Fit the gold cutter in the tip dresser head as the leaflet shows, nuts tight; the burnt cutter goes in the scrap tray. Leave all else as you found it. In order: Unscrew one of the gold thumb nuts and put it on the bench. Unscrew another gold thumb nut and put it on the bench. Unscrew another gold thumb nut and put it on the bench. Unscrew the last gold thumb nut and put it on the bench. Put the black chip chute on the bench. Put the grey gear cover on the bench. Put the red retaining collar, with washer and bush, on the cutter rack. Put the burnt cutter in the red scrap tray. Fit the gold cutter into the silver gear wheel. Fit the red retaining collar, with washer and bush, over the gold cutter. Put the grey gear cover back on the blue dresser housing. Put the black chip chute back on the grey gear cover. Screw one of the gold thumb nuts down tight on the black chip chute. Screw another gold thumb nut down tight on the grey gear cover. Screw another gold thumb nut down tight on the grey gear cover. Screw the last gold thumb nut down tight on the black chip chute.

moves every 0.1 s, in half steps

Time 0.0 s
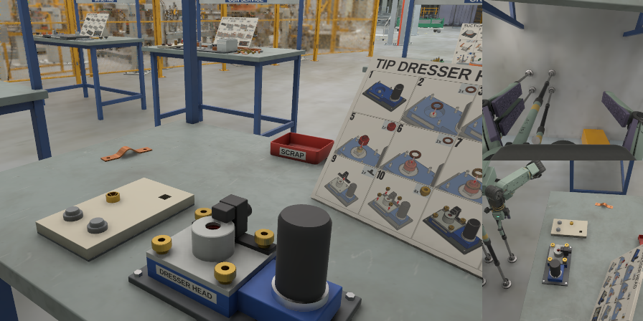C520 R424550313500600500585500447120e379503390

hold
R500494500
R500482500e500482500
R500464500e500464500
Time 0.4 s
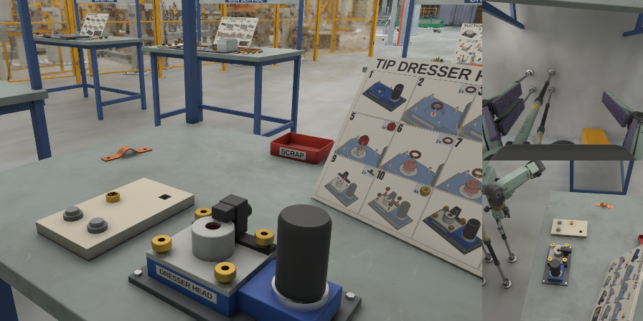C520 R424547313500600500585500447120e379502390

R500454500e500456500
R500452500e500456498
R500456500e500458498
R500464500e500460500
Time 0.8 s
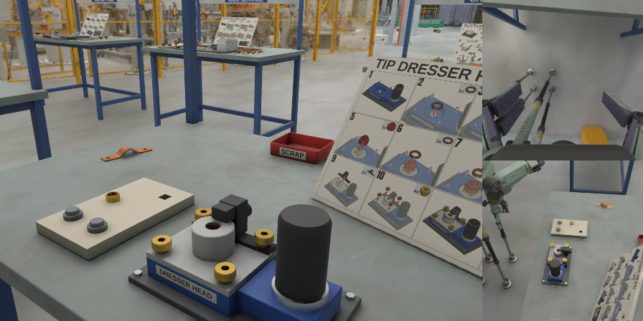C520 R424537313500600500585500447120e379492390

R500480500e502470502
hold
hold
hold
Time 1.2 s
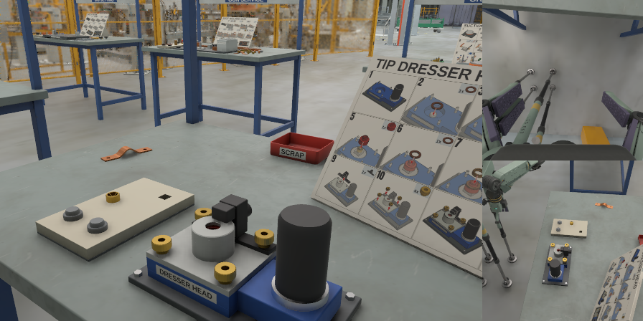C520 R424535313500600500585500447120e379488390

hold
hold
B503498500
B511493500
B522486499
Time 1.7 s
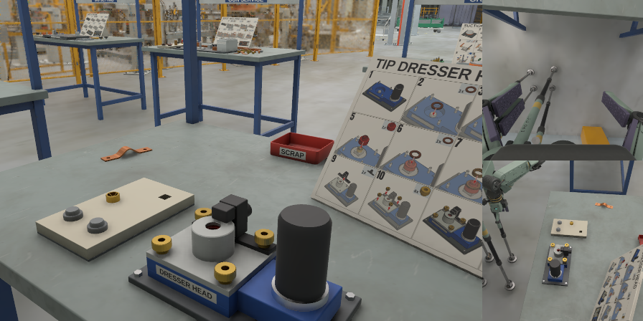C520 R426535314500600500585500447120e381488391

B533479499
B542473498
B548468498
B551466498
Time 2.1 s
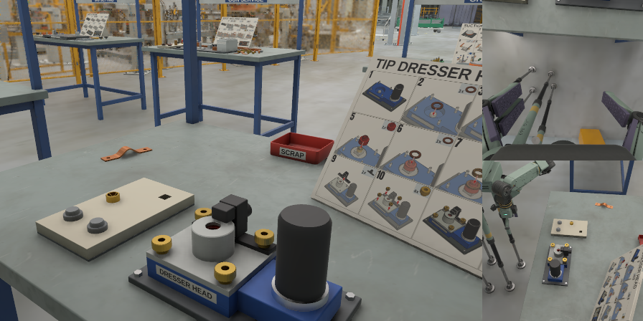C520 R442535321500600500585500447120e400488399

B551467499
B550468499
B547470498
B542473498
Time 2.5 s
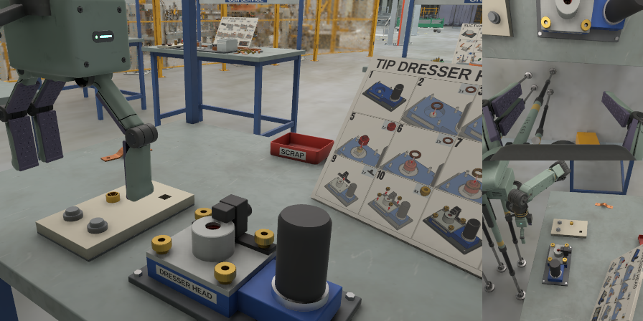C520 R469535333500600500584500446120e425488410

B533478499
B523484500
B512492500
hold
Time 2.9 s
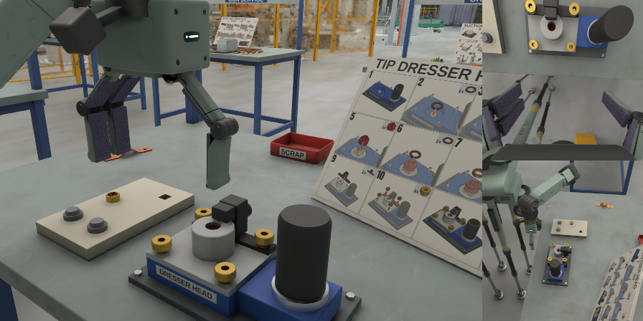C520 R482535338500600500584500446120e437488415

hold
hold
hold
hold
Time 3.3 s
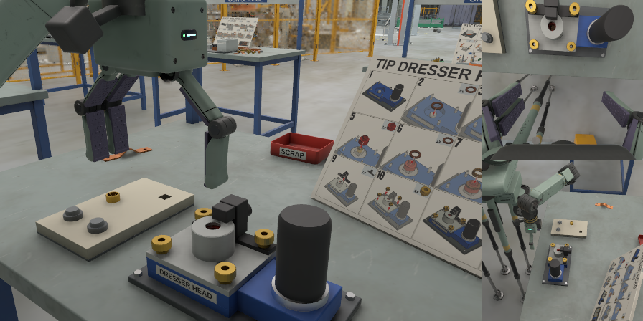C520 R481535338500600500584500446120e437488415

hold
hold
R493492525500528500460e523552527
R488486553500558500460e525586549
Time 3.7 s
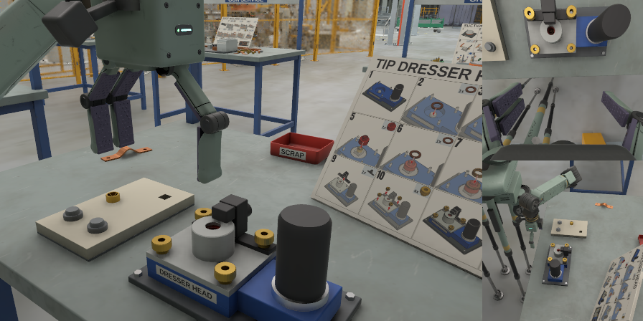C520 R480534342500600500575500434117e439493418

R484494579500578500460e494582554
R478504592502592500460e464570555
R479524588502596500460e432546551
R484548577502594500460e413520539
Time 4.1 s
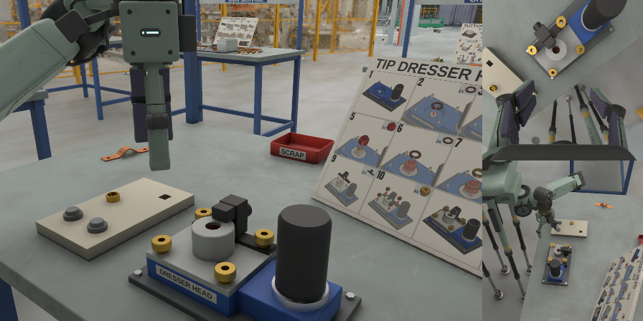C520 R476537360501600500517499401085e432508430

R487574551502582502460e427516529
R492590523500568502462e463536522
R497594508500556500500e480532516
R502588502500544498500e491534513
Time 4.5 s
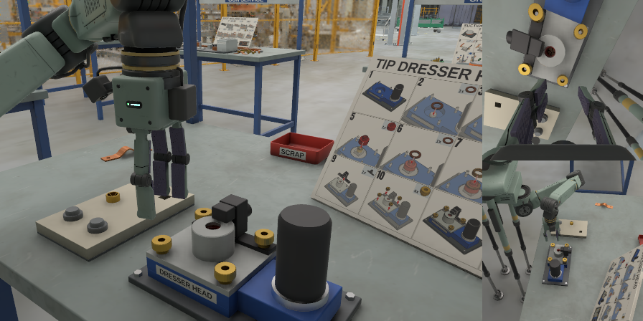C520 R475557366500600500468500405048e421514435

R500570502502530498500e501536510
R500548500500518500500e503528506
R500534500500508500500e502518504
R500528500500502500473
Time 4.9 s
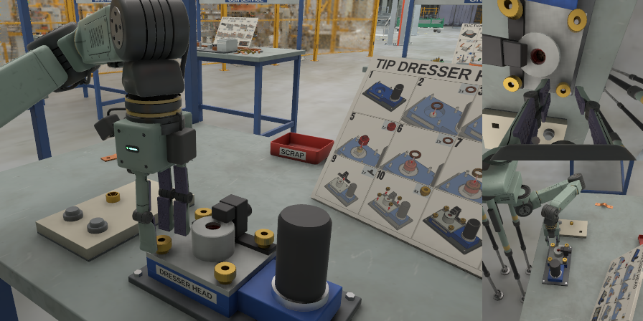C520 R475568366500600500457500410042e422521437

R498516498
hold
R500500500
hold
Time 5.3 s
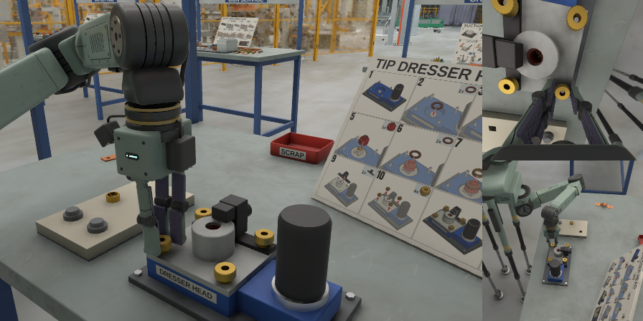C520 R475569365500600500457500410025e422522437

hold
hold
hold
hold
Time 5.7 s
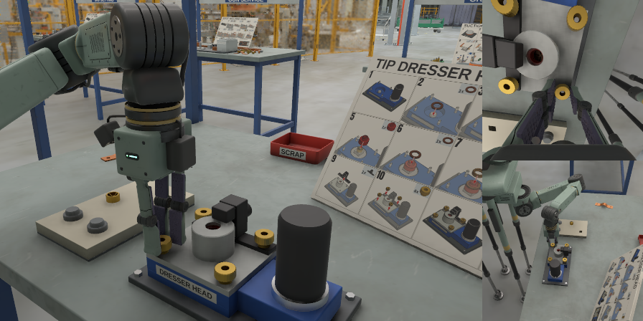C520 R475569365500600500457500410024e422522437

hold
hold
hold
R500500500500454500500
R502500500500408500500
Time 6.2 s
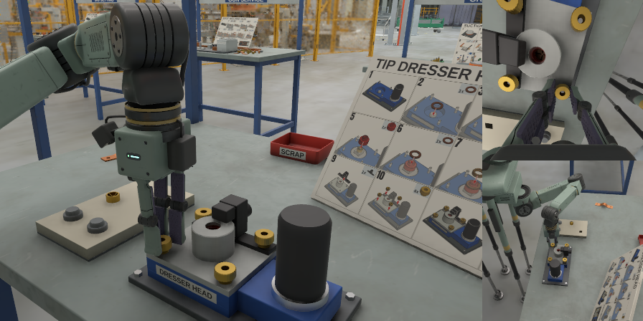C520 R475569365500600500470500405024e421520437

R502500500500394500500
R502498500500390500500
R502498500500390500500e489468489
R502498500502392500500e500494498
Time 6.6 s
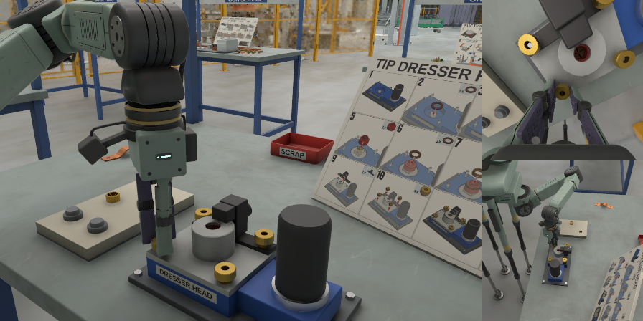C520 R475569365500600500549500413024e417511435

R502498500502390500500e500492498
R502498500500390500500e502498498
R502498500500392500500e504506502
R502498502500392500500e502500498
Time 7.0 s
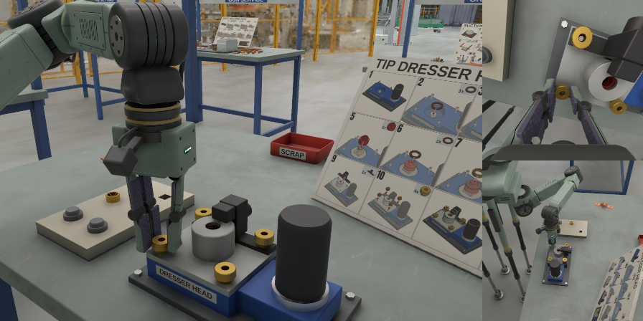C520 R475569365500600500598500478024e417511435

R502500502500392500500e502500498
R502500502500392500500e498496498
R502500502500392500500e498496498
R502498502500390500500e500500500
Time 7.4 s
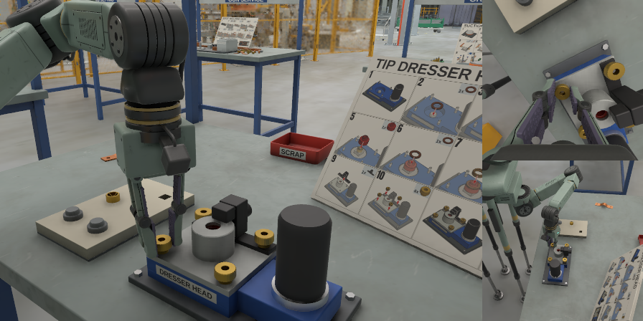C520 R475569365500600500583500556024e416510434

R500498502500388500500e502502500
R500498502500390500500e502502500
R500498502500392500500e502504500
R500498502500392500500e496494498
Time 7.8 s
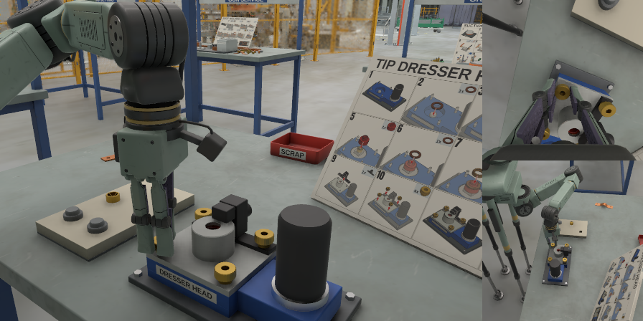C520 R475569365500600500514500599024e417511435

R500498502500390500500e498498500
R500498500500392500500e504508502
R500498500500392500500e500498500
R500498500500390500500e500500500
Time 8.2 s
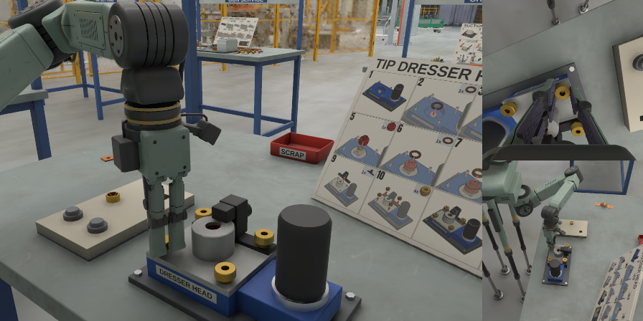C520 R475569365500600500435500576024e417510434

R500498500500392500500e498496500
R502498500500390500500e498496500
R502498500500396500500
R502498500500404500500e481460486
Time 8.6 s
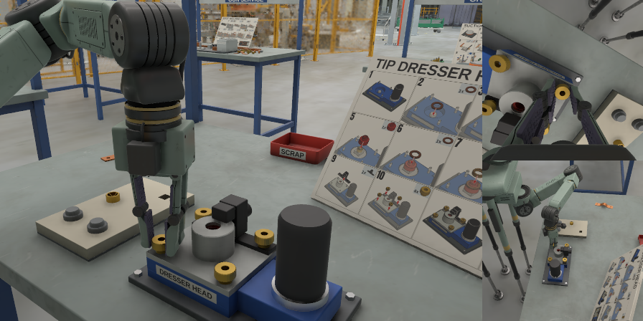C520 R475569365500600500400500506024e415507433

R502498500500442500500
R502498500500480500500
hold
hold
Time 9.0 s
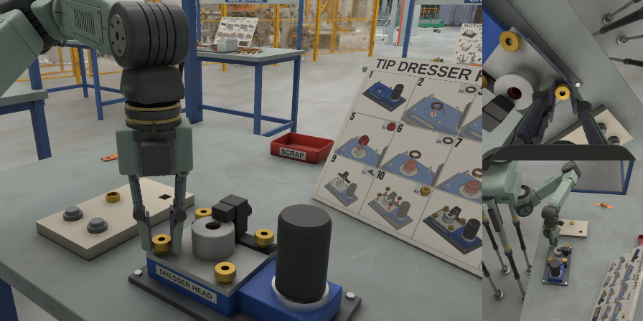C520 R475569365500600500402500480024e414504432

R502498500500504500514
R502498500500516500510
R500498500500552500500
R500500500500590500500e522552520
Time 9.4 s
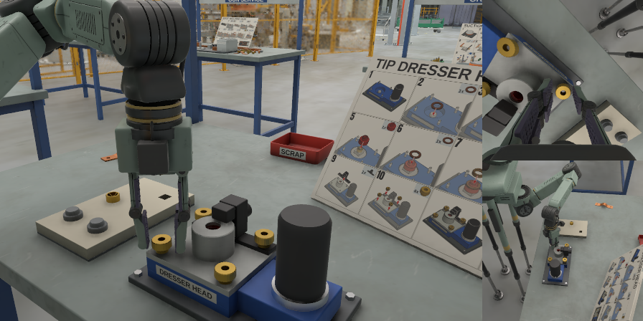C520 R475568366500600500400500498034e415506433

R500502500500606500500
R500502498500608500500
R500500500500610500500e527562513
R500500500500608500500e523552508
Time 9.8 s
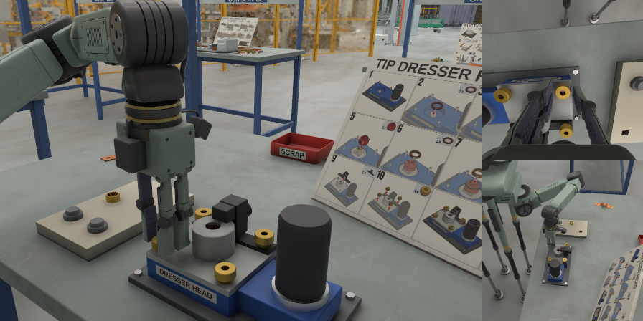C520 R475568365500600500430500572034e421520437

R500502500500608500500e510520503
R500500500502610500500e502496500
R500498500502608500500e502500502
R500500500500610500500e498496500
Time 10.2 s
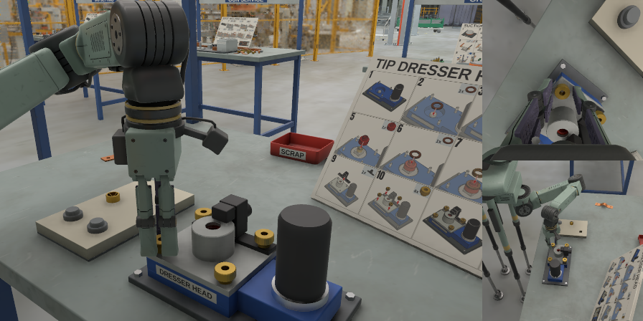C520 R475568365500600500505500600034e422523437

R502500500498610500500e498500500
R500500500500610500500e500500500
R500500500500608500500e498496500
R500500500500610500500e500500500
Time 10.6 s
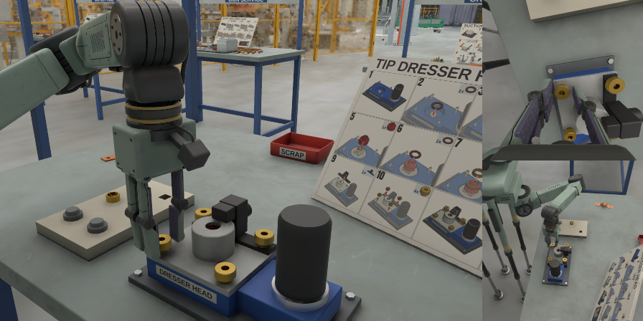C520 R475568366500600500577500563034e422522437

R500500500500610500500e500500500
R500502500500608500500e500500500
R500500500500608500500e498498500
R500500500500608500500e496494500
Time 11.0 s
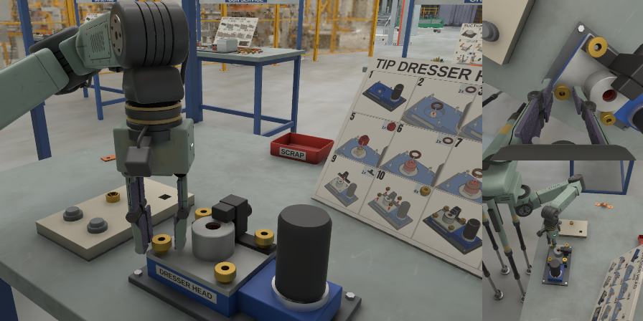C520 R475569366500600500599500486034e422522437

R500500500500610500500e502504500
R500500500500610500500e502508502
R500500500500610500500e504508500
R500500500500610500500e500496498
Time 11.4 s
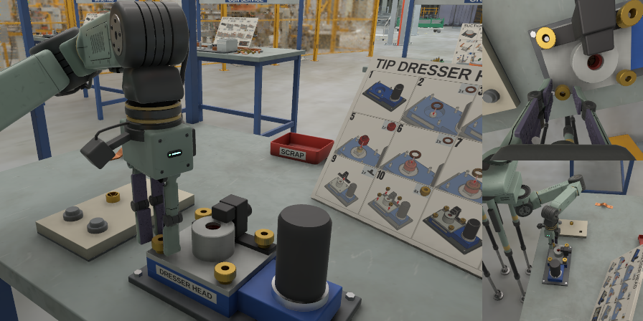C520 R475568366500600500556500417034e422523437

R500500498500608500500e500498500
R500500500500608500500e500500500
R500500500500610500500
R500500500500602500500e520536500
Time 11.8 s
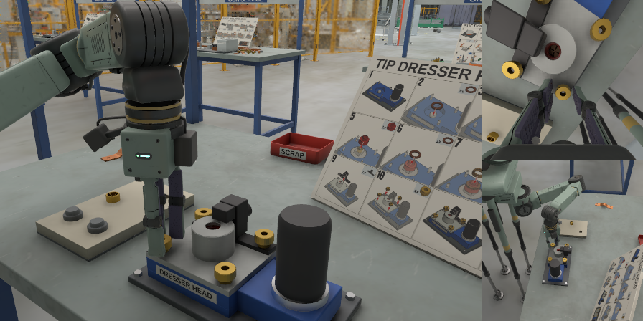C520 R475568365500600500477500403034e423525437

R500500500500570500500
R500500500502532500481
R500500500502508500500
R500500500500488500500
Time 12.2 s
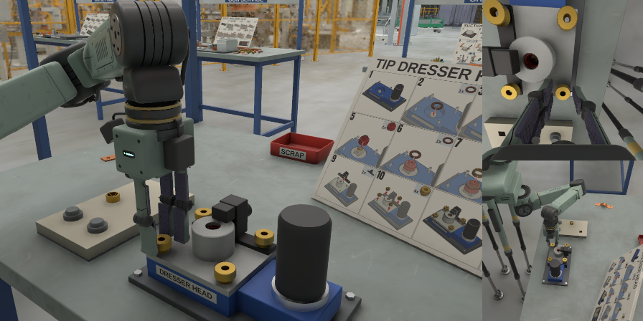C520 R475568365500600500446500416031e425529438

R500500500500448500500
R502498502500410500500
R502498502500394500500
R502498502500390500500
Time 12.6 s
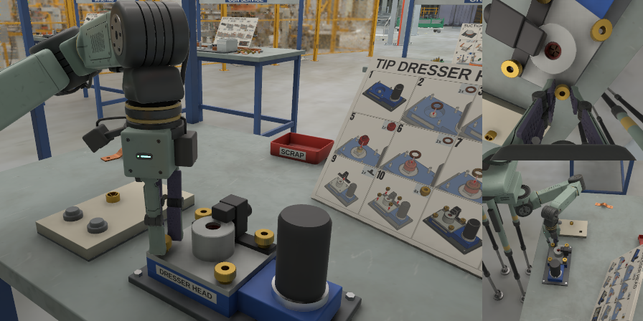C520 R475568365500600500500500400024e422521437

R502498500500388500500
R502498500500388500500e474434483
R502498500500390500500e485462490
R502498500500388500500e500496498
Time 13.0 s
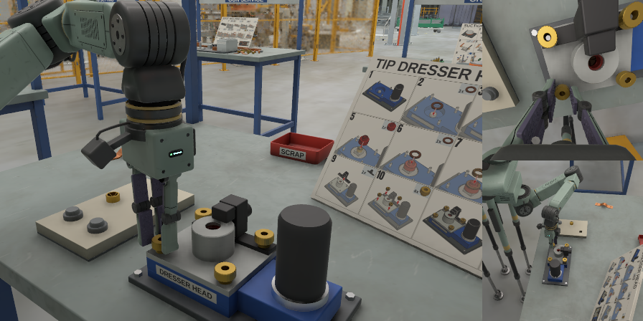C520 R475568365500600500574500433024e417510435

R502498500500390500500e500498498
R502500500500390500500e502498496
R502500500500390500500e500494496
R502500500500390500500e502496496
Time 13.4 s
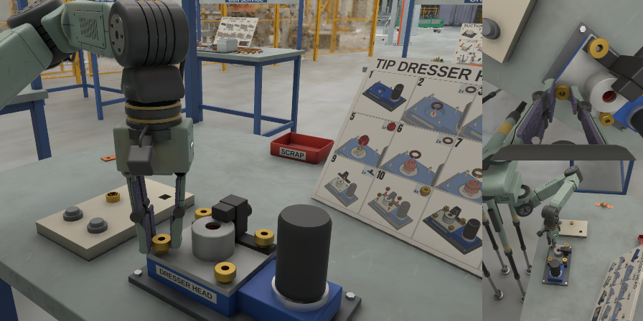C520 R475568366500600500600500509024e416510434

R502500500500390500500e502500498
R502500500500392500500e504502498
R502500500500390500500e502502500
R502500500500390500500e502502500
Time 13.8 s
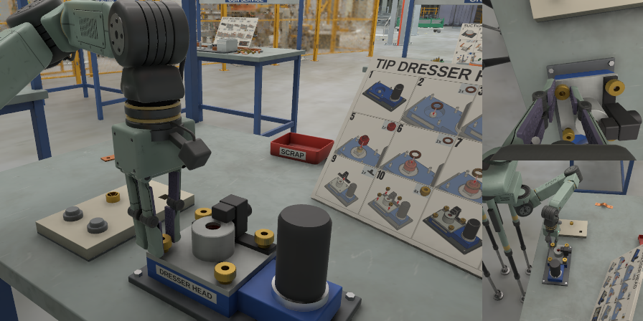C520 R475568366500600500560500580024e416510434

R502500500500390500500e498494498
R502500500500388500500e500500500
R502500500500388500500e504508502
R502500500500388500500e500500500
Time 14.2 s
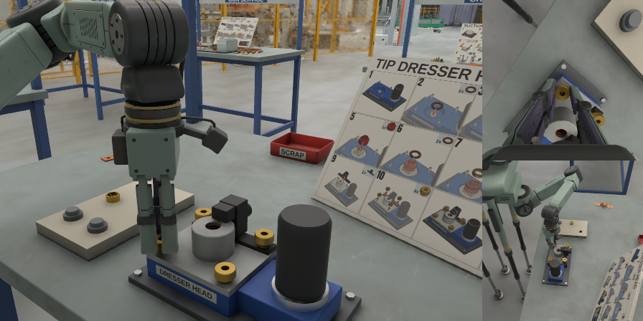C520 R475568365499600500481500598024e417510434

R502500500500392498500e500500500
R502500500500388498500e498496498
R502500500500392500500e500496498
R502500500500390500500e504508502
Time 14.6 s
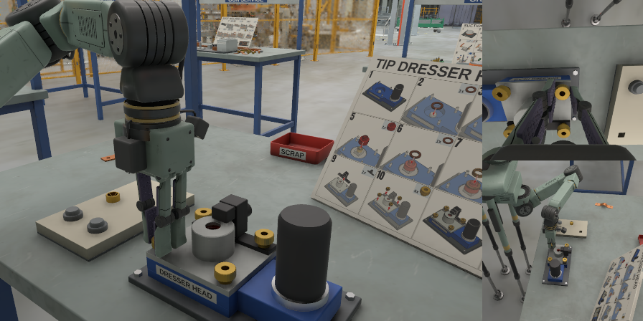C520 R475568365500600500415500552024e416510434

R502498500500392500500e496490496
R502498500500396500500
R502498502500418500500e484458482
R500498502500444500500e495486493
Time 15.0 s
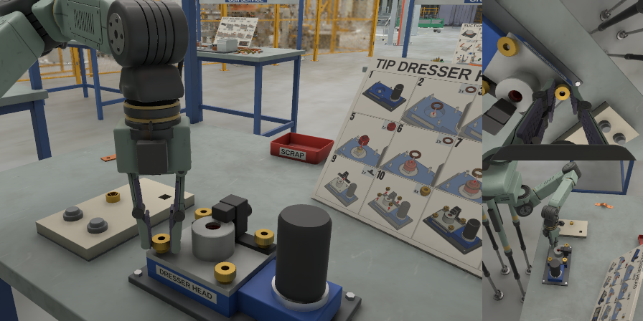C520 R475568365500600500402500482024e414504432

R500498502502470500500
hold
Re504506502
hold
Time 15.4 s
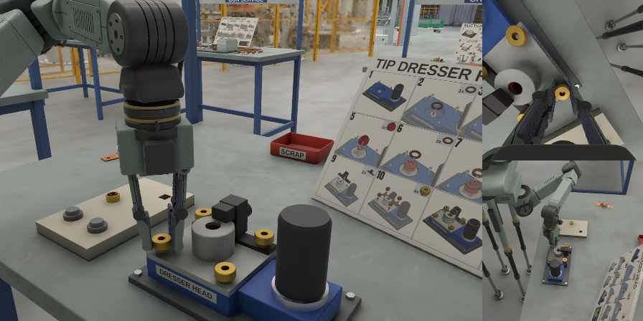C520 R475568365500600500405500469024e414505432

hold
R500498502500504500515
R500498502500516500510
R502500500500552500500
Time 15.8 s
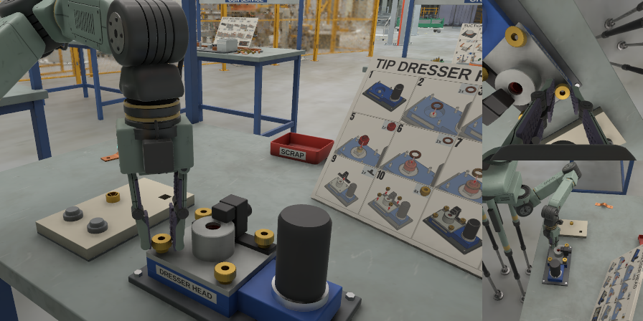C520 R475568366500600500404500473030e414506433

R502502498500590500500
R500500500500604500500e526558517
R500500500500610500500
R500502502502610500500
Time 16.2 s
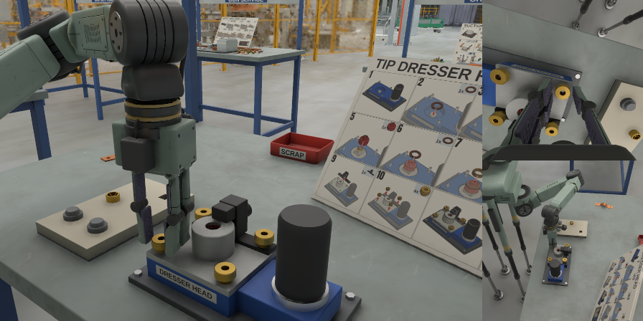C520 R475568365500600499411500545034e419517436

R500502500502610500500e519536506
R500500500500610500500e510522503
R500500500500610500500e500500500
R500500500500606500500e500498500
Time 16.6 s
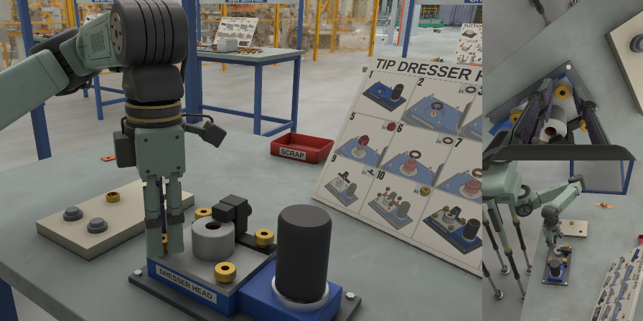C520 R475568366500600500474500597034e422522437

R500500500500610500500e500500500
R502500500500610500500e498496500
R502500500500610500500e500502502
R500500500500610500500e498496500
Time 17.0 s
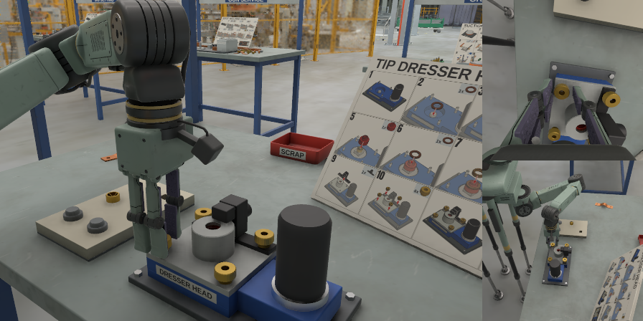C520 R475568366500600500554500584034e422522437

R500500500500608500500e500500500
R500500500500610500500e500500500
R502500500500610500500e500498500
R500500500500610500500e502502500
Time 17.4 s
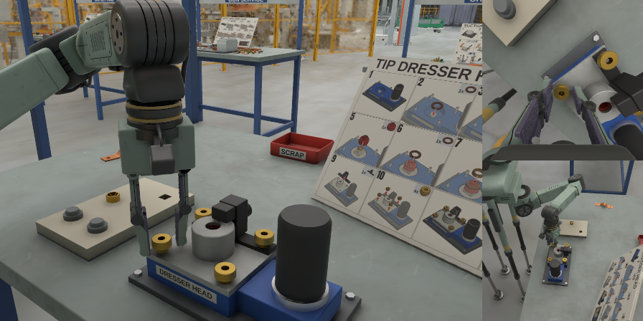C520 R475568366500600500599500517034e422522437

R500500500500608500500e498496500
R500500500500610500500e500500500
R500500500500610500500e498498500
R500500498500610500500e498496500
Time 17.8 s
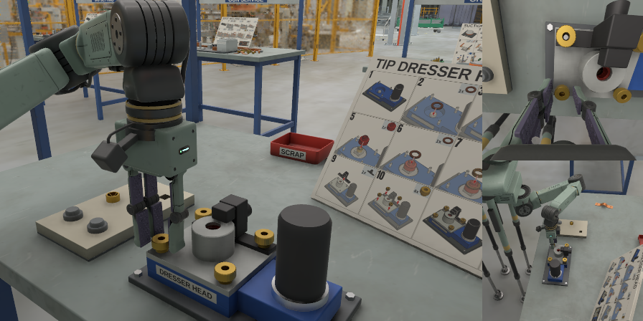C520 R475568366500600500579500438034e422522437

R498500500500608500500e502502498
R498500500500610500500e498498500
R500500500500610500500e504508500
R500498500500608500500e502504500
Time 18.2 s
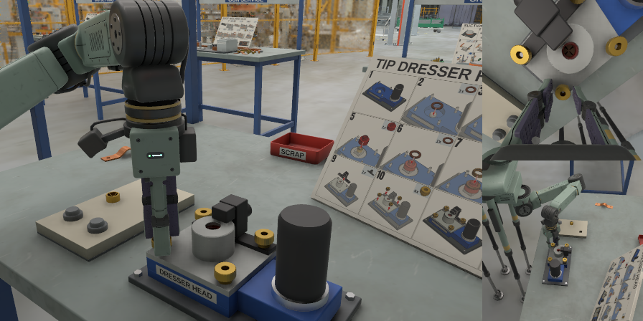C520 R475568366500600500509500400034e422523437

R500500500500606500500e506512501
R500500500500584500500
R500500500500554500481
R500500500
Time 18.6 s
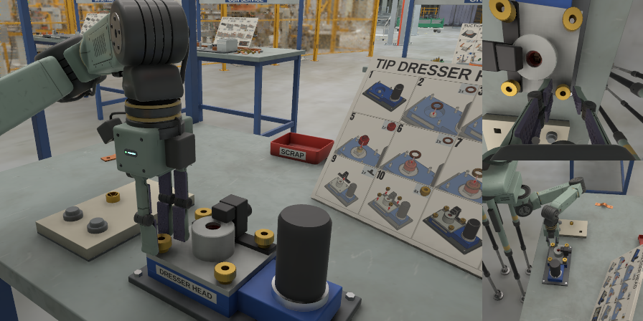C520 R475568365500600500448500415034e424527438

R500502500502494500500
R500502500500450500500
R500500500500410500500
R500500500500392500500e473440491
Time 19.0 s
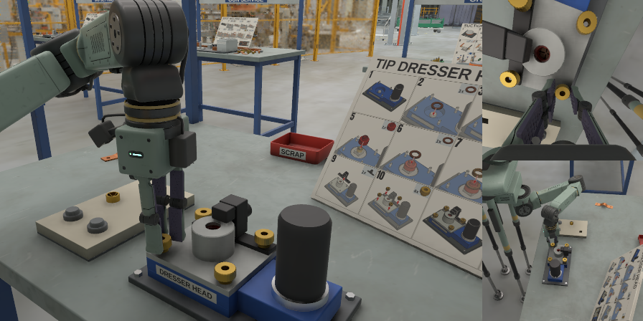C520 R475568365500600500479500402024e422522437

R500500500500390500500
R502500500500390500500
R502500500500392500500e485460488
R502500500500390500500e494484495
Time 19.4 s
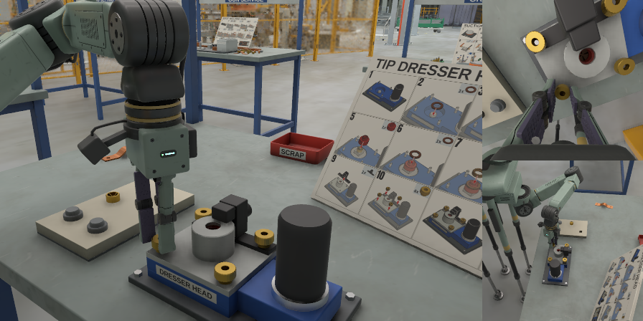C520 R475568365500600500559500419024e417510434

R502500500500392500500e500500500
R502500500500390500500e502502500
R502500500500392500500e498494498
R502500500500392500500e500498500
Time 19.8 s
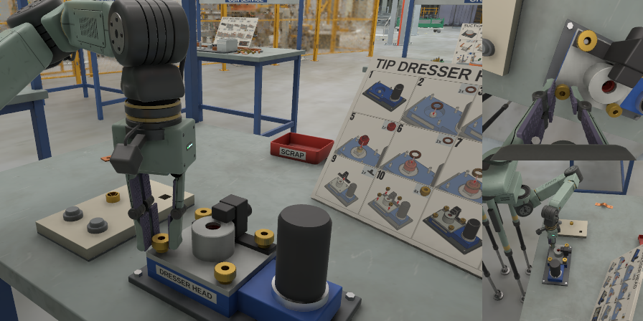C520 R475568366500600500599500487024e416510434

R502500500500388500500e504510504
R502500500500390500500e502502500
R502500500500392500500e500502502
R502500500500392500500e498496500
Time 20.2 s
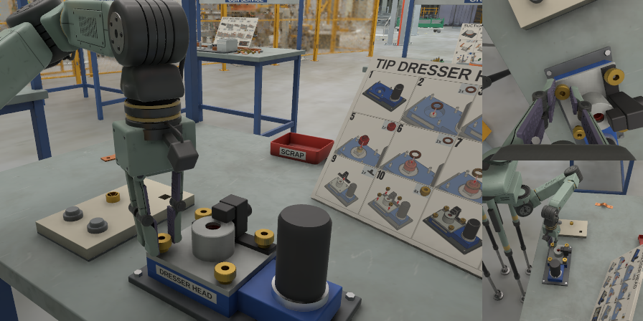C520 R475568366500600500576500565024e416510434

R502500500500392500500e500498500
R502500500500392500500e504510504
R502500500500388500500e502502500
R504500500500392500500e500498500
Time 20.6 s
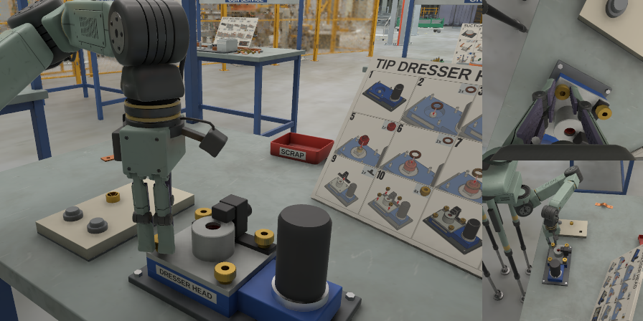C520 R475568365500600500503500600024e417510434

R504500500500392498500e500502500
R504500500500392498500e500502500
R504500500500390498500e500502500
R504500502500390500500e502504502
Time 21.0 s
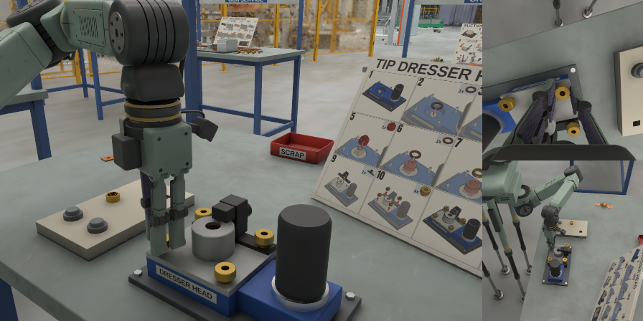C520 R475568365500600500429500570024e416510434

R504500502500390500500e496494500
R504500502502392498500e500498500
R502500502502394498500e497488494
R502500502502418500500
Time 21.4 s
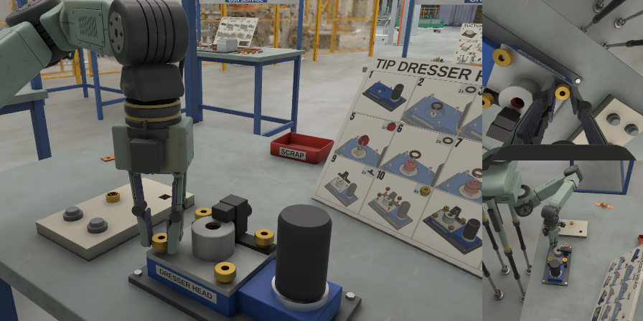C520 R475568365500600500400500496024e416509434

R502500502502444500500
R502500502500472500500
hold
hold
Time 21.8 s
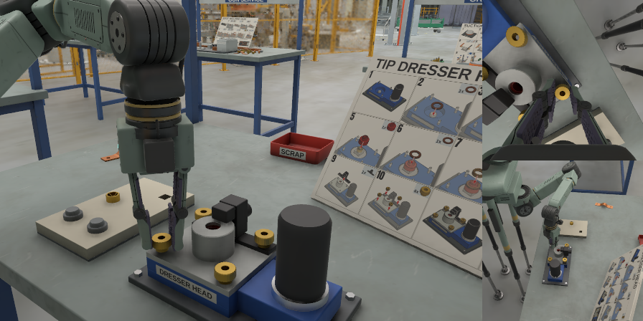C520 R475568365500600499405500470024e414505432

R502500502502504500514
R502500502502516500510
R502500502500552500500e513534513
R500500500500590500500
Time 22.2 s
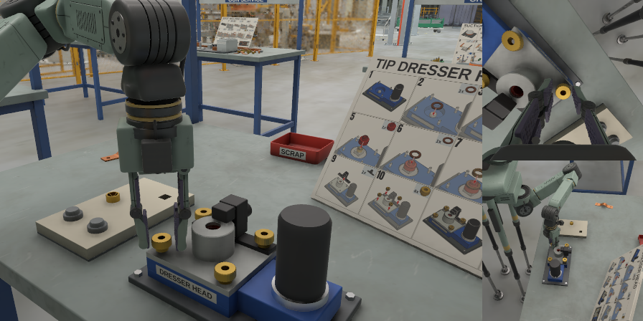C520 R475568366500600500401500487034e415507433

R500500500500608500500
R500500500500608500500e529562515
R500500500500610500500
R500502500500610500500e514528505
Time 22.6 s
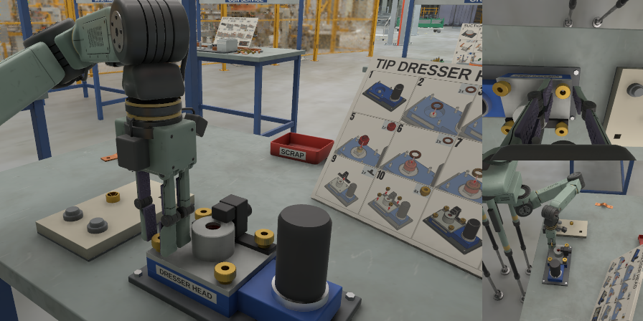C520 R475568366500600500423500564034e421521437

R500502500500608500500e504508500
R500500500500608500500e500500500
R502498500500610500500e500496500
R500498500500606498500e502504500
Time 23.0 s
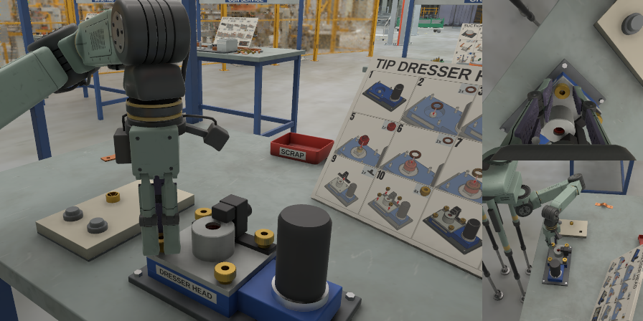C520 R475568366500600500496500600034e422521437

R500500500500608498500e498498500
R500502500500612500500e500500500
R500502500500610500500e500498498
R500500500500608500500e498496500
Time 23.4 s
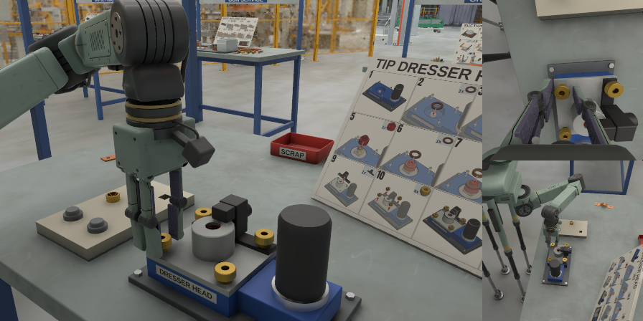C520 R475568366500600500571500570034e422522437

R500500500500608500500e504506500
R500500500500608500500e504504498
R500500498500608500500e506508501
R500500498500610500500e500498500
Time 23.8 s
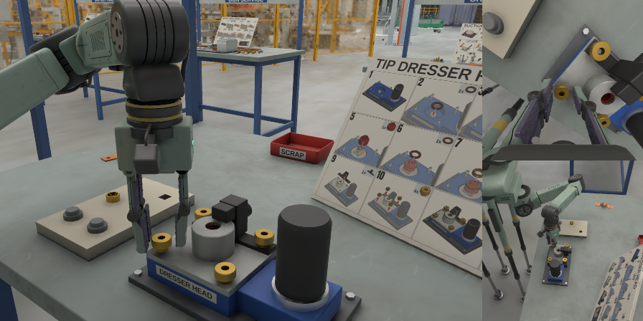C520 R475568365500600500600500495034e422523437

R500500500500608500500e500500500
R500500502500608500500e500502500
R500500500500608500500e498496500
R500500498500610500500e502500500
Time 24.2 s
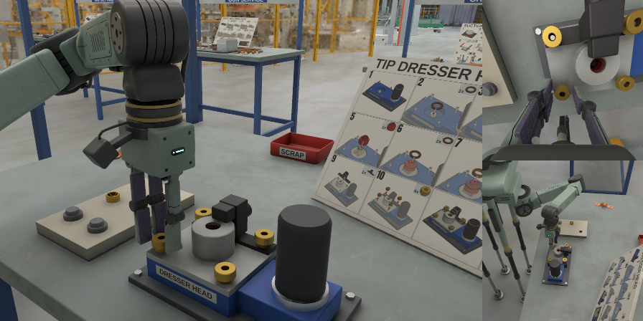C520 R475568366500600500564500423034e422522437

R500500498500608500500e500496500
R500500500500610500500e500500500
R500500500500612500500e498498500
R500500500500604500500
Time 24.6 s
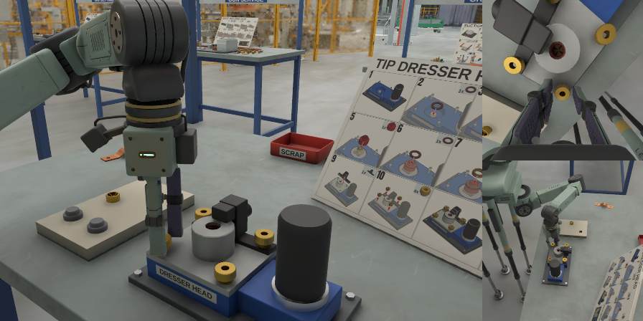C520 R475568365500600500497500400034e422522437

R500500500500580500500
R500500500500552500481
hold
R498500500500494500500
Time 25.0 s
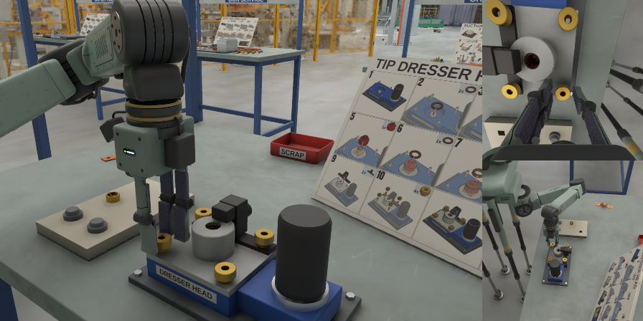C520 R475568365500600500447500415034e425528438

R500500500500450500500e486468497
R500500500500412500500
R500500500500394500500
R500500502500390500500
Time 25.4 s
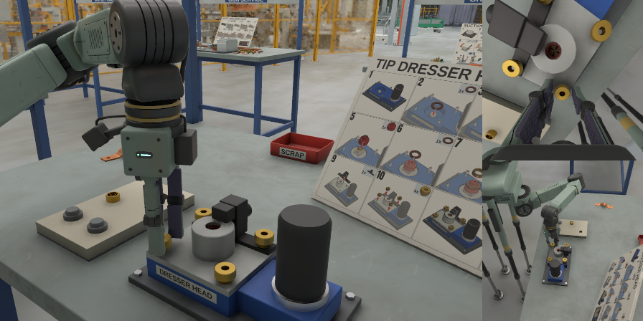C520 R475568365500600500500500400028e421518436

R502500502500390500500
R502500500500388500500e479456490
R502500500500392500500e486476495
R500500500500390500500e496496500
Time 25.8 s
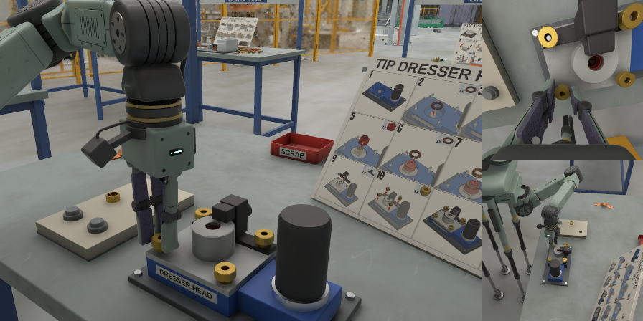C520 R475568365500600500574500433024e417509434

R500498500500392498500e502508502
R500498500500392500500e500500500
R502498500500392500500e500500500
R502500500500390500500e496496500
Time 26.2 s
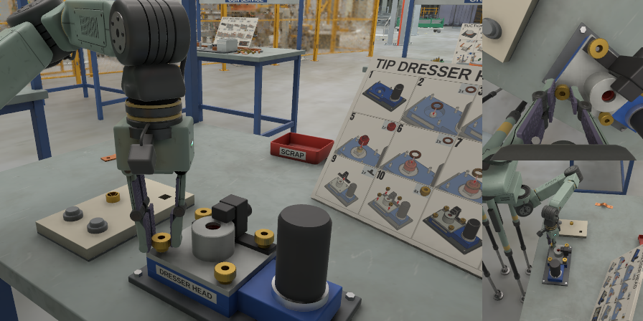C520 R475568366500600500599500510024e417510434

R502498500500392500500e498496500
R502498500500390498500e504506500
R502498500500392498500e500502500
R502498500500392500500e498498500
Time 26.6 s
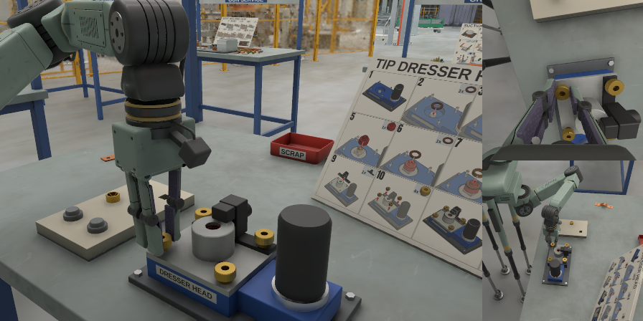C520 R475568366500600500568500573024e416510434

R502498500500390500500e502506502
R502498500500392498500e498500500
R502498500500392498500e498496498
R502498500500390500500e500498500
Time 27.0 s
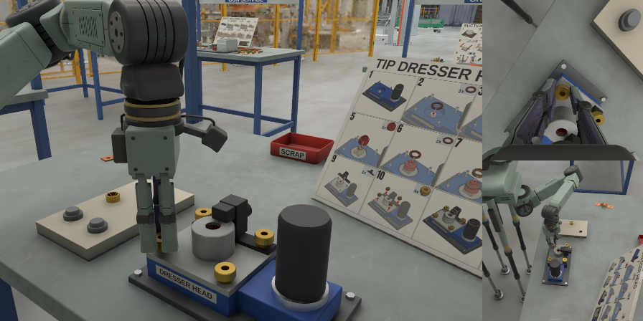C520 R475568365500600500482500598024e416510434

R502498500500390500500e502502500
R502498500502392500500e504502500
R502498500502390500500e502500500
R502498502502390500500e496490498
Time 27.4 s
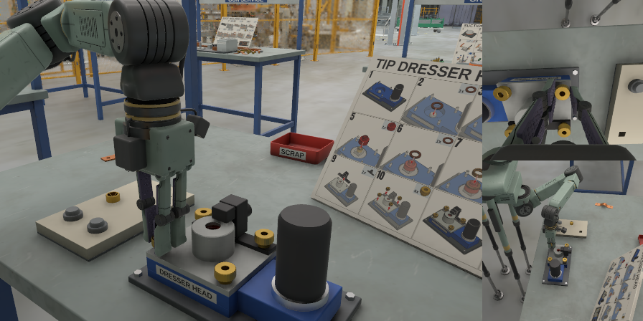C520 R475568365500600499415500553024e416510434

R500498502502390500500e498494498
R500498502502394500500e494484495
R500498502502418500500
R500498502502446500500
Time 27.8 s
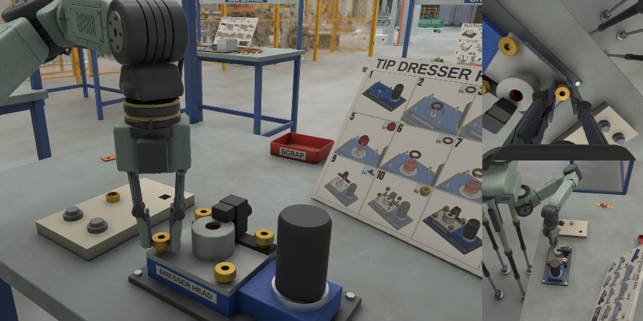C520 R475568365500600500402500482024e415507433

R500498502500472500500
hold
hold
R500498502502504500514
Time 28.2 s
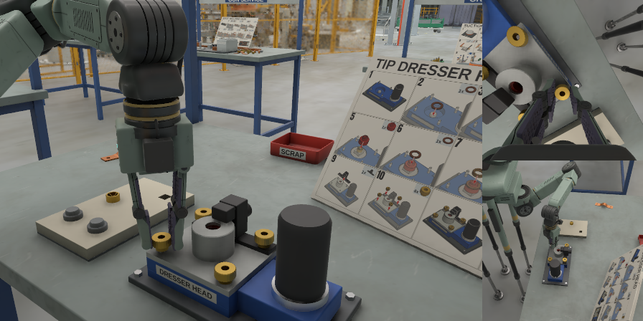C520 R475568365500600499405500469024e414504432

R502498502502516500510
R500500500500552500500e517532510
R500502500500590500500
R500502500500608500500e528562517
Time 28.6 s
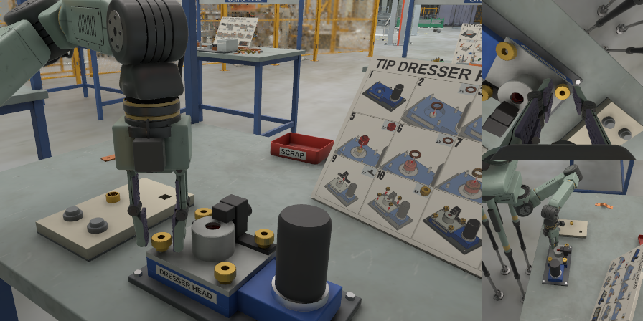C520 R475568366500600500400500506034e416510435

R500500500500610500500
R500500500500608500500
R500500500502608500500e516526504
R502500500502610500500e510510501
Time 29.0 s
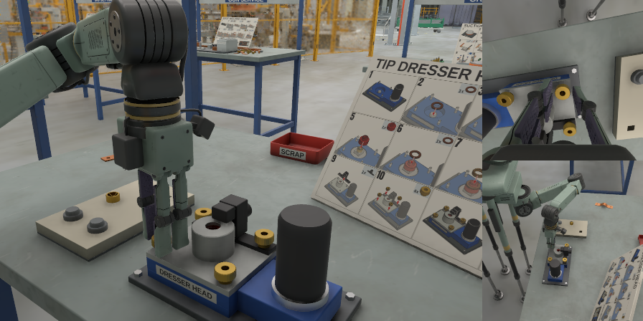C520 R475568365500600500437500578034e421521437

R502498500500610500500e504500498
R500500500500608500500e498496500
R500502500500606500500e502504500
R500500500500610500500e500500500
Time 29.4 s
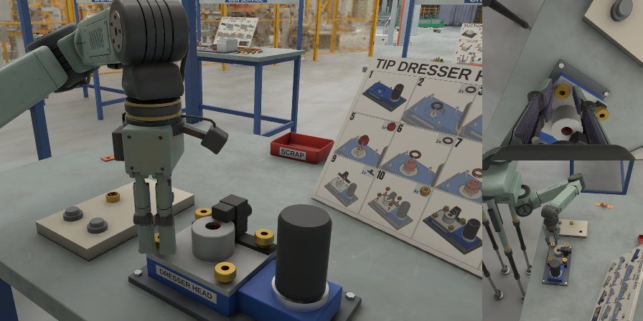C520 R475568366500600500516500599034e422522437

R500500500500608500500e500500500
R500500500500610500500e500500500
R500500500500610500500e498496500
R500500500500610500500e502502500
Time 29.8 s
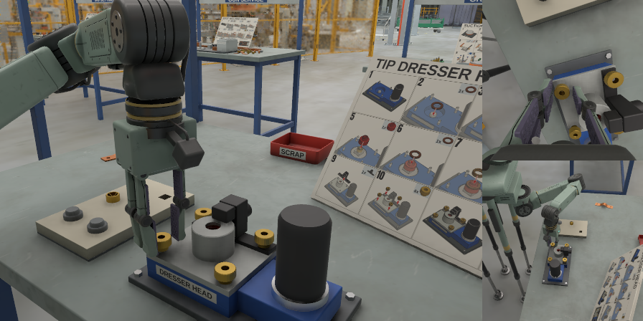C520 R475568366500600500584500554034e422521437

R500500500500608500500e500500500
R500500500500610500500e500500500
R500500500500600500500e498496500
R500500500500570500500
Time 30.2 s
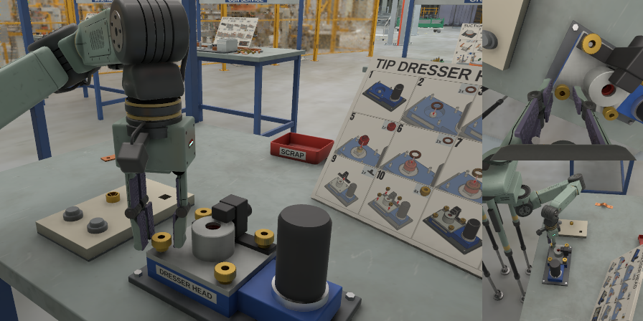C520 R475568366500600500597500478034e422521437

R500500500500532500481
hold
R500502500500488500500
R500502500500448500500
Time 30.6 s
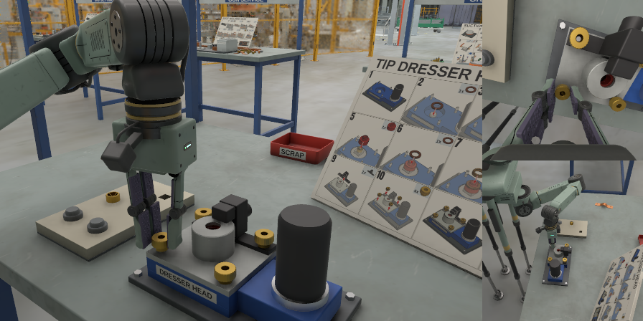C520 R475568365500600500595500467025e422522437

R502500502500410500500
R502500502500394500500
R502500502500390500500
R502500500500390500500e487468491
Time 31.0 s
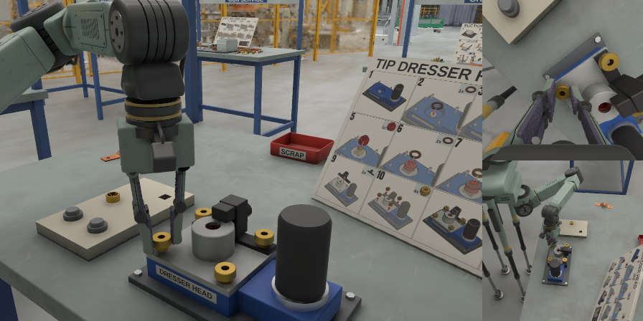C520 R475568366500600500592500540024e416510434

R502500500500390500500e498494498
R502500500500390500500e502502500
R502500500500388500500e502502500
R502500500500388500500e502504500
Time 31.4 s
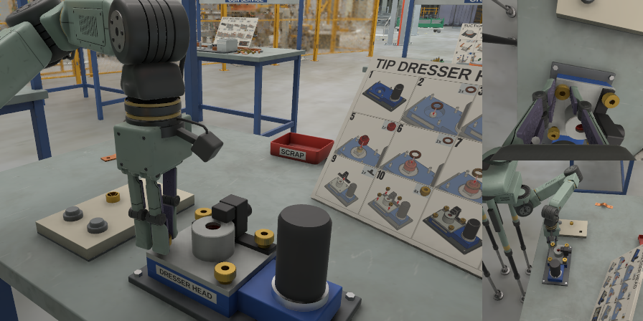C520 R475568366500600500533500595024e416510434

R502500500500390500500e500502500
R502500500500388500500e500502500
R502498500502390500500e502500502
R502498502502392500500e498492498
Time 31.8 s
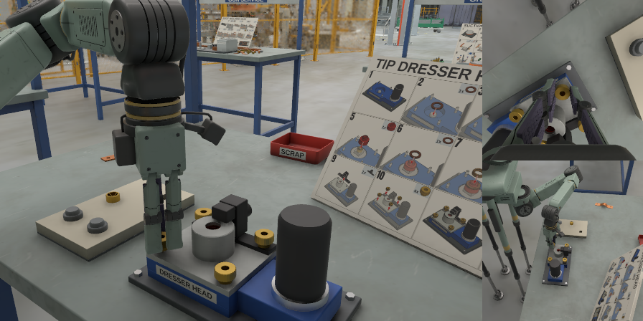C520 R475568365500600500451500587024e416510434

R502500502502392500500e498496500
R502500502502390500500e504506502
R502500500502390500500e502496500
R502500500502390500500e493476493
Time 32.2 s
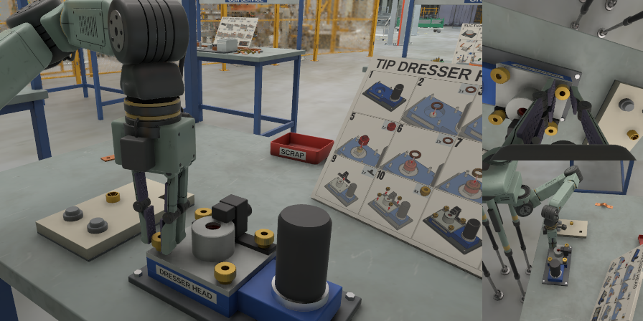C520 R475568365500600500403500525024e416510434

R502500502502394500500e492482495
R502500502500428500500
R500498502500466500500
R500492502e498494498
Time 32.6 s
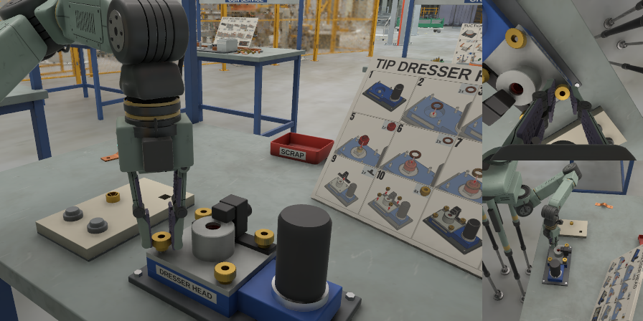C520 R475567365500600500404500471024e414506433

R500486502e500500500
R500484502
hold
hold
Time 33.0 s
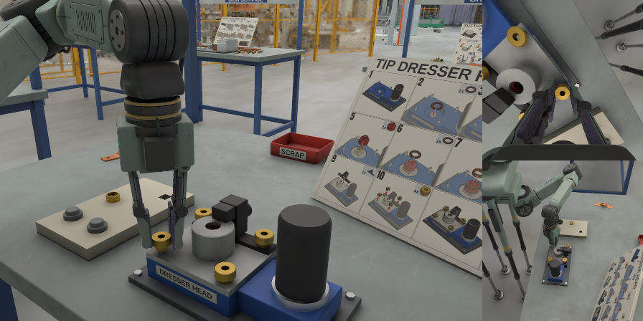C520 R475567365500600499405500470024e415507433

R502492500
R502500500
hold
hold
R502500500502504500514
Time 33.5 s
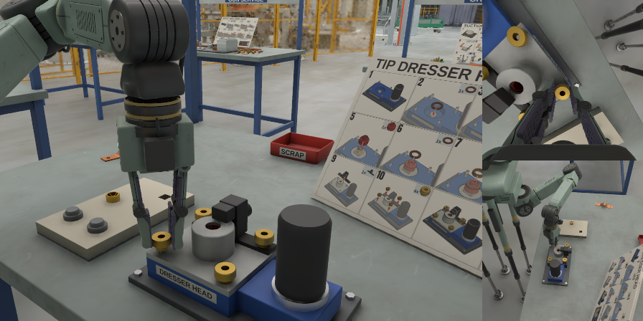C520 R475567365500600500405500470024e415506433

R502500500500514498510
R500502500500550498500
R498502502500590500500e520552516
R500500500500608500500
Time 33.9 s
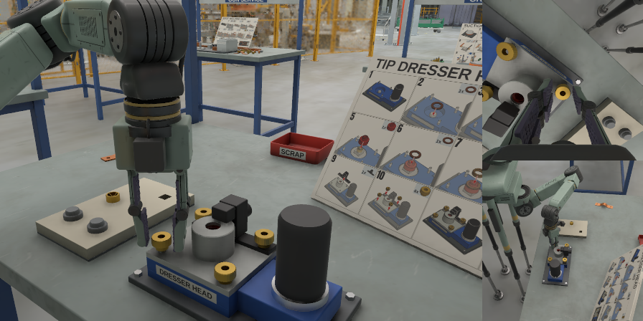C520 R475568365500600500400500506034e417512435

R500500500500610500500e529562513
R500500500502610500500e521536506
R500500502502610500500e512520503
R500500500500610500500e500500500
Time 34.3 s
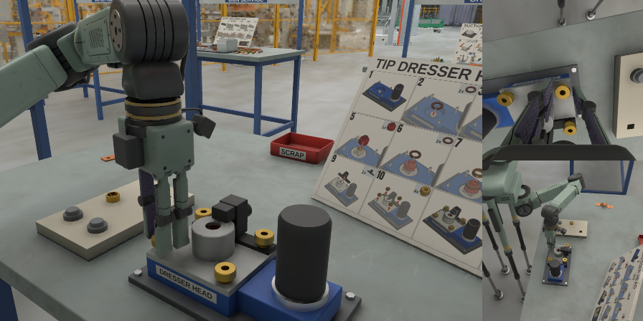C520 R475567366500600500438500578034e422521437

R500502500500608500500e500500500
R502500500500608500500e500498500
R502500500500598500481
R500500500500558500500
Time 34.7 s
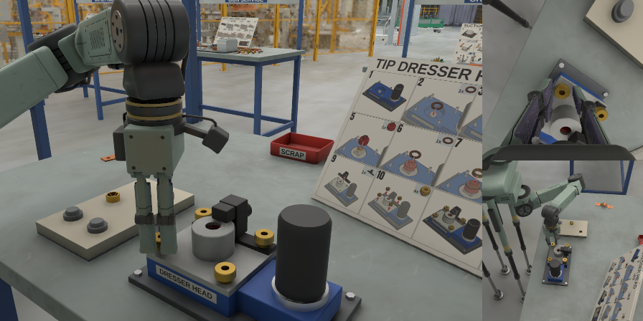C520 R475568366500600500503500600034e422522437

R500500500500508500500
R500500500500452500500
R500500500500410500500
R500498500500394500500
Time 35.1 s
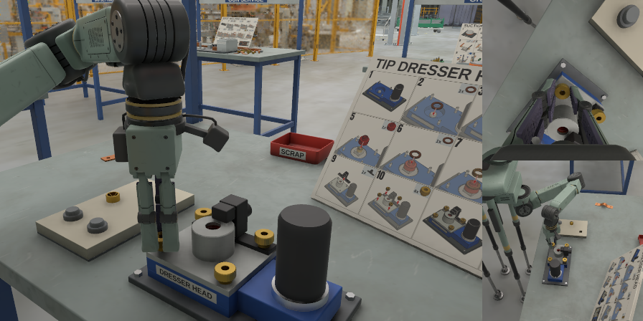C520 R475568365500600500485500599025e420518436

R498498500500390500500
R498500500500390500500e483464490
R498500500500392500500e496494498
R500500500500390500500e502502500
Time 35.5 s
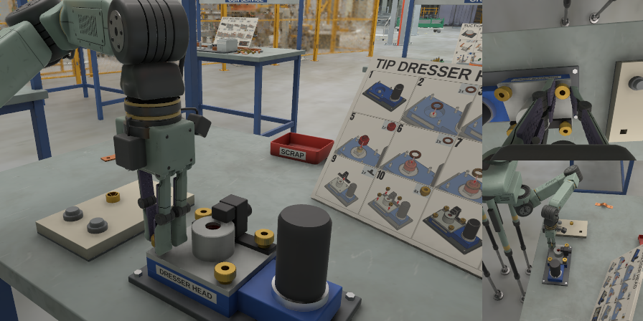C520 R475568366500600500417500555024e416509434

R500498500500390500500e502502500
R500498500500394500500e496492498
R500498500500400500500
R500492500500440500500
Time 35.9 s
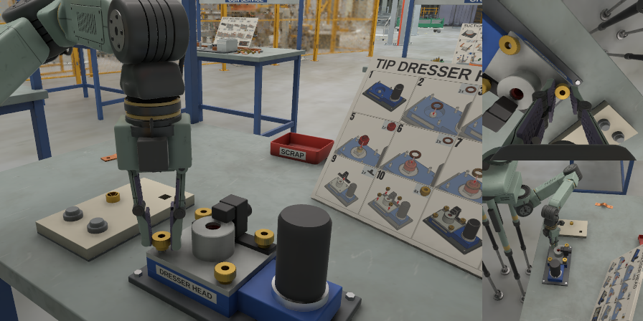C520 R475567366500600500402500478024e415506433

R500486500
R500490500
hold
R500498500500500500500
hold
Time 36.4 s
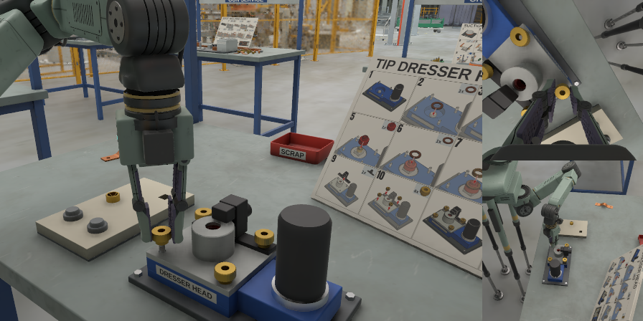C520 R475565366500600500405500470024e414504432

R500496500500504500500e504510504
R500482504500530500500
R497466510500560500500
R492466517500582500500
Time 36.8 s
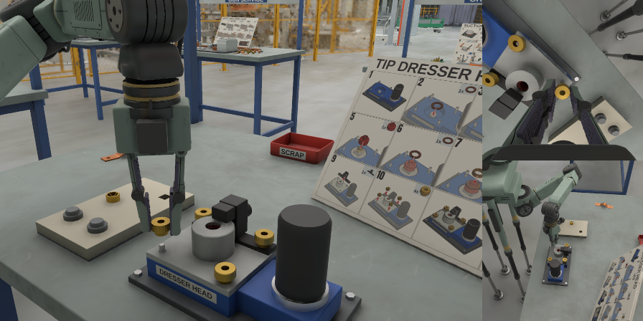C520 R475561367500600500400500493024e414508434

R487474527500596500500e504560521
R484486537502600502500e484544518
R482496540502598502500e457508508
R482500538500600500500e443494502
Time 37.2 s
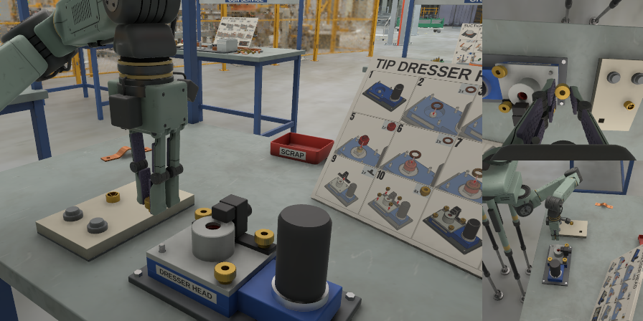C520 R471558374500600500422500562024e410516437

R482504536500600500500e449502503
R482512534502600500500e452502501
R483520532500600500500e456512501
R485528527500600500500e463520504
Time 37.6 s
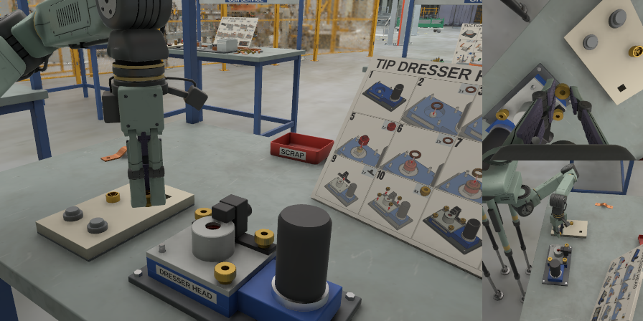C520 R467560382500600500486500599024e399517438

R492540521500598500500e472516503
R495558512502598500500e487534509
R496568502500594500500e500564516
R496560500500572500500
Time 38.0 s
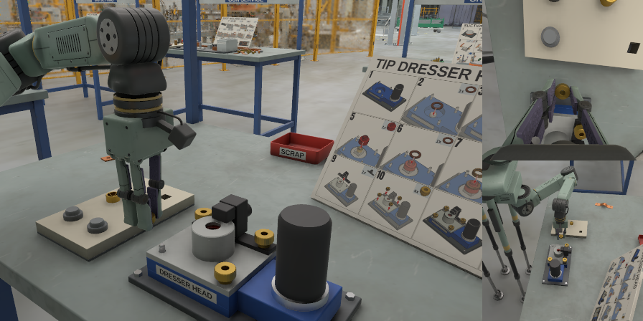C520 R466572384500600500556500583024e396526439

R498546502500550500500
R500532500500526500500
R500524500500508498514
R500514500500500498512
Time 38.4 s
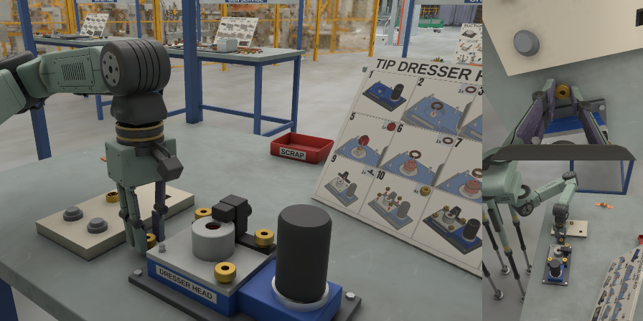C520 R466580385500600500574500567025e396534441

hold
R500500500500500500500
hold
hold
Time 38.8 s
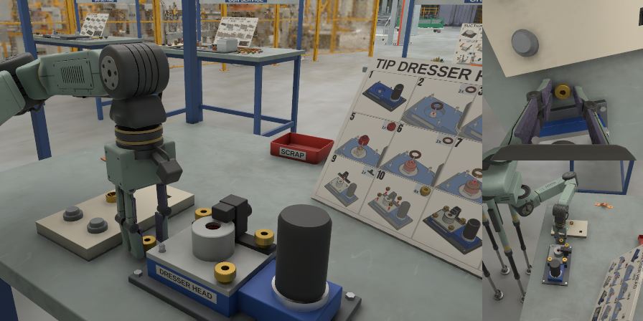C520 R465581385500600500574500567036e396534441

R500470500500510500500e492460495
R502438502500524500506e495436489
R502414502500542500500e495434487
R502402502500556500500e498434484
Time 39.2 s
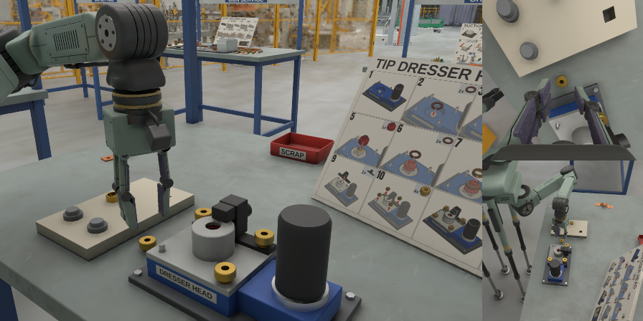C520 R466566385500600500588500548042e395523439

R504396500500564502500e498428482
R508400497500570502500e517450488
R531428489500584500500e545464491
R556466480500594500500e577486498
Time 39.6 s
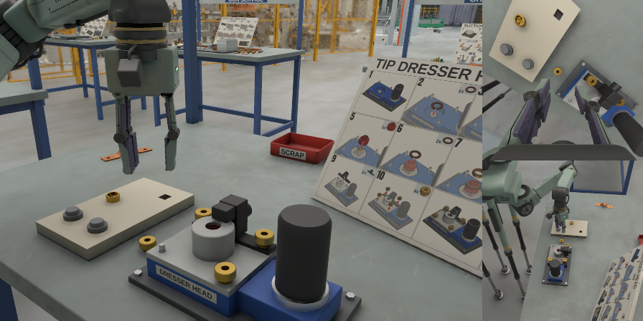C520 R471548383501600500600499492042e398512436

R571486471500602502500e601502498
R574496467500600500500e596496490
R576498466500600500500e596504488
R580498466500602498500e590496481
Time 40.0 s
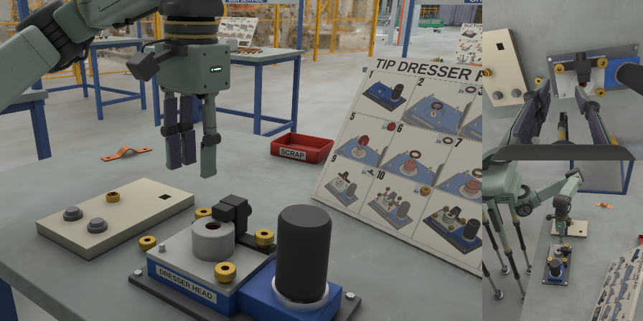C520 R487547376499600500565500424042e420512434

R582502466500602498500e587500477
R578504468500600498500e577498474
R576506468500600498500e573502471
R571514471500600498500e571518475
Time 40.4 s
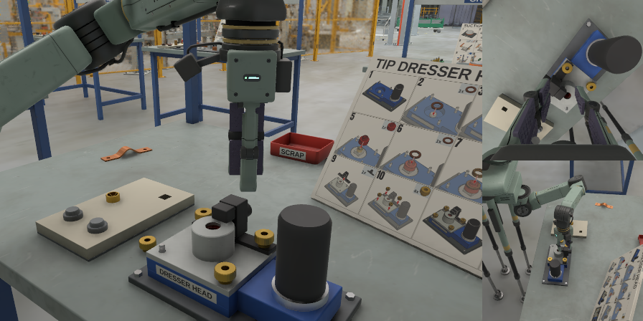C520 R504548369499600500495500400042e438511428

R544546482500586498500
R515576493500568498500
R500570500500544498500
R498552500500526498500
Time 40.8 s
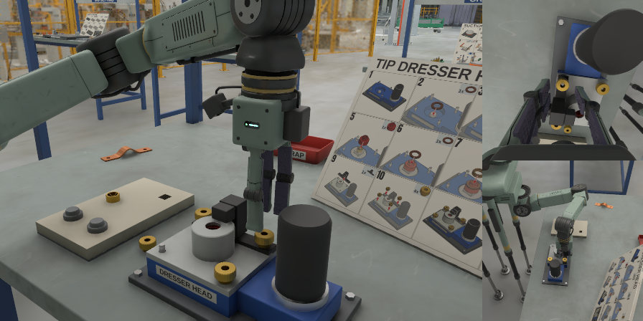C520 R508561368500600500452500412042e445522428

R500540500500512500500
R500532502500504500473
R500516502
R500504500
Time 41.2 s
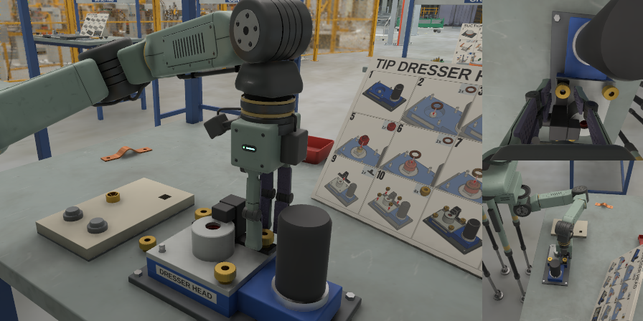C520 R508567368500600500449500414035e445526429

hold
hold
hold
hold
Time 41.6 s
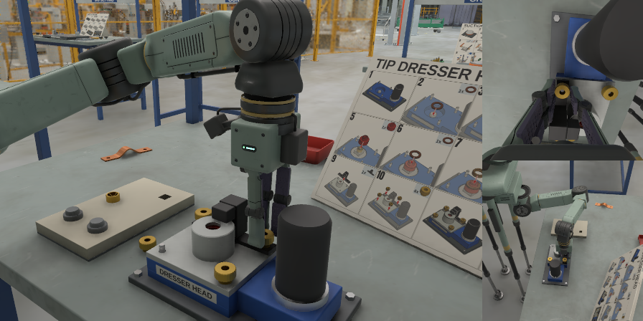C520 R508567368500600500449500414024e445526429

hold
hold
hold
hold
hold
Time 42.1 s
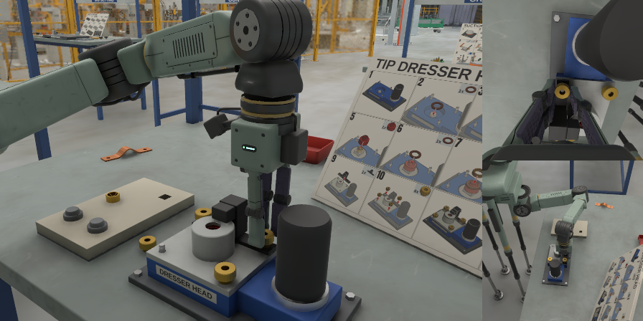C520 R508567368500600500449500414024e445526429

R502500502500454500500
R502500500500406500500
R504500500500392500500
R504500502500388500500
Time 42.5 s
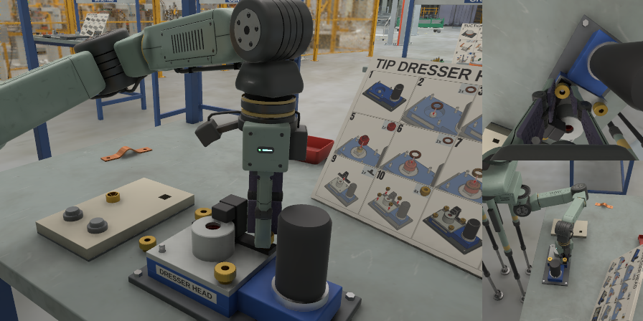C520 R508567367500600500501500400024e444521429

R504500502500390498500
R504500502500390498500
R504500504500390500500
R504500504500388500500
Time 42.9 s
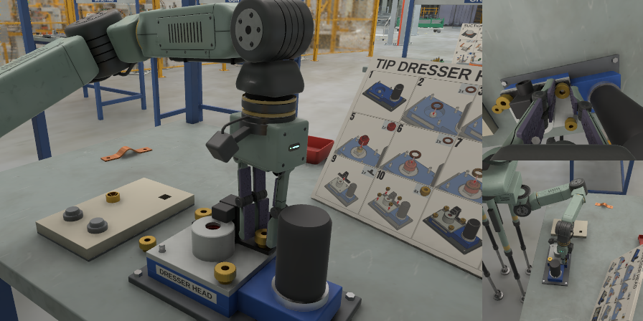C520 R508567367499600499575500433024e442514428

R502500504502390500500e492476495
R502498504502390498500e496490498
R502498504502388500500e500500500
R502498502502390500500e500496498
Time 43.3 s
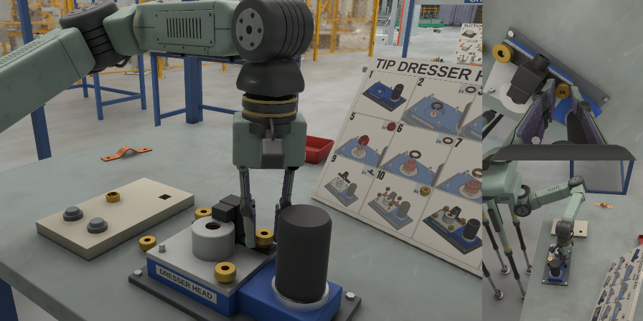C520 R508567367500600499600500510024e441511427

R502498504502390500500e498492498
R500498504502390500500e500500500
R500498504500390500500e498498500
R500498504500388500500e500502500
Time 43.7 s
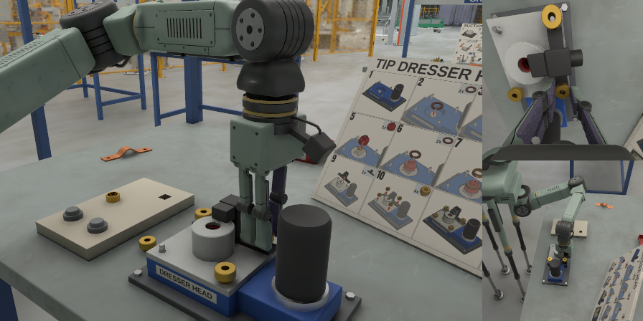C520 R508567367500600499560500580024e440511427

R500498502502390500500
R498498502502392500500e500500500
R498498502500392500500e500504502
R498498502500390500500e502506502
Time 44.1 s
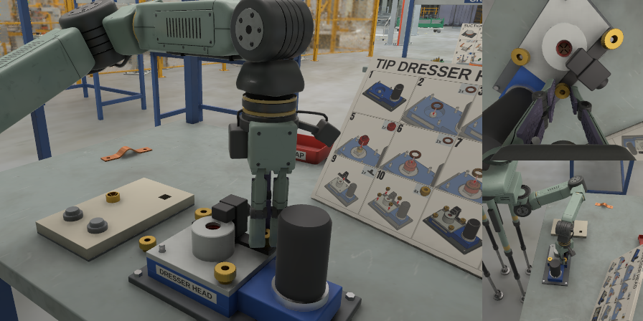C520 R508567368500600500480500598024e440511427

R498498500500392500500e500498500
R498498500500390500500e500500500
R500498500500390500500e498498500
R500498500500392500500e502504500
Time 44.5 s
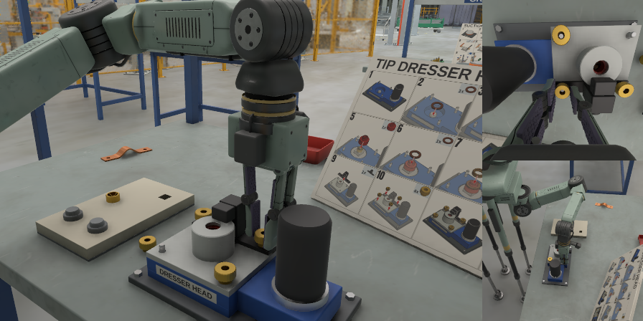C520 R508567368500600500414500551024e440511427

R500498500500392500500e502502500
R500498500500392500500
R500498500500416500500
R500498500500440500500
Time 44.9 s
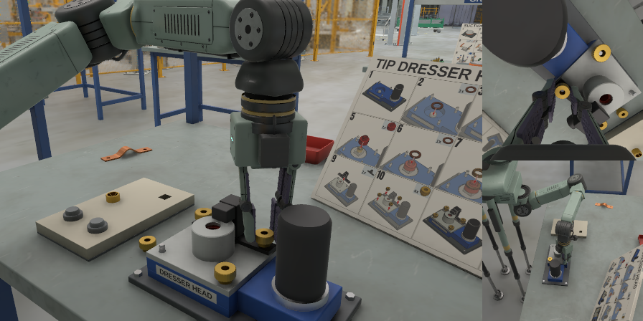C520 R508567368500600500401500485024e439508426

R500498500500468500500
R502498500500490500500
hold
hold
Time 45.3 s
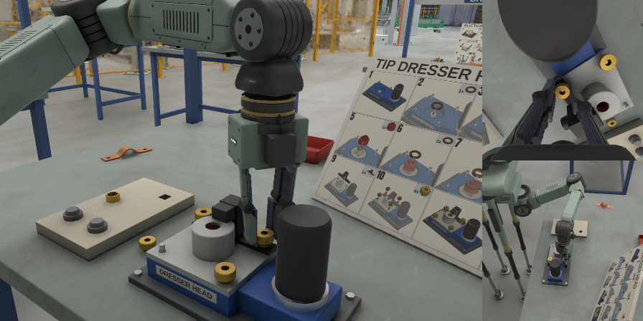C520 R508567368500600500406500465024e439506426

R502498500500504500515
R502498500500514500509
R502498498500552500500e509526507
R500500498500590500500
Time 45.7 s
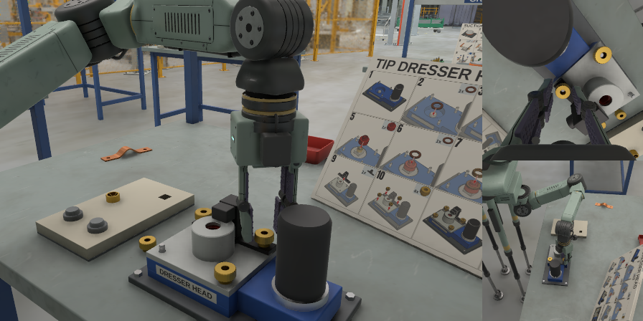C520 R508566367500600500400500492033e440508426

R500502500500608500500
R500500500500608500500
R500500500500608500500
R500500500500610500500e516542506
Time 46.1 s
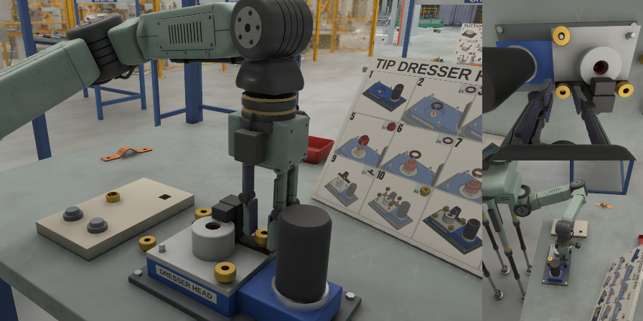C520 R508566368500600500426500568033e442516428

R500500500500608500500
R500502500500610500500e504504498
R502502502502608500500
R500500502502608500500e504508500
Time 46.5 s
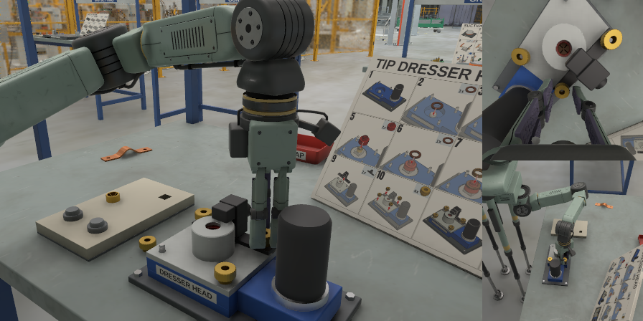C520 R508566368500600500501500600033e444520429

R500500500500610500500e498496500
R500500500500608500500
R500500498500608500500e496490500
R500502498500610500500
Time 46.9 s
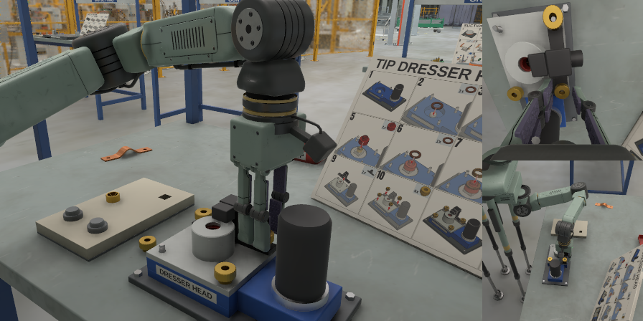C520 R508567368500600500575500567033e444520429

R500500500500610500500e502506500
R500500498500608500500e498496500
R500500500500608500500
R500500500500608500500e502504500
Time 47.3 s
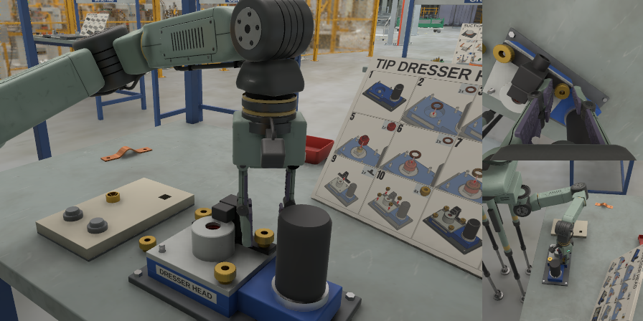C520 R508567367500600500599500490033e444521429

R500500500500608500500e500494498
R500500500500606500500
R500500500500608500500e498496500
R500500500500608500500
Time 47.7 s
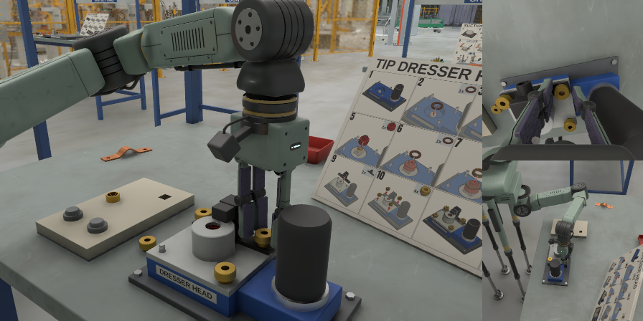C520 R508567368500600500560500420033e444521429

R498498500500610500500e502504500
R500500500500610500500e498496500
R500500502502610500500
R500500500500602500500
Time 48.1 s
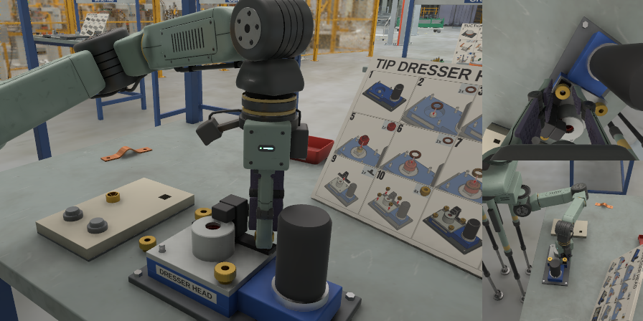C520 R508566368500600500481500402033e444522429

R500500500500570500500
R500500500500536500482
hold
R500500500500490500500
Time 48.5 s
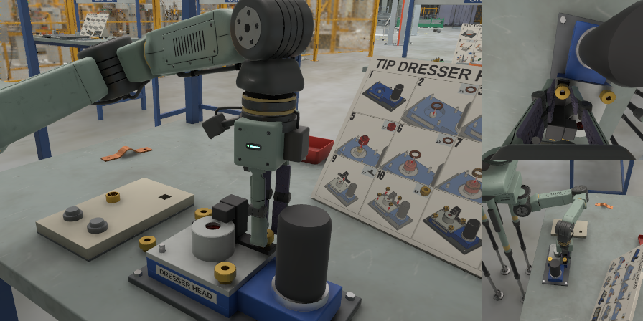C520 R508566367500600500458500409025e445525429

R502500500500448500500e494476497
R502500500500410500500
R502500502502394500500
R502500502500388500500
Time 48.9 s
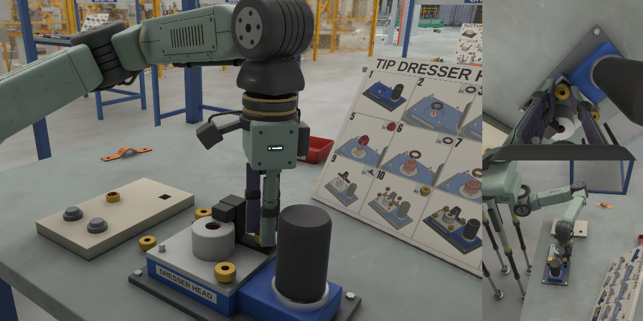C520 R508566367500600500524500403024e443519429

R502500502500390500500
R502500500500392500500
R502500500500392500500
R502500502500392500500e496486496
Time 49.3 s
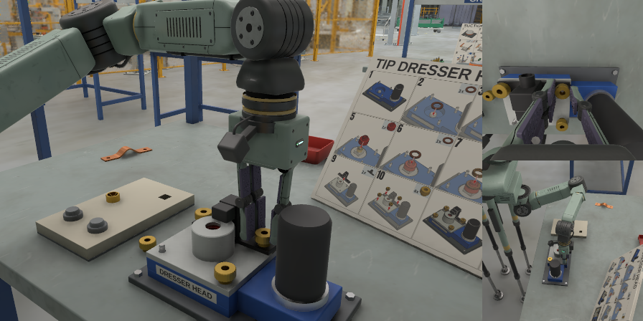C520 R508566368500600500588500452024e441511427

R502502502502390500500e498492498
R502502502500392500500e500498498
R502500500500388500500e500498500
R502500500500388500500e504506500
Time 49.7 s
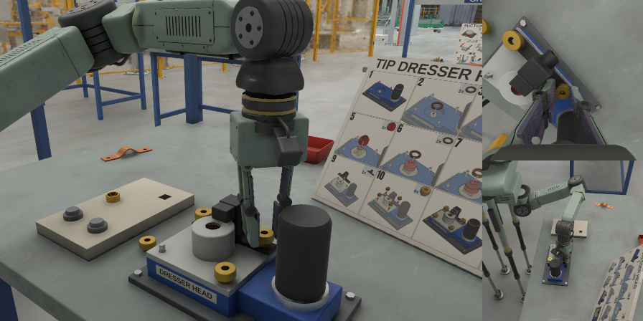C520 R508566368500600500595500532024e440511427

R502500500500392500500e502504500
R502500502500390500500e498494498
R502500502500392500500e500500500
R502500502500390500500e500500500
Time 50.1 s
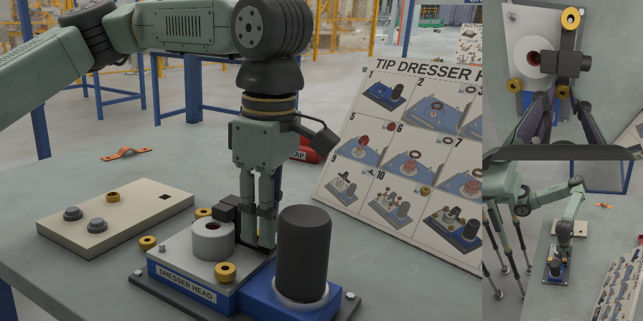C520 R508566368500600500540500591024e440511427

R502500502500390500500e502504500
R502500502500390500500e498494498
R502500502500392500500e500502500
R502500502500390500500e500500500
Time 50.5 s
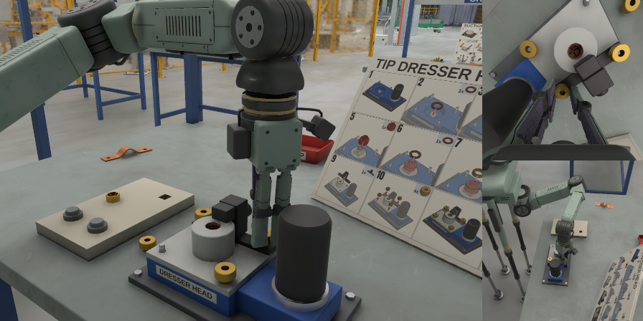C520 R508566368500600500460500592024e440510427

R502500502500390500500e502508502
R502500502502390500500e500498500
R502500502502390500500e500498500
R502500502502388500500e500498500
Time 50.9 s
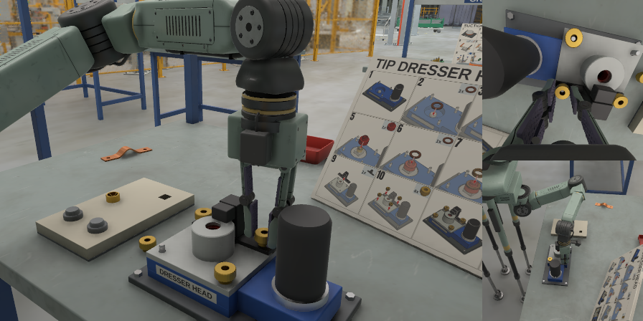C520 R508566367500600499405500532024e440511427

R502500502502390500500
R502500502502394500500e500494498
R502500502502418500500e502506502
R502500502500446500500
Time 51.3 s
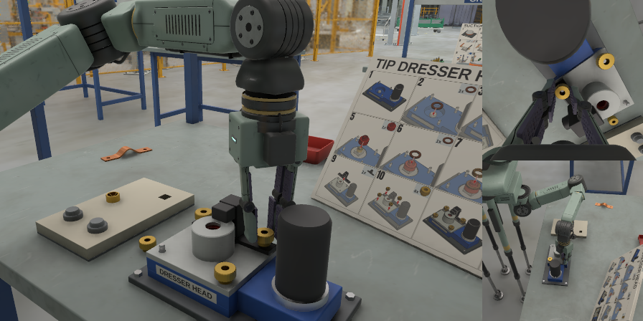C520 R508566367500600500407500465024e440510427

R502500502500472500500
hold
hold
R502500502500504500514
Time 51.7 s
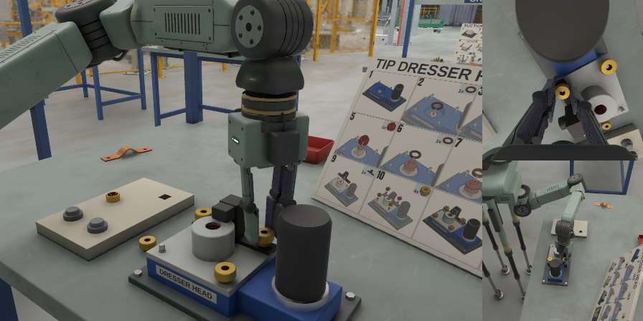C520 R508566367500600500410500457024e440508427

R502500502500516500509
R500500502500554500500
R500500500500590500500e511536509
R500502498500608500500
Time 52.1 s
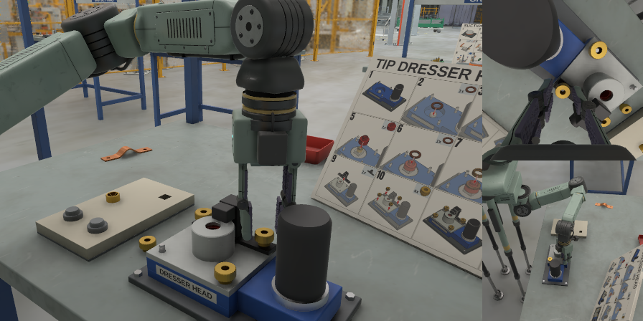C520 R508566368500600500400500504033e441513428

R500502500500610500500
R500500500500608500500
R500500500500608500500
R500500500500610500500e504510500
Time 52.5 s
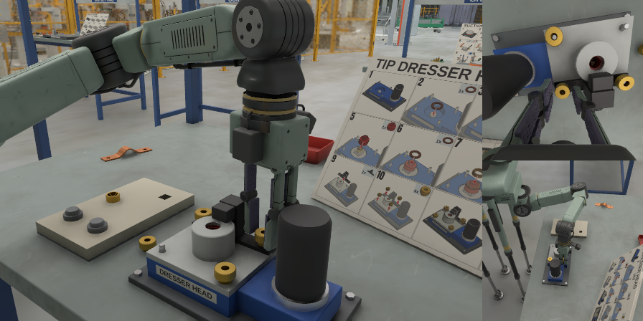C520 R508566368500600499435500576033e443520429

R500500500500610498500
R500500500500610498500e498496500
R500500500500608500500e498488498
R500500500502608500500
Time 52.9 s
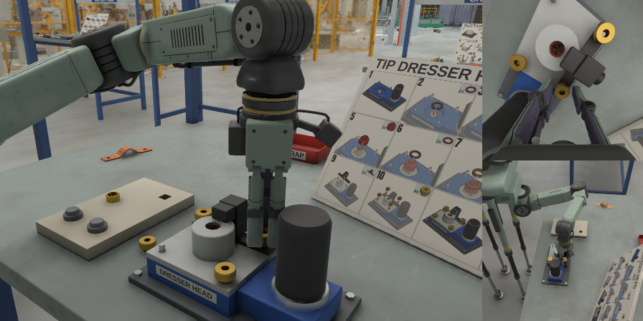C520 R508566368500600500513500599033e443520429

R502500500500608500500e502498498
R502502500500608500500
R500500500500608500500e502510502
R500500498500608500500e498496500
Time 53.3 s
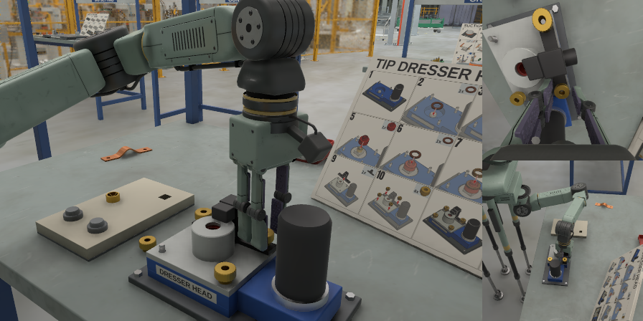C520 R509566368500600500582500557033e444521429

R500500500500608500500
R500500500500608500500e498490498
R500500500500610500500
R500498500500608500500e502504500
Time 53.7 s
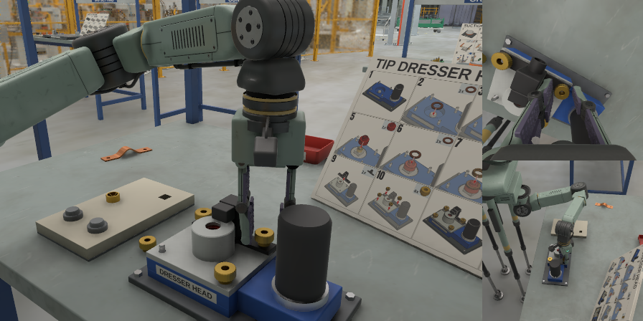C520 R508566367500600500598500478033e444520429

R502500500500610500500e498496500
R502502502500608500500
R500500500500608500500e500500500
R500500498500608500500e500494498
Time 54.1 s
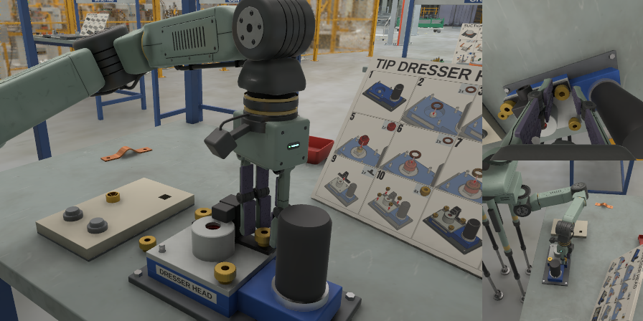C520 R509566368500600500550500413033e444521429

R500500500500610500500
R500500500500608500500e500498500
R498500500500604500500e496490500
R496498500500584500500
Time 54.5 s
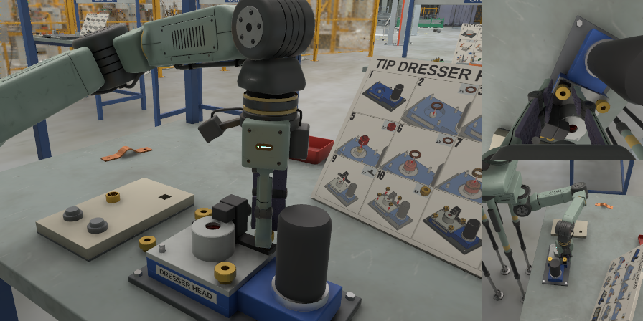C520 R508566367500600500473500404033e444520429

R498500500500558500482
hold
R500500500500494500500
R500500500500450500500
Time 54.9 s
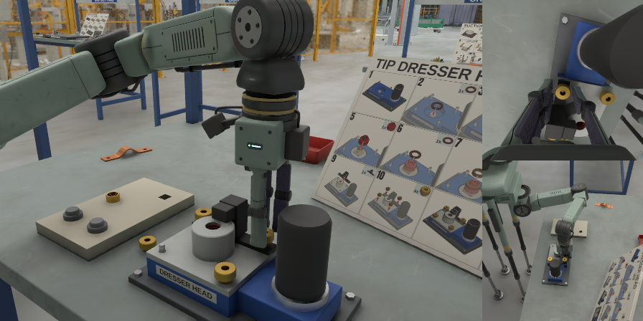C520 R508566368500600500464500407033e444522429

R500500502500410500500
R500500502500394500500
R500500500500392500500
R502500500500390500500
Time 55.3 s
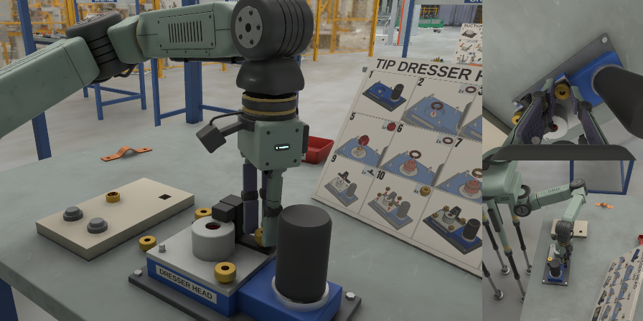C520 R508566367500600500542500409025e442516428

R502500500500390500500
R502500500500392500500e496486496
R500500502500388500500
R500500502500390500500e500496498
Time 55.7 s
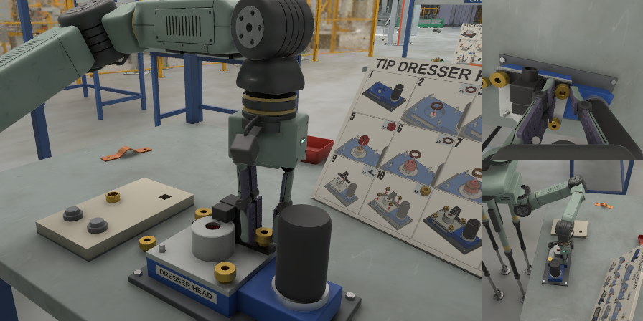C520 R508566368500600500595500470024e440510427

R502500502500390500500e502502500
R502500502500392500500e500496498
R502500502500392500500e500500500
R502500502500388500500e500500500
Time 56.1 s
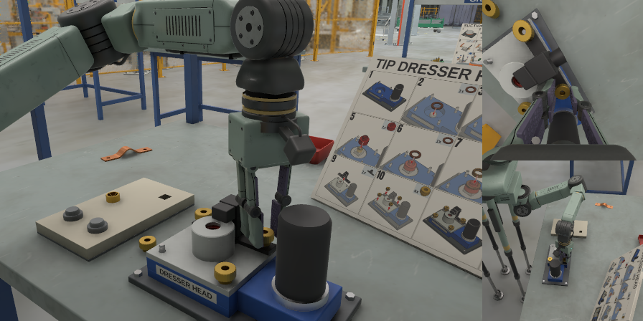C520 R508566368500600500587500550024e440510427

R502500502500392500500e500504502
R502500502500390500500e500500500
R502500502500392500500e502506502
R502500502500392500500
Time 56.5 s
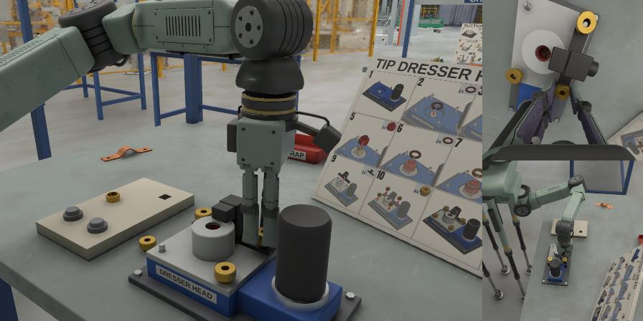C520 R508566368500600500521500598024e440511427

R502500502500392500500e502504500
R502500500500392500500e502504500
R502500500500390500500e504508500
R502500500500392500500e500498500
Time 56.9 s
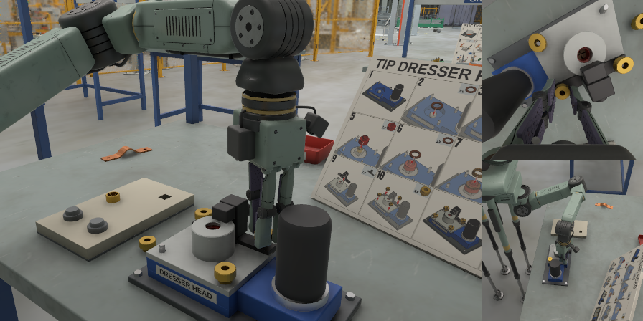C520 R508566368500600500442500582024e440511427

R502500500500390500500e500498500
R502500500502392500500e500498500
R502500500502390500500e502504500
R502500500500392500500e500500500
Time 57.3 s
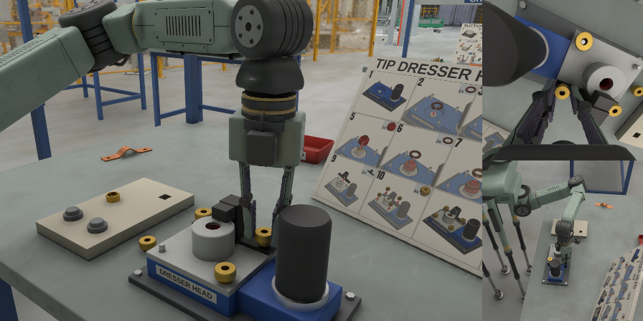C520 R508566367500600500403500523024e440511427

R502500500500394500500
R502500500502420500500e493476493
R502500500502446500500
R500500502500472500500
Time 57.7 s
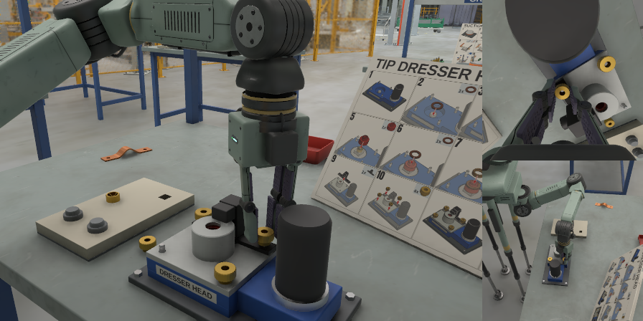C520 R508566367500600500408500460024e439507426

hold
hold
R502500500500504500515
R502500500500516500509
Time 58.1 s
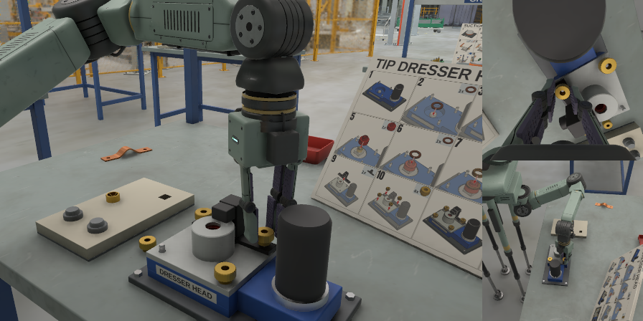C520 R508566368500600500408500461028e439507426

R500500500500554500500
R500500500500590500500
R500500500500606500500e515542510
R500500500500606500500
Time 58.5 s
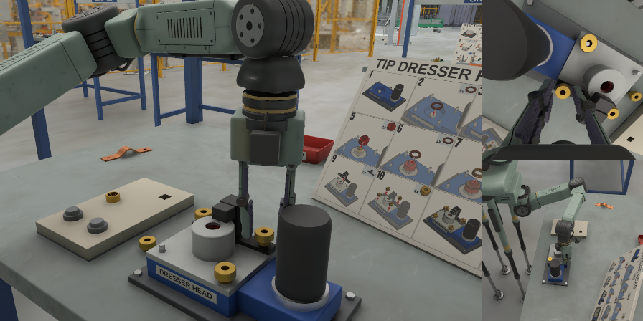C520 R508566367500600499403500526033e441513428

R502500500500610500500
R500500500500610500500
R500500500500610498500
R500500500500608498500e502506500
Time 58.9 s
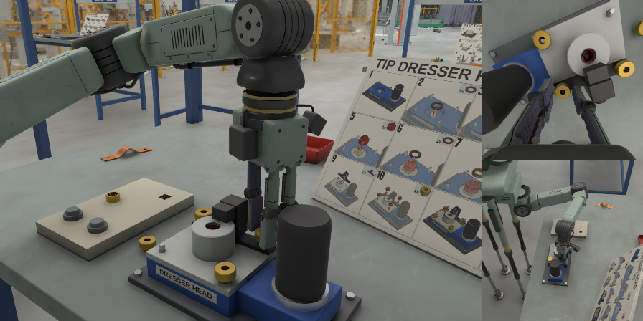C520 R508566368500600499453501588033e443520429

R500502500502610500500
R500502500502610500500e502498498
R502500500500610500500e500498500
R500498502500608500500
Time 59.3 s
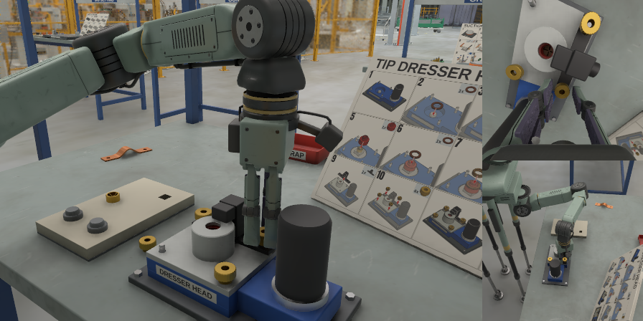C520 R509566368500600500534500594033e444520429

R500500500500608500500e498496500
R500502500500610500500
R500498500500608500500e498494500
R500500500500608500500e496490500
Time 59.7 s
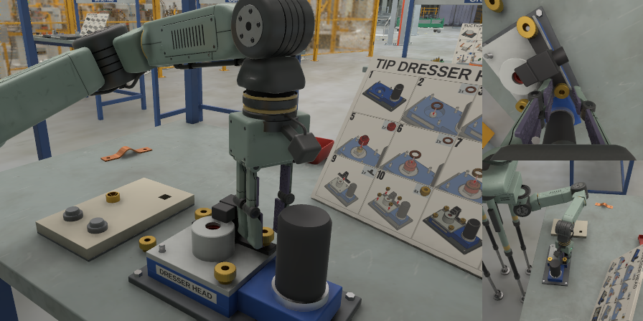C520 R509566368500600500593500538033e444520429

R500500502500610500500
R500500500500608500500e500500500
R502500500500608500500e500494498
R500498500500610500500e500494498
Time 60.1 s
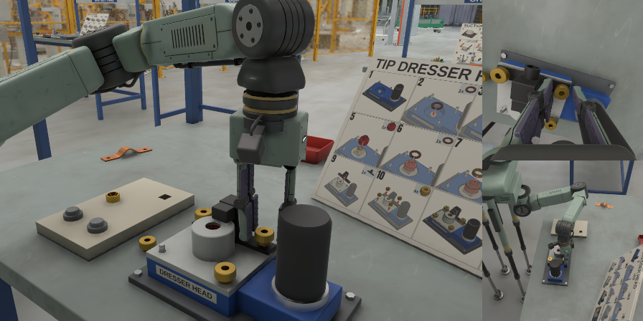C520 R509566368500600500590500457033e444520429

R500500498500610500500e500500500
R500502500500608500500
R500502500500610500500e500496498
R500500500500610500500
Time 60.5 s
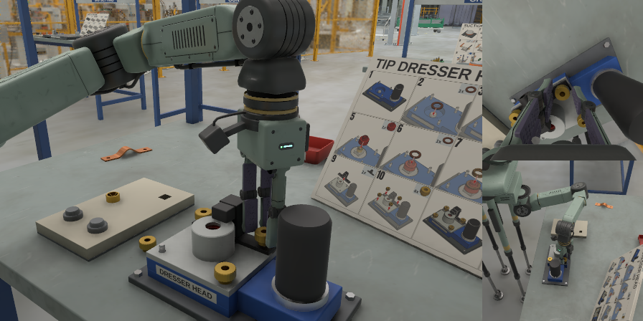C520 R509566368500600500529500404033e444520429

R498498500500608500500e506514501
R498500500500604500500
R500500500500580500500
R500500498500552500482
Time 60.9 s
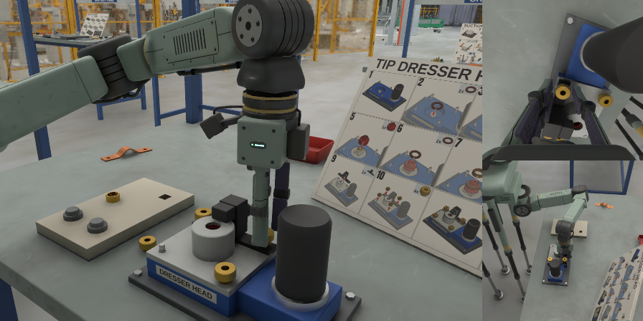C520 R508566368500600499463499407033e445524429

hold
R500500500502494500500
R500500500500450500500
R502500502500410500500
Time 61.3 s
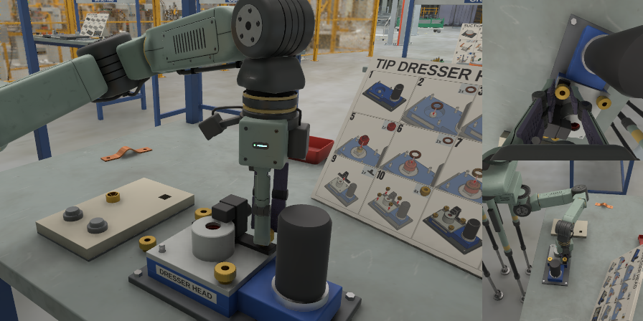C520 R508566367500600500482500402025e445524429

R500500500500394500500
R500500500500390500500
R500500500500388500500
R500500500500392500500
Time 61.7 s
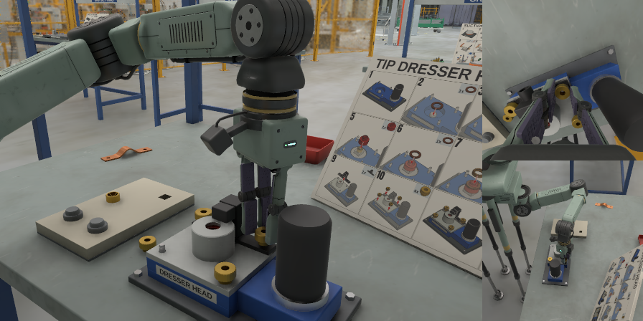C520 R508566368500600500560500420024e442517428

R500500500500392500500
R500500500500390500500
R502500500500394500500e498490496
R502500500500392500500
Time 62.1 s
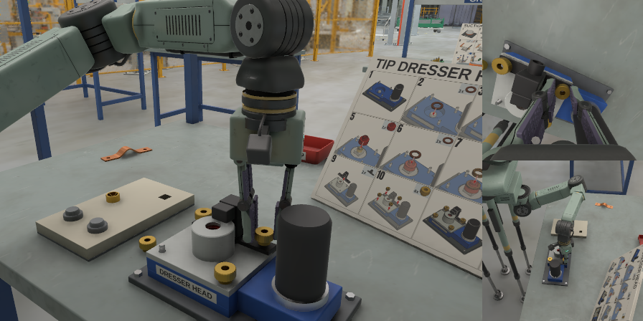C520 R508566368500600500600500491024e440511427

R502500500500392500500e502504500
R502500500500392500500e502502500
R502500500500392500500e504508502
R502500500500390500500e500502502
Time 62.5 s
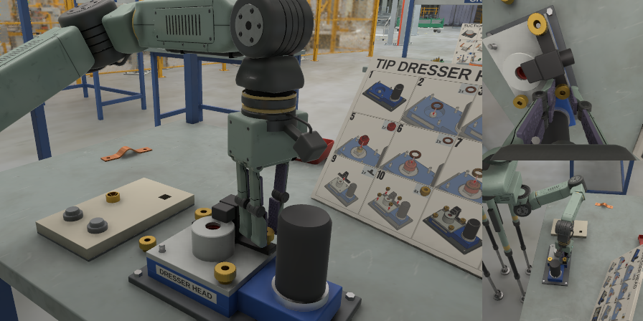C520 R508566368500600500574500567024e441511427

R502500500500390500500e500500500
R502500502500390500500e500500500
R502500500500390500500e500504502
R502500500500392498500e500504502
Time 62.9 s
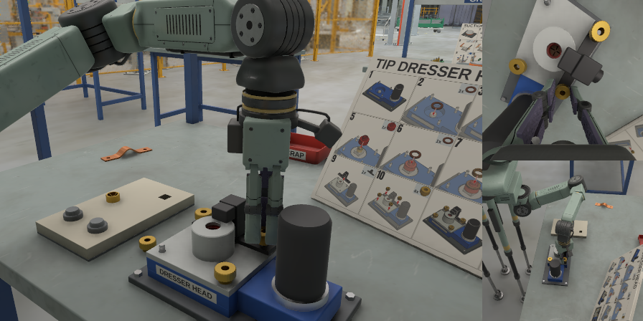C520 R508566368499600500500500600024e441510427

R502500502500392498500e496496500
R502500502500392500500e498500502
R502500502500388500500e500500500
R502500502500390500500e502506502
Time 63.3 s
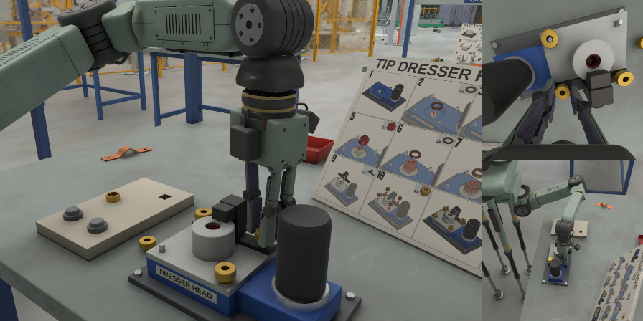C520 R508566367500600500426500568024e440510427

R502500502500392498500e498494498
R502500502502390500500e500500500
R502500502502392500500e500498498
R502500502500394500500
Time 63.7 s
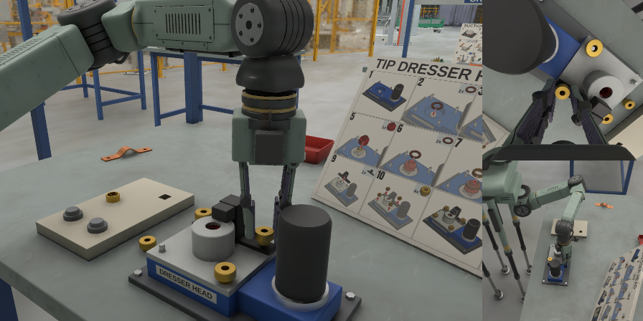C520 R508566367500600500400500492024e440510427

R502500502500418500500
R500500502502446500500
R500500502502472500500
hold
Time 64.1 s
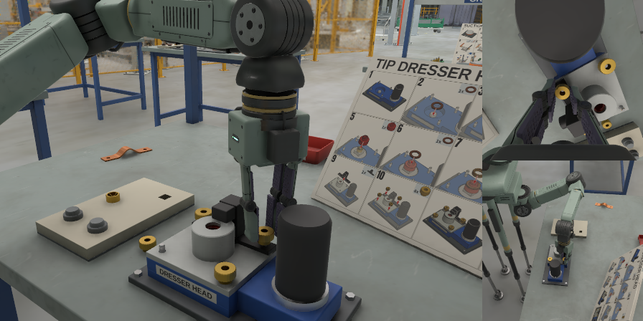C520 R508566367500600500409500458024e439505425

hold
R500500502500504500515
R500500502500514500509
R502500502502552500500
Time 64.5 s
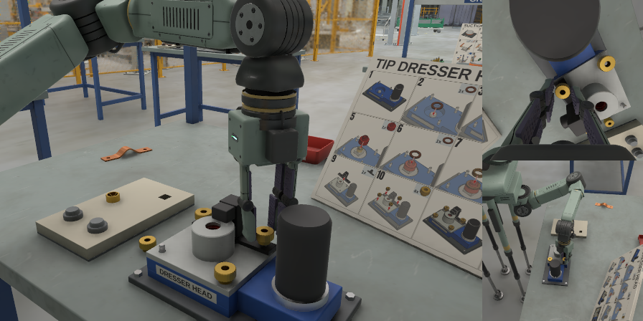C520 R508566368500600500406500467033e439505426

R502500500502590500500e515538512
R502500498500606500500
R500502500500608500500
R500500500500610500500
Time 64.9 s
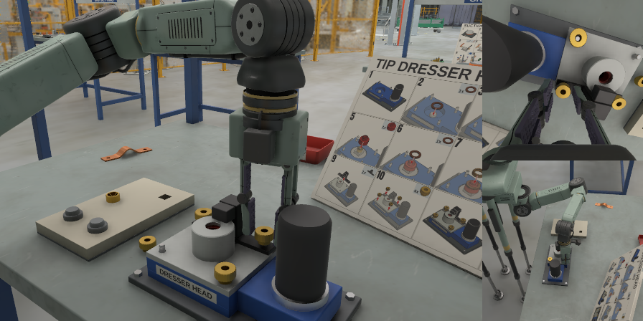C520 R508566368500600500411500545033e442513428

R500500500500608500500
R500500500500608500500e514540505
R500500500500610500500e506518503
R500500500500610500500e500500500
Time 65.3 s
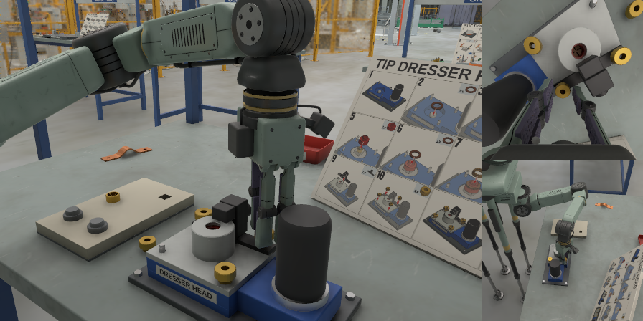C520 R509565368500600500473500596033e444520429

R500500502500608500500e502500498
R500500500500608500500e498496500
R502502500500610500500
R500500500500608500500e502504500
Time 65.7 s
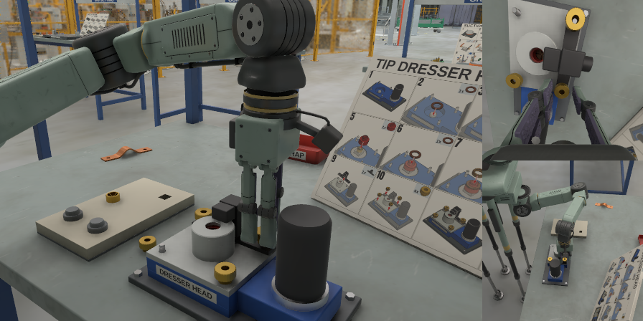C520 R509566368500600500552500585033e444520429

R500500500500610500500e498496500
R500500500500610500500e500498500
R500502498500604500500e498494500
R500500498500586500500
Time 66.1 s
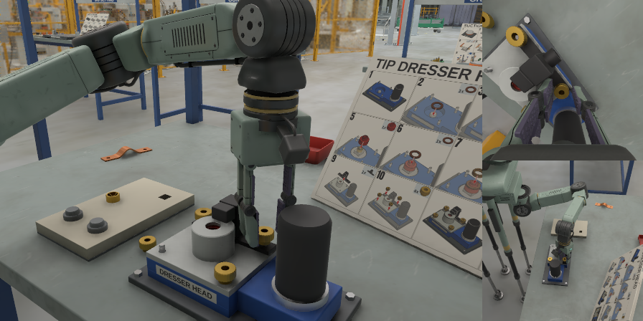C520 R509566368500600500598500522033e444519429

R500500500500564500482
hold
R500500500500496500500
R498500500500450500500
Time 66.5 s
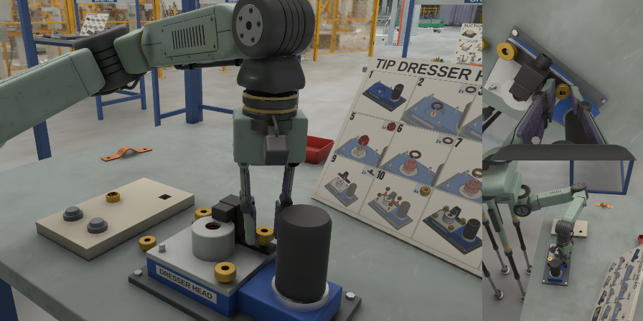C520 R508566368500600500600500509025e444521429

R502498500500410500500
R502498500500392500500
R502498500500390498500
R502498500500388498500
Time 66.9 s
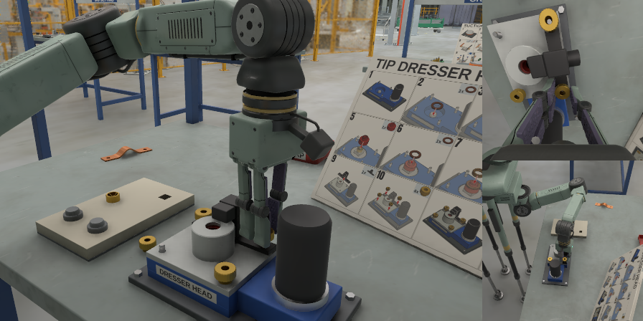C520 R508566368500600500563500578024e442514428

R502498500500388500500e492476495
R502498500500390500500e496490498
R502498500502390498500e500500500
R502498500502392498500e500500500
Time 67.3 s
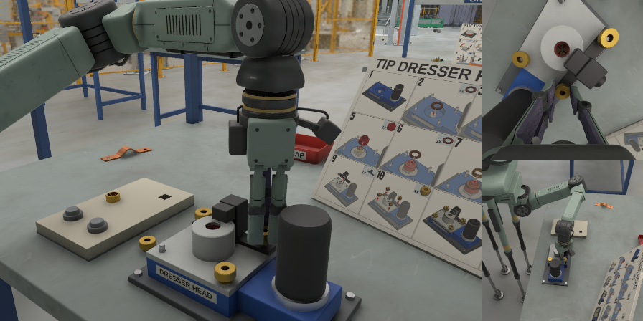C520 R508566368500600500486500599024e440511427

R502498500500390500500e498492498
R502498500500388500500e498498500
R502498502500392500500e498498500
R500498502500390500500e500504502
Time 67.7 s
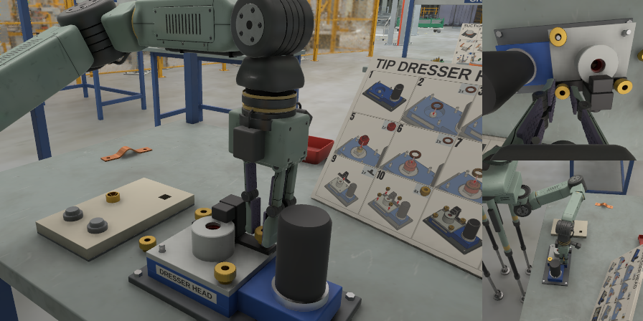C520 R508566368500600499417500556024e440510427

R500498502502390500500e500500500
R502498500502388500500e504504500
R502498500502392500500
R502498502500410500500e493476493
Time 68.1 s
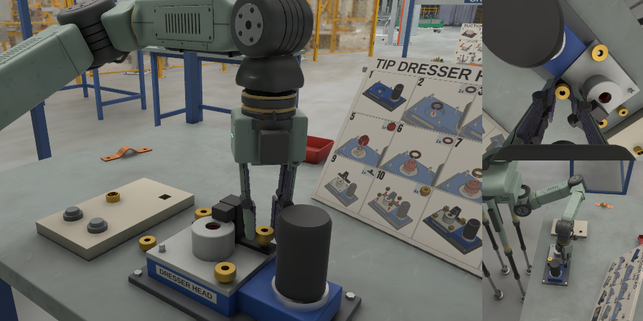C520 R508566367500600500402500479024e440509427

R502496502500432500500
R502490502502462500500
R500486500
R500490500
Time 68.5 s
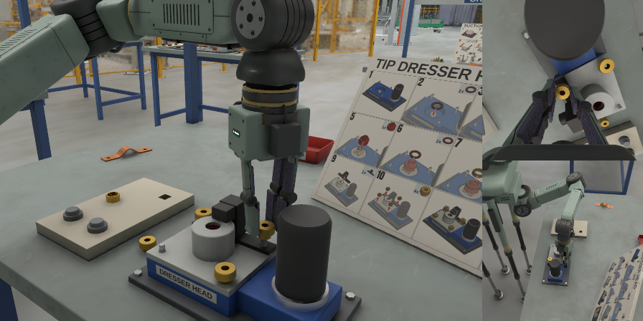C520 R508564368500600500410500456024e439505425

R500496500
hold
hold
R506476505500528500500
R515456512500558500500
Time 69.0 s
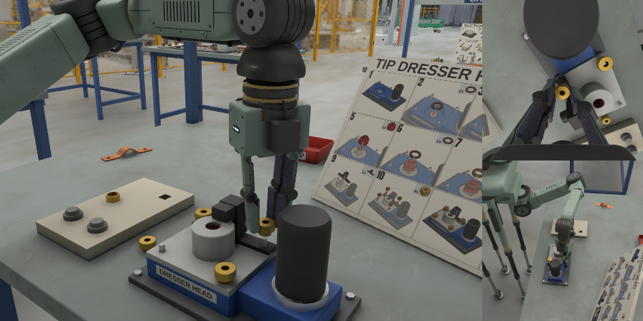C520 R509561368500600500406500465024e439505425

R530464519500578500500e522526502
R543482529500590500500e532540501
R551494535500596500500
R554498538500598500500
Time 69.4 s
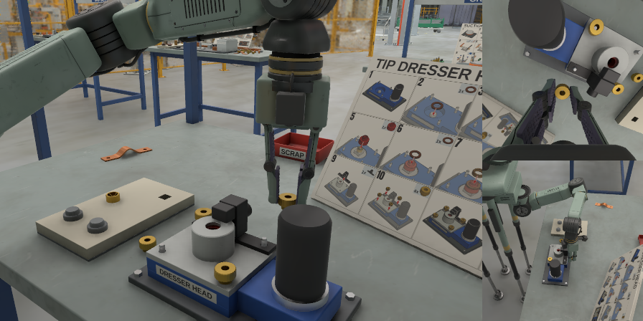C520 R517556374500600499404500529024e445512425

R554498538502596498500
R554500540502598498500e527512489
R554502540500598498500e522500486
R552506538500598498500
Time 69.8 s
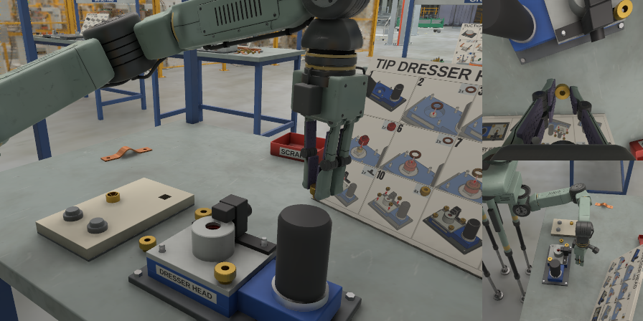C520 R529556383499600499449500586024e451516423

R551512535500598498500
R549520533502598498500e524508486
R543532531502600498500e519502488
R538542526500596498500
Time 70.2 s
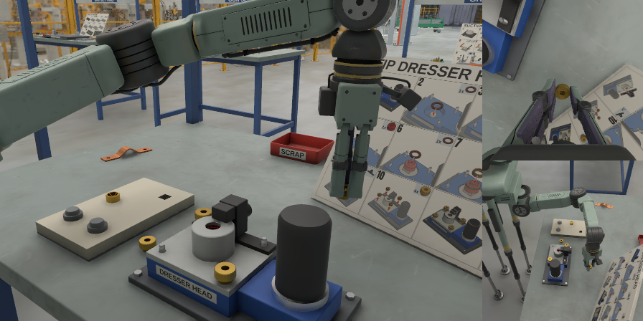C520 R540560390499600500520500598024e457518420

R530560519500594498500
R521572514500586498500
R511564507500564498500
R504548500500538500500
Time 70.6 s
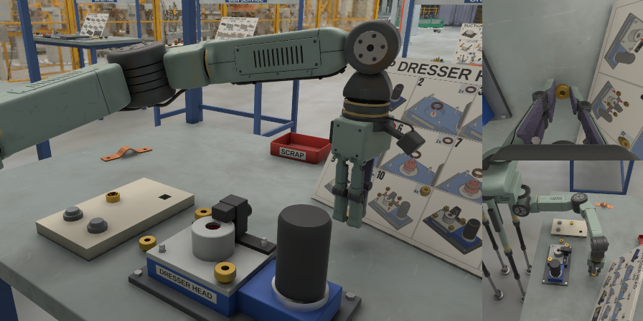C520 R545574393500600500573500568024e459527420

R500536498500520500500
R500524500500506500515
R498512500500500500512
R498504500
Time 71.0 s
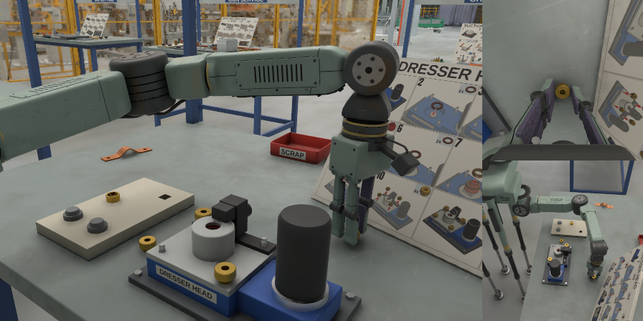C520 R545580393500600500579500561031e459530421

hold
hold
hold
R500470500500508500500
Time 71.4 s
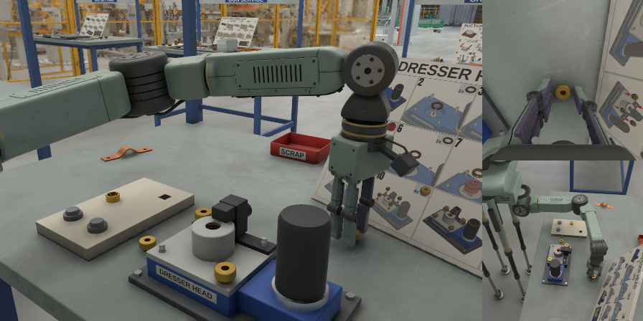C520 R544580393500600500579501561036e459530421

R500440500500520500506
R500418500500534500500
R498408498500546500500
R489404489500562500500
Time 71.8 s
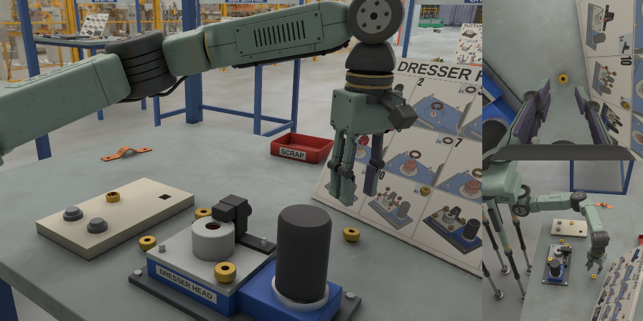C520 R544561393500600500594500535042e460522419

R476412479500574500500e487442489
R463426466500584500500e478448496
R450442455500592500500e481472504
R439462445500596500500
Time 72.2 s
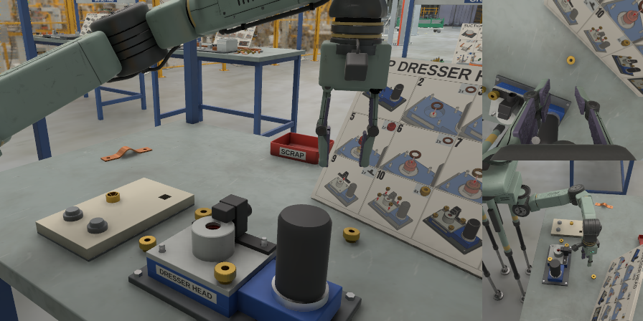C520 R535546384501600500595499469042e456512418

R432480443500596500500e472490517
R428494438500594502500e470486515
R426498434500596502500e481498512
R424500434500596502500e487506511
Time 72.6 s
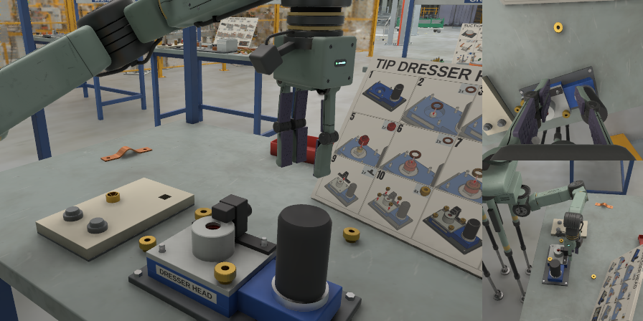C520 R519544370501600500550500414042e450510421

R425500432500596502500e485494507
R428506434500594502500e493500505
R432514437500594502500e504514504
R440536443498596504500e501516506
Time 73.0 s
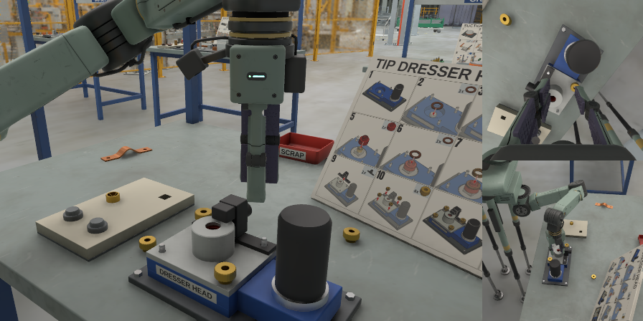C520 R505545358501600501490501401042e448511423

R449556450498594504500e507530507
R463572466500580502500
R482578482500560502500
R493566493498538502500
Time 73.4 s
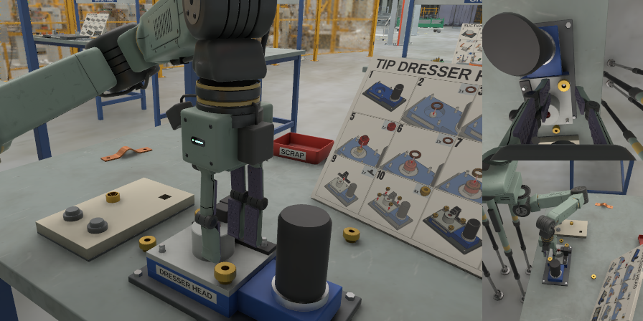C520 R497562350500600501432500427042e451520425

R496546500498520500500
R498536502
R500528502500502500473
R500516500
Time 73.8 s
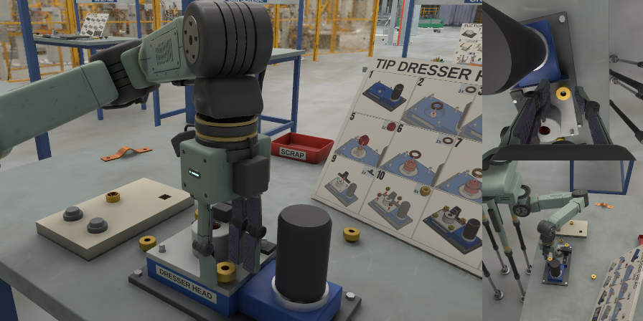C520 R497569350500600500428500431040e451526426

hold
hold
hold
R500498502
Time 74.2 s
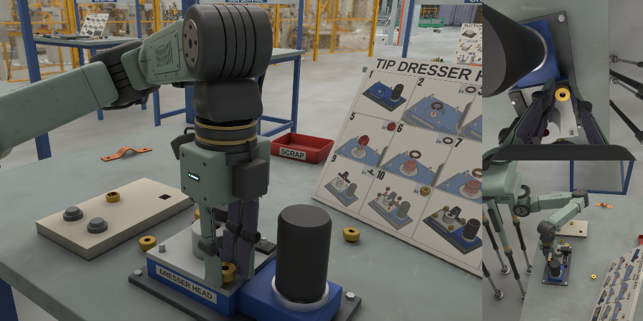C520 R496569350500600500428500431025e451527426

hold
hold
hold
hold
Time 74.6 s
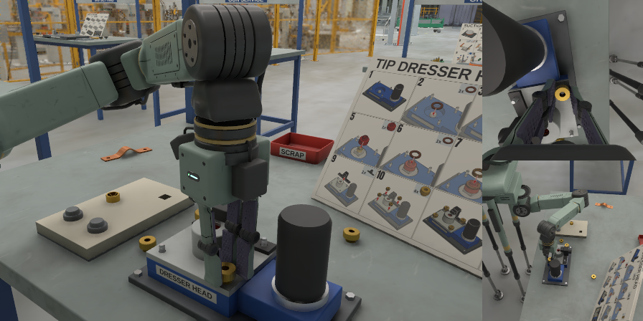C520 R496569350500600500428500431024e451527426

hold
hold
R502498502500454500500
R502498502500406500500
R502498502500388500500
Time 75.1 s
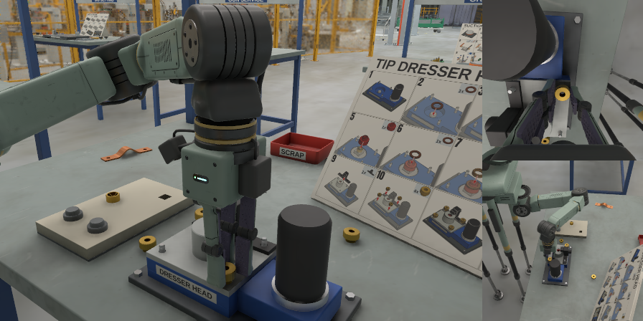C520 R496569350500600500455500411024e450523426

R502496502500390500500
R502496502500392500500
R502496500502390500500
R502496500502390500500
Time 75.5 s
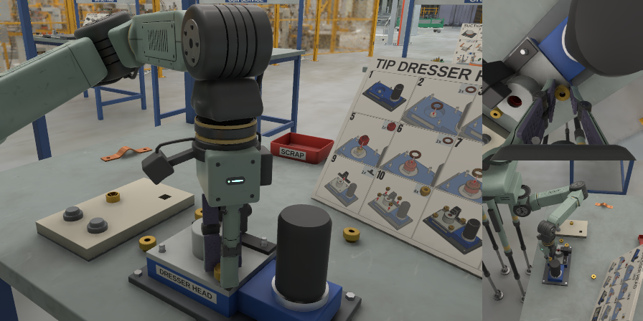C520 R496569350500600500536500407024e446514425

R502496500500390500500e492480497
R502496500500388500500e498494500
R502498500500388500500e502500500
R502498500500390500500e498494498
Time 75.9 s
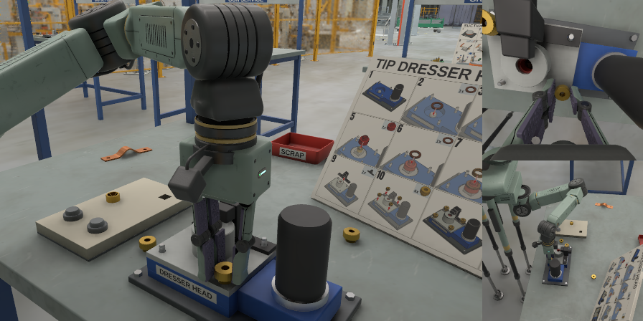C520 R496569351500600500593500463024e445511425

R502498500500390500500e500500500
R502498500500392500500e500500500
R502498500500390500500e502502500
R504498500500392500500e498496500
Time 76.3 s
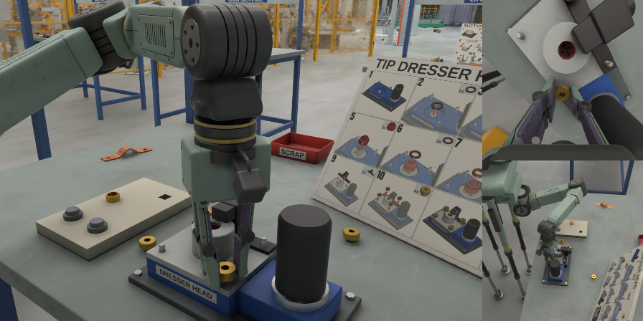C520 R496569351500600500590500543024e445511425

R504498500500388500500e500500500
R504496500500388498500e498496500
R502496500500390498500e500500500
R502496500500392498500e498498500
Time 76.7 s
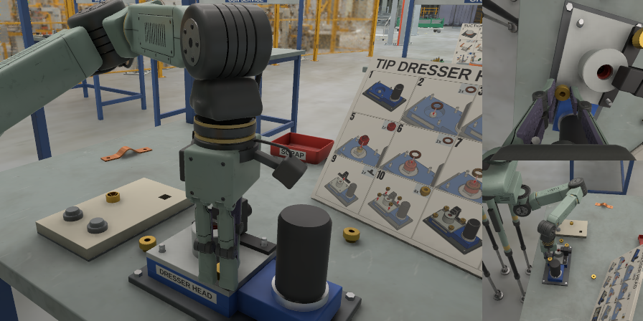C520 R496569350500600500528500596024e445511425

R502496502500390500500e500500498
R502496502500390500500e502504500
R502496502502390500500e500498500
R502496502502390498500e500500500
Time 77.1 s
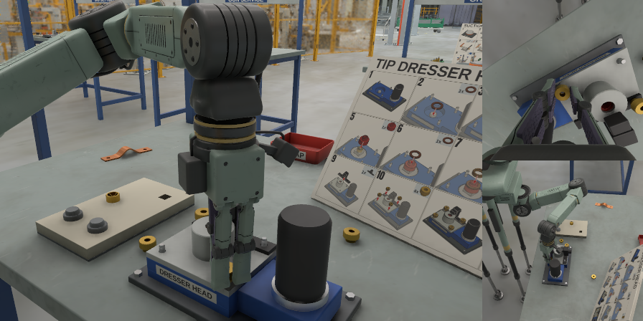C520 R496569350499600499448500586024e445511425

R502498502502390498500e498496500
R502498502500390500500e500498498
R502498502500394500500e498496500
R502498502500412500500
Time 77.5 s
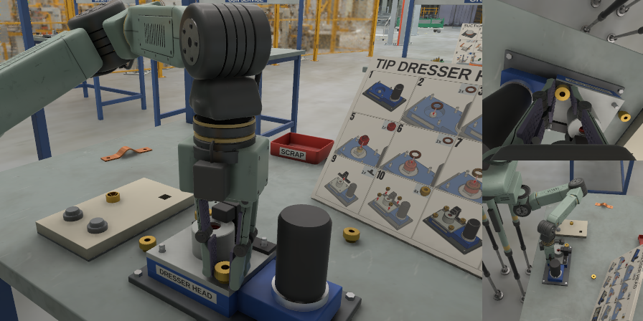C520 R496569350500600499402500521024e445511425

R502496502502434500500e495478493
R502498502502464500500
hold
hold
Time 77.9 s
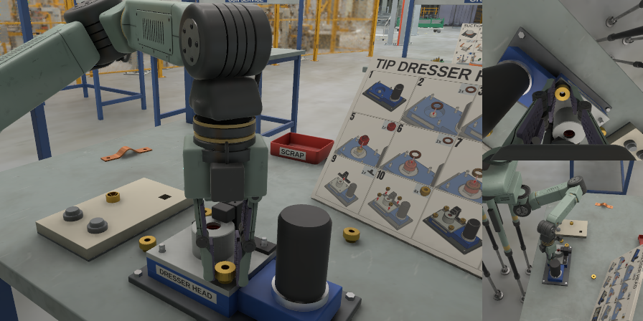C520 R496569350500600500401500490024e444508424

R502498502500504500515
R502498502500514500510
R502498502500552500500
R500500500500590500500
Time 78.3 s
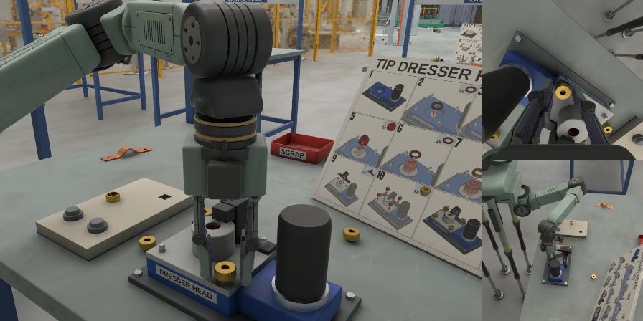C520 R496569351500600500400500507034e445510425

R500502500500606500500
R500502500500608500500e517548508
R500500500500612500500
R500500500500610500500
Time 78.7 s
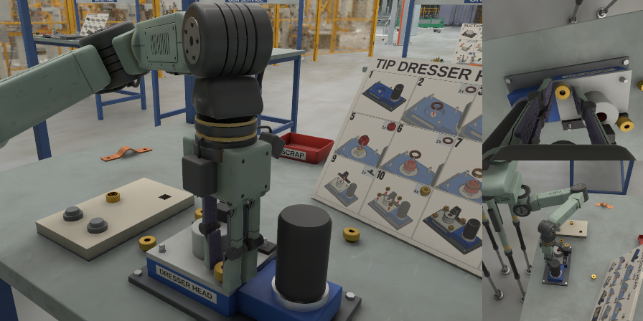C520 R496569351500600499437500578034e448520426

R500500500500610498500e504508498
R500500500500610498500
R500500500502610500500e500492498
R502500500500606500500
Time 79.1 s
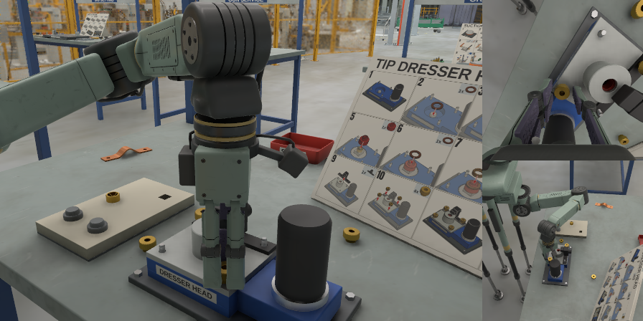C520 R496569351500600500505500600034e449522426

R500500500500610500500e500500500
R500500498500610500500e500498500
R500500500500608500500e502502498
R500500500500608500500e498496500
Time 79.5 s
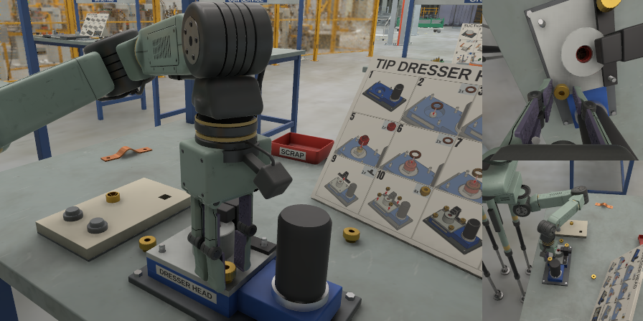C520 R496569351500600500583500555034e449523426

R500500500500610500500e498494500
R500498500500608500500e498494500
R500500500500610500500
R500500500500610500500e500496498
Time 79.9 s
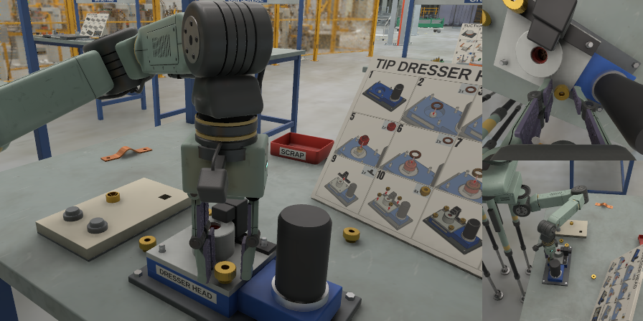C520 R496569351500600500597500476034e449523426

R498500498500610500500
R498500498500608500500e500498500
R500500500500610500500e498496500
R500498500500608500500e502506500
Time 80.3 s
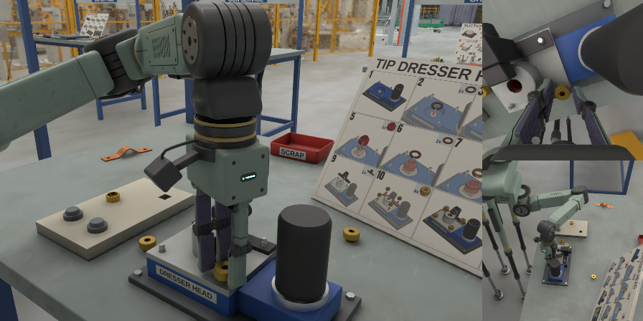C520 R496569350500600500547500412034e449522426

R500500500500610500500e500500500
R500500500500610500500
R498500500500610500500e498496500
R498502500500604500500e498496500
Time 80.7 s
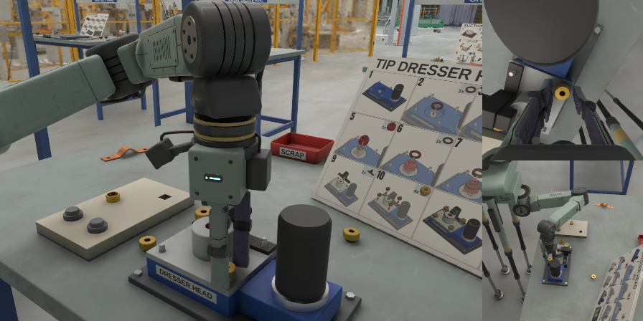C520 R496569350500600500467500405034e449523426

R500500502500574500500
R500500500500538500481
R500500500500512500500
R500500500500490500500
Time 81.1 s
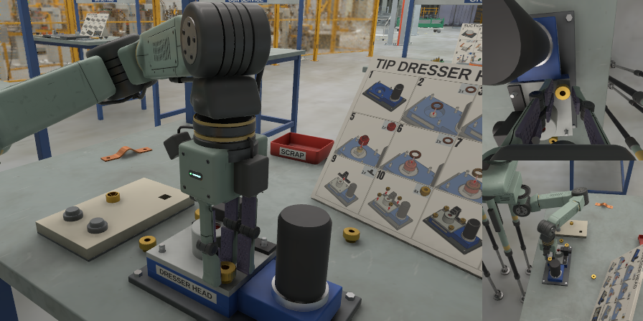C520 R496569350500600500436500423027e450524426

R502500500500448500500
R502500500502410500500
R502500502500392500500
R502500502500390500500
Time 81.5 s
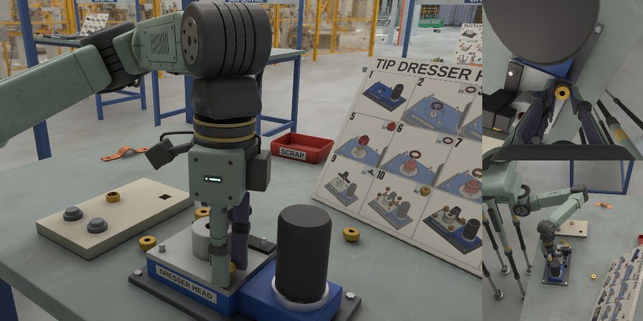C520 R496569350500600500488500401024e448518426

R502500502500392500500
R502500502502388500500
R502500502502388500500e492478495
R502498502502388500500e502504500
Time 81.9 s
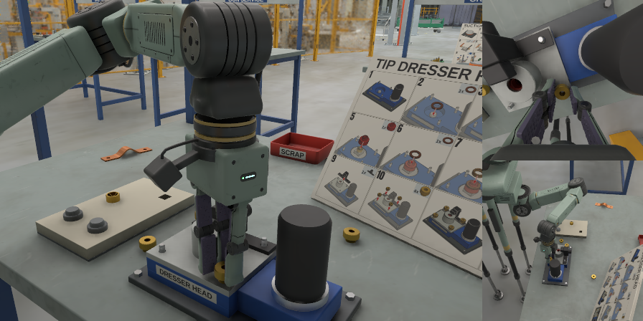C520 R496569350500600500565500424024e445511425

R502498502502392500500e502502500
R502498502502390500500e502500500
R502498502500390500500e498496500
R502498504500388500500e498498500
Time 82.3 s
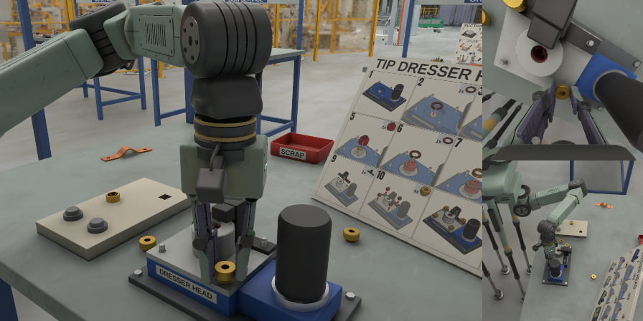C520 R496569350500600500600500496024e445511425

R502498502502390500500e498494500
R502498502502388500500e502498498
R502498502500390500500e498496500
R502498502500388500500e500500500
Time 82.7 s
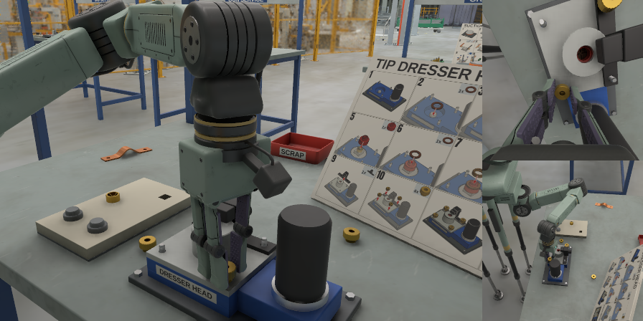C520 R496569350500600500570500571024e445511425

R502498502500390500500e498496500
R502498502500388500500e500500500
R500498502500388500500e498498500
R500498502500390500500e502508502
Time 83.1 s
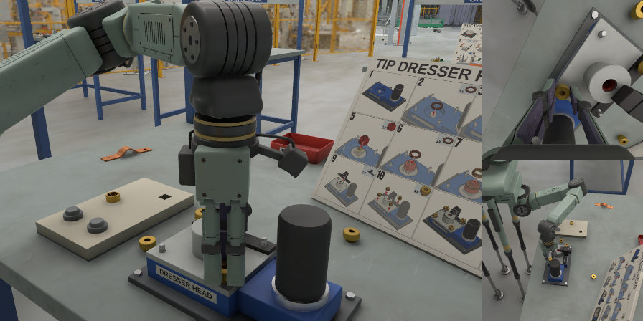C520 R496568350500600500505500600024e445511425

R500498502500392500500e500502500
R502498500500390500500e502504500
R502498500500390500500e498492498
R502498500500390500500e502500498
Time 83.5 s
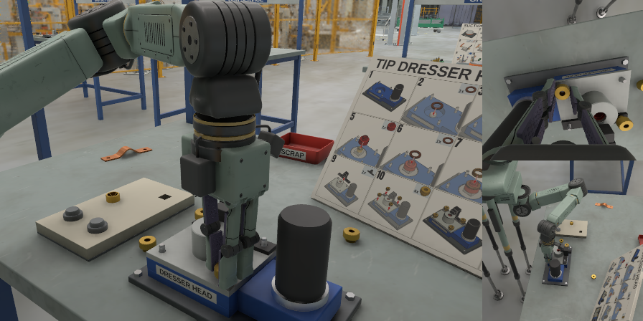C520 R496568351500600500423500563024e445511425

R502498500500390500500e498492498
R502498500500394500500
R502498500500416500500
R502498498500444500500e493476491
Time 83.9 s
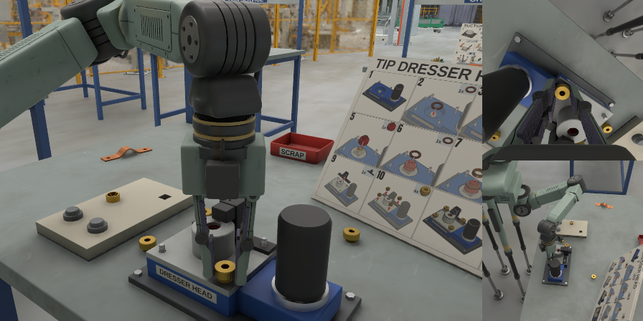C520 R496568350500600500400500494024e443506424

R502498498500472500500
hold
hold
R502498500500504500515
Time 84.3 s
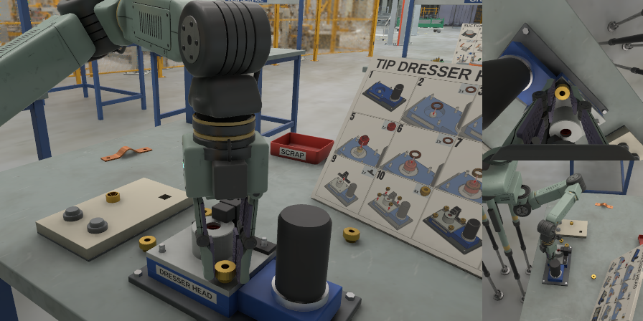C520 R496568350500600500402500482024e442505423

R502498500500516500510
R502500500500552500500
R500500500500590500500
R500500500500606500500e521552510
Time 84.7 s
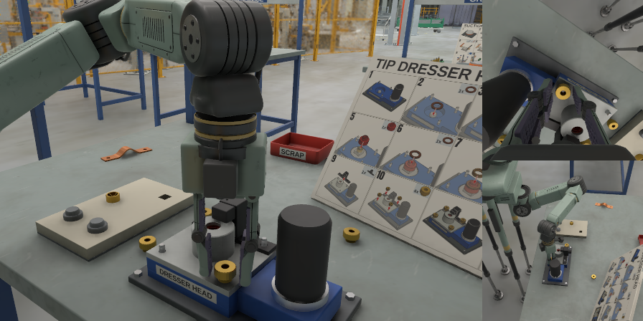C520 R496568351500600500402500520034e444509425

R500500500500608500500
R502502500500610500500
R500502500502612500500
R500500500500610500500
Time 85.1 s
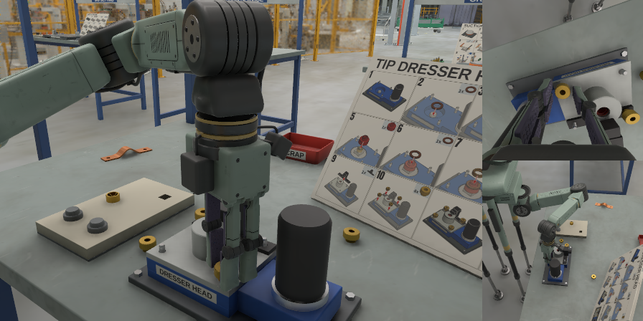C520 R496568351500600500439500579034e448519426

R500498500500610500500e504510500
R500500500500608498500
R500500500500610498500e500498498
R500500500500608500500e500500500
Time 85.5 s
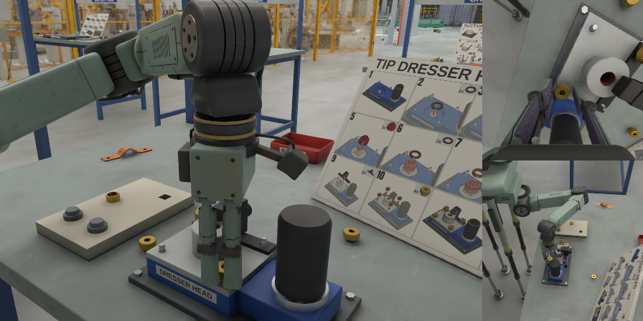C520 R496568351500600500529500596034e449522426

R500500500500608500500e500500500
R500500500500608500500e500500500
R500500500500610500500e498492498
R500500498500610500500e500496498
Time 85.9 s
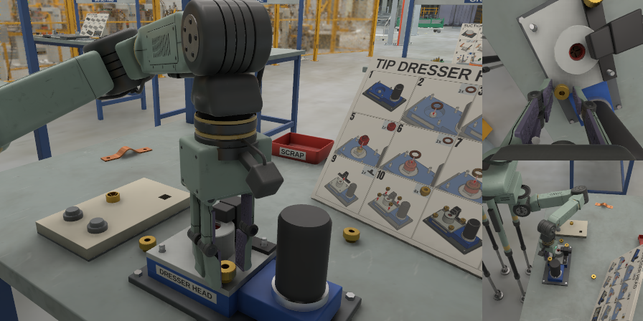C520 R496568350500600500590500544034e449521426

R500500500500608500500e504506498
R500500500500610500500e500498500
R500500500500610500500
R500500500500610500500e498498502
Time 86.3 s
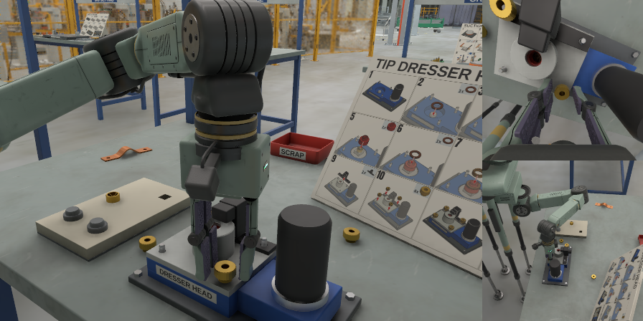C520 R496568351500600500593500464034e449523426

R500502500500610500500e500500500
R500500500500608500500e496490500
R500500500500610500500e500500500
R500500500500610500500e500500500
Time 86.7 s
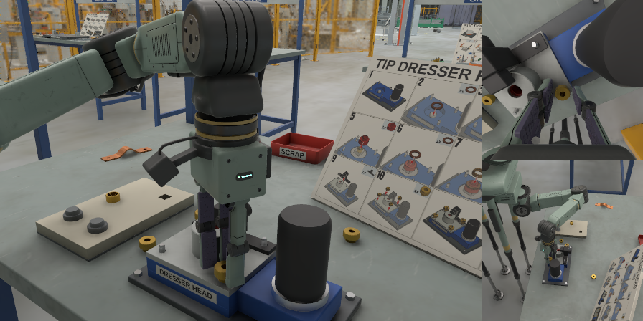C520 R496568351500600500536500407034e449522426

R500500500500608500500e500500500
R500500500500610500500
R500500500500606500500
R500500500500580500500
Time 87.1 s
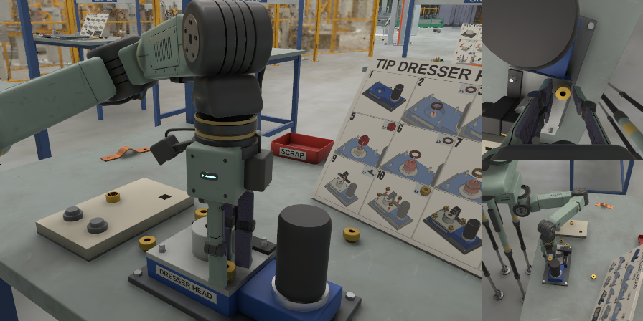C520 R496568351500600500456500410034e450526426

R500500500500550500481
hold
R500500500500492500500
R500500500500450500500
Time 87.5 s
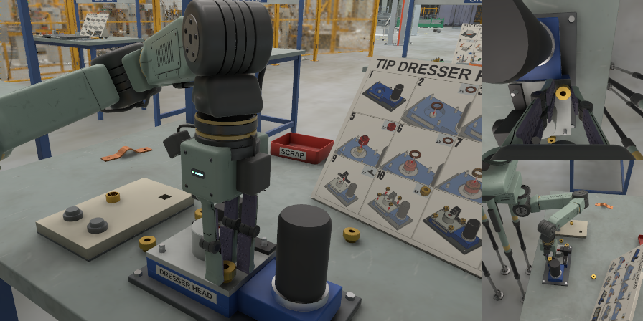C520 R496568350500600500440499420025e451528426

R502500500502410500500
R502500500502392500500
R500500502500388498500
R502500502500388498500
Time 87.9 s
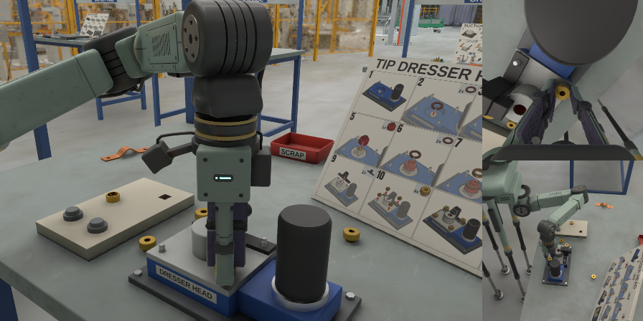C520 R496568350500600500499500400024e448520426

R502500502500390500500e483450492
R502500500500388500500
R502500500500390500500e491470493
R502500500500388500500e496488496
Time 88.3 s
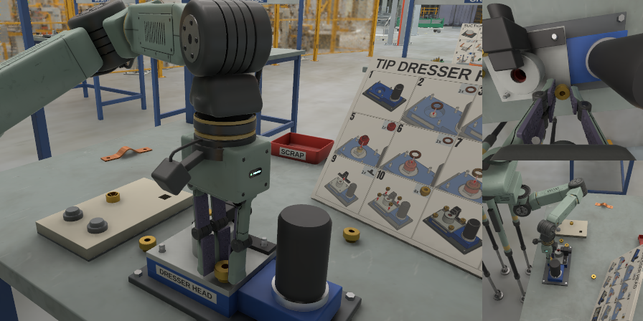C520 R496568350500600500573500432024e445511425

R502500500500390500500e504506500
R502500500500392500500e500498500
R502500502500388500500e502502498
R502500502500388500500e498496498
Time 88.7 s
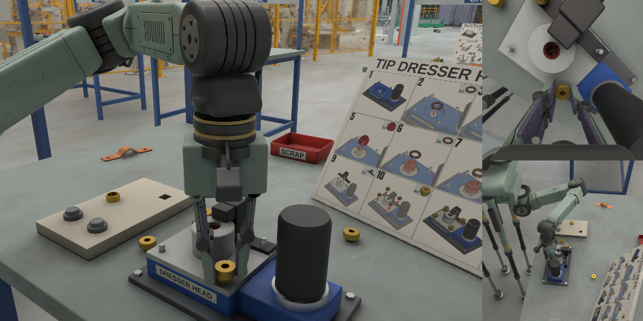C520 R496568350500600500598500519024e445511425

R502500502500390500500e502502498
R502498500500390500500e500494498
R504498500500390500500e502502500
R502498502500390500500e496494500
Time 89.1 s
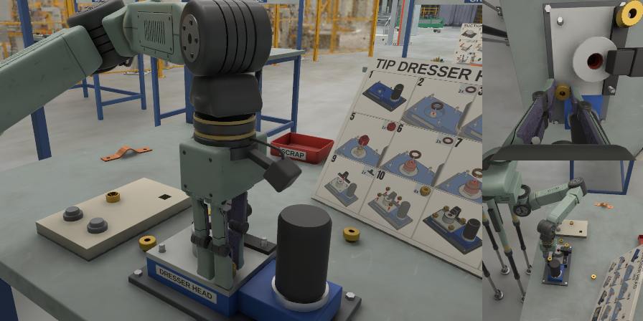C520 R496568350500600500552500586024e445511425

R502498502500392500500e500504502
R502498502500390500500e500502502
R502500500500390500500e502504502
R502500500500390498500e498498500
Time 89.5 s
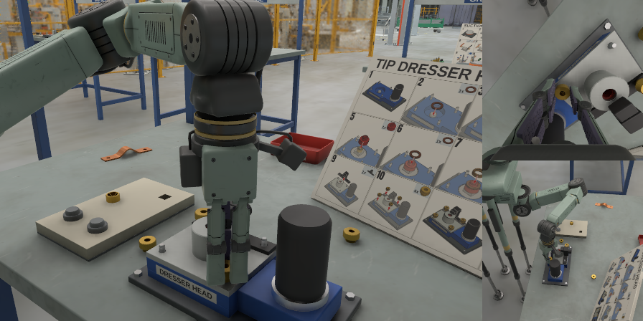C520 R496568350500600500472500596024e445511425

R502500500500390498500e498500500
R502500500500392500500e498496500
R502500500500392500500e500500500
R500500500500392500500e494486497
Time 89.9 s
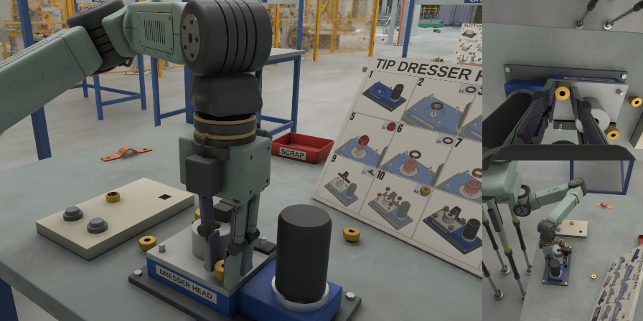C520 R496568350500600500410500544024e445511425

R500500500500394500500e489472493
R502500500502418500500e498492498
R502500500500444500500e506510501
R502500500500472500500
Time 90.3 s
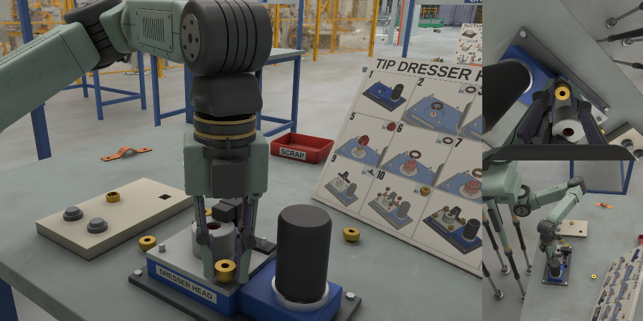C520 R496568350500600500401500484024e444509424

hold
hold
R502500500500504500515
R502500502500516500510
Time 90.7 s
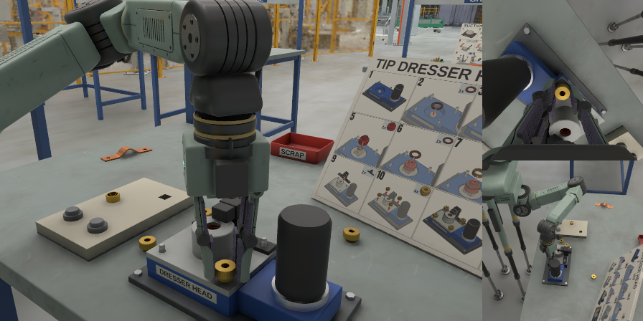C520 R496568350500600500402500480024e444509424

R502500502500552500500
R502500500500590500500e515540508
R502500500500610500500
R502500500500612500500
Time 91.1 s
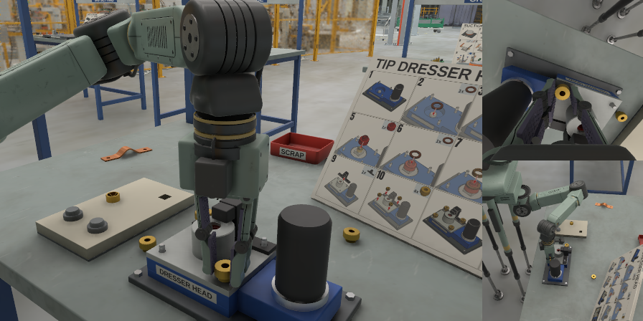C520 R496568350500600500407500537025e447516426

R502500500500610500500e518544504
R500500500500610500500e506518503
R500500502500610500500
R500500502500610500500e500504502
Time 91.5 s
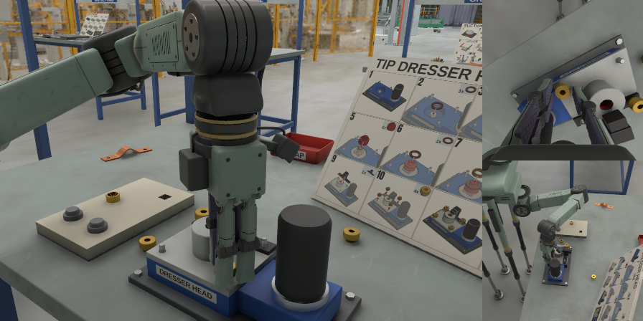C520 R496568351500600500465500594034e449522426

R500500500500610500500e500498500
R500500500500610500500e502504500
R500500498500610500500e500498500
R502500498500610500500e500498500
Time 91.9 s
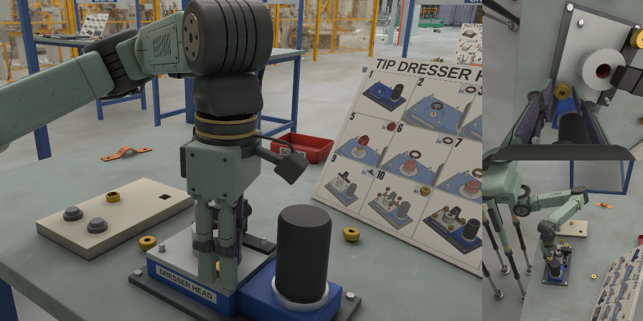C520 R496568350500600500546500589034e449522426

R500500500500610500500e498494500
R500500500500610500500
R500500500500608500500e498498502
R500502500500610500500e498500502
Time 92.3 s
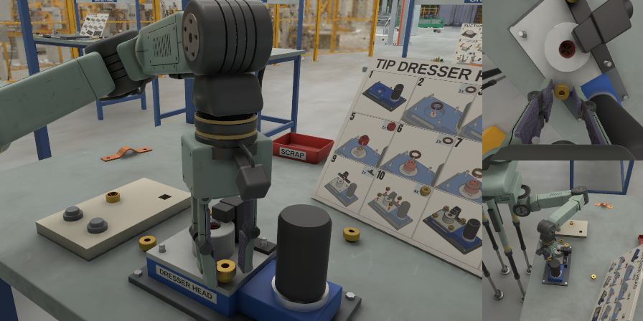C520 R496568350500600500596500526034e449522426

R500500500500610500500e498496500
R500500500500608500500e500500500
R500500500500608500500e498496500
R500500500500608500500e498496500
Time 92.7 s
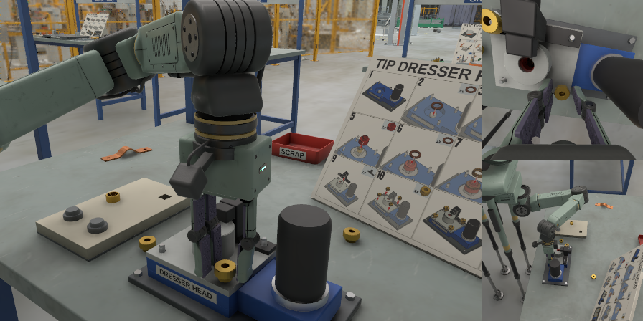C520 R496568350500600500585500447034e449521426

R500500502500610500500e502508500
R500500502500608500500e500502500
R500500500500608500500
R500498498500610500500e500496498
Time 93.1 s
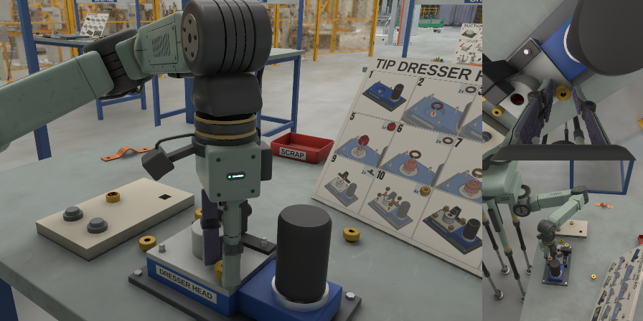C520 R496568351500600500517500401034e449523426

R500500498500608500500e500496498
R500500500500604500500
R500500500500584500500
R498500500500558500481
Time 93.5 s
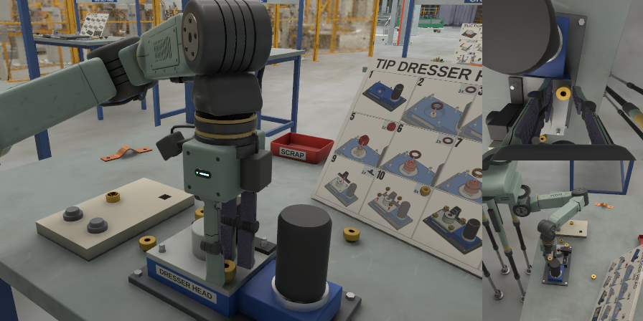C520 R496568351500600500445500416034e450526426

R498500500502526500500
R500500500502496500500
R502500500500450500500
R502500500500408500500
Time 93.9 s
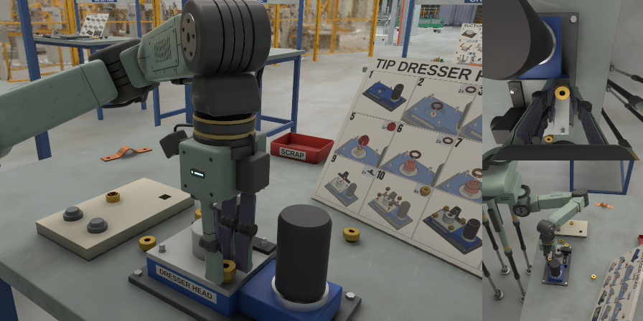C520 R496568350500600500448500415025e450525426

R502500500500390500500
R502500500500390500500
R502500500500390500500
R504500502500390500500
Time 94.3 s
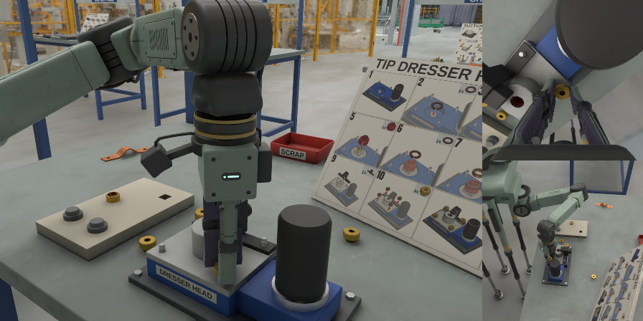C520 R496568350500600500528500404024e447516426

R504500500500390500500
R504500500500390498500e492480497
R502500502500388498500e496494500
R502500502500388500500e500502500
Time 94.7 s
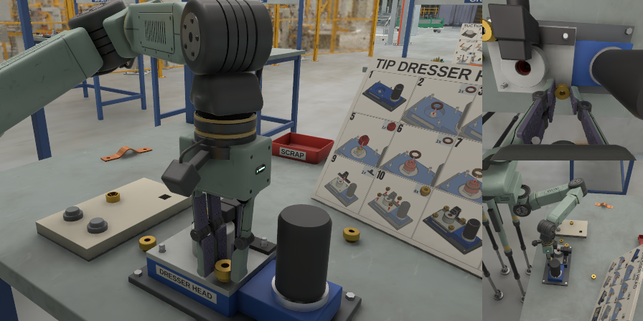C520 R496568350500600500589500455024e445511425

R502500502500388500500e498496498
R502500500500390500500e500500500
R502500500502390500500e500496500
R502500500500392500500e502500498
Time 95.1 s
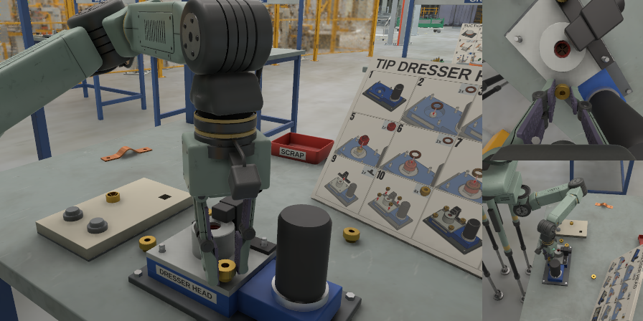C520 R496568350500600500593500536024e445511425

R502500500500390500500e498496500
R502500500500390500500e500500500
R502500500500388500500e504510502
R502500502500390500500e500504502
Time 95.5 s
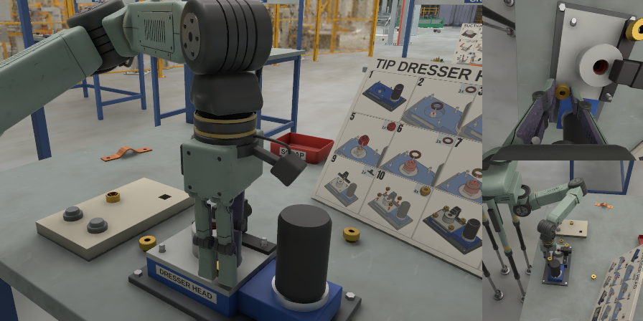C520 R496568350500600500536500593024e445511425

R500500502500390500500e500500500
R500500502500390500500e498498500
R502500500500388500500e500500500
R502500500500390500500e498494498
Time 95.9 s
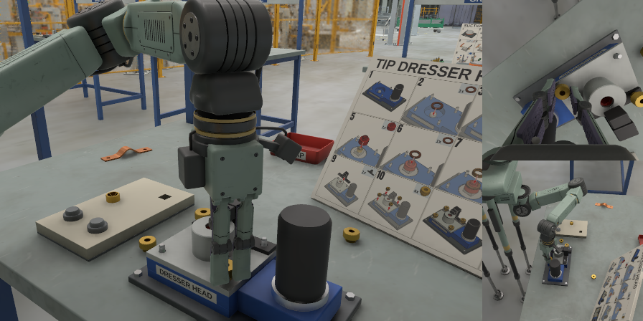C520 R496568350500600500454500589024e445511425

R502500500500392500500e500498500
R502500500500390500500e498498500
R500500500500392500500e500500500
R502500500500396500500e500498498
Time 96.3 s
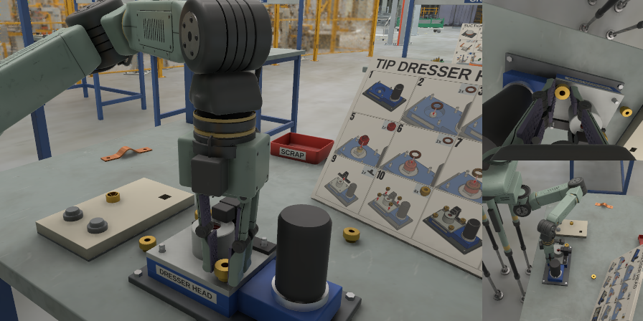C520 R496568350500600500403500526024e444510425

R502500500500420500500
R502500500500444500500
R502500500500472500500e498492498
hold
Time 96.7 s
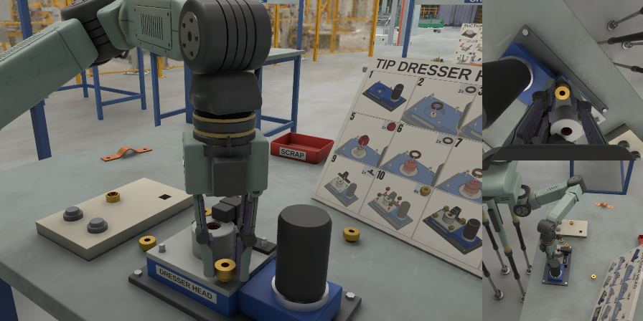C520 R496568350500600500402500483024e443508424

hold
hold
R502500500500504500514
R502500500500514500510
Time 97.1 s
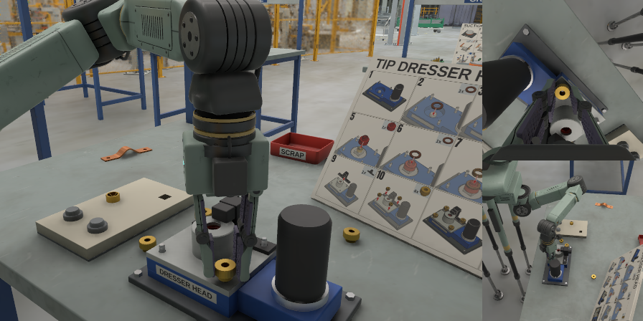C520 R496568350500600500401500483026e444508424

R500500500500552500500
R498500500500590500500
R498500500500608500500e519548508
R500500500500610500500
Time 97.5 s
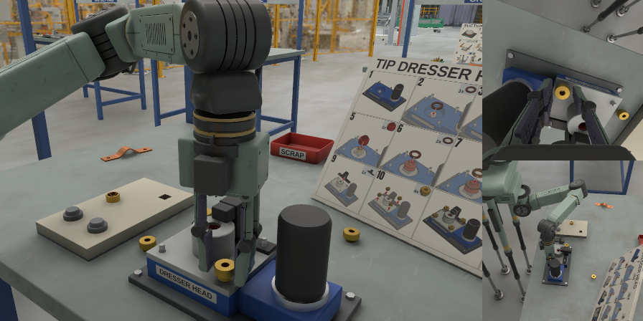C520 R496567350500600500408500540034e446515426

R500502500502608500500
R502500500500610498500
R502500500500610500500e504510500
R500502500500608500500e502502498
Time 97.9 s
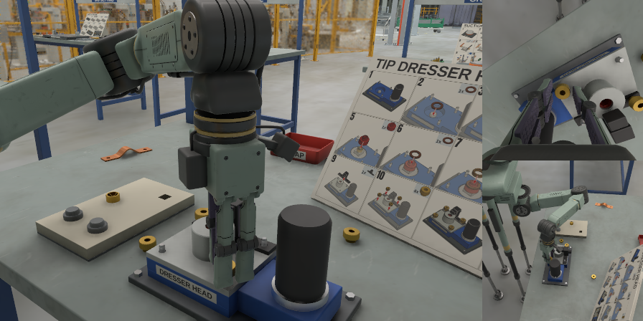C520 R496568351500600500467500594034e449521426

R500500500500610500500e498494500
R500500500500610500500
R500500500500608500500e500496498
R500502500500608500500
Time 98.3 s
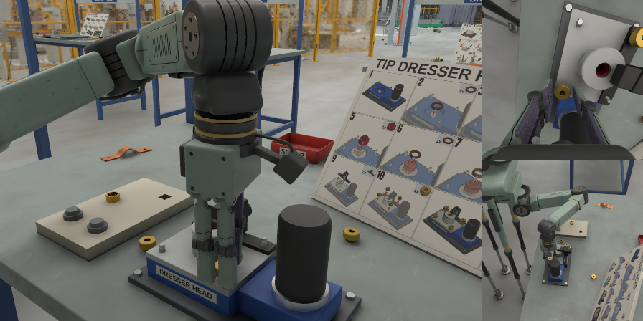C520 R496568350500600500548500588034e449521426

R500500500500610498500e496492500
R500500500500610500500
R500500500500608500500e500500500
R502500500500604500500e498496500
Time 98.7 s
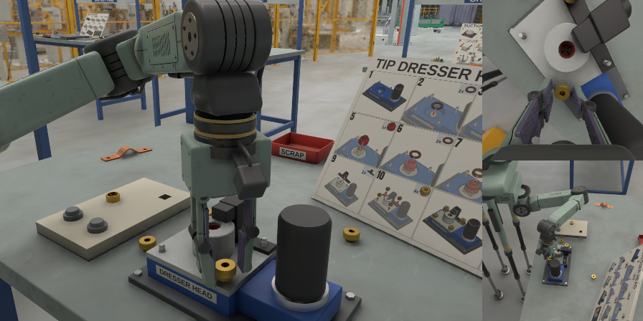C520 R496568350500600500597500525034e449522426

R500500500500588500500
R500500500500560500481e500500500
R500500500500530500500
R500500500500496500500
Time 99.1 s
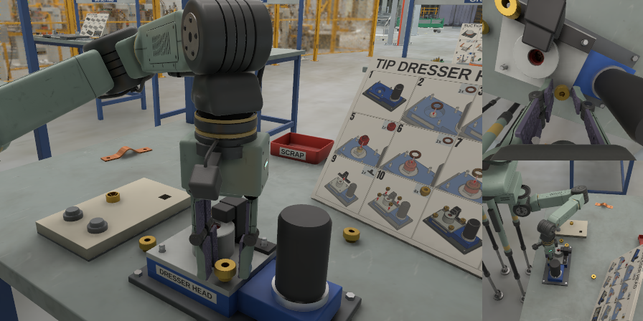C520 R496568351500600500597500477028e449521426

R500500500500450500500
R500500500500410500500
R502500500500394500500
R502500500500390500500
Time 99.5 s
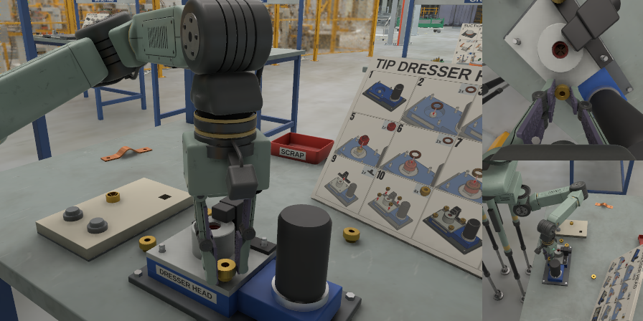C520 R496568351500600500594500533024e446515425

R502500500500392500500e488470495
R502500500500392500500e494486497
R502500500500392500500e502506502
R502500500500390498500e500500500
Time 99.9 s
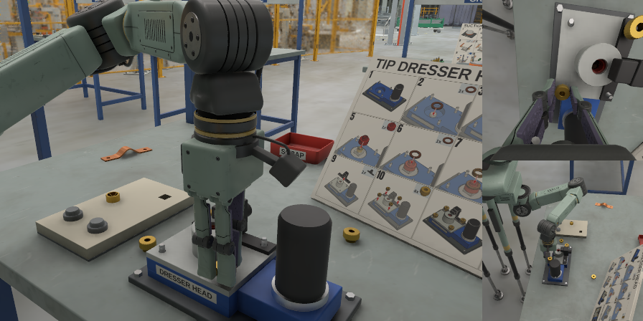C520 R496568351499600500539500592024e445511425

R502498500500392498500e500504502
R502498500500388500500e498496500
R502498500500390500500e500500500
R502498500500392498500e496494500
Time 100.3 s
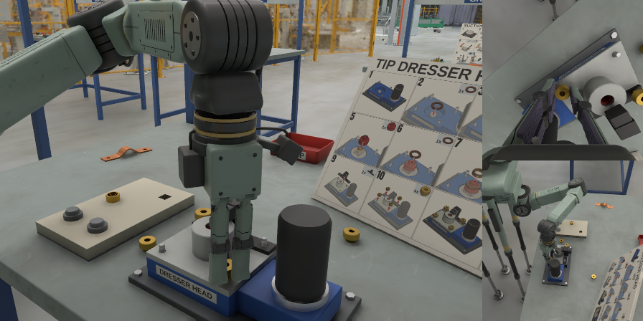C520 R496568350499600500457500591024e445511425

R502498502502394498500e500500500
R502500500502390500500e502502500
R502500500500392500500e502504500
R502498500500396500500e496488498
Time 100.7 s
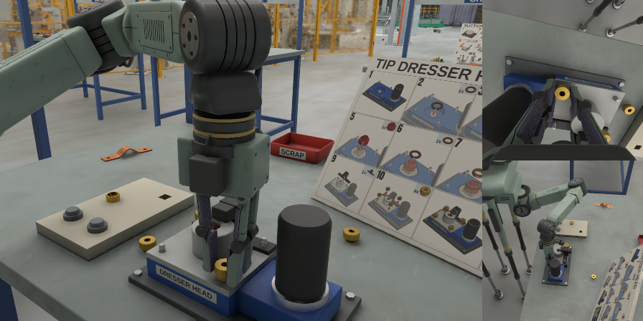C520 R496568350500600500405500531024e445511425

R502498500500412500500
R502498502500436500500
R502490502502466500500
R502486502502488500500
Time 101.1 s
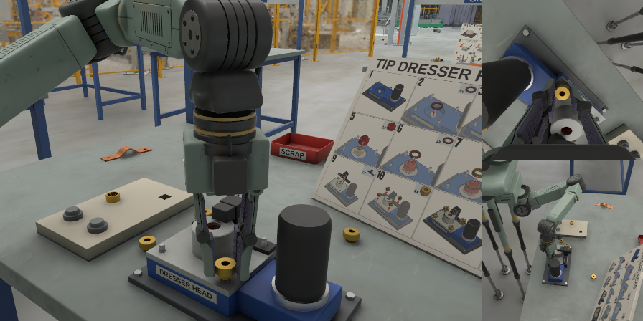C520 R496567350500600499401500483024e443505424

R500488502
hold
R500500500
hold
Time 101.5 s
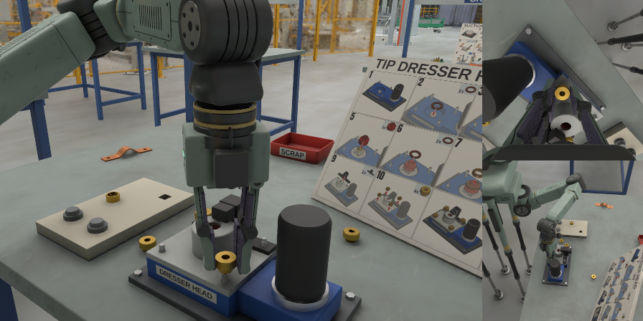C520 R496565351500600500402500481024e443504423

R500496500500504500500
R499470506500518500500e498506504
R497442514500536500500
R493434533500562500500
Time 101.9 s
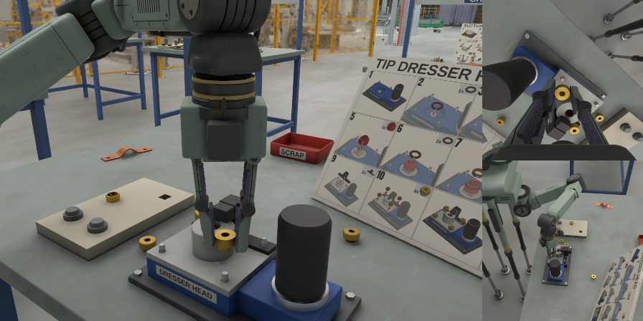C520 R496557353500600500400500501024e442505424

R488444555500584500500
R486464575500594502500e472556537
R485486589502592502500e454544537
R484498593502590500500e440534534
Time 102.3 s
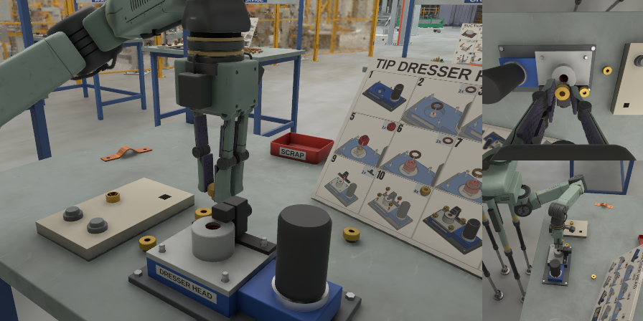C520 R493550370500600500424500565024e434514431

R482500595502590500500e431522529
R484502597502594500500e421504522
R485504591500592500500e424494514
R485514587500594500500e421480506
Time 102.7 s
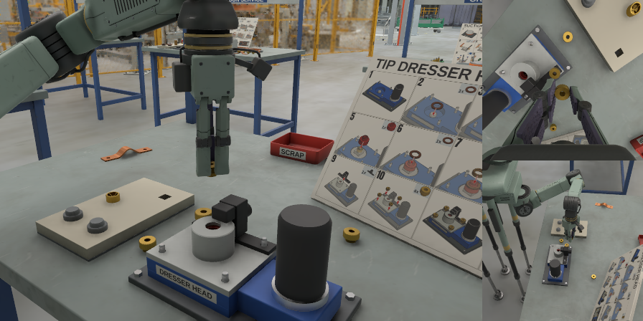C520 R489551390500600499483501599024e418517436

R485526585502596500500e427484503
R488546575502596500500e441500504
R492566559500594500500e461532512
R496578540500580498500
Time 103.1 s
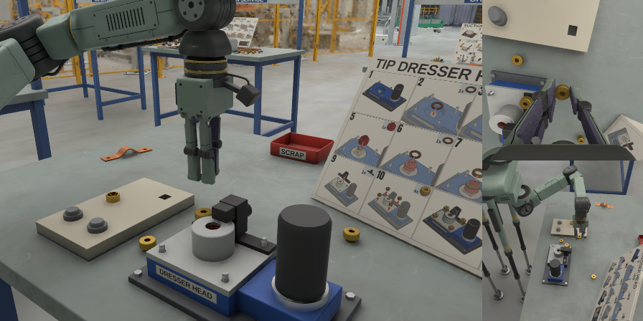C520 R487563405499600499551501586024e405518438

R498586522500566498500
R499576510502548500500
R500556502502530500500
R500538500500514500500
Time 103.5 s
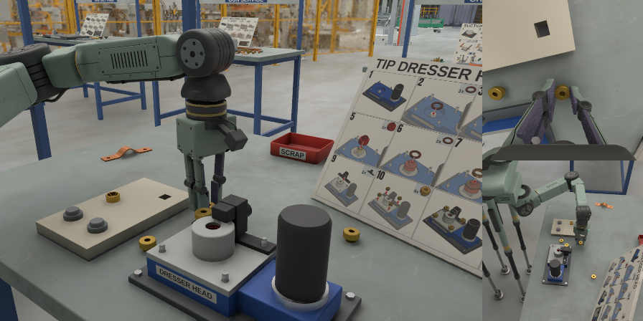C520 R486578407500600500575500566024e404529440

R500526500500504500514
R500516500500500500512
hold
hold
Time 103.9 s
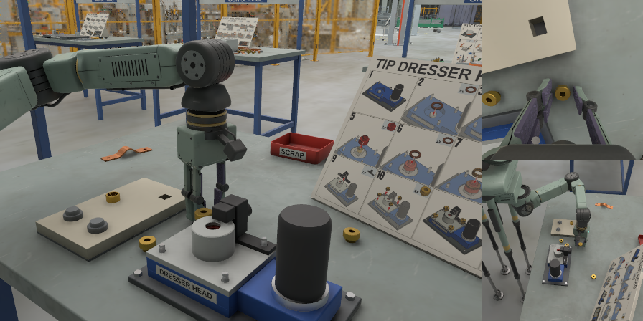C520 R486581407500600500576500565036e403531441

hold
hold
R498472500500516500500
R498444500500534500506e498468496
R498424498500560500500e495430487
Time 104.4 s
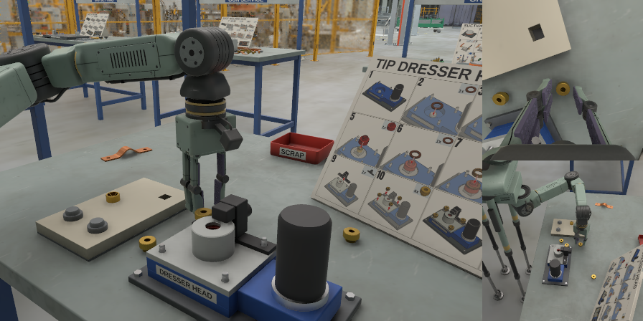C520 R486575407500600500583500555038e403528440

R501418492500584500500e501438488
R501426486500594500500e503444486
R500444478500596500500e509466491
R501460472500596500500e517488496
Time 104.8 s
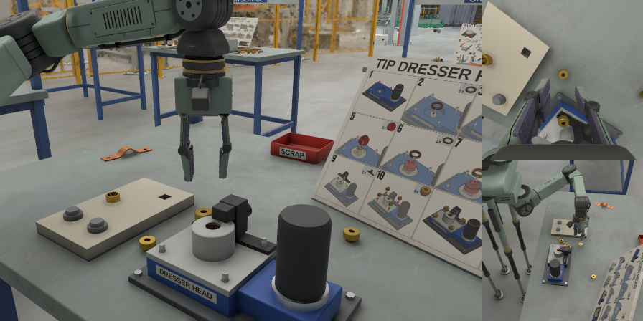C520 R486559405500600500600500492042e404516437

R502472466500598500500e521486494
R502486460500594502500e522494498
R503492454500596502500e526492497
R501498452500596500500e524494497
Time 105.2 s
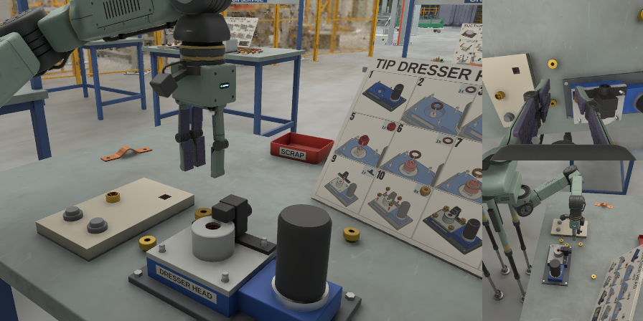C520 R487555396500600500568500427042e409514437

R501502452500596500500e530510501
R501504456498596500500e524504498
R502508460498594500500e524502497
R501518468500590500500e528522503
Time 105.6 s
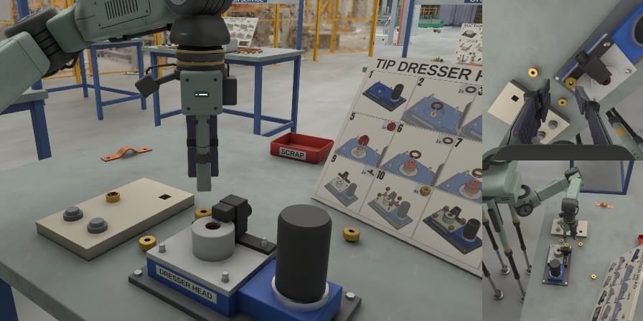C520 R487556386500600500502500400042e414515436

R502530478500578500500
R501536486500558500500
R499536494500532500500
R498534498500514500500
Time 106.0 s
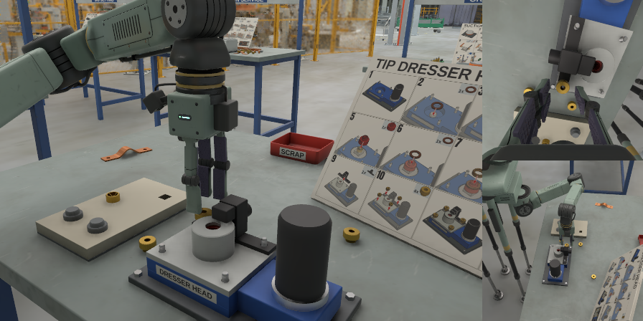C520 R487563382500600500459500409042e419523438

R500528502500504500473
R500516500
hold
R500500500
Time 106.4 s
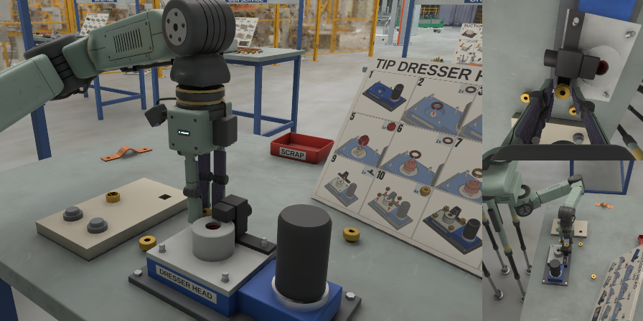C520 R487567382500600500457500410027e419525438

hold
hold
hold
hold
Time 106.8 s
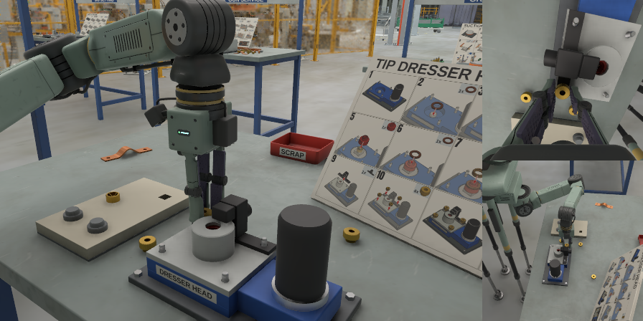C520 R487567382500600500457500410024e419525438

hold
hold
R502500502500454500500
R502500502500408500500
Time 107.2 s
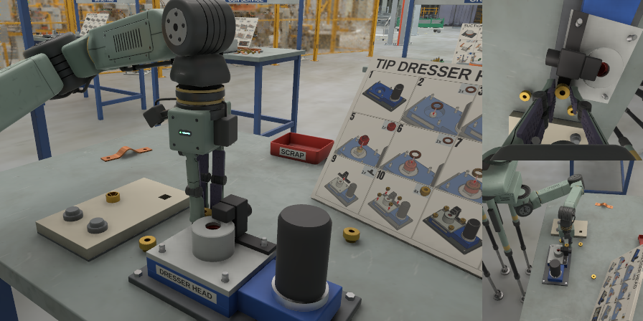C520 R487567382500600500469500405024e418524438

R502500502500392500500
R502498502500388500500
R502498502500388500500e481446486
R502498502500388500500
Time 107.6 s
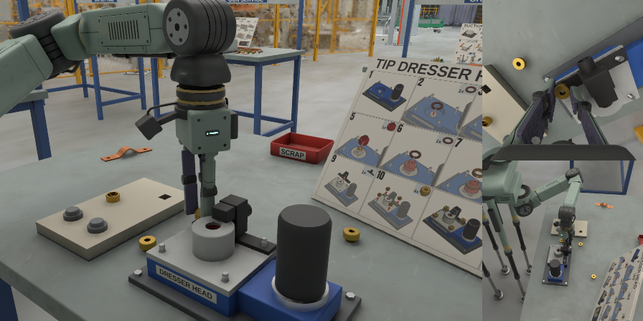C520 R487567382500600500549500413024e415514436

R502498502500390500500e493478493
R502498502500388500500e496486496
R502498500500390500500e500496498
R502498500502392500500e500500502
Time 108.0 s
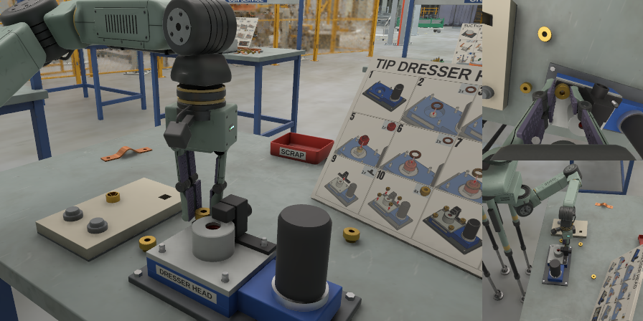C520 R487567382500600500597500478024e413510435

R502498502500390500500e502502500
R500498502500390500500e502506502
R500498502500388500500e500502500
R502498502500392500500e500496498
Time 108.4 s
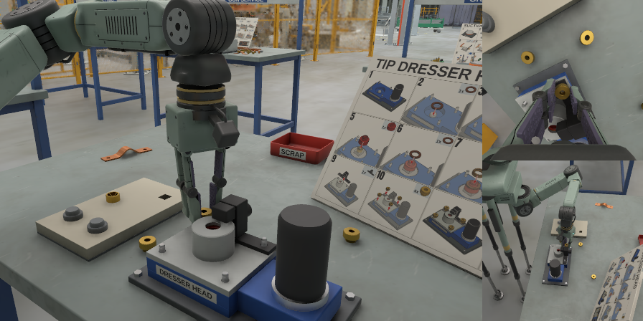C520 R487567383500600500588500548024e413511435

R502498502500392500500e498494498
R502498500500392500500e504504500
R502498500500390500500e500494498
R502498502500390500500e502498498
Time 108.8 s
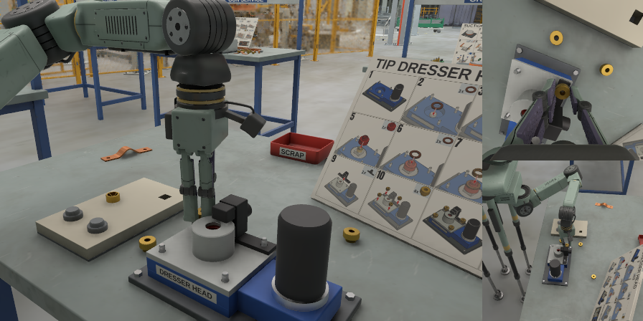C520 R487567383500600500513500599024e413510435

R502498500500390500500e500500500
R502498500500392500500e502502500
R502498500500390500500e498494498
R502498500500390500500e498496500
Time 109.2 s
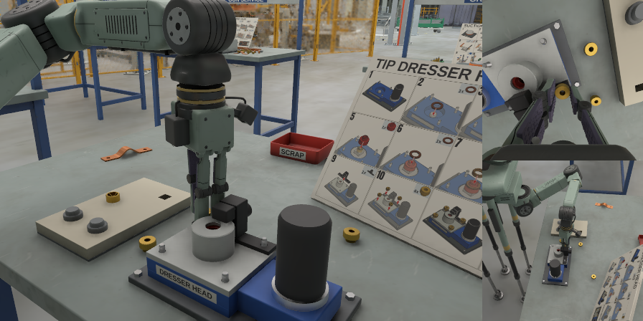C520 R487567383500600500436500577024e413510435

R502498500500390500500e502504502
R502498500500392500500e500498500
R502498500500392500500e500496498
R502498500502392500500e500494498
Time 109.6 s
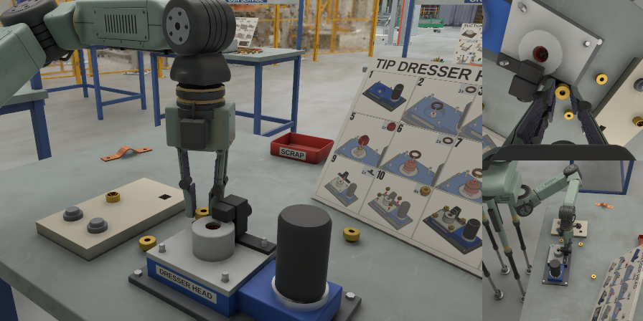C520 R487567383500600500401500516024e413510435

R502498500502412500500
R500498500500438500500
R500498500500464500500
hold
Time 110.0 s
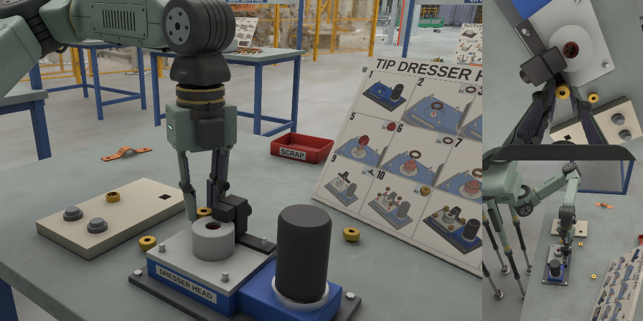C520 R487567383500600500410500457024e412506433

hold
R502498500500504500515
R502498500500516500509
R502498502500552500500e509530511
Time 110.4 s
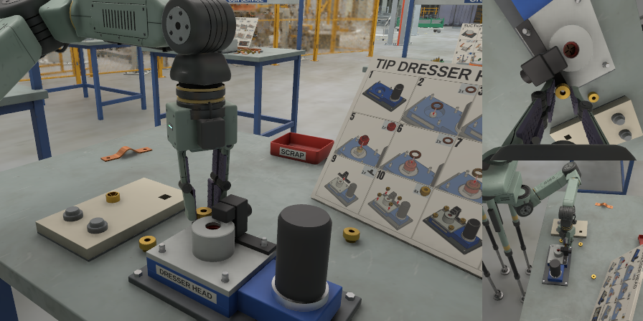C520 R487566383500600500408500461029e412507434

R500500500500590500500
R500502500500606500500
R498502500500608500500e517550514
R498502500500608500500
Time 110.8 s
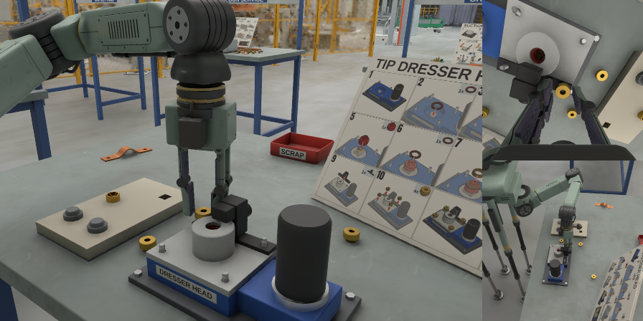C520 R487566383500600500406500533033e415517437

R500502500502610500500e508514503
R500500500502610500500
R500498500500610500500e500496498
R500500500500610500500
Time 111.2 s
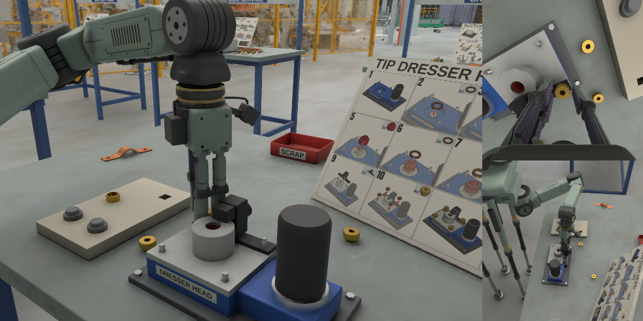C520 R487567383500600500462500593033e417520437

R500500502500606500500e496494500
R500500500500608500500
R500500500500612500500e498496500
R500500500500610500500e500500500
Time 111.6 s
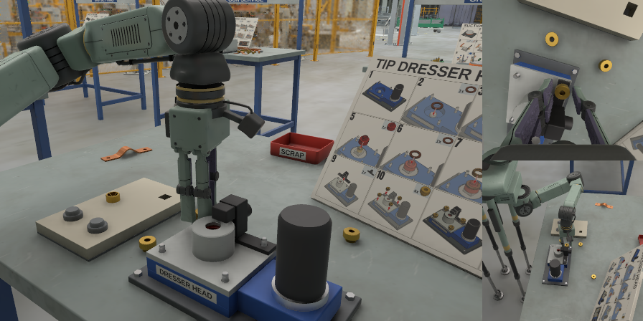C520 R487567383500600500543500590033e417520438

R500498500500606500500e500500500
R500500498500608500500e502504500
R500502500500608500500e500500500
R500500500500608500500e500500500
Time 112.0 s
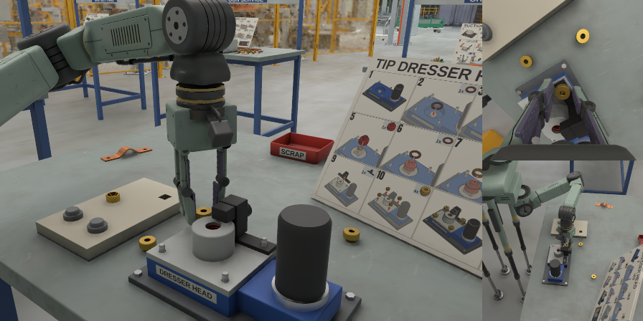C520 R487567383500600500595500530033e417521438

R500500500500610500500e498496500
R500500500500610500500e500500500
R500500500500610500500e500500500
R500500498500608500500e502502500
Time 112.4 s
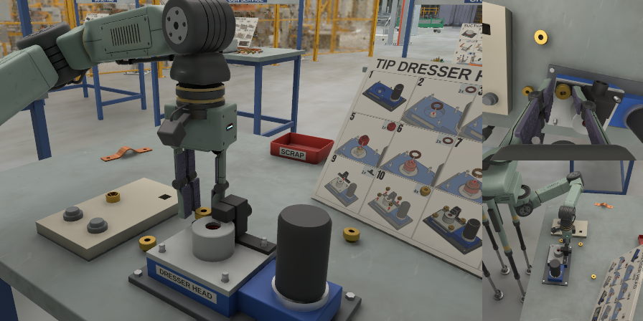C520 R487567383500600500591500459033e417521438

R500500498500608500500e500494498
R500500500500608500500e500500500
R500500500500610500500e500500500
R502500500500610500500e502502500
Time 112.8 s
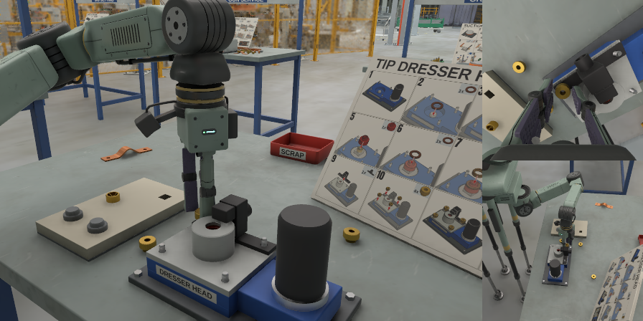C520 R487567383500600500532500405033e417521438

R500500500500604500500
R500500500500570500500
R500500500500536500482
R500500500500510500500
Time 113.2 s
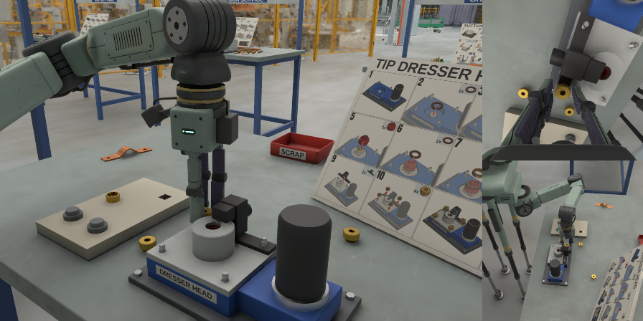C520 R487567383500600500469500405033e418524438

R500500500502488500500
R500500502502448500500
R500500502500410500500e483458492
R500500502500394500500
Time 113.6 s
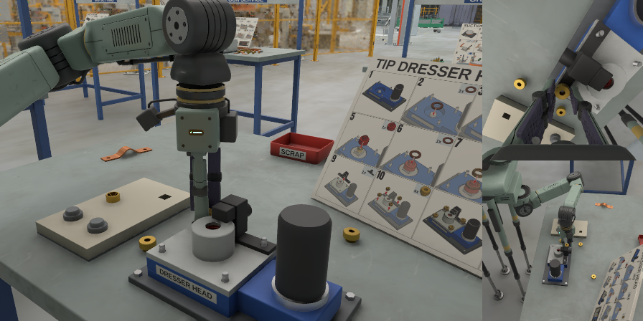C520 R487567382500600500503500400024e417520437

R502500502500392500500
R502500502500388500500
R502500502500388500500e491468491
R502500502500388500500e494482495
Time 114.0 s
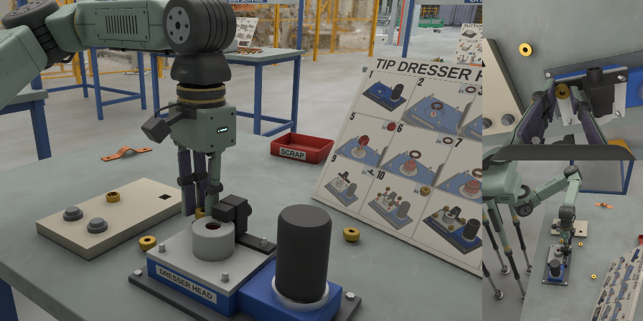C520 R487567382500600500575500434024e414511435

R502500502500390500500e502502500
R502500502500390500500e498496498
R502500502500390500500e500500500
R502500502500390500500e500500500
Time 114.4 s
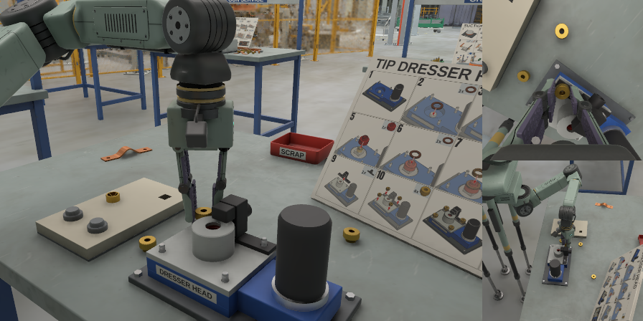C520 R487566383500600500599500511024e413510435

R502500502500388500500e502502500
R502500502500390500500e500496498
R502500502500388500500e502498498
R502500502500388500500e504506500
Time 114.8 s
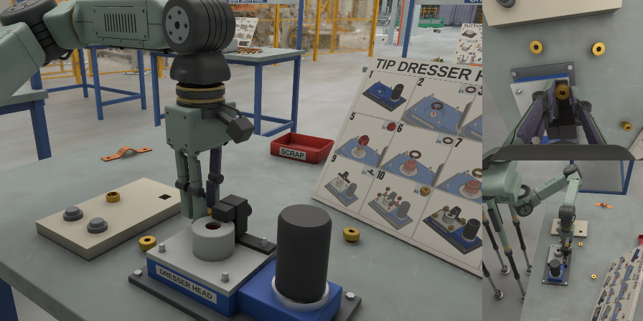C520 R487566383500600500559500581024e413510435

R502500502500388500500e502500498
R502500502500390500500e500496498
R502500502500392500500e500496498
R502500502500390500500e502506502
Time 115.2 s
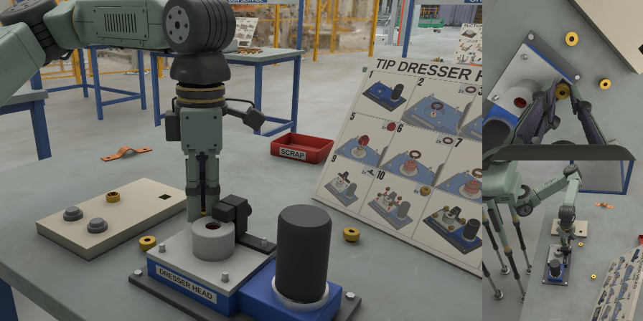C520 R487566383500600500480500598024e413510435

R502500500500388500500e502504502
R502500500500388500500e502504502
R502500500500390500500e498494498
R502500502500390500500e500498498
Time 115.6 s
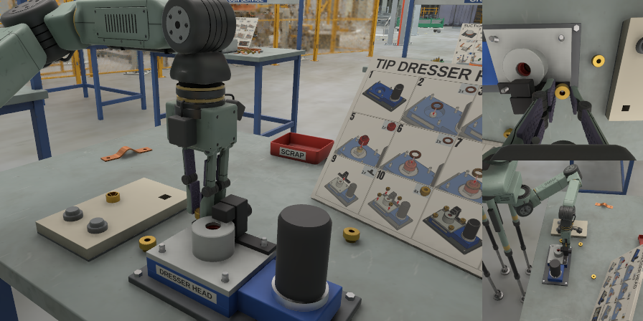C520 R487566383500600500414500551024e413510435

R502500502500390500500e502506502
R502500500500390500500e500498500
R502500500502394500500
R502500500502418500500e491468489
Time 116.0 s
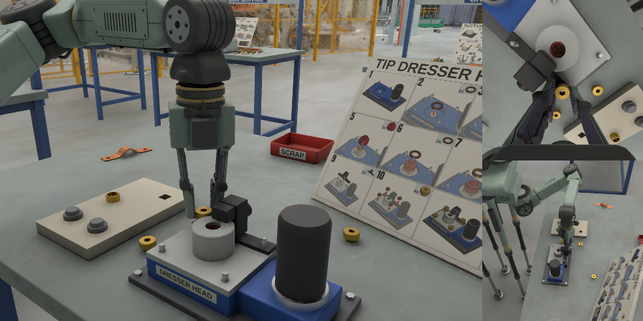C520 R487566382500600500404500473024e413508434

R502500500500444500500
R502500500500472500500
R502500500500490500500
hold
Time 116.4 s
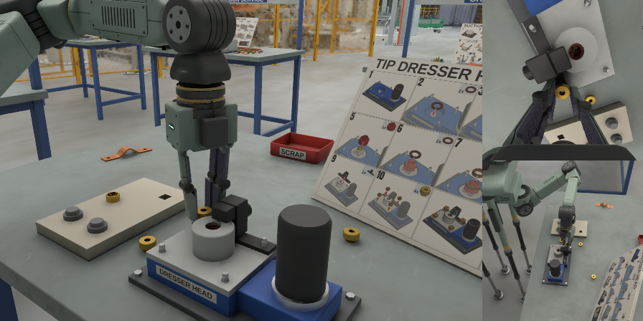C520 R487566382500600500414500448024e412505433

hold
R502500500500504500515
R500500500500514500509
R500500502500552500500
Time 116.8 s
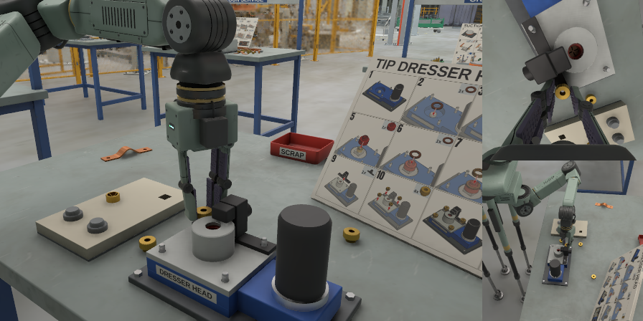C520 R487566382500600500412500452030e412505433

R500500502500590500500
R500500500500606500500e516554518
R500500500500608500500
R500500500500608500500
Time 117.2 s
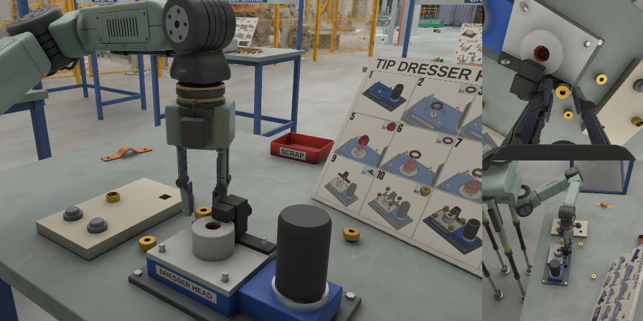C520 R487566383500600500403500524033e415515436

R502502500500610500500
R500502500500610500500e508514503
R500502500500608500500e502502500
R500500500500610500500e498494500
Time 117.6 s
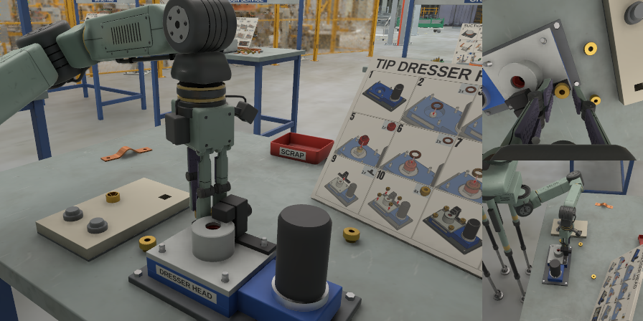C520 R487566383500600500453500588033e417520438

R500500500500608500500e502502500
R500498500500608500500e498496500
R502500500500610500500e502502500
R502500500500608498500e498498500
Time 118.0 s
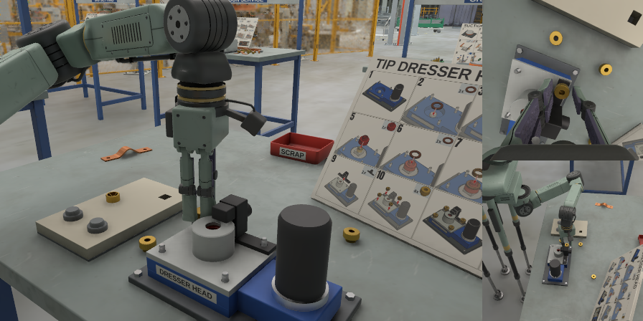C520 R487566383500600500534500594033e417520437

R500500500500608500500e500500500
R498500500500608500500e498498500
R500500500500608500500e502504500
R500500500500610500500e500498500
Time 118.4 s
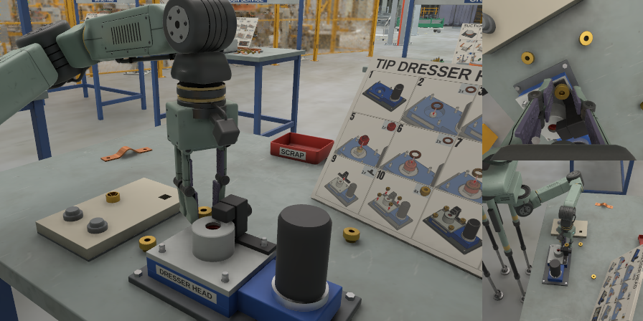C520 R487566383500600500588500548033e417520438

R500500498500608500500e500500500
R500500500500610500500e498496500
R500500500500608500500e500500500
R500500500500608500500e498498500
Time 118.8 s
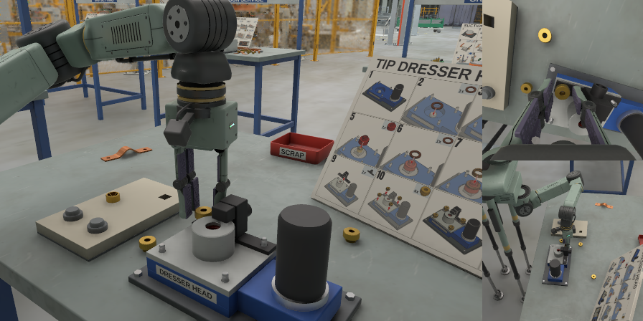C520 R487566383500600500591500458033e417520437

R500500500500608500500e502504500
R500500500500608500500e500498500
R500500498500610500500e502502500
R500500500500608500500e498498500
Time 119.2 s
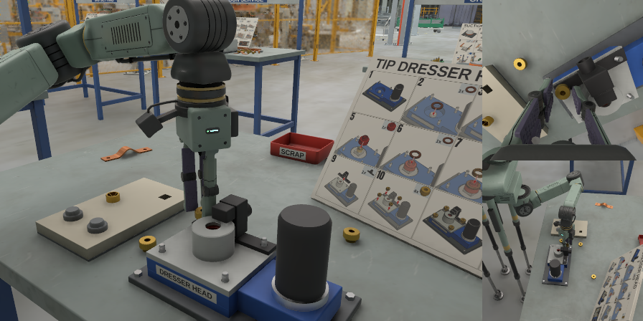C520 R487566383500600500530500405033e417520438

R500500500500604500500
R500500500500580500500
R500502500500550500482
hold
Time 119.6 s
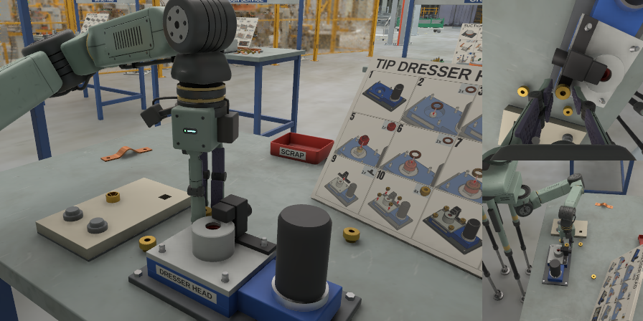C520 R487566383500600500470500404032e418524438

R498500500500494500500
R500500500502450500500e490470495
R500498502502410500500
R500498502500394500500
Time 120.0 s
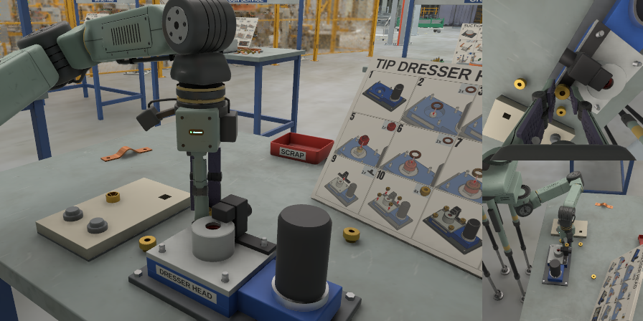C520 R487566382500600500493500400024e417519437

R500498502500388500500
R502498500500388500500
R502498500500390500500e493476493
R502498500500390500500e496484496
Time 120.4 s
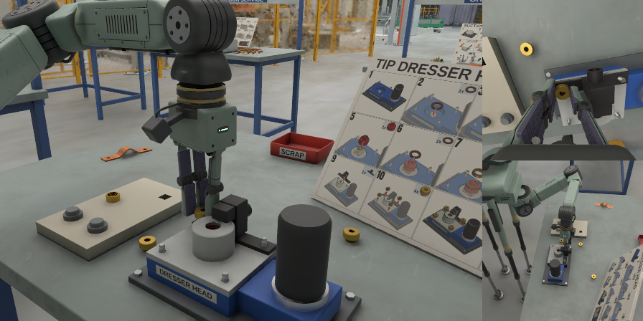C520 R487566383500600500570500428024e414511435

R502498500500392500500e500496500
R502498500500392500500e500500500
R502498500500390500500e502504500
R502498500500390500500e498496500
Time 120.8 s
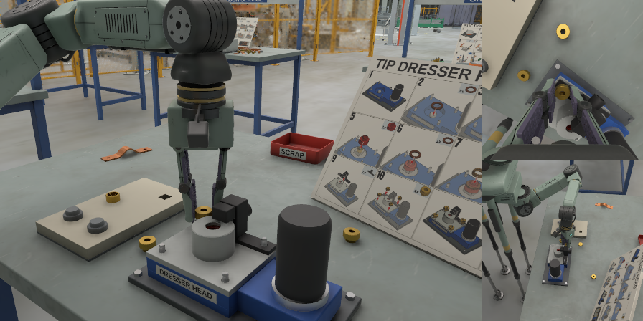C520 R487566383500600500599500513024e414511435

R502500500500390500500e500498500
R502500500500392500500e502504502
R502500500500392500500e500500500
R502500500500392500500e500500500
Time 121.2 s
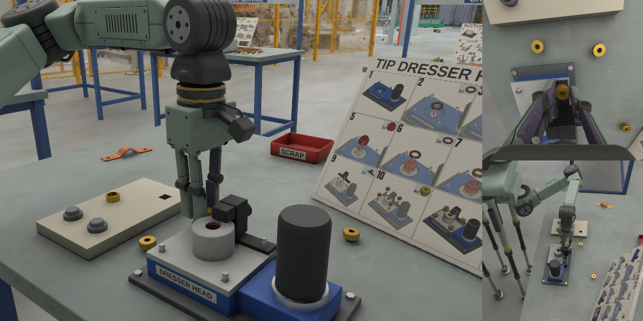C520 R487566383500600500557500582024e414510435

R502500500500392500500e498496498
R502500500500390500500e502504502
R502500502500388500500e498496500
R502500502500390498500e500500498
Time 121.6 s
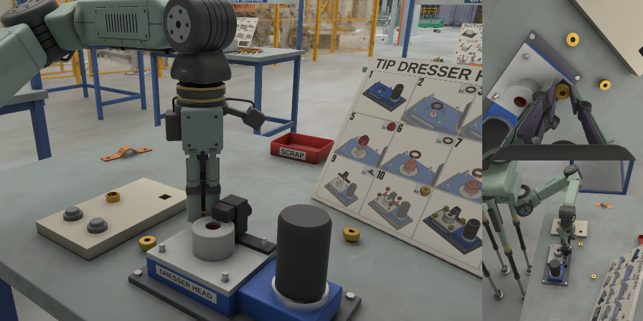C520 R487566383499600500478500597024e413510435

R502500502502392498500e498500500
R502498502500390500500e502502500
R502498502500392500500e502506502
R502498502502392500500e502498498
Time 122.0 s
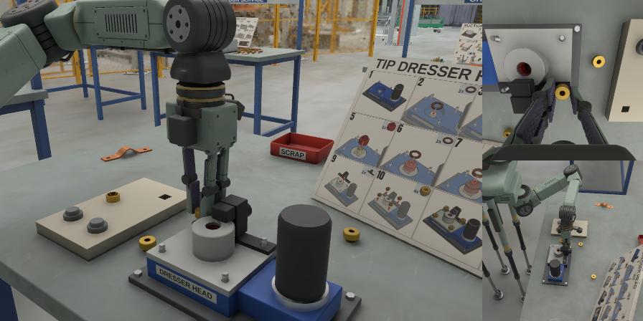C520 R487566383500600499419500559024e413511435

R502498502502390500500e500496498
R502498502502390500500e498492498
R502498502502394500500
R502498502502418500500
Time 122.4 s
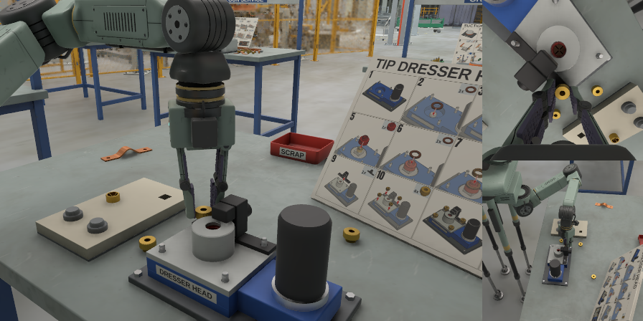C520 R487566382500600499404500471024e412508434

R500498502502444500500e495474489
R500498502500472500500
R500498502500492500500
hold
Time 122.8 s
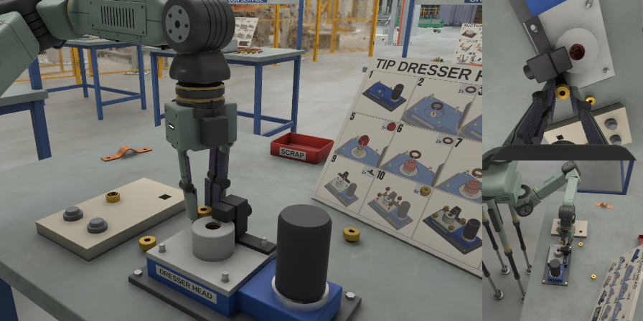C520 R487566382500600500415500447024e411505433

hold
R500498502502504500514
R500498502502516500509
R500500500500554500500
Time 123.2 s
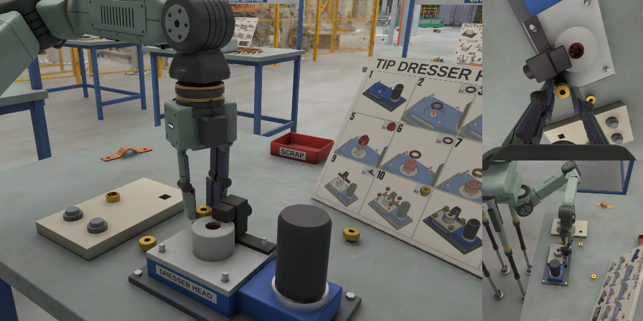C520 R487566383500600500413500451031e412505433

R500500500500590500500
R500500500500606500500e516552518
R500500500500608500500
R500502500500610502500
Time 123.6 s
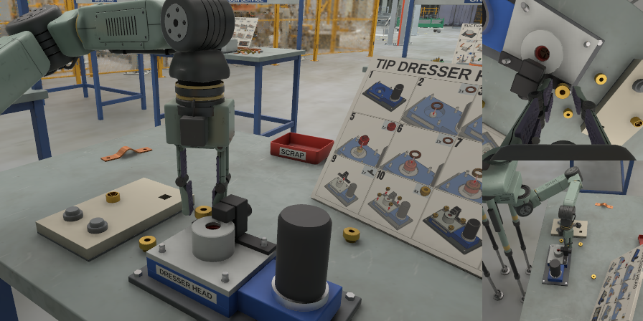C520 R487566383500600500403501524033e415515436

R500502500502608500500
R500502500500610500500e506514503
R500502500500610500500e502504500
R500500500500608500500e500498500
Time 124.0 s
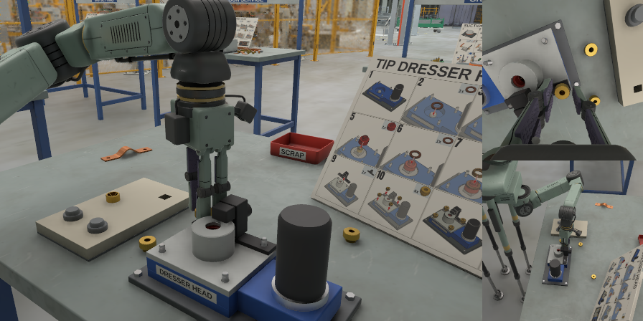C520 R487566383500600500451500587033e416520438

R500500500500610500500e502502500
R500498500500610500500e498496500
R502500500500610500500e502502500
R502500502500610500500e500498500
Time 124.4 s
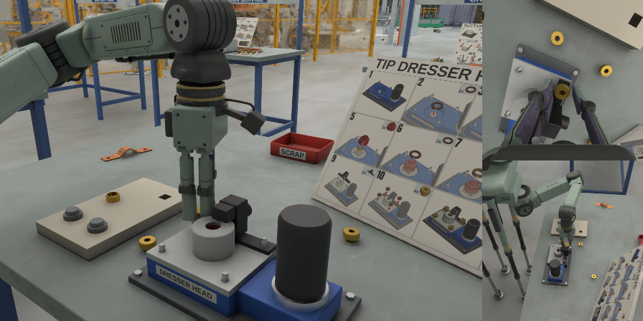C520 R487566383500600500532500595033e417520437

R500500500500610500500e500504502
R500500500500608500500e498498500
R500500500500608500500e500502500
R500498500500608500500e498496500
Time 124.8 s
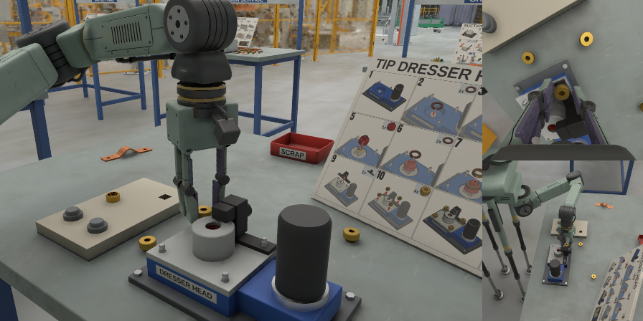C520 R487566383500600500592500540033e417520437

R500500500500608500500e502502500
R500500500500610500500e498496500
R500500498500612500500e502502500
R500500500500610500500e498498500
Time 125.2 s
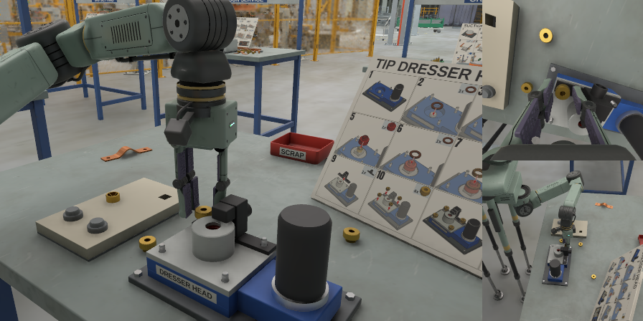C520 R487566383500600500591500459033e417520437

R500500500500608500500e502504500
R500500500500610500500e498498500
R500500500500608500500e500500500
R500500500500610500500e498498500
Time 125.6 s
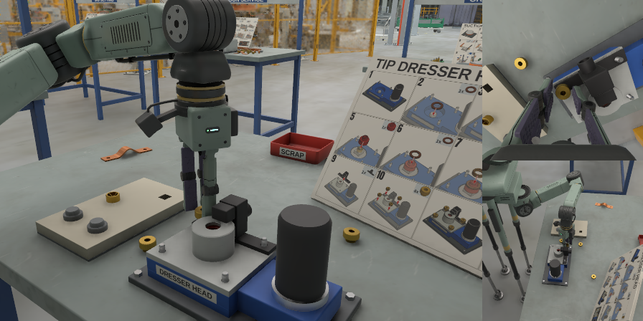C520 R487566383500600500531500405033e417520437

R500500500500604500500
R498500500500584500500
R500500500500554500482e508518503
R500500500
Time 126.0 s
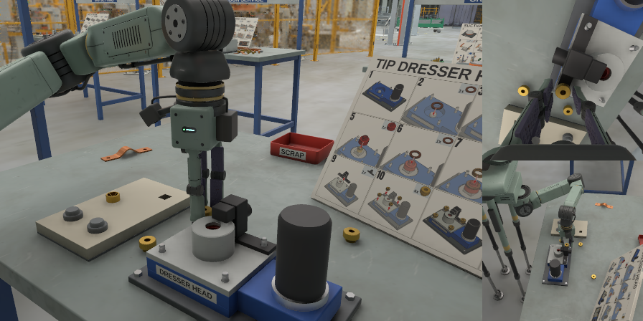C520 R487566383500600500470500405033e418524438

R498500500500494500500
R500500500500450500500
R502500500500410502500
R502500500500390500500
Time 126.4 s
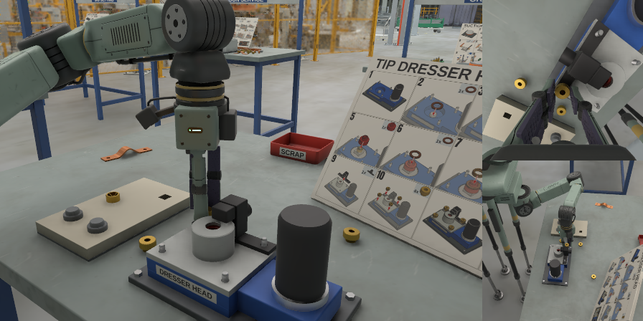C520 R487566382500600500503500400025e417520437

R502500500500388500500e481446486
R502500502500388500500
R502500502500392500500e491470491
R502500502502390500500e498486496
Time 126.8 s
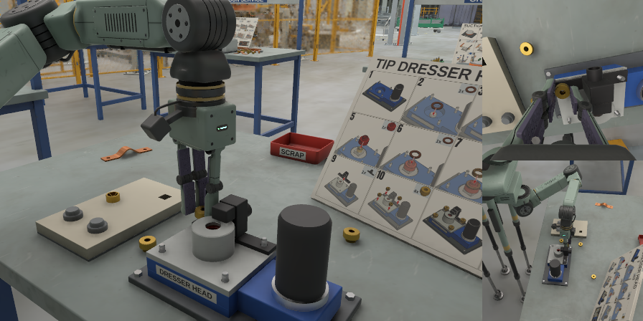C520 R487566382500600500576500435024e413510435

R502500502502390500500e504502500
R504500502500388500500e502502500
R504500502500392500500e502502500
R502500502502392500500e500496498
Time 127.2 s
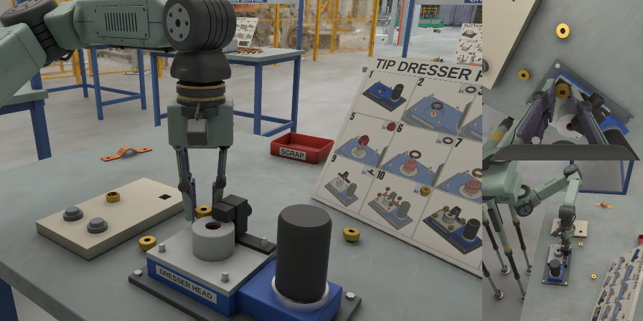C520 R487566382500600499599500512024e413510435

R502500502502388500500e500498500
R502500502500390500500e502504502
R502498502500390500500e500500500
R502500502500390500500e498498500
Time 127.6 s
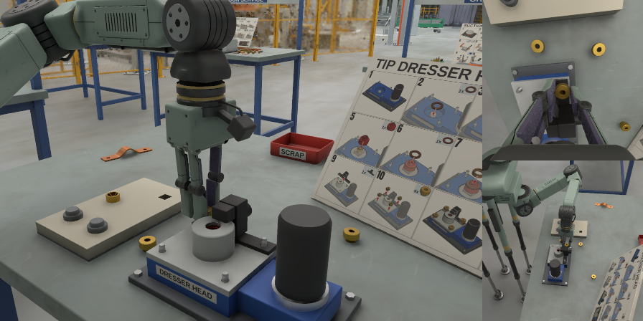C520 R487566383500600500557500582024e413510435

R500500502500392500500e498496498
R500500502500390500500e502506502
R500500502500390500500e502504500
R500500502500390500500e502504500
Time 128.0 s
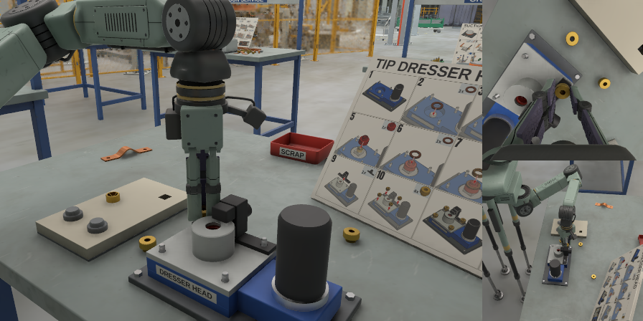C520 R487566383500600500479500598024e413510435

R500500500500390500500e498494498
R500500500500392500500e498496500
R500500500500390500500e502506502
R500500500500390500500e500500500
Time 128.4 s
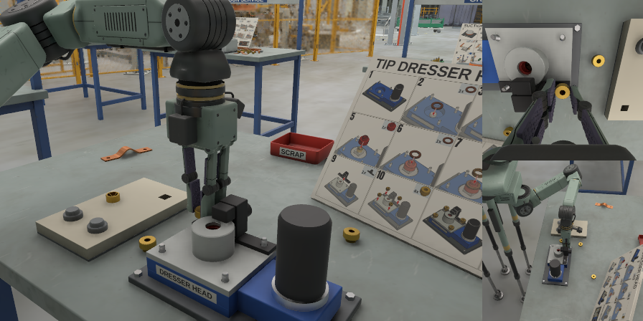C520 R487566383500600500413500549024e413510435

R500500500500392500500e500498500
R500500500500392500500e498494498
R500500500500396500500
R500500500500418500500
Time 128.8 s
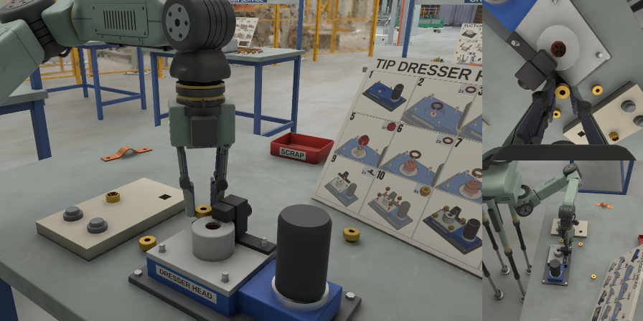C520 R487566383500600500404500472024e412507434

R500500500500444500500e493478491
R500500500500472500500
R500500500500492500500
hold
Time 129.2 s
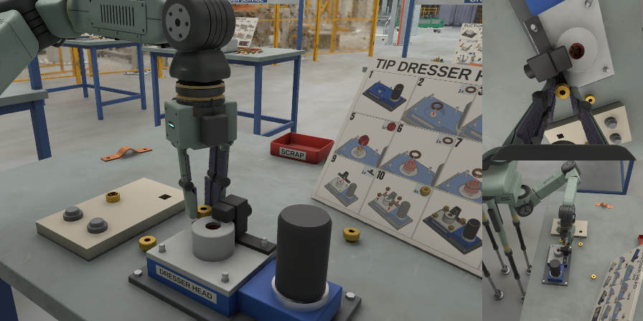C520 R487566383500600500415500448024e411504432

hold
R502500500500504500515
R502500500500514500508
R502500500500552500500
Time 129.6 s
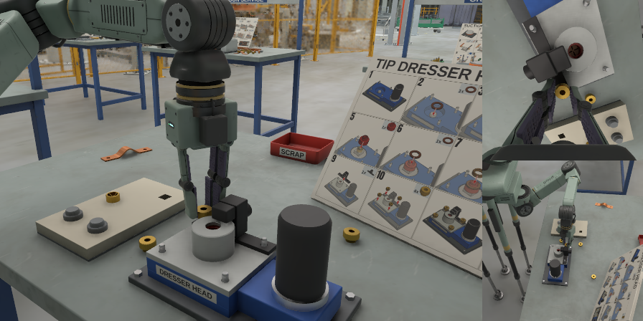C520 R487566383500600500412500452024e412505433

R500500500500590500500
R502500500500606500500e518552518
R500502500500610500500
R500502500500608500500
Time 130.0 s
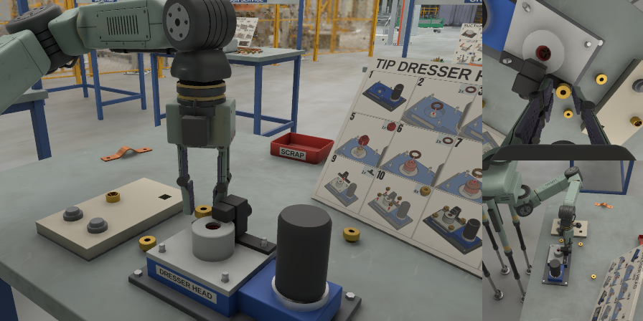C520 R487566383500600500401500513032e415515436

R500500502500612500500
R500500502500610500500e508522505
R500502500500610500500e506514503
R500500500502610500500e500496500
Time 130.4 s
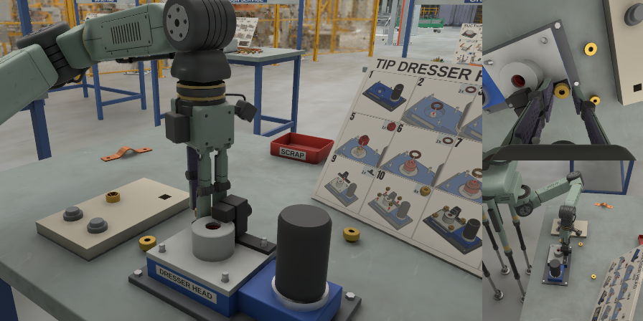C520 R487566383500600500452500588032e417521438

R500500500502610500500e500492498
R500500500500610500500e496490498
R500500500498610500500e498500500
R500498500500608500500e498496500
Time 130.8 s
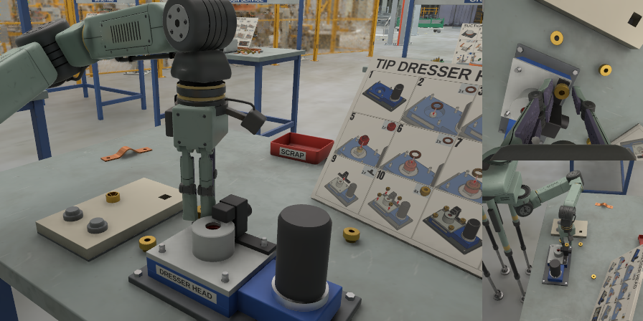C520 R487566383500600500532500595032e416520437

R500500500500610500500e502502500
R500500500500610500500e500500500
R500500500500608500500e502508502
R500500498500588500500e498492498
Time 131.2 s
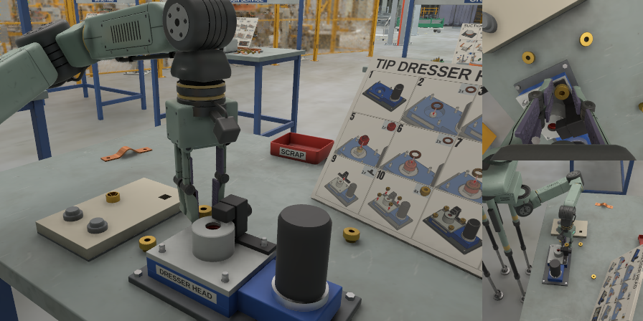C520 R487566383500600500587500549032e417520438

R500502498500564500483e496490498
R500500500500532500500
R500500502500498500500
R500500502500450500500
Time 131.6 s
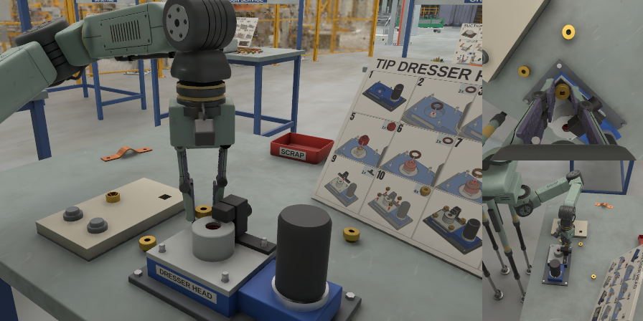C520 R487566383500600500599500515025e416519437

R500500500500410500500
R500500500500392500500
R500500500500390500500e489468491
R500498502500388500500e494484495
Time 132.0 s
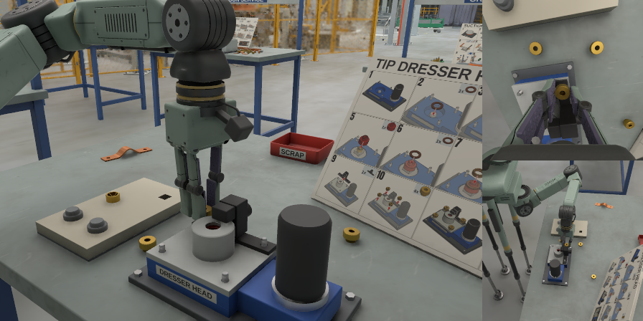C520 R487566383500600500562500578024e413511435

R500498502500390500500e498494498
R500498500500390500500e498494498
R502498500500392500500e502502500
R502498502500390500500e502502500
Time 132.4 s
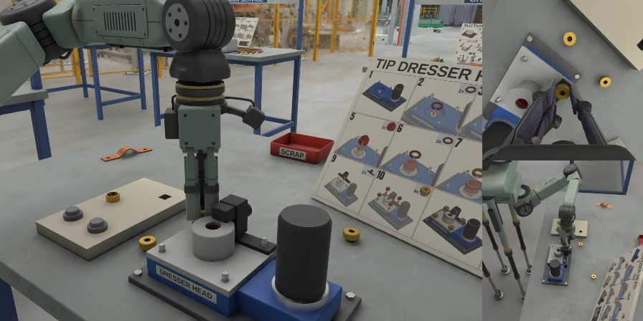C520 R487566383500600500485500599024e413510435

R500498502500390500500e502506502
R500498502500390500500e498496498
R500498502500392500500e498496498
R500498500502392500500e502504502
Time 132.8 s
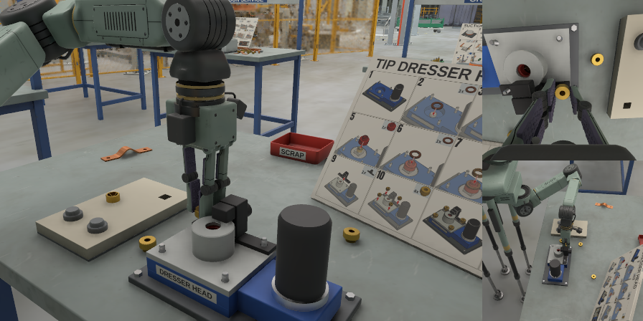C520 R487566382500600499422500563024e413510435

R500498500502392500500e502498500
R500498502500390500500e502504500
R500498502500394500500e498492496
R500498502500410500500
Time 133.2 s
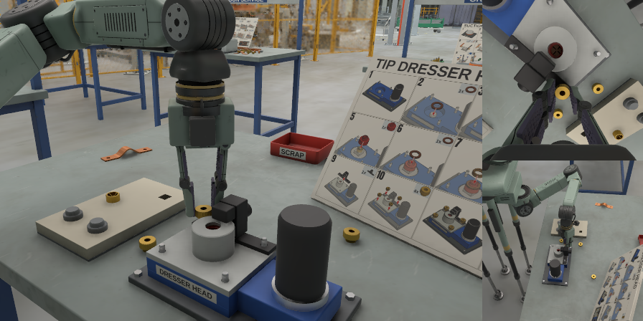C520 R487566382500600500403500477024e413510435

R500498502500432500500
R500492502502464500500
R500486500
R500488500e502500500
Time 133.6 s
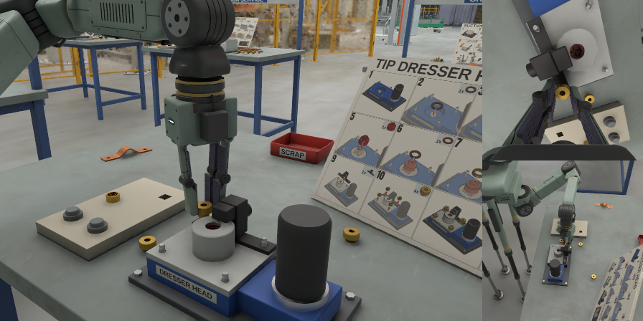C520 R487564383500600500415501447024e411504432

hold
hold
R498482502500526500500
R495464508500556500500
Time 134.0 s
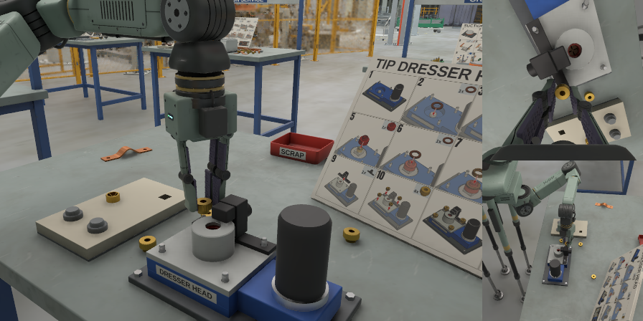C520 R487562383501600500411501454024e412505433

R488466515500574502500
R482476522500586502500e494548519
R477488530500592500500e486556521
R472498533500592500500e469528511
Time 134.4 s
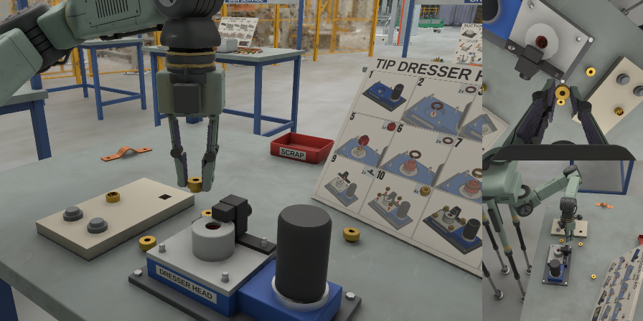C520 R483556387501600500401501515024e409514437

R471502531502592502500e455500503
R473504527502590500500e460504502
R475512528500592500500e458508502
R477522526500594502500e458502500
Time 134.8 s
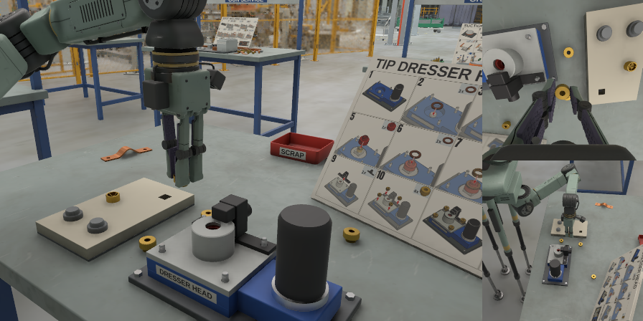C520 R477558394500600500434500575024e400516437

R482536520500592500500e468516503
R490550515500590500500e477524506
R493566509500586500500e483528506
R496572504500580500500
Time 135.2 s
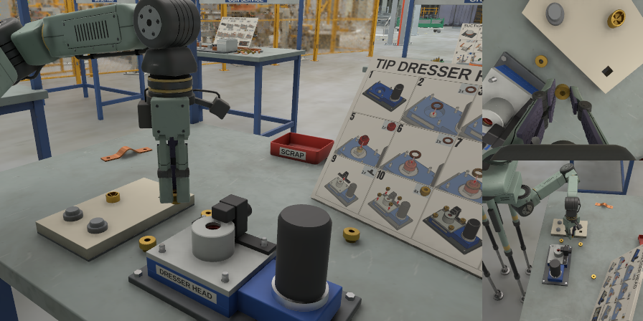C520 R474568398500600500496500600024e395520438

R496560500500562500500
R498540498500538500500
R500528498500518498500
R500520498500506498514
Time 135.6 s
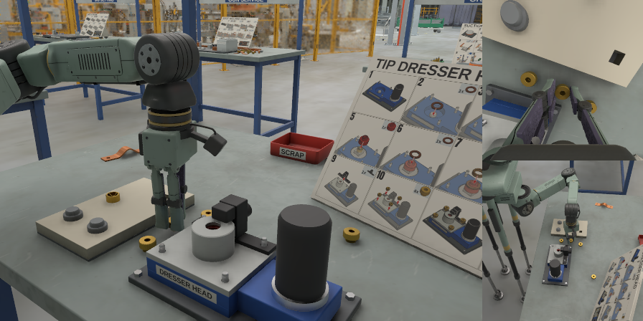C520 R474579397500600500528500596024e395528440

R500510500500502500512
hold
R500500500
hold
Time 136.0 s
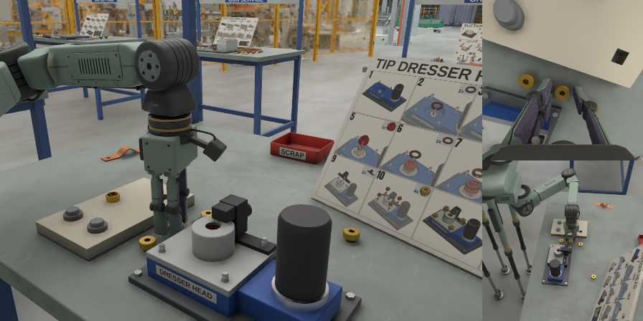C520 R474580397500600500529500596036e395529440

hold
R500470500500510500500
R500436500500526500512
R502412498500544500500e501440488
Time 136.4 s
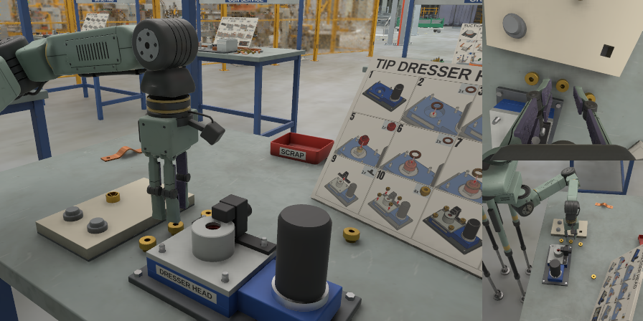C520 R474571397500600500541500591039e395526439

R507406495500562500500e511438487
R520410482500580500500e528438485
R533428469500592500500e553458489
R547450457500598500500
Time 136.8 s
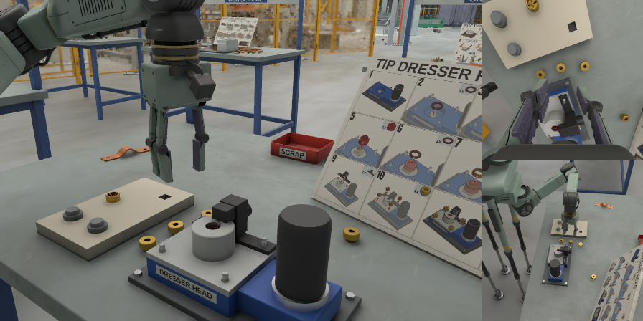C520 R479553392500600500587500549048e401514437

R556472447500602500500e587484491
R562492446500600502500e590486487
R562498444500598500500
R560506446500594500500e584502483
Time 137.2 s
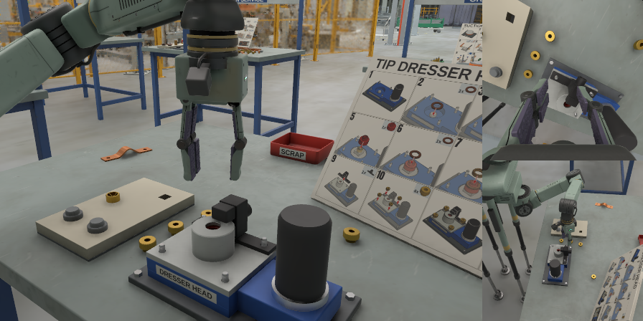C520 R493551380499600500597500475048e422513435

R551516455500584500500e564496481
R529526473500556498500e535510494
R509538491498530498500
R500538500
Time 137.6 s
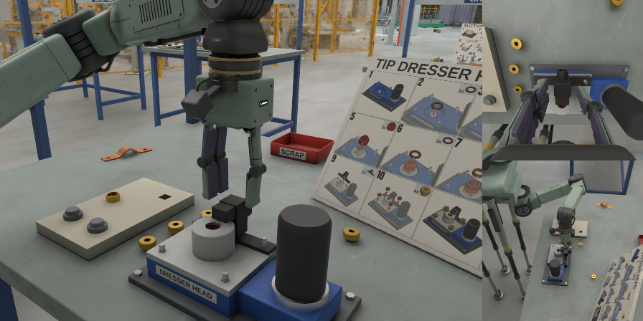C520 R498558375500600500582500442048e431515433

R498532502500502500460
R500518500500500498460
R500506500500500500460
R500500500500498500460
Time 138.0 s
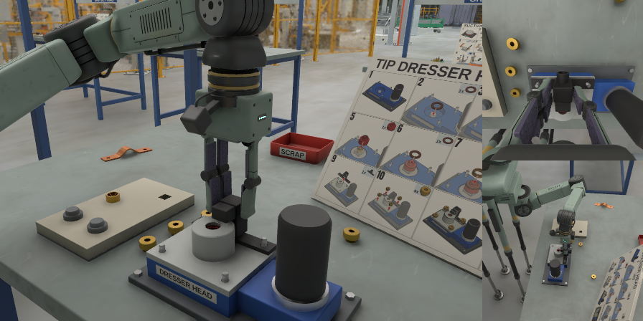C520 R498561375500600500582500442031e431517433

R500500500500498500465
R500500500500500500500
hold
hold
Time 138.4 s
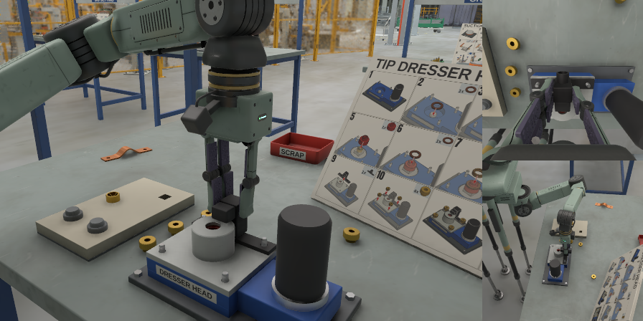C520 R498561375500600500582500442029e431517433

hold
hold
R500498500
R500488500
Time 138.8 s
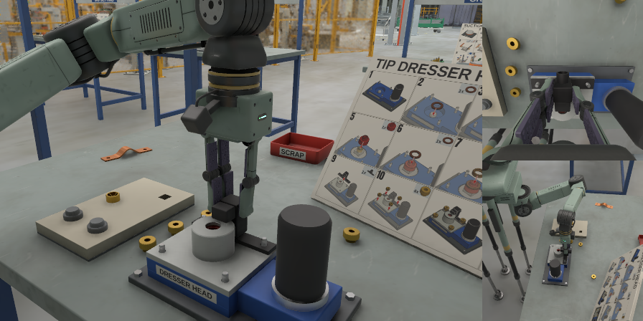C520 R498561375500600500582500442029e431517433

R498476502
R498474502
R500478502
R500486502
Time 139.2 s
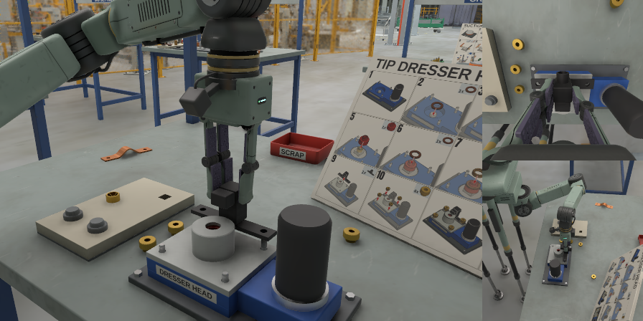C520 R498555376500600500582500442029e430515433

hold
hold
hold
R506474499
R518452500
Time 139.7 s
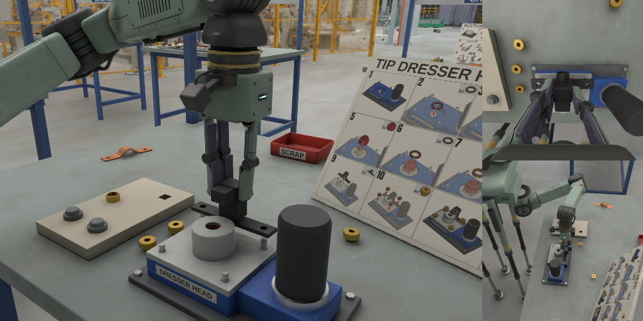C520 R498553376500600500582500442029e431514432

R549462497
R577486492
R596498490
R595502492
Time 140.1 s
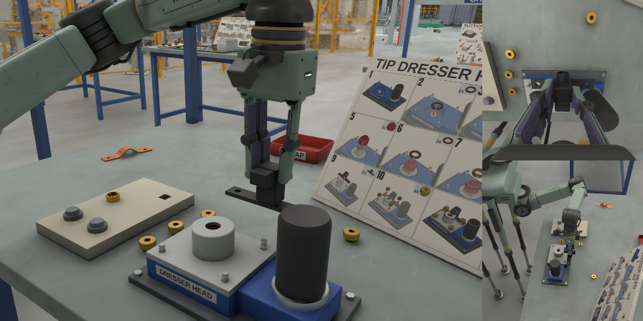C520 R513548374499600500582501442029e443511426

R595502494
R593506494
R591522493
R581540494
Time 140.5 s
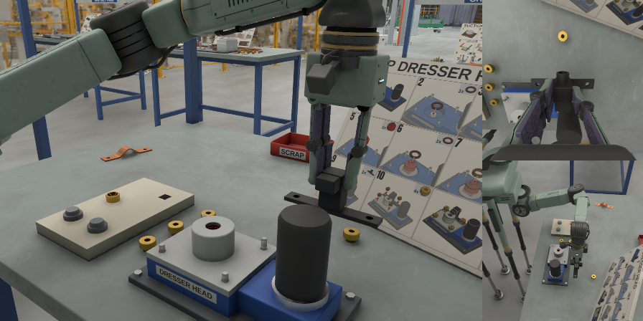C520 R533550373499600500582501442029e458512416

R559560496
R535572496
R516564498
R504544500
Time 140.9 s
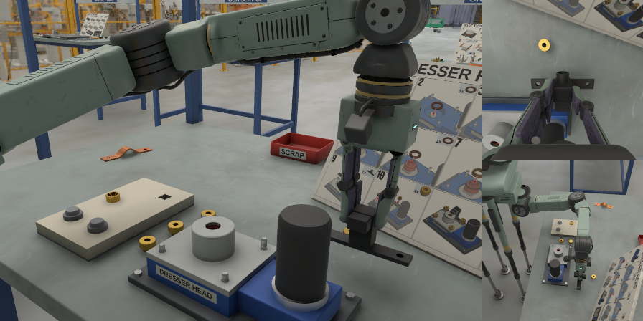C520 R542564372499600500582501442029e464518414

R500522500
R500508500
hold
hold
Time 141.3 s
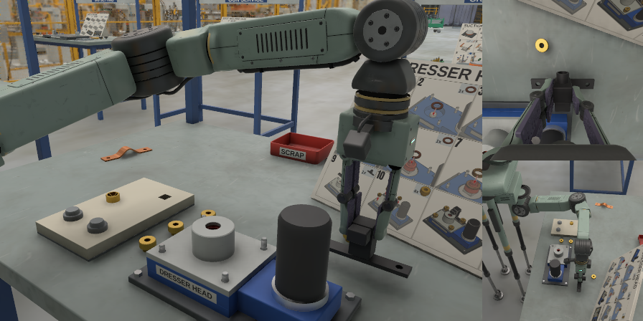C520 R542567372500600500582500442029e464520414

R500516500
R498530500
R498532500
R498522500500500500519
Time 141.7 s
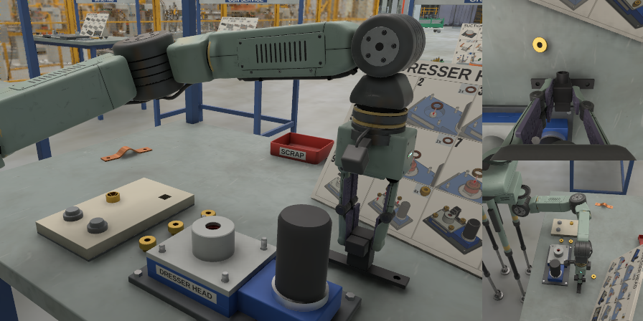C520 R542572372500600500582500442029e464522415

R498510500
R500502500
hold
hold
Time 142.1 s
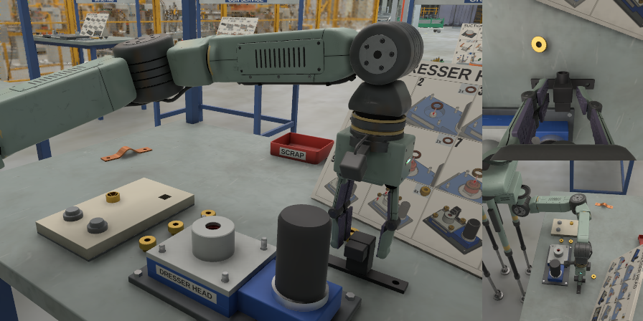C520 R542573372500600500582500442048e464523416

hold
hold
hold
R500474498
R496446498500500500524
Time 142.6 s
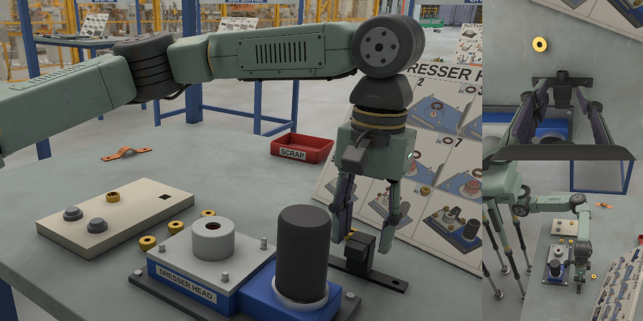C520 R542569372500600500582500442048e464522415

R484422496
R470418497
R442438494
R416464491
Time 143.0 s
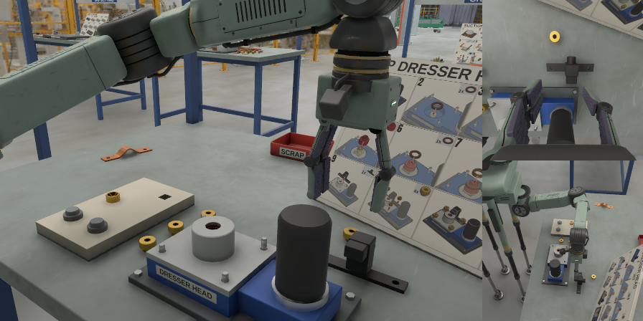C520 R532554371500600500582500442072e459514416

R404484492
R398496491
R399502489
R395504489
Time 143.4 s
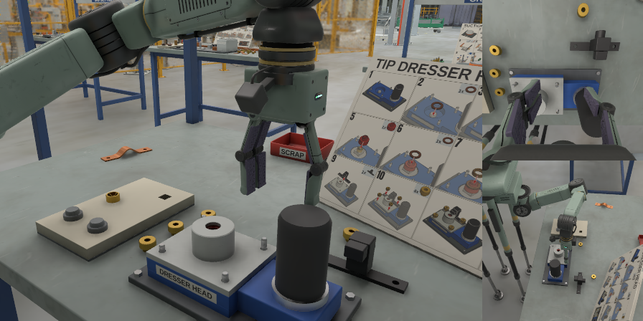C520 R510553368501600501582499442072e445512425

R399506489
R408512491
R434532493
R462548496
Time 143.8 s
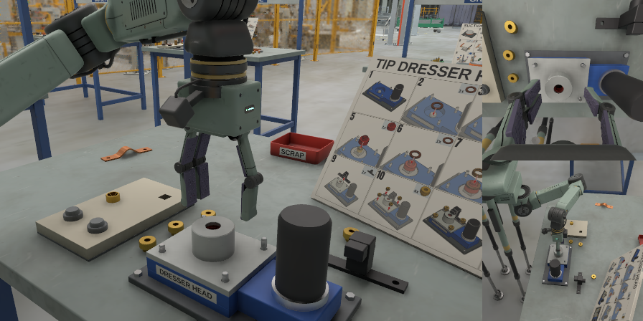C520 R493558367501600500582500442072e433513431

R484546498
R494538497
R498534498
R500530500
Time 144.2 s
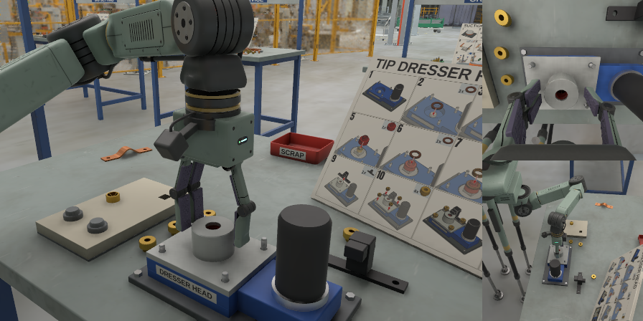C520 R492566366500600500582500442072e432517433

R500518500
hold
R500500500
R500500500500500500460
R500500500500500500460
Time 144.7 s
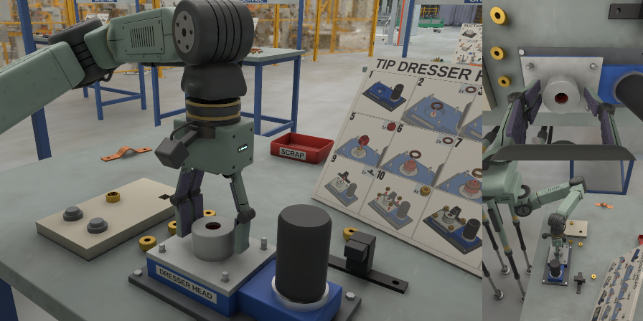C520 R492568366500600500582500442070e432518433

R500500500500500500460
R500500500500500500460
R500500500500500500460
R502500500500500500490
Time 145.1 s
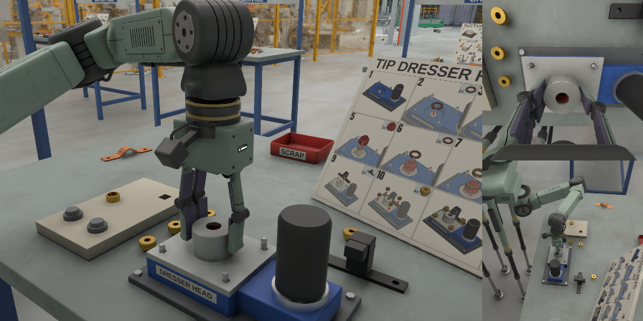C520 R492568366500600500582500442055e432518433

R502500500500500500490
R502500500500500500490
hold
hold
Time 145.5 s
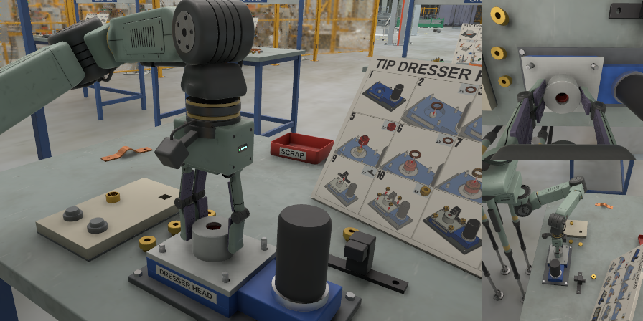C520 R492568367499600500582500442055e432518433

R502492500
R502478502
R502466500
R500462500500500498500
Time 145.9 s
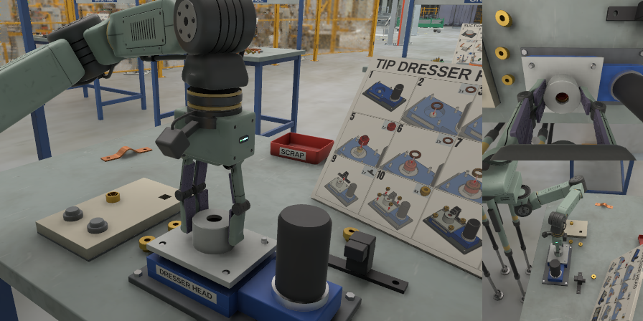C520 R492564367499600500582501442054e432517433

R500462498
R500464498
R498474500
R500484500
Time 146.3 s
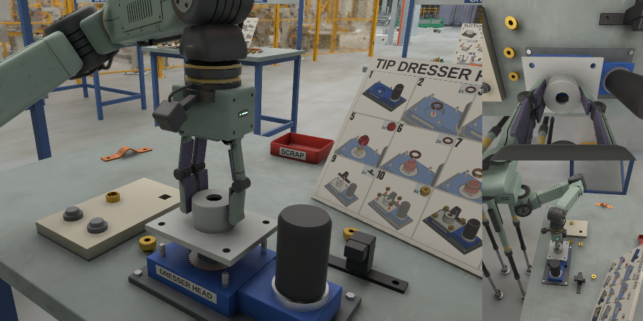C520 R492557366500600500582500442054e432514432

R500494500
hold
hold
hold
R507472511
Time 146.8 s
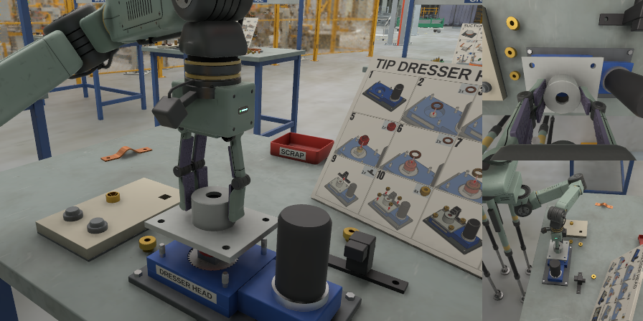C520 R492557366500600500582500442054e432513432

R518450524
R535456548
R551482568
R558496580
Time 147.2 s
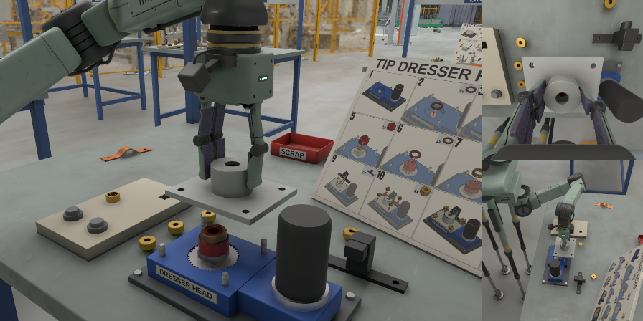C520 R499549376500600500582500442054e432512431

R558502580e504508502
R554520576e498492498
R549542567e498498500
R535564552e499522508
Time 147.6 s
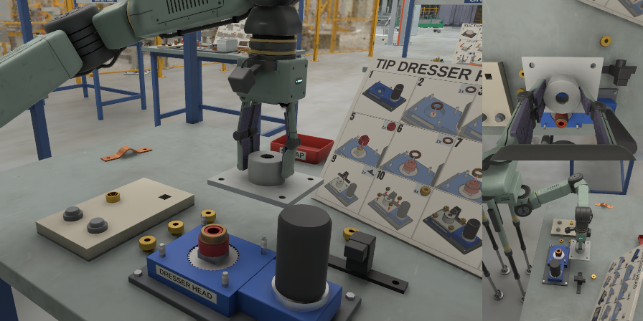C520 R511554393499600500582500442054e433513432

R521576532e499536512
R509568515
R502548504
R498524500
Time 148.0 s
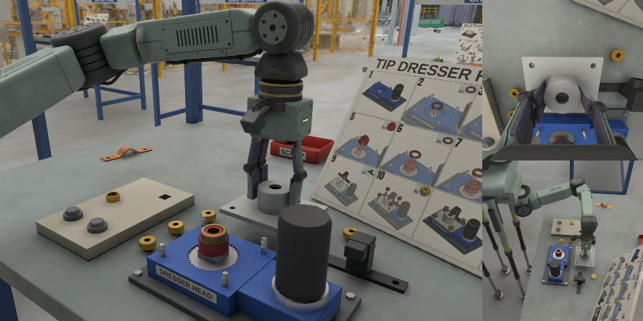C520 R514568398500600500582500442054e432520434

hold
hold
hold
hold
R502520500
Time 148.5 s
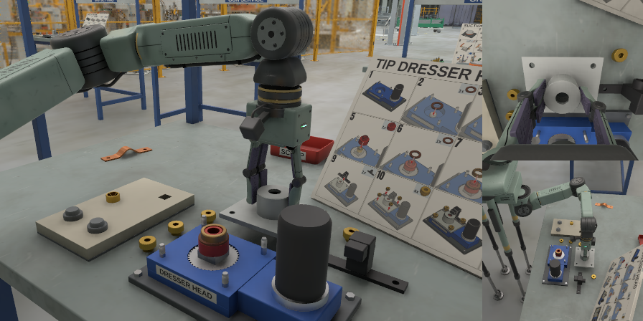C520 R514570397500600500582500442054e432521434

R502540498
R502538498
R500526498500500500517
R500512500
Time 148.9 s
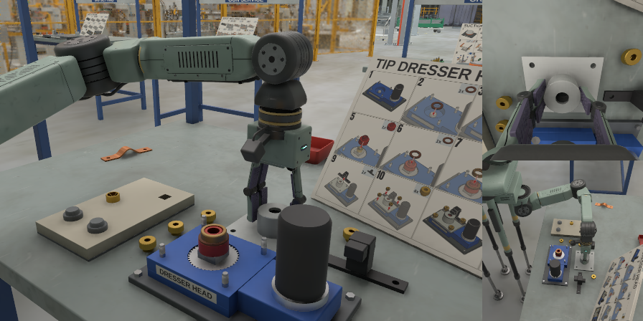C520 R514578397500600500582500443057e433525435

R500502500
hold
hold
hold
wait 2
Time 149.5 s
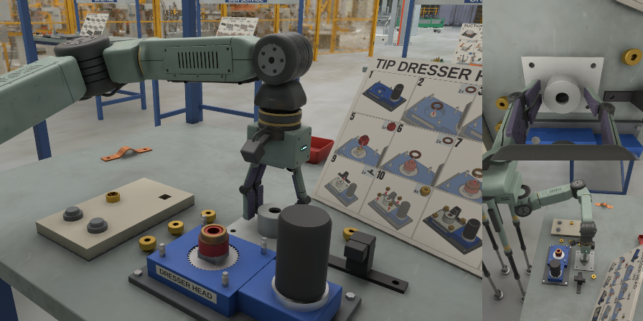C520 R514578397500600500582500443072e433525435

R500474500
R500444500500500500482
R495420491
R486414478
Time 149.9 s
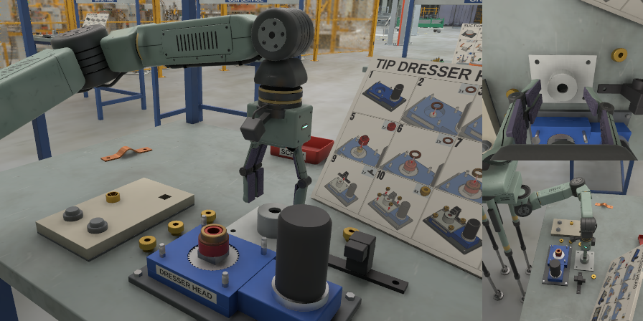C520 R514567397500600500582500443068e432520433

R468430456
R452458435
R442478422
R437490413
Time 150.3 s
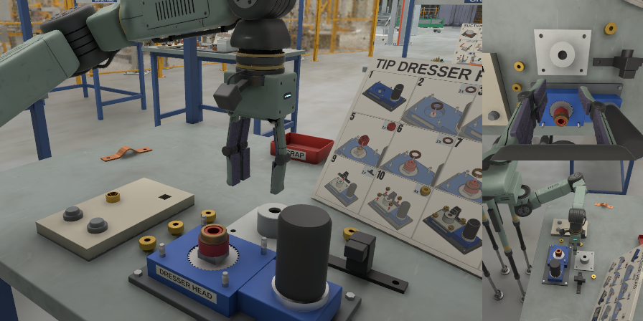C520 R505556384500600501582500442054e430512432

R438498415
R442504422
R459516446
R479528472
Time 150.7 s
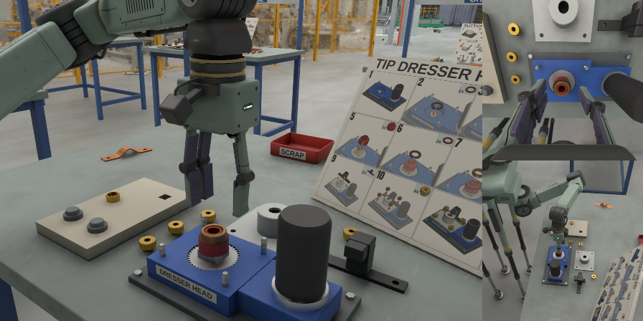C520 R493557368500600501582500443054e430509431

R493522491
hold
hold
R498514500
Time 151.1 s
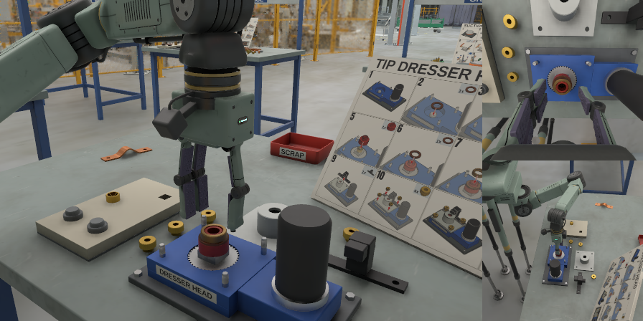C520 R492559366500600500582500443054e430511431

R498528500
R500530500
R500528498
R500526498
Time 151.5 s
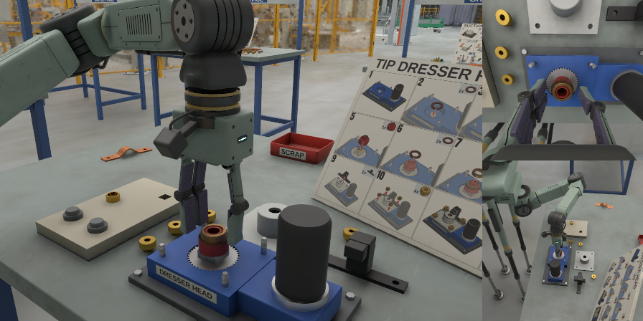C520 R492566366500600500582500443054e431513432

R500524500
R500514502
hold
hold
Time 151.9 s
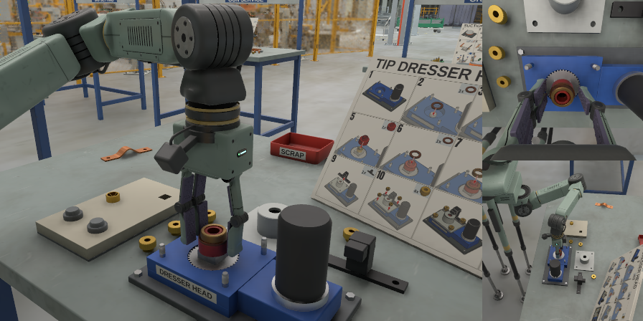C520 R492569366500600500582500442054e431515433

R500500500500500500460
R500500500500500500460
R500500500500500500460
R500500500500500500460
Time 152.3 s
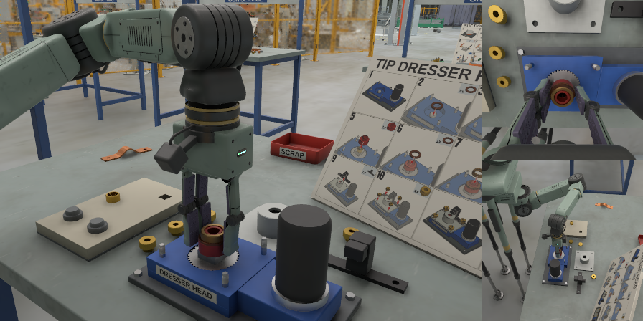C520 R492569366500600500582500442039e431515433

R500500500500500500460
R500500500500500500490
R500500500500500500490
R500500500500500500490
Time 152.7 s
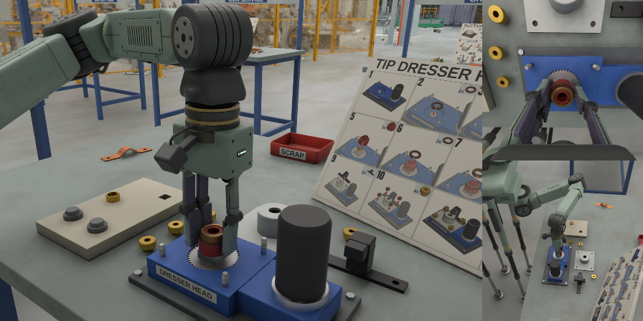C520 R492569366500600500582500442038e431515433

hold
hold
hold
R500490500
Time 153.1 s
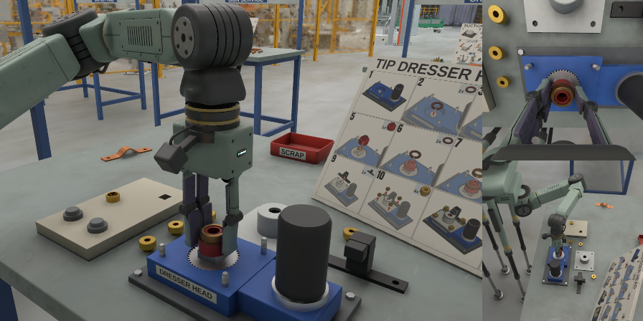C520 R492569366500600500582500442038e431515433

R500482500
R498480500
R498482500
R500490500
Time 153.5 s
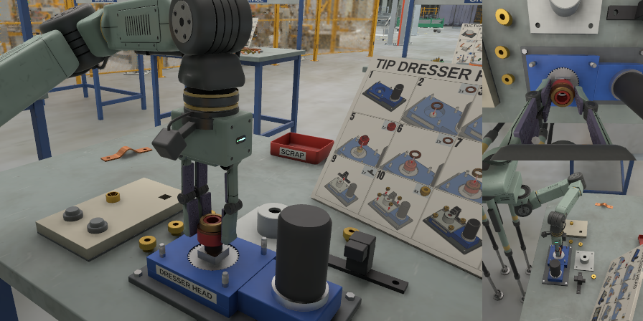C520 R492565366500600500582500443038e430513432

R500496500
hold
hold
R486492523
R469486549
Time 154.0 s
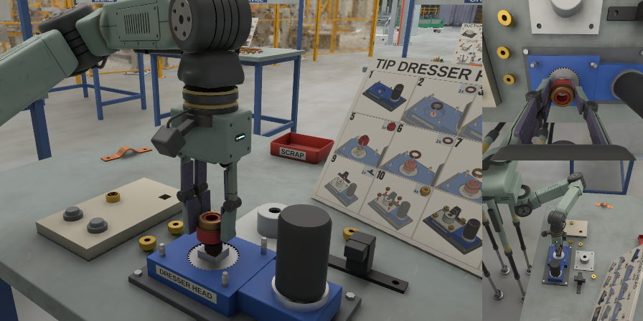C520 R490564368500600500582501442038e428513433

R452488571
R443496583
R441500584
R441500586e385506506
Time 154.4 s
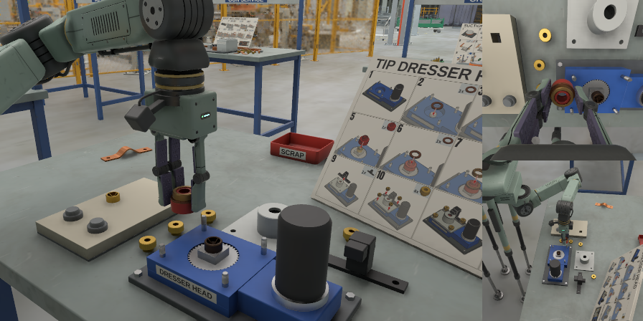C520 R479562385500600500582499442038e407519438

R438500590e378492493
R438502590e387502488
R443504587e398496479
R450510579e412500479
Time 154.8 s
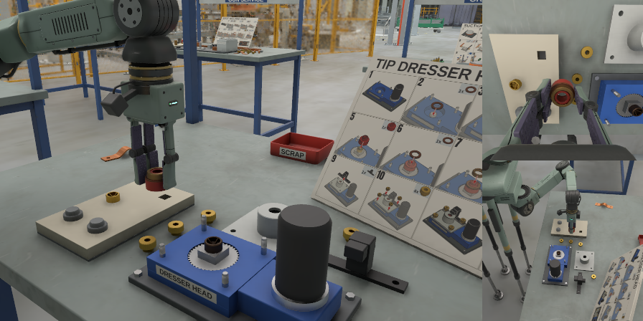C520 R465563405500600500582500442038e382518435

R469522549e449512489
R488534521
R498526504
hold
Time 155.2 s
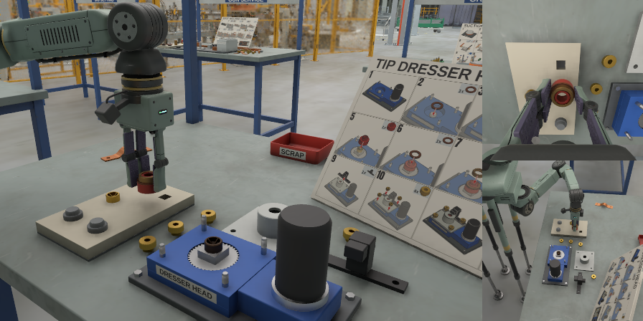C520 R461569412500600500582500442038e375521434

R500500500
hold
R500502500
R500520500
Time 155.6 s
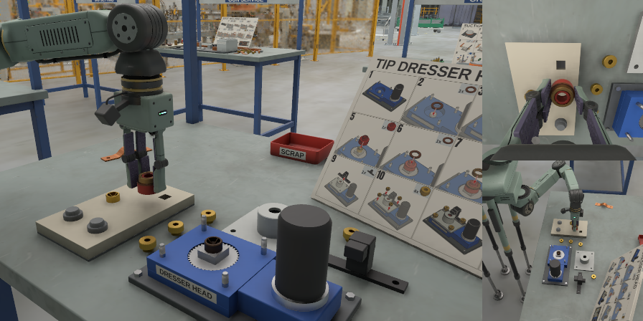C520 R461569412500600500582500442038e375522434

R502538500
R500536500
R500524498500500500516
R500512498
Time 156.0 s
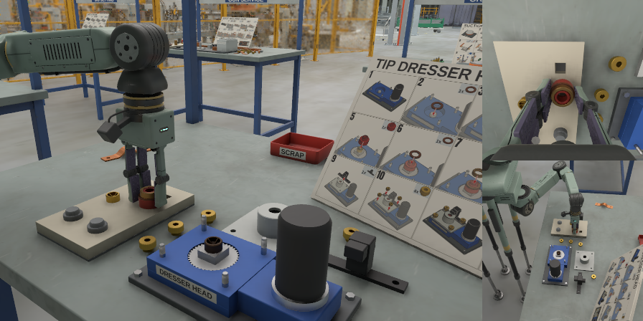C520 R461576412500600500582500442040e375525435

R500504500
hold
hold
hold
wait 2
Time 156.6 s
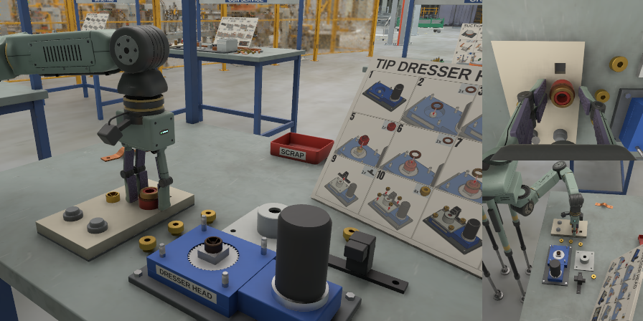C520 R461576412500600500582500442054e374525435

R500474500
R500446498500500500484
R505424492
R514414481
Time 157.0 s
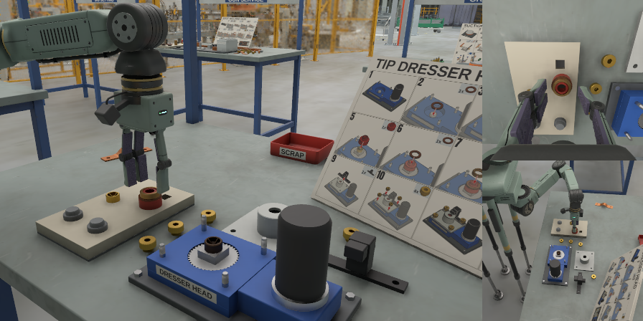C520 R461569411500600500582500443053e375520434

R530424461
R545444438
R554470421e574448500
R555492415
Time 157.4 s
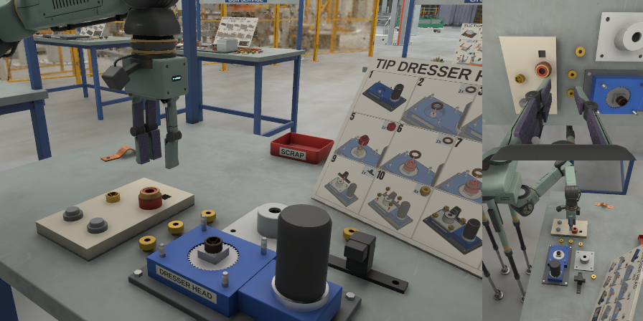C520 R469554401500600500582501442038e389509434

R557500413
R557500413e604496503
R559500412e612508502
R559504412e617516496
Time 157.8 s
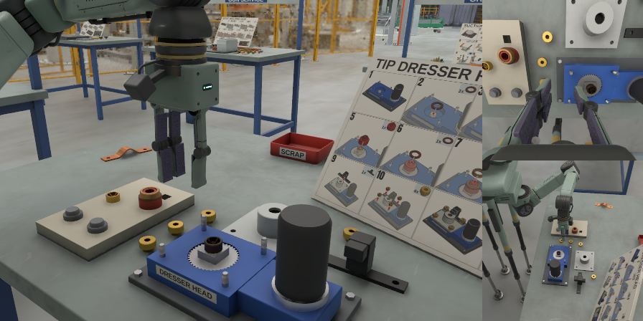C520 R483553380499600500582501442038e411505433

R554520421e604514489
R545538436
R526544466
R509542491
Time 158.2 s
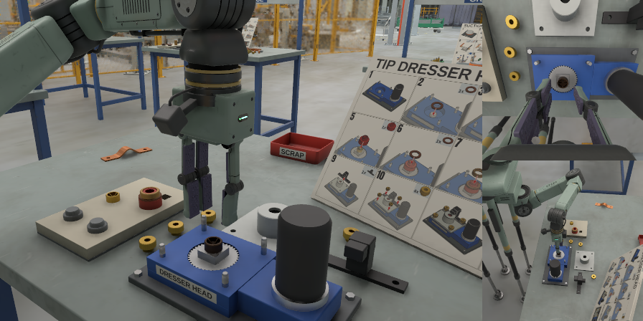C520 R492560366499600501582501443038e429507430

R500526502
hold
hold
hold
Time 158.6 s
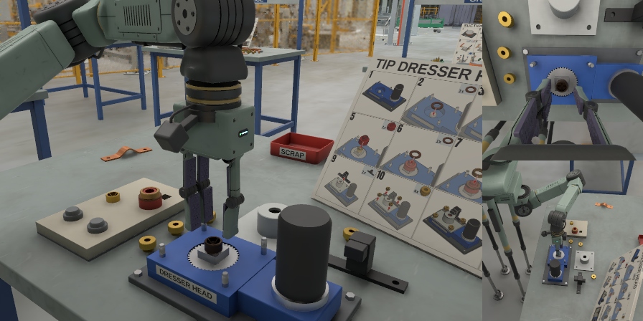C520 R492563366500600500582501443038e429509431

R500514500
R498528500
R498532500
R498526500
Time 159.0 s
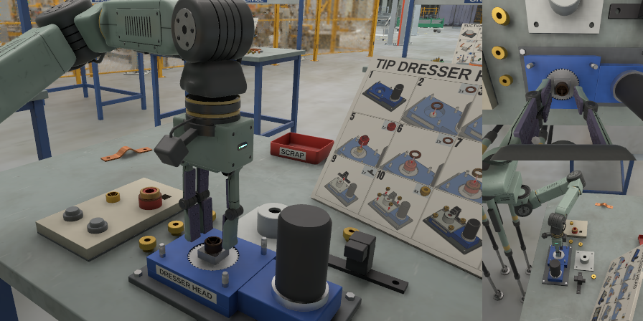C520 R492568366500600500582500443038e430511431

R498514500
hold
hold
R500500500500500500462
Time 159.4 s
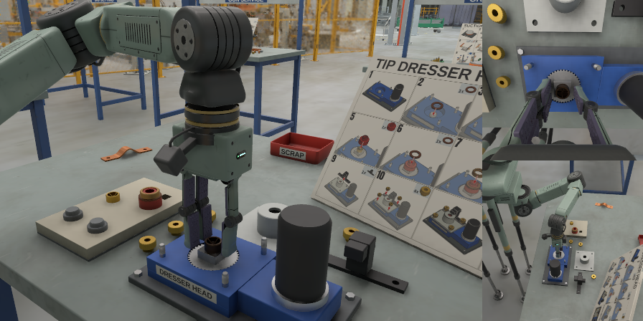C520 R492570366500600500582500442038e430511432

hold
hold
hold
hold
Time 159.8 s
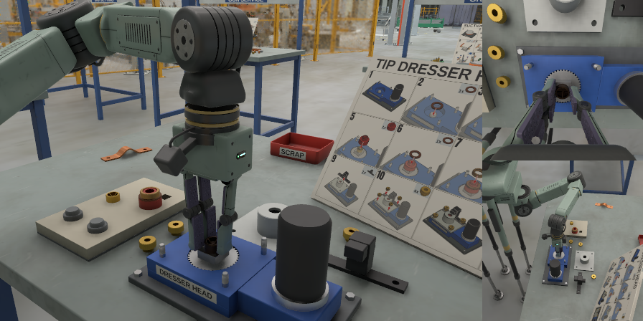C520 R492570366500600500582500442023e430511432

hold
hold
hold
hold
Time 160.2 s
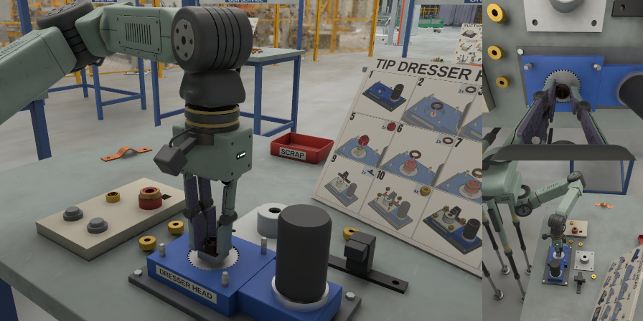C520 R492570366500600500582500442022e430511432

hold
R500498500
R500488500
R500478502
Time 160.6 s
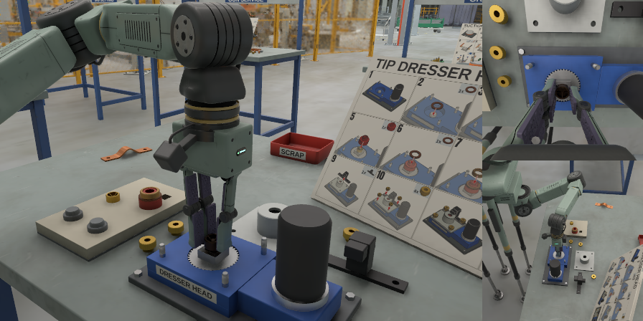C520 R492568366500600500582500442022e429511432

R500474500
R500478500
R500488500
R500496500
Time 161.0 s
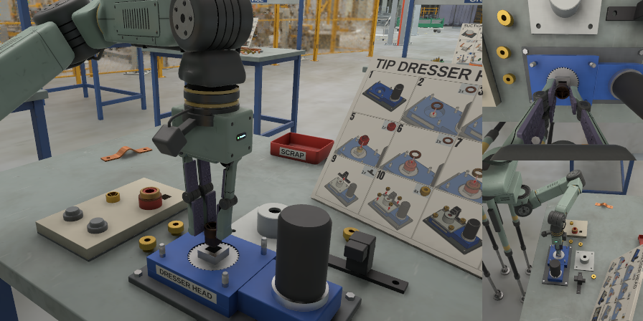C520 R492564367500600500582500442022e429509431

hold
hold
R505472515502500498500
R511450531504500496500
R522460559504498496500
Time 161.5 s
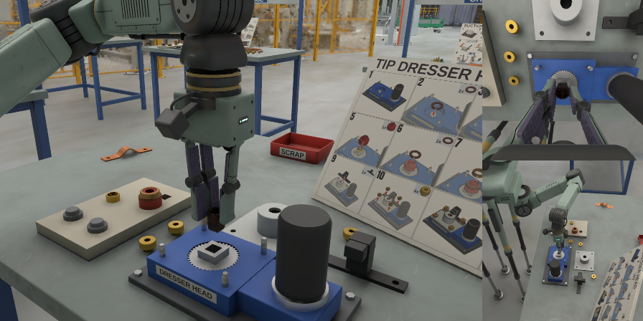C520 R493558370501600501582500442022e427507431

R531482588506498497500
R534496602507498495500
R533502606509498495500
R532502602509498495500
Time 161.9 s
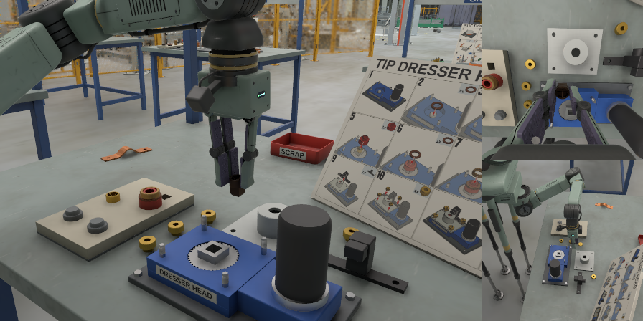C520 R500556391504600506583500444022e421510434

R532500600509498495500
R535500604509498495500
R538500602509498493500
R538498600509498493500
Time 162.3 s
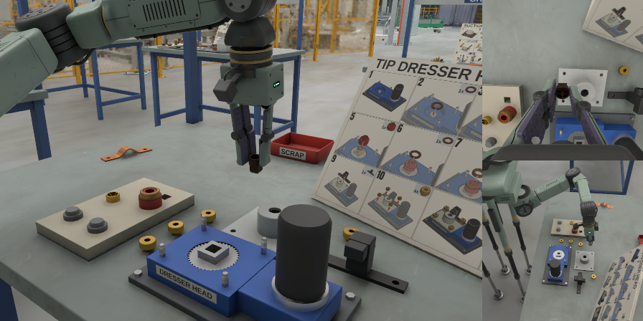C520 R507556413507599511584500445022e419513435

R536496600509498495500
R537498604509498495500
R536500600511498495500
R534500600511498493500
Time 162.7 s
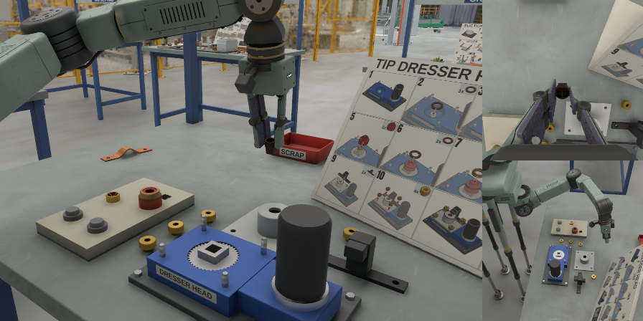C520 R515556435510598516584500446022e421514435

R532498602509498493500
R534500602509498495500
R536502600509498495500
R536502602511498493500
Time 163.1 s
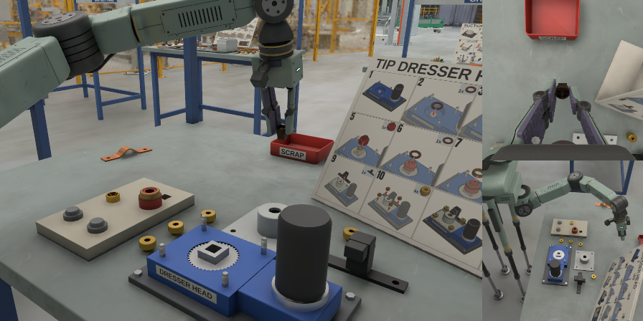C520 R522556458513597521585500448022e426516434

R532502600511498493500
R534502600509498495500
R538504602509498495500
R538514596511498495500
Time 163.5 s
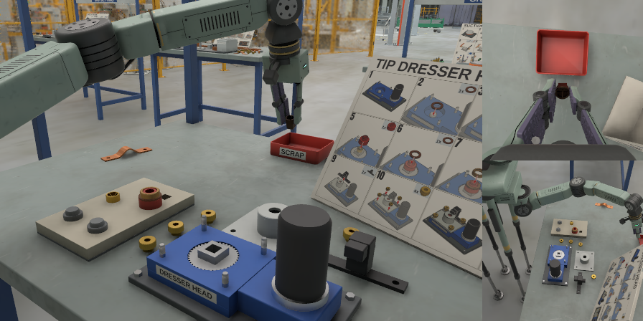C520 R528557477515595526586500449022e437518431

R533526586511498495500
R521536550509500495500
R508538517
R504524502
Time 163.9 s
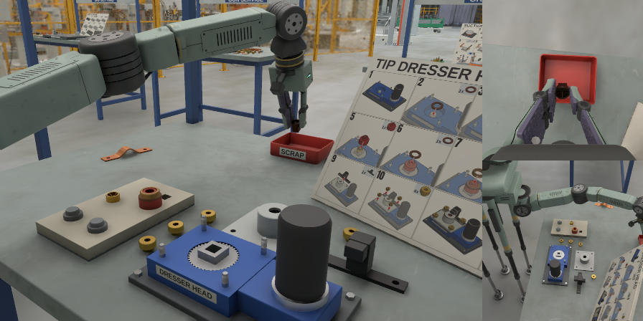C520 R533564492518593531586500450022e445523429

R502510500
hold
hold
R498518498
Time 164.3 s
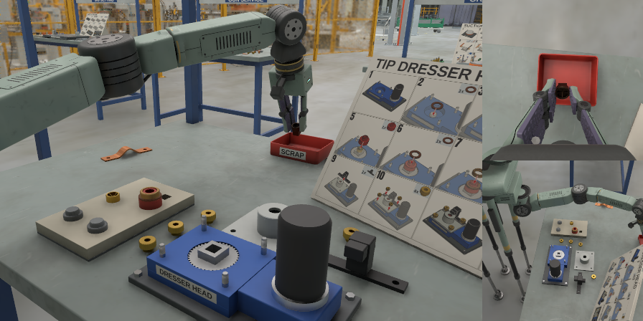C520 R533565492518593531586500449022e444524429

R498538498
R498546500
R500542498
R500530498
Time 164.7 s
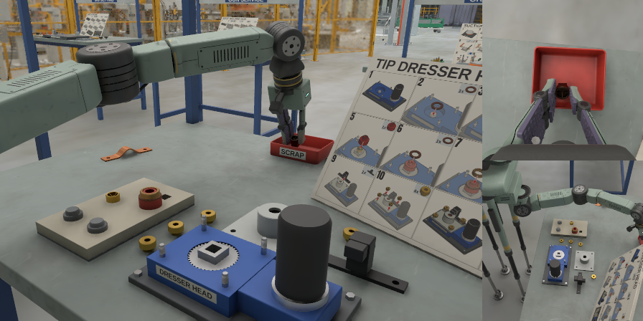C520 R533573492518593531586500450022e442528431

R500522498500500500515
R498512500500500500514
R500502500
hold
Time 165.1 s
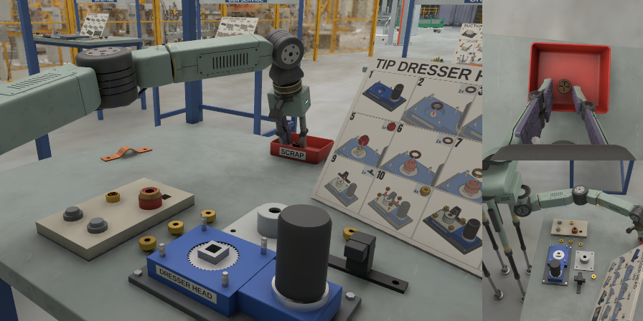C520 R533577492518593532586500450036e441529432

hold
hold
R500474500
R498446498
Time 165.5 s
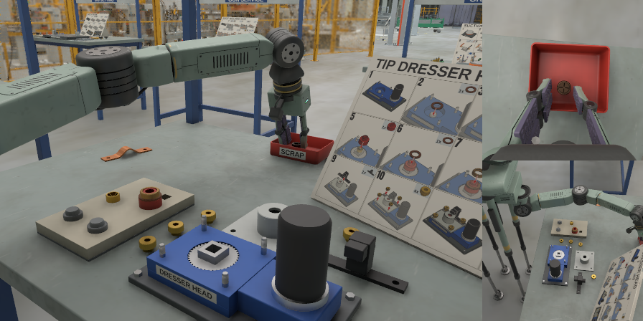C520 R533575492518593531586500450036e442528432

R489428491498500500500
R478430482496500502505
R454454463494502503500
R432480443493502505500
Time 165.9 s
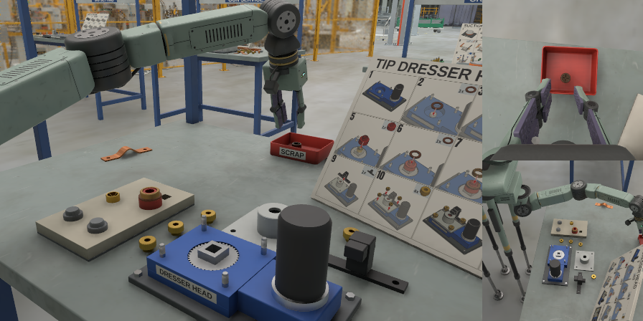C520 R528561487518594529586500449041e436521432

R416496435491502505497
R419502431489502505500
R419504431489502507500e416500515
R419502429489502507500
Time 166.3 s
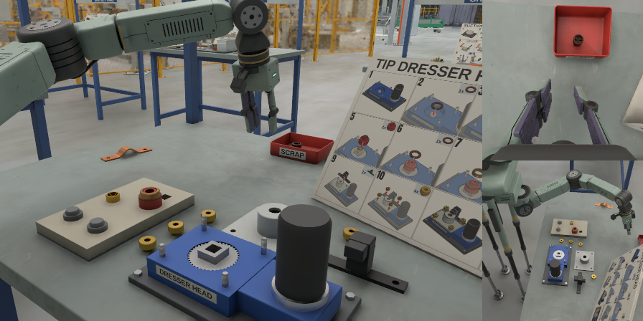C520 R510561472515596524585500448038e414519437

R417502429489502507500
R417502431489502507500
R419500431489502507500
R419500431489502507500
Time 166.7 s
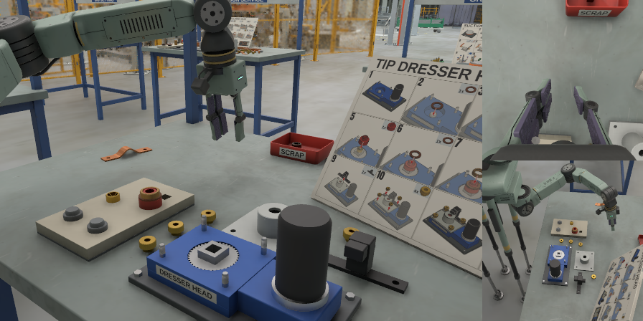C520 R492561457511598518584500447038e396518438

R420502433489502505500
R418502433489502505500
R419500431489502507500
R417500427489504507500
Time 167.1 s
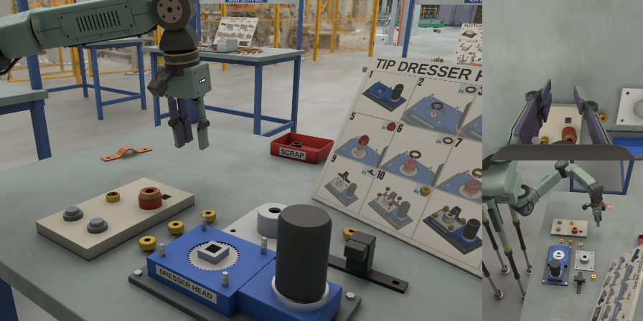C520 R474561442508599512584500445038e381518435

R417502427489502507500
R419502429489502507500
R419502431491502507500
R420502433491502507500
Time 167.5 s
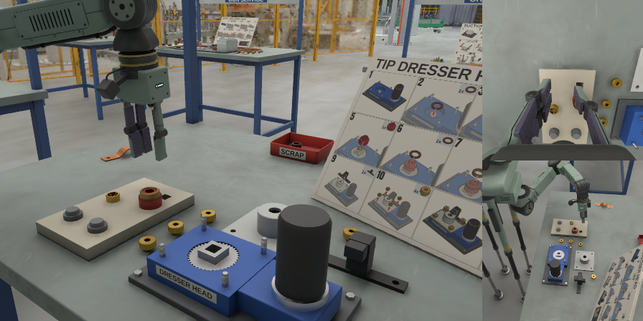C520 R456561427504600506583500444038e366519430

R426516438489502507500e434484459
R437532447489502505500e440488460
R461542468494502503500e464512480
R489544489496502502500e490520499
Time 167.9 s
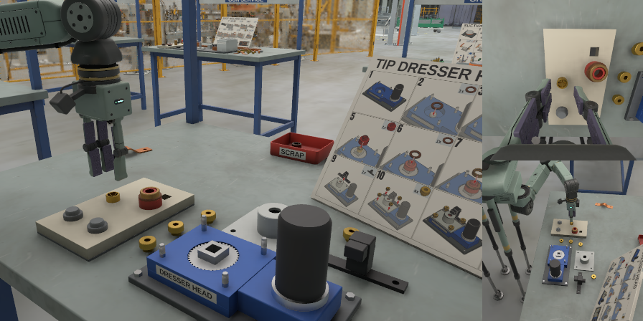C520 R443567416501600501582500442038e354519423

R500528498
R500508500
R500500500
hold
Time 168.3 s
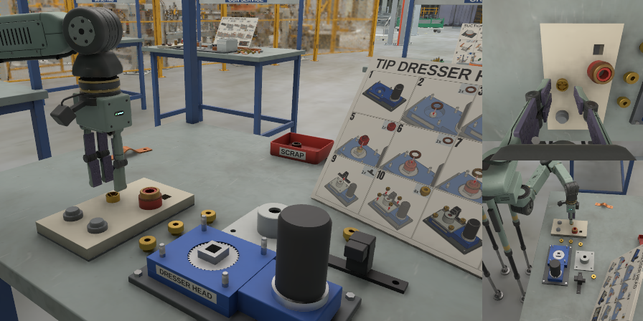C520 R443570416500600500581500442038e354520423

R500502500
R500514500
R500526502
R500530502
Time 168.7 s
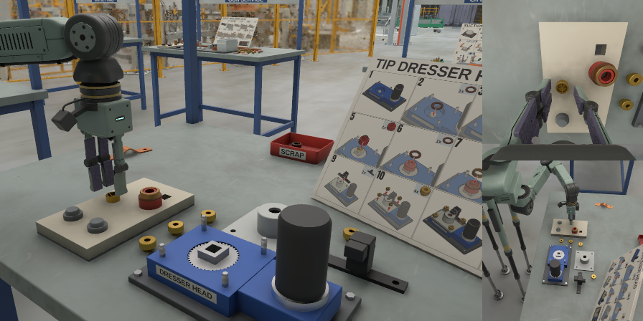C520 R443573416500600500581500442038e353522423

R500526502
R500516500
hold
hold
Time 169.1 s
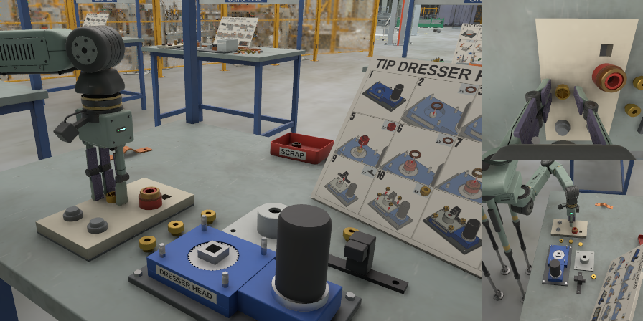C520 R443577416500600500581500442038e353523424

R500498500500500500462
hold
hold
hold
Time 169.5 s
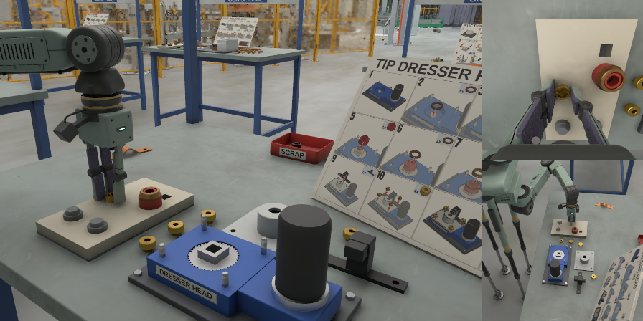C520 R443577416500600500581500442023e353523424

hold
hold
hold
hold
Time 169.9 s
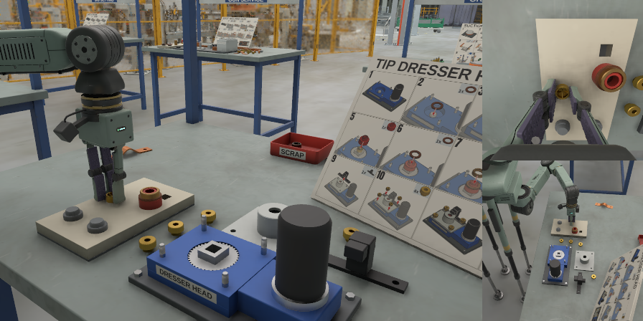C520 R443577416500600500581500442022e353523424

hold
hold
hold
hold
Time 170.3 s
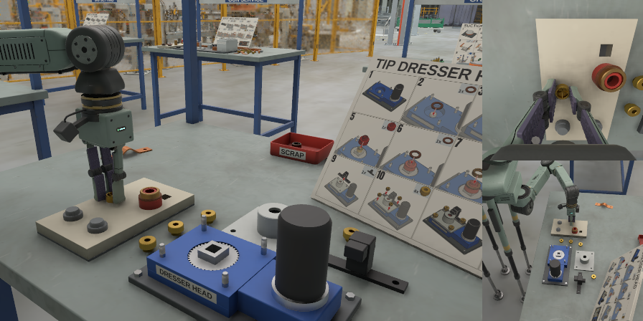C520 R443577416500600500581500442022e353523424

R500488500
R500476500
R500474500
R500478500
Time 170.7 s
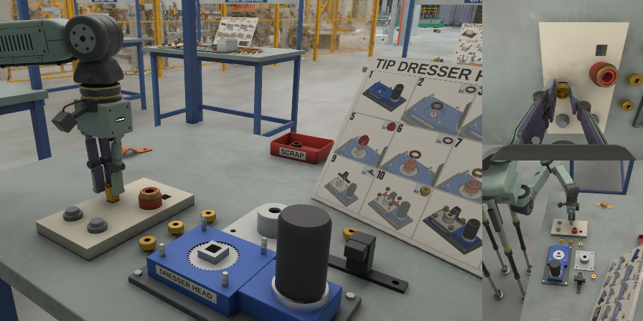C520 R443572416500600500581500442022e353522423

R500486500
hold
hold
hold
R502468498
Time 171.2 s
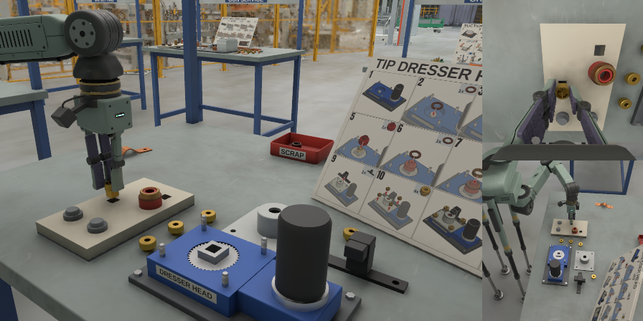C520 R443571416500600500581500442022e354521423

R507436493
R525428476
R545434456
R561456438e573440516
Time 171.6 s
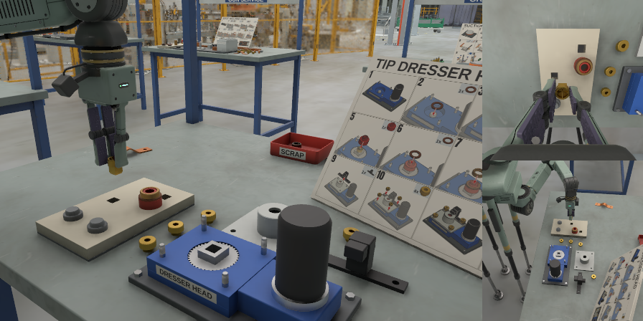C520 R448557411500600500581500442022e361512424

R570478427e585448519
R572492423e601476531
R572498425e607492533
R570502427e614504530
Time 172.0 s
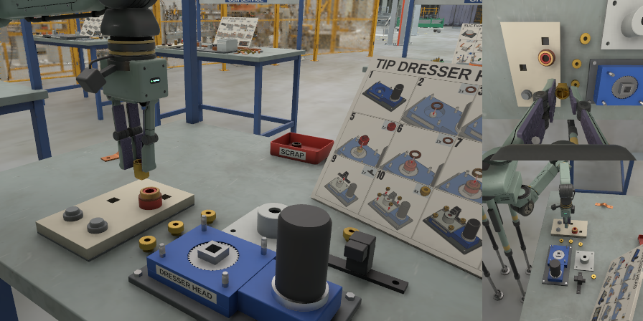C520 R462554396500600501581501442022e382504430

R568502427e622516527
R570502423e625510515
R575502421e631506501
R575506421e627510493
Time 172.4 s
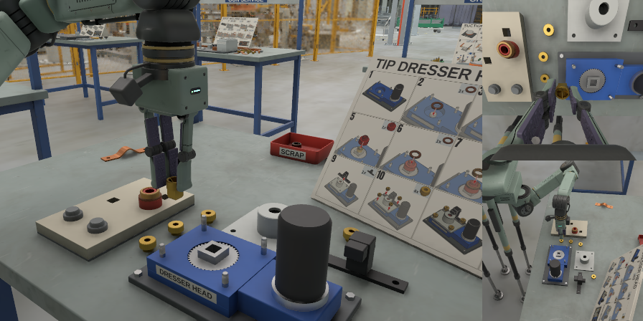C520 R480554378500600500581501442022e410505433

R570512429e610502483
R549530451
R527546473
R513546489
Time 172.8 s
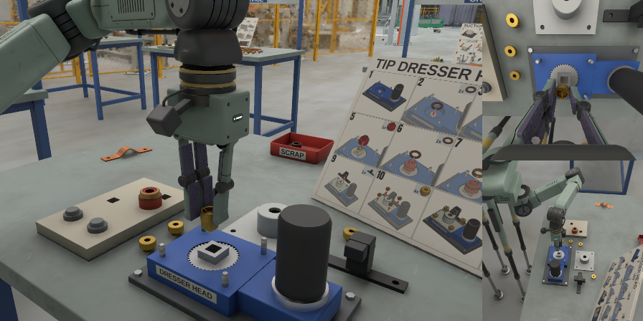C520 R491560366500600500581501442022e428506430

R504534500
R500518502
R500504502500498500500
R500500500
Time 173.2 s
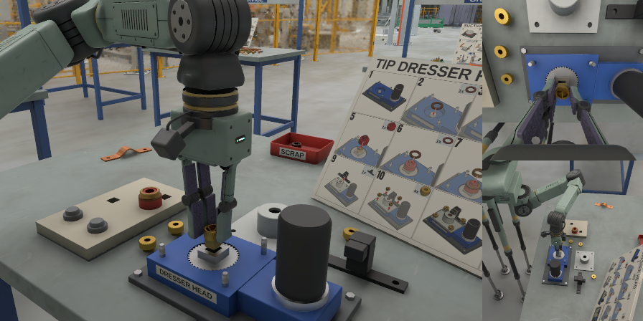C520 R492565366500600500582500442022e429508431

hold
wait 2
R500502502
R502504504500502500500
R502506502
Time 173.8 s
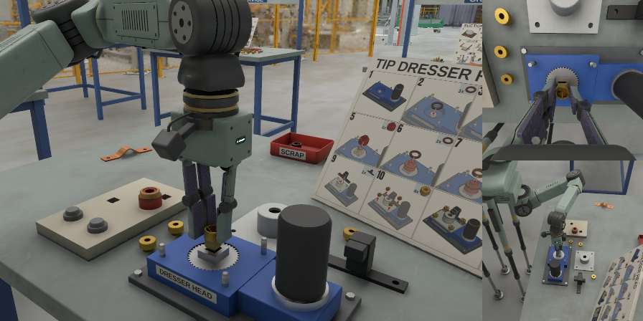C520 R492565366500600500582500442022e429509431

R502504500
R502504500
R502502504
R498502504
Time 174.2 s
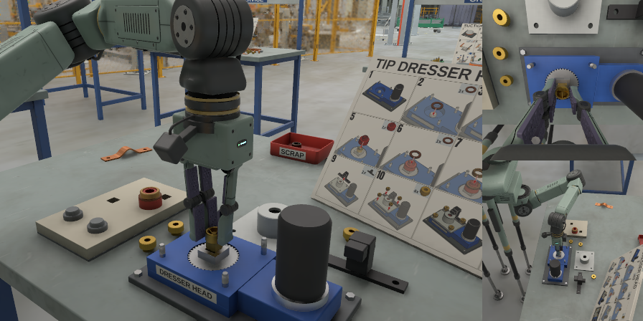C520 R492566366500600500581500442022e429509431

R496502502
R498502498
R500502496
R502504498
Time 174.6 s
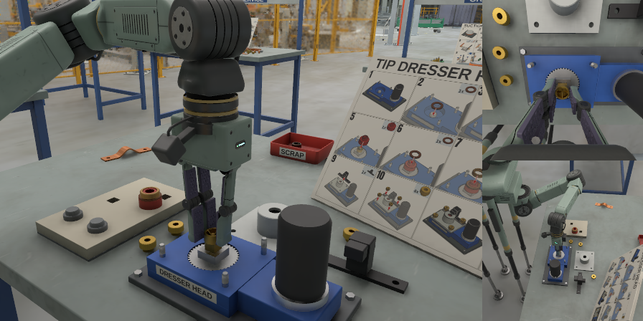C520 R492567366500600500581500442022e429509431

R502504500
hold
hold
R500512500
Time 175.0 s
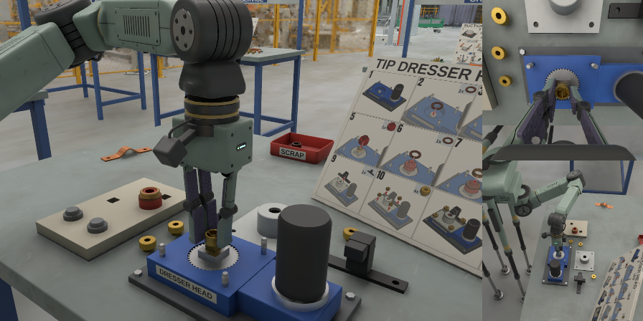C520 R492567366500600500581500442022e429509431

R500522502
R500516502
R500504500
hold
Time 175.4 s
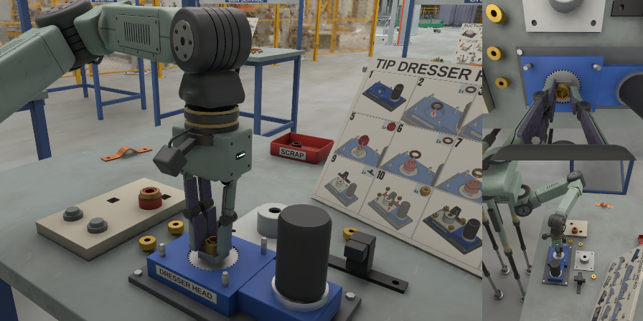C520 R492570366500600500581500442022e429511432

hold
R500504500500500500516
hold
hold
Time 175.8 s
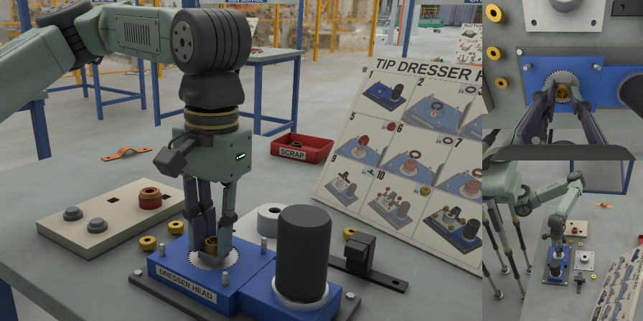C520 R492570366500600500581500442026e429511432

hold
hold
hold
R500482502
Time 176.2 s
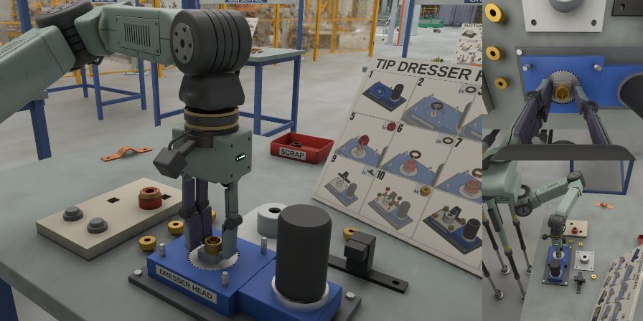C520 R492570366500600500581500442038e429511432

R498454504
R486440521500500500516
R467446549
R450464571
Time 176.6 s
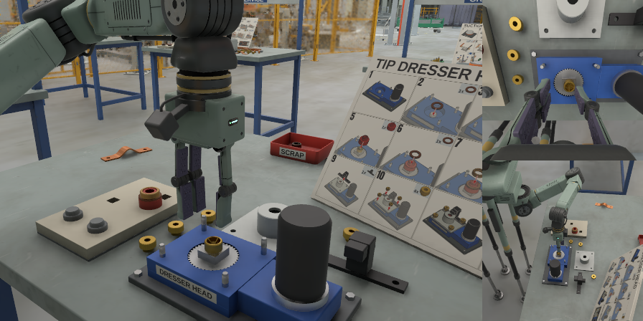C520 R488559372501600500581500442044e422508433

R441484582
R441498584
R439500588
R439500588e399526502
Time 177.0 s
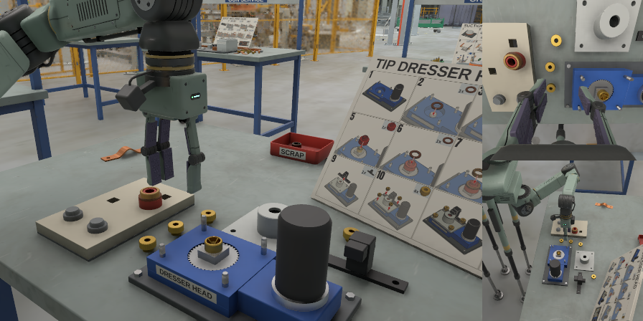C520 R475557390501600500581499442054e400515437

R441500588e393500487
R445510583e403504484
R448526575e414504479
R464540555e436498479
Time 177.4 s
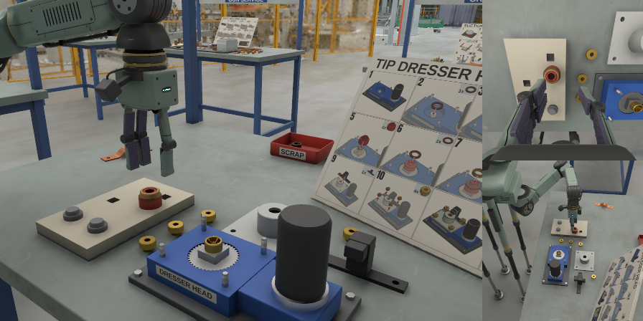C520 R463560408501600499581499442054e378517434

R481546526e467502489
R495536506
R500516500
hold
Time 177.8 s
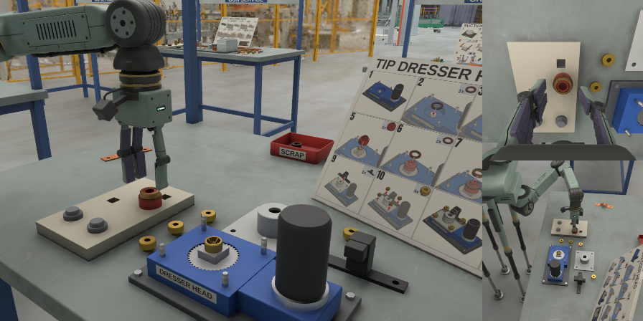C520 R461567411500600500581500442054e374518433

hold
R504514500
R504526502
R502530500
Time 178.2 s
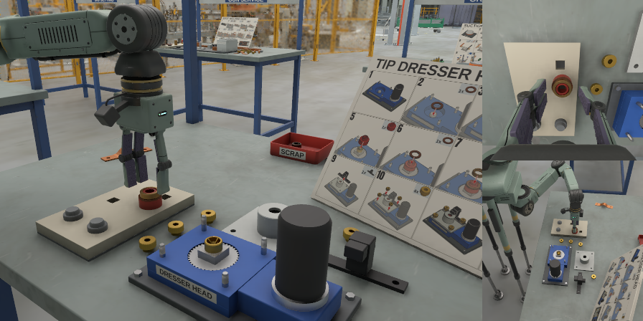C520 R461570412500600500581500442054e374520433

R500528500
R500526500
R502522500
R502512500
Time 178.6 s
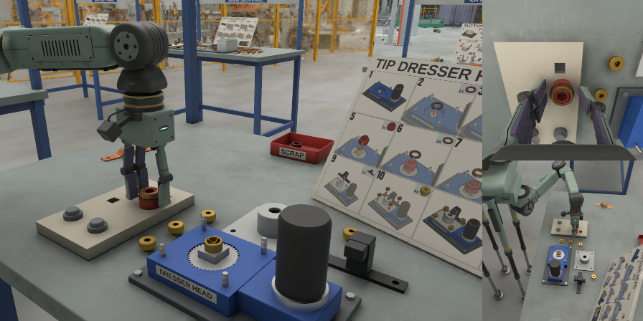C520 R461576412500600500581500442054e374522434

R500504500
hold
R500500500500498500460
R500500500500498500460
R500500500500500500460
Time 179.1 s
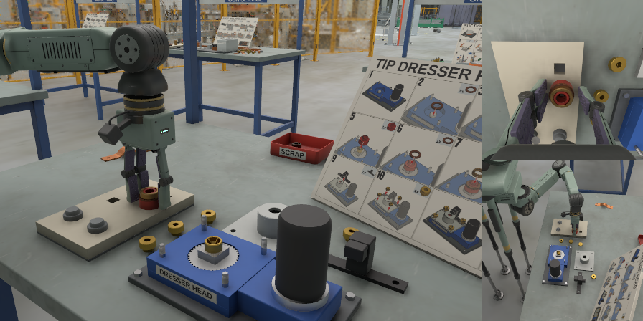C520 R461576412500600500582500443049e374523434

R500500500500500500460
R500500500500500500460
R500500500500500500490
R500500500500500500490
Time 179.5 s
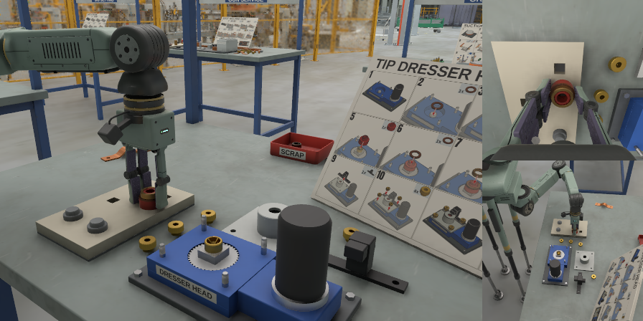C520 R461576412500600500582500443038e374523434

R500500500500500500490
hold
hold
hold
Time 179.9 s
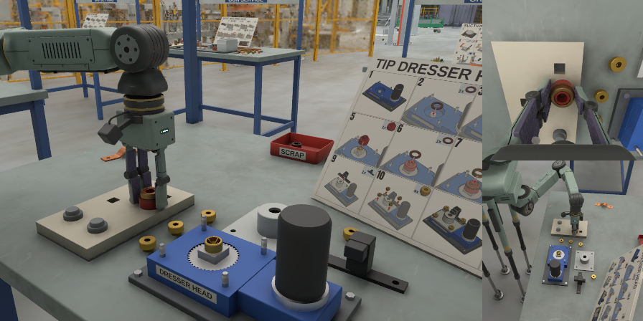C520 R461576412500600500582500443038e374523434

hold
R498488502
R498476502
R498472500
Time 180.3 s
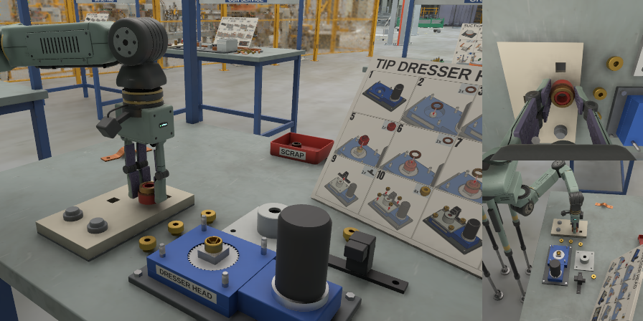C520 R461574412500600500582500443038e374522434

R500476498
hold
R500496500
hold
hold
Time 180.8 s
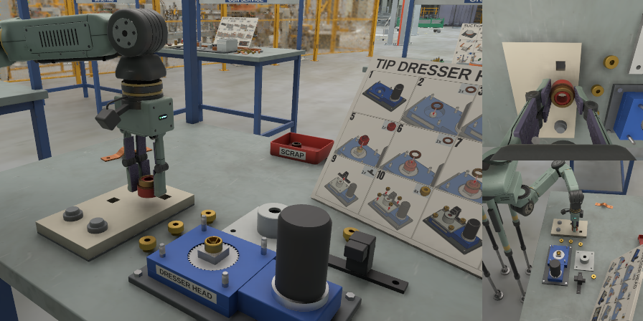C520 R461570412500600500582500443038e374520433

R505470492
R514444479
R531450457
R549468433
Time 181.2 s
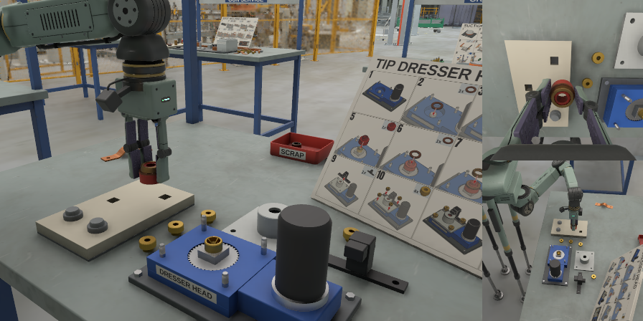C520 R464562407500600500582500443038e379515433

R557486419
R557496415
R557500413e604492507
R559500414e610498501
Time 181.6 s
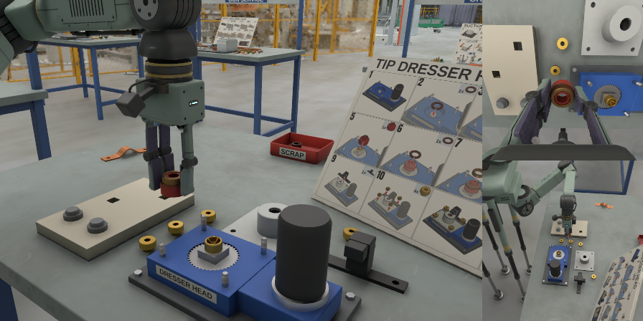C520 R477560388500600501582501443038e401508435

R559500416e607492491
R555502419e610508489
R548506429e596514488
R536514443
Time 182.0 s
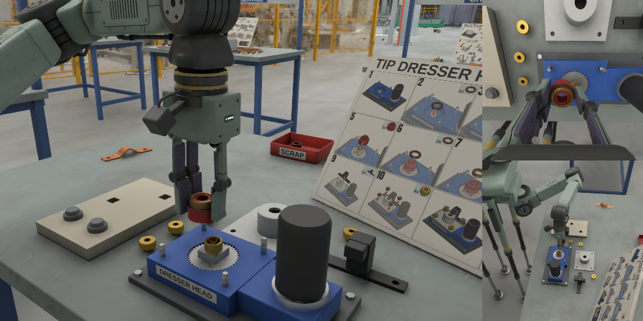C520 R489561371499600500582501443038e424509432

R519522468
R507524489
R500516500
hold
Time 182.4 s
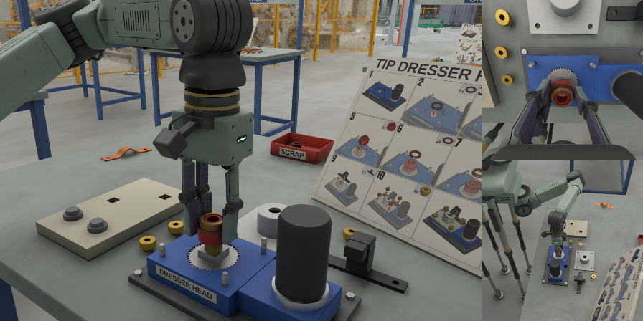C520 R492565367500600500582500443038e429510431

hold
R500500500
hold
R500504500
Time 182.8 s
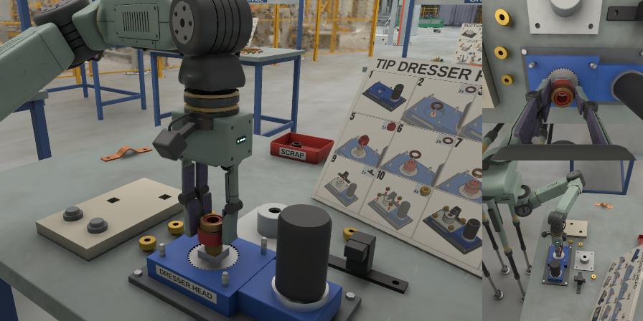C520 R492565367500600500582500443038e429510431

R500506498
R500508498
R500510500
R500516500
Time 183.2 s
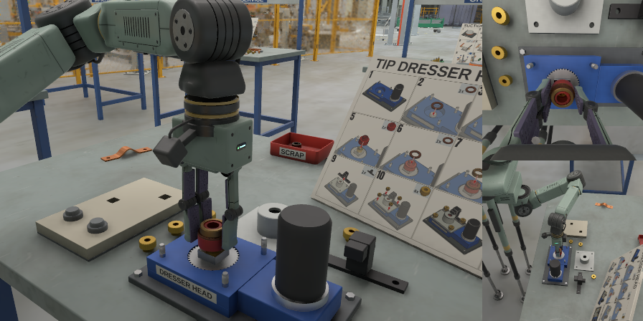C520 R492568366500600500582500443038e429510432

R500518500
R500512500
hold
hold
R500504500500500500516
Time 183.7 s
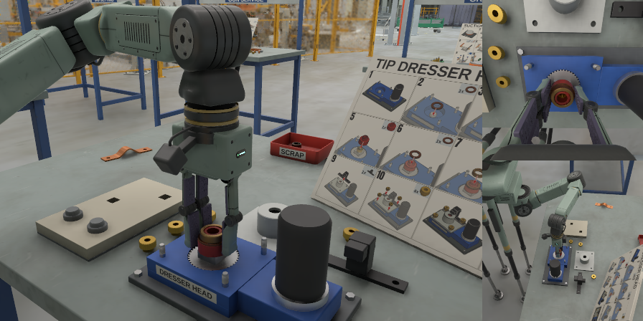C520 R492569366500600500582500443038e429511432

hold
hold
hold
hold
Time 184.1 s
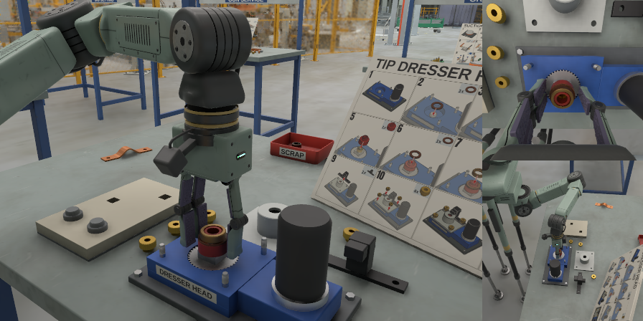C520 R492570366500600500582500443054e429511432

hold
R500486500
R500462502
R509450513500500500518
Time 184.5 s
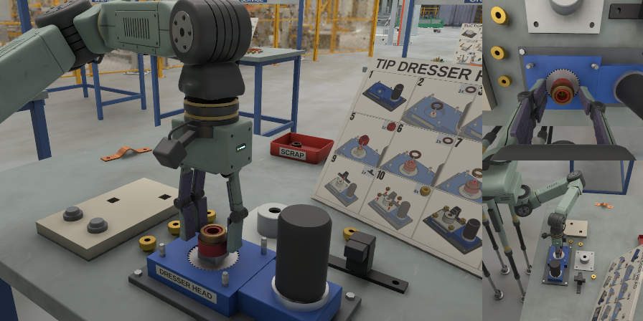C520 R492566367500600500582500443054e429510431

R527452533
R544468557
R555486574
R560496585
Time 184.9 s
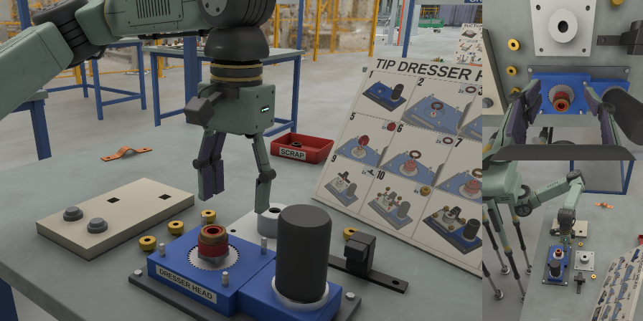C520 R500558378500600500582500443072e428510432

R559500587
R554510576
R549530567
R534544544
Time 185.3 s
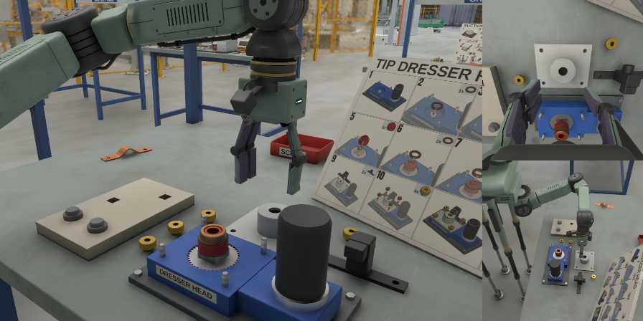C520 R511560393500600499582500443072e431514432

R516548518
R504536502
R500516498
hold
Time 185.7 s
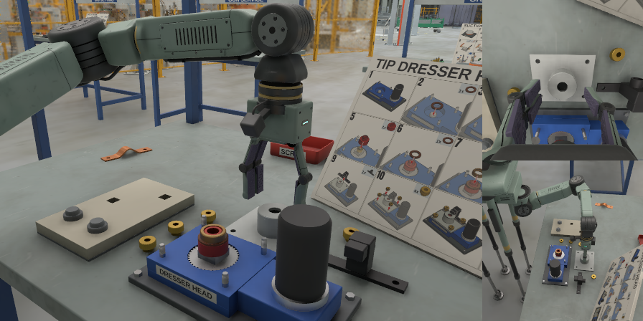C520 R514568397500600500582500442072e432518433

hold
hold
R500512502
R502526502
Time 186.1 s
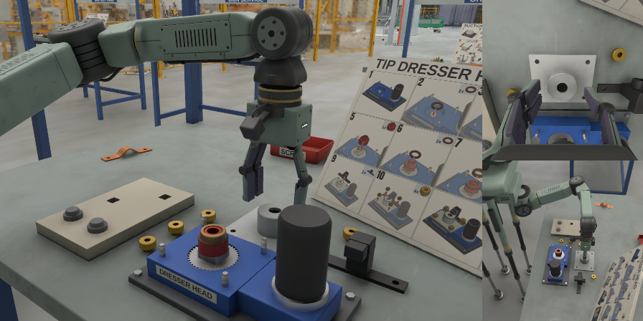C520 R514570397500600500582500443072e432518433

R500530500
R500528498
R500526500
R500522500
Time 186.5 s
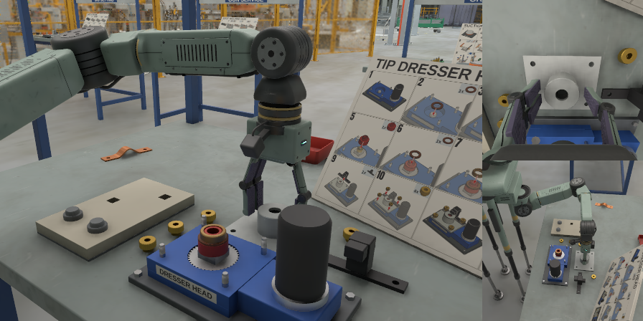C520 R514576397500600500582500443072e432521434

R500512500
R500504500
hold
R500500500500500500460
R500500500500500500460
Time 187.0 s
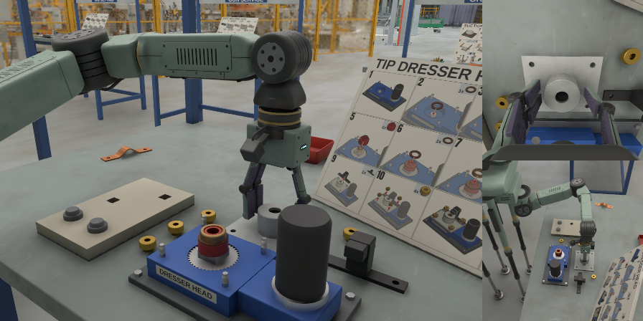C520 R514577397500600500582500443071e432522434

R500500500500500500460
R500500500500500500460
R500500500500500500460
R500500500500500500460
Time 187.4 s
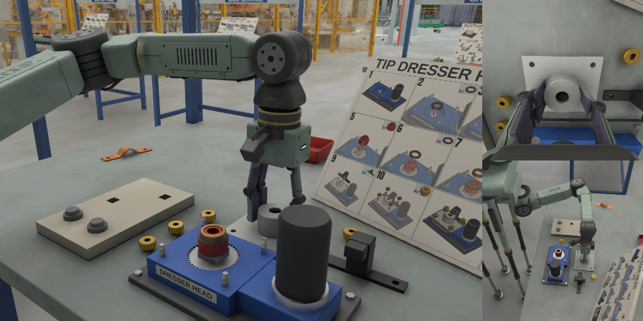C520 R514577397500600500582500443055e432522434

R500500500500500500490
R500500500500500500490
R500500500500500500490
hold
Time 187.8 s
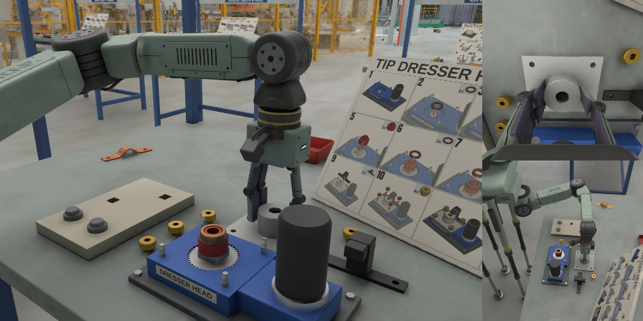C520 R514577397500600500582500443055e432522434

R500494500
R500482500
R500472500
R500472500
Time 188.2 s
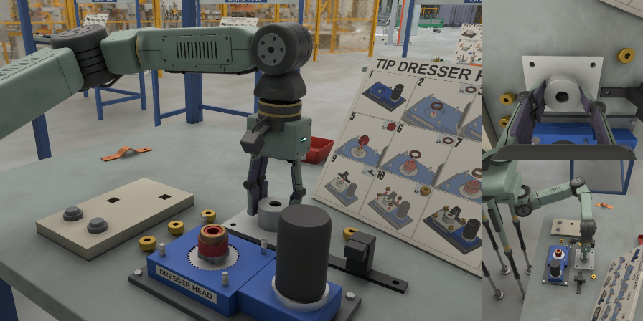C520 R514574397500600500582500443054e432521434

R500478500
R500486500
hold
hold
hold
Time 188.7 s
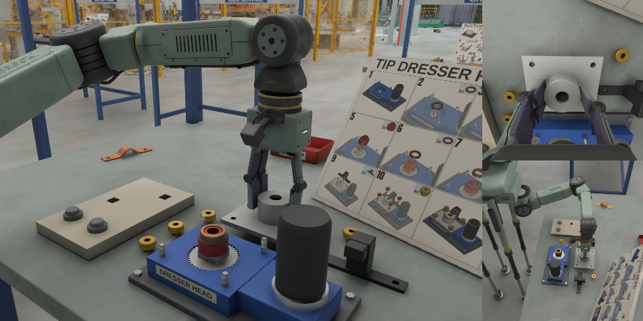C520 R514572397500600500582500443054e432519434

R498468498
R494434495
R484416480
R472418463
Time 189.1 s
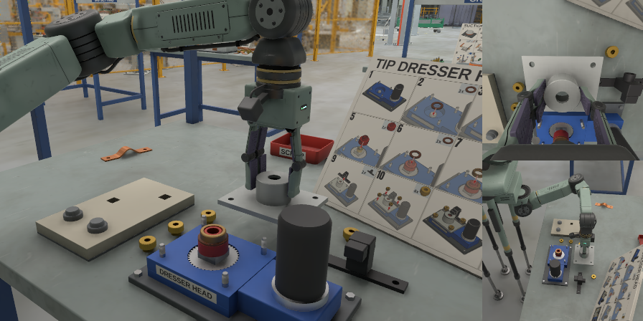C520 R513563396500600500582500443054e431514432

R458440443
R447466428
R444484420e487472493
R440494417
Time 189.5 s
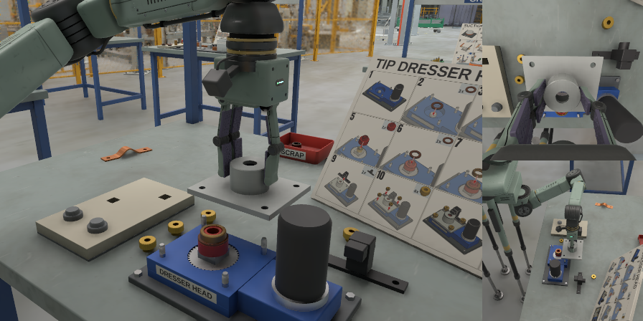C520 R502551380501600501582500443054e428507430

R444500422
R453504433
R472516459
R488528483
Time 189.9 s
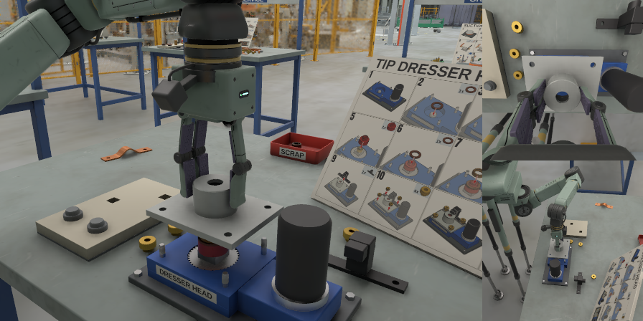C520 R492553366501600501582500443054e428504429

R498532498
R500526500
R500514500
hold
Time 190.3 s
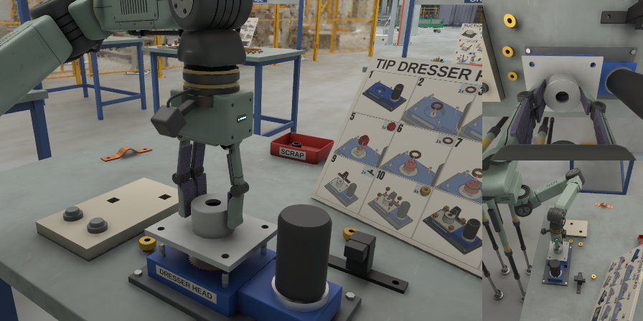C520 R492559366500600500582500443054e428506430

R500498500
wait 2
R500502500
R500506500
R500508500
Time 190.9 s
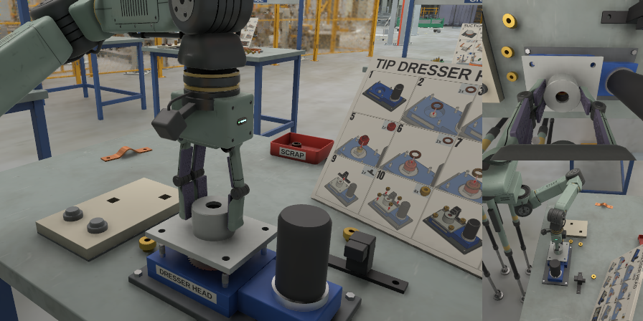C520 R492560366500600500582500443054e429507430

R500506500
R498504500
R496502502
R500500500
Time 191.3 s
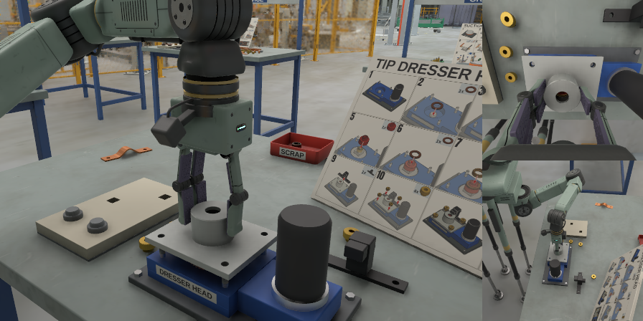C520 R491562366500600500582500443054e428508431

R504500498
R502500498
R498500500
R500502500
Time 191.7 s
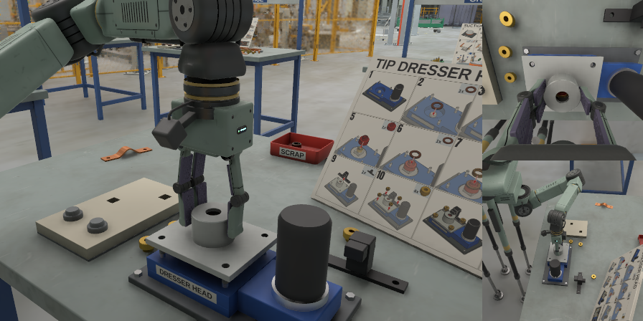C520 R492562366500600500582500443054e429508431

R502504500
R502506500
R500510500
R498518500
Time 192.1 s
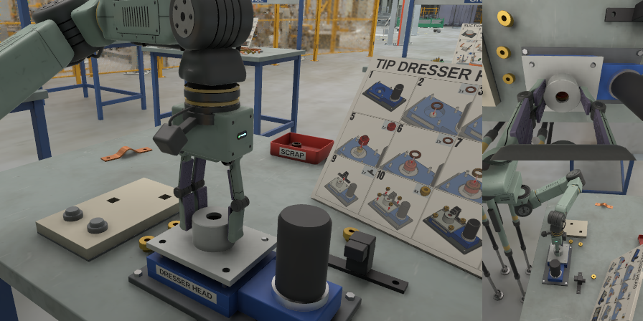C520 R492564366500600500582500443054e429509431

R498522500
R500514500
hold
hold
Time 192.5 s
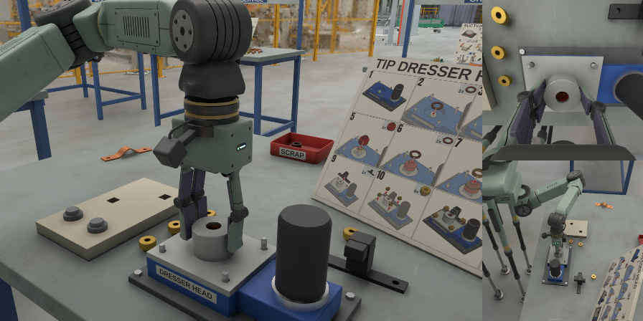C520 R492567366500600500582500443054e429510431

R500504500500500500518
hold
hold
hold
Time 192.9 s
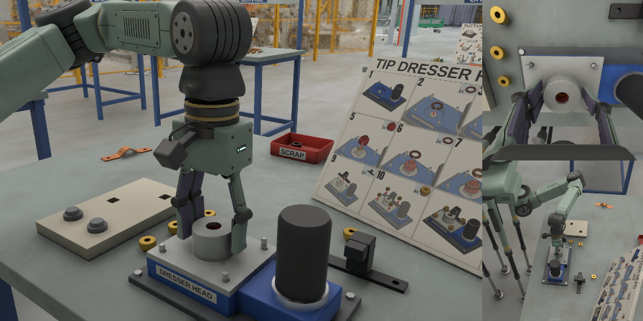C520 R492568366500600500582500443070e429510431

hold
hold
R500486500
R500462498
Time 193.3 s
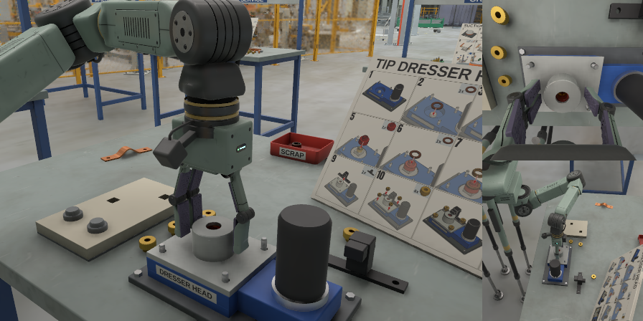C520 R492568366500600500582500443073e429510431

R506444501
R516436504
R539448508500500500476
R569476511
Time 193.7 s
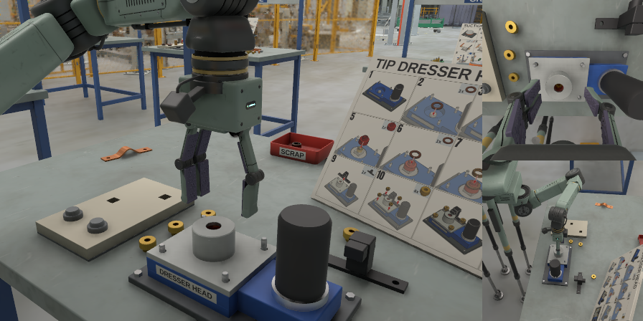C520 R496554367500600500582500443072e431505429

R591496513
R597504512
R597502510
R595500510
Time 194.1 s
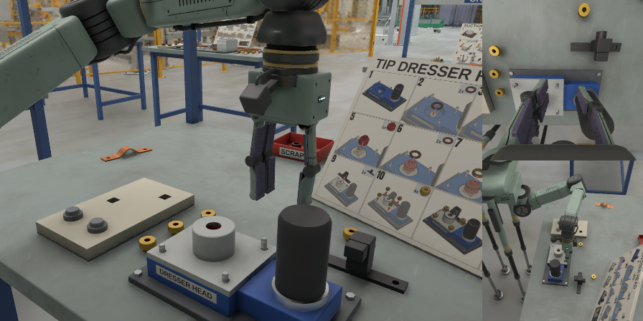C520 R516554370499600500582500443049e445506423

R595500510
R597504510
R586520509
R566544507
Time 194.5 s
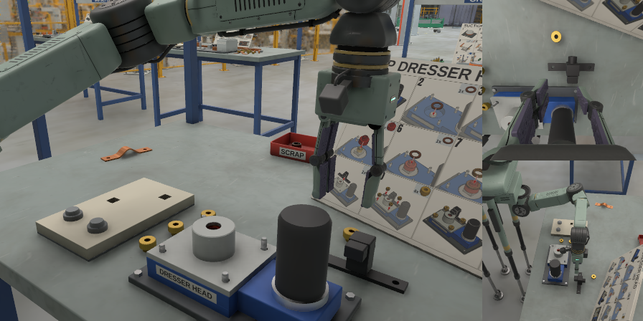C520 R536555372499600500582501443049e459509414

R542556506
R518552504
R506536501
R502514500
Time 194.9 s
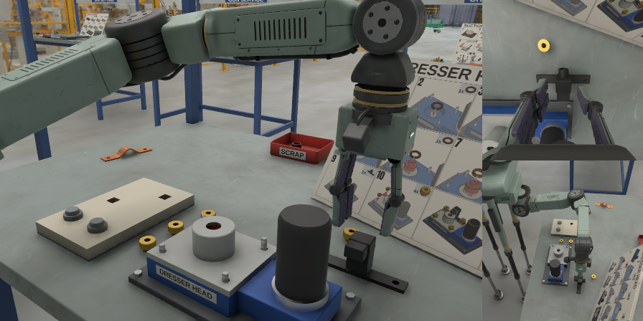C520 R542565373500600500582500443049e462514414

hold
hold
R500516498
R502532498
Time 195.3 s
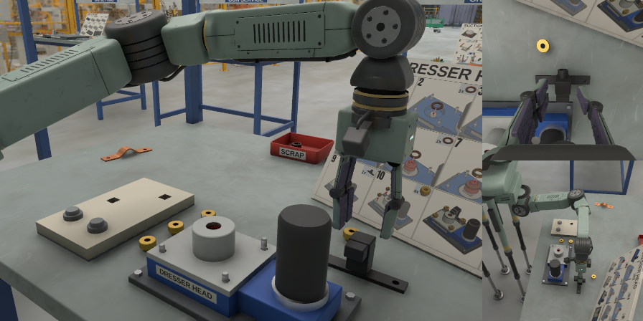C520 R542567372500600500582500443049e462515414

R502536498
R502530498
R500518498
hold
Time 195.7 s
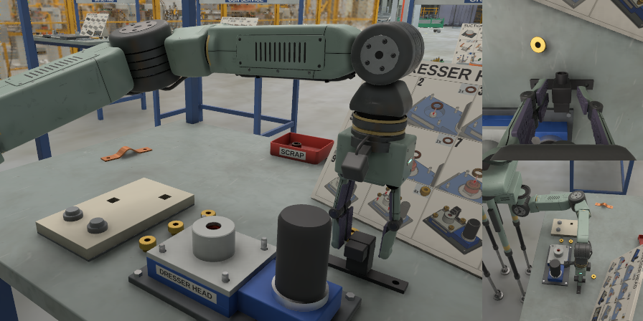C520 R542573372500600500582500443049e463518415

hold
R500498500500500500460
R502500500500500500460
R502500500500500500460
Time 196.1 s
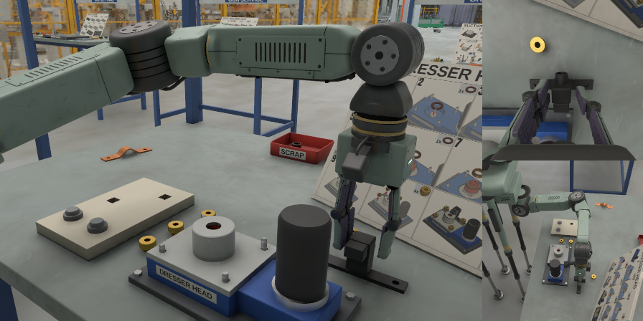C520 R543573372500600500582500443041e463518415

R500500500500500500460
R500500500500500500463
R500500500
hold
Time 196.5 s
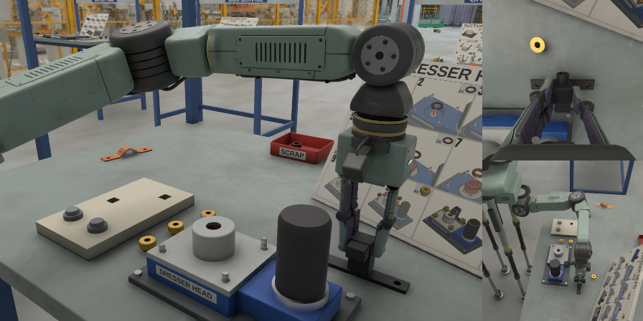C520 R543573372500600500582500443029e463518415

hold
hold
hold
R500498500
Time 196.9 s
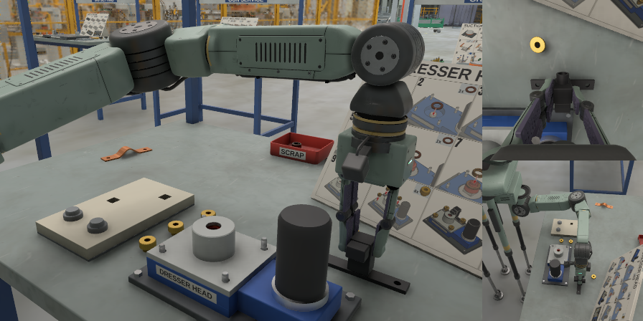C520 R543573372500600500582500443029e463518415

R500488502
R500476502
R500472500
R498476498
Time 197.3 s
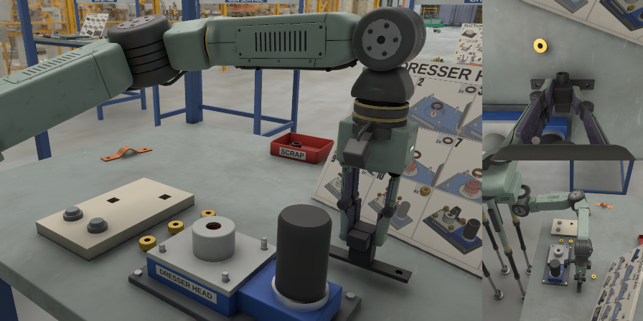C520 R543568372500600500582500443029e463516414

R498486500
hold
hold
hold
R500470500
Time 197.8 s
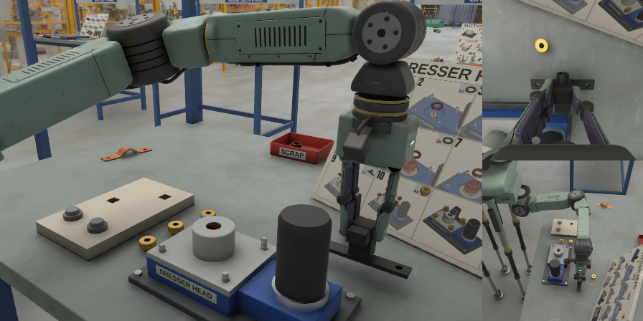C520 R542567372500600500582500443029e463515414

R496438502
R484418500
R470412503
R447424505e459454510
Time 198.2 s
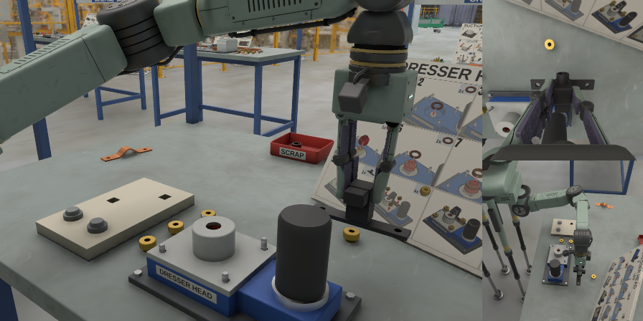C520 R539551373501600500582500443029e460508413

R427438506
R413460507
R407480508
R401494508
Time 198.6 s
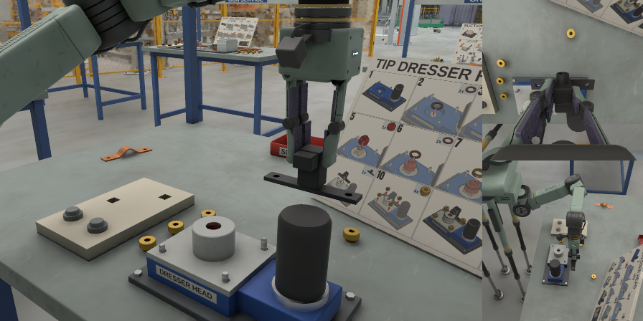C520 R521542374501600501582499443029e445501420

R403502506
R405516506
R415530505
R446548500
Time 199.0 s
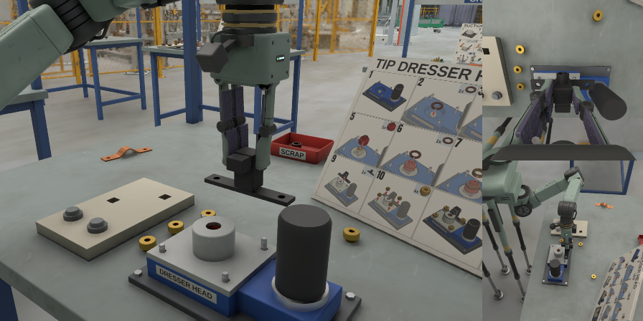C520 R501545375501600501582499443029e429502428

R480558498
R498552498
R500536500
R500516500
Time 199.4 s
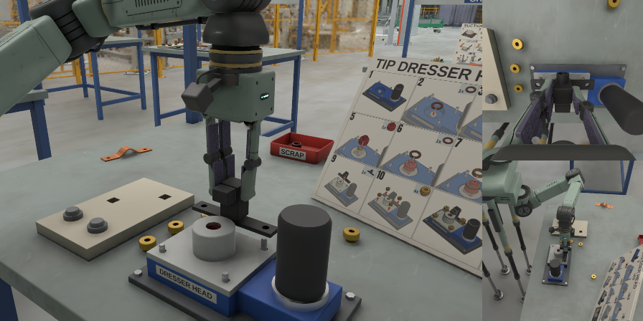C520 R498555375500600500582500443029e428507430

hold
R500500500
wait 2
R500502502500502500500
R500506502
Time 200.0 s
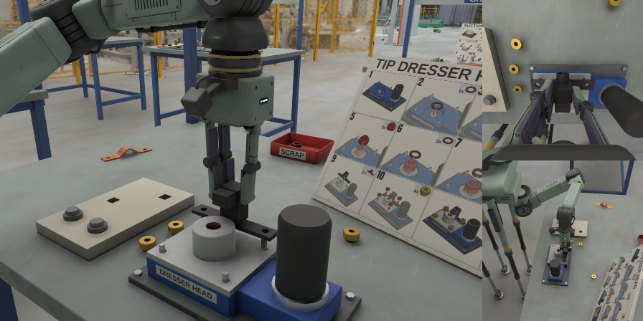C520 R498556375500600500582500442029e428507431

R500508502
R502506500
R502504502
R500502504
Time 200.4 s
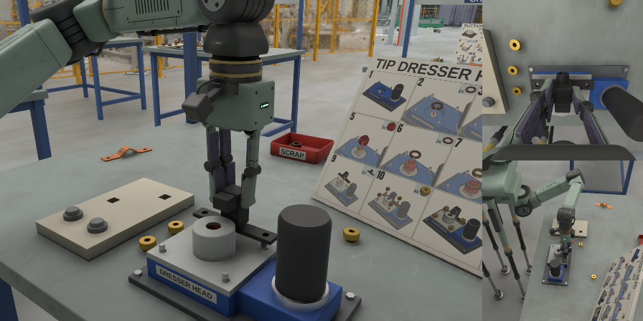C520 R498557375500600500581500442029e428508431

R496502504
hold
R498502498
R498502496
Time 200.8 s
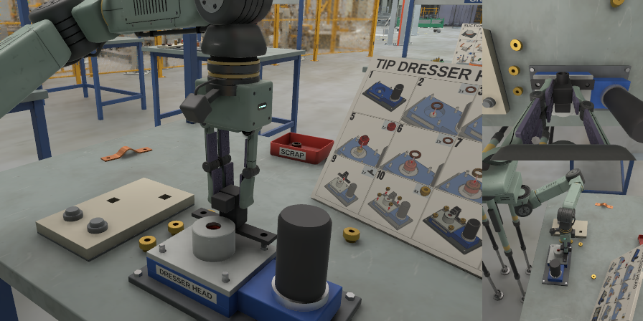C520 R498558376500600500581500442029e427508431

R500504498
R502504500
hold
R502502500
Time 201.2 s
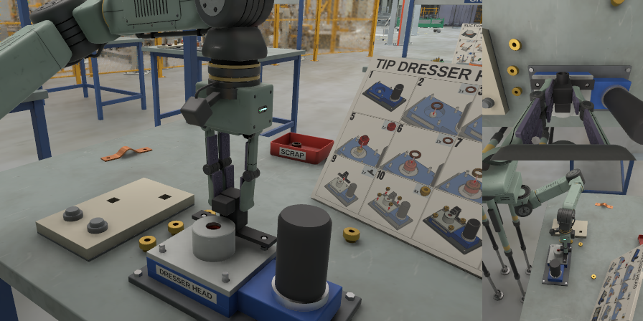C520 R498558376500600500581500442029e428509431

hold
hold
R500510500
R500520502
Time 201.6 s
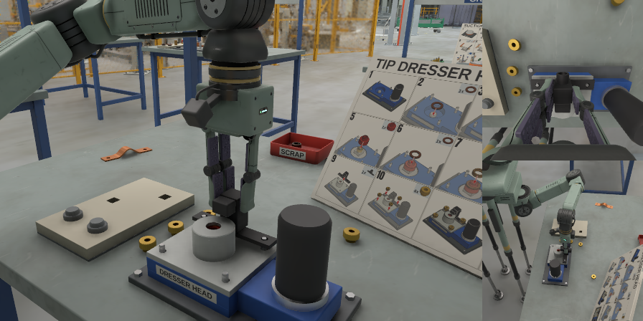C520 R498560376500600500581500442029e428509431

R500516502
hold
hold
R500502500500500500519
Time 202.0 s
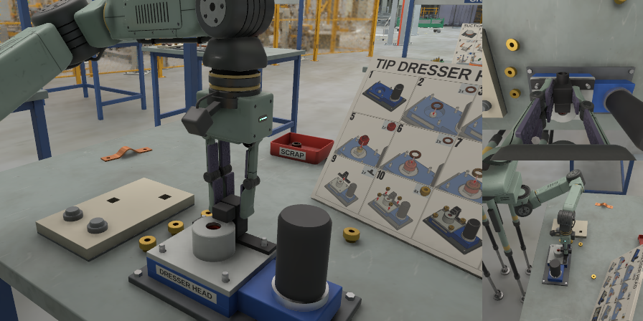C520 R498561376500600500581500442029e428510432

hold
hold
hold
hold
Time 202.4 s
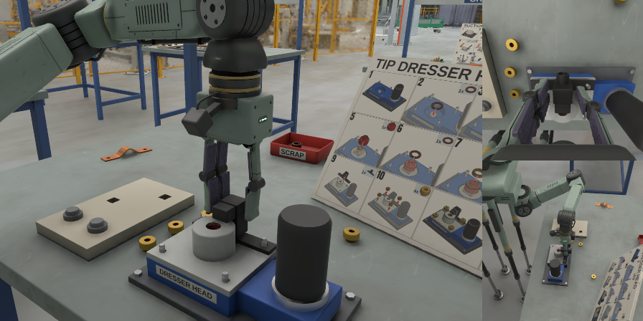C520 R498562376500600500582500442048e428510432

hold
R500486500500498500500
R500462500500496500500
R514444505500476500488
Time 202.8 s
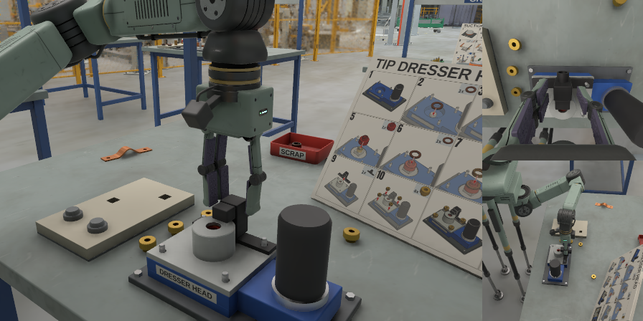C520 R498558376500600500582500443048e428508431

R539442516500442500500e520474482
R566458523500418500500e538480478
R587482529500408500500e557498478
R593498534500406500500e561506478
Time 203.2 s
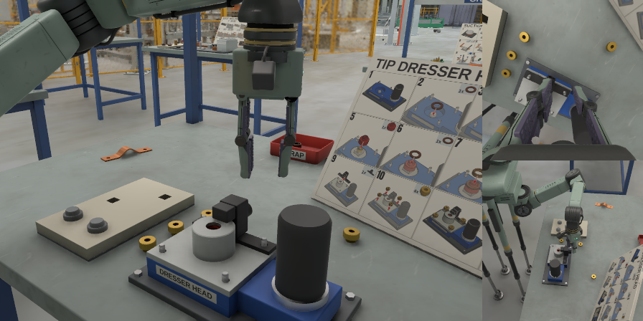C520 R511549380500600500600500495036e435504426

R595504536500404500500e557498472
R593508534502404498500
R593516534502404498500
R587532531502404498500e557522474
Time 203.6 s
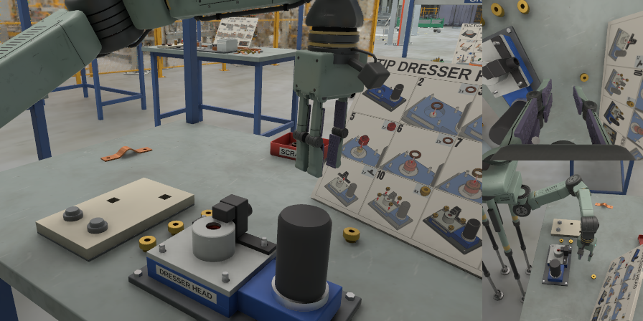C520 R532550388499600499577501563036e449503419

R576556528502404498500e554542483
R554576522502414498500
R533590513502428498500
R515582508502450496500
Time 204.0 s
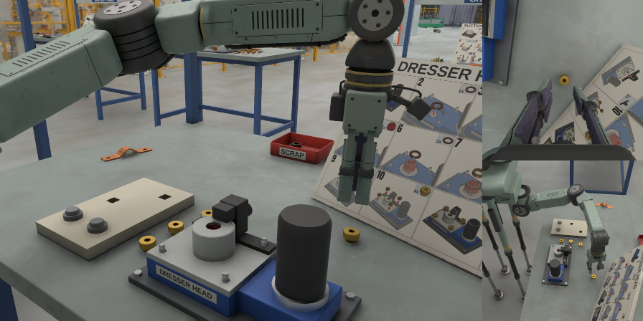C520 R544565393499600500523501597036e458512417

R506564503500470496500
R502540500500486498500
R502516500
R500504500500500500500
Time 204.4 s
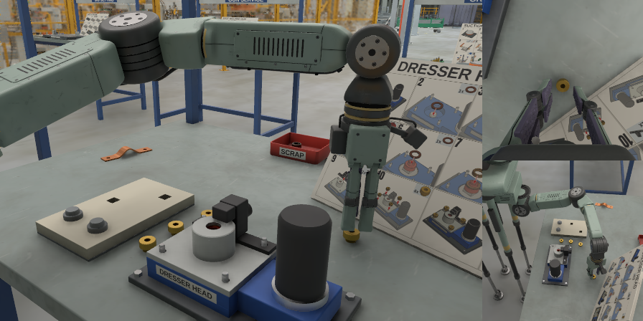C520 R545574393500600500510500600036e458515418

hold
hold
hold
R500512502
R498524502
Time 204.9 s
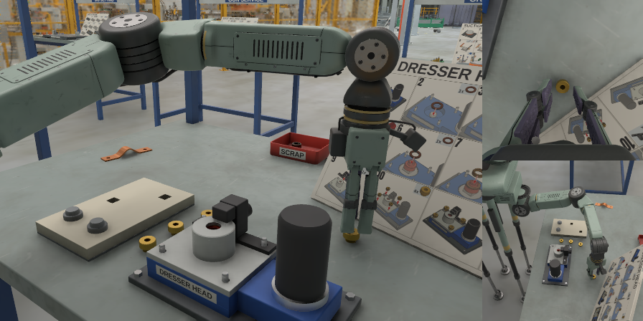C520 R545576393500600500510500600036e458516418

R498528502
R500522500
R500512498
hold
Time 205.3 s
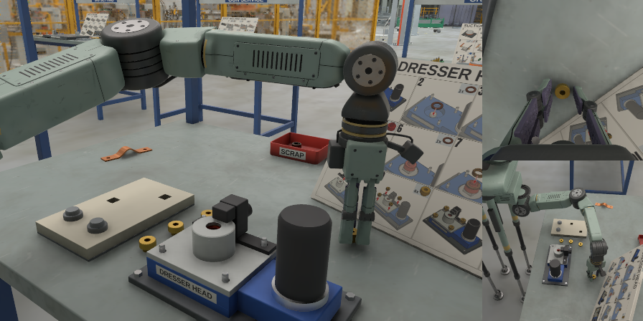C520 R545580393500600500510500600036e458518419

hold
R500500500500500500464
hold
hold
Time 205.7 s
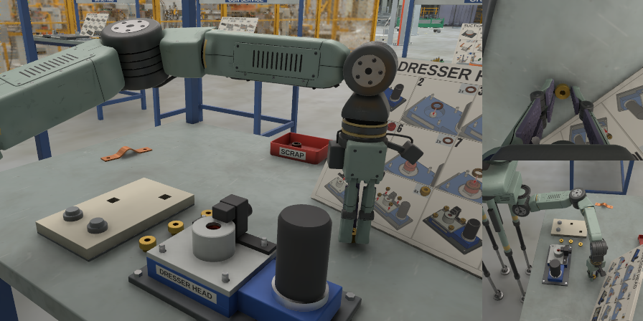C520 R545580393500600500510500600025e458518419

hold
hold
hold
hold
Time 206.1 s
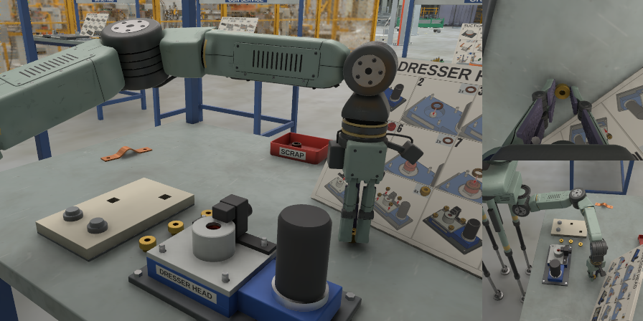C520 R545580393500600500510500600024e458518419

hold
R500498500
R500484500
R500474500
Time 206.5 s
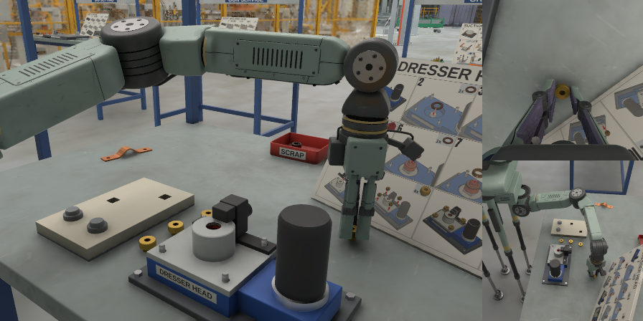C520 R545578393500600500510500600024e458517419

R500480500
hold
hold
hold
R498470500500484500500
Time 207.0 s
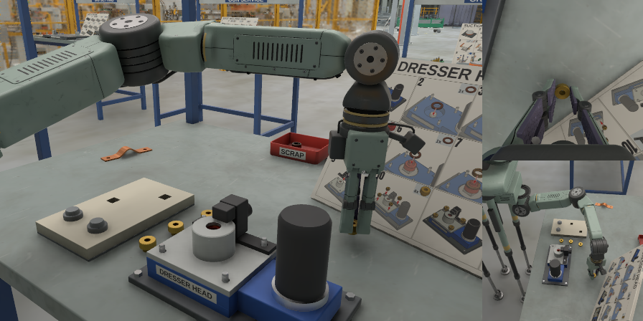C520 R545577393500600500510500600024e458516418

R496440498500466500500
R487418491500446500500
R476416481500430500500e484466496
R459426472500418500500e475474505
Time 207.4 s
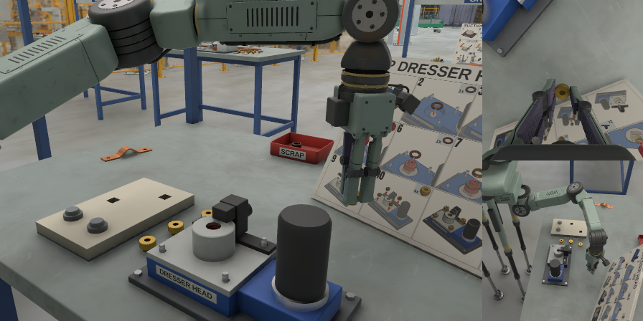C520 R542560391501600500471500596024e455508417

R445448464500410502500e469482513
R434466455500406502500e468492519
R429484448498408502500e466494521
R421494444498406502500e465502523
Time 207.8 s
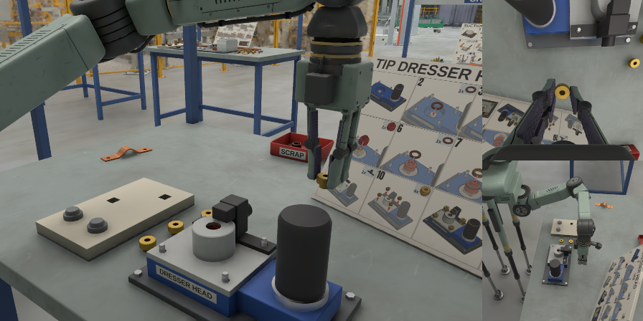C520 R528552381501600500416501554024e447505421

R419498443498406502500e466502521
R423506448498408502500e472504517
R429516452500410502500e473494511
R453534469498428502500
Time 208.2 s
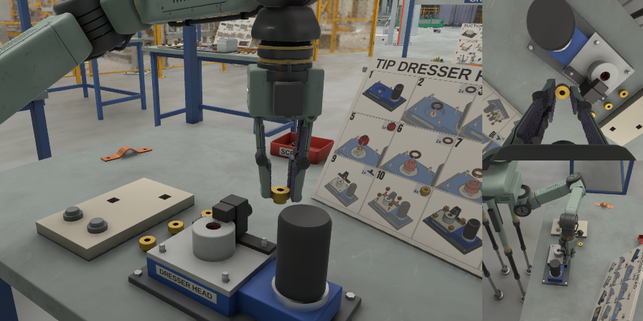C520 R511553370501600501401501487024e440504424

R476546481498448502500
R489544491498472502500
R496532496
R500518498500498500500
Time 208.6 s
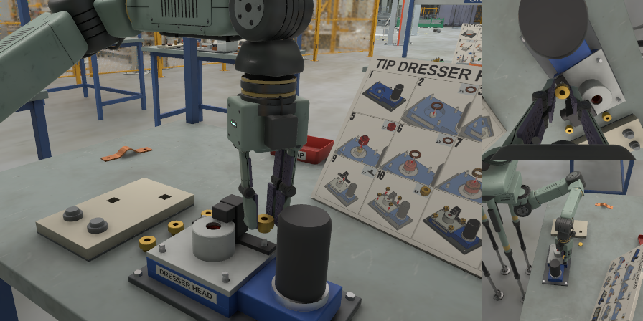C520 R508562368500600500407500464024e438504425

hold
hold
hold
R500502500
R502506500
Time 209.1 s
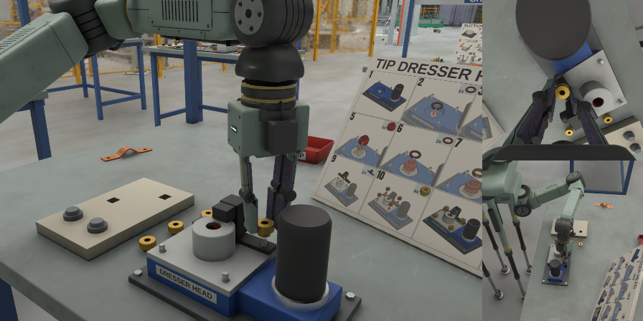C520 R508563367500600500407500463024e439504425

R502508500
R500510502
R498512500
R500510498500504500500
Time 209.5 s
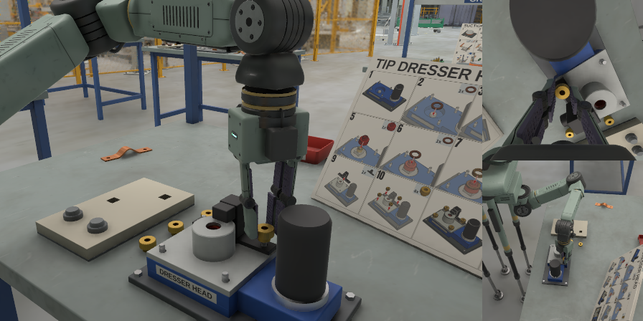C520 R508565368500600500407500463024e439505425

R502506500500516500500
R502502500498534500500
R502502500498566500500
R502502500500594500500e513542511
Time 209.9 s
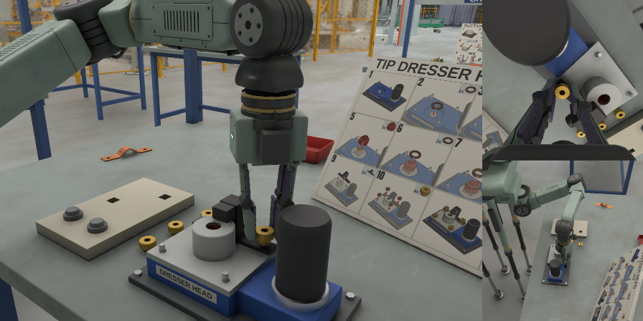C520 R508566368500600500400500491024e440508427

R502502500500608500500
R502504500500610500500
R502504500500612500500
R502504500500608500500
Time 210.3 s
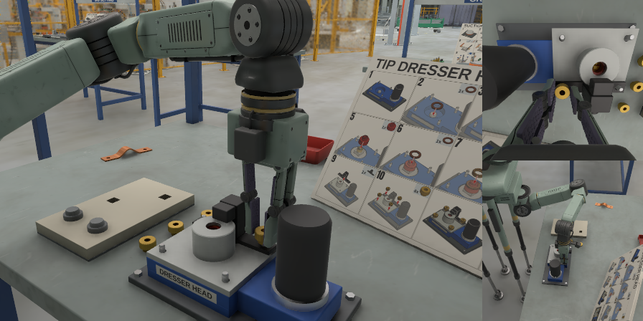C520 R508566368500600500425500566024e442517428

R502504500500612500500e508522503
R502504500500610500500e504508500
R502504500500610500500
R502504500500610500500e502500498
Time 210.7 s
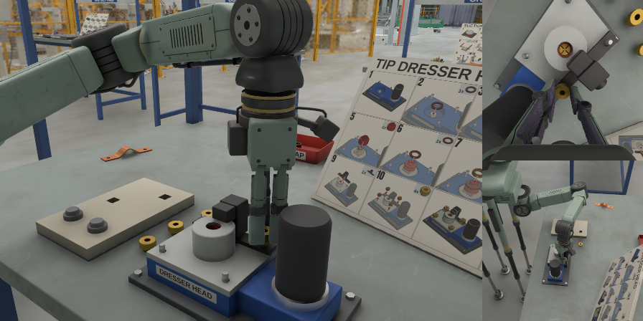C520 R508566368500600500488500599024e444521429

R502504500500612500500
R502504500500608500500e504510500
R502504500500608500500e498490498
R502504498500610500500
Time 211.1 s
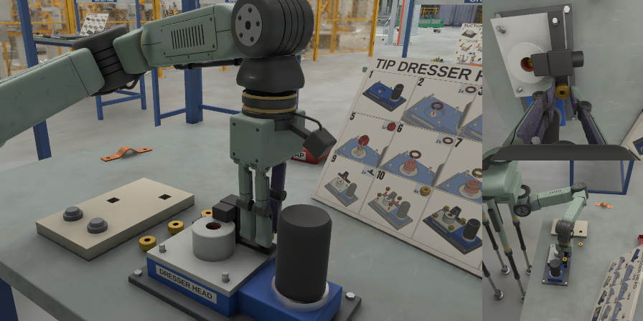C520 R508566368500600500566500576024e444520429

R502502500500610500500e500496498
R502502500500612500500
R502502500500610500500e504508500
R502502500500610500500e498492500
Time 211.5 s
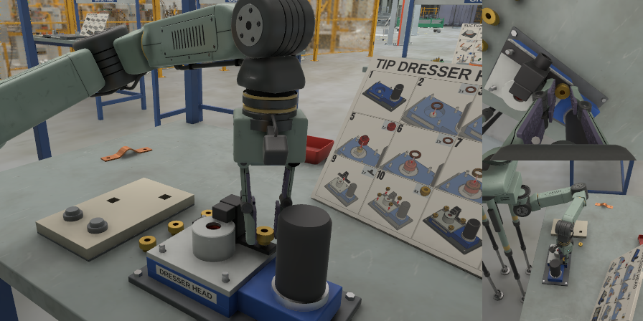C520 R508566367500600500600500493024e444521429

R502502498500612500500
R502502498500610500500e500500500
R502502500500608500500e498496500
R502502500500608500500e500500500
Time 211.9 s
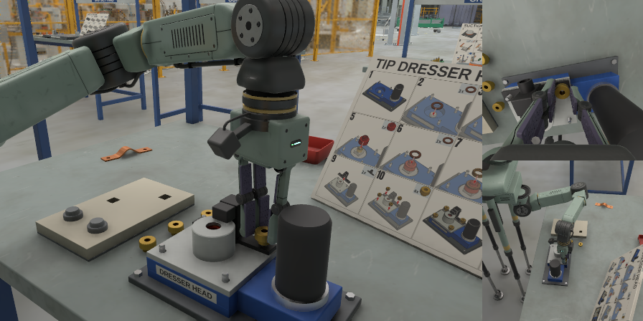C520 R508566367500600500561500421024e444520429

R502502500500608500500e496496502
R502502500500608500500
R500502500500610500500
R500502502500602500500
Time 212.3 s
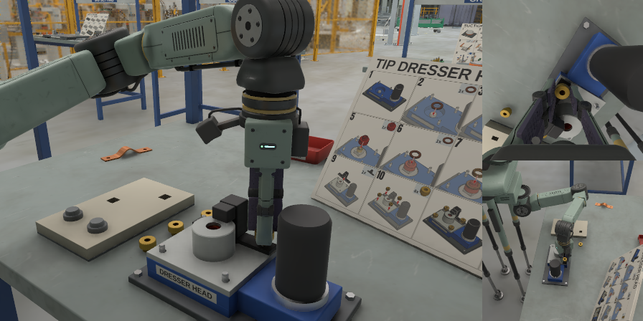C520 R508566367500600500484500401024e445523429

R500502500500564500500
hold
hold
hold
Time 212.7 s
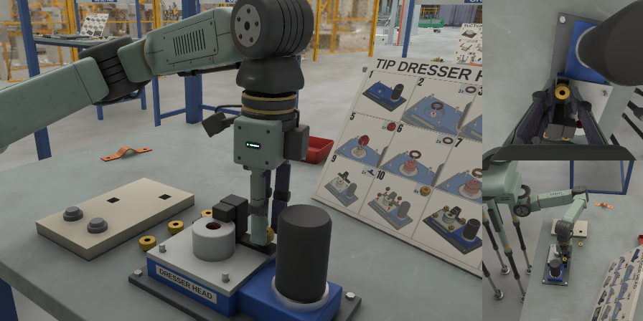C520 R508566367500600500457500410024e446525429

R502502500500496500515
R502502500500486500509
R502502500500448500500
R500498500500410500500e488466499
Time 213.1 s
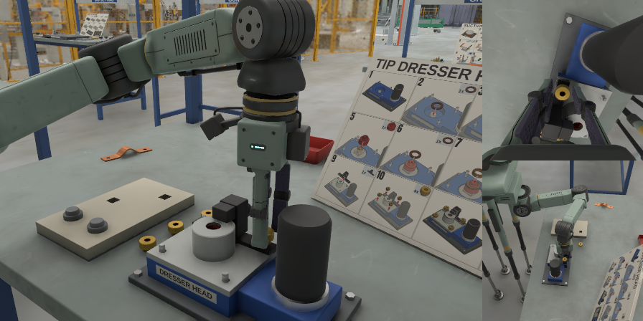C520 R508566367500600500474500403033e445524429

R500498500500394500500
R500498500500390500500
R502500502500390498500
R500500502500392500500
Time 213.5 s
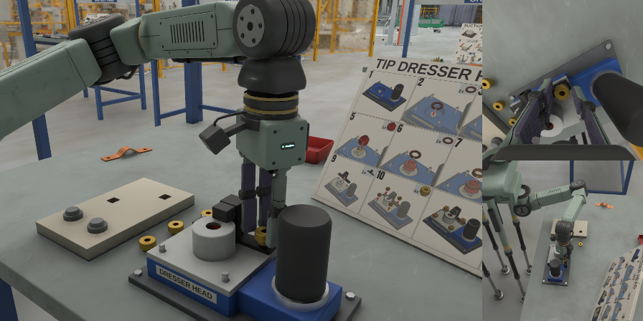C520 R509566367500600500552500415033e442515428

R500498500500390500500
R502498500500390500500e492480495
R502500500500392498500e496494500
R500500500498392498500e498504502
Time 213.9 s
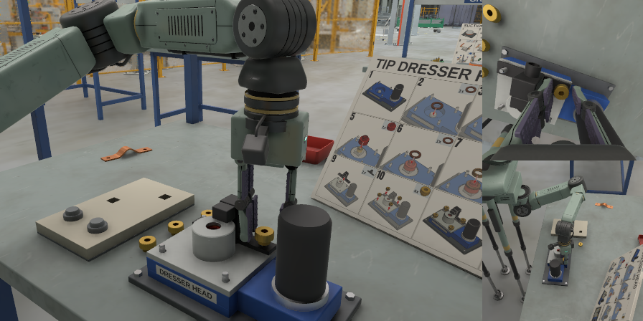C520 R509566368500600500598500482033e441511427

R498500500500392500500e498502502
R500500502500390500500e496494500
R500500502500392500500e498500502
R500500500500392500500e500502502
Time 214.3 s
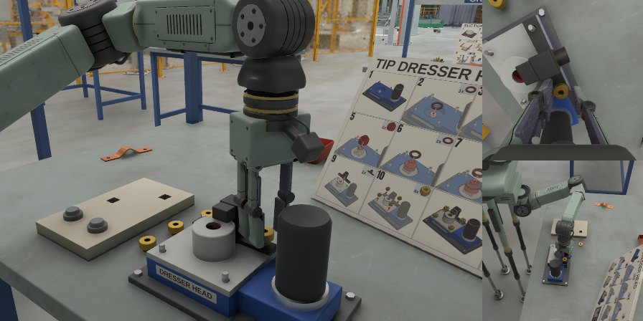C520 R509566368500600500586500551033e441510427

R500500500500390500500e502506502
R500500500500392500500
R500500500500390500500e500502500
R498500500500392500500e500502500
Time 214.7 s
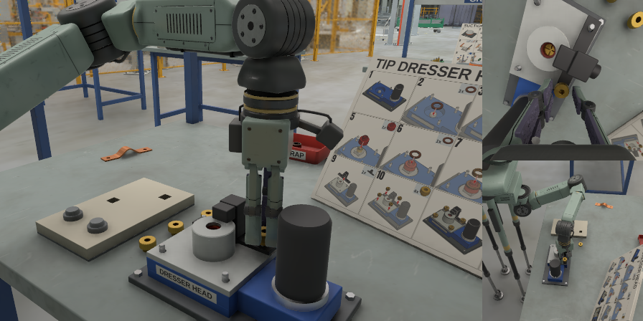C520 R509566368500600500510500600033e441510427

R498500500500392500500e502508502
R498500500500390500500e500498500
R500500498500390500500e500498500
R500500500500390500500e500500500
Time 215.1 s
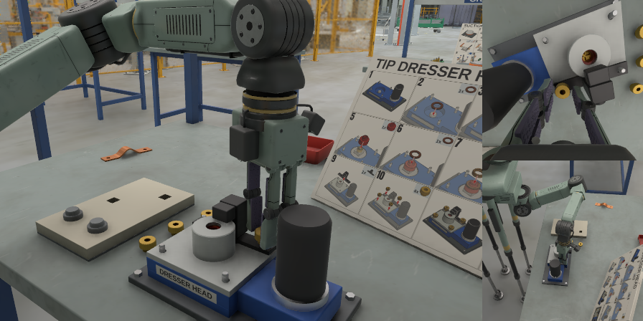C520 R508566368500600500433500574033e440510427

R500500500500390500500e502504500
R500500500500392500500e500500500
R500500500500392500500
R500500500500396500500e494484495
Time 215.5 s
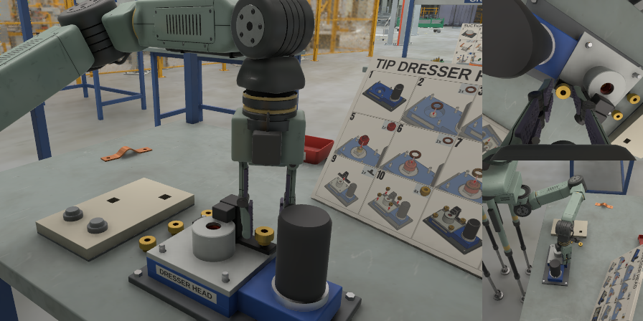C520 R508566368500600500400500500033e440509427

R500498500500428500500e504510502
R500500500500462500482
R500500500500490500500
R498500498500510500500
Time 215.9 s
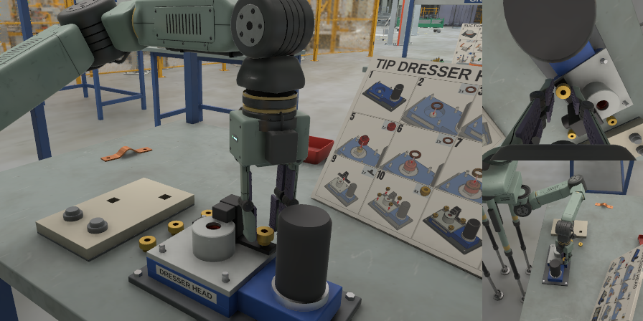C520 R508566368500600500406500466026e440509427

R500500500500552500500
R500500500500590500500e511538509
R502500500500606500500
R502500500500610500500
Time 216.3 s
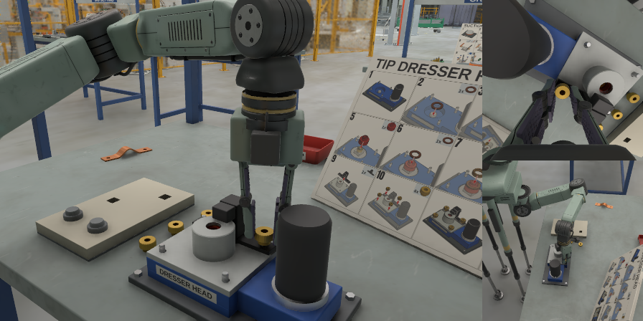C520 R508566368500600500402500522024e442516428

R502500500500610500500
R502500500500610500500e506518503
R502500500498610500500e500506502
R502500500500610500500e500504502
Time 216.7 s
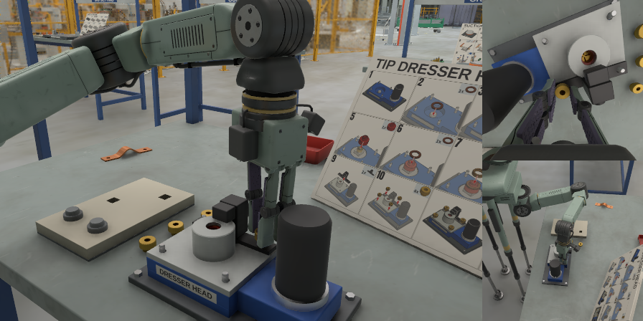C520 R508566368500600500451500587024e444520429

R502500500500608500500e498494500
R502500500500610500500
R502500500500610500500e500500500
R502500500498610500500e498496500
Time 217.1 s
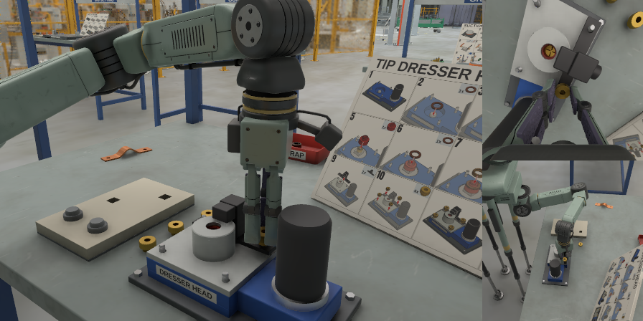C520 R508566368500600500531500595024e444520429

R502500500500610500500
R502500500500608500500e498500502
R502500500498610500500e498498500
R502500500500610500500e498494500
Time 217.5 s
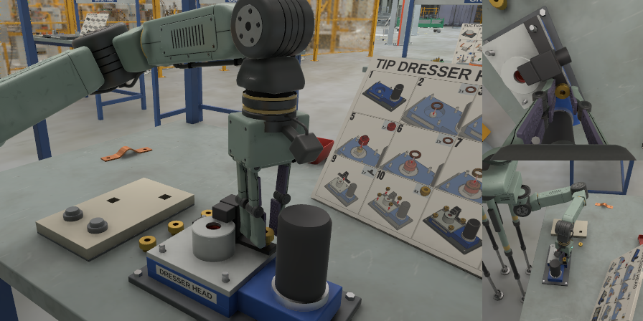C520 R508566367500600500591500542024e444520429

R502500500500612500500e498494500
R502500500500610500500
R502500500500606500500e500498500
R502500500500608500500
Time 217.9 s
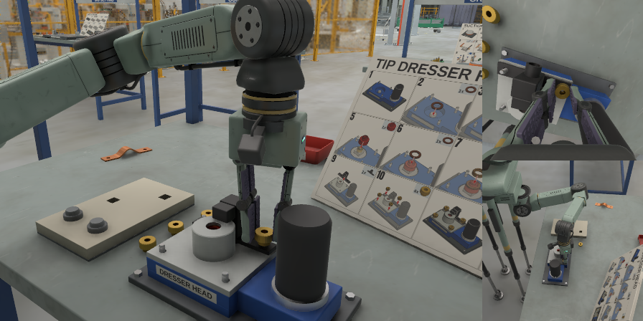C520 R508566367500600500592500460024e444520429

R502500500500608500500e502506500
R502500500500612500500e498496500
R502500500500608500500e500498500
R502500500500608500500e496490500
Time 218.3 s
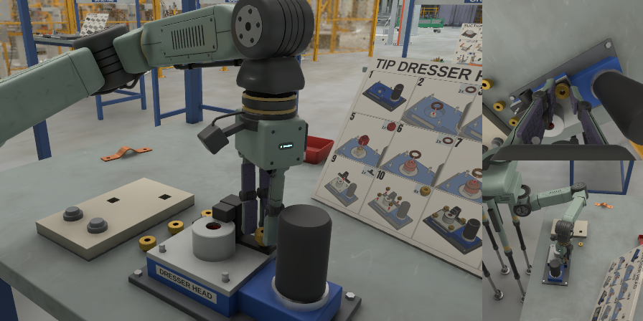C520 R508566367500600500533500406024e444521429

R502500502500610500500e498496500
R502500502500602500500
R502500502500582500500
R500500500500554500500
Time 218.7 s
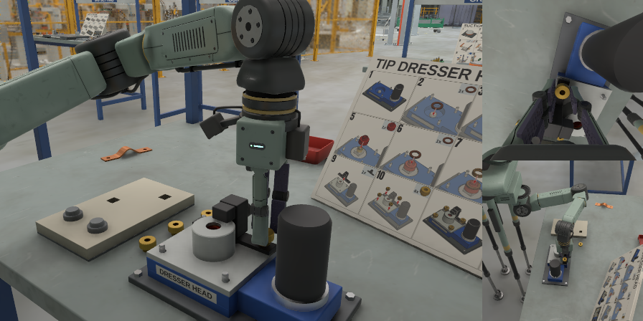C520 R508566367500600500460500408024e445523429

R502500500500528498500
hold
hold
R502500500500494500515
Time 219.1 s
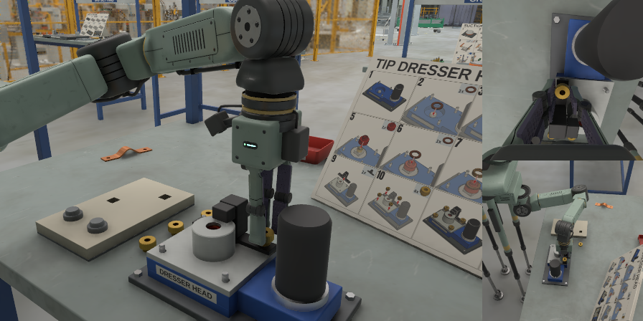C520 R508566367500600500449500414024e445524429

R502500500500484500509
R500500500500448500500
R498500500500410500500
R500500500500394498500
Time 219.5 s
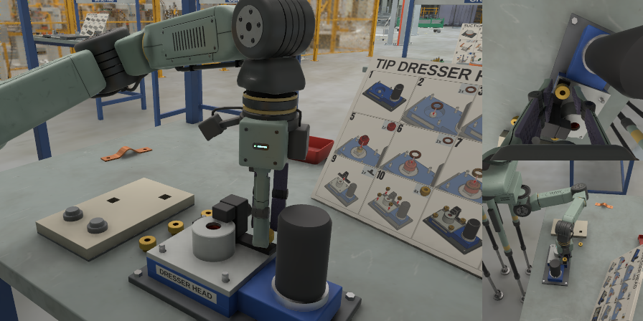C520 R508566367500600500484500401033e444521429

R502500500500390500500
R500500500500390500500
R500500500500392500500
R500500500500390500500
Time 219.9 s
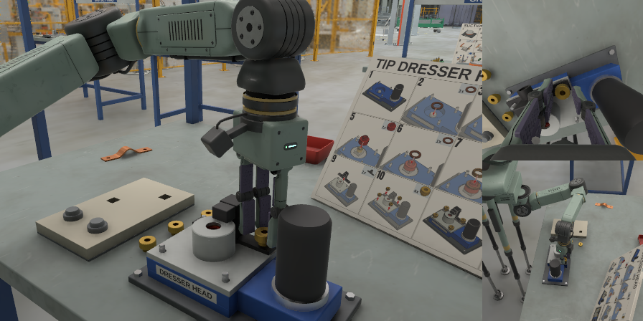C520 R508566367500600501554501416033e442513427

R500500500500390500500e494486497
R500500500500390498500
R500500498500392498500e500504502
R500498500500392500500
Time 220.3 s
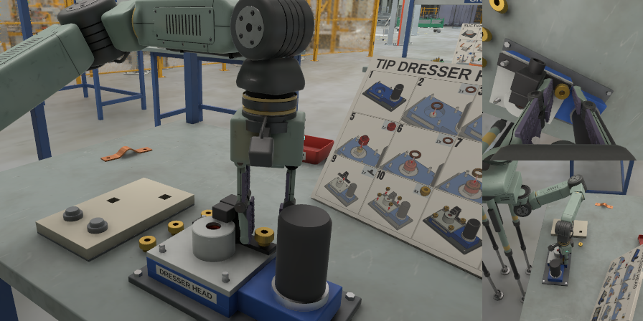C520 R508566367500600501600500494033e441510427

R500500500498392500500e502510502
R500500502500390500500e500504502
R500500502500392500500e500502502
R502498502500390500500e500498500
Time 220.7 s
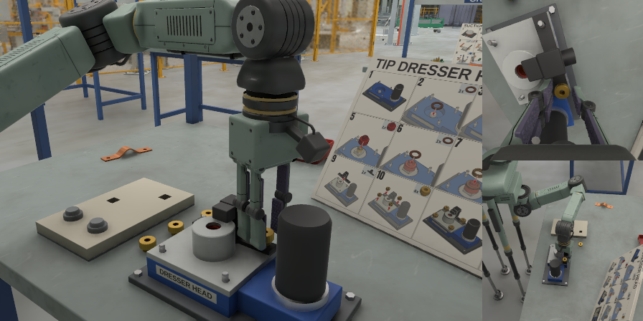C520 R508566368500600500572500570033e441511427

R500500500500392500500e502504500
R500500500500392500500e500502500
R500500500500390500500e498494498
R500500500500390500500e500500500
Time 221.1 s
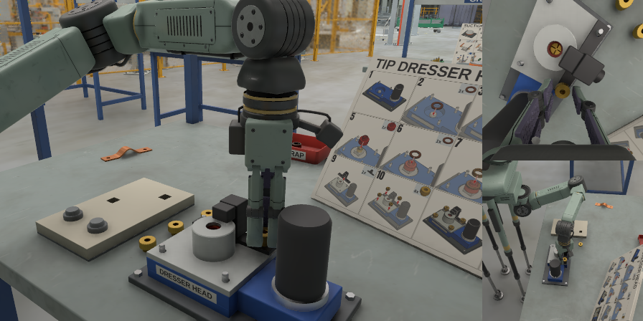C520 R509566368500600500508500600033e441510427

R500500498500392500500e500500500
R500502498500392500500e502504500
R500500500500390500500e498492498
R498500500500390500500e500500500
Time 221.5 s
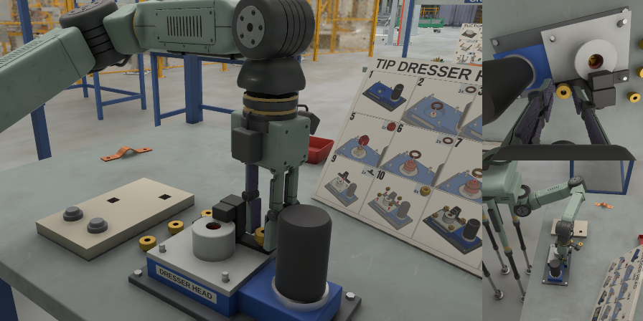C520 R509566367500600500425500566033e441510427

R498498500500390500500e500500500
R500500498500390500500e504508502
R500500500500396500500e502498498
R500500500500420500500
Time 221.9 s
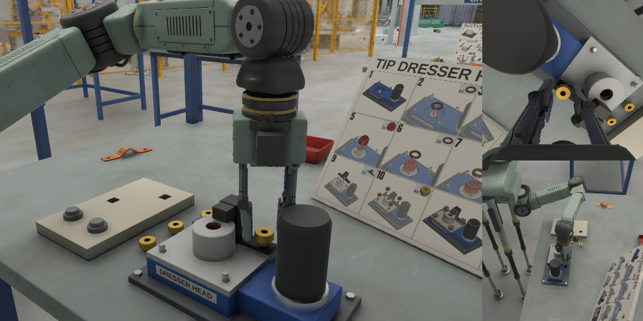C520 R508566367500600500401500490033e441510427

R500500500500444500482
hold
R500500500500506500500
R500500502500550500500
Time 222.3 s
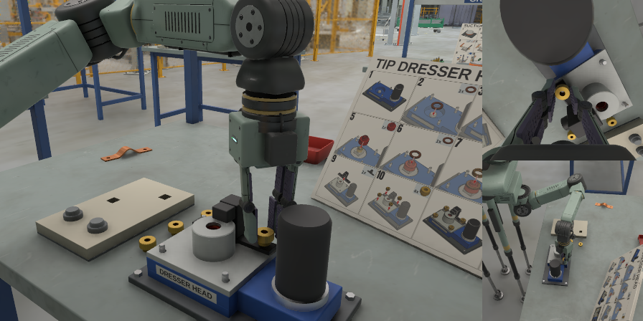C520 R508566367500600500405500469025e440508426

R502500502500590500500e511540511
R502500504500606500500
R502500504500610500500
R504500504500612498500
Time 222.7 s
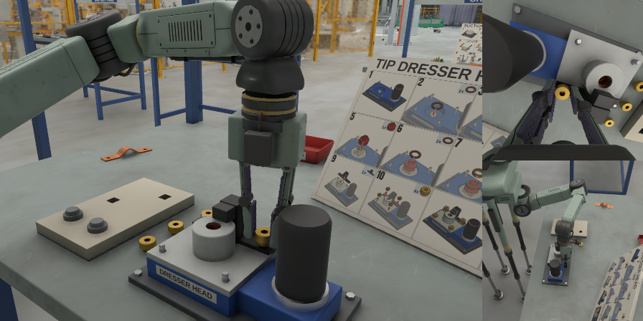C520 R508566367500600500405500531024e442516428

R504500504500610498500
R504500504500610498500e504512500
R504500502500610498500
R504500502500612498500e504510500
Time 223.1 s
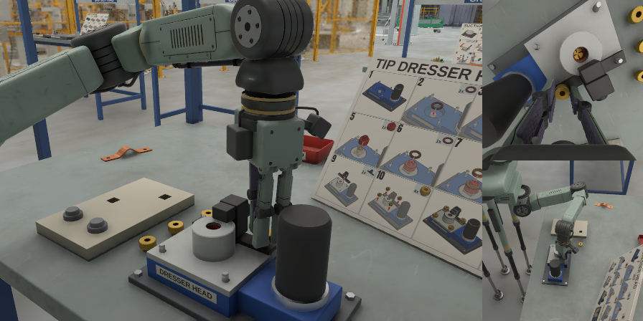C520 R508566367499600500468500595024e444520429

R504500502500612498500e498494500
R504500502500610498500
R504500500500610500500e500500500
R504500500500610500500e498494500
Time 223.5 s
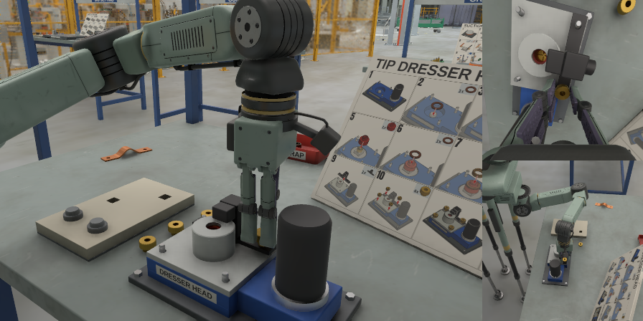C520 R508566368499600500549500587024e444521429

R504500500498610498500e500502500
R504500498498610500500e498496500
R504500498500610500500
R504500498500612500500e502502500
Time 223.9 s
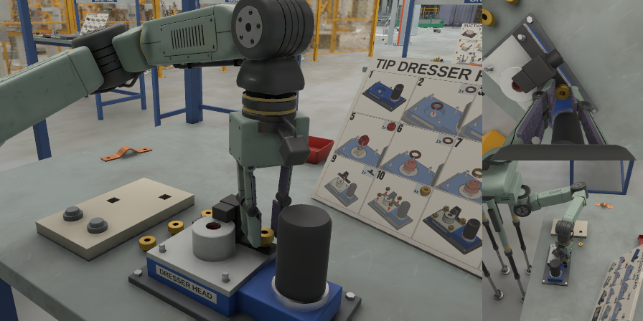C520 R508566368500600500594500533024e444521429

R502500498498610500500e498496500
R502500498498610500500
R502500496500610500500e500498500
R500500498500608500500e500492498
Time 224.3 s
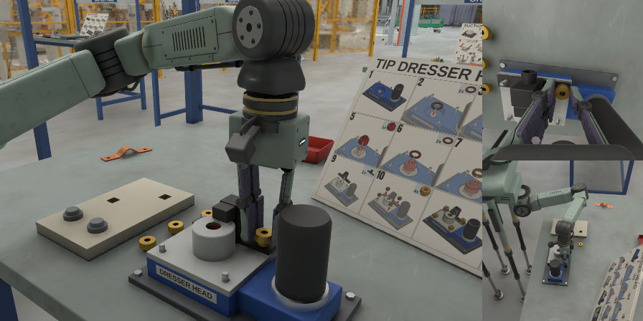C520 R508566368500600500582500443024e444521429

R500500498500610500500e504508500
R500500498500610500500e500498500
R500500498500610500500
R500500500500608500500e498502502
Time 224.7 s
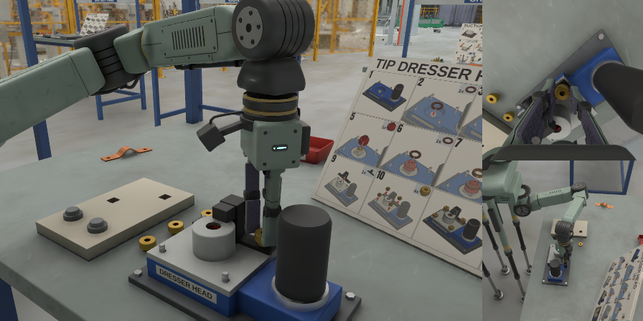C520 R509566367500600500513500401024e444521429

R500500500500604500500e496492500
R500500502500582500500
R498500502500556500500
R500500502500528500500
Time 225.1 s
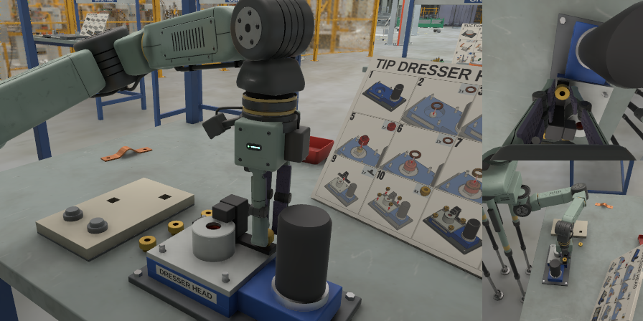C520 R508566367500600500453500412024e444522429

hold
hold
R500500502500494500515
R500500502500484500508
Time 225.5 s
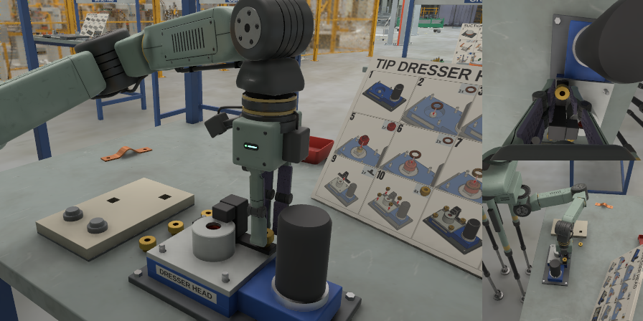C520 R508566367501600500451500413024e444522429

R500500502500448502500
R500500500500410502500
R500500500500392500500
R500498500500392498500
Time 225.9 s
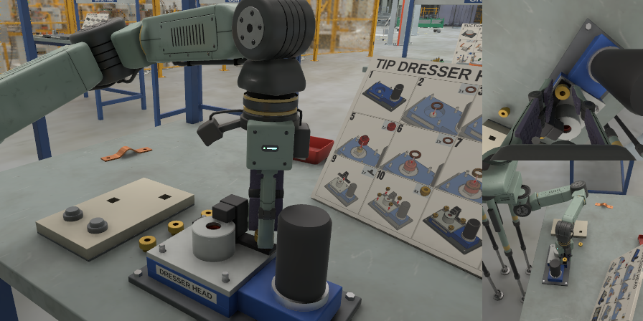C520 R509566367500600500497500400032e443517428

R500500500500394500500e485458492
R502500500500390500500
R500500500500390500500e496488498
R500498500500390500500e500498500
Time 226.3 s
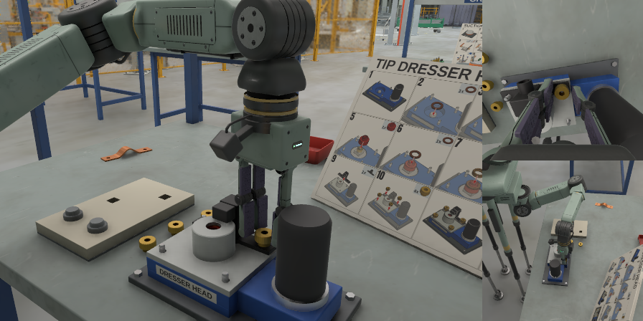C520 R509566367500600501578500437032e441510427

R500500500498390500500e502508502
R500500500500392500500e498500502
R500502500500390500500e500500500
R500500500500390500500e498498500
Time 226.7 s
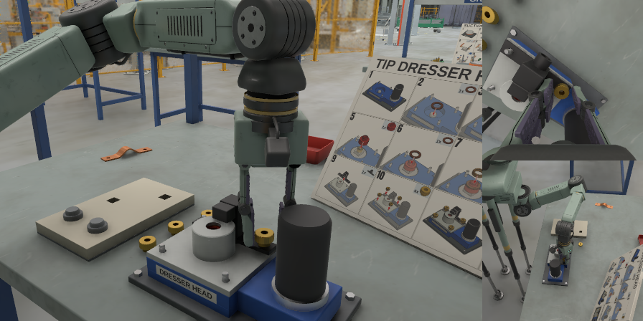C520 R509566367500600500599500515032e441510427

R500500500500390500500e500506502
R500500502500392500500e500504502
R500500500500392500500e496494500
R500500500500392500500e500500500
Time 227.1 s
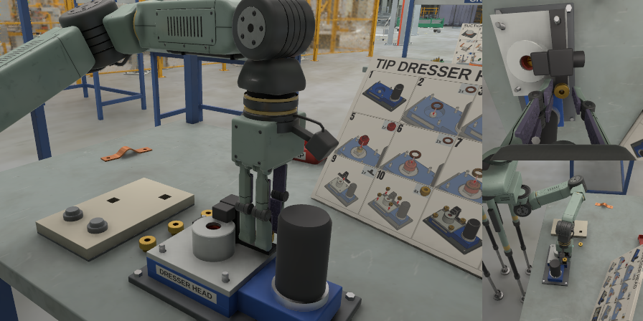C520 R509566368500600500555500584032e440510427

R498500500500394500500e500500500
R500502500500392500500e500504502
R500502500500390500500e498494498
R500500500500390500500e502502500
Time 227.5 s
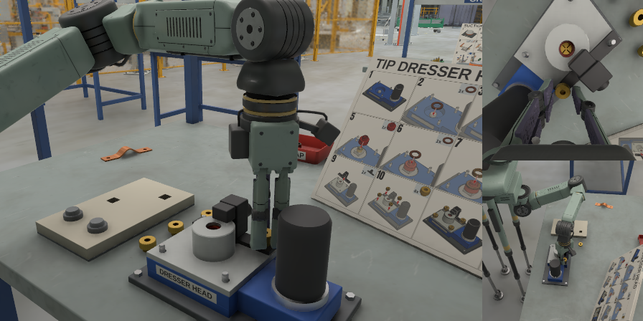C520 R509567368500600500476500597032e440510427

R500498500500392500500e500498500
R500500500500392500500e504506500
R500500500500390500500e500500498
R500500500500392500500e502506500
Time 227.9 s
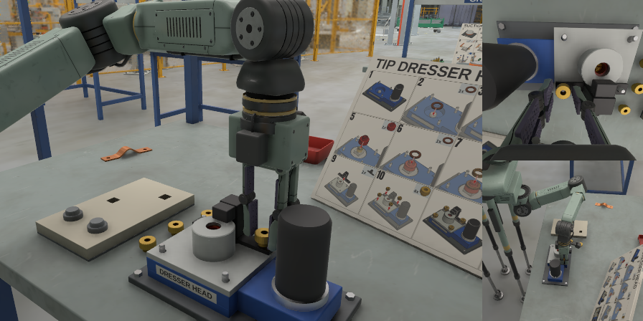C520 R509567367500600500412500548032e440511427

R500500502500392500500e500500500
R500500500500394500500
R500498500500418500500
R498498500500448500483
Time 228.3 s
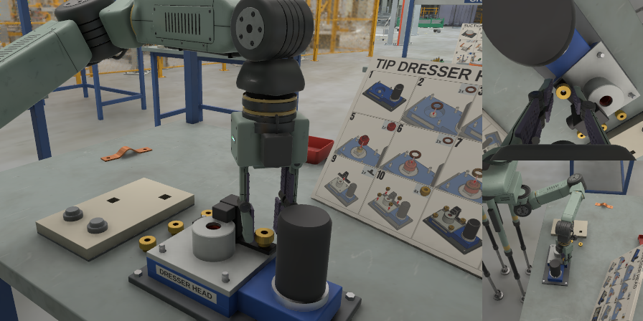C520 R508566368500600500403500476032e439507426

R500500500500476500500
R500500498500504500500
R500500500500550500500
R502500502500590500500e511540513
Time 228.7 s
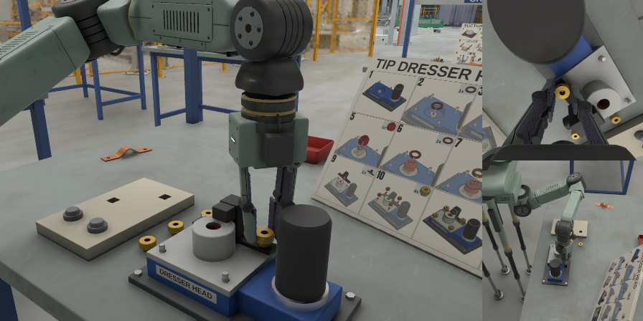C520 R508566368500600500402500481025e439507426

R502500502500608500500
R502500500500610500500
R502500500500610500500
R502500500500608500500e513542507
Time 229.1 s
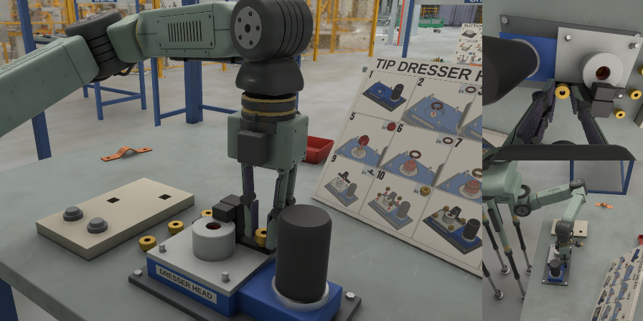C520 R508566368500600500418500558024e442516428

R502500500500612500500
R502500500500610500500e504508500
R502500500500608500500
R502500500500608500500e502506500
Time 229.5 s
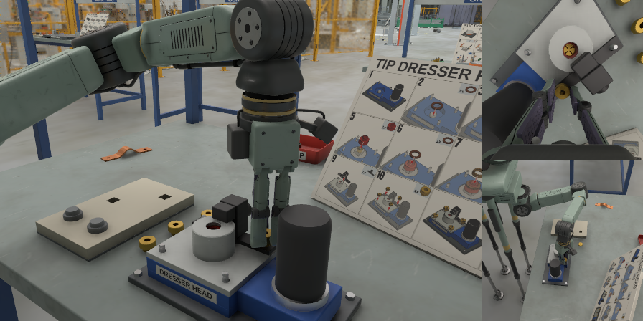C520 R508566368500600500489500599024e444521429

R502500500500608500500e498492498
R502500500500610500500
R502500500500610500500e500500500
R502500500500606500500e498494500
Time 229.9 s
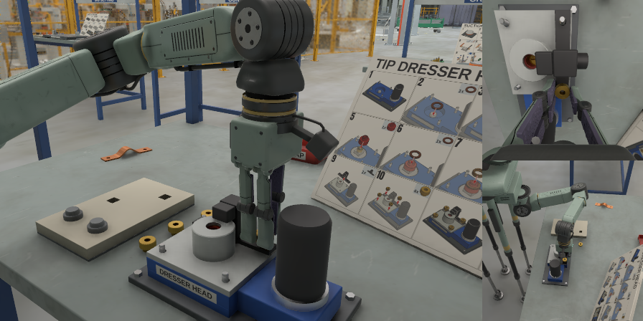C520 R508566368500600500566500575024e444521429

R502500500500608500500
R502500500500608500500e500498500
R502500500500608500500e500494498
R502500500500610500500e498490498
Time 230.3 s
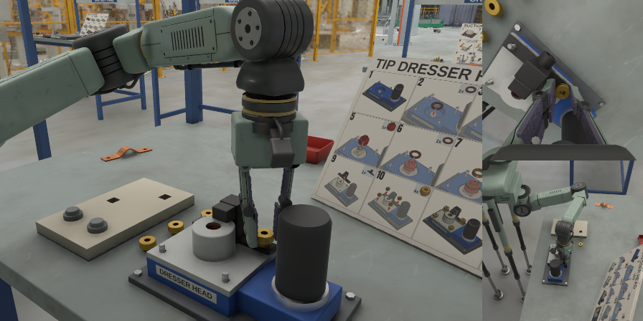C520 R508567367500600500600500502024e444521429

R502500500500610500500e500494498
R502500500500608500500
R500500500500608500500e500500500
R500500500500608500500e498494500
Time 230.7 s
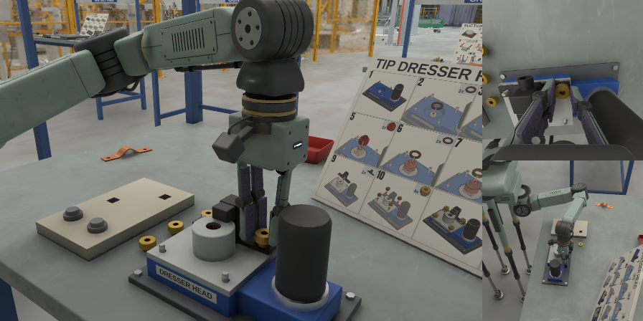C520 R508567367500600500569500428024e444521429

R502500500500610500500e502504500
R502500500500610500500e500496498
R502500500500610500500
R502500500500604498500
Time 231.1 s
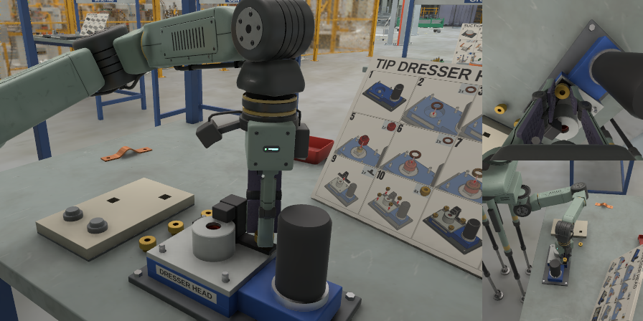C520 R508567367499600500493500400024e444522429

R502502500500580498500
R502502500500552500500
R502502500500528500500
hold
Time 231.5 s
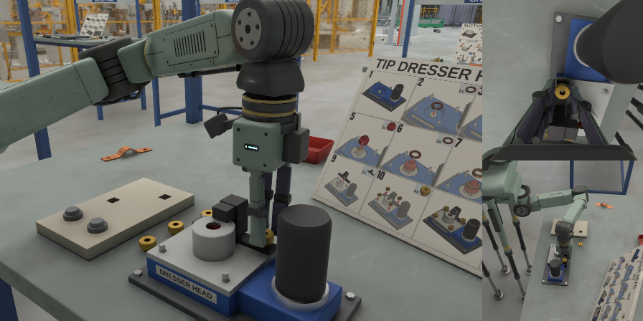C520 R508567367500600500451500413024e445525429

hold
R502502500500496500514
R502502500500486500509
R502500500500448498500
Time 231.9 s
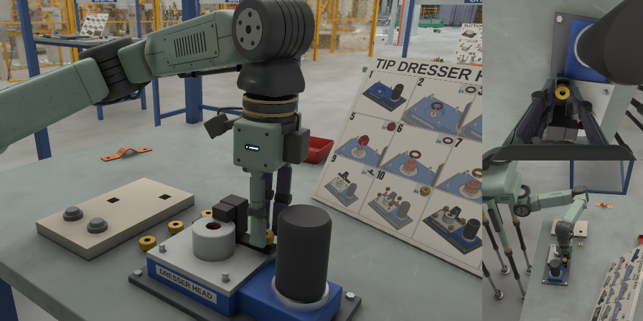C520 R508567367500600500454500411028e445525429

R500500500500410498500
R500498500500392500500e486458497
R500500500500392500500
R502498500500390500500
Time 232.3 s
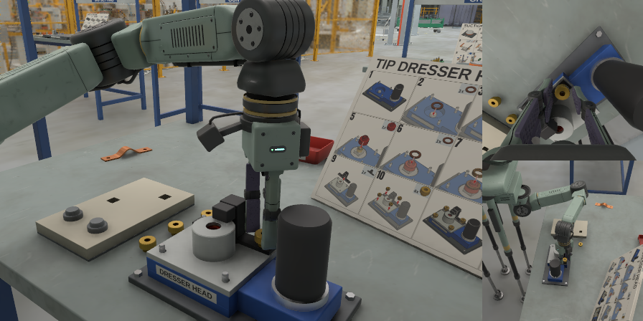C520 R509567367500600501527501404033e443517428

R500500500498392500500
R500498500498392500500
R500500500500392500500e494482495
R502500500500392500500e498494498
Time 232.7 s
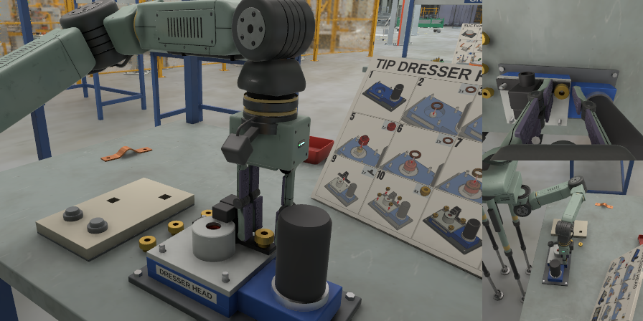C520 R509567367500600500590500456033e441511427

R500500500500392500500e498496500
R500500502500390500500e500502502
R500500502500392500500e500500500
R500500500500392500500e502508502
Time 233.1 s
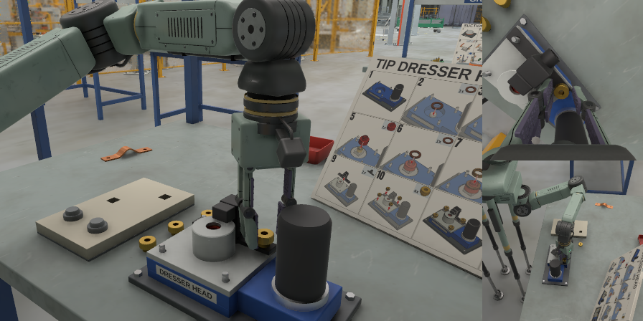C520 R509567368500600500594500535033e441511427

R500500500500390500500
R500500500500392500500e500500500
R500500500500392500500e498498500
R500502500500392500500e500500500
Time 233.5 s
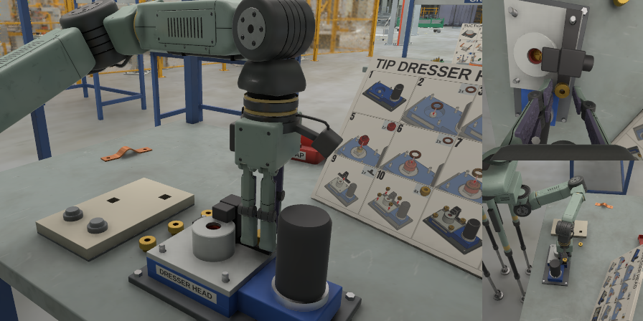C520 R509567368500600500537500593033e441511427

R498500502500390500500e498498500
R498500500500394500500e500504502
R500500500500390500500e502502500
R500500498500392500500e500494498
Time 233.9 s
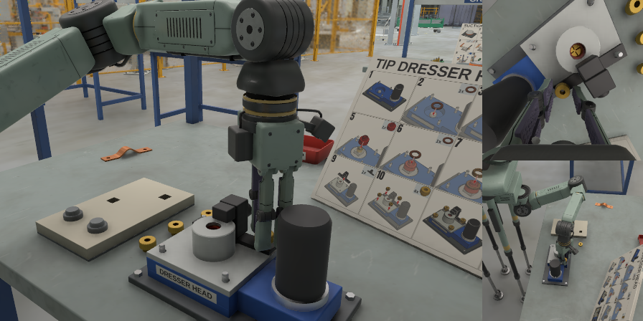C520 R508567368500600500466500594033e441511427

R500500498500394500500e502500498
R500500500500404500500e500498498
R500500500500420500482e504512502
R500498500500458500500e508520505
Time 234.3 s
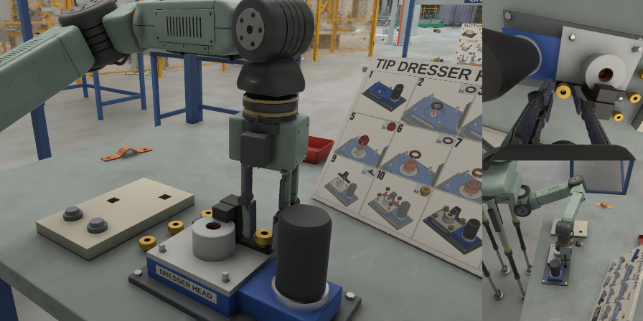C520 R509567367500600500408500539032e441511427

R500500500500498500500
R500500500500548500500
R504500500500590500500
R504500500500608500500
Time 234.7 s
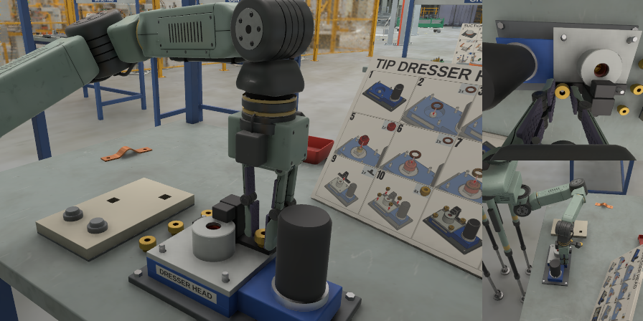C520 R508567368500600500423500564024e442516428

R502500498500610500500e514540505
R502500498500610500500e506520503
R502500500498614500500e500502500
R502500500498612500500
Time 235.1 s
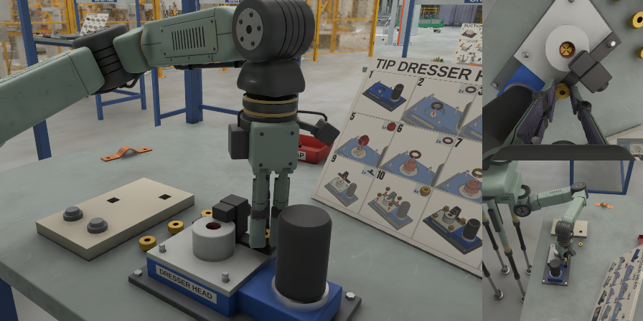C520 R508567368499600500496500600024e444520429

R502500500498608498500e498502502
R502500500498612500500e498500502
R502500500500612500500e502506500
R502500500500612500500e498496500
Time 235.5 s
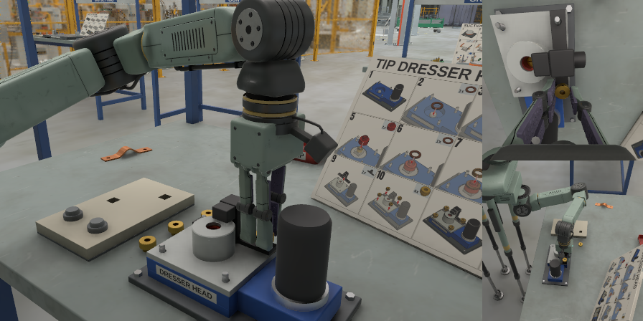C520 R508567368500600500563500578024e444521429

R502500500500608500500
R502500500500608500500e498494500
R502500500500612500500e498494500
R502500500500610500500e502504500
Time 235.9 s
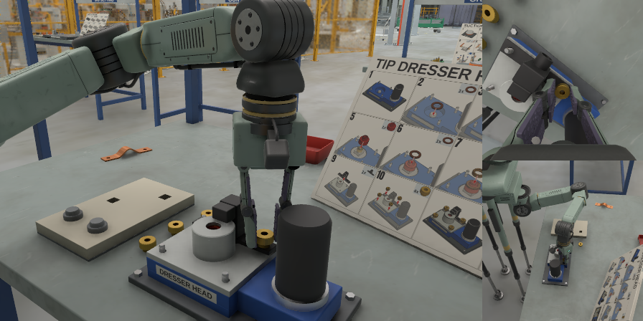C520 R508567367500600500600500495024e444520429

R502500500500608500500e498496500
R502500502500608500500
R502500500500608500500e502504500
R502500500500582500500e494484499
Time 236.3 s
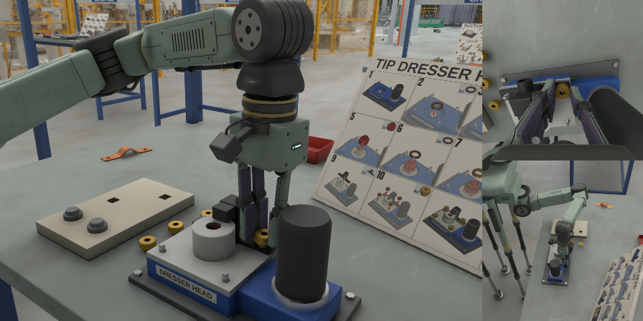C520 R508567367500600500572500431024e444521429

R502500500500556500500
R502500502500542498500
R502500502500534498500
R502500500500520500500
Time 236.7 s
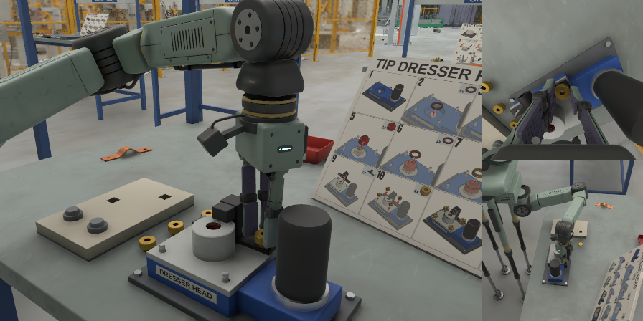C520 R508567367500600500537500407024e444521429

hold
R502500500500504500500
hold
hold
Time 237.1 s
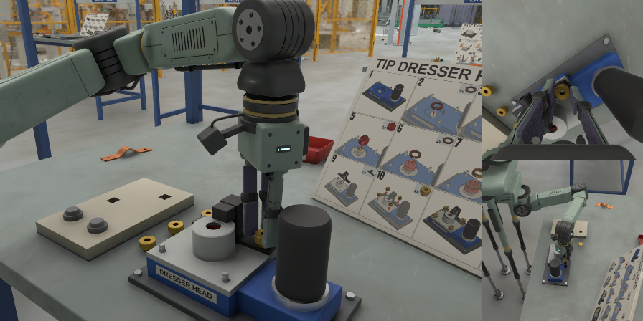C520 R508567367500600500534500406024e444521429

R502500500500502498514
R502500500500502498509
hold
hold
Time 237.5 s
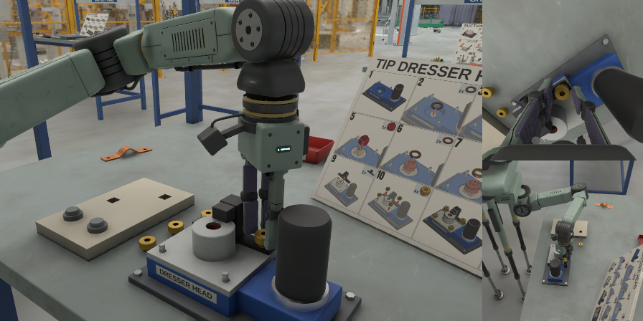C520 R509567367500600500533500406033e444521429

R498494500500498500500
R498470500500490500500
R498442502500480500503
R495422506500462502500
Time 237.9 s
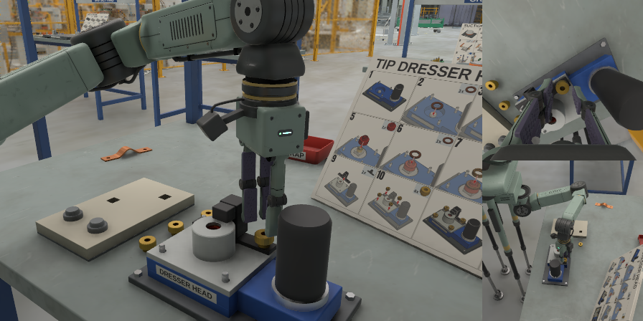C520 R508560368500600500541500409033e443517428

R489416511500444502500
R465444531500426500500
R441482550500412500500
R427500563500404500500
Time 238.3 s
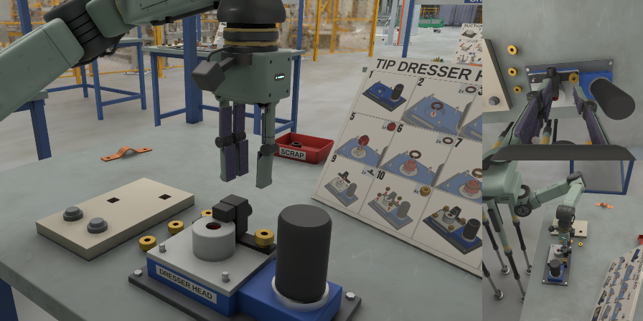C520 R501548374500600500582499443036e432507429

R427500563500404502500
R429500561500404502500e398488514
R429502565500402502500e400502514
R431504561500404502500
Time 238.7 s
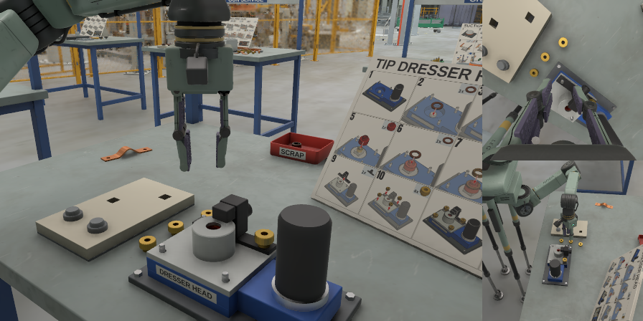C520 R485548388500600500599500513036e408505433

R436514556500406502500
R456546538500418500500e437524506
R476578522500428500500e467538513
R491592509500442502500e485522507
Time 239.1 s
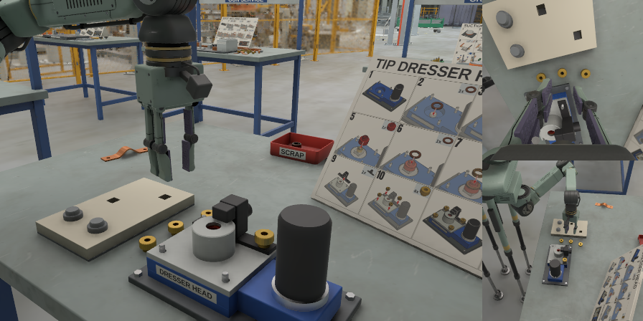C520 R475558397501600500571500570036e393508434

R498590500500452502500e499530512
R500572498500468500500e508548519
R502548500500482500500e509538515
R500522500502492500500e506514505
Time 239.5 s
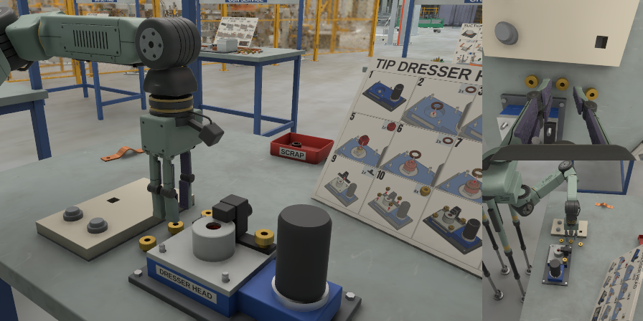C520 R475573397500600499552501586036e393515437

hold
R500500500
hold
R500502500
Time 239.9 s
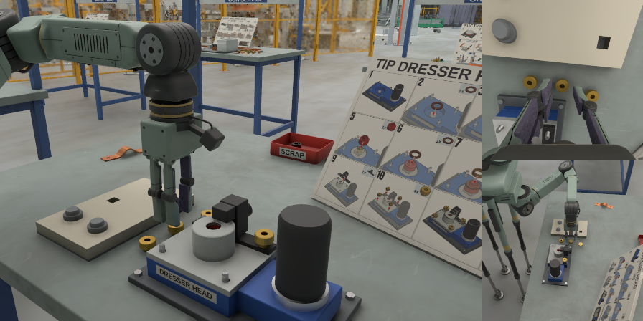C520 R475575397500600500550500587036e394515437

R498512502
R496524502
R498528502
R500522500
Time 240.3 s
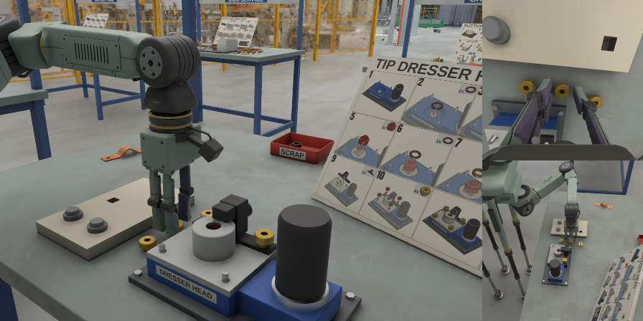C520 R474580397500600500550500587036e393517437

R500512500
hold
hold
R498500500500500500464
hold
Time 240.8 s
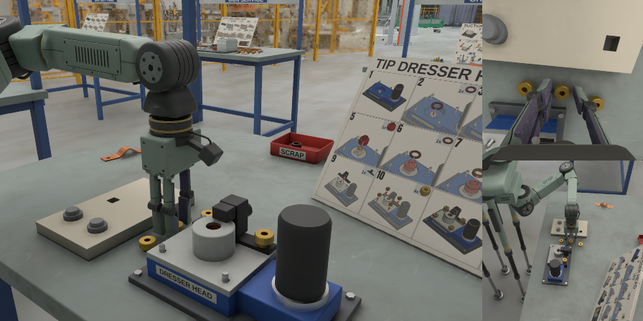C520 R474581397500600500550500587035e393518437

hold
hold
hold
hold
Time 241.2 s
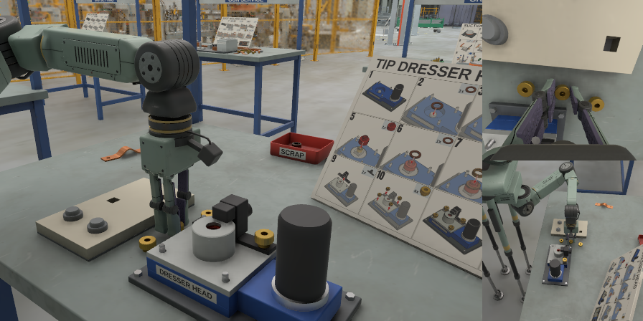C520 R474581397500600500550500587024e393518437

hold
hold
R500498500
R500486500
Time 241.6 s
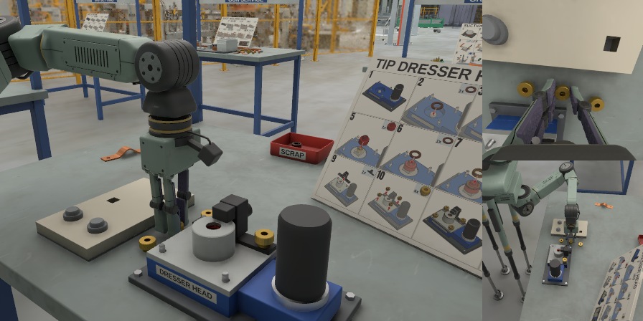C520 R474581397500600500550500587024e393518437

R500476500
R500482500
R500494500
hold
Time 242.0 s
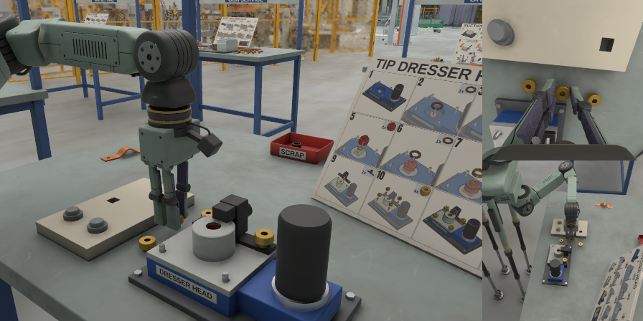C520 R474577397500600500550500587024e393516437

hold
R502466500500478500500
R502434498500452500500
R499418488500428500500e499464488
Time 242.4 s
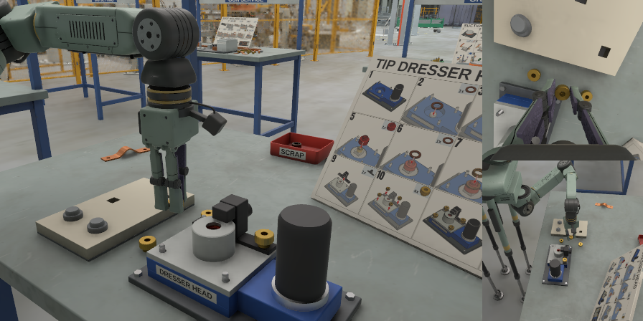C520 R474568397500600500527500596024e392511435

R498420478500412500500e505468488
R500436466500404500500e513468489
R501456454500402500500e525480495
R502474444498400500500e538498502
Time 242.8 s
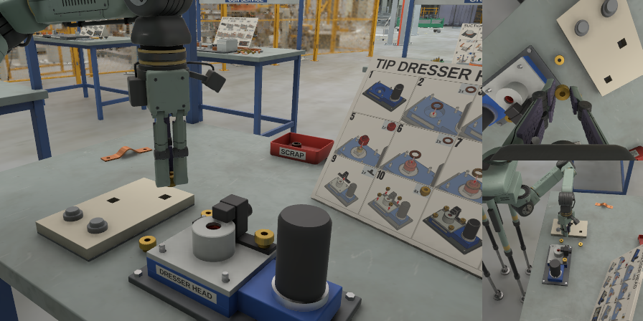C520 R474555388500600501456500590024e395505433

R502488438498400500500e546500503
R503496434500402502500e546490499
R501500430498402500500e551490493
R503504432498402500500e553498497
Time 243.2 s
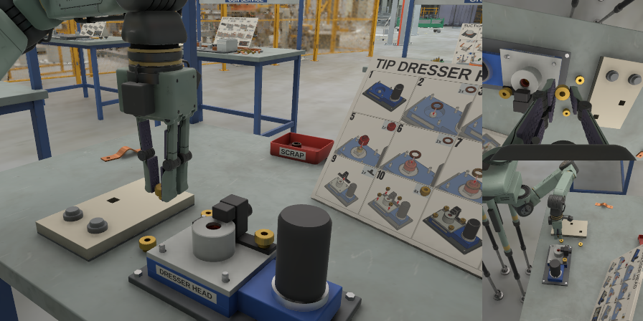C520 R475554373500600500407500536024e405504433

R503512436498402500500e557504498
R501530454500416500500e542506498
R501544474500436500500e519496496
R501542490498462500500e502496498
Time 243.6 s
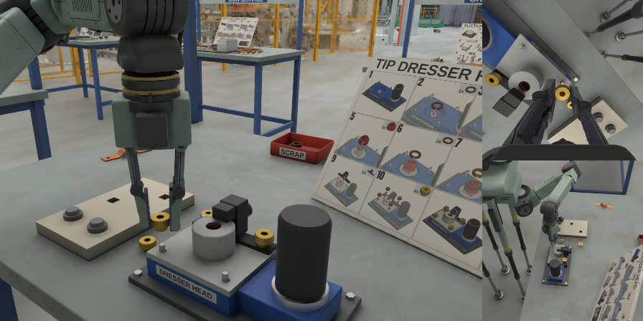C520 R475562365500600501402500480024e414503432

R500532498498484500500e500504502
R500516502
hold
hold
hold
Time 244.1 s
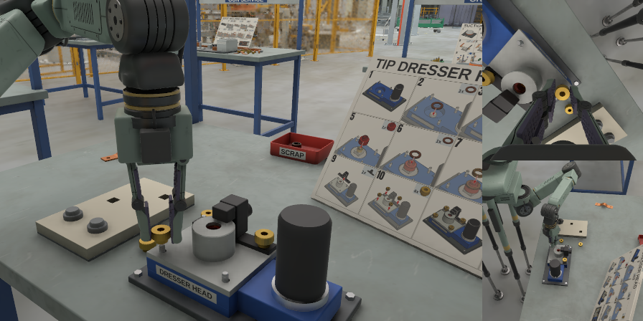C520 R475565365500600500403500477024e414504432

R500502500
R500506500
R500508498
R500508498
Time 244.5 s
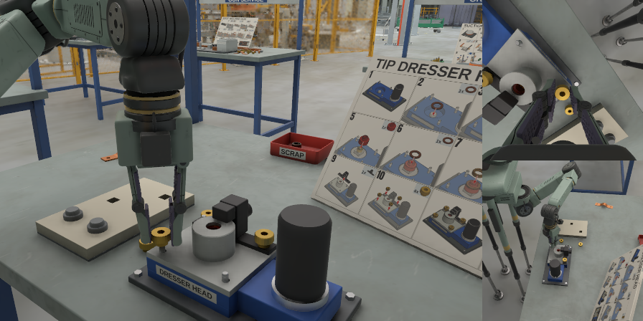C520 R475566365500600500403500477024e415504432

R500510500
R500512500500502500500
R502510500500516500500
R500504498500534500500
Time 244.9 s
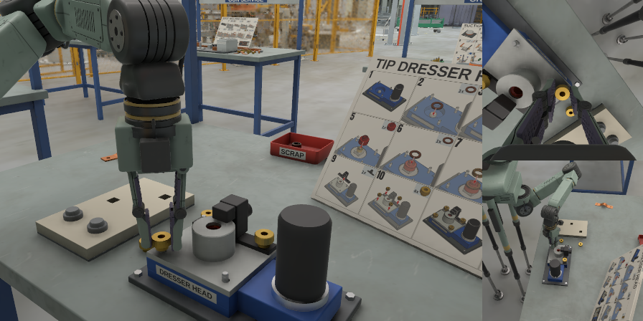C520 R475567365500600500402500482024e415505433

R500504498500566500500
R500504500498594500500e522560518
R500504500498608500500
R500504500498610500500
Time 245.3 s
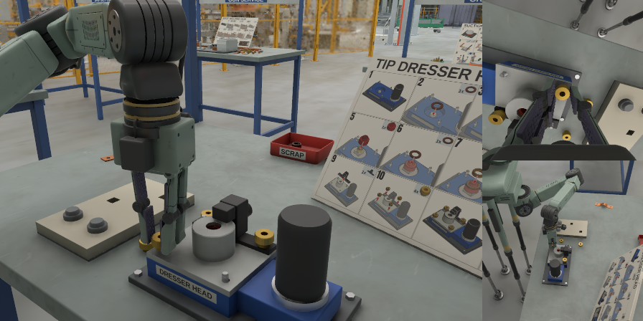C520 R475567365500600500406500534024e419515436

R500502500500610500500
R500502500500610500500e512528505
R500502500500610500500e500506502
R502502500500610500500e502508502
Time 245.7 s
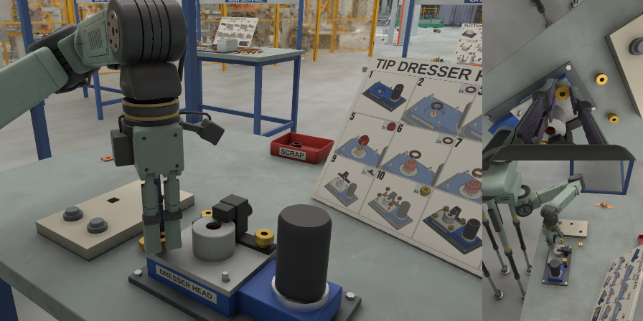C520 R474568365500600500472500596024e422522437

R502502502500610500500e498502502
R502502502500610500500e498502502
R502502502500612500500e498500500
R504502500500610500500e500498500
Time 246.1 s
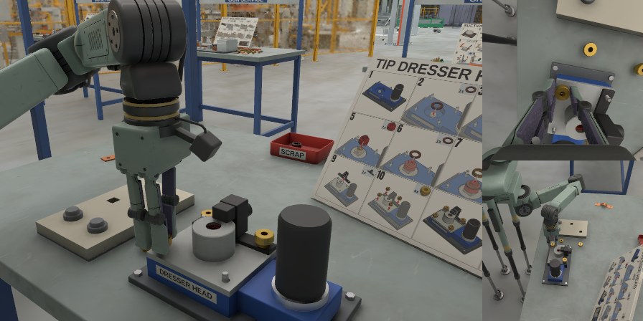C520 R475568366500600500552500586024e421522437

R504502500500610500500e504504500
R504502500500608500500e500498500
R504502500500612500500e502502500
R504502500500610500500e502502500
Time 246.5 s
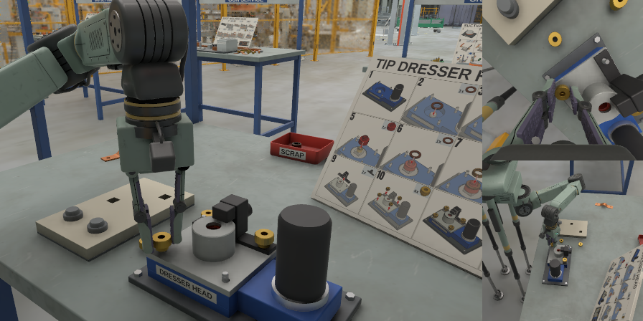C520 R475568366500600500598500519024e422522437

R504504500500610500500e502498498
R504504500500608500500e504506500
R504504500500608500500e502498498
R504504500500608500500e502498498
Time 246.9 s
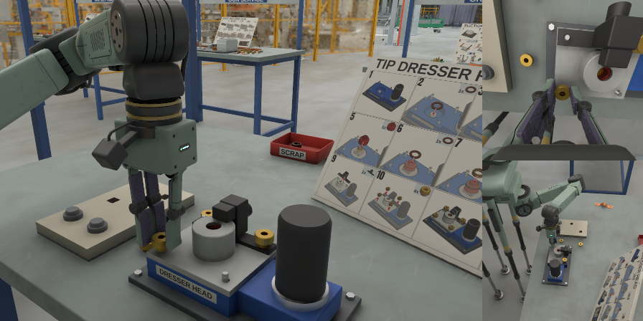C520 R475568366500600500580500440024e422522437

R504504500500608500500e502498498
R504504500500610500500e502496498
R504504498500608498500e506504499
R502504498500610498500e504506500
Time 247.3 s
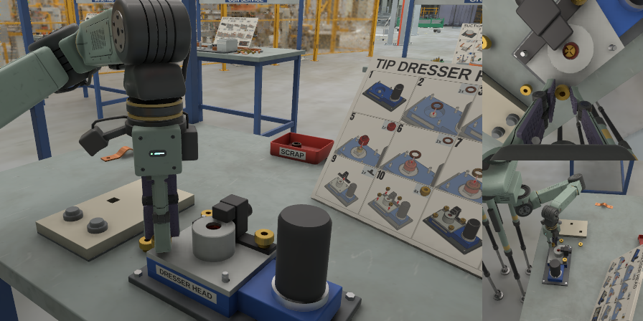C520 R475568365499600500511500401024e422522437

R502504498500608498500e506512501
R502504498500598498500
R502504500500562500500
R502504500500520500500
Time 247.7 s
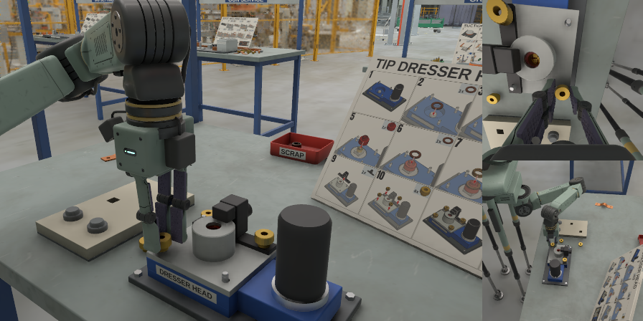C520 R475568365499600500447500415024e425526437

hold
hold
R502504500500496498514
R502504500500486498509
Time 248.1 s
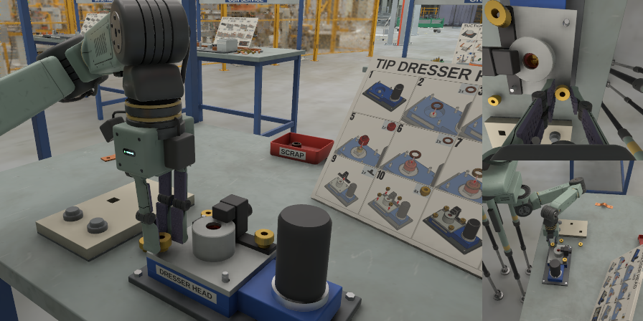C520 R475568365500600500446500416025e425526437

R502502500500448500500e484470498
R500498502500410500500
R498498502500394500500
R498498502500392500500
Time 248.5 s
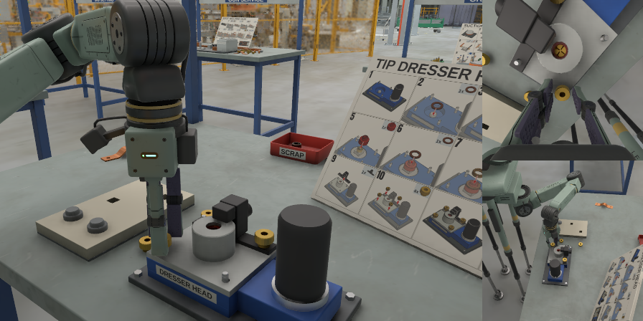C520 R475568365500600501511501401033e420517436

R500500500500392500500
R500500500500390498500e483468492
R500498500498390498500e494500501
R500498500498392500500e496500502
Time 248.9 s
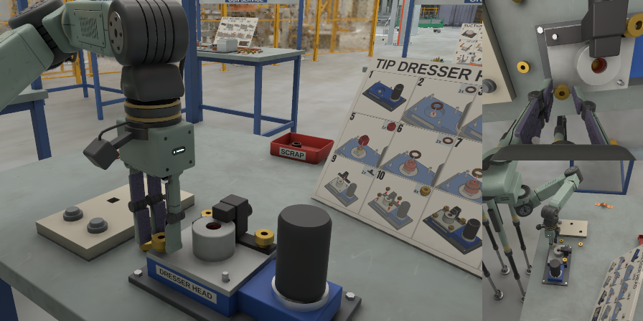C520 R475568365500600500581500441033e417511434

R500500500500392500500e500498500
R500500500500390500500e498494498
R500500500500390500500e498498500
R500500502500390500500e502510504
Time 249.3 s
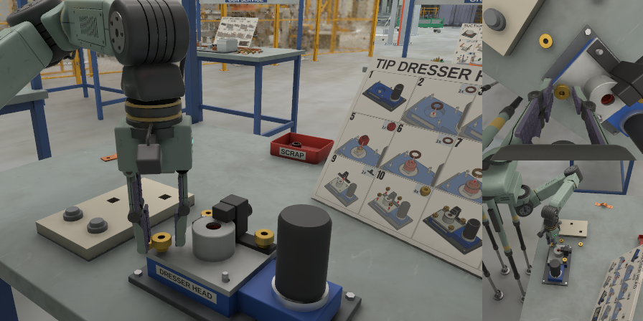C520 R475568365500600500598500519033e417510434

R500500500500392500500e500502502
R500500500500390500500e498496500
R498500500500388500500e498498500
R500500500500390500500e500500500
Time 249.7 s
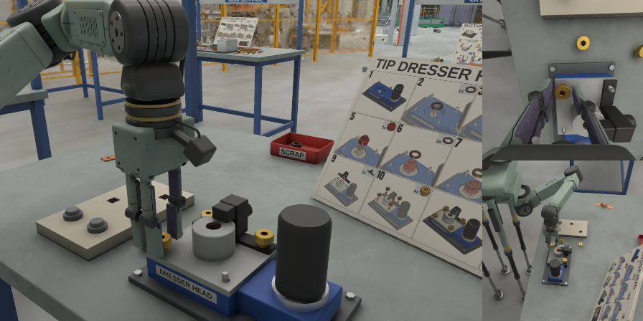C520 R475568365500600500552500586033e417510434

R500500500500390500500e500502500
R500500500500390500500e500504502
R500500500500392500500e496494500
R500500500500392500500e498498500
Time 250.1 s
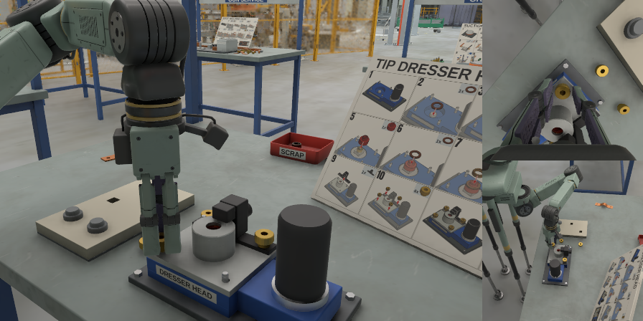C520 R475568365500600500481500598033e416510434

R500500500500392500500e502506502
R500500500500394500500e500498500
R500500500500390500500e502500500
R500500500500388500500e504508502
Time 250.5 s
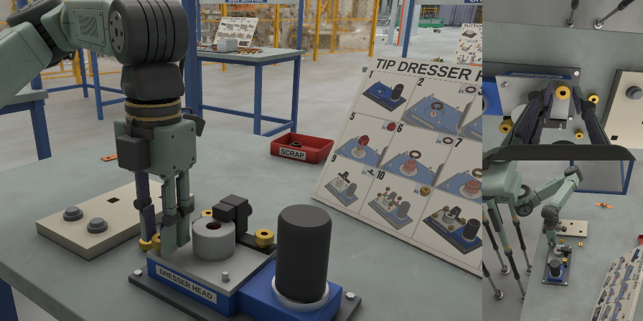C520 R475568365500600500410500544033e416510434

R500500500500392500500e500498498
R500500500500396500500
R500500500500432500500
R500500500500472500482
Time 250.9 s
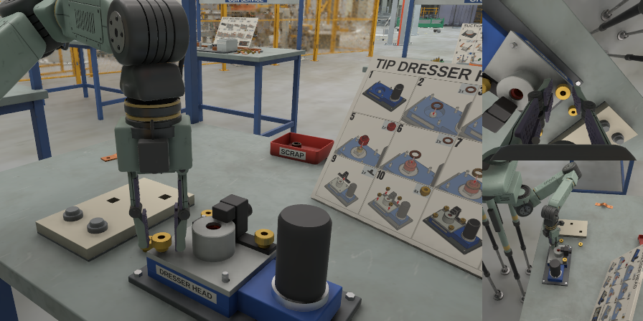C520 R475568365500600500401500484033e415505433

R500500500500496500500
R500500500500514500500e506514505
R500500500500552500500
R502500500500590500500
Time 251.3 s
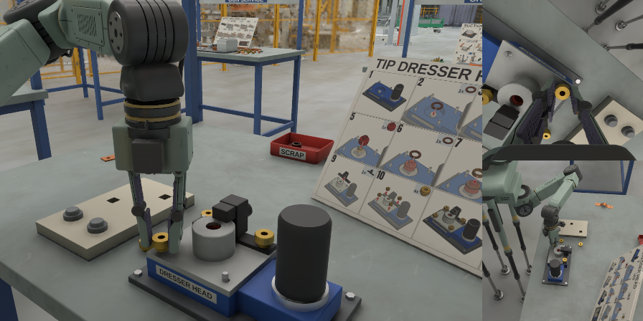C520 R475568365500600500400500509024e416508434

R502500500500606500500e528560517
R502500500500610500500
R502500500500610500500
R502500500498610500500e510526505
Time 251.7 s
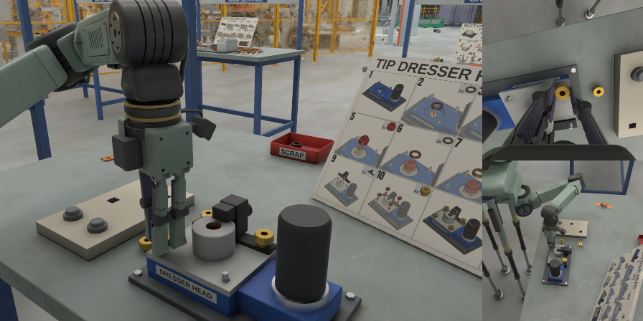C520 R475568365500600500439500580024e421521437

R502500500500608500500e506514503
R502500500500610500500e504506500
R502500500500608500500e498500502
R502500500500608500500e500502502
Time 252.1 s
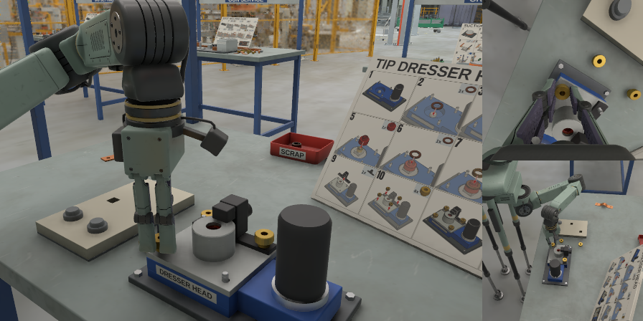C520 R475568365500600500519500598024e422522437

R504500500500610500500e498498502
R504500500500608500500e500500502
R504500500498608500500e498498500
R504500500498608500500e496498502
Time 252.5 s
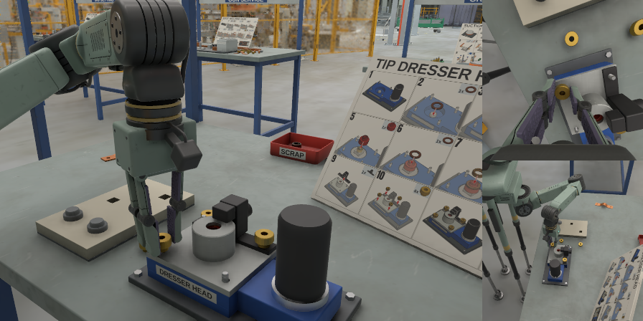C520 R475568365500600500586500552024e422522437

R504500500500608500500e504504500
R504500500500606500500e502500500
R502500500500608500500e500498500
R502500500500608500500e500498500
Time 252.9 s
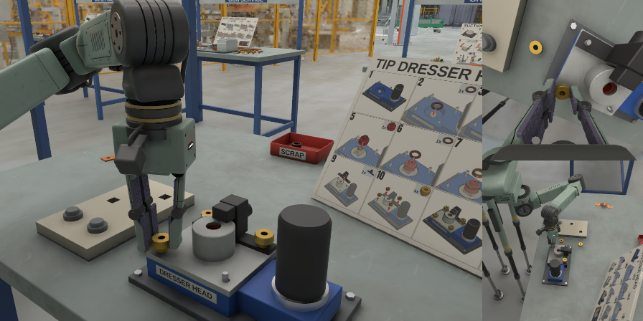C520 R475568365500600500596501472024e422522437

R502500500500608500500e496496502
R502500500500606500500e502502500
R502500500500610500500e498496500
R502500500500610500500e500498500
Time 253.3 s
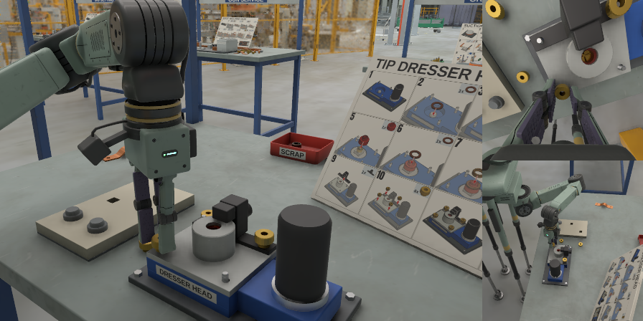C520 R475568365500600500544500410024e422522437

R502500500500610500500e500498500
R502500500500608500500e498494500
R502500500500610500500e502502500
R502500500500602500500
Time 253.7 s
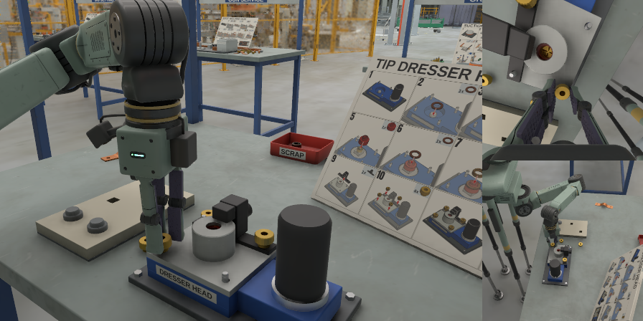C520 R475568365500600500464500407024e422522437

R502500500498582500500
R502500500498554500500
R502500500500526500500
hold
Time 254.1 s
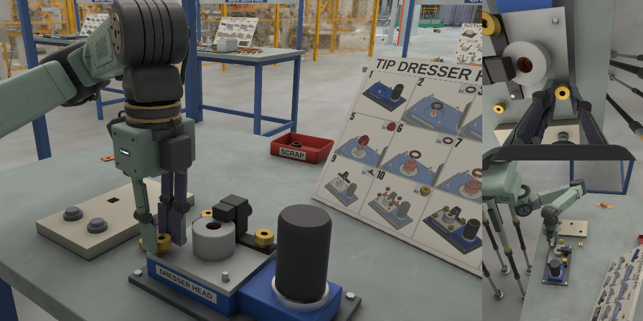C520 R475568365500600500435500424024e425528438

hold
R502500500500496498515
R502498500500484498510
R500498500500448500500
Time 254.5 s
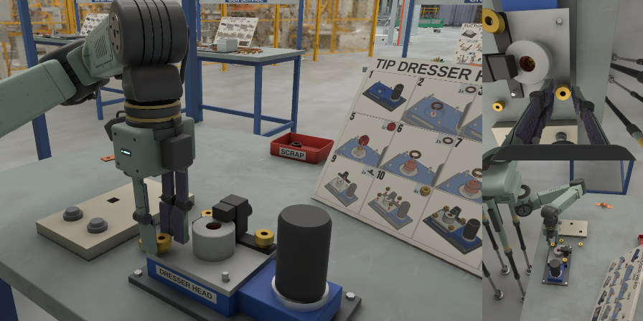C520 R475568365500600500443500418034e425528438

R500500500500410500500e474450497
R500500502500396500500
R500500502498392500500
R500500500498390500500
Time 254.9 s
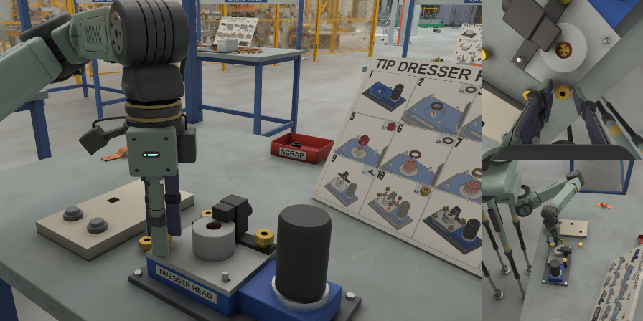C520 R475568366500600500518500402034e420517436

R500500498500390500500
R502500498500392500500e489470491
R500500500500388500500e500504502
R500500502498390500500e500506502
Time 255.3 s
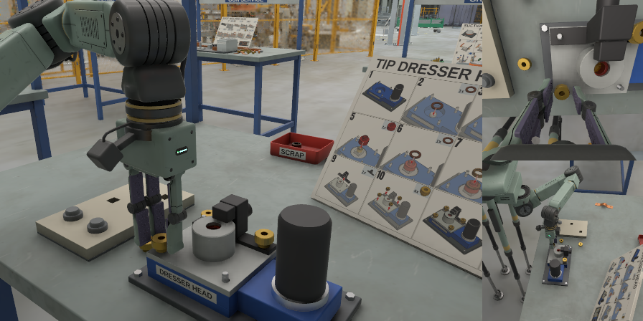C520 R475568365500600500585500447034e417510434

R500500500500392500500e498498502
R500500500500390500500e498500500
R500500500500392500500e500502500
R500500500500390500500e500502502
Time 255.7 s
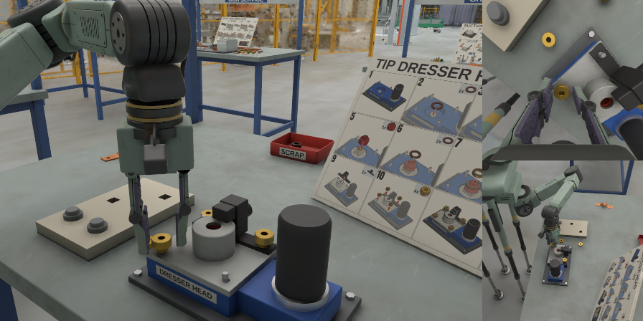C520 R475568365500600500596500527034e417510434

R500500500500392500500e502502500
R500500500500392500500e496494498
R500500500500392500500e498498500
R500500500500390500500e504508502
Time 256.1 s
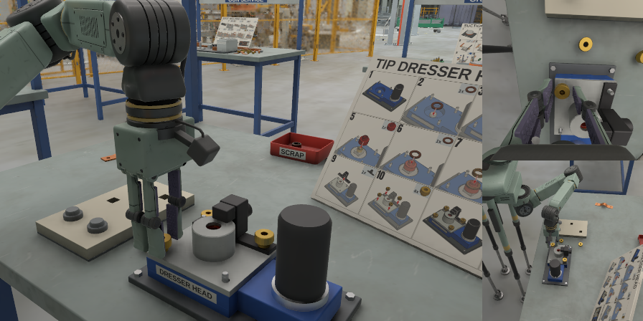C520 R475568365500600500545500589034e416510434

R500500500500388500500e500500500
R500500500500392500500e500500500
R498500500500390500500e498496498
R500500500500390500500e498496498
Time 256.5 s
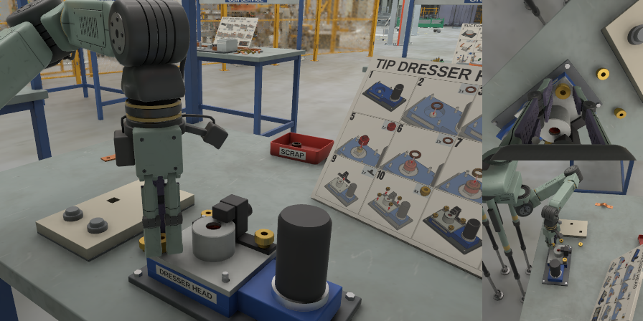C520 R475568365500600500463500593034e416510434

R500500500500394500500e504508502
R500500500500394500500e502502500
R498500500500390500500e498496498
R498500500500388500500e500498498
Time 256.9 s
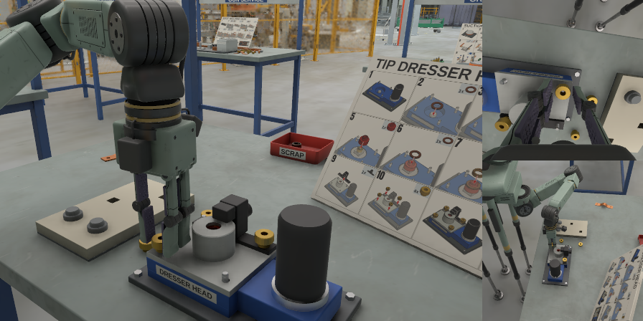C520 R475568365500600500407500536034e416510434

R500500500500394500500e498494498
R502500500500420500500
R500500500500446500481
hold
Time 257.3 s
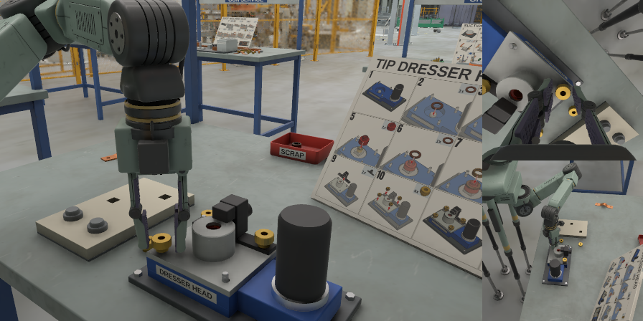C520 R475568365500600500401500484031e415506433

R500500500500506500500
R500500500500552500500e515536514
R502500502500590500500
R502500500500606500500
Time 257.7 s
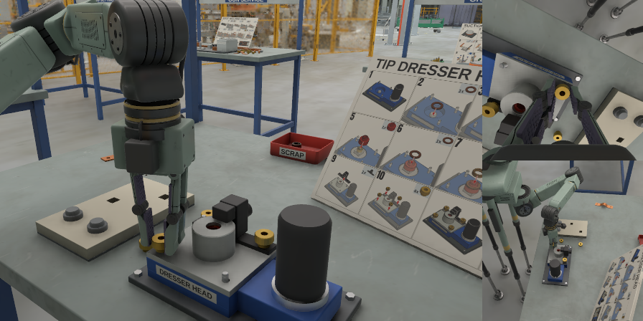C520 R475568365500600500404500530024e417512435

R502500500500610500500e527562515
R502500500500610500500
R502500500500612500500e512526505
R502500500500612500500e498496500
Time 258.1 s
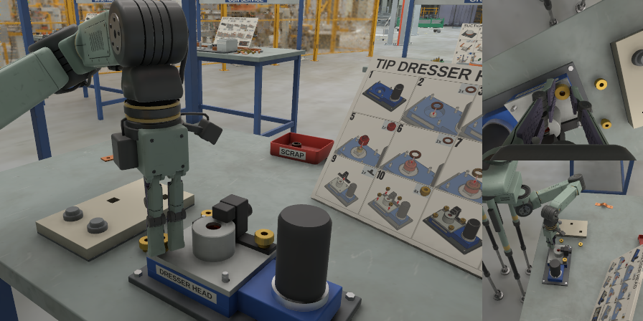C520 R475568365500600500458500591024e422522437

R502500500500608500500e502504500
R502500500500608500500e504508500
R502500500500608500500e504506500
R502500500500608500500e500498500
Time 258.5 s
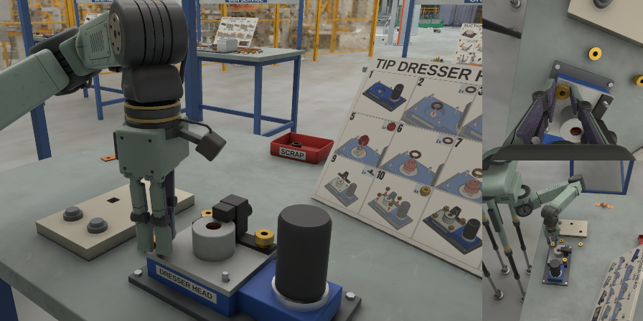C520 R475568366500600500538500592024e422523437

R502500498500610500500e502500500
R502500500500610500500e500500500
R502500500500610500500e498496500
R502500500500610500500e502502500
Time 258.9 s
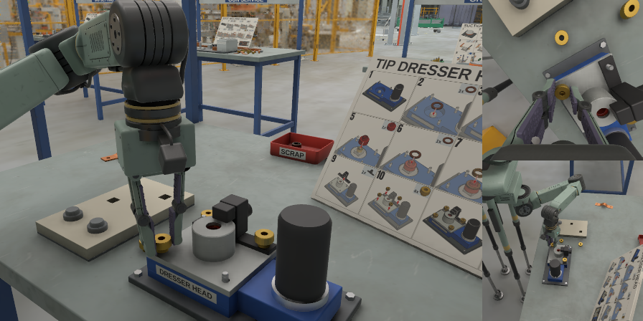C520 R475568365500600500594500533024e422522437

R502500498500608500500e500494498
R502500498500608500500e502496498
R502500498500610500500e502498498
R502500498500610500500e500494498
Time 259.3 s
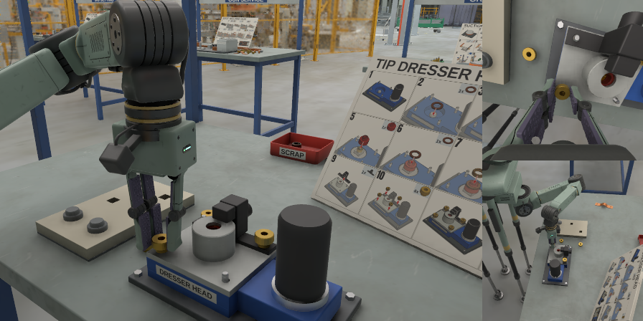C520 R475568365500600500588500453024e422522437

R502500498500608500500e502500500
R502500498500608500500e500496500
R502500498500608500500e502500500
R502500500500610500500e502502500
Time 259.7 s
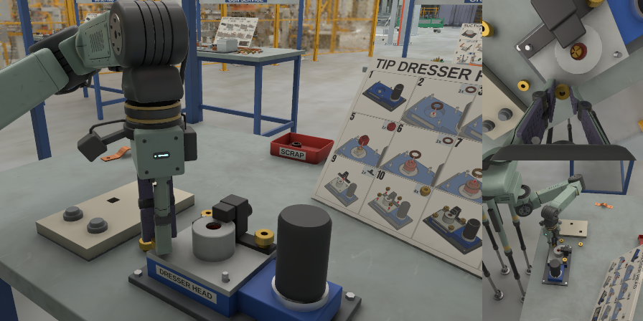C520 R475568365500600500534500406024e422522437

R502500500500608500500e504506500
R500500500500608500500e502504500
R500500500500606500500
R500500500500582500500e514530503
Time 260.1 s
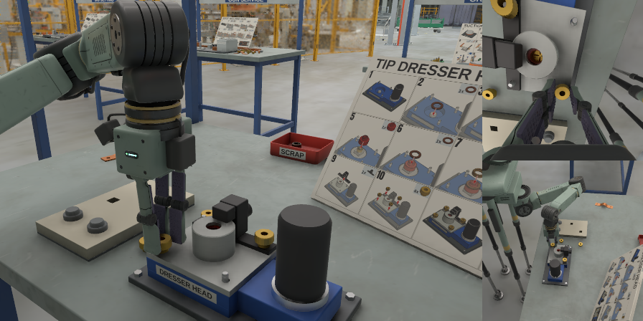C520 R475568365500600500448500414024e423525437

R502500500500554500500
R502500500500528500500
hold
hold
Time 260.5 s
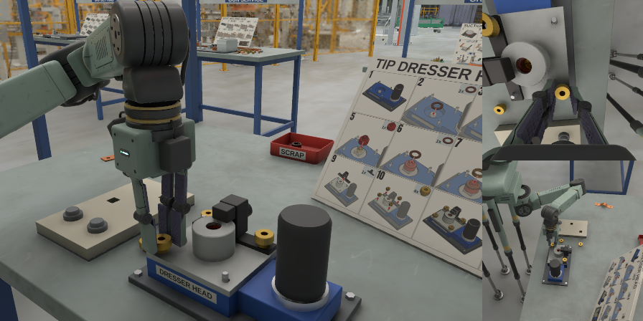C520 R475568365500600500434500425024e425528438

R500500500500494500515
R500500500500484500510
R502500500500448500500
R502500500500410500500
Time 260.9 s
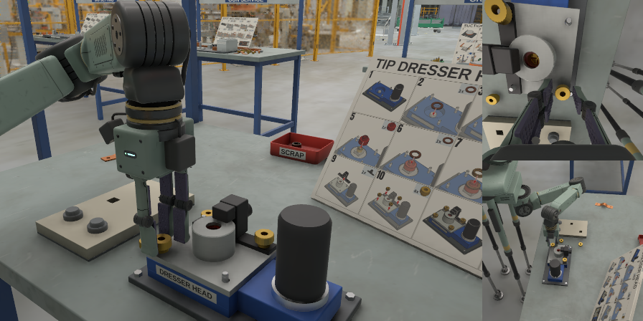C520 R475568365500600500457500410034e424526437

R500500500500392500500e471440493
R500498500500392500500
R500498500500392500500
R500500500500392498500
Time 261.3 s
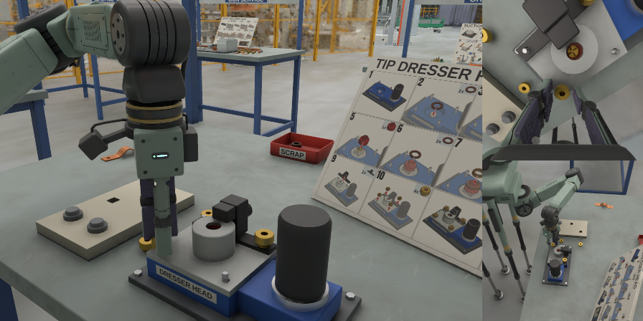C520 R475568365500600500537500407034e418513435

R500500500500392498500e486478495
R500500500498390500500e500510504
R500500500498392500500e500506502
R500500502500390500500e500498498
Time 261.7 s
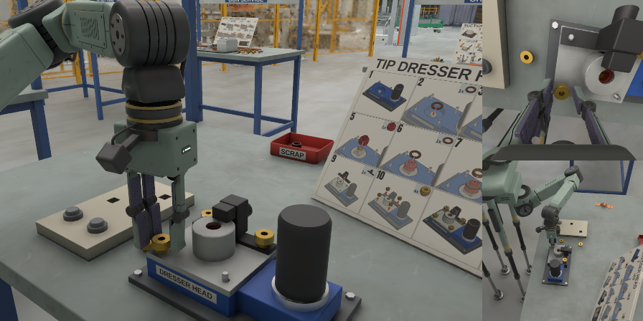C520 R475568365500600500594500465034e417510434

R500500500500390500500e500500500
R500502500500392500500e502502500
R500502500500390500500e502504500
R500500500500392500500e500504502
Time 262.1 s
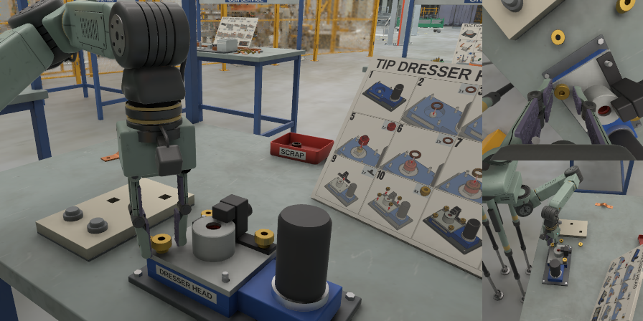C520 R475569365500600500589500545034e417510434

R500498500500392500500e496494500
R500500500500388500500e500498500
R500500500500390500500e498496500
R500500500500392500500e498498500
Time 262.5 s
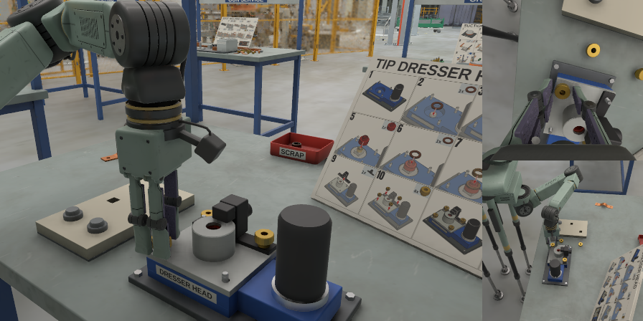C520 R475568365500600500526500596034e417510434

R500500500500392500500e502506502
R500500500500390500500e502502500
R500500500500390500500e498498500
R498500500500390500500e498500500
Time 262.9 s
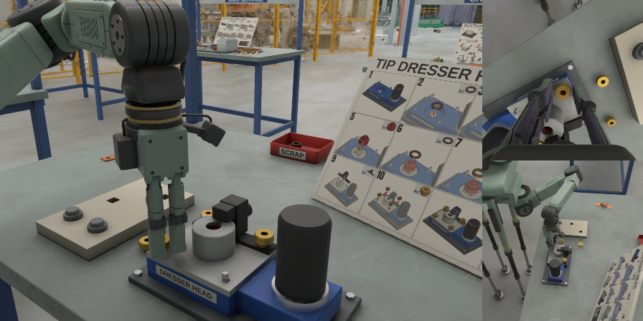C520 R475568365500600500447500585034e417510434

R498500500500390500500e500500500
R500500500500388500500e502502500
R500500500500390500500e502504500
R500498500500396500500e498494498
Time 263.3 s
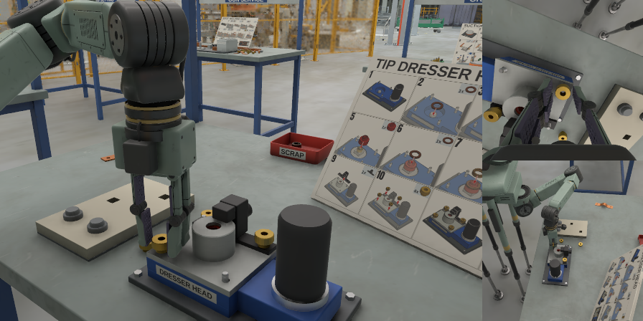C520 R475568365500600500402500518034e417510434

R502498500500418500500
R502500500500446500481
R500502500500476500500
R500500500500504500500
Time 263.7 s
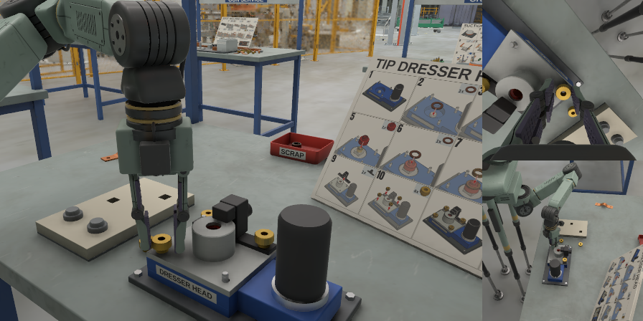C520 R475568365500600500401500485026e415506433

R500500500500550500500e513536513
R502500500500590500500
R502500500500608500500
R502500500498612500500e527564515
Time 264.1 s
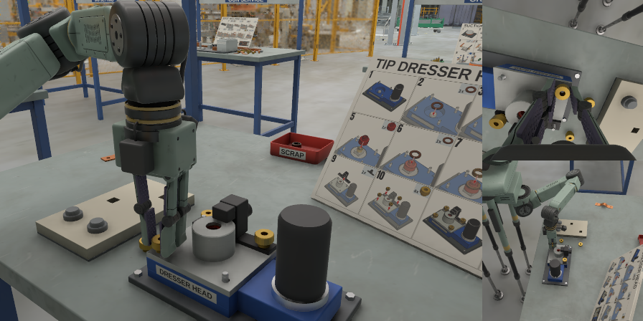C520 R475568365500600500412499548024e419515436

R502500500498610500500
R502500500498612500500e512530505
R502500500500612498500e504512502
R502500500500610498500e500502500
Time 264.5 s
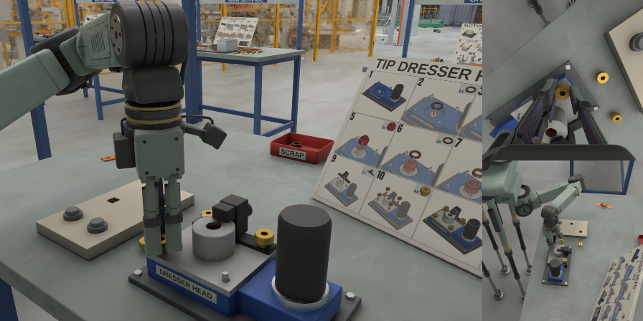C520 R475568365500600500477500597024e422523437

R502500500498612500500e496496500
R502500500498608500500e500504500
R502500500500608500500e500498500
R502500500498608500500e500502500
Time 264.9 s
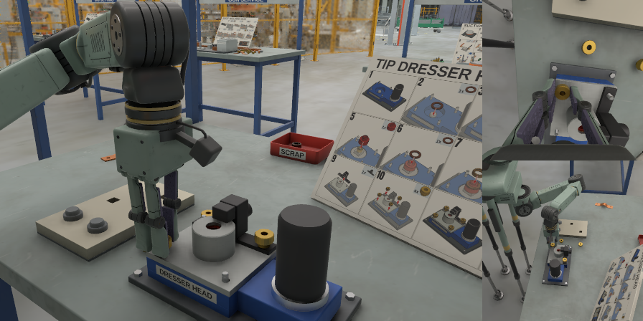C520 R475569365500600500557500582024e422522437

R502500500498610500500e498500500
R502500500500608500500e498496500
R502500500500610500500e502502500
R502500500500610500500e498496500
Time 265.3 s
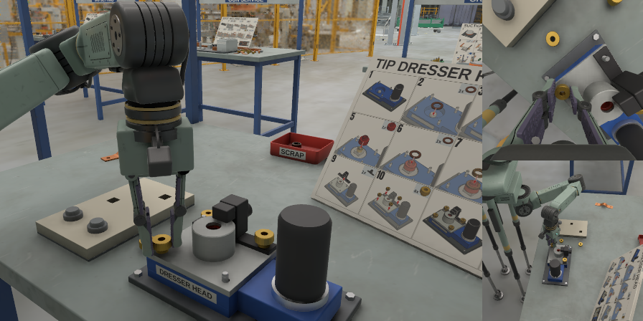C520 R475569365500600500599500513024e422522437

R502500500500610500500e504506500
R502500498500608500500e504504500
R502500500500608500500e502502500
R502500500500608500500e500500500
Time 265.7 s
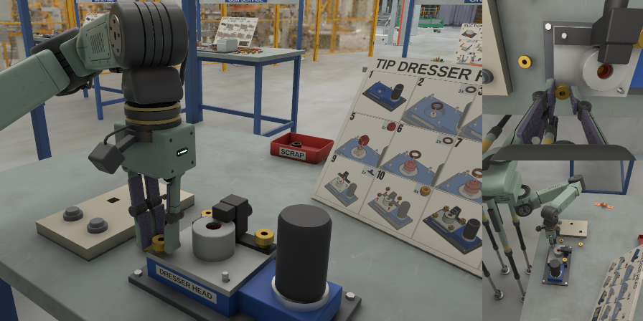C520 R475569365500600500577500437024e422523437

R502500500500608500500e498496500
R502500498500610500500e502500500
R502500498500608500500e502498498
R502500498500610500500e502498498
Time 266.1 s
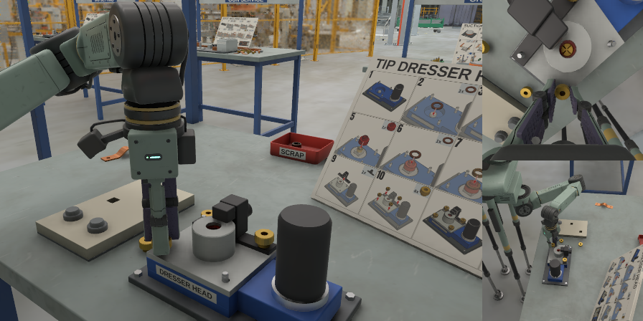C520 R475569365500600500506500400024e422523437

R502500500500608500500e500496498
R502500500500606500500
R502500500500582500500e514526501
R502500500500554500500
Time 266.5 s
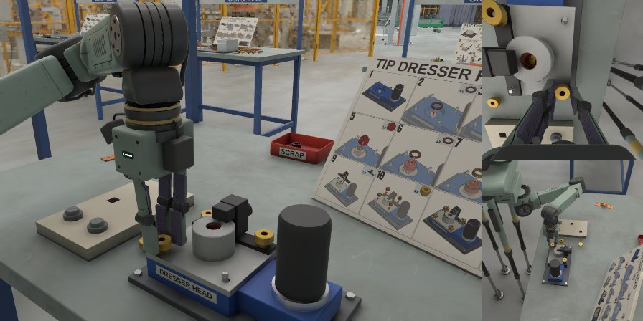C520 R475569365500600500441500420024e424526437

R502500500500528500500
hold
hold
R502500500500494500514
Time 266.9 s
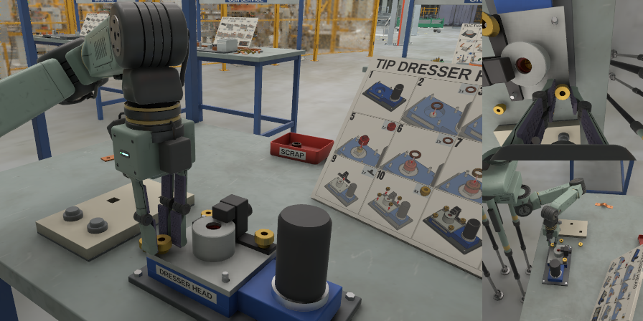C520 R475569365500600500434500424024e424527438

R502500500500484500510
R500500500500448500500
R500500500500410500500
R500500500500394500500
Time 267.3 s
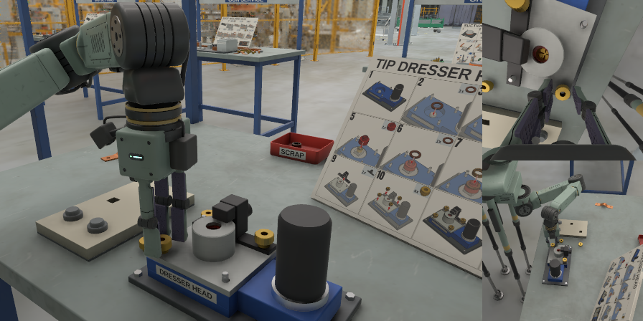C520 R475569365500600500477500403034e422522437

R500498500500390500500
R500498500500392500500e471436485
R500500500498392500500e479460490
R500500500500392498500e488482495
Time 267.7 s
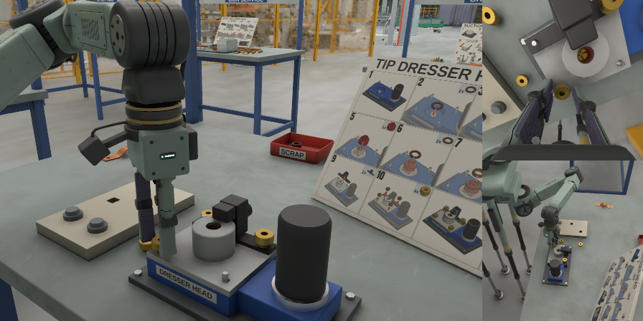C520 R475569365500600500556500417034e417511435

R500500500500390500500e498500500
R500500500500392500500e498498500
R500500500500392500500e500498500
R500500500500392500500e501510506
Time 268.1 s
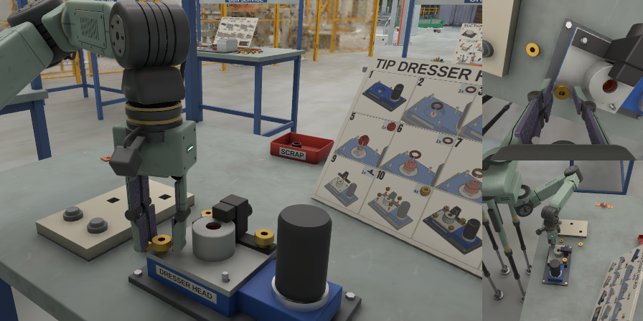C520 R475569365500600500599500486034e417510434

R500500500500390500500e500502502
R500500502500392500500e496498500
R500500502500390500500e498502502
R500500500500390500500e496494500
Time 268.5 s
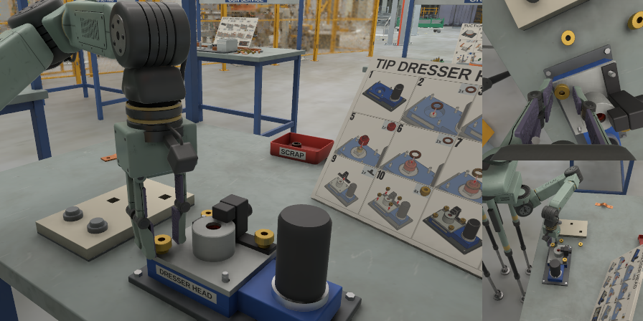C520 R475569366500600500577500563034e417510435

R500500500500390500500e498498500
R500500500500390500500e502508502
R500500500500390500500e500500500
R500500500500392500500e500500500
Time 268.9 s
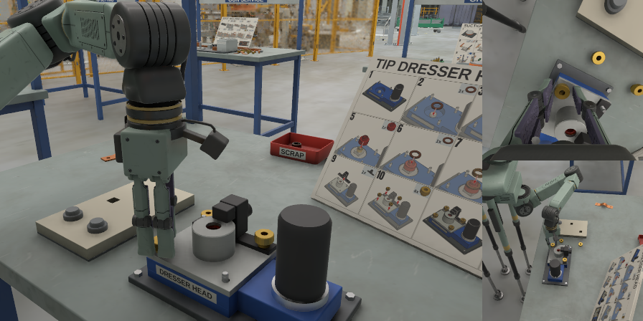C520 R475569366500600500505500600034e417510434

R500500500500390500500e498496498
R500500500500390500500e500498498
R500500500500394500500e504510502
R500500500500400500500e502500498
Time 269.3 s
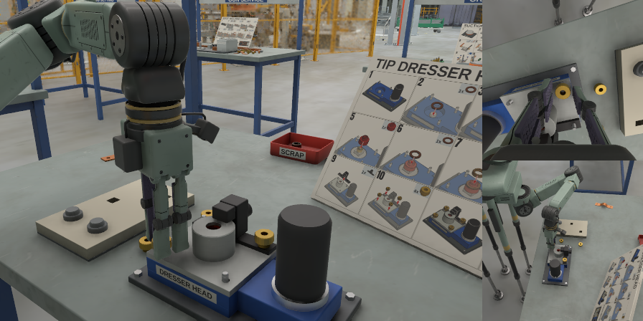C520 R475569365500600500431500572034e417511435

R500500500500414500481e504504500
R500500500500450500500e508514503
R500500500500498500500
R500500502500550500500
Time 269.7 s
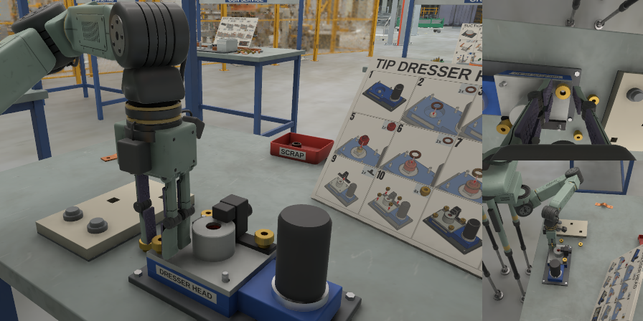C520 R475569366500600500416500555034e417513435

R500500500500590500500e523550510
R500500500500606500500
R500500500502608500500e520532504
R500502500502608500500e510512501
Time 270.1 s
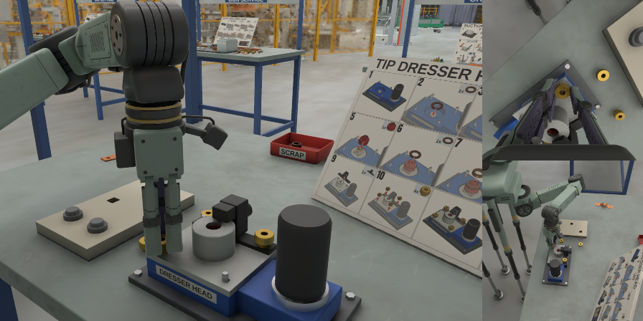C520 R475569366500600500481500598025e422522437

R502502500500608500500e500498500
R500502500500610500500e500500500
R500502500500610500500e500500500
R500502500500608500500e496494500
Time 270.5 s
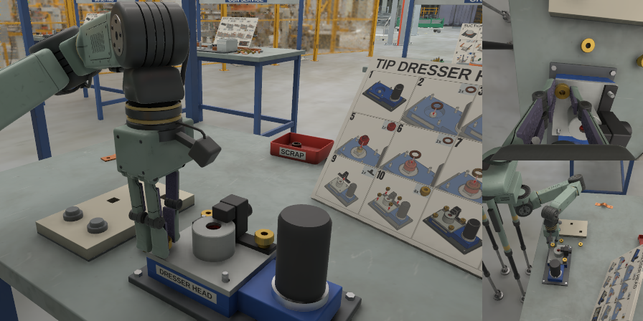C520 R475569365500600500559500580024e422522437

R500502500500610500500e502504500
R500502500500610500500e504506500
R502502500500608500500e504508502
R502502502500608500500e498498500
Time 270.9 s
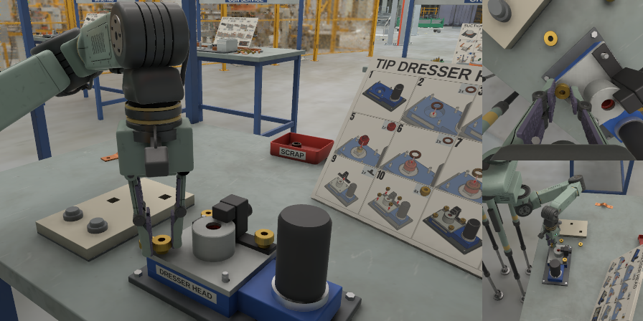C520 R475569365500600500600500510024e423523437

R502502502500610500500e498498500
R502502502500608500500e500500500
R502502500500610500500e498494500
R502502500500608498500e500502500
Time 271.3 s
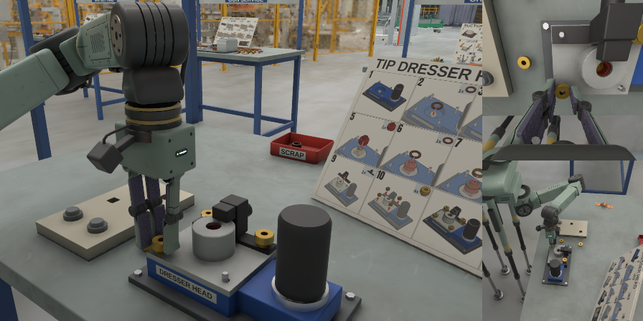C520 R475569365500600500574500433024e422522437

R502502500500604498500e498494498
R502502500500582500500e498494500
R504502500500556500500
R502502498500540498500
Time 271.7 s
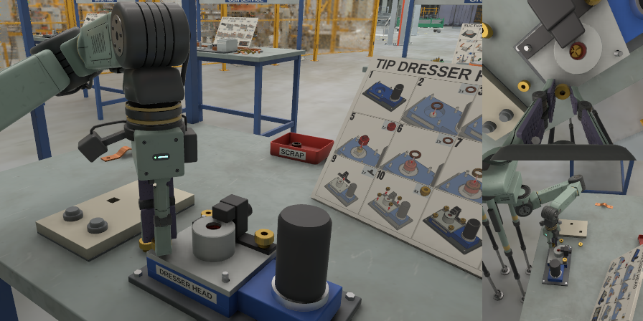C520 R475569365499600500529500404024e423523437

R502502498500534498500e500498500
R502502498500522500500
hold
hold
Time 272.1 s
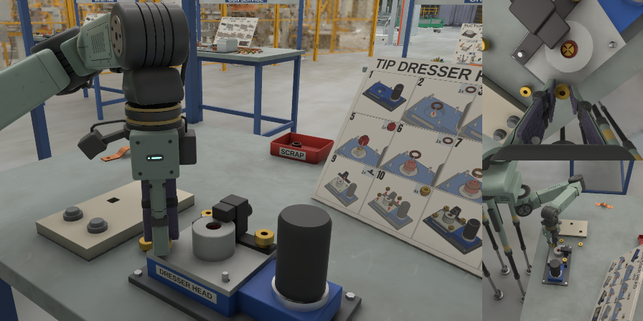C520 R475569365499600500517501402024e423523437

R502500498498502498515
R502500498498502498510
hold
R500500500500500500500
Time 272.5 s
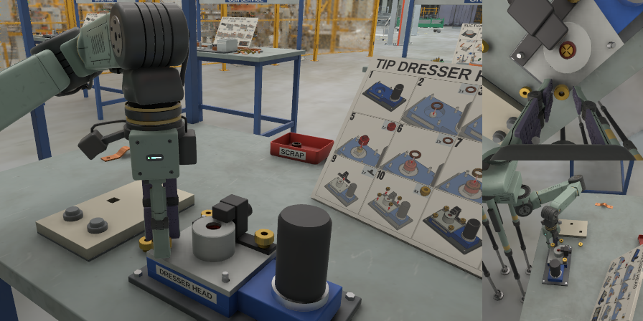C520 R475569365500600500516500401034e423523437

R500496500500498500500
R500476502500486500500
R500456504500468500500
R495454514500440500500
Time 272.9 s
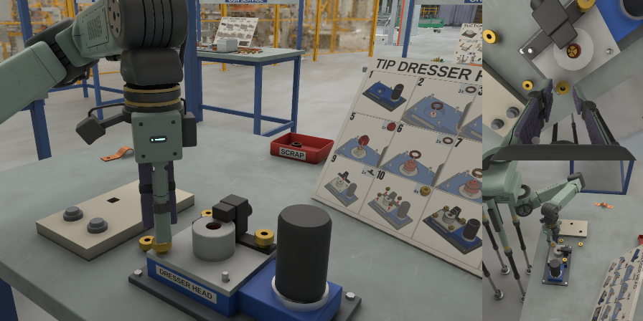C520 R475562366500600500533500406034e421519437

R490464523500416500505e445442490
R485478533500408500500e431446489
R480490536500408500500e427458490
R480498538500408500500e433472491
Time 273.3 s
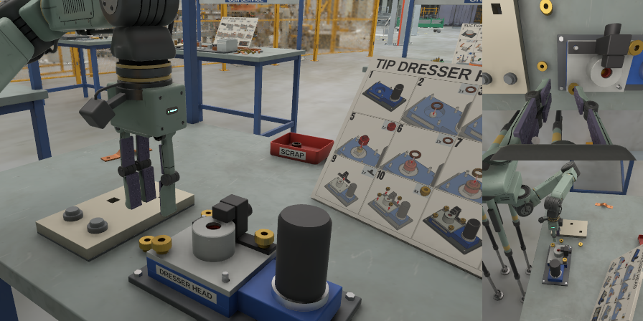C520 R471558373500600500586500450039e407508434

R480502538500406502497e446494498
R480506536500408500500e448496497
R482512534500408500500e454508501
R485520531500406500500e460506498
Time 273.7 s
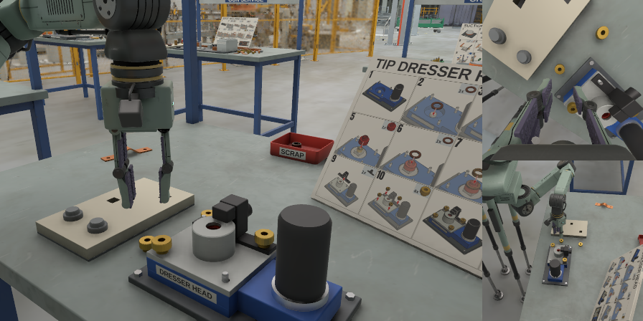C520 R467560381500600500598500518036e395507434

R489530527500408500500e470516503
R490544521500410500500e474512501
R492554515500418500500e482514502
R495552508500440500500e497526508
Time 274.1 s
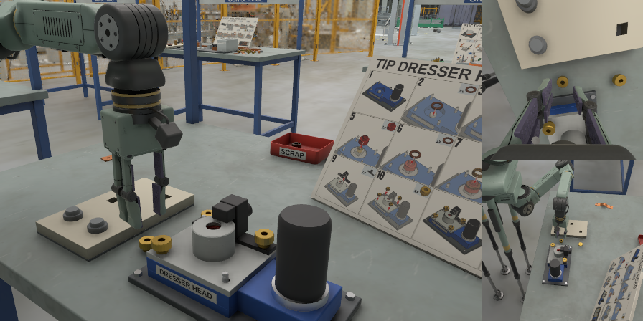C520 R465570385500600500568500574036e390510434

R498540500500468500500e505524509
R500522498500486500500e504510504
hold
hold
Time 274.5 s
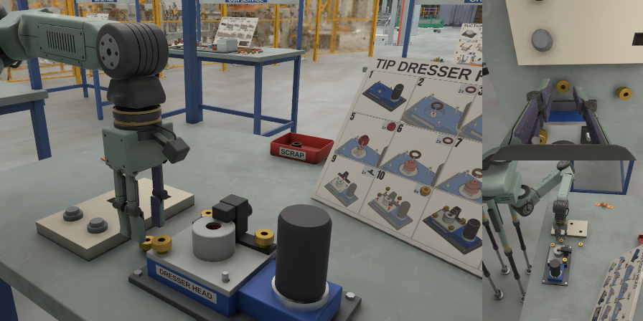C520 R465575385500600499560501580036e390513436

R500512502
R498524502
R498528502
R500524500
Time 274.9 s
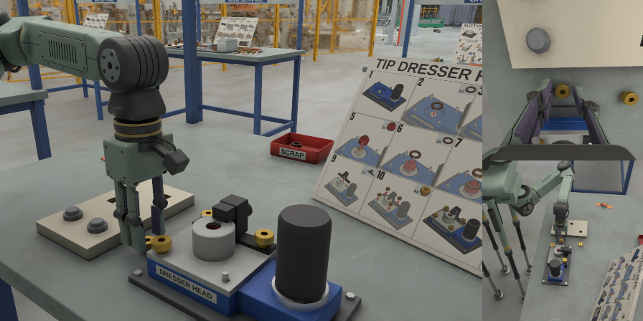C520 R465579385500600499560501580036e390515436

R500514500
R500504500
hold
R500500500500500500464
hold
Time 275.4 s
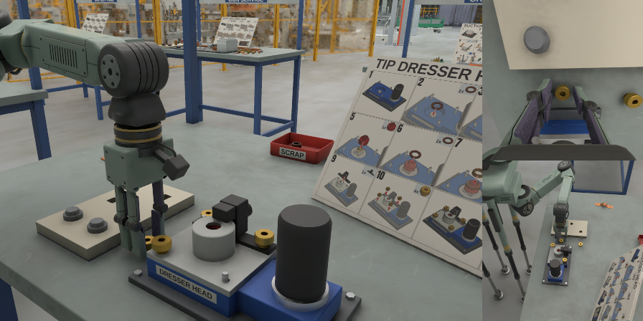C520 R465581385500600500560501580035e390516436

hold
hold
hold
hold
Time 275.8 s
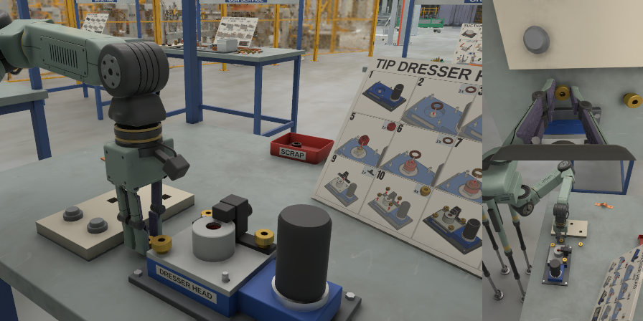C520 R465581385500600500560501580025e390516436

hold
hold
R500498500
R500486500
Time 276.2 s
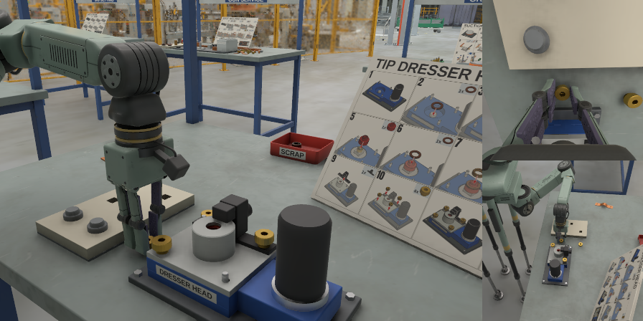C520 R465580385500600499560501580024e390516436

R502474500
R502480500
R500494500
hold
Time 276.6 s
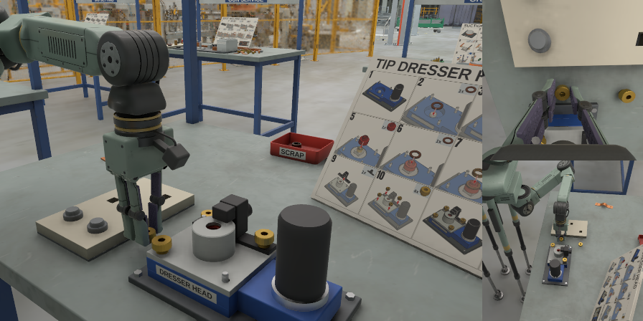C520 R465577385500600500560501580024e390514436

hold
R502468496500478500500
R505434490502452500500e503458486
R516424482502430500500e525468493
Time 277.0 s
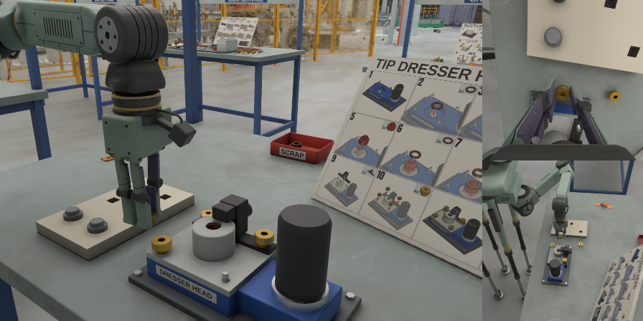C520 R466567384500600500538500592024e390510434

R529430471500410500500e550482499
R539448458498402500500e575486498
R546468446500400500500e589486497
R552484441500398500500e605500497
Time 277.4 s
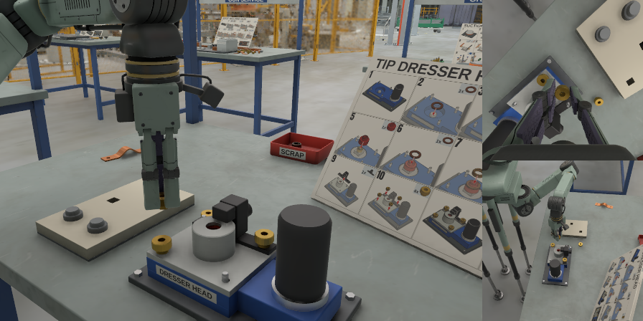C520 R475557374500600501466499594024e405506434

R559494436498396500500e611508491
R561500434498396500500e610508483
R559500436500400500500e603506477
R557500434500398498500e594498470
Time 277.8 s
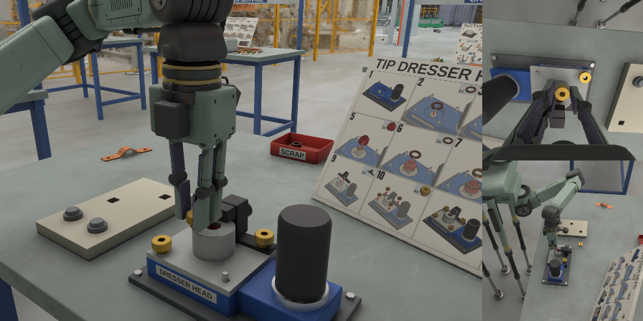C520 R488557360499600500410499543024e429507430

R553504437500400498500e580494466
R539518450500412498500e553486469
R526532466500430498500e529482477
R514534483498460498500
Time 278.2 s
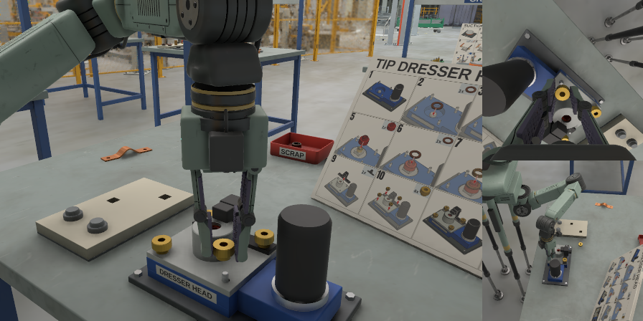C520 R496562350500600501401500485024e443504423

R504528496498486500500
R500516502
hold
hold
R500504500
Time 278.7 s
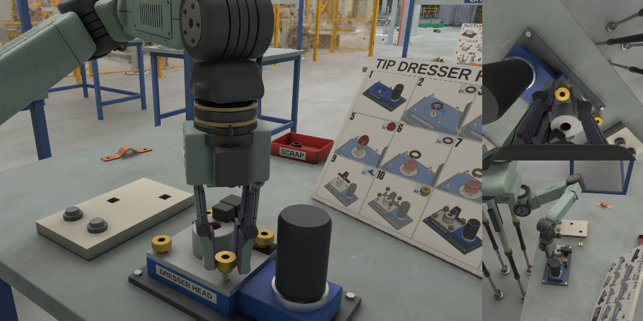C520 R496565350500600500402500482024e443504423

R502508500
R502508500
R500508500
R498510500
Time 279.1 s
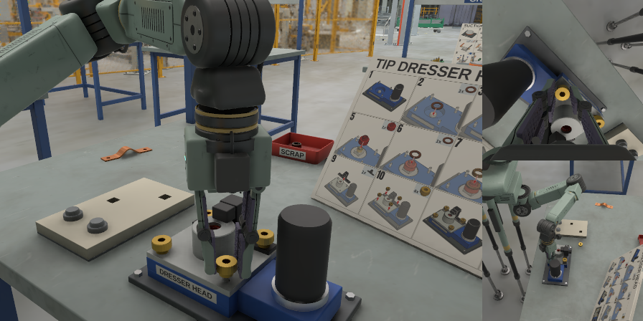C520 R496566350499600500402499483024e443505423

R500512500500502498500
R500506500500514498500
R500506500500534500500
R500506500500566500500
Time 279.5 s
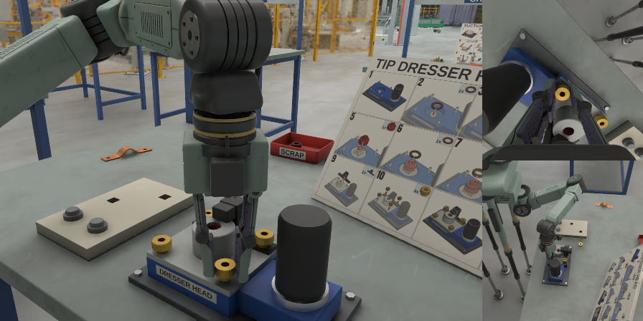C520 R496567350500600500400500494024e444506424

R500506500500596500500e517548512
R500506500500608500500
R500506500498610500500
R500506500498608500500
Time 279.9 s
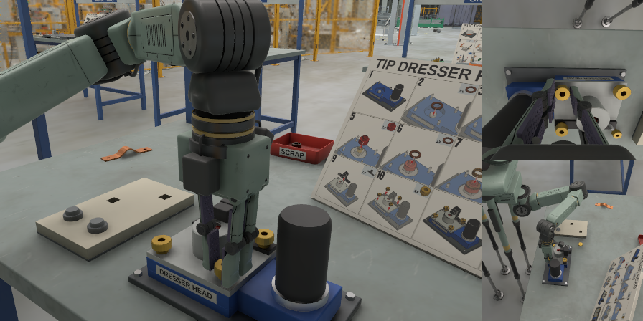C520 R496567350500600500424500565024e447516426

R500506500500612500500e517550506
R500506500500614500500e508524503
R502504502498610500500e500510502
R502504502500610500500e496498502
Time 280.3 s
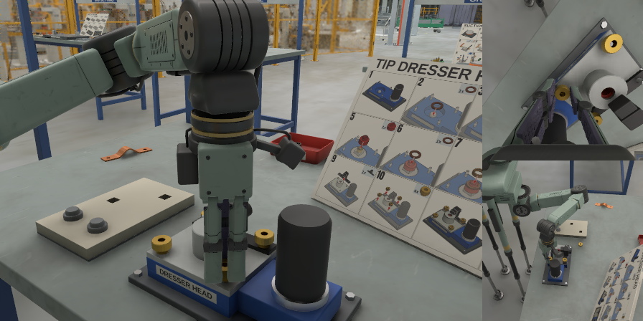C520 R496567350500600500498500600024e449521426

R502504502500608500500e500502500
R502504502500610500500e498502502
R502504502500612500500e500502500
R504504500500610500500e500500500
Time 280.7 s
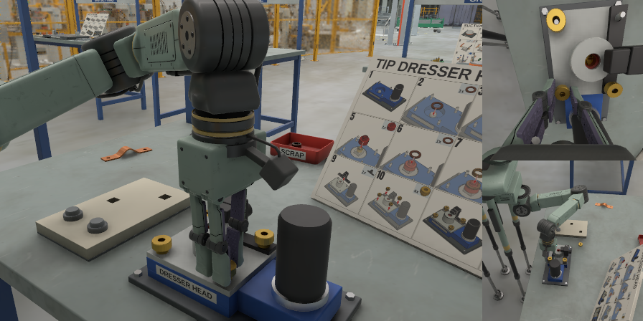C520 R496567351500600500572500570024e449521426

R504504500500610500500e500500500
R504504500500610500500e502506500
R504504500500610500500e500500500
R504504500500610500500
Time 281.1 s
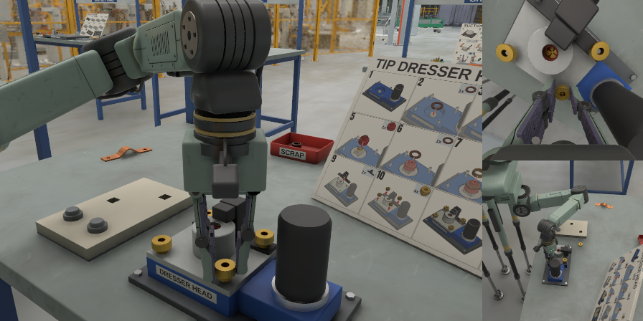C520 R496568351500600500600500493024e449521426

R504504500500610500500e502500498
R504504498500610500500e502498498
R504504498500610500500e498490498
R504504498500612500500
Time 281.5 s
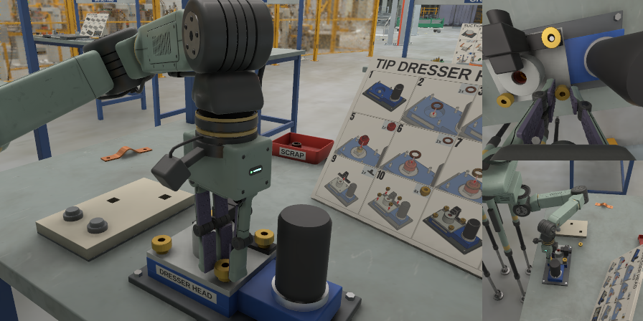C520 R497568351500600500562500422024e449521426

R504504498500608500500e502498498
R504504498500610500500e502496498
R502504498500610498500e504506498
R502504498500612498500e500500500
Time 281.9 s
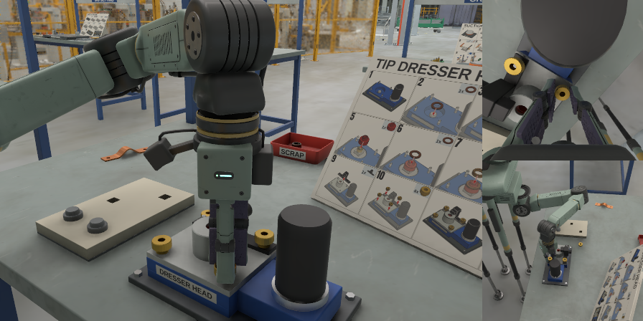C520 R497568350499600500495500400024e450522426

R502504498500604498500
R502504498500568498500
R502504498500530500500
hold
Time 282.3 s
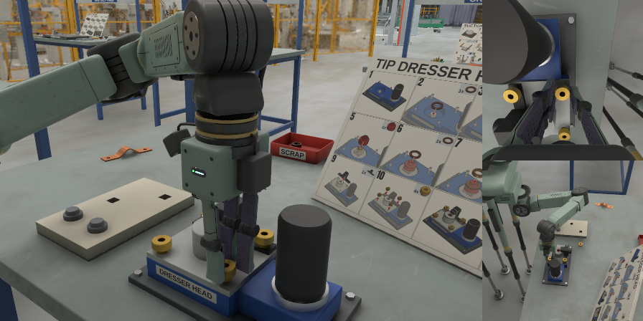C520 R496568350500600500439500421024e451524426

hold
R502504500500498498514
R502504500500486498509
R502502500500448500500
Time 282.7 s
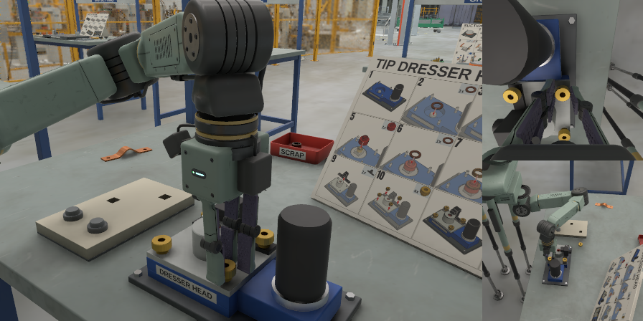C520 R497568350500600500439500421026e451523426

R500500502500412500500e484460498
R500500502500396500500
R500498500500390500500
R500498500500388500500
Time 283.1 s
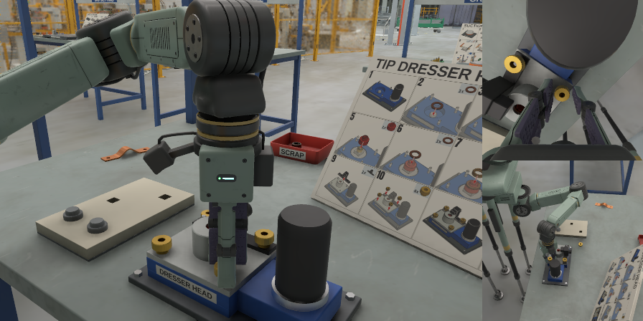C520 R497568350500600500512500401033e447514425

R498498502500392498500e486476499
R498498502500392498500e490490503
R500500502498392500500e496500502
R500502500498390500500e498500502
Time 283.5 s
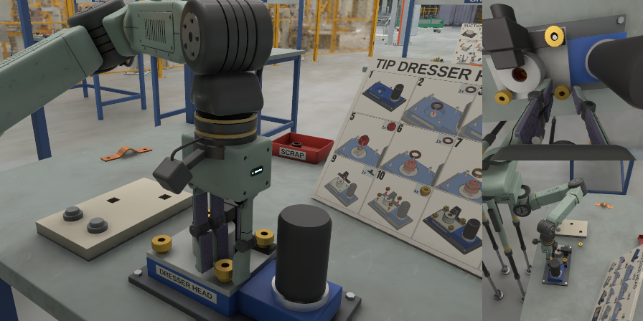C520 R496568350500600500581500441033e445511425

R500502500500390500500e504510502
R500500500500392500500e500498498
R500500500500392500500e500504502
R500500500500390500500e498496500
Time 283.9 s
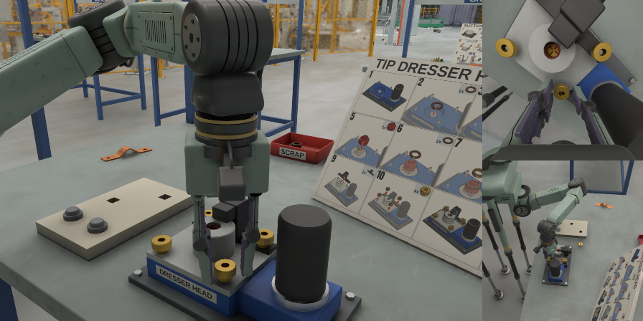C520 R496568350500600500600500510033e445511425

R500500500500392500500e502502500
R500498500500390500500e498496500
R500500500500392500500e500502500
R500500502500388500500e496492498
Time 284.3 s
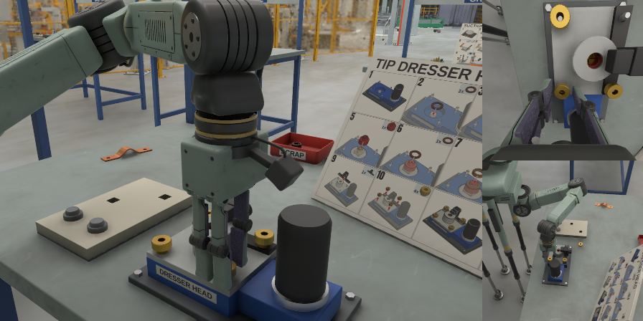C520 R496568350500600500551500586033e445511425

R500500500500392500500e500500500
R500500500500390500500e502502500
R500500500500392500500e504508500
R500500500500390500500e500498498
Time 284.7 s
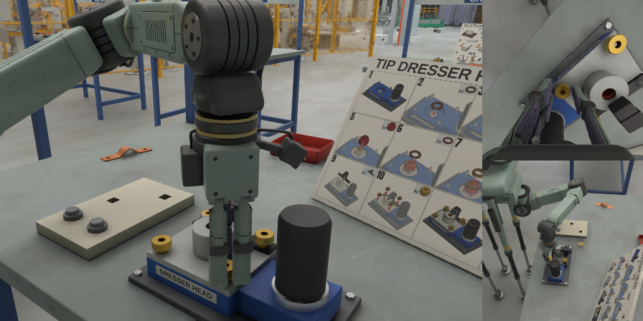C520 R496568351500600500471500596033e445511425

R500502500500392500500e500500500
R500500500500392500500e498496500
R500500500500390500500e500502500
R498500500500390500500
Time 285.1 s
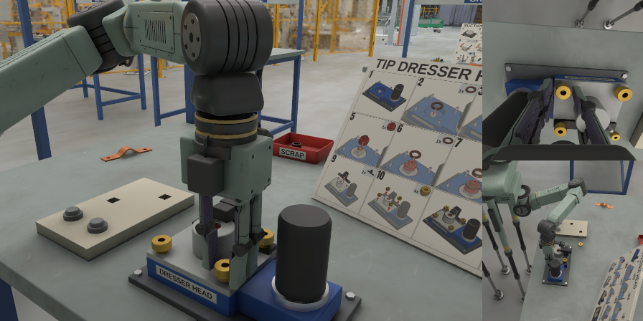C520 R496568351500600500410500544033e445511425

R500500500500398500500e489470493
R498500500500430500500e496486496
R500500498500466500482
R500500500500490500500e504508502
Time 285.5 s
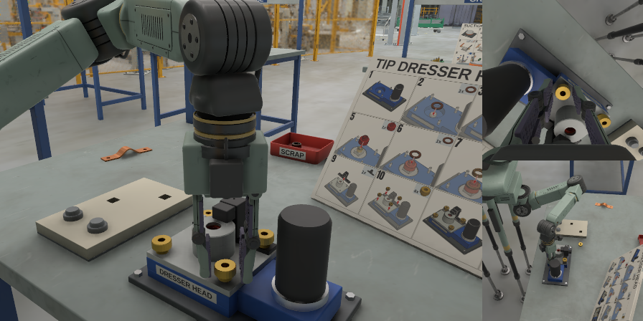C520 R496568350500600500400500493033e444507424

R498500500500510500500
R500500500500552500500
R502500500500590500500
R502500500500608500500
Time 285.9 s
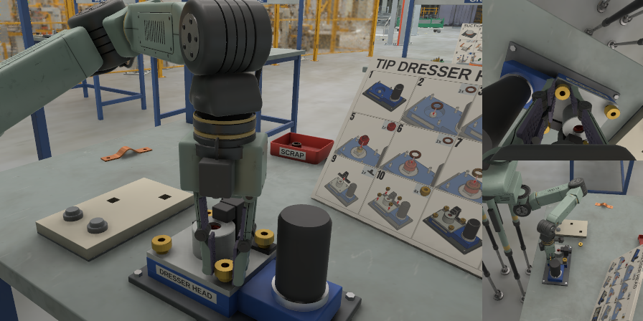C520 R496568350500600500404500527024e445512425

R502500500500608500500e517548508
R502500500500610500500
R502500500500612500500
R502500500500608500500e504510500
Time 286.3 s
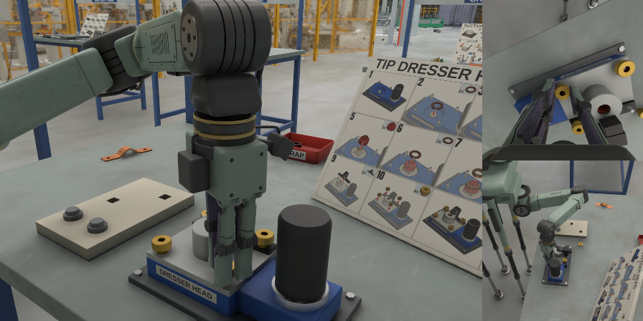C520 R496568350500600500455500589024e449521426

R502500500500608500500
R502500500500608500500e498498502
R502500500500610500500e500500500
R502500500500608500500e496490500
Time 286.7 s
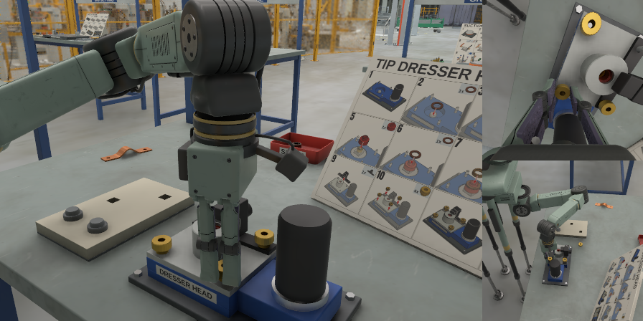C520 R496568350500600500536500593024e449522426

R502500500500608500500
R502500500500608500500e500500500
R502500500500608500500e498494500
R502500500500610500500e498492500
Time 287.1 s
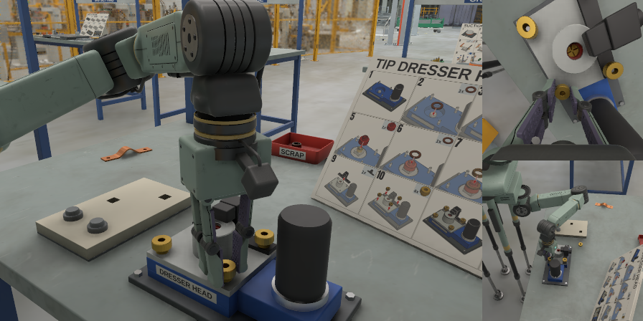C520 R496568350500600500588500547024e449521426

R502500500500610500500e500498500
R502500500500610500500e502504500
R502500500500610500500e500498498
R502500500500610500500
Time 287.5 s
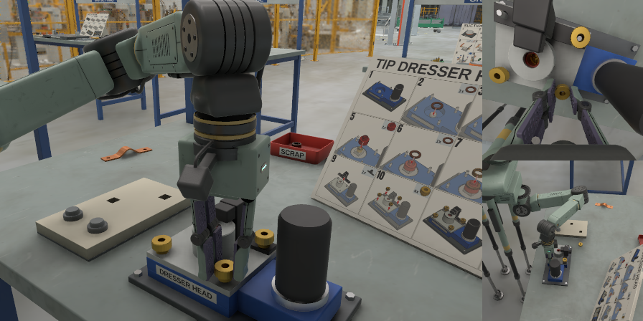C520 R496568350500600500590500456024e449521426

R502500500500610500500e498494500
R502500500500608500500
R502500500500608500500e496488500
R502500500500610500500
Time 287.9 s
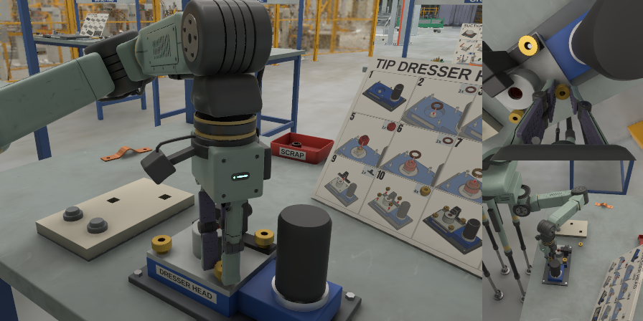C520 R496568350500600500529500404024e449521426

R502500500500610498500e498496500
R502500500500608500500e498494500
R502500500500602498500
R502500500500582498500
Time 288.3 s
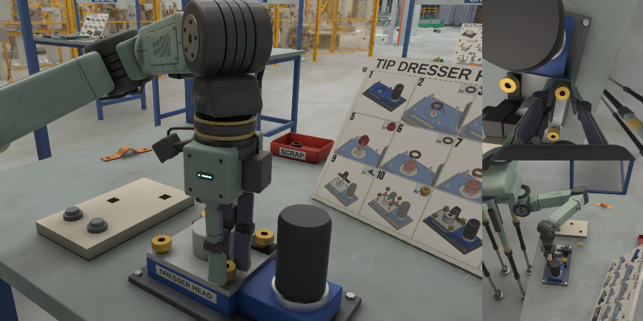C520 R496568350500600500449500414024e450523426

R502498500500554500500
R502498500500528500500
hold
hold
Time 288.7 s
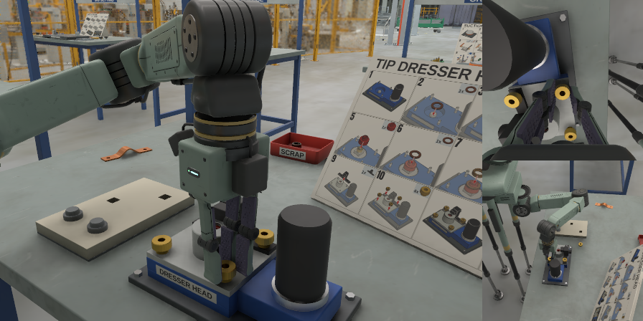C520 R496568350500600500429500429024e451526426

R502498500500496498515
R502498500500486500510
R502500500500448500500
R500502500500410500500
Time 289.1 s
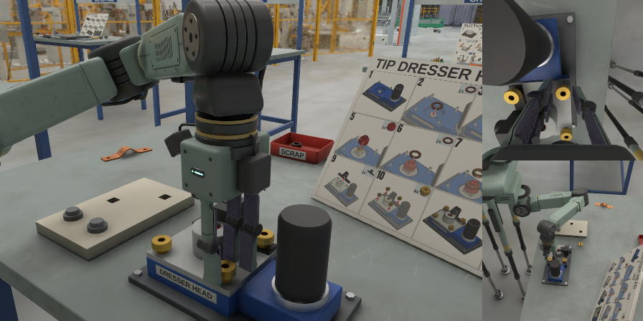C520 R497568350500600500443500418034e450524426

R498500500500394500500
R500500500500392500500
R500500500500388500500
R500498500498390500500e479450494
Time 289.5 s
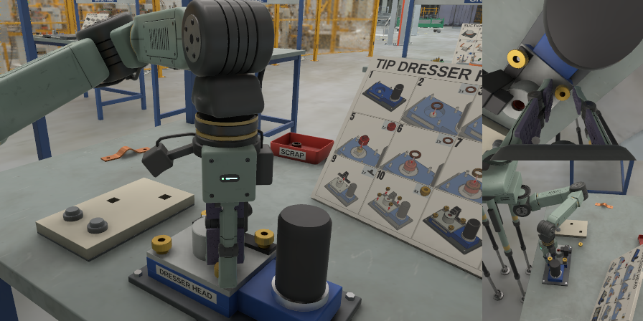C520 R496568350500600501521501402034e447515425

R500498500498390500500e486470497
R500500500500390500500e494488499
R500502500500390500500e498500500
R500500502500390500500e498500500
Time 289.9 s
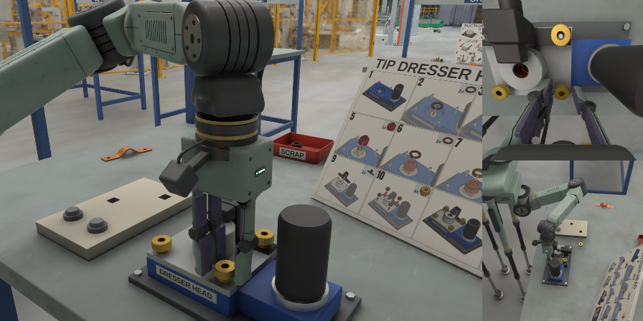C520 R496568350500600500586500450034e445510425

R500500502500390500500e504510502
R500500500500390500500e500500500
R500500500500392500500e500502500
R500498500500390500500e498494498
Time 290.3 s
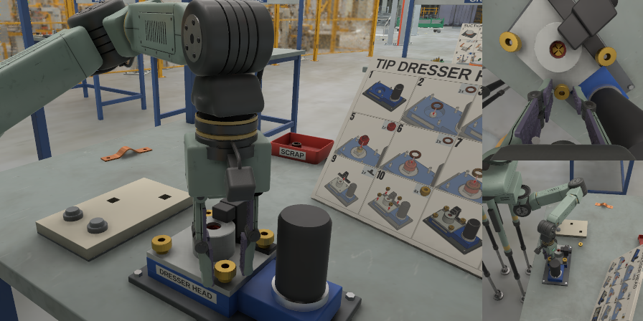C520 R496568350500600500595500530034e445511425

R502500500500390500500e502502500
R500500500500392500500e498496500
R500500500500392500500e500502500
R498500502502392500500e498496500
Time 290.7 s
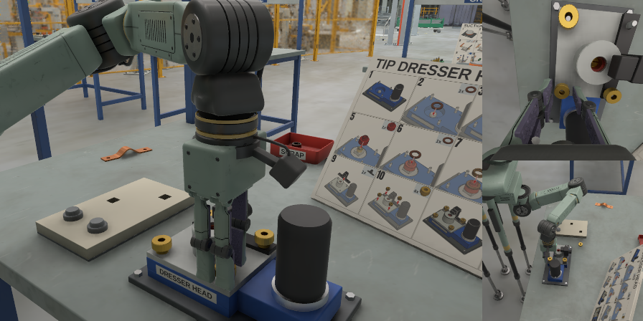C520 R496568350500600500542500591034e445511425

R500500502500392500500e500502500
R500500500500390500500e500502502
R498500500500390500500e502508502
R498500500500390500500e498498500
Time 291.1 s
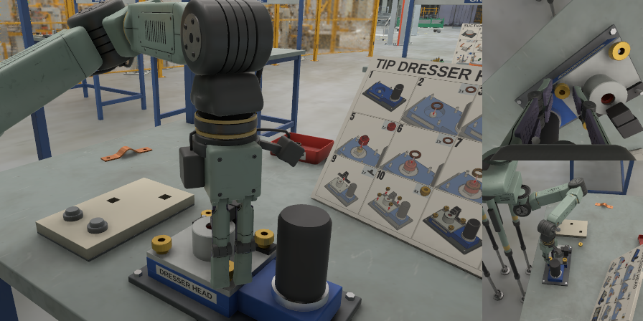C520 R496568351500600500461500592034e445511425

R500500498500392500500e500500500
R500500500500392500500e500496498
R500502500500392500500e502500498
R500500498500398500500e498488496
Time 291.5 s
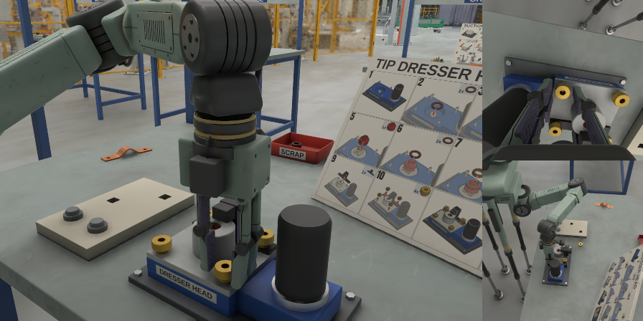C520 R496568351500600500406500534034e445510425

R500500498500418500500
R500500500500446500481
R500500500500476500500
R500500500500506500500
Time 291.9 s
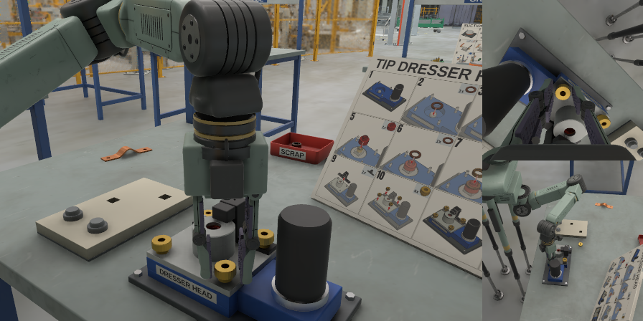C520 R496568350500600500400500491029e443506424

R500500500500550500500
R502500500500590500500e517546510
R502500500500606500500
R502500500498610500500
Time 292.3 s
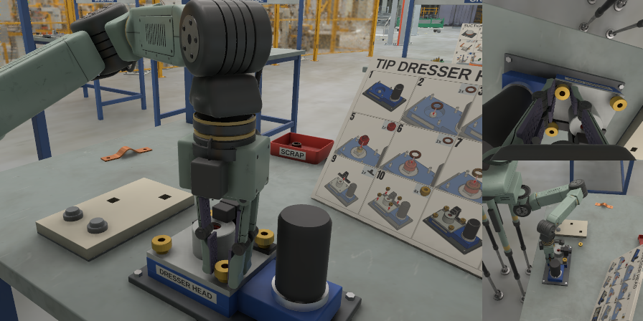C520 R496568350500600500411500546024e446514425

R502500500500608500500
R502500500500608500500
R502500500500612500500e508520503
R502500500500608500500
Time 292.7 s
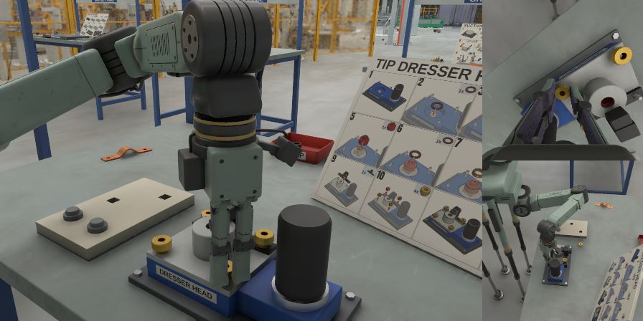C520 R496568350500600500475500597024e449521426

R502500500500606500500e500504502
R502500500500608500500e498496500
R502500500500612500500e502504500
R502500500500610500500e500498500
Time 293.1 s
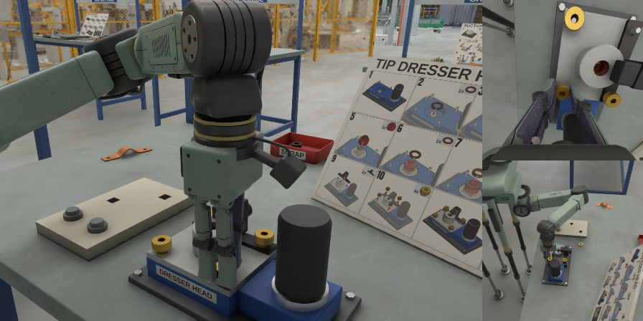C520 R496568350500600500555500584024e449522426

R502500500500606500500
R502500498500608500500e498494500
R502500498500608500500
R502500498500608500500e498492500
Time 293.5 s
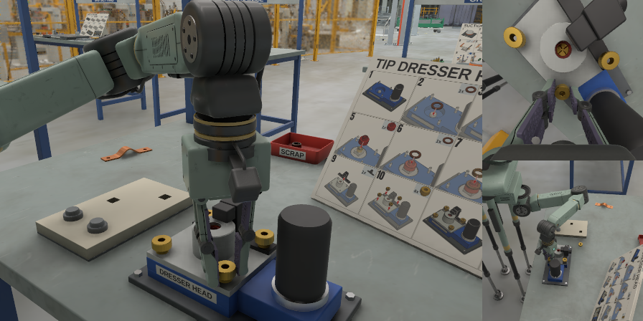C520 R496568350500600500598500518024e450523426

R502500500500610500500e498496500
R502500500500608500500e498496500
R502500500500608500500e500500500
R502500500500610500500e504506498
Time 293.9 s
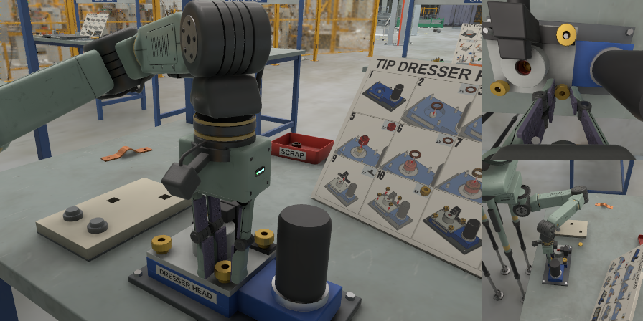C520 R496568350500600500585500447024e449522426

R502500500500608500500e500500500
R502500500500610500500e500496498
R502500500500608500500e498490498
R502500500500610500500
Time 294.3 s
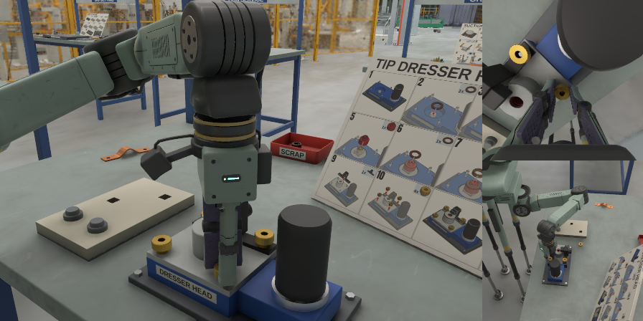C520 R496568350500600500508500400024e449522426

R502500500500610500500
R502500502500604500500
R502500502500580500500
R502500502500552500500
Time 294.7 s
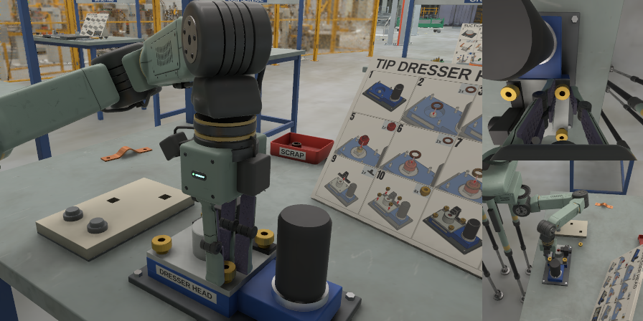C520 R496568350500600500438500421024e452528426

R502500502500526500500
R502500502500508500500
hold
hold
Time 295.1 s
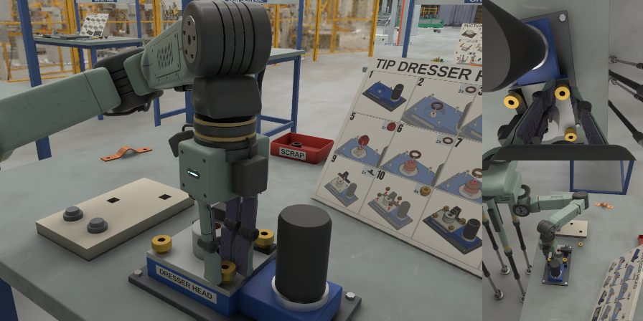C520 R496568350500600500429500429024e452530426

R502500502500496500515
R502500502500484500510
R502500500500448500500e482452502
R500498498500410500500e472422499
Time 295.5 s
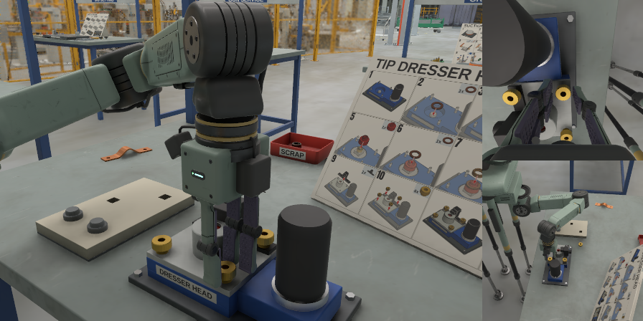C520 R496569350500600500443500418034e451525426

R500498500500394500500
R500500500500392500500e484466500
R500500500500388500500
R500500500500392500500
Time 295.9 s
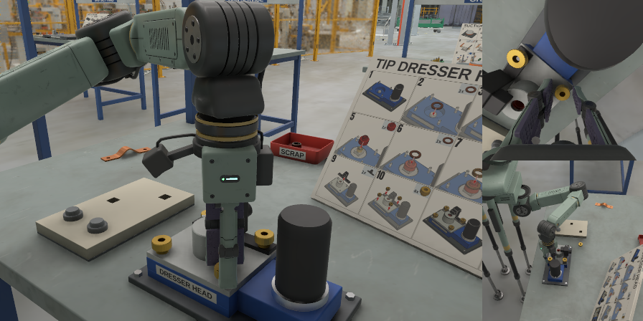C520 R496568350500600500521500402034e447514425

R500500500500392500500e486470497
R500500502500390500500e492488499
R500500502500392500500e498504504
R500500500500392498500e498500502
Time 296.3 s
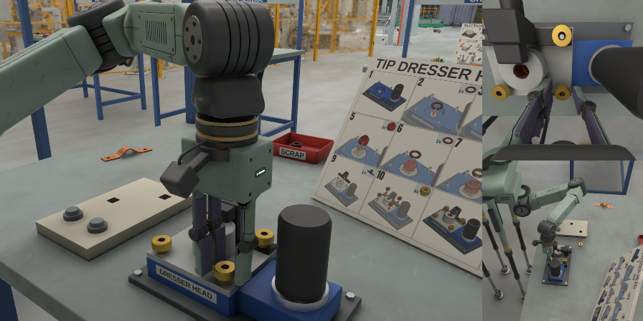C520 R496568351500600500581500442034e445511425

R500502498500392498500e500500500
R500500500500392500500e504510502
R500500500500392500500e502506502
R500500500500390500500e500500500
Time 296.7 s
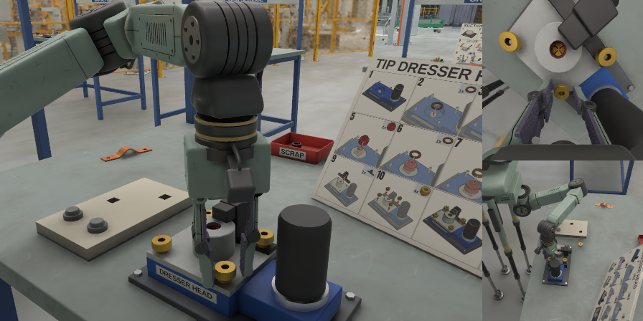C520 R496569350500600500595500530034e445511425

R500500500500392500500e498496500
R500500500500390500500e500502502
R500500500500390500500e500498500
R500500500500392500500e500500500
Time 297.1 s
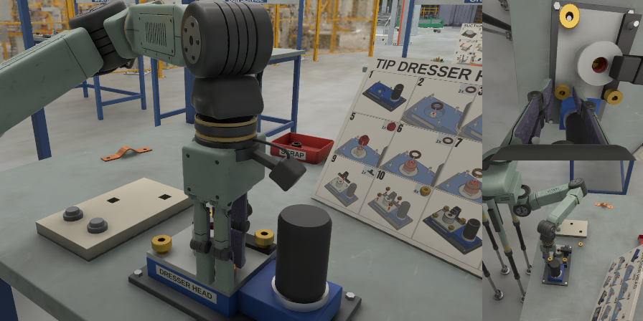C520 R496569350500600500542500591034e445511425

R500500500500392500500e498498500
R500500500500390500500e498500502
R498500500500392500500e498498500
R498500500500390500500e502510504
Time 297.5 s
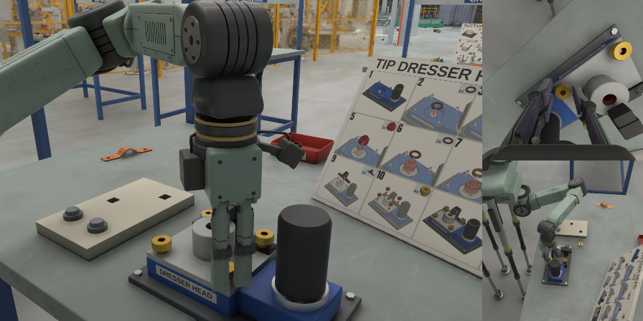C520 R496569350500600500461500592034e445511425

R500500500500392500500e500500500
R502500500500390500500e502502500
R500498500500390500500e498494498
R500500500500398500500
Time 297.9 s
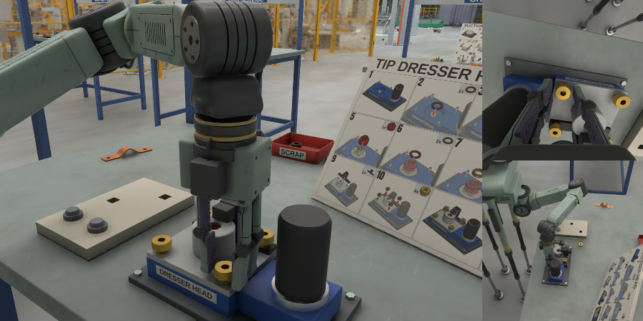C520 R496568350500600500406500533034e445511425

R500500500500422500500e492480495
R498498498500448500481e506512503
R500500500
R502502500500506500500
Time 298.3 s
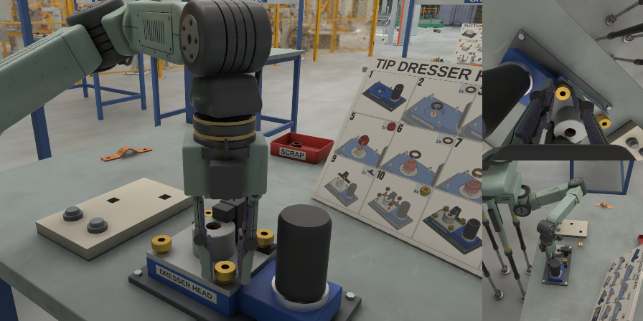C520 R496568350500600500400500493026e445510425

R502500500500550500500e509528507
R502500502500590500500
R502500502500606500500
R502500500500612500500e517546506
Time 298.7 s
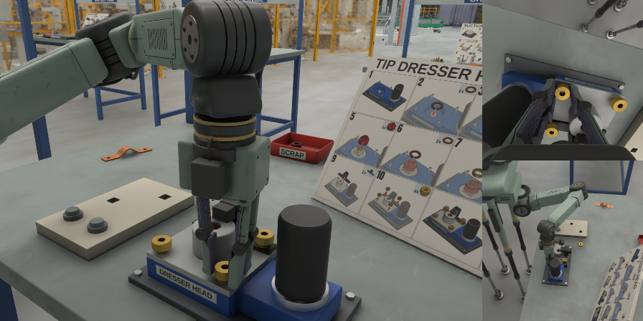C520 R496568350500600500411500546024e447517426

R504500500500612500500
R504500500500612500500e504508500
R502500500500612498500
R502500500500610498500e498500502
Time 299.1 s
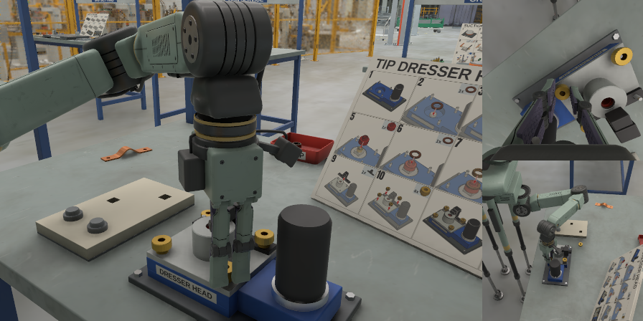C520 R496568350500600500474500597024e449522426

R502500500498612500500e500502500
R502500500498612500500e498498500
R504500500500610500500e500500500
R504500500500608500500e498496500
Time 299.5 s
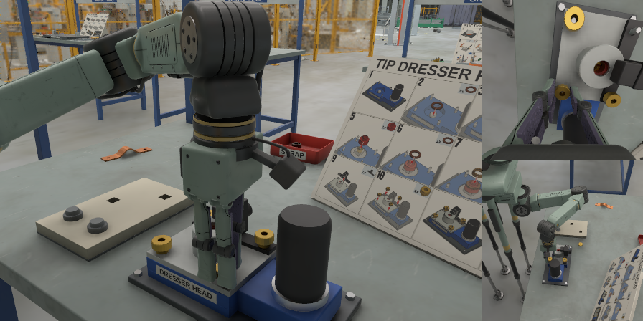C520 R496568350500600500546500589024e449522426

R504500498498610500500e498496500
R502500498498608500500e502506500
R502500498500610500500e500498500
R502500498500610500500
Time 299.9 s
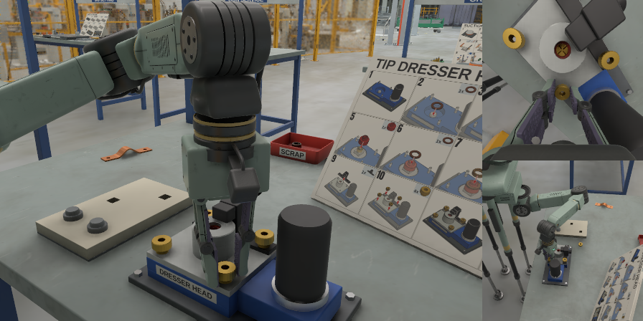C520 R496568350500600500599500516024e449521426

R502500498500610500500e500500500
R502500498500610500500e500498500
R500500498500608500500e500498500
R500500498500610500500e502500498
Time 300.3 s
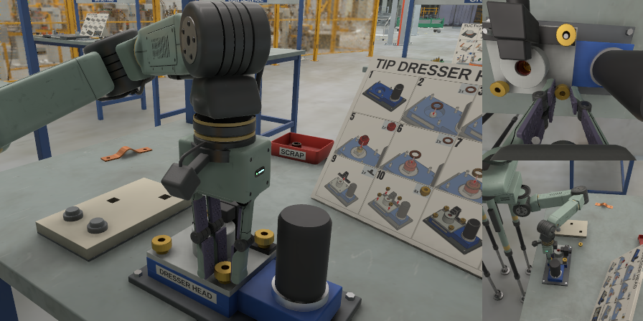C520 R496569350500600500579500438024e449522426

R500500500500610502500e502504500
R500500500500612500500e500498498
R500500500500610500500e500496498
R500500500500610500500e498492498
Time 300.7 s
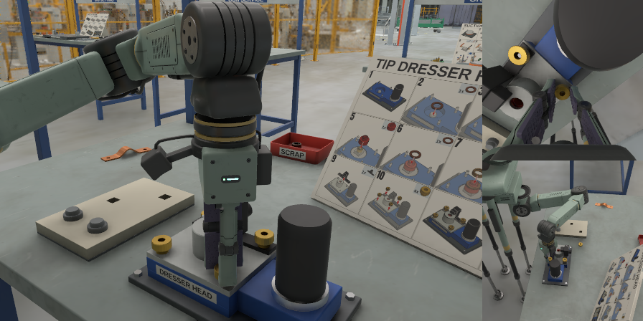C520 R496569350500600500506500400024e449522426

R500500500500608500500
R500500500500606500500
R500500500500584500500
R500500500500554500500
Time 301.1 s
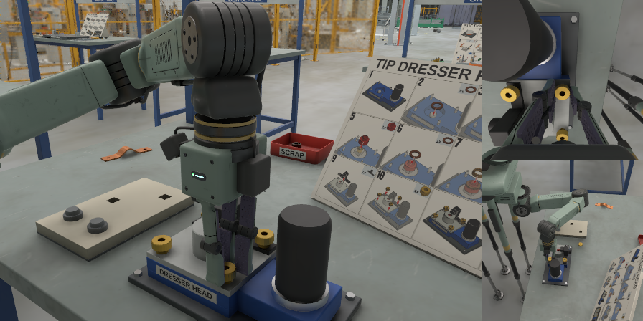C520 R496569350500600500437500422024e451527426

R500500500500526500500
R502500500500508500500
hold
hold
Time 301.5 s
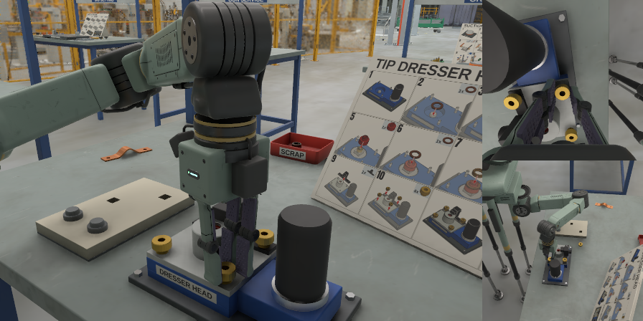C520 R496569350500600500428500430024e451528426

R500500500500496500515
R500500502500486500510
R500500502500448500500
R500500500500410500500e486462501
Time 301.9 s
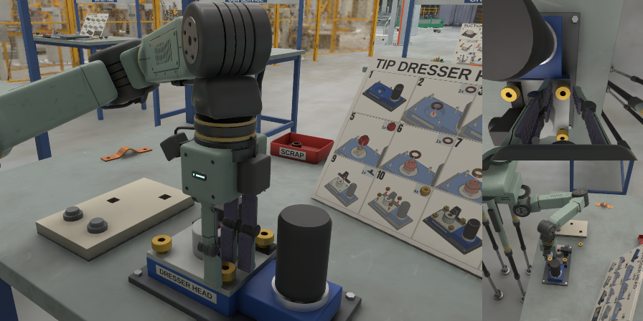C520 R496569350500600500450500413034e451526426

R500500500500394500500
R502500500500392500500
R502500500500390500500
R500498498500392500500
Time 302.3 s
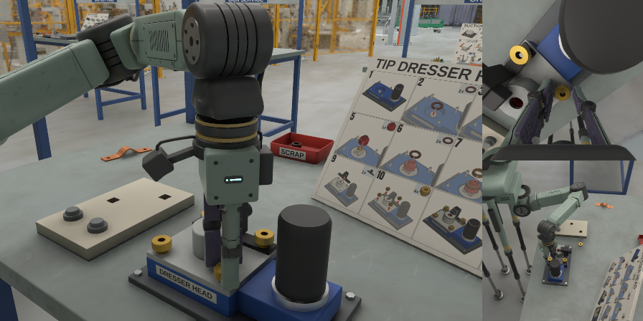C520 R496569350500600500530500405034e447517426

R500500500500390500500
R500500500500392500500e492482497
R500500500500392500500e494490499
R500500500500390500500e500502502
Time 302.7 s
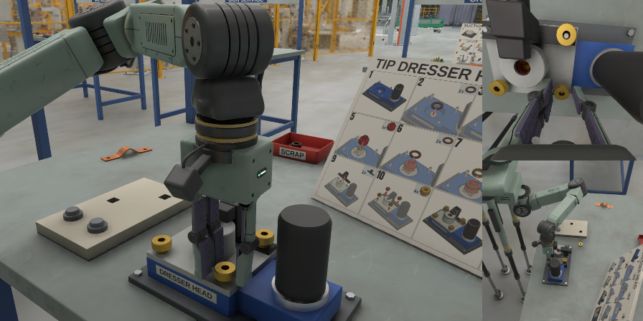C520 R496569350500600500591500458034e445511424

R500500502500388500500e496496502
R500500500500390498500e500504502
R500500500500392498500e496496500
R500500500500394500500e500502502
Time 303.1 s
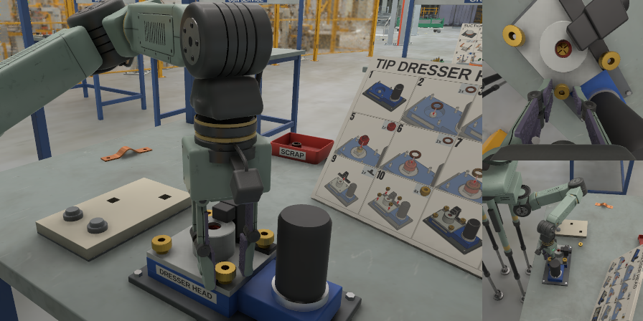C520 R496569350500600500592500538034e445510425

R500500502500392500500e500504502
R500500500500390500500e502508504
R500500500500392500500e500500500
R500500500500392500500e500502502
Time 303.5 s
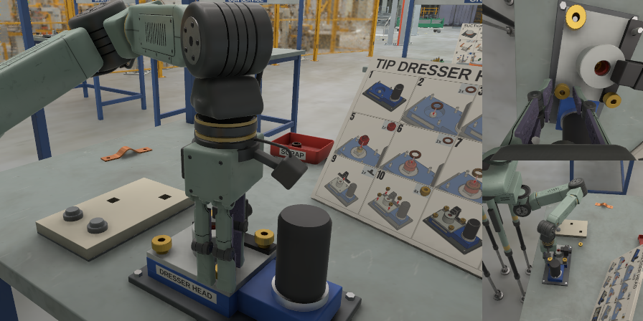C520 R496569350500600500534500594034e445511425

R500500500500388500500e498496500
R500500500500392500500e500500500
R500500500500392500500e498498500
R500500500500394500500e500502502
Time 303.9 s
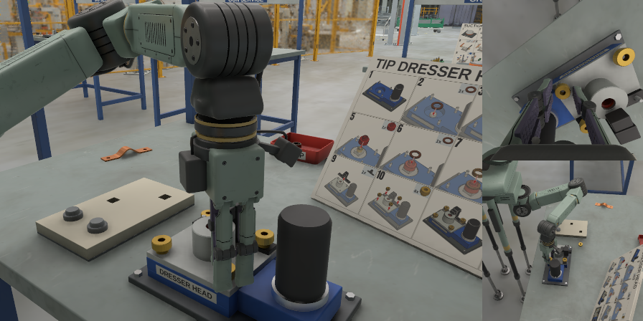C520 R496569350500600500453500588034e445511425

R500500500500408500500
R500500500500426500481e498494498
R500500500500460500500
R500500498500500500500
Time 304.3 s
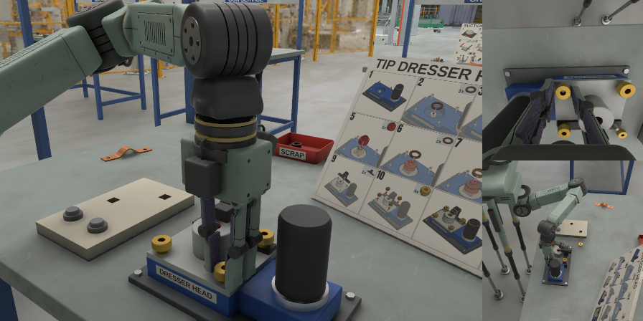C520 R496569351500600500421500561026e445510425

R500500500500548500500e512528505
R502500500500590500500
R502500500500606500500
R502500500500612500500
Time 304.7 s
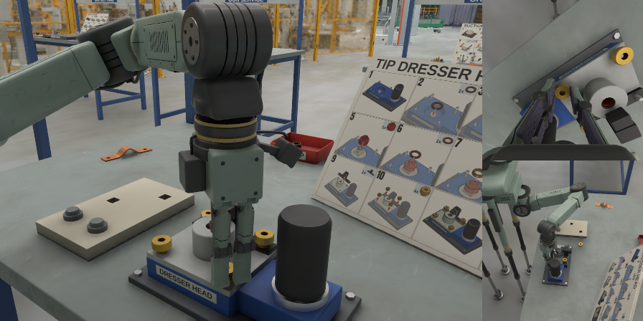C520 R496569351500600500474500597024e448517426

R502500500500610500500
R502500500498608500500e504516502
R502500500498608500500
R502498500500610500500e498494500
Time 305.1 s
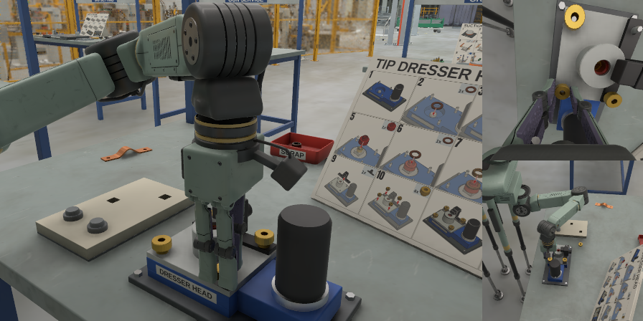C520 R496569350500600500554500584024e450523426

R502500502500608500500e498496500
R502500502500610500500e498496500
R502500502500610500500e498496500
R502500502500608500500e502506500
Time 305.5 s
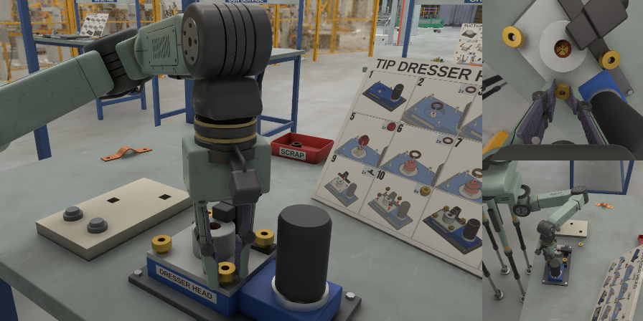C520 R496569350500600500599500517024e449522426

R502500502500610500500e498496500
R504500502500610500500
R504500500500608500500e500496500
R504500502500610500500
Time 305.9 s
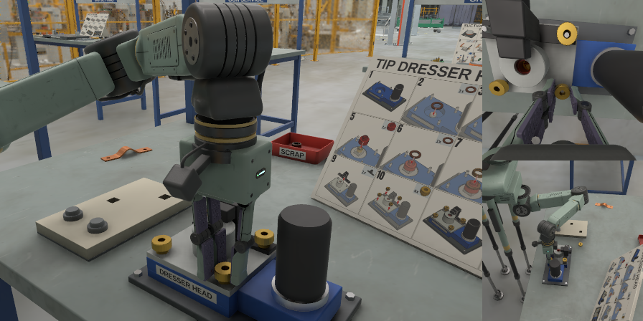C520 R496569350499600500579500439024e449522426

R504500500500610498500e500496498
R502500500500604498500e496492500
R502500500500578498500
R504500500500550500500
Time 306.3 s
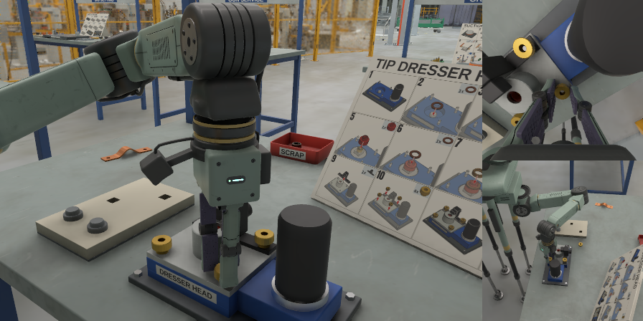C520 R496569350500600500526500404024e449523426

R504500500500538500500
R502500500500532498500e496490500
R502500500500518498500
hold
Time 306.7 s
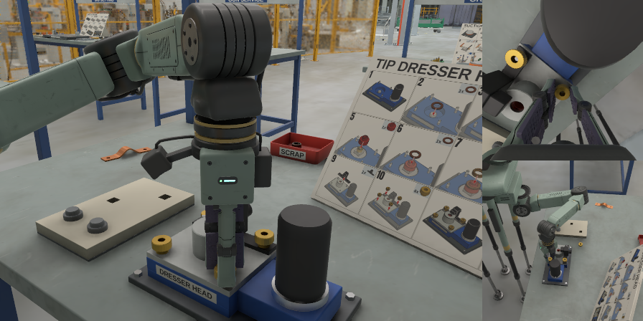C520 R496569350500600500509500400024e449522426

R502500500500502500500
hold
R502500500500502500515
R502500500500502500510
hold
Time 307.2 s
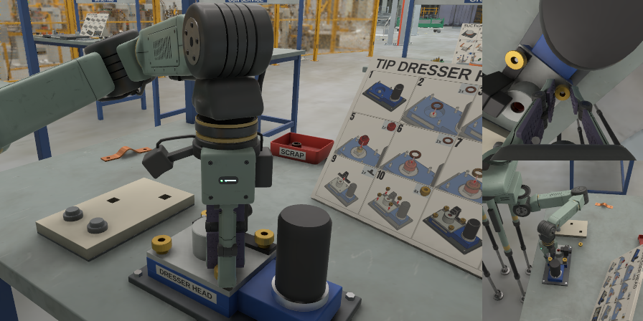C520 R496569350500600500508500400028e450523426

hold
R498496498500498500500
R498474500500492500500
R498446502500484500500
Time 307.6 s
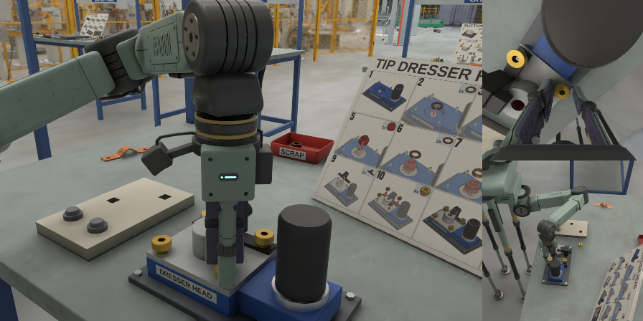C520 R496567350500600500511500401034e449521426

R497424508500466500500
R496418518500448500505
R493444550500430500500
R488478579500416500500
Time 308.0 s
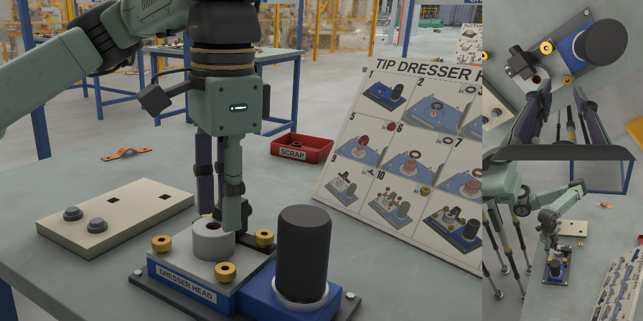C520 R495551355500600500546500411039e442511426

R484494593500406500497
R482500593500406500500
R484502593500406500500e408474515
R486502595500408502500
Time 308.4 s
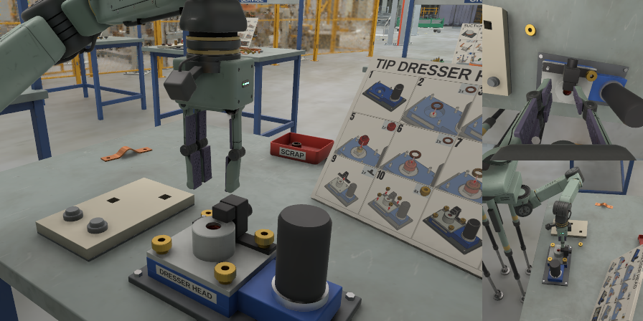C520 R492551376500600500593499463036e422506432

R486500595500406502500e425484506
R484500593502406500500e440508512
R484502593502408500500e443508508
R485508589502410500500
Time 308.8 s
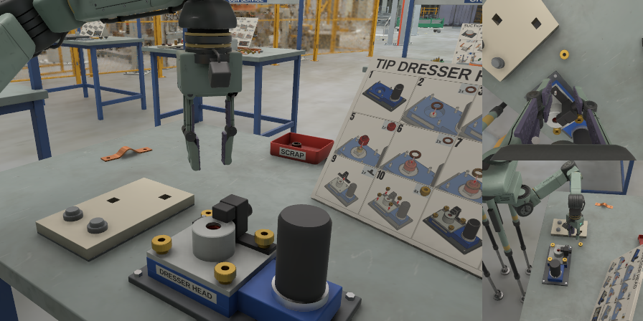C520 R488551397500600499594500534036e407506433

R489534567502418500500e463510504
R494562542502428500500e482538516
R500582518500442500500
R499582506500456500500
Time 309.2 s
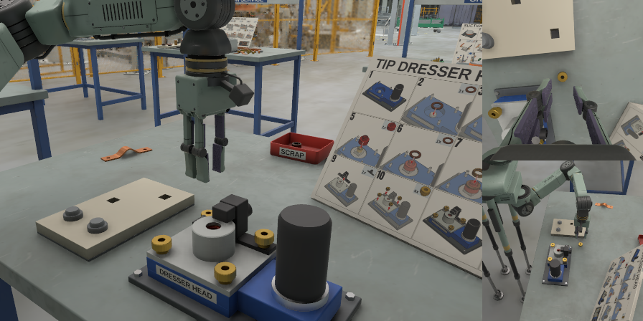C520 R487563407500600500562500578036e401511436

R498568500502470500500
R498546500500484500500
R500524500500494498500
hold
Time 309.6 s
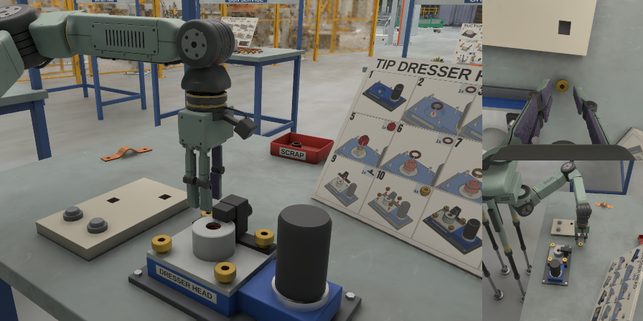C520 R487574408500600500549500587036e401513437

R500500500500500500500
hold
R500502498
R500512498
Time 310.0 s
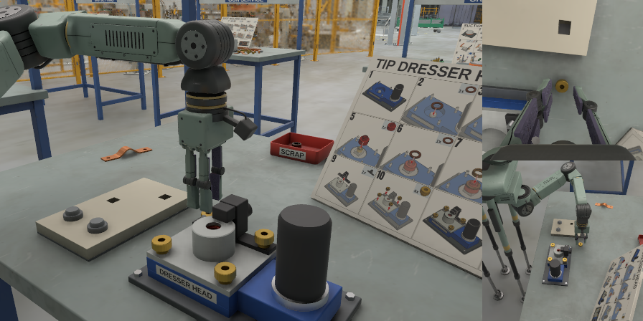C520 R487574407500600500549500587036e401513437

R500524500
R500528500
R500524498
R500514498
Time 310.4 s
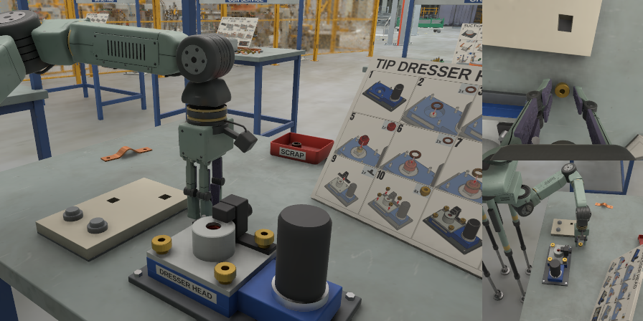C520 R487579407500600500549500587036e401516437

hold
hold
R500500500500500500464
hold
hold
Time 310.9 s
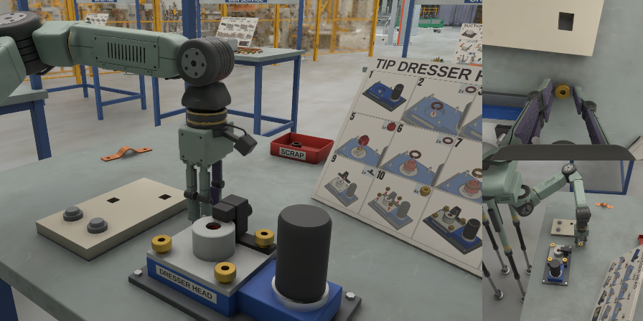C520 R487580407500600500549500587032e401516437

hold
hold
hold
hold
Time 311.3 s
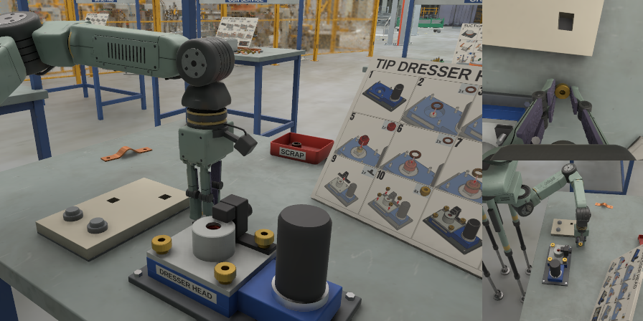C520 R487580407500600500549500587024e402516437

hold
R500498500
R500486500
R502474500
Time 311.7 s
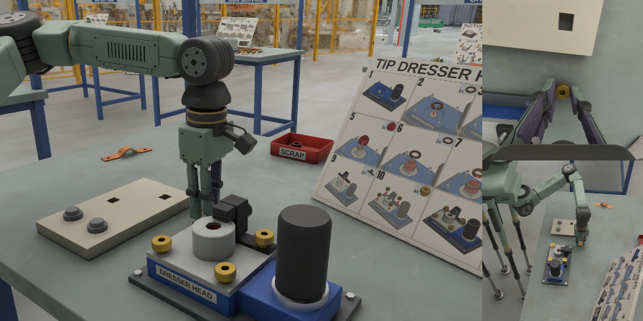C520 R487579407500600500549500587024e401515437

R502480500
R500492500
hold
hold
R500500500
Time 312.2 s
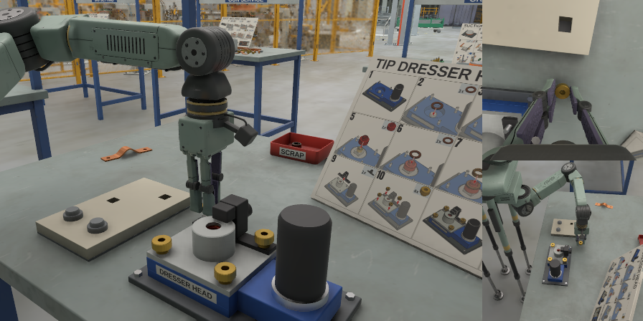C520 R487576407500600500549500587024e401514437

R500496500500496500500
R500472500500474500500
R498444500500448500500e495480493
R498426498500428500500e499478492
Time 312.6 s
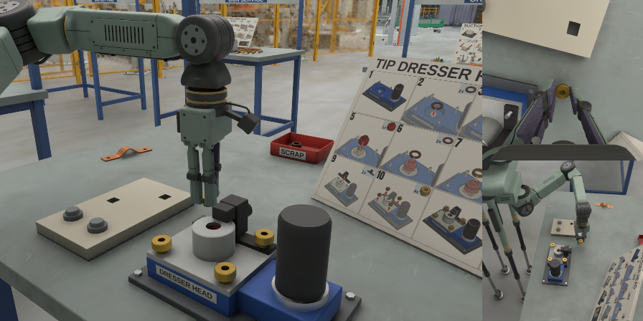C520 R487570407500600500531500595024e401511436

R501418494500414500500e505474490
R502432484500410502500e509472489
R503452474500408502500e515484493
R502468464500406500500e517486494
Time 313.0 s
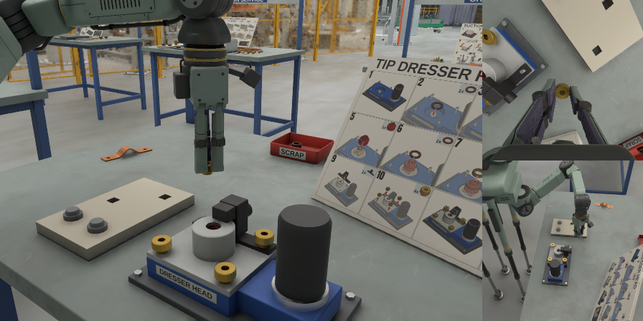C520 R487556404500600500465500594024e402506434

R500478460500406500500e517490496
R501488456500408500500e518494498
R501494454500406500500e520496498
R501498454500408500500e522498498
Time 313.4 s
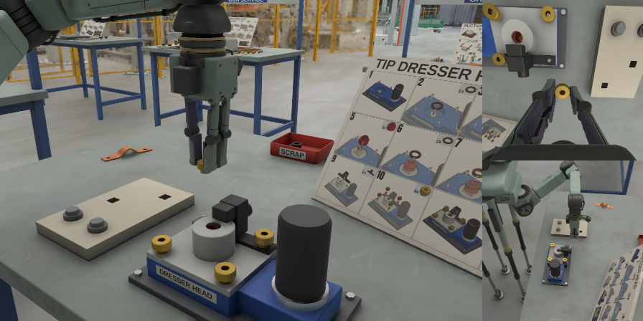C520 R487552394500600501412500548024e406504433

R499504452498406500500e526510503
R499512456498408500500e522504500
R500520462498410500500e520504500
R501530474500422500500e510496497
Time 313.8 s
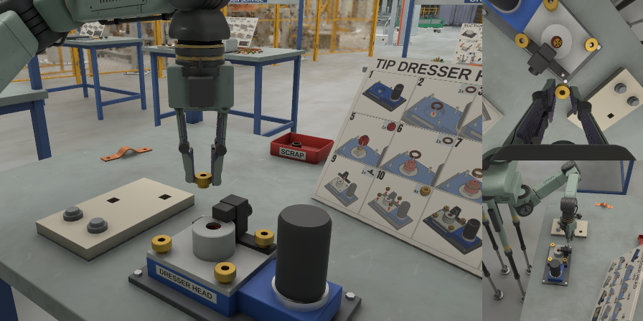C520 R487555385500600500402500481024e411505433

R501538486500438500500e502492496
R501536494500464500500
R500528498498488500500
R500514500
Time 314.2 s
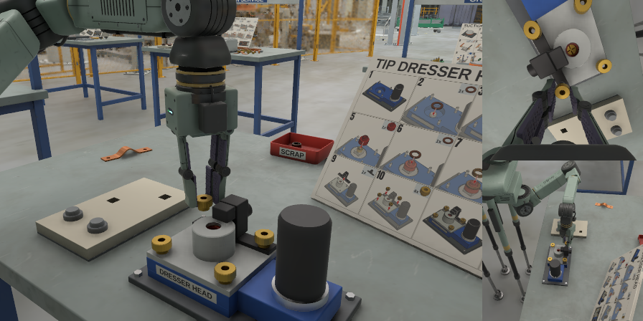C520 R487562383500600500412500453024e412504433

R500504500500500500500
R500500500
hold
hold
R500502500
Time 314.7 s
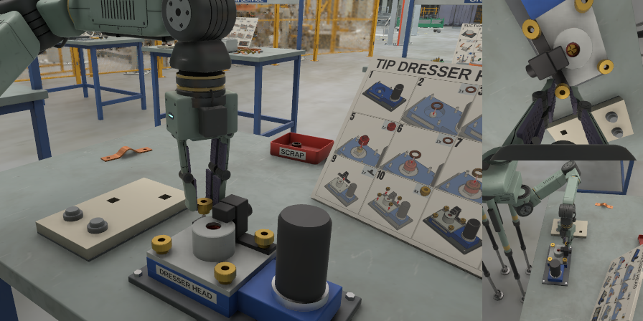C520 R487563383500600500412500453024e412505433

R500506498
R500508498
R500508500
R500510500
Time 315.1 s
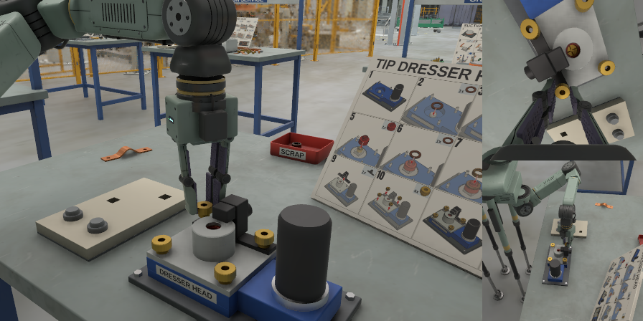C520 R487564383500600500412500453024e412505433

R500512500500502500500
R500508500500516500500
R502502500500534500500
R502502500500566500500
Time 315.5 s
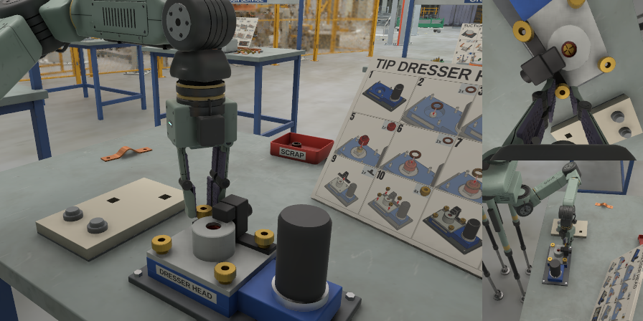C520 R487566383500600500407500464024e413507434

R502502500500596500500e514550518
R502502500500608500500
R502502500500608500500
R502502500500610500500
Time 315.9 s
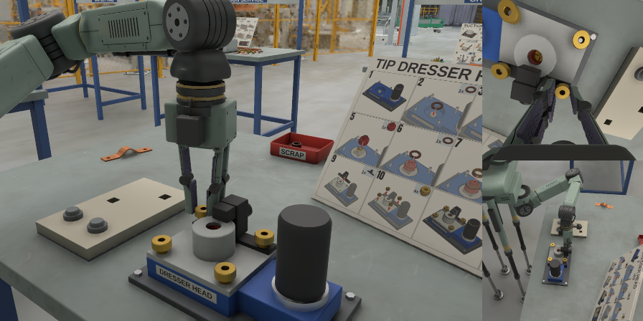C520 R487566383500600500408500538024e416517437

R502504500500612500500e508520505
R502504500500610500500e502508502
R502502500500612500500e500500500
R502502500500612500500e502504500
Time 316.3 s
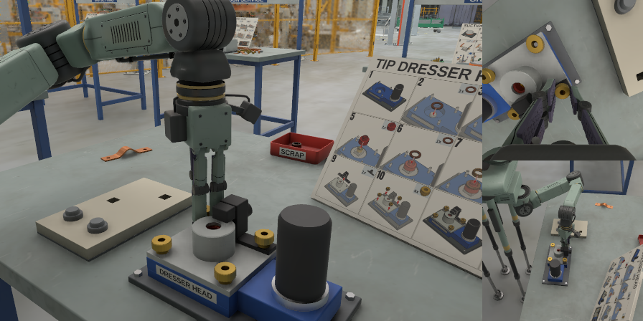C520 R487566383500600500467500594024e417520437

R502502500500610500500e500498500
R502502500500610500500e502502500
R502502500500608500500e500500500
R502502500500608500500e502504500
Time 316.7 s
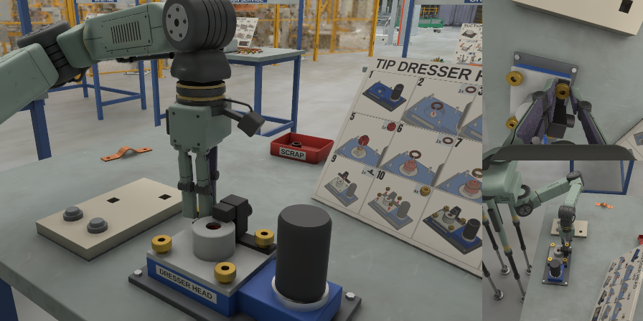C520 R487566383500600500547500588024e417520437

R502502500500610500500e500500500
R502502500500610500500e502502500
R502504500500610500500e500500500
R502504500500610500500e502502500
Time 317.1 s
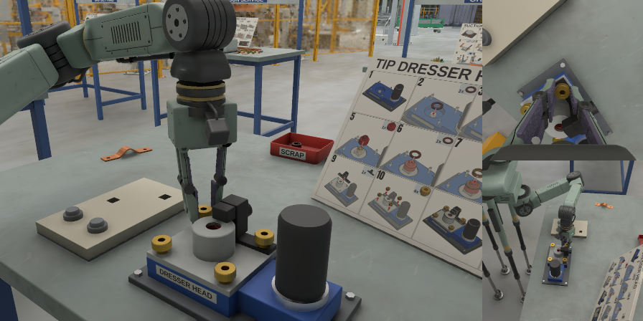C520 R487566382500600500597500524024e417520437

R502504500500608500500e500500500
R500504500500610500500e500502500
R500504500500610500500e500498498
R500504500500610500500e502504500
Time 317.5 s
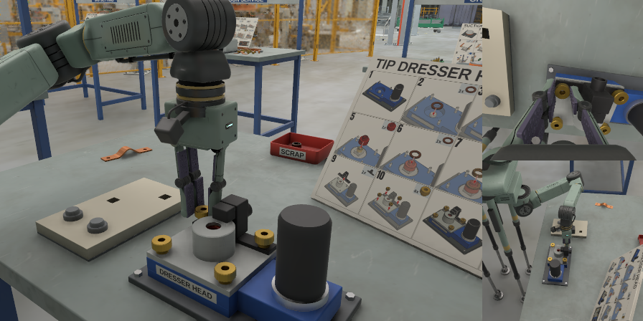C520 R487566382500600500583500445024e417520437

R500504500500608500500e500500500
R502502500500612500500e502502500
R502502500500610500500e500498500
R500502500500610500500
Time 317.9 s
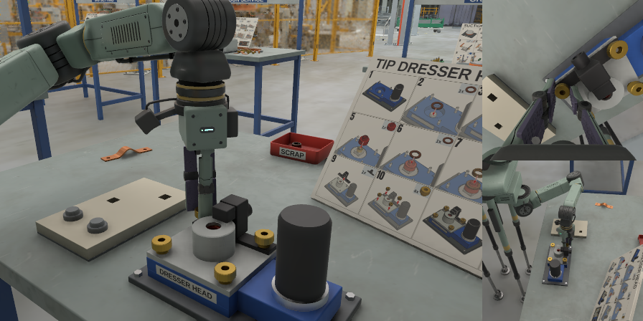C520 R487566382500600500516500401024e417520437

R500502500500604500500
R500502500500564500500
R500502500500522500500
hold
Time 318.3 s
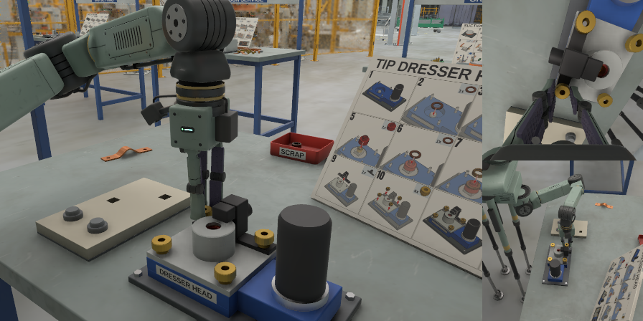C520 R487566382500600500468500405024e419525438

hold
R500502500500496500515
R500502498500486500509e496488498
R502502498500448500500
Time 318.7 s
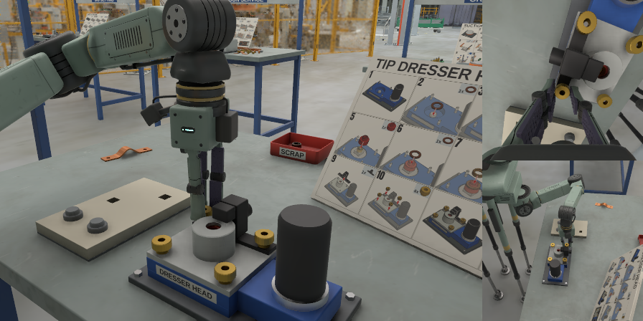C520 R487566382500600500472500404027e418524438

R500498500500410500500
R500498500500392500500
R500500500500392500500
R500500500500392500500
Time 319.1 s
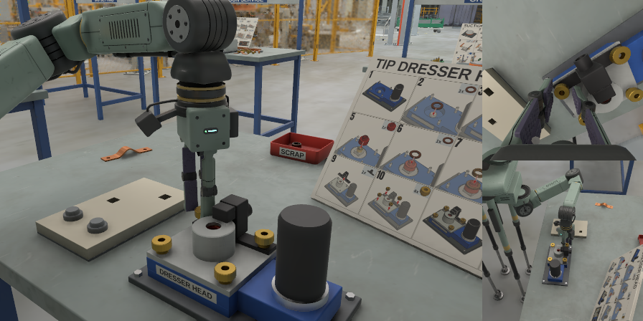C520 R487566382500600500544500410033e415515436

R500498502500390500500e487468491
R500498502500390500500e492482495
R502500500500390500500e500504502
R500500500500392500500e496496500
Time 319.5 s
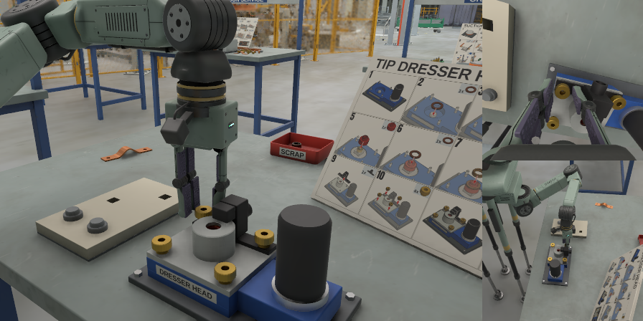C520 R487566382500600500596500473033e414511435

R500500500500392500500e498498500
R500500500500392500500e500500500
R500500500500390500500e500506502
R500498502502392500500e496496500
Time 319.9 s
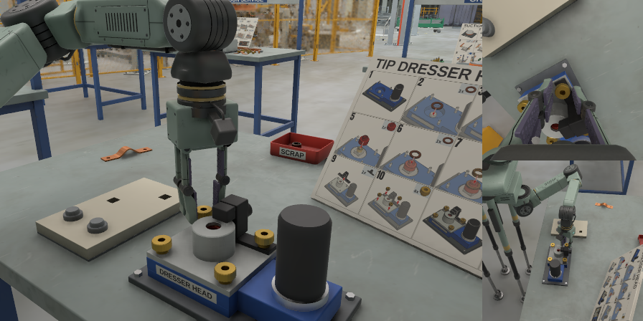C520 R487566382500600500585501553033e414510435

R500498500500392500500e498498500
R500500500500392500500e500504502
R500502500500392500500e500500500
R500500500500392500500e502506502
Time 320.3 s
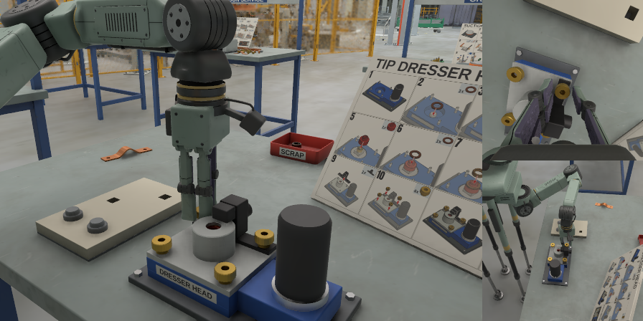C520 R487566383500600500519500598033e413510435

R500500500500390500500e498496500
R500500500500390500500e500500500
R500500500502390500500e500500500
R500500500500390500500e502504500
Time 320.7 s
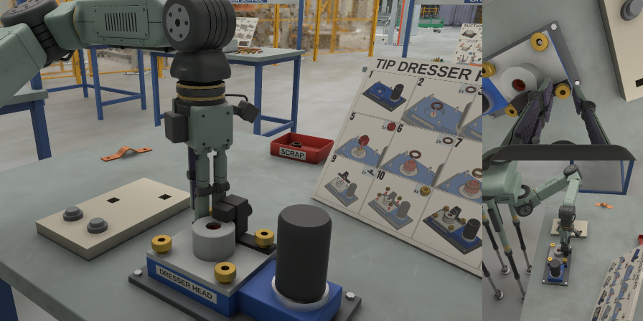C520 R487566383500600500449500586033e413510435

R498500500500390500500e498494498
R498500500500390500500e498496500
R500500500500390500500e500504502
R500500500500392500500e500500500
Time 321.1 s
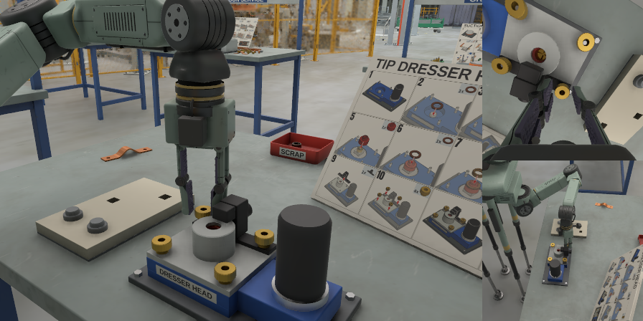C520 R487566383500600500400500509033e413510435

R500500500500398500500
R500500500500432500500
R500500500500468500482
hold
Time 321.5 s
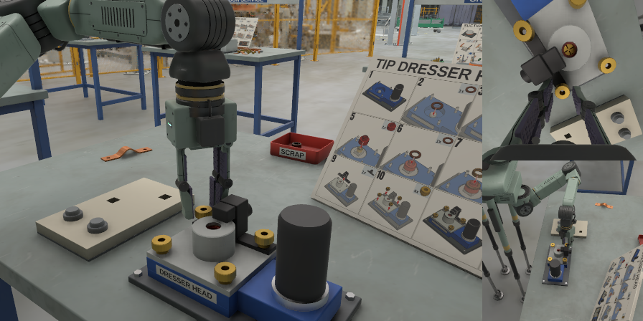C520 R487566382500600500409500458031e412505433

R502500500500512500500
R502500500500552500500e511530511
R502500500500590500500
R502500500500608500500
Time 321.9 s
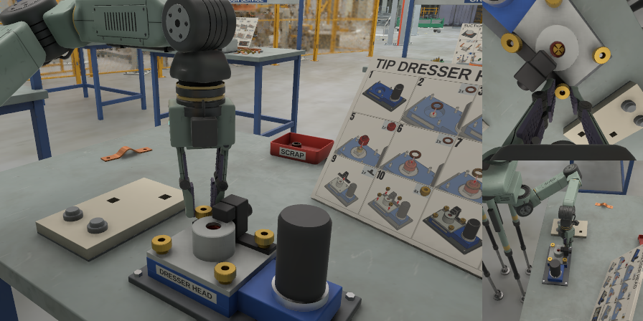C520 R487566383500600500400500492024e414511435

R502500500500610500500e516554516
R502500500500610500500
R502500500500610500500e509528507
R502500500500612500500e506512503
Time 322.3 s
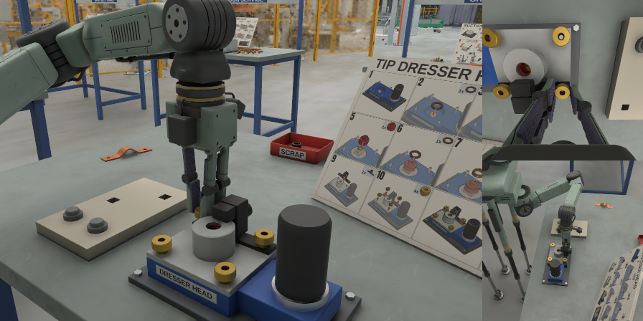C520 R487566383500600500420500560024e417520437

R502500500500610500500e502502500
R502500500500612500500e502502500
R502500500500612500500e500498500
R502500500500608500500e502502500
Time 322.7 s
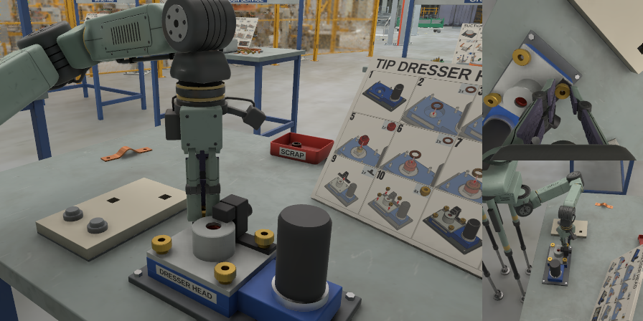C520 R487566383500600500500500600024e417520438

R502500498500612500500e500498500
R502500498500608500500e502502500
R502500498500610500500e500498500
R502500498500608500500e504500498
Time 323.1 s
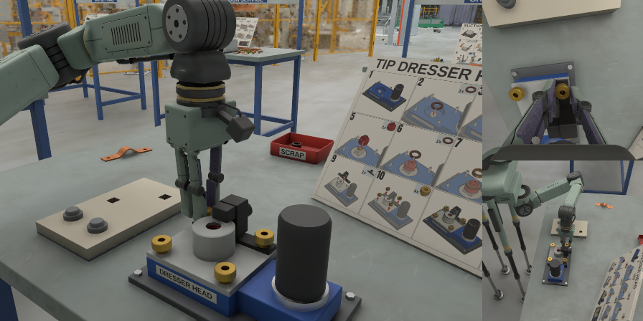C520 R487566383500600500575500566024e417520438

R502500498500608500500e500498500
R502500498500608500500e502500500
R502500498500610500500e502496498
R502500498500610500500e502502500
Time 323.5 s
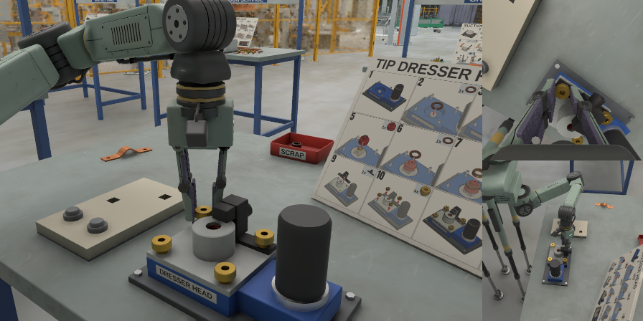C520 R487566382500600500600500490024e417520438

R500500498500610500500e500496498
R502500498500610500500e502500500
R502500500500612500500e500498500
R502500500500612500500e502502500
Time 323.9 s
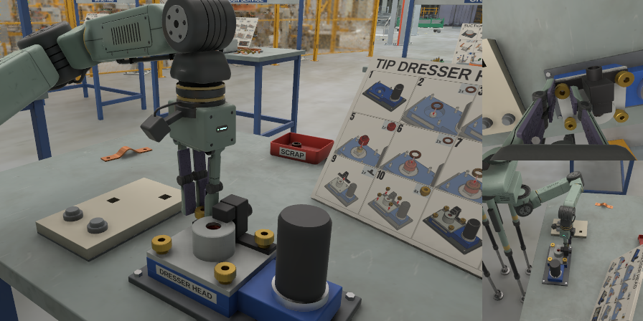C520 R487566382500600500560500420024e417520438

R502500500500610500500e500496498
R502500500500608500500e500500500
R502500500500604500500
R502500500500582500500
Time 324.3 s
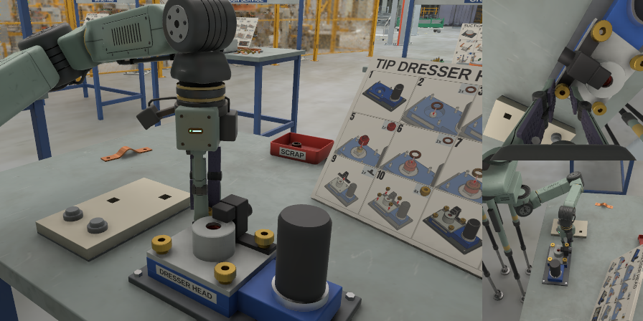C520 R487566382500600500482500402024e418522438

R502500500500554500500
R502500500500528498500
hold
hold
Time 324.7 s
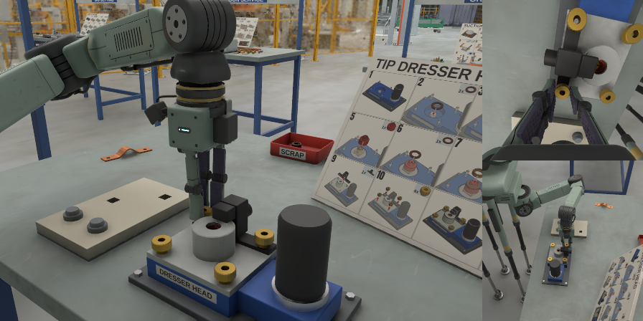C520 R487566382500600500457500410024e419525438

R502500500500496500515
R502500500500484500509
R502500500500448500500
R500500500500410500500
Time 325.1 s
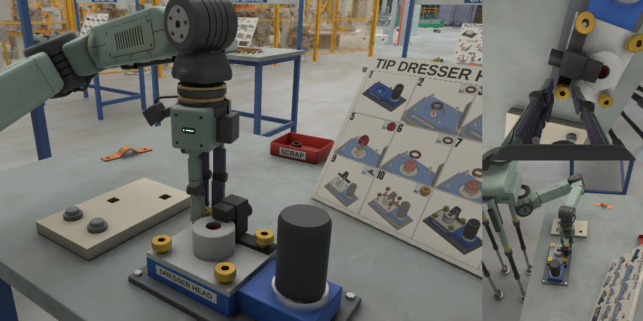C520 R487566382500600500475500403033e418523438

R500500500500394500500e481450490
R500500500500392500500
R500500500500390500500
R500500500500392500500
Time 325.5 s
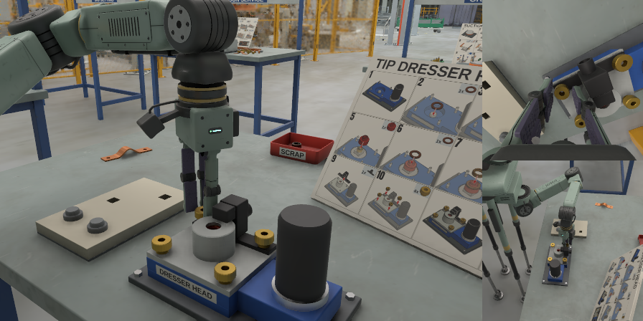C520 R487566382500600500554500416033e415512435

R498500500500392500500e494486495
R498498500500390500500e496496500
R500500500500394498500e498500500
R500500502500392500500e500506502
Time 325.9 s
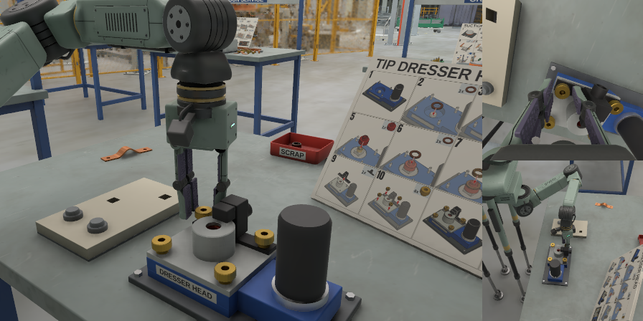C520 R487566382500600500598500483033e414510435

R500500502500392500500e500502500
R500500502500390500500e502506502
R500500500500392500500e498496500
R500500500500390500500e500500500
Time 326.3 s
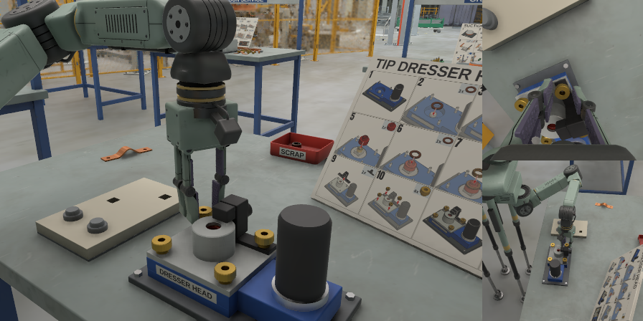C520 R487566383500600500580500560033e413510435

R500500500500390500500e500502500
R500500500500392500500e502504500
R500500500500392500500e498494498
R500498500500392500500e498496500
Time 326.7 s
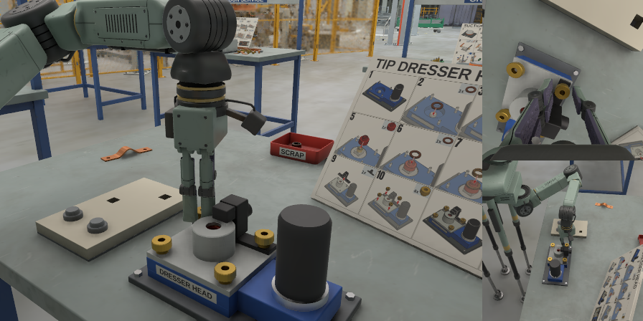C520 R487566383500600500509500600033e413510435

R500498500500390500500e502506502
R500500500500392500500e500500500
R500500500500392500500e500496498
R500500500500392500500e498494498
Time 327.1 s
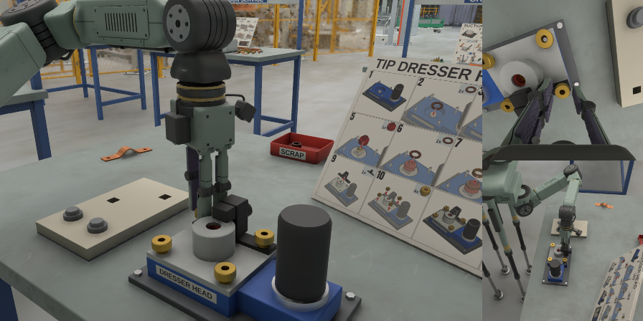C520 R487566383500600500432500574033e413510435

R500500500500390500500e502504500
R500500500500390500500e502502500
R500500500500390500500e502506502
R498500500500396500500
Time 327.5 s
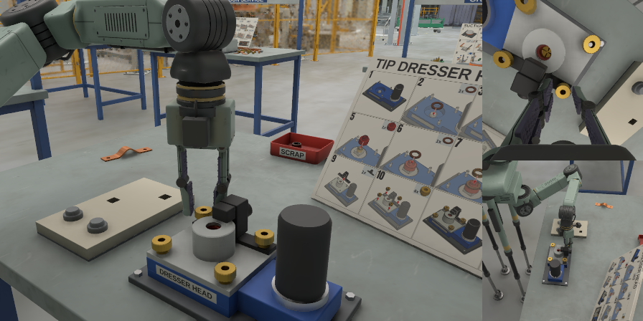C520 R487566383500600500400500500033e413510435

R500500498500418500500e493474491
R502500500500446500482
hold
R500500500500506500500
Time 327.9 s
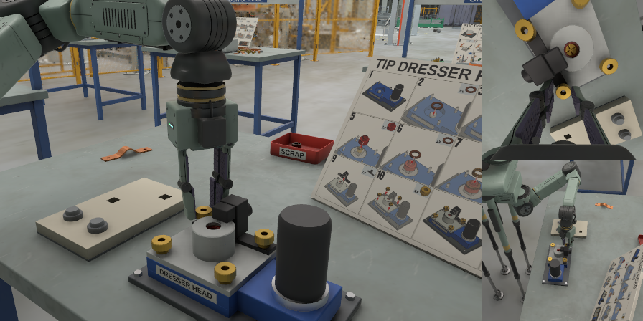C520 R487566383500600500409500458028e412506433

R500500500500550500500
R502500500500590500500
R502500500500606500500e516554518
R502500500500610500500
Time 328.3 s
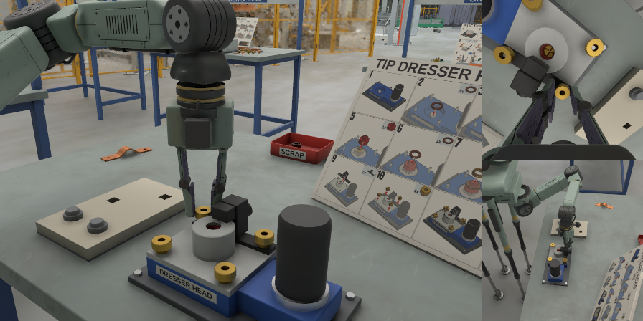C520 R487566383500600500401500512024e415513436

R502500502500610500500
R502500502500612500500e509528507
R502500500500610500500e504514504
R502500500500612500500e502502500
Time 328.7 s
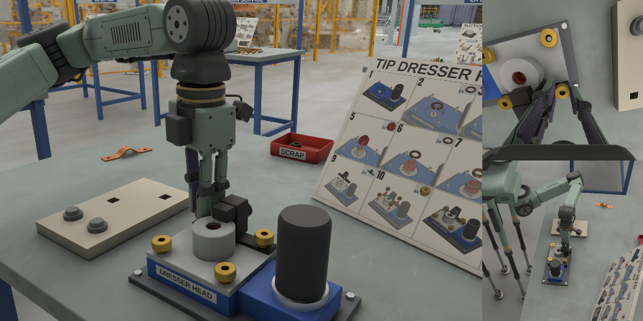C520 R487566383500600500442500582024e417520437

R502500500500610500500e502502500
R502500500498608500500e498498500
R502500500500610500500e500500500
R502500500500610500500e498500502
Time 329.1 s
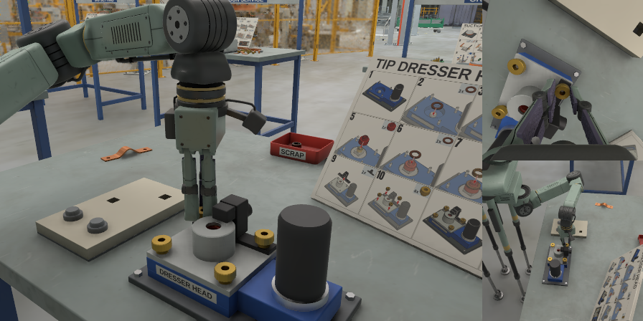C520 R487566383500600500522500598024e417520437

R502500500498608500500e500506502
R502500500500608500500e498496500
R502500500500610500500e500500500
R502500500500608500500e500500500
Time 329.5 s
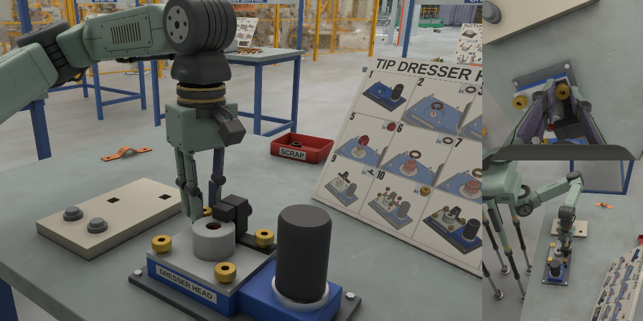C520 R487566383500600500587500549024e417520437

R502500500500608500500e502502500
R502500500500606500500e500498500
R502498500500608500500e502502500
R502498500500612500500e498496500
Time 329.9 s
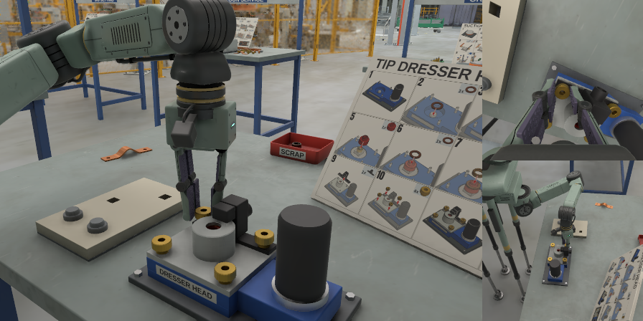C520 R487566382500600500595500469024e417520438

R502498500500608500500e502498498
R502498500500608500500e500498500
R502498500500610500500e502500500
R502498500500610500500e502496498
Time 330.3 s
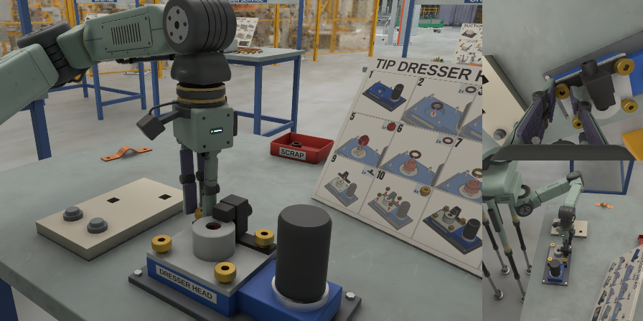C520 R487566382500600500542500409024e417520438

R502500500500610500500e502502500
R502500500500604500500
R502500500500584500500
R502500500500554500500
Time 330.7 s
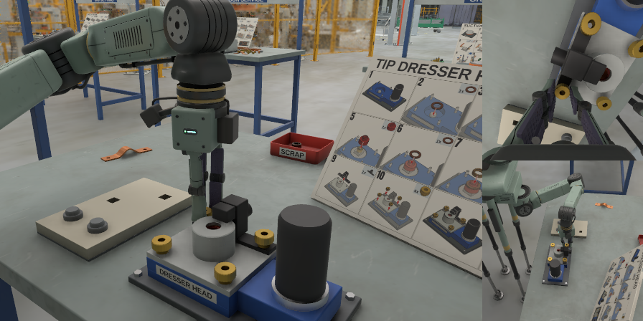C520 R487566382499600500469500405024e419524438

R502500500500526498500
hold
hold
R502500500500496500515
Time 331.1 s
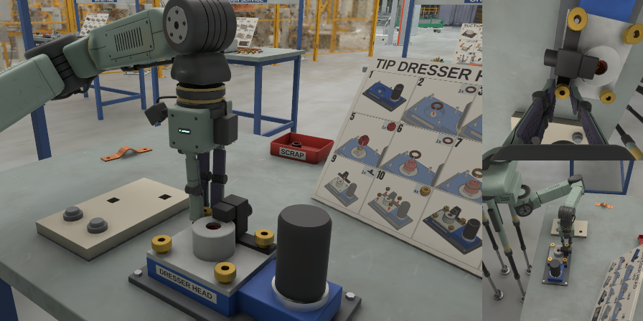C520 R487566382500600500458500409024e419525438

R502500500500486500509
R500500500500448500500e488474497
R498500500500410498500
R498498500500394498500
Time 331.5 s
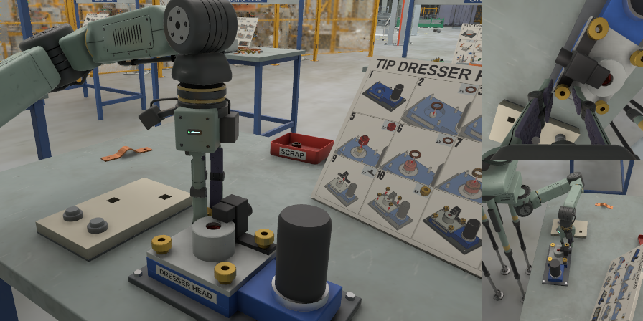C520 R487566382500600500495500400033e417520437

R500500502500392500500
R502500502500390500500
R500498500500390500500
R500498500498392500500e493480493
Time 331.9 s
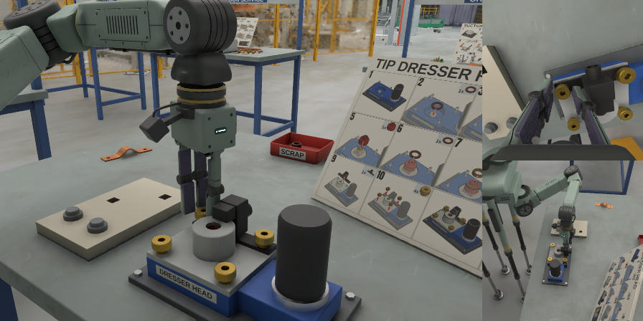C520 R487566383500600501570501429033e414510435

R500500500498392500500e500506502
R500502500500394500500e500504502
R500500500500394500500e500500500
R500500500500392500500e498496498
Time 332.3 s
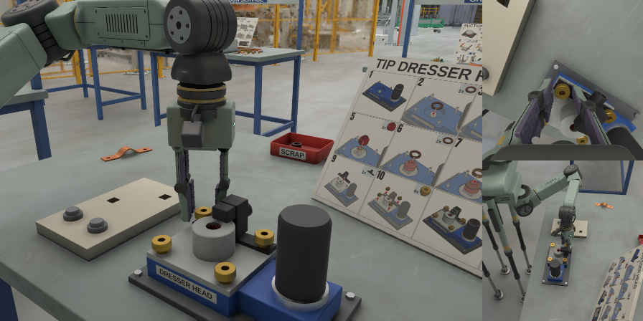C520 R487566383500600500600500503033e414510435

R500500500500392500500e502506502
R500500500500390500500e498496498
R500500500500390500500e498498500
R500500500500390500500e500500500
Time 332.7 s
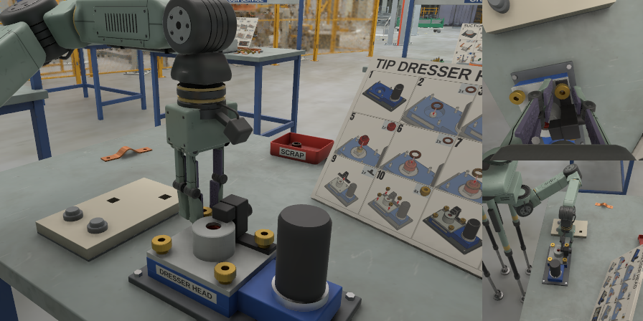C520 R487566383500600500565500576033e413510435

R500500500500390500500e500504502
R500500500500392500500e502508502
R500500500500390500500e502502500
R500500500500390500500e502498498
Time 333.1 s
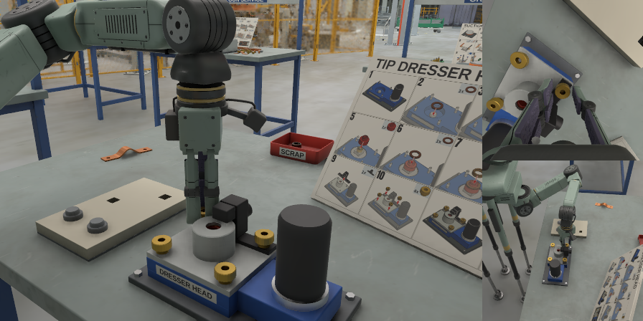C520 R487566383500600500498500600033e413511435

R500500500500392500500e500494496
R500500500500392500500e502504500
R500500500500392500500e500496498
R500500500500390500500e502500500
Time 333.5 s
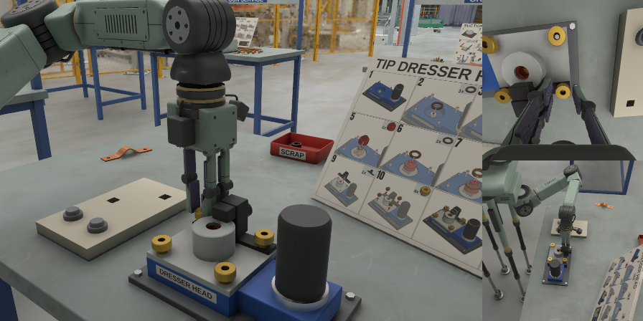C520 R487567383500600500419500558033e413510435

R500498500500390500500e500498500
R500500500500390500500e502504500
R500500500500394500500
R500500500500420500500e493476491
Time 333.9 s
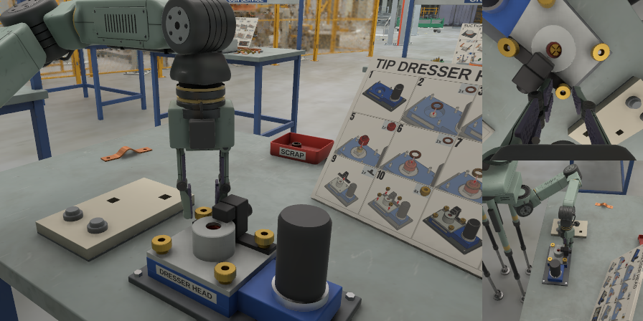C520 R487566383500600500402500480033e413509434

R500498500500448500482
R500500500
R500500500500506500500
R500500500500550500500
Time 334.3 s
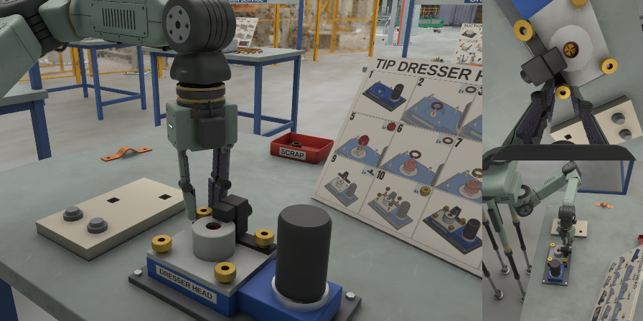C520 R487566382500600500408500461025e412506433

R502500500500590500500
R502500500500608500500e518554518
R502500500500610500500
R502500500500610500500
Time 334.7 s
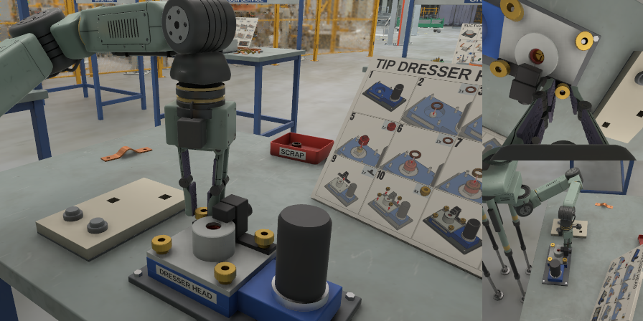C520 R487566383500600500406500534024e416516437

R502500502500608500500e507528507
R502502502500610500500e504514502
R502502500500610500500e502502500
R502502500500610500500e502502500
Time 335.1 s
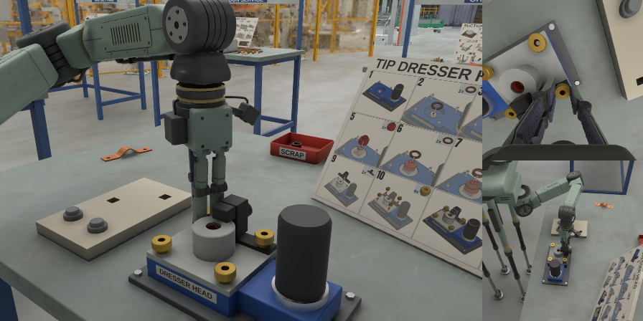C520 R487566383500600500452500588024e417520437

R502502500500610500500e498496500
R502502502500612500500e500502500
R502502502500610500500e500500500
R502502502500610500500e502504500
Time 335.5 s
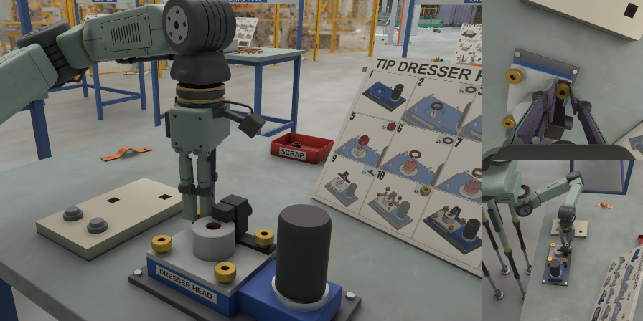C520 R487566383500600500542500591024e417520437

R502502502500610500500e498498500
R502502500500608500500e500500500
R502502500500608500500e506510501
R502502500500610500500e504506500
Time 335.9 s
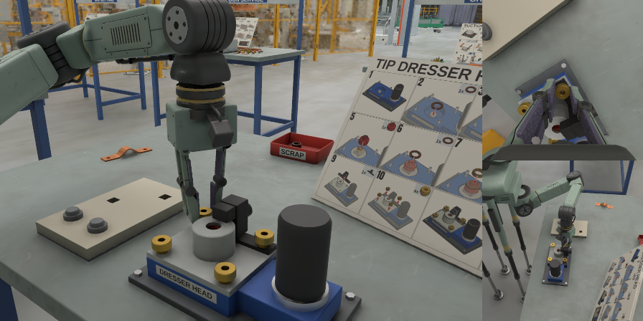C520 R487566383500600500595500530024e417521438

R502502500500608500500e502502500
R502502500500608500500e500494498
R502502500500608500500e502502500
R502502500500610500500e500498500
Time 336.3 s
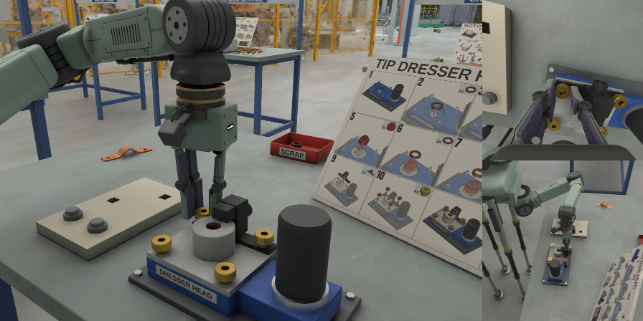C520 R487567382500600500587500450024e417521438

R502502500500610500500e502502500
R502502500500610500500e500496498
R502502500500608500500e502502500
R502502500500610500500e500498500
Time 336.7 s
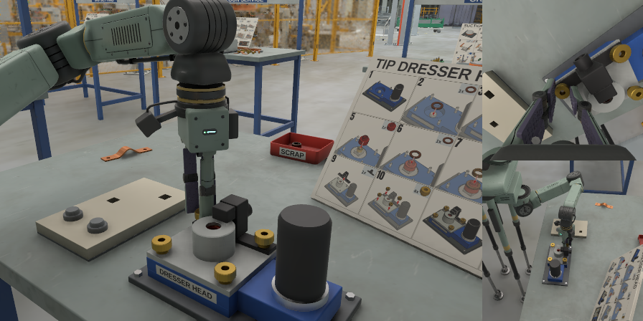C520 R487567382500600500522500402024e417521438

R502502500500606500500
R500502500500582500500
R500502500500554500500e506516503
R500502500500528500500
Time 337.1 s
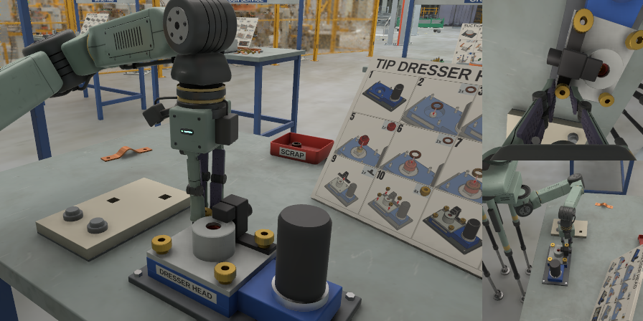C520 R487567382500600500461500408024e418524438

hold
hold
R502502500500496500515
R502502500500486500509
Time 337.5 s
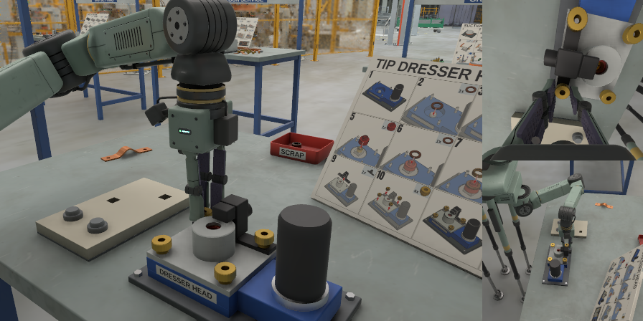C520 R487567382500600500458500409025e419524438

R500500500500448498500
R500498500500410498500
R500498500500394500500
R500500500500390500500
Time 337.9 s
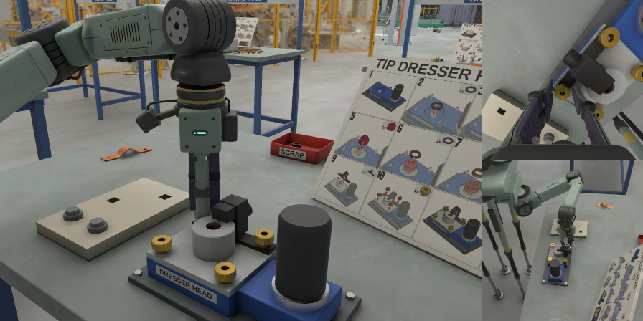C520 R487567382500600500514500401033e416517437

R500500500500390500500e481448486
R500500500498390500500e487468491
R500500502498390500500e492486495
R500500502500392500500e498498500
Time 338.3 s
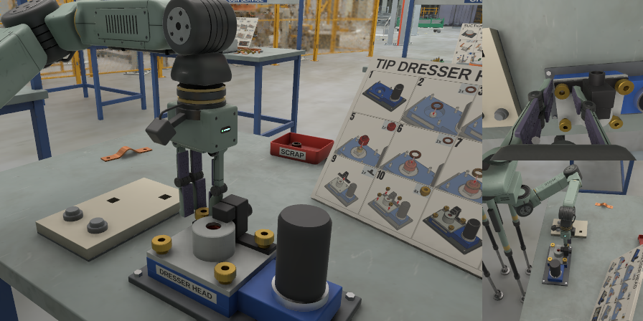C520 R487567383500600500583500444033e413510435

R500500500500392500500e500496498
R500500498500392500500e502506502
R500500500500390500500e498498500
R500500500500392500500e500502500
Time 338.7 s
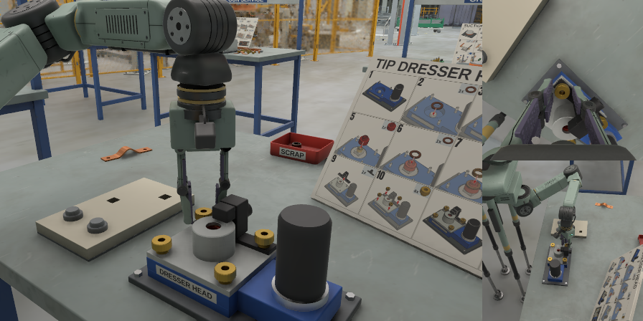C520 R487567383500600500597500524033e413510435

R500500500500392500500e500500500
R500500500500392500500e500504502
R500500502500390500500e498494498
R500500500500392500500e498498500
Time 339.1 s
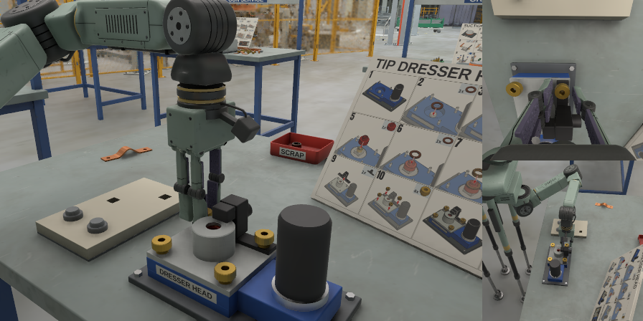C520 R487567383500600500549500587033e413510435

R500500500500390500500e502506502
R500500500500390500500e500502500
R500500500500390500500e502506502
R500500500500390500500e500496498
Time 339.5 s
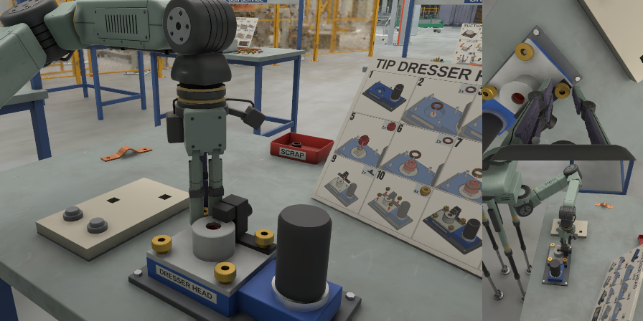C520 R487567383500600500468500595033e413511435

R500500500500390500500e500500500
R498500500500394500500e498500500
R498500500500400500500e502508502
R500500500500416500482
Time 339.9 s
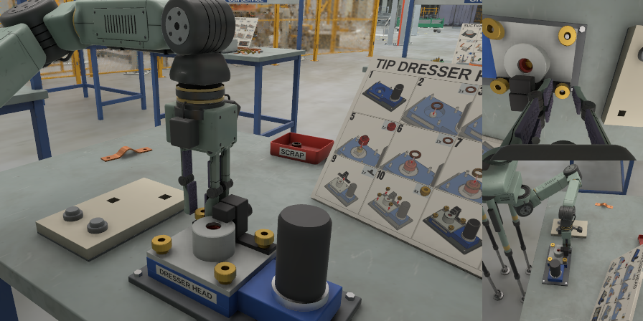C520 R487567383500600500410500543033e413511435

R500500498500454500500e500494498
R500498500500498500500
R500500500500550500500
R502500500500590500500
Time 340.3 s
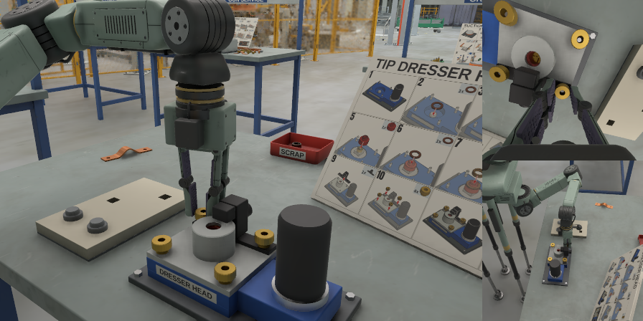C520 R487567383500600500408500539025e414512435

R502500500500608500500
R502500500500608500500e519552512
R502500500500608500500e511532507
R502502500500608500500e504510502
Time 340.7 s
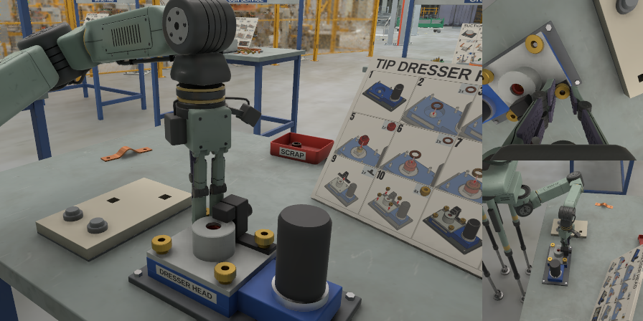C520 R487567383500600500466500594024e417521438

R502502500500610500500e498496500
R502502500500610500500e500498500
R502502500500610500500e498496500
R502502500500610500500e500500500
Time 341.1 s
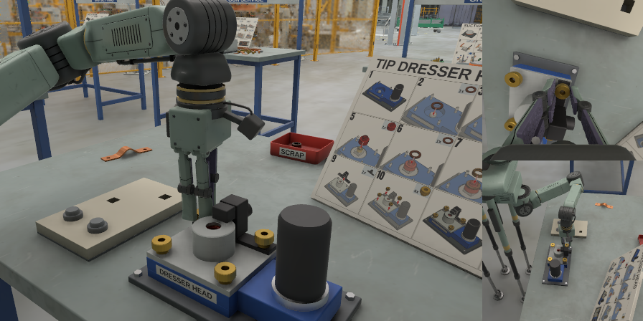C520 R487567383500600500547500588024e417520438

R502500500500608500500e500498500
R502500500500608500500e502502500
R502500498500608500500e500498500
R502500498500608500500e500498500
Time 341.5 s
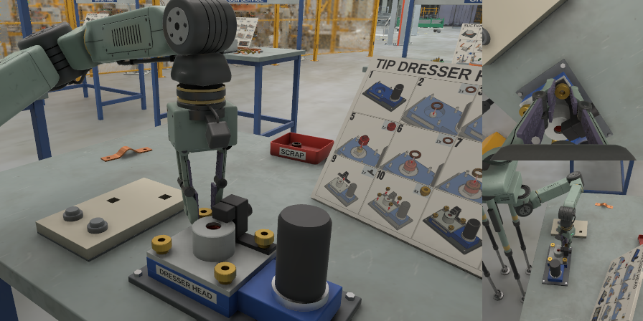C520 R487567383500600500594500535024e417521438

R502500498500610500500e498494500
R502500500500610500500e500500500
R502500500500610500500e500498500
R502500498500606500500e500498500
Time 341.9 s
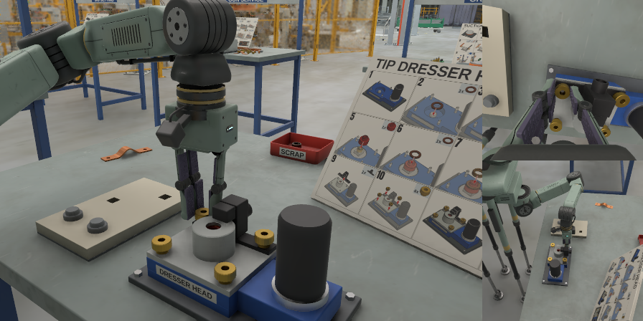C520 R487567382500600500585500447024e417520438

R502500500500584500500
R502500500500556500500
R502500500500540500500
R502500498500532498500e498496500
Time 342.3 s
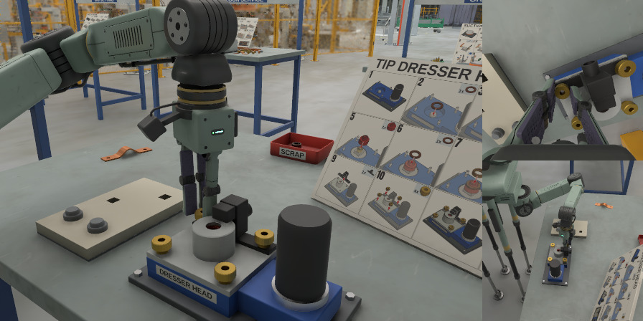C520 R487567382499600500551500414024e418523438

R502500498500520498500
hold
hold
R502500498500534500500e498494500
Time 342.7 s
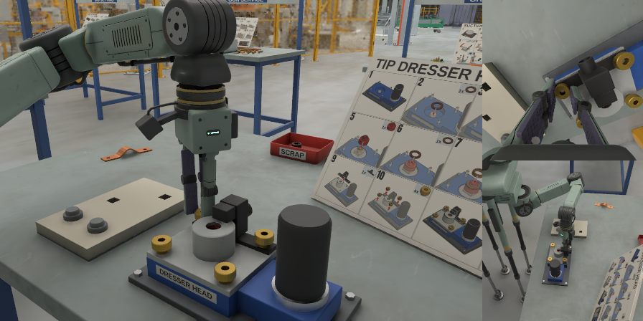C520 R487567382500600500543500410024e418521438

R502500498500562500500e494484497
R502500500500558500500
R504500500500542500500
R502500498498522500500
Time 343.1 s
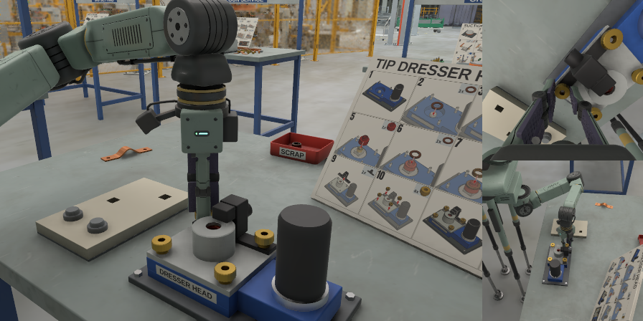C520 R487567382499600500506500400024e418521438

hold
R500500498500502498500
hold
hold
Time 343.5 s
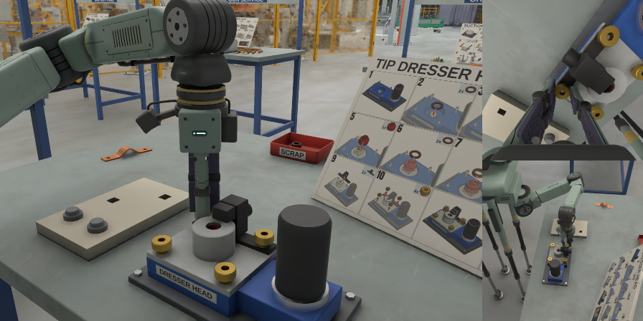C520 R487567382500600500502500400024e418521438

R500500500500500500515
R500500500500500500509
hold
hold
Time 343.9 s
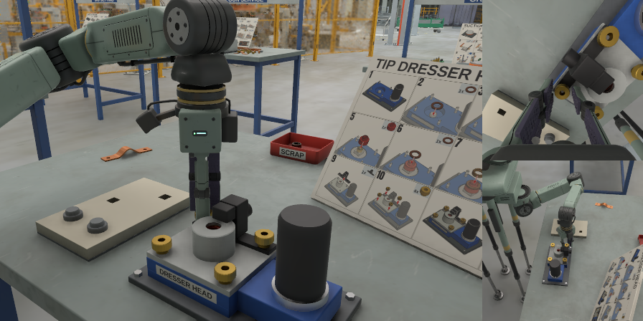C520 R487567382500600500502500400032e418521438

R500496500
R500476500
R500452500
R496436500
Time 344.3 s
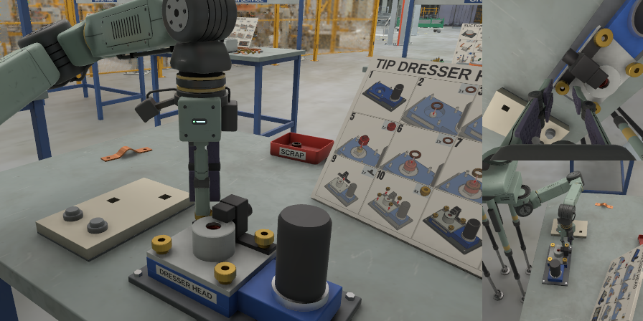C520 R487561382500600500502500400033e418519437

R492432501500500500537
R481424506e483462490
R473422509e475462491
R475436507
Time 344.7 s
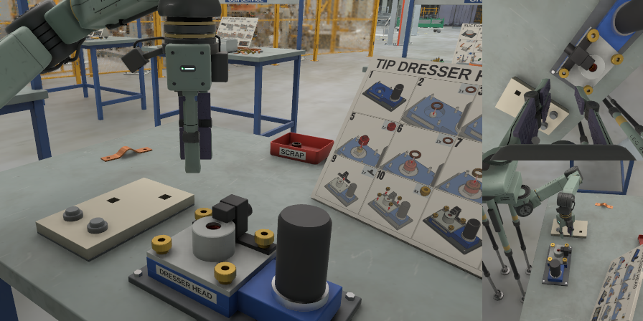C520 R483545383500600500502500400045e414511435

R483456504
R492480501
hold
hold
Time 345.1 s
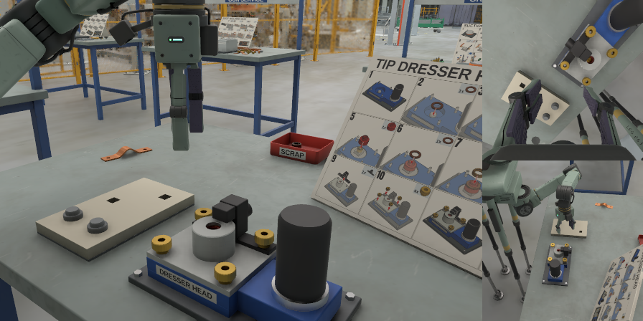C520 R481539384500600500502500400070e413509434

hold
hold
hold
hold
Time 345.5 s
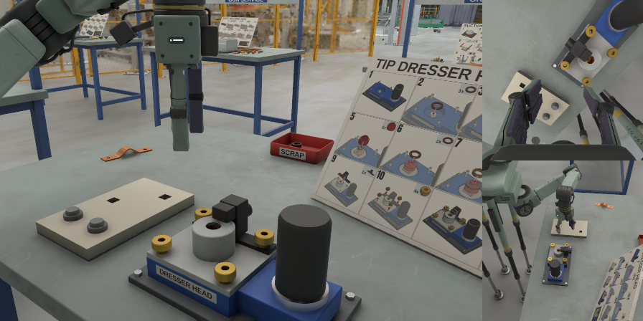C520 R481539384500600500502500400070e413509434

hold
hold
hold
hold
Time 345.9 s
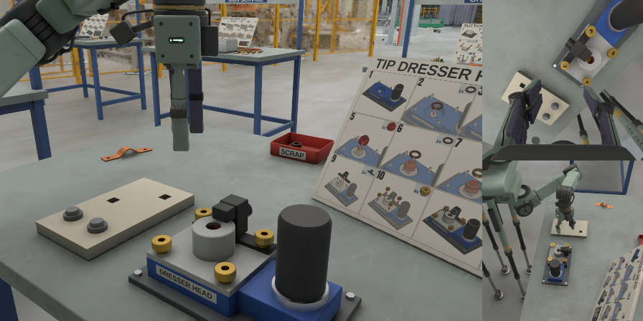C520 R481539384500600500502500400070e413509434

done
